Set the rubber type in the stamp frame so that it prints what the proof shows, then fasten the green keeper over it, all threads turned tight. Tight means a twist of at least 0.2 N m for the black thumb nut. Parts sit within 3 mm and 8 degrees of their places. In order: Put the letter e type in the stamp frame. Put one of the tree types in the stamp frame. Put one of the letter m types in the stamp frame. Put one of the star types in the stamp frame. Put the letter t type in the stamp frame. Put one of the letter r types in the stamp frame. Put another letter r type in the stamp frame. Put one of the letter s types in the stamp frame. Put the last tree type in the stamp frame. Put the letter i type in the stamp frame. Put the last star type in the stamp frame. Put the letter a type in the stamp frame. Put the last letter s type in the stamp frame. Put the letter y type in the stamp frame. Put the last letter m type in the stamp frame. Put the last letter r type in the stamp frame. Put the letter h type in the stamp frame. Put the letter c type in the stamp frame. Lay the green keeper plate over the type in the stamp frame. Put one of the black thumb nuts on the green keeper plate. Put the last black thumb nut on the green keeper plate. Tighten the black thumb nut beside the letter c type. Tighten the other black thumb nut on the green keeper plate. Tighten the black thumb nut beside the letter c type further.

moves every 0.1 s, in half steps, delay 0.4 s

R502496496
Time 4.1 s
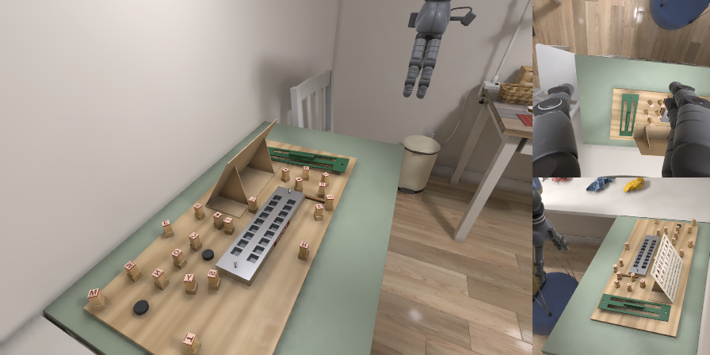C535 R597558438499600499459499409152t500408677i515590678m485590678e700433437

hold
R505496496 B501500500
R506498495 B503500500
R508498494 B505500500
R512498493 B506500500
R515496490 B507500500
R517496489 B509500500
R519496489 B510500500
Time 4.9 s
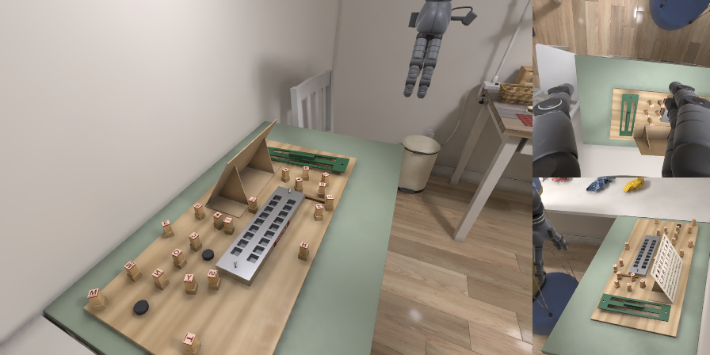C535 R597558438499600499459499409152t500408677i515590678m485590678e700433438

R521498488 B511500500
R523498486 B512500500
R525496487 B513500500
R527496485 B514500500
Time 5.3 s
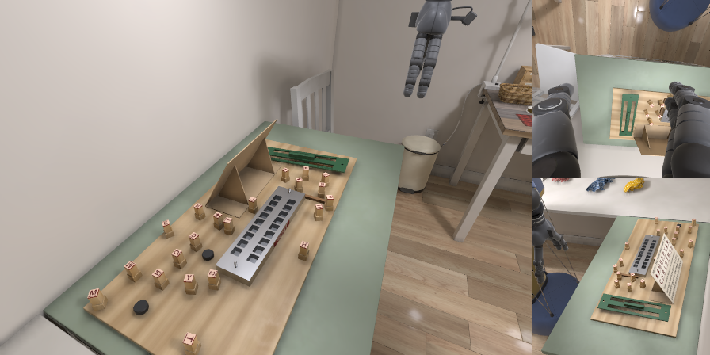C535 R597558438499600499459499409152t500408677i515590678m485590678e701434439

R527498485 B515500500
R528498484 B515500500
R528496484 B516500500
R532496482 B516500500
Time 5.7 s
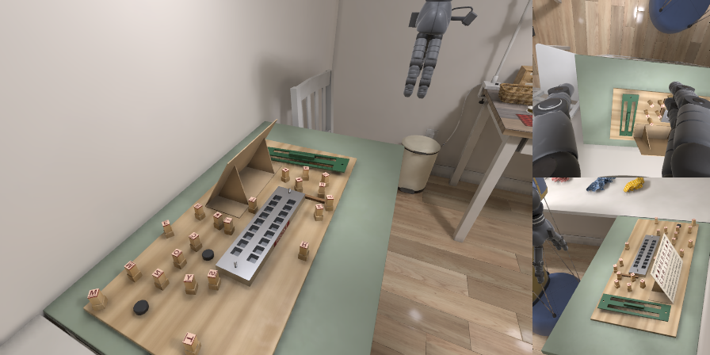C535 R598558438499600499459499409152t500408677i515590678m485590678e702436442

R530498483 B516500500
R531496484 B517500500
R531496484 B517500500
R530498483 B516500500
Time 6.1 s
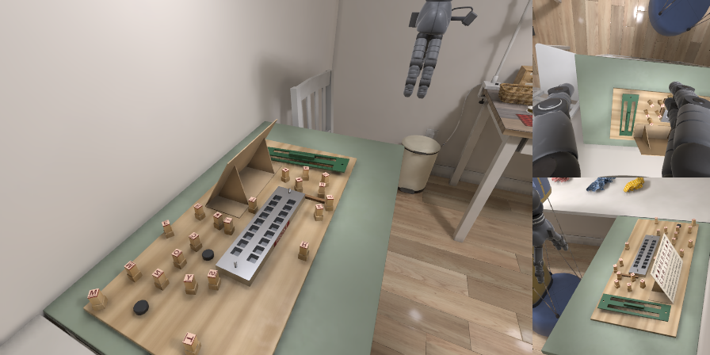C535 R598558438499600499459499409152t500408677i515590678m485590678e702439445

R530498483 B516500500
R528496484 B516500500
R527496485 B515500500
R525498487 B514500500
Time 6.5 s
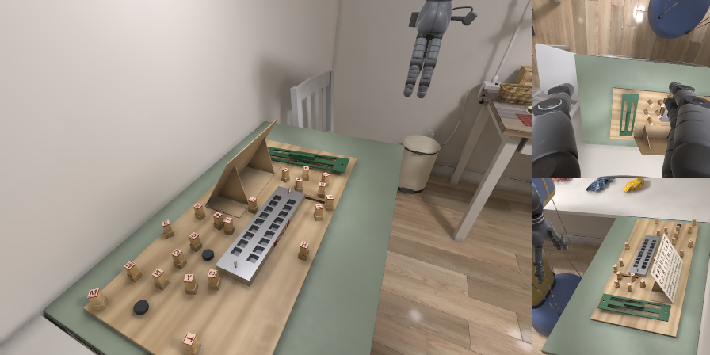C535 R598558438499600499459499409152t500408677i515590678m485590678e703443448

R527498485 B513500500
R524496485 B513500500
R521496488 B512500500
R517498489e520522502 B510500500
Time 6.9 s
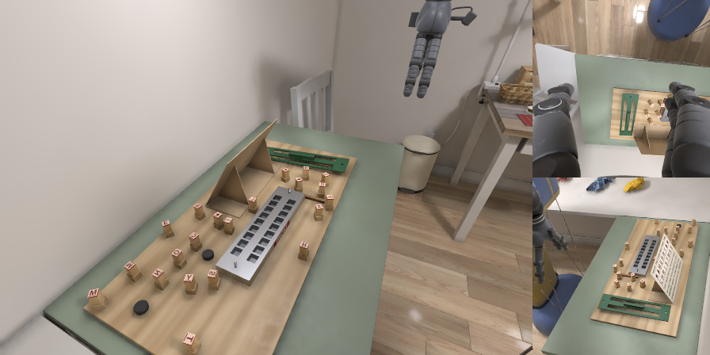C535 R597558438499600499459499409152t500408677i515590678m485590678e703446450

R517498489 B509500500
R515496490 B508500500
R512496493 B506500500
R509498492 B505500500
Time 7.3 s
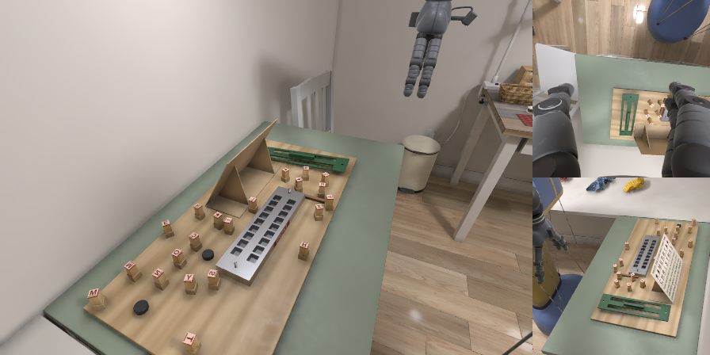C535 R597558438499600499459499409152t500408677i515590678m485590678e703450452

R508498494 B504500500
R503496495
hold
hold
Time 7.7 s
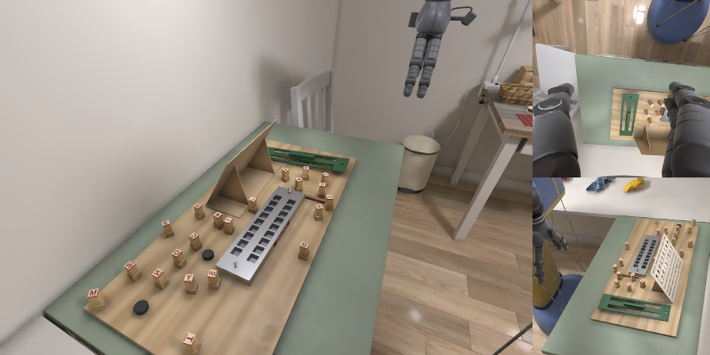C535 R597558438499600499459499409152t500408677i515590678m485590678e703451452

hold
hold
hold
hold
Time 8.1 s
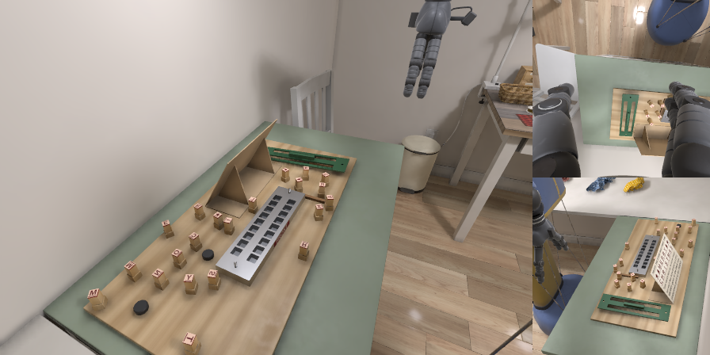C535 R597558438499600499459499409152t500408677i515590678m485590678e703451452

hold
R502498496
R501500494498500501500
hold
R501500494498498501500
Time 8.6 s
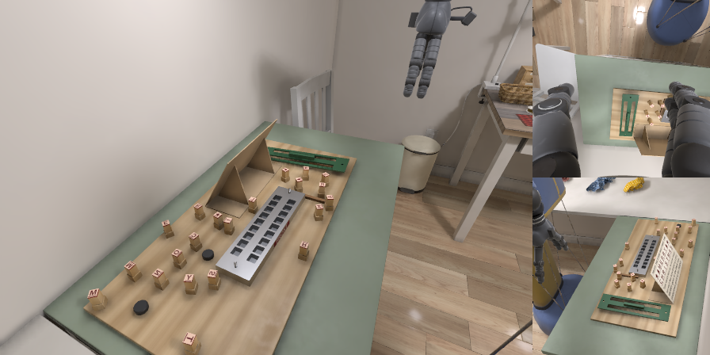C535 R597558438499600499459499409152t500408677i515590678m485590678e703451452

R499502493498498501500
R499504493497498503500
R499504493497498503500
R499504493497498503500
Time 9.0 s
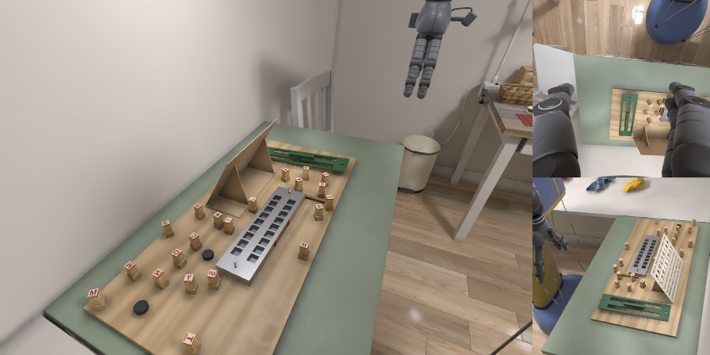C535 R597558437499600498460498408152t500408677i515590678m485590678e704452453

R498504491497498503500
R497504490495498504500
R497506490495496504500
R497508490495496504500e509530505
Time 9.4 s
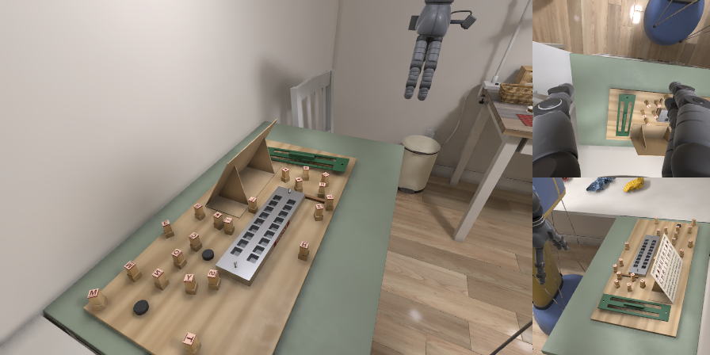C535 R597560436497600496461495408152t500408677i515590678m485590678e705455453

R495508488495496504500e511532507
R494508487494496505500e511532504
R493508485494496505500e511530504
R491508486494496505500e511530504
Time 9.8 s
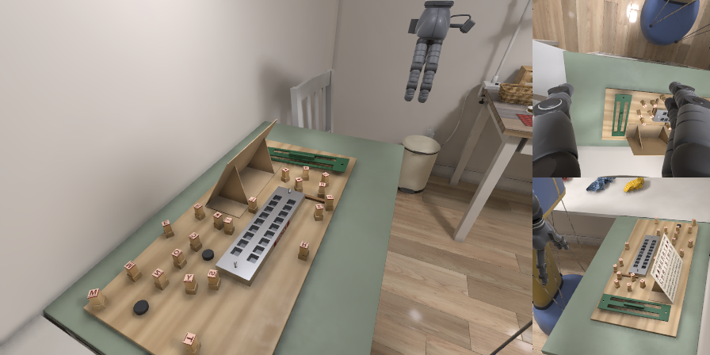C535 R596562435495600492464491407152t500408677i515590678m485590678e707460454

R492510484494494505500e509534505
R490510482494494505500e507532505
R487510482492494506500e505530503
R486510480492492506500e508528504
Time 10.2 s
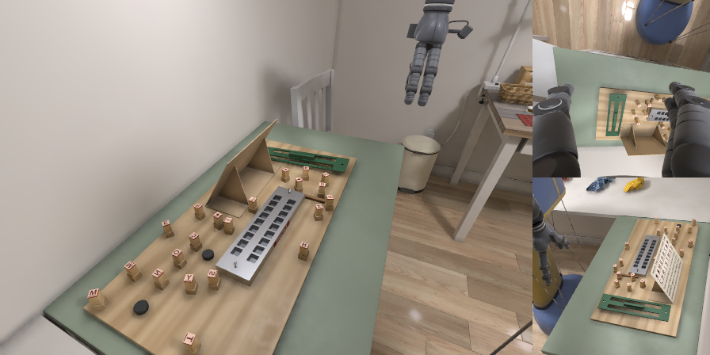C535 R595564433491599487467485407152t500408677i515590678m485590678e709467456

R485510479492492506500e504530505
R484510477492492506500e502532506
R482510476492490506500e501534507
R480510475494490508500e502532506
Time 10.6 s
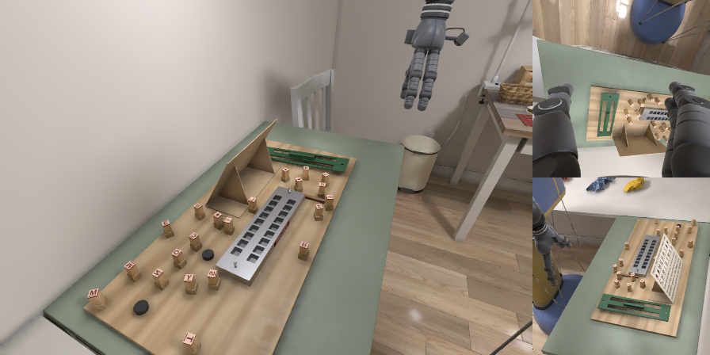C535 R592567429488597481473478406152t500408677i515590678m485590678e710475457

R478510474492490509500e500528503
R479510471491490508500e498524504
R476508471492490509500e495526504
R474508469492488509500e491528505
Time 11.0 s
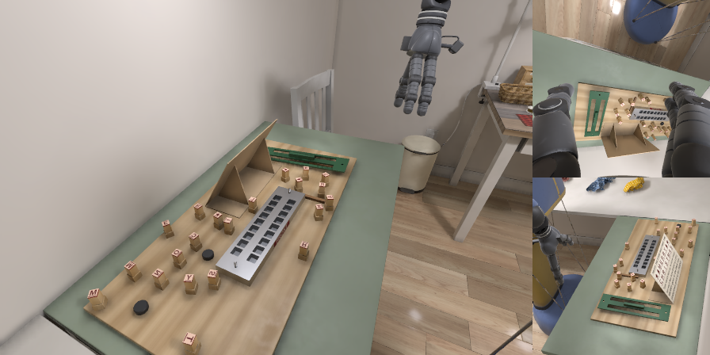C535 R588570424484595475481472406152t500408677i515590678m485590678e709484459

R473506468492486509500e491530508
R473508465492486509500
R471504465492486509500
R469504463492486509500
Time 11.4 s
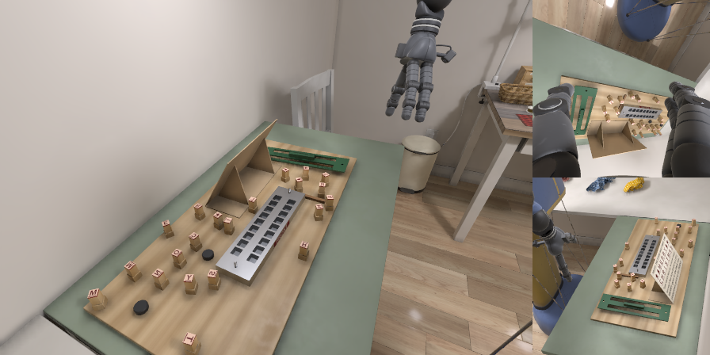C535 R582572418481592467491465407152t500408677i515590678m485590678e706492461

R468502462493486511500
R467502460493484511500
R468502459493484511500
R467500460493484511500
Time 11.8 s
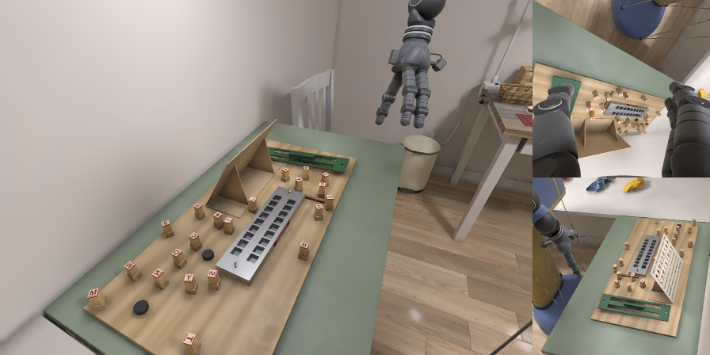C535 R576574411479589459504459409152t500408677i515590678m485590678e701501464

R468498459495482509500
R467496457495482509500e469508510
R467496457495484509500e469486510
R463492453495480512500e465484511
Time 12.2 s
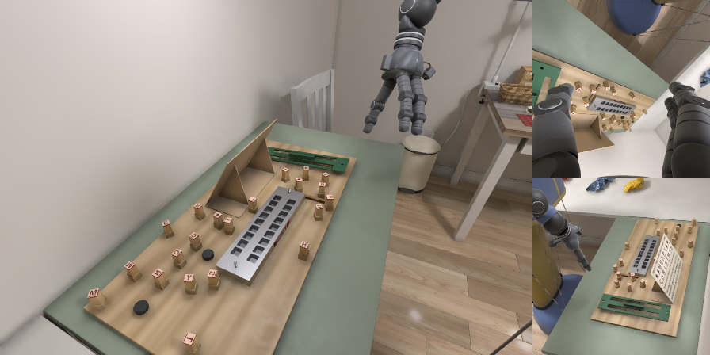C535 R569575402477585452518456412152t500408677i515590678m485590678e694510466

R459496448495476512500e455496511
R459498448497476513500e448506512
R460494452499476511500e446504511
R469496463501482507500e457504507
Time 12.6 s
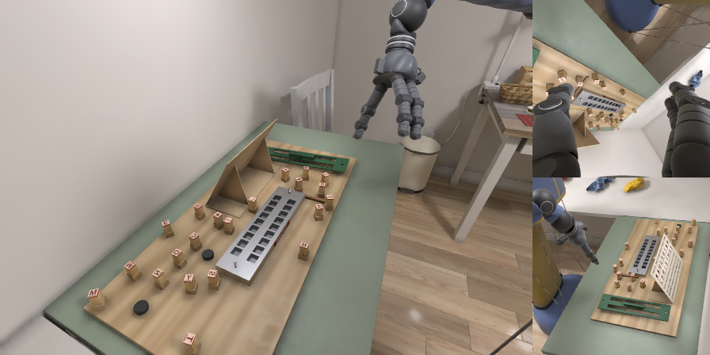C535 R562575395478582447531455417152t500408677i515590678m485590678e687513468

R477498472501484507500e464500507
R480498475504484507500e465498505
R478498477504484507500e467496504
R479498478505486506500e467492504
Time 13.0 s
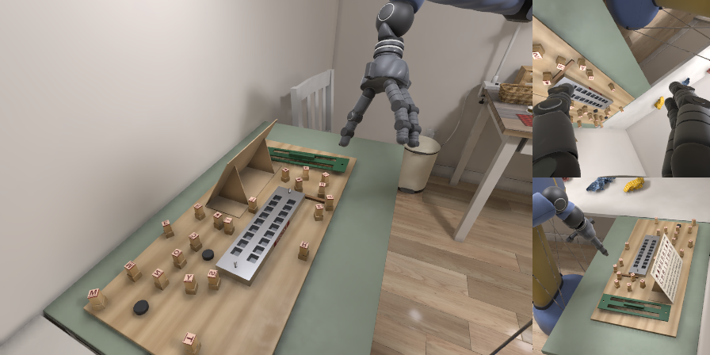C535 R555574387481580444546457423152t500408677i515590678m485590678e674515471

R481498480505486506500e461488506
R480498483507484505500e460484505
R480496483507484505500e463484502
R483496483507486505500e466482502
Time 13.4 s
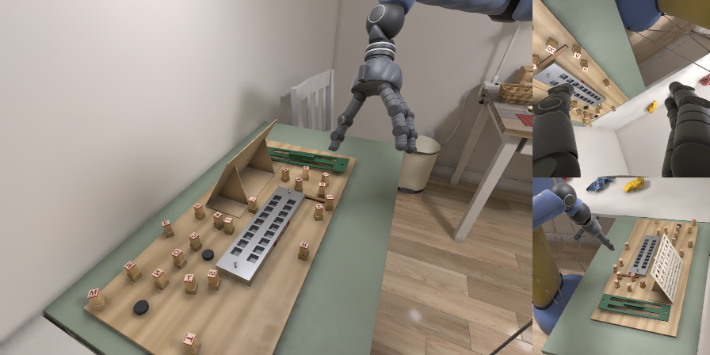C535 R550575382484581444557461428152t500408677i515590678m485590678e665514472

R484498484508486504500e464476501
R484498487508486504500e463476502
R483496488508486504500e463474502
R484496490508486504500e466474500
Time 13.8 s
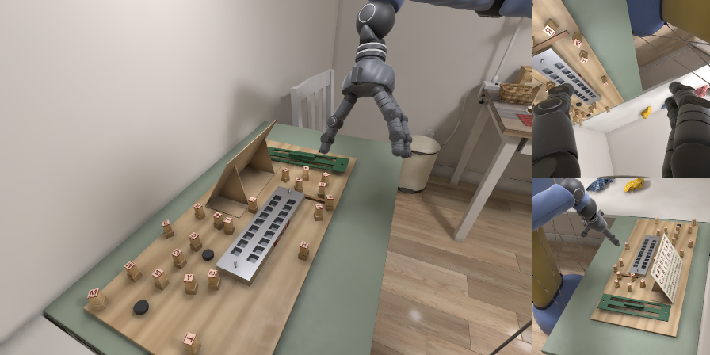C535 R546575379487583446567467434152t500408677i515590678m485590678e655510473

R487496490509486505500e470474499
R488496492511486504500e467470498
R488494495510486502500e469466500
R487494497510488502500e473468499
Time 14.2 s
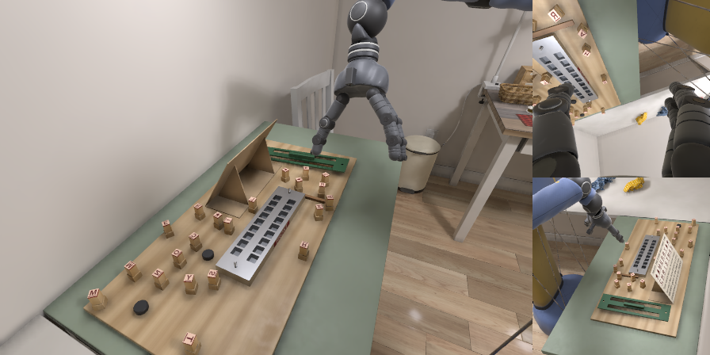C535 R543575377491586449575473440152t500408677i515590678m485590678e646504473

R489494499510488502500e472466495
R490496500510488502500e474466493
R490492503511488504500e479462494
R490492503513488503500e478458495
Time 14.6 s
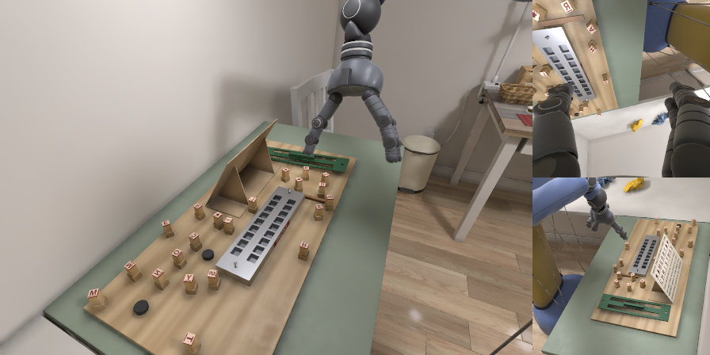C535 R539574377494589456582479447152t500408677i515590678m485590678e638497472

R493492504511488501500e475462492
R492492506511490501500e477464491
R492492509511490501500e484460493
R493492511511490501500e485460492
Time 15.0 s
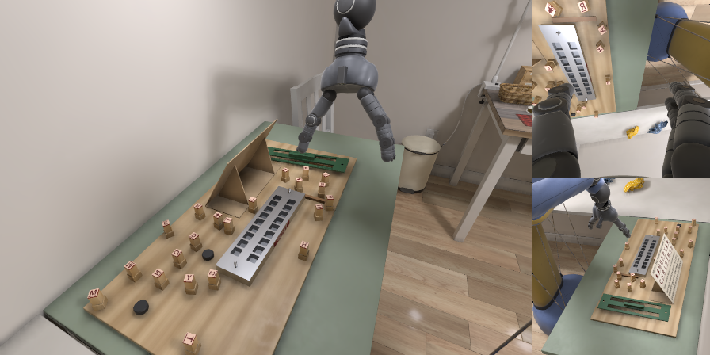C535 R537574378495592461587484452152t500408677i515590678m485590678e632488471

R495490509511490501500e484462490
R496490511511492501500e487464490
R496488514511492501500e488464489
R496488514511492501500e492464491
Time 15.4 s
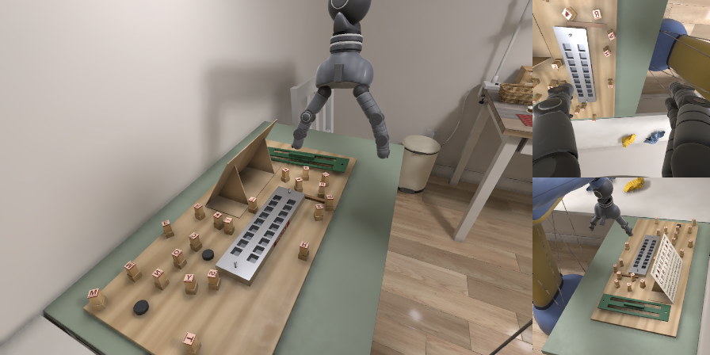C535 R535573380497595468590489458152t500408677i515590678m485590678e627479469

R496488514511492501500e491464489
R496488514511494501500e490464488
R497490515510494500500e490468488
R497488515510494500500e494470489
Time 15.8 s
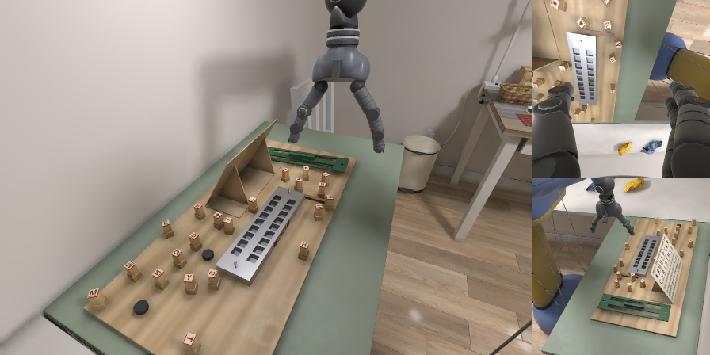C535 R534571384498597476593493464152t500408677i515590678m485590678e624471466

R497488515510494500500e494470489
R500488516510494500500e497470490
R500486516508496501500e500472490
R499486514508496501500e497476490
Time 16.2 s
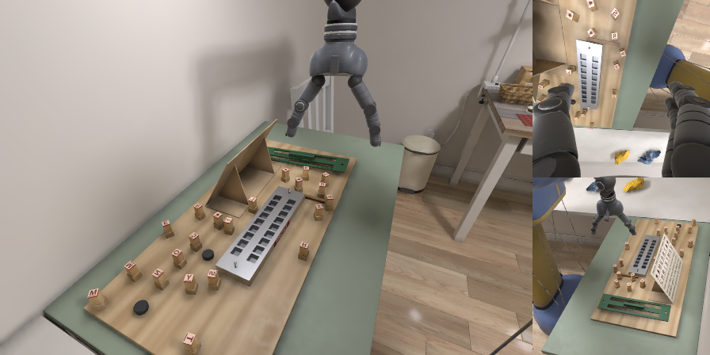C535 R533569388499598483595495468152t500408677i515590678m485590678e621462464

R499488514508496501500e497476490
R500490513508496501500e500476490
R500488513507498499500e500478490
R500488510507498499500e499482493
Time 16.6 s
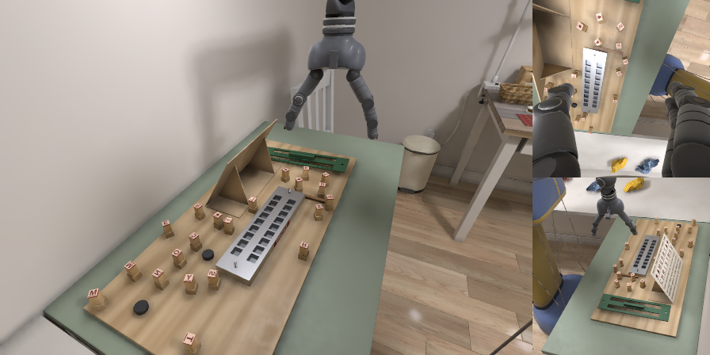C535 R533567392499599489596497471152t500408677i515590678m485590678e620456461

R500488510507496499500e498486494
R500490510e501486494
R502490509506498501500e503486495
R501490507e503488495
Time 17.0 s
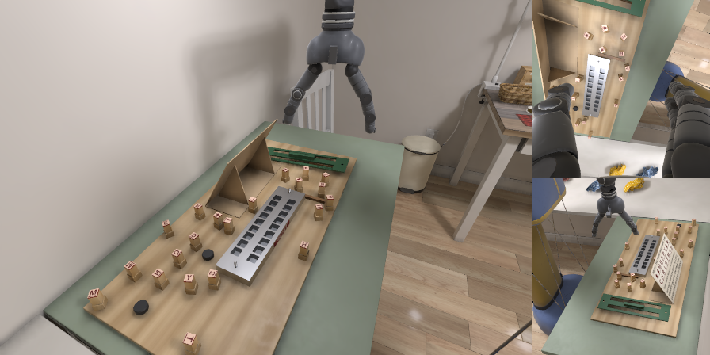C535 R533565396500600495596499474152t500408677i515590678m485590678e620450459

R501492504504498499500e499492496
R501492504e500494497
R501494504503500500500e502496499
R501494502503500500500e503498500
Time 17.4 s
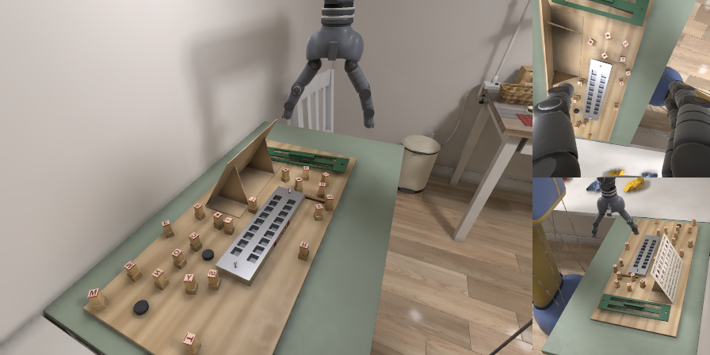C535 R532564399500600498597500475152t500408677i515590678m485590678e620446457

Re503500500
R502496499
hold
hold
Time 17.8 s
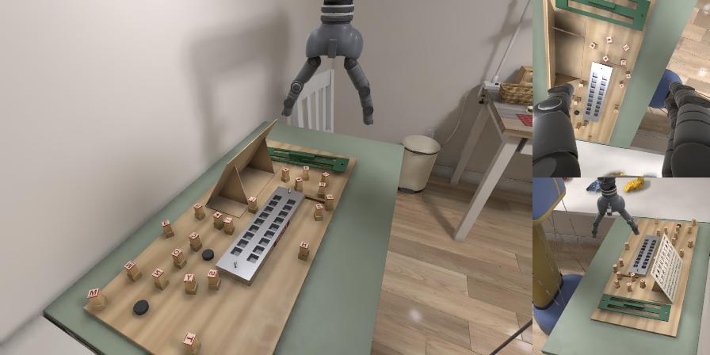C535 R532563400500600499597500476152t500408677i515590678m485590678e620444456

hold
hold
hold
R502494493
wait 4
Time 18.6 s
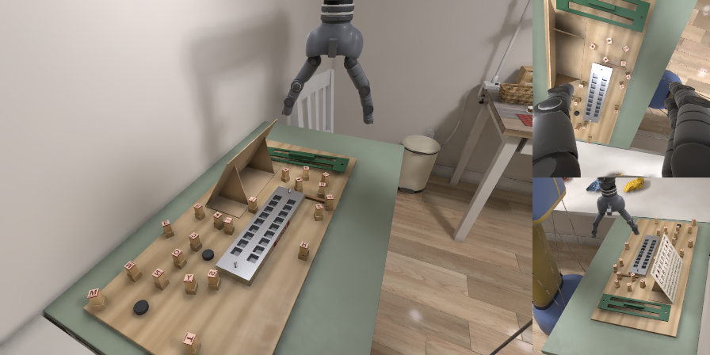C535 R533563400500600500597500476152t500408677i515590678m485590678e620444456

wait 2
R479504484500492500500
R452512470500482500500
R427520456502474499500
R411524446501468502500e399496459
R402526441500464503500e396496453
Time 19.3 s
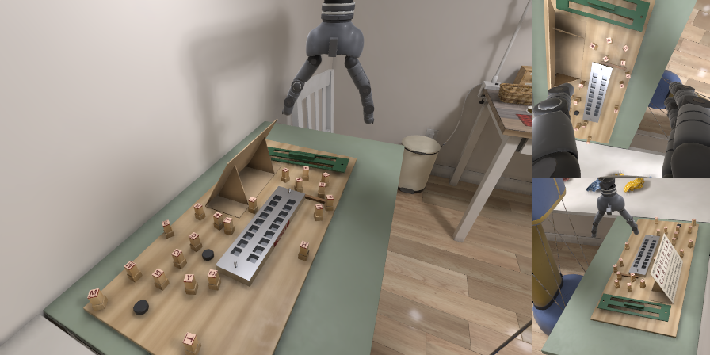C535 R532562400500600500597500477152t500408677i515590678m485590678e617444455

R402524441500462503500
R403524443500464503500
R402526441500464503500
R402528441500464503500e405512439
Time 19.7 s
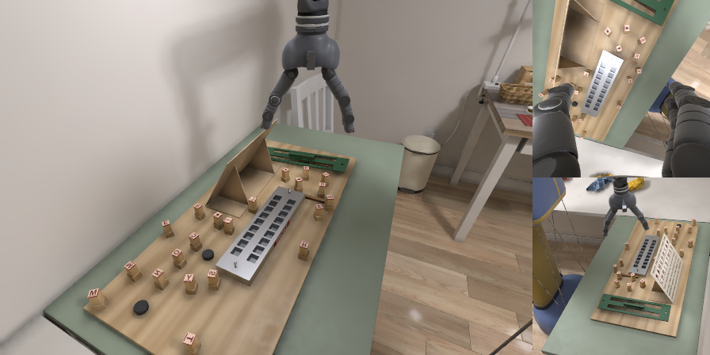C535 R515568390501600500600499498152t500408677i515590678m485590678e595442446

R399526441500464503500e407514435
R400526442500464503500e411520434
R402526441500464503500
R403526443500464503500
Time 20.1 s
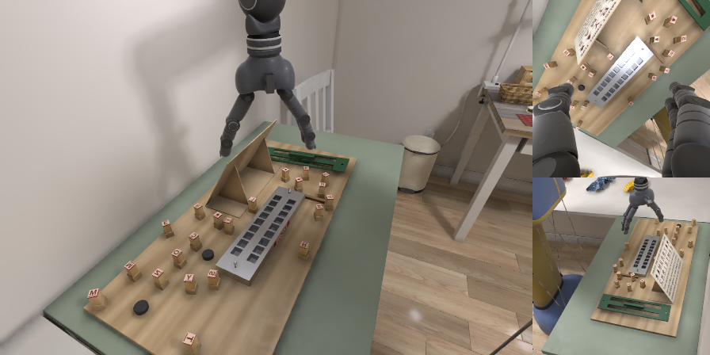C535 R493574378501600500597499526152t500408677i515590678m485590678e572444432

R404524444500464503500
R415522451500468503500
R430516459501474504500
R450510471501482504500
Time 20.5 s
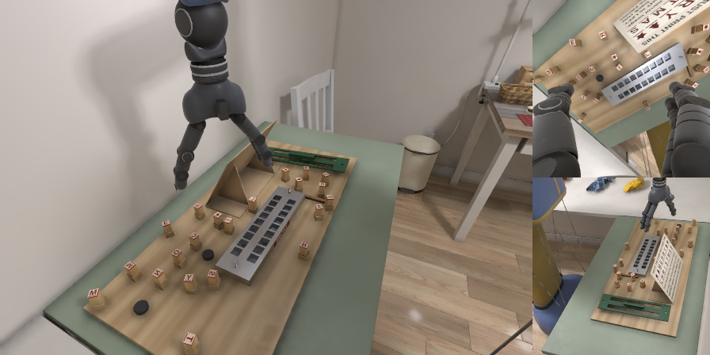C535 R471581365501600500586499551152t500408677i515590678m485590678e552448415

R468506480500488503500
R484502490
hold
R502496499501500502500
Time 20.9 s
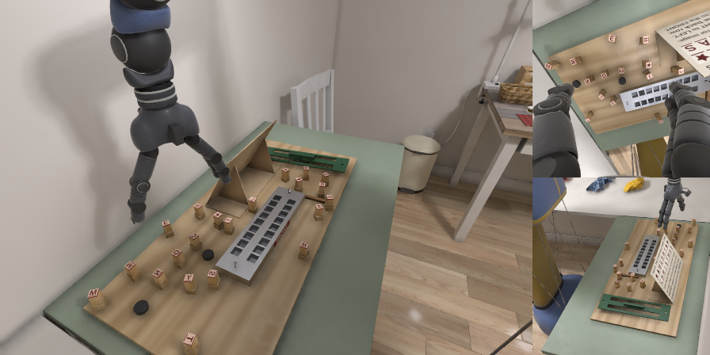C535 R453586355501600500572499569152t500408677i515590678m485590678e540452402

hold
hold
hold
R525504492500494500500e505498506
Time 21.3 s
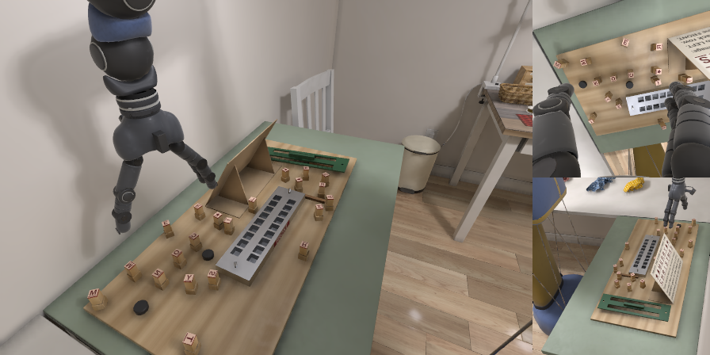C535 R450587353500600500569500572152t500408677i515590678m485590678e539453400

R552512488500488500500e514494517
R580518483500482500500e523494531
R597522476500476500500e525496536
R606526474500474500500e525498536
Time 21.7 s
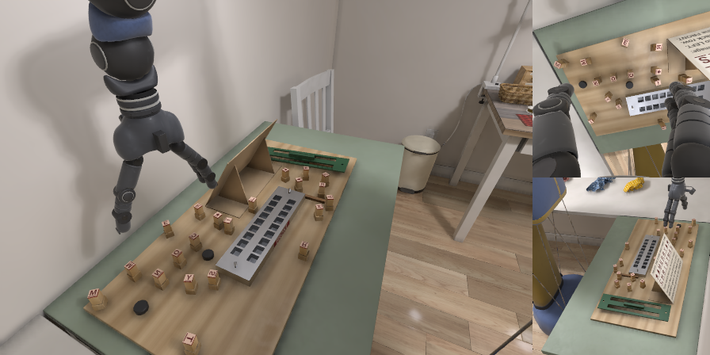C535 R451587353500600500569500573152t500408677i515590678m485590678e539452401

R605528476499474498500e523500531
R591524479499478498500
R576518481500482497500
R555512485500486497500
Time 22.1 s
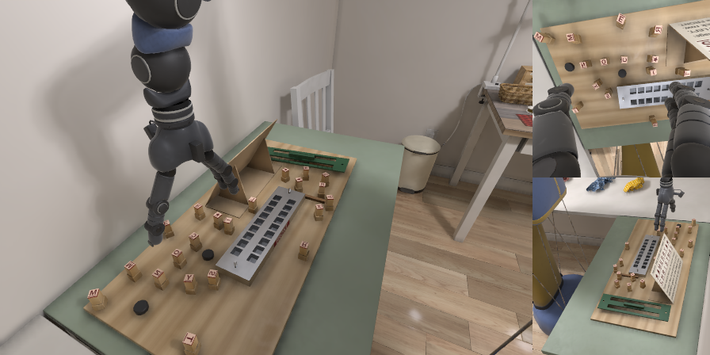C535 R469592349499600500557500582152t500408677i515590678m485590678e545449408

R538508489499492498500
R519504495499496498500
hold
hold
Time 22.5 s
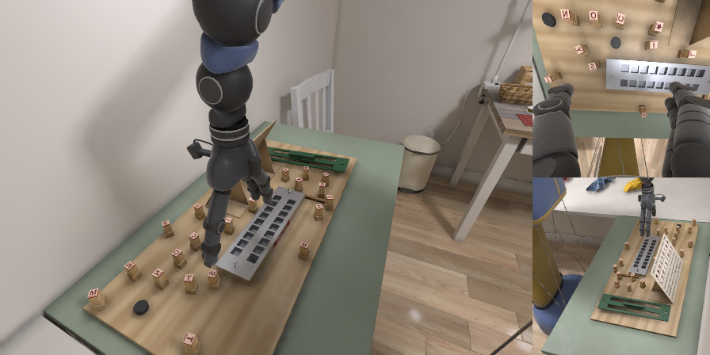C535 R488597346500600500543500590152t500408677i515590678m485590678e549449412

hold
hold
R502468496
R500436500e522458498
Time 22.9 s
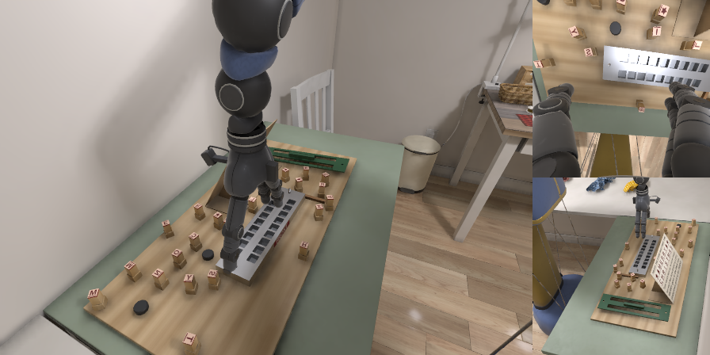C535 R491598345500600500541500591152t500408677i515590678m485590678e549449413

R495404509501504502500
R491390520500508500500
R485402538500512500500
R477426553502514499500
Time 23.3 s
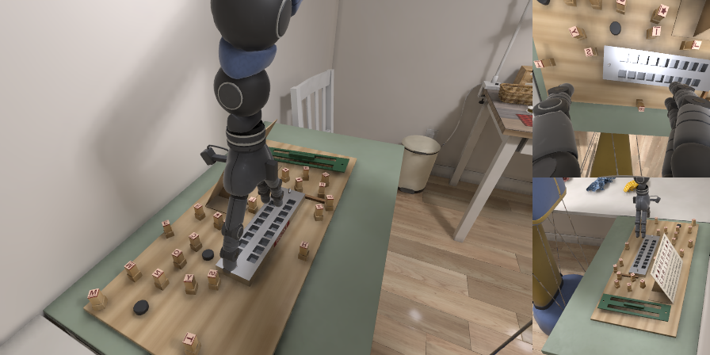C535 R491594345500600500541500591152t500408677i515590678m485590678e552444413

R473454559500516497500
R474474553499516498500e516496513
R479488543500514500500e509502511
R485494536503512500500
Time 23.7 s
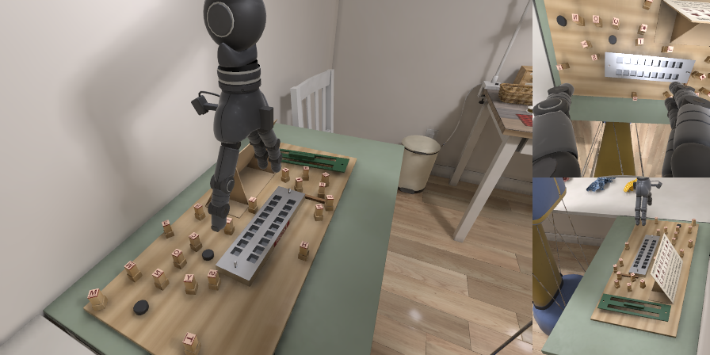C535 R488573352499600500547501588152t500408677i515590678m485590678e562434416

R480498548503514500500
R468496571501520502500e506544539
R460498593500528500500e507554546
R456500607500530500500
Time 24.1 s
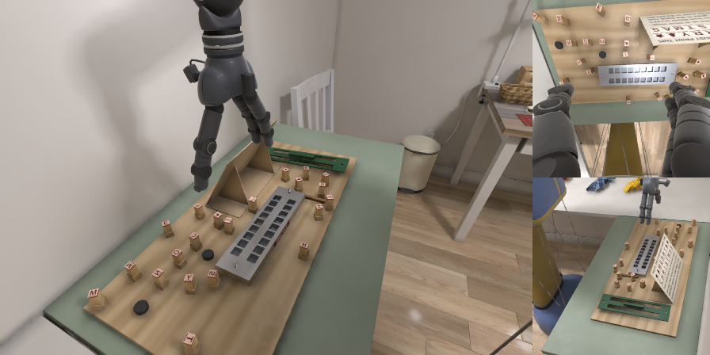C535 R483568363500600499556501583152t500408677i515590678m485590678e565433419

R457498595501528502500
R464496579503524500500
R475496554503516500500
R481496539503512500500
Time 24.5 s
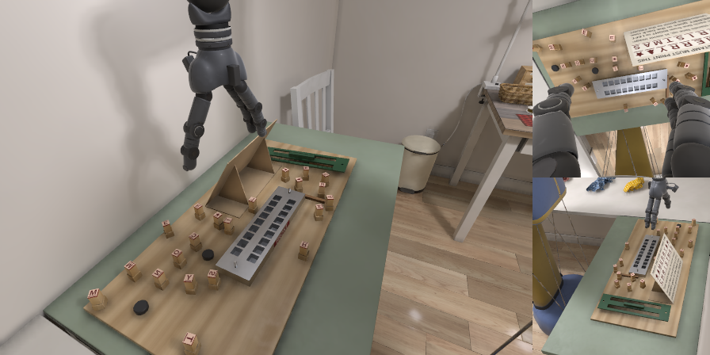C535 R475568381500600499570500572152t500408677i515590678m485590678e567441427

R482500541503512500500
R478506549501514502500
R475522560501518502500e486546514
R473540564501520502500e480566519
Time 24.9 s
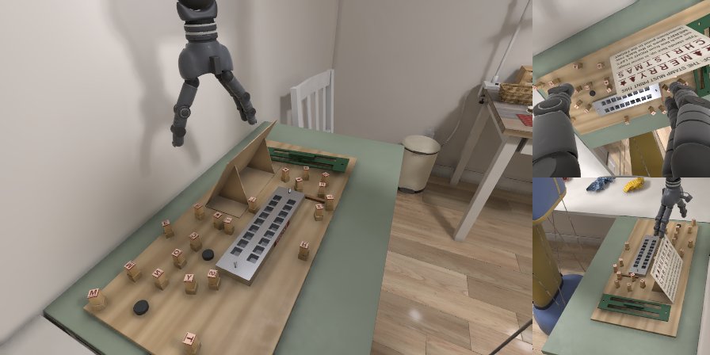C535 R468568397501600499580500560152t500408677i515590678m485590678e567444428

R477558550501514502500e479566515
R486564530501508502500
R496554511
R502538499501502502500
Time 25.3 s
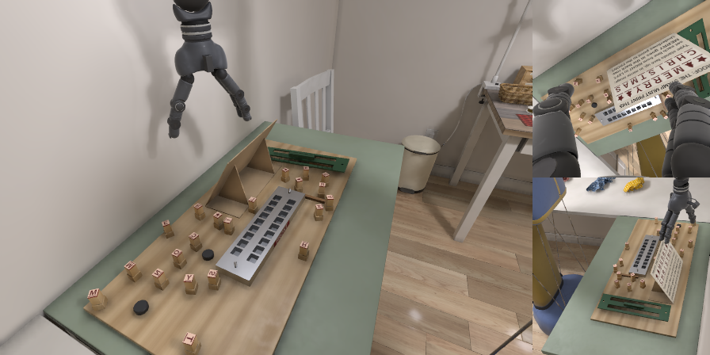C535 R462572410500600499587500549152t500408677i515590678m485590678e564452431

R502518496
hold
hold
hold
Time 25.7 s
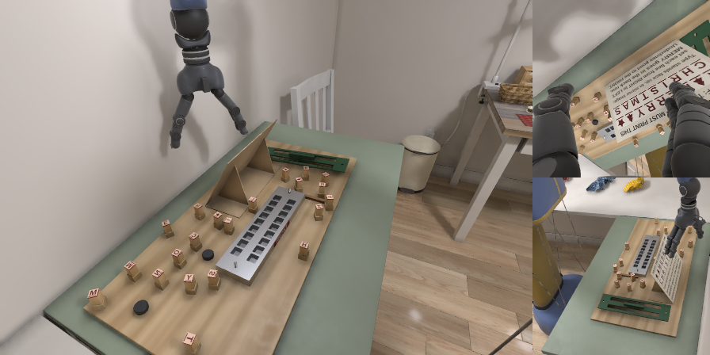C535 R459585416500600499590500544152t500408677i515590678m485590678e562461433

hold
Rt500495497i500497500m500497500
Rt500509503i500481505m500481505
Rt500529509i500477506m500477506
Rt500529509i500477505m500477505
Rt500527506i500477503m500477503
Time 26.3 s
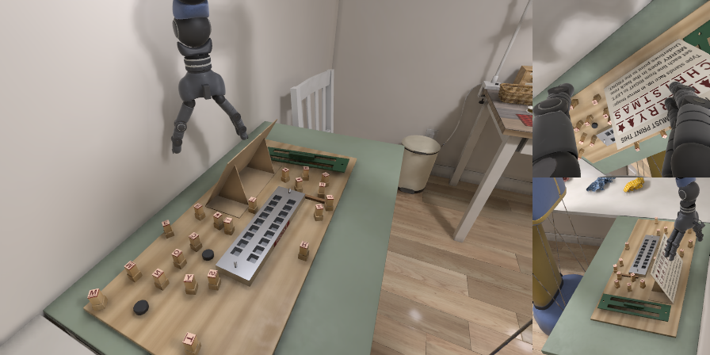C535 R459587416500600499590500544152t500408677i515590678m485590678e562462433

Rt500518503i500477502m500477502
Rt500514501i500477500m500477500
Rt500510500i500477499m500477499
Rt500508498i500480497m500477497
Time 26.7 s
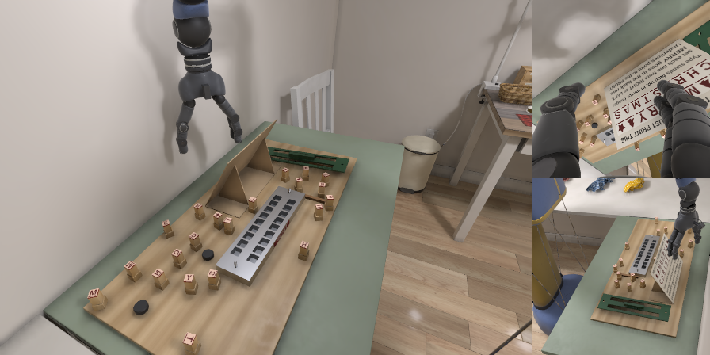C535 R459587416500600499590500544109t500433684i515565684m485565684e562462433

Rt500509498i500484497m500478496
Rt500511497i500489496m500478494
Rt500512496i500492496m500479493
R499498493502498499500t500511496i500494497m500481493
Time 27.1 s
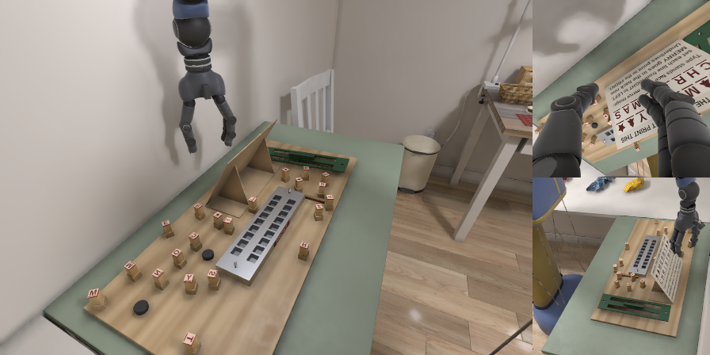C535 R459587416500600499590500544063t500451686i515536685m485536685e562462433

R490504475502484499500t500511495i500496498m500486493
R479510453500468500500t500509496i500498499m500491494
R467516426500452500500t500506497m500494495e456530469
R457522408500438500500m500495494
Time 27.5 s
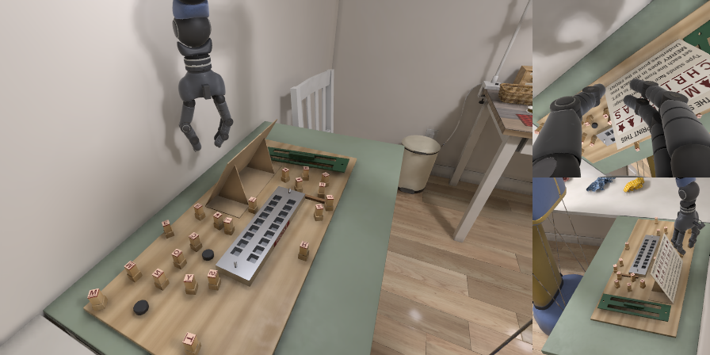C535 R459587416500600500590500544027t500465682i515521680m485509677e561462432

R453526399500432500500m500496495
R453524396501430502500m500496495
R454524398500432503500m500497495
R458524405498436501500e445532439
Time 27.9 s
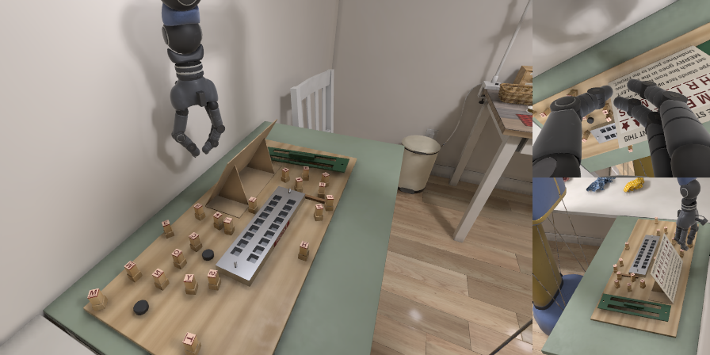C535 R453590404501600500573500568010t500475677i515519678m485497670e552465424

R466528422500446500500e452540449
R474538441500458500500
R482548460498474501500
R492556478500486503500
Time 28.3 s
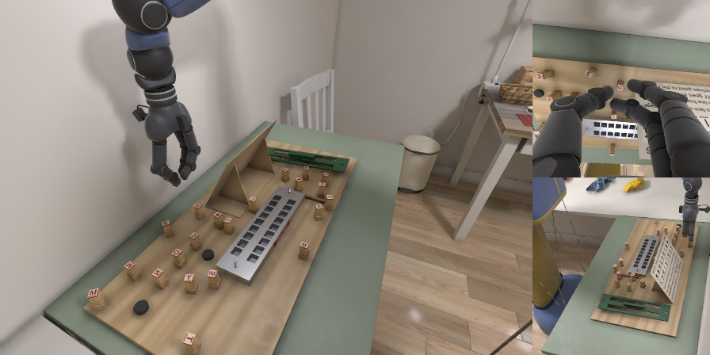C535 R443596382500600500529500596007t500476677i515519678m485491663e539467409

R498546491
R502534496
R502516496
R502502496500500500500
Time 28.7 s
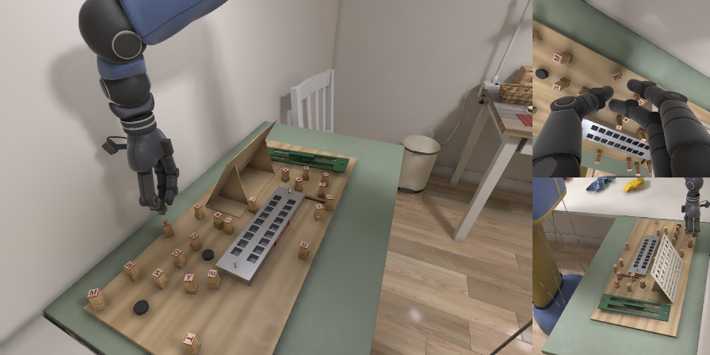C535 R437608370500600500501500600006t500476677i515519678m485491662e533474402

hold
hold
hold
hold
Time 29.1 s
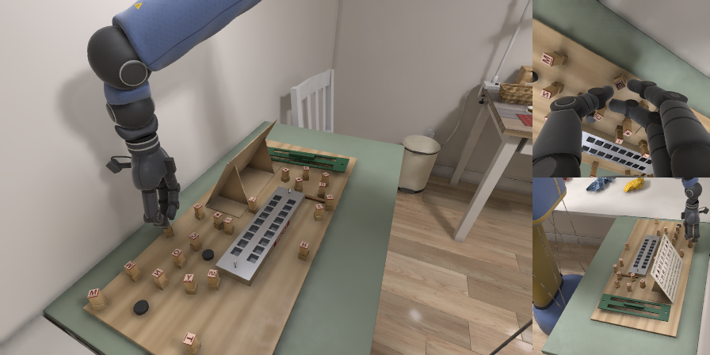C535 R437613370500600500500500600006t500476677i515519678m485491662e532477402

hold
R502498499
hold
R502496499
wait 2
R500510497
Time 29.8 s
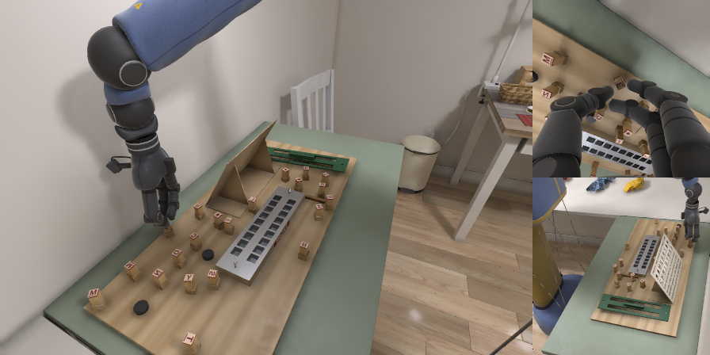C535 R437613370500600500500500600006t500476677i515519678m485491662e532477402

R502524499
R503526497
R503518497
R500506497
R500500497
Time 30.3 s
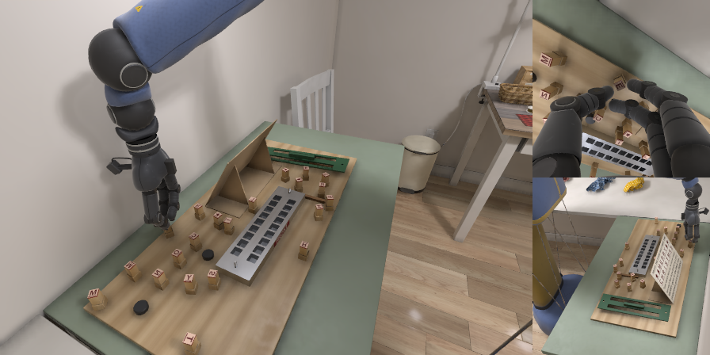C535 R437616370500600500500500600006t500476677i515519678m485491662e531479402

hold
hold
Rt500508500i500490499
Ri500487497
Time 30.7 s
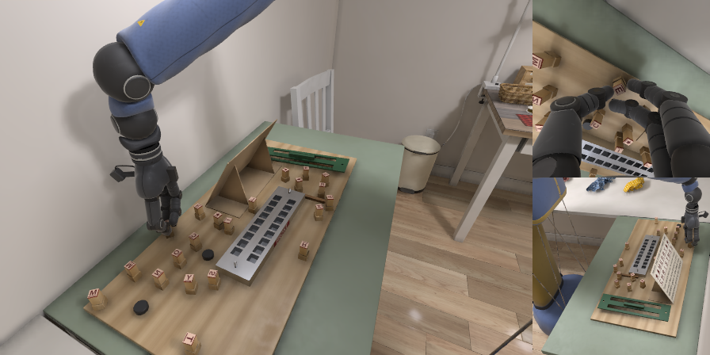C535 R437619370500600500500500600006t500476677i515519678m485491662e531481401

hold
Rt500506499i500490496
Rt500509497i500486493
Rt500512496i500482491
Rt500515494i500480490
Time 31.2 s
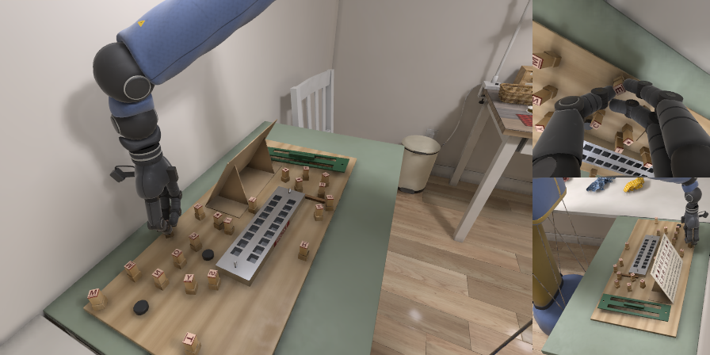C535 R437619370500600500500500600000t500480678i515512678m485492662e531481402

Rt500518492
Rt500521490
hold
hold
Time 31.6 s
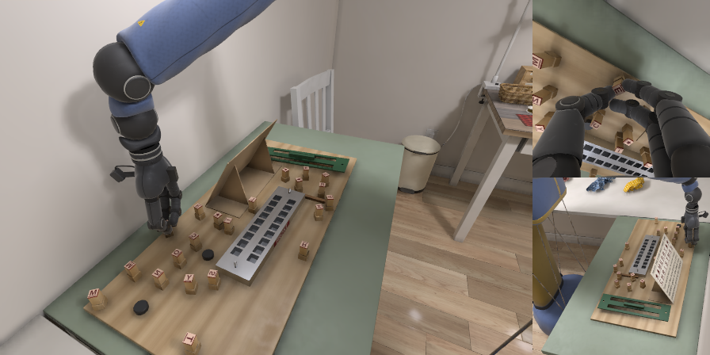C535 R437619370500600500500500600000t500481678i515510677m485492662e531481402

R503470497
R503440497
R505426493500504500500
R513430484500512500500
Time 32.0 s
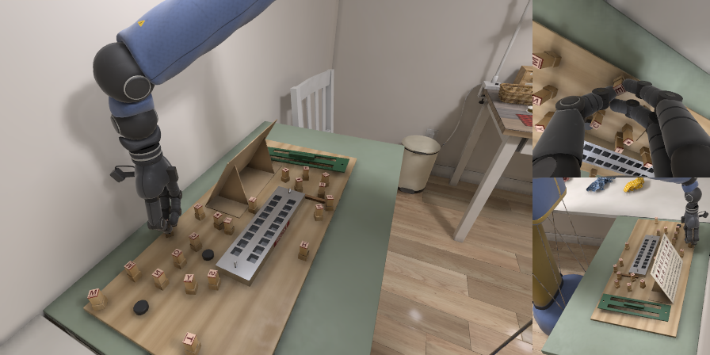C535 R437619370500600500500500600000t500482677i515511677m485493663e531481402

R527446473500528500500
R542470460500546500500
R555486444500560500500e511526529
R563494435499570498500
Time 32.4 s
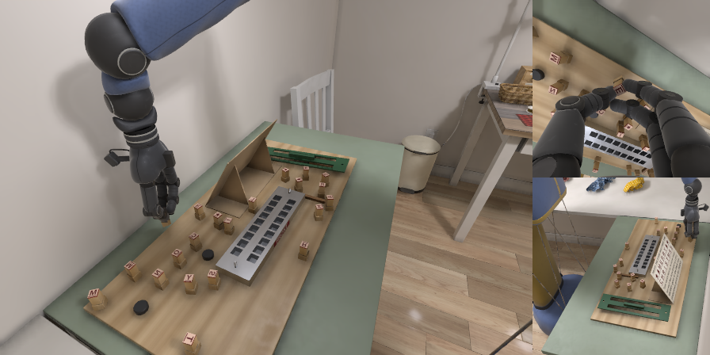C535 R439603368499600500507500600000t500482677i515511677m485493663e534472403

R566498435499574498500
R567498439502576499500
R567498447502578499500
R567500462499580498500
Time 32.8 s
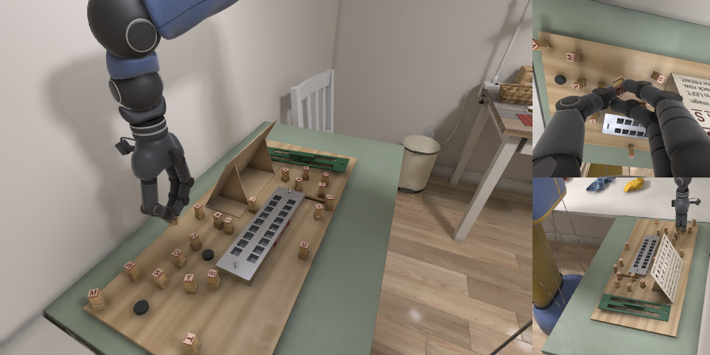C535 R450601358499600500546501589000t500482677i515511677m485493663e538474411

R567500484499582498500
R566498505499586498500e529522541
R564498527500588500500e538504546
R558496548500588500500e547474547
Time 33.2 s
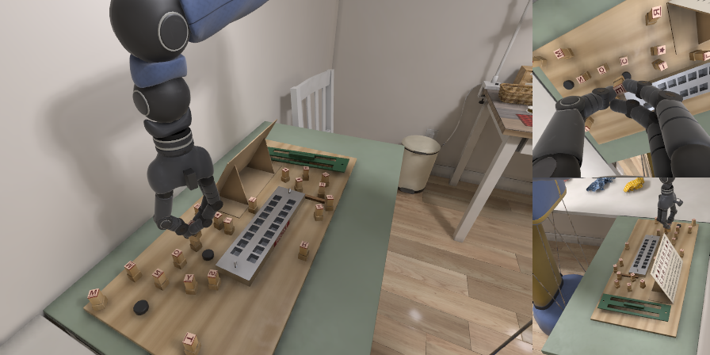C535 R465601347499600500588500547000t500482677i515511677m485493663e541480417

R556498565499588498500e554458546
R555498582499588498500e563468554
R552498587499584498500e570492562
R545502579500572500500
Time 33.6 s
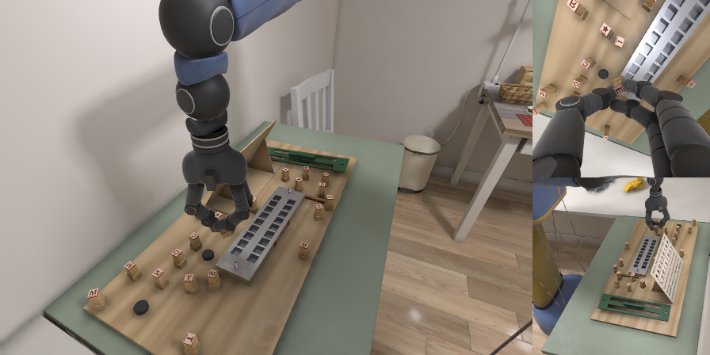C535 R478601353499600500599501483000t500482677i515511677m485493663e550479427

R537514563502558499500
R526530544502542499500
R515540524502526499500
R508538509502512499500
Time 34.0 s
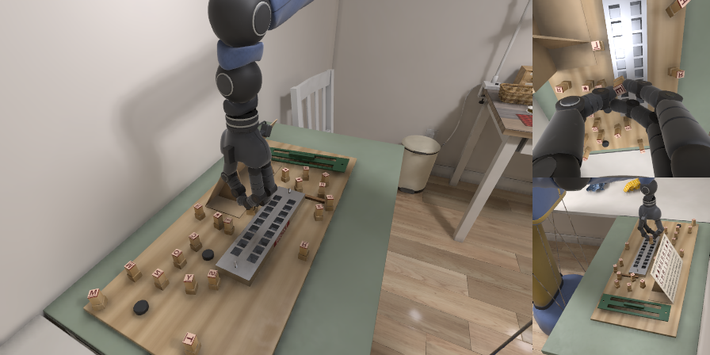C535 R489602371499600500570500429000t500482677i515511677m485493663e564476440

R503528500
R502512496
hold
R502498499
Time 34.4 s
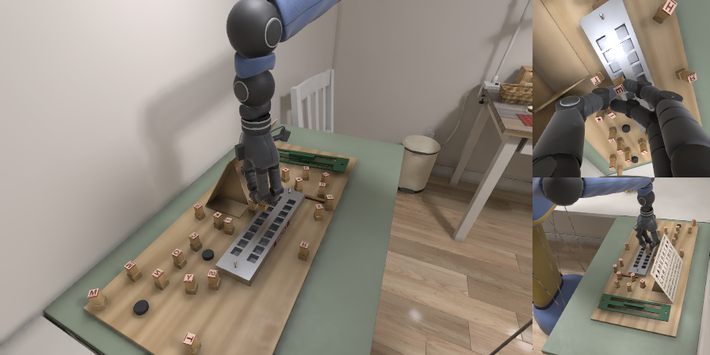C535 R493610379500600500552500415000t500482677i515511677m485493663e568483444

hold
hold
hold
hold
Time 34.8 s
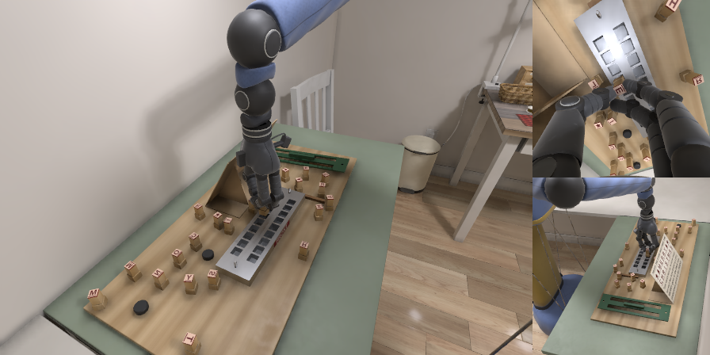C535 R493612379500600500552500415000t500482677i515511677m485493663e568484444

hold
R502496496
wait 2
R500498497
R500500497500502500500
R502502496500506500500
R502504496500506500500
R500506497
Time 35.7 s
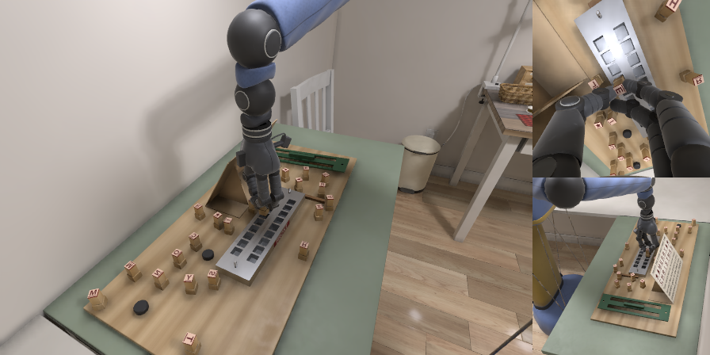C535 R493612378500600500552500415000t500482677i515511677m485493663e568484444

R500506497
R500506497
R500506497
R502506499
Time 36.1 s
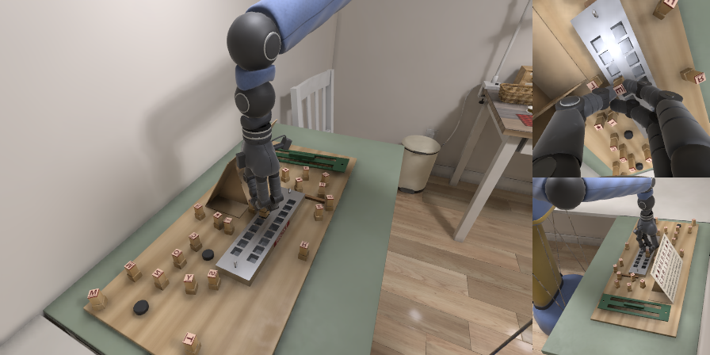C535 R493613378500600500550500413000t500482677i515511677m485493663e568485444

R502508499e501502502
R502508499
R502506496
R502504496
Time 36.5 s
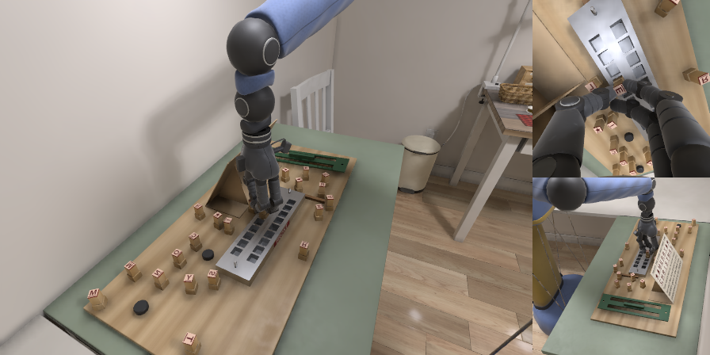C535 R493615378500600500550500413000t500482677i515511677m485493663e567486444

R500502497
R500500497
hold
hold
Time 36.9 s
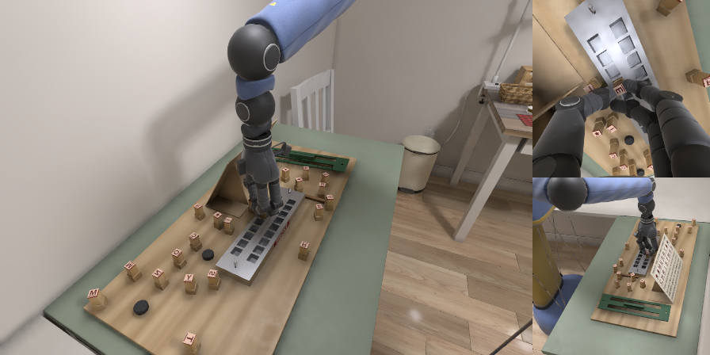C535 R493617378500600500550500413000t500482677i515511677m485493663e567487444

Rt500493500i500507500
Rt500488500i500509499
Rt500484499i500509498
Rt500492500i500509500
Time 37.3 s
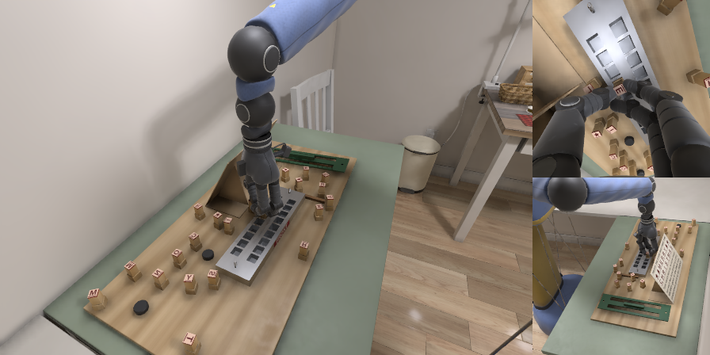C535 R493617378500600500550500413000t500483677i515511677m485493663e567487444

Rt500502500i500502502
Rt500507500i500499502
Ri500497502
hold
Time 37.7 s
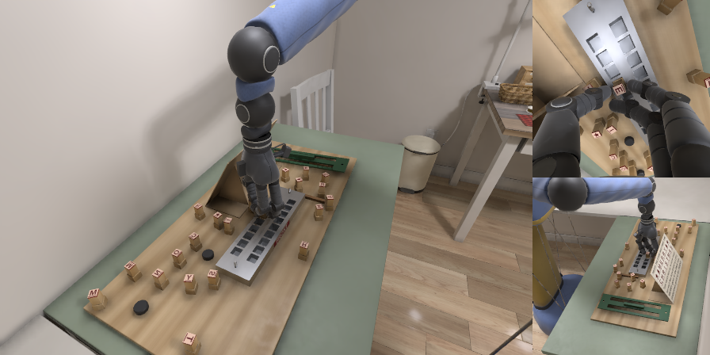C535 R493618378500600500550500413015t500468676i515521675m485491662e567487444

hold
Ri500499500
hold
hold
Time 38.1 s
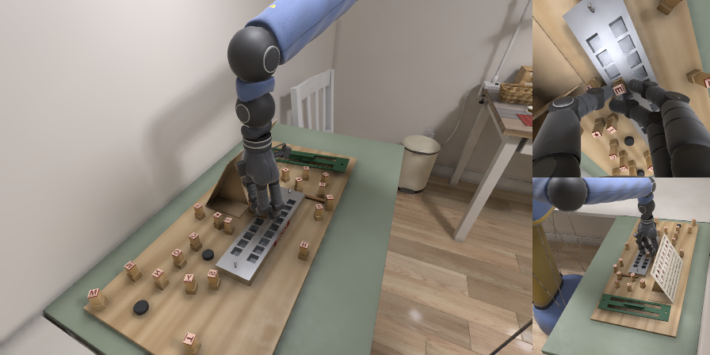C535 R493618378500600500550500413007t500475676i515519678m485491662e567487444

R504476502500498500500
R509458508500494500500
R519458520500484500500
R535470536500470500500
R554482559500456500500e564484540
R565492576500444500500e581484547
R573498582499438498500e588488547
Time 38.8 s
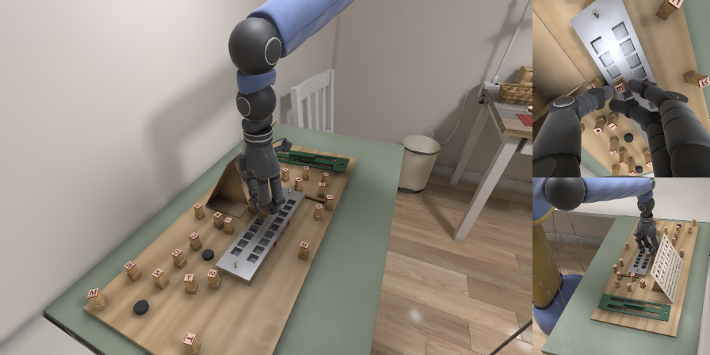C535 R494612380500600500553500415007t500475676i515519678m485491662e571483446

R571500579499440498500e591492544
R562502568502448499500
R549504553502458499500
R530512533502474499500
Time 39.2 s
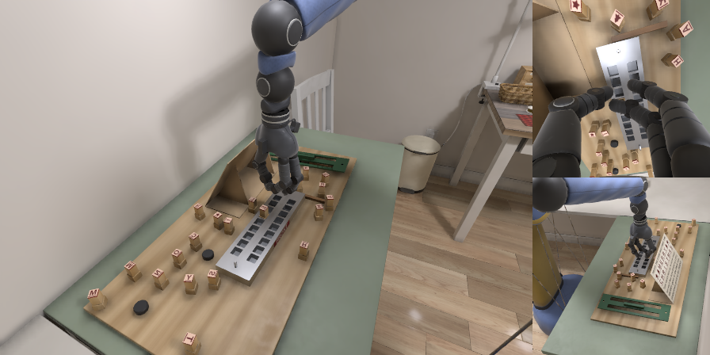C535 R509610396500600500583500444007t500475676i515519678m485491662e588479456

R516516516502488499500
R505510503500494500500
R502500499500498500500
hold
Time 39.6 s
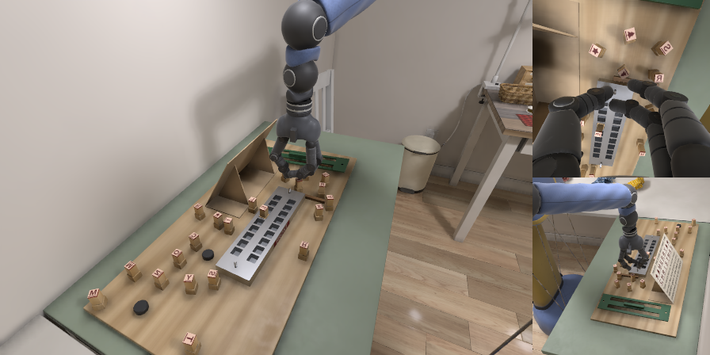C535 R519611409500600500596500472007t500475676i515519678m485491662e602479462

hold
hold
R500510497
R502522496
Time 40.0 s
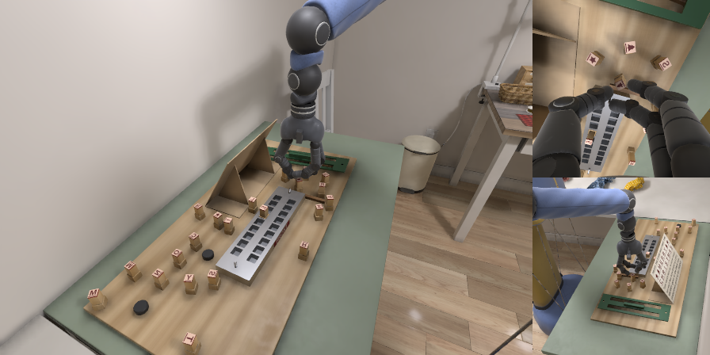C535 R520613410500600500597500476007t500475676i515519678m485491662e602480462

R502524496
R500516497
R500506497
hold
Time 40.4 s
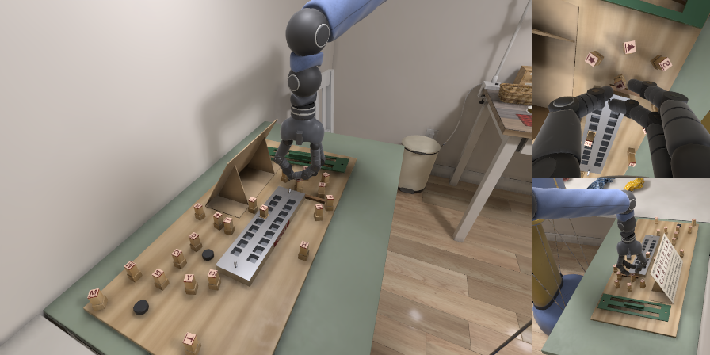C535 R520616410500600500597500476007t500475676i515519678m485491662e601482462

hold
Rt500509501i500489499
Ri500487497
hold
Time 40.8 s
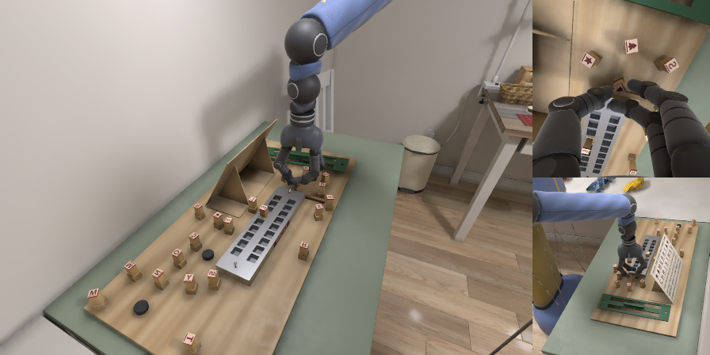C535 R520618410500600500597500476007t500475676i515519678m485491662e601483462

Rt500506499i500490496
Rt500509497i500486494
Rt500512495i500481491
Rt500514494i500480490
Rt500517492
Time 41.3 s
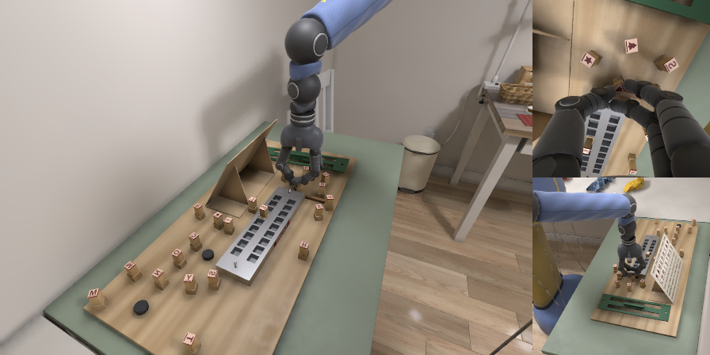C535 R520618410500600500597500476000t500481678i515512677m485492662e601483462

Rt500519491
hold
hold
R503468497e508484501
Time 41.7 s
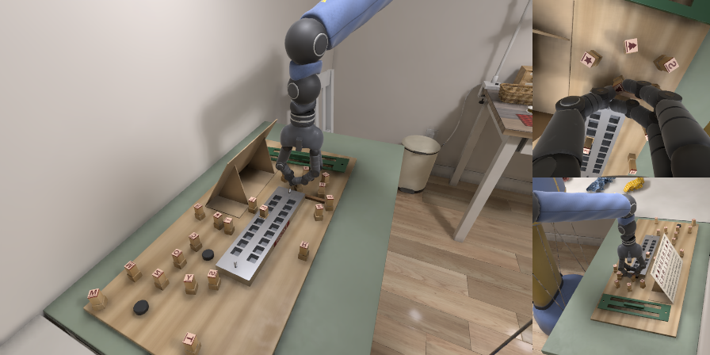C535 R520618410500600500597500476000t500481678i515510677m485492663e601483462

R502438496e512468498
R495426491500502500500e512464498
R489430481500506500500e499468493
R474448462500514500500
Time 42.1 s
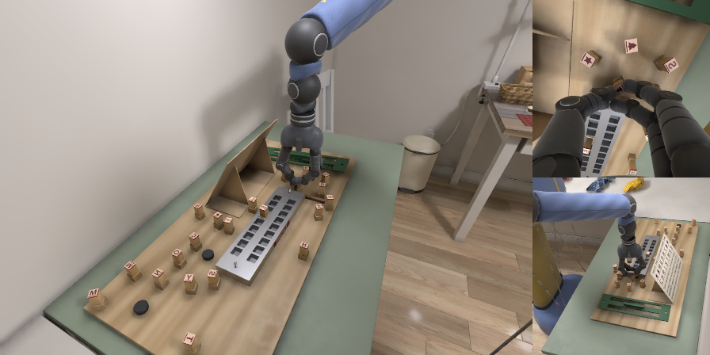C535 R520618410500600500597500476000t500482677i515511677m485493663e601482462

R460470442502522499500
R442488421502532499500
R431494404500538500500e400504451
R428498394500542500500e397502445
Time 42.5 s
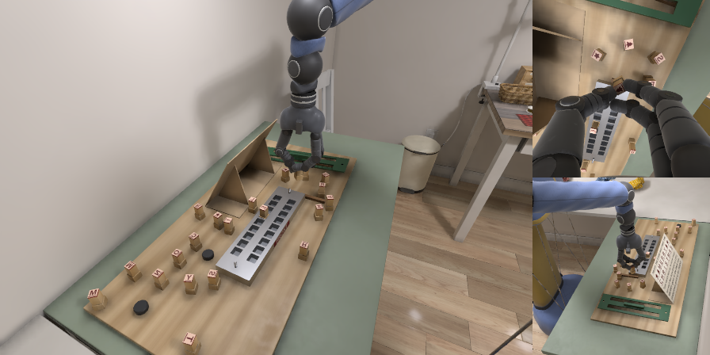C535 R517602405499600500595500470000t500482677i515511677m485493663e601474460

R429496393500542500500
R428496394501542502500
R430498397500542503500e411516436
R436500407500538503500
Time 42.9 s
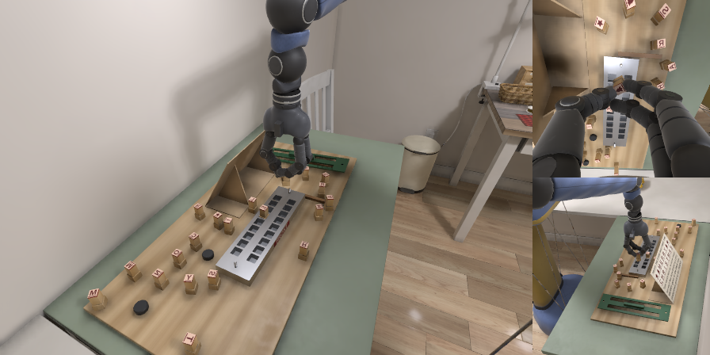C535 R505601389500600500586500449000t500482677i515511677m485493663e579473450

R448506421498532501500
R463524443498522501500
R478538464501514502500
R490542482501508502500
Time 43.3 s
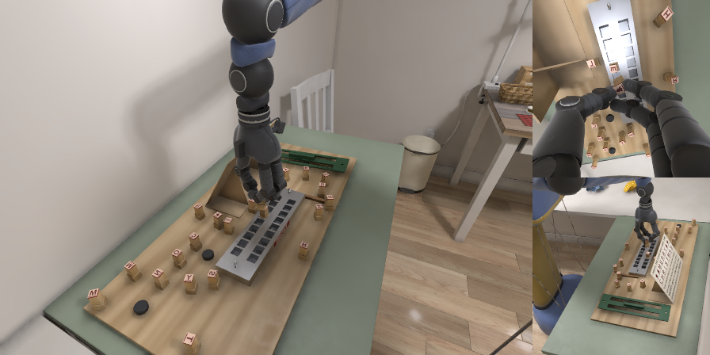C535 R489601366500600500565500424000t500482677i515511677m485493663e559476435

R496534493
R500518497
R500504497
hold
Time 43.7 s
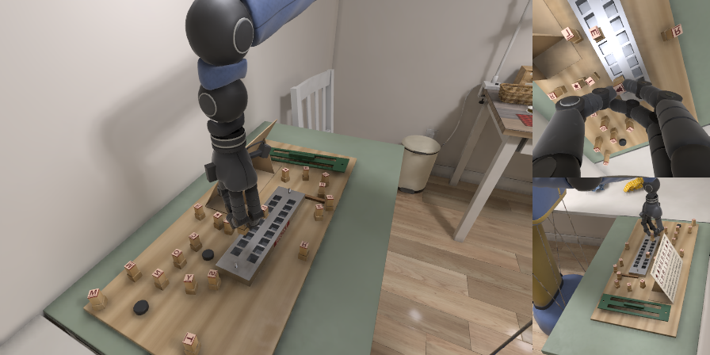C535 R482607356501600500553500415000t500482677i515511677m485493663e550483428

hold
hold
hold
R503502497500504500500e499500498
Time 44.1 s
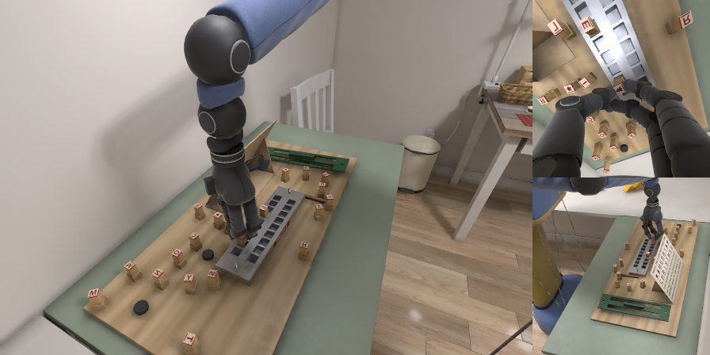C535 R481611355500600500552500415000t500482677i515511677m485493663e550485428

R503506497500506500500
R502506499
R502508499
R502510499
R502510496
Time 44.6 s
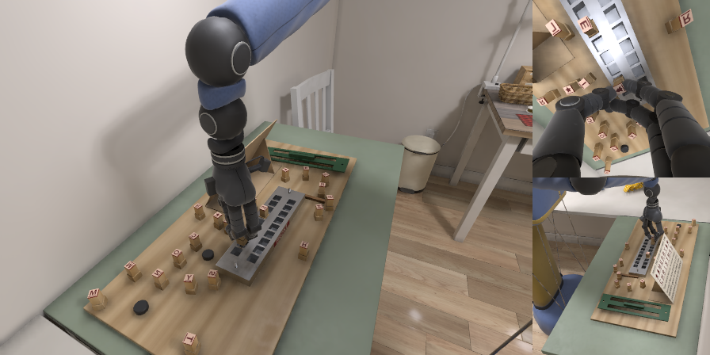C535 R482612355500600500550500413000t500482677i515511677m485493663e550485428

R502508496
R502508496
R502508499
R502506499
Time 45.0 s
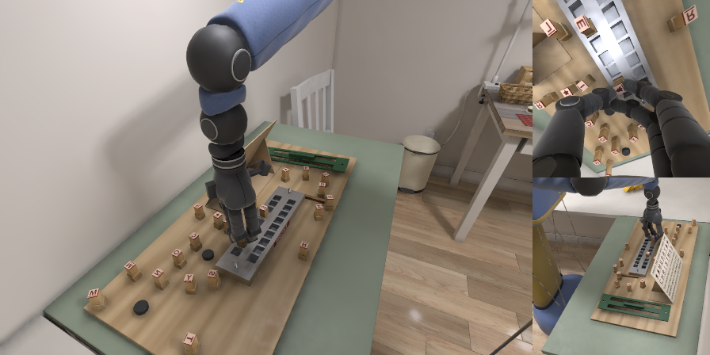C535 R481615355500600500550500413000t500482677i515511677m485493663e549486428

hold
hold
Rt500492500i500510500
Rt500487500i500509499
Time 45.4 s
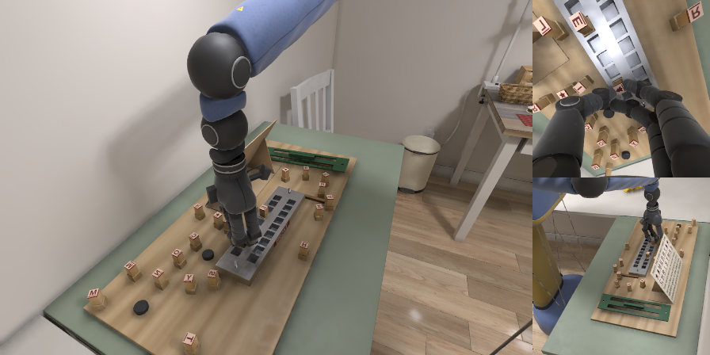C535 R482617355500600500550500413000t500482677i515511677m485493663e549488428

Rt500484499i500509498
Rt500493500i500507500
Rt500503500i500502502
Rt500507501i500499503
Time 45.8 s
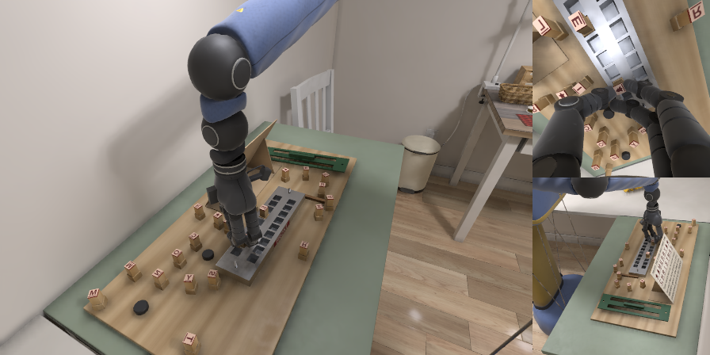C535 R482617355500600500550500413005t500476677i515516676m485492662e549488428

R500498497t500506500
Ri500497501
Ri500498500
Rt500501500
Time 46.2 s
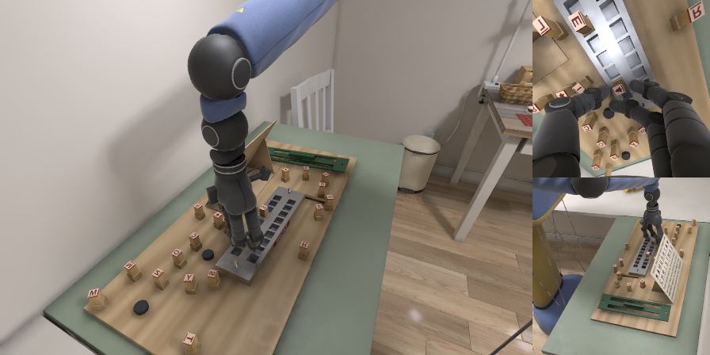C535 R482617355500600500550500413011t500473677i515521678m485491662e549488428

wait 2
R496476495500502500500
R487456490500504500500
R466458481500512500500
R445472471500520500500
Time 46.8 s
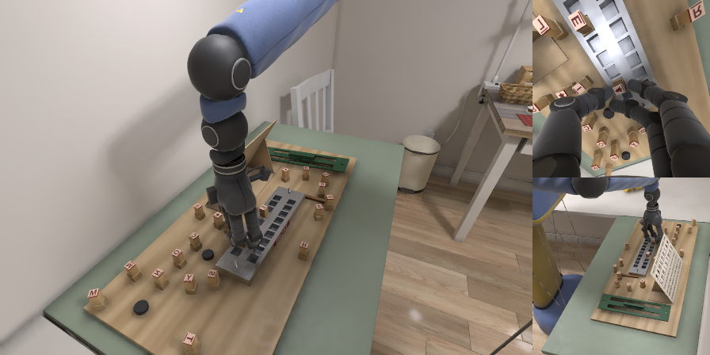C535 R482617355500600500550500413007t500476677i515519678m485491662e549488428

R416486458500528500500e446502435
R397496448500536500500e431484407
R389498444501540502500e429492398
R386494444503540503500e434516401
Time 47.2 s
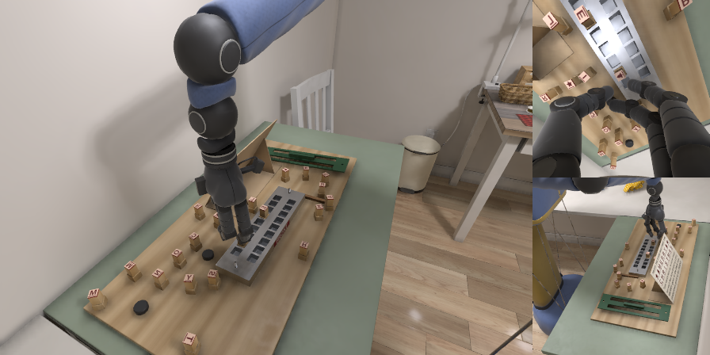C535 R472609351500600499540499408006t500476677i515519678m485491662e545485423

R387496445501540502500e438534401
R387496445501540502500e439536389
R387498445503540503500e443538381
R389498444503540503500e447542370
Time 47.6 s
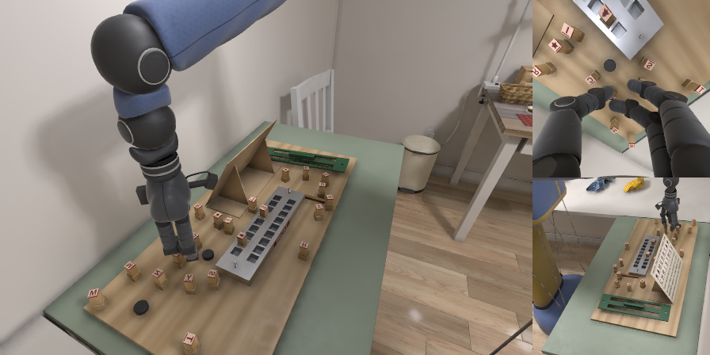C535 R450609340501600500515500401006t500476677i515519678m485491662e531484402

R405502451501534504500e457538377
R426506460501526504500
R454512476503516503500
R477518488503508503500
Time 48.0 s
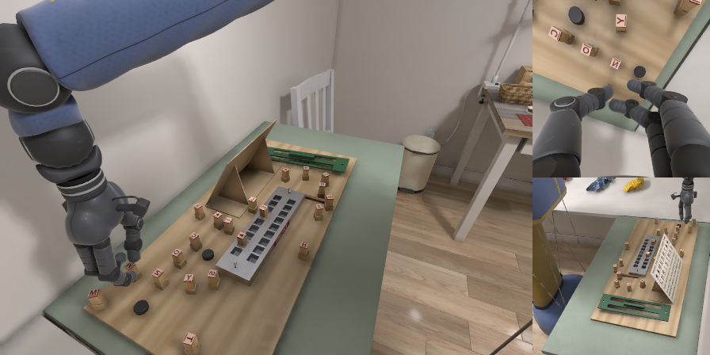C535 R425609329502600499484500401006t500476677i515519678m485491662e518492376

R492514496
R500502500500502503500
R503498500
hold
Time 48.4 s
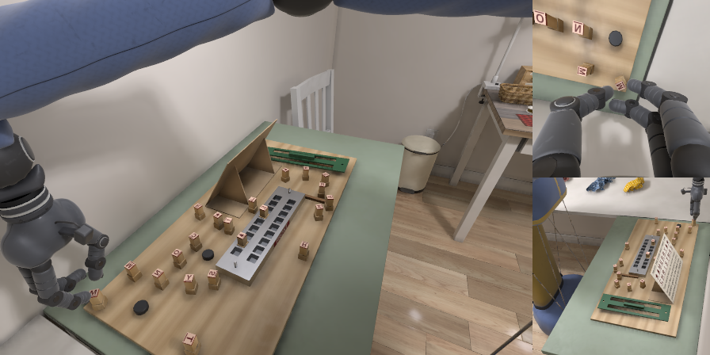C535 R413612323501600500471500404006t500476677i515519678m485491662e513498359

hold
hold
hold
R503498500
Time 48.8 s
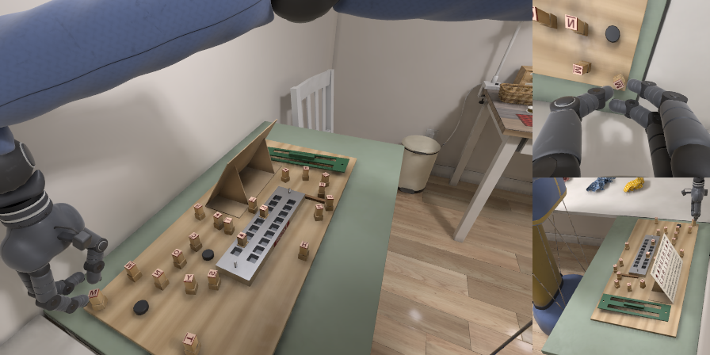C535 R413613323500600500470500405006t500476677i515519678m485491662e513499359

hold
R504498499
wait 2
R502510499
R503522500502502499500
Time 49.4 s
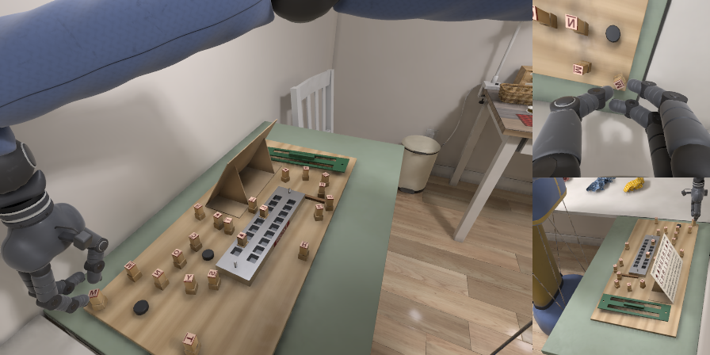C535 R413613323500600500470500405006t500476677i515519678m485491662e513499360

R504524499
R503516497
R502506499
hold
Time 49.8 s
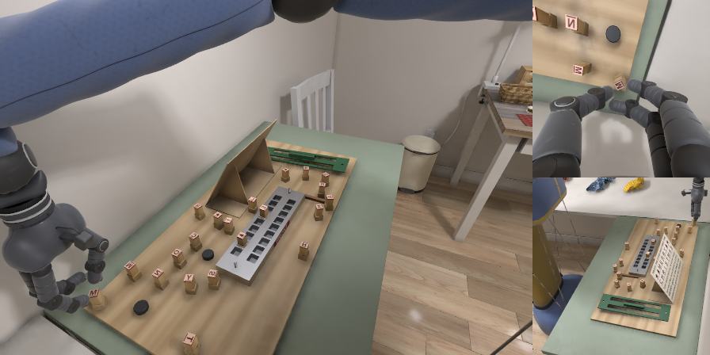C535 R413615323500600500470500405006t500476677i515519678m485491662e513501359

hold
Rt500508500i500490498
Ri500487497
hold
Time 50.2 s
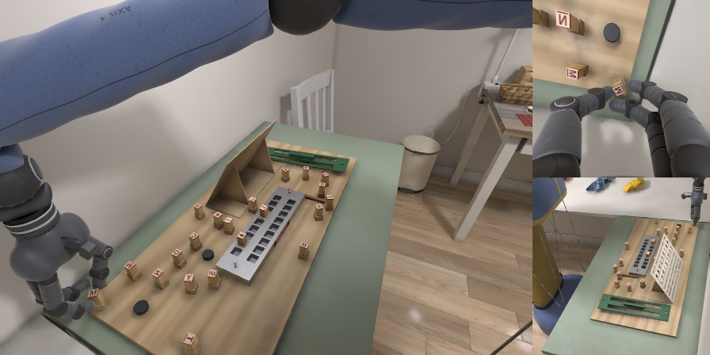C535 R413618323500600500469500405006t500476677i515519678m485491662e513502358

Rt500506499i500490496
Rt500509498i500486494
Rt500513496i500482492
Rt500516495i500481491
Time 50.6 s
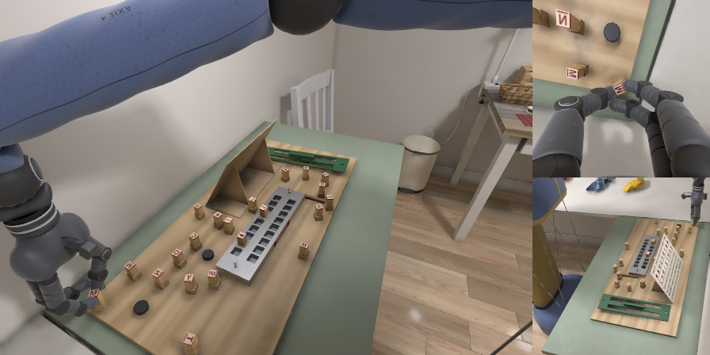C535 R413618323500600500469500405000t500480678i515511677m485492662e513502358

Rt500518493i500481490
Rt500520491
hold
hold
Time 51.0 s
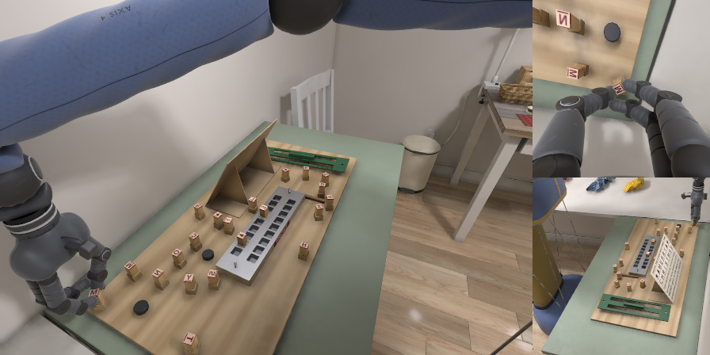C535 R413618323500600500469500405000t500481678i515510677m485492663e513502358

hold
R503470500
R503440500
R508424501e504442507
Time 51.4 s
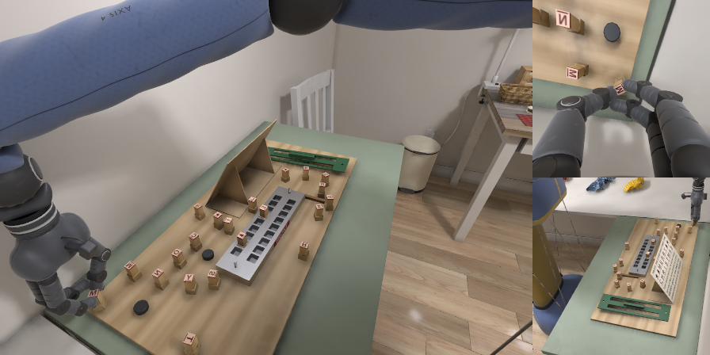C535 R413618323500600500469500405000t500483677i515511677m485493663e513502358

R521430503e508438519
R540446511e516452547
R562472521499498498500e523472575
R586488532e535476601
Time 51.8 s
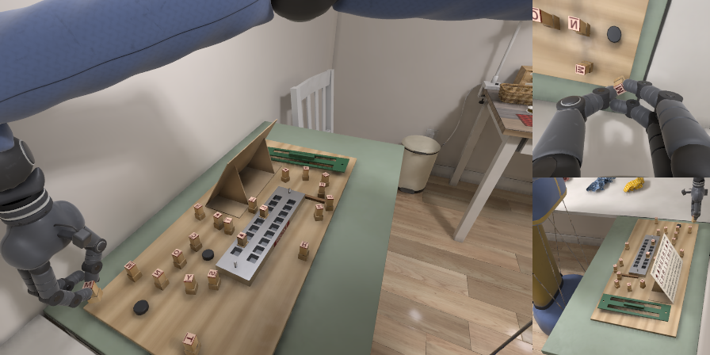C535 R414608324500600500469500405000t500483677i515511677m485493663e514494361

R607494538499498498500e544460606
R618498542499496498500e550458604
R621496545499492498500e554470603
R616498552500486497500
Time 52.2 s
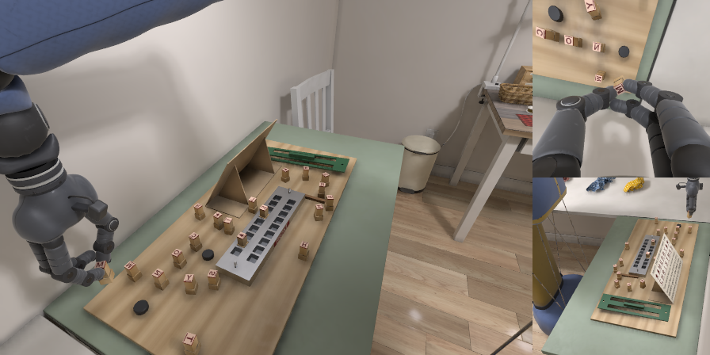C535 R427601328499600500470500405000t500483677i515511677m485493663e520484379

R608500558500480497500
R605500567499474496500
R601500575499468496500e570484590
R590498581500460497500e570490585
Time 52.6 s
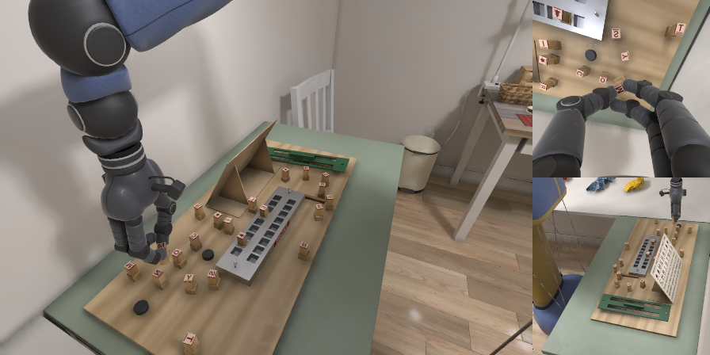C535 R452601339499600501476500403000t500483677i515511677m485493663e532475402

R585498583500454497500e575498584
R580498590500450497500e578496578
R578498594500448497500e580490571
R567502584500452497500e574488561
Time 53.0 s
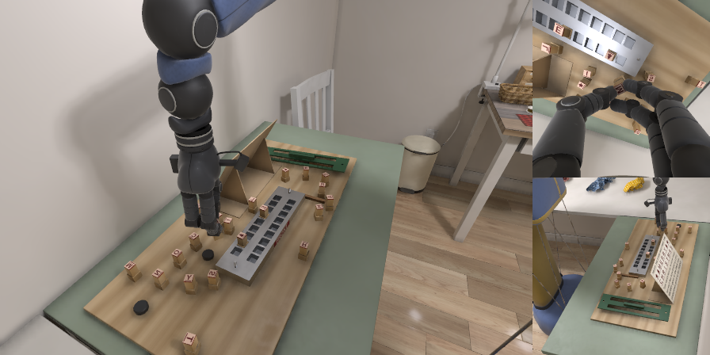C535 R474601356499600500500500400000t500483677i515511677m485493663e548471423

R557506569500460497500e564492549
R542522551500470497500e540508532
R527538532502480499500e521520522
R514542514502490499500
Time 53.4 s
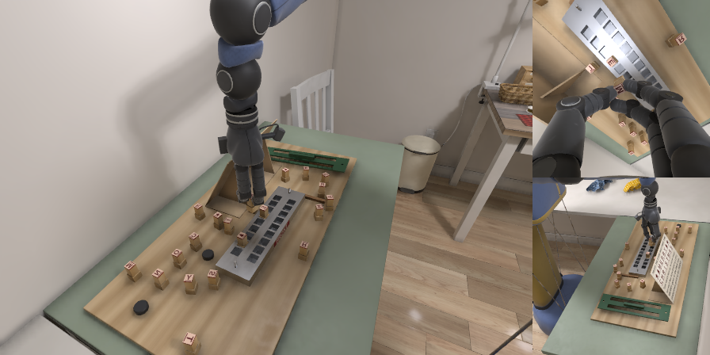C535 R492601378499600500541500409000t500483677i515511677m485493663e566469439

R508536504
R502520499
hold
hold
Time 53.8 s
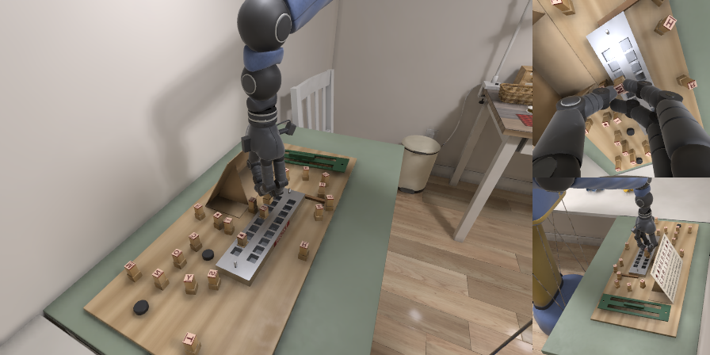C535 R497609384500600500552500415000t500483677i515511677m485493663e572471444

hold
hold
hold
hold
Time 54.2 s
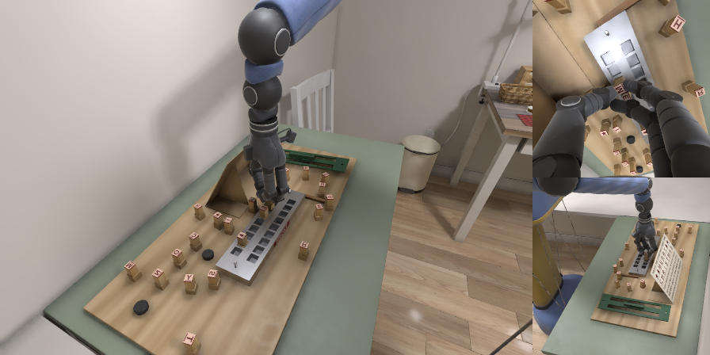C535 R497611384500600500552500415000t500483677i515511677m485493663e571473444

hold
R499496496
hold
hold
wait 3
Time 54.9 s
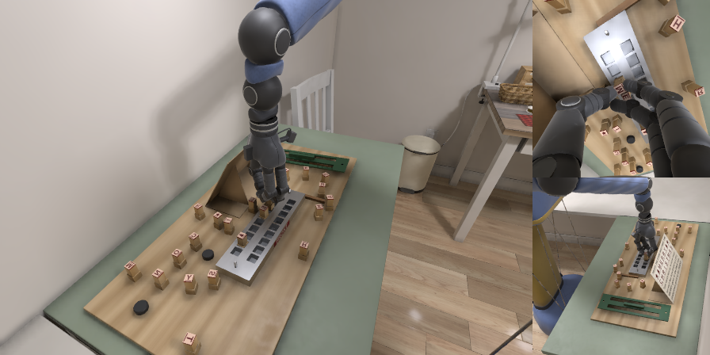C535 R497611384500600500552500415000t500483677i515511677m485493663e571473444

hold
R500500497
R500502497500502500500
R499504498
R500506500500502500500
R502506499
R502506496
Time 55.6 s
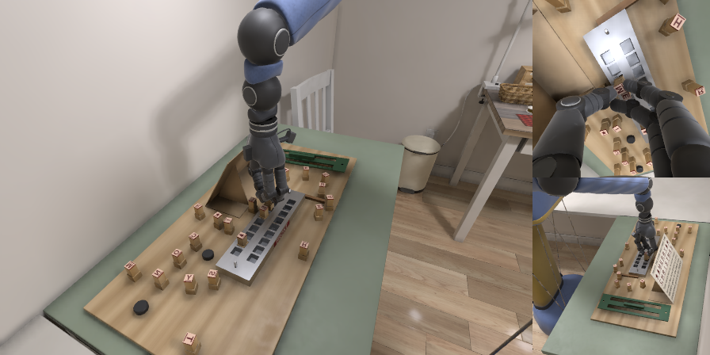C535 R496612384500600500552500414000t500483677i515511677m485493663e571474444

R502506496
R500506497
R500506497
R502506499
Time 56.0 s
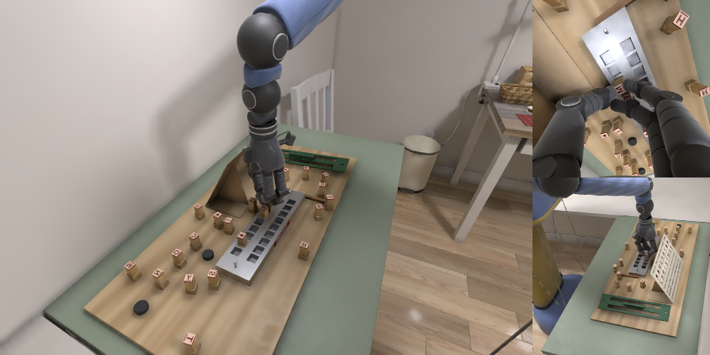C535 R496614384500600500551500414000t500483677i515511677m485493663e570475444

R502506499
R502506499
R502504496
hold
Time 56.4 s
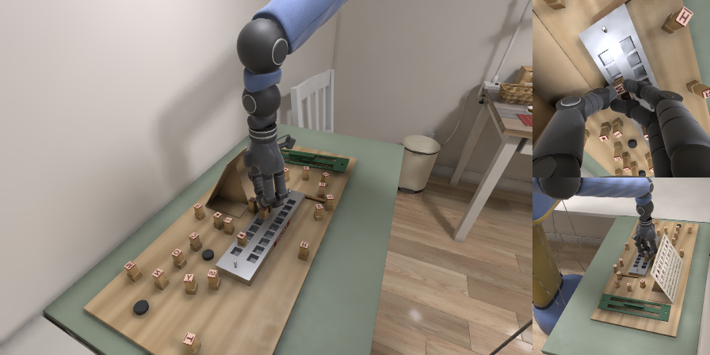C535 R496616384500600500551500414000t500483677i515511677m485493663e570477444

hold
R502500499
hold
Rt500486500i500510499
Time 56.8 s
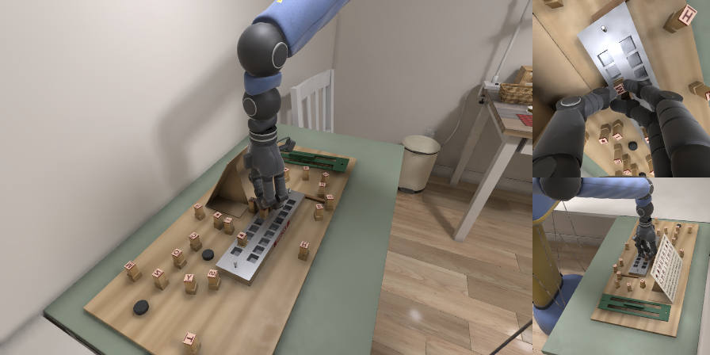C535 R496617384500600500551500414000t500483677i515511677m485493663e569477444

Rt500486499
Rt500487498i500509498
Rt500495500i500507501
Rt500503501i500501502
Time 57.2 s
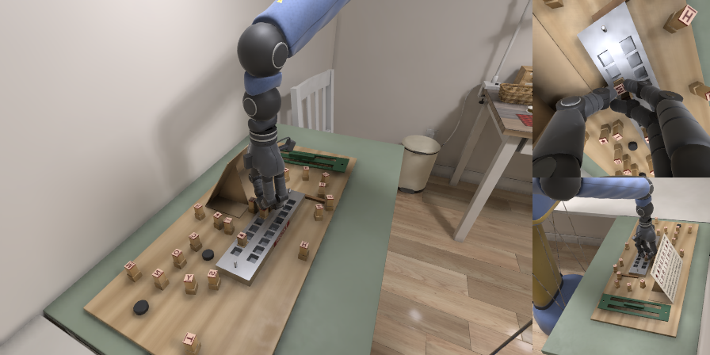C535 R496617384500600500551500414000t500481677i515512676m485493663e569477444

Rt500506501i500498503
hold
Rt500503500
hold
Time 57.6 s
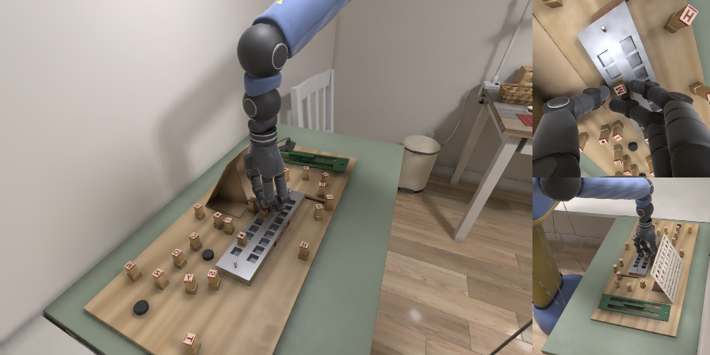C535 R496617384500600500551500414014t500470676i515522676m485491662e569478444

Rt500501500i500499500
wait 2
R501478502
R505458509500502500500e516478507
R512458527500508500500e532474517
R518468547500512500500
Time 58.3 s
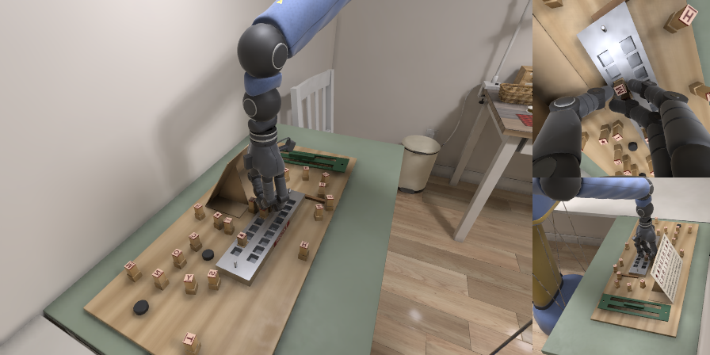C535 R496617384500600500551500414007t500476677i515519678m485491662e569478444

R526484575500518500500
R531492597500524500500e570506543
R536498606500526500500e575508544
R533498600502526499500e568510538
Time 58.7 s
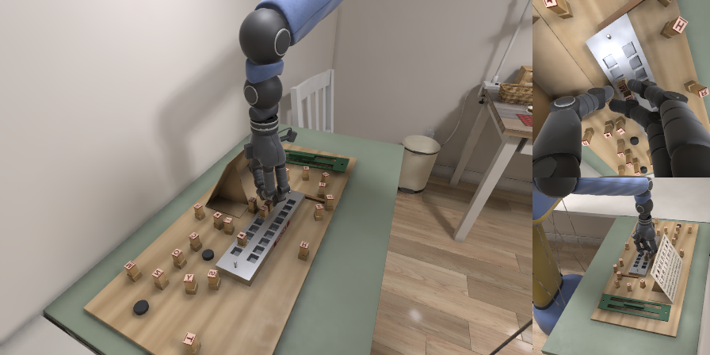C535 R498610389500600500547500412007t500476677i515519678m485491662e576473447

R530502587502522499500e555512529
R524506566503516500500
R515512540503510500500
R507516518502506499500e509532511
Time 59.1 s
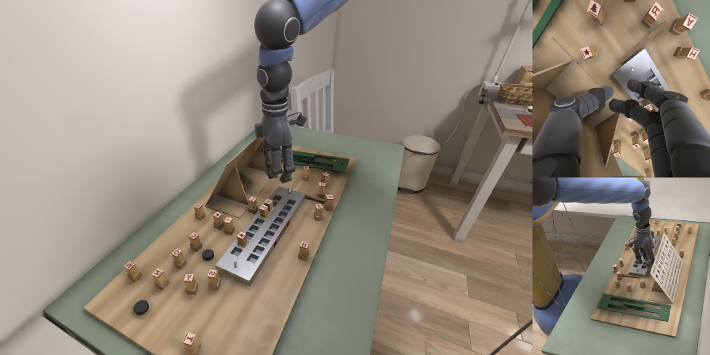C535 R505609410500600499531499405007t500476677i515519678m485491662e592474457

R502512506
hold
R500496497501500502500
hold
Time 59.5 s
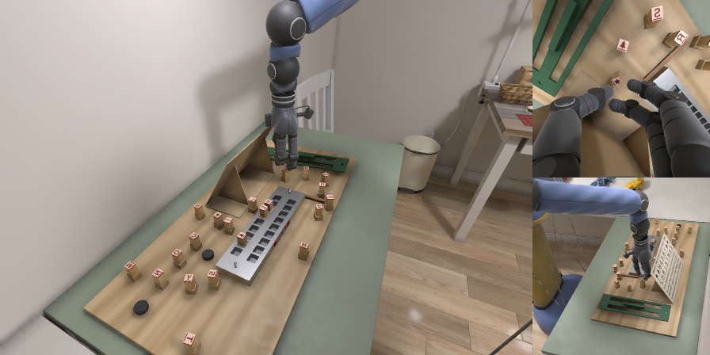C535 R509612423500600500521500402007t500476677i515519678m485491662e599478460

hold
hold
R500510497
R501522494
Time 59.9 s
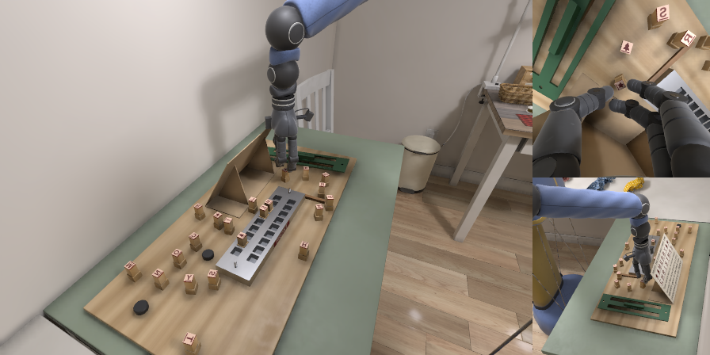C535 R509613424500600500520500402007t500476677i515519678m485491662e599479461

R501522494
R500516497
R500506497
hold
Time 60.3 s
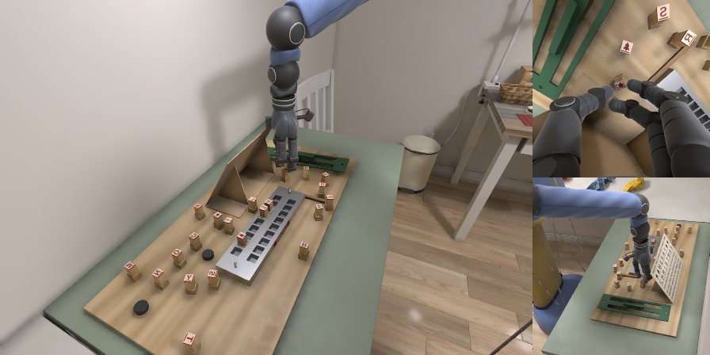C535 R509615424500600500520500402007t500476677i515519678m485491662e598480461

hold
hold
Rt500508500i500487497
hold
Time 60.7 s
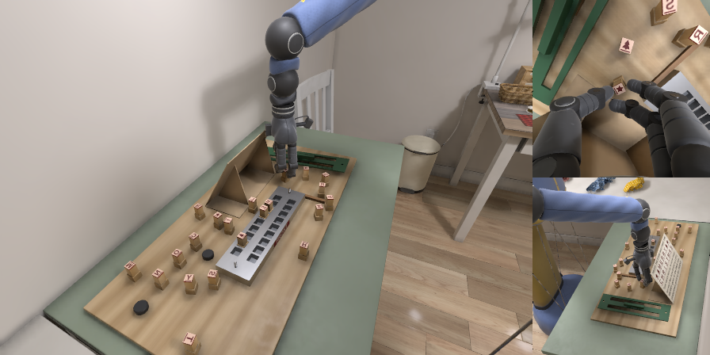C535 R509618424500600500520500402007t500476677i515519678m485491662e597482461

Ri500490498
Rt500507499i500491497
Rt500511498i500487495
Rt500514496i500483492
Rt500516495i500482492
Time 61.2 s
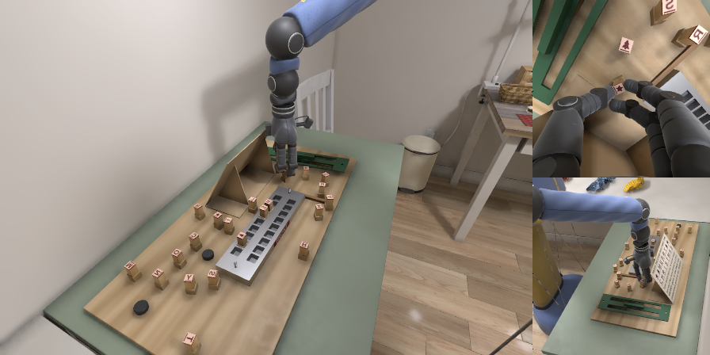C535 R509618424500600500520500402000t500480677i515511677m485492662e597482461

Rt500518493i500481491
Rt500520491i500480490
hold
hold
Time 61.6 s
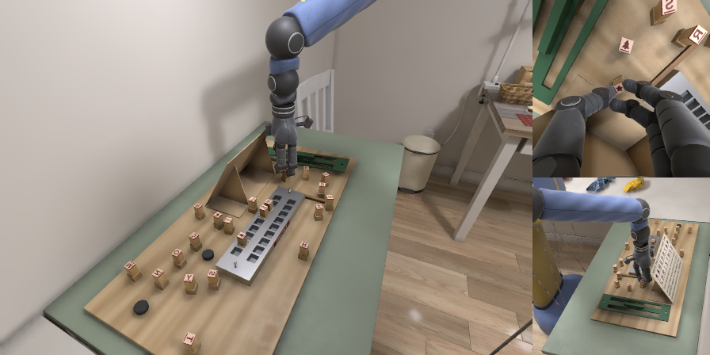C535 R509618424500600500520500402000t500482678i515511677m485492663e597482461

R500468497
R500438497500498500500
R502424490500492500500e514460498
R507428481500482500500e508460494
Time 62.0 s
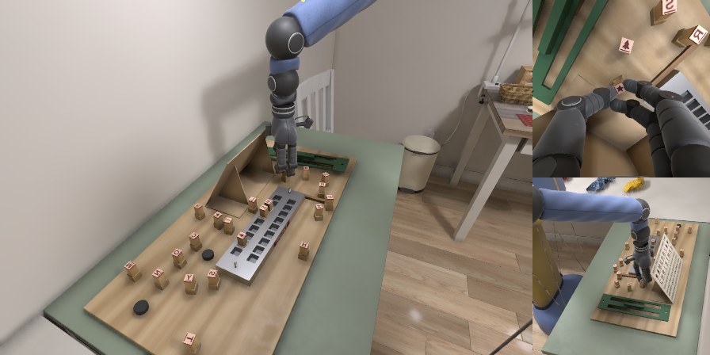C535 R509618424500600500520500402000t500483678i515512677m485493663e597482461

R509446464500464500500e502468493
R513472447499446498500e490480491
R516488432500428497500e480484488
R516494422500414500500e473484483
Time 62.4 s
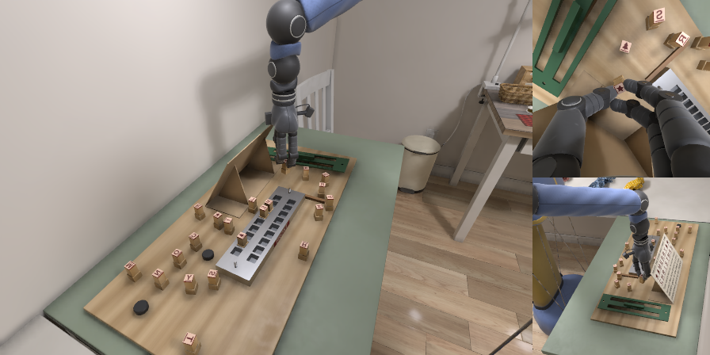C535 R509606423500600500524500403000t500483678i515512677m485493663e601474460

R507498421499410498500e465480480
R496498426499408498500
R482496432500410500500
R474496434500410500500e448482468
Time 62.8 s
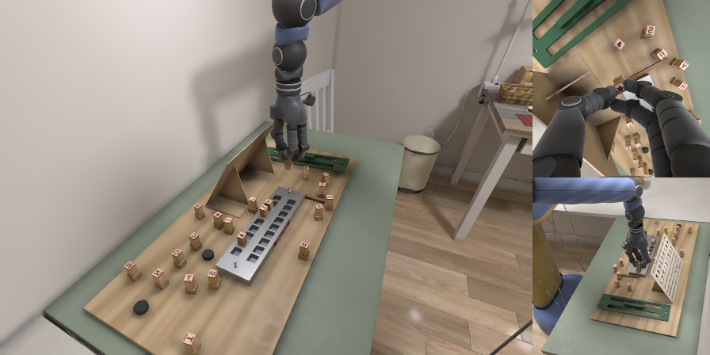C535 R512601411500600500565500424000t500483678i515512677m485493663e597468458

R470498436499410498500e441480460
R465496436499408498500e440484459
R462496438500410500500e443486459
R459496441500410500500e445482455
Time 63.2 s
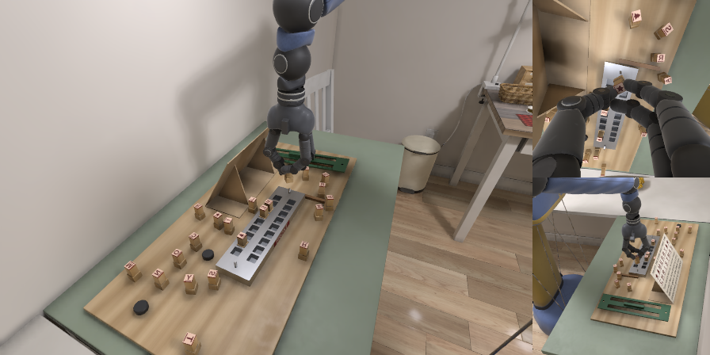C535 R510601395500600500599500484000t500483678i515512677m485493663e586464451

R459498441498408501500e449504464
R461498441500408500500e453520471
R461498441500410500500
R459496441499410498500
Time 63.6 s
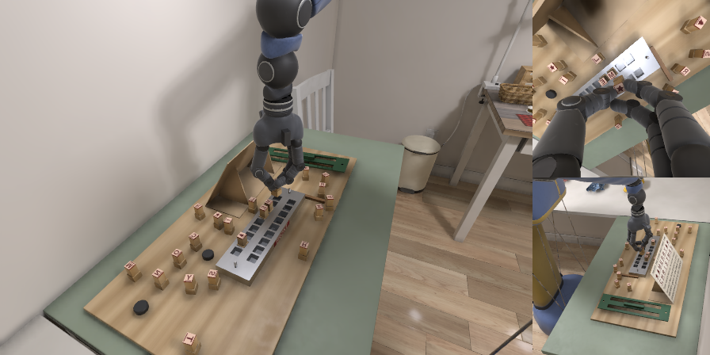C535 R502601381500600500586500551000t500483678i515512677m485493663e572459440

R457496439498408501500
R460498439498410501500e451480442
R465500446500420500500e453480440
R467502454500432500500
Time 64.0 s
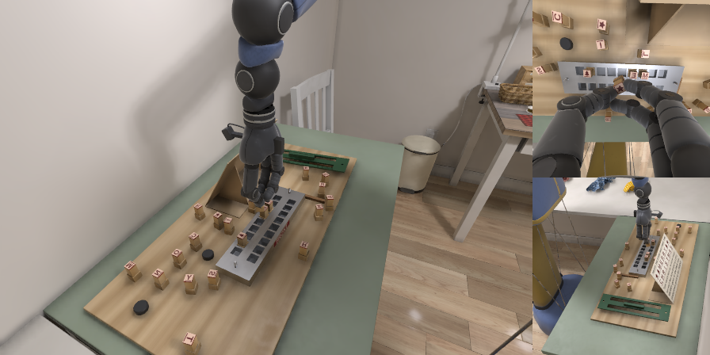C535 R493601369500600500533500595000t500483678i515512677m485493663e560459430

R478522467498448501500
R485540476498464501500
R494544487500480500500
R498534494
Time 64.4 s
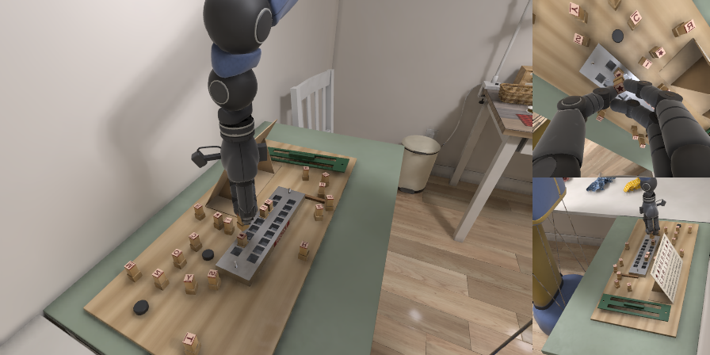C535 R484601357500600500469500595000t500483678i515512677m485493663e550455418

R502518496
R502504496500500503500
hold
hold
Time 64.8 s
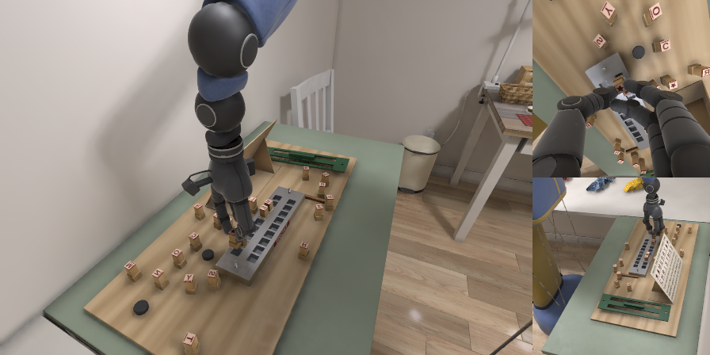C535 R481610353501600500448500585000t500483678i515512677m485493663e545460414

hold
hold
R502500499
R503502500500502500500
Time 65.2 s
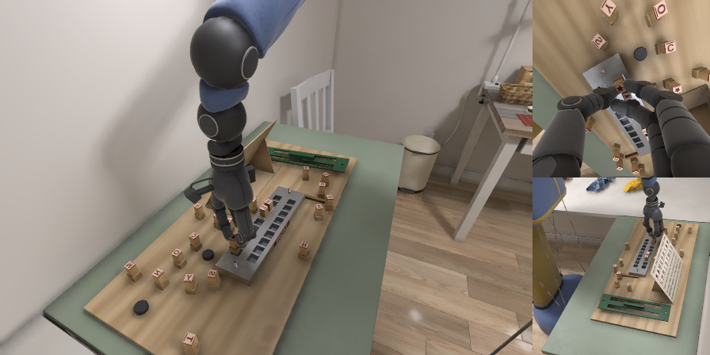C535 R481611352500600500448500585000t500483678i515512677m485493663e545461414

R503506500
R502508499
R500510497
R500508497
R500508497
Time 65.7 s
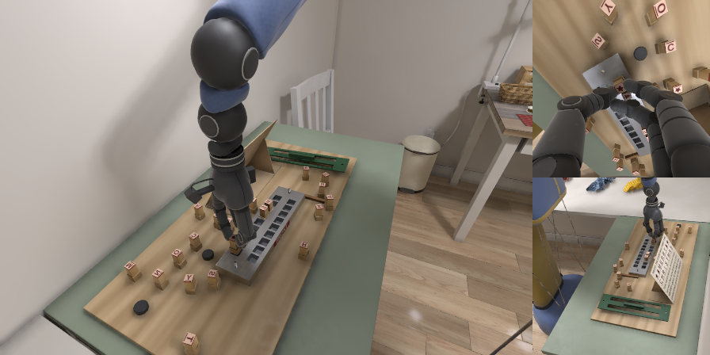C535 R481612353500600499449500586000t500483678i515512677m485493663e545462415

R502508499
R502510499
R500508497
hold
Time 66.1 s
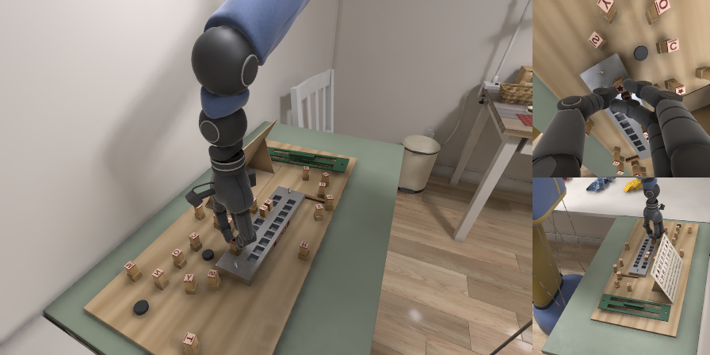C535 R481615353500600499449500586000t500483678i515512677m485493663e544463415

hold
hold
Rt500490500i500507500
R502498499t500485499i500511500
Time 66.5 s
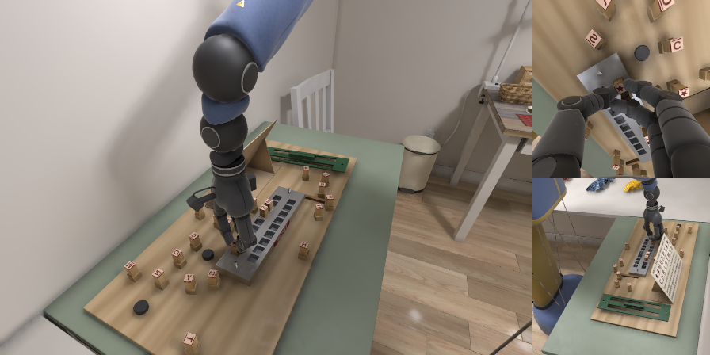C535 R481617353500600500449500586000t500483678i515512677m485493663e544465415

Rt500486498i500510499
Rt500491499i500507500
Rt500502500i500500501
Rt500506501i500498502
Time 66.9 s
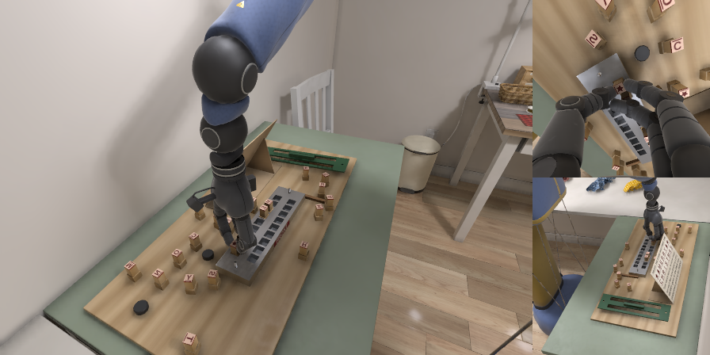C535 R481617353500600500449500586010t500473677i515518677m485492662e544465415

Rt500507501i500497501
hold
hold
Ri500499500
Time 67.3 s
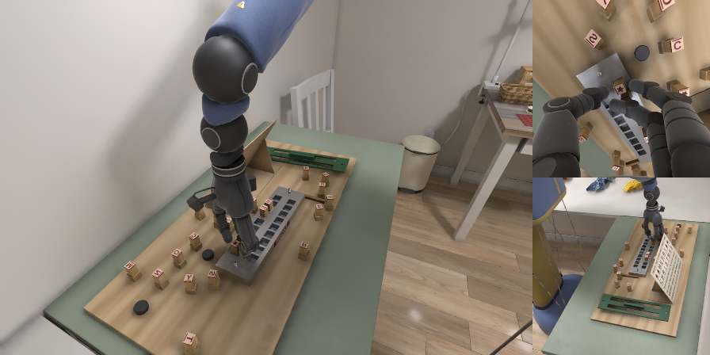C535 R481617353500600500449500586012t500471676i515521678m485491662e544465415

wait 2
R499478493
R498460486
R494458471502496499500
R488470451502494499500
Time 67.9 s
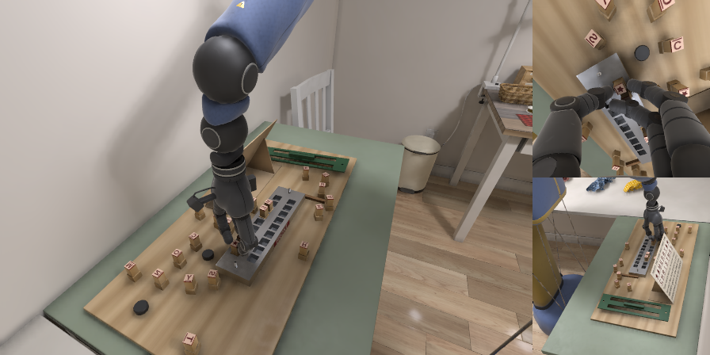C535 R481617353500600500449500586007t500475677i515519678m485491662e544465415

R477484425500490500500e464492444
R471492405500488500500e453502430
R467496395500486500500e448510421
R469498391500486500500
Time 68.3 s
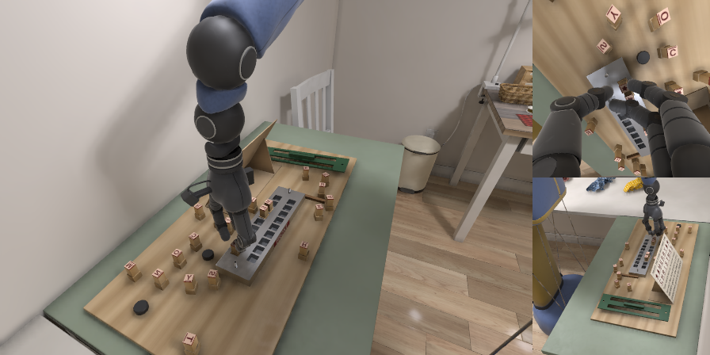C535 R480610347500600500447500585007t500475677i515519678m485491662e542460411

R470498392500486500500
R472498401500488500500
R475502417500490503500
R480510436500492503500
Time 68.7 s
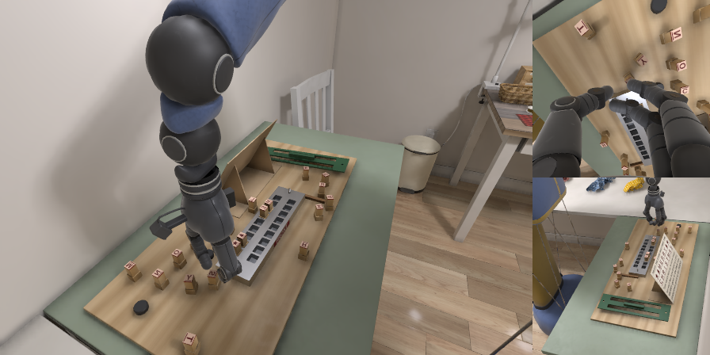C535 R473609325501600500438500579007t500475677i515519678m485491662e532460393

R490516459500494500500
R496518480
R499512493
hold
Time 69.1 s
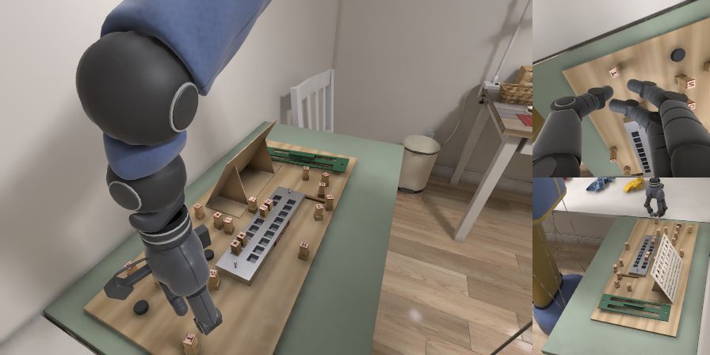C535 R467610307500600500432500573007t500475677i515519678m485491662e524463378

hold
hold
hold
R503512500
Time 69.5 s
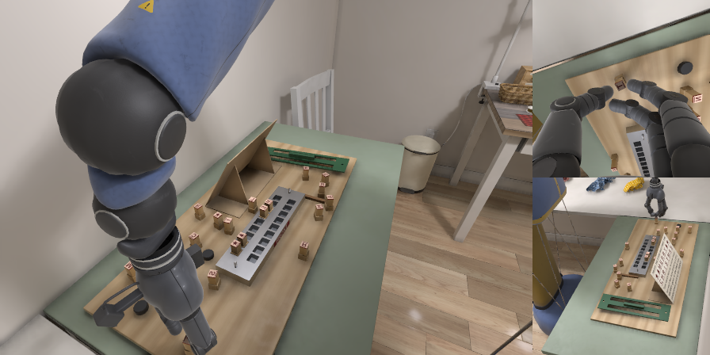C535 R466613304501600500431500573007t500475677i515519678m485491662e523466376

R504524502
R503524500
R502518499
R502510496
hold
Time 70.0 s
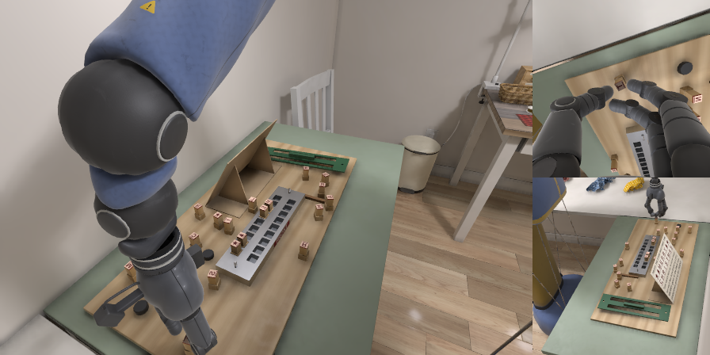C535 R467615305501600500431500573007t500475677i515519678m485491662e522468376

hold
hold
Rt500509499i500488497
hold
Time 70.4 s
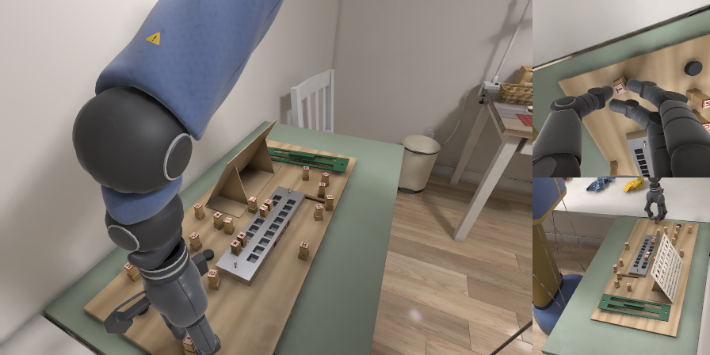C535 R467619305501600500431500573007t500475677i515519678m485491662e522469376

Ri500490498
Rt500507499i500490497
R502498499t500510498i500485495
Rt500513497i500483493
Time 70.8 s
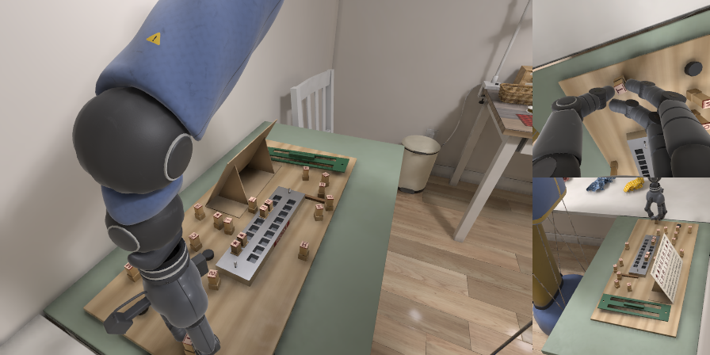C535 R467619305500600500431500573000t500480677i515512677m485492662e522469376

Rt500516496i500482492
Rt500518494i500480490
Rt500520491
hold
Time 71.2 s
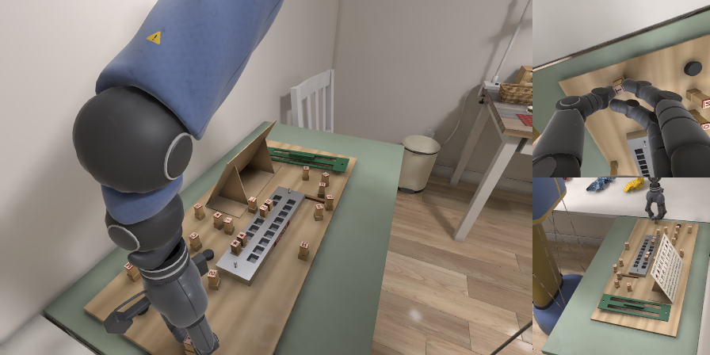C535 R467618305500600500431500573000t500481678i515511677m485492663e522469376

hold
hold
R500472497
R502442499500502500500
R504426502500508500500
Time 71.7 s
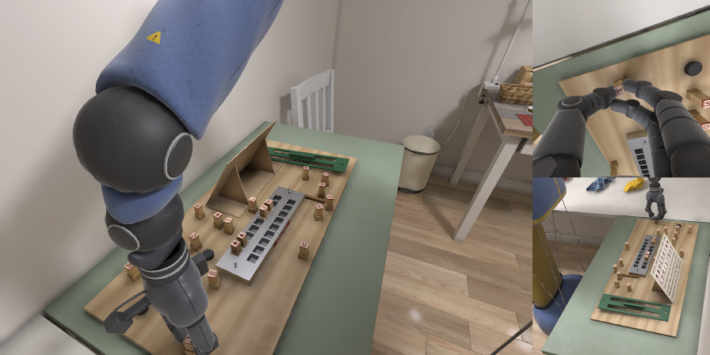C535 R467619305500600500431500573000t500483678i515512678m485493663e522469376

R506428508500516500500
R510448518500532500500
R515470527500550500500
R522490536500568500500
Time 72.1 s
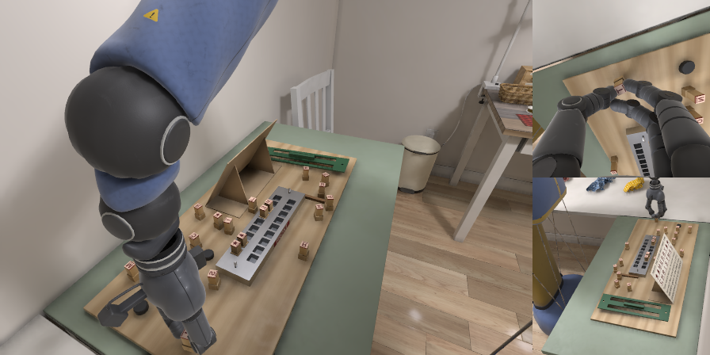C535 R467611305500600500432500574000t500483678i515512678m485493663e524463378

R526496546500582500500e519524557
R531498550502586499500
R531498550502588499500
R530500548500588500500
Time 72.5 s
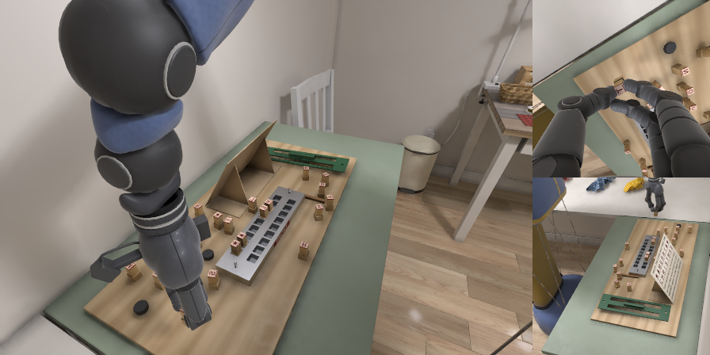C535 R470601310500600500457500590000t500483678i515512678m485493663e529461388

R528500549500588500500
R528498549502588499500e526526554
R528498549502588499500e529522554
R530498548500590500500e532524554
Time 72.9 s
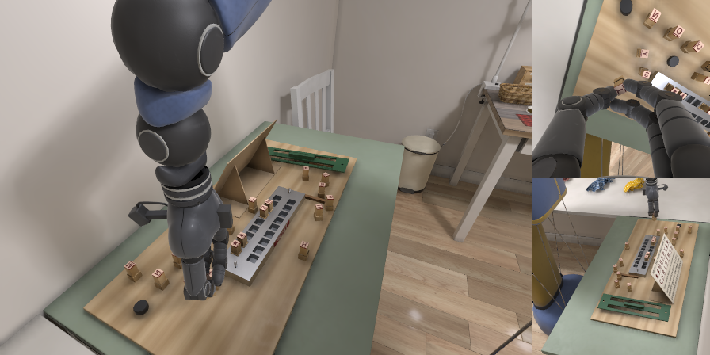C535 R476601322500600500522500597000t500483678i515512678m485493663e535467402

R528498549500590500500
R529498551502588499500
R529498551502588499500
R527498548503588500500e537520547
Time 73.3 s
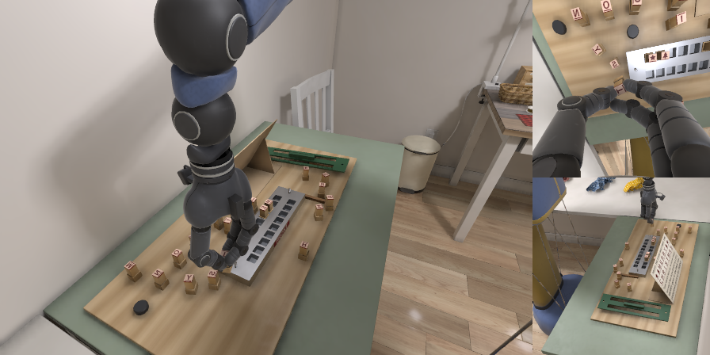C535 R482601333500600499578500562000t500483678i515512678m485493663e542472415

R527498548503588500500e534486532
R530498548500588500500e537482532
R528496547500586500500e541506544
R526502544500578500500e536522540
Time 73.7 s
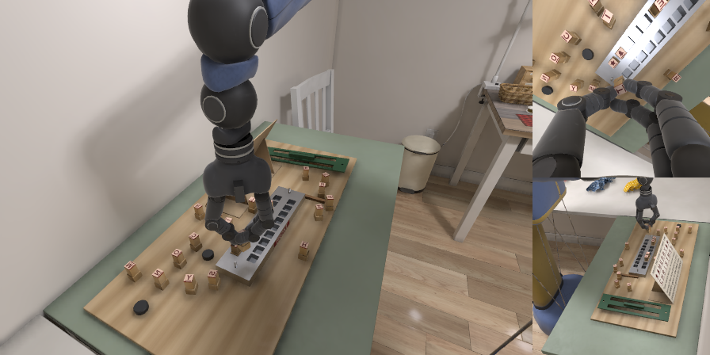C535 R488601346500600500600500491000t500483678i515512678m485493663e550477427

R521508537502566499500e530520533
R515522527502548499500
R511538517502534499500
R506542508500518500500
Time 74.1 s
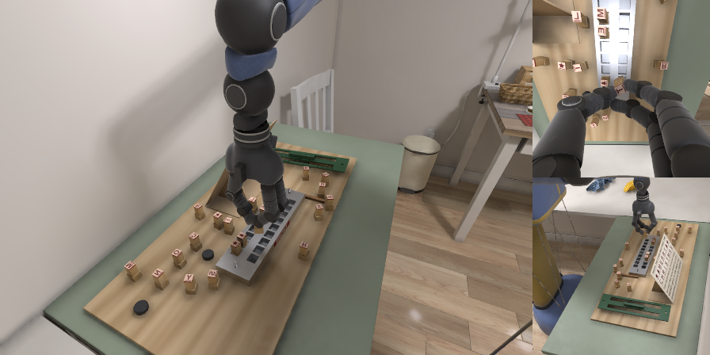C535 R494602357500600500574500433000t500483678i515512678m485493663e559476435

R503534500500506500500
R503518497
hold
hold
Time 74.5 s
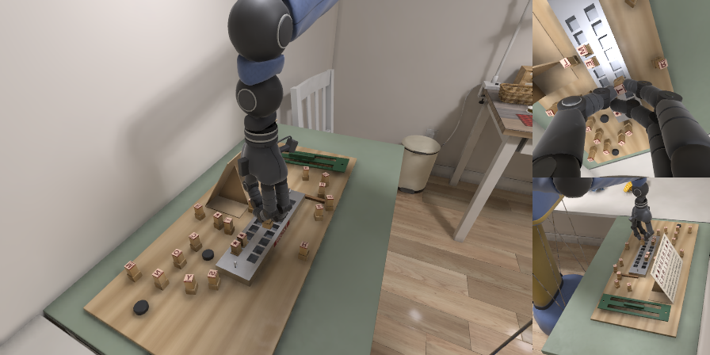C535 R497608362500600500553500415000t500483678i515512678m485493663e561483438

R500496497
hold
hold
hold
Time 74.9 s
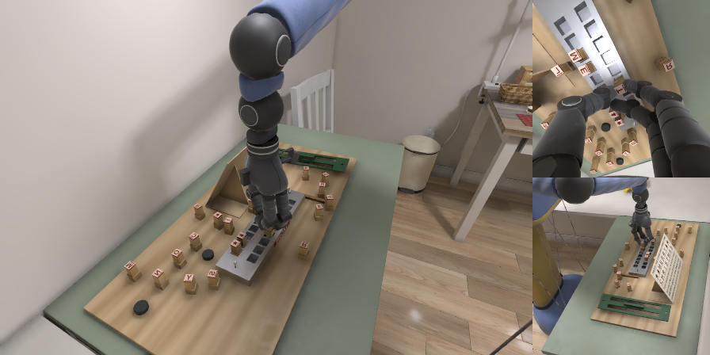C535 R497612362500600500552500415000t500483678i515512678m485493663e561484438

R502500499501502502500
R502502499501504502500
R500506497500504500500
R500508497
R500508497
R502508499
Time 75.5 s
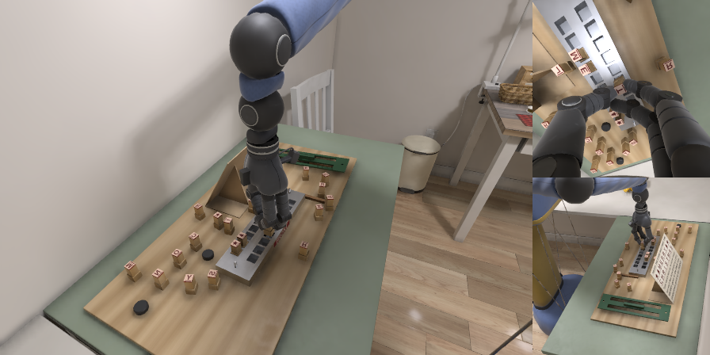C535 R497612362500600500552500414000t500483678i515512678m485493663e561485438

R502508499
R502508499
R500508497
R500508497
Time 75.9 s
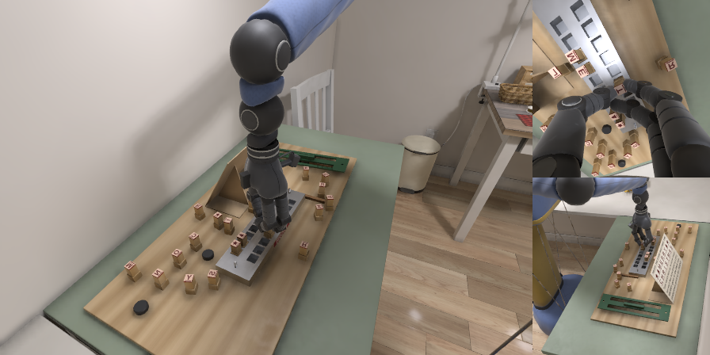C535 R497614362500600500551500414000t500483678i515512678m485493663e560486438

hold
hold
hold
hold
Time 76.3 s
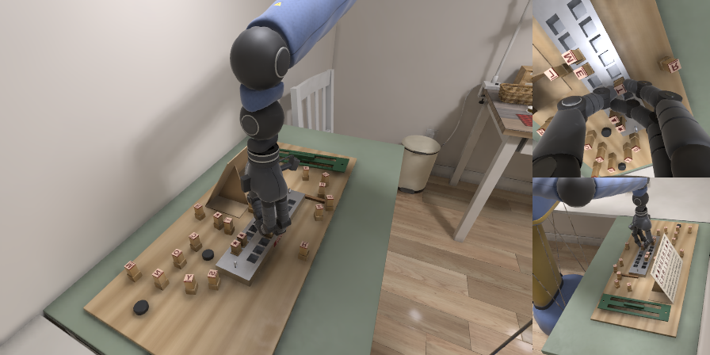C535 R497617362500600500551500414000t500483678i515512678m485493663e560488438

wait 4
Rt500486499i500509500
Rt500487498i500510499
Rt500488497i500510499
Rt500494499i500506500
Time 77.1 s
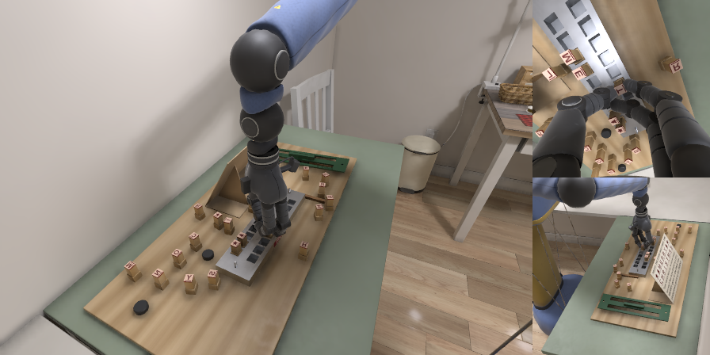C535 R497617362500600500551500414000t500483678i515512678m485493663e560488438

Rt500502501i500500501
Rt500505502i500498502
Rt500505501i500497501
Rt500503500
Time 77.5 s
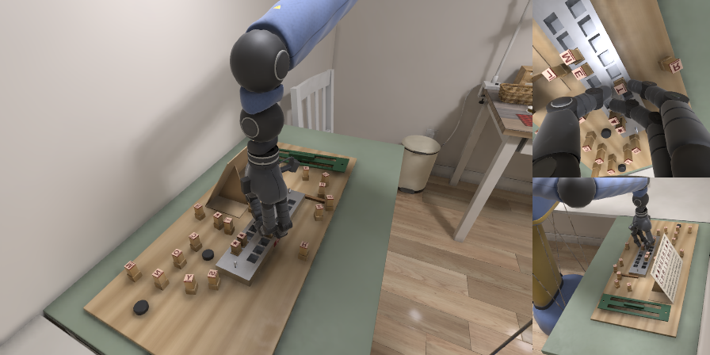C535 R497617362500600500551500414013t500470675i515520676m485491662e560488438

Rt500502500
hold
hold
hold
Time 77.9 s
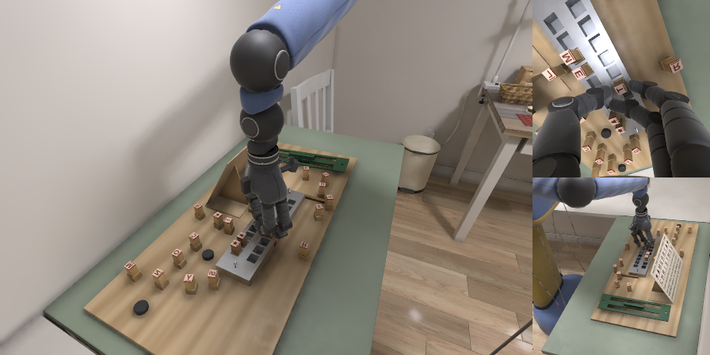C535 R497617362500600500550500414008t500475677i515519678m485491662e560488438

R497478497
R489460499
R473460502500502500500
R453470506500504500500
R424482509500508500500
R402492516500510500500e461498462
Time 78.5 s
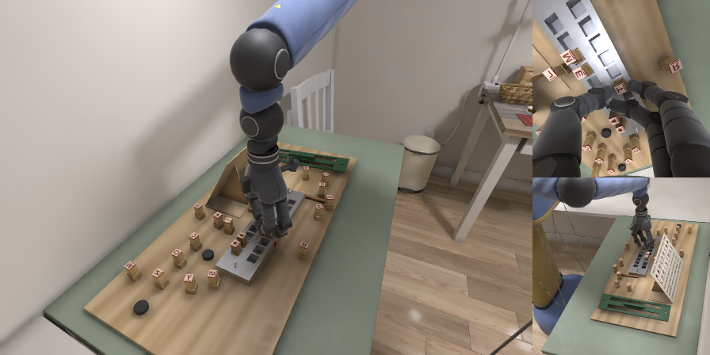C535 R496614362500600500551500414007t500476677i515519678m485491662e560486438

R395498527500510500500
R398496540501510502500
R408496553501510502500
R418496561501510502500
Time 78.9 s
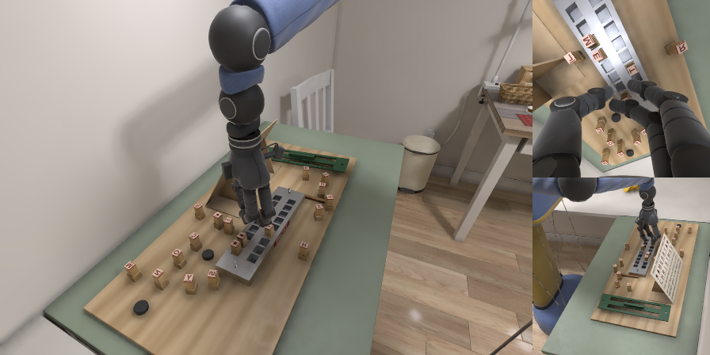C535 R480609365501600499546499411007t500476677i515519678m485491662e554484433

R432502556503510503500e475512476
R450510544503506503500e482510481
R470516527
R486518511501502502500
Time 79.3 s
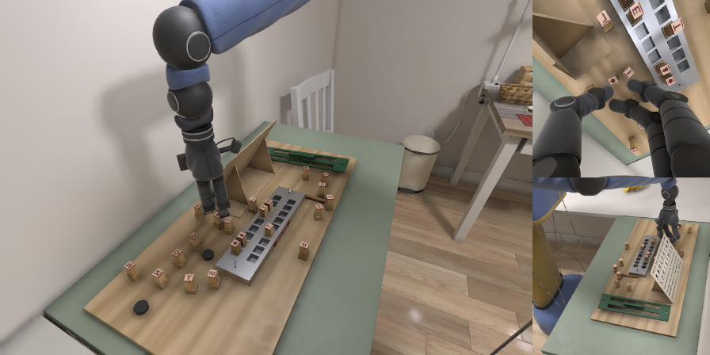C535 R461609374501600499540499408007t500476677i515519678m485491662e548486426

R496510501
hold
hold
hold
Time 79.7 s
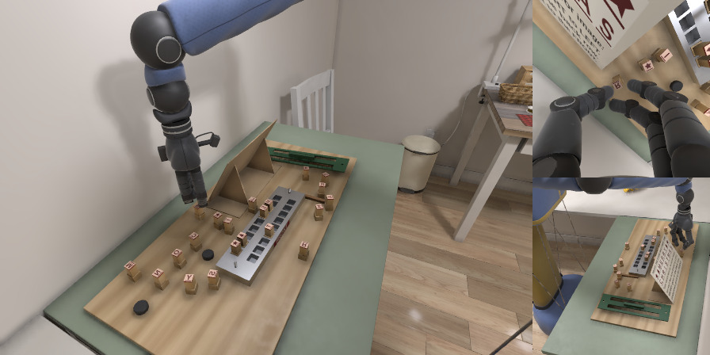C535 R451612383501600499536499407007t500476677i515519678m485491662e545488423

R502498499
hold
hold
hold
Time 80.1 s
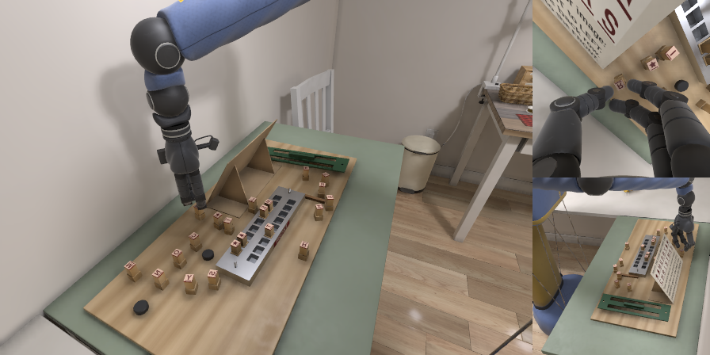C535 R450613383500600500536500407007t500476677i515519678m485491662e545489423

R500510497500502500500
R499522496
R499524496
R500518497
R503508497
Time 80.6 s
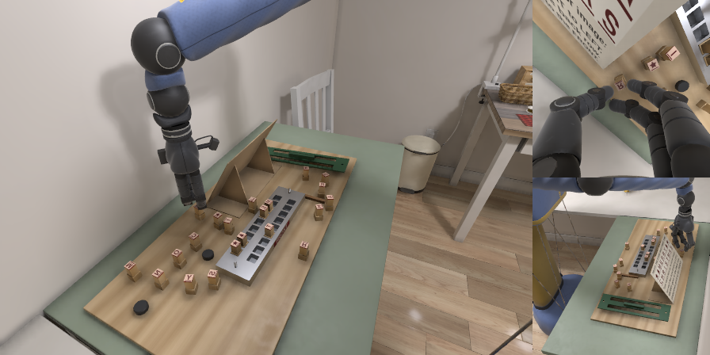C535 R450614383500600500535500406007t500476677i515519678m485491662e545489423

hold
hold
hold
Rt500508500i500487497
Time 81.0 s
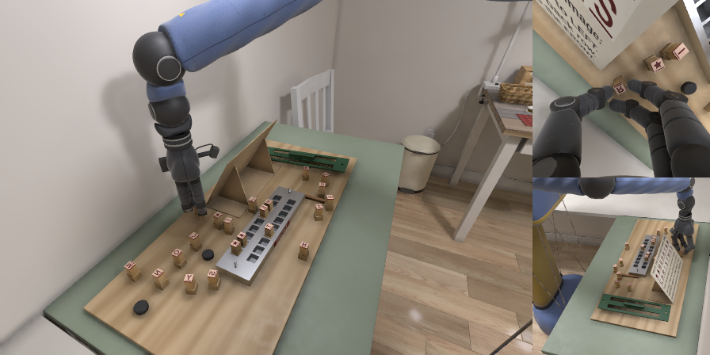C535 R450619383500600500535499406007t500476677i515519678m485491662e544492423

hold
Ri500490498
Rt500507499i500491498
Rt500511497i500486495
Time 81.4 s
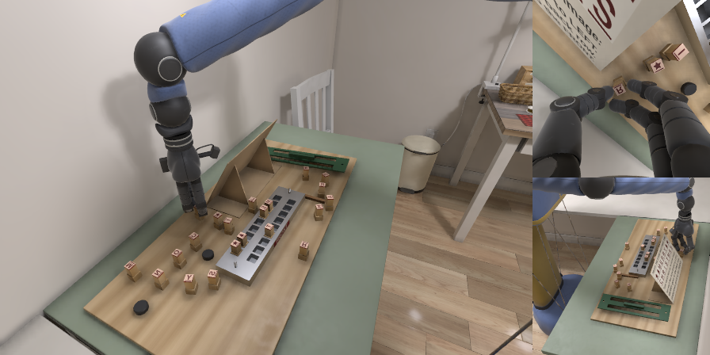C535 R450619383500600500535499406003t500478677i515516677m485491662e544492423

Rt500514496i500483493
Rt500517494i500481491
Rt500519493i500480490
Rt500520491
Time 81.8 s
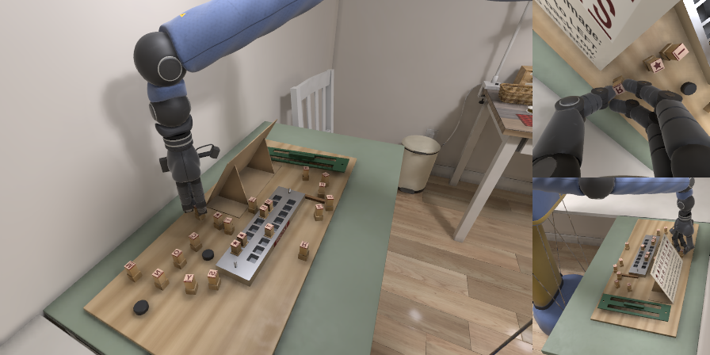C535 R450618383500600500535499406000t500481678i515511677m485492662e544492423

hold
hold
R500472497
R502448496501502502500
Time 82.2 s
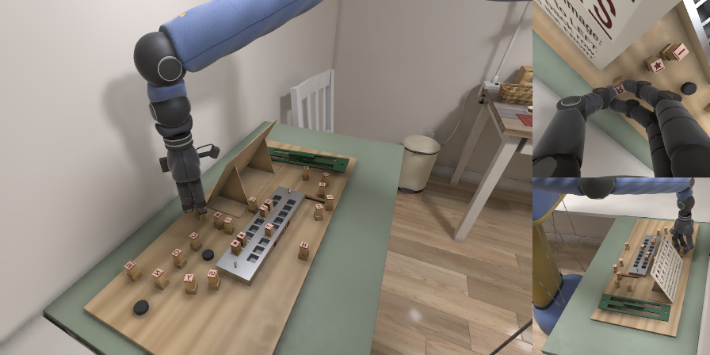C535 R450619383500600500535500406000t500482678i515511677m485493663e544492423

R505432493501506502500
R510430487500510500500
R515442474499522498500e502466496
R524464460500538497500e495464488
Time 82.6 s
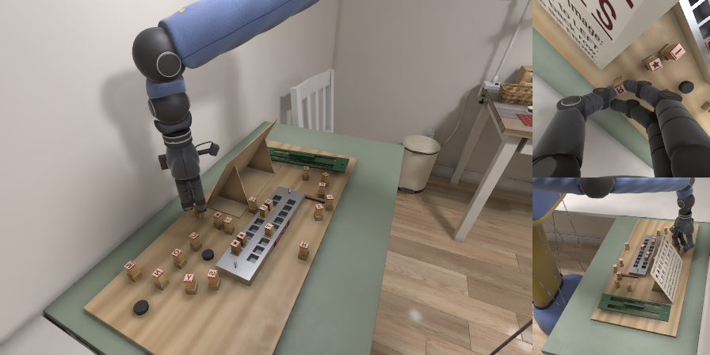C535 R450613383500600500534500406000t500483677i515511677m485493663e545489423

R537480441502554499500e499484496
R551494429500570500500e504514507
R561498442500576500500e515524521
R569498461500576500500e521526529
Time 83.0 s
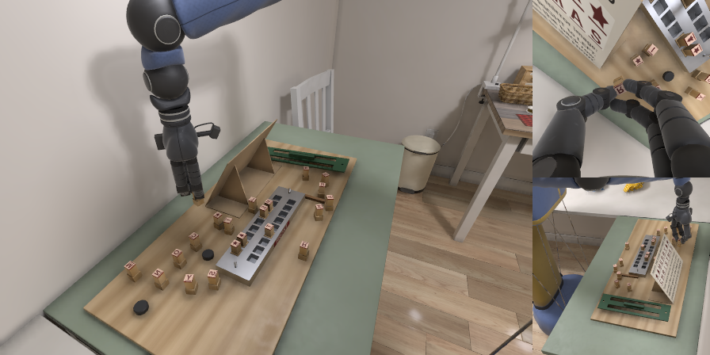C535 R453602378500600500518500402000t500483677i515511677m485493663e546481424

R577498483500576500500e530504533
R579498502499574498500e539486538
R576500510499566498500e542474535
R567510515499556498500e538482531
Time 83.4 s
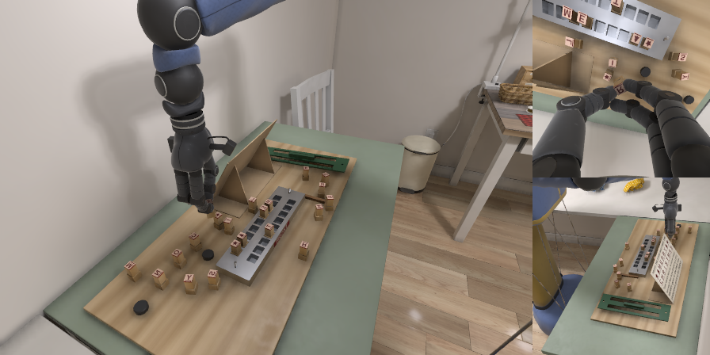C535 R466601366499600500463500407000t500483677i515511677m485493663e550483428

R550524513499542498500e529510528
R533538509499528498500e514532520
R518542503499514498500e505534512
R507532499500506500500
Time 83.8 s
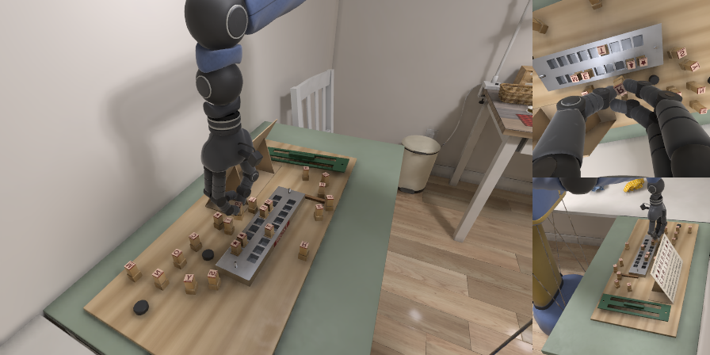C535 R482602368499600500423500436000t500483677i515511678m485493663e559478435

R502516499
hold
hold
hold
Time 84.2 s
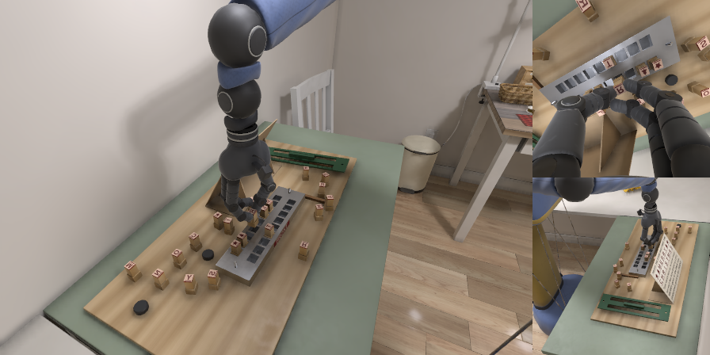C535 R487611370500600500415500448000t500483677i515511678m485493663e560484438

hold
hold
R503500497500502500500
R503504497500504500500
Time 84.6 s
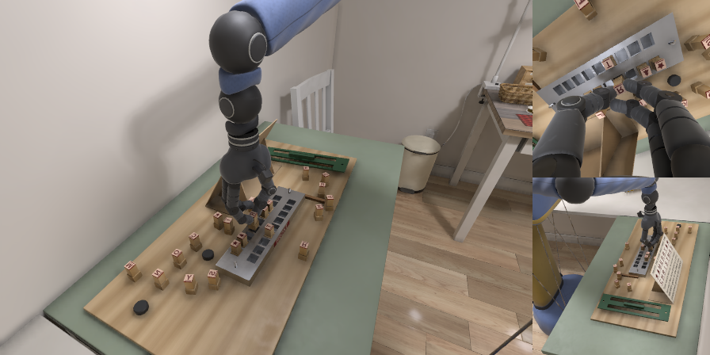C535 R487611370500600500415500448000t500483677i515511678m485493663e560485438

R503506497500504500500
R502508496
R500508497
R502508499
R503508497
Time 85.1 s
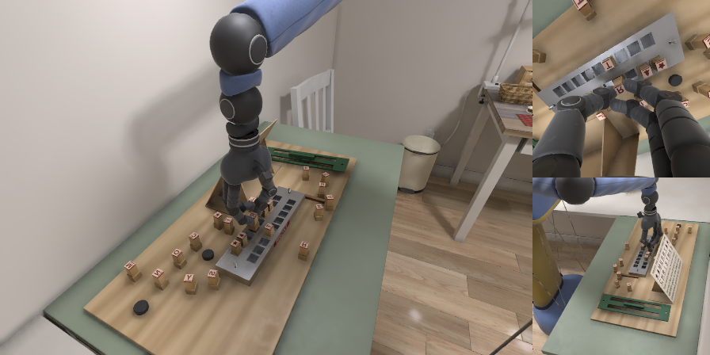C535 R487613370500600499414500450000t500483677i515511678m485493663e560486438

R502508496
R500508497
R502508499
R502504499
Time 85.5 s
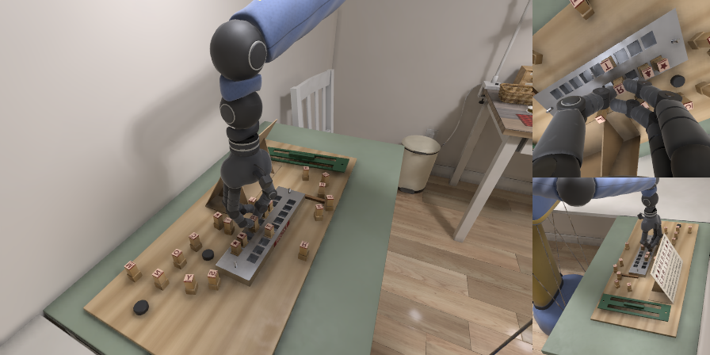C535 R487615370500600499413500450000t500483677i515511678m485493663e560487438

hold
R502498496
hold
Rt500491500i500507500
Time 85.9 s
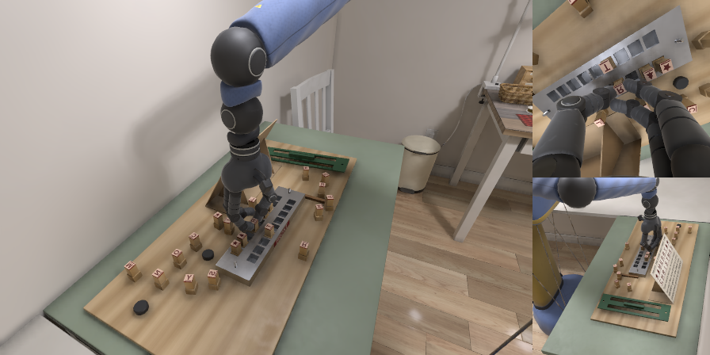C535 R487617370500600499413500450000t500483677i515511677m485493663e560489438

Rt500485499i500511500
Rt500486498i500510499
Rt500491499i500508500
Rt500502501i500500501
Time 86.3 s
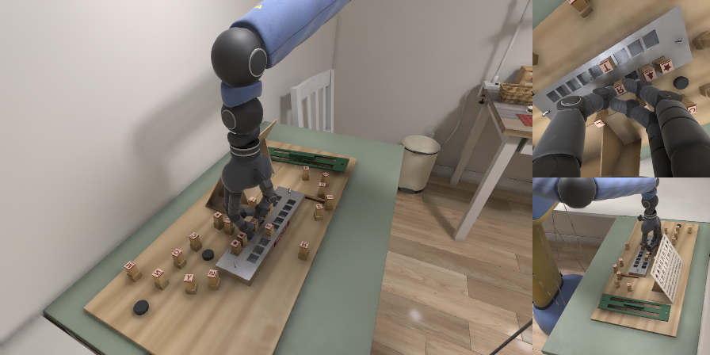C535 R487617370500600499413500450000t500481677i515512677m485493663e560489438

Rt500506501i500497501
Rt500507501
Rt500504500
Rt500502500
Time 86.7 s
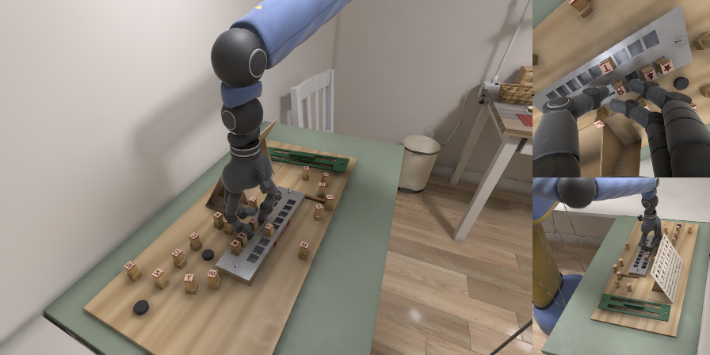C535 R487617370500600499413500450016t500469676i515522677m485491662e560489438

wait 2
R505478496
R509458492e506476501
R523458484501498502500
R533470478
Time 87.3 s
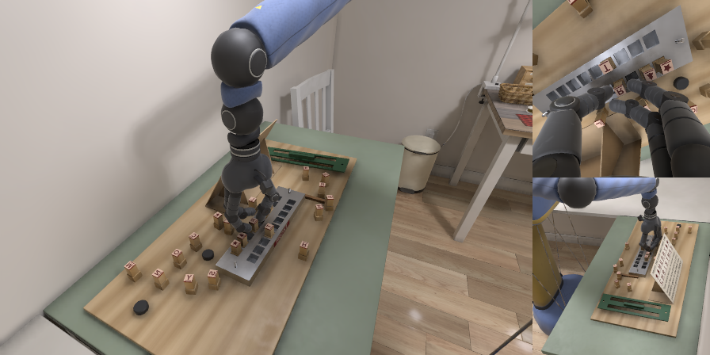C535 R487617370500600499413500450007t500475677i515519678m485491662e560489438

R533484478502498499500
R530492480500498497500
R538498474499496498500
R551498468500496500500e509502508
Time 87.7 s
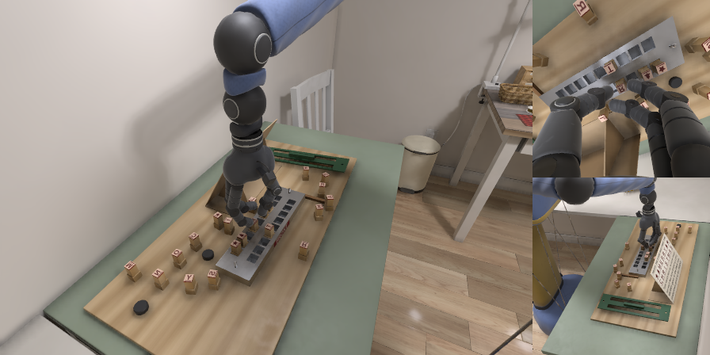C535 R492610367499600500414499449007t500475677i515519678m485491662e562484439

R556498464500496500500e505498503
R552496465500496500500
R540498472
R530500480499498498500
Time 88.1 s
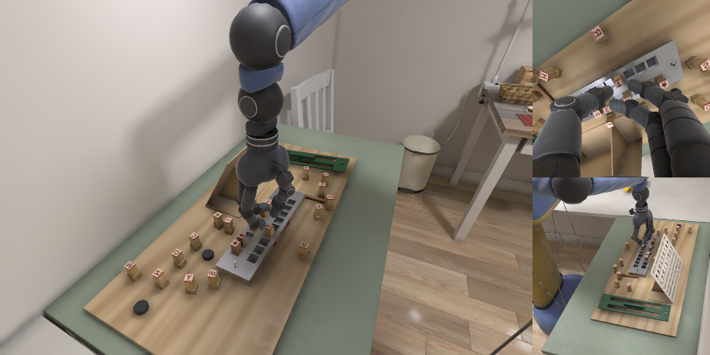C535 R499609363500600500415500447007t500475677i515519678m485491662e563483440

R532502479499498498500
R538508477500496497500
R530514480
R517518486e496512498
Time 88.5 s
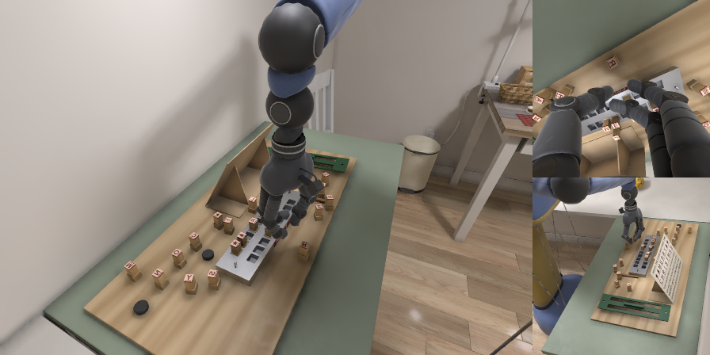C535 R509609357499600500416499445007t500475677i515519678m485491662e564483441

R508510494500500500500
R503502497
hold
hold
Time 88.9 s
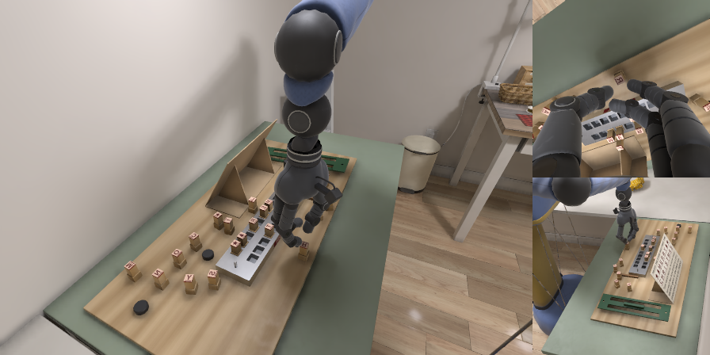C535 R515612353500600500417500444007t500475677i515519678m485491662e562486440

hold
R500510497500502500500
R499522496
R500524497
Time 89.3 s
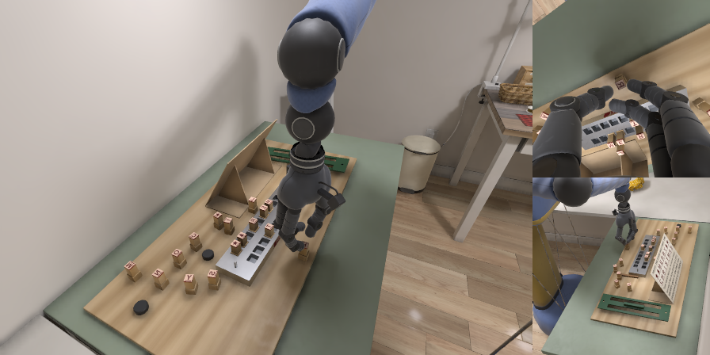C535 R516613353500600500417500444007t500475677i515519678m485491662e562486440

R500520497
hold
hold
hold
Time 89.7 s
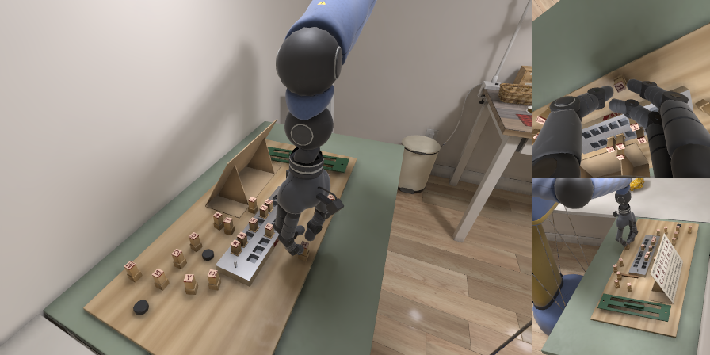C535 R516617352500600500417500444007t500475677i515519678m485491662e561489440

R502498499
hold
hold
hold
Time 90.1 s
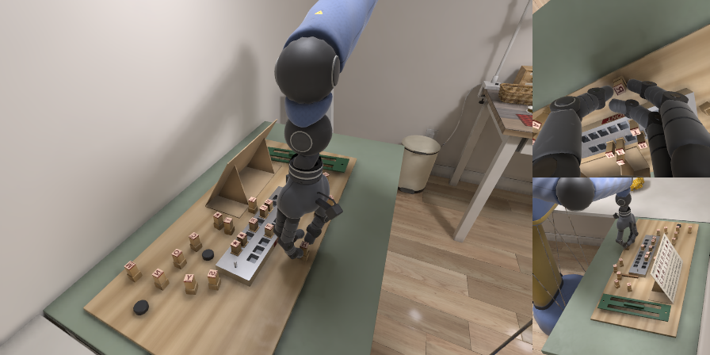C535 R516618352500600500417500444007t500475677i515519678m485491662e561490440

R502498499
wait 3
Rt500509500i500487498
hold
Ri500490498
Rt500507499i500491497
Rt500510496i500486494
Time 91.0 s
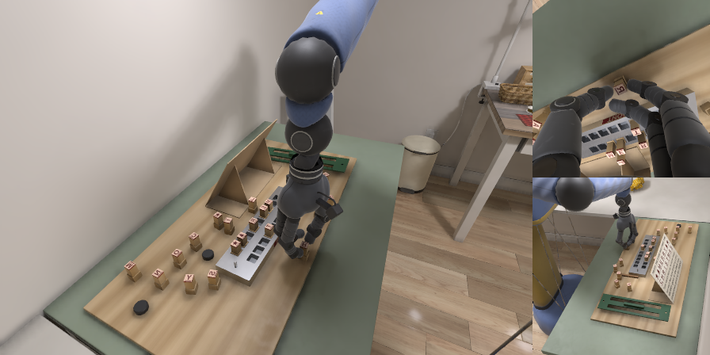C535 R516619353500600500417500444004t500477677i515516677m485491662e561490440

Rt500513495i500482492
Rt500515493i500480490
Rt500517492
Rt500519490
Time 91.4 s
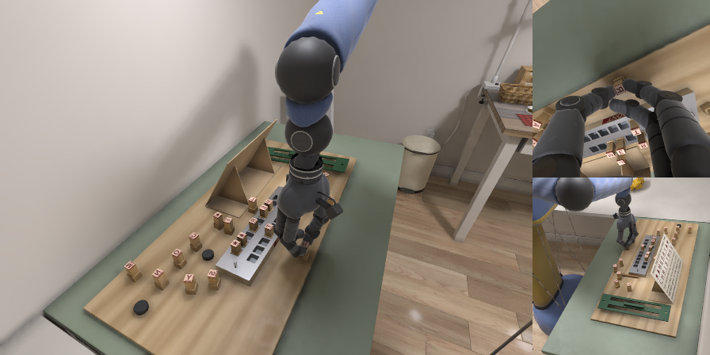C535 R516619353500600500417500444000t500481678i515511677m485492662e561490440

hold
hold
hold
R500470497
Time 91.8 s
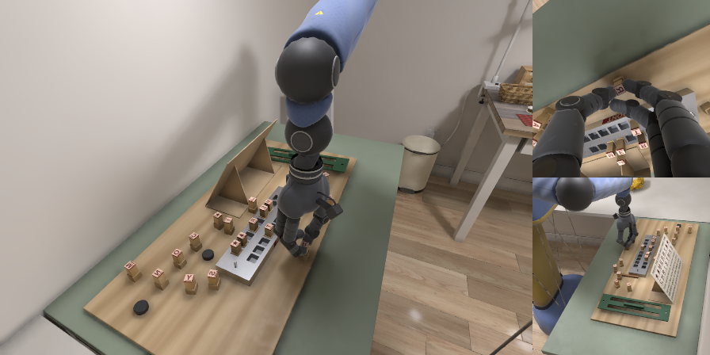C535 R516619353500600500417500444000t500482677i515511677m485492663e561490440

R500440497e512460505
R500426497500494500500e516452507
R499430498500484500500e517454504
R495448504500470500500e514464501
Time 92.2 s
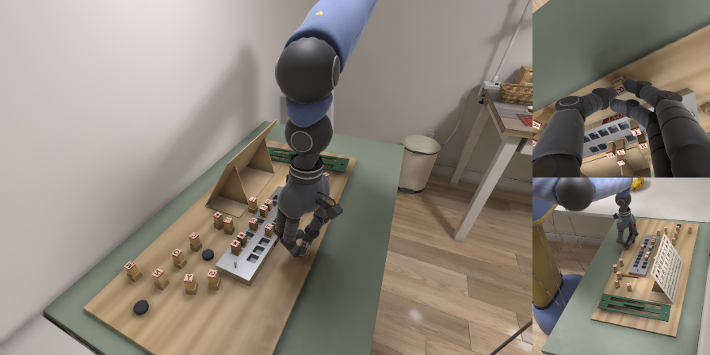C535 R516616353500600500417500444000t500482676i515511677m485492662e562489440

R492470506502454499500e508474501
R489488509502434499500e504484499
R486494511502420499500e505490503
R486496511499414498500e507494505
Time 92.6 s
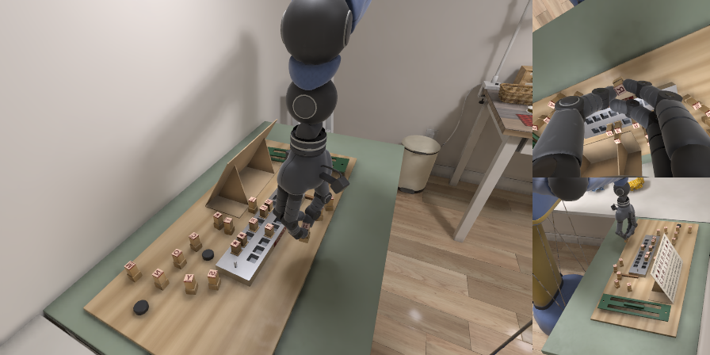C535 R515602353499600500425499434000t500482676i515511677m485493662e565478441

R487498513499412498500e507488502
R487498513500412500500e504486499
R486496511501412502500e503486497
R486496511500412500500e503486497
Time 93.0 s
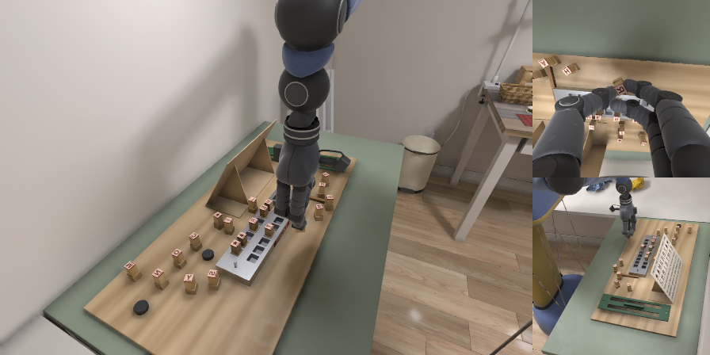C535 R512601356500600500472500404000t500482676i515511677m485493662e566475440

R487498513500412500500
R486496514500412500500
R486498514500412500500e502484496
R486498511501410502500
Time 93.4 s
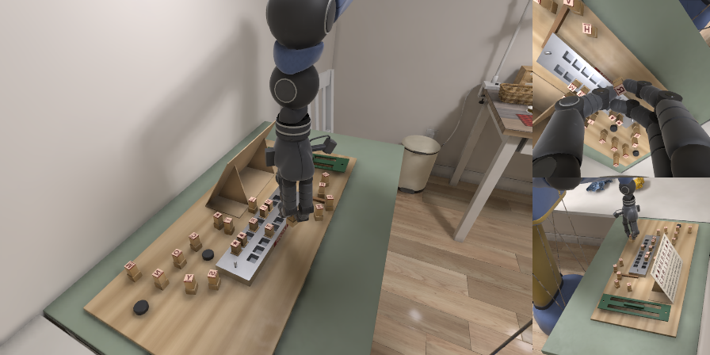C535 R509601359500600500538500408000t500482676i515511677m485493662e566471440

R486496511501412502500
R487496513500412500500
R487496513500412500500e501482494
R487498513500412500500e498480491
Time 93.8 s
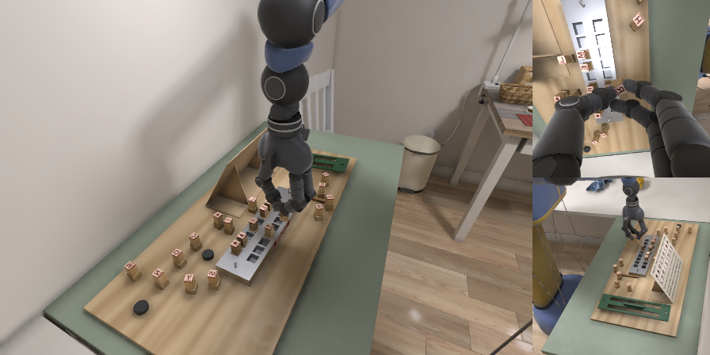C535 R506601363500600500588500452000t500482676i515511677m485493662e566467439

R486498511500412500500e498484491
R485498513500412500500e498484491
R486496514500412500500
R487496513500412500500
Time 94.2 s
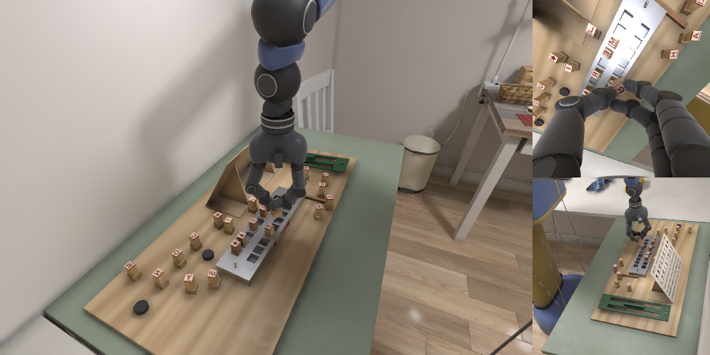C535 R503601366500600500598500517000t500482676i515511677m485493662e566463437

R487496513501412502500
R487496513501412502500e497478487
R486498511500410500500e494476484
R486498511500410500500
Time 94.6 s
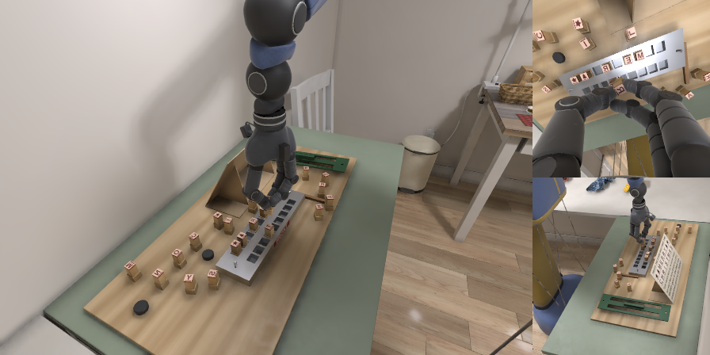C535 R499601370500600500566500575000t500482676i515511677m485493663e566459435

R487496513500414500500
R489500512500424500500e501516507
R492506509500436500500e499526511
R494524508500452500500e490524503
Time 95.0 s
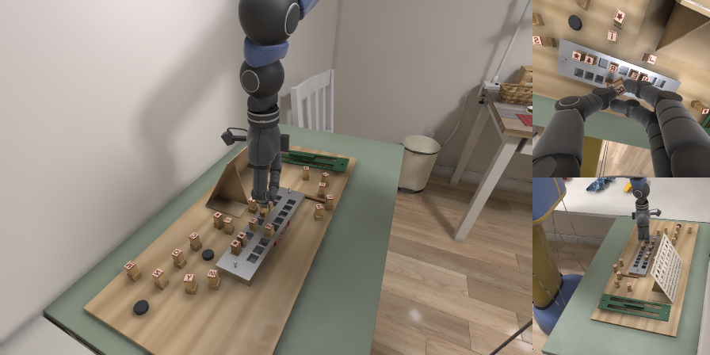C535 R496601373500600500504500600000t500482676i515511677m485493663e565454432

R494536502500466500500e481526495
R499540498500480500500
R502534499
R502518499501500502500
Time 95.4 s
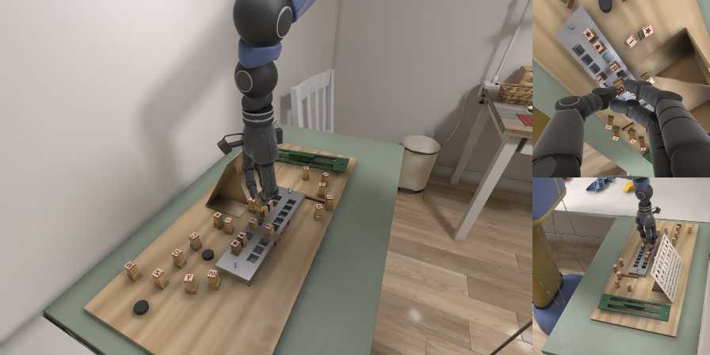C535 R494604376500600499456500590000t500482676i515511677m485493663e564456432

hold
hold
hold
hold
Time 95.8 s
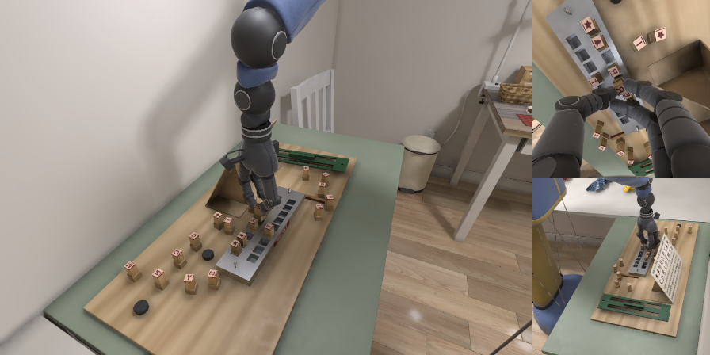C535 R493611376500600500448500585000t500482676i515511677m485493663e562461432

hold
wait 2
R499500498
R496502498
R496504495500502500500
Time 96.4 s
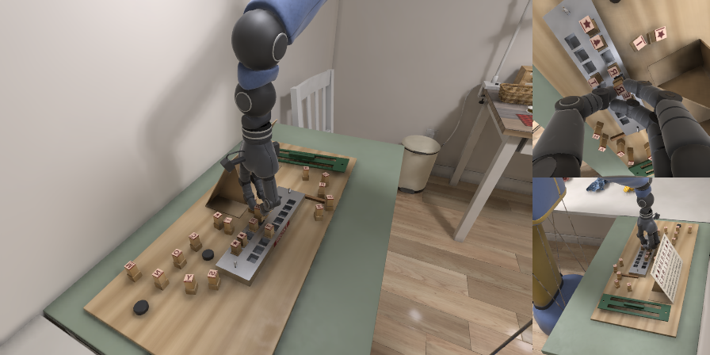C535 R493611376500600500448500586000t500482676i515511677m485493663e562461432

R499506496
R500506497
R500506497
R500506497
R502506499
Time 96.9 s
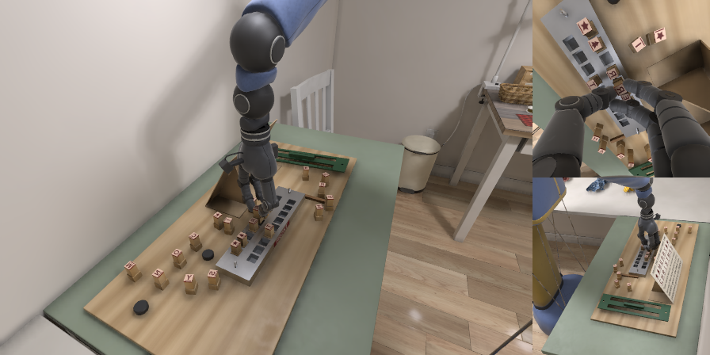C535 R493613376500600500449500586000t500482676i515511677m485493663e561462432

R502506499
R500506497
R500508497
R500508497
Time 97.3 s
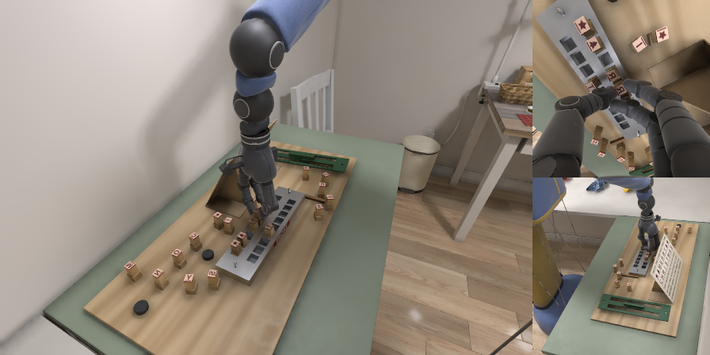C535 R492615376500600500449500586000t500482676i515511677m485493663e560463432

R502504499
R502500499
hold
R500498497
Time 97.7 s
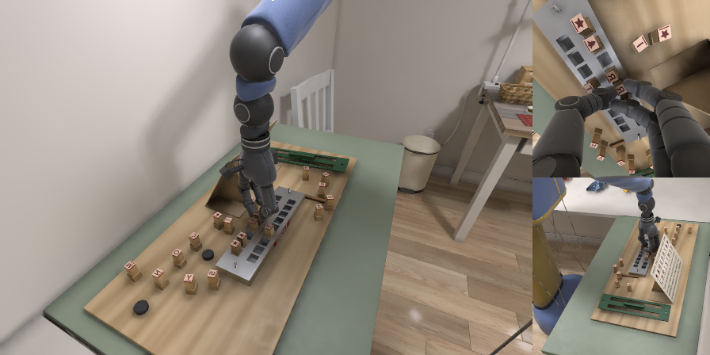C535 R492617376500600500449500586000t500482676i515511677m485493663e559465432

hold
Rt500490500i500510499
Rt500484499i500509498
Rt500485499i500509498
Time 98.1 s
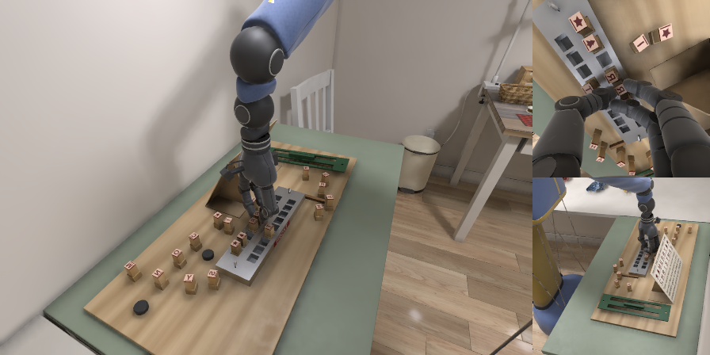C535 R493617376500600500449500586000t500482676i515511677m485493663e559465432

Rt500493500i500507501
Rt500505501i500502502
Rt500509502i500499502
Ri500497501
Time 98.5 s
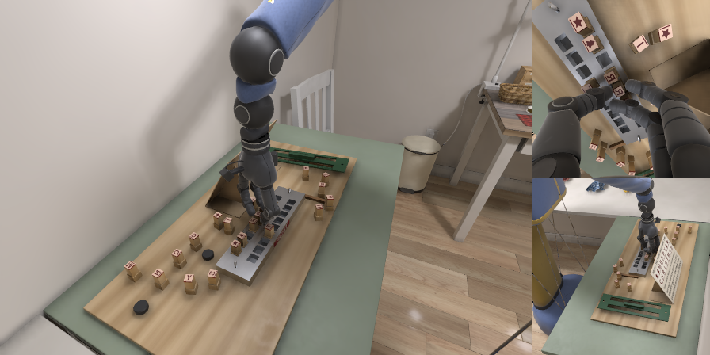C535 R492617376500600500449500586013t500470675i515519675m485491662e559465432

hold
Rt500501500i500499501
Ri500499501
hold
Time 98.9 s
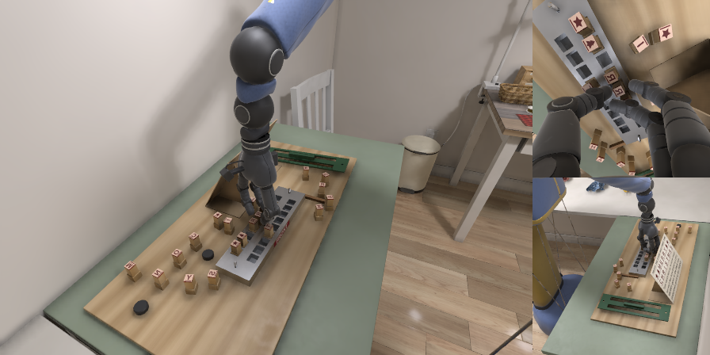C535 R492617376500600500449500586007t500476677i515520677m485491662e559465432

hold
R506478501
R509460505500502500500
R523458515500508500500
R537468529500514500500e549500540
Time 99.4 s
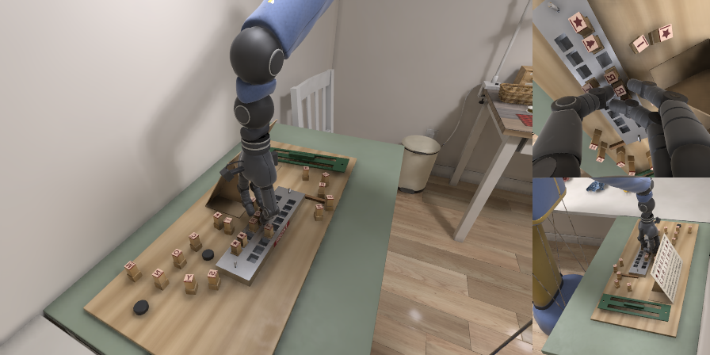C535 R492617376500600500449500586005t500477677i515519678m485491662e559465432

R557484546500518500500e567526562
R571494561502524499500e580526569
R581498566502526499500e586516563
R586498566502528499500e595510561
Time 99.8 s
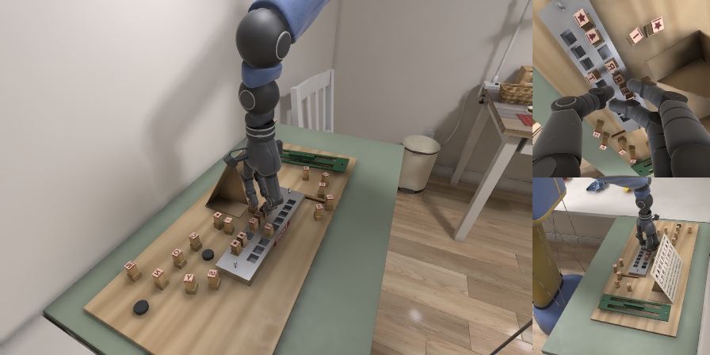C535 R497610380499600500454500589005t500477677i515518678m485491662e567461437

R589496569502530499500e600510558
R588498572502530499500e606512555
R587498571499528498500e608516548
R585498568499528498500
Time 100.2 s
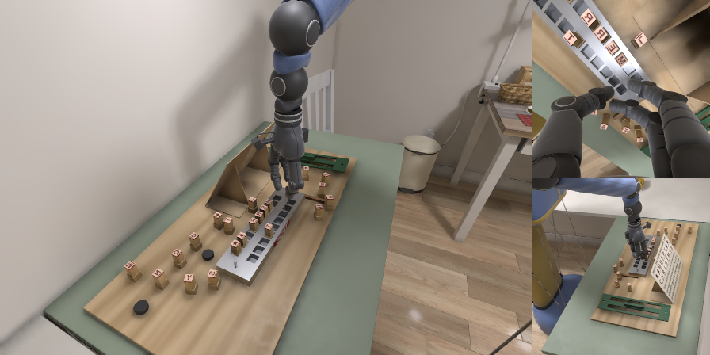C535 R514609394499600500472500596005t500477677i515518678m485491662e587465451

R573502557502524499500e598540540
R558506545502520499500e589562538
R537512529502512499500e557558525
R520518515502506499500e527546514
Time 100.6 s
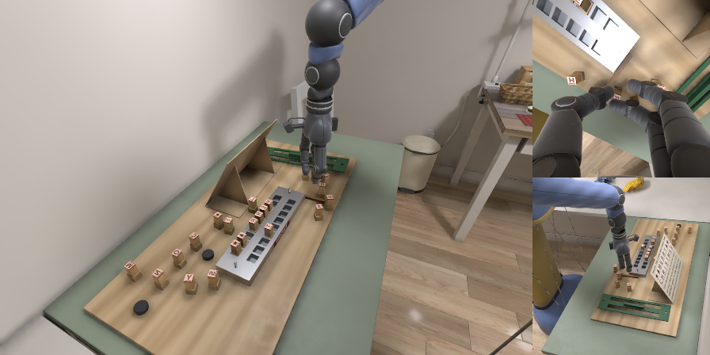C535 R533609411499600499494501600005t500477677i515518678m485491662e611468463

R507512502e508528506
hold
R500498497
hold
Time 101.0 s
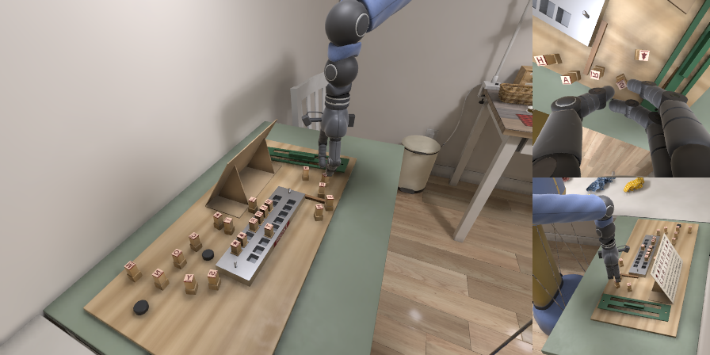C535 R542612418499600499504501600005t500477677i515518678m485491662e625479468

hold
hold
R500496497
hold
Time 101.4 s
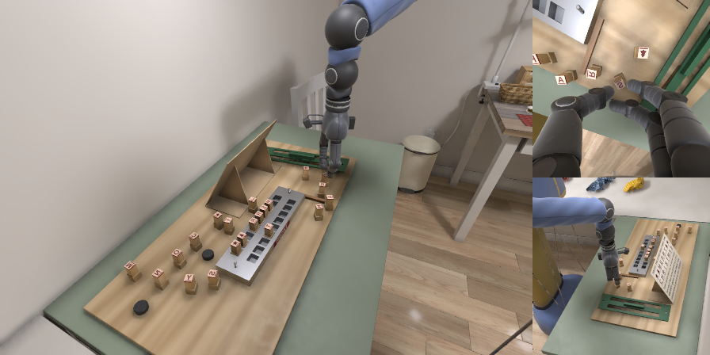C535 R542613418500600500504500600005t500477677i515518678m485491662e625480469

R499494496
hold
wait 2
R500510497500504500500e504526505
R499522496500506500500e504544507
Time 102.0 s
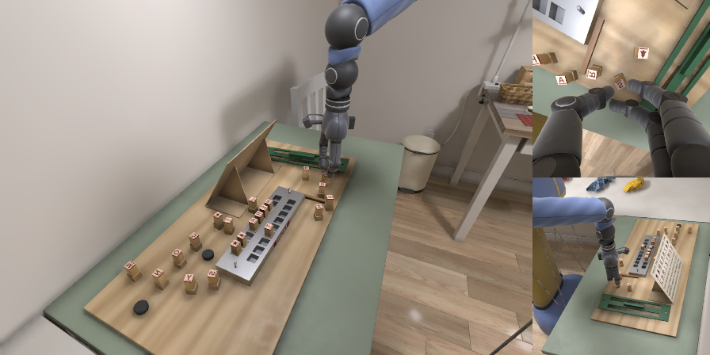C535 R542613418500600500504500600005t500477677i515518678m485491662e625480469

R500526497e502536506
R502518499e498520501
hold
R502498496
hold
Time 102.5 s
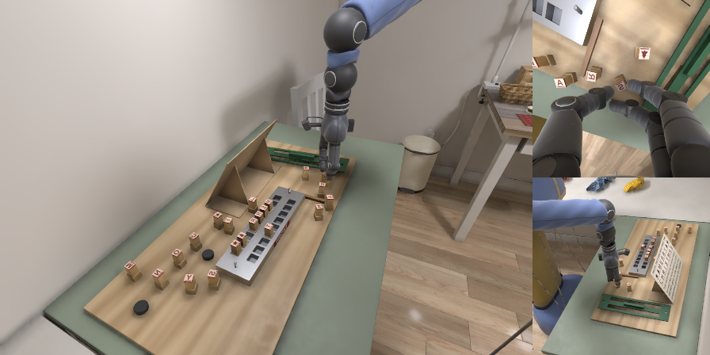C535 R542617418500600500507500600005t500477677i515518678m485491662e625485469

hold
hold
hold
R502498499
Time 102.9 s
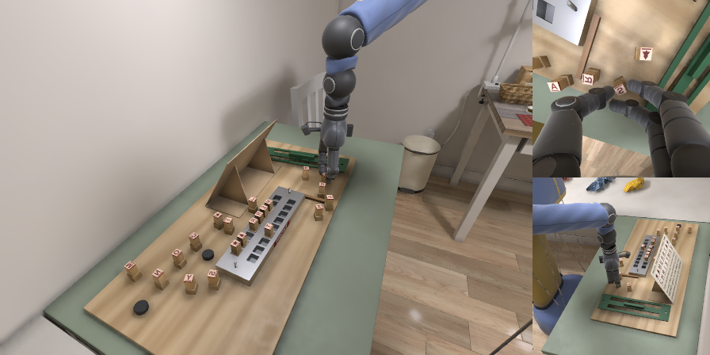C535 R542618418500600500507500600005t500477677i515518678m485491662e625486470

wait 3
Rt500507500i500488497
hold
hold
Rt500506499i500489497
Rt500510497i500485494
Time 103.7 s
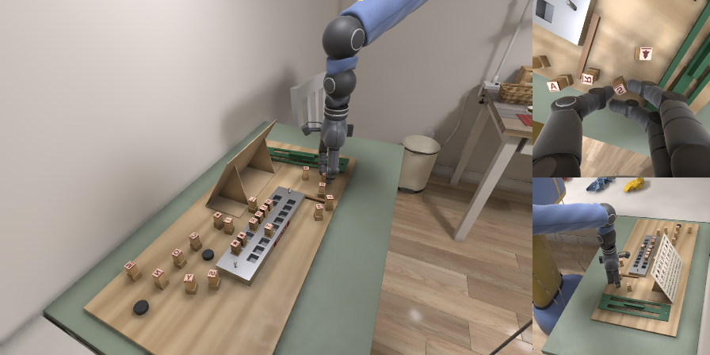C535 R542618418500600500507500600005t500477677i515518678m485491662e625486470

Rt500513496i500483493
Rt500516494i500481491
Rt500519492i500480490
Rt500521491
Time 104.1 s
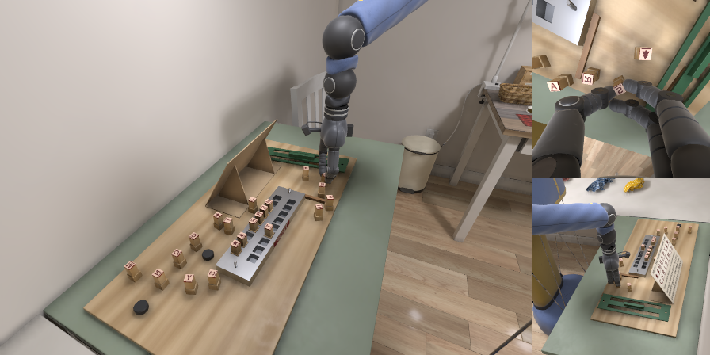C535 R542618418500600500507500600000t500480678i515510677m485492662e625486470

hold
hold
R502470496
R500440497500502500500
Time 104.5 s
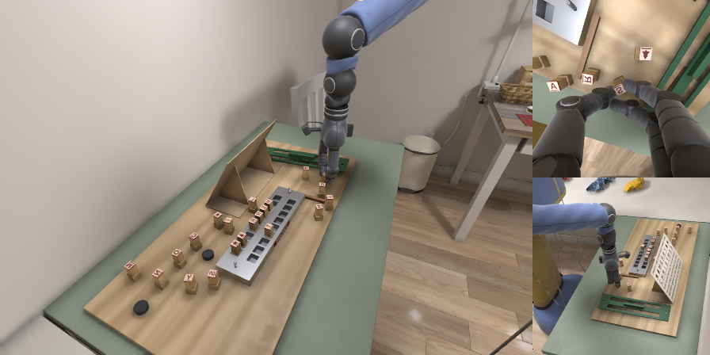C535 R542618418500600500507500600000t500482678i515511677m485492663e625486470

R496424493500508500500
R493428488502518499500
R484448477502534499500e485474494
R475472466500552500500e465484490
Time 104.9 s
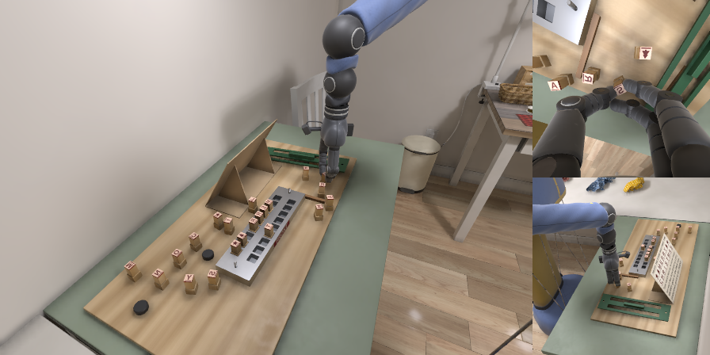C535 R542614418500600500507500600000t500482677i515511677m485493663e627484470

R467488457500566500500e451496488
R465494451500576500500e446502488
R464496450500580500500e440504484
R465498448500582500500e443504485
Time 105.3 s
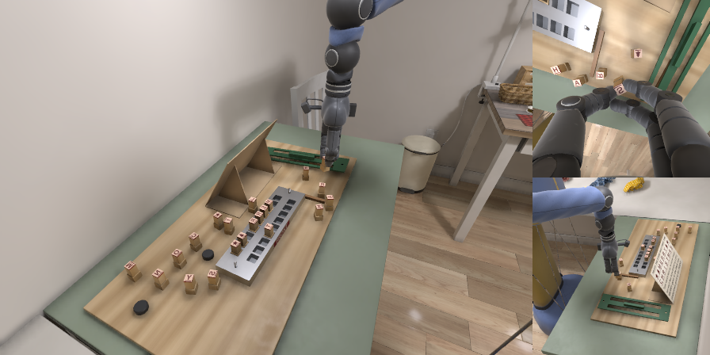C535 R540602415500600500527500596000t500482677i515511677m485493663e624478468

R462496448500582500500e446504485
R463496450500582500500e449506485
R462498448501582502500e448508484
R461498447501584502500e446512482
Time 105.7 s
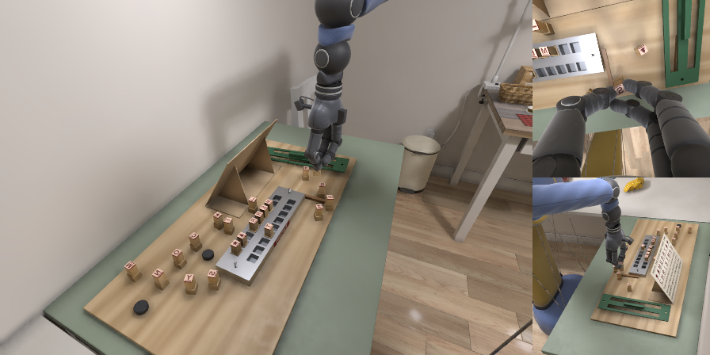C535 R530601403500600500580500560000t500482677i515511677m485493663e610478465

R461498447500584503500e445514478
R462496448500584503500e447514477
R464496447500584500500e447512477
R462498445500586500500e444514473
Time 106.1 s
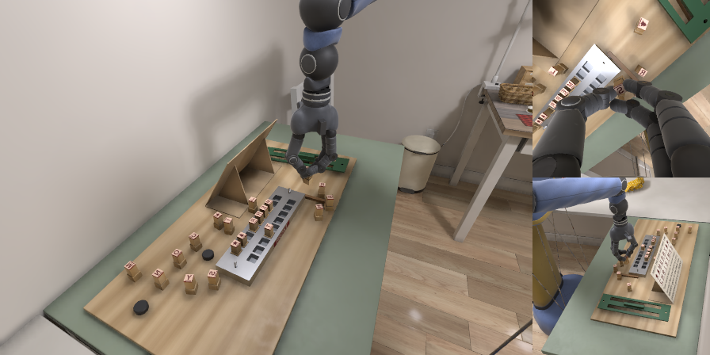C535 R523601394500600500600500509000t500482677i515511677m485493663e597479460

R461498447501586502500e447516474
R461496447500586503500e450514471
R461498447500586503500
R461498447498586501500
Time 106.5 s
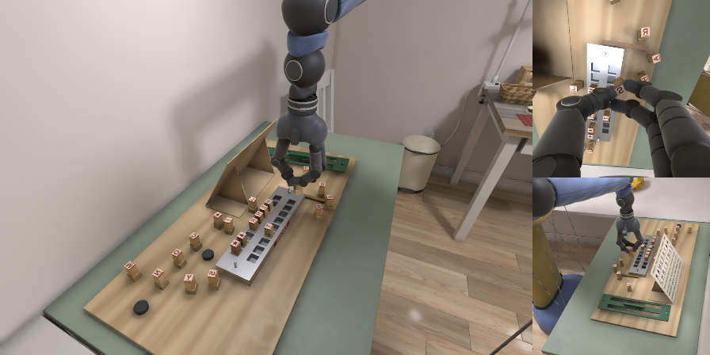C535 R513601381501600500580500440000t500482677i515511677m485493663e584481454

R461498447500586500500
R461498447501586502500e447518464
R461496444501588502500e451516466
R461496444498588501500e454508463
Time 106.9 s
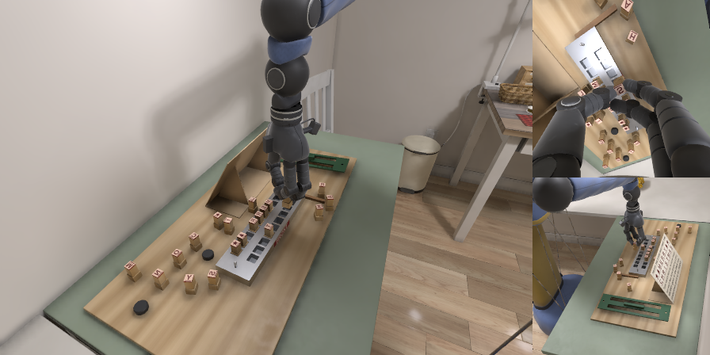C535 R506601371500600500535500406000t500482677i515511677m485493663e572484447

R462500445498586501500e453484456
R463498453501578502500e454450447
R470502457501568502500e458440446
R478516467498554501500e469474463
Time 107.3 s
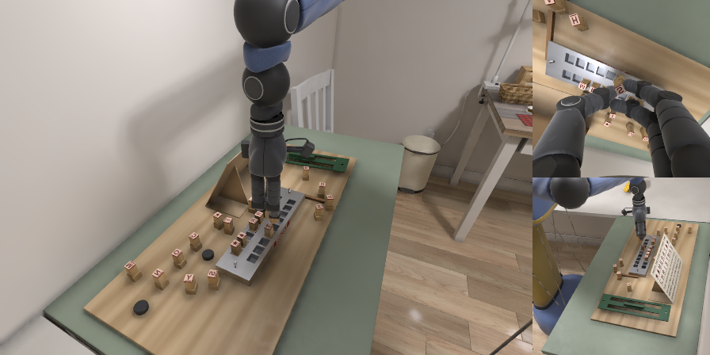C535 R497601360500600500469500405000t500482677i515511677m485493663e561486439

R484534474498538501500e476518481
R491544486498522501500e483534488
R499538496e491532495
R500520497
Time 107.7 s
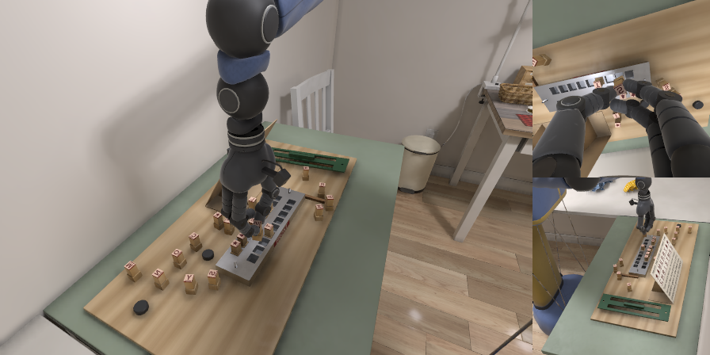C535 R489602350500600500423500436000t500482677i515511677m485493663e551476427

hold
R502498496501500502500
hold
hold
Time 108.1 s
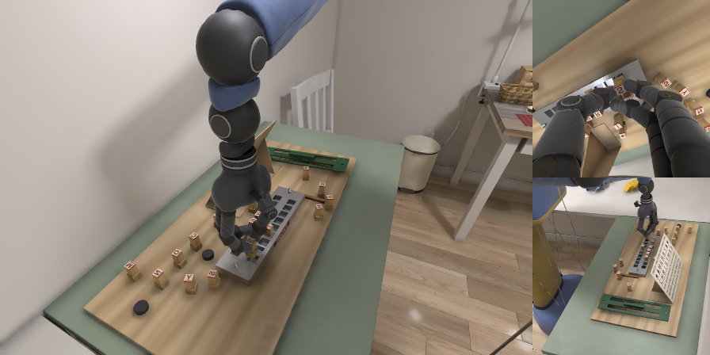C535 R487611348500600500415500447000t500482677i515511677m485493663e548482426

hold
R502500499500504500500
R504502499500506500500
R506504498
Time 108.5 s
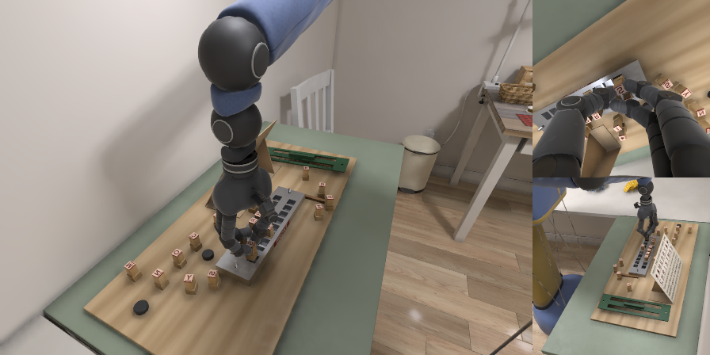C535 R487611347500600500415500447000t500482677i515511677m485493663e548482426

R503506497
R502508499
R500506497
R500506497
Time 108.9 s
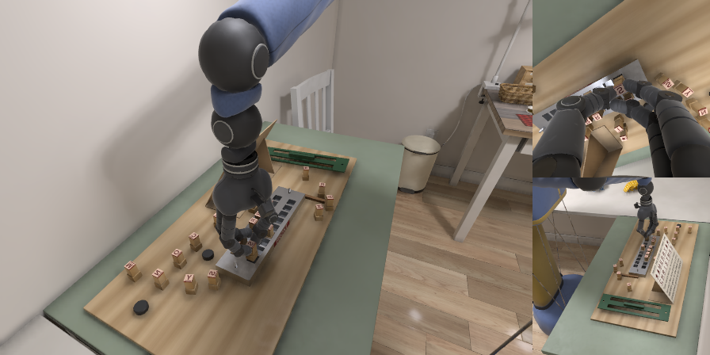C535 R488612348500600500414500450000t500482677i515511677m485493663e548483426

R500506497
R502506499
R502506499
R502508499
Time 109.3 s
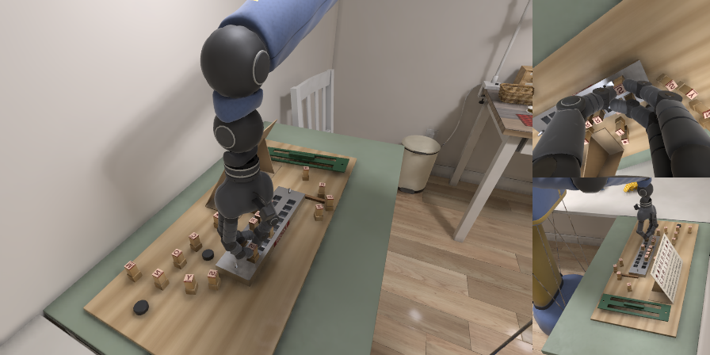C535 R488614348500600500414500450000t500482677i515511677m485493663e548485426

R500508497
hold
hold
hold
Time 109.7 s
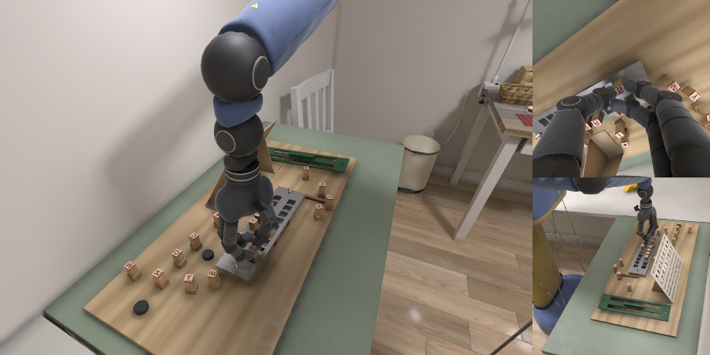C535 R488616348500600500414500450000t500482677i515511677m485493663e548486426

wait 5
Rt500487500i500510500
Rt500486499i500509499
Rt500487498i500509498
Rt500494499i500507500
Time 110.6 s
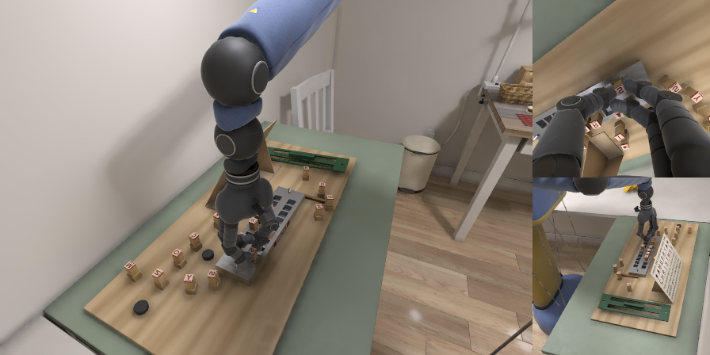C535 R488617348500600500414500450000t500483677i515511677m485493663e548486426

Rt500503501i500501502
Rt500506501i500499502
Rt500506500i500497501
hold
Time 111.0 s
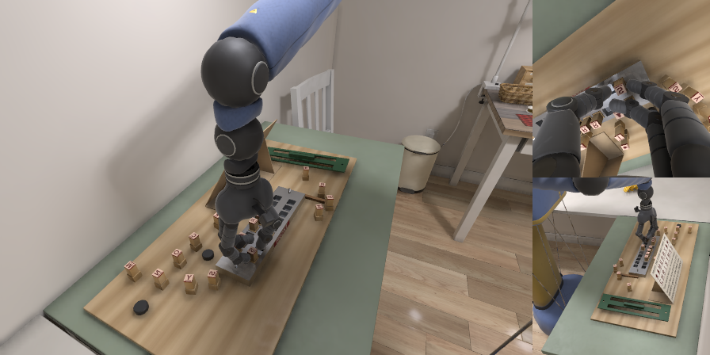C535 R488617348500600500414500450013t500469676i515520676m485491662e548487426

Rt500502500
hold
hold
hold
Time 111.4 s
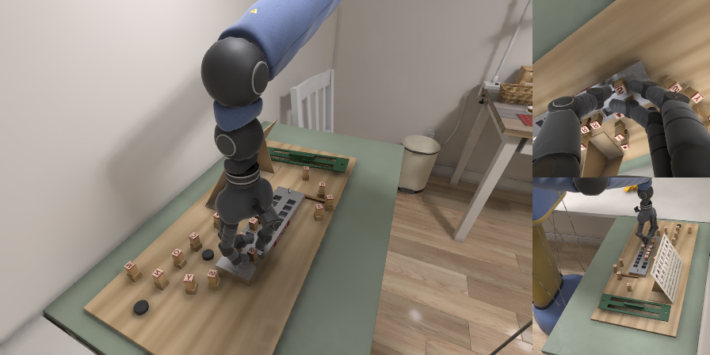C535 R488617348500600500414500450007t500475676i515519678m485491662e548487426

R504476502500504500500
R509456511500506500500
R518456532500512500500
R530472555500522500500
R542486582500532500500e567498562
R552494603502540499500e583498572
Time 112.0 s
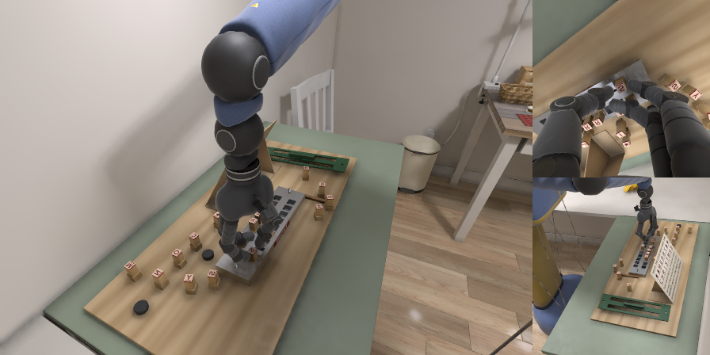C535 R488613349500600500412500452006t500476677i515519678m485491662e550484428

R556498612502544499500e594506575
R558498610500544500500e598514572
R555496610500544500500e603508568
R557496609502544499500e604510562
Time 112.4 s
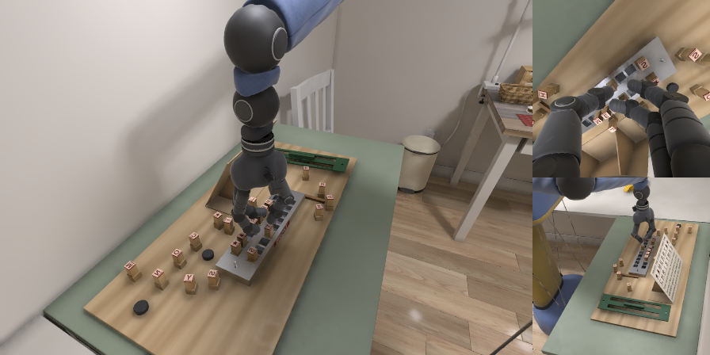C535 R499609370500600500403500477006t500476677i515519678m485491662e564482441

R558498611502544499500e602514554
R558500611502544499500e602512548
R556498612502544499500e604514544
R555498607502542499500e602512538
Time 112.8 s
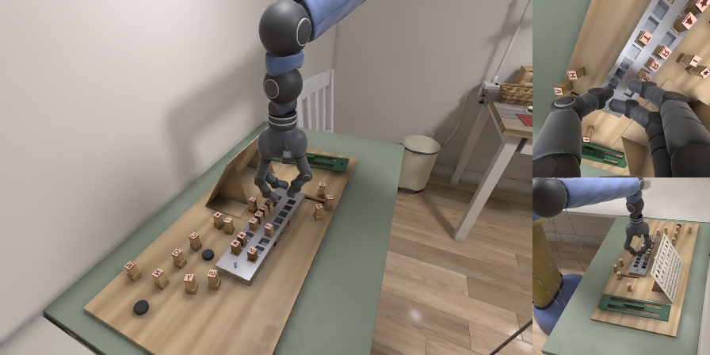C535 R509609392499600500400499507006t500476677i515519678m485491662e587484456

R547500591500536500500e585514528
R536504572502528499500e563516520
R524514545502518499500e535516510
R512520521503510500500e514514504
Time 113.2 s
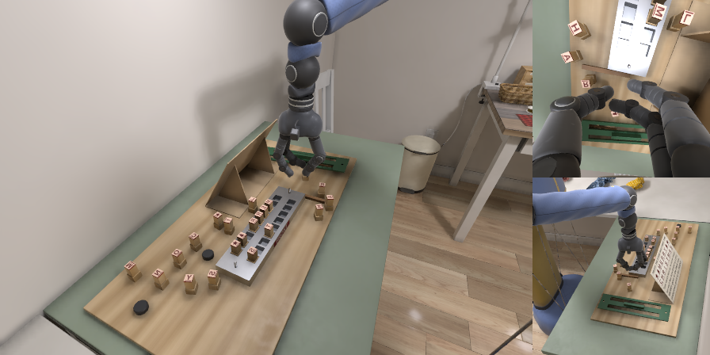C535 R522609417500600499408500539006t500476677i515519678m485491662e611486466

R505512506503504500500
hold
hold
hold
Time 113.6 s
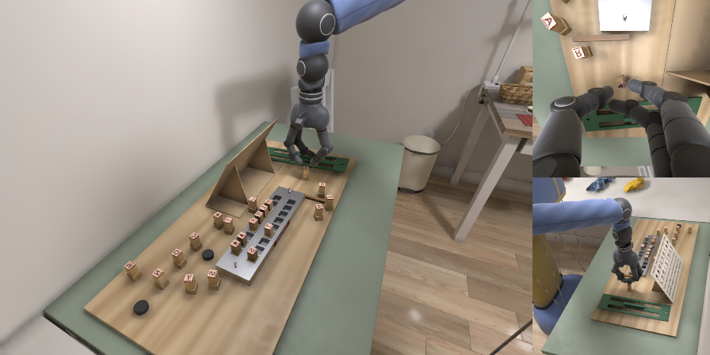C535 R527613428500600500415500553006t500476677i515519678m485491662e620489469

hold
R499510496
R497522497
R497522497
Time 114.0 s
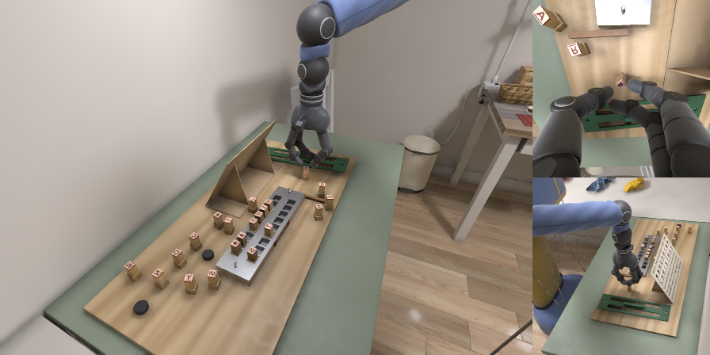C535 R527613429500600500416500554006t500476677i515519678m485491662e620489469

R500516497
hold
R502500499
hold
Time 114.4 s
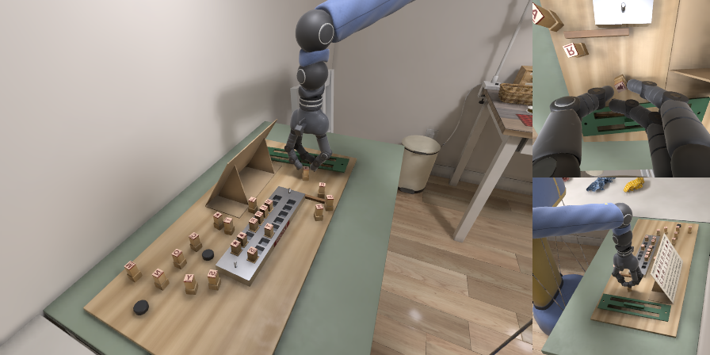C535 R527617429500600500415500553006t500476677i515519678m485491662e619491469

hold
Rt500508500i500487498
hold
hold
Rt500507499i500490497
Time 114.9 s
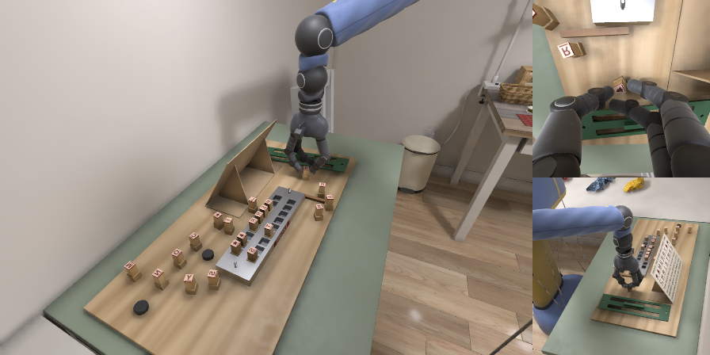C535 R527618429500600500415500553006t500476677i515519678m485491662e619492469

Rt500510497i500486494
Rt500513496i500482492
Rt500516494i500480490
Rt500519493
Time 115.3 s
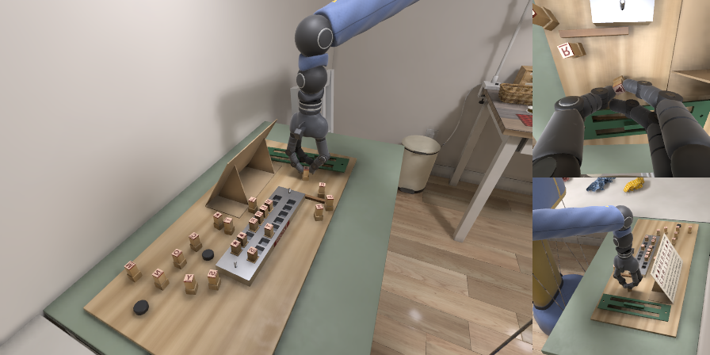C535 R527618429500600500415500553000t500480678i515511677m485492662e619492469

Rt500521491
hold
hold
R500468497
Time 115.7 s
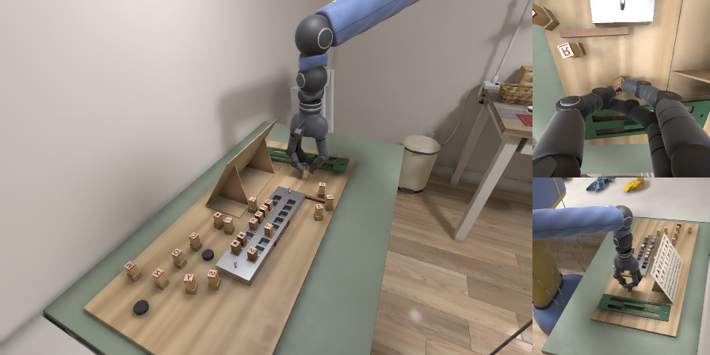C535 R527618429500600500415500553000t500481678i515510677m485492663e619492469

R500440497500498500500e510474500
R499426493500492500500e509466498
R495428488500484500500e502470496
R489446481500468500500e489476493
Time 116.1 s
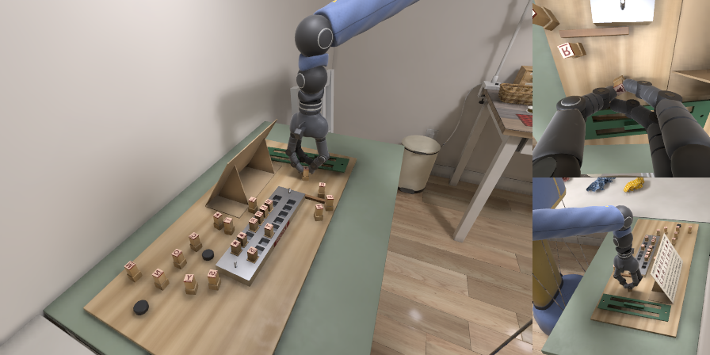C535 R527616429500600500415500553000t500483677i515511677m485493663e619491469

R481470471499450498500e475484492
R475486464500432497500e459486488
R470494457500418497500e452486486
R469496453500412500500e453488484
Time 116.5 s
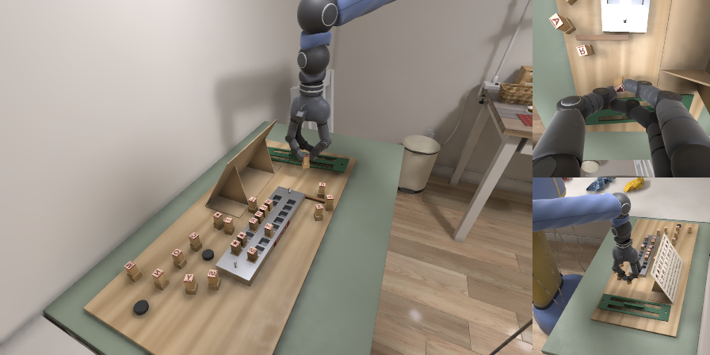C535 R526603427499600500411499545000t500483677i515511677m485493663e620484468

R469496453500412500500e452488483
R469496453500412500500e451488481
R469496453500412500500e453488481
R469498453498410501500e454488479
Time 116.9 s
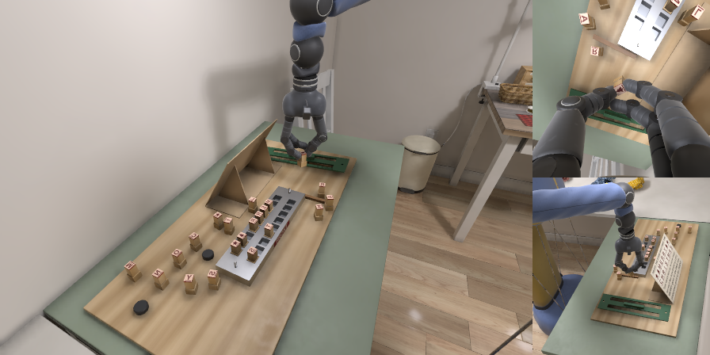C535 R520601419501600500400500492000t500483677i515511677m485493663e610480465

R469498453498410501500e457488479
R472496453500412500500e455488477
R470496452500412500500e449488472
R469496453500410500500e451486473
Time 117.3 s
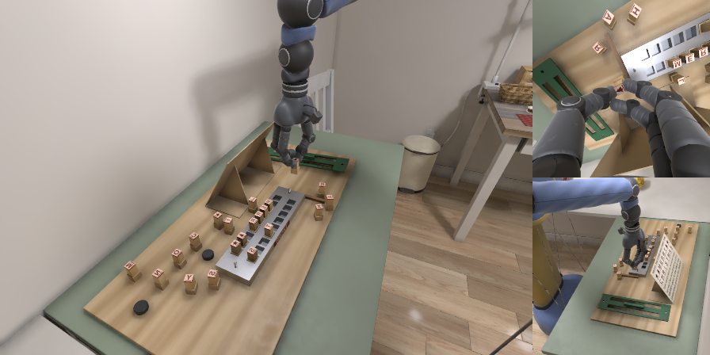C535 R512601408500600500434500425000t500483677i515511677m485493663e599476460

R470498455500414500500e453486471
R474500459500424500500e457492473
R478504464500434500500e464496478
R485522473498450501500e472508485
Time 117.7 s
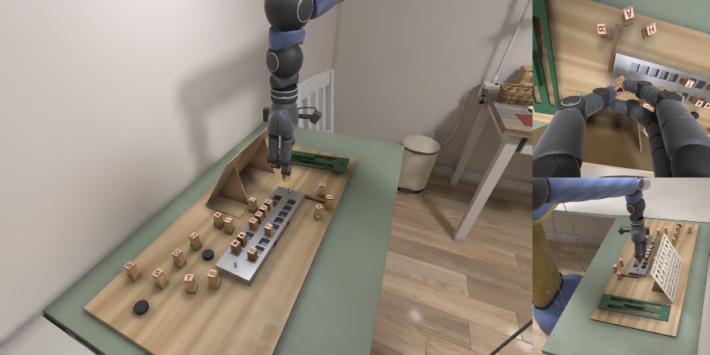C535 R506601399500600500488500401000t500483677i515511677m485493663e588472454

R489540481498466501500
R495542491500482500500
R499534496
R502518496
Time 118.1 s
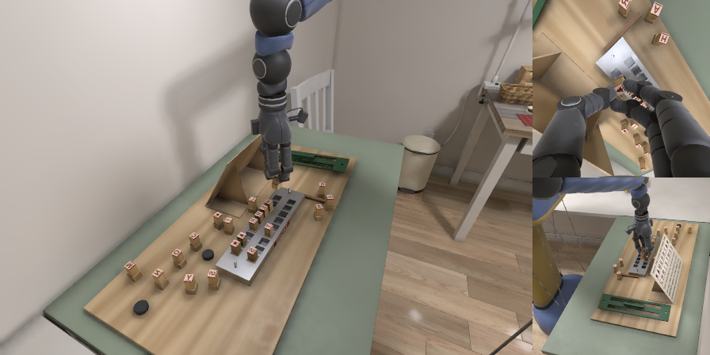C535 R501602391500600500542500409000t500483677i515511677m485493663e579471449

hold
hold
hold
hold
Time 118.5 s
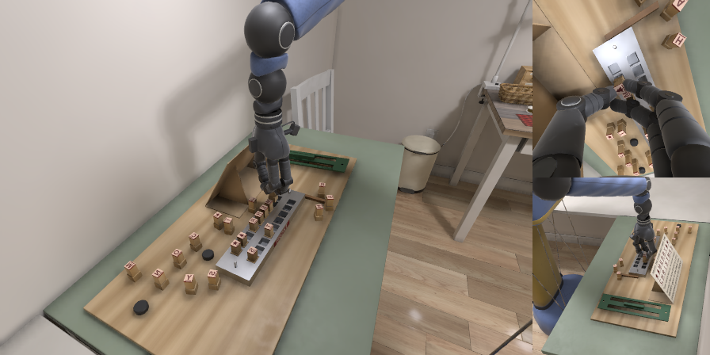C535 R499611390500600500552500415000t500483677i515511677m485493663e576475448

hold
R500500500500502500500
R500504500500506500500
R500506500
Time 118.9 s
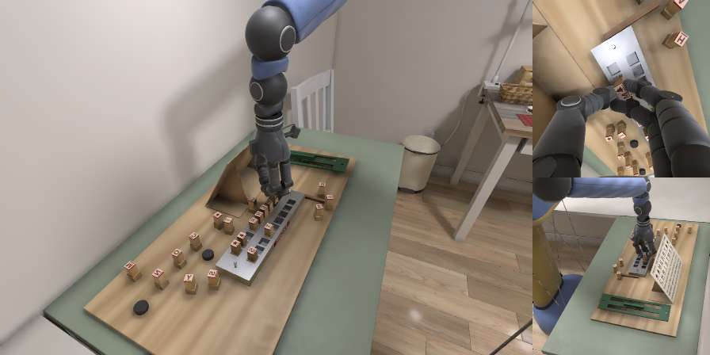C535 R499611390500600500552500414000t500483677i515511677m485493663e576475448

R502506499
R502506499
R500506497
R500506497
R500506497
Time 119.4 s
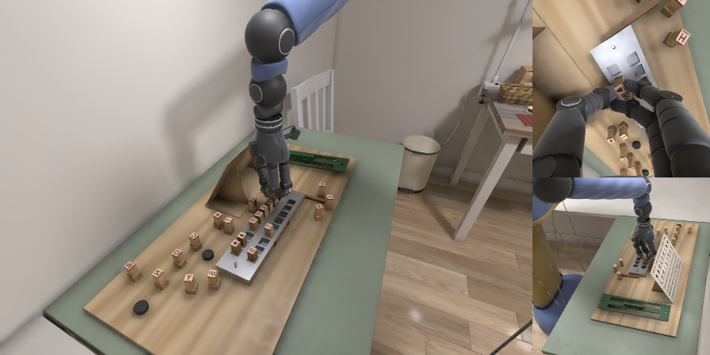C535 R499613390500600500550500413000t500483677i515511677m485493663e576476448

R500506497
R503506497
R503506497
R502506496
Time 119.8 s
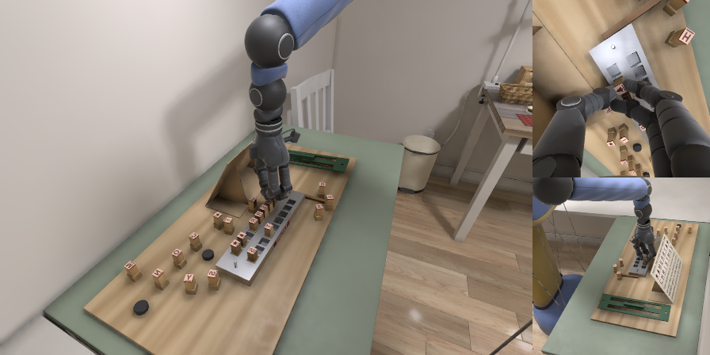C535 R499615390500600500550500413000t500483677i515511677m485493663e575478448

R500504497
hold
R500498497
hold
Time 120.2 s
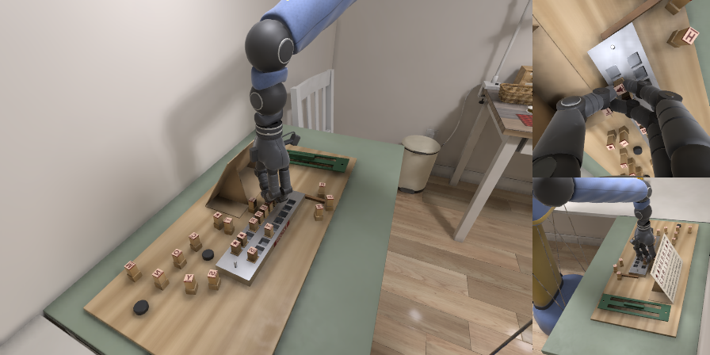C535 R499617390500600500550500413000t500483677i515511677m485493663e575479448

hold
hold
hold
hold
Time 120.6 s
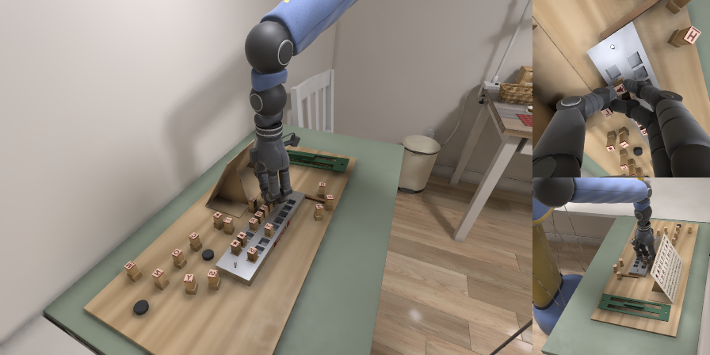C535 R499617390500600500550500413000t500483677i515511677m485493663e575479448

Rt500486500i500510500
Rt500486499i500510499
Rt500487498i500510499
Rt500495499i500506500
Rt500503500i500500501
Rt500506501i500498502
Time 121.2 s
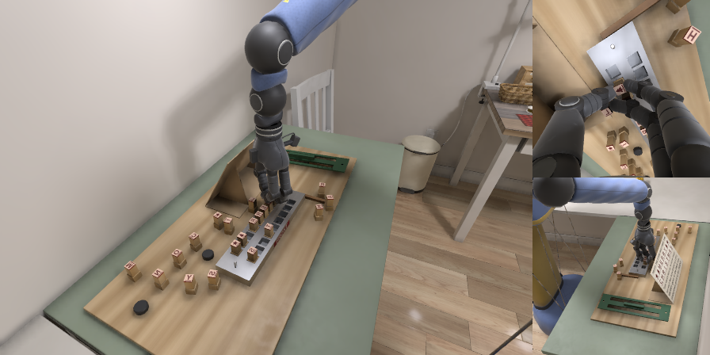C535 R499617390500600500550500413007t500474677i515516677m485492662e575479448

hold
Ri500498501
Rt500502500
hold
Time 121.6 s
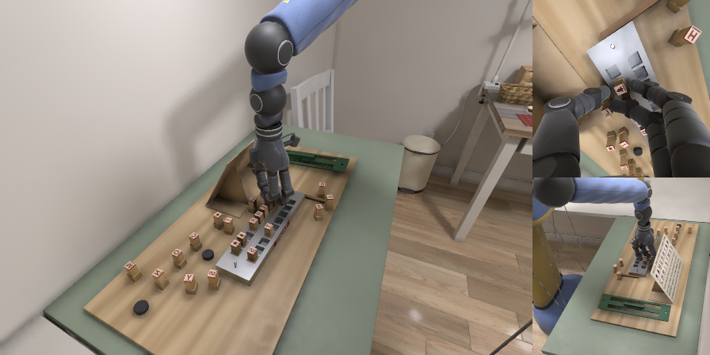C535 R499617390500600500550500413010t500474676i515520678m485491662e575479448

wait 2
R501474494500496500500
R498456488500488500500
R493456479500472500500
R487472472502456499500
R482486460502438499500e464478470
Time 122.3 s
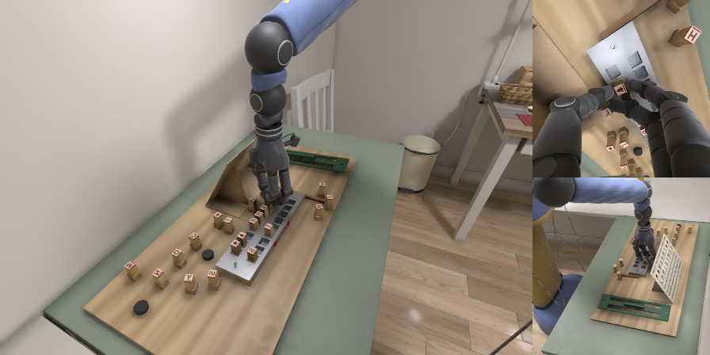C535 R499617390500600500550500413006t500476677i515519678m485491662e575478448

R476494449500424500500e455480462
R470496452500416500500e454484460
R467496457500414500500e457484460
R464498463500414500500e458482459
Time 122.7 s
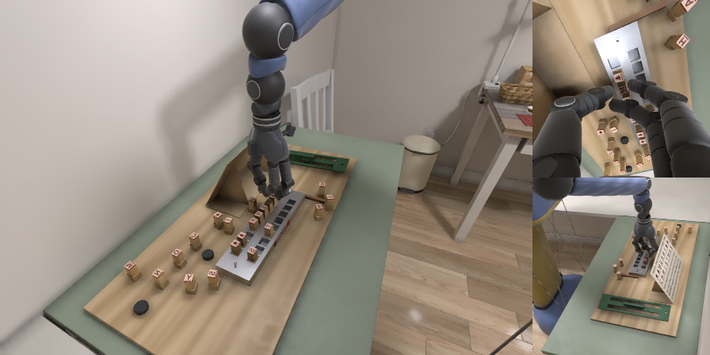C535 R497609385500600500571500429006t500476677i515519678m485491662e571472444

R458496468500414500500e459482456
R450496477500418500500e460482455
R449498482500422500500e464488460
R457500486500432500500e473518480
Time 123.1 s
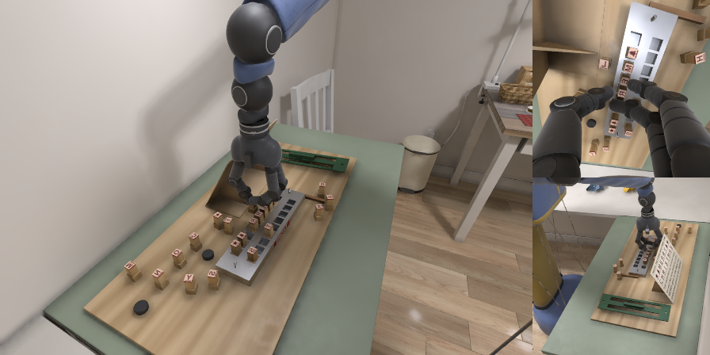C535 R490609376500600500599500486006t500476677i515519678m485491662e561467434

R467506488498446501500e481530493
R479514494498466501500e484524493
R491518495500482500500e485518492
R496512495501492502500e492516496
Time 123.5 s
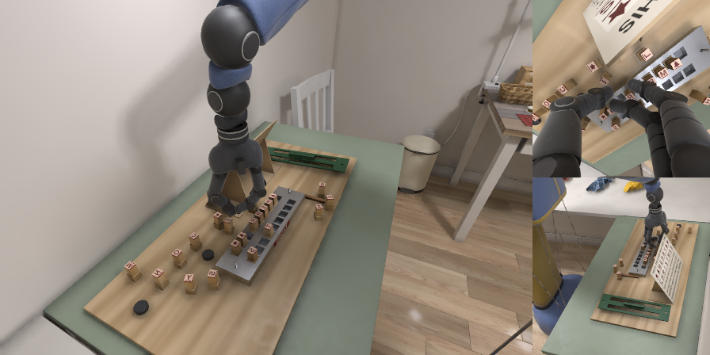C535 R479609371500600500589499546006t500476677i515519678m485491662e553466426

Re498508501
hold
hold
hold
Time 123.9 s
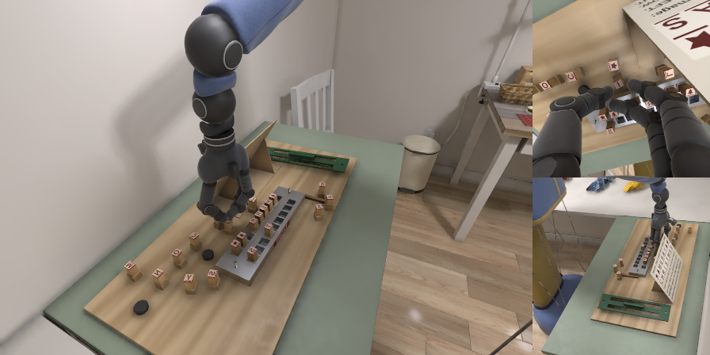C535 R475613370500600500576500565006t500476677i515519678m485491662e551469424

hold
R501512494
R501524494
R502524496
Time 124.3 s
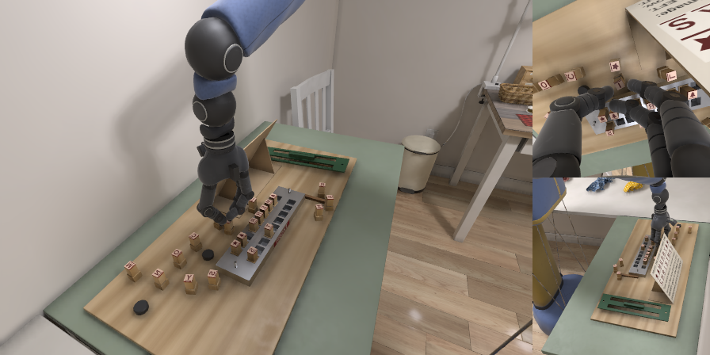C535 R475613370500600500576500565006t500476677i515519678m485491662e551469425

R502518496
hold
R502500499500500500500
hold
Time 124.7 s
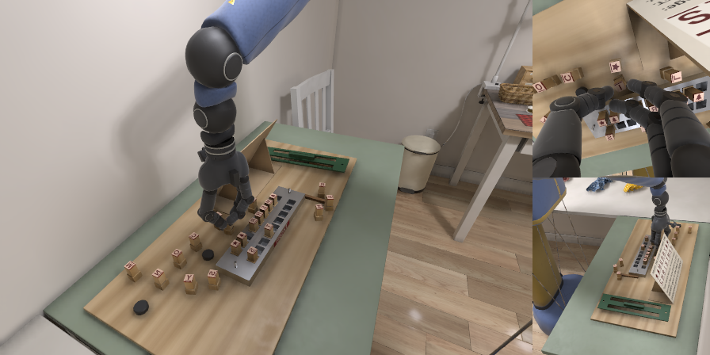C535 R475617370500600500576500565006t500476677i515519678m485491662e549472424

hold
Rt500508500i500489498
Ri500487497
hold
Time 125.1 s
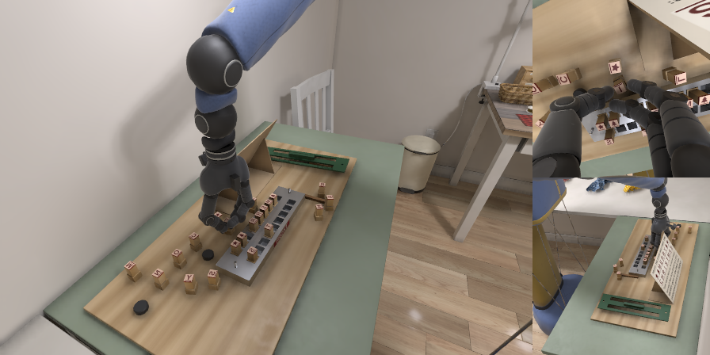C535 R475619370500600500576500565006t500476677i515519678m485491662e549473424

Rt500506499i500490496
Rt500509498i500485494
Rt500513497i500482492
Rt500516495i500481490
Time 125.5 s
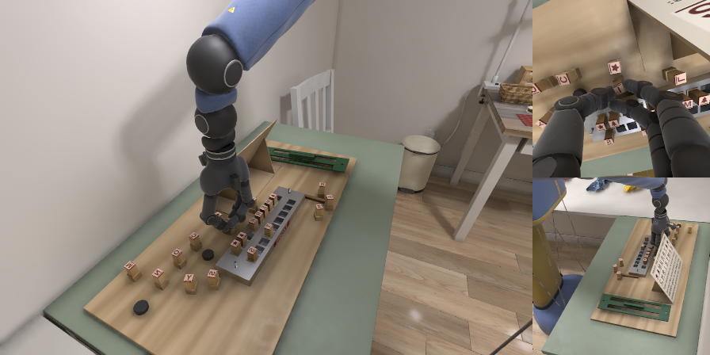C535 R475619370500600500576500565000t500480678i515512677m485492662e549473424

Rt500518493i500480490
Rt500520491
hold
hold
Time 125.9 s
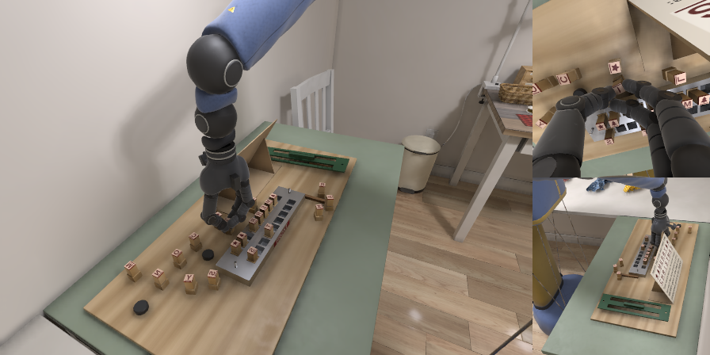C535 R475619370500600500576500565000t500481678i515511677m485492663e549473424

R500470497
R500442497
R503426495500506500500
R508428494500516500500e517466504
R510448497500530500500e515478506
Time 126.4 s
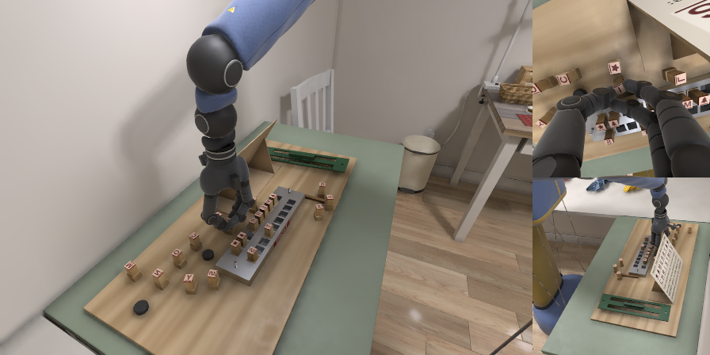C535 R475618370500600500576500565000t500482678i515511677m485493663e550472424

R515468493500546500500
R522488492500566497500
R528496493502580499500
R529498491500586500500e512530524
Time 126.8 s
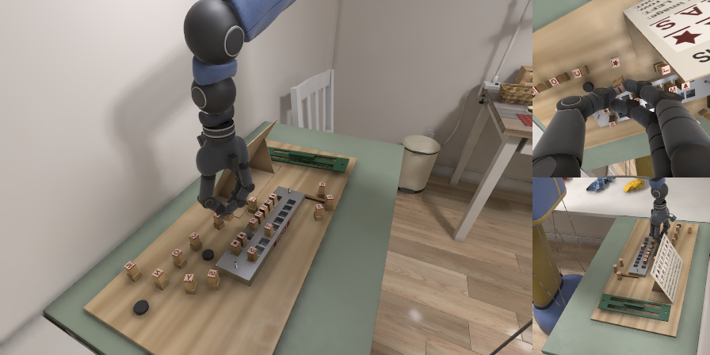C535 R476602369499600500584501555000t500482678i515511677m485493663e554463426

R528496490500588500500e514524523
R529498491500588500500e512526521
R529498491500586500500e512530521
R529498497500588500500e515528521
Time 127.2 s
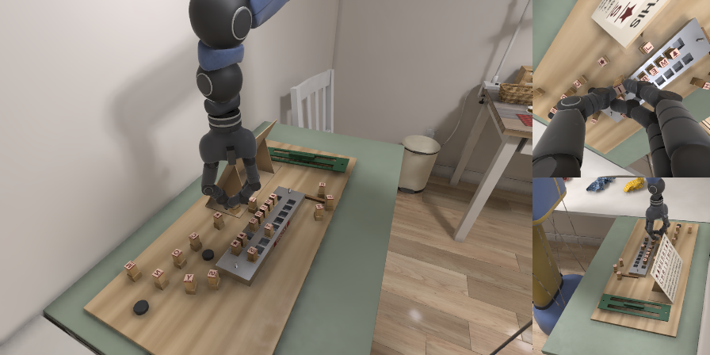C535 R481601368500600500600500510000t500482678i515511677m485493663e557468431

R528500500500588500500e515528521
R527498504500588500500e518524522
R525496505500588500500
R525498508502588499500
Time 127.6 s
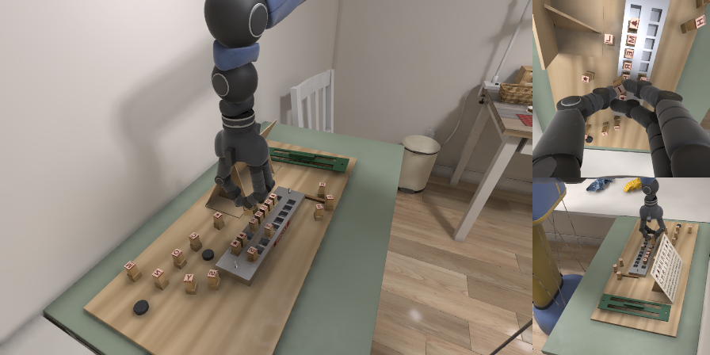C535 R487601367500600500584500446000t500482678i515511677m485493663e561472436

R523498509500588500500e518518519
R523498512500586500500e519484510
R523496515500588500500e520486512
R523496515500588500500e525508521
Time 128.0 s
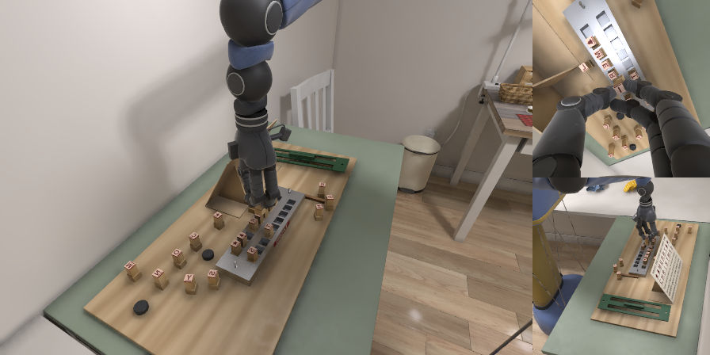C535 R493601369500600500531500405000t500482678i515511677m485493663e565477441

R524498516500584500500e524522522
R520502515500576500500e524520522
R516506513500566500500
R514522507502548499500
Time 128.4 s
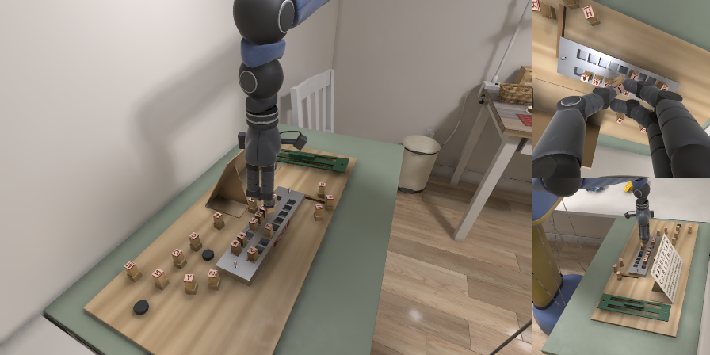C535 R498601372500600500465500406000t500482678i515511677m485493663e570476444

R511536504502534499500
R506540501500518500500
R503534500500506500500
R502518499
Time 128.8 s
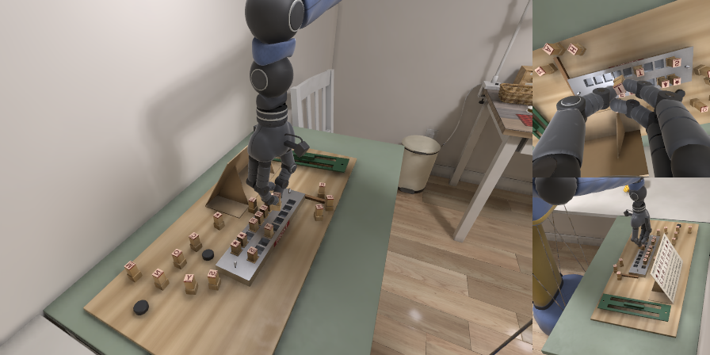C535 R502603376500600500422500438000t500482678i515511677m485493663e573481447

hold
hold
hold
hold
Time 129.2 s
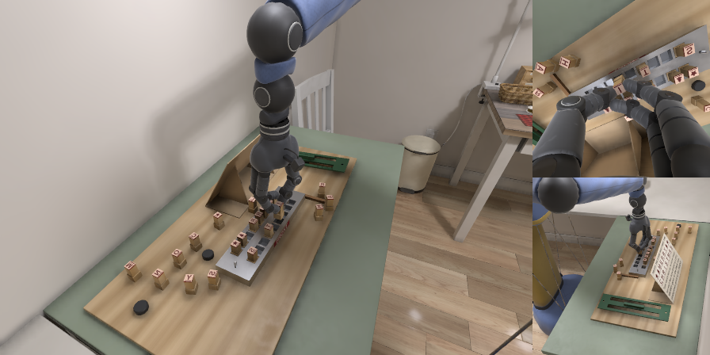C535 R503611376501600500415501448000t500482678i515511677m485493663e573486448

R502498499
R500500500501502502500
R501504502501504502500
R500506500
R502506499
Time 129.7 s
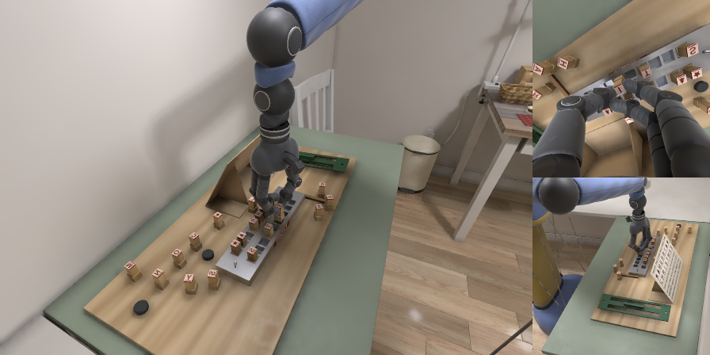C535 R502611377500600500415500448000t500482678i515511677m485493663e573486448

R500506497
R500508497
R502508496
R503506497
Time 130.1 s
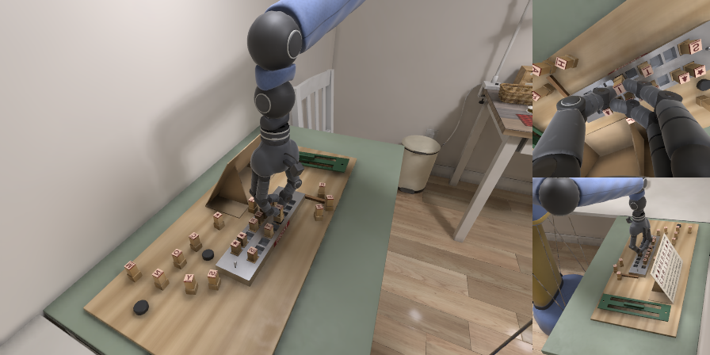C535 R502613377500600500414500449000t500482678i515511677m485493663e573487448

R502506499e501504502
R500508497e501502502
R502508496
R502506496
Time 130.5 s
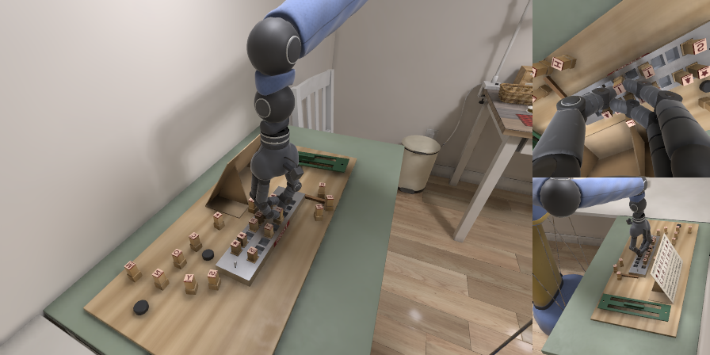C535 R502615377500600500414500449000t500482678i515511677m485493663e572489448

hold
hold
Rt500490500i500510500
Rt500485499i500509499
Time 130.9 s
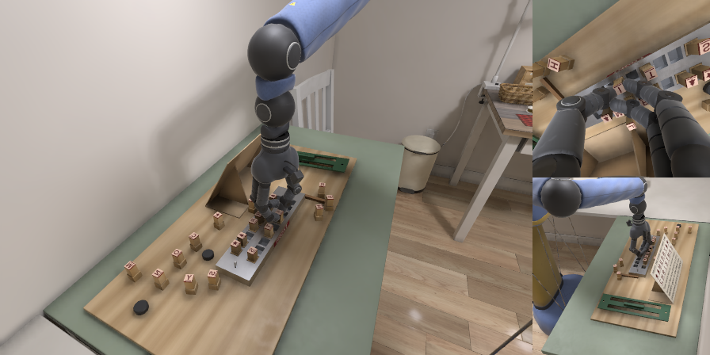C535 R502617377500600500414500449000t500483677i515511677m485493663e572489448

Rt500486498i500509498
Rt500493499i500507500
Rt500503501i500502502
Rt500506501i500499502
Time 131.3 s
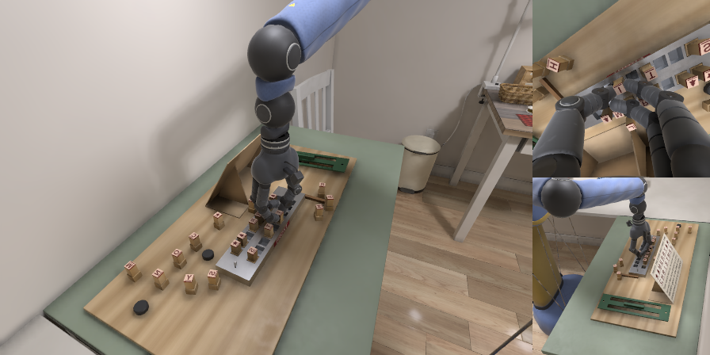C535 R502617377500600500414500449006t500476677i515516676m485492662e572489448

Rt500506500i500497501
hold
Rt500502500
hold
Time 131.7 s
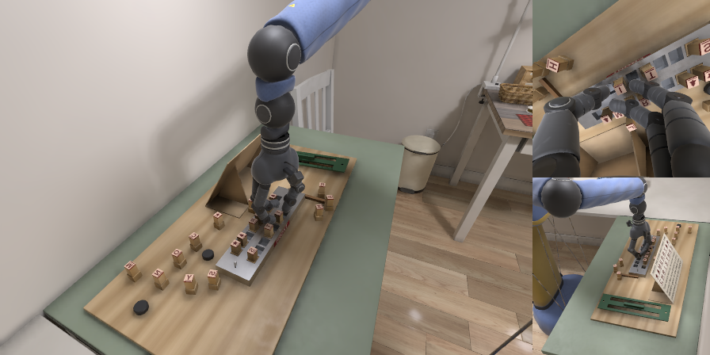C535 R502617377500600500414500449012t500472677i515521677m485491662e572489448

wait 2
R496478498500502500500
R490460498
R473460496502502499500
R454470494503504497500
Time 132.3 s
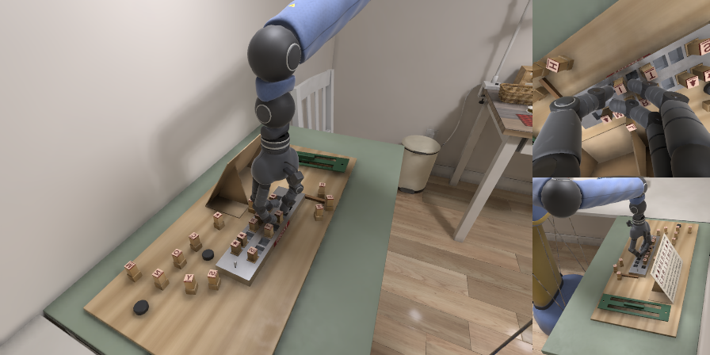C535 R502617377500600500414500449007t500476677i515519678m485491662e572489448

R427482493505508496500e442468452
R406492493506510498500e427456433
R394494492506510498500e422478427
R400496492506510498500e428502432
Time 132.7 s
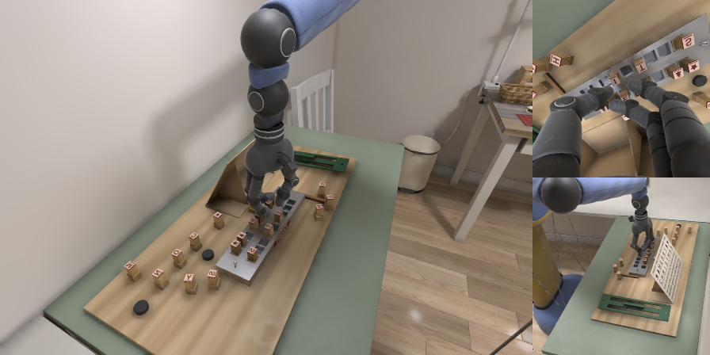C535 R496610377501600501413501451007t500476677i515519678m485491662e569485445

R418498495506508498500
R436500498504506499500
R461502504504504502500
R482506507504502502500
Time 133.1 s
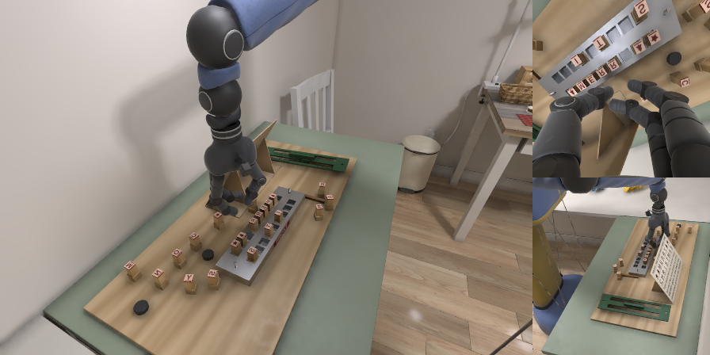C535 R475609375504600504409506458007t500476677i515519678m485491662e552480429

R495512507
R500516503
R503510500
hold
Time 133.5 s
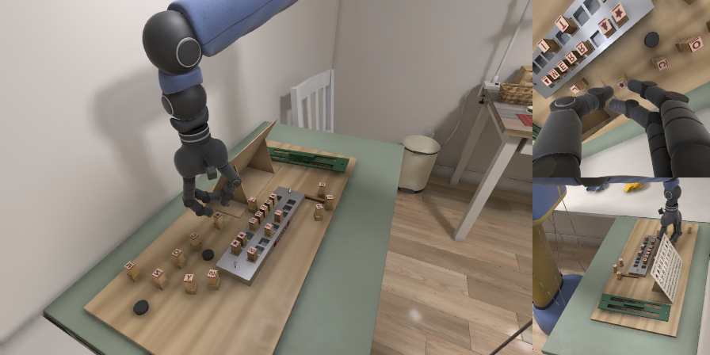C535 R465610377505600507408508461007t500476677i515519678m485491662e546482423

hold
hold
hold
R499510496500502500500
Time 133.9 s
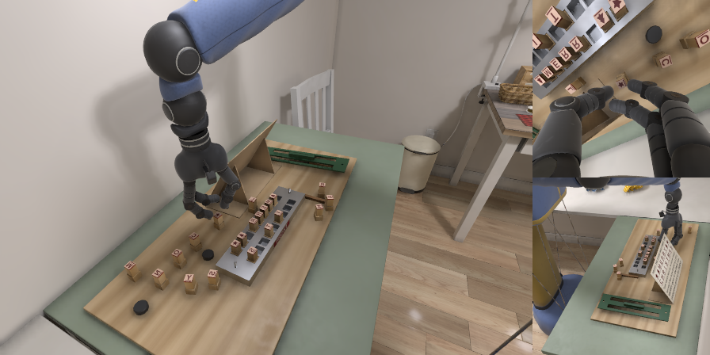C535 R465613377505600507408508461007t500476677i515519678m485491662e545483423

R499522496
R500524497
R500516497e492512494
hold
hold
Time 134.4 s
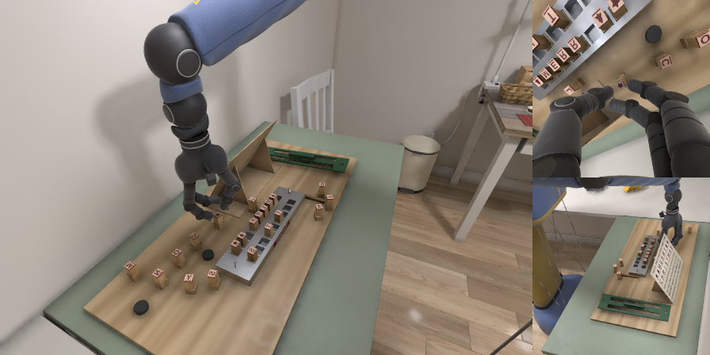C535 R464616377505600507408508462007t500476677i515519678m485491662e545485422

R502498499
R502498499
Rt500508500i500489499
Ri500487498
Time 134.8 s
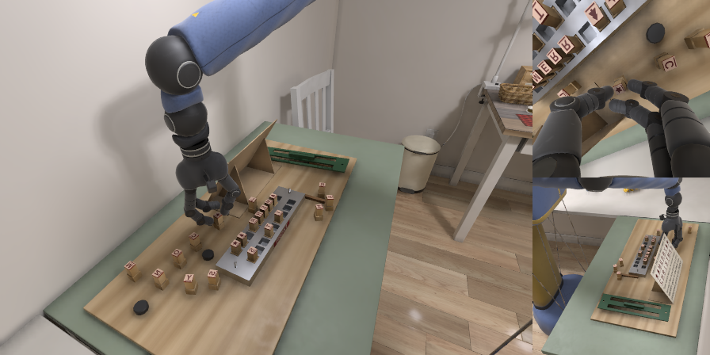C535 R464618377505600507408508462007t500476677i515519678m485491662e544486422

hold
Rt500506499i500490497
Rt500509497i500486494
Rt500513496i500482491
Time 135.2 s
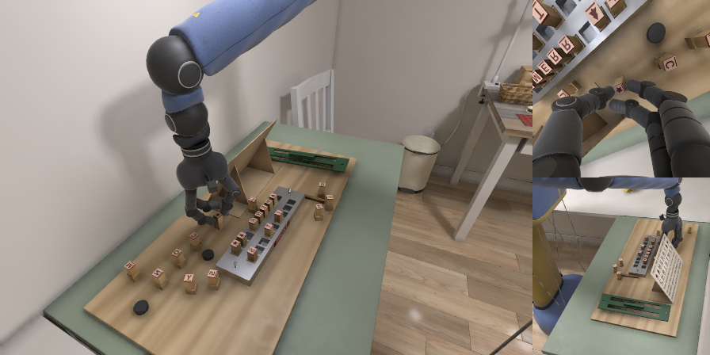C535 R464618377505600507408507462000t500480677i515512677m485492662e544486422

Rt500516495i500480490
Rt500519493
Rt500521491
hold
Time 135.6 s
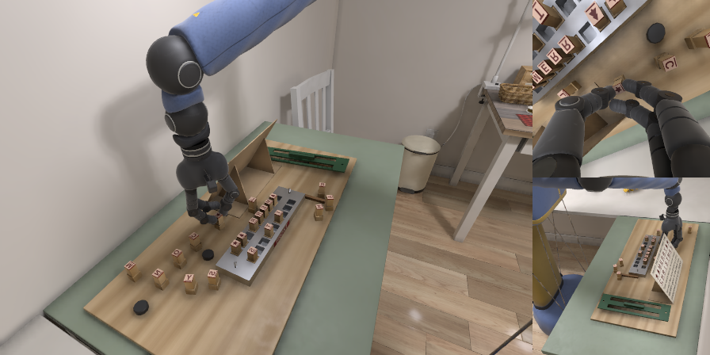C535 R464618377505600507408507462000t500480678i515510677m485492662e544486422

hold
R499474496
R499452493
R499448493
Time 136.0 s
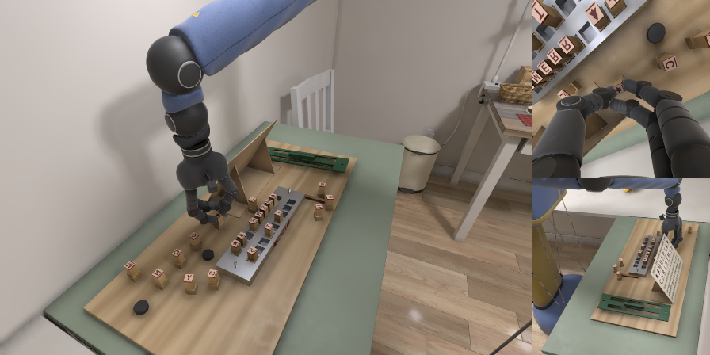C535 R464618377505600507408507462000t500482677i515511677m485493663e544486422

R499456493
R501460492500498500500e499478493
R505460491500492500500
R517462489500482500500
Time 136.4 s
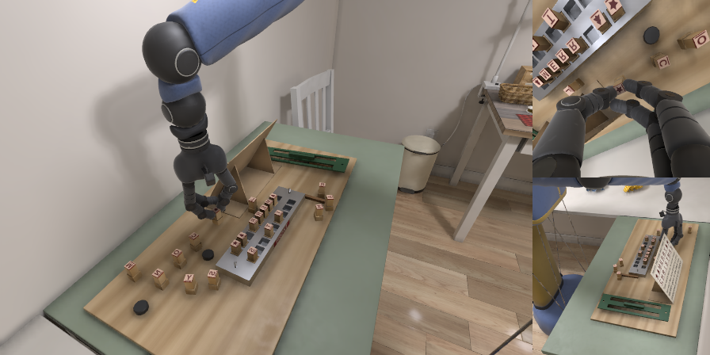C535 R464610376505600507408507462000t500483677i515511677m485493663e545482423

R529470489500472497500
R530480493500472497500
R527492495500476500500
R533498499500468500500
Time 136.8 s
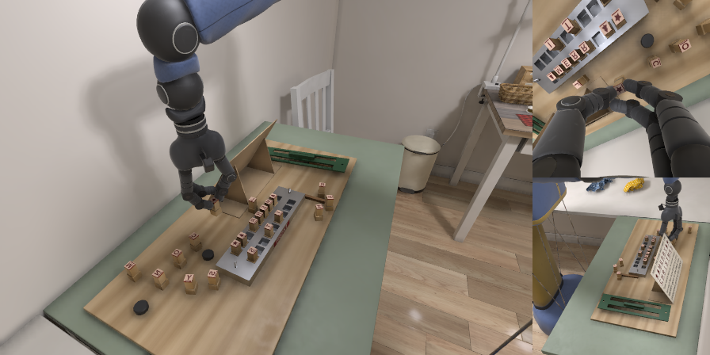C535 R465603375504600507411507456000t500483677i515511677m485493663e547476423

R542498507499454498500e525482521
R554496518499436498500e538474531
R564496530500422500500e554474543
R568496538500416500500e562478550
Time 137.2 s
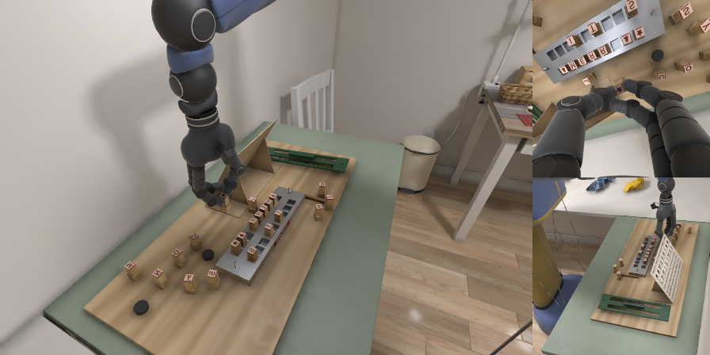C535 R472601374503600508423507436000t500483677i515511677m485493663e551473426

R565496544499416498500e565484550
R561496548499414498500e571484551
R560500547500416497500e571486548
R552502540502428499500e569510552
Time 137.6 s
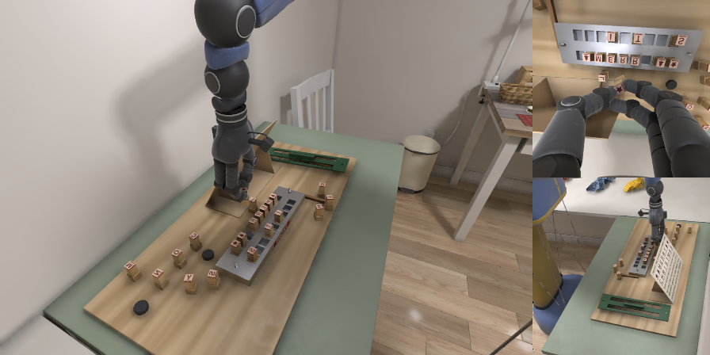C535 R485601381498600509468507405000t500483677i515511677m485493663e562466435

R544508531500440500500e562538553
R533524524499456498500
R521538516499470498500
R509540505502484499500e507546518
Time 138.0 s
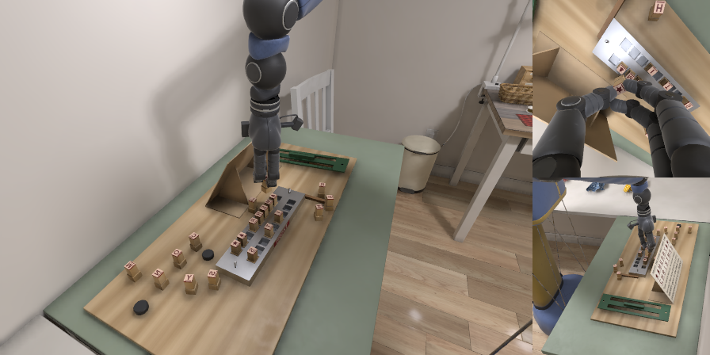C535 R497601391493600506529508405000t500483677i515511677m485493663e578464445

R504532499e504558517
R503518497e507540515
Re502516506
hold
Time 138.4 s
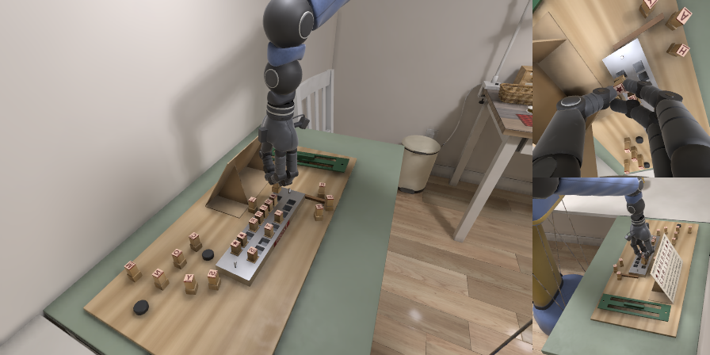C535 R502609395493600504552507415000t500483677i515511677m485493663e583472452

hold
hold
hold
R502498499
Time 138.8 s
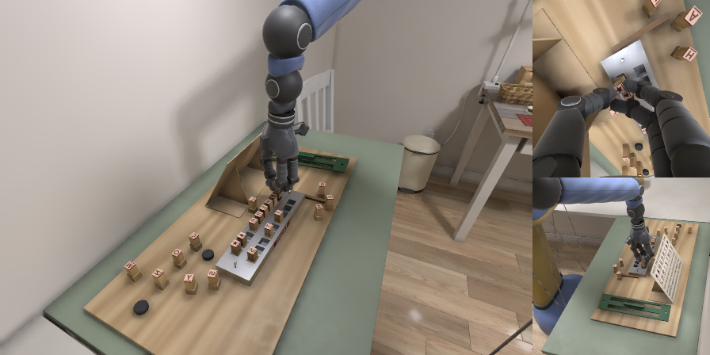C535 R503611395493600504551507415000t500483677i515511677m485493663e584476453

R502500499500502500500
R500504497500504500500
R500506497
R500506497
R502506499
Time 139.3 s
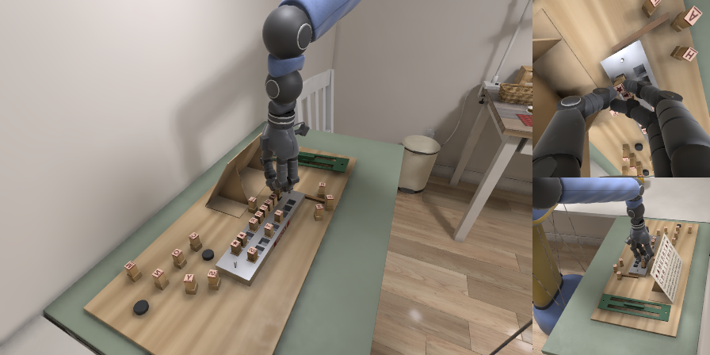C535 R503611395493600504551507414000t500483677i515511677m485493663e584477453

R502506499
R500506497
R500506497
R500506497
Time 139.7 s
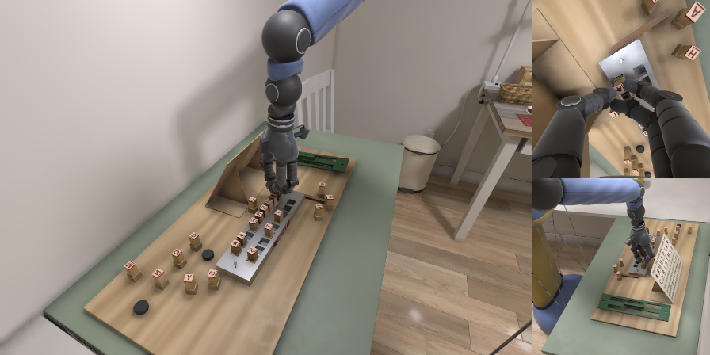C535 R503614395493600504550507414000t500483677i515511677m485493663e583478453

R502508499
R502508499
R502504496
hold
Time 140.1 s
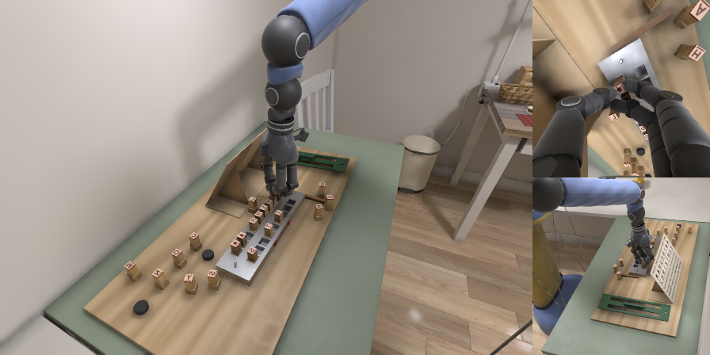C535 R502616395493600504550507414000t500483677i515511677m485493663e582479453

hold
hold
Rt500486499i500510499
Ri500509499
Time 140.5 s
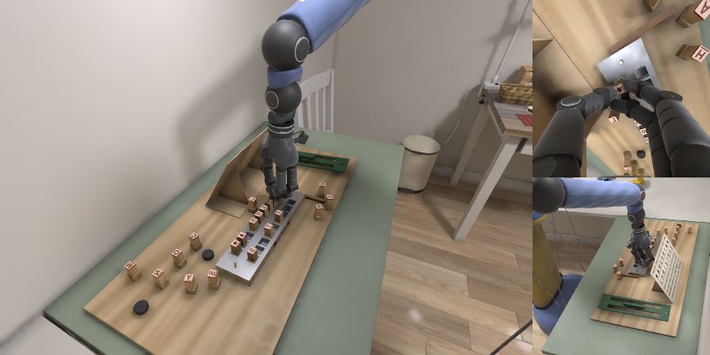C535 R503617395493600504550507414000t500483677i515511677m485493663e582480453

Rt500486498i500509498
Rt500495500i500507501
Rt500503501i500501502
Rt500506501i500499502
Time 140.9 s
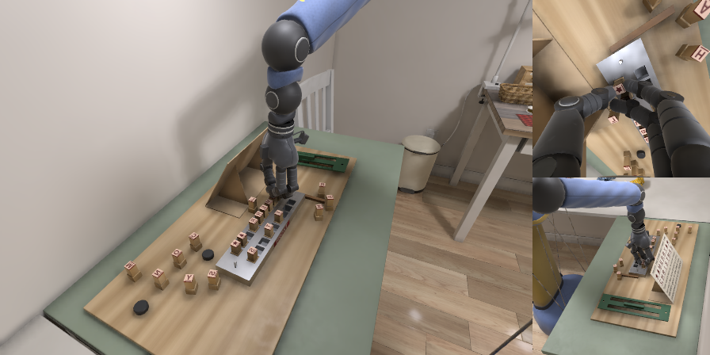C535 R503617395493600504550507414007t500474676i515516676m485492662e582480453

Rt500506500i500497501
hold
Rt500502500
hold
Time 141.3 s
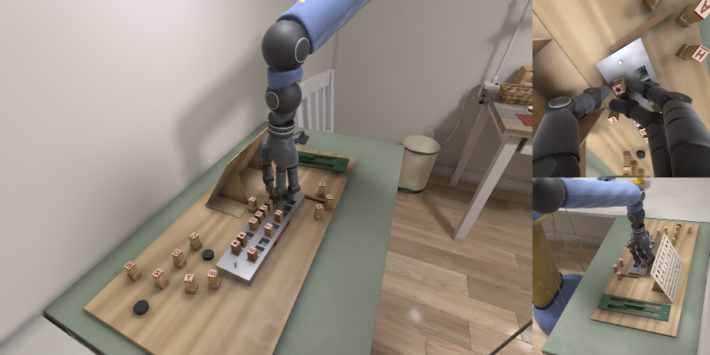C535 R503617395493600504550507414012t500472677i515521677m485491662e582480453

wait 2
R504478499500498500500
R510462497500496500500
R526460494500490500500e525476508
R544468490499482498500
R569480487498470494500
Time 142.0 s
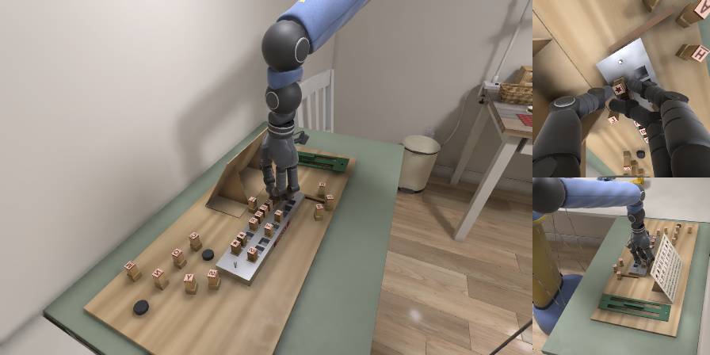C535 R503617395493600504550507414007t500476677i515519678m485491662e583480453

R590492483498462491500
R600498479498458491500e550494523
R596498481498458491500e544496518
R581502482499464493500e537502516
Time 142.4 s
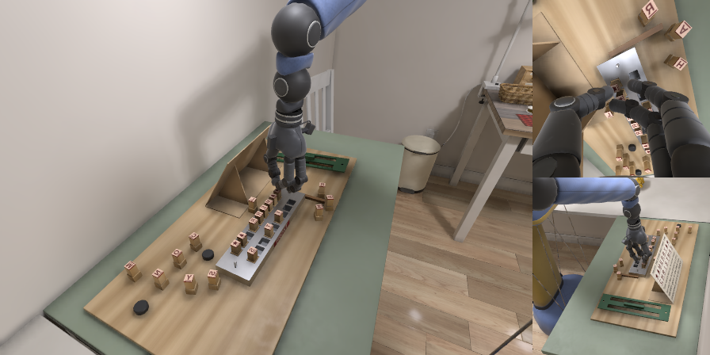C535 R510609394493600503559506420007t500476677i515519678m485491662e590475456

R561510486499474496500
R536516491499484496500
R519518495499492496500e508528509
R507512496e502526506
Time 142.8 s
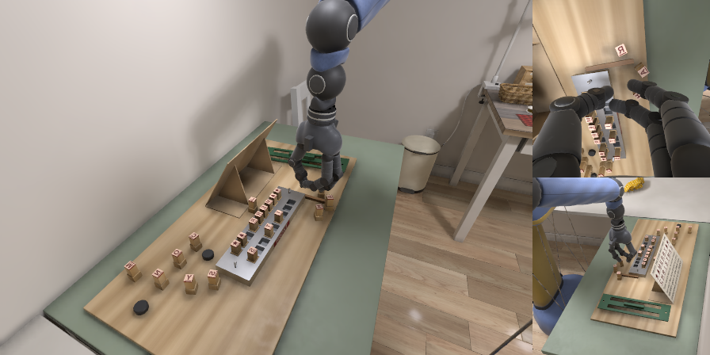C535 R531609391498600500581502442007t500476677i515519678m485491662e600474460

R503502497e503514503
hold
hold
hold
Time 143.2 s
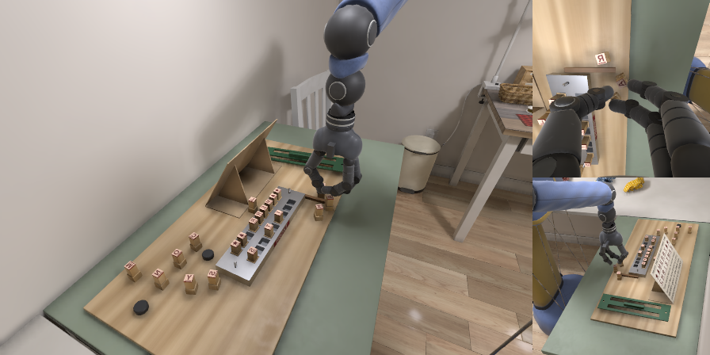C535 R538613389500600500587500451007t500476677i515519678m485491662e601478462

hold
R502510496501498502500
R502522493
R502522496500498500500
R500516497
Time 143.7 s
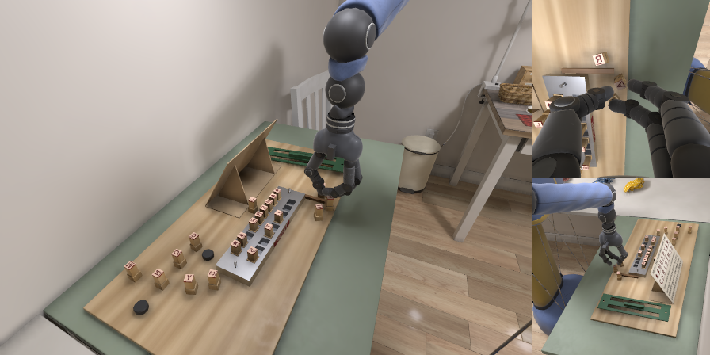C535 R538613389500600500587500451007t500476677i515519678m485491662e601478462

R500508497
hold
hold
Rt500508500i500489499
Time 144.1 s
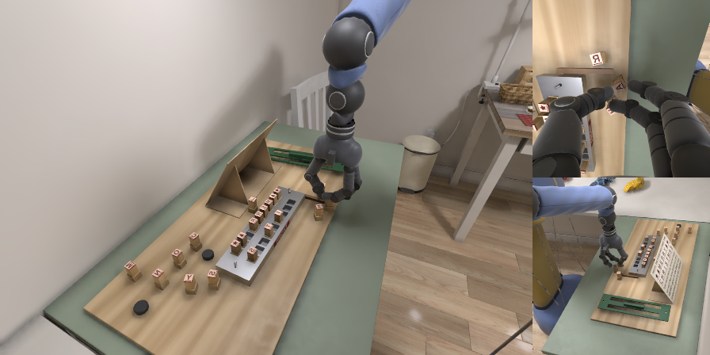C535 R538618389500600500588500452007t500476677i515519678m485491662e600482462

Ri500487498
hold
Rt500506499i500490496
Rt500509498i500486494
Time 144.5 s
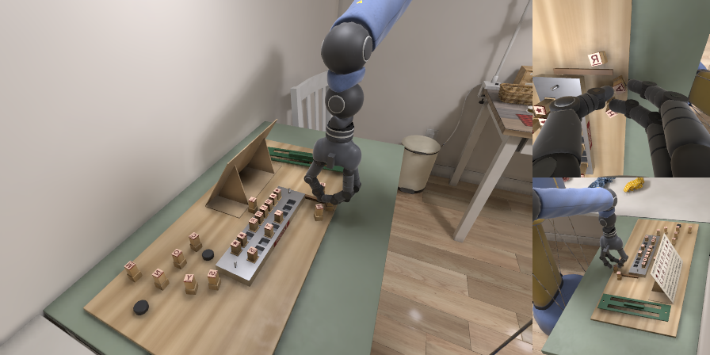C535 R538618389500600500588500452001t500479677i515514677m485491662e600482462

Rt500513497i500482492
Rt500516495i500481490
Rt500518493i500480490
Rt500520491
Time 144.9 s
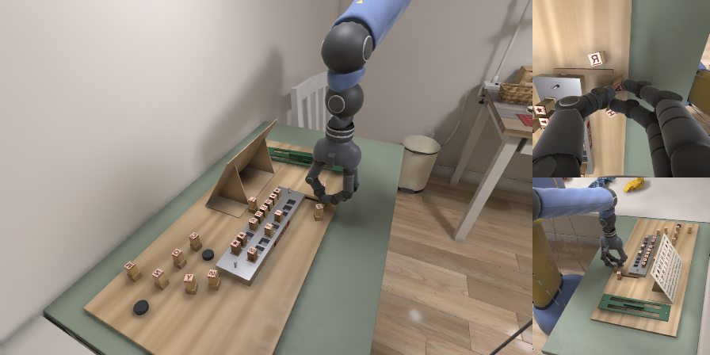C535 R538618389500600500588500452000t500480678i515511677m485492662e600482462

hold
hold
R500470497
R500444497
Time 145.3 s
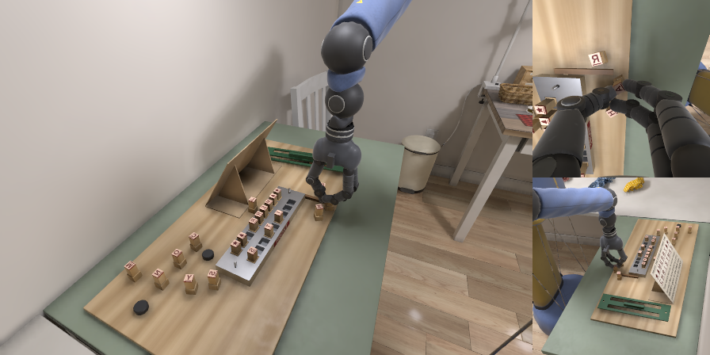C535 R538618389500600500588500452000t500482678i515511677m485493663e600482462

R496430493500502500500e516458497
R490430488502504499500
R471446475502508499500
R455468462500514500500
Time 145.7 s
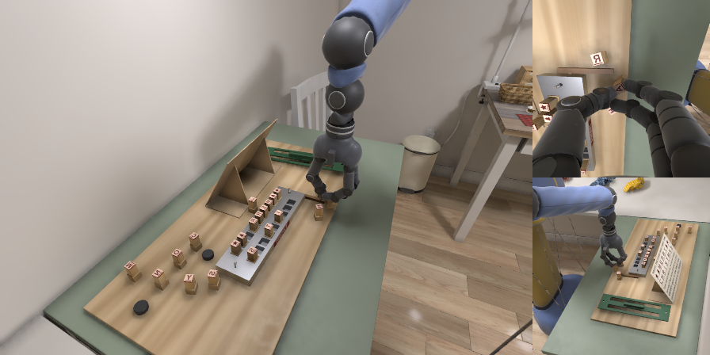C535 R538613389500600500588500452000t500483677i515511677m485493663e602479462

R434484446500522500500
R417494431500526500500e400496448
R409498422500528500500e393498440
R405496420500530500500e399504438
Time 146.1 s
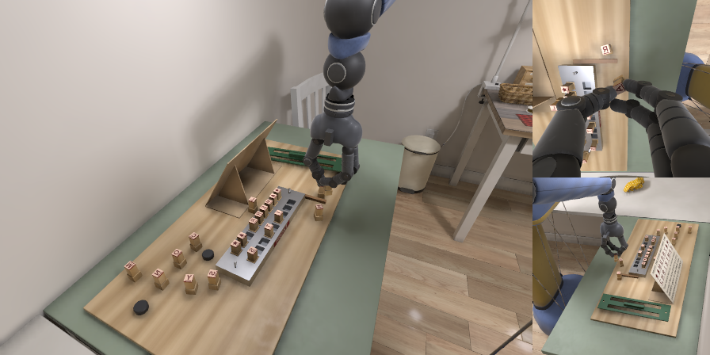C535 R532601384500600500584500446000t500483677i515511677m485493663e597471458

R408496423500530500500e408508439
R412498425500528503500e415512438
R421502433500524503500e428514445
R436508444500520503500
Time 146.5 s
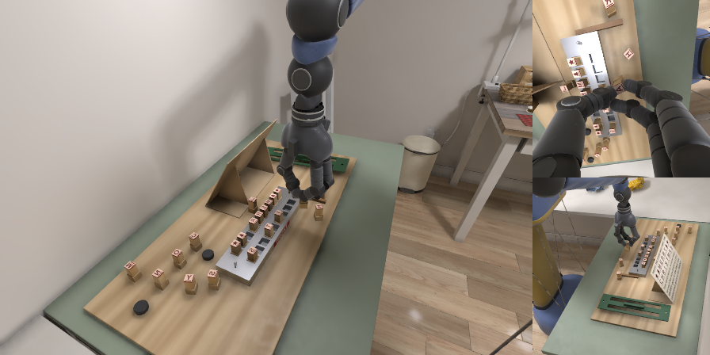C535 R510601366501600500569499427000t500483677i515511677m485493663e574470445

R454522460500516503500
R471536475500510503500
R486540486
R496534493
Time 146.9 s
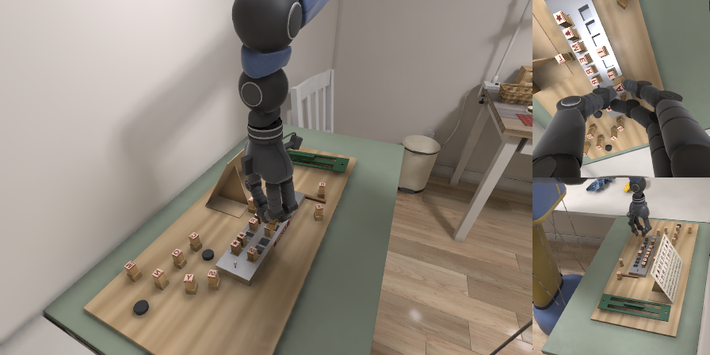C535 R495602354501600500556500417000t500483677i515511677m485493663e556472431

R500518497
hold
hold
R503496497
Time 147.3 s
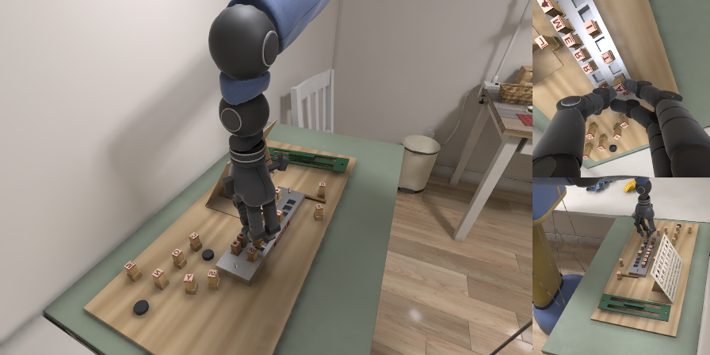C535 R491610350500600500552500415000t500483677i515511677m485493663e551479428

hold
hold
R500498497
hold
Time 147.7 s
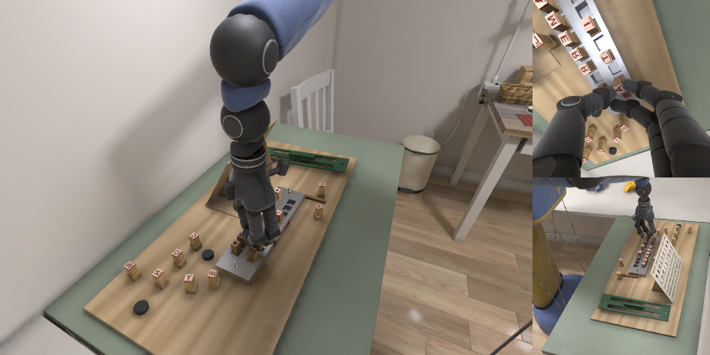C535 R491611350500600500553500415000t500483677i515511677m485493663e551480428

R500498497502502499500
R500500497500506500500
R502502499500510500500
R500506500
R499508498
R500508497
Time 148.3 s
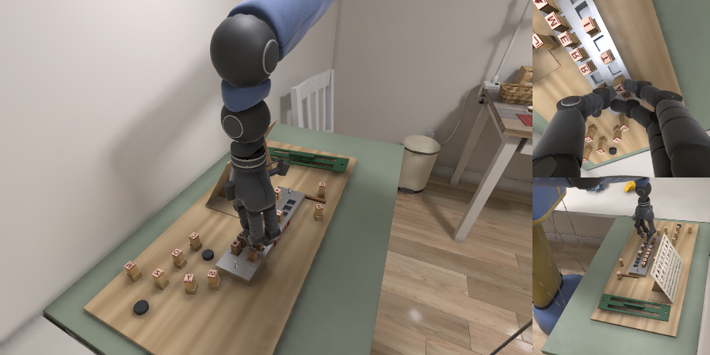C535 R491611350500600500552500414000t500483677i515511677m485493663e551480428

R503506497e499502498
R503506497
R500506497
R500506497
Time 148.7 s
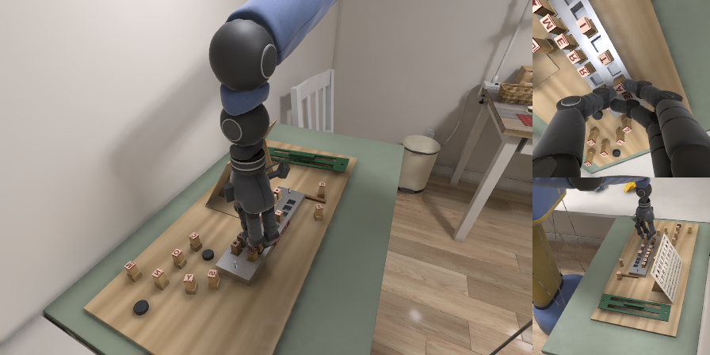C535 R490613351500600500548500412000t500483677i515511677m485493663e550482428

R500508497
R502508499
R502506499
hold
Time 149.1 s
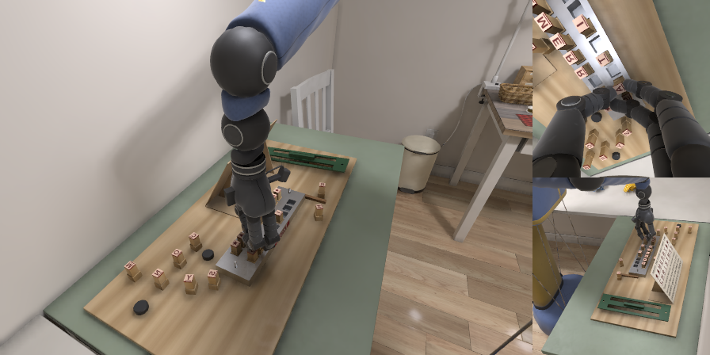C535 R490615351500600500548500412000t500483677i515511677m485493663e550482428

R500500497
hold
hold
Rt500490500i500507500
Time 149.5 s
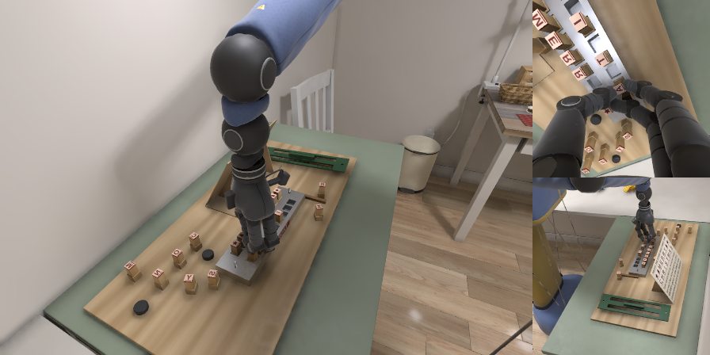C535 R490617351500600500548500412000t500483677i515511677m485493663e550483428

Rt500485499i500511500
Rt500486498i500510499
Rt500484499i500507500
Rt500486501i500499500
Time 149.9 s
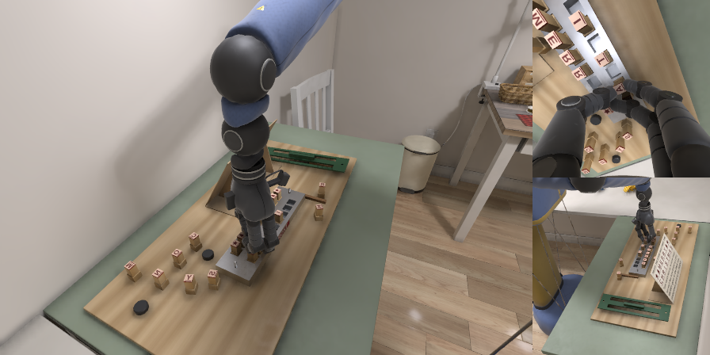C535 R490617351500600500548500412000t500483677i515512677m485493663e550483428

Rt500489504i500497501
Rt500493506i500496501
Rt500494505
R498500501
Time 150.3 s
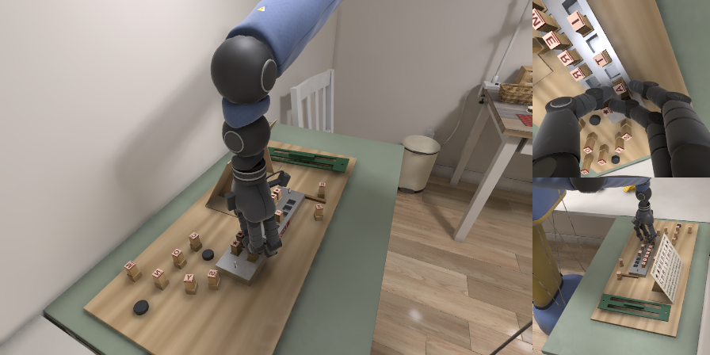C535 R491617350500600500548500412013t500471674i515521677m485491662e550483427

hold
hold
R499498498
R500494497
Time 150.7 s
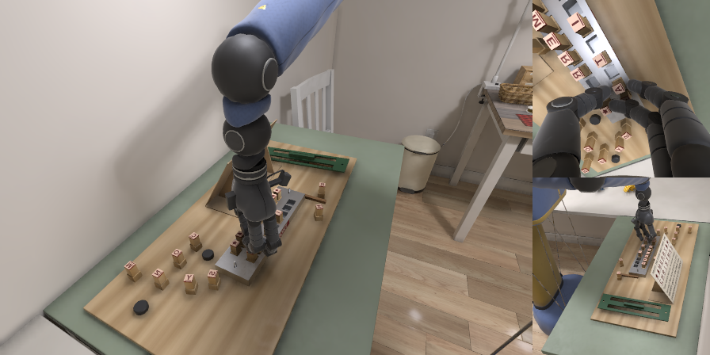C535 R491617350500600500548500412011t500471678i515518678m485491662e550483427

R498478494
R492460491500496500500t500494502
R478460482500490500500t500495503
R467470476500488500500t500495503
R467484473500486500500
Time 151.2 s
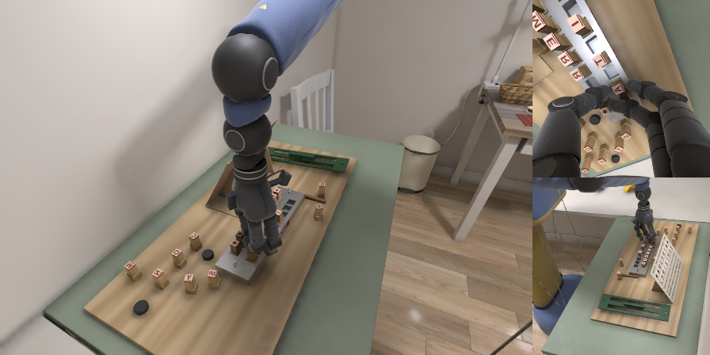C535 R491615350500600500548500412013t500469679i515518678m485491662e550482427

R471494472500486500500e476494471
R464496463500482500500i500501500
R453496453500478500500
R457498458500480500500
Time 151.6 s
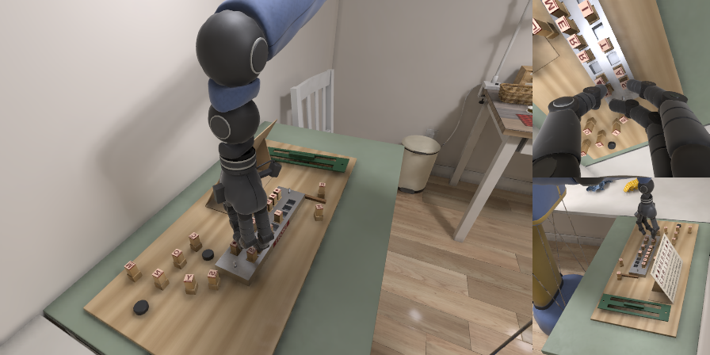C535 R485609346500600500555500417019t500463682i515518678m485491662e546479423

R469498469501486502500
R471500472501486502500
R472506469498486501500
R478514477498490501500
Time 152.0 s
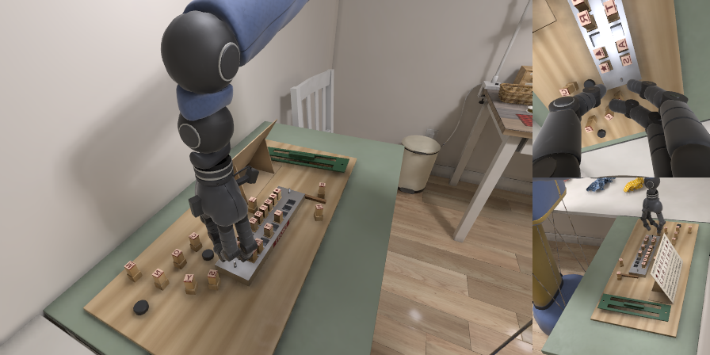C535 R476609338501600500567499426019t500463682i515518678m485491662e539478413

R487520485501494502500e485510479
R495512494501496502500e491504486
R499502496e497504497
Re500506503
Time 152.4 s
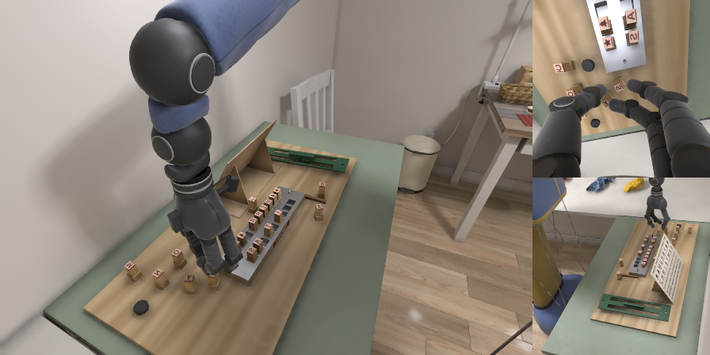C535 R470611332501600499574499432020t500463682i515518678m485491662e534479407

hold
hold
hold
R500510497500502500500
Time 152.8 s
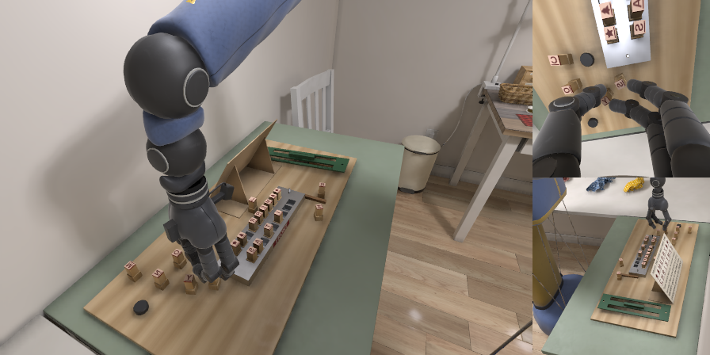C535 R469613331500600500575500434020t500463682i515518678m485491662e533480405

R503520497500504500500
R503522497
R502516499
R500508497
hold
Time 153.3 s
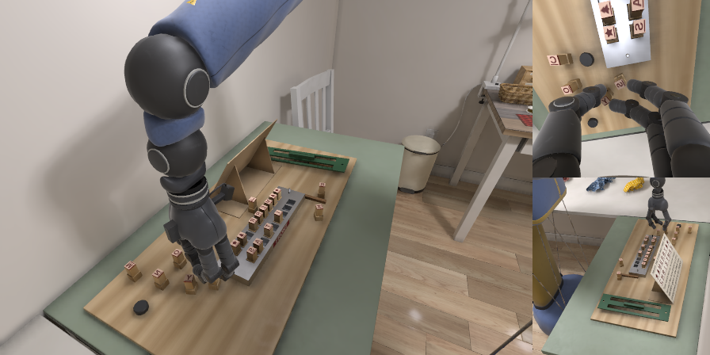C535 R469616331500600500574500433020t500463682i515518678m485491662e533482405

hold
hold
Rt500518496i500488498
Rt500520495
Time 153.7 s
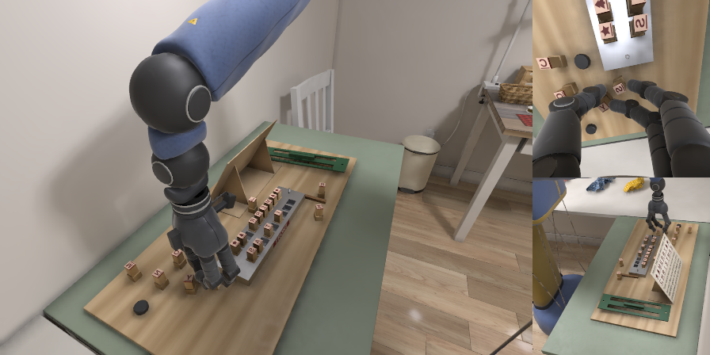C535 R469618331500600500574500432020t500463682i515518678m485491662e533484405

Rt500516495i500490498
Rt500508497
Rt500511496i500492497
Rt500515494i500488495
Rt500518492i500484493
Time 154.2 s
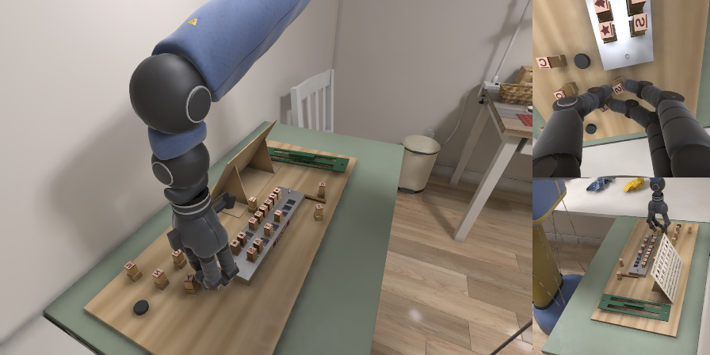C535 R469618331500600500574500432000t500478679i515510677m485491662e533484405

Rt500520491i500482492
Rt500522490i500481491
Rt500524489i500480490
hold
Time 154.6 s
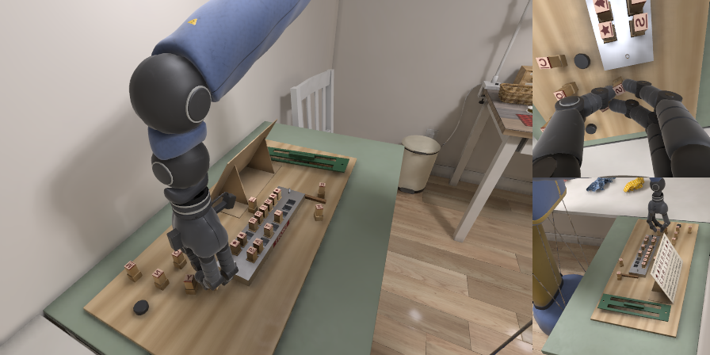C535 R469618331500600500574500432000t500481677i515511677m485492662e533483405

hold
R502470499
R502442499
R505428503
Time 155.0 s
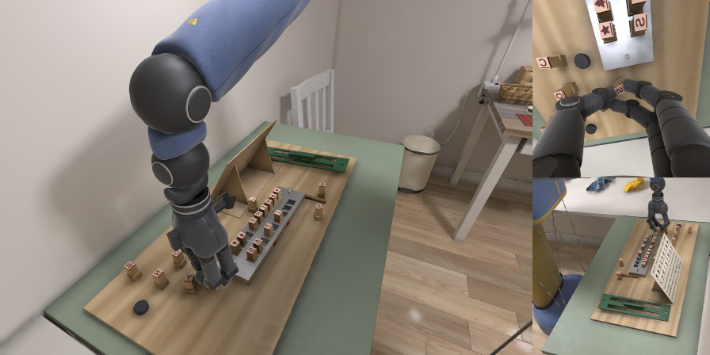C535 R469618331500600500574500432000t500483677i515511677m485492662e533483405

R513432510500504500500e519458513
R523448525500508500500
R539468541502510499500
R555484563502514499500
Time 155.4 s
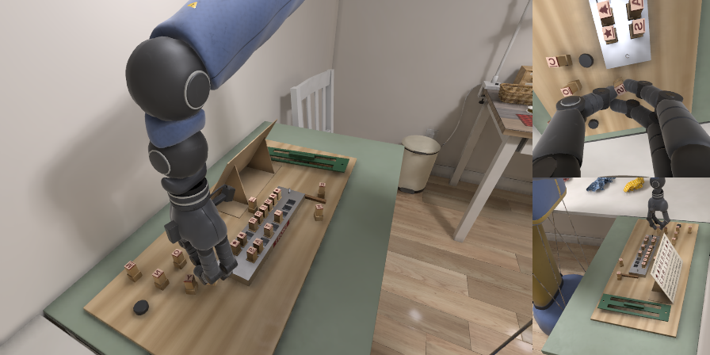C535 R469610332500600500574500432000t500483677i515512677m485493663e535478407

R569494580499518498500
R578498588499520498500e574502586
R577498587502520499500e576498580
R567502574502516499500e568504566
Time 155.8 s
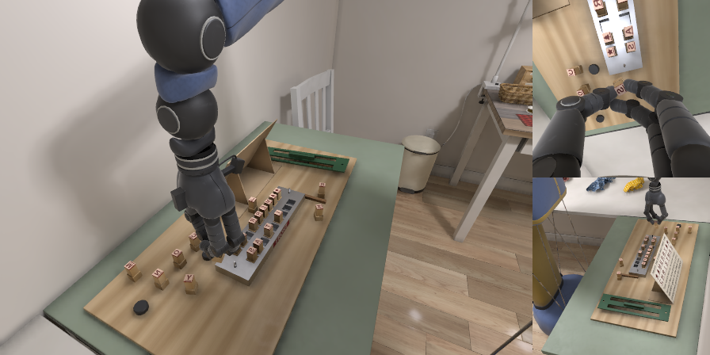C535 R476601339499600500569501428000t500483677i515512677m485493663e543472417

R555510561500514497500e556514555
R539524541500510497500e536520537
R525540526502506499500e519526523
R513542513
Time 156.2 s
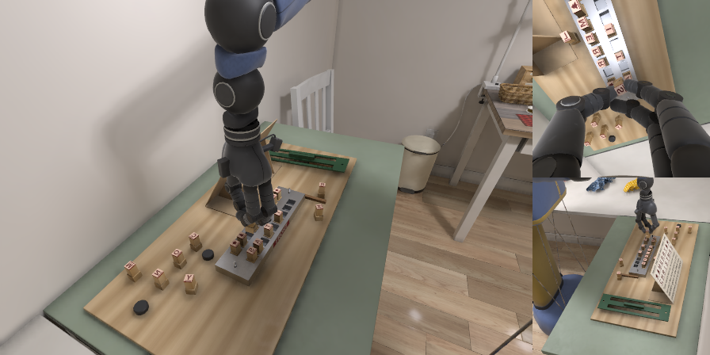C535 R492601359499600500558500418000t500483677i515512677m485493663e560472435

R505532503
R503518497
hold
R500496497
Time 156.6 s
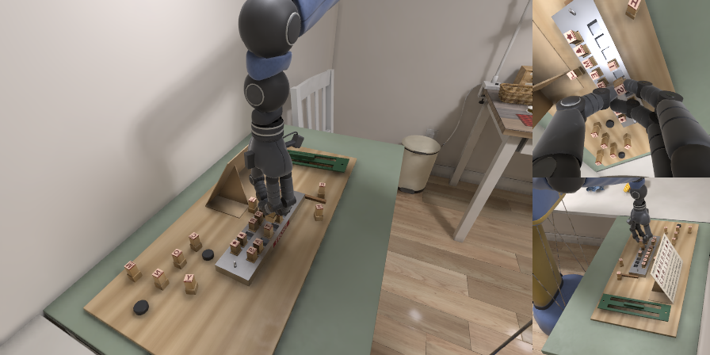C535 R500608367500600500552500415000t500483677i515512677m485493663e565476440

hold
hold
hold
hold
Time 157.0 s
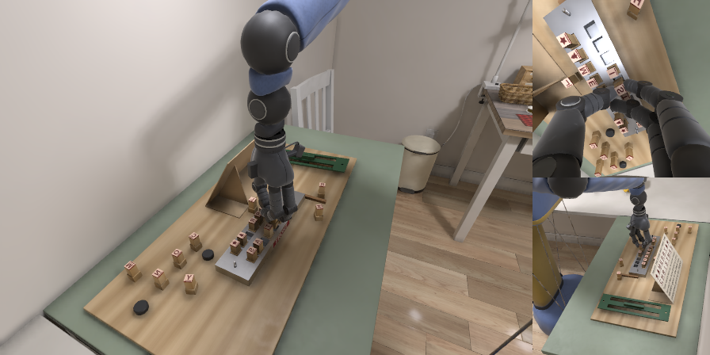C535 R500611368500600500552500415000t500483677i515512677m485493663e565478440

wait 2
R502498499499504498500
R501502502498510494500
R501506502498510494500
R502506499499506496500
R502506499
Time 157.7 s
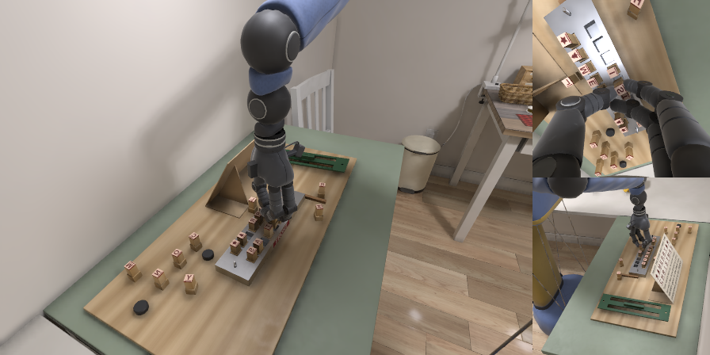C535 R500611368501600500551499414000t500483677i515512677m485493663e565478440

R500506497
R502506496
R502508496
R502508499
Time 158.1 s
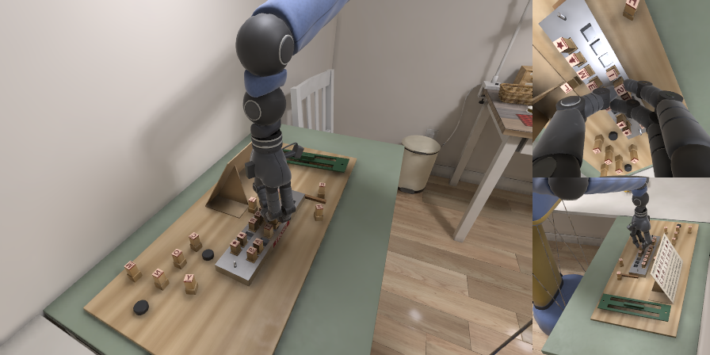C535 R500613368504600498547497412000t500483677i515512677m485493663e564480440

R502506499
R502506499
R500506497
R502504496
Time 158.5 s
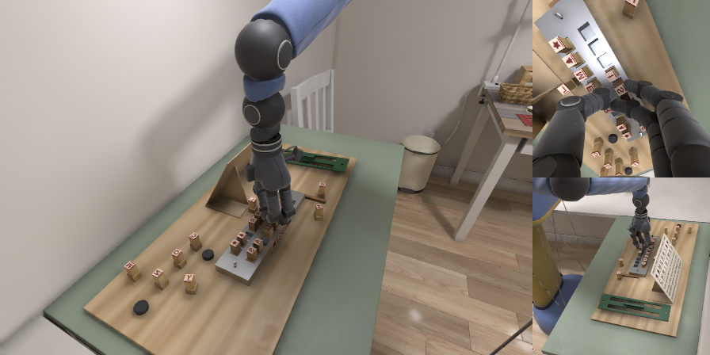C535 R500615368504600499547497412000t500483677i515512677m485493663e563482440

hold
hold
R502498499t500502500i500490497
Ri500485494
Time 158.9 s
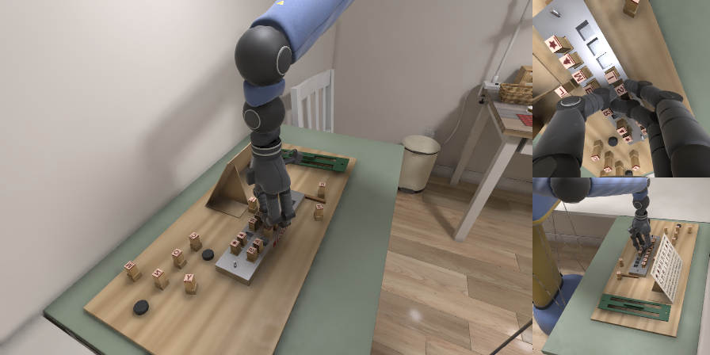C535 R500617368504600498547497412000t500483677i515512677m485493663e563483440

Rt500488499i500502498
Rt500489496i500509498
Rt500490495i500509498
Rt500495498i500510501
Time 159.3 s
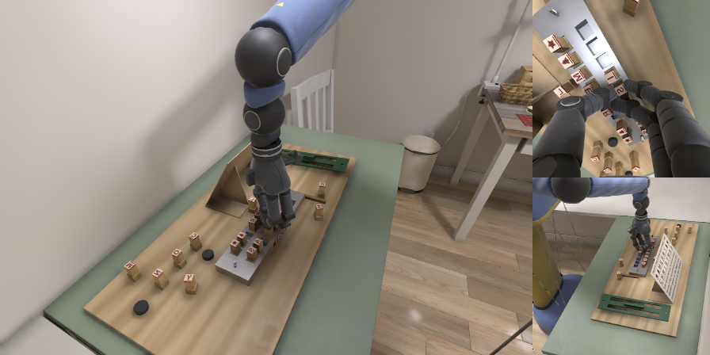C535 R500617368504600498547497412000t500481678i515511677m485492662e563483440

Rt500500501i500503502
Rt500503503i500499502
R500498497
hold
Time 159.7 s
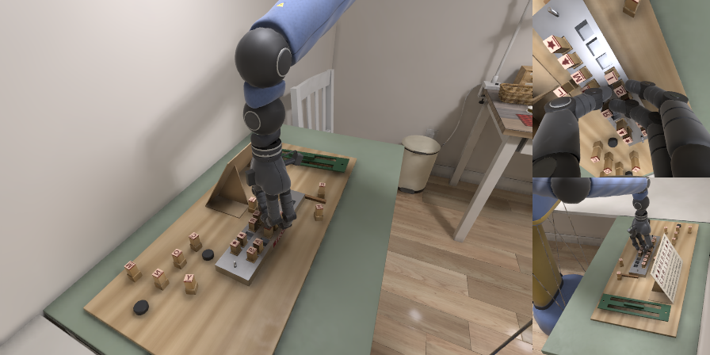C535 R500617368504600498547497412012t500471673i515519675m485491662e563483440

hold
hold
Ri500500501
R499490496
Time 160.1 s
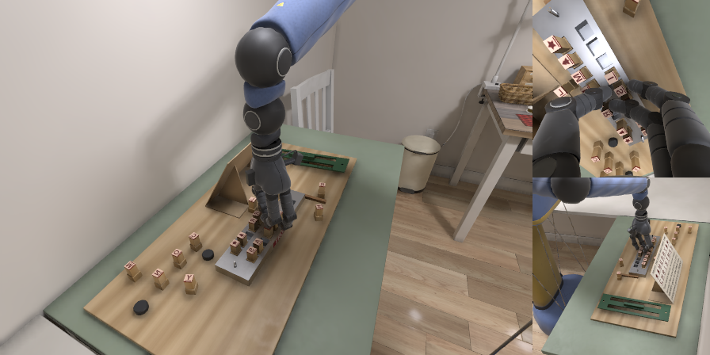C535 R500617368504600498547497412009t500473676i515519677m485491662e563483440

R495470494501504502500
R486458486501510502500e496476493
R471462472500522500500
R452474454500534500500
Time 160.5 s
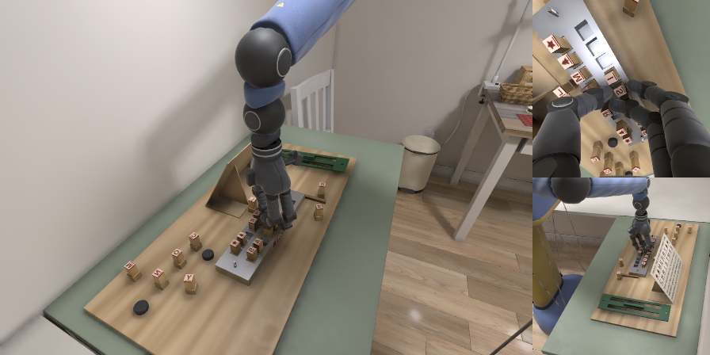C535 R500617368504600498547497412009t500474676i515518677m485491662e563483440

R431488438501550502500
R416496427503560503500e429524437
R410500419503566503500e426526429
R411498418503566503500e429530427
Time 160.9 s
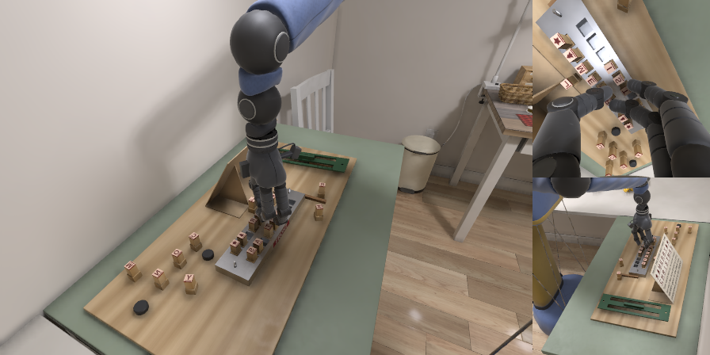C535 R495610364503600498536497407008t500474676i515518678m485491662e559480436

R414498421503564503500e429504411
R419498427503560503500e436492410
R432500437503550503500e449510426
R450508453503538503500e462522445
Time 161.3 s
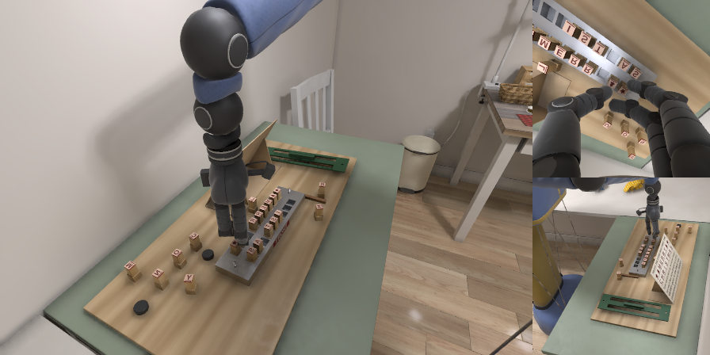C535 R474609346502600498484499401008t500474676i515518678m485491662e543485420

R471518475501522502500e479526471
R487518487500510503500
hold
hold
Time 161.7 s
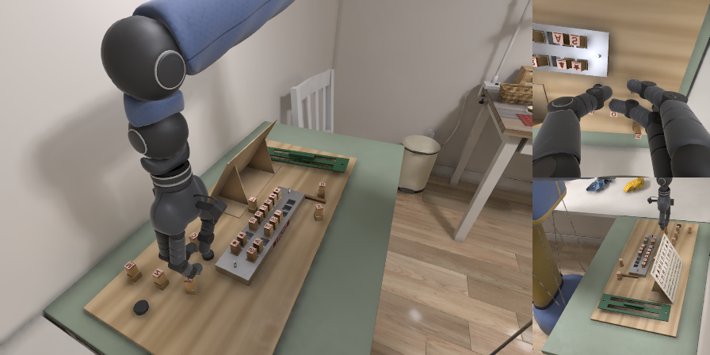C535 R460610334501600500451500413008t500474676i515518678m485491662e531485403

hold
hold
R500498497
hold
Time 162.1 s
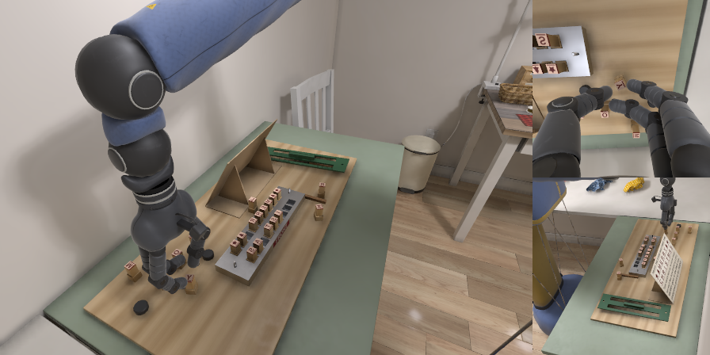C535 R457613332500600500444500417008t500474676i515518678m485491662e530487402

hold
R502512499500502500500
R499524498
R499526498
R499518498
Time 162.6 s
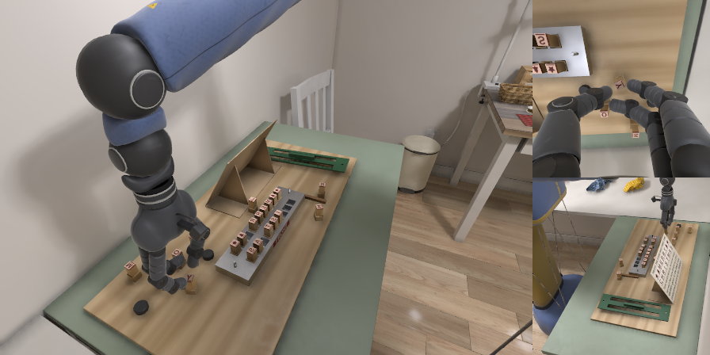C535 R457613331500600500444500417008t500474676i515518678m485491662e530488402

R502508499
R503500497
hold
R500498497
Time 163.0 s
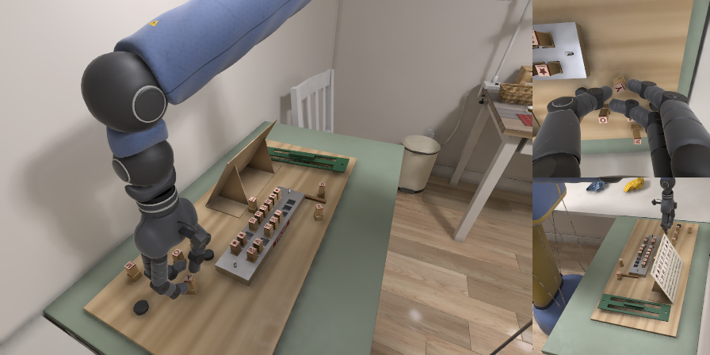C535 R456618332500600500444500417008t500474676i515518678m485491662e529491402

Rt500508500i500488497
Rt500510501
Ri500490498
Rt500508500i500492499
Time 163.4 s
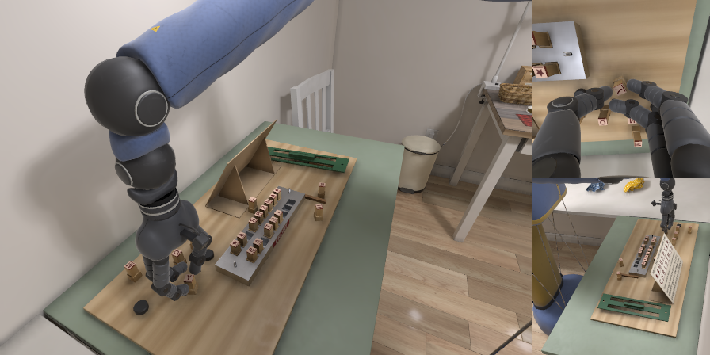C535 R457619332500600500444500417008t500474676i515518678m485491662e529492402

Rt500511498i500488497
Rt500514496i500484494
Rt500517494i500481491
Rt500518491i500480490
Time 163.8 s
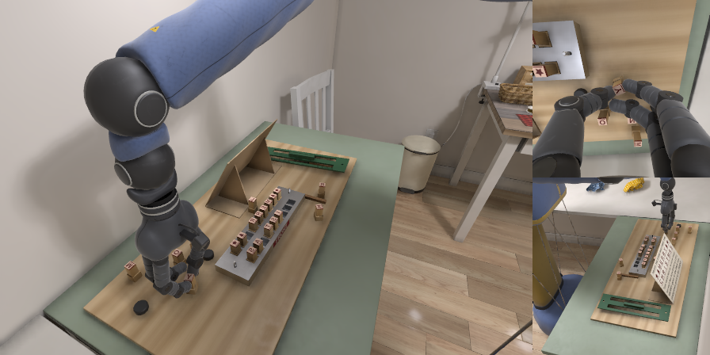C535 R457619332500600500444500417000t500480678i515511678m485492662e529492402

Rt500520489
hold
hold
hold
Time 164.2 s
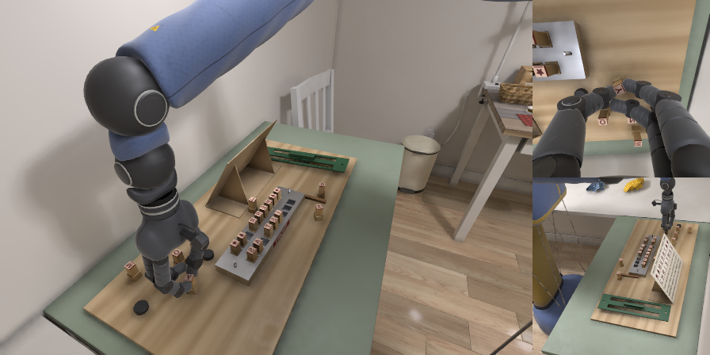C535 R457619332500600500444500417000t500482678i515511678m485492663e529492402

R500472497
R502446499
R505430503502496499500e508456504
R512432508502490499500e512452508
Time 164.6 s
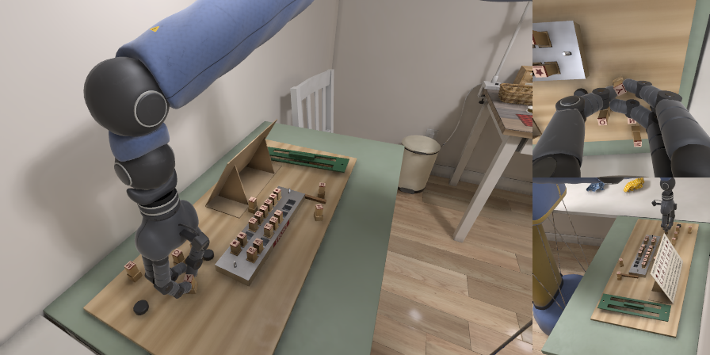C535 R457618332500600500444500417000t500483677i515511678m485493663e529492402

R521444519500476500500
R532466533500460500500
R549484550500442497500
R562492563500428497500e547468557
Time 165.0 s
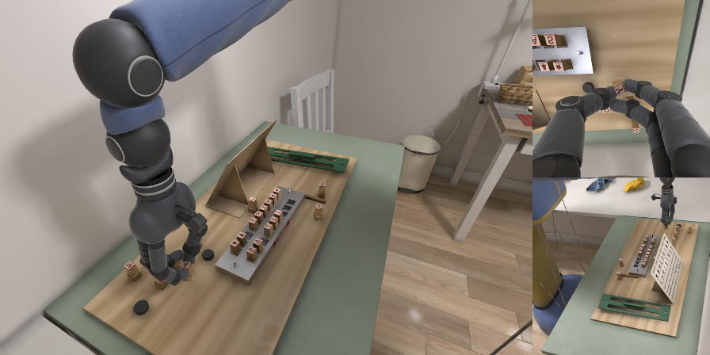C535 R458606333500600500447500415000t500483677i515511678m485493663e532482403

R569496567499420498500e554462559
R570498569500420500500
R561502561502428499500
R549508550500440497500
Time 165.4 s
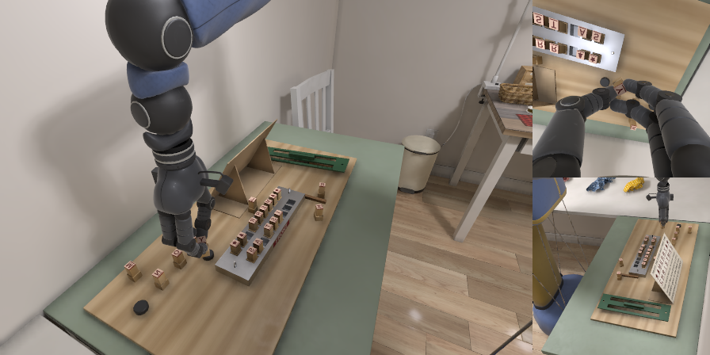C535 R470601346500600500494500400000t500483677i515511678m485493663e540475414

R535524533500456497500
R523538522502472499500
R515538511502486499500e501518507
R505530503
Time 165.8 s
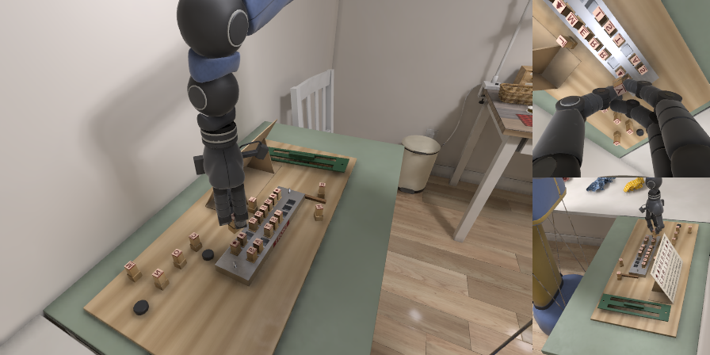C535 R481602357500600500540500408000t500483677i515511678m485493663e551469425

R502516499
R502504496500500500500
hold
R502496499
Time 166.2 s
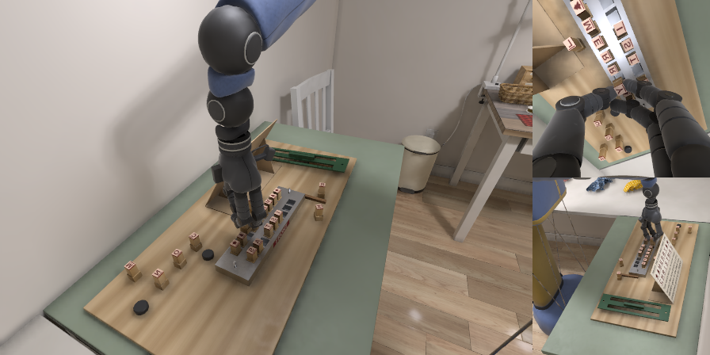C535 R484611361500600500552500414000t500483677i515511678m485493663e552472427

hold
hold
hold
R502498499499502498500
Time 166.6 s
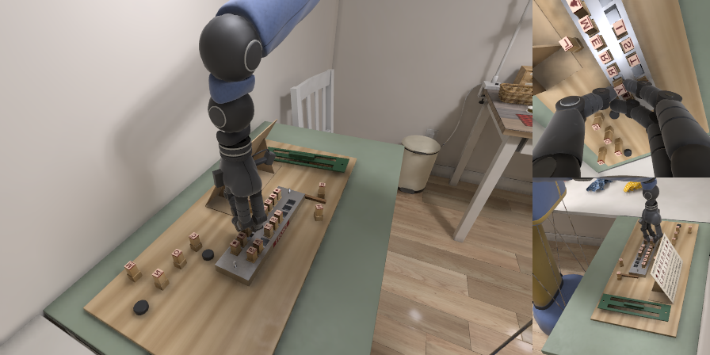C535 R484611361500600500552500414000t500483677i515511678m485493663e552473427

R503500500498504494500
R503504500498504494500
R502506499
R500508497
R502508496
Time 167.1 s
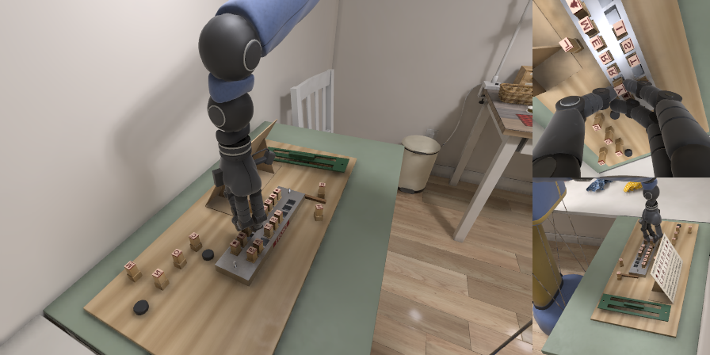C535 R484612361502600499551498414000t500483677i515511678m485493663e552473428

R502506496
R502506499
R502508499
R502508499
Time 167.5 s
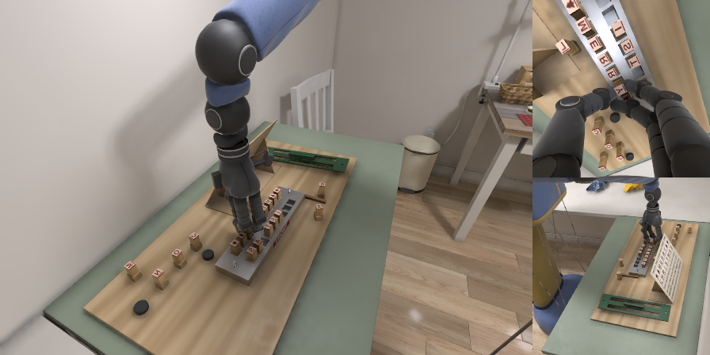C535 R485614361504600498550497413000t500483677i515511678m485493663e552475427

R500506497
R500506497
R502504499
hold
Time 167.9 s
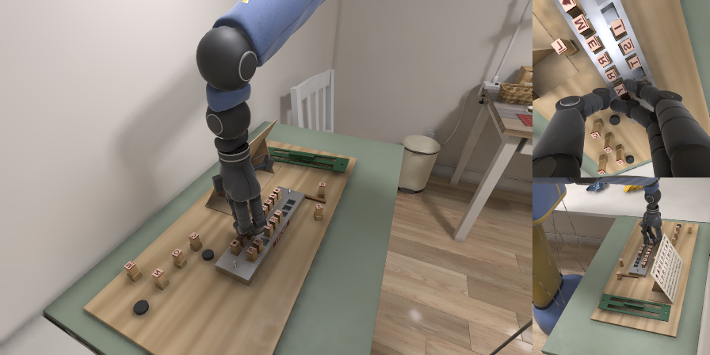C535 R485616362504600498550497413000t500483677i515512678m485493663e551477428

hold
R502498496t500492500i500507500
Rt500487500i500511500
Rt500484499i500510499
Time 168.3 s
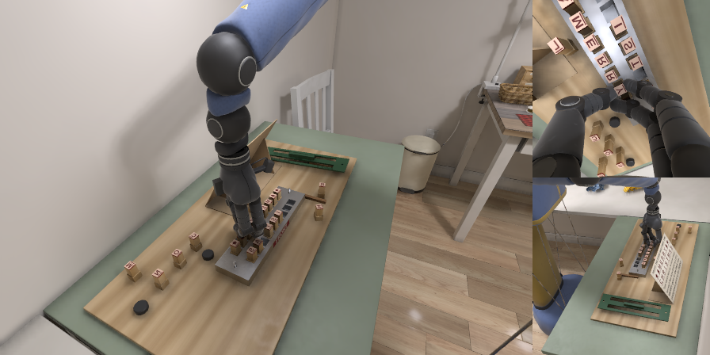C535 R485617362504600498550497413000t500483676i515512678m485493663e551477427

Rt500492500i500507500
Rt500503501i500500501
Rt500507501i500497502
Rt500507500i500493502
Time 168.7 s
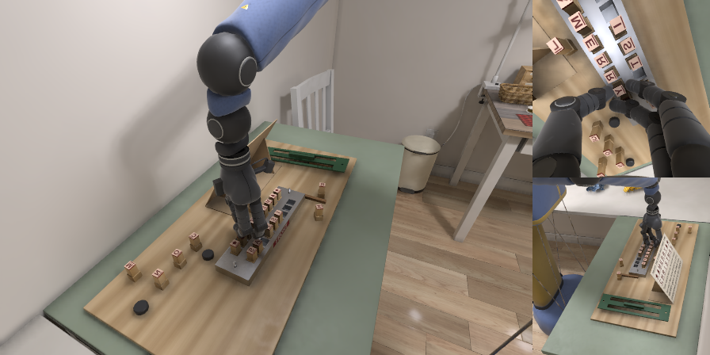C535 R485617361504600498550497413012t500471676i515520677m485491662e551478427

Ri500495501
Ri500499500
Ri500502499
hold
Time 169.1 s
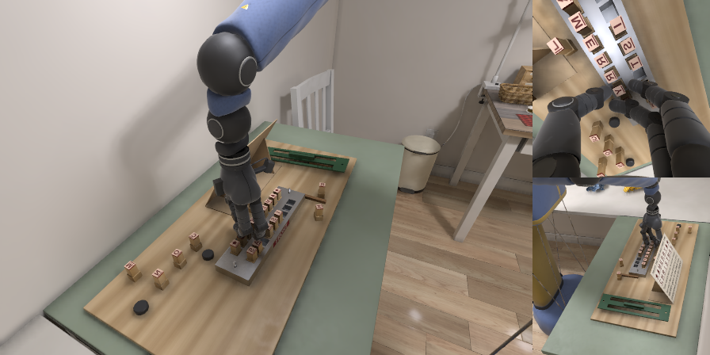C535 R485617361504600498550497413007t500475677i515518679m485491662e551478427

hold
hold
R495476497500496500500
R485456492500488500500e498468488
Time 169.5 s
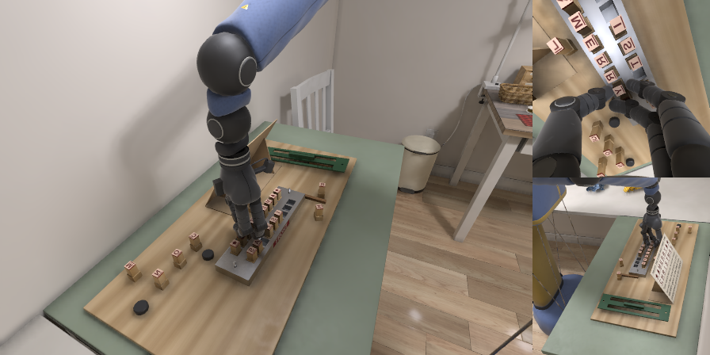C535 R485617361504600498550497413005t500476677i515517678m485491662e551478427

R465456483501472502500
R442472470501454502500
R414486459500432500500
R395496452500416500500e430486402
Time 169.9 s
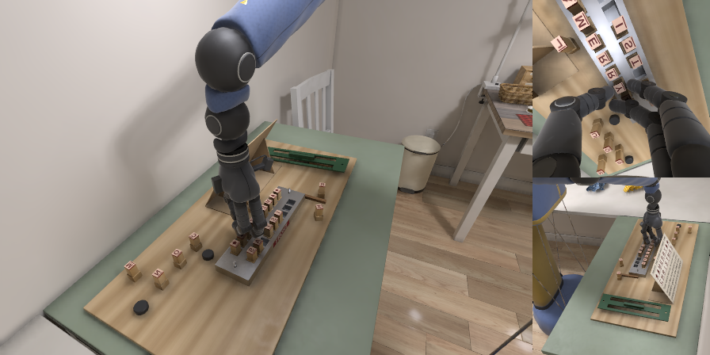C535 R483613361503600498553497415006t500476677i515518678m485491662e551474426

R388498450500410503500e429482390
R385496450501408504500
R387494451499408506500
R389494451498410504500
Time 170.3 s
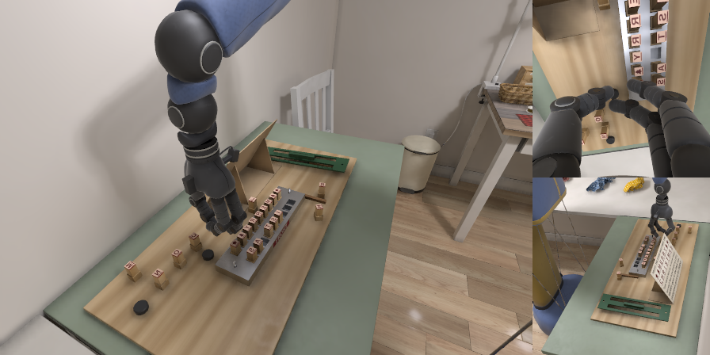C535 R465610353504600500587497450006t500476677i515518678m485491662e539469410

R402498457498422504500e453534412
R422506463500438503500e464560444
R451516478500458503500e475564474
R475520489500478503500e486554493
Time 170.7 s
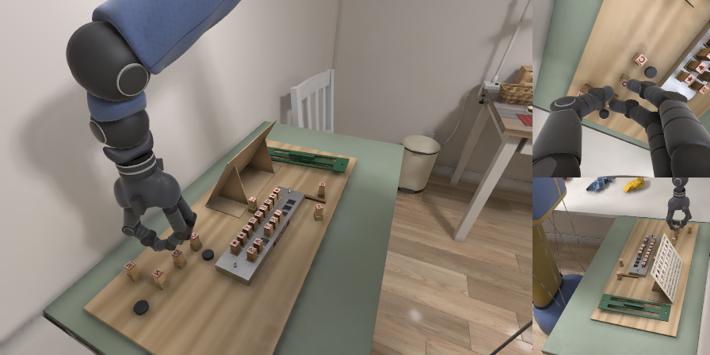C535 R440609343502600500598498518006t500476677i515518678m485491662e526467385

R492514494500492503500e493534498
Re497518500
hold
hold
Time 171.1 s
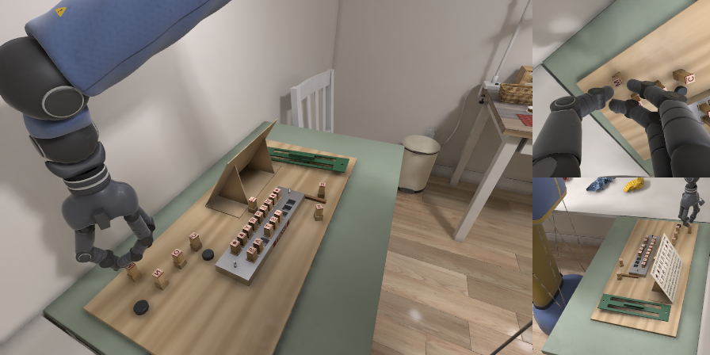C535 R428612337501600500587499550006t500476677i515518678m485491662e520478377

hold
hold
R503510500
R504522499
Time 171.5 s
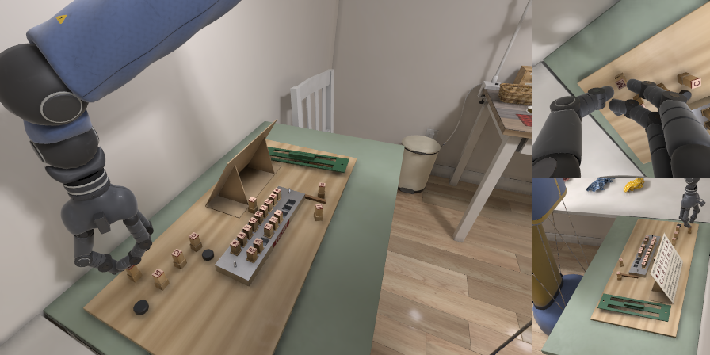C535 R428613337500600500586500550006t500476677i515518678m485491662e520479378

R504524499
R502518499
hold
hold
hold
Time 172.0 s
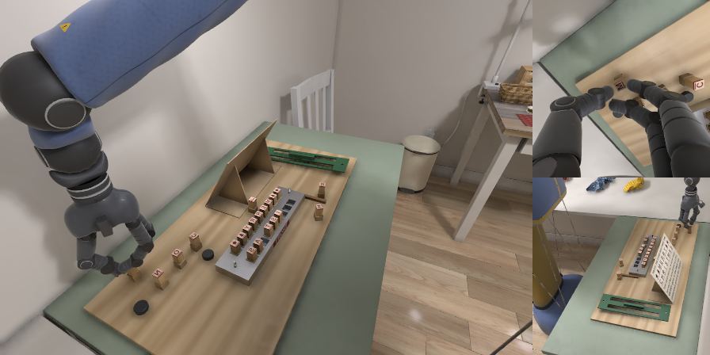C535 R428617337500600500587500550006t500476677i515518678m485491662e520482378

Rt500508500i500488497
hold
Rt500506500
Rt500507499i500490496
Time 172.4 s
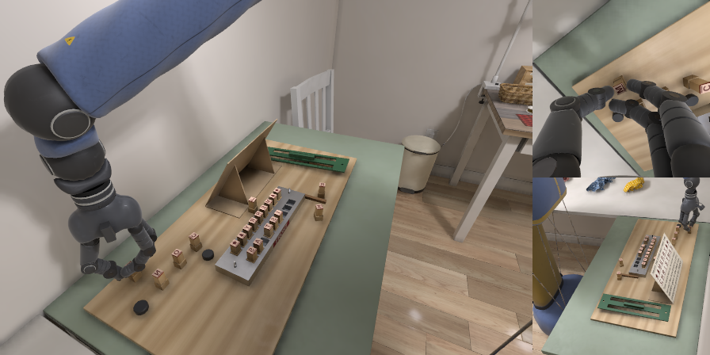C535 R428618338500600500587500550005t500477677i515518678m485491662e520483378

Rt500510498i500485494
Rt500513496i500482492
Rt500515495i500482492
Rt500518493i500481491
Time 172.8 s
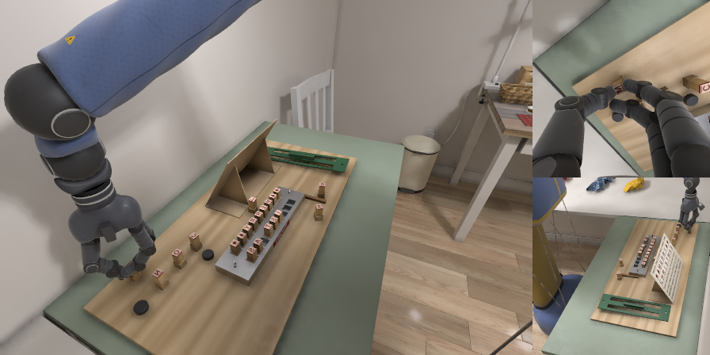C535 R428618338500600500587500550000t500480678i515511677m485492662e520483378

Rt500520491i500480490
hold
hold
R503470497
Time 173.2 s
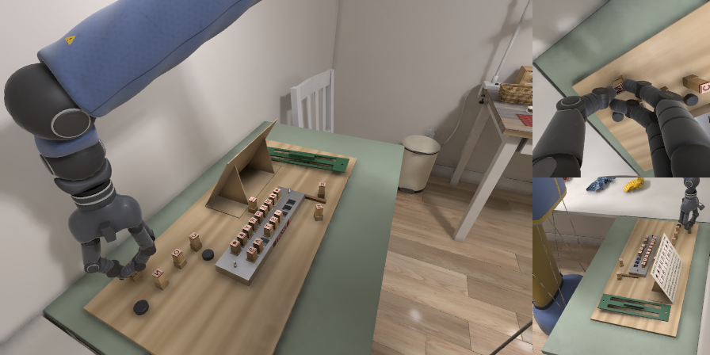C535 R428618338500600500587500550000t500482678i515511677m485493663e520483378

R503440497500502500500
R508424501500506500500
R521430503500514500500
R543450511500528500500
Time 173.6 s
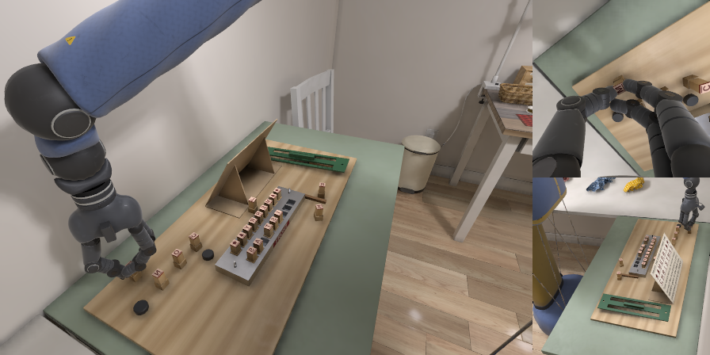C535 R428617338500600500587500550000t500483677i515511677m485493663e520481378

R567470515502544499500
R593488524500562497500
R614496530499578498500e552508603
R625498534500584500500e561516611
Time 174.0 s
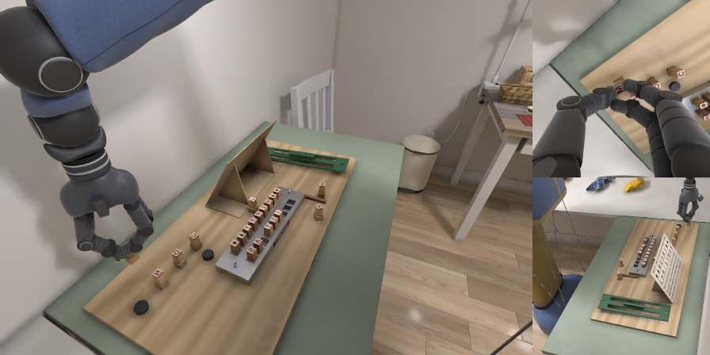C535 R433602339499600500592501539000t500483677i515511677m485493663e525472385

R628498532500584500500e563522604
R625500532499584498500e564526595
R621500530499582496500e562524584
R611502527499576496500
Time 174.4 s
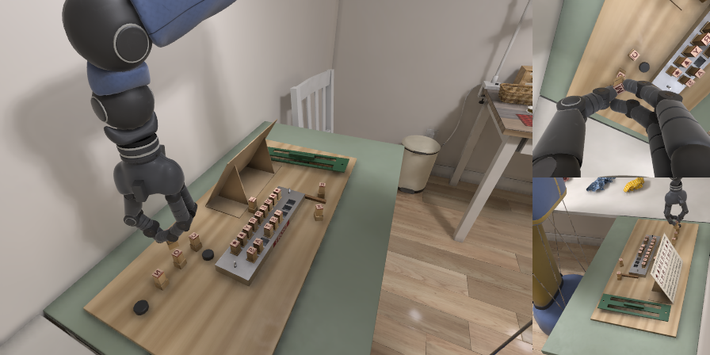C535 R460601347498600500597502478000t500483677i515511677m485493663e537472408

R596508525500564497500
R571524517500548497500
R547538510500532497500
R525544502500516497500
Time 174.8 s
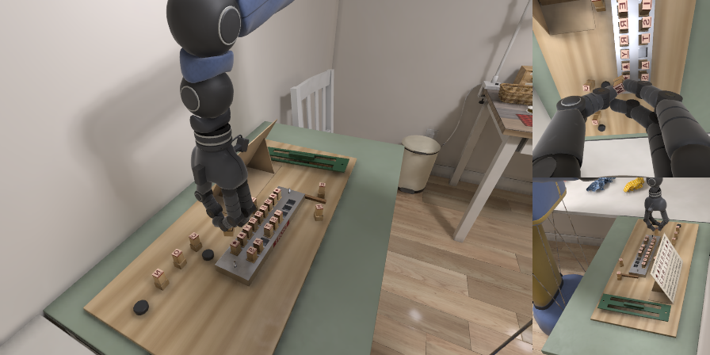C535 R482601353499600500573501431000t500483677i515511677m485493663e551476427

R510536500
R503520497
R502504499
R502496499500500500500
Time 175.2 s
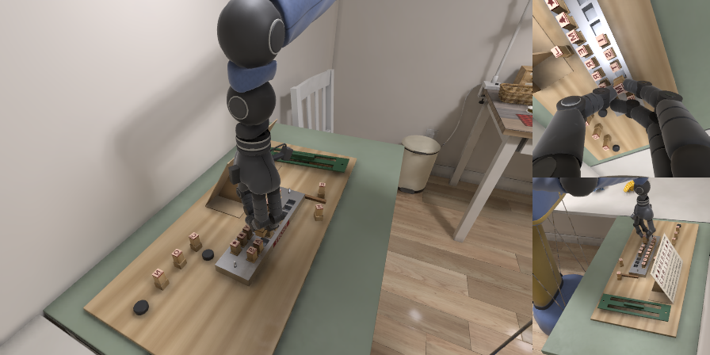C535 R493608356500600500552500415000t500483677i515511677m485493663e556483434

hold
hold
hold
R500500497500502500500e499498498
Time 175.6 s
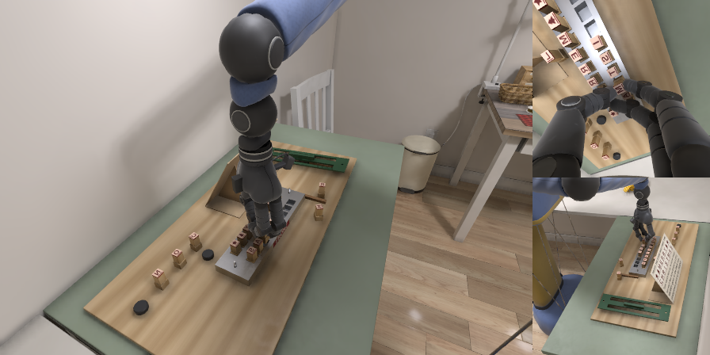C535 R494611356500600500552500415000t500483677i515511677m485493663e556485434

R500502497500506500500
R500504497
R500506497
R500506497500502500500
R502506499
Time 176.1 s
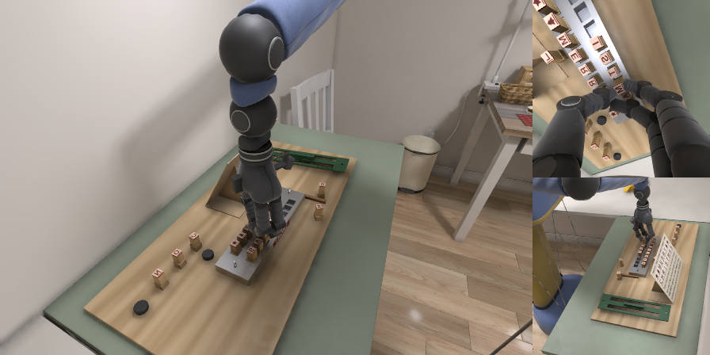C535 R493612356500600500550500414000t500483677i515511677m485493663e556485434

R503508497
R502508496
R500506497
R502506499
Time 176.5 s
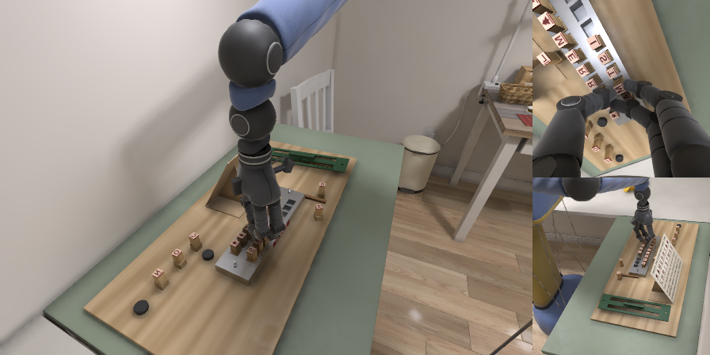C535 R493614356500600500549500413000t500483677i515511677m485493663e555486434

R502506499
R502508499
hold
R500500497
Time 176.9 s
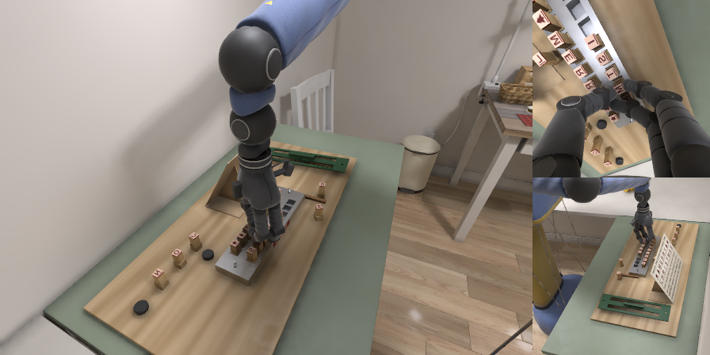C535 R493616356500600500549500413000t500483677i515511677m485493663e555488434

R500498497
hold
hold
hold
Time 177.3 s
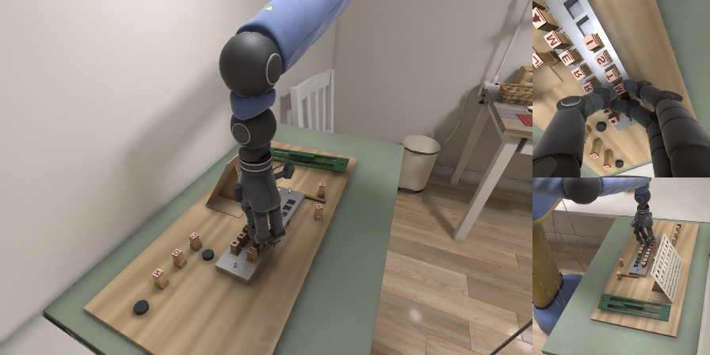C535 R493617356500600500549500413000t500483677i515511677m485493663e555488434

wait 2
Rt500488500i500511500
Rt500486499i500509499
Rt500487498i500509498
Rt500492499i500507500
Rt500495501i500501501
Rt500499504i500499502
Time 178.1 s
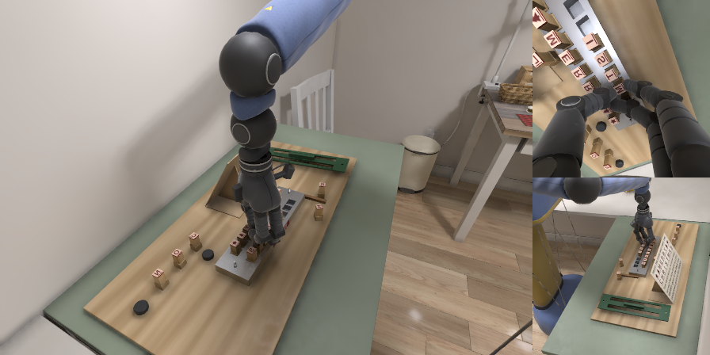C535 R493617356500600500549500413002t500478677i515514676m485492662e555488434

Rt500502504i500497501
hold
Rt500501502
hold
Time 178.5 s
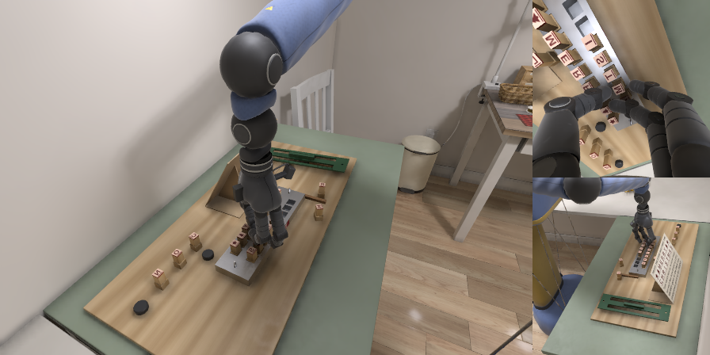C535 R494617356500600500549500413011t500473676i515521677m485491662e555488434

hold
hold
hold
R504478502500502500500
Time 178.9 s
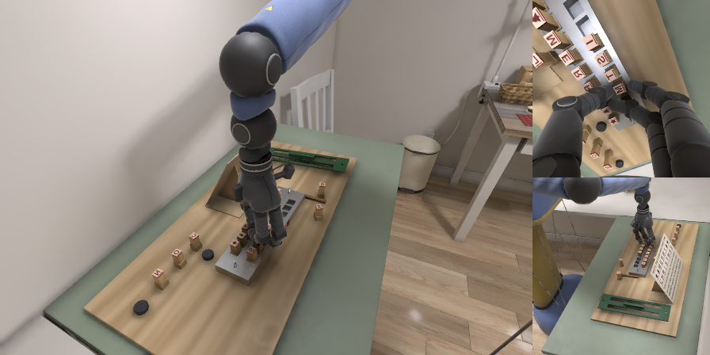C535 R493617356500600500549500413007t500476679i515519677m485491662e555488434

R508460506500506500500
R518458519501516502500
R532470533500528500500i500500501
R550482557500542500500
R564492574500556500500e578500560
R571498582500562500500i500499500e584472555
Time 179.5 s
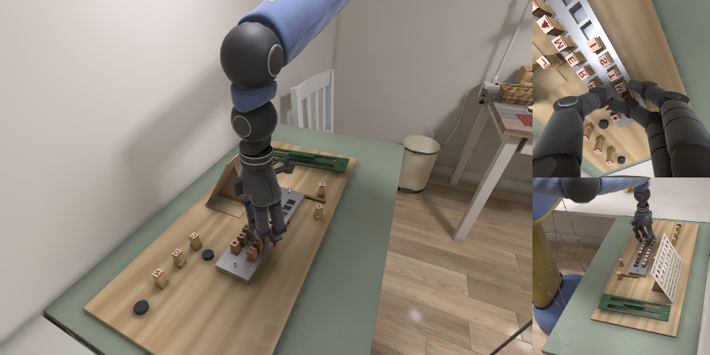C535 R494612358500600500546500411008t500475679i515519677m485491662e559485437

R570498585500564500500e592476554
R573496585502566499500e602500561
R573496585500564497500e605514558
R572498583499562498500e609516553
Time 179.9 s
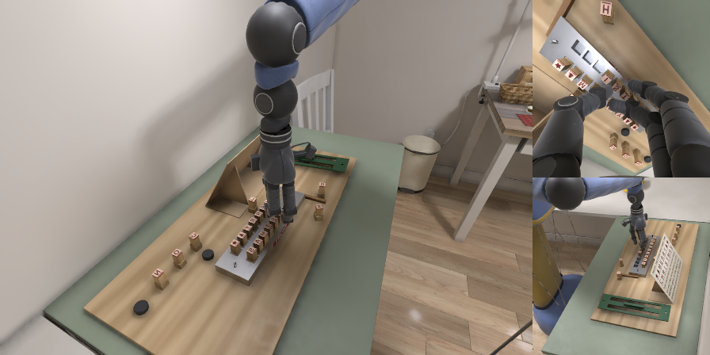C535 R508609374499600500506500400008t500475679i515519678m485491662e575482449

R567500577500560500500e605516545
R556504565502550499500
R544508550502538499500
R524514529502524499500
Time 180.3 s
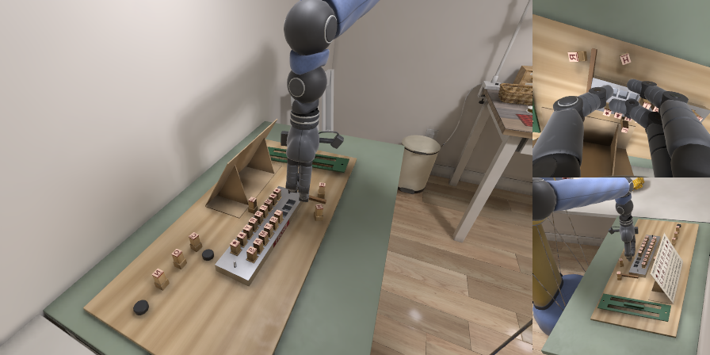C535 R522609391500600499463499407007t500475679i515519678m485491662e598483461

R513518513502510499500
R505512503502504499500
hold
hold
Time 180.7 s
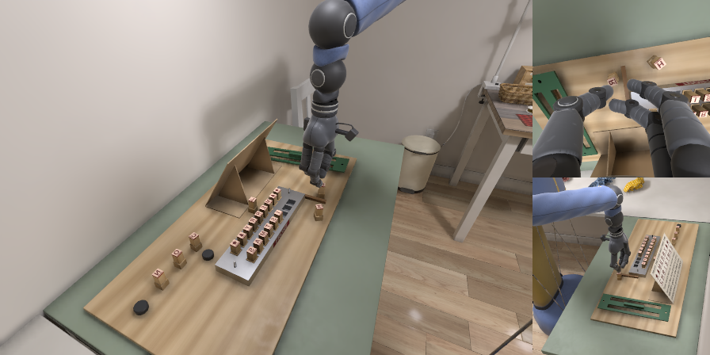C535 R533611405499600499433499425007t500475679i515519678m485491662e613487467

hold
hold
R499510496
R496522495
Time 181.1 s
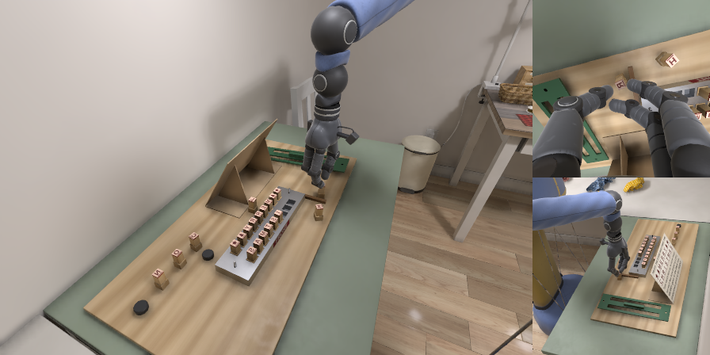C535 R534613406500600500431500428007t500475679i515519678m485491662e613488467

R497524497
R500516497e497506500
R502508496
hold
hold
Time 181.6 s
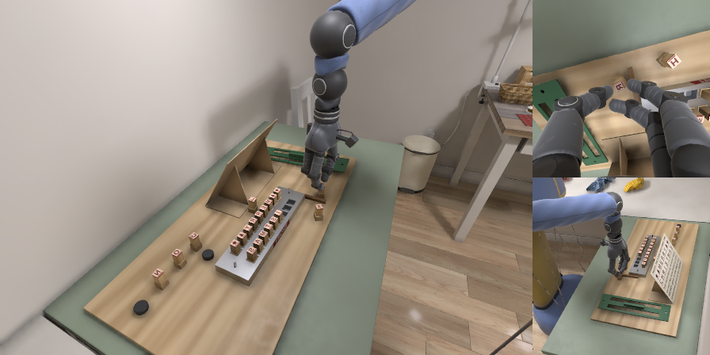C535 R533617406500600500431500428007t500475679i515519678m485491662e612490467

hold
Rt500508498i500487497
hold
Rt500507498i500490498
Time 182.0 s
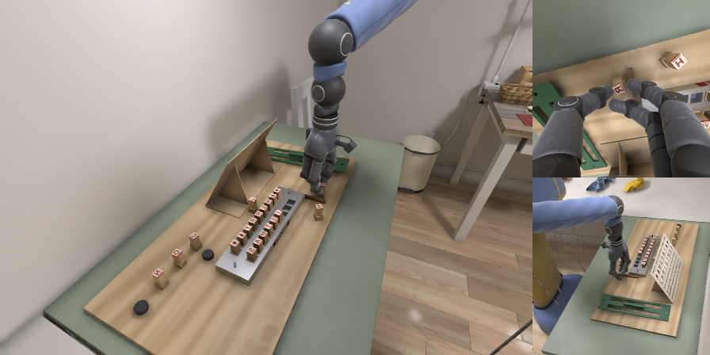C535 R533619406500600500431500428007t500475679i515519678m485491662e611490467

Rt500508497i500491498
Rt500512495i500488496
Rt500515493i500484494
Rt500518491i500481491
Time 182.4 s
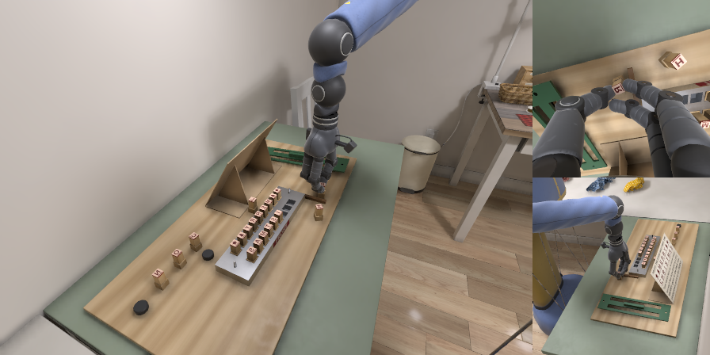C535 R533619406500600500431500428000t500479679i515511677m485491662e611490467

Rt500520490i500480490
Rt500522489
hold
hold
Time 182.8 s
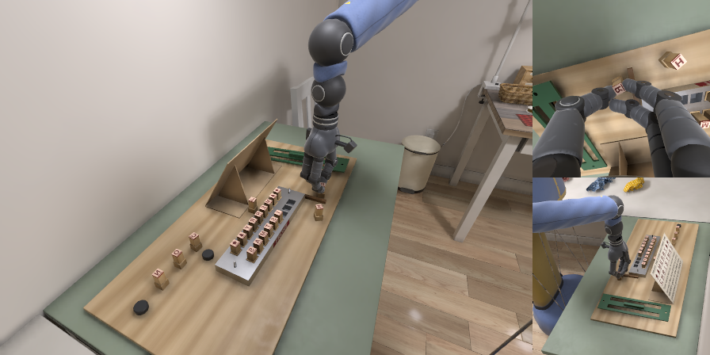C535 R533619406500600500431500428000t500481677i515511677m485492662e611490467

R500468497
R500440497500498500500
R496426493500492500500
R489430486500484500500e496462493
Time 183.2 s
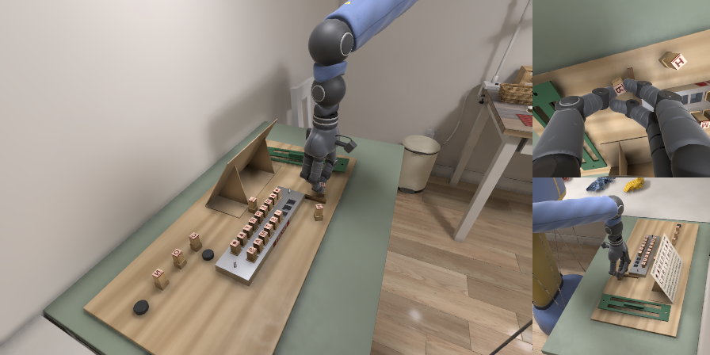C535 R533619406500600500431500428000t500483676i515511678m485492662e611490467

R475446474500468500500
R464470463502452499500
R448488450502432499500
R439494439500418497500e415488466
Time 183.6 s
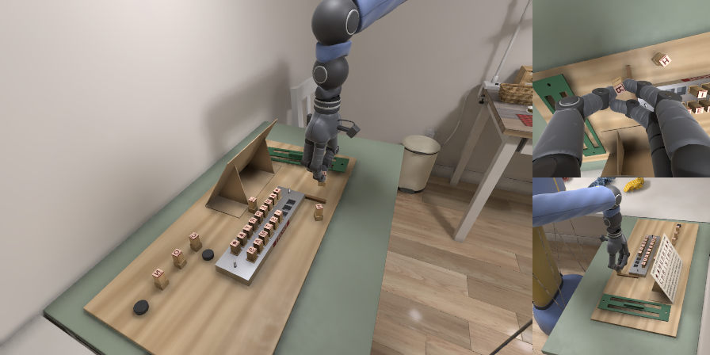C535 R531603404499600500438499421000t500483676i515511678m485492662e613483466

R436496436499414498500e417482462
R436496436500414500500e420484460
R444500442498424501500e428494461
R453506450498434501500e442498468
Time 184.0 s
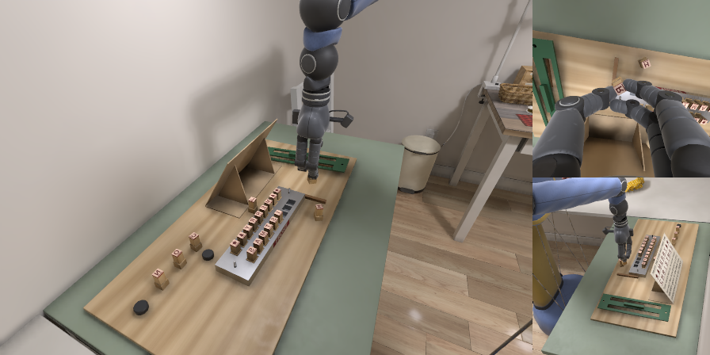C535 R521601395501600500479500402000t500483676i515511678m485492662e598479460

R466522466500450503500
R477538475501466502500
R488542486500484500500
R498534494
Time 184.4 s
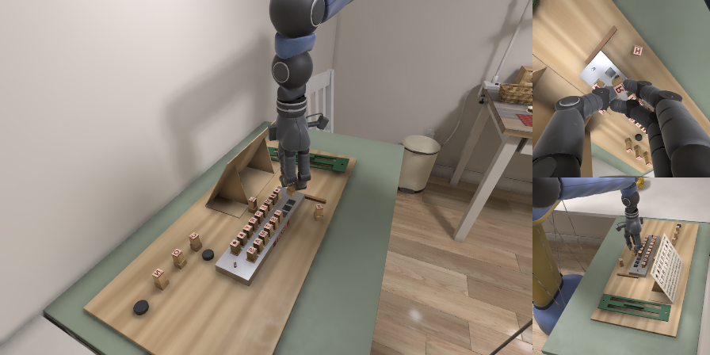C535 R509602382501600500537499407000t500483676i515511678m485493662e581475451

R503518497500500503500
hold
hold
R500496497500500500500
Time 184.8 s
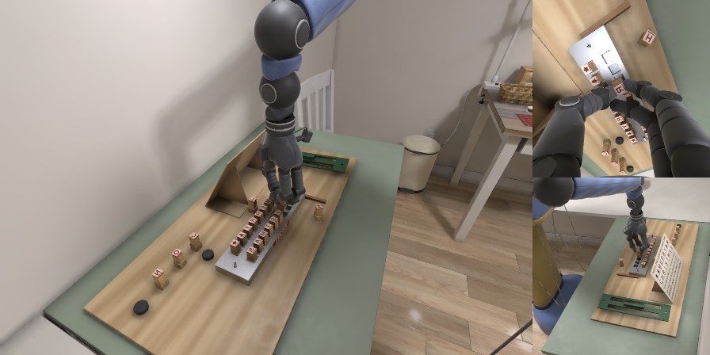C535 R506611379501600500551500414000t500483676i515511678m485493662e575480448

hold
hold
hold
R500498497499500498500
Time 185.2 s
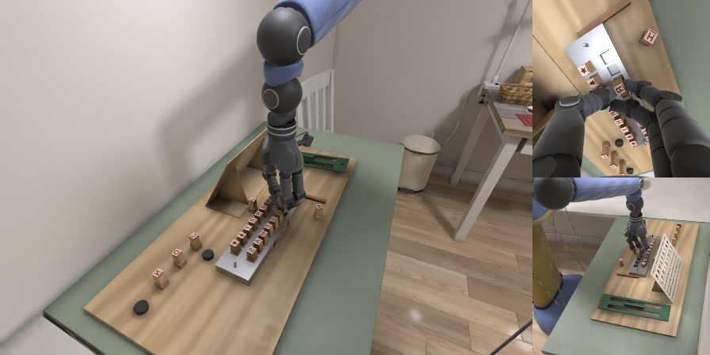C535 R506611379500600500552500414000t500483676i515511678m485493662e575481449

R500500497498504494500
R502500499498506491500
R502500499498506491500
R500502497498506494500
R500506497
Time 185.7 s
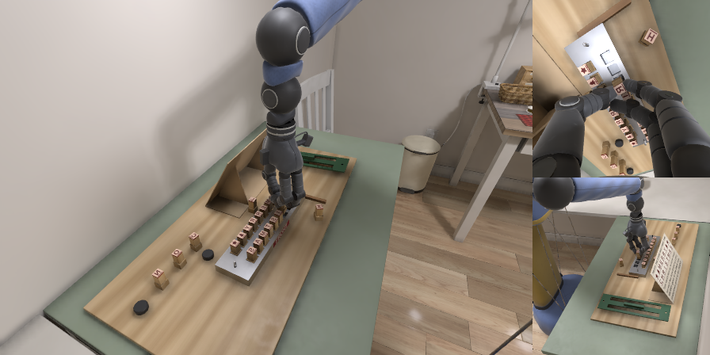C535 R506611379501600499551499414000t500483676i515511678m485493662e575481448

R502508499499500498500
R502506499
R502506499
R500506497e495504497
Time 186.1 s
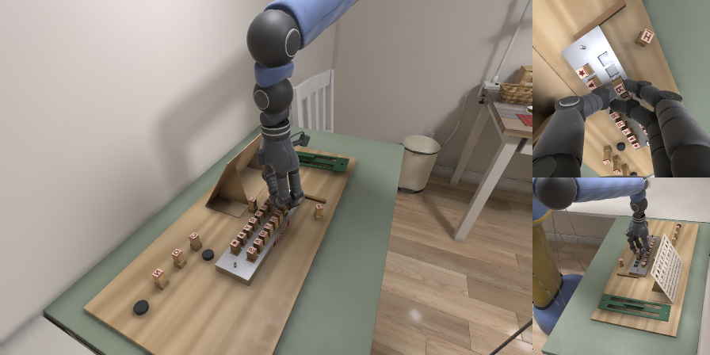C535 R506612379506600497547494412000t500483676i515511678m485493662e573482448

R500506497e495504497
R500506497e500504500
R502508499e501508502
R502506499e497512500
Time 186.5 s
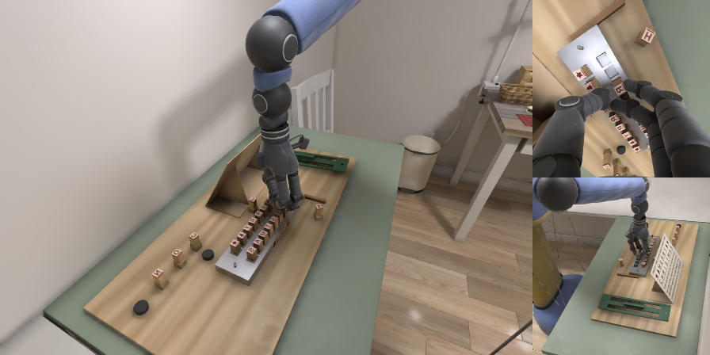C535 R506615379507600496547494412000t500483676i515511678m485493662e573483448

R500504497
hold
hold
R503498497t500502501i500491496m500498499
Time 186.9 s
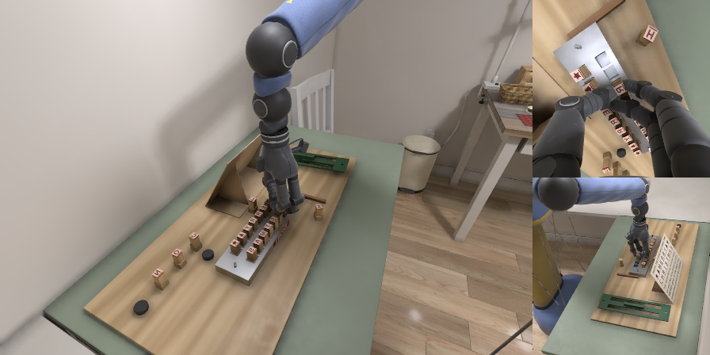C535 R506617380507600496547494412000t500483676i515512678m485493662e572484447

Rt500503501i500486493
Rt500505501i500483492
Rt500505499i500485492
Rt500491499i500505498
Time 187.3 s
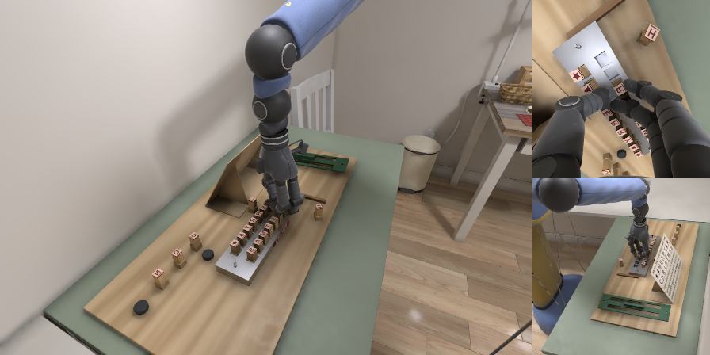C535 R506617379507600496547494412000t500483676i515512678m485493662e572484447

Rt500489497i500509499
Rt500491495i500510499
Rt500489496i500511501
Rt500488499i500504502m500500501
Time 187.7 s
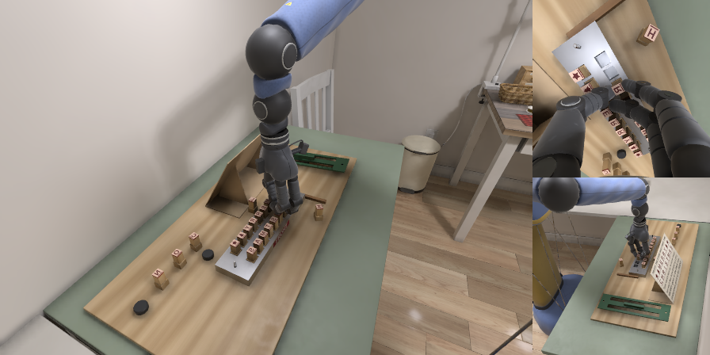C535 R506617379507600497547494412000t500479679i515509676m485491662e572484447

R497498500t500490504i500500502
Rt500491505m500501501
Rt500492505m500502501
Rm500501500
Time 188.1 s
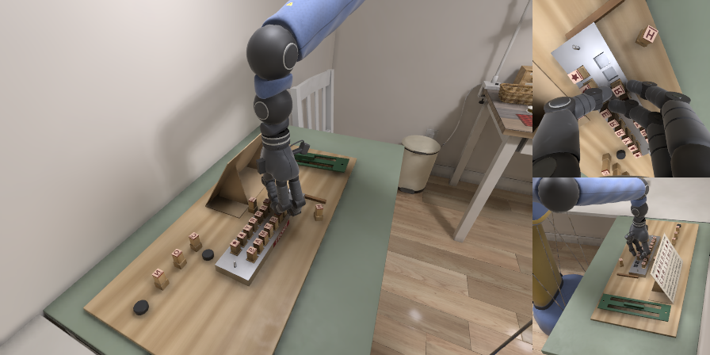C535 R506617379507600497547494412011t500472673i515520675m485491661e572485447

hold
hold
Rt500501501i500500502
Rt500507501
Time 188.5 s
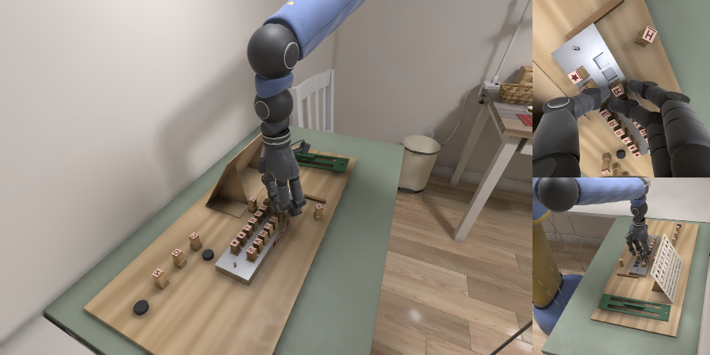C535 R506617379507600497547494412013t500470676i515519677m485491662e572484447

Rt500512500i500499501
Rt500514500i500499500
Rt500509499m500499500
Rt500499500
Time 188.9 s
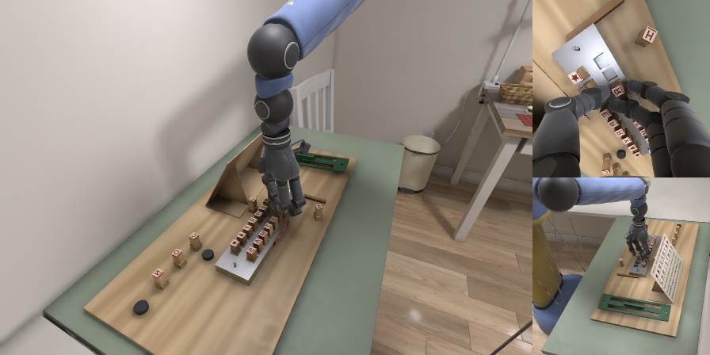C535 R506617379506600497547494412011t500471677i515519678m485491662e572484447

Rt500495499m500498499
Rt500495499m500498499
Rm500499500
hold
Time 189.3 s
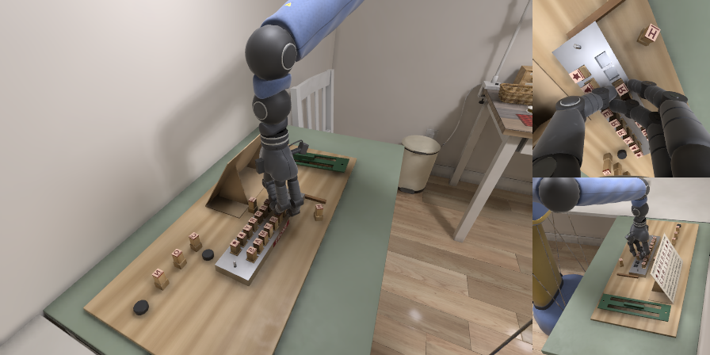C535 R505617380507600497547494412001t500482678i515519678m485492662e572484447

Rt500499500m500501500
Rt500498500
hold
R503496497
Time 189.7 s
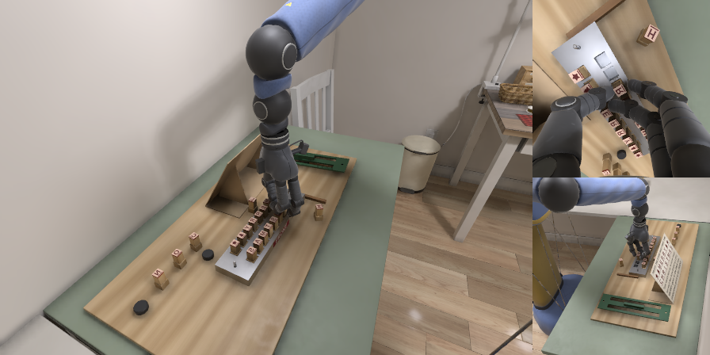C535 R506617379507600496547494412005t500477677i515519678m485490662e572485447

R506490495t500499500
R507476496501498502500
R510462497501492502500t500501500
R519462497501482502500
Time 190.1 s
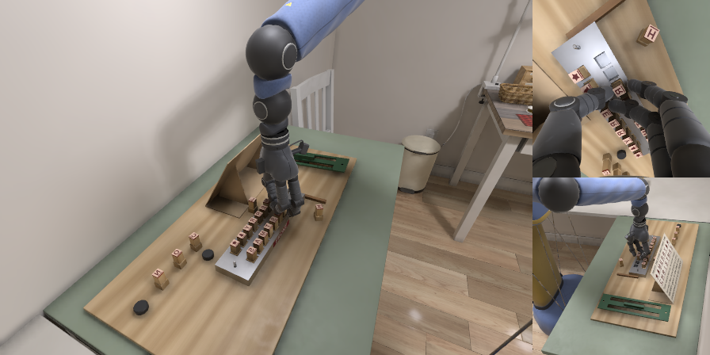C535 R506617379507600497547494412007t500475676i515519678m485491661e572484448

R527470498501476502500
R531484500501476502500
R531492500501474502500e519492510
R543498498500466503500e527490514
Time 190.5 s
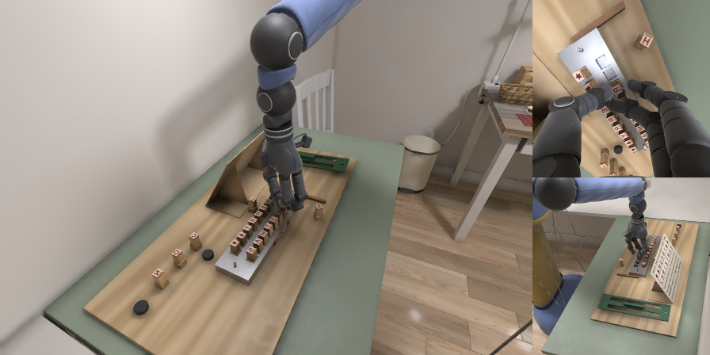C535 R508611379506600498553495416007t500476676i515519678m485491661e575480449

R556498498500458503500
R550496498501462504500
R538496499500470503500
R536502499500472503500
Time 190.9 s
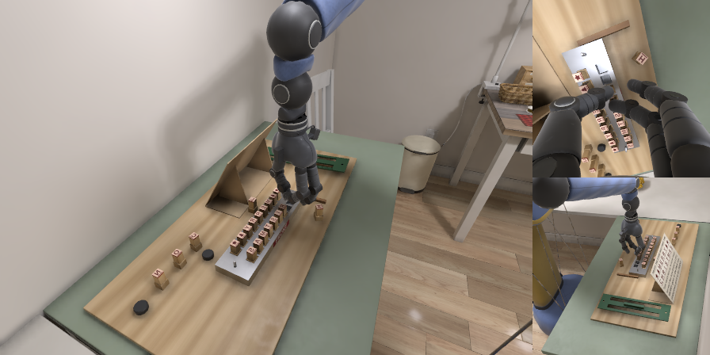C535 R516610380504600499571497429006t500476676i515519678m485491661e580477451

R537508498500472503500
R529514497500478500500
R519518497500488500500
R507510496500494500500
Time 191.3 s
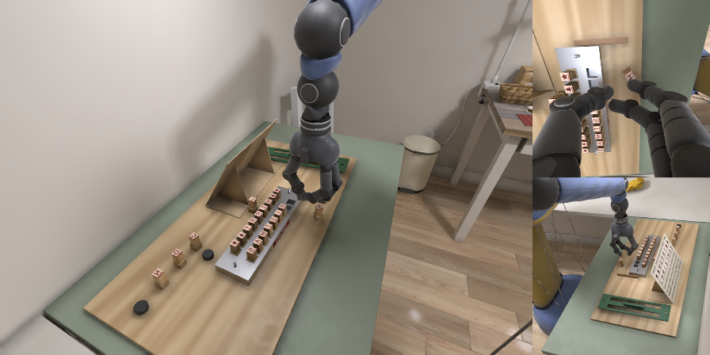C535 R527610380500600500588500452006t500476676i515519678m485491661e587477455

hold
R500498497
hold
hold
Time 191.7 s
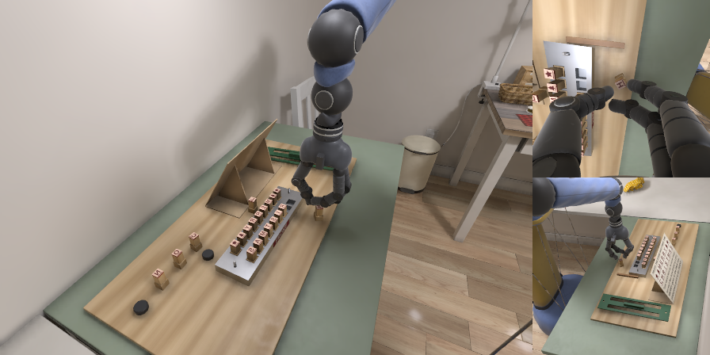C535 R530613380500600500592500460006t500476676i515519678m485491661e589479456

R500496497
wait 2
R500510497e497506500
R502522496e494514499
R503524497e500518503
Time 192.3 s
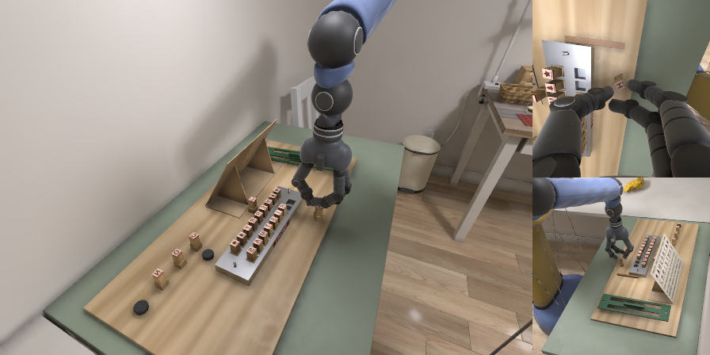C535 R530613380500600500592500460006t500476676i515519678m485491661e589479456

R503518497
R502506499
hold
hold
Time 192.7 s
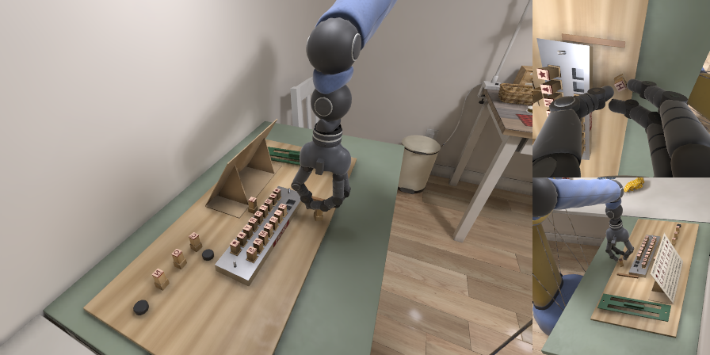C535 R530617380500600500592500460006t500476676i515519678m485491661e587481456

hold
R500498497t500508500i500487497
hold
hold
Rt500507499i500491497
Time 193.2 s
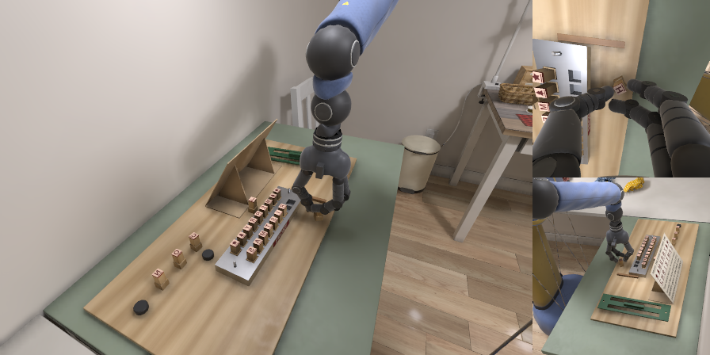C535 R530618380500600500592500460006t500476676i515519678m485491661e587482456

Rt500510498i500486494
Rt500514497i500482492
Rt500516495i500480490
Rt500518493
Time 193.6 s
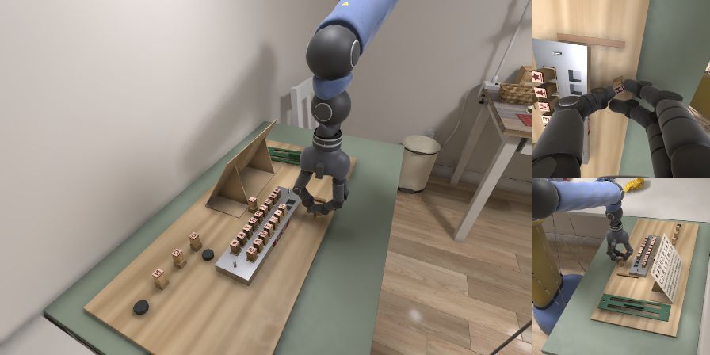C535 R530618380500600500592500460000t500480677i515511677m485492662e587482456

Rt500520491
hold
hold
R500468497
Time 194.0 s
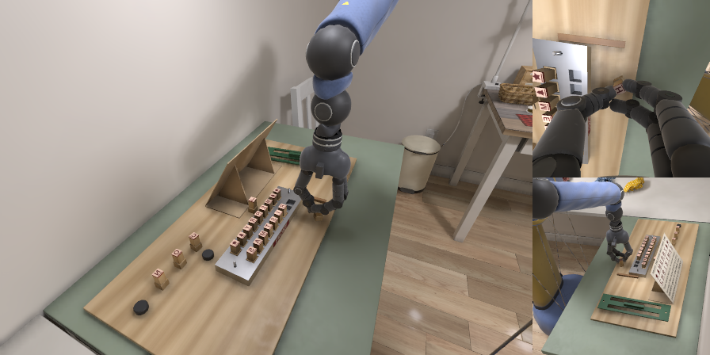C535 R530618380500600500592500460000t500482678i515511677m485492662e587482456

R500438497
R496424498500506500500e518458500
R487428500500512500500e513460497
R477448504500518500500e507474496
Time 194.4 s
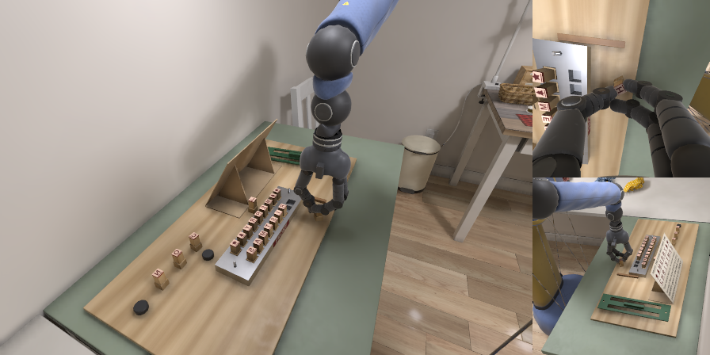C535 R530616380500600500592500460000t500483678i515511677m485493662e588481456

R471474506500524500500
R464490507500530500500
R460496508502534499500
R457496507502536499500
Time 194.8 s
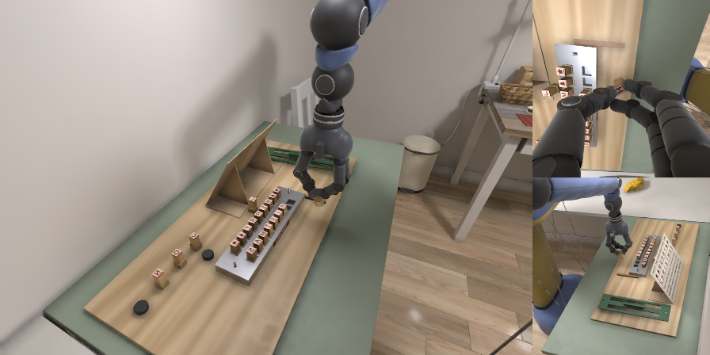C535 R527602381500600500588500453000t500483678i515511677m485493662e591472456

R455496509501538502500
R462500508501534502500e486508496
R471506506501526502500e484510493
R473522505501522502500e483520496
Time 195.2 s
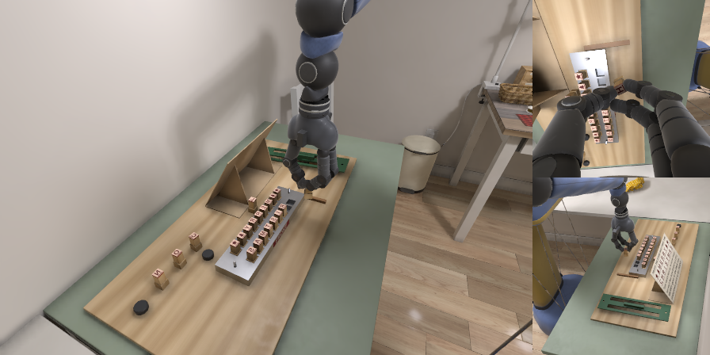C535 R519601382500600500576500435000t500483678i515511677m485493662e587473454

R475540505500520500500e482532497
R486542502500512500500e487532500
R496536498e495524504
R500518497
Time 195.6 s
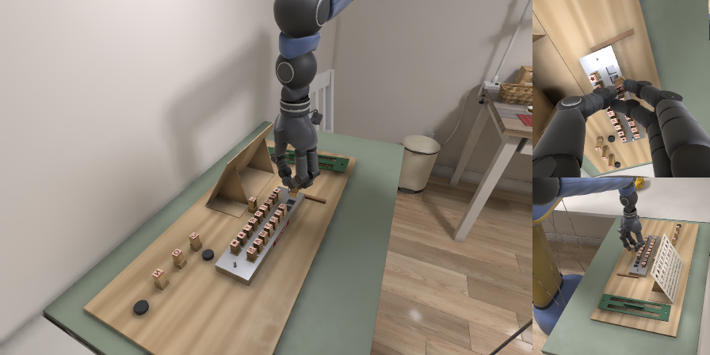C535 R511602384500600500559500419000t500483678i515511677m485493662e583475452

R503502497501500502500
hold
hold
R500498497
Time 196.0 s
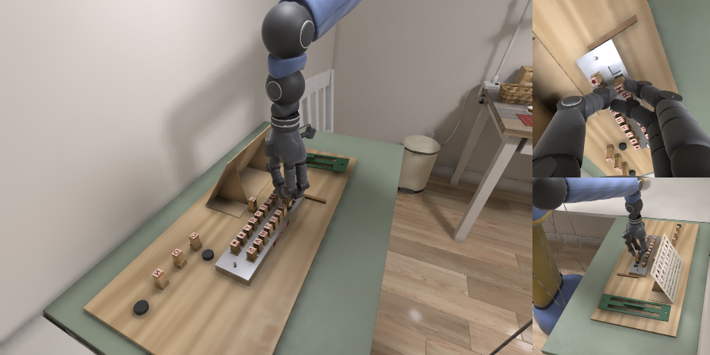C535 R508611385501600500552499415000t500483678i515511677m485493662e580479451

hold
hold
hold
R502498499500502500500
R502502499500504500500
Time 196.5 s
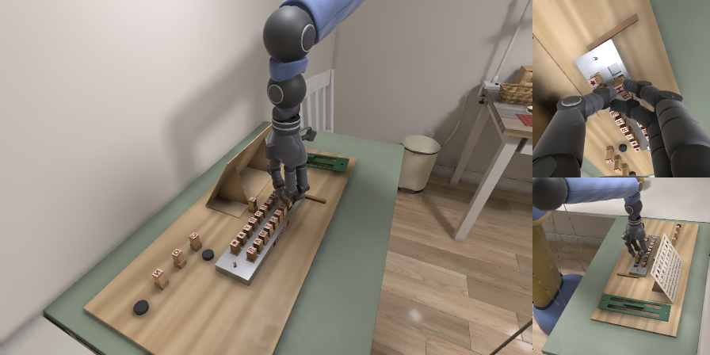C535 R508611385500600500552500415000t500483678i515511677m485493662e580479451

R502504499500504500500
R500506497
R500506497
R500506497
R500506497
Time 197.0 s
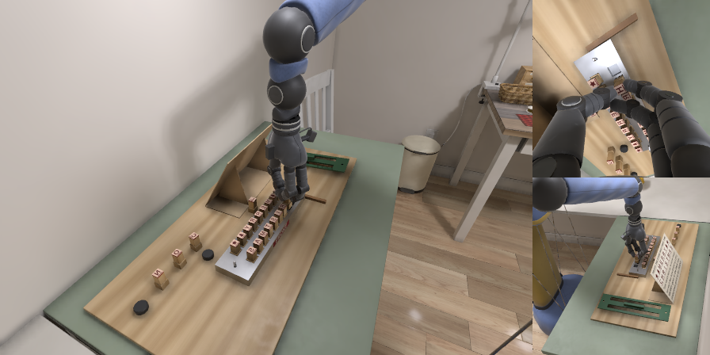C535 R509612385500600500550500414000t500483678i515511677m485493662e580480452

R502506499
R502506499
R500506497
R500506497
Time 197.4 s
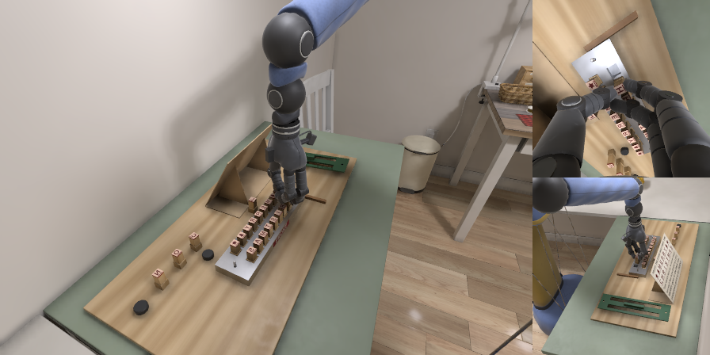C535 R508615385500600500550500414000t500483678i515511677m485493662e580482451

R500506497
R502506496
hold
R502496499
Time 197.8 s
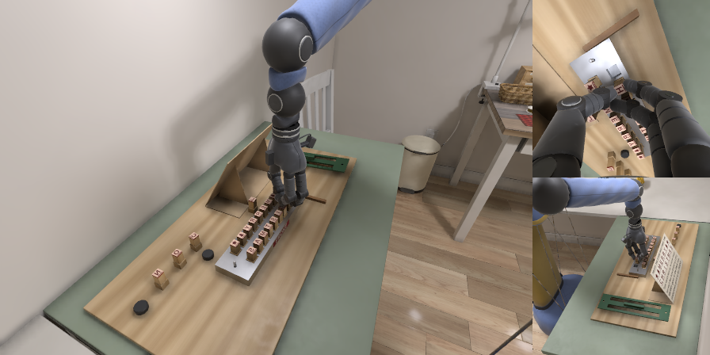C535 R508616386500600500550500413000t500483678i515511677m485493662e579483452

hold
R500498497
hold
hold
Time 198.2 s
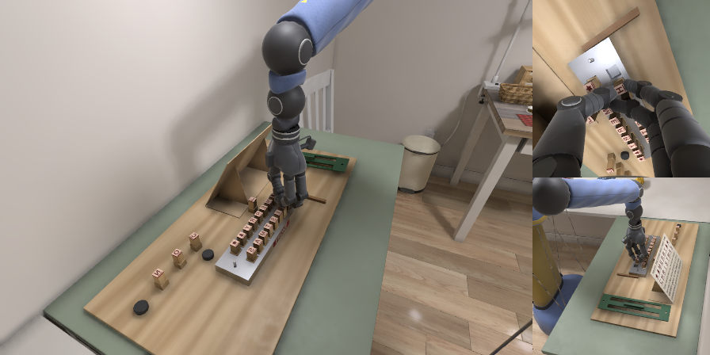C535 R508617386500600500550500414000t500483678i515512677m485493662e579483452

hold
R502498496t500491500i500507500
Rt500485499i500511499
Rt500486498
Rt500490499i500508500
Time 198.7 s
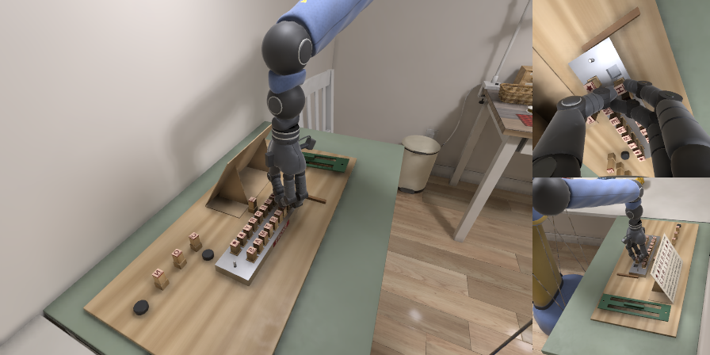C535 R508617386500600500550500413000t500483678i515512677m485493662e579483452

Rt500492501i500500501
Rt500496504i500496501
Rt500500505
Rt500505505
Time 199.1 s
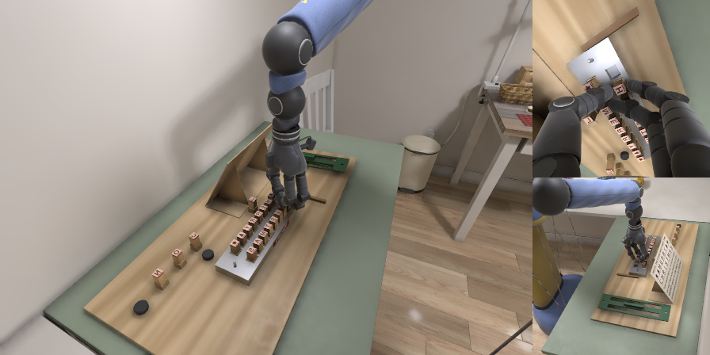C535 R509617385500600500550500413010t500473675i515521676m485491662e579483452

Rt500506504
Rt500505501
Rt500502497
Rt500498496
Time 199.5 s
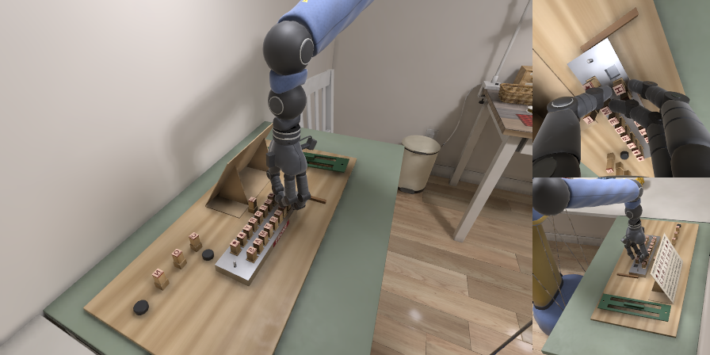C535 R509617385500600500550500413008t500474678i515519677m485491662e579483452

hold
Rt500497499i500500501
R502496499
R497480497500504500500
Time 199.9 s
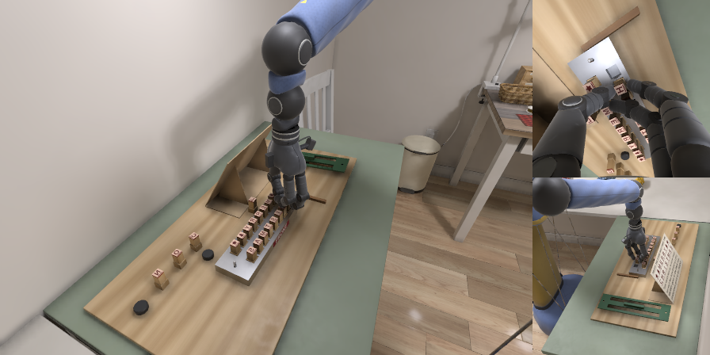C535 R508617385500600500550500413003t500479679i515518677m485491662e579483452

R492462494500508500500
R477460485500522500500
R461468478500538500500
R438480469500556500500e449506467
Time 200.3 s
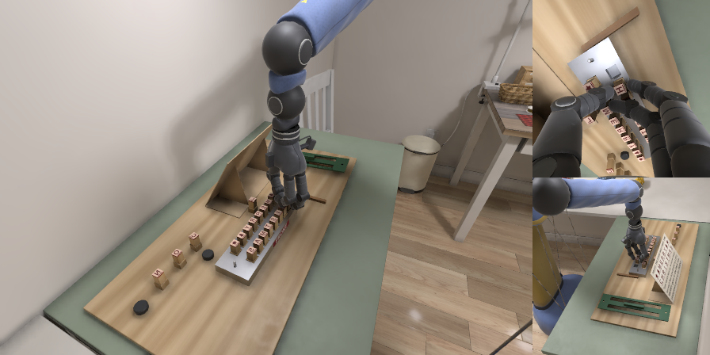C535 R508617386500600500550500413006t500476677i515518678m485491661e579483452

R417492462501572502500e432514455
R409498456501580502500e428522451
R408498454501584502500e429528449
R410496455501584502500e427512441
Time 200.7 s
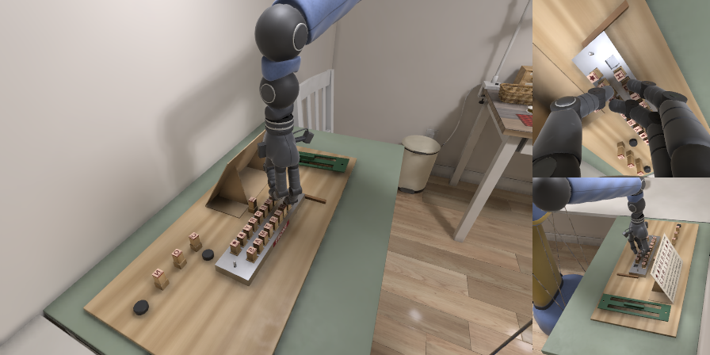C535 R499609381500600499523499403006t500476677i515518678m485491661e573481447

R410496455501586502500e429494434
R409496456501584502500e434510436
R412498456501580502500e438520437
R424500462503570503500e446500438
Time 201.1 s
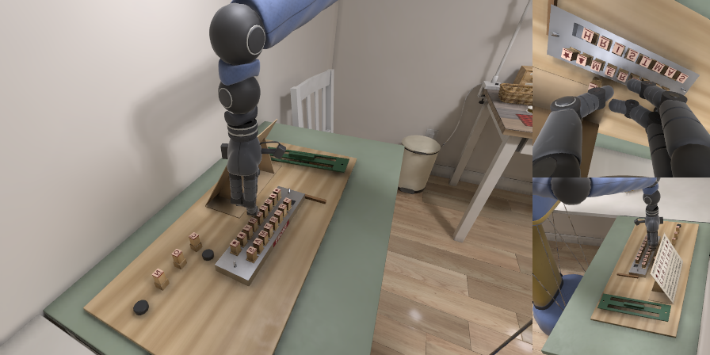C535 R481609373501600500469500405006t500476677i515518678m485491661e557484435

R440506469501556504500e458506449
R461512481500538503500e473524471
R481518490500520503500e484524484
R493514495e492520494
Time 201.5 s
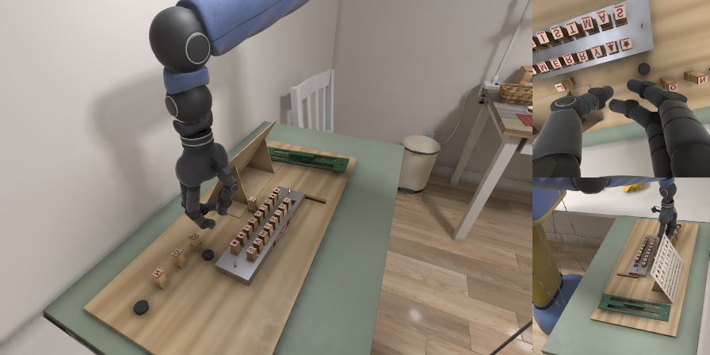C535 R462609364501600500419501441006t500476677i515518678m485491661e543484420

R499504496e497514500
Re497502497
R502498496500500500500
hold
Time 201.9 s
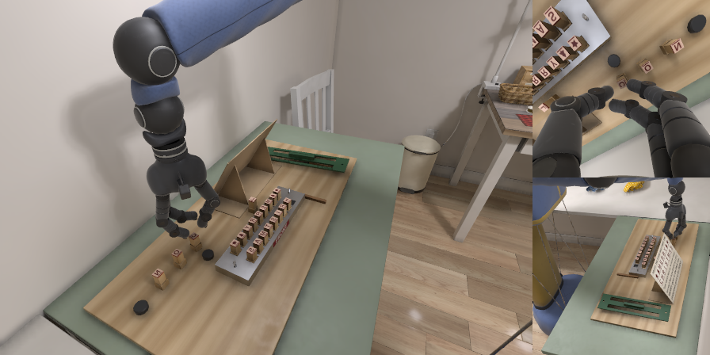C535 R454613360500600500407500463006t500476677i515518678m485491661e539488416

hold
hold
R500510500
R499520498
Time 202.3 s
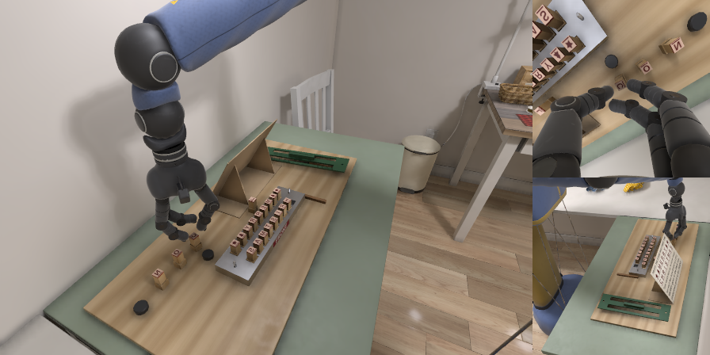C535 R454613360500600500407500463006t500476677i515518678m485491661e539488416

R500522497
R500516497
R502508499
hold
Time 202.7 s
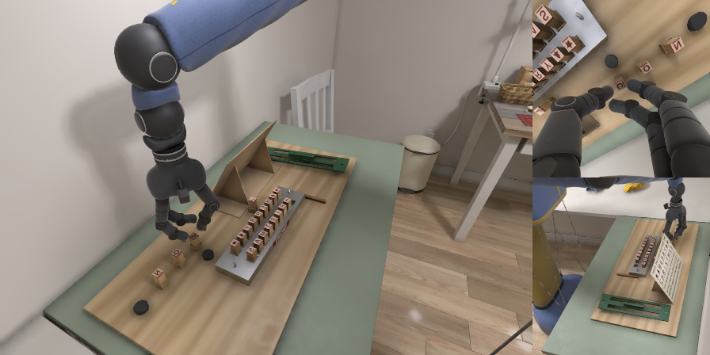C535 R454615360500600500407500463006t500476677i515518678m485491661e539489415

hold
hold
Rt500508499i500488497
hold
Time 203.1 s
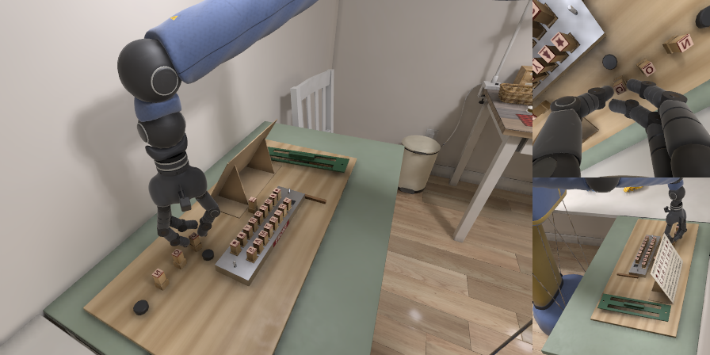C535 R454618360500600500407500463006t500476677i515518678m485491661e538491415

hold
Rt500507500i500490497
Rt500510499i500486495
Rt500514497i500482492
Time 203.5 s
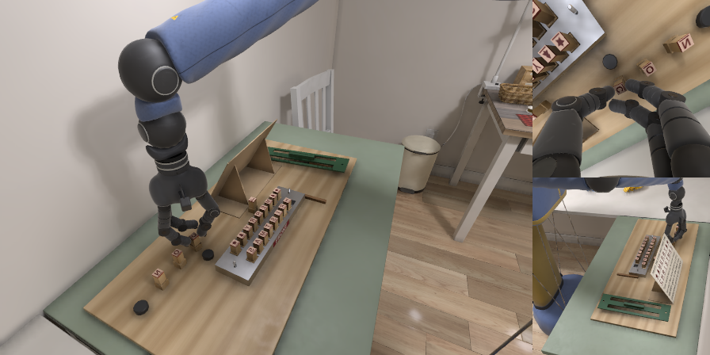C535 R453618360500600500407500463000t500480677i515512677m485492662e538491415

Rt500516495i500480491
Rt500518492i500480490
Rt500519490
hold
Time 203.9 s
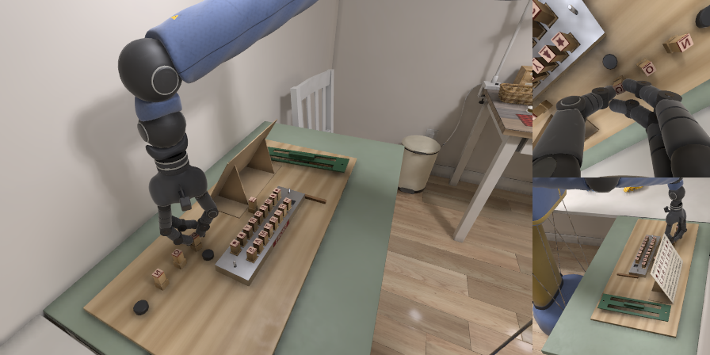C535 R454618360500600500407500463000t500481679i515511677m485492662e538491415

hold
hold
R500472497
R503446497500498500500
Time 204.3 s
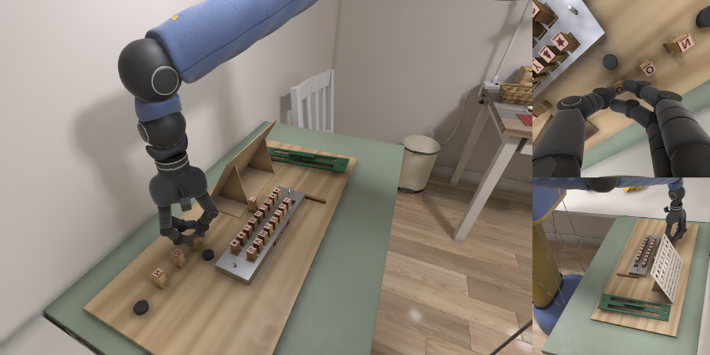C535 R453618360500600500407500463000t500483677i515511677m485492662e538491415

R507430499500494500500
R513430503500490500500e512454505
R526444512502478499500e520456515
R546464521502462499500
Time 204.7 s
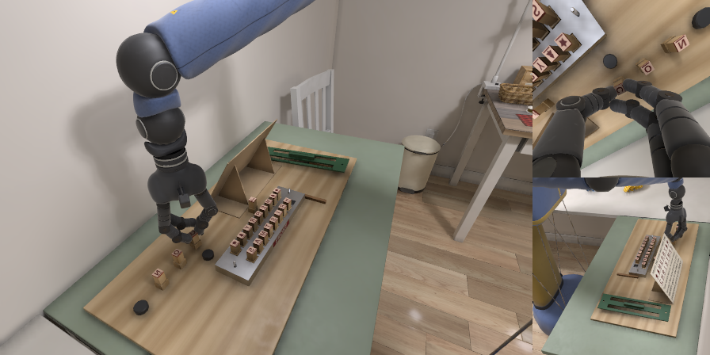C535 R454613360500600500407500462000t500483677i515511678m485492662e539488416

R568482535500444500500
R584492542499428498500
R595496546500420497500e563470557
R598496549500418497500e565468553
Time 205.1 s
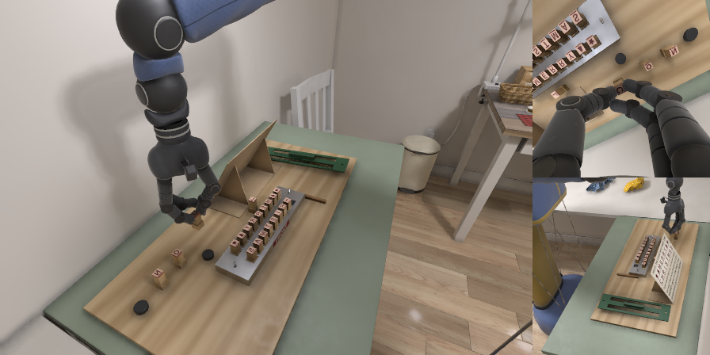C535 R460601363500600500416500446000t500483677i515511678m485492662e545478421

R596498547500416497500e572470555
R599498548500416497500e574478555
R596496547499418498500e576478551
R594500547500422497500e575480547
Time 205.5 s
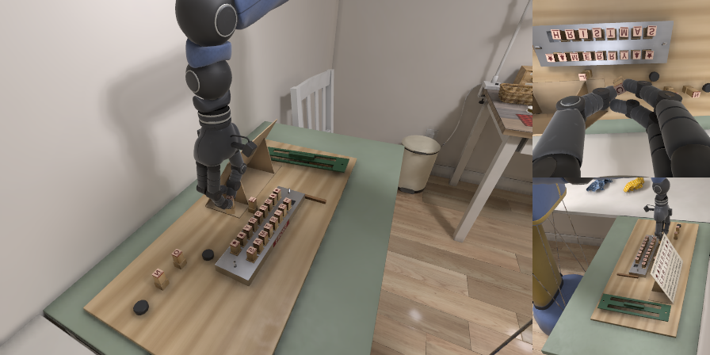C535 R479600374499600500459500409000t500483677i515511678m485492662e559471434

R580504537500432497500e562490537
R565510529500444497500e548500530
R545526520500462497500e530526527
R529540513502476499500e521554529
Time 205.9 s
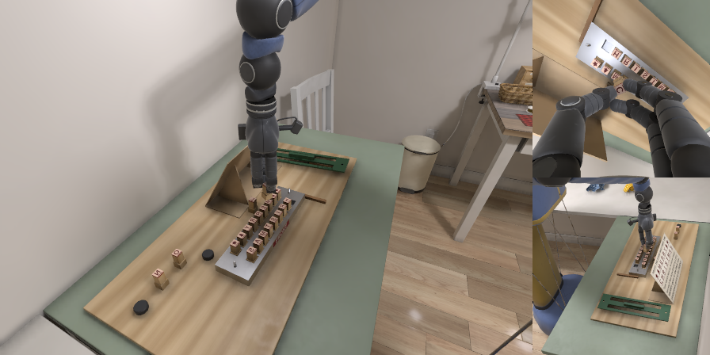C535 R500601385499600500520500402000t500483677i515511678m485493662e577465445

R515542506500488500500e508556519
R504532502500496500500
R500514497
R502504496
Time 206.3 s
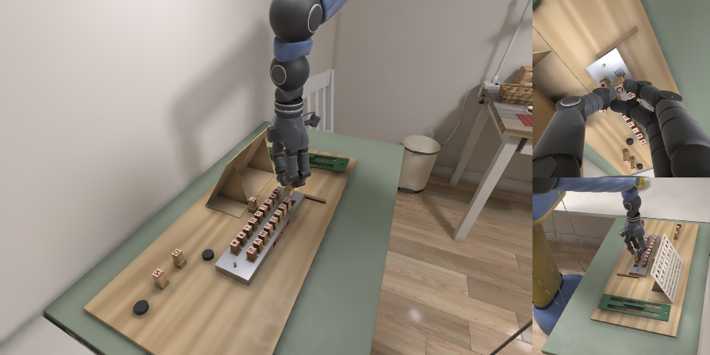C535 R511607390500600500550500414000t500483677i515511678m485493662e585470452

hold
hold
hold
R502498499
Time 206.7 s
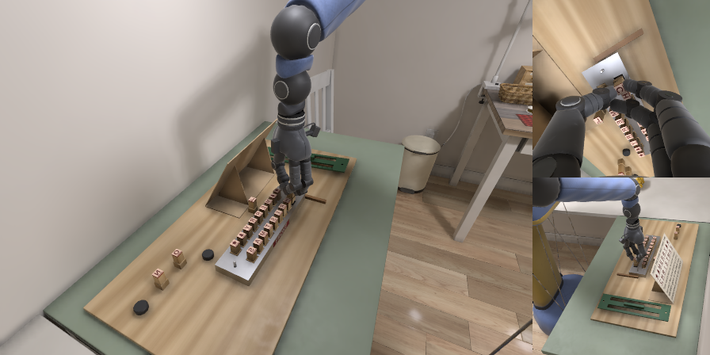C535 R512611391500600500552500415000t500483677i515511678m485493662e584474453

R503500497
R503504497500502500500
R502508499
R502508499
R500508497
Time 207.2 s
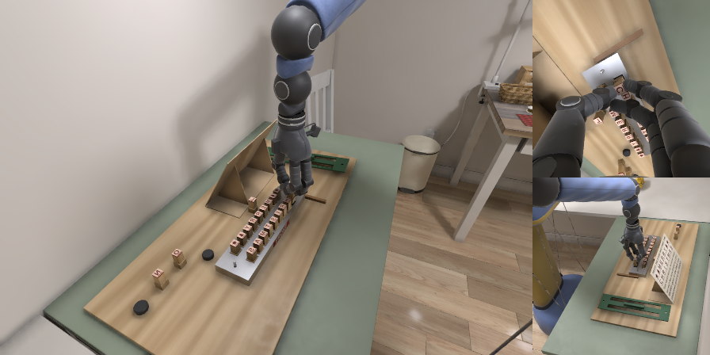C535 R512612391500600500552500414000t500483677i515511678m485493662e585474453

R502508496
R502508496
R500508497
R500508497
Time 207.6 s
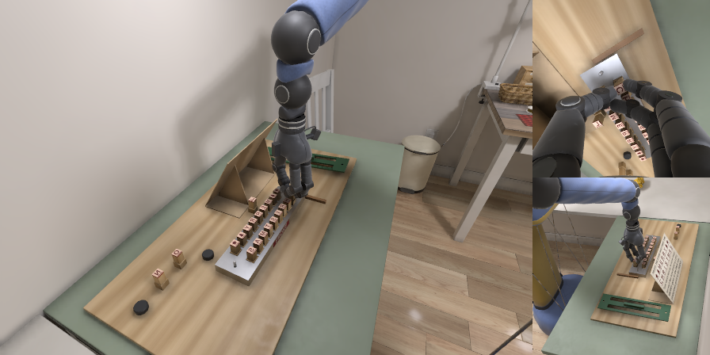C535 R512614391500600500551500414000t500483677i515511678m485493662e584476453

R502506499
hold
R500496497
hold
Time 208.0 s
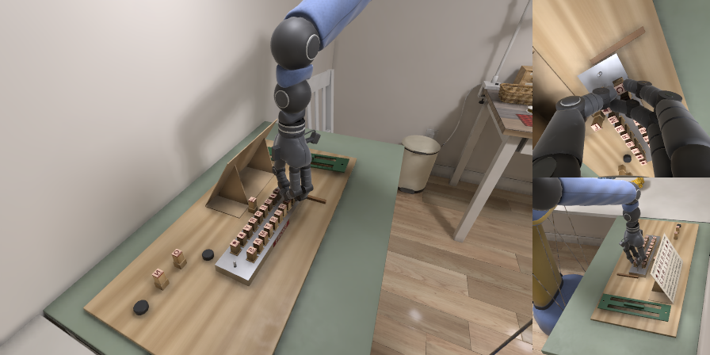C535 R512617391500600500551500414000t500483677i515511678m485493662e583478453

R502498499
hold
hold
hold
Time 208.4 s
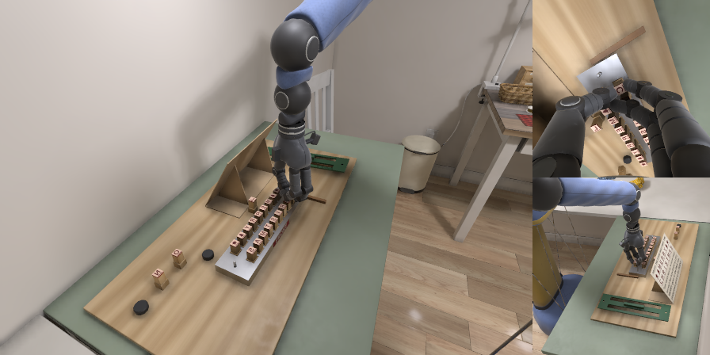C535 R512617391500600500551500414000t500483677i515511677m485493662e583478453

Rt500488500i500508500
Rt500485498i500510499
Ri500510499
Rt500493500i500506501
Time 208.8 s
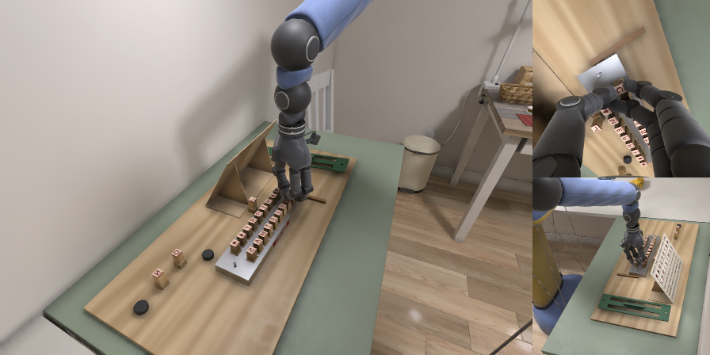C535 R512617391500600500551500414000t500483677i515511677m485493662e584478453

Rt500499502i500500501
Rt500502503i500497501
hold
R500498497
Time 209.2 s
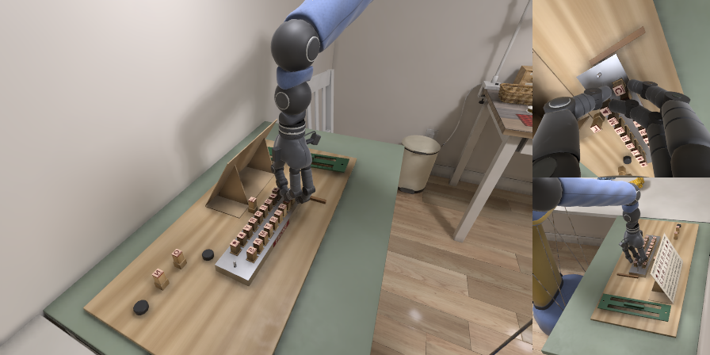C535 R512617391500600500551500414012t500471675i515521677m485491661e584478453

Rt500501501
Rt500501501
hold
Rt500501501
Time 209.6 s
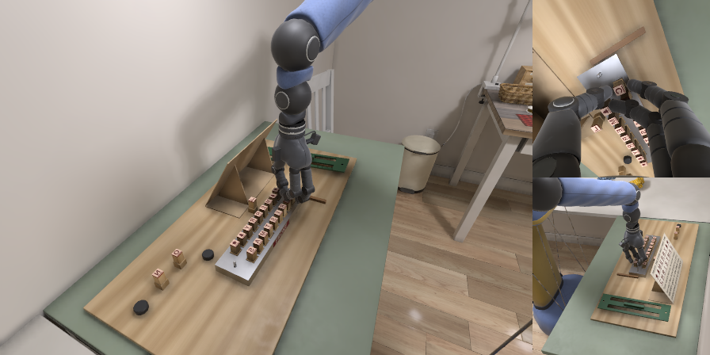C535 R512617391500600500551500414008t500474677i515518677m485491661e584478453

hold
R500488497
R500474497i500501501
R500468497
R503472497
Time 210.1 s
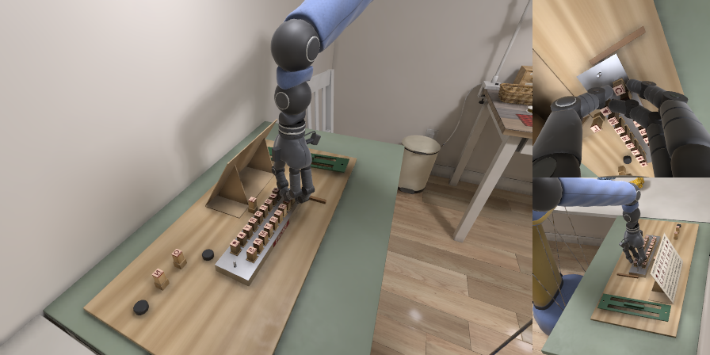C535 R512617391500600500551500414007t500475679i515518677m485491661e584478453

R503482497
R500490497
hold
hold
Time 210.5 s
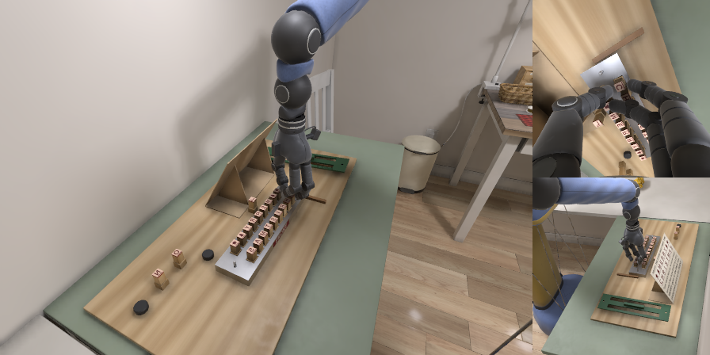C535 R512612391500600500551500414008t500475679i515519678m485491661e585475453

R502496499500498500500t500504498i500499500m500506505
R503492510500488500500t500502498i500503500m500527515
R508488525500474500500m500527514
R513490547500452500500m500522510e531490513
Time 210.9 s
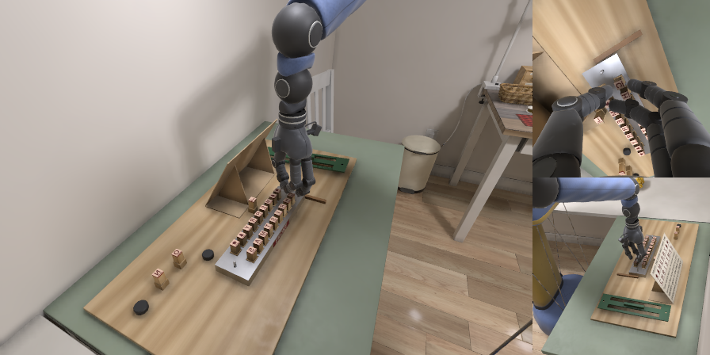C535 R512611391500600500551500414008t500475679i515519678m485491661e585475453

R517494564500434500500e542486517
R519496573500426500500e545488517
R519498576502424499500
R517496574500424500500
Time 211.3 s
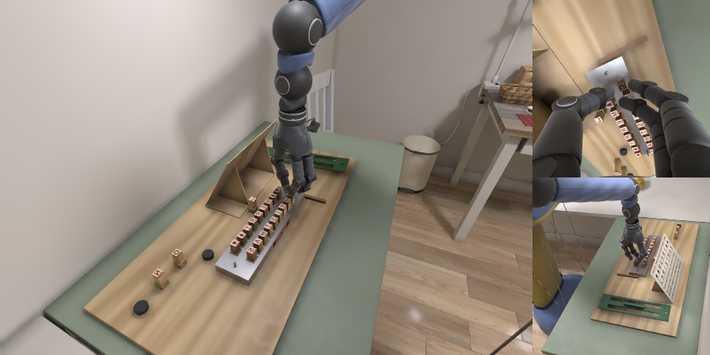C535 R513609395500600500563500423018t500477677i515521678m485515675e590473455

R519496573500424500500e544492515
R519496573502424499500e539488512
R517496571502424499500e535492510
R519498573500424500500e536492509
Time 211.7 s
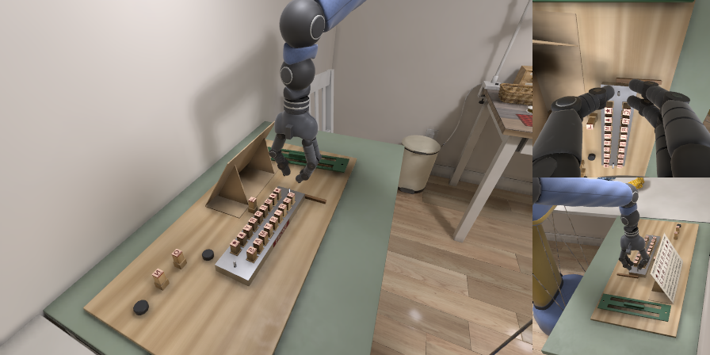C535 R516609412500600500595500468022t500477677i515522678m485521678e601470459

R517496574500424500500e536490509
R517496574501424502500e529492507
R517496574501424502500
R518500568502428499500
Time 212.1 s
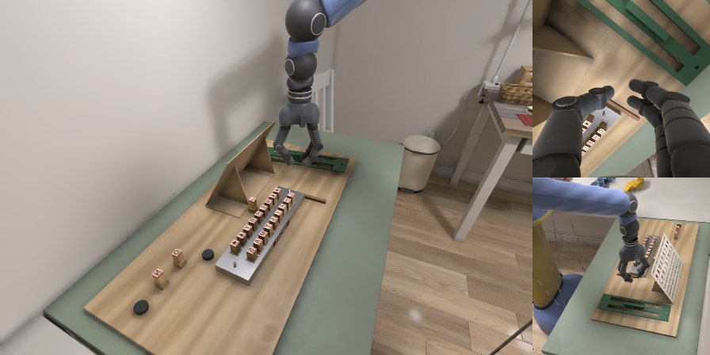C535 R520609429500600500597500526022t500477677i515522678m485521678e609467462

R515504555502440499500e520526512
R510510544500454500500e527550520
R509520526500472500500e521556519
R503520510503488500500e509546514
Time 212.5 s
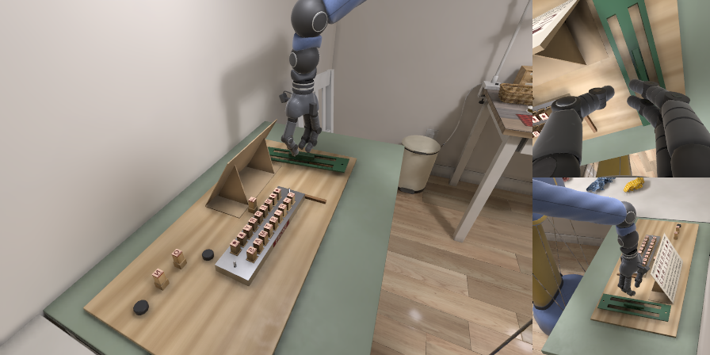C535 R524609446500600499567501574022t500477677i515522678m485521678e616465463

R503512500503496500500e501530507
hold
hold
hold
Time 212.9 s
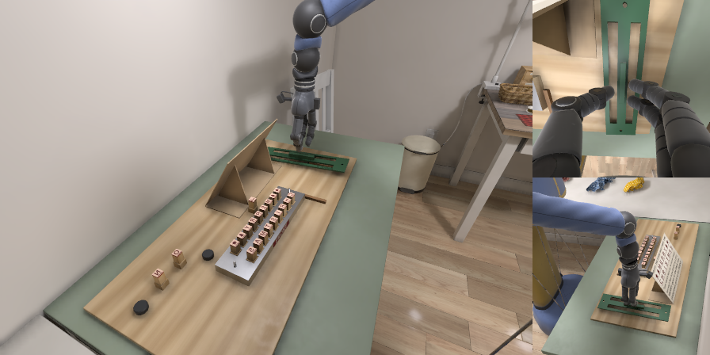C535 R526614454500600500541500591022t500477677i515522678m485521678e621474467

hold
R500508497497500497500
R499520496496500493500e473528499
R497524497496500493500e474536500
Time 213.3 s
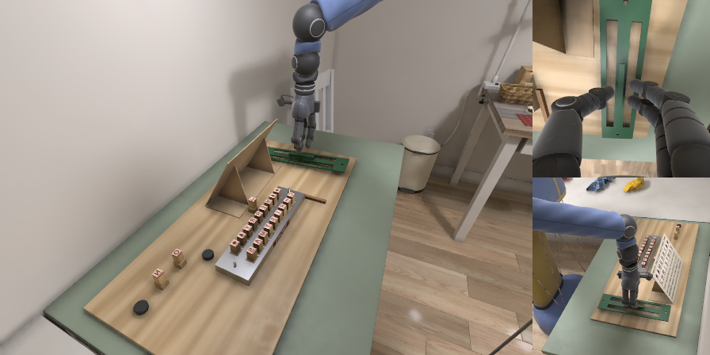C535 R526614454500600500541500591022t500477677i515522678m485521678e621475467

R500524497e487536503
R503518497e495532504
R503512497e501528504
Re500518503
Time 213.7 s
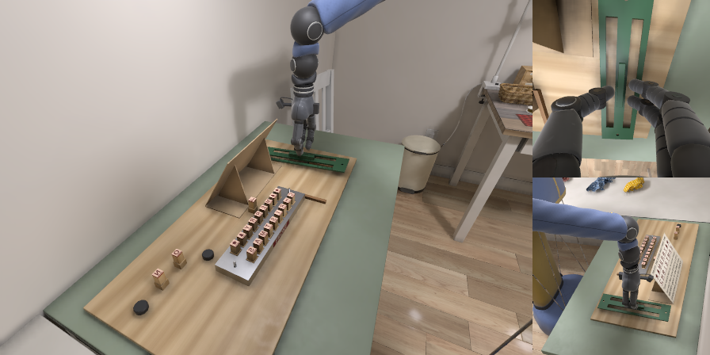C535 R526617454504600498541500591022t500477677i515522678m485521678e617479467

R500498497
hold
hold
Rt500505500i500495500m500496500
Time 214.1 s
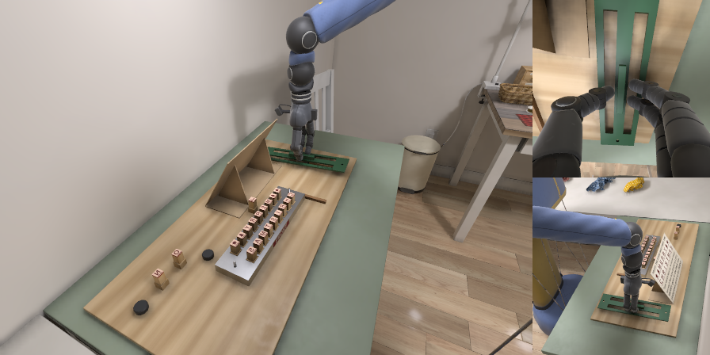C535 R526622454504600497541500591022t500477677i515522678m485521678e618484468

Rt500506500i500494500m500495500
Rt500506500i500494500m500495500
Rt500506500i500494500m500495500
Rt500503500i500494500m500495500
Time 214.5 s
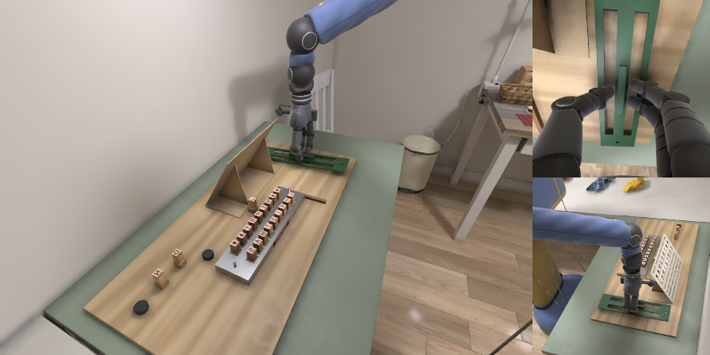C535 R526622454504600498541500591020t500478677i515521679m485521678e618484468

Rt500500499i500499499m500495500
Rt500506497i500495497m500497498
Rt500512495i500492496m500494497
Rt500517493i500489496m500491496
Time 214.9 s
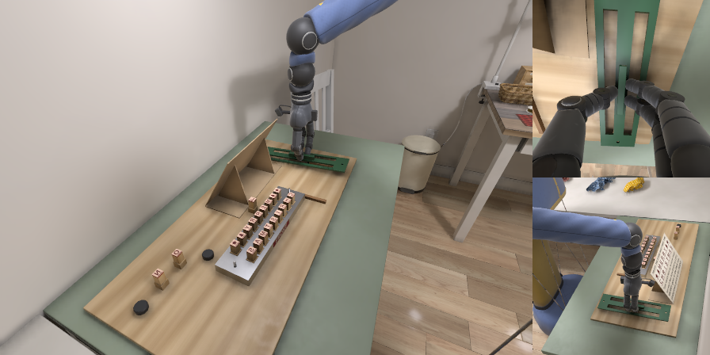C535 R526622454504600498541500591009t500483678i515515679m485515679e618484468

Rt500515494
hold
Rm500490496
hold
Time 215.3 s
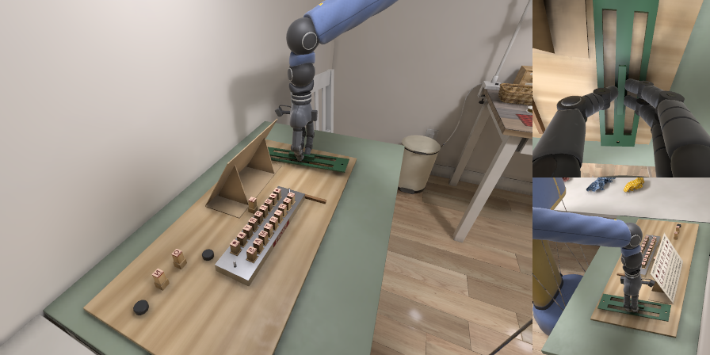C535 R526622454504600498541500591007t500485677i515514678m485515678e618484468

R500494497
R500478497e508512504
R501460494500502500500e515516506
R501444489500510500500e513502503
R499434480500518500500
R494438468502528499500
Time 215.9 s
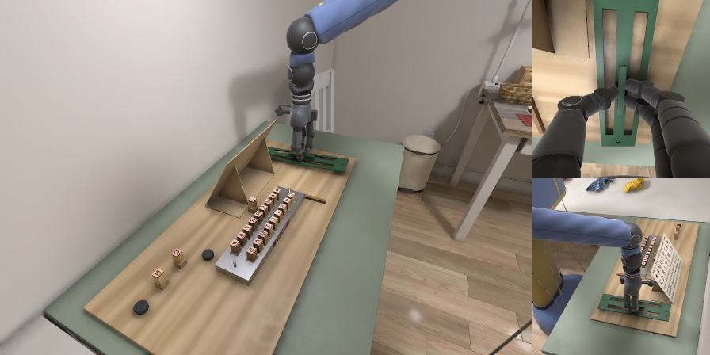C535 R526620454504600498541500591007t500485676i515514678m485515678e619485468

R491454461503538500500e491480495
R491472455501544502500e488486495
R490482454501544502500
R493492454500544500500
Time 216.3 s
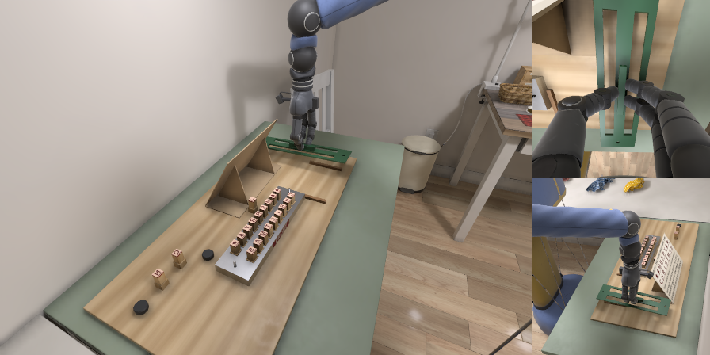C535 R525608450503600497553500585007t500485676i515514678m485515678e622482468

R493494454500544500500
R493496454501546502500
R492496452501546502500
R492496452500544500500e481502495
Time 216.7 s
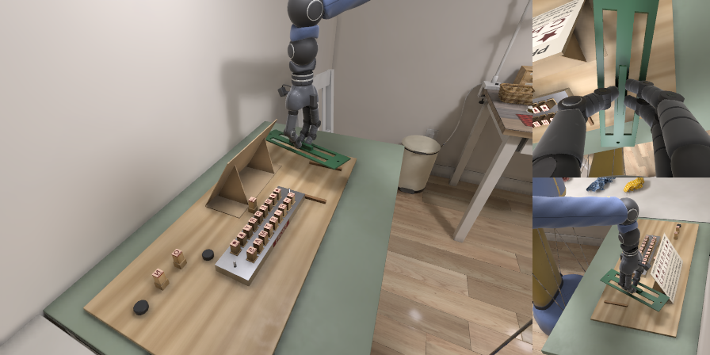C535 R523604440502600497581500559007t500485676i515514678m485515678e620481468

R490496454500544500500
R489496449501544502500
R488496448501544502500
R486496442500544500500
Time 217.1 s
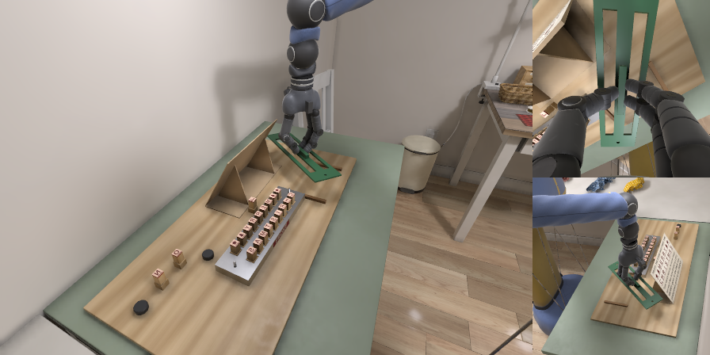C535 R521604431501600498595500532007t500485676i515514678m485515678e616482467

R482496437502544499500
R478496433503544500500e450502484
R473496426501542502500e444500479
R470496423500536500500
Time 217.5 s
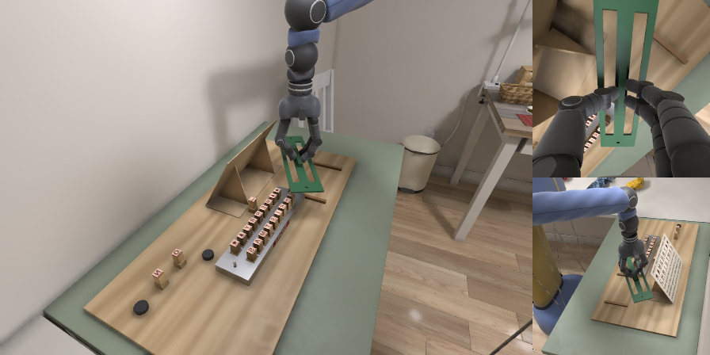C535 R518604418500600498600500494007t500485676i515514678m485515678e610483465

R466498424500528500500
R466498427500520500500e433490467
R463496427500514500500e428486461
R458494428500508500500e434496464
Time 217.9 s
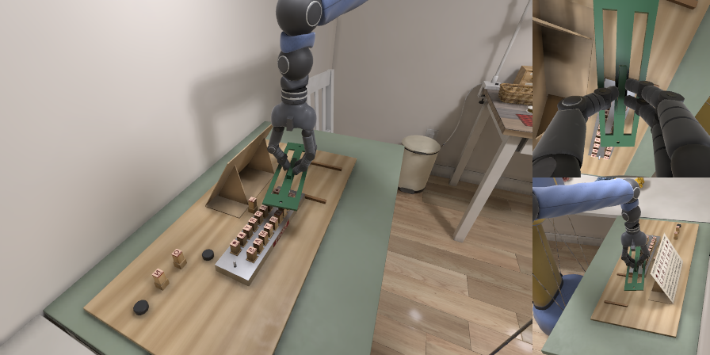C535 R512604404500600499595500468007t500485676i515514678m485515678e597483461

R458498428500506500500e437502464
R461502431
R465508436500502500500
R471516449500504503500
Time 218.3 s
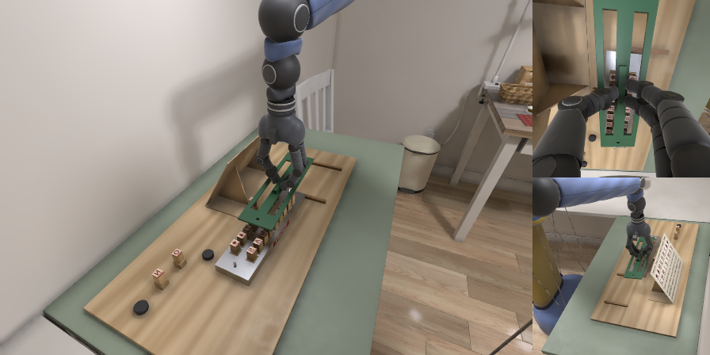C535 R504604389500600500590500457007t500485676i515514678m485515678e582481453

R479524463
R491522479
R500518490500500500500
R502510496
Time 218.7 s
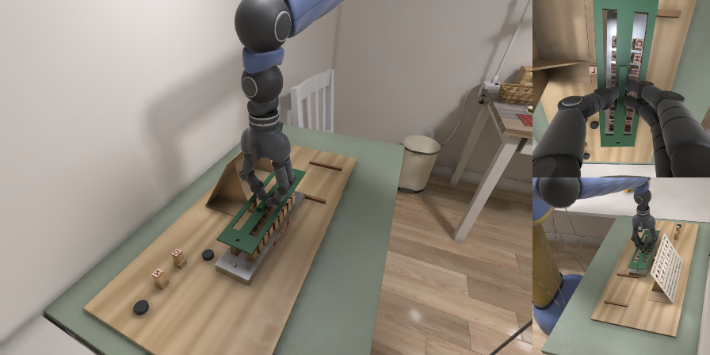C535 R496607376500600500589500454007t500485676i515514678m485515678e569483445

hold
hold
hold
hold
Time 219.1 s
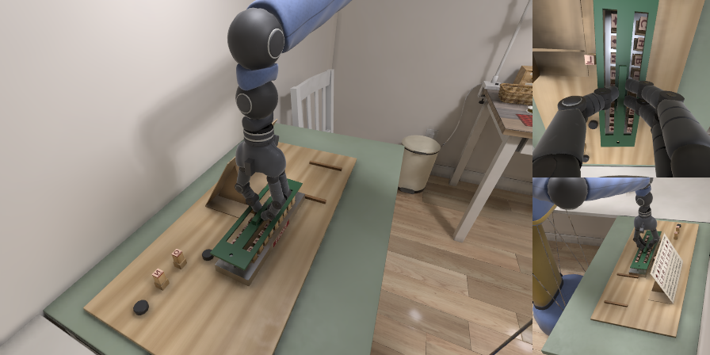C535 R494611373500600500589500453007t500485676i515514678m485515678e566486443

R500500497
R500502497
R502502499
R502496499
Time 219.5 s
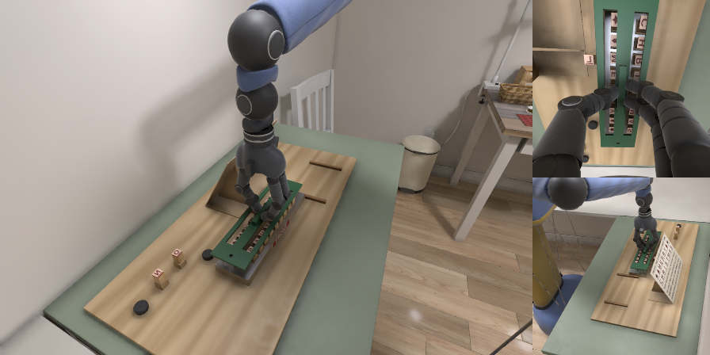C535 R494611373500600500589500454007t500485676i515514678m485515678e566486443

hold
hold
hold
hold
hold
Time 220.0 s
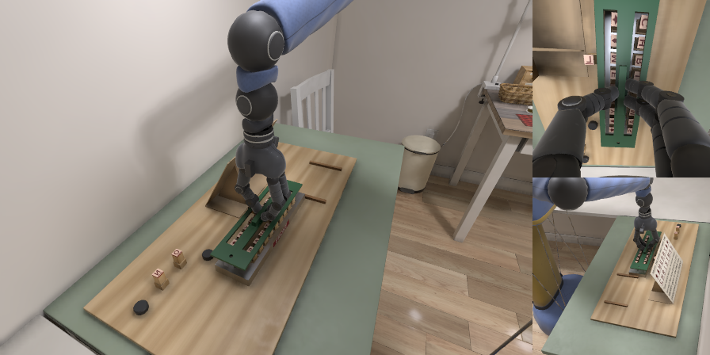C535 R494612373500600500589500454007t500485676i515514678m485515678e566486443

Rt500510496i500491497m500491497
R500498497500498500500t500504499i500496499m500497499
Rt500499500i500501500m500501500
R500494497501502502500t500498500i500502500m500502500
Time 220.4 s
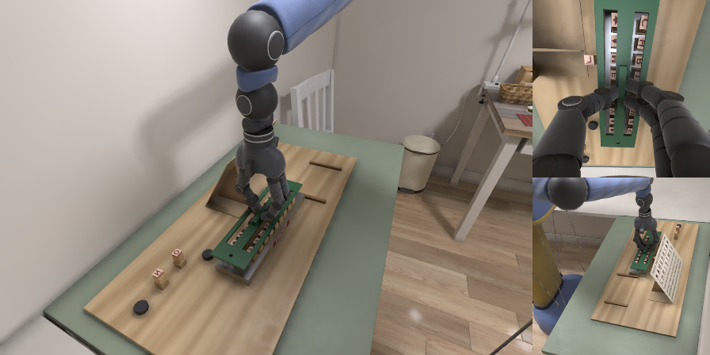C535 R494612373500600500589500453007t500485677i515514678m485514678e566486443

R502486499t500497500i500503500m500503500
R502476499t500497500i500504500m500504500
R500474497t500496500i500504500m500504500
R502480496
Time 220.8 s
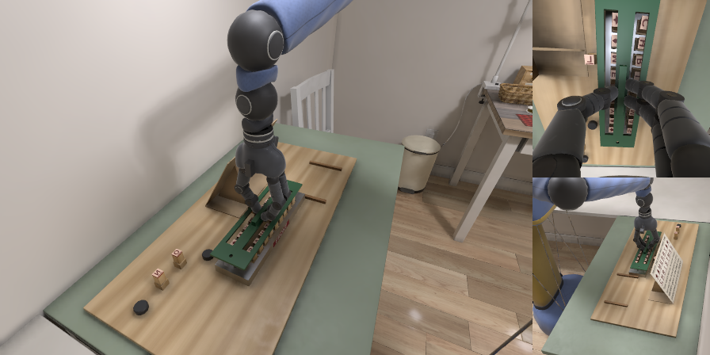C535 R494611373500600500589500454010t500483677i515516679m485516678e566486443

R502488496m500501500
hold
hold
hold
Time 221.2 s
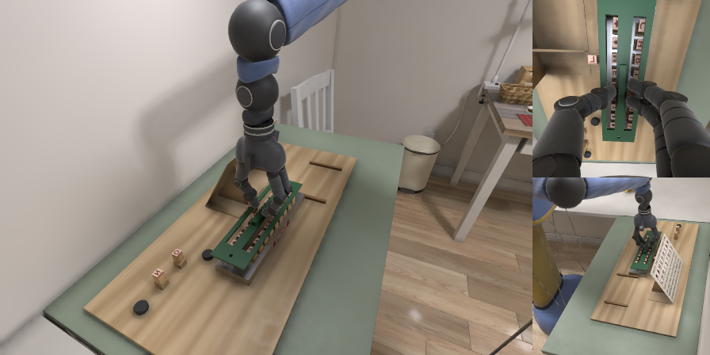C535 R494607373499600500588501453019t500479677i515520679m485520678e567484444

Rt500493500i500505500m500506500
Rt500488502i500508501m500509502
Rt500488502i500509502m500510502
Rt500488501i500509501m500509501
Rt500490500i500508500m500508500
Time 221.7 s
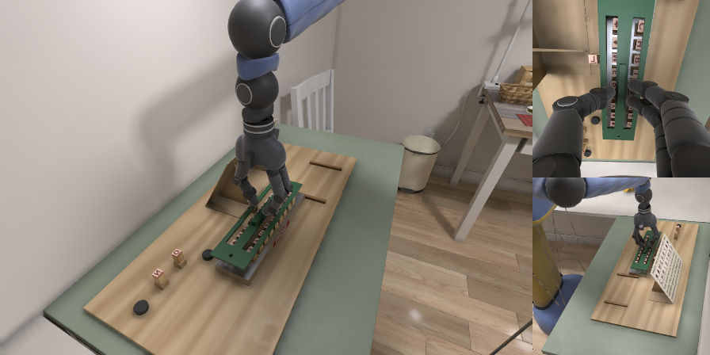C535 R494607373500600500588500453022t500477677i515521679m485522678e567483443

Rt500490500i500507500m500508500
Rt500490499i500508500m500508500
Rt500490499i500508500m500508500
Rt500490499i500508500m500508500
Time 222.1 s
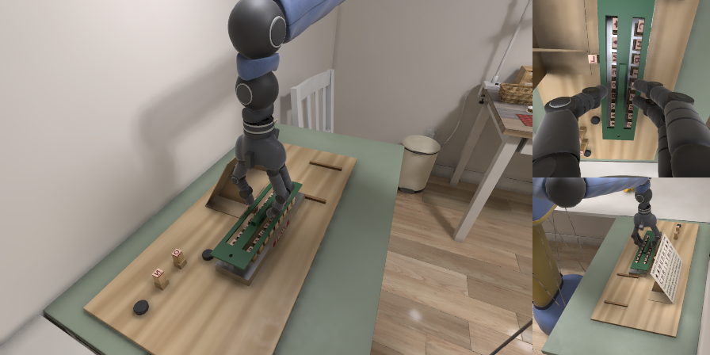C535 R494607373500600500588500453049t500461679i515532680m485533680e567483443

Rt500490499i500508500m500508500
Rt500491499i500508500m500508500
Ri500508499m500508499
R500500497i500507499m500507499
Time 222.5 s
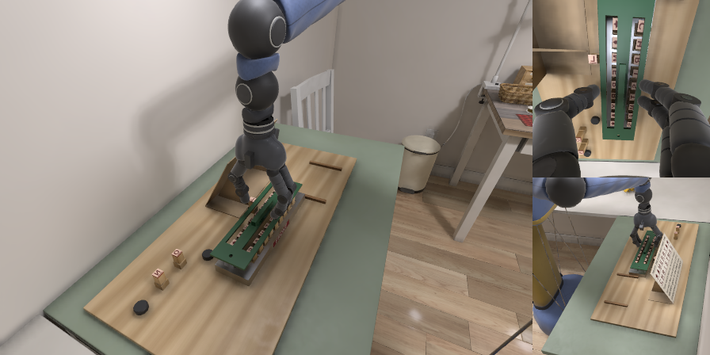C535 R494607373500600500588500453073t500448678i515543680m485544680e567483443

R500516497i500507499m500507499
R502534496500498500500i500508499m500506499
R503536497
R502528499
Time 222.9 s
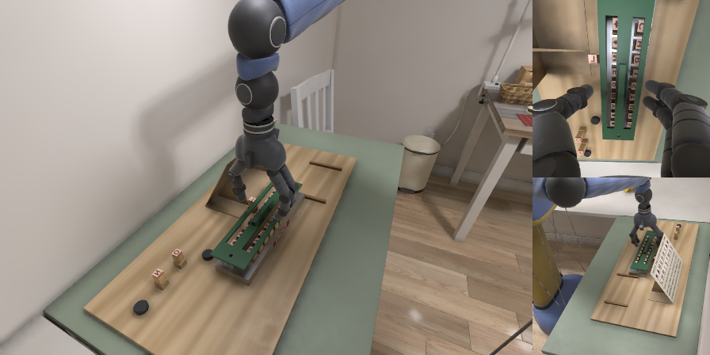C535 R494607373500600500588500453088t500441677i515551679m485552679e567484443

R502514499
Rm500501500
hold
hold
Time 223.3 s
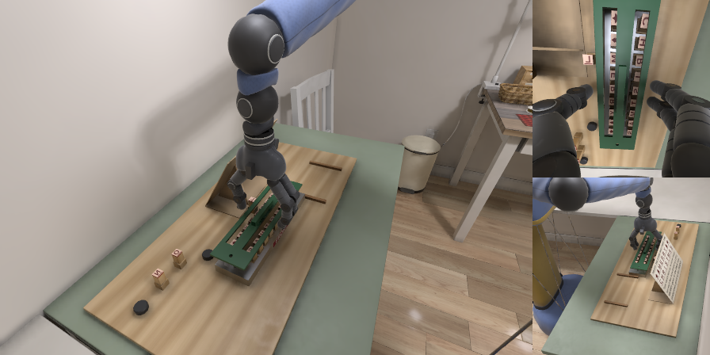C535 R494614373500600500589500454095t500441677i515558678m485558678e566488443

Rt500504500i500496500m500496500
Rt500512500i500488500m500488500
Rt500500499i500500499m500500499
Rt500503500i500497500m500497500
Rt500508500i500494500m500494500
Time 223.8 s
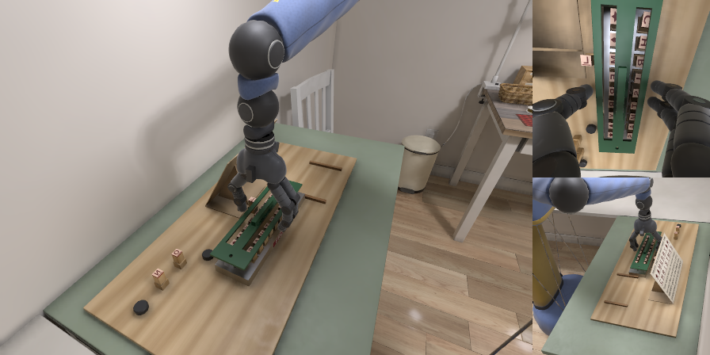C535 R494615373500600500589500454095t500441677i515558678m485558678e566489443

Rt500516499i500487500m500487500
Rt500514498i500489499m500489499
Rt500515498i500488499m500488499
Rt500515498
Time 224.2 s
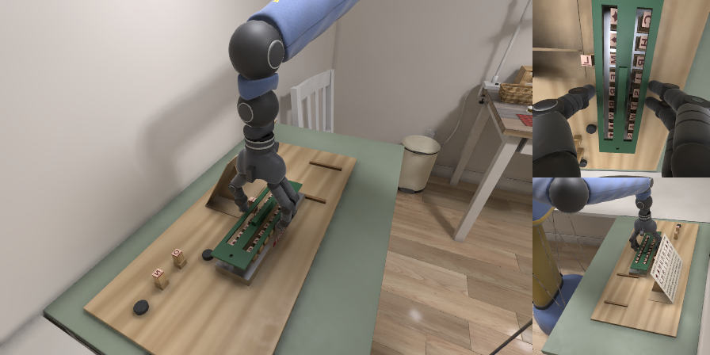C535 R494615373500600500589500454082t500448677i515552678m485552678e566489443

Rm500488499
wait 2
R503494495
R508490494
R511490494
R511494494500502500500
hold
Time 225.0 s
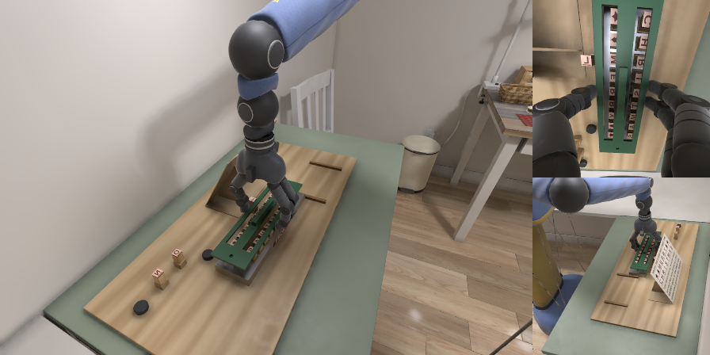C535 R495615373500600500589500454079t500449677i515550678m485550678e566489443

hold
hold
R502496496
hold
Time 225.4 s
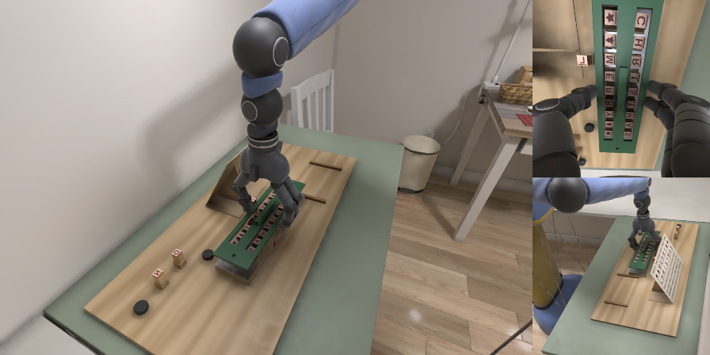C535 R496614372500600500588500453079t500449677i515550678m485550678e567489444

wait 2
R500500497
R500502497
R500504497
R500506497e497500497
Re499498498
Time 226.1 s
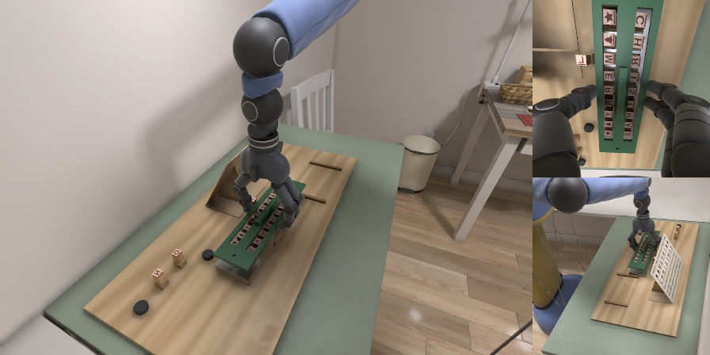C535 R496615372500600500588500453079t500449677i515550678m485550678e567489444

R502502499
hold
hold
hold
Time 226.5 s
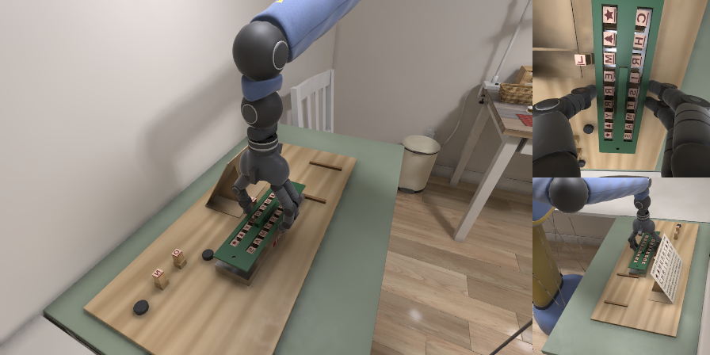C535 R496615372500600500588500453079t500449677i515550678m485550678e566488443

R502500499
R502498499
R502496499
R500494500
hold
R502494499
hold
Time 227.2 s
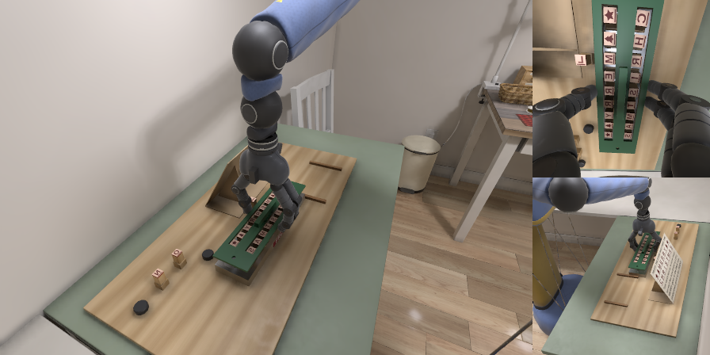C535 R496615372500600500588500453079t500449677i515550678m485550678e566488443

hold
hold
R502496496
R502498496
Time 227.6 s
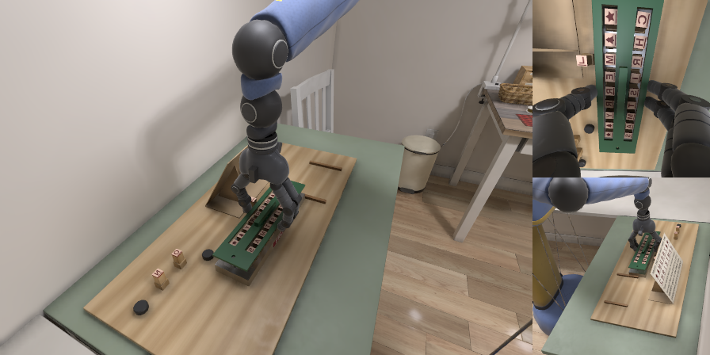C535 R496615372500600500588500453079t500449677i515550678m485550678e566488444

R502502496
R500504497
R502502499
hold
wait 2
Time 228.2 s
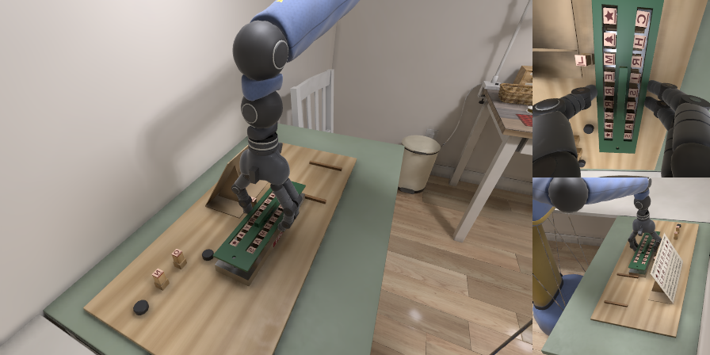C535 R496616372500600500588500453079t500449677i515550678m485550678e566489443

hold
R500500497
R500504497
R500508497
R500508497
R502508499
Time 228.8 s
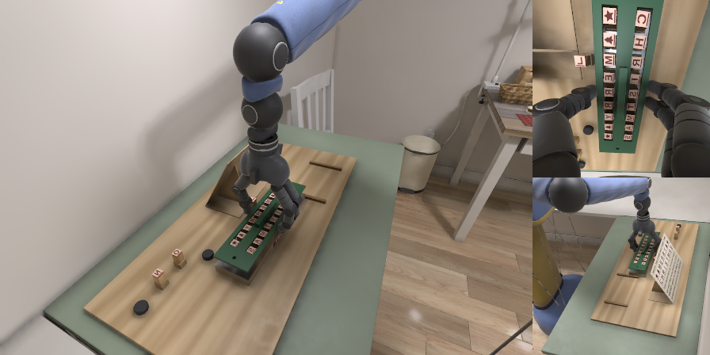C535 R496616372500600500588500453079t500449677i515550678m485550678e566489444

R502506499
R502506499
R502508496
R502508496
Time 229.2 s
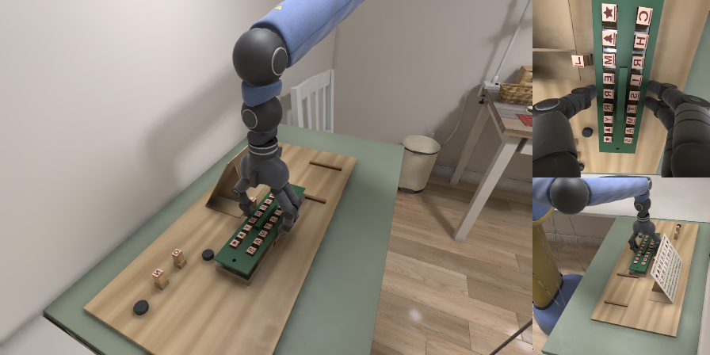C535 R496619372500600500588500453079t500449677i515550678m485550678e566491443

R500508497
R500506497
R502496499
hold
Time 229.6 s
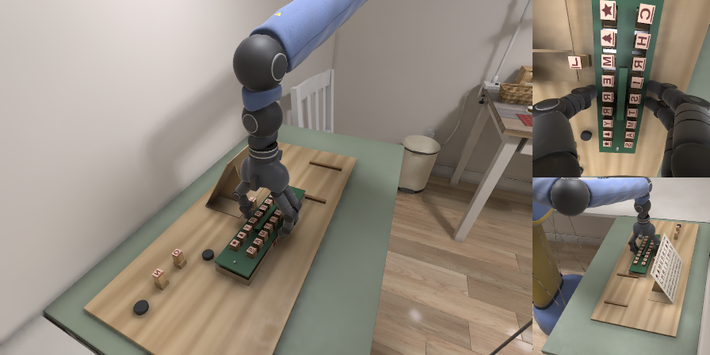C535 R496621372500600500588500453079t500449677i515550678m485550678e565492443

hold
hold
hold
hold
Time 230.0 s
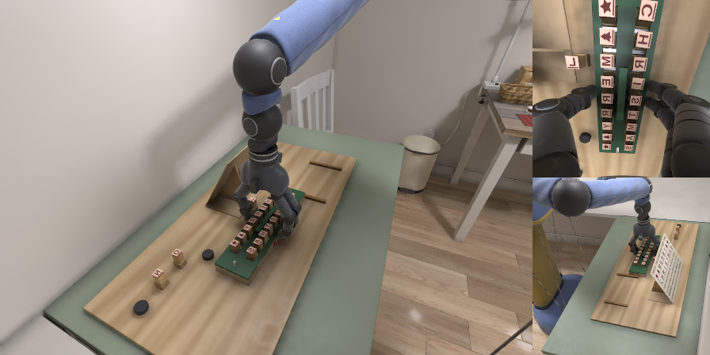C535 R496621372500600500588500453078t500449677i515550678m485550678e565492443

Rt500512499i500490499m500490499
Rt500504500i500496500m500496500
R500498497t500499500i500501500m500501500
Rt500498500i500502500m500502500
Rt500497500i500503500m500503500
Rt500497500i500504500m500504500
Rt500496500i500504500m500504500
hold
Ri500501500m500501500
hold
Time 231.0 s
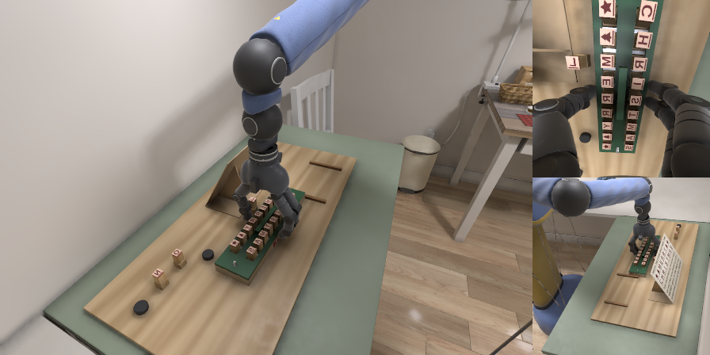C535 R496621372500600500588500453086t500445677i515554678m485554678e565493443

hold
R502472496
R502446496
R502442499
R500454497
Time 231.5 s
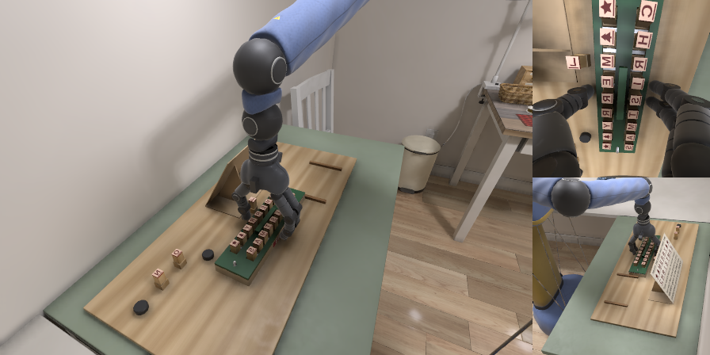C535 R496621372500600500588500453091t500443677i515556678m485556678e565493443

R500476497
R500492497
hold
R500496497
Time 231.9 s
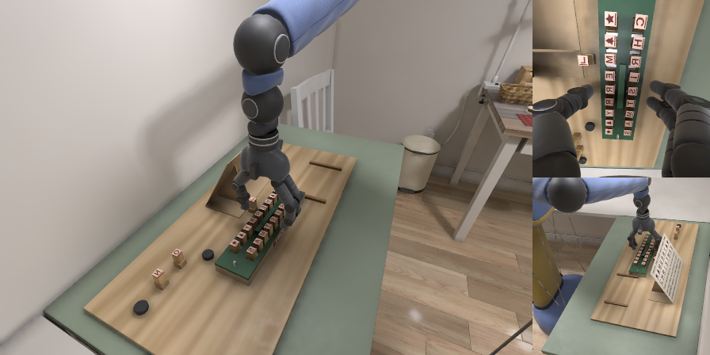C535 R496610372499600500588501453091t500443677i515556678m485556678e567487444

hold
hold
Rt500498500i500502500m500502500
Rt500489503i500510502m500510502
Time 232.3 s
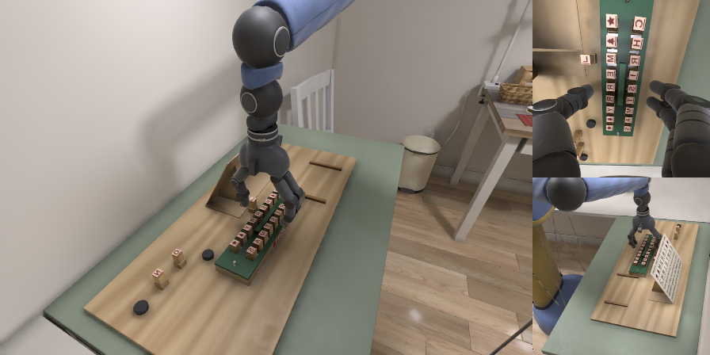C535 R496610372500600500588500453091t500443677i515556678m485556678e567486444

Rt500478503i500517502m500517502
Rt500475501i500527500m500527500
Rt500481498i500520499m500520499
Rt500488498i500516498m500516498
Rt500491497
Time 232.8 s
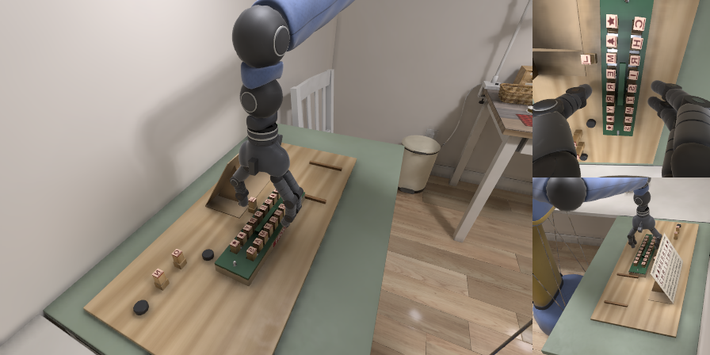C535 R496610372500600500588500453122t500425680i515570680m485570680e567486444

Rt500496498i500504499m500504499
Rt500499499
R491498489502502499500t500508500i500492500m500492500
R473498473t500513500i500488500m500488500
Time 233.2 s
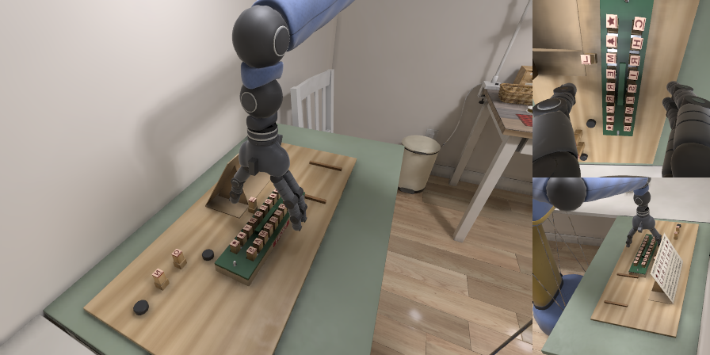C535 R496610372500600500588500453152t500409677i515590679m485590679e567486444

R450498453500504500500t500512500i500489500m500489500e450500458
R429498437500508500500t500509499i500490499m500490499e431480435
R417496426499510498500t500506500i500490500m500490500e418472417
R412494422500510500500t500505500i500489500m500489500e421490417
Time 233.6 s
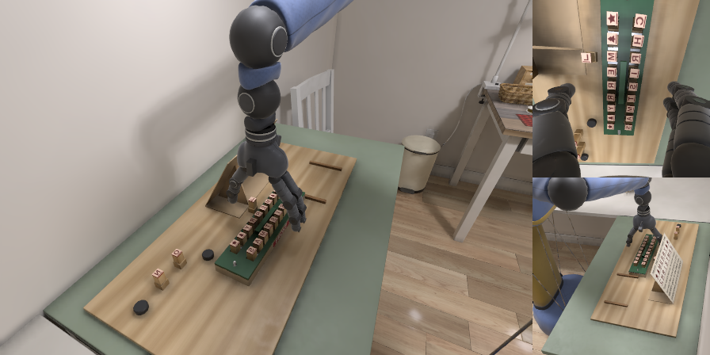C535 R493610370500600500588500453143t500416677i515582679m485582679e564487441

R416498424500510500500t500506500i500489500m500489500e428508419
R416498424500510500500t500507500i500489500m500489500
R416498424498508501500t500508500i500489500m500489500
R415498422498508501500t500508500i500489500m500489500
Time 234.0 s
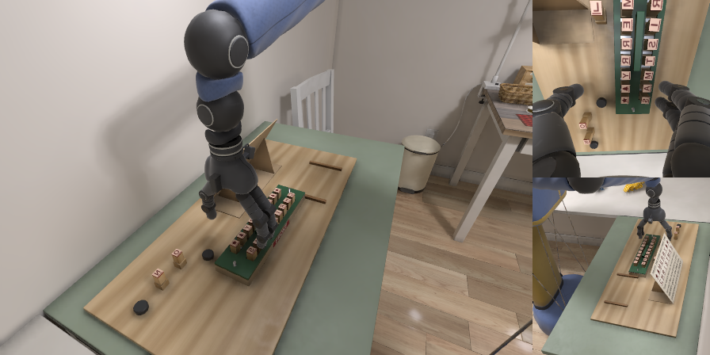C535 R476610355502600500585498447120t500426677i515569678m485569678e547482424

R416498424500510500500t500508500i500489500m500489500
R419496427501508502500t500509500i500488496m500488496
R429502434500508503500t500509500i500488490m500488490e453518412
R444510448500506503500t500509500i500487484m500487484
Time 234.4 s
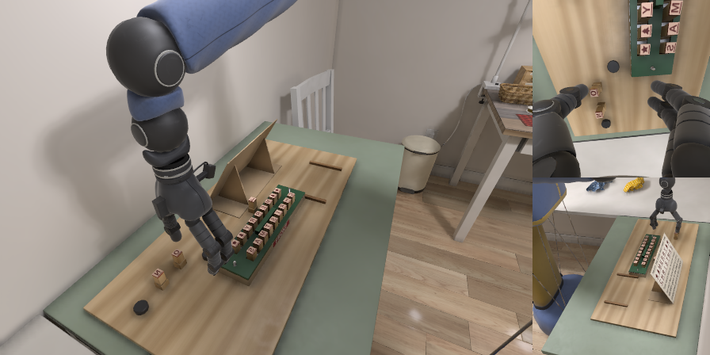C535 R457610338503600498581497441097t500435677i515555678m485555678e532486405

R461524465500504503500t500509499i500489486m500489486
R478542479t500511492i500490492m500490492
R490548488501502502500t500512487i500497497m500497497
R496540495t500512484i500496499m500496499
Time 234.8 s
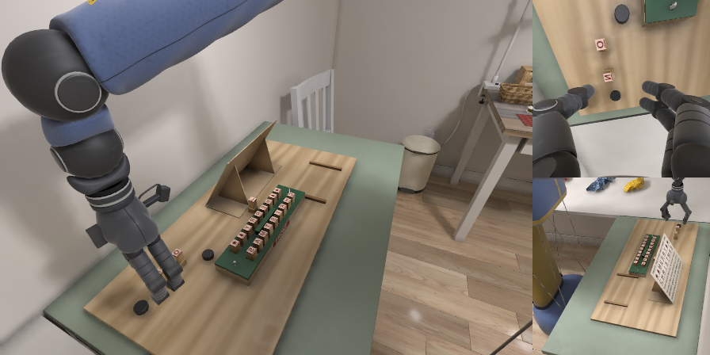C535 R441611324503600498577496436069t500446677i515538668m485538668e522489387

R500524497t500511489
R503508497t500508495
Rt500499504
Rt500500503i500494498m500494498
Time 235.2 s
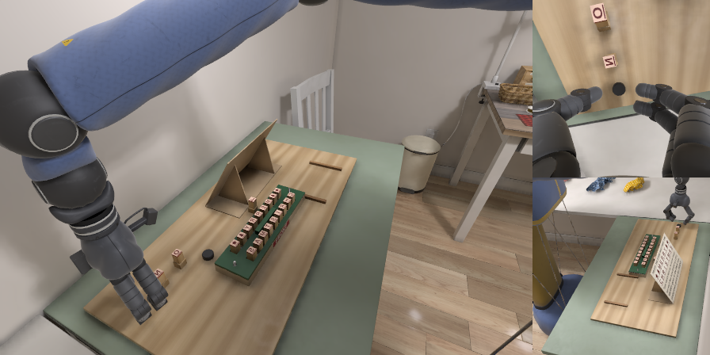C535 R438621321503600498576496435045t500462664i515530660m485530660e519496381

Rt500500499i500499500m500499500
hold
Rt500505497i500501501m500501501
Rt500503499i500501501m500501501
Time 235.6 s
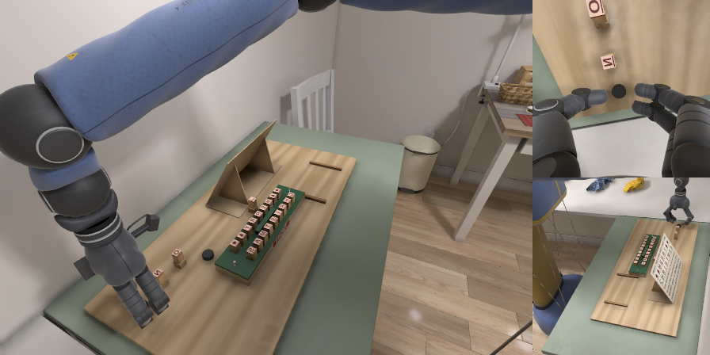C535 R438622321503600498576497435038t500466662i515527659m485527659e519497381

hold
Ri500501500m500501500
hold
R499504498
R494514499
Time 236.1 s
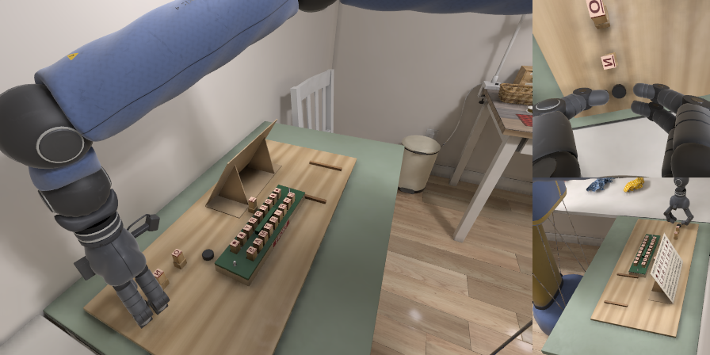C535 R438622321503600498576497435034t500471659i515527660m485527660e519497381

R493522498
R497524497
R500520497
R502516499
R502508499
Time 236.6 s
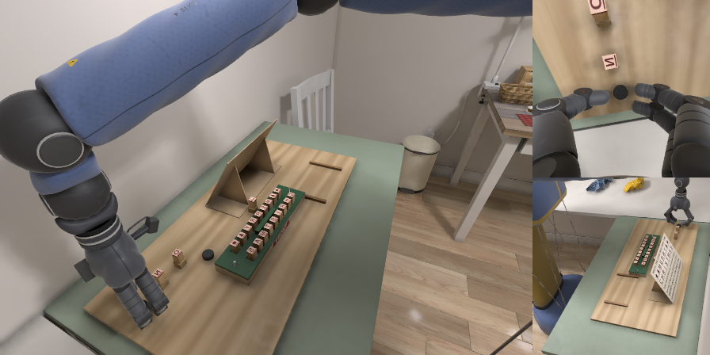C535 R437625321503600498576497435034t500471659i515528660m485528660e519499380

hold
hold
hold
R500500497
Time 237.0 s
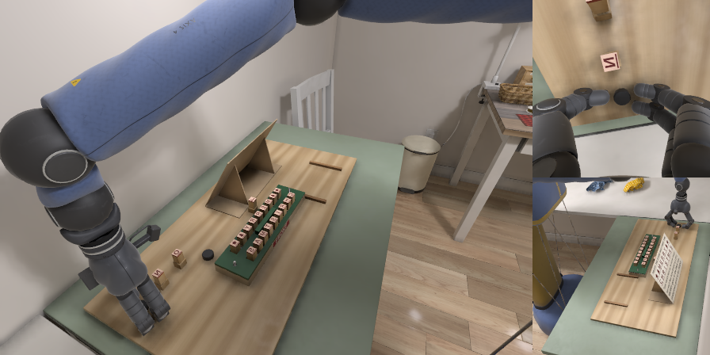C535 R436629322503600498576497435034t500471658i515528660m485528660e519502379

R500502497
R502504496
R502498499
hold
R500498497
R502498496
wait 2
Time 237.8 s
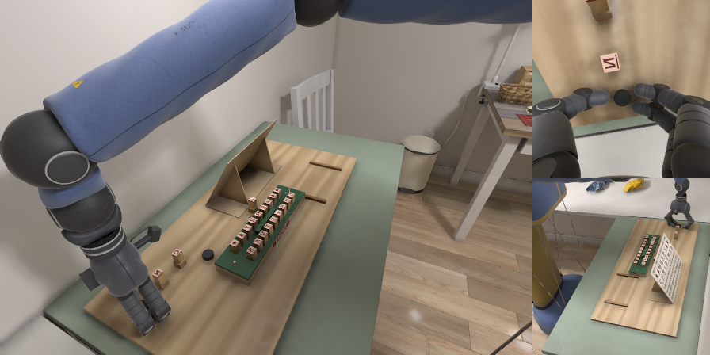C535 R436629322503600498576497435034t500471658i515528660m485527660e519502379

Rt500500501
R503500497
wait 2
Rt500505500i500495500m500495500
hold
Ri500495500m500495500
Rt500503500i500495500m500495500
Rt500503500i500495500m500495500
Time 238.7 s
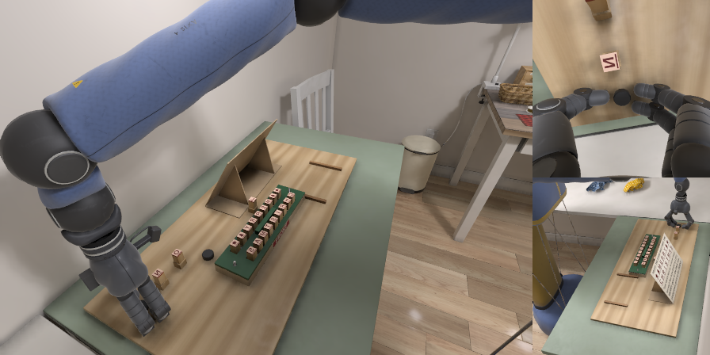C535 R436629321502600498576497435033t500471659i515527660m485527660e519502379

Rt500503500i500495500m500495500
Rt500504500i500495500m500495500
Rt500501500i500495500m500499500
Ri500499500
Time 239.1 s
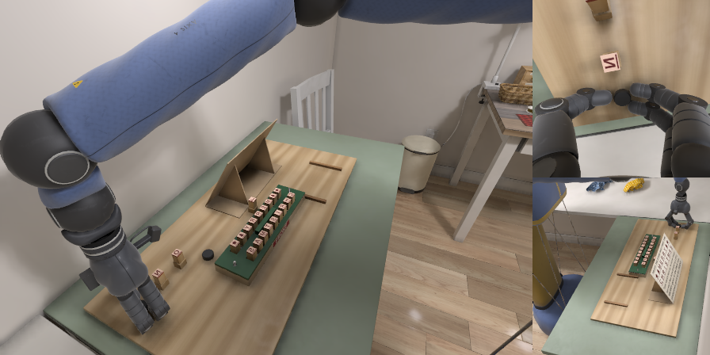C535 R436629322502600498576497435022t500475659i515520660m485520660e519502380

Rt500502499i500499499m500498499
Rt500504498i500498498m500496498
hold
Rt500505499i500497499m500496499
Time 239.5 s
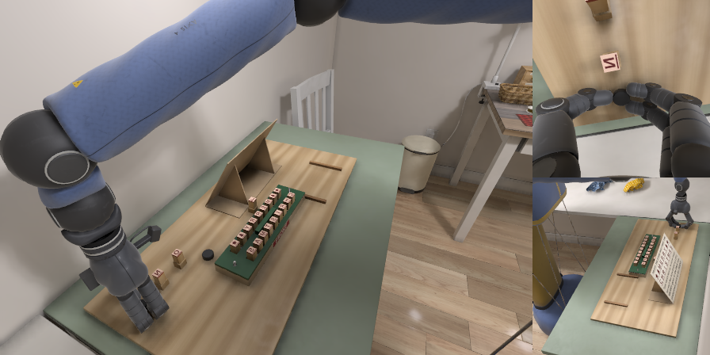C535 R436629322502600498576497435018t500476659i515516661m485518660e519502380

Rt500505499
Ri500497499
hold
hold
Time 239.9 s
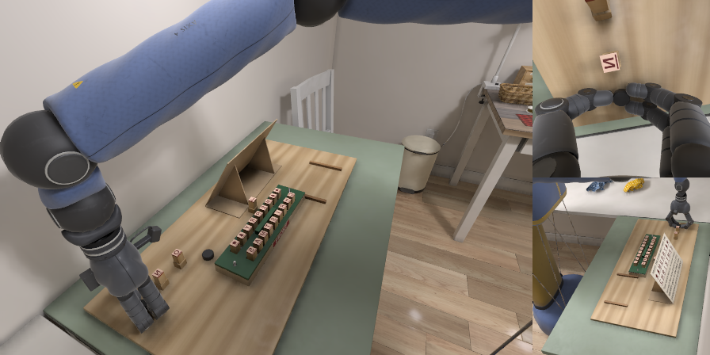C535 R436629322503600498576497435017t500477658i515516660m485517660e519502379

R500484497
R502464496
R506446501
R512440505
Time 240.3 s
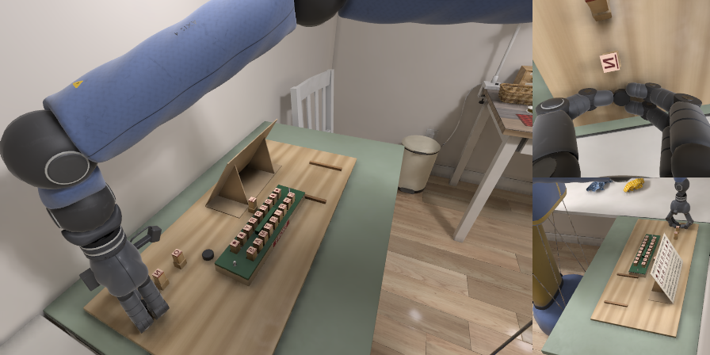C535 R436629322503600498576497435016t500477658i515516660m485517660e519502380

R526448510
R541462515
R561480527499500498500
R576492533
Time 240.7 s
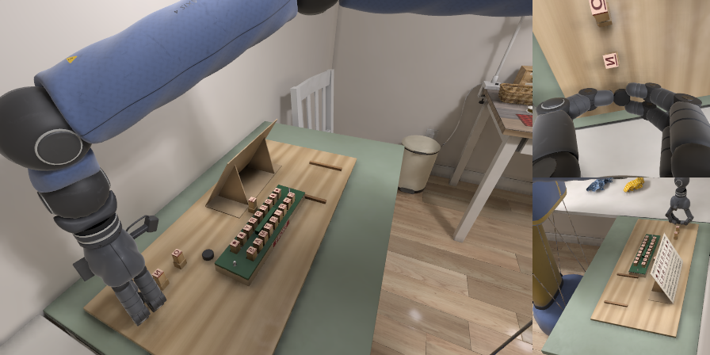C535 R438618322502600498576497435016t500478659i515516660m485517660e520496383

R586496538e540494576
R593498540e543488574
R593498540e546494574
R590500537500498497500
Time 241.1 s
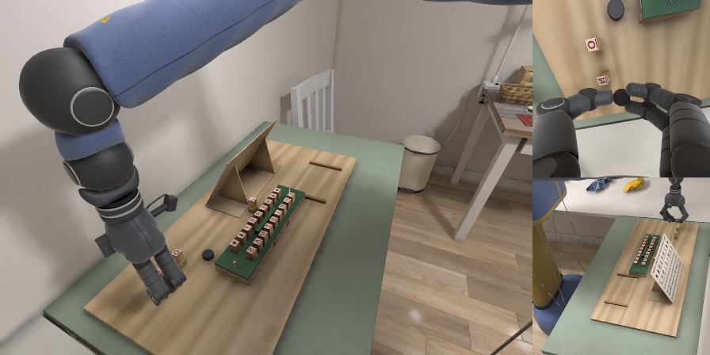C535 R450615328502600498576497435016t500478659i515516660m485517660e526492396

R579504533
R564510527
R540516516
R519520505
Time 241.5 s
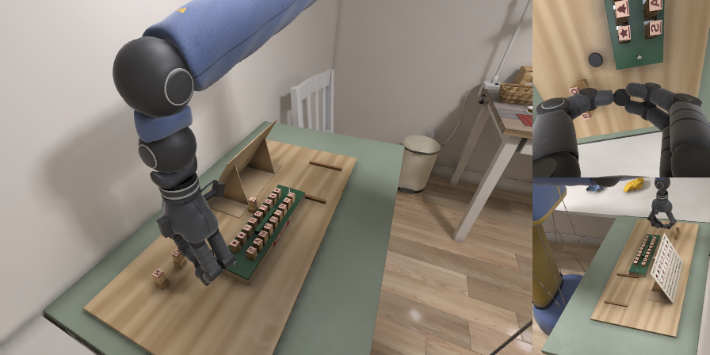C535 R470615337502600498576497435016t500478659i515516660m485517660e537490413

R507512499
hold
hold
hold
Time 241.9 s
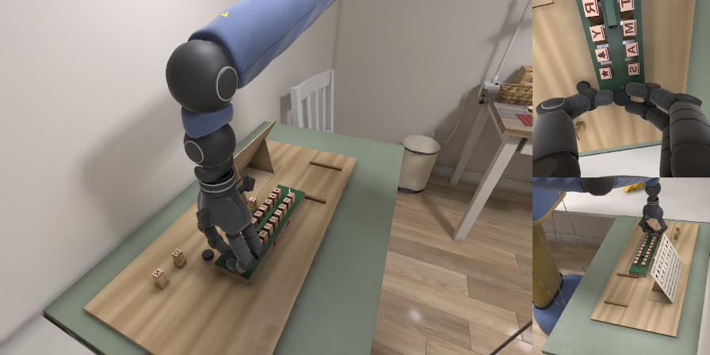C535 R480619341503600498576496436016t500478659i515516660m485517660e542492420

hold
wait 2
R503498497
R503500497m500496498
R503502497
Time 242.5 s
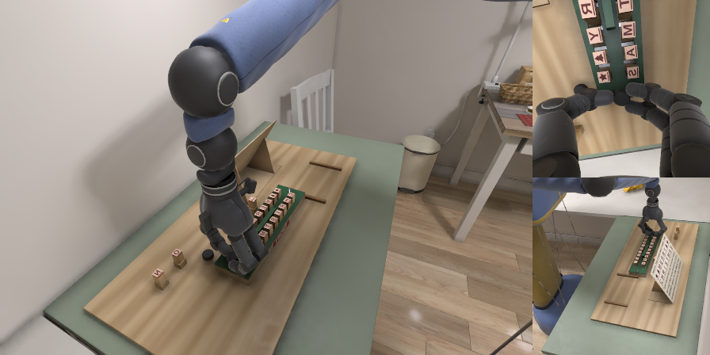C535 R480619342503600498576496436016t500478659i515516660m485517660e542492420

R503502497
R503504497
R502504499
R500504497
R500506497
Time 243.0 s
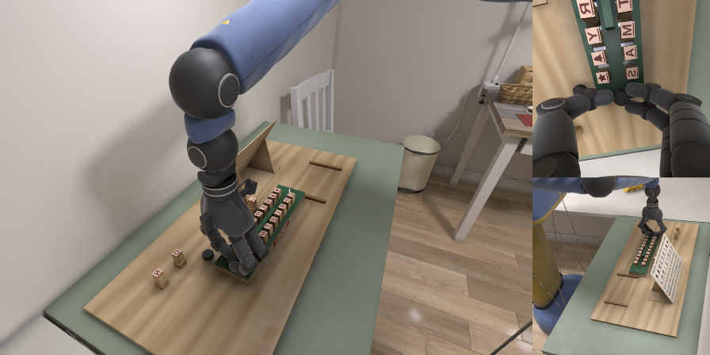C535 R480619341503600498576496436016t500478659i515516660m485517660e542493420

R502508499
R500496497
hold
R503494497
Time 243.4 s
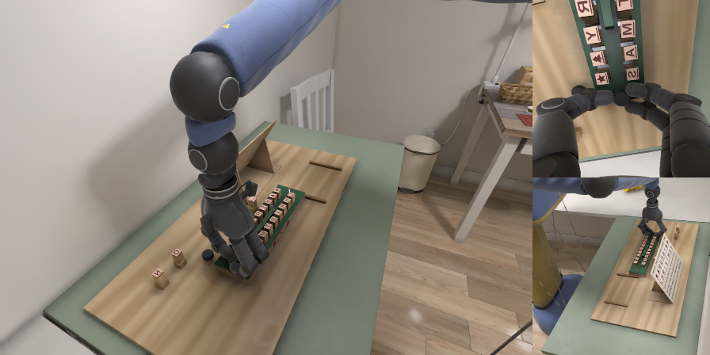C535 R480621341503600498576496436016t500478658i515516660m485516660e542493420

R503498497
hold
hold
hold
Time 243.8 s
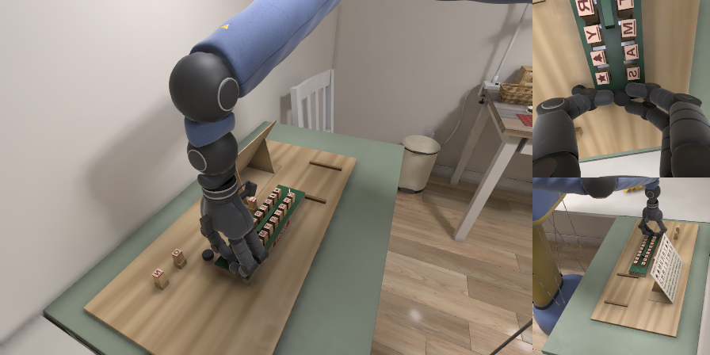C535 R480620341503600498576496436016t500478659i515516660m485516660e542493420

R502500499
R502502499
R503502497
R502502496
R500502497
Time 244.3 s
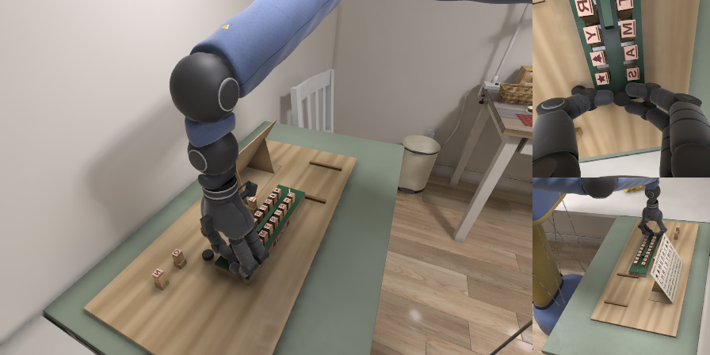C535 R480621341503600498576496436016t500478659i515516660m485516660e542494420

R502502499
hold
hold
R503498497
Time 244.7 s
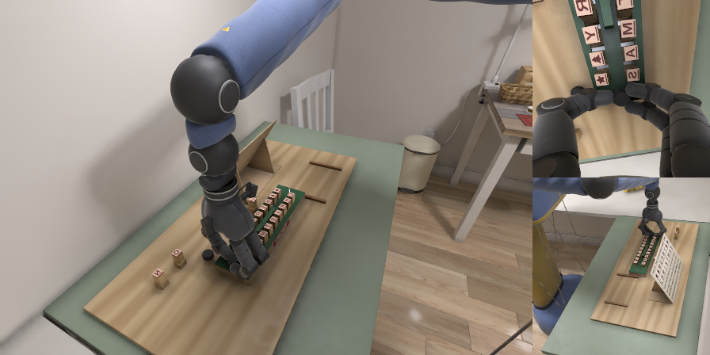C535 R480621341503600498576496436016t500478659i515516660m485516660e541494420

hold
Rt500503499i500498500m500497499
R502498499500498500500t500501500i500499500m500499500
Rt500499500i500501500m500501500
Rt500498500i500502500m500502500
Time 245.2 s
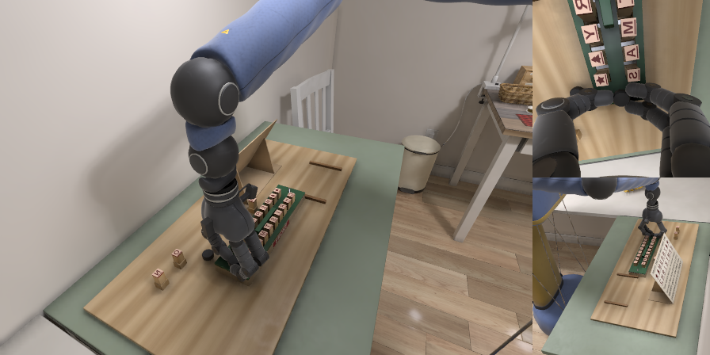C535 R480622341503600498576496436016t500478659i515516660m485517660e541494420

R502494499500502500500t500497500i500504500m500503500
R500474497500504500500t500496500i500505500m500504500
R499454498501508502500t500493500i500510500m500510500
R494452502501520502500t500496500e508470506
R487460506500536500500m500505500e504458499
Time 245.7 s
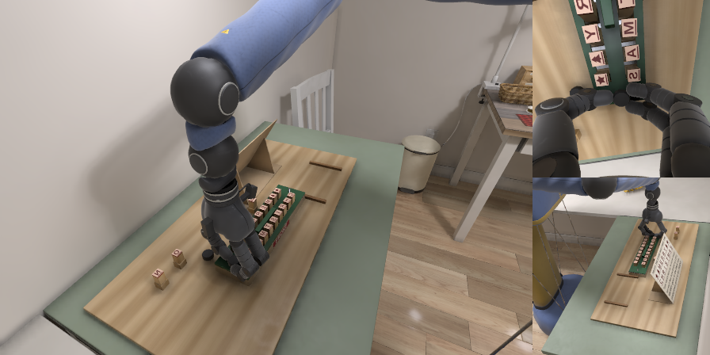C535 R480622342503600498577496436019t500476659i515517660m485518660e542494420

R478476511500556500500t500501500e503478500
R473490515500572500500t500501500e503506503
R473500517500580500500e504524507
R471498519500582500500e502520506
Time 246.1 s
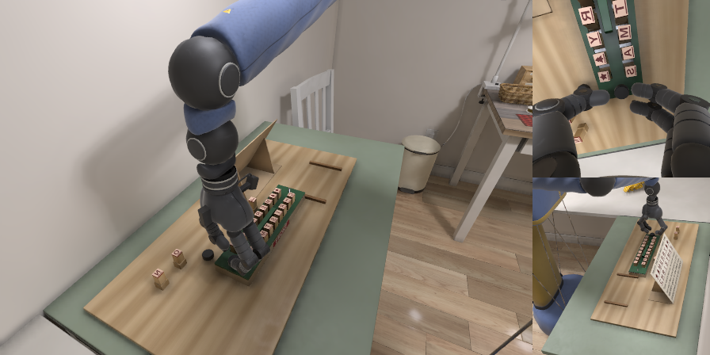C535 R479613343502600498565497424035t500470659i515527660m485528661e543487421

R472496516501584502500e499496498
R472496516501582502500e497498497
R475500513501572502500e498516501
R479508512501562502500
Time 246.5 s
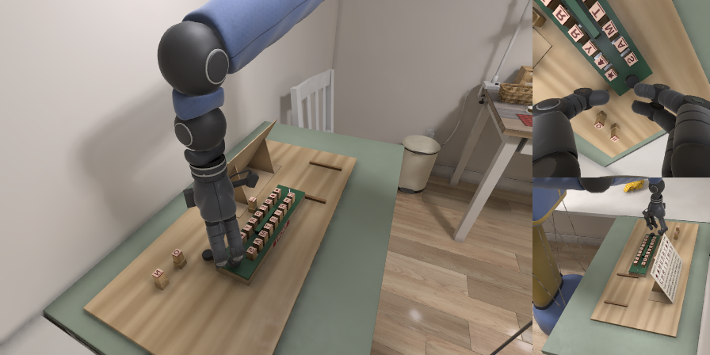C535 R473612346501600497520496402034t500471659i515528660m485528661e544489422

R485524507500546503500
R491540505501532502500
R497538503500516500500
R499530498
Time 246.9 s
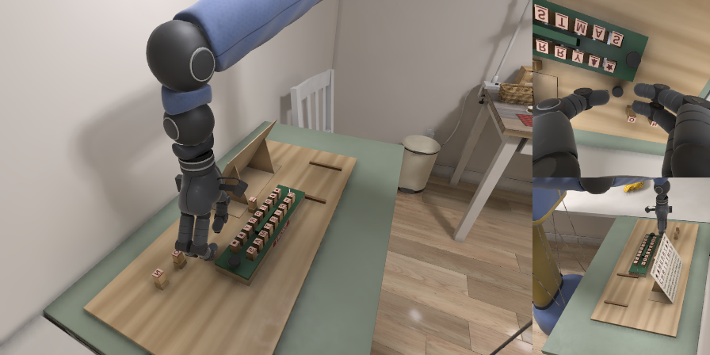C535 R466613350499600497458497409034t500471659i515528660m485528661e543491421

R500516497
R502504496501500502500
hold
R502498499
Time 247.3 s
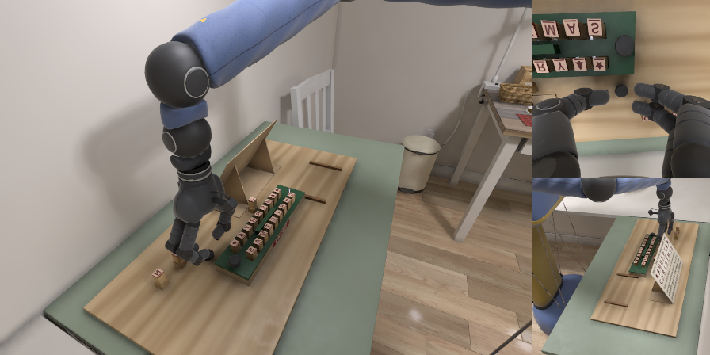C535 R465621351499600497444497417034t500471659i515528660m485528661e542498421

hold
hold
hold
R497508500
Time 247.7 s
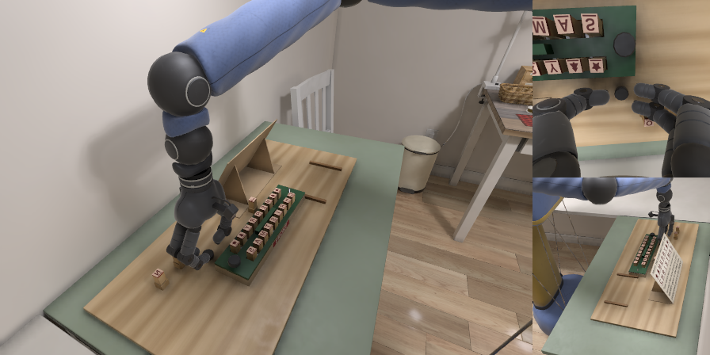C535 R465622351498600497444496417034t500471659i515528660m485528661e542498421

R491518502
R493522501
R497522500
R500518497e496510498
R502512496
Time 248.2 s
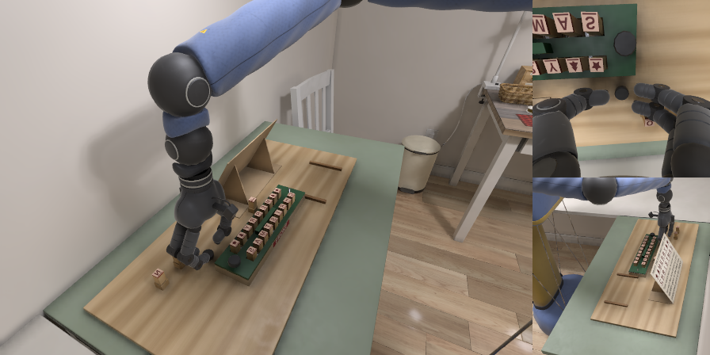C535 R464624352498600497444496417034t500471659i515528660m485528661e542500421

R502504496
hold
hold
R500500497
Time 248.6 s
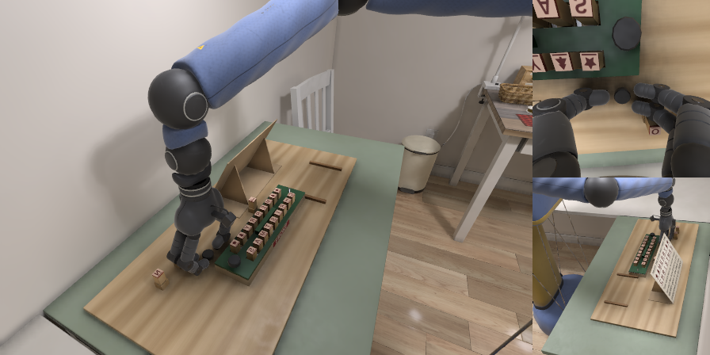C535 R463629352498600497444497417034t500471659i515528660m485528661e541502420

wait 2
Rt500504501i500495500m500495500
Rt500505500
Ri500495500m500494500
Rt500503500i500495500m500494500
Rt500503500i500495500m500494500
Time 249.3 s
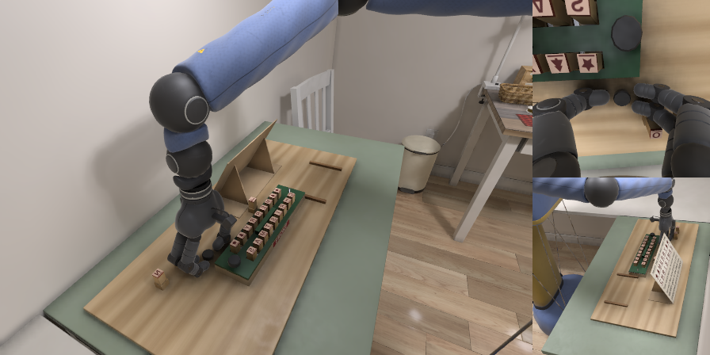C535 R464629352498600497444497417033t500471659i515527660m485527661e541502420

Ri500495500m500494500
Rt500504500i500495500m500494500
Rt500499500i500495500m500500499
Rt500500499i500499500m500499499
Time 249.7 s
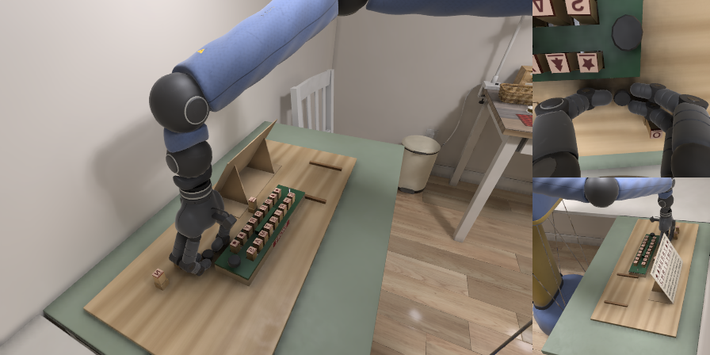C535 R463629352498600497444497417023t500475659i515521660m485520661e541502420

Rt500502499i500499499m500497499
Rt500505498i500498498m500495498
hold
Rt500506499i500497499
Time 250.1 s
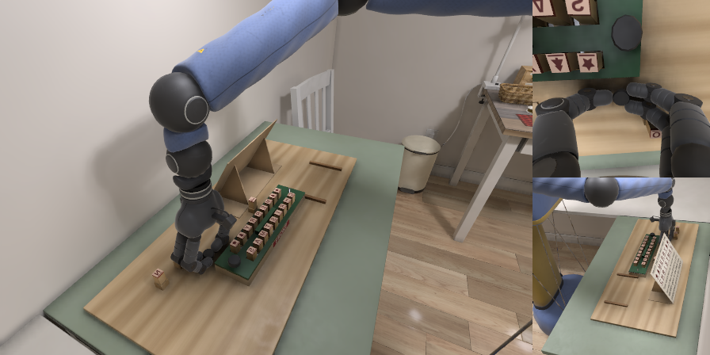C535 R463629352498600497444497417018t500476659i515516661m485517661e541502420

Rt500505499i500497499m500496499
hold
hold
R500480497
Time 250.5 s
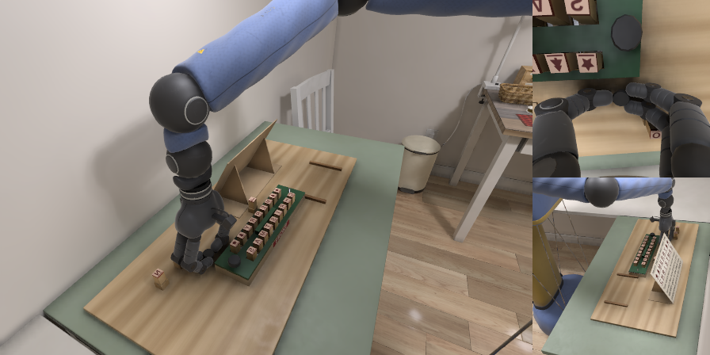C535 R463629352498600497444497417016t500477658i515516660m485515660e541502420

R502458499
R505440503500494500500
R515434511500486500500
R530448527500470500500e526456525
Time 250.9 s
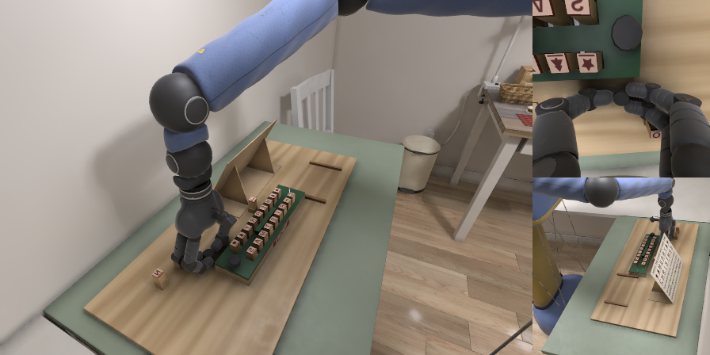C535 R464629352498600497444497417016t500477658i515516660m485515660e541502420

R543468542500454500500
R560486560500436497500
R571494573500424497500
R578498578499416498500e567470559
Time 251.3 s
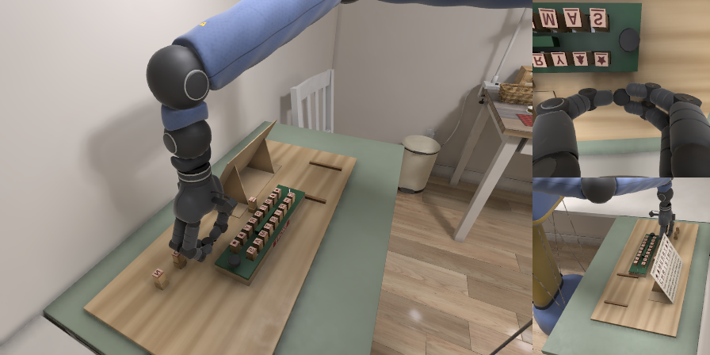C535 R466617354498600497451496413016t500477659i515516660m485515660e546493425

R581498579500414497500
R581496579502414499500
R581498579500414497500e573472551
R579496580500414497500e571472545
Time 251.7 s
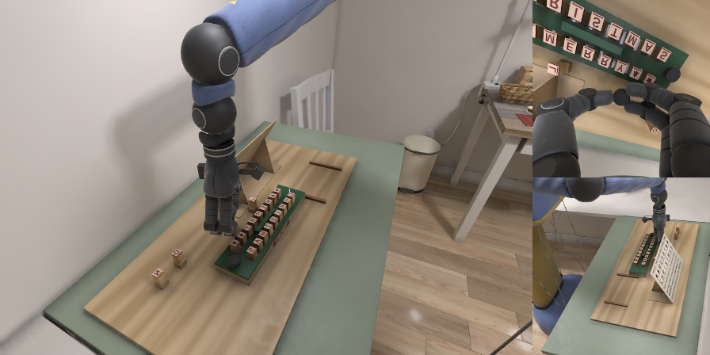C535 R479615368499600497501497400016t500477659i515516660m485515660e559485437

R577496577500416497500e571476542
R570500569500424497500e568482538
R560506557500436500500e559508534
R539514535502458499500e544532531
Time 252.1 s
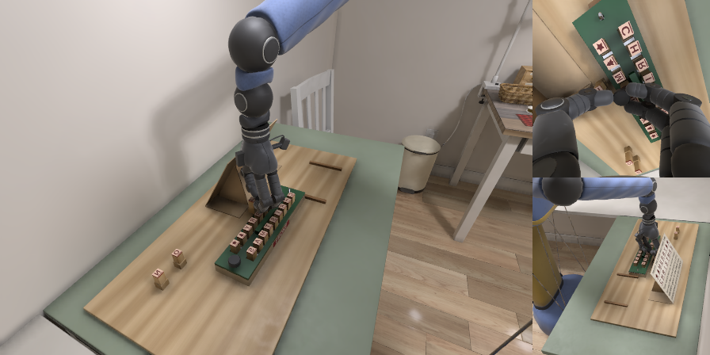C535 R497615386502600497562497422016t500477659i515516660m485515660e575478448

R520520517502478499500e520534517
R507514505
hold
hold
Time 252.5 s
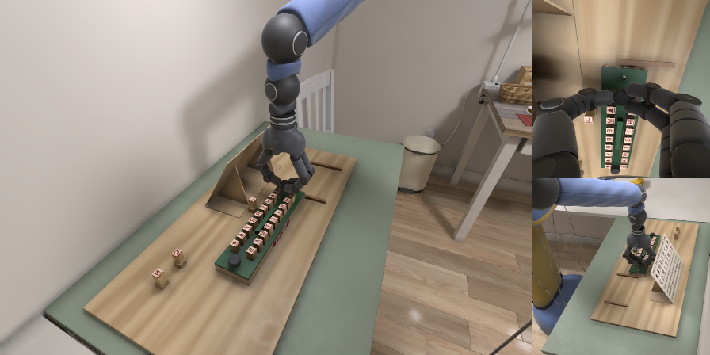C535 R512616402503600498594497466016t500477659i515516660m485515660e589479456

hold
hold
hold
hold
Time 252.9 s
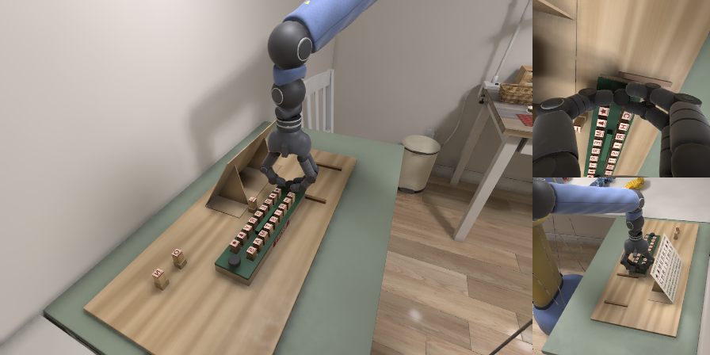C535 R513619403503600499595497469016t500477659i515516660m485515660e589481457

hold
R500498497
hold
R502502499
R502504499
R502506499
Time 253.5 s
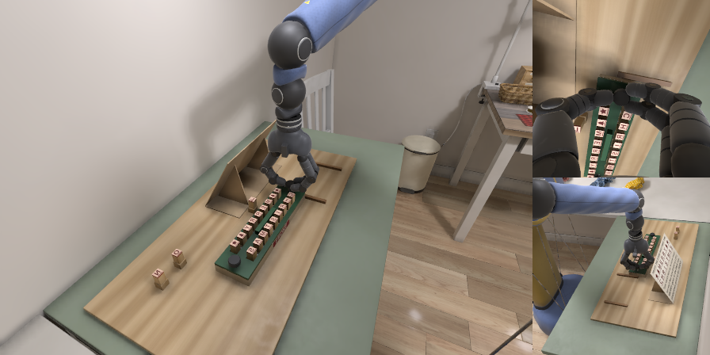C535 R513619403503600499595497469016t500477659i515516660m485515660e589481457

R500504497
R500504497
R500504497
R500506497
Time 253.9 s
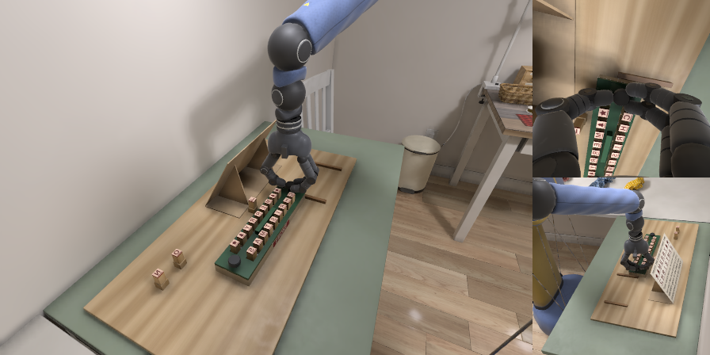C535 R513620403503600499595497469016t500477659i515516660m485515660e589482457

R502496499
R502490499
hold
hold
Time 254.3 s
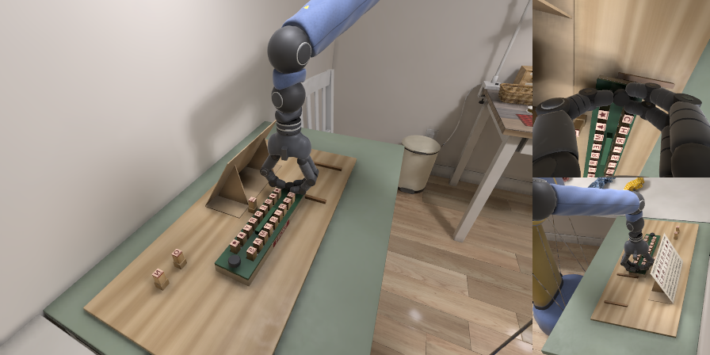C535 R512621403503600499595497469015t500478658i515516660m485515660e588483457

hold
hold
R500500497
hold
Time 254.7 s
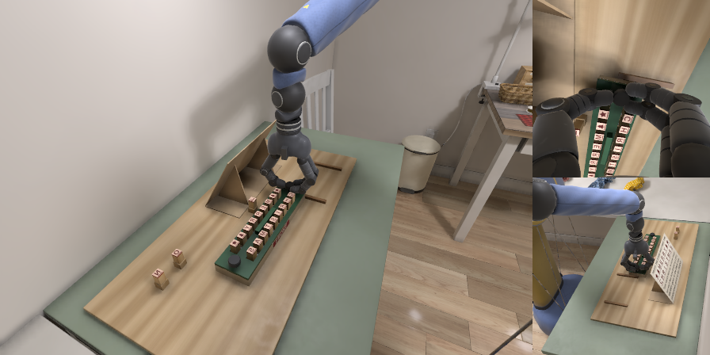C535 R513620403503600499595497469015t500478658i515516660m485515660e589482457

R500502497
R502502499
R503502497
R502502496
hold
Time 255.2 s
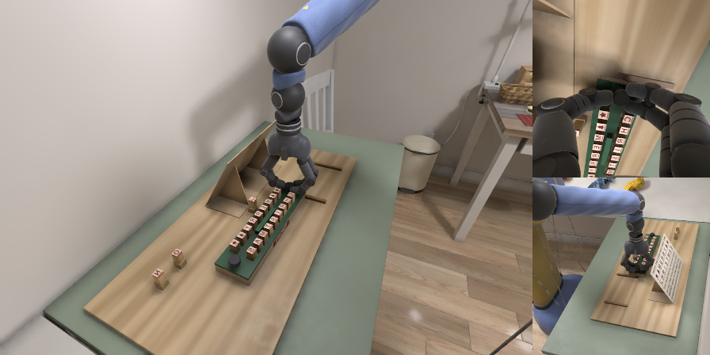C535 R512621403503600499595497469015t500478658i515516660m485515660e589483457

R502498499
hold
hold
hold
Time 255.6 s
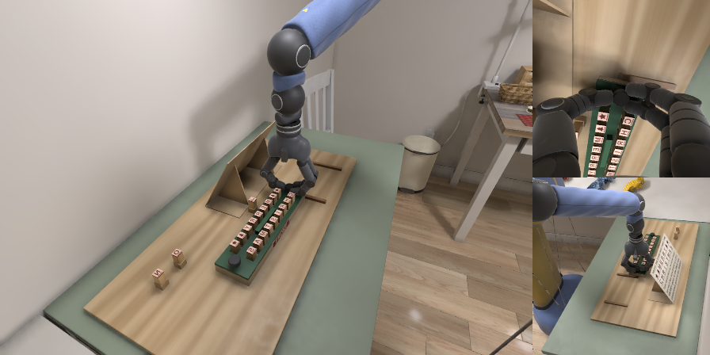C535 R512622403503600499595497469015t500478658i515515660m485515660e588483457

R502500499
hold
R503500497
R503502497
hold
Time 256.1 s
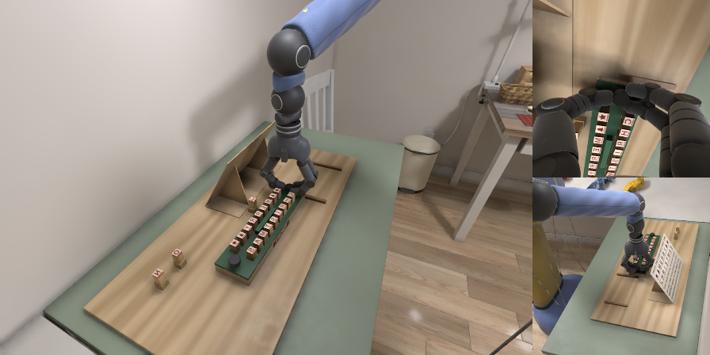C535 R512622403503600499595497469015t500478658i515515660m485515660e588483457

R502496499
hold
hold
hold
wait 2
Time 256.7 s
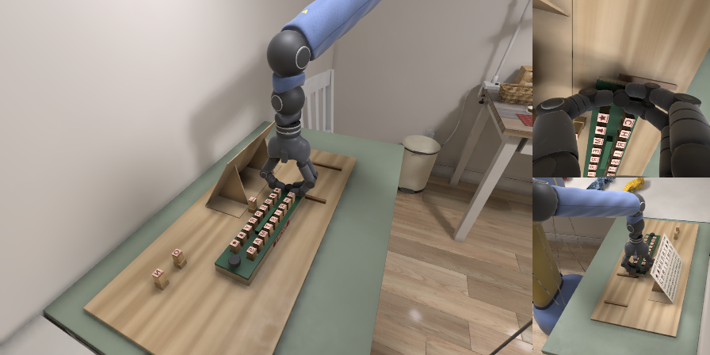C535 R512622403503600499595497469015t500478658i515515660m485515660e588484457

R503498497500498500500t500503499i500499500m500498499
Rt500501500i500499500m500499500
R503496497t500499500i500501500m500501500
R502492499t500497500i500503500m500503500
R502474499500502500500t500496500i500504500m500504500
R500454497500500500500i500504500m500504500
R500448497500496500500i500503500m500503500
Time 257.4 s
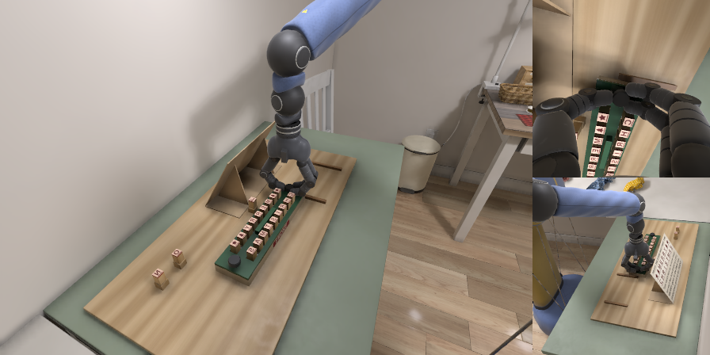C535 R513622403503600499595497470017t500476659i515516660m485516661e588484457

R502456496500488500500t500502500i500503500m500504500
R500470497501468502500t500503500
R500486497501446502500i500502500e499482496
R500492497500436503500e503482497
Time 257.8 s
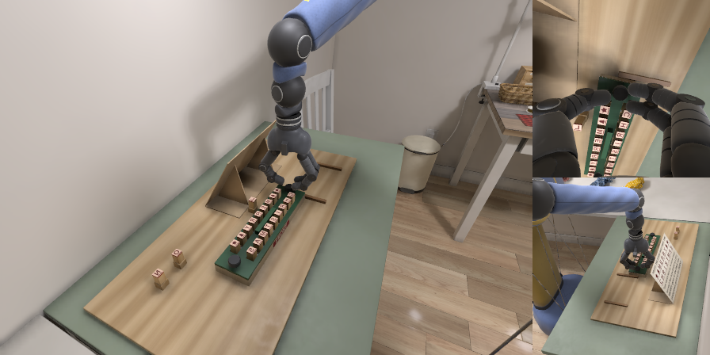C535 R513615403503600499596497471024t500473659i515520660m485520661e591480457

R500492497500436503500e504486499
R502494499500450503500e507492502
R502494499500466503500m500500499
R503496497500482500500
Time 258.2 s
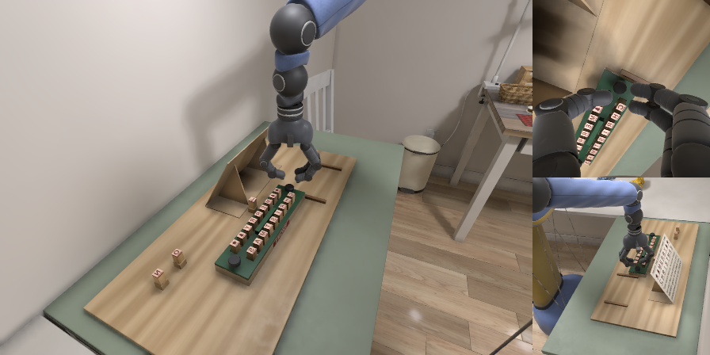C535 R513611403501600500600499506024t500476659i515522660m485523661e591475456

hold
hold
hold
R500496497
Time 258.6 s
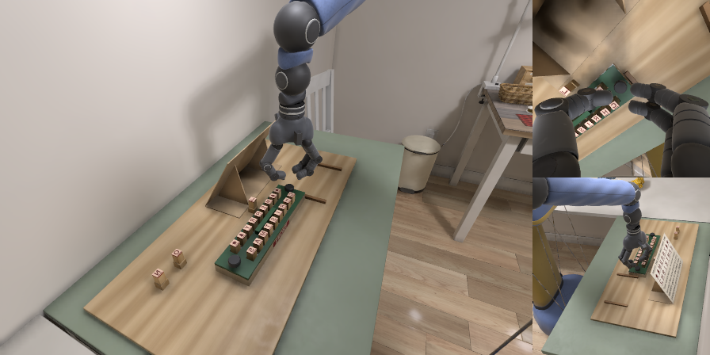C535 R513610403500600500594500534024t500476659i515522660m485522660e592473456

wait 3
Rt500502503i500498501m500498501
hold
Ri500498501m500498501
Rt500502503i500498501m500498501
Ri500498501m500498501
Rt500502502i500498501m500498501
Rt500502502i500498501m500498501
Rt500502502i500498501m500498501
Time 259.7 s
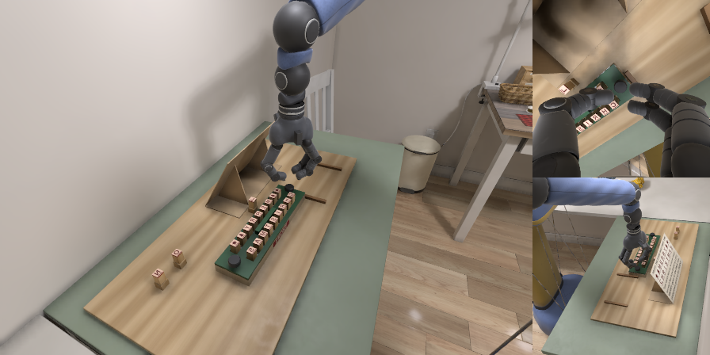C535 R513610403500600500594500534018t500479664i515519662m485519662e592473456

Rt500502502i500498501m500498501
Rt500503502i500498501m500498501
Rt500503501i500498501m500498501
Rt500504501i500498501m500498501
R500498497t500516499i500491502m500491502
R499506498i500491502m500491502
R499514498t500511499i500491502m500491502
R499518498t500504500i500491501m500491501
R500516497500506500500i500492502m500491502
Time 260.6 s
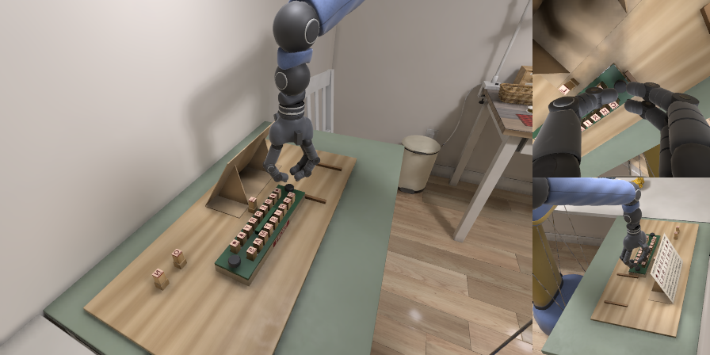C535 R513610403500600500594500534008t500485667i515515664m485515664e592473456

R502508496501540502500t500503499i500494502m500494502
R500500497501576502500t500503499i500498503m500498503e508522509
R502498499501592502500t500504499i500500504m500500504
R502498499501594502500t500500502i500502504m500501504e506524508
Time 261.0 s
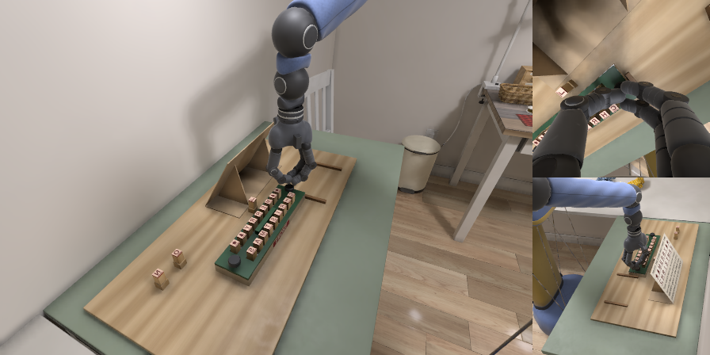C535 R512614403500600500594500533000t500495668i515507668m485507668e590476456

R500500497500592500500t500496505i500503504m500503504
R500500497500592500500i500505504m500502504e505522506
R500502497500594500500t500495505i500506505m500502504
R502506496500594500500t500492506i500506505m500503504e505522506
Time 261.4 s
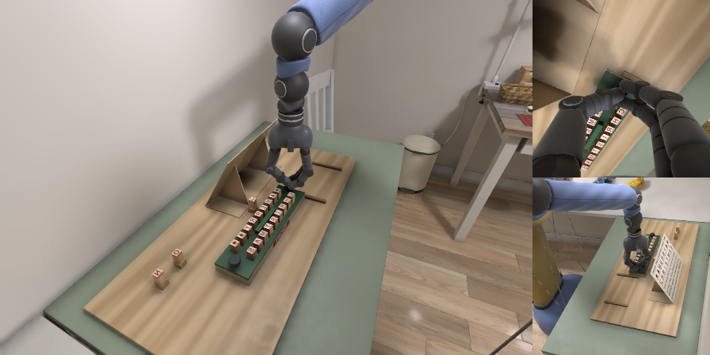C535 R512615403500600500598500478000t500494671i515506673m485506673e592480458

R502506496500594500500t500490506i500508504m500506504
R500508497501592502500t500488506i500511505m500510505
R500510497500592500500t500487505i500513505m500513505e505524506
R502512499500592500500t500487503i500513503m500514503e500524503
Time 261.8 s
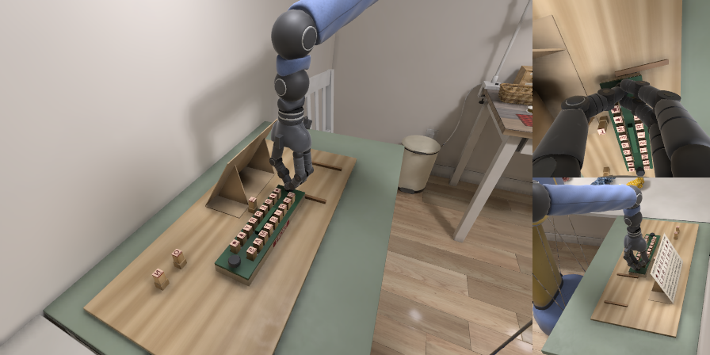C535 R512614403500600500559500419000t500493675i515508677m485507677e593483459

R503512497500594500500e504526505
R500510497500594500500t500507496i500500499m500492495e504526505
R500510497501594502500i500499500m500485494e504526505
R500508497503594500500i500499502e500522503
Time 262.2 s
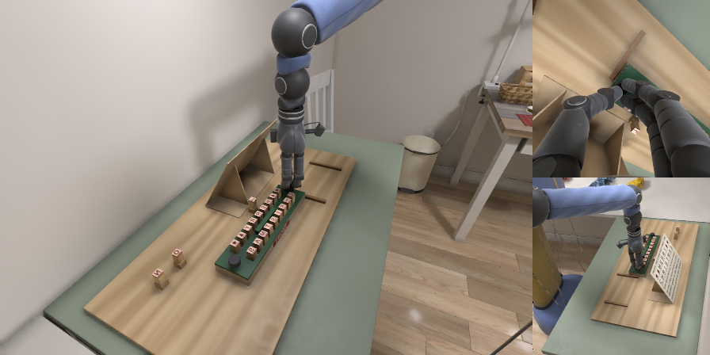C535 R512613403500600500493500400003t500487678i515511679m485516681e594487460

R502506499503592500500t500508497m500492496e504522505
R503506497501594502500t500509497m500492496
R503506497501594502500t500511496i500505504e507522505
R503506497500594500500t500513495i500509505
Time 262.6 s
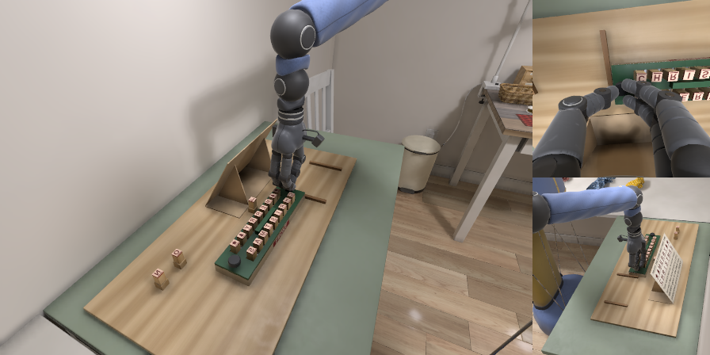C535 R512614403500600500429500430000t500487677i515508676m485511678e595491461

R502508496500594500500t500514494i500511506e501522502
R500508497503594500500t500515492i500513505e498518501
R500506497503586500500e497512500
R500494497502552499500e500490500
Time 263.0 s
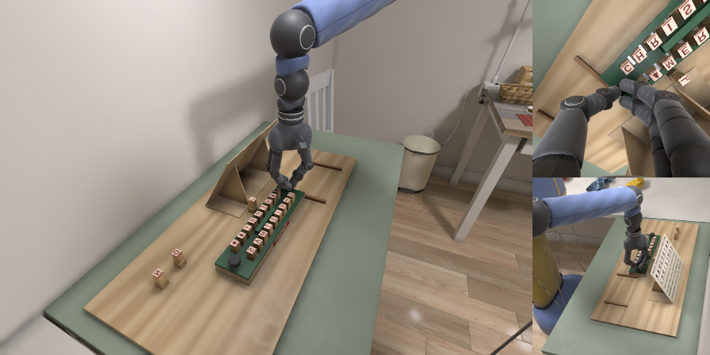C535 R512614403500600499400500502000t500489677i515507676m485504674e596494462

R499484498500518500500e495466494
R499486498t500495502i500499500
Rt500494503
Rt500495502
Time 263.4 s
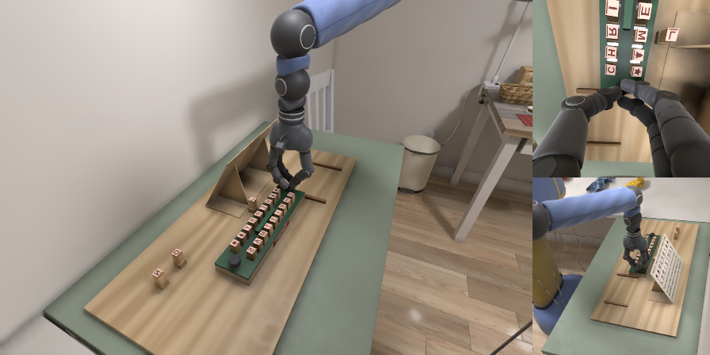C535 R513613403500600500418500557000t500495674i515512678m485505675e597495462

hold
R500498497500492500500
R500500497502460499500
R500502497502426499500e496490498
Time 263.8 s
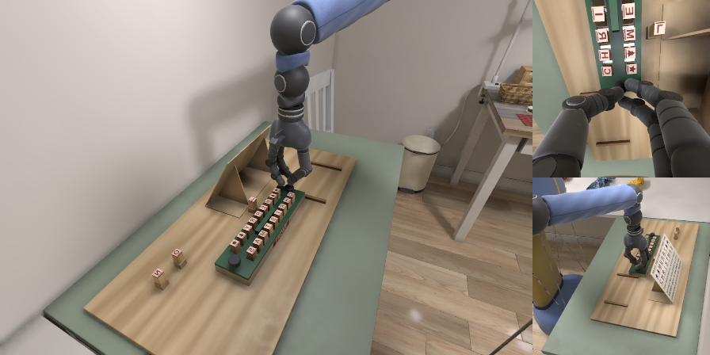C535 R512612403500600500419500559000t500491675i515512679m485504675e596491461

R500500497500410500500
R502498499500406500500
R502498499500406500500e497488497
R500498497499406498500
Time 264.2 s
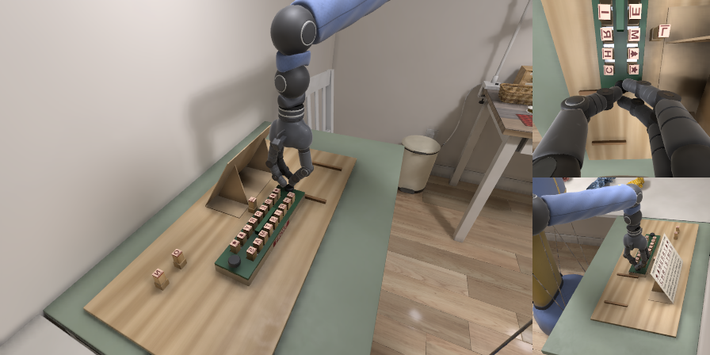C535 R512612403500600500408500540000t500490675i515511678m485504674e595490461

R500496497499408498500e497486497
R500496497500406500500
R500496497500406500500e497484497
R500498497500408500500
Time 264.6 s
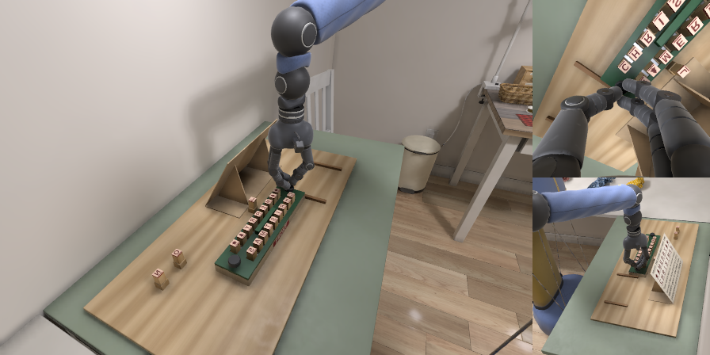C535 R512613403500600500404500471000t500490675i515511678m485504674e595487460

R502496499500406500500
R503498497500406500500e496486495
R500496497500408500500
R500496497502408499500
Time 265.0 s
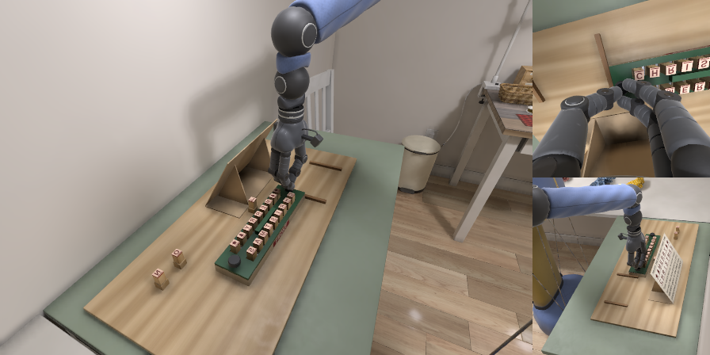C535 R512613403500600500454500411000t500490675i515511678m485504674e594483459

R500496497500408500500e496484495
R502498499500406500500
R502498499500406500500e495484494
R500498497500406500500
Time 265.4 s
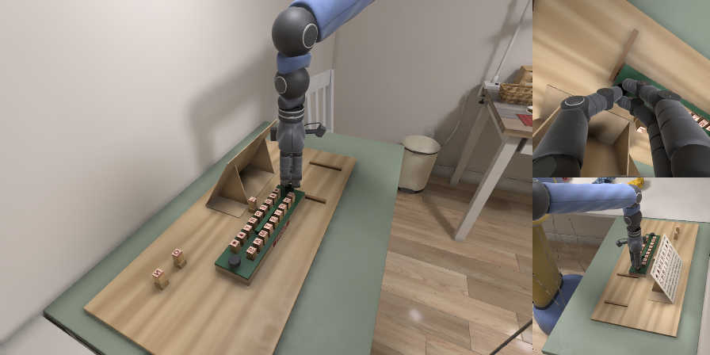C535 R512613403500600500515500401000t500490675i515511678m485504674e593480458

R500496497500406500500
R503496497500408500500e494482492
R500496497500408500500
R500496497500404500500
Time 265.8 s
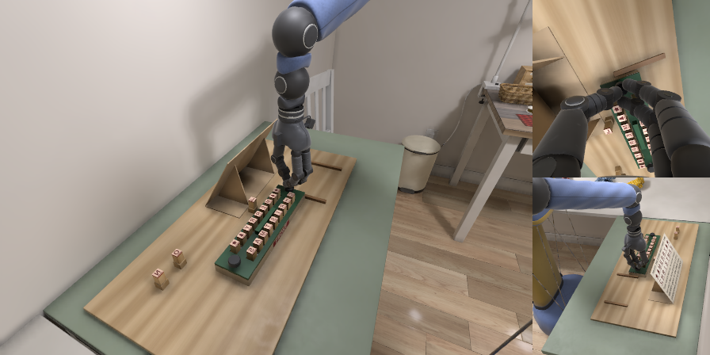C535 R512613403500600500582500443000t500490675i515511678m485504674e591475456

R502498496500412500500e494486492
R502498499500448500500e497498497
R500500497e502520506
R502508499500498500500e503534510
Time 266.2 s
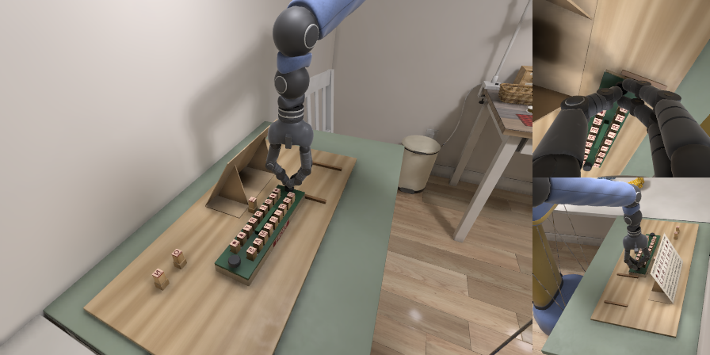C535 R512613403500600500600500501000t500490675i515511678m485504674e590471455

R502512499500508500500e503534510
R502510496500544500500
R503508497500578500500t500499501
R503508497500592500500t500498502i500498499
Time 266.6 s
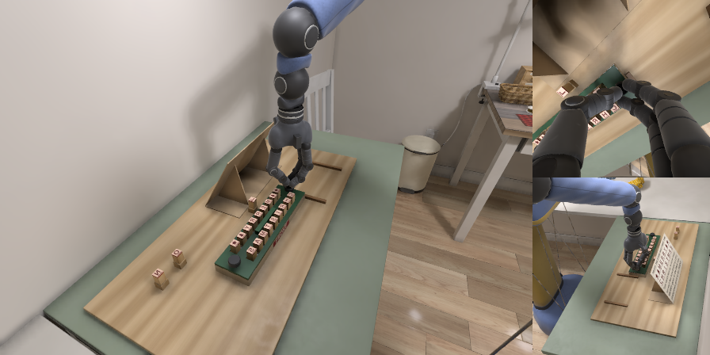C535 R512613403500600500594500534000t500490675i515511678m485504674e590472455

R503508497500596500500t500497503e502526506
R502508496502596499500i500497499e498522504
R502508496502594499500t500495504e498526504
R502510496500596500500t500494503i500495498e502530506
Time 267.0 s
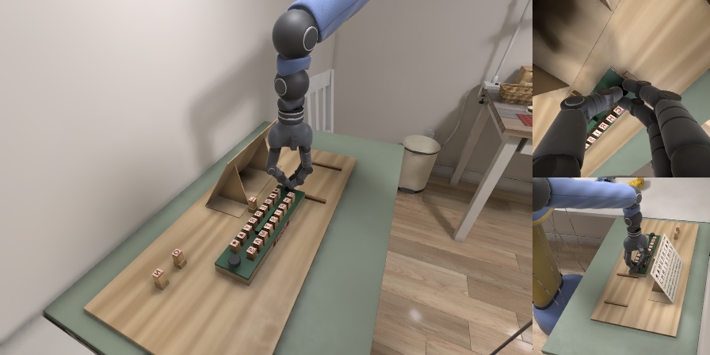C535 R512614403499600500600501495000t500491675i515511678m485504674e592478457

R502510496500596500500e508526509
R502510496500594500500e502528506
R500510497499592498500e502528506
R500510497497590500500e504522505
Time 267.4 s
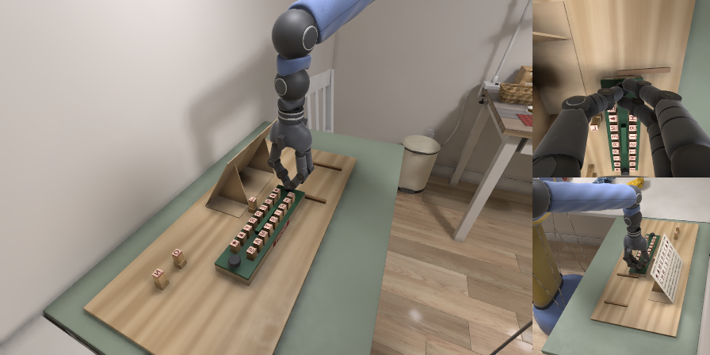C535 R512614403499600501572501431000t500492676i515511678m485504675e593481458

R502510499498590501500e501514502
R503510497500592500500t500499499i500503501e504516505
R503510497500594500500t500498499e504522505
R503510497500594500500t500497500e505524506
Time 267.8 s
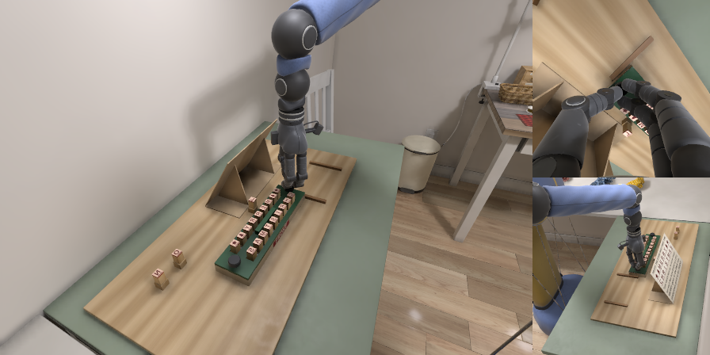C535 R512614403500600500511500401000t500491676i515509677m485504675e593485459

R503508497500596500500t500497502i500505503e505524506
R503508497501596502500t500497503i500508505e509522508
R503508497501594502500t500497504i500509505e508526506
R503508497500594500500t500497504i500511505e509526508
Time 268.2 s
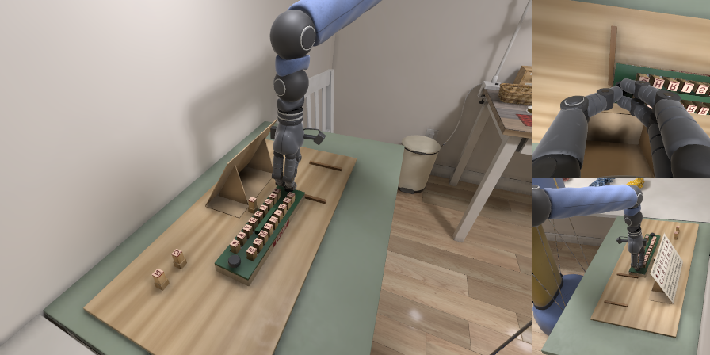C535 R512614403500600500445500417000t500490674i515508676m485504674e593487460

R502510496500596500500t500496504i500514505e504526505
R502510496501596502500t500494504i500516505e508524506
R502512496501596502500e508526506
R502512496501590502500t500499498i500495498e508524506
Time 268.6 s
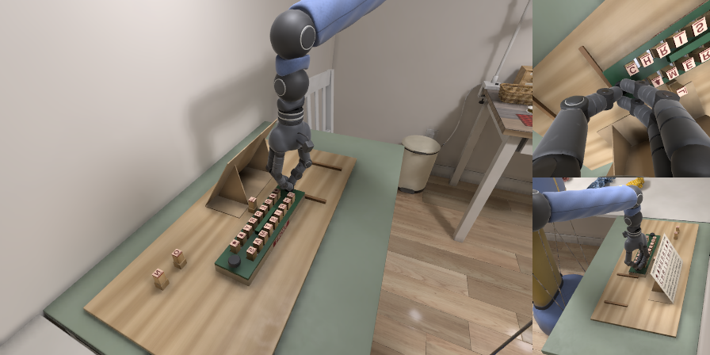C535 R512614403500600500404500473000t500491676i515508677m485504674e595490461

R502502496501558502500t500499497i500489496e507512505
R502490496501524502500t500498496
R500484497t500499498
R502488496t500500501
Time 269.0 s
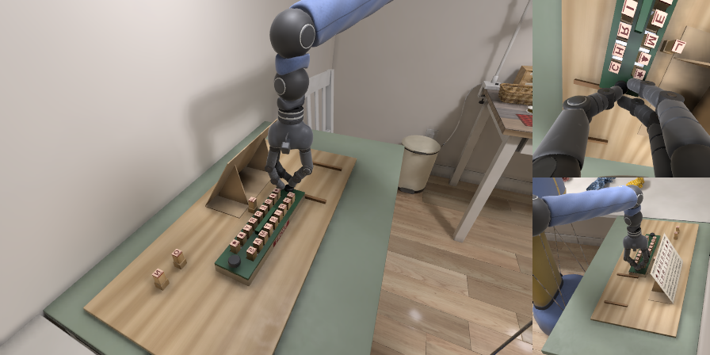C535 R512613403500600500409500542000t500491677i515522682m485504675e596493461

R502494496500500500500t500501502
hold
R500498497500496500500t500501501
R500500497500464500500
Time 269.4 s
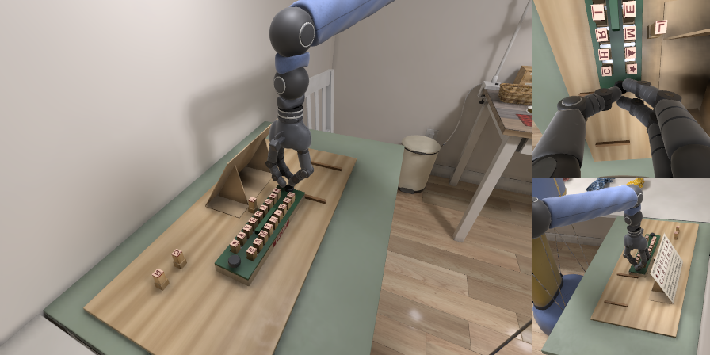C535 R512612403500600500419500558000t500489673i515511678m485503674e596493461

R502502499500428500500t500501500e499494498
R502500499500410500500
R502498496500406500500e499488498
R502498496499406498500
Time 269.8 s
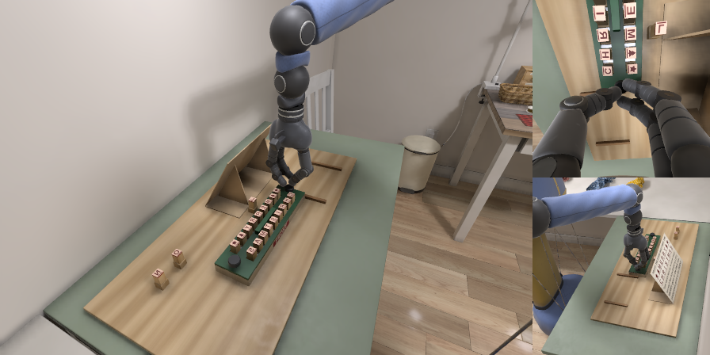C535 R512612403500600500416500554000t500489676i515511678m485503674e596493461

R500498497499406498500e499486498
R502498499500408500500
R500496497500408500500
R500498497500408500500e493490495
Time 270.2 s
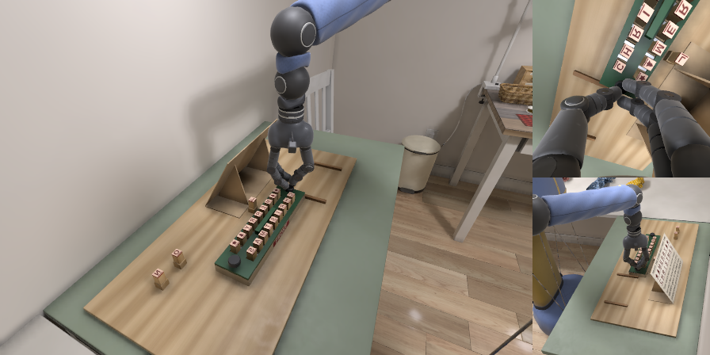C535 R512613403500600500401500490000t500490676i515511678m485504674e595490461

R500498497500406500500
R500496497500406500500e497486497
R502498499500408500500
R500496497500408500500e496484495
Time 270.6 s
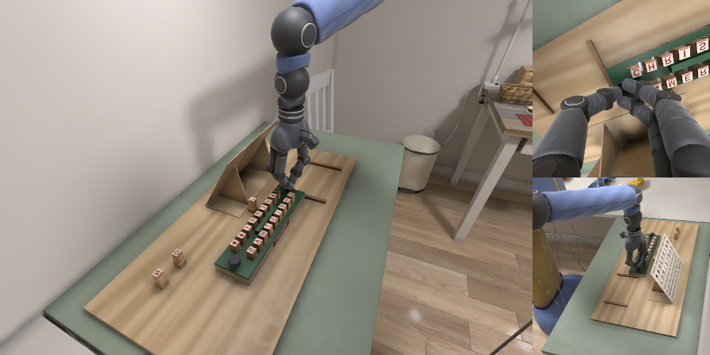C535 R512613403500600500431500427000t500490676i515511678m485504674e594487460

R500496497500408500500
R500496497500406500500
R503498497502406499500e492484494
R502498499500408500500
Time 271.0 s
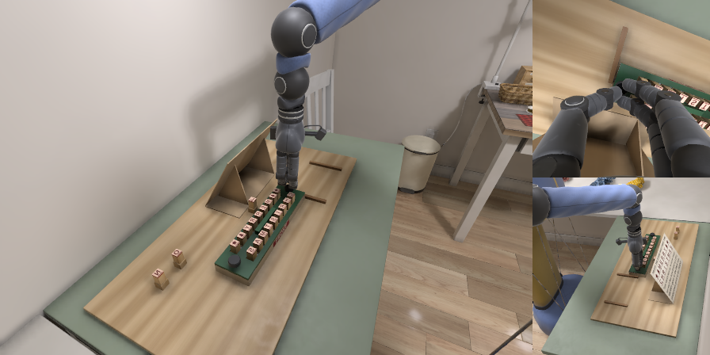C535 R512613403500600500496500400000t500490676i515511678m485504674e594483459

R500496497500408500500e496484495
R502498499500406500500
R500496497500406500500e495482494
R500496497500408500500
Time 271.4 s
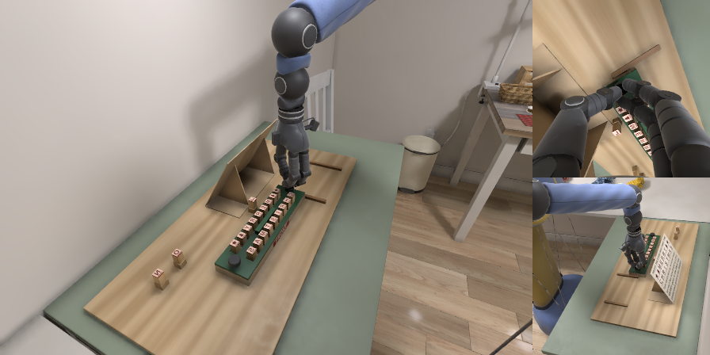C535 R512613403500600500563500422000t500490676i515511678m485504674e592479458

R500496497500408500500
R500498497500410500500e495486494
R502498499500442500500
R503498497500480500500e504516505
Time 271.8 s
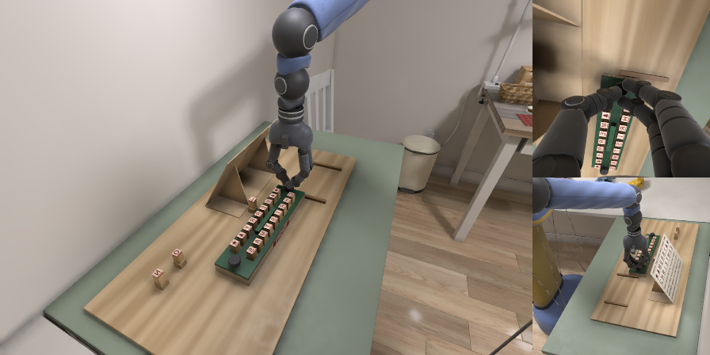C535 R512613403500600500598500482000t500490676i515511678m485504674e591474456

R502506496e506534511
R502514499500504500500e503536510
R502510499500536500500
R502510499500574500500
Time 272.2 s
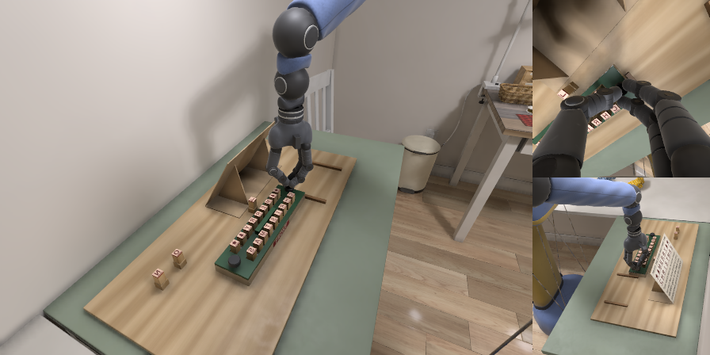C535 R512613403500600500594500534000t500490676i515511678m485504674e591473456

R502510499502592499500t500499502i500498500
R502510499502596499500i500497500e504526507
R502510499500594500500i500496499e505522506
R503510497500594500500t500497503i500495499e506524508
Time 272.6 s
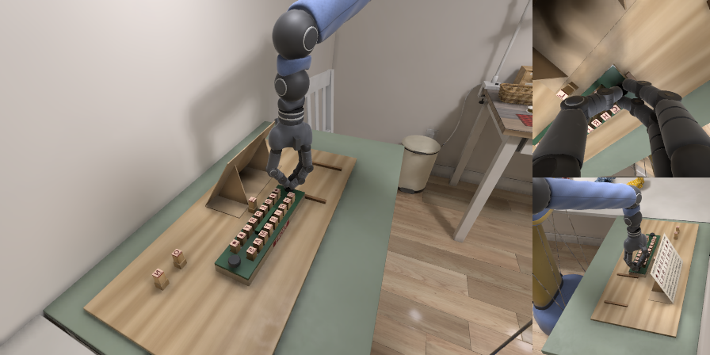C535 R512614403499600500599501516000t500490675i515511678m485504674e592479458

R503510497500596500500i500494498e502532506
R503510497500594500500e501532504
R503512497500590500500e498516501
R502512499500590500500t500498499i500499499e497510500
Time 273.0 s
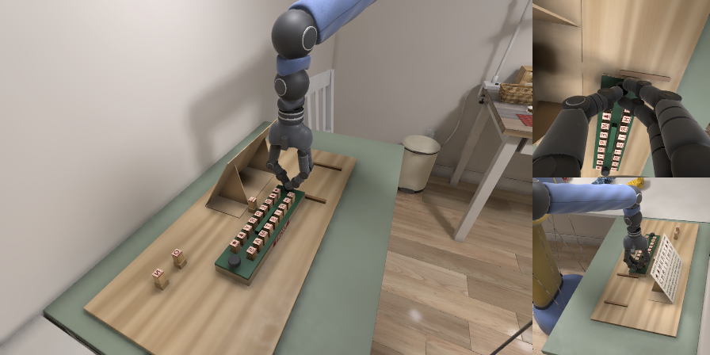C535 R512614403499600500586500448000t500491676i515512679m485504675e593482459

R500512497500592500500t500497498i500498498e498518501
R500512497500594500500t500497498e506526508
R502510499498596501500t500497499i500497499e508524506
R500508500498596501500t500499501i500497500
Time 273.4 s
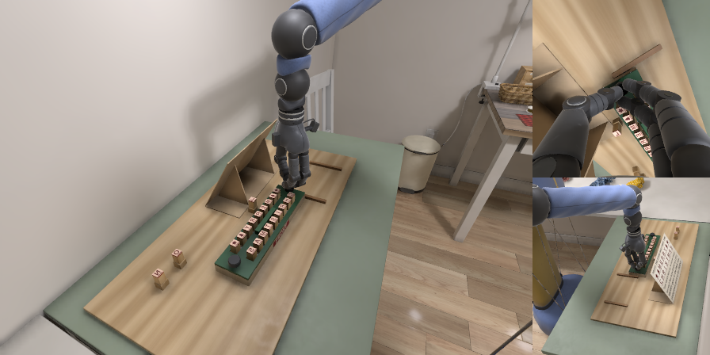C535 R512614403500600501525501403000t500491676i515511678m485504675e593484459

R501506502501596502500t500500503i500497502
R503506500501596502500e507524505
R503508500501594502500
R502510499500594500500t500502501i500501500
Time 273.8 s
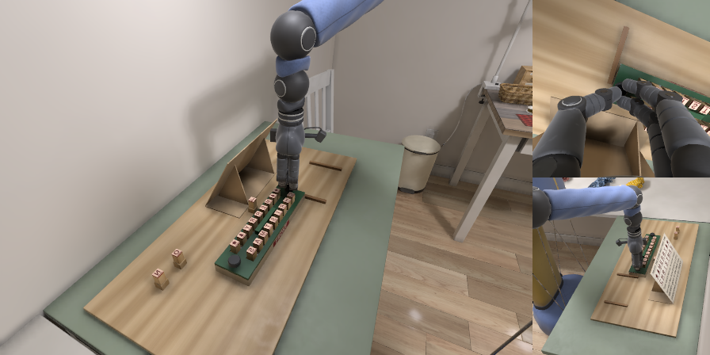C535 R512614403500600500463500407000t500489674i515510677m485503674e594488460

R503512500500596500500t500502500i500502499e503522503
R503512500502596499500t500503500i500503499e498518501
R502510499503596500500i500502499e504522505
R500510497501596502500t500501500i500500499e507524505
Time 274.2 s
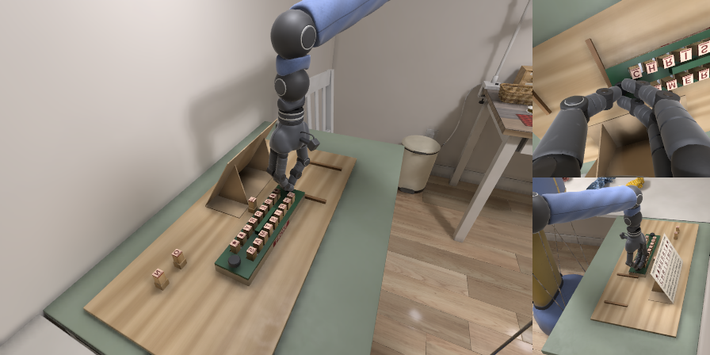C535 R512614403500600500412500453000t500489676i515510679m485503674e595492461

R502510499501594502500t500500501i500499500e507522505
R500502500501568502500t500499501i500498501e504504502
R500490500t500498501
R500486497501506502500t500497500i500498501
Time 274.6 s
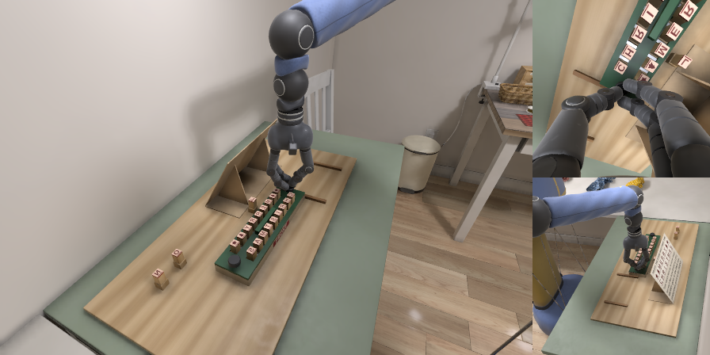C535 R512614403501600500403501523000t500491675i515512677m485504674e596494461

R502488496501502502500t500499499i500499500
hold
Rt500501500
Rt500501500e500496500
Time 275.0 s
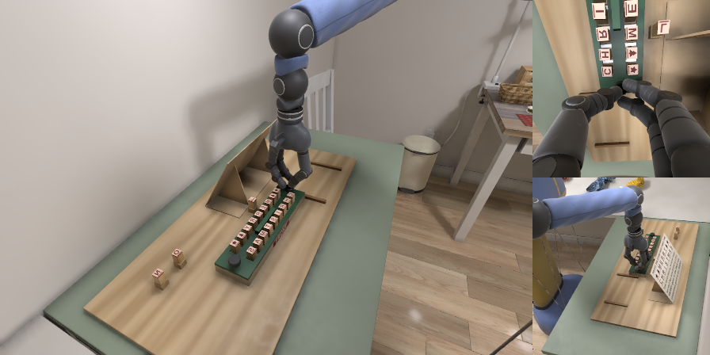C535 R512613403500600500418501558000t500490676i515511678m485504674e596494461

R500500497500472500500
R500502497500432500500i500501500
R502502499500412500500e499492498
R502498499500408500500
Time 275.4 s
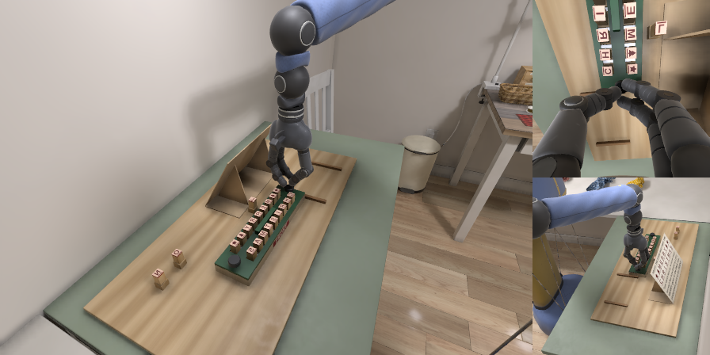C535 R512612403500600500419500558000t500489676i515510678m485503674e596493461

R500496497500408500500e497486497
R502498496499406498500
R500498497499406498500e499486498
R500498497500408500500
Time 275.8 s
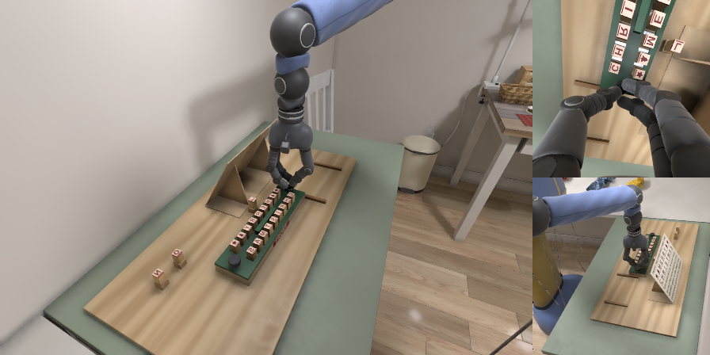C535 R512613403500600500401500511000t500489676i515511678m485504674e596491461

R502498499500408500500
R500496497500406500500e497484497
R500496497500406500500
R500496497500406500500
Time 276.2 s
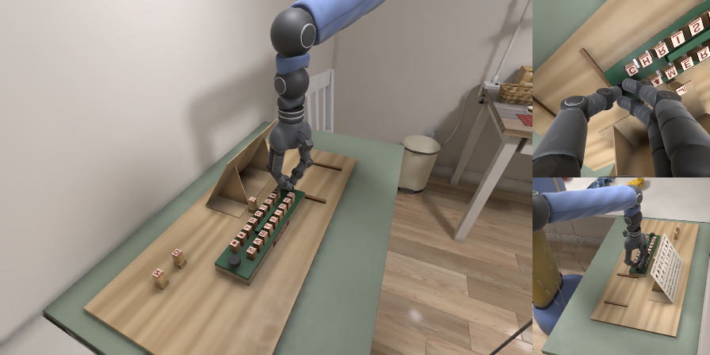C535 R512613403500600500417500444000t500489676i515511678m485504674e595487460

R502498499500408500500e496486495
R502498499500408500500
R500496497500406500500
R503496497500406500500e496486495
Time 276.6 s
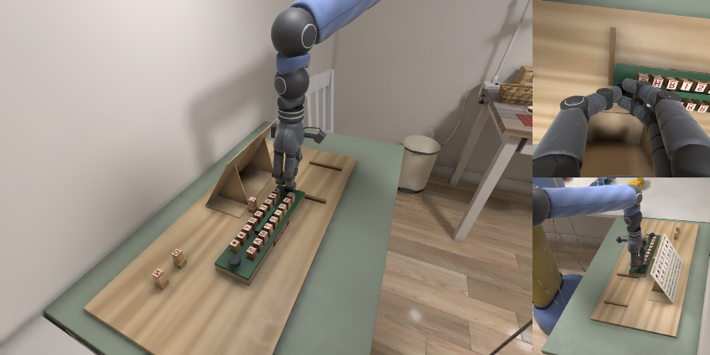C535 R512613403500600500475500403000t500489676i515511678m485504674e594484459

R500496497500406500500
R500496497500406500500e495482494
R500498497500408500500
R500496497500408500500
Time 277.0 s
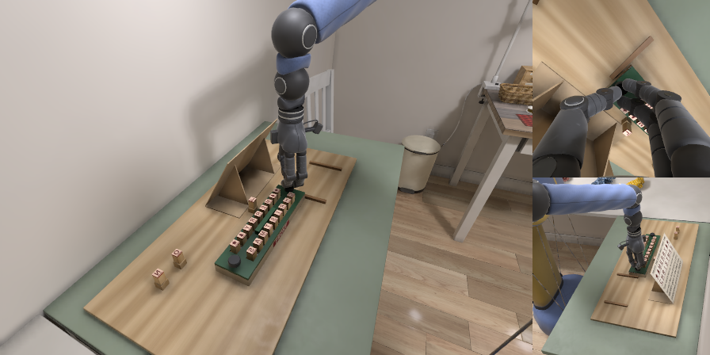C535 R512613403500600500544500410000t500489676i515511678m485504674e593480458

R502496499500406500500e495482494
R502498499500404500500
R500498497500406500500
R502498496500436500500
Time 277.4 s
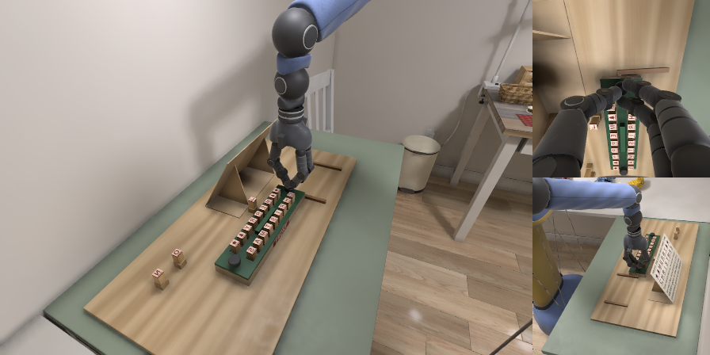C535 R512613403500600500592500461000t500489676i515511678m485504674e591476457

R500498497500476500500e504508505
R502506499e505526509
R502514499500502500500e503536510
R502510499501532502500
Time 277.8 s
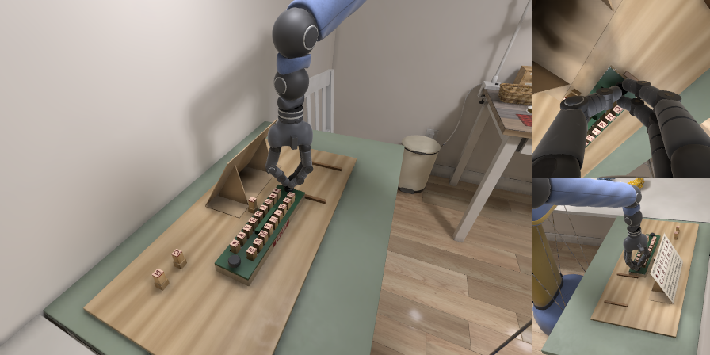C535 R512613403500600500596500529000t500489676i515511678m485504674e590472455

R503506497501570502500t500503500i500499500
R503506497502590499500t500503500i500497499
R503506497500596497500t500504500i500495499e504524507
R503506497500596500500i500494498
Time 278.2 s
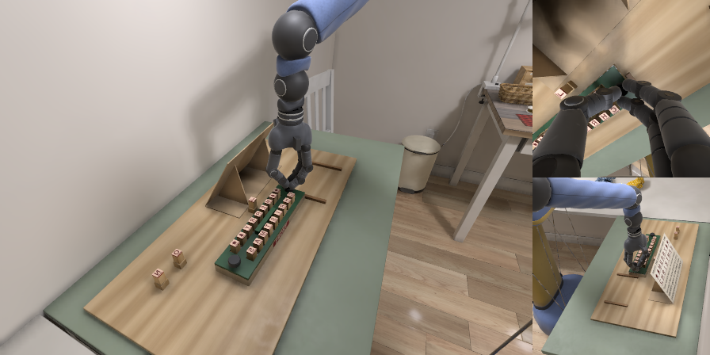C535 R512615403500600500595500530000t500489676i515512678m485503674e591477457

R505506496500596500500i500492497
R505506496500596500500i500490495e501528504
R505506496500594500500
R502506496499596498500e500524503
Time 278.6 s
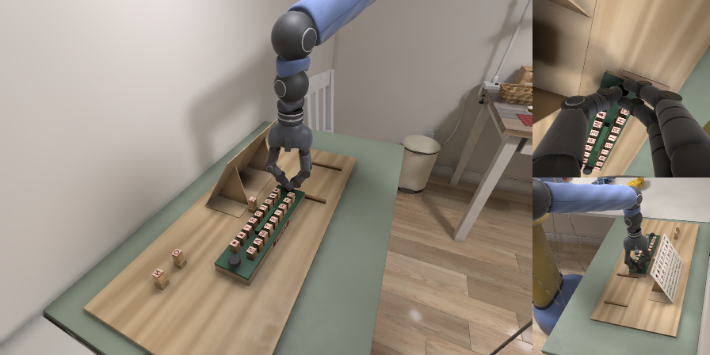C535 R512614403499600500590501457000t500491676i515513679m485504674e593482458

R502506496499592498500e497508500
R502506496500590500500t500500499i500498499e496508498
R501506494500588500500i500496499
R502506496498590501500i500494498e508522506
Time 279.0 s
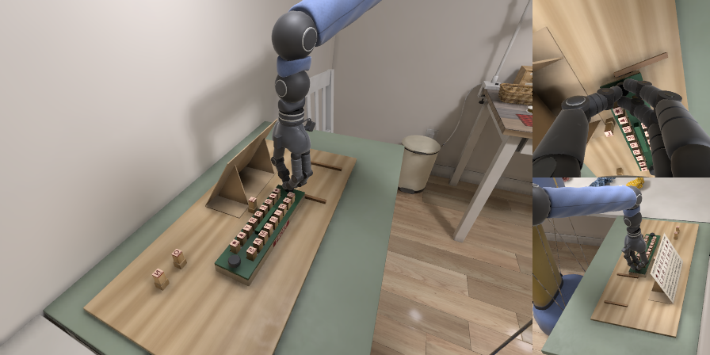C535 R512614403499600501548501412000t500490676i515513679m485504674e594486460

R502506496498594501500t500501499i500492498
R500506497500596500500t500502499i500491497
R500506497500596500500t500503500i500490497e504522505
R502506499501596502500
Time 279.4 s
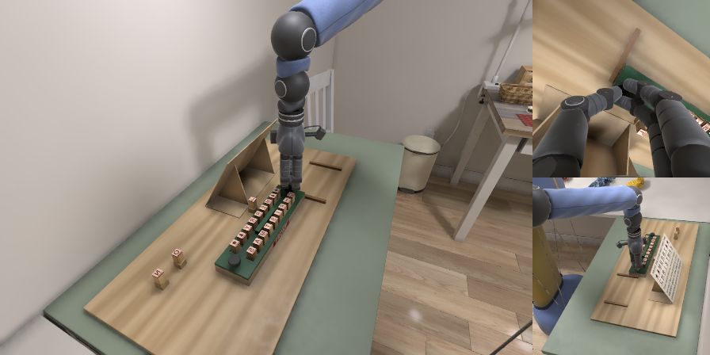C535 R512615403500600500474500403000t500489675i515512679m485504674e594487460

R502506499501596502500e508522506
R502506499498596501500
R502506499498596501500e509522505
R502506499501594502500
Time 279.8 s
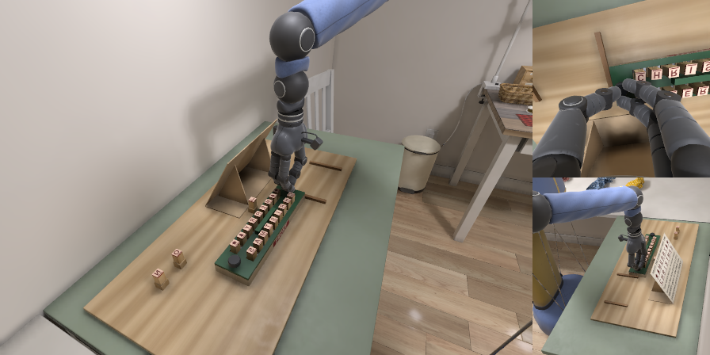C535 R512615403500600500422500437000t500489676i515511679m485503674e594491460

R502506499501594502500
R502508499501596502500e507522505
R502500499501572502500e500498500
R502486499501532502500t500503499i500500498
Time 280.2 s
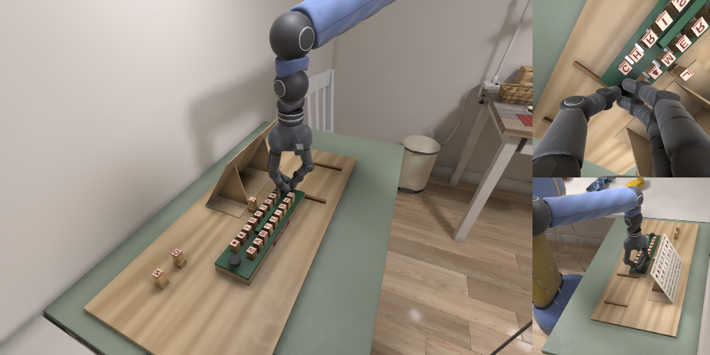C535 R512615403500600500400500503000t500489676i515511679m485503674e595494461

R502482499t500504499i500499497e507486502
Rt500506498i500501497
Rt500503499i500500499
Rt500500499i500501501
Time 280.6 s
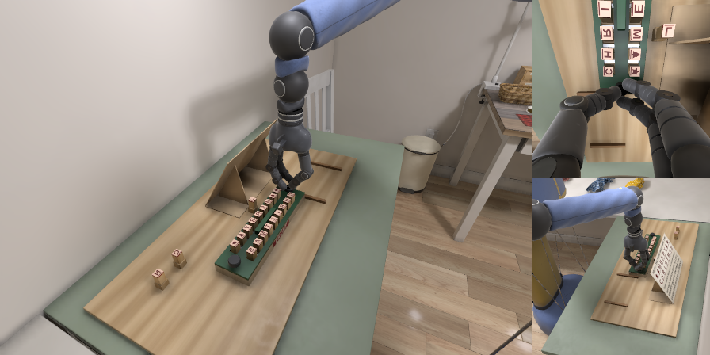C535 R512614403500600500418500558000t500488676i515511679m485503674e596494461

Rt500499500
R500500497500476500500i500500501
R500502497500438500500
R500500497500414500500e493490495
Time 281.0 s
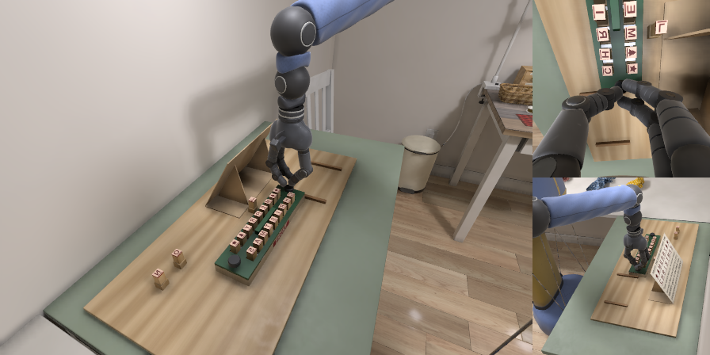C535 R512612403500600500419500558000t500491676i515511676m485504674e596493461

R502498496500406500500
R502498496500406500500e497486497
R503500497500408497500
R502496499500406497500
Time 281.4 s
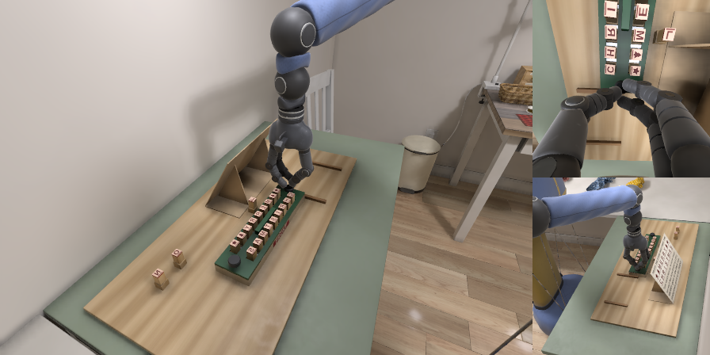C535 R512613403500600500405500531000t500490676i515511678m485504674e596491461

R502496499500406500500e502486499
R500498497500406500500
R500496497500408500500e497486497
R500496497500408500500
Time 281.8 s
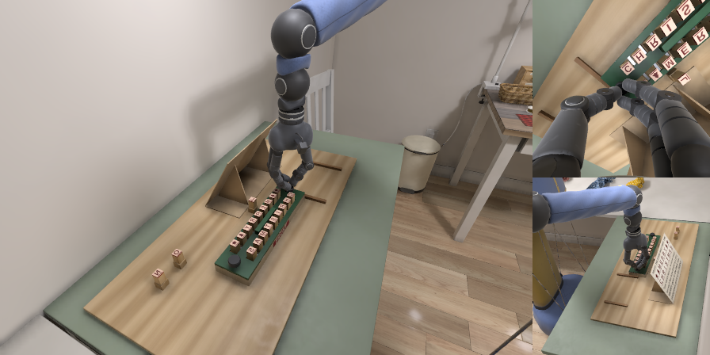C535 R512613403500600500408500461000t500490676i515511678m485504674e595488460

R500498497500408500500e497484497
R502498499500408500500
R500496497500406500500
R503498497502406499500e492486494
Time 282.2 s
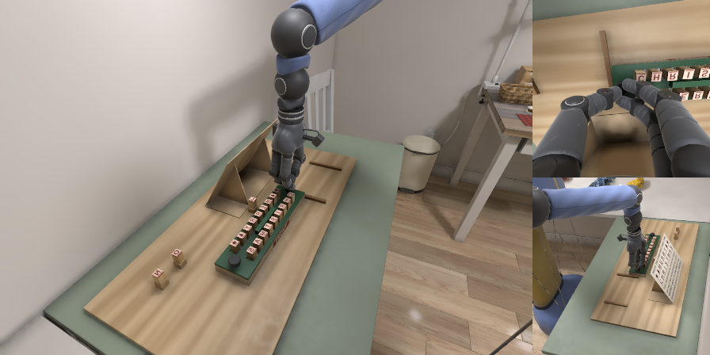C535 R512613403500600500457500410000t500490676i515511678m485504674e594484459

R502496499502406499500
R499496498499406498500
R500498497499406498500e496484495
R500496497500408500500
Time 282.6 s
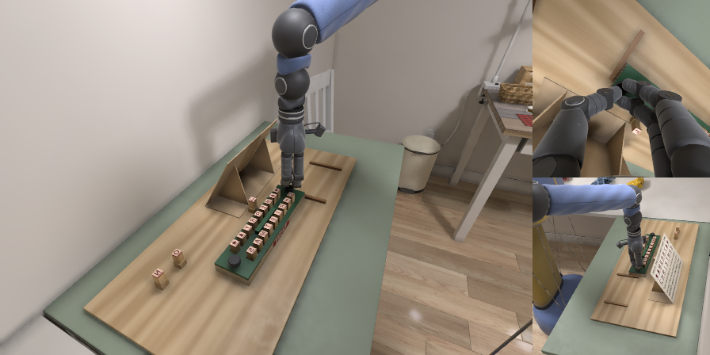C535 R512613403500600500526500403000t500490676i515511678m485504674e593480458

R500496497500408500500
R502496499500406500500e495484494
R503498497500406500500
R502496496500406500500e494482492
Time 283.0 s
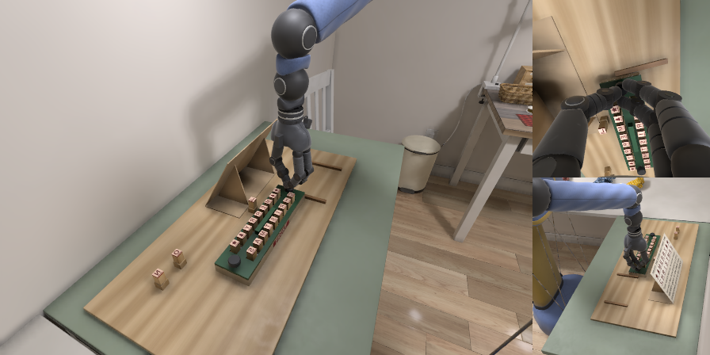C535 R512613403500600500588500452000t500490676i515511678m485504674e591476457

R500498497500434500500
R499498496500470500500e505510506
R502506499e506530511
R502512499500502500500e503538510
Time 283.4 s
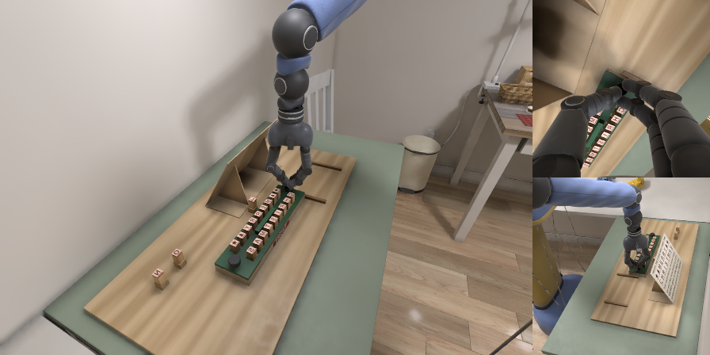C535 R512613403500600500599500513000t500490676i515511678m485504674e590472455

R502510499500530500500
R503510497500568500500i500499501
R503510497500588500500t500499501
R503510497500594500500e502528506
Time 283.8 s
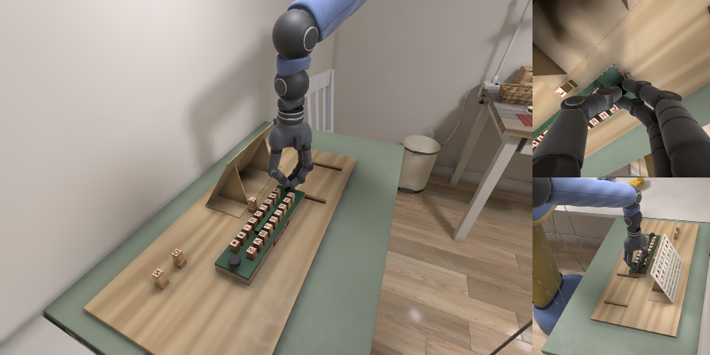C535 R512614403500600500594500534000t500490675i515511678m485504674e591475456

R502510499500596500500i500499502e501524504
R502512499500596500500t500499502e501528504
R502512499500596500500i500499501e501532504
R502512496500596500500e502532506
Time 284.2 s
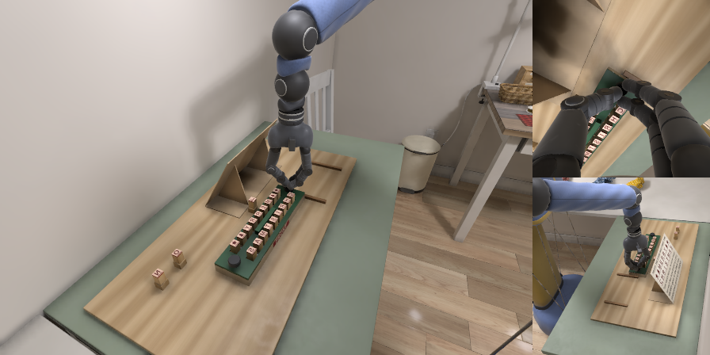C535 R512614403499600500599501484000t500490675i515511678m485504674e592480458

R502512496500596500500e506528508
R500512497500592500500t500499500i500499498e505518506
R500512497500590500500t500499499i500499497e504510505
R500512497500590500500t500498499i500499497e500516503
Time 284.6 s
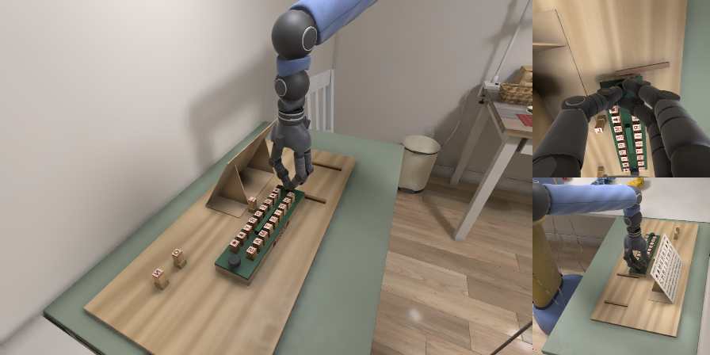C535 R512614403500600500564500423000t500491676i515511679m485504674e593484459

R502510496498592501500t500497500i500497497e508522506
R503510497500594503500i500496498e508528506
R502508499501594502500t500498503i500495499e509526508
R502508499500594500500e504526505
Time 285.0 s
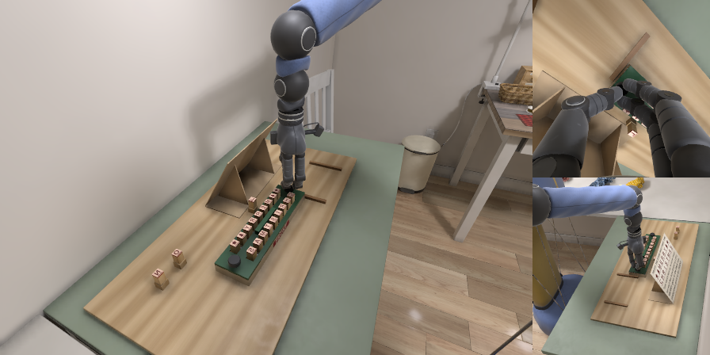C535 R512614403500600500501500400000t500491675i515512678m485504674e593485459

R502508499498596501500e507524505
R502510499498596501500
R503512497501596502500
R503512497501596502500e508526506
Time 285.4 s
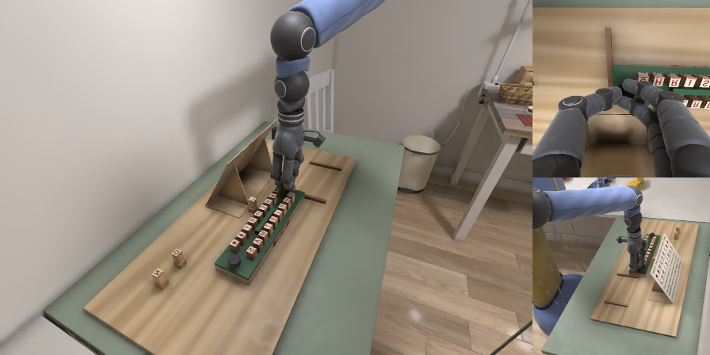C535 R512614403500600501436500423000t500490675i515512677m485503674e594489460

R503512497501596502500e508522506
R503512497501596502500e508524506
R503512497500596503500e511526507
R503504497500574503500e508516504
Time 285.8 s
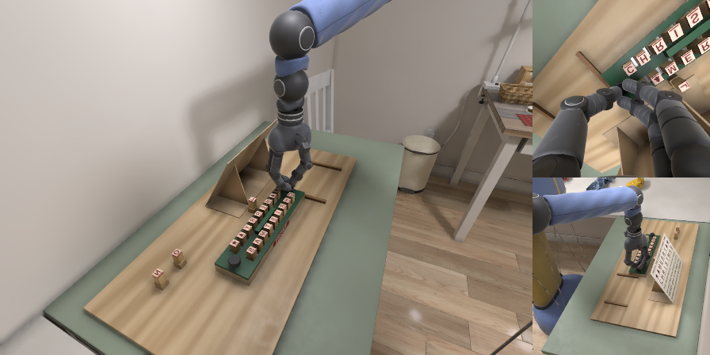C535 R512614403500600500401500484000t500490675i515511677m485504674e595492461

R502492499500536500500t500500501i500500502
R500486497i500502502e503482500
hold
hold
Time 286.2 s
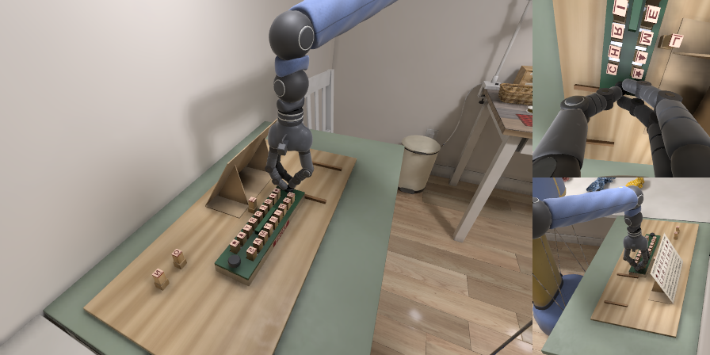C535 R512614403500600500414500551000t500490675i515509677m485504674e596495462

hold
hold
R502500499500462500500
R500502497500422500500e500494500
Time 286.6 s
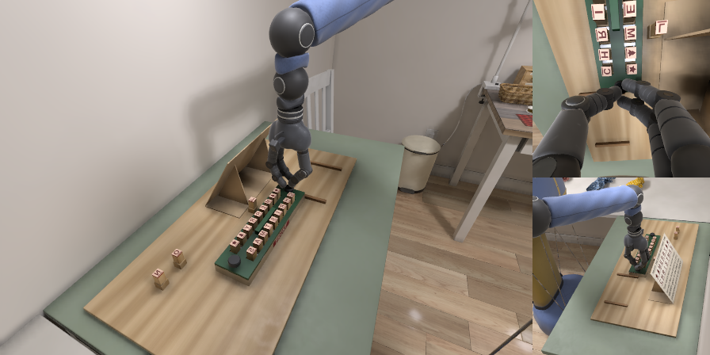C535 R512613403500600500418500558000t500490676i515510678m485504674e596492461

R500502497500406500500
R502498496500406500500e499488498
R503498497500408500500
R500496497500408500500e493488495
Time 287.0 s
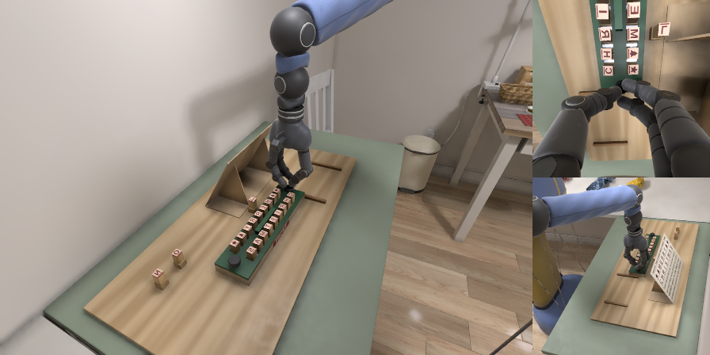C535 R512613403500600500409500541000t500490676i515510678m485504674e596491461

R500498497500406500500
R500498497500406500500e497486497
R502498499500406500500
R499494498502408499500
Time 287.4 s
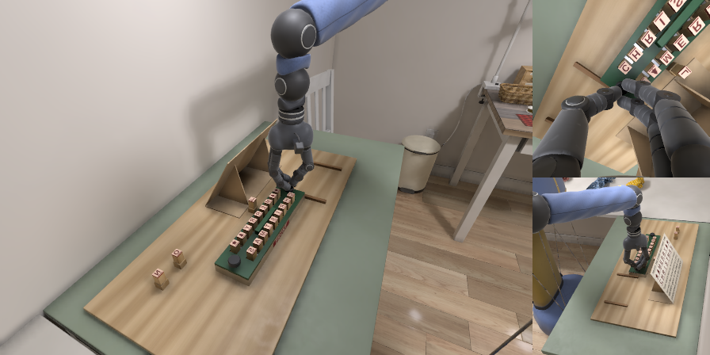C535 R512614403500600500404500471000t500490676i515510678m485504674e595488460

R500496497502408499500e493484495
R500498497500408500500
R502498499500406500500e496484495
R502498499500406500500
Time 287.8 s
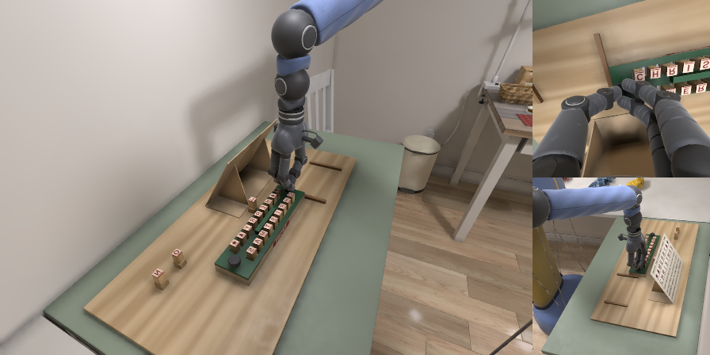C535 R512614403500600500447500415000t500490676i515510678m485504674e594485459

R503496497499406498500
R500496497499408498500e496484495
R500496497500406500500
R500496497500406500500e495480494
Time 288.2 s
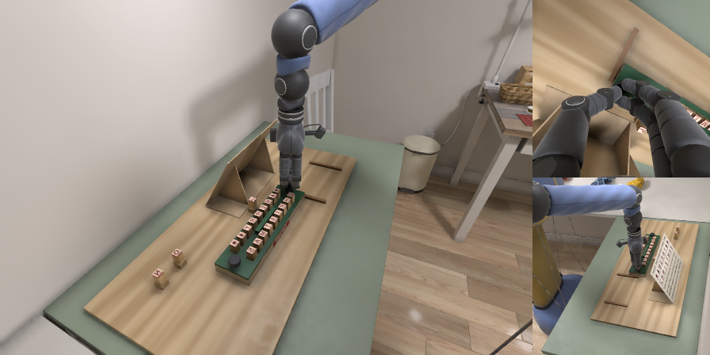C535 R512614403500600500516500401000t500490676i515510678m485504674e593481458

R500498497500406500500
R500496497500408500500
R503498497500408500500e495486494
R502496499500404500500
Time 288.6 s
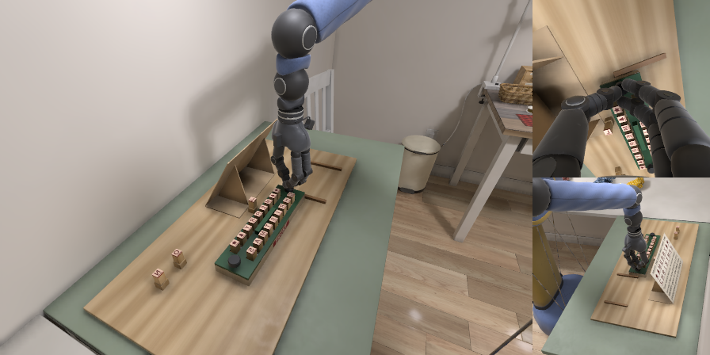C535 R512614403500600500577500436000t500490676i515510678m485504674e591476457

R502496499500412500500
R500498497500448500500
R500502497e502516506
R500508497e502532509
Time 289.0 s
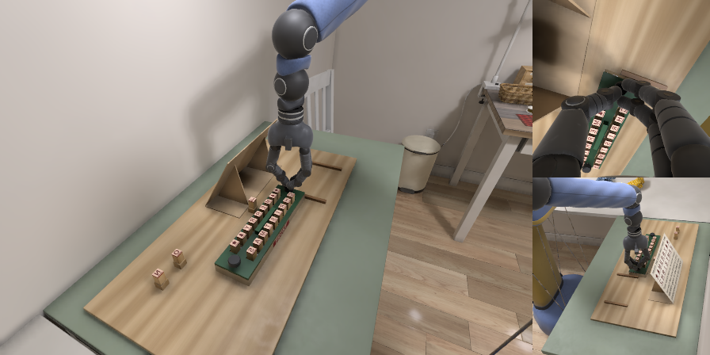C535 R512613403500600500599500511000t500490676i515510678m485504674e590472455

R503514497500510500500e503538510
R503512497500544500500t500500499e506532511
R503512497500578500500t500499500e505532509
R503512497500592500500t500499500e504532507
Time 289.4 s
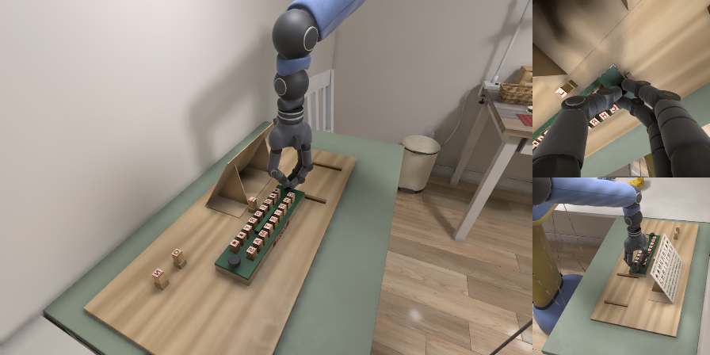C535 R512614403500600500594500534000t500491676i515510678m485504674e590474456

R503512497500596500500i500501500e502528506
R503512497500596500500t500499501
R503510497500594500500i500501501
R503510497500594500500t500499503i500500502
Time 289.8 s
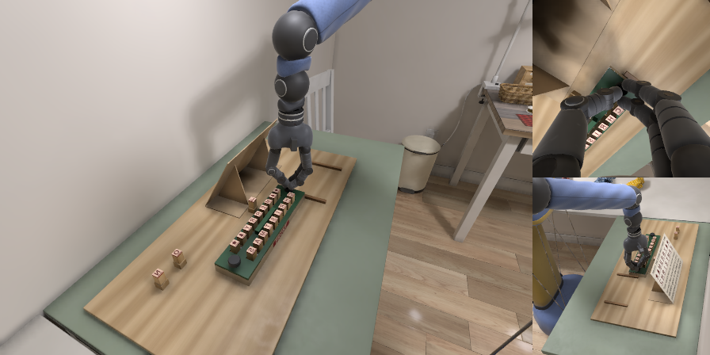C535 R512614403499600500599501486000t500490675i515510678m485504674e592479457

R502510496500596500500e502528506
R502512496500596500500e501526504
R502512496500592500500e500518503
R500512497498590501500e501512502
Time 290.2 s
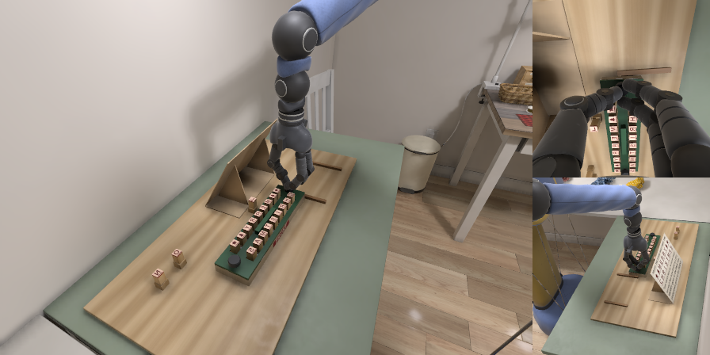C535 R512614403499600500566501425000t500491675i515511678m485504674e593483459

R500514497498590501500e503518503
R500514497498592501500e504526505
R500514497498594501500t500499499i500500499e509528508
R500514497498594501500t500498498i500500498e509528508
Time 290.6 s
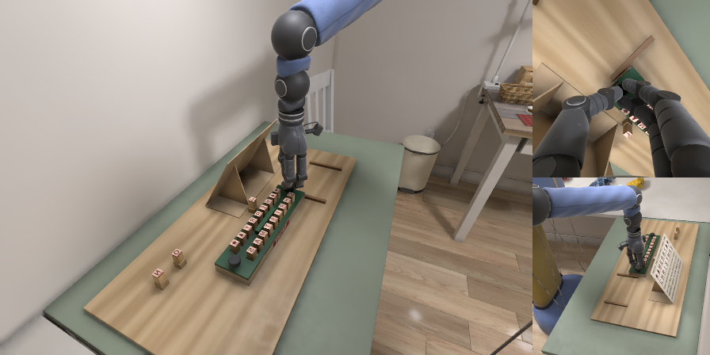C535 R512614403500600501511501401000t500491676i515511679m485504674e593485459

R502512499500596500500t500497498e505528506
R502510499501596502500i500499499e509524508
R502510499501596502500t500499501e508526506
R502508499501594502500t500500503i500499502e508526506
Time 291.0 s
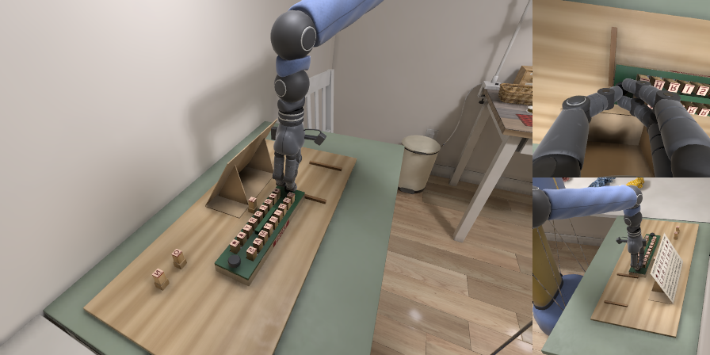C535 R512614403500600500445500416000t500490675i515511678m485504674e594488460

R502508499501596502500e508524506
R503510500501596502500t500502502i500500502e507526505
R503512500501596502500t500502502i500501502e507522505
R503510500501592502500t500502502
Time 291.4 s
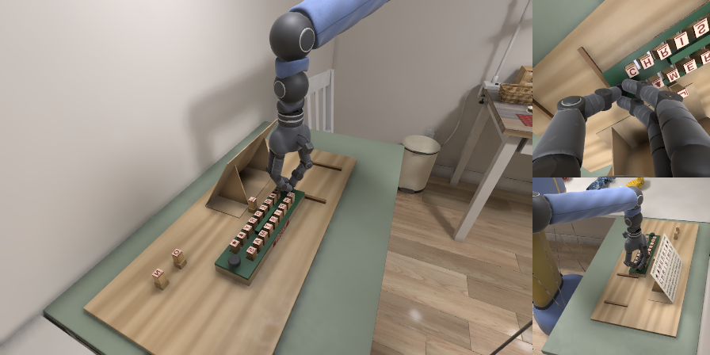C535 R512615403500600500402500481000t500489674i515510677m485503674e594492461

R503494500501560502500
R503478500500522500500i500501500e506482501
R502474499t500500499i500500499e506472501
Rt500499498e503484500
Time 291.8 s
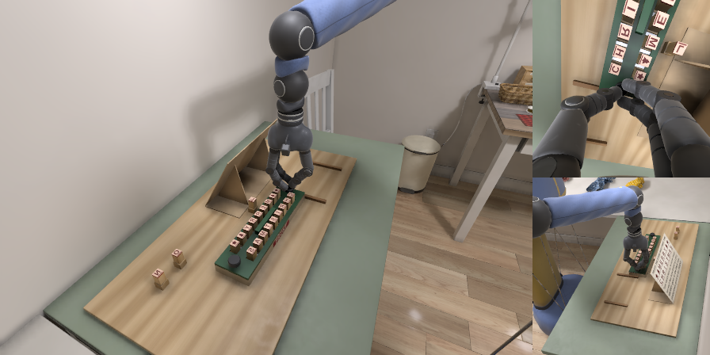C535 R512614403500600500410500543000t500491676i515510679m485504674e595495461

hold
hold
R495494488500482500500
R489490478500460500500e480472488
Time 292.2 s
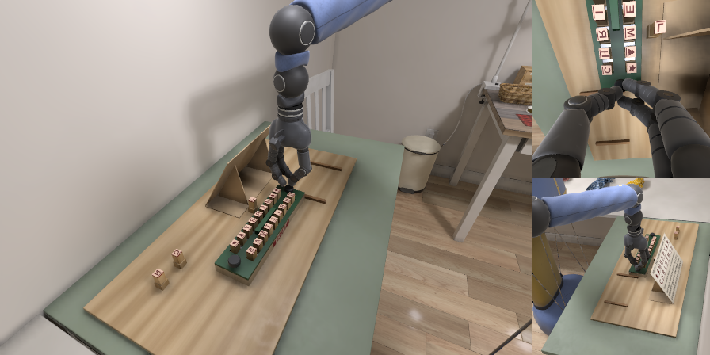C535 R512611403500600500419500558000t500491677i515511679m485504675e596491461

R483492467500438500500e464456478
R478494458500422500500e460466476
R478496451500410500500e456482475
R476498449500402500500e454486473
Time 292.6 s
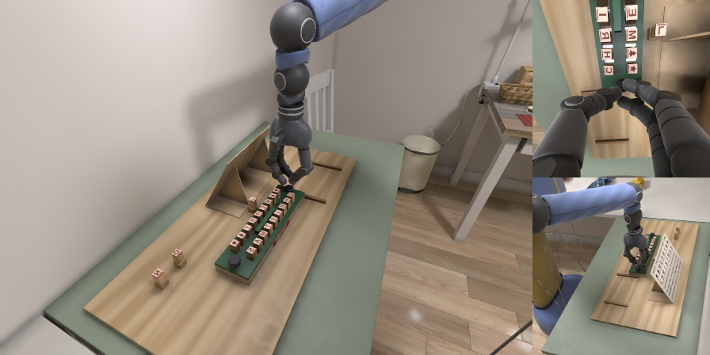C535 R512610402500600499413500550000t500490676i515511678m485504674e594488460

R473496449500398500500e452484470
R472496448500396500500e449486467
R474496446500398500500e456496472
R477498447500400500500e460500474
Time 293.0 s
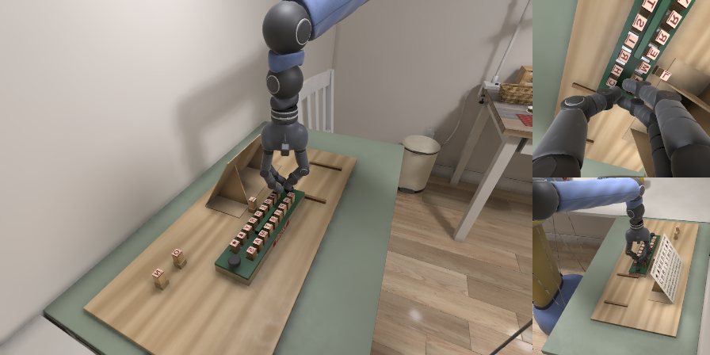C535 R507610393500600500400500490000t500490676i515511678m485504674e583481454

R476498450500402500500e460494471
R473496449500400500500e455486465
R474498446499398498500e454482460
R474498446499396498500e454478457
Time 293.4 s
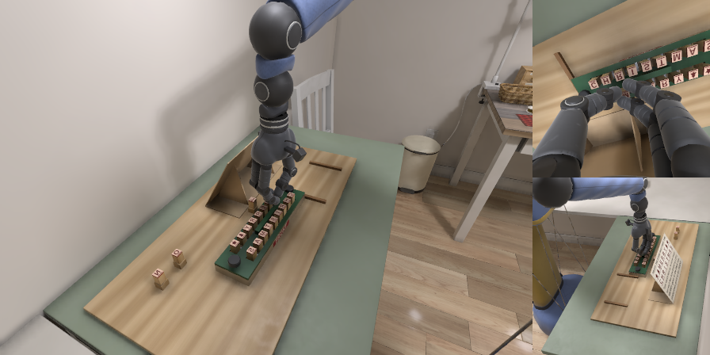C535 R501610382500600500436500423000t500490676i515511678m485504674e573479446

R474496446500396500500e456478456
R474496446500396500500e455482455
R474498446500396500500e457484455
R472496448498396501500e459478451
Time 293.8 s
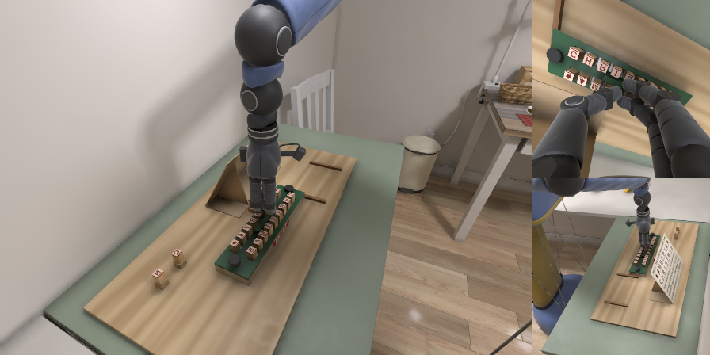C535 R495610371500600500508500400000t500490676i515511678m485504674e562474437

R474496446500396500500e461476449
R474496446500396500500e460476445
R475498448500398500500e461474441
R475498451500402500500e465478446
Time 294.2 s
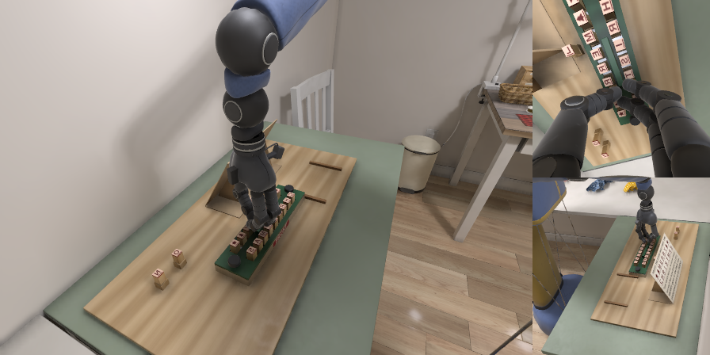C535 R489610359500600500577500436000t500490676i515511678m485504674e552468426

R479498455498414501500e472482453
R485500466498434501500
R491502476500456500500
R494502487500476500500
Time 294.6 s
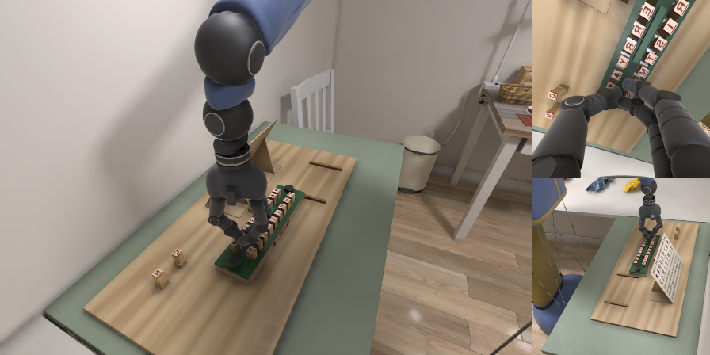C535 R483610348500600500600500510000t500490676i515511678m485504674e544462413

R498500494500490500500
hold
hold
hold
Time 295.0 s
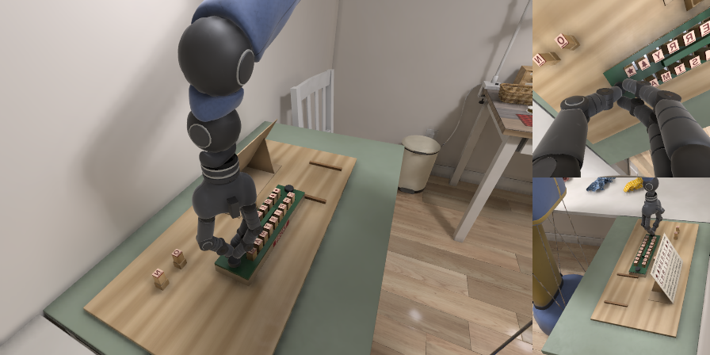C535 R480611342500600500586500552000t500490676i515511678m485504674e540460406

R503504497
R505512496
R505518496
R503516497500506500500
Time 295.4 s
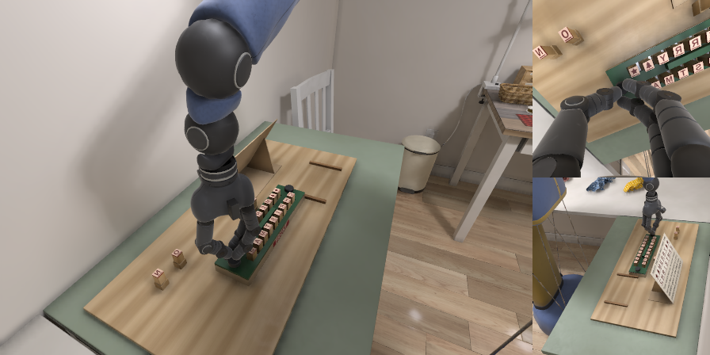C535 R480611342500600500584500554000t500490676i515511678m485504674e540460406

R503510497500542500500
R503506497501582502500t500502500i500499500e502536522
R503506497500596500500t500503500i500499500
R502506496500598500500t500505499
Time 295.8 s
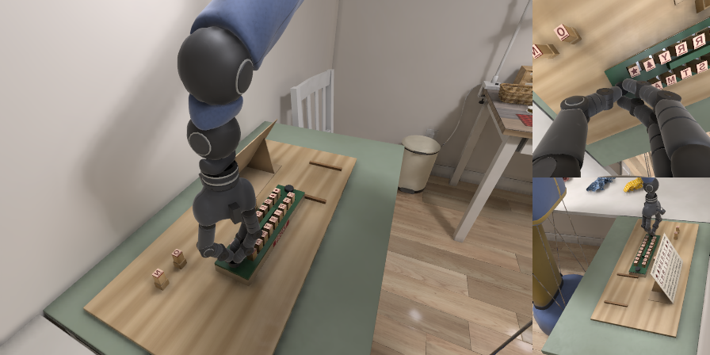C535 R480614341500600500585500553000t500489676i515511678m485504674e539462406

R502506496500598500500t500505498e502542522
R502506496500598500500t500506497i500498500
R503506495498598501500
R502506496498598501500e504544520
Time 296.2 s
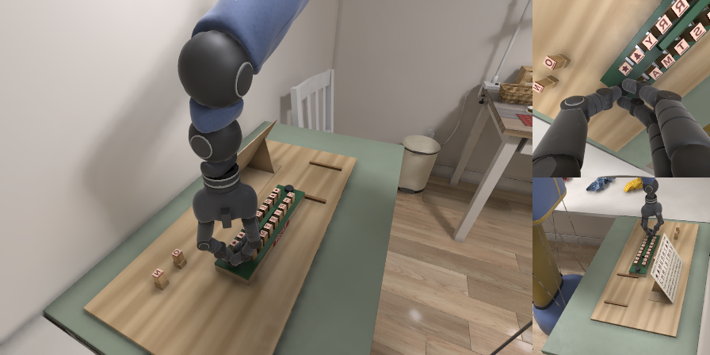C535 R480614342500600500600500498000t500489676i515511678m485503674e540470411

R501506494500598500500
R501506494501598502500
R499506496500598503500e505544519
R499506496500598503500
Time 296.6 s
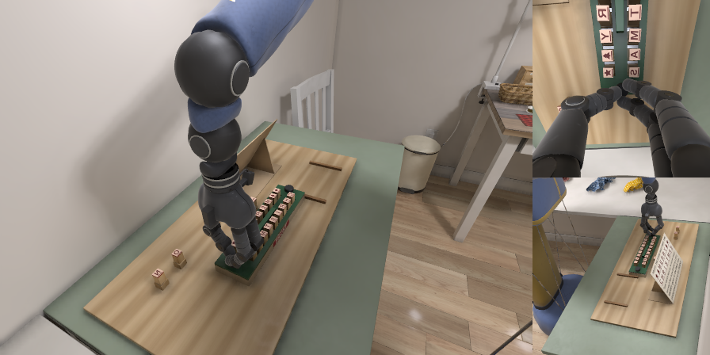C535 R480614342500600500572500431000t500489676i515511678m485503674e541477415

R497506497500598503500e504540515
R497506497501598502500
R497506497501598502500e502534509
R499506498501598502500
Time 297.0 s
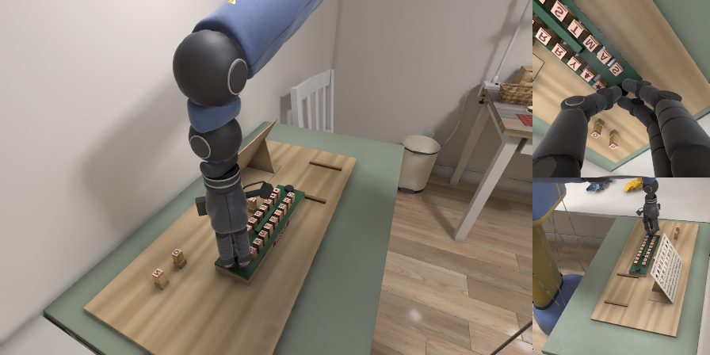C535 R481614341500600500498500400000t500489676i515511678m485503674e542484419

R497506500501596502500
R498508501501598502500e505536512
R498508501501598502500e504530507
R500508500501598502500e505534509
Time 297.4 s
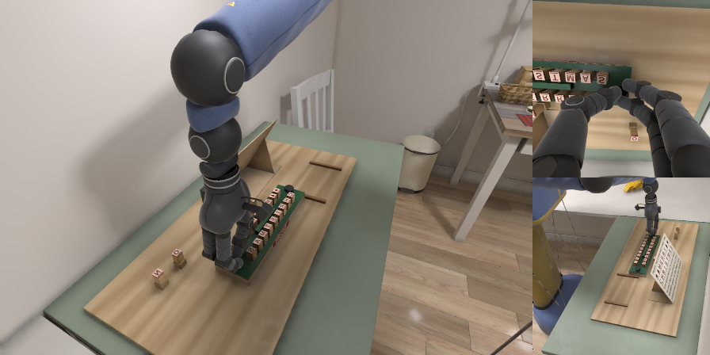C535 R480614341501600500439500421000t500489676i515511678m485503674e542491421

R501506502501598502500e504536505
R501500502503576500500t500502499i500500501e501510504
R501488502503536500500t500503499e498470494
R501482502t500504498e499460496
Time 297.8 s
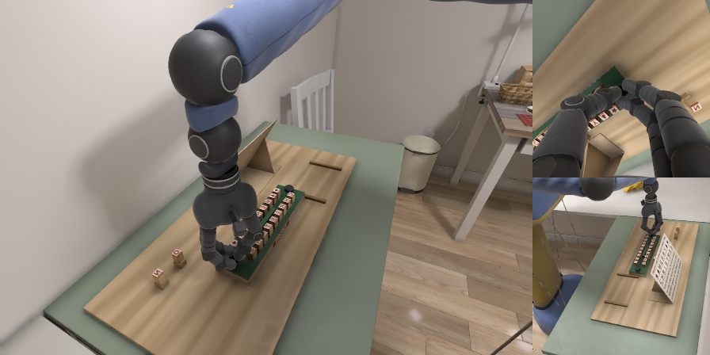C535 R480614341500600499400500492000t500489676i515510678m485503674e543497423

Rt500502499e499480496
R502492496500500500500t500501500
Rt500499500
R499496498
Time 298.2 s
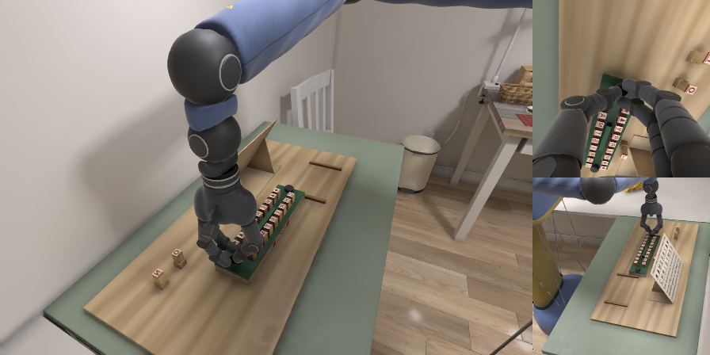C535 R480613341500600500403500526000t500490676i515511679m485503674e543494422

hold
R502498499500494500500
R503500497500460500500t500501500
R500502497500424500500e496486495
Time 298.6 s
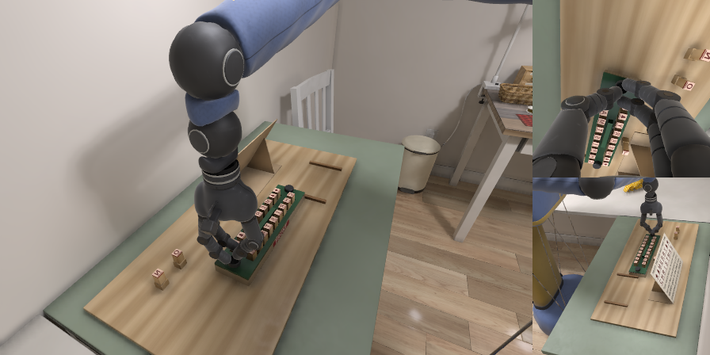C535 R480612341500600500403500526000t500490676i515511679m485504674e543493422

R500502497500406500500
R500500497500404500500e495470488
R503500497500404500500
R502494499500404500500
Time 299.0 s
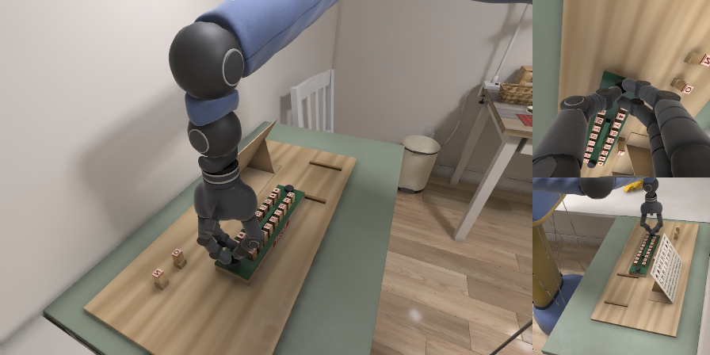C535 R480612341500600500400500496000t500490676i515511679m485503674e543491421

R502496499502404499500e494472487
R500498497502404499500
R500498497500404500500
R500498497499404498500e497472487
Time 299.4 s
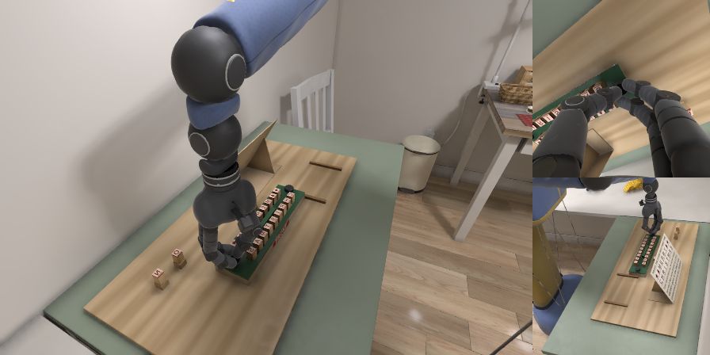C535 R480613341500600500429500430000t500490676i515511679m485503674e543484420

R502496499500406500500
R500496497500404500500
R500496497500402500500e495468481
R500498497502404499500
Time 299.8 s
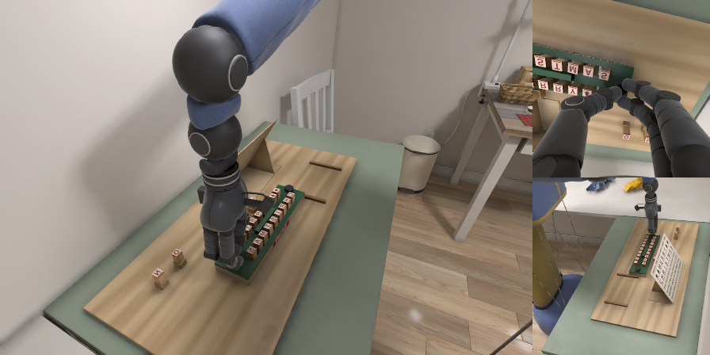C535 R480613341500600500485500401000t500490676i515511679m485503674e541477416

R502498499500406500500
R503498497499404498500e497474484
R502496499500402500500
R500496497500402500500e494466474
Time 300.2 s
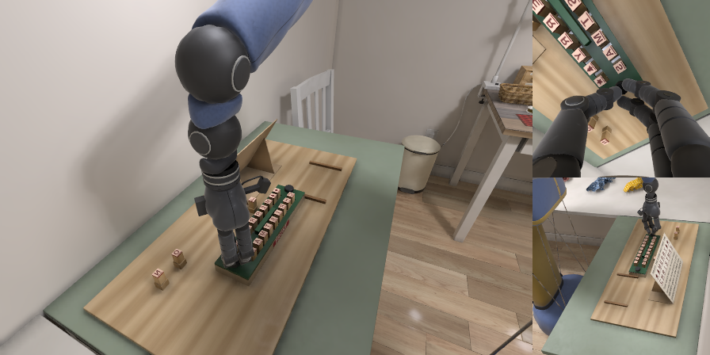C535 R480613341500600500555500417000t500490676i515511679m485503674e540470412

R500498497500400500500
R500496497500400500500
R502498499500402500500e494468471
R500498500500426500500
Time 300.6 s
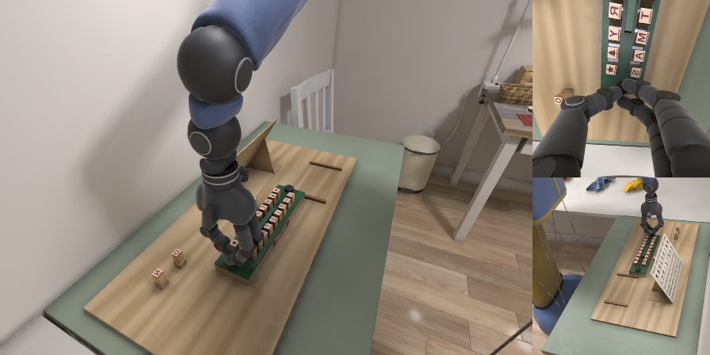C535 R480613341500600500597500476000t500490676i515511679m485503674e540463407

R500498497500468500500e498506501
R502504499500494500500e500530518
R502512499e498538520
R502512499500526500500e497538518
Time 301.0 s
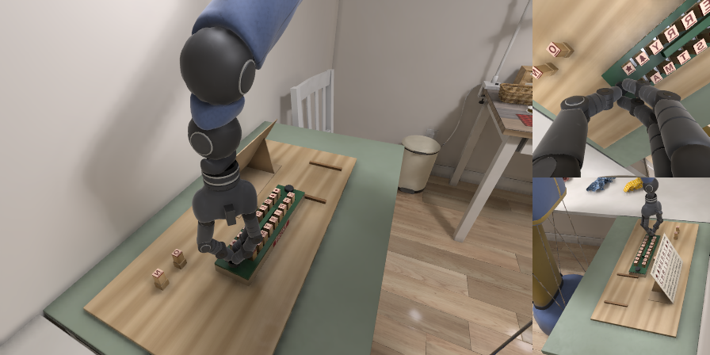C535 R480613342500600500588500547000t500490676i515511679m485503674e539455401

R503510497500568500500i500500499
R503510497500594500500i500499499
R503510497500602500500t500500501i500499498
R503508497502604499500t500499502i500498499e499548521
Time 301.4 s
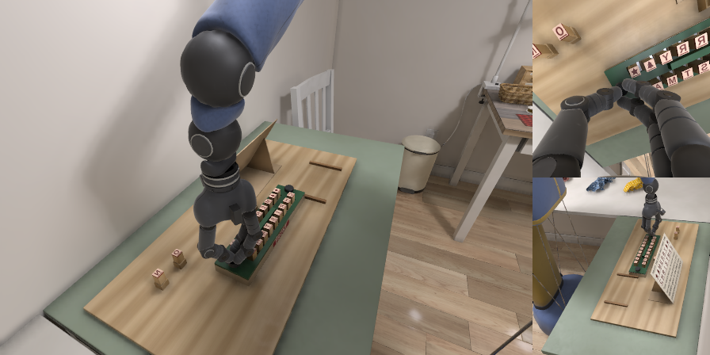C535 R480614341500600500586500552000t500490675i515511679m485504674e539460405

R503508497502602499500t500498502i500496498e498544517
R503510497500598500500t500497502i500495499e500542516
R503510497500598500500
R502510496499598498500t500499500i500499501
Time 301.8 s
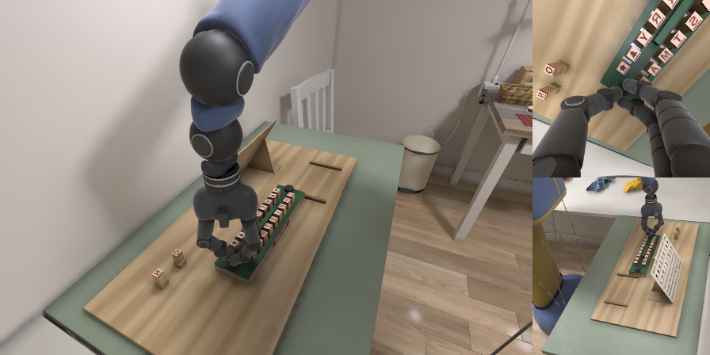C535 R480614342499600500599501485000t500491675i515512678m485504674e540469411

R500510497499596498500t500498500i500499501e500546516
R500510497500592500500e500540513
R500510497501588502500e500534510
R502510499501590502500e501522507
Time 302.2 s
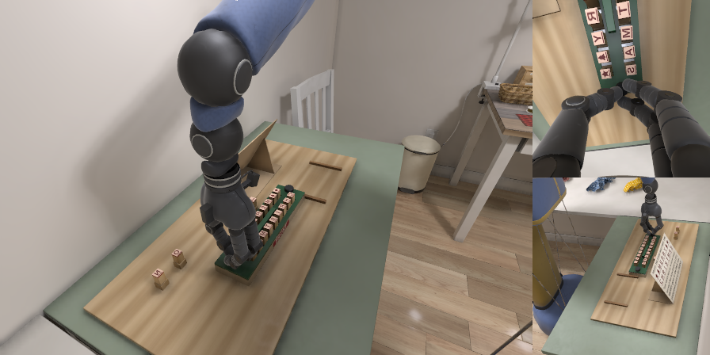C535 R480614341499600500563501422000t500491676i515511678m485504674e541477416

R500510500500596500500t500500501i500501502e501524507
R500510500500598500500e503536513
R500510500501598502500e503540513
R500510500501598502500e504542515
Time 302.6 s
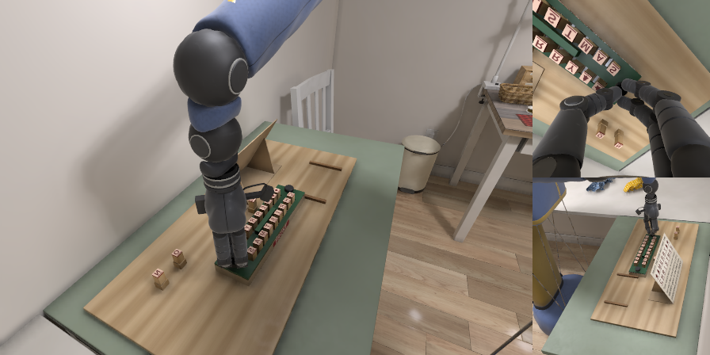C535 R480614341500600500500500400000t500489675i515510678m485503674e541481417

R502512499501598502500e504544515
R503512500501598502500e503540510
R503512500501598502500t500501500i500502500e502538506
R503512500501598502500i500503499e502536506
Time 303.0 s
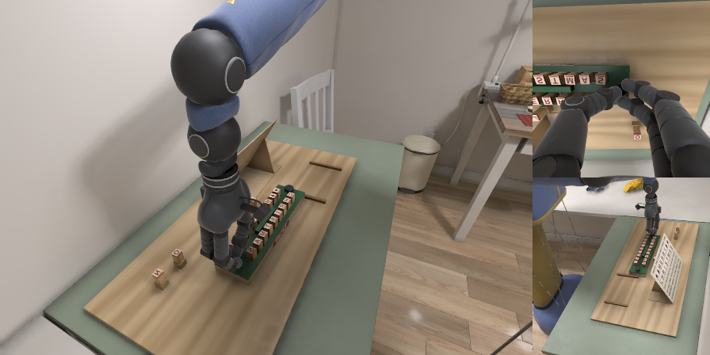C535 R480614341500600500433500426000t500489676i515509678m485503674e542487420

R503510500501594502500t500502500i500503499e502532506
R502500499500562500500i500503499e499500498
R500488497500524500500i500501500e498470494
R500486497t500500499i500499501e500472497
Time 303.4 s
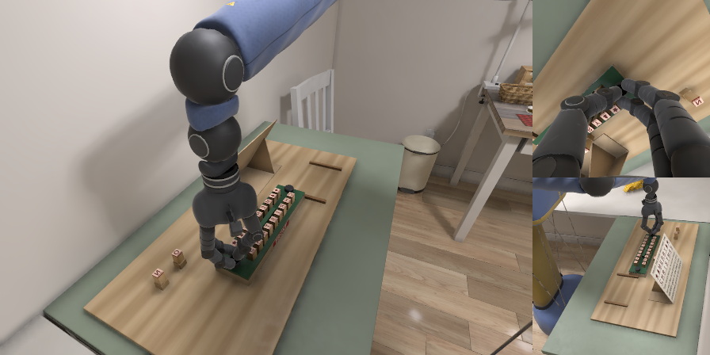C535 R480614341500600500401500490000t500490676i515510678m485503674e543494422

Rt500500499i500498501
R503494497
hold
R500498497500496500500
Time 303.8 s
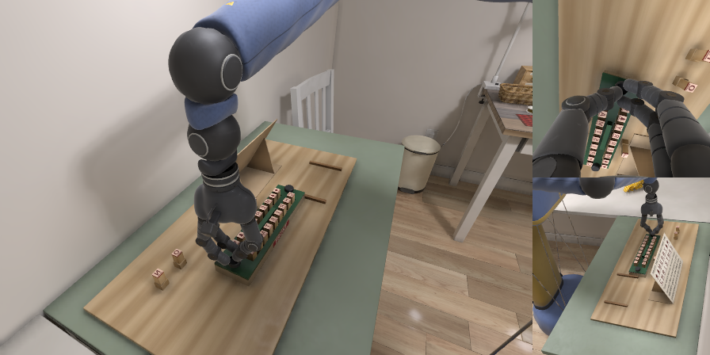C535 R480613341500600500403500526000t500491676i515513677m485504674e543490421

R500500497500464500500
R500502497500426500500e496482493
R503502497500408500500
R500500497500404500500e495474488
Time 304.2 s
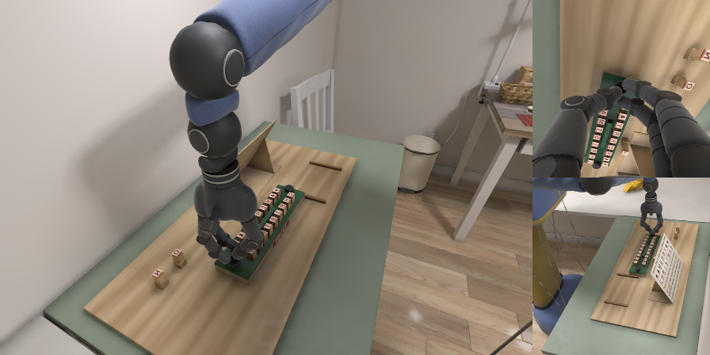C535 R480612341500600500403500525000t500490675i515511678m485504674e543489421

R502500499502402499500
R500496497500404500500
R500496497500406500500e498474491
R502498499500406500500
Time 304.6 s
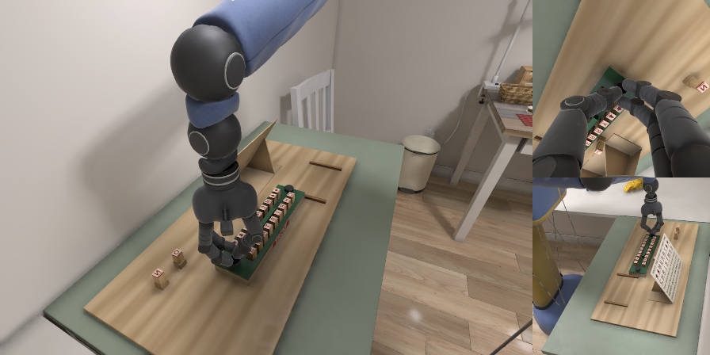C535 R480613341500600500404500471000t500490675i515511678m485504674e542484419

R500496497500404500500e496466483
R502498499502404499500
R500496497502404499500
R500498497499404498500e496474485
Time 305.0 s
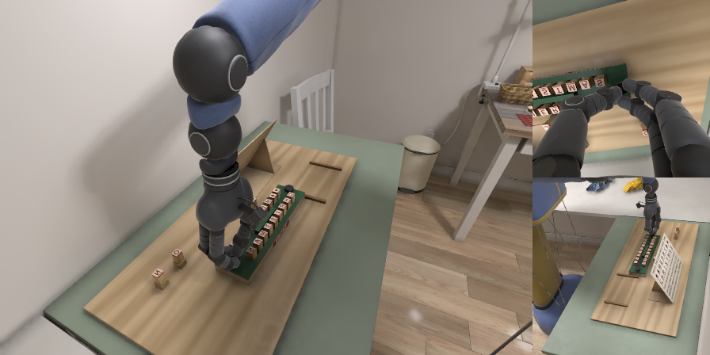C535 R480613341500600500449500414000t500490675i515511678m485504674e541478417

R502498499499404498500
R502496499500404500500e495468478
R502496496500402500500
R500496497500402500500e495468475
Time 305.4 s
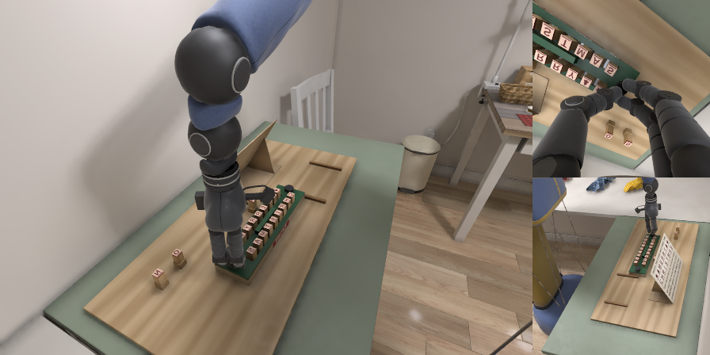C535 R480613341500600500519500402000t500490675i515511678m485504674e540470412

R502498499500400500500
R500496497500400500500e495468473
R500496497500400500500
R500498497500400500500e494468468
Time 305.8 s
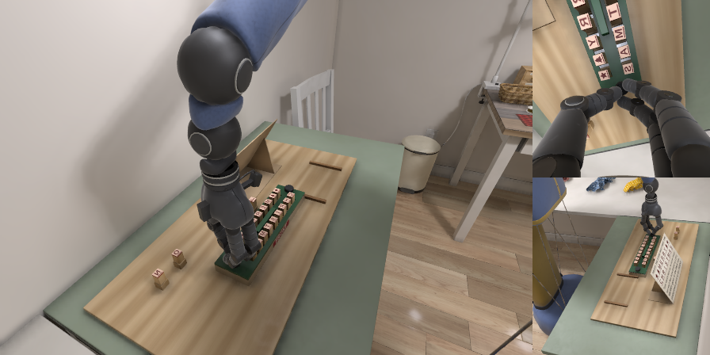C535 R480613341500600500581500441000t500490675i515511678m485504674e539462407

R502498499500402500500
R502496499500428500500
R500498497500468500500e497506503
R502506499e497528518
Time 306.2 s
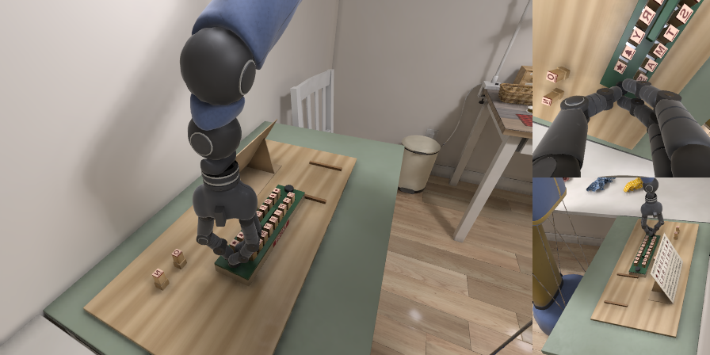C535 R480613341500600500599500514000t500490675i515511678m485504674e539454400

R500514500e495536519
R500512497500526500500e497540521
R503508497500568500500t500499502e499544527
R503508497500594500500t500498503i500498500
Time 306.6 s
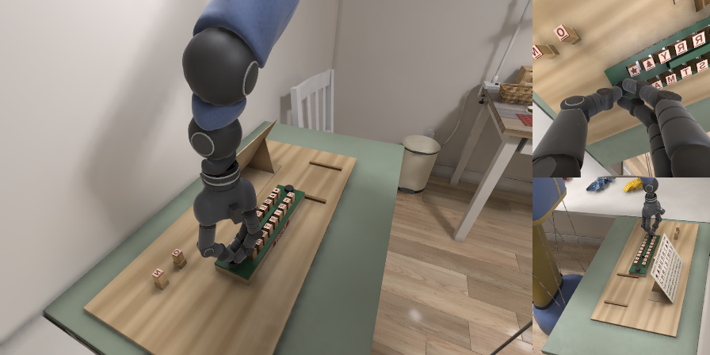C535 R480613341500600500584500554000t500490675i515511678m485504674e538453399

R503508497500602500500t500497503
R503510497500602500500t500496503i500497499e499548524
R503510497502600499500t500494503i500496499
R502510496502600499500t500493503i500495498
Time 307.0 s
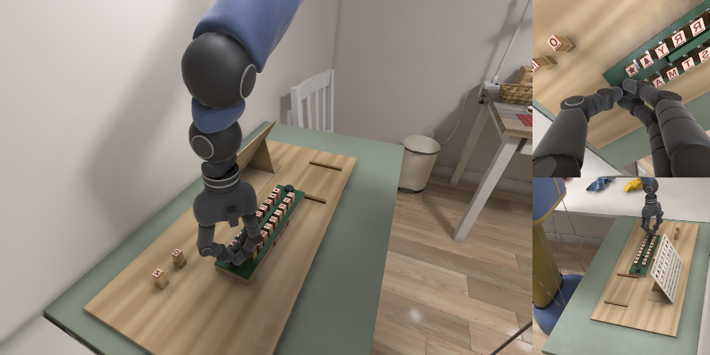C535 R480614341499600500597501524000t500491675i515512678m485504674e539460405

R502510496500598500500t500492503i500495498e501548523
R500510497500598500500t500498499i500500499e501544520
R500510497500598500500e502546522
R500510497500598500500t500498500e503544519
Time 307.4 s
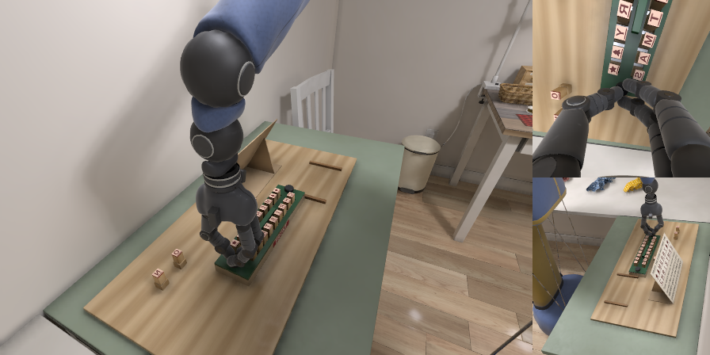C535 R480614341499600501582501443000t500491676i515511678m485504674e540469411

R502508499498598501500t500498502e505546522
R500508500498594501500t500498503i500500502e504544517
R500508500500590500500t500497504e503542516
R500510497500590500500e498524504
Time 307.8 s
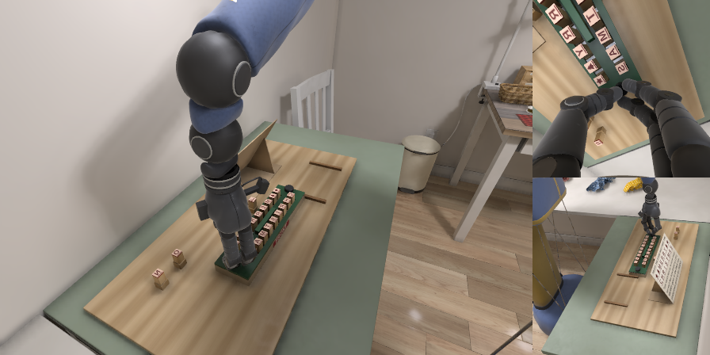C535 R480614341500600500531500405000t500490674i515511677m485504674e541476415

R500510497501594502500e501520507
R502512499501596502500e503536513
R502512499498598501500t500499499i500500499e506542516
R502512499498598501500i500500498e506542516
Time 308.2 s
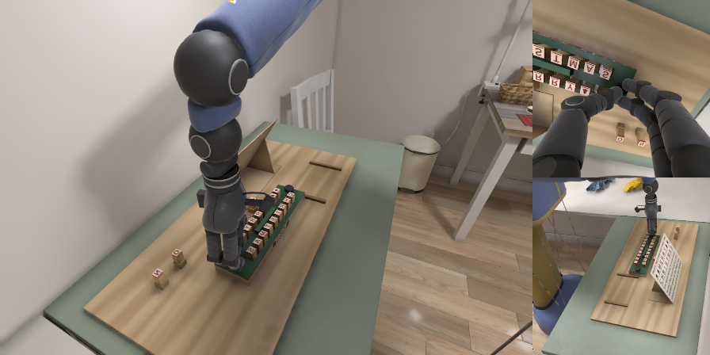C535 R480614341500600500463500407000t500491676i515511678m485504674e541481417

R502512499501598502500t500498498e504542515
R502510499501598502500t500497499i500499498e503540510
R502508499501594502500t500497501i500498499e506536513
R503496500501560502500t500498504i500498501e505518509
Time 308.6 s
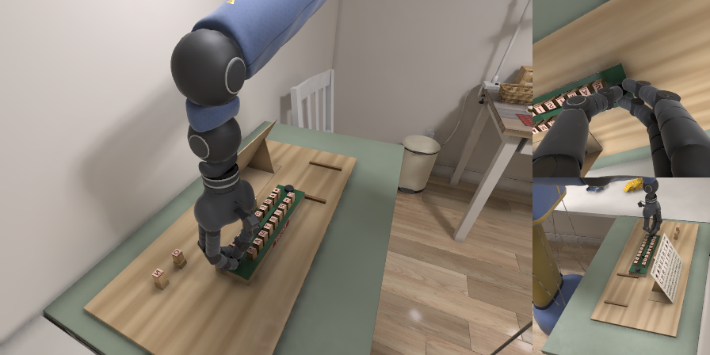C535 R480614341500600500411500455000t500491675i515511678m485504674e542487420

R504484499500524500500e502484499
R503484497t500502502i500500502e502478499
Ri500501501e499486496
Rt500502499
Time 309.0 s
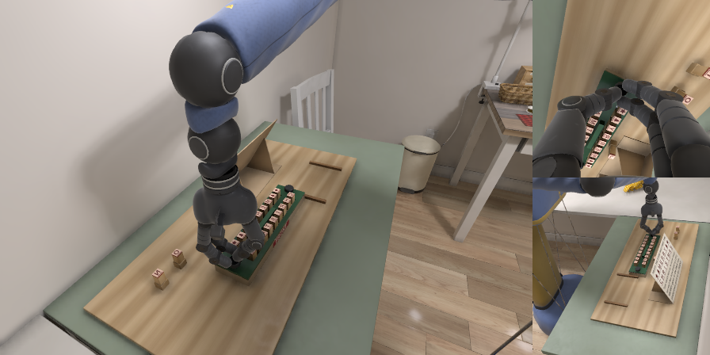C535 R480614341500600500402500521000t500489674i515511677m485503674e543492421

hold
R502496499500496500500
R502500499500464500500
R500502497500426500500t500501499
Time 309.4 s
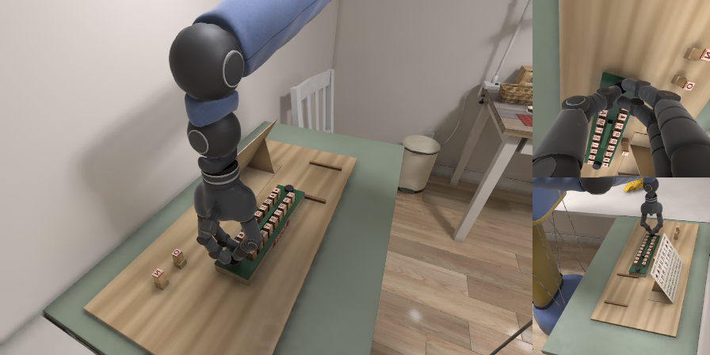C535 R480612341500600500404500526000t500490677i515510678m485503674e543488421

R502502496500406500500e495480491
R502500496500404500500
R500498497500404500500e497474490
R500498497500404500500
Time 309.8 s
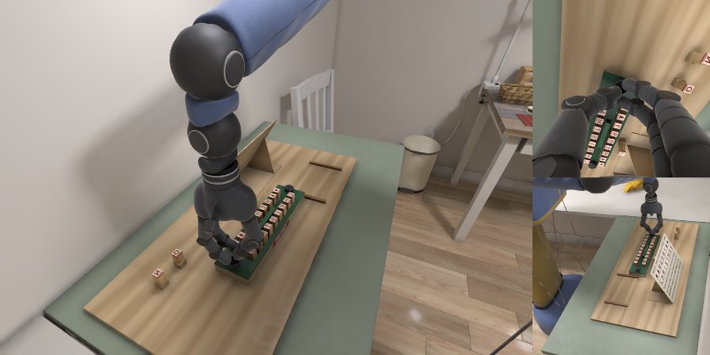C535 R480613342500600500400500507000t500489677i515511678m485503674e543487420

R500496497500404500500e496470485
R502498499500404500500
R499496498500404500500e495468481
R502498499502404499500
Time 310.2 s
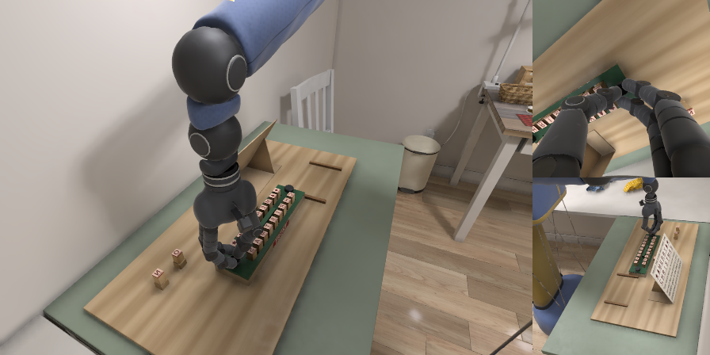C535 R480613341500600500421500438000t500490676i515511678m485503674e542481418

R500496497502404499500
R500496497500404500500e496472483
R502496499500404500500
R503498497499404498500e496468480
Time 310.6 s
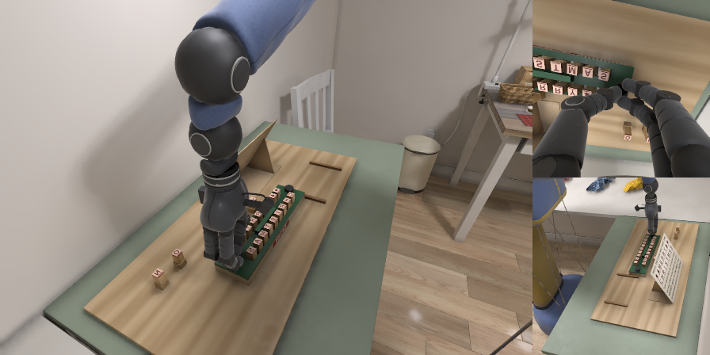C535 R480613341500600500483500401000t500489676i515511678m485503674e541473414

R500498497499404498500
R500496497500400500500
R500496497500400500500e494470474
R502498499500400500500
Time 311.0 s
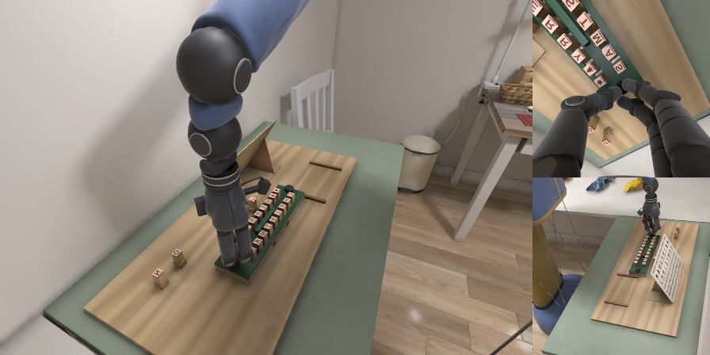C535 R480613341500600500553500415000t500490676i515511678m485503674e540466409

R502498499500400500500e494466468
R500498497500400500500
R500496497500400500500
R500498497500426500500
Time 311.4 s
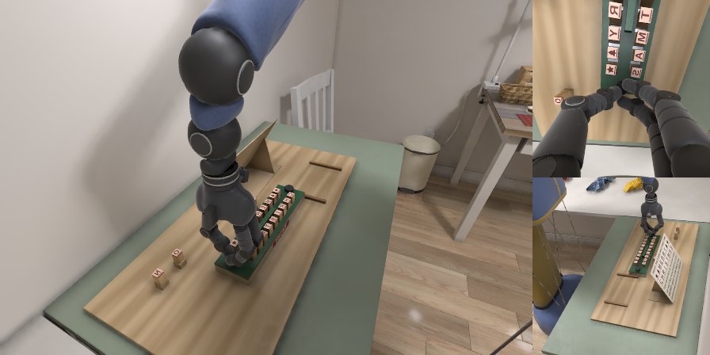C535 R480613341500600500597500476000t500490676i515511678m485503674e539458404

R502498499500468500500e498504501
R502504499500494500500e498524517
R502512499e495534519
R500512497500528500500e497538521
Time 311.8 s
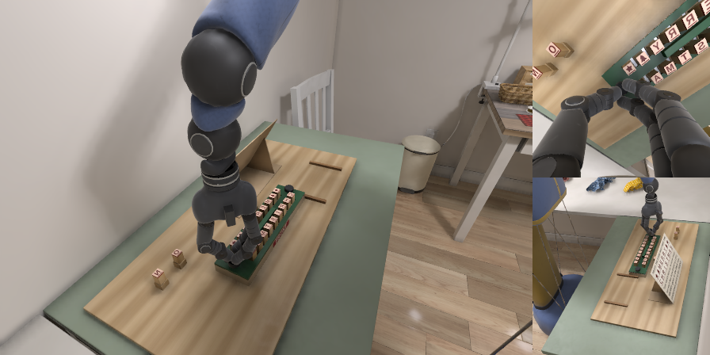C535 R480613341500600500588500547000t500490676i515511678m485503674e538451397

R502510499500568500500e499544527
R502510499500594500500i500499499e500550531
R503510497500602500500t500499501i500498499e500550531
R503510497500604500500e500550528
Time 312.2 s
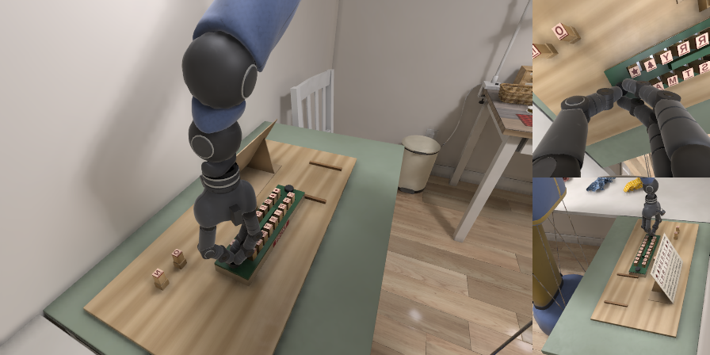C535 R480614341500600500586500552000t500490675i515511678m485504674e538456401

R503510497500604500500t500498502i500496499e500550526
R503510497500602500500t500497502i500495498e502552527
R502510496500600500500e501548523
R502510496499600498500e501550523
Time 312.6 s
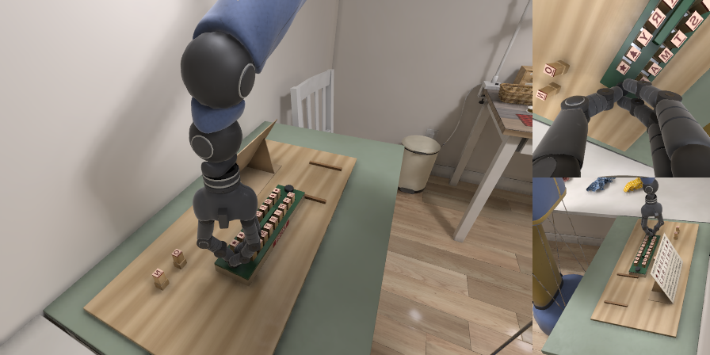C535 R480614341499600500599501485000t500491675i515512678m485504674e539464408

R502510496499598498500e501548520
R500510497500598500500e501544517
R500510497500598500500e501548517
R500510497500598500500e503546519
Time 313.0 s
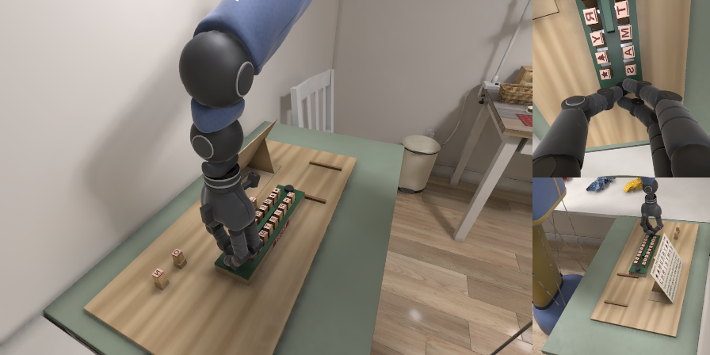C535 R480614342499600500562501421000t500491675i515511678m485504674e540472413

R502512499498598501500e504544517
R502512499498596501500e504532515
R502512499500592500500e501524507
R502512499500590500500e502534512
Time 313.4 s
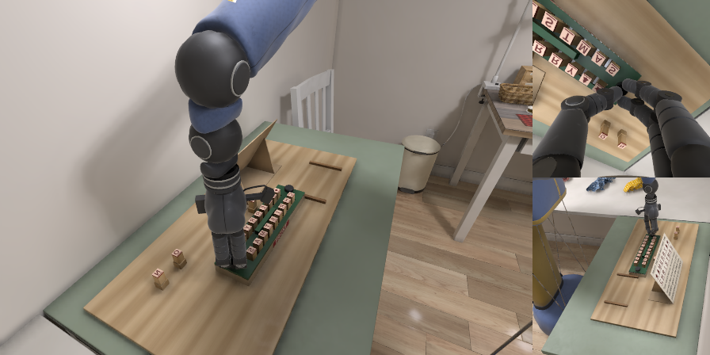C535 R480614341500600500493500400000t500490676i515510677m485504674e541479416

R502512499501592502500e503538513
R502512499500594503500t500501500i500501501e507540518
R502512499500598503500i500501502e507546518
R502512499498598501500e505544512
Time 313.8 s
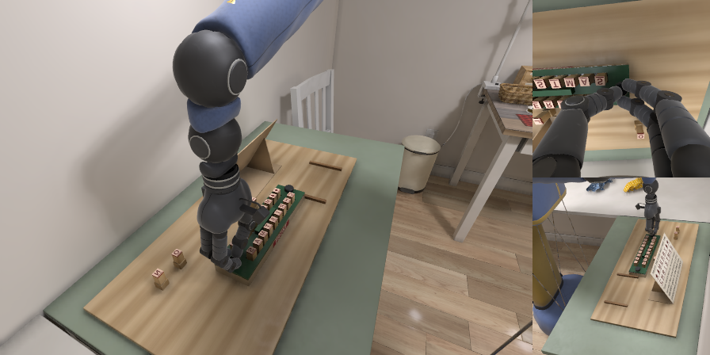C535 R480614341500600500424500435000t500490676i515510677m485504674e541483418

R503510497500590500500i500503502e505536512
R503498497501558502500i500505502
R503488497501522502500t500501500i500507503
R502486496i500508503
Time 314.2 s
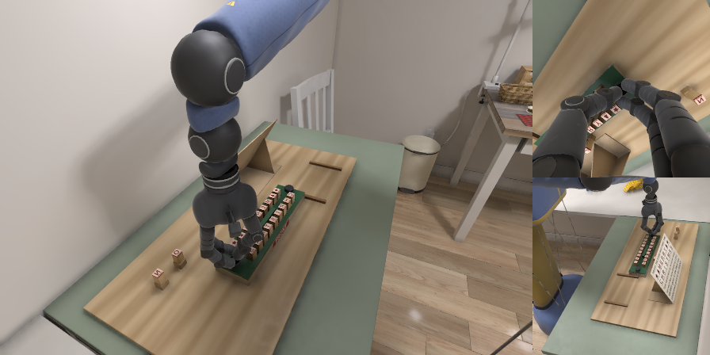C535 R480614341500600500400500492000t500490675i515509677m485504674e542490420

Ri500502501
R503496497t500500499i500497499
Ri500496498
R502500499500494500500i500496498
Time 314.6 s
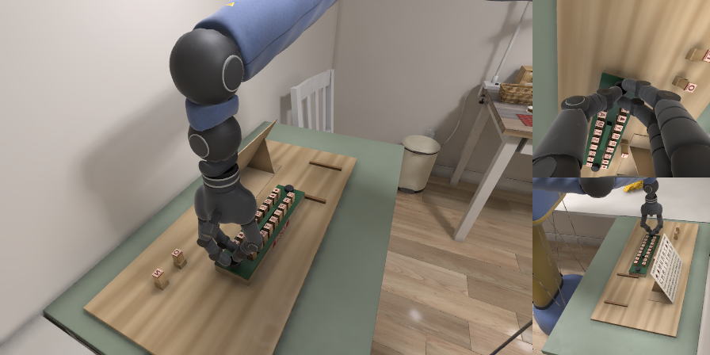C535 R480613341500600500404500526000t500490676i515514680m485504674e543491422

R500500497500460500500t500501500
R500502497500422500500t500501500e496484493
R500502497502406499500
R500500497502404499500e494472487
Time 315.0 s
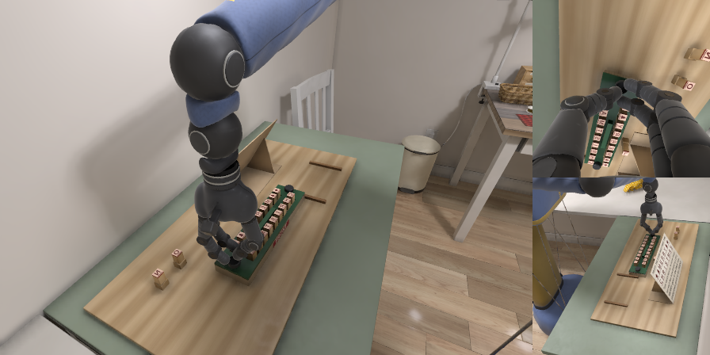C535 R480613341500600500403500525000t500490675i515512679m485503674e543491422

R500496497499404498500
R503496497499404498500e498472491
R502498499500404500500
R500498497500404500500e495474488
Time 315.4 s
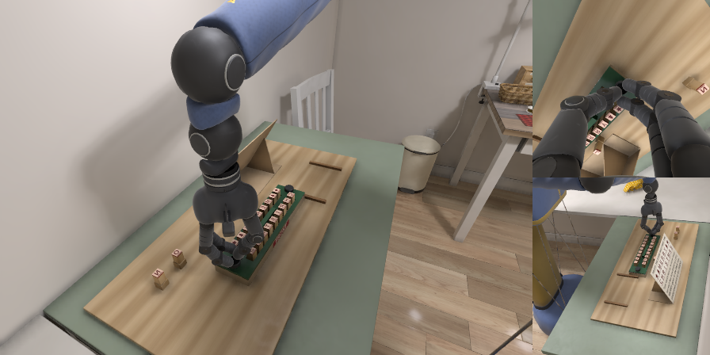C535 R480613341500600500405500469000t500490676i515511678m485503674e542486419

R500498497500404500500
R499496498500404500500e497472487
R502498499502404499500
R500496497500404500500e496470483
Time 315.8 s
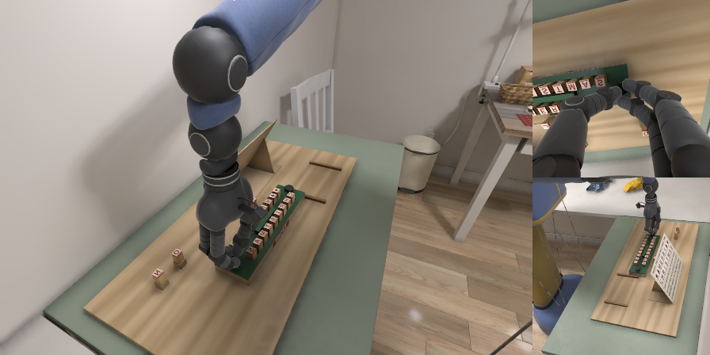C535 R480614341500600500450500413000t500490676i515511678m485503674e541479417

R502498496500404500500
R502498499500404500500e495468478
R502498499500402500500
R500496497500400500500e494466474
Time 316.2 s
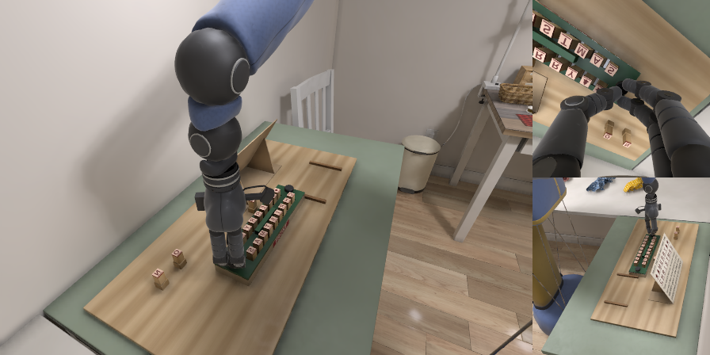C535 R480613341500600500530500405000t500490676i515511678m485503674e541472413

R500496497502402499500
R500496497502400499500
R503498497499400498500e495472475
R502496499499400498500
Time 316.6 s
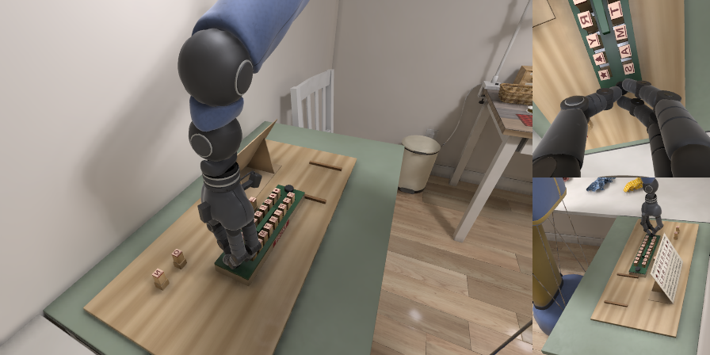C535 R480613341500600500582500443000t500490676i515511678m485503674e540464408

R500496497500400500500e494468468
R500498497500430500500
R500500497500472500500e499510506
R502506499e499530521
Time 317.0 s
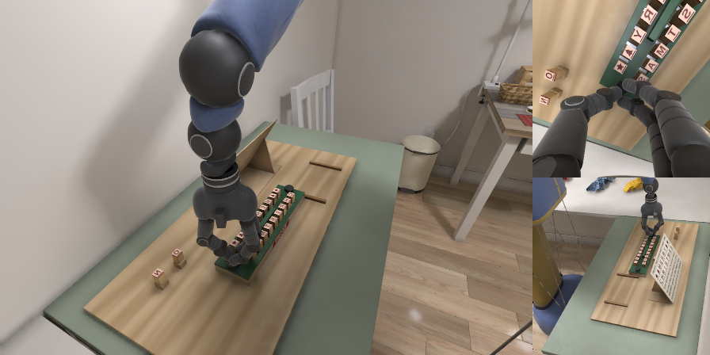C535 R480613341500600500599500515000t500490676i515511678m485503674e538456402

R503512500e498536523
R502512499500532500500
R502510499500572500500t500500501
R502510499500594500500
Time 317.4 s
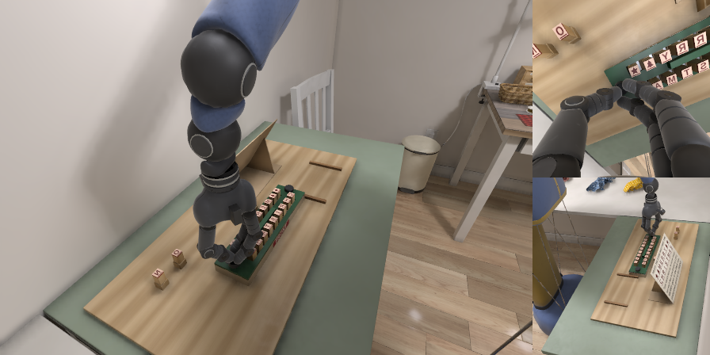C535 R480614341500600500584500554000t500490676i515511678m485503674e538456401

R502510499500602500500t500500502i500498500e500548526
R503510497500604500500t500499502i500497499e499546521
R503510497502602499500t500498502i500496499e498546520
R503512497500598500500t500496502i500494498e499550521
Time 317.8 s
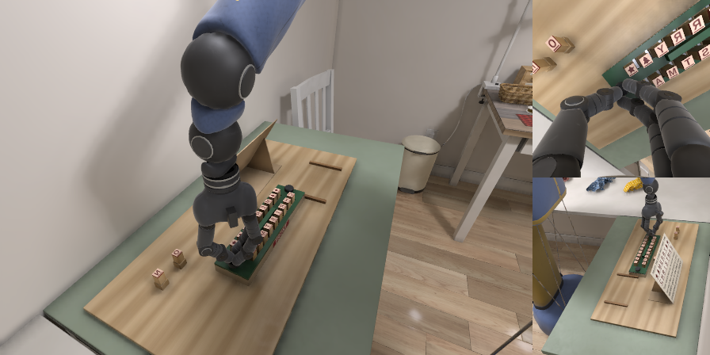C535 R480614341500600500597501522000t500491675i515511678m485504674e539463407

R503512497500598500500e502552524
R503512497500598500500t500499500i500499500e501548520
R500512497499598498500t500498499i500498499e500544516
R500512497499600498500
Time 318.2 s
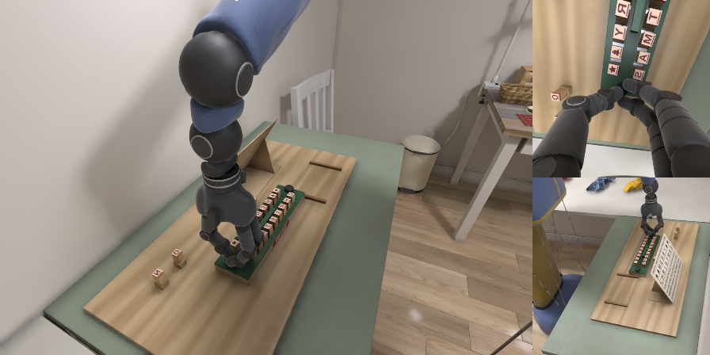C535 R480614341499600500586501449000t500491676i515512679m485504674e540470412

R500510497500598500500t500498500i500497499
R502510499501594502500t500499502e504540517
R502510499501590502500i500497500e501520507
R502510499500588500500t500500504e502522509
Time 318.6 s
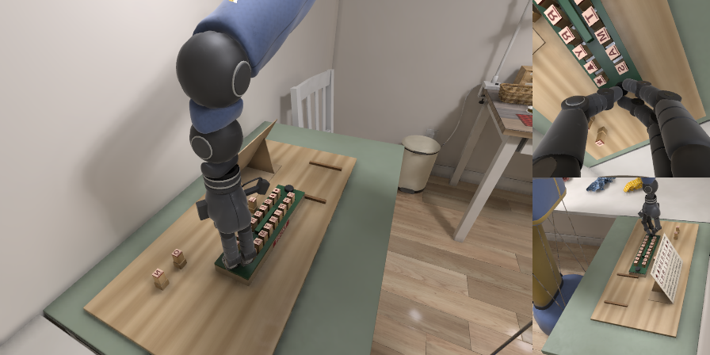C535 R480614341500600500529500404000t500490675i515511678m485504674e541478416

R502510499500592500500e504536515
R502512499500596503500t500499500i500499500e506542516
R502514499500598503500t500499498e503540510
R502514499500598500500t500498498i500499499e504542515
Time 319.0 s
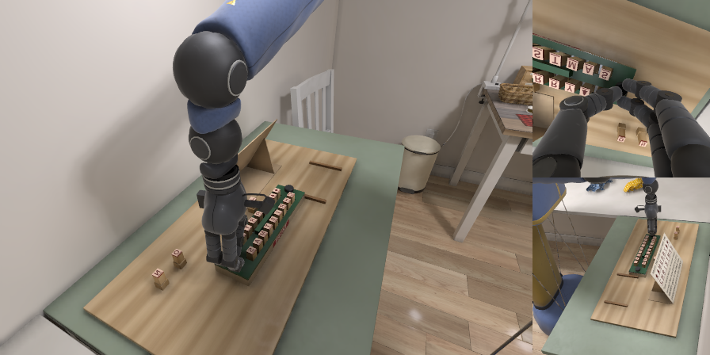C535 R480614341500600500461500408000t500490675i515511678m485503674e541482418

R502512499500598500500t500499498e504544515
R503510500501600502500i500501500e505540512
R504508499501592502500t500501501i500503502e504532507
R504496499500558500500e503502503
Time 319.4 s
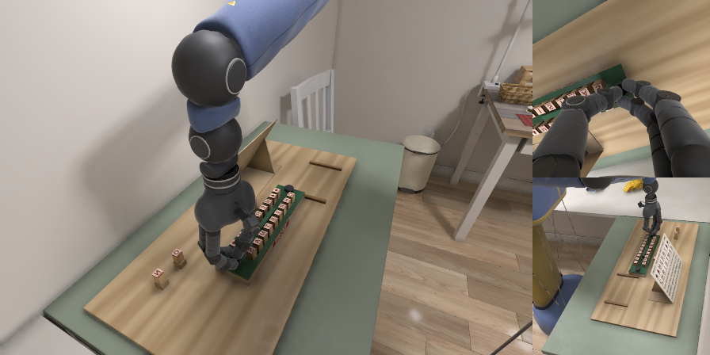C535 R480614341500600500410500456000t500490675i515510678m485504674e542489420

R504486499t500501502i500501502
R503486497
R500490497
hold
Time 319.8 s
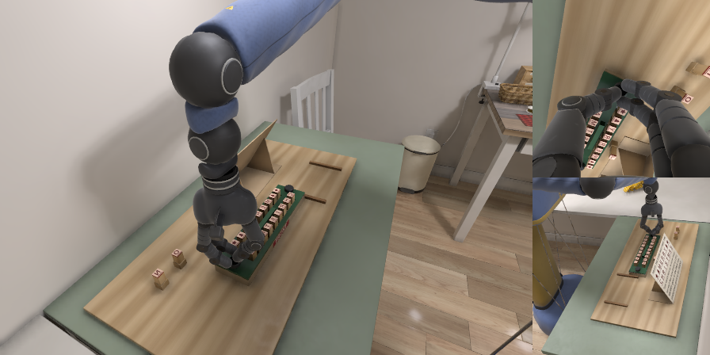C535 R480615341500600499402500522000t500490674i515510677m485503674e543493422

hold
R502500499501460502500e496486493
R502502499500420500500
R502500496500406500500e494474487
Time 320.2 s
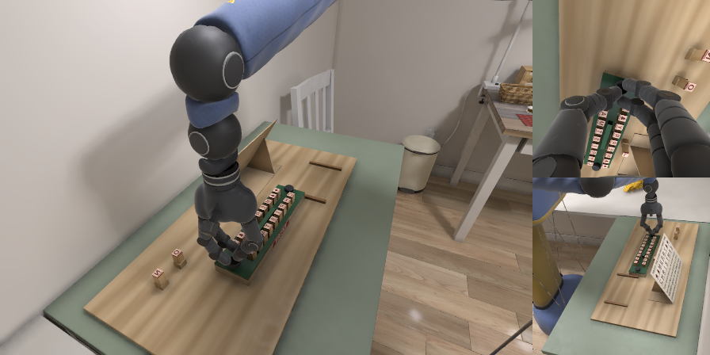C535 R480613341500600499403500526000t500490676i515511679m485504674e543491422

R500500497502404499500
R500498497500402500500
R500498497499404498500e497476490
R502498499500404500500
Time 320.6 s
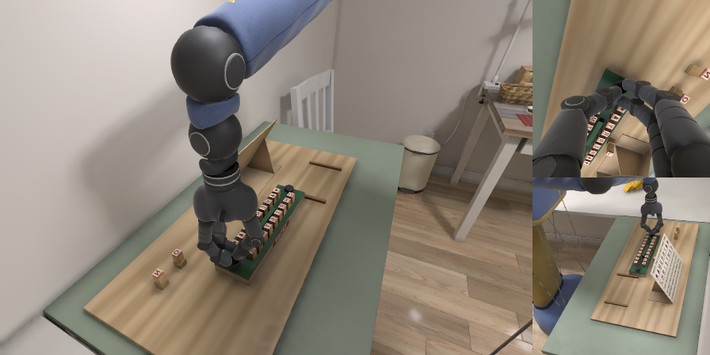C535 R480613342500600500401500487000t500490676i515511679m485504674e542487420

R500496497500404500500e496470485
R502496499500406500500
R500496497500404500500e496472485
R500498497502402499500
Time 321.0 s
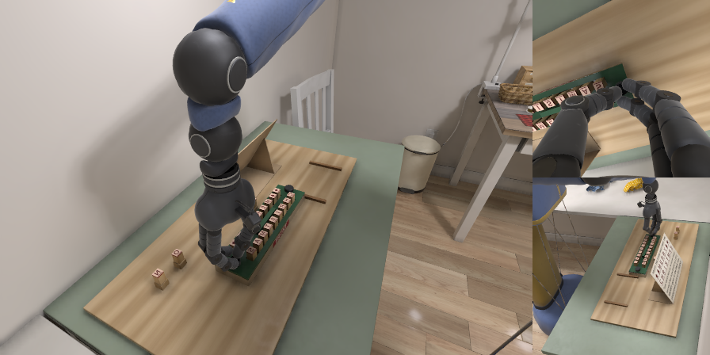C535 R480613341500600500435500424000t500490676i515511679m485504674e542480417

R500498497502404499500e493470479
R502498499500406500500
R502496499500404500500e497468481
R503498497499402498500
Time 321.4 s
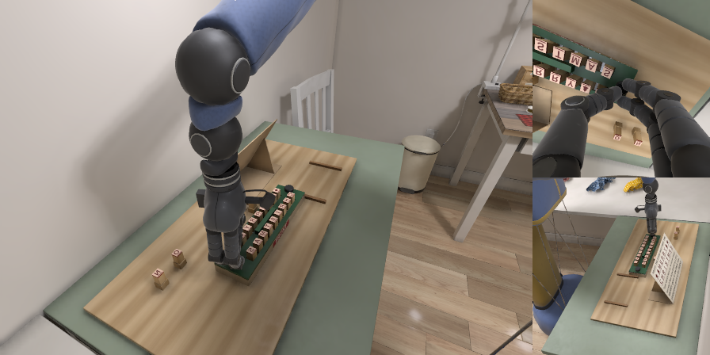C535 R480613341500600500513500401000t500490676i515511679m485504674e540473414

R500496497500400500500e494466474
R500498497500400500500
R502496496500400500500
R502498499500400500500e494468471
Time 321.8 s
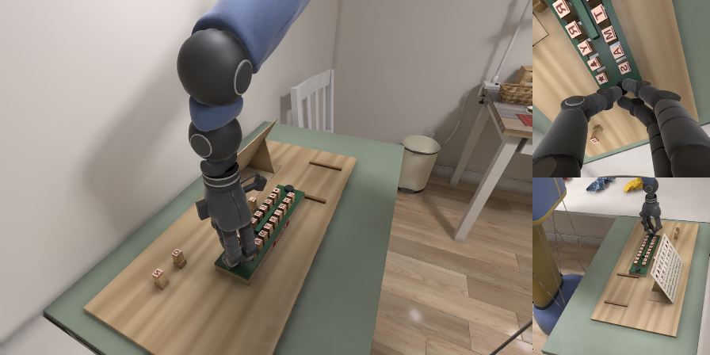C535 R480614341500600500569500428000t500490676i515511679m485504674e540466409

R500496500500400500500
R500496497500402500500
R502498499500432500500
R500500497500470500500e497506500
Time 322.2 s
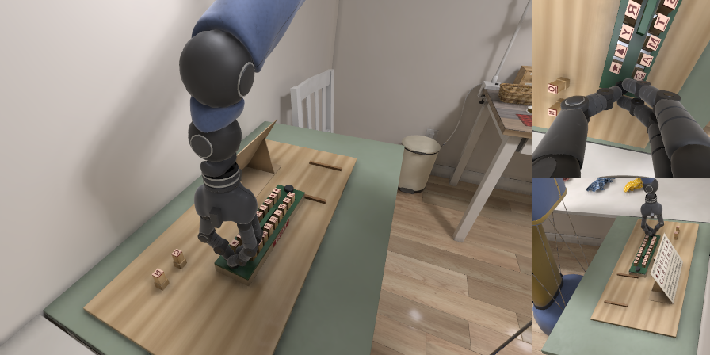C535 R480614341500600500600500506000t500490676i515511679m485504674e539457403

R500506497e497526513
R502512499500502500500e497536518
R502512499500532500500e498542525
R503508497500572500500t500502499i500499499e499544527
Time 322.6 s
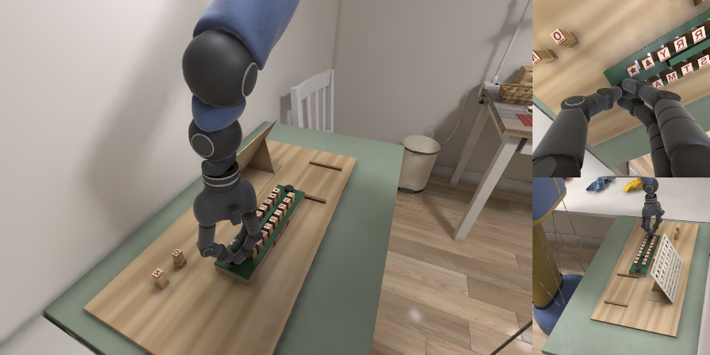C535 R480614341500600500584500554000t500490676i515511679m485504674e538453399

R504506499502596499500t500502499
R504506499502600499500i500498498
R505506496500602500500t500503500i500497498e502548527
R505506496500602500500i500496497
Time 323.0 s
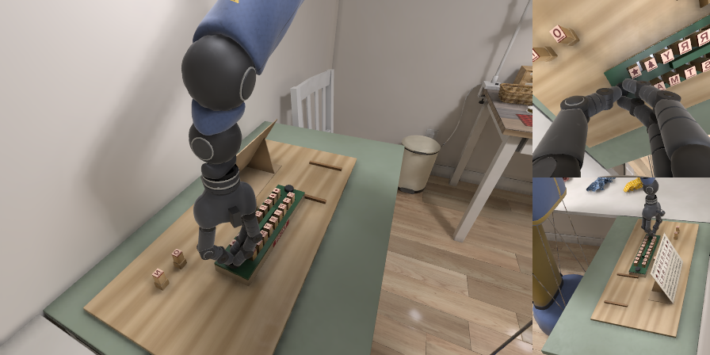C535 R480615341499600500592501539000t500490676i515511679m485504674e539460404

R505506496500598500500i500494497
R503506495499598498500t500503500i500492497e501544520
R503506495499598498500
R503506495500598500500
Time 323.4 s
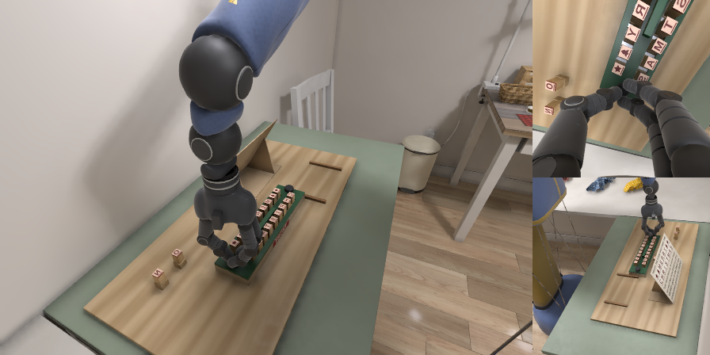C535 R480615342499600500590501457000t500490675i515512678m485504674e540468410

R502508496500598500500e501544517
R502508496499598498500e502538514
R501508494498594501500t500500499i500498500
R499508496498590501500i500497500e503536513
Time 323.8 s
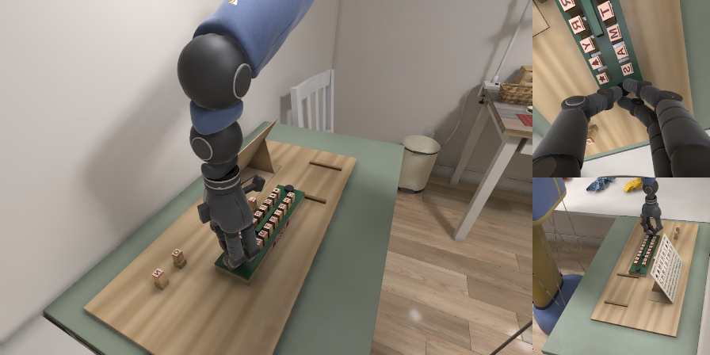C535 R480615342499600500547501412000t500490676i515512678m485504674e541476415

R500508497498590501500i500496500e502524509
R499506498500594500500t500502499e501524507
R499506498500596500500t500503500i500495499
R499506498500598503500t500504500i500495498
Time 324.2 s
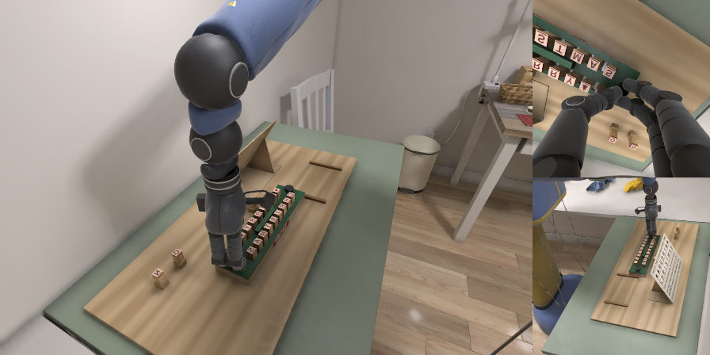C535 R480615341500600500477500403000t500489676i515511678m485504674e541482417

R500506500500598503500e506540513
R500508500501598502500
R499508498501598502500e502538509
R500506500500592503500e505528509
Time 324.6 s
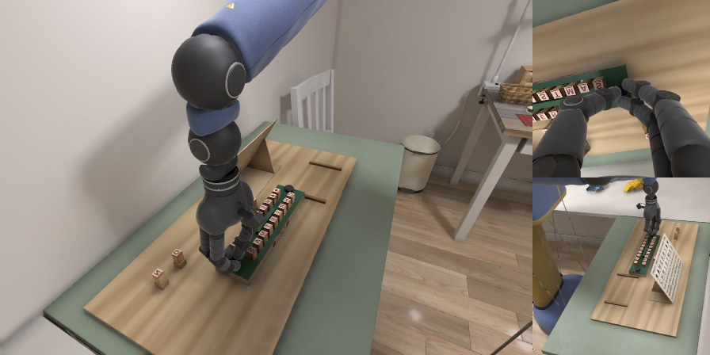C535 R480615341501600500420501441000t500489676i515511679m485503674e542488419

R500496500500558503500e505498506
R500484500t500501500i500499499
R500484500501504502500t500501499i500498497
R502488499
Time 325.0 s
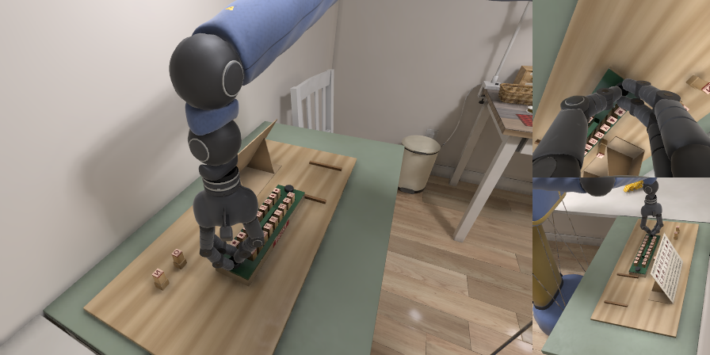C535 R480615341501600500400501509000t500490676i515511679m485503674e542493421

Ri500500499
Ri500501501
R502498499500494500500
R502502499500460500500i500501501e498490494
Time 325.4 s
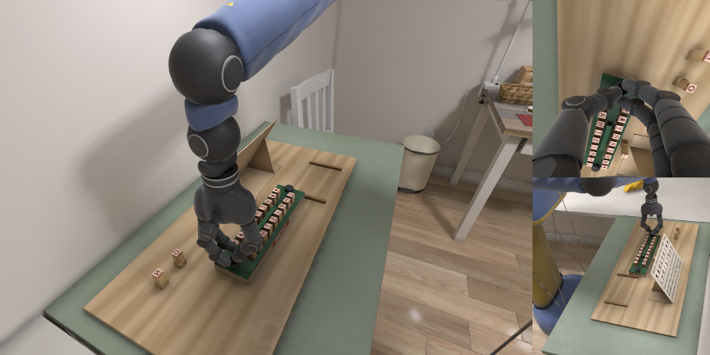C535 R480613341500600500403500526000t500490676i515509677m485504674e543490421

R500504497500424500500
R500500497500408500500e496480493
R500496497500404500500
R503498497502402499500e494470487
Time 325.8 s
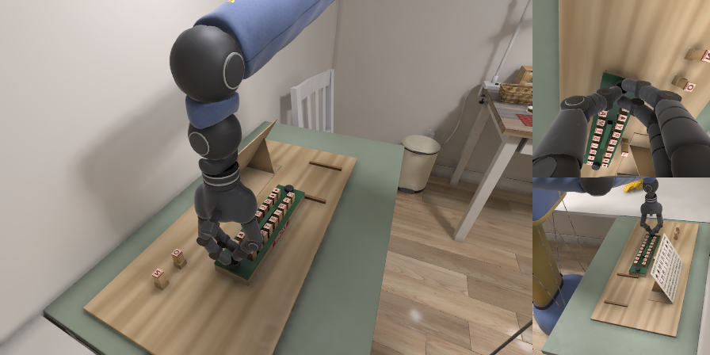C535 R480613342500600500402500520000t500490676i515510678m485504674e543489421

R503500497502402499500
R499496498500404500500e497470487
R500498497499404498500
R500496497499404498500e496470485
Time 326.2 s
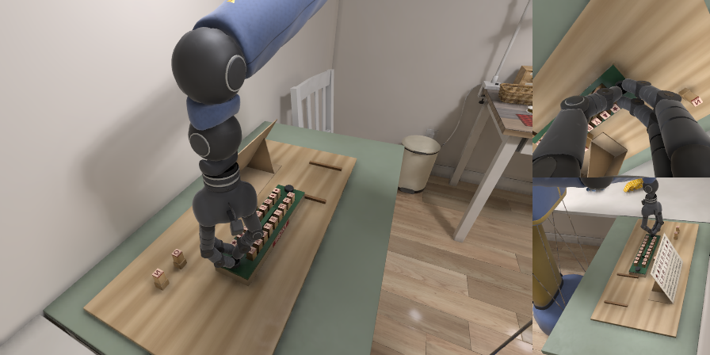C535 R480614341500600500412500453000t500490676i515511678m485504674e542483418

R502498499500404500500
R502496499500404500500
R500498497500404500500e496472483
R500496497500404500500
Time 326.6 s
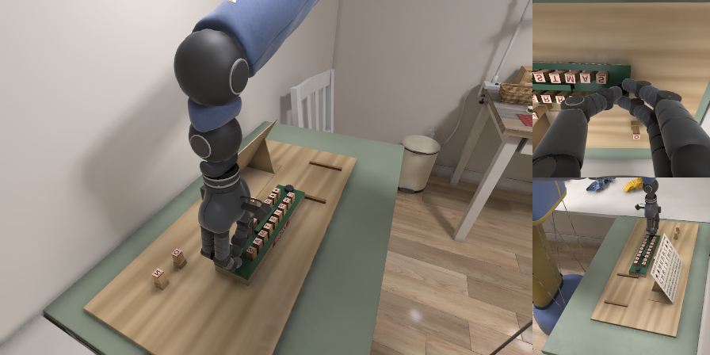C535 R480614341500600500467500406000t500490676i515511678m485504674e541476415

R500496497500404500500e495468478
R502498499500404500500
R502496499500402500500e494466474
R502498499502400499500
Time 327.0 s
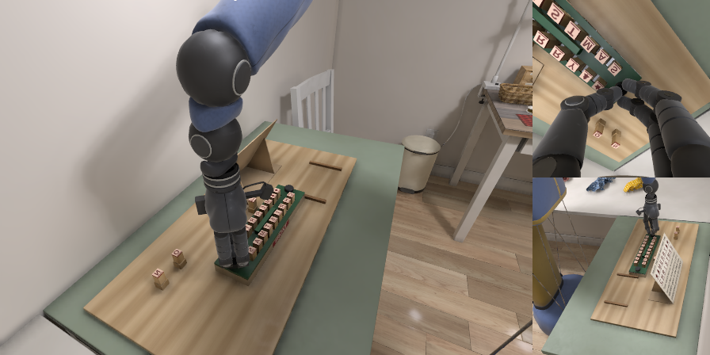C535 R480614341500600500539500408000t500490676i515511678m485504674e540469411

R500496497502400499500
R500498497500400500500e496466470
R500496497500398500500
R502496499500402500500
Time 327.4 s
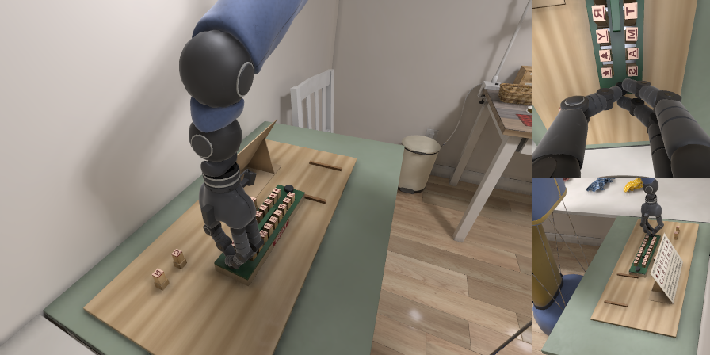C535 R480614342500600500591500459000t500490676i515511678m485504674e539460405

R500498497500432500500
R502500499500470500500e498508504
R502506499e498528520
R502518499500502500500e495540522
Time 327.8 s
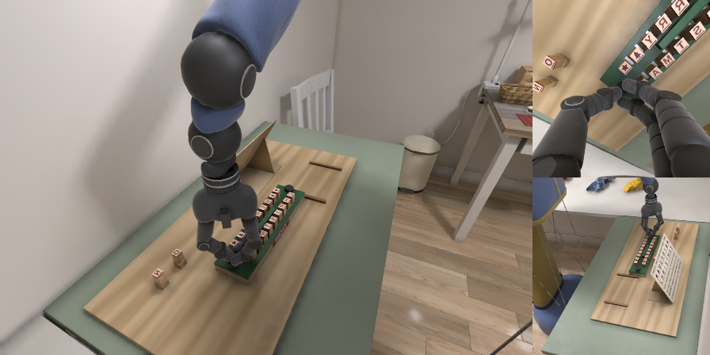C535 R480614341500600500594500534000t500490676i515511678m485504674e538453398

R500518497500532500500
R503516497500572500500t500499501
R503516497500596500500t500498503i500499501
R503516497500602500500i500498501e500552528
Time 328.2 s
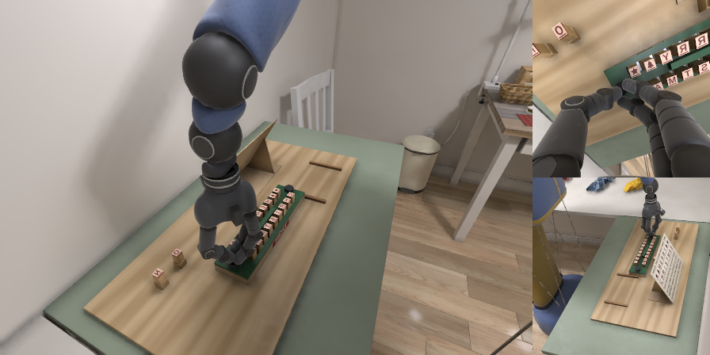C535 R480615341500600500584500554000t500491675i515511678m485504674e538455400

R503516497499602498500t500497504i500497501e499550524
R503518497499604498500t500495504i500496501e499552524
R503518497500602500500t500494503i500495500
R503520497500600500500
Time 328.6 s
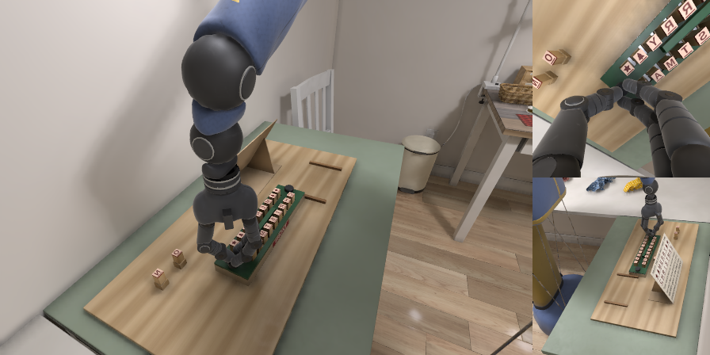C535 R480615341499600500600501503000t500491675i515512678m485504674e539463407

R503520497499600498500e501554523
R502520499500600500500e501550520
R502520499500600500500e502554522
R502520499498598501500e503550519
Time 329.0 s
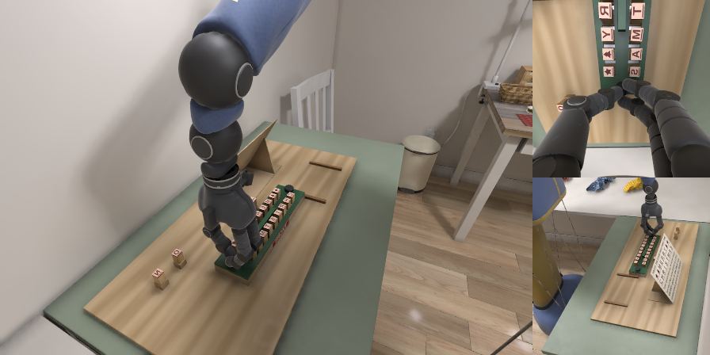C535 R480614341499600500574501433000t500491676i515510679m485504675e540471412

R502520499498592501500
R502520499500588500500
R503520500500590500500e500532510
R503520500500594500500e501526507
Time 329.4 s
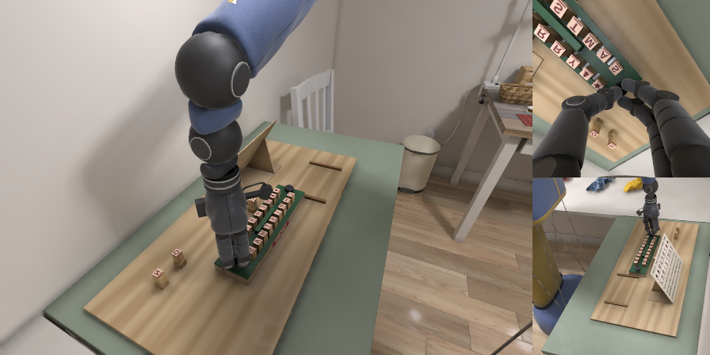C535 R480614341500600500509500400000t500490676i515510679m485504674e541478416

R503520500501598502500t500500499i500502499e504538515
R501520502500600503500i500506499e506546516
R500518503500600503500t500498499i500510499e507546518
R500516500500600503500t500497501i500513501e505544512
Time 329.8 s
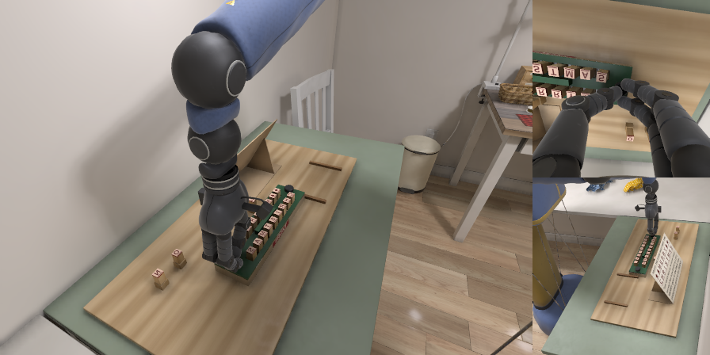C535 R480614341500600500445500416000t500490676i515508679m485504674e541483417

R502516496501600502500t500496503i500514504e502542509
R503510495500590500500t500495506i500508505e503538510
R502490493498554501500t500495506i500499503e504510505
R501474494t500498502i500492500e504478502
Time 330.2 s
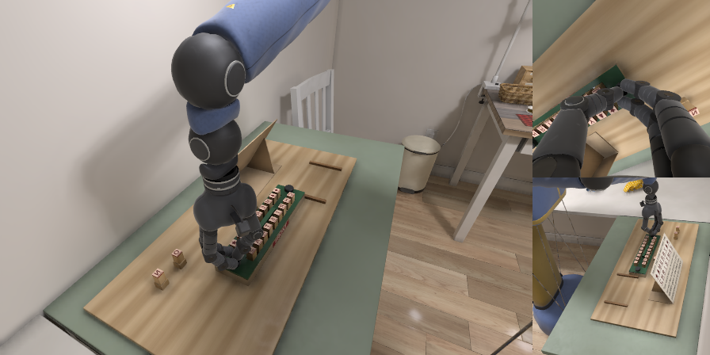C535 R480615342500600500403500475000t500491673i515510675m485504674e542490420

R502474496501504502500e503474500
Ri500496499e500484497
Rt500502499
hold
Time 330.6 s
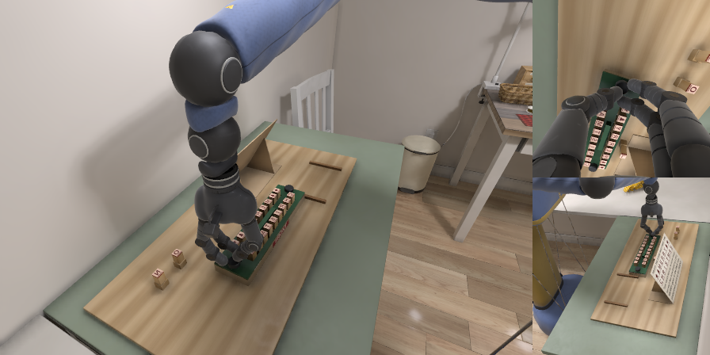C535 R480613342500600500403501526000t500487678i515515679m485503674e543491421

R500498497500494500500t500484498i500520498m500522501
R500498497500474500500t500477491i500524482m500531486
R500498497500452500500t500479484
R502498499500428500500t500488485i500509487m500513489
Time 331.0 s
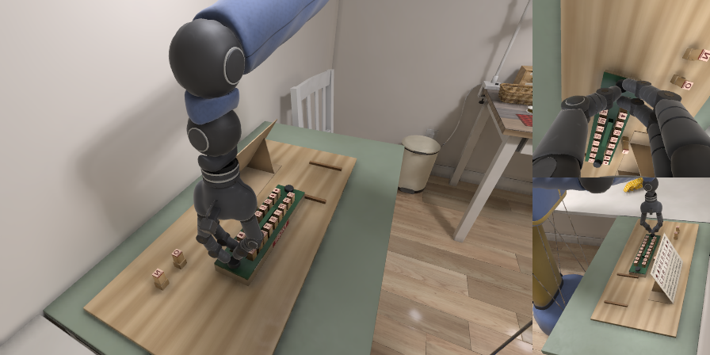C535 R480611341500600500404500526000t500489677i515511678m485503674e543488421

R502498499500410500500t500498491i500496496m500496497e499478496
R500498497498404501500i500494499m500494499
R500498497498404501500t500503499e499474493
R500498497500402500500t500506500i500495500m500496500
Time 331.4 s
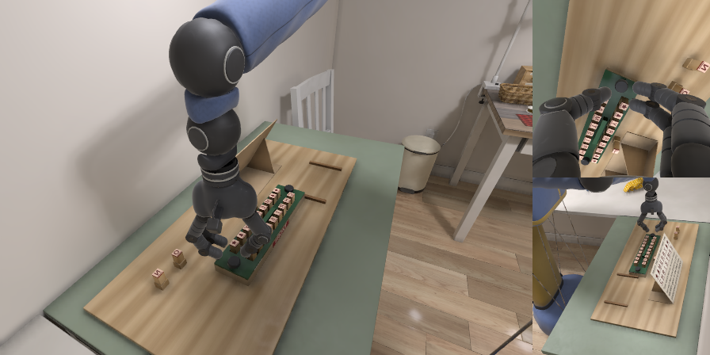C535 R480611341500600500400500500040t500468665i515531662m485530662e543486420

R500496497500402500500t500503500i500499500m500499500e498470488
R502498499498404501500t500507497i500496498m500496498
R502498499498404501500t500504500i500498500m500498500e498472488
R502498499500402500500t500502499i500497499m500497499
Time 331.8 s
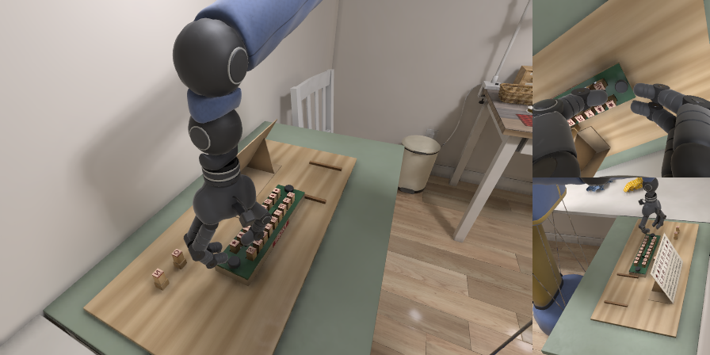C535 R480611341499600499432499426033t500470659i515526660m485525660e543479418

R500498497499402498500t500498501i500501501m500500501e493472479
R500498497499402498500t500501500i500499500m500498500
R500496497499404498500t500507497i500495498m500495498e492468475
R502496499499410498500t500502500i500499500m500499500
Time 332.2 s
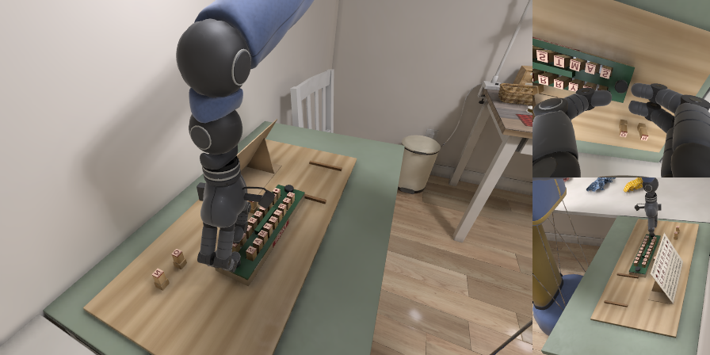C535 R480611342500600498491498400024t500476658i515523659m485522659e542472415

R499496498500420500500t500499501i500501501m500502501
R499498498500436500500
R500498497500456500500
R502498496500476500500e498506501
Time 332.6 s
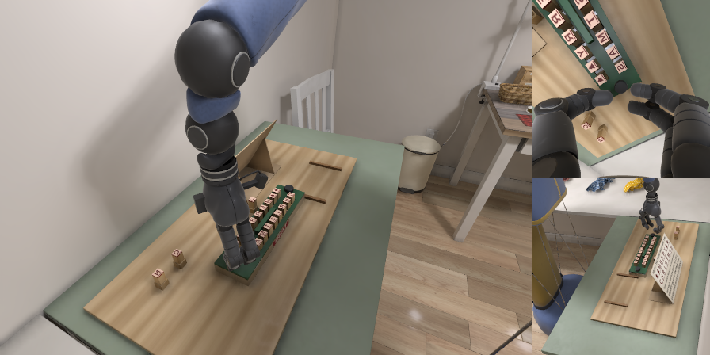C535 R480611341502600498561497421018t500479657i515520658m485519659e541465410

R500498497500490500500m500501500
R502498499
hold
hold
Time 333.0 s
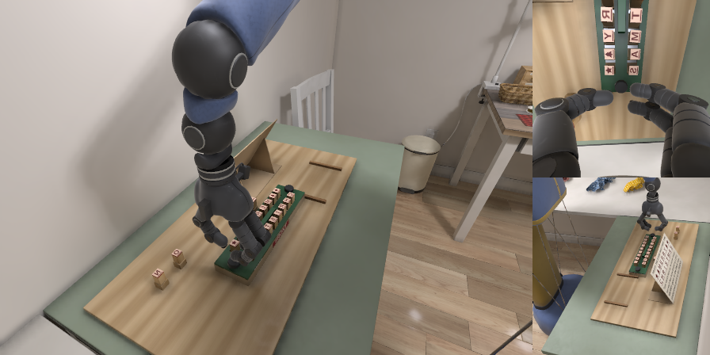C535 R480611341503600498588497453023t500476658i515522660m485522660e540462408

hold
R500512497
R500528497
R500534497
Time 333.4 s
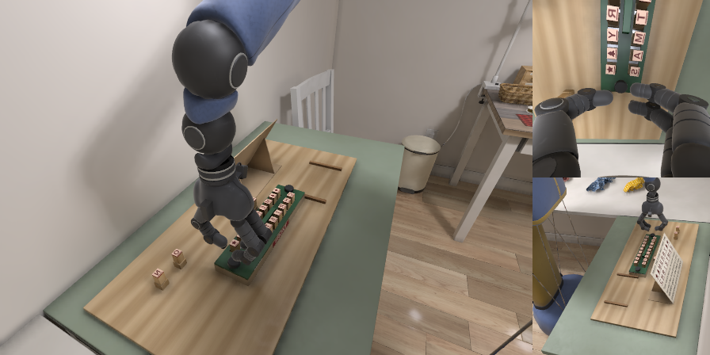C535 R480611342503600498589497455024t500476658i515522660m485522660e540463408

R502532496
R503528497
R502520499
R500508497
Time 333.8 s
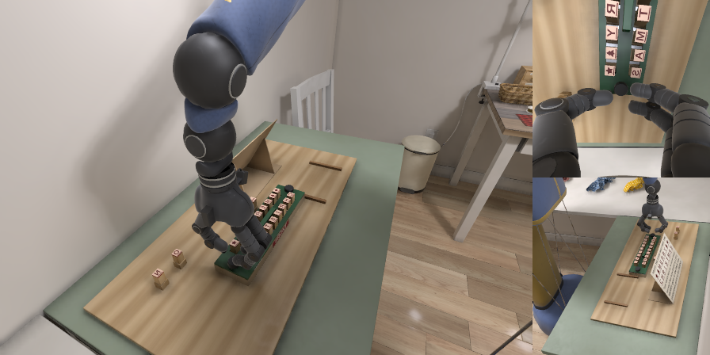C535 R480616342503600498589497455024t500476658i515522660m485522660e538466408

hold
hold
R502498499
hold
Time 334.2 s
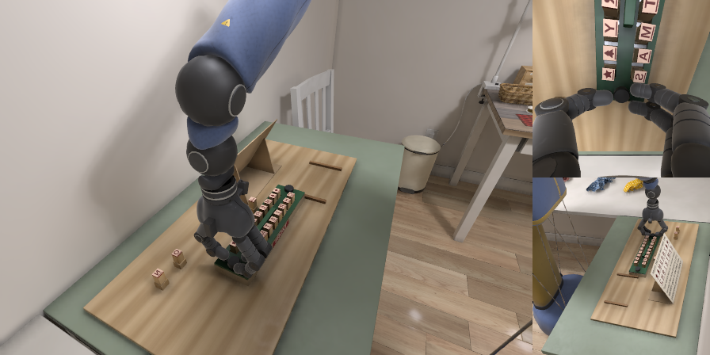C535 R480621341503600498589497455024t500476658i515522660m485522660e537470407

R502500499
R502502499
R500504497
R500504497
R502504496
R503504497
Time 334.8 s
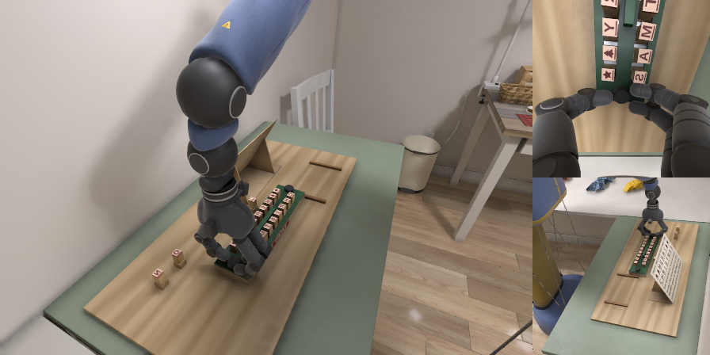C535 R480622341503600498589497455024t500476658i515522660m485522660e537471408

R502498499
Rt500500501
hold
hold
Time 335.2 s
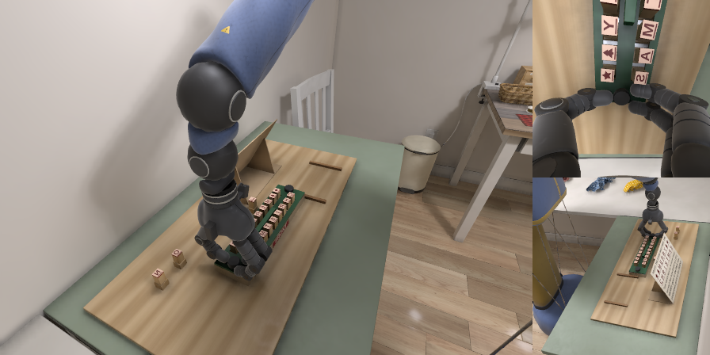C535 R480623341503600498589497455024t500476658i515522660m485522660e537471408

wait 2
Rm500499500
Ri500495500m500495500
R500496497500502500500
Rm500495500
R503498497500504500500i500499500m500495500
R502498499500514500500t500503499i500498499m500498499
R500498497500524500500t500511495i500492496m500493496
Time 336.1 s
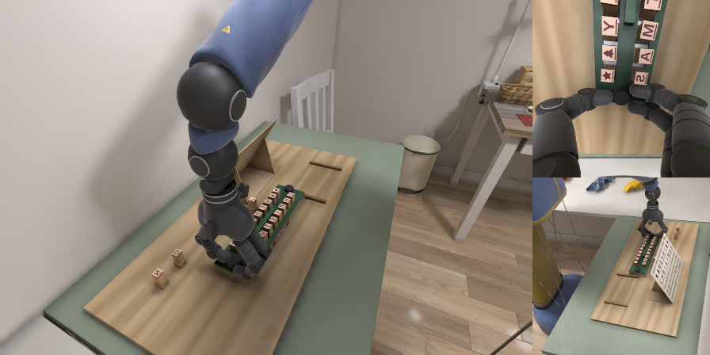C535 R480623341503600498589497455020t500476659i515519660m485519660e537471408

R500498497500530500500t500514493i500490495m500490494
R500496497500530500500t500511495i500493497m500492496
R503496497500530500500t500511494i500492496m500491496
R503498497500530500500t500513493i500490496m500490495
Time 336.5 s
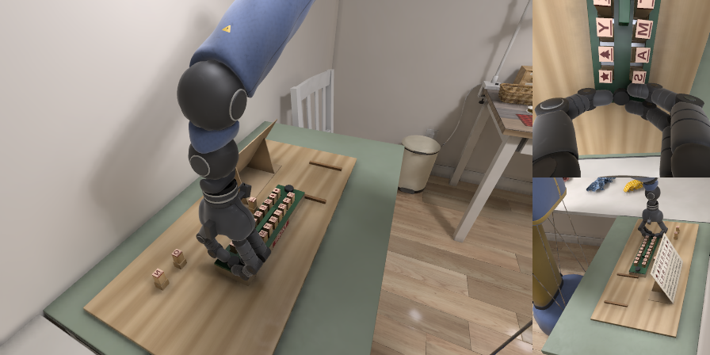C535 R480623341503600498584497446017t500478658i515517659m485517660e537473409

R502498496500530500500t500515492i500490495m500488494e500510503
R502498496501528502500t500516490i500489494m500486492
R502498496501518502500i500490495
Rt500516491
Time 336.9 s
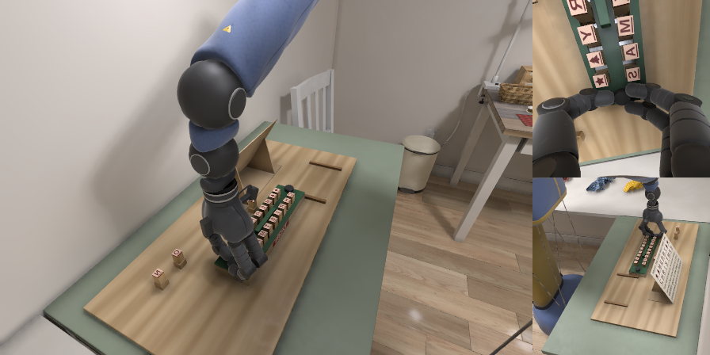C535 R480623342502600497569496428014t500479658i515515658m485516659e539476412

hold
hold
Rt500508496i500495498m500493497
R501498494500498500500t500500499i500499500m500499500
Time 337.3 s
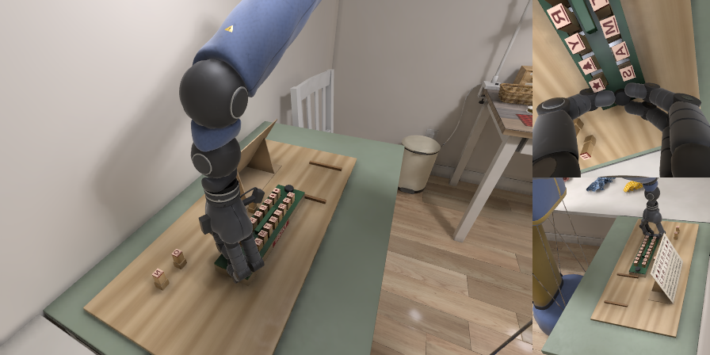C535 R480623342502600497559497420013t500479657i515514658m485516659e539476412

Rt500499500i500501500m500501500
R500498497502494499500t500498500i500503500m500502500
R500498497502474499500m500502500
R500498497500452500500
R500498497500444500500
R500498497500446500500
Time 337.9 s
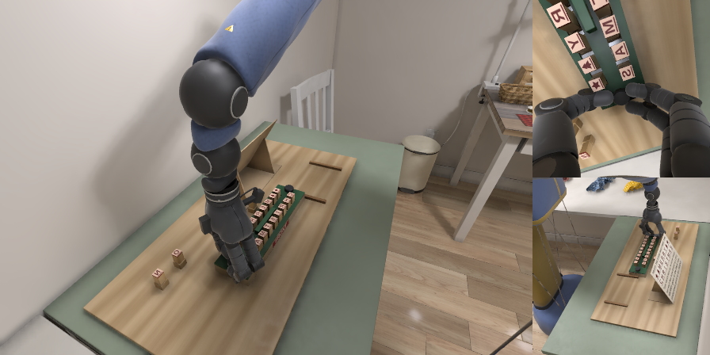C535 R480622341502600497562497421018t500477658i515516659m485518660e539476412

R500498497500466500500t500500499
R500496497i500500499
hold
hold
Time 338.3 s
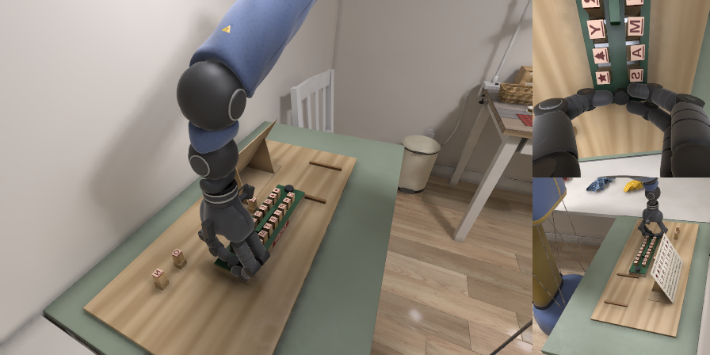C535 R480623341503600498587496451020t500476658i515518659m485519660e537473409

Rt500505501i500502501m500496500
Ri500502502m500495500
Rt500500501m500495500
R503498497500504500500t500503499i500498500m500498498
R503500497500514500500t500510495i500492496m500492495e500508503
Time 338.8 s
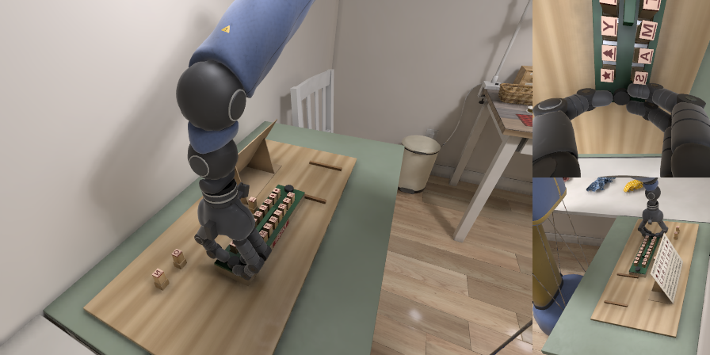C535 R480623341503600498589496455020t500476657i515518658m485519660e537472408

R502500499500524500500t500518490i500487493m500488492
R502498499500530500500t500518490i500488494m500486493
R503498497500532500500t500518490i500488494m500486493
R503498497501532502500t500517491
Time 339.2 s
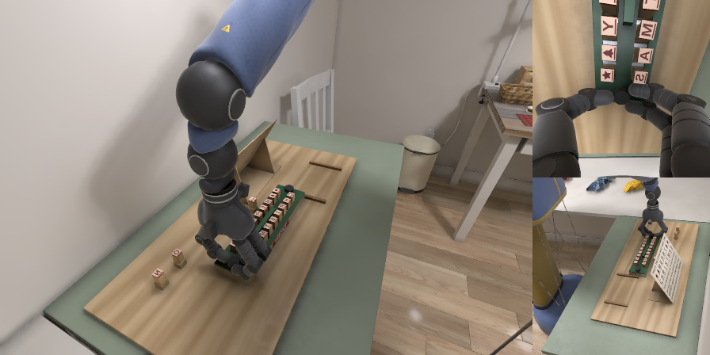C535 R480622341503600498588496452018t500477658i515519660m485517660e537472409

R503498497503530500500i500488494
R503498495500532500500e500512503
R503498495500530500500
R502498496500520500500
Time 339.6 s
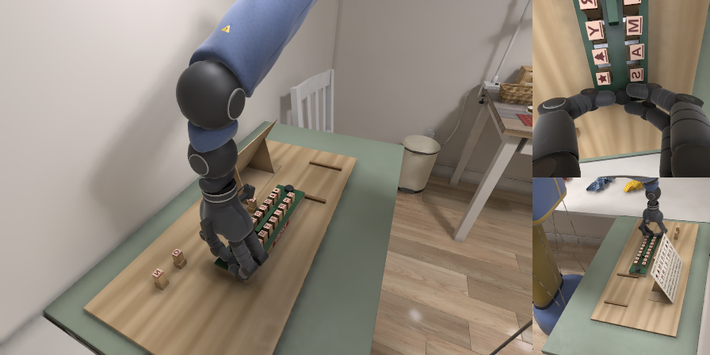C535 R480623342502600497575496434013t500480657i515516658m485516659e538475411

hold
R500498497500500500500
hold
hold
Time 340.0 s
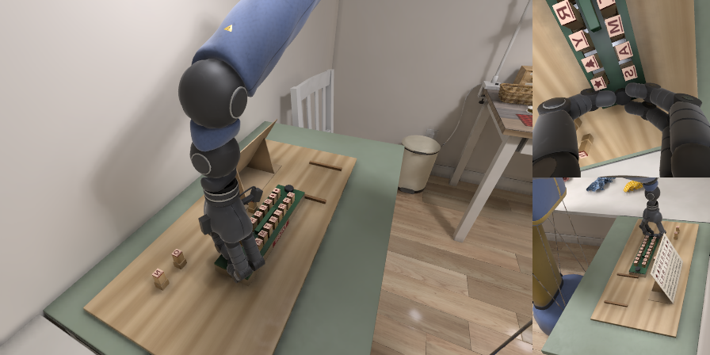C535 R480622342502600497561497421013t500480657i515515659m485516659e539476412

hold
hold
R502498496t500515492i500490495m500486494
R502500493502500499500t500507497i500495498m500493498
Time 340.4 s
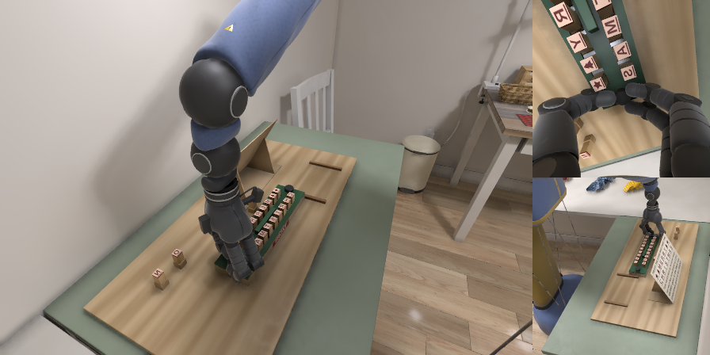C535 R480622342501600497561497421013t500481657i515515659m485516659e539476412

Rt500499500i500501500m500499500
R501500494500498500500t500498500i500502500m500501500
R502502496500488500500t500498500i500503500m500503500
R503502497500478500500t500498500i500503500m500504500
R500500497500474500500
R500494497500474500500t500499500i500502500
R502472499502484499500m500500499
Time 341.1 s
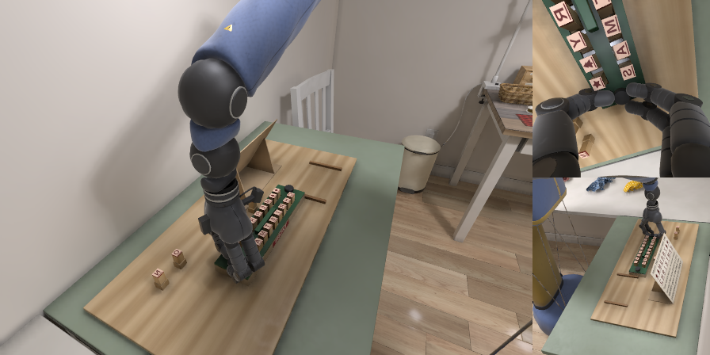C535 R480622341502600497563497422017t500477657i515517659m485517660e538476412

R504448502502492499500e511464501
R511442514500490500500t500501500i500501500m500501500e522454511
R520452530500482500500t500501501i500502501
R532468554500468500500t500500501m500502501
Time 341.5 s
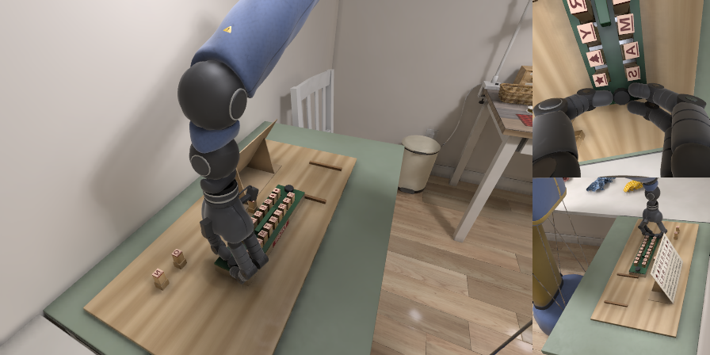C535 R480622341502600498576497435022t500476657i515520659m485521660e538473410

R545486577500456500500e553490560
R551494593500448500500e564506577
R556498599502444499500e567504574
R560498601503442500500e571484563
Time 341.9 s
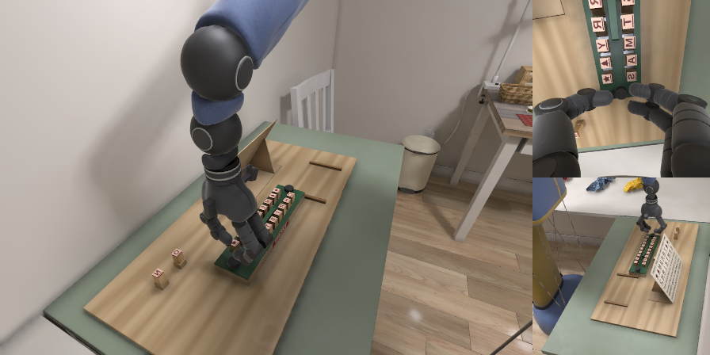C535 R483611346502600498583497445022t500476658i515521660m485521660e545463415

R560496604501440502500e575480560
R560496604500440500500e580480559
R560498604500442500500
R554498593501446502500e586520566
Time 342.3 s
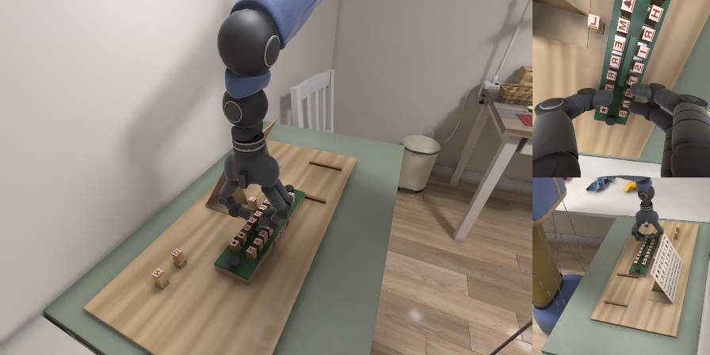C535 R494611368502600499598498482023t500476658i515522660m485522660e561461431

R547498578501454502500e588554575
R533502553502468499500e567564562
R520504533502480499500e540556539
R509504514502490499500e519532520
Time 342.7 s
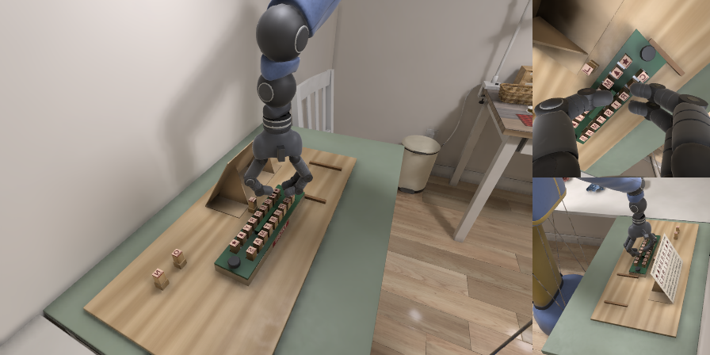C535 R507610391500600500596500527023t500476658i515522660m485522660e580460445

Re506514508
hold
hold
R502496499
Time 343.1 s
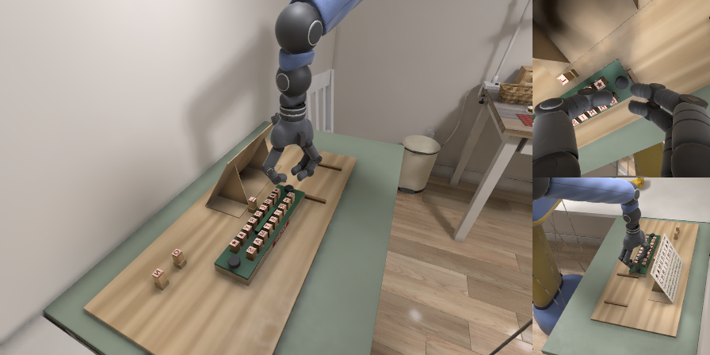C535 R513611402500600500588500547024t500476658i515522660m485522660e591470455

hold
hold
hold
Rt500511506i500491503m500491503
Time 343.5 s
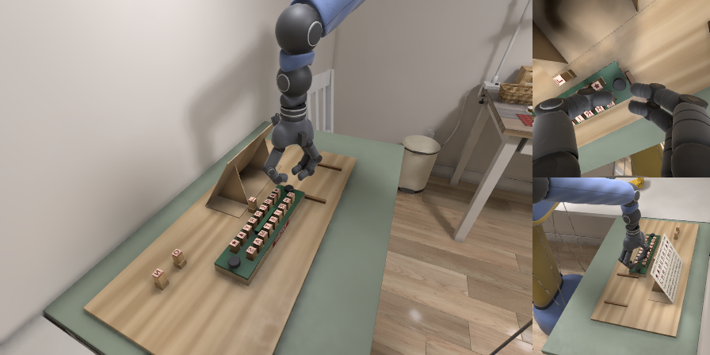C535 R513611402500600500588500548024t500476658i515522660m485522660e591470455

Rt500509508
Rt500511506i500491503m500491503
Rt500515501i500491502m500491502
Rt500514499i500491502m500491502
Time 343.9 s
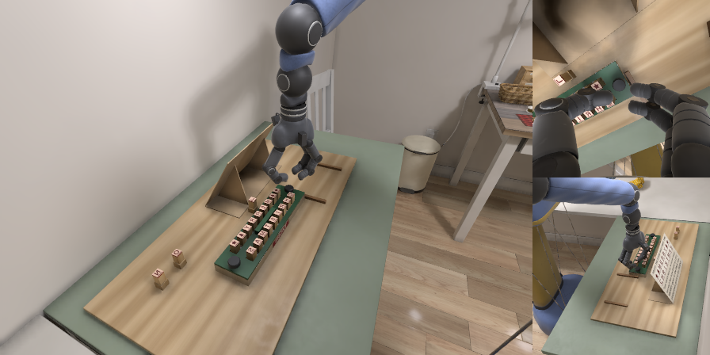C535 R513611403500600500588500548020t500478660i515521661m485521661e591470455

Rt500509500i500491502m500491502
Rt500503501i500491501m500491501
Rt500503501i500493502m500492502
Rt500503500i500496503m500495503
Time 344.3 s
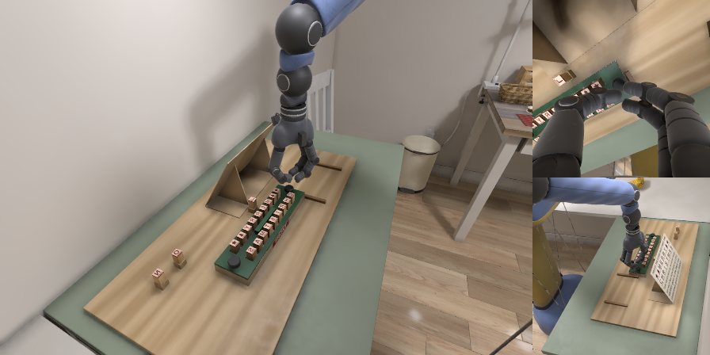C535 R513611403500600500588500548000t500495665i515509665m485509665e591470455

Ri500498503m500498503
Rt500504499i500501504m500501504
Rt500501502i500502504m500503504
R500498497t500496505i500503504m500503504
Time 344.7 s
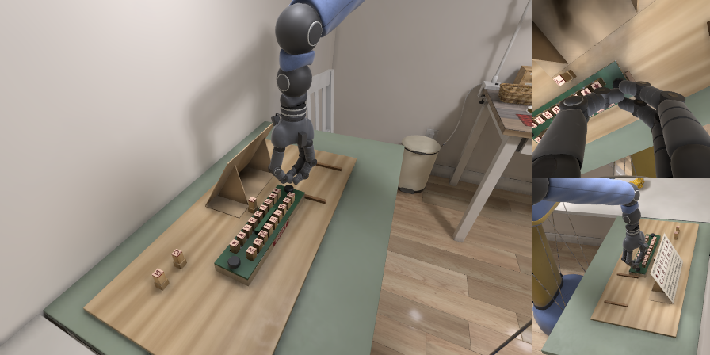C535 R513611403500600500588500548000t500493670i515505670m485505671e591470455

R496506498i500503503m500503503e498518504
R493516501i500502502m500502502e499530508
R496522501e500538510
R499522498500506500500e500540510
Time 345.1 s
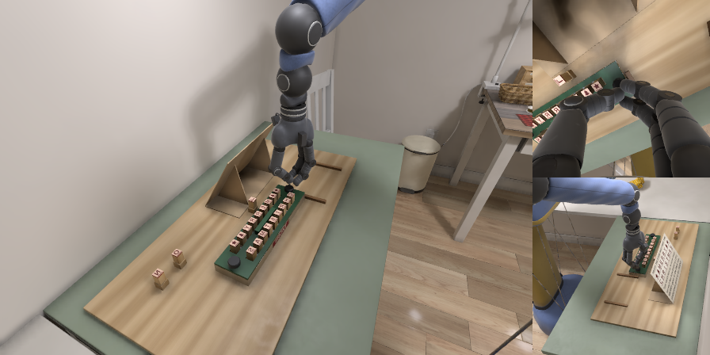C535 R513611403500600500588500548000t500493673i515508676m485509676e591470455

R502514499500540500500
R502514499500578500500t500499501
R502514499500594500500t500498502i500500501m500498500
R503514497500598500500t500497503i500500502m500497500e502532506
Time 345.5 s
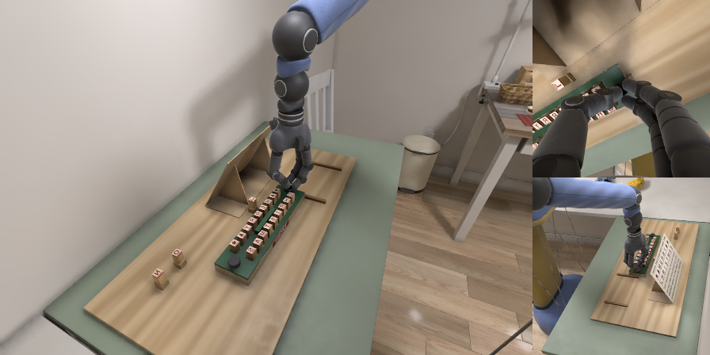C535 R512614403500600500589500546000t500491675i515511678m485511678e591476456

R503514497501598502500t500495503m500495500e501528504
R503516497501596502500t500494503i500501502m500493499e501530504
R500516497500598500500t500492503i500503502m500492498e502530506
R500516497500600500500e502532506
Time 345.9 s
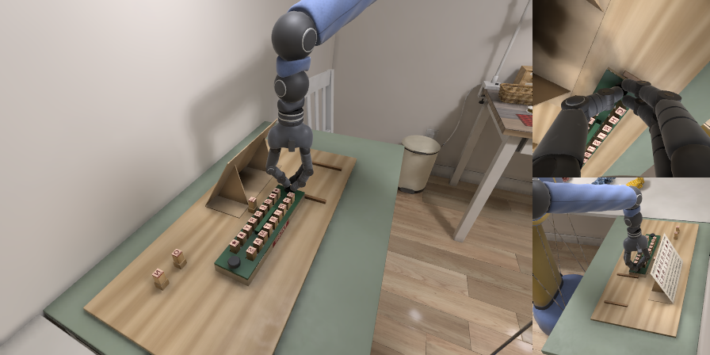C535 R512614403500600500599500483000t500492675i515510678m485512678e592481458

R499516498500598500500e501528504
R500516500500594500500e503512503
R500516500501590502500e503514503
R500516500501588502500e504522505
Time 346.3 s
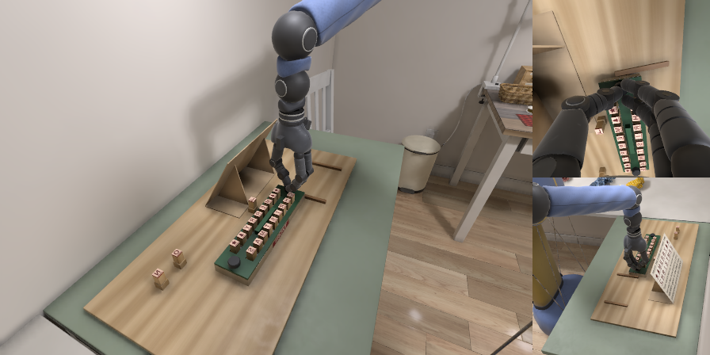C535 R512614403500600500555500416000t500491675i515509678m485511679e593485459

R500516500501592502500t500499501i500503500m500500499e505526506
R501516502500598500500i500504500m500499498e505532506
R501516502500598500500i500506500m500499497e505532506
R502514499501598502500t500495502m500498496e504526505
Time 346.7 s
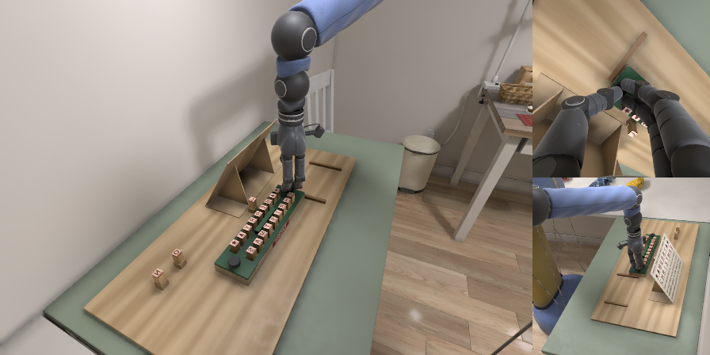C535 R512614403500600500499500400000t500490675i515509678m485511679e593486459

R502514499501598502500t500491504i500503501m500497497e508526506
R503512497501598502500t500488506i500501502m500496499e508526506
R505512496500598500500t500496503i500497501m500501503e508526506
R506514495500598500500t500495504e508526506
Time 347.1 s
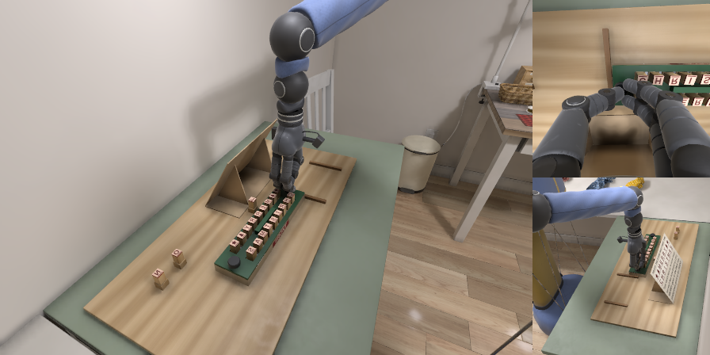C535 R512615403500600500433500426000t500494674i515512677m485511677e594490460

R505514493501598502500t500493504i500497499e508528506
R502514493500598503500t500490505i500494497e507526505
R502514493498598501500t500488506i500492496e507526505
R503498495500570500500t500486506i500491496e505502503
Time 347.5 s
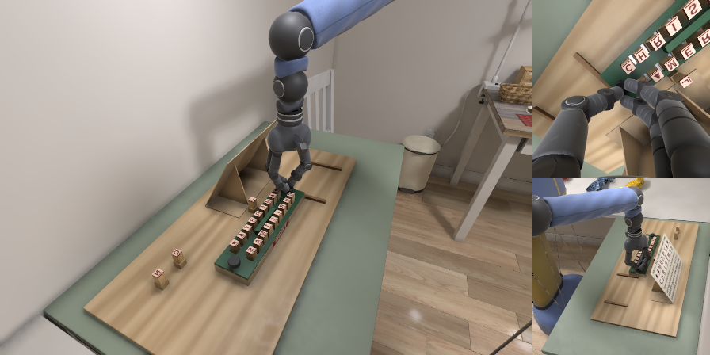C535 R512615404500600500400500490000t500493674i515513679m485510678e595494461

R502476496501530502500t500484507i500490495e504466499
R503470495t500484506i500489495e503464497
Rt500502499i500501501e507486502
R503492497t500510496i500506503
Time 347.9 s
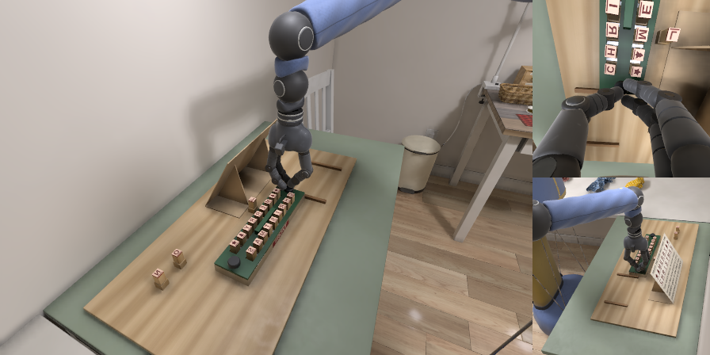C535 R512614403501600500415501552000t500491675i515512678m485511678e595495461

Rt500511495i500507503
Rt500507497i500505502
hold
R500498497500494500500t500482498i500524497m500522496
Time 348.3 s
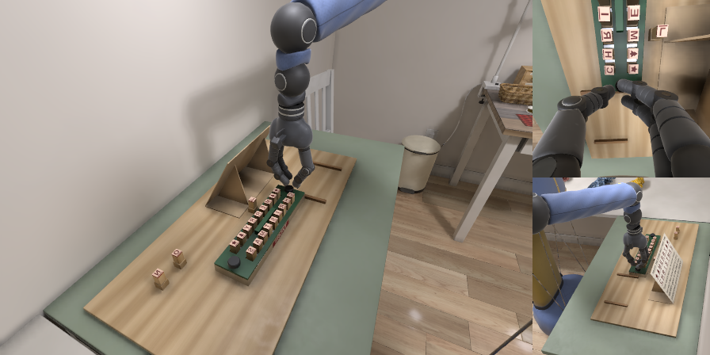C535 R512611403500600500416500555003t500483679i515506676m485511678e596490461

R500498497500474500500t500477491i500525482m500524482
R500498497500450500500t500479484i500520483
R500496497500426500500t500489485i500507488m500507488e497486497
R500498497500412500500t500499491i500495496m500495496
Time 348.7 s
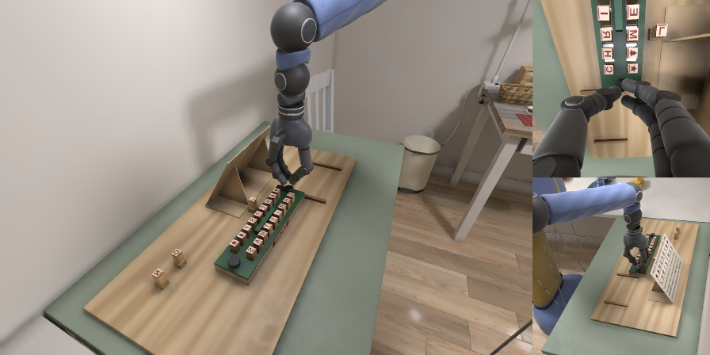C535 R512611403500600500416500554007t500485676i515515677m485515677e596490461

R503498497500408500500i500494499m500494499
R503498497500406500500t500503499i500495500m500495500e503490500
R502496499500406500500t500506500i500495500m500495500
R500496497500408500500t500506500e497488497
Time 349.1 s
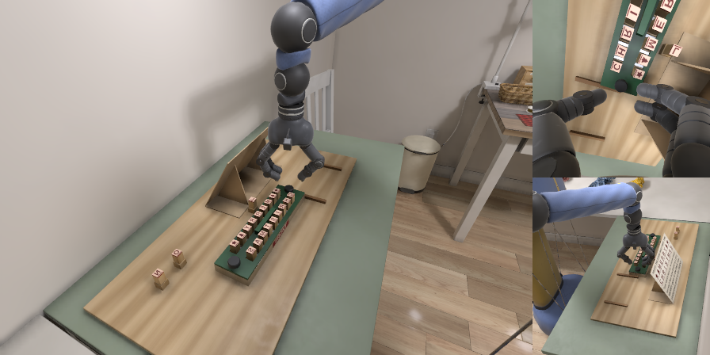C535 R512611403500600500400500496038t500468659i515529660m485529660e595487460

R500498497498408501500t500504500
R500498497498408501500t500503500e500488497
R502498499500406500500t500500499i500499500m500499500
R500496497500406500500t500503498i500496499m500496499e492488494
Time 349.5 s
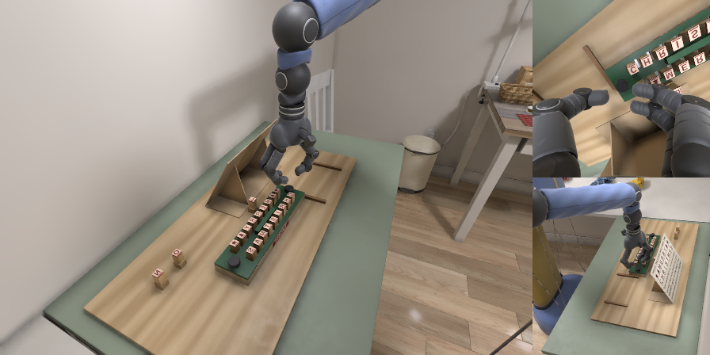C535 R512611403499600499427499431027t500473658i515523660m485523660e595485460

R500496497499408498500t500501500i500499500m500499500
R500496497499408498500t500501501i500501500m500501500e492484494
R500498497499406498500i500502501
R500496497500406500500e491484492
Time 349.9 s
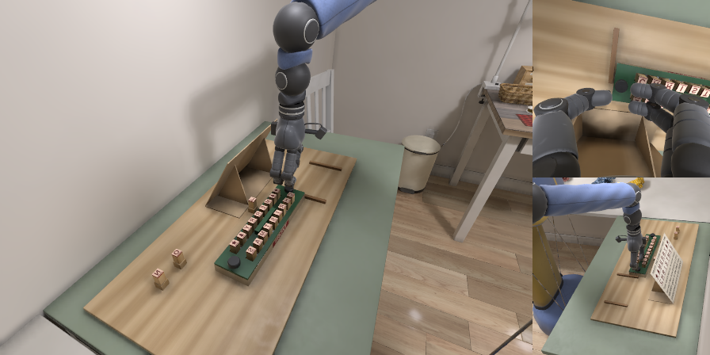C535 R512611403499600498482498402024t500475657i515522660m485522660e595481459

R502498499500406500500
R500496497499404498500e485480489
R500498497499406498500
R499496496500414500500e494510499
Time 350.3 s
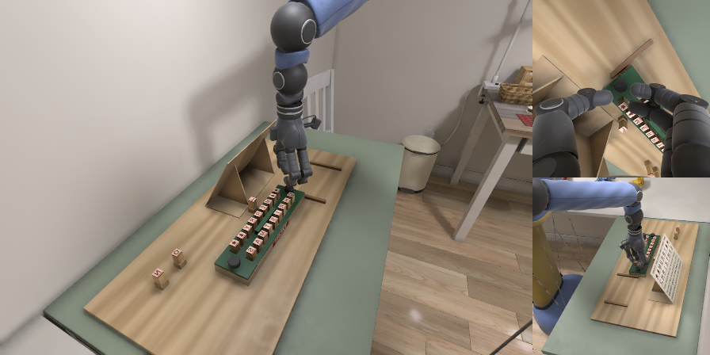C535 R512611403501600498558498419024t500476658i515522660m485522660e593477457

R502498496500426500500
R502498499499446498500
R500496497502464499500
R500496497502482499500
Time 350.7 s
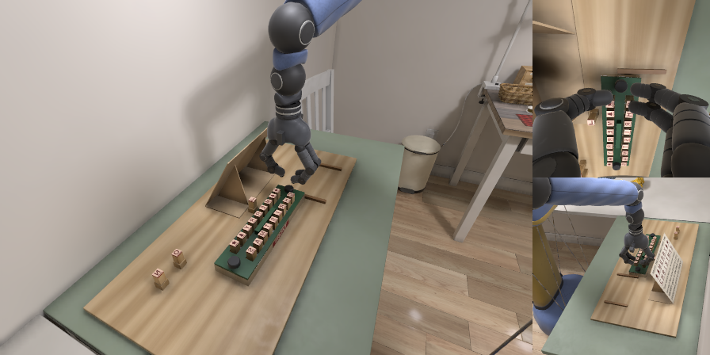C535 R512611403503600499594497467024t500476659i515522660m485523660e590475456

R502498496500494500500
hold
hold
hold
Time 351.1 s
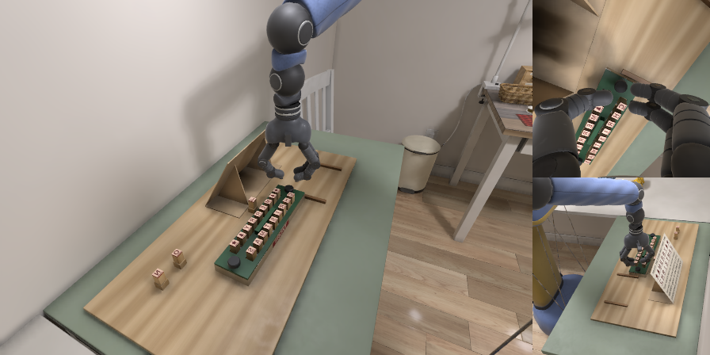C535 R512611403504600500600496497024t500476659i515522660m485523660e589474455

R500512497
R500526497
R502534499
R502534499
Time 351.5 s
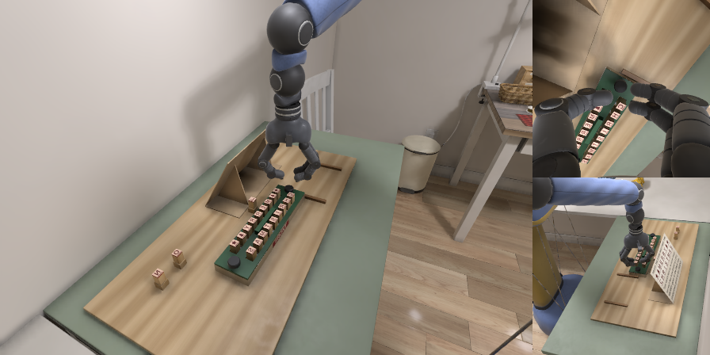C535 R512611403503600500600497497024t500476659i515522660m485523660e589474455

R502528499
R502520499
hold
R500500497
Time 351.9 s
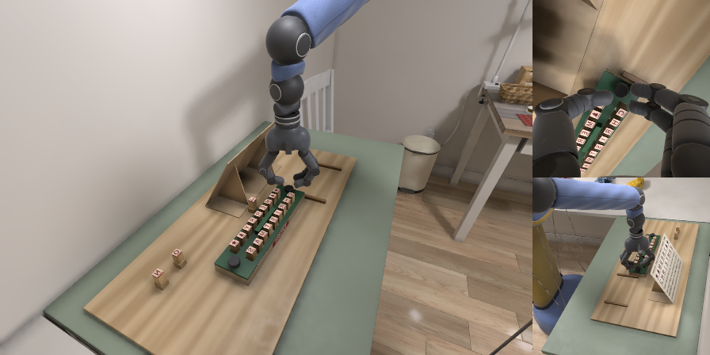C535 R512618403504600500600496497024t500476659i515522660m485523660e587479455

hold
hold
hold
R502500499
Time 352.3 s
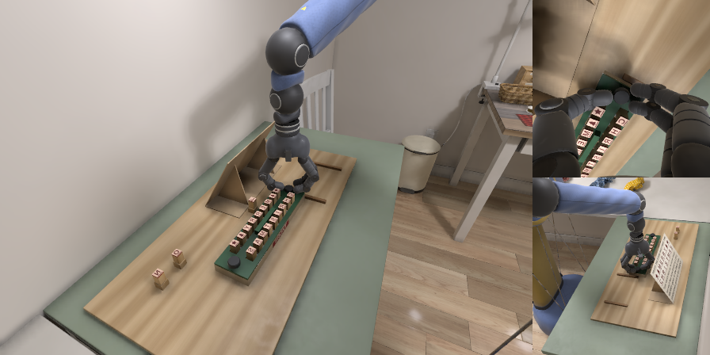C535 R512621403503600500600497497024t500476659i515522660m485523660e587481455

R502502499
R500502497
R502502496
R502504496
R500504497
R502496499
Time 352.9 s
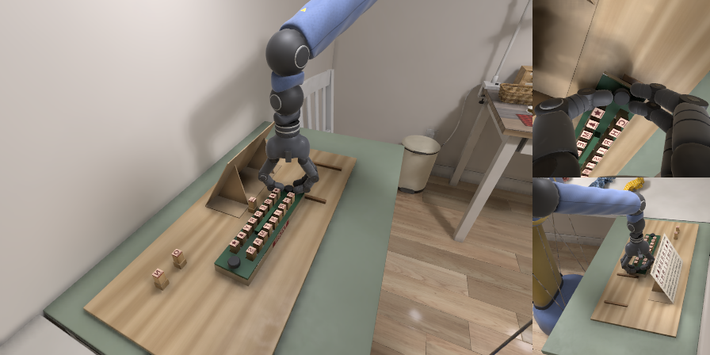C535 R512622403503600500600497497024t500476659i515522660m485523660e587481455

hold
hold
hold
hold
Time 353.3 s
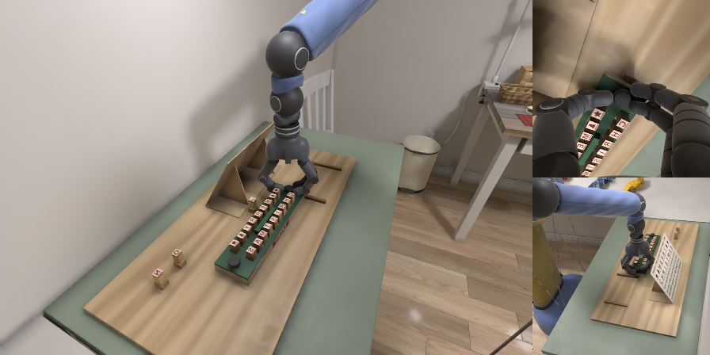C535 R512623403503600500600497497024t500476658i515522660m485523660e587482455

hold
Rt500505500i500495500m500495500
hold
R500496497500502500500t500500501i500495500
R503496497500504500500t500499500i500495500m500501500
R503498497500512500500t500503498i500497499m500497499
R500498497500522500500t500511494i500493496m500492496
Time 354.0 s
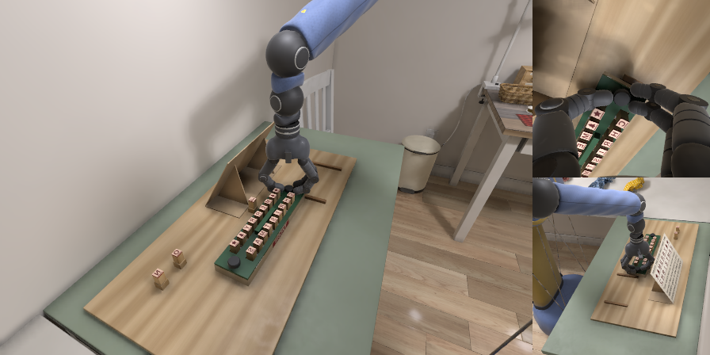C535 R512622403503600500600497497020t500478659i515520660m485520660e587482455

R500498497500526500500t500515492i500491494m500489494
R502496496501528502500t500511494i500493496m500492496
R503496497501528502500t500512494i500492496m500491496
R503496497500526500500t500513493i500491495m500490495
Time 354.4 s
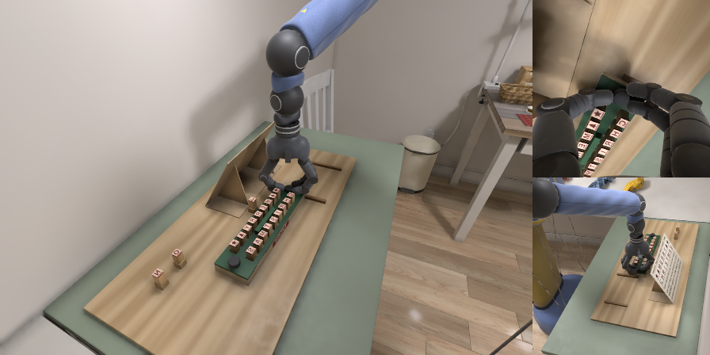C535 R512622403503600499599497490017t500478659i515516660m485519660e587483456

R502496496502528499500t500515492i500490495m500488495
R502496496502526499500t500517490i500489494m500486493e501502502
R502496496500516500500
Rt500516491
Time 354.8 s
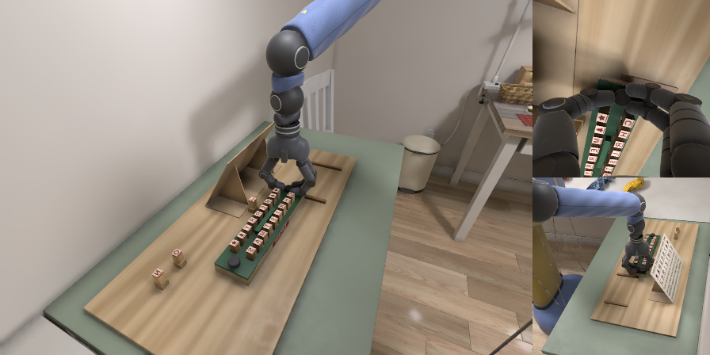C535 R512623403503600499595497470014t500480658i515515659m485518659e589484457

hold
hold
R500496497
hold
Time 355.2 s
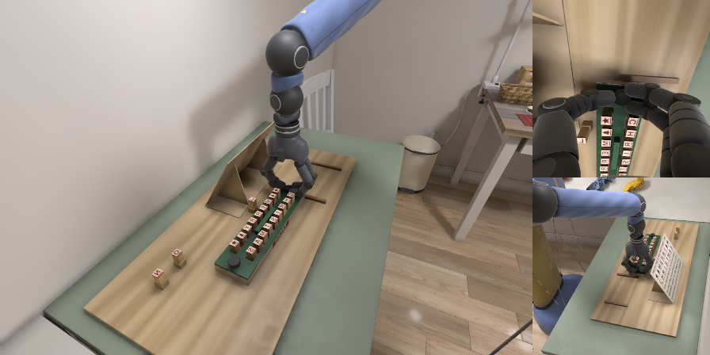C535 R512622403503600498590496456013t500480657i515514659m485518659e589485457

hold
hold
R500498497500500500500
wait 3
R502496496t500511494i500493496m500490495
R502496496501500502500t500503498i500498499m500497499
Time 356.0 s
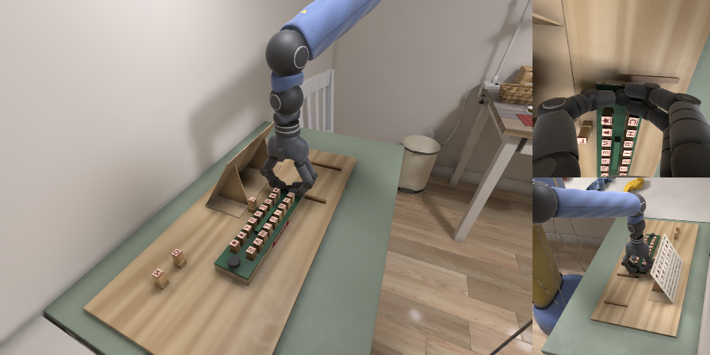C535 R512623403503600498590496457013t500480657i515514659m485518659e589485457

Rt500499500i500501500m500501500
R502496496500496500500t500498500i500502500m500502500
R502496496500476500500t500498500i500502500m500502500
R502498496502456499500
R500498497502450499500
R500496497500452500500e492488494
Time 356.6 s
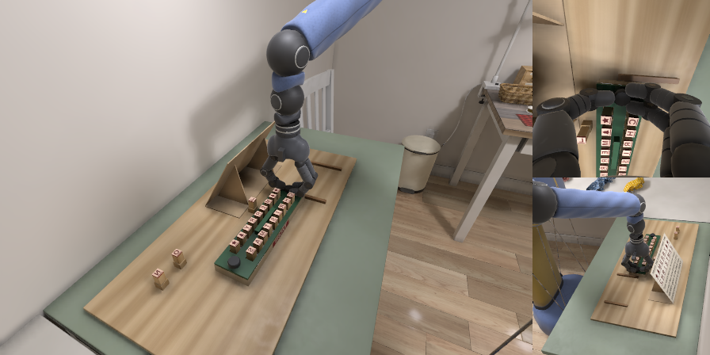C535 R512622403503600498591497458017t500478658i515516659m485519659e589484457

R500496497500470500500t500500499
Ri500500499
hold
hold
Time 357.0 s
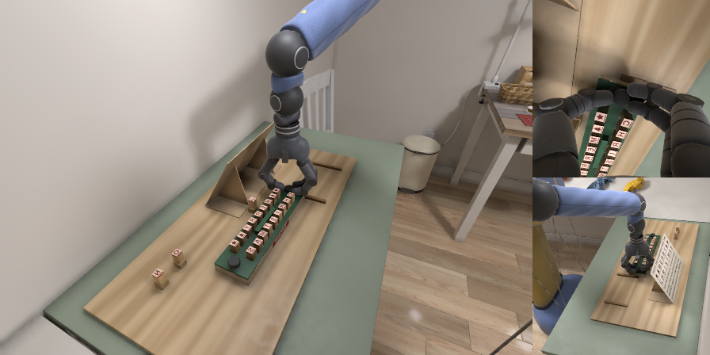C535 R512623403504600500599496488020t500476658i515518659m485520659e587482456

Rt500504502i500498502m500497501
Rt500505502i500497502m500496501
Rt500500501i500500501m500496500
R503498497500504500500t500503498i500498498m500498498
R503498497500514500500t500510494i500492495m500492495
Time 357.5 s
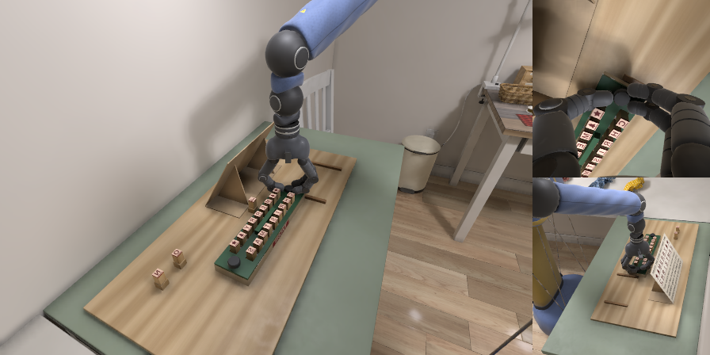C535 R512622403504600500600496497019t500477657i515518659m485520660e587482455

R500498497501522502500t500517490i500487493m500488493
R500498497501526502500t500518490i500487493m500487493
R503498497500528500500t500518490i500487493m500486493
R502496496500528500500t500517491
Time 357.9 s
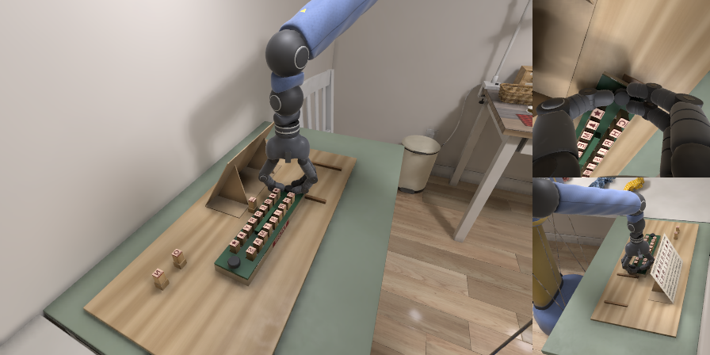C535 R512622403504600500600496492016t500478658i515516659m485518659e587482455

R502496496500528500500
R502498496500528500500m500485493
R503498495500526500500e501506502
R502498493500518500500
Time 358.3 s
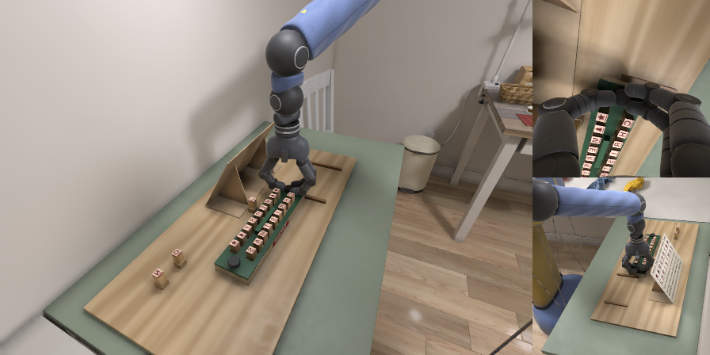C535 R512622403503600499596497472013t500481657i515515659m485518659e588484456

hold
hold
R500496497500500500500
hold
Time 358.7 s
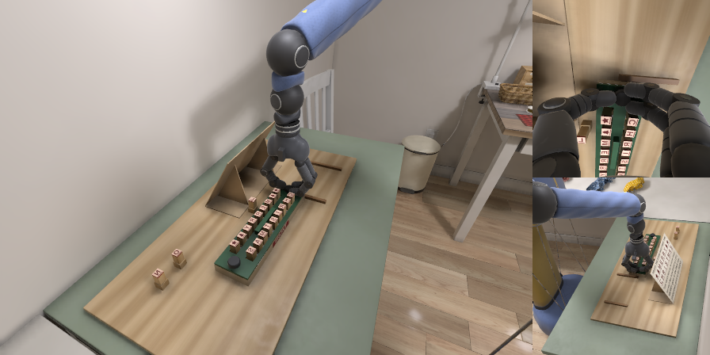C535 R512622404503600498590496456012t500481657i515513659m485518659e589485457

hold
hold
R500498497500500500500
hold
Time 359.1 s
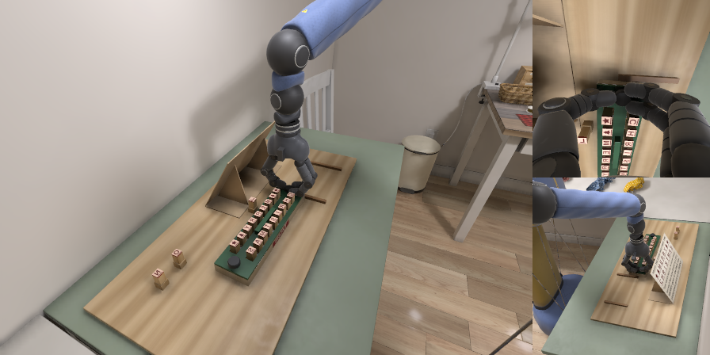C535 R512622404503600498590496456012t500481657i515514659m485518659e589485457

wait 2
Rt500516492m500485493
R502498496t500508496i500494497m500493497
R502498493503500500500t500499500i500499500m500499500
R502498493503498500500t500498500i500502500m500501500
R501498494502494499500t500498500i500503500m500502500
R501498494502476499500i500503500m500502500
R501498494500458500500t500499500
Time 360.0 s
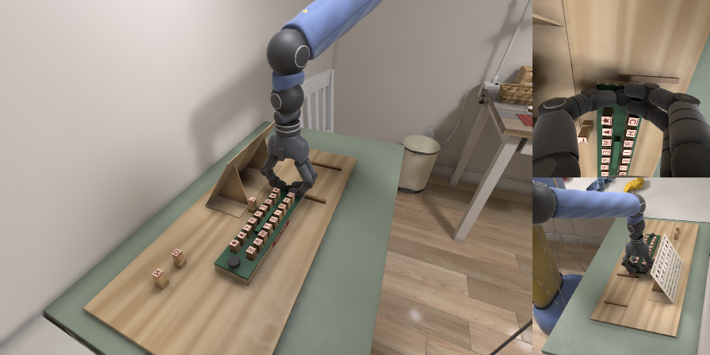C535 R512622404503600498590497457013t500481657i515514659m485519659e589485457

R500498497500450500500
R500498497500450500500i500501500e488490492
R500496497500470500500m500499500
R502496496500490500500
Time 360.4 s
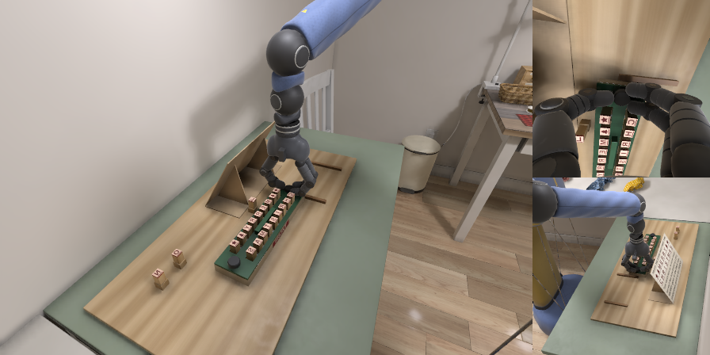C535 R512622403503600499595497469019t500477657i515517659m485521660e588484456

hold
R502498499
Rt500500501i500497500m500496500
Ri500496500
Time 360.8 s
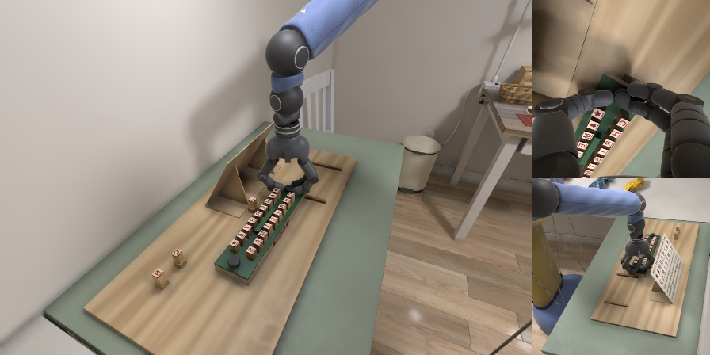C535 R512622403503600500600497497020t500477657i515518659m485521660e587482455

Rm500499500
Rt500505499i500499499m500498499
R500498497500504500500t500512495i500494496m500493496
R500498497500514500500t500517492i500489494m500488494
R500498497500522500500t500515492m500488494
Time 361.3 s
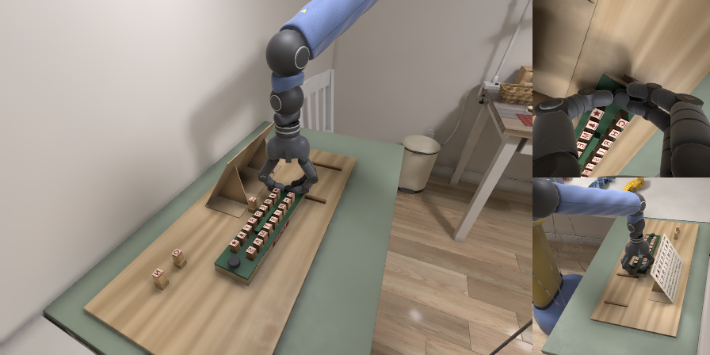C535 R512622403503600500600497497018t500476658i515516660m485519660e587482456

R503498497500526500500t500515492i500488494m500487494
R503498497501528502500t500515491i500487493m500486493
R503498497503528500500
R503498497502526499500
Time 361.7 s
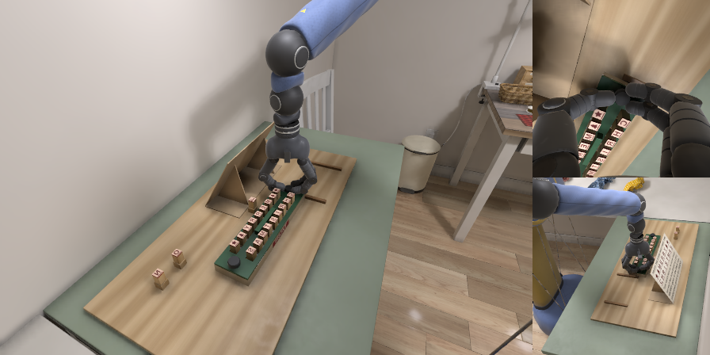C535 R512622403503600499599497487014t500480657i515515659m485518659e587483456

R502498496500520500500
R502498496500514500500
R502496496500512500500e499498498
R502498496500512500500
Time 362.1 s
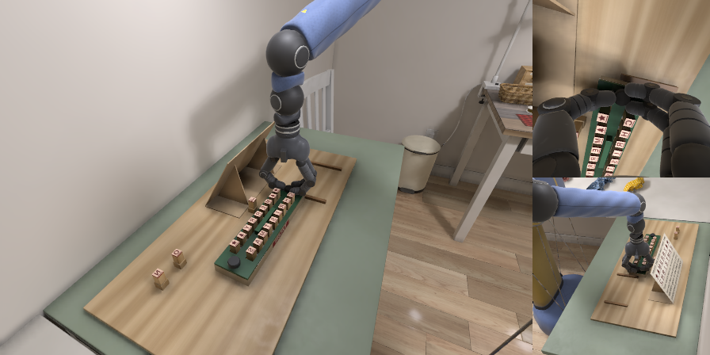C535 R512622403503600499595497468013t500481657i515514659m485518659e588484457

R502498496500510500500
R502498496502510499500
hold
hold
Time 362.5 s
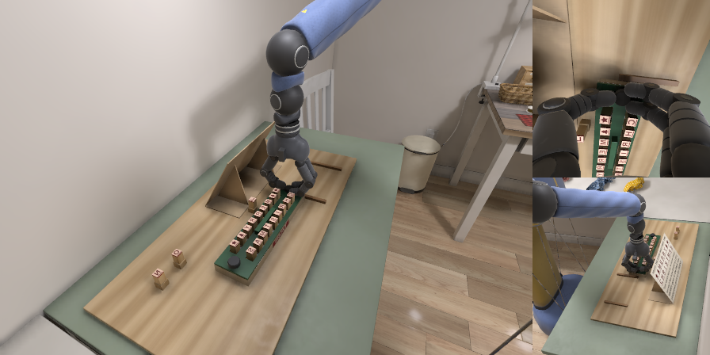C535 R512622403503600498591496459013t500481657i515514659m485518659e589484457

R500496497500500500500
hold
hold
hold
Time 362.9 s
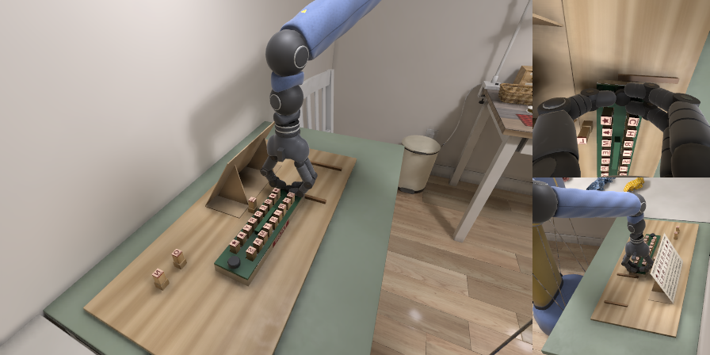C535 R512622403503600498590496457013t500481657i515514659m485518659e589484457

R500496497500500500500
hold
hold
hold
Rt500514493i500490494
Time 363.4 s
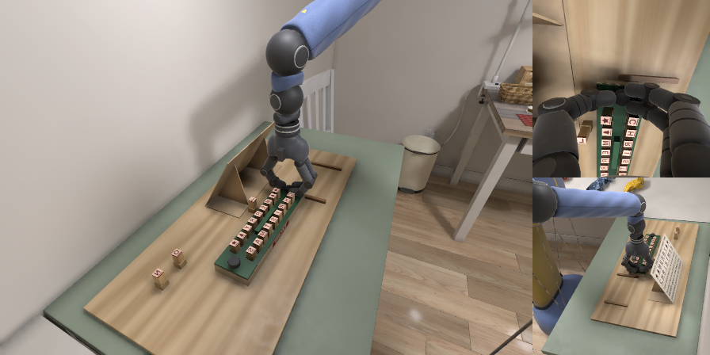C535 R512622403503600498591496458013t500481657i515514659m485518659e589484457

R502498496t500507497i500495497m500493497
R502498496501502502500t500499500i500499500m500499500
Rt500498500i500502500m500501500
R502498496502496499500t500498500i500503500m500502500
R501498494502476499500
R499498496500458500500t500499500
R500498497500448500500i500501500m500501500
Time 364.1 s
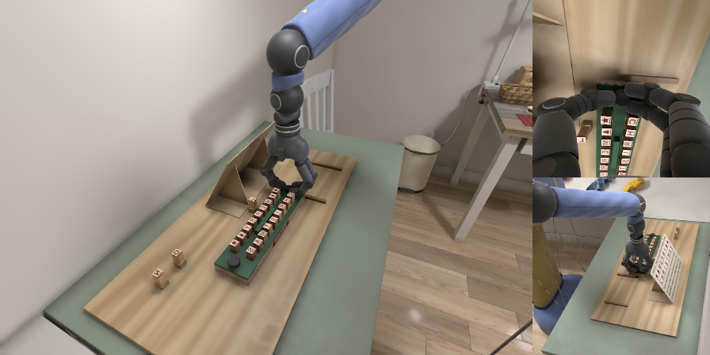C535 R512622403503600498590497457015t500479657i515514659m485519660e589484457

R502498496500450500500e488490492
R502498496500470500500
Rm500499500
R502498499t500500499
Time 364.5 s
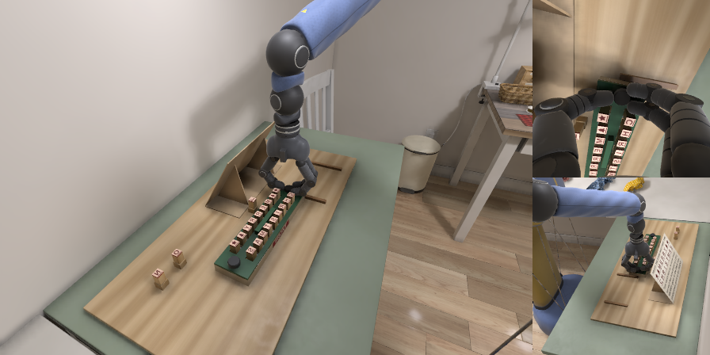C535 R512622403503600499599497483020t500477657i515518659m485521659e588483456

hold
Rt500500502i500501501m500497501
Rm500496501
Rm500495501
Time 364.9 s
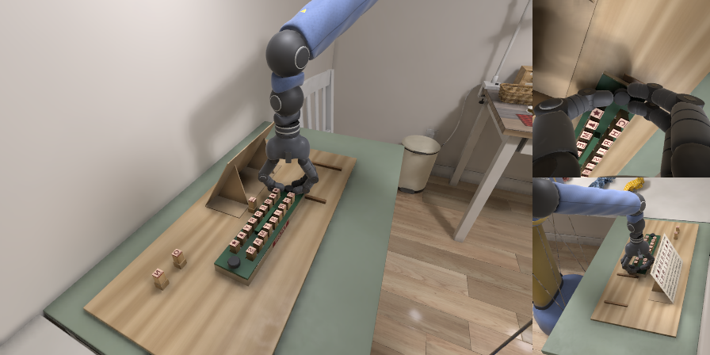C535 R512622403503600499600497497020t500477657i515518659m485521659e587482455

Rt500507497i500495498m500496497
R500498497500504500500t500511494i500492496m500493495
R500498497500512500500i500492496
R502496499502522499500t500511495i500493497m500492496
R502496499503526500500t500511495i500492497m500491496
R502496496501528502500t500513494i500492496m500489495
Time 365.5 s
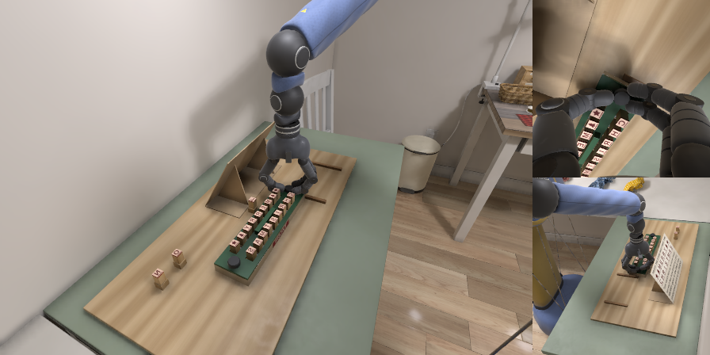C535 R512622403503600499600497495016t500479657i515516659m485517660e587482456

R503496497500528500500t500514492i500490495m500488494
R503498497500528500500t500516491i500488494m500487493
R503498497500528500500
R502498496500526500500i500489494e505504503
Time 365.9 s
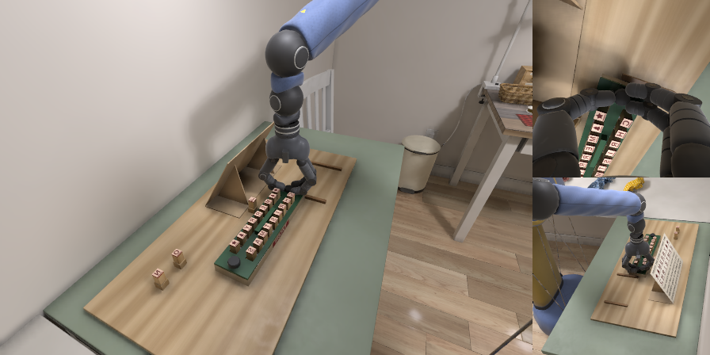C535 R512622403503600499597497477014t500480657i515516659m485517659e588483456

R502498496500518500500
hold
hold
R500498497500500500500
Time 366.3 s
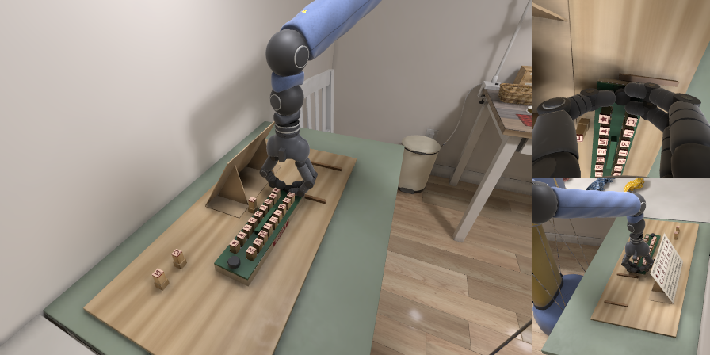C535 R512622403503600498591496459013t500480657i515515659m485517659e589484457

hold
hold
hold
R500498497500500500500
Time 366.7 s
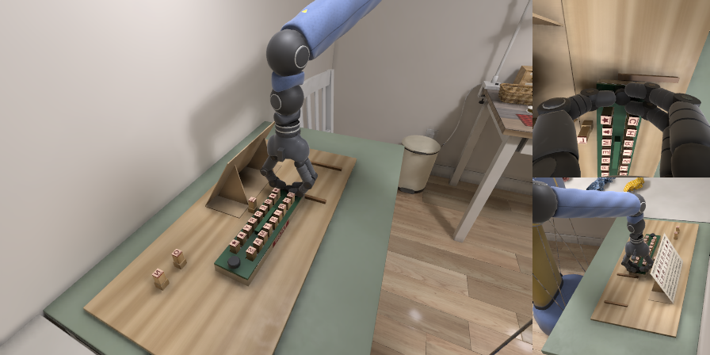C535 R512622403503600498590496457013t500480657i515515659m485517659e589484457

hold
hold
hold
Rt500514492i500490494m500488494
Rt500507496i500495497m500494497
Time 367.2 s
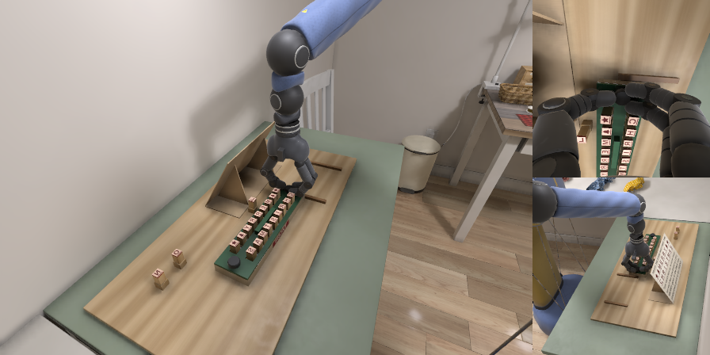C535 R512622403503600498590496458013t500480657i515515659m485517659e589484457

R502498496t500499500i500499500m500499500
Rt500498500i500501500m500501500
R502498496503498500500t500498500i500503500m500502500
R500498497503488500500t500498500i500504500m500503500
R500498497500478500500i500503500
R500498497500474500500t500498500m500502500
R502494499500476500500t500499500i500501500
R500478497500484500500t500501500
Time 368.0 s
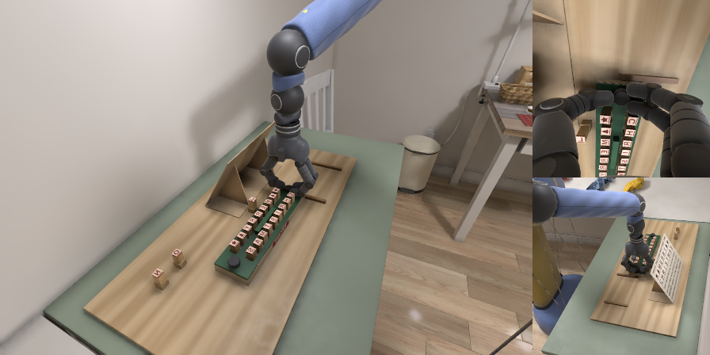C535 R512622403503600499592497461019t500477657i515518659m485520659e588484457

R502464496t500501500i500502500
R502462496t500500501
R502470499i500502500m500501500e504484499
R500482500
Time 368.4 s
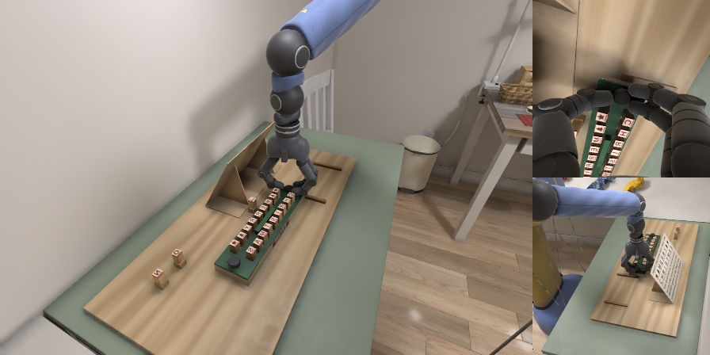C535 R512621403503600499597497477022t500476657i515520659m485521659e589482456

Rt500500501i500501501
R500498497m500500501
hold
R502494496t500496500i500504500m500504500
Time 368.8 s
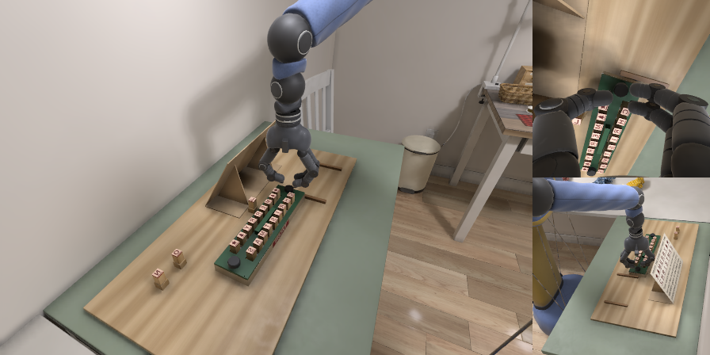C535 R512615403503600499597497477023t500476658i515522659m485522659e590478456

R502476493t500488501i500513501m500513501e500486500
R504458486t500485507i500520513m500520513
R507450468501500502500t500477517i500524517m500524517
R513452453t500476515i500519512m500519512
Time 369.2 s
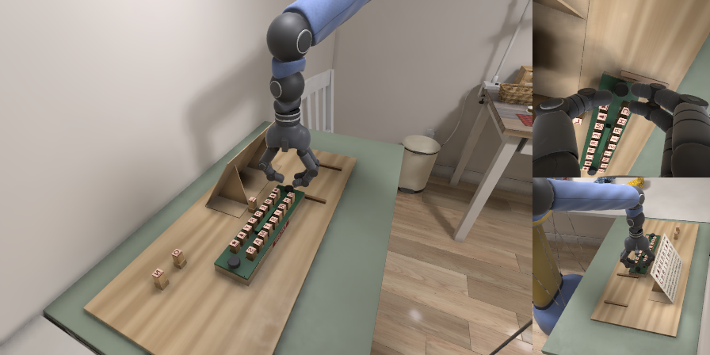C535 R512615403503600499597497477025t500475659i515523660m485523660e590478456

R514448442501500502500i500514506m500514506
R514448436500500503500i500509502m500509502
R516450438e493472488
R514454442500500500500t500498500
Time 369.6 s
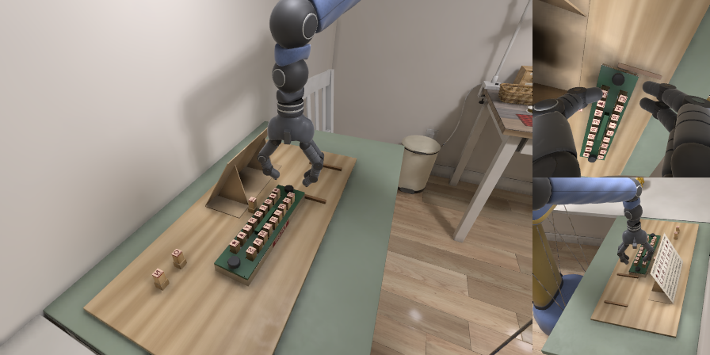C535 R513605397502600500597498477078t500449674i515550676m485550676e590473455

R510464455500500500500
R509476470
R504488483500500500500
hold
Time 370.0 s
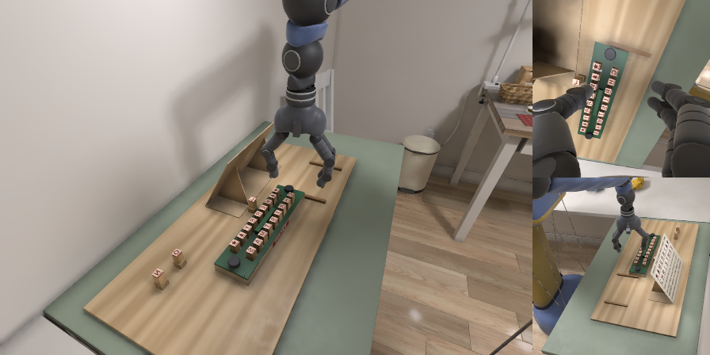C535 R517595384500600500597500477094t500441676i515558678m485558678e588466453

hold
hold
hold
hold
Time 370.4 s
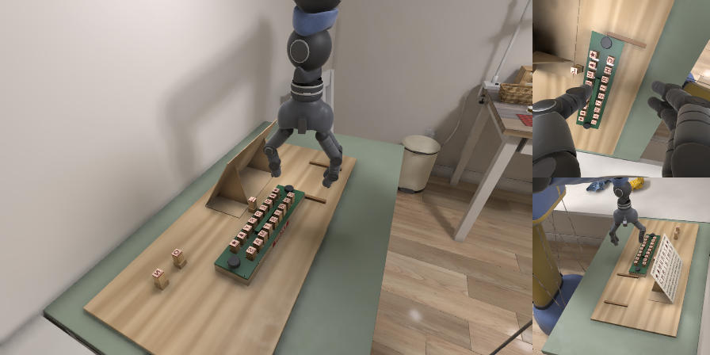C535 R518592380500600500597500477096t500440677i515558678m485558678e587464451

hold
hold
hold
hold
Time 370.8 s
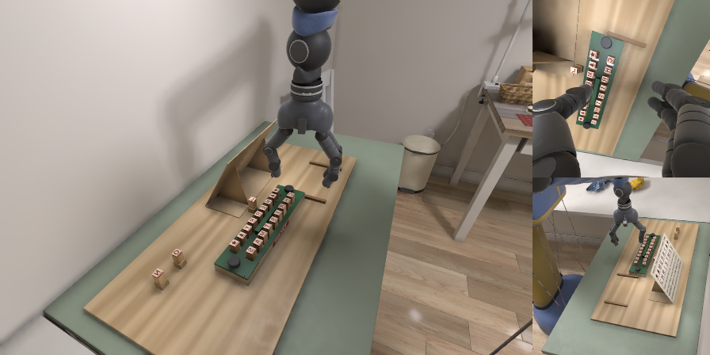C535 R518592380500600500597500477096t500440677i515558678m485558678e587464451

hold
hold
hold
hold
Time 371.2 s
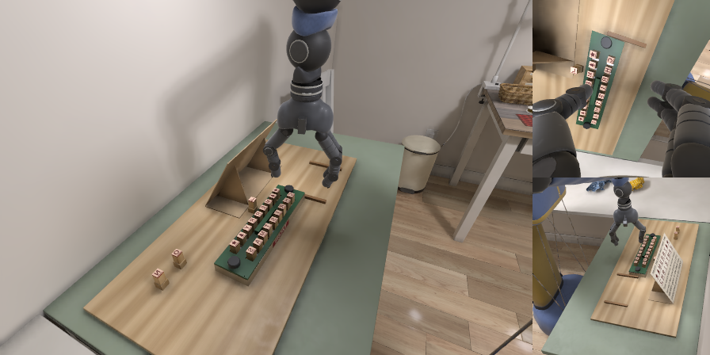C535 R518592380500600500597500477096t500440677i515558678m485558678e587464451

done
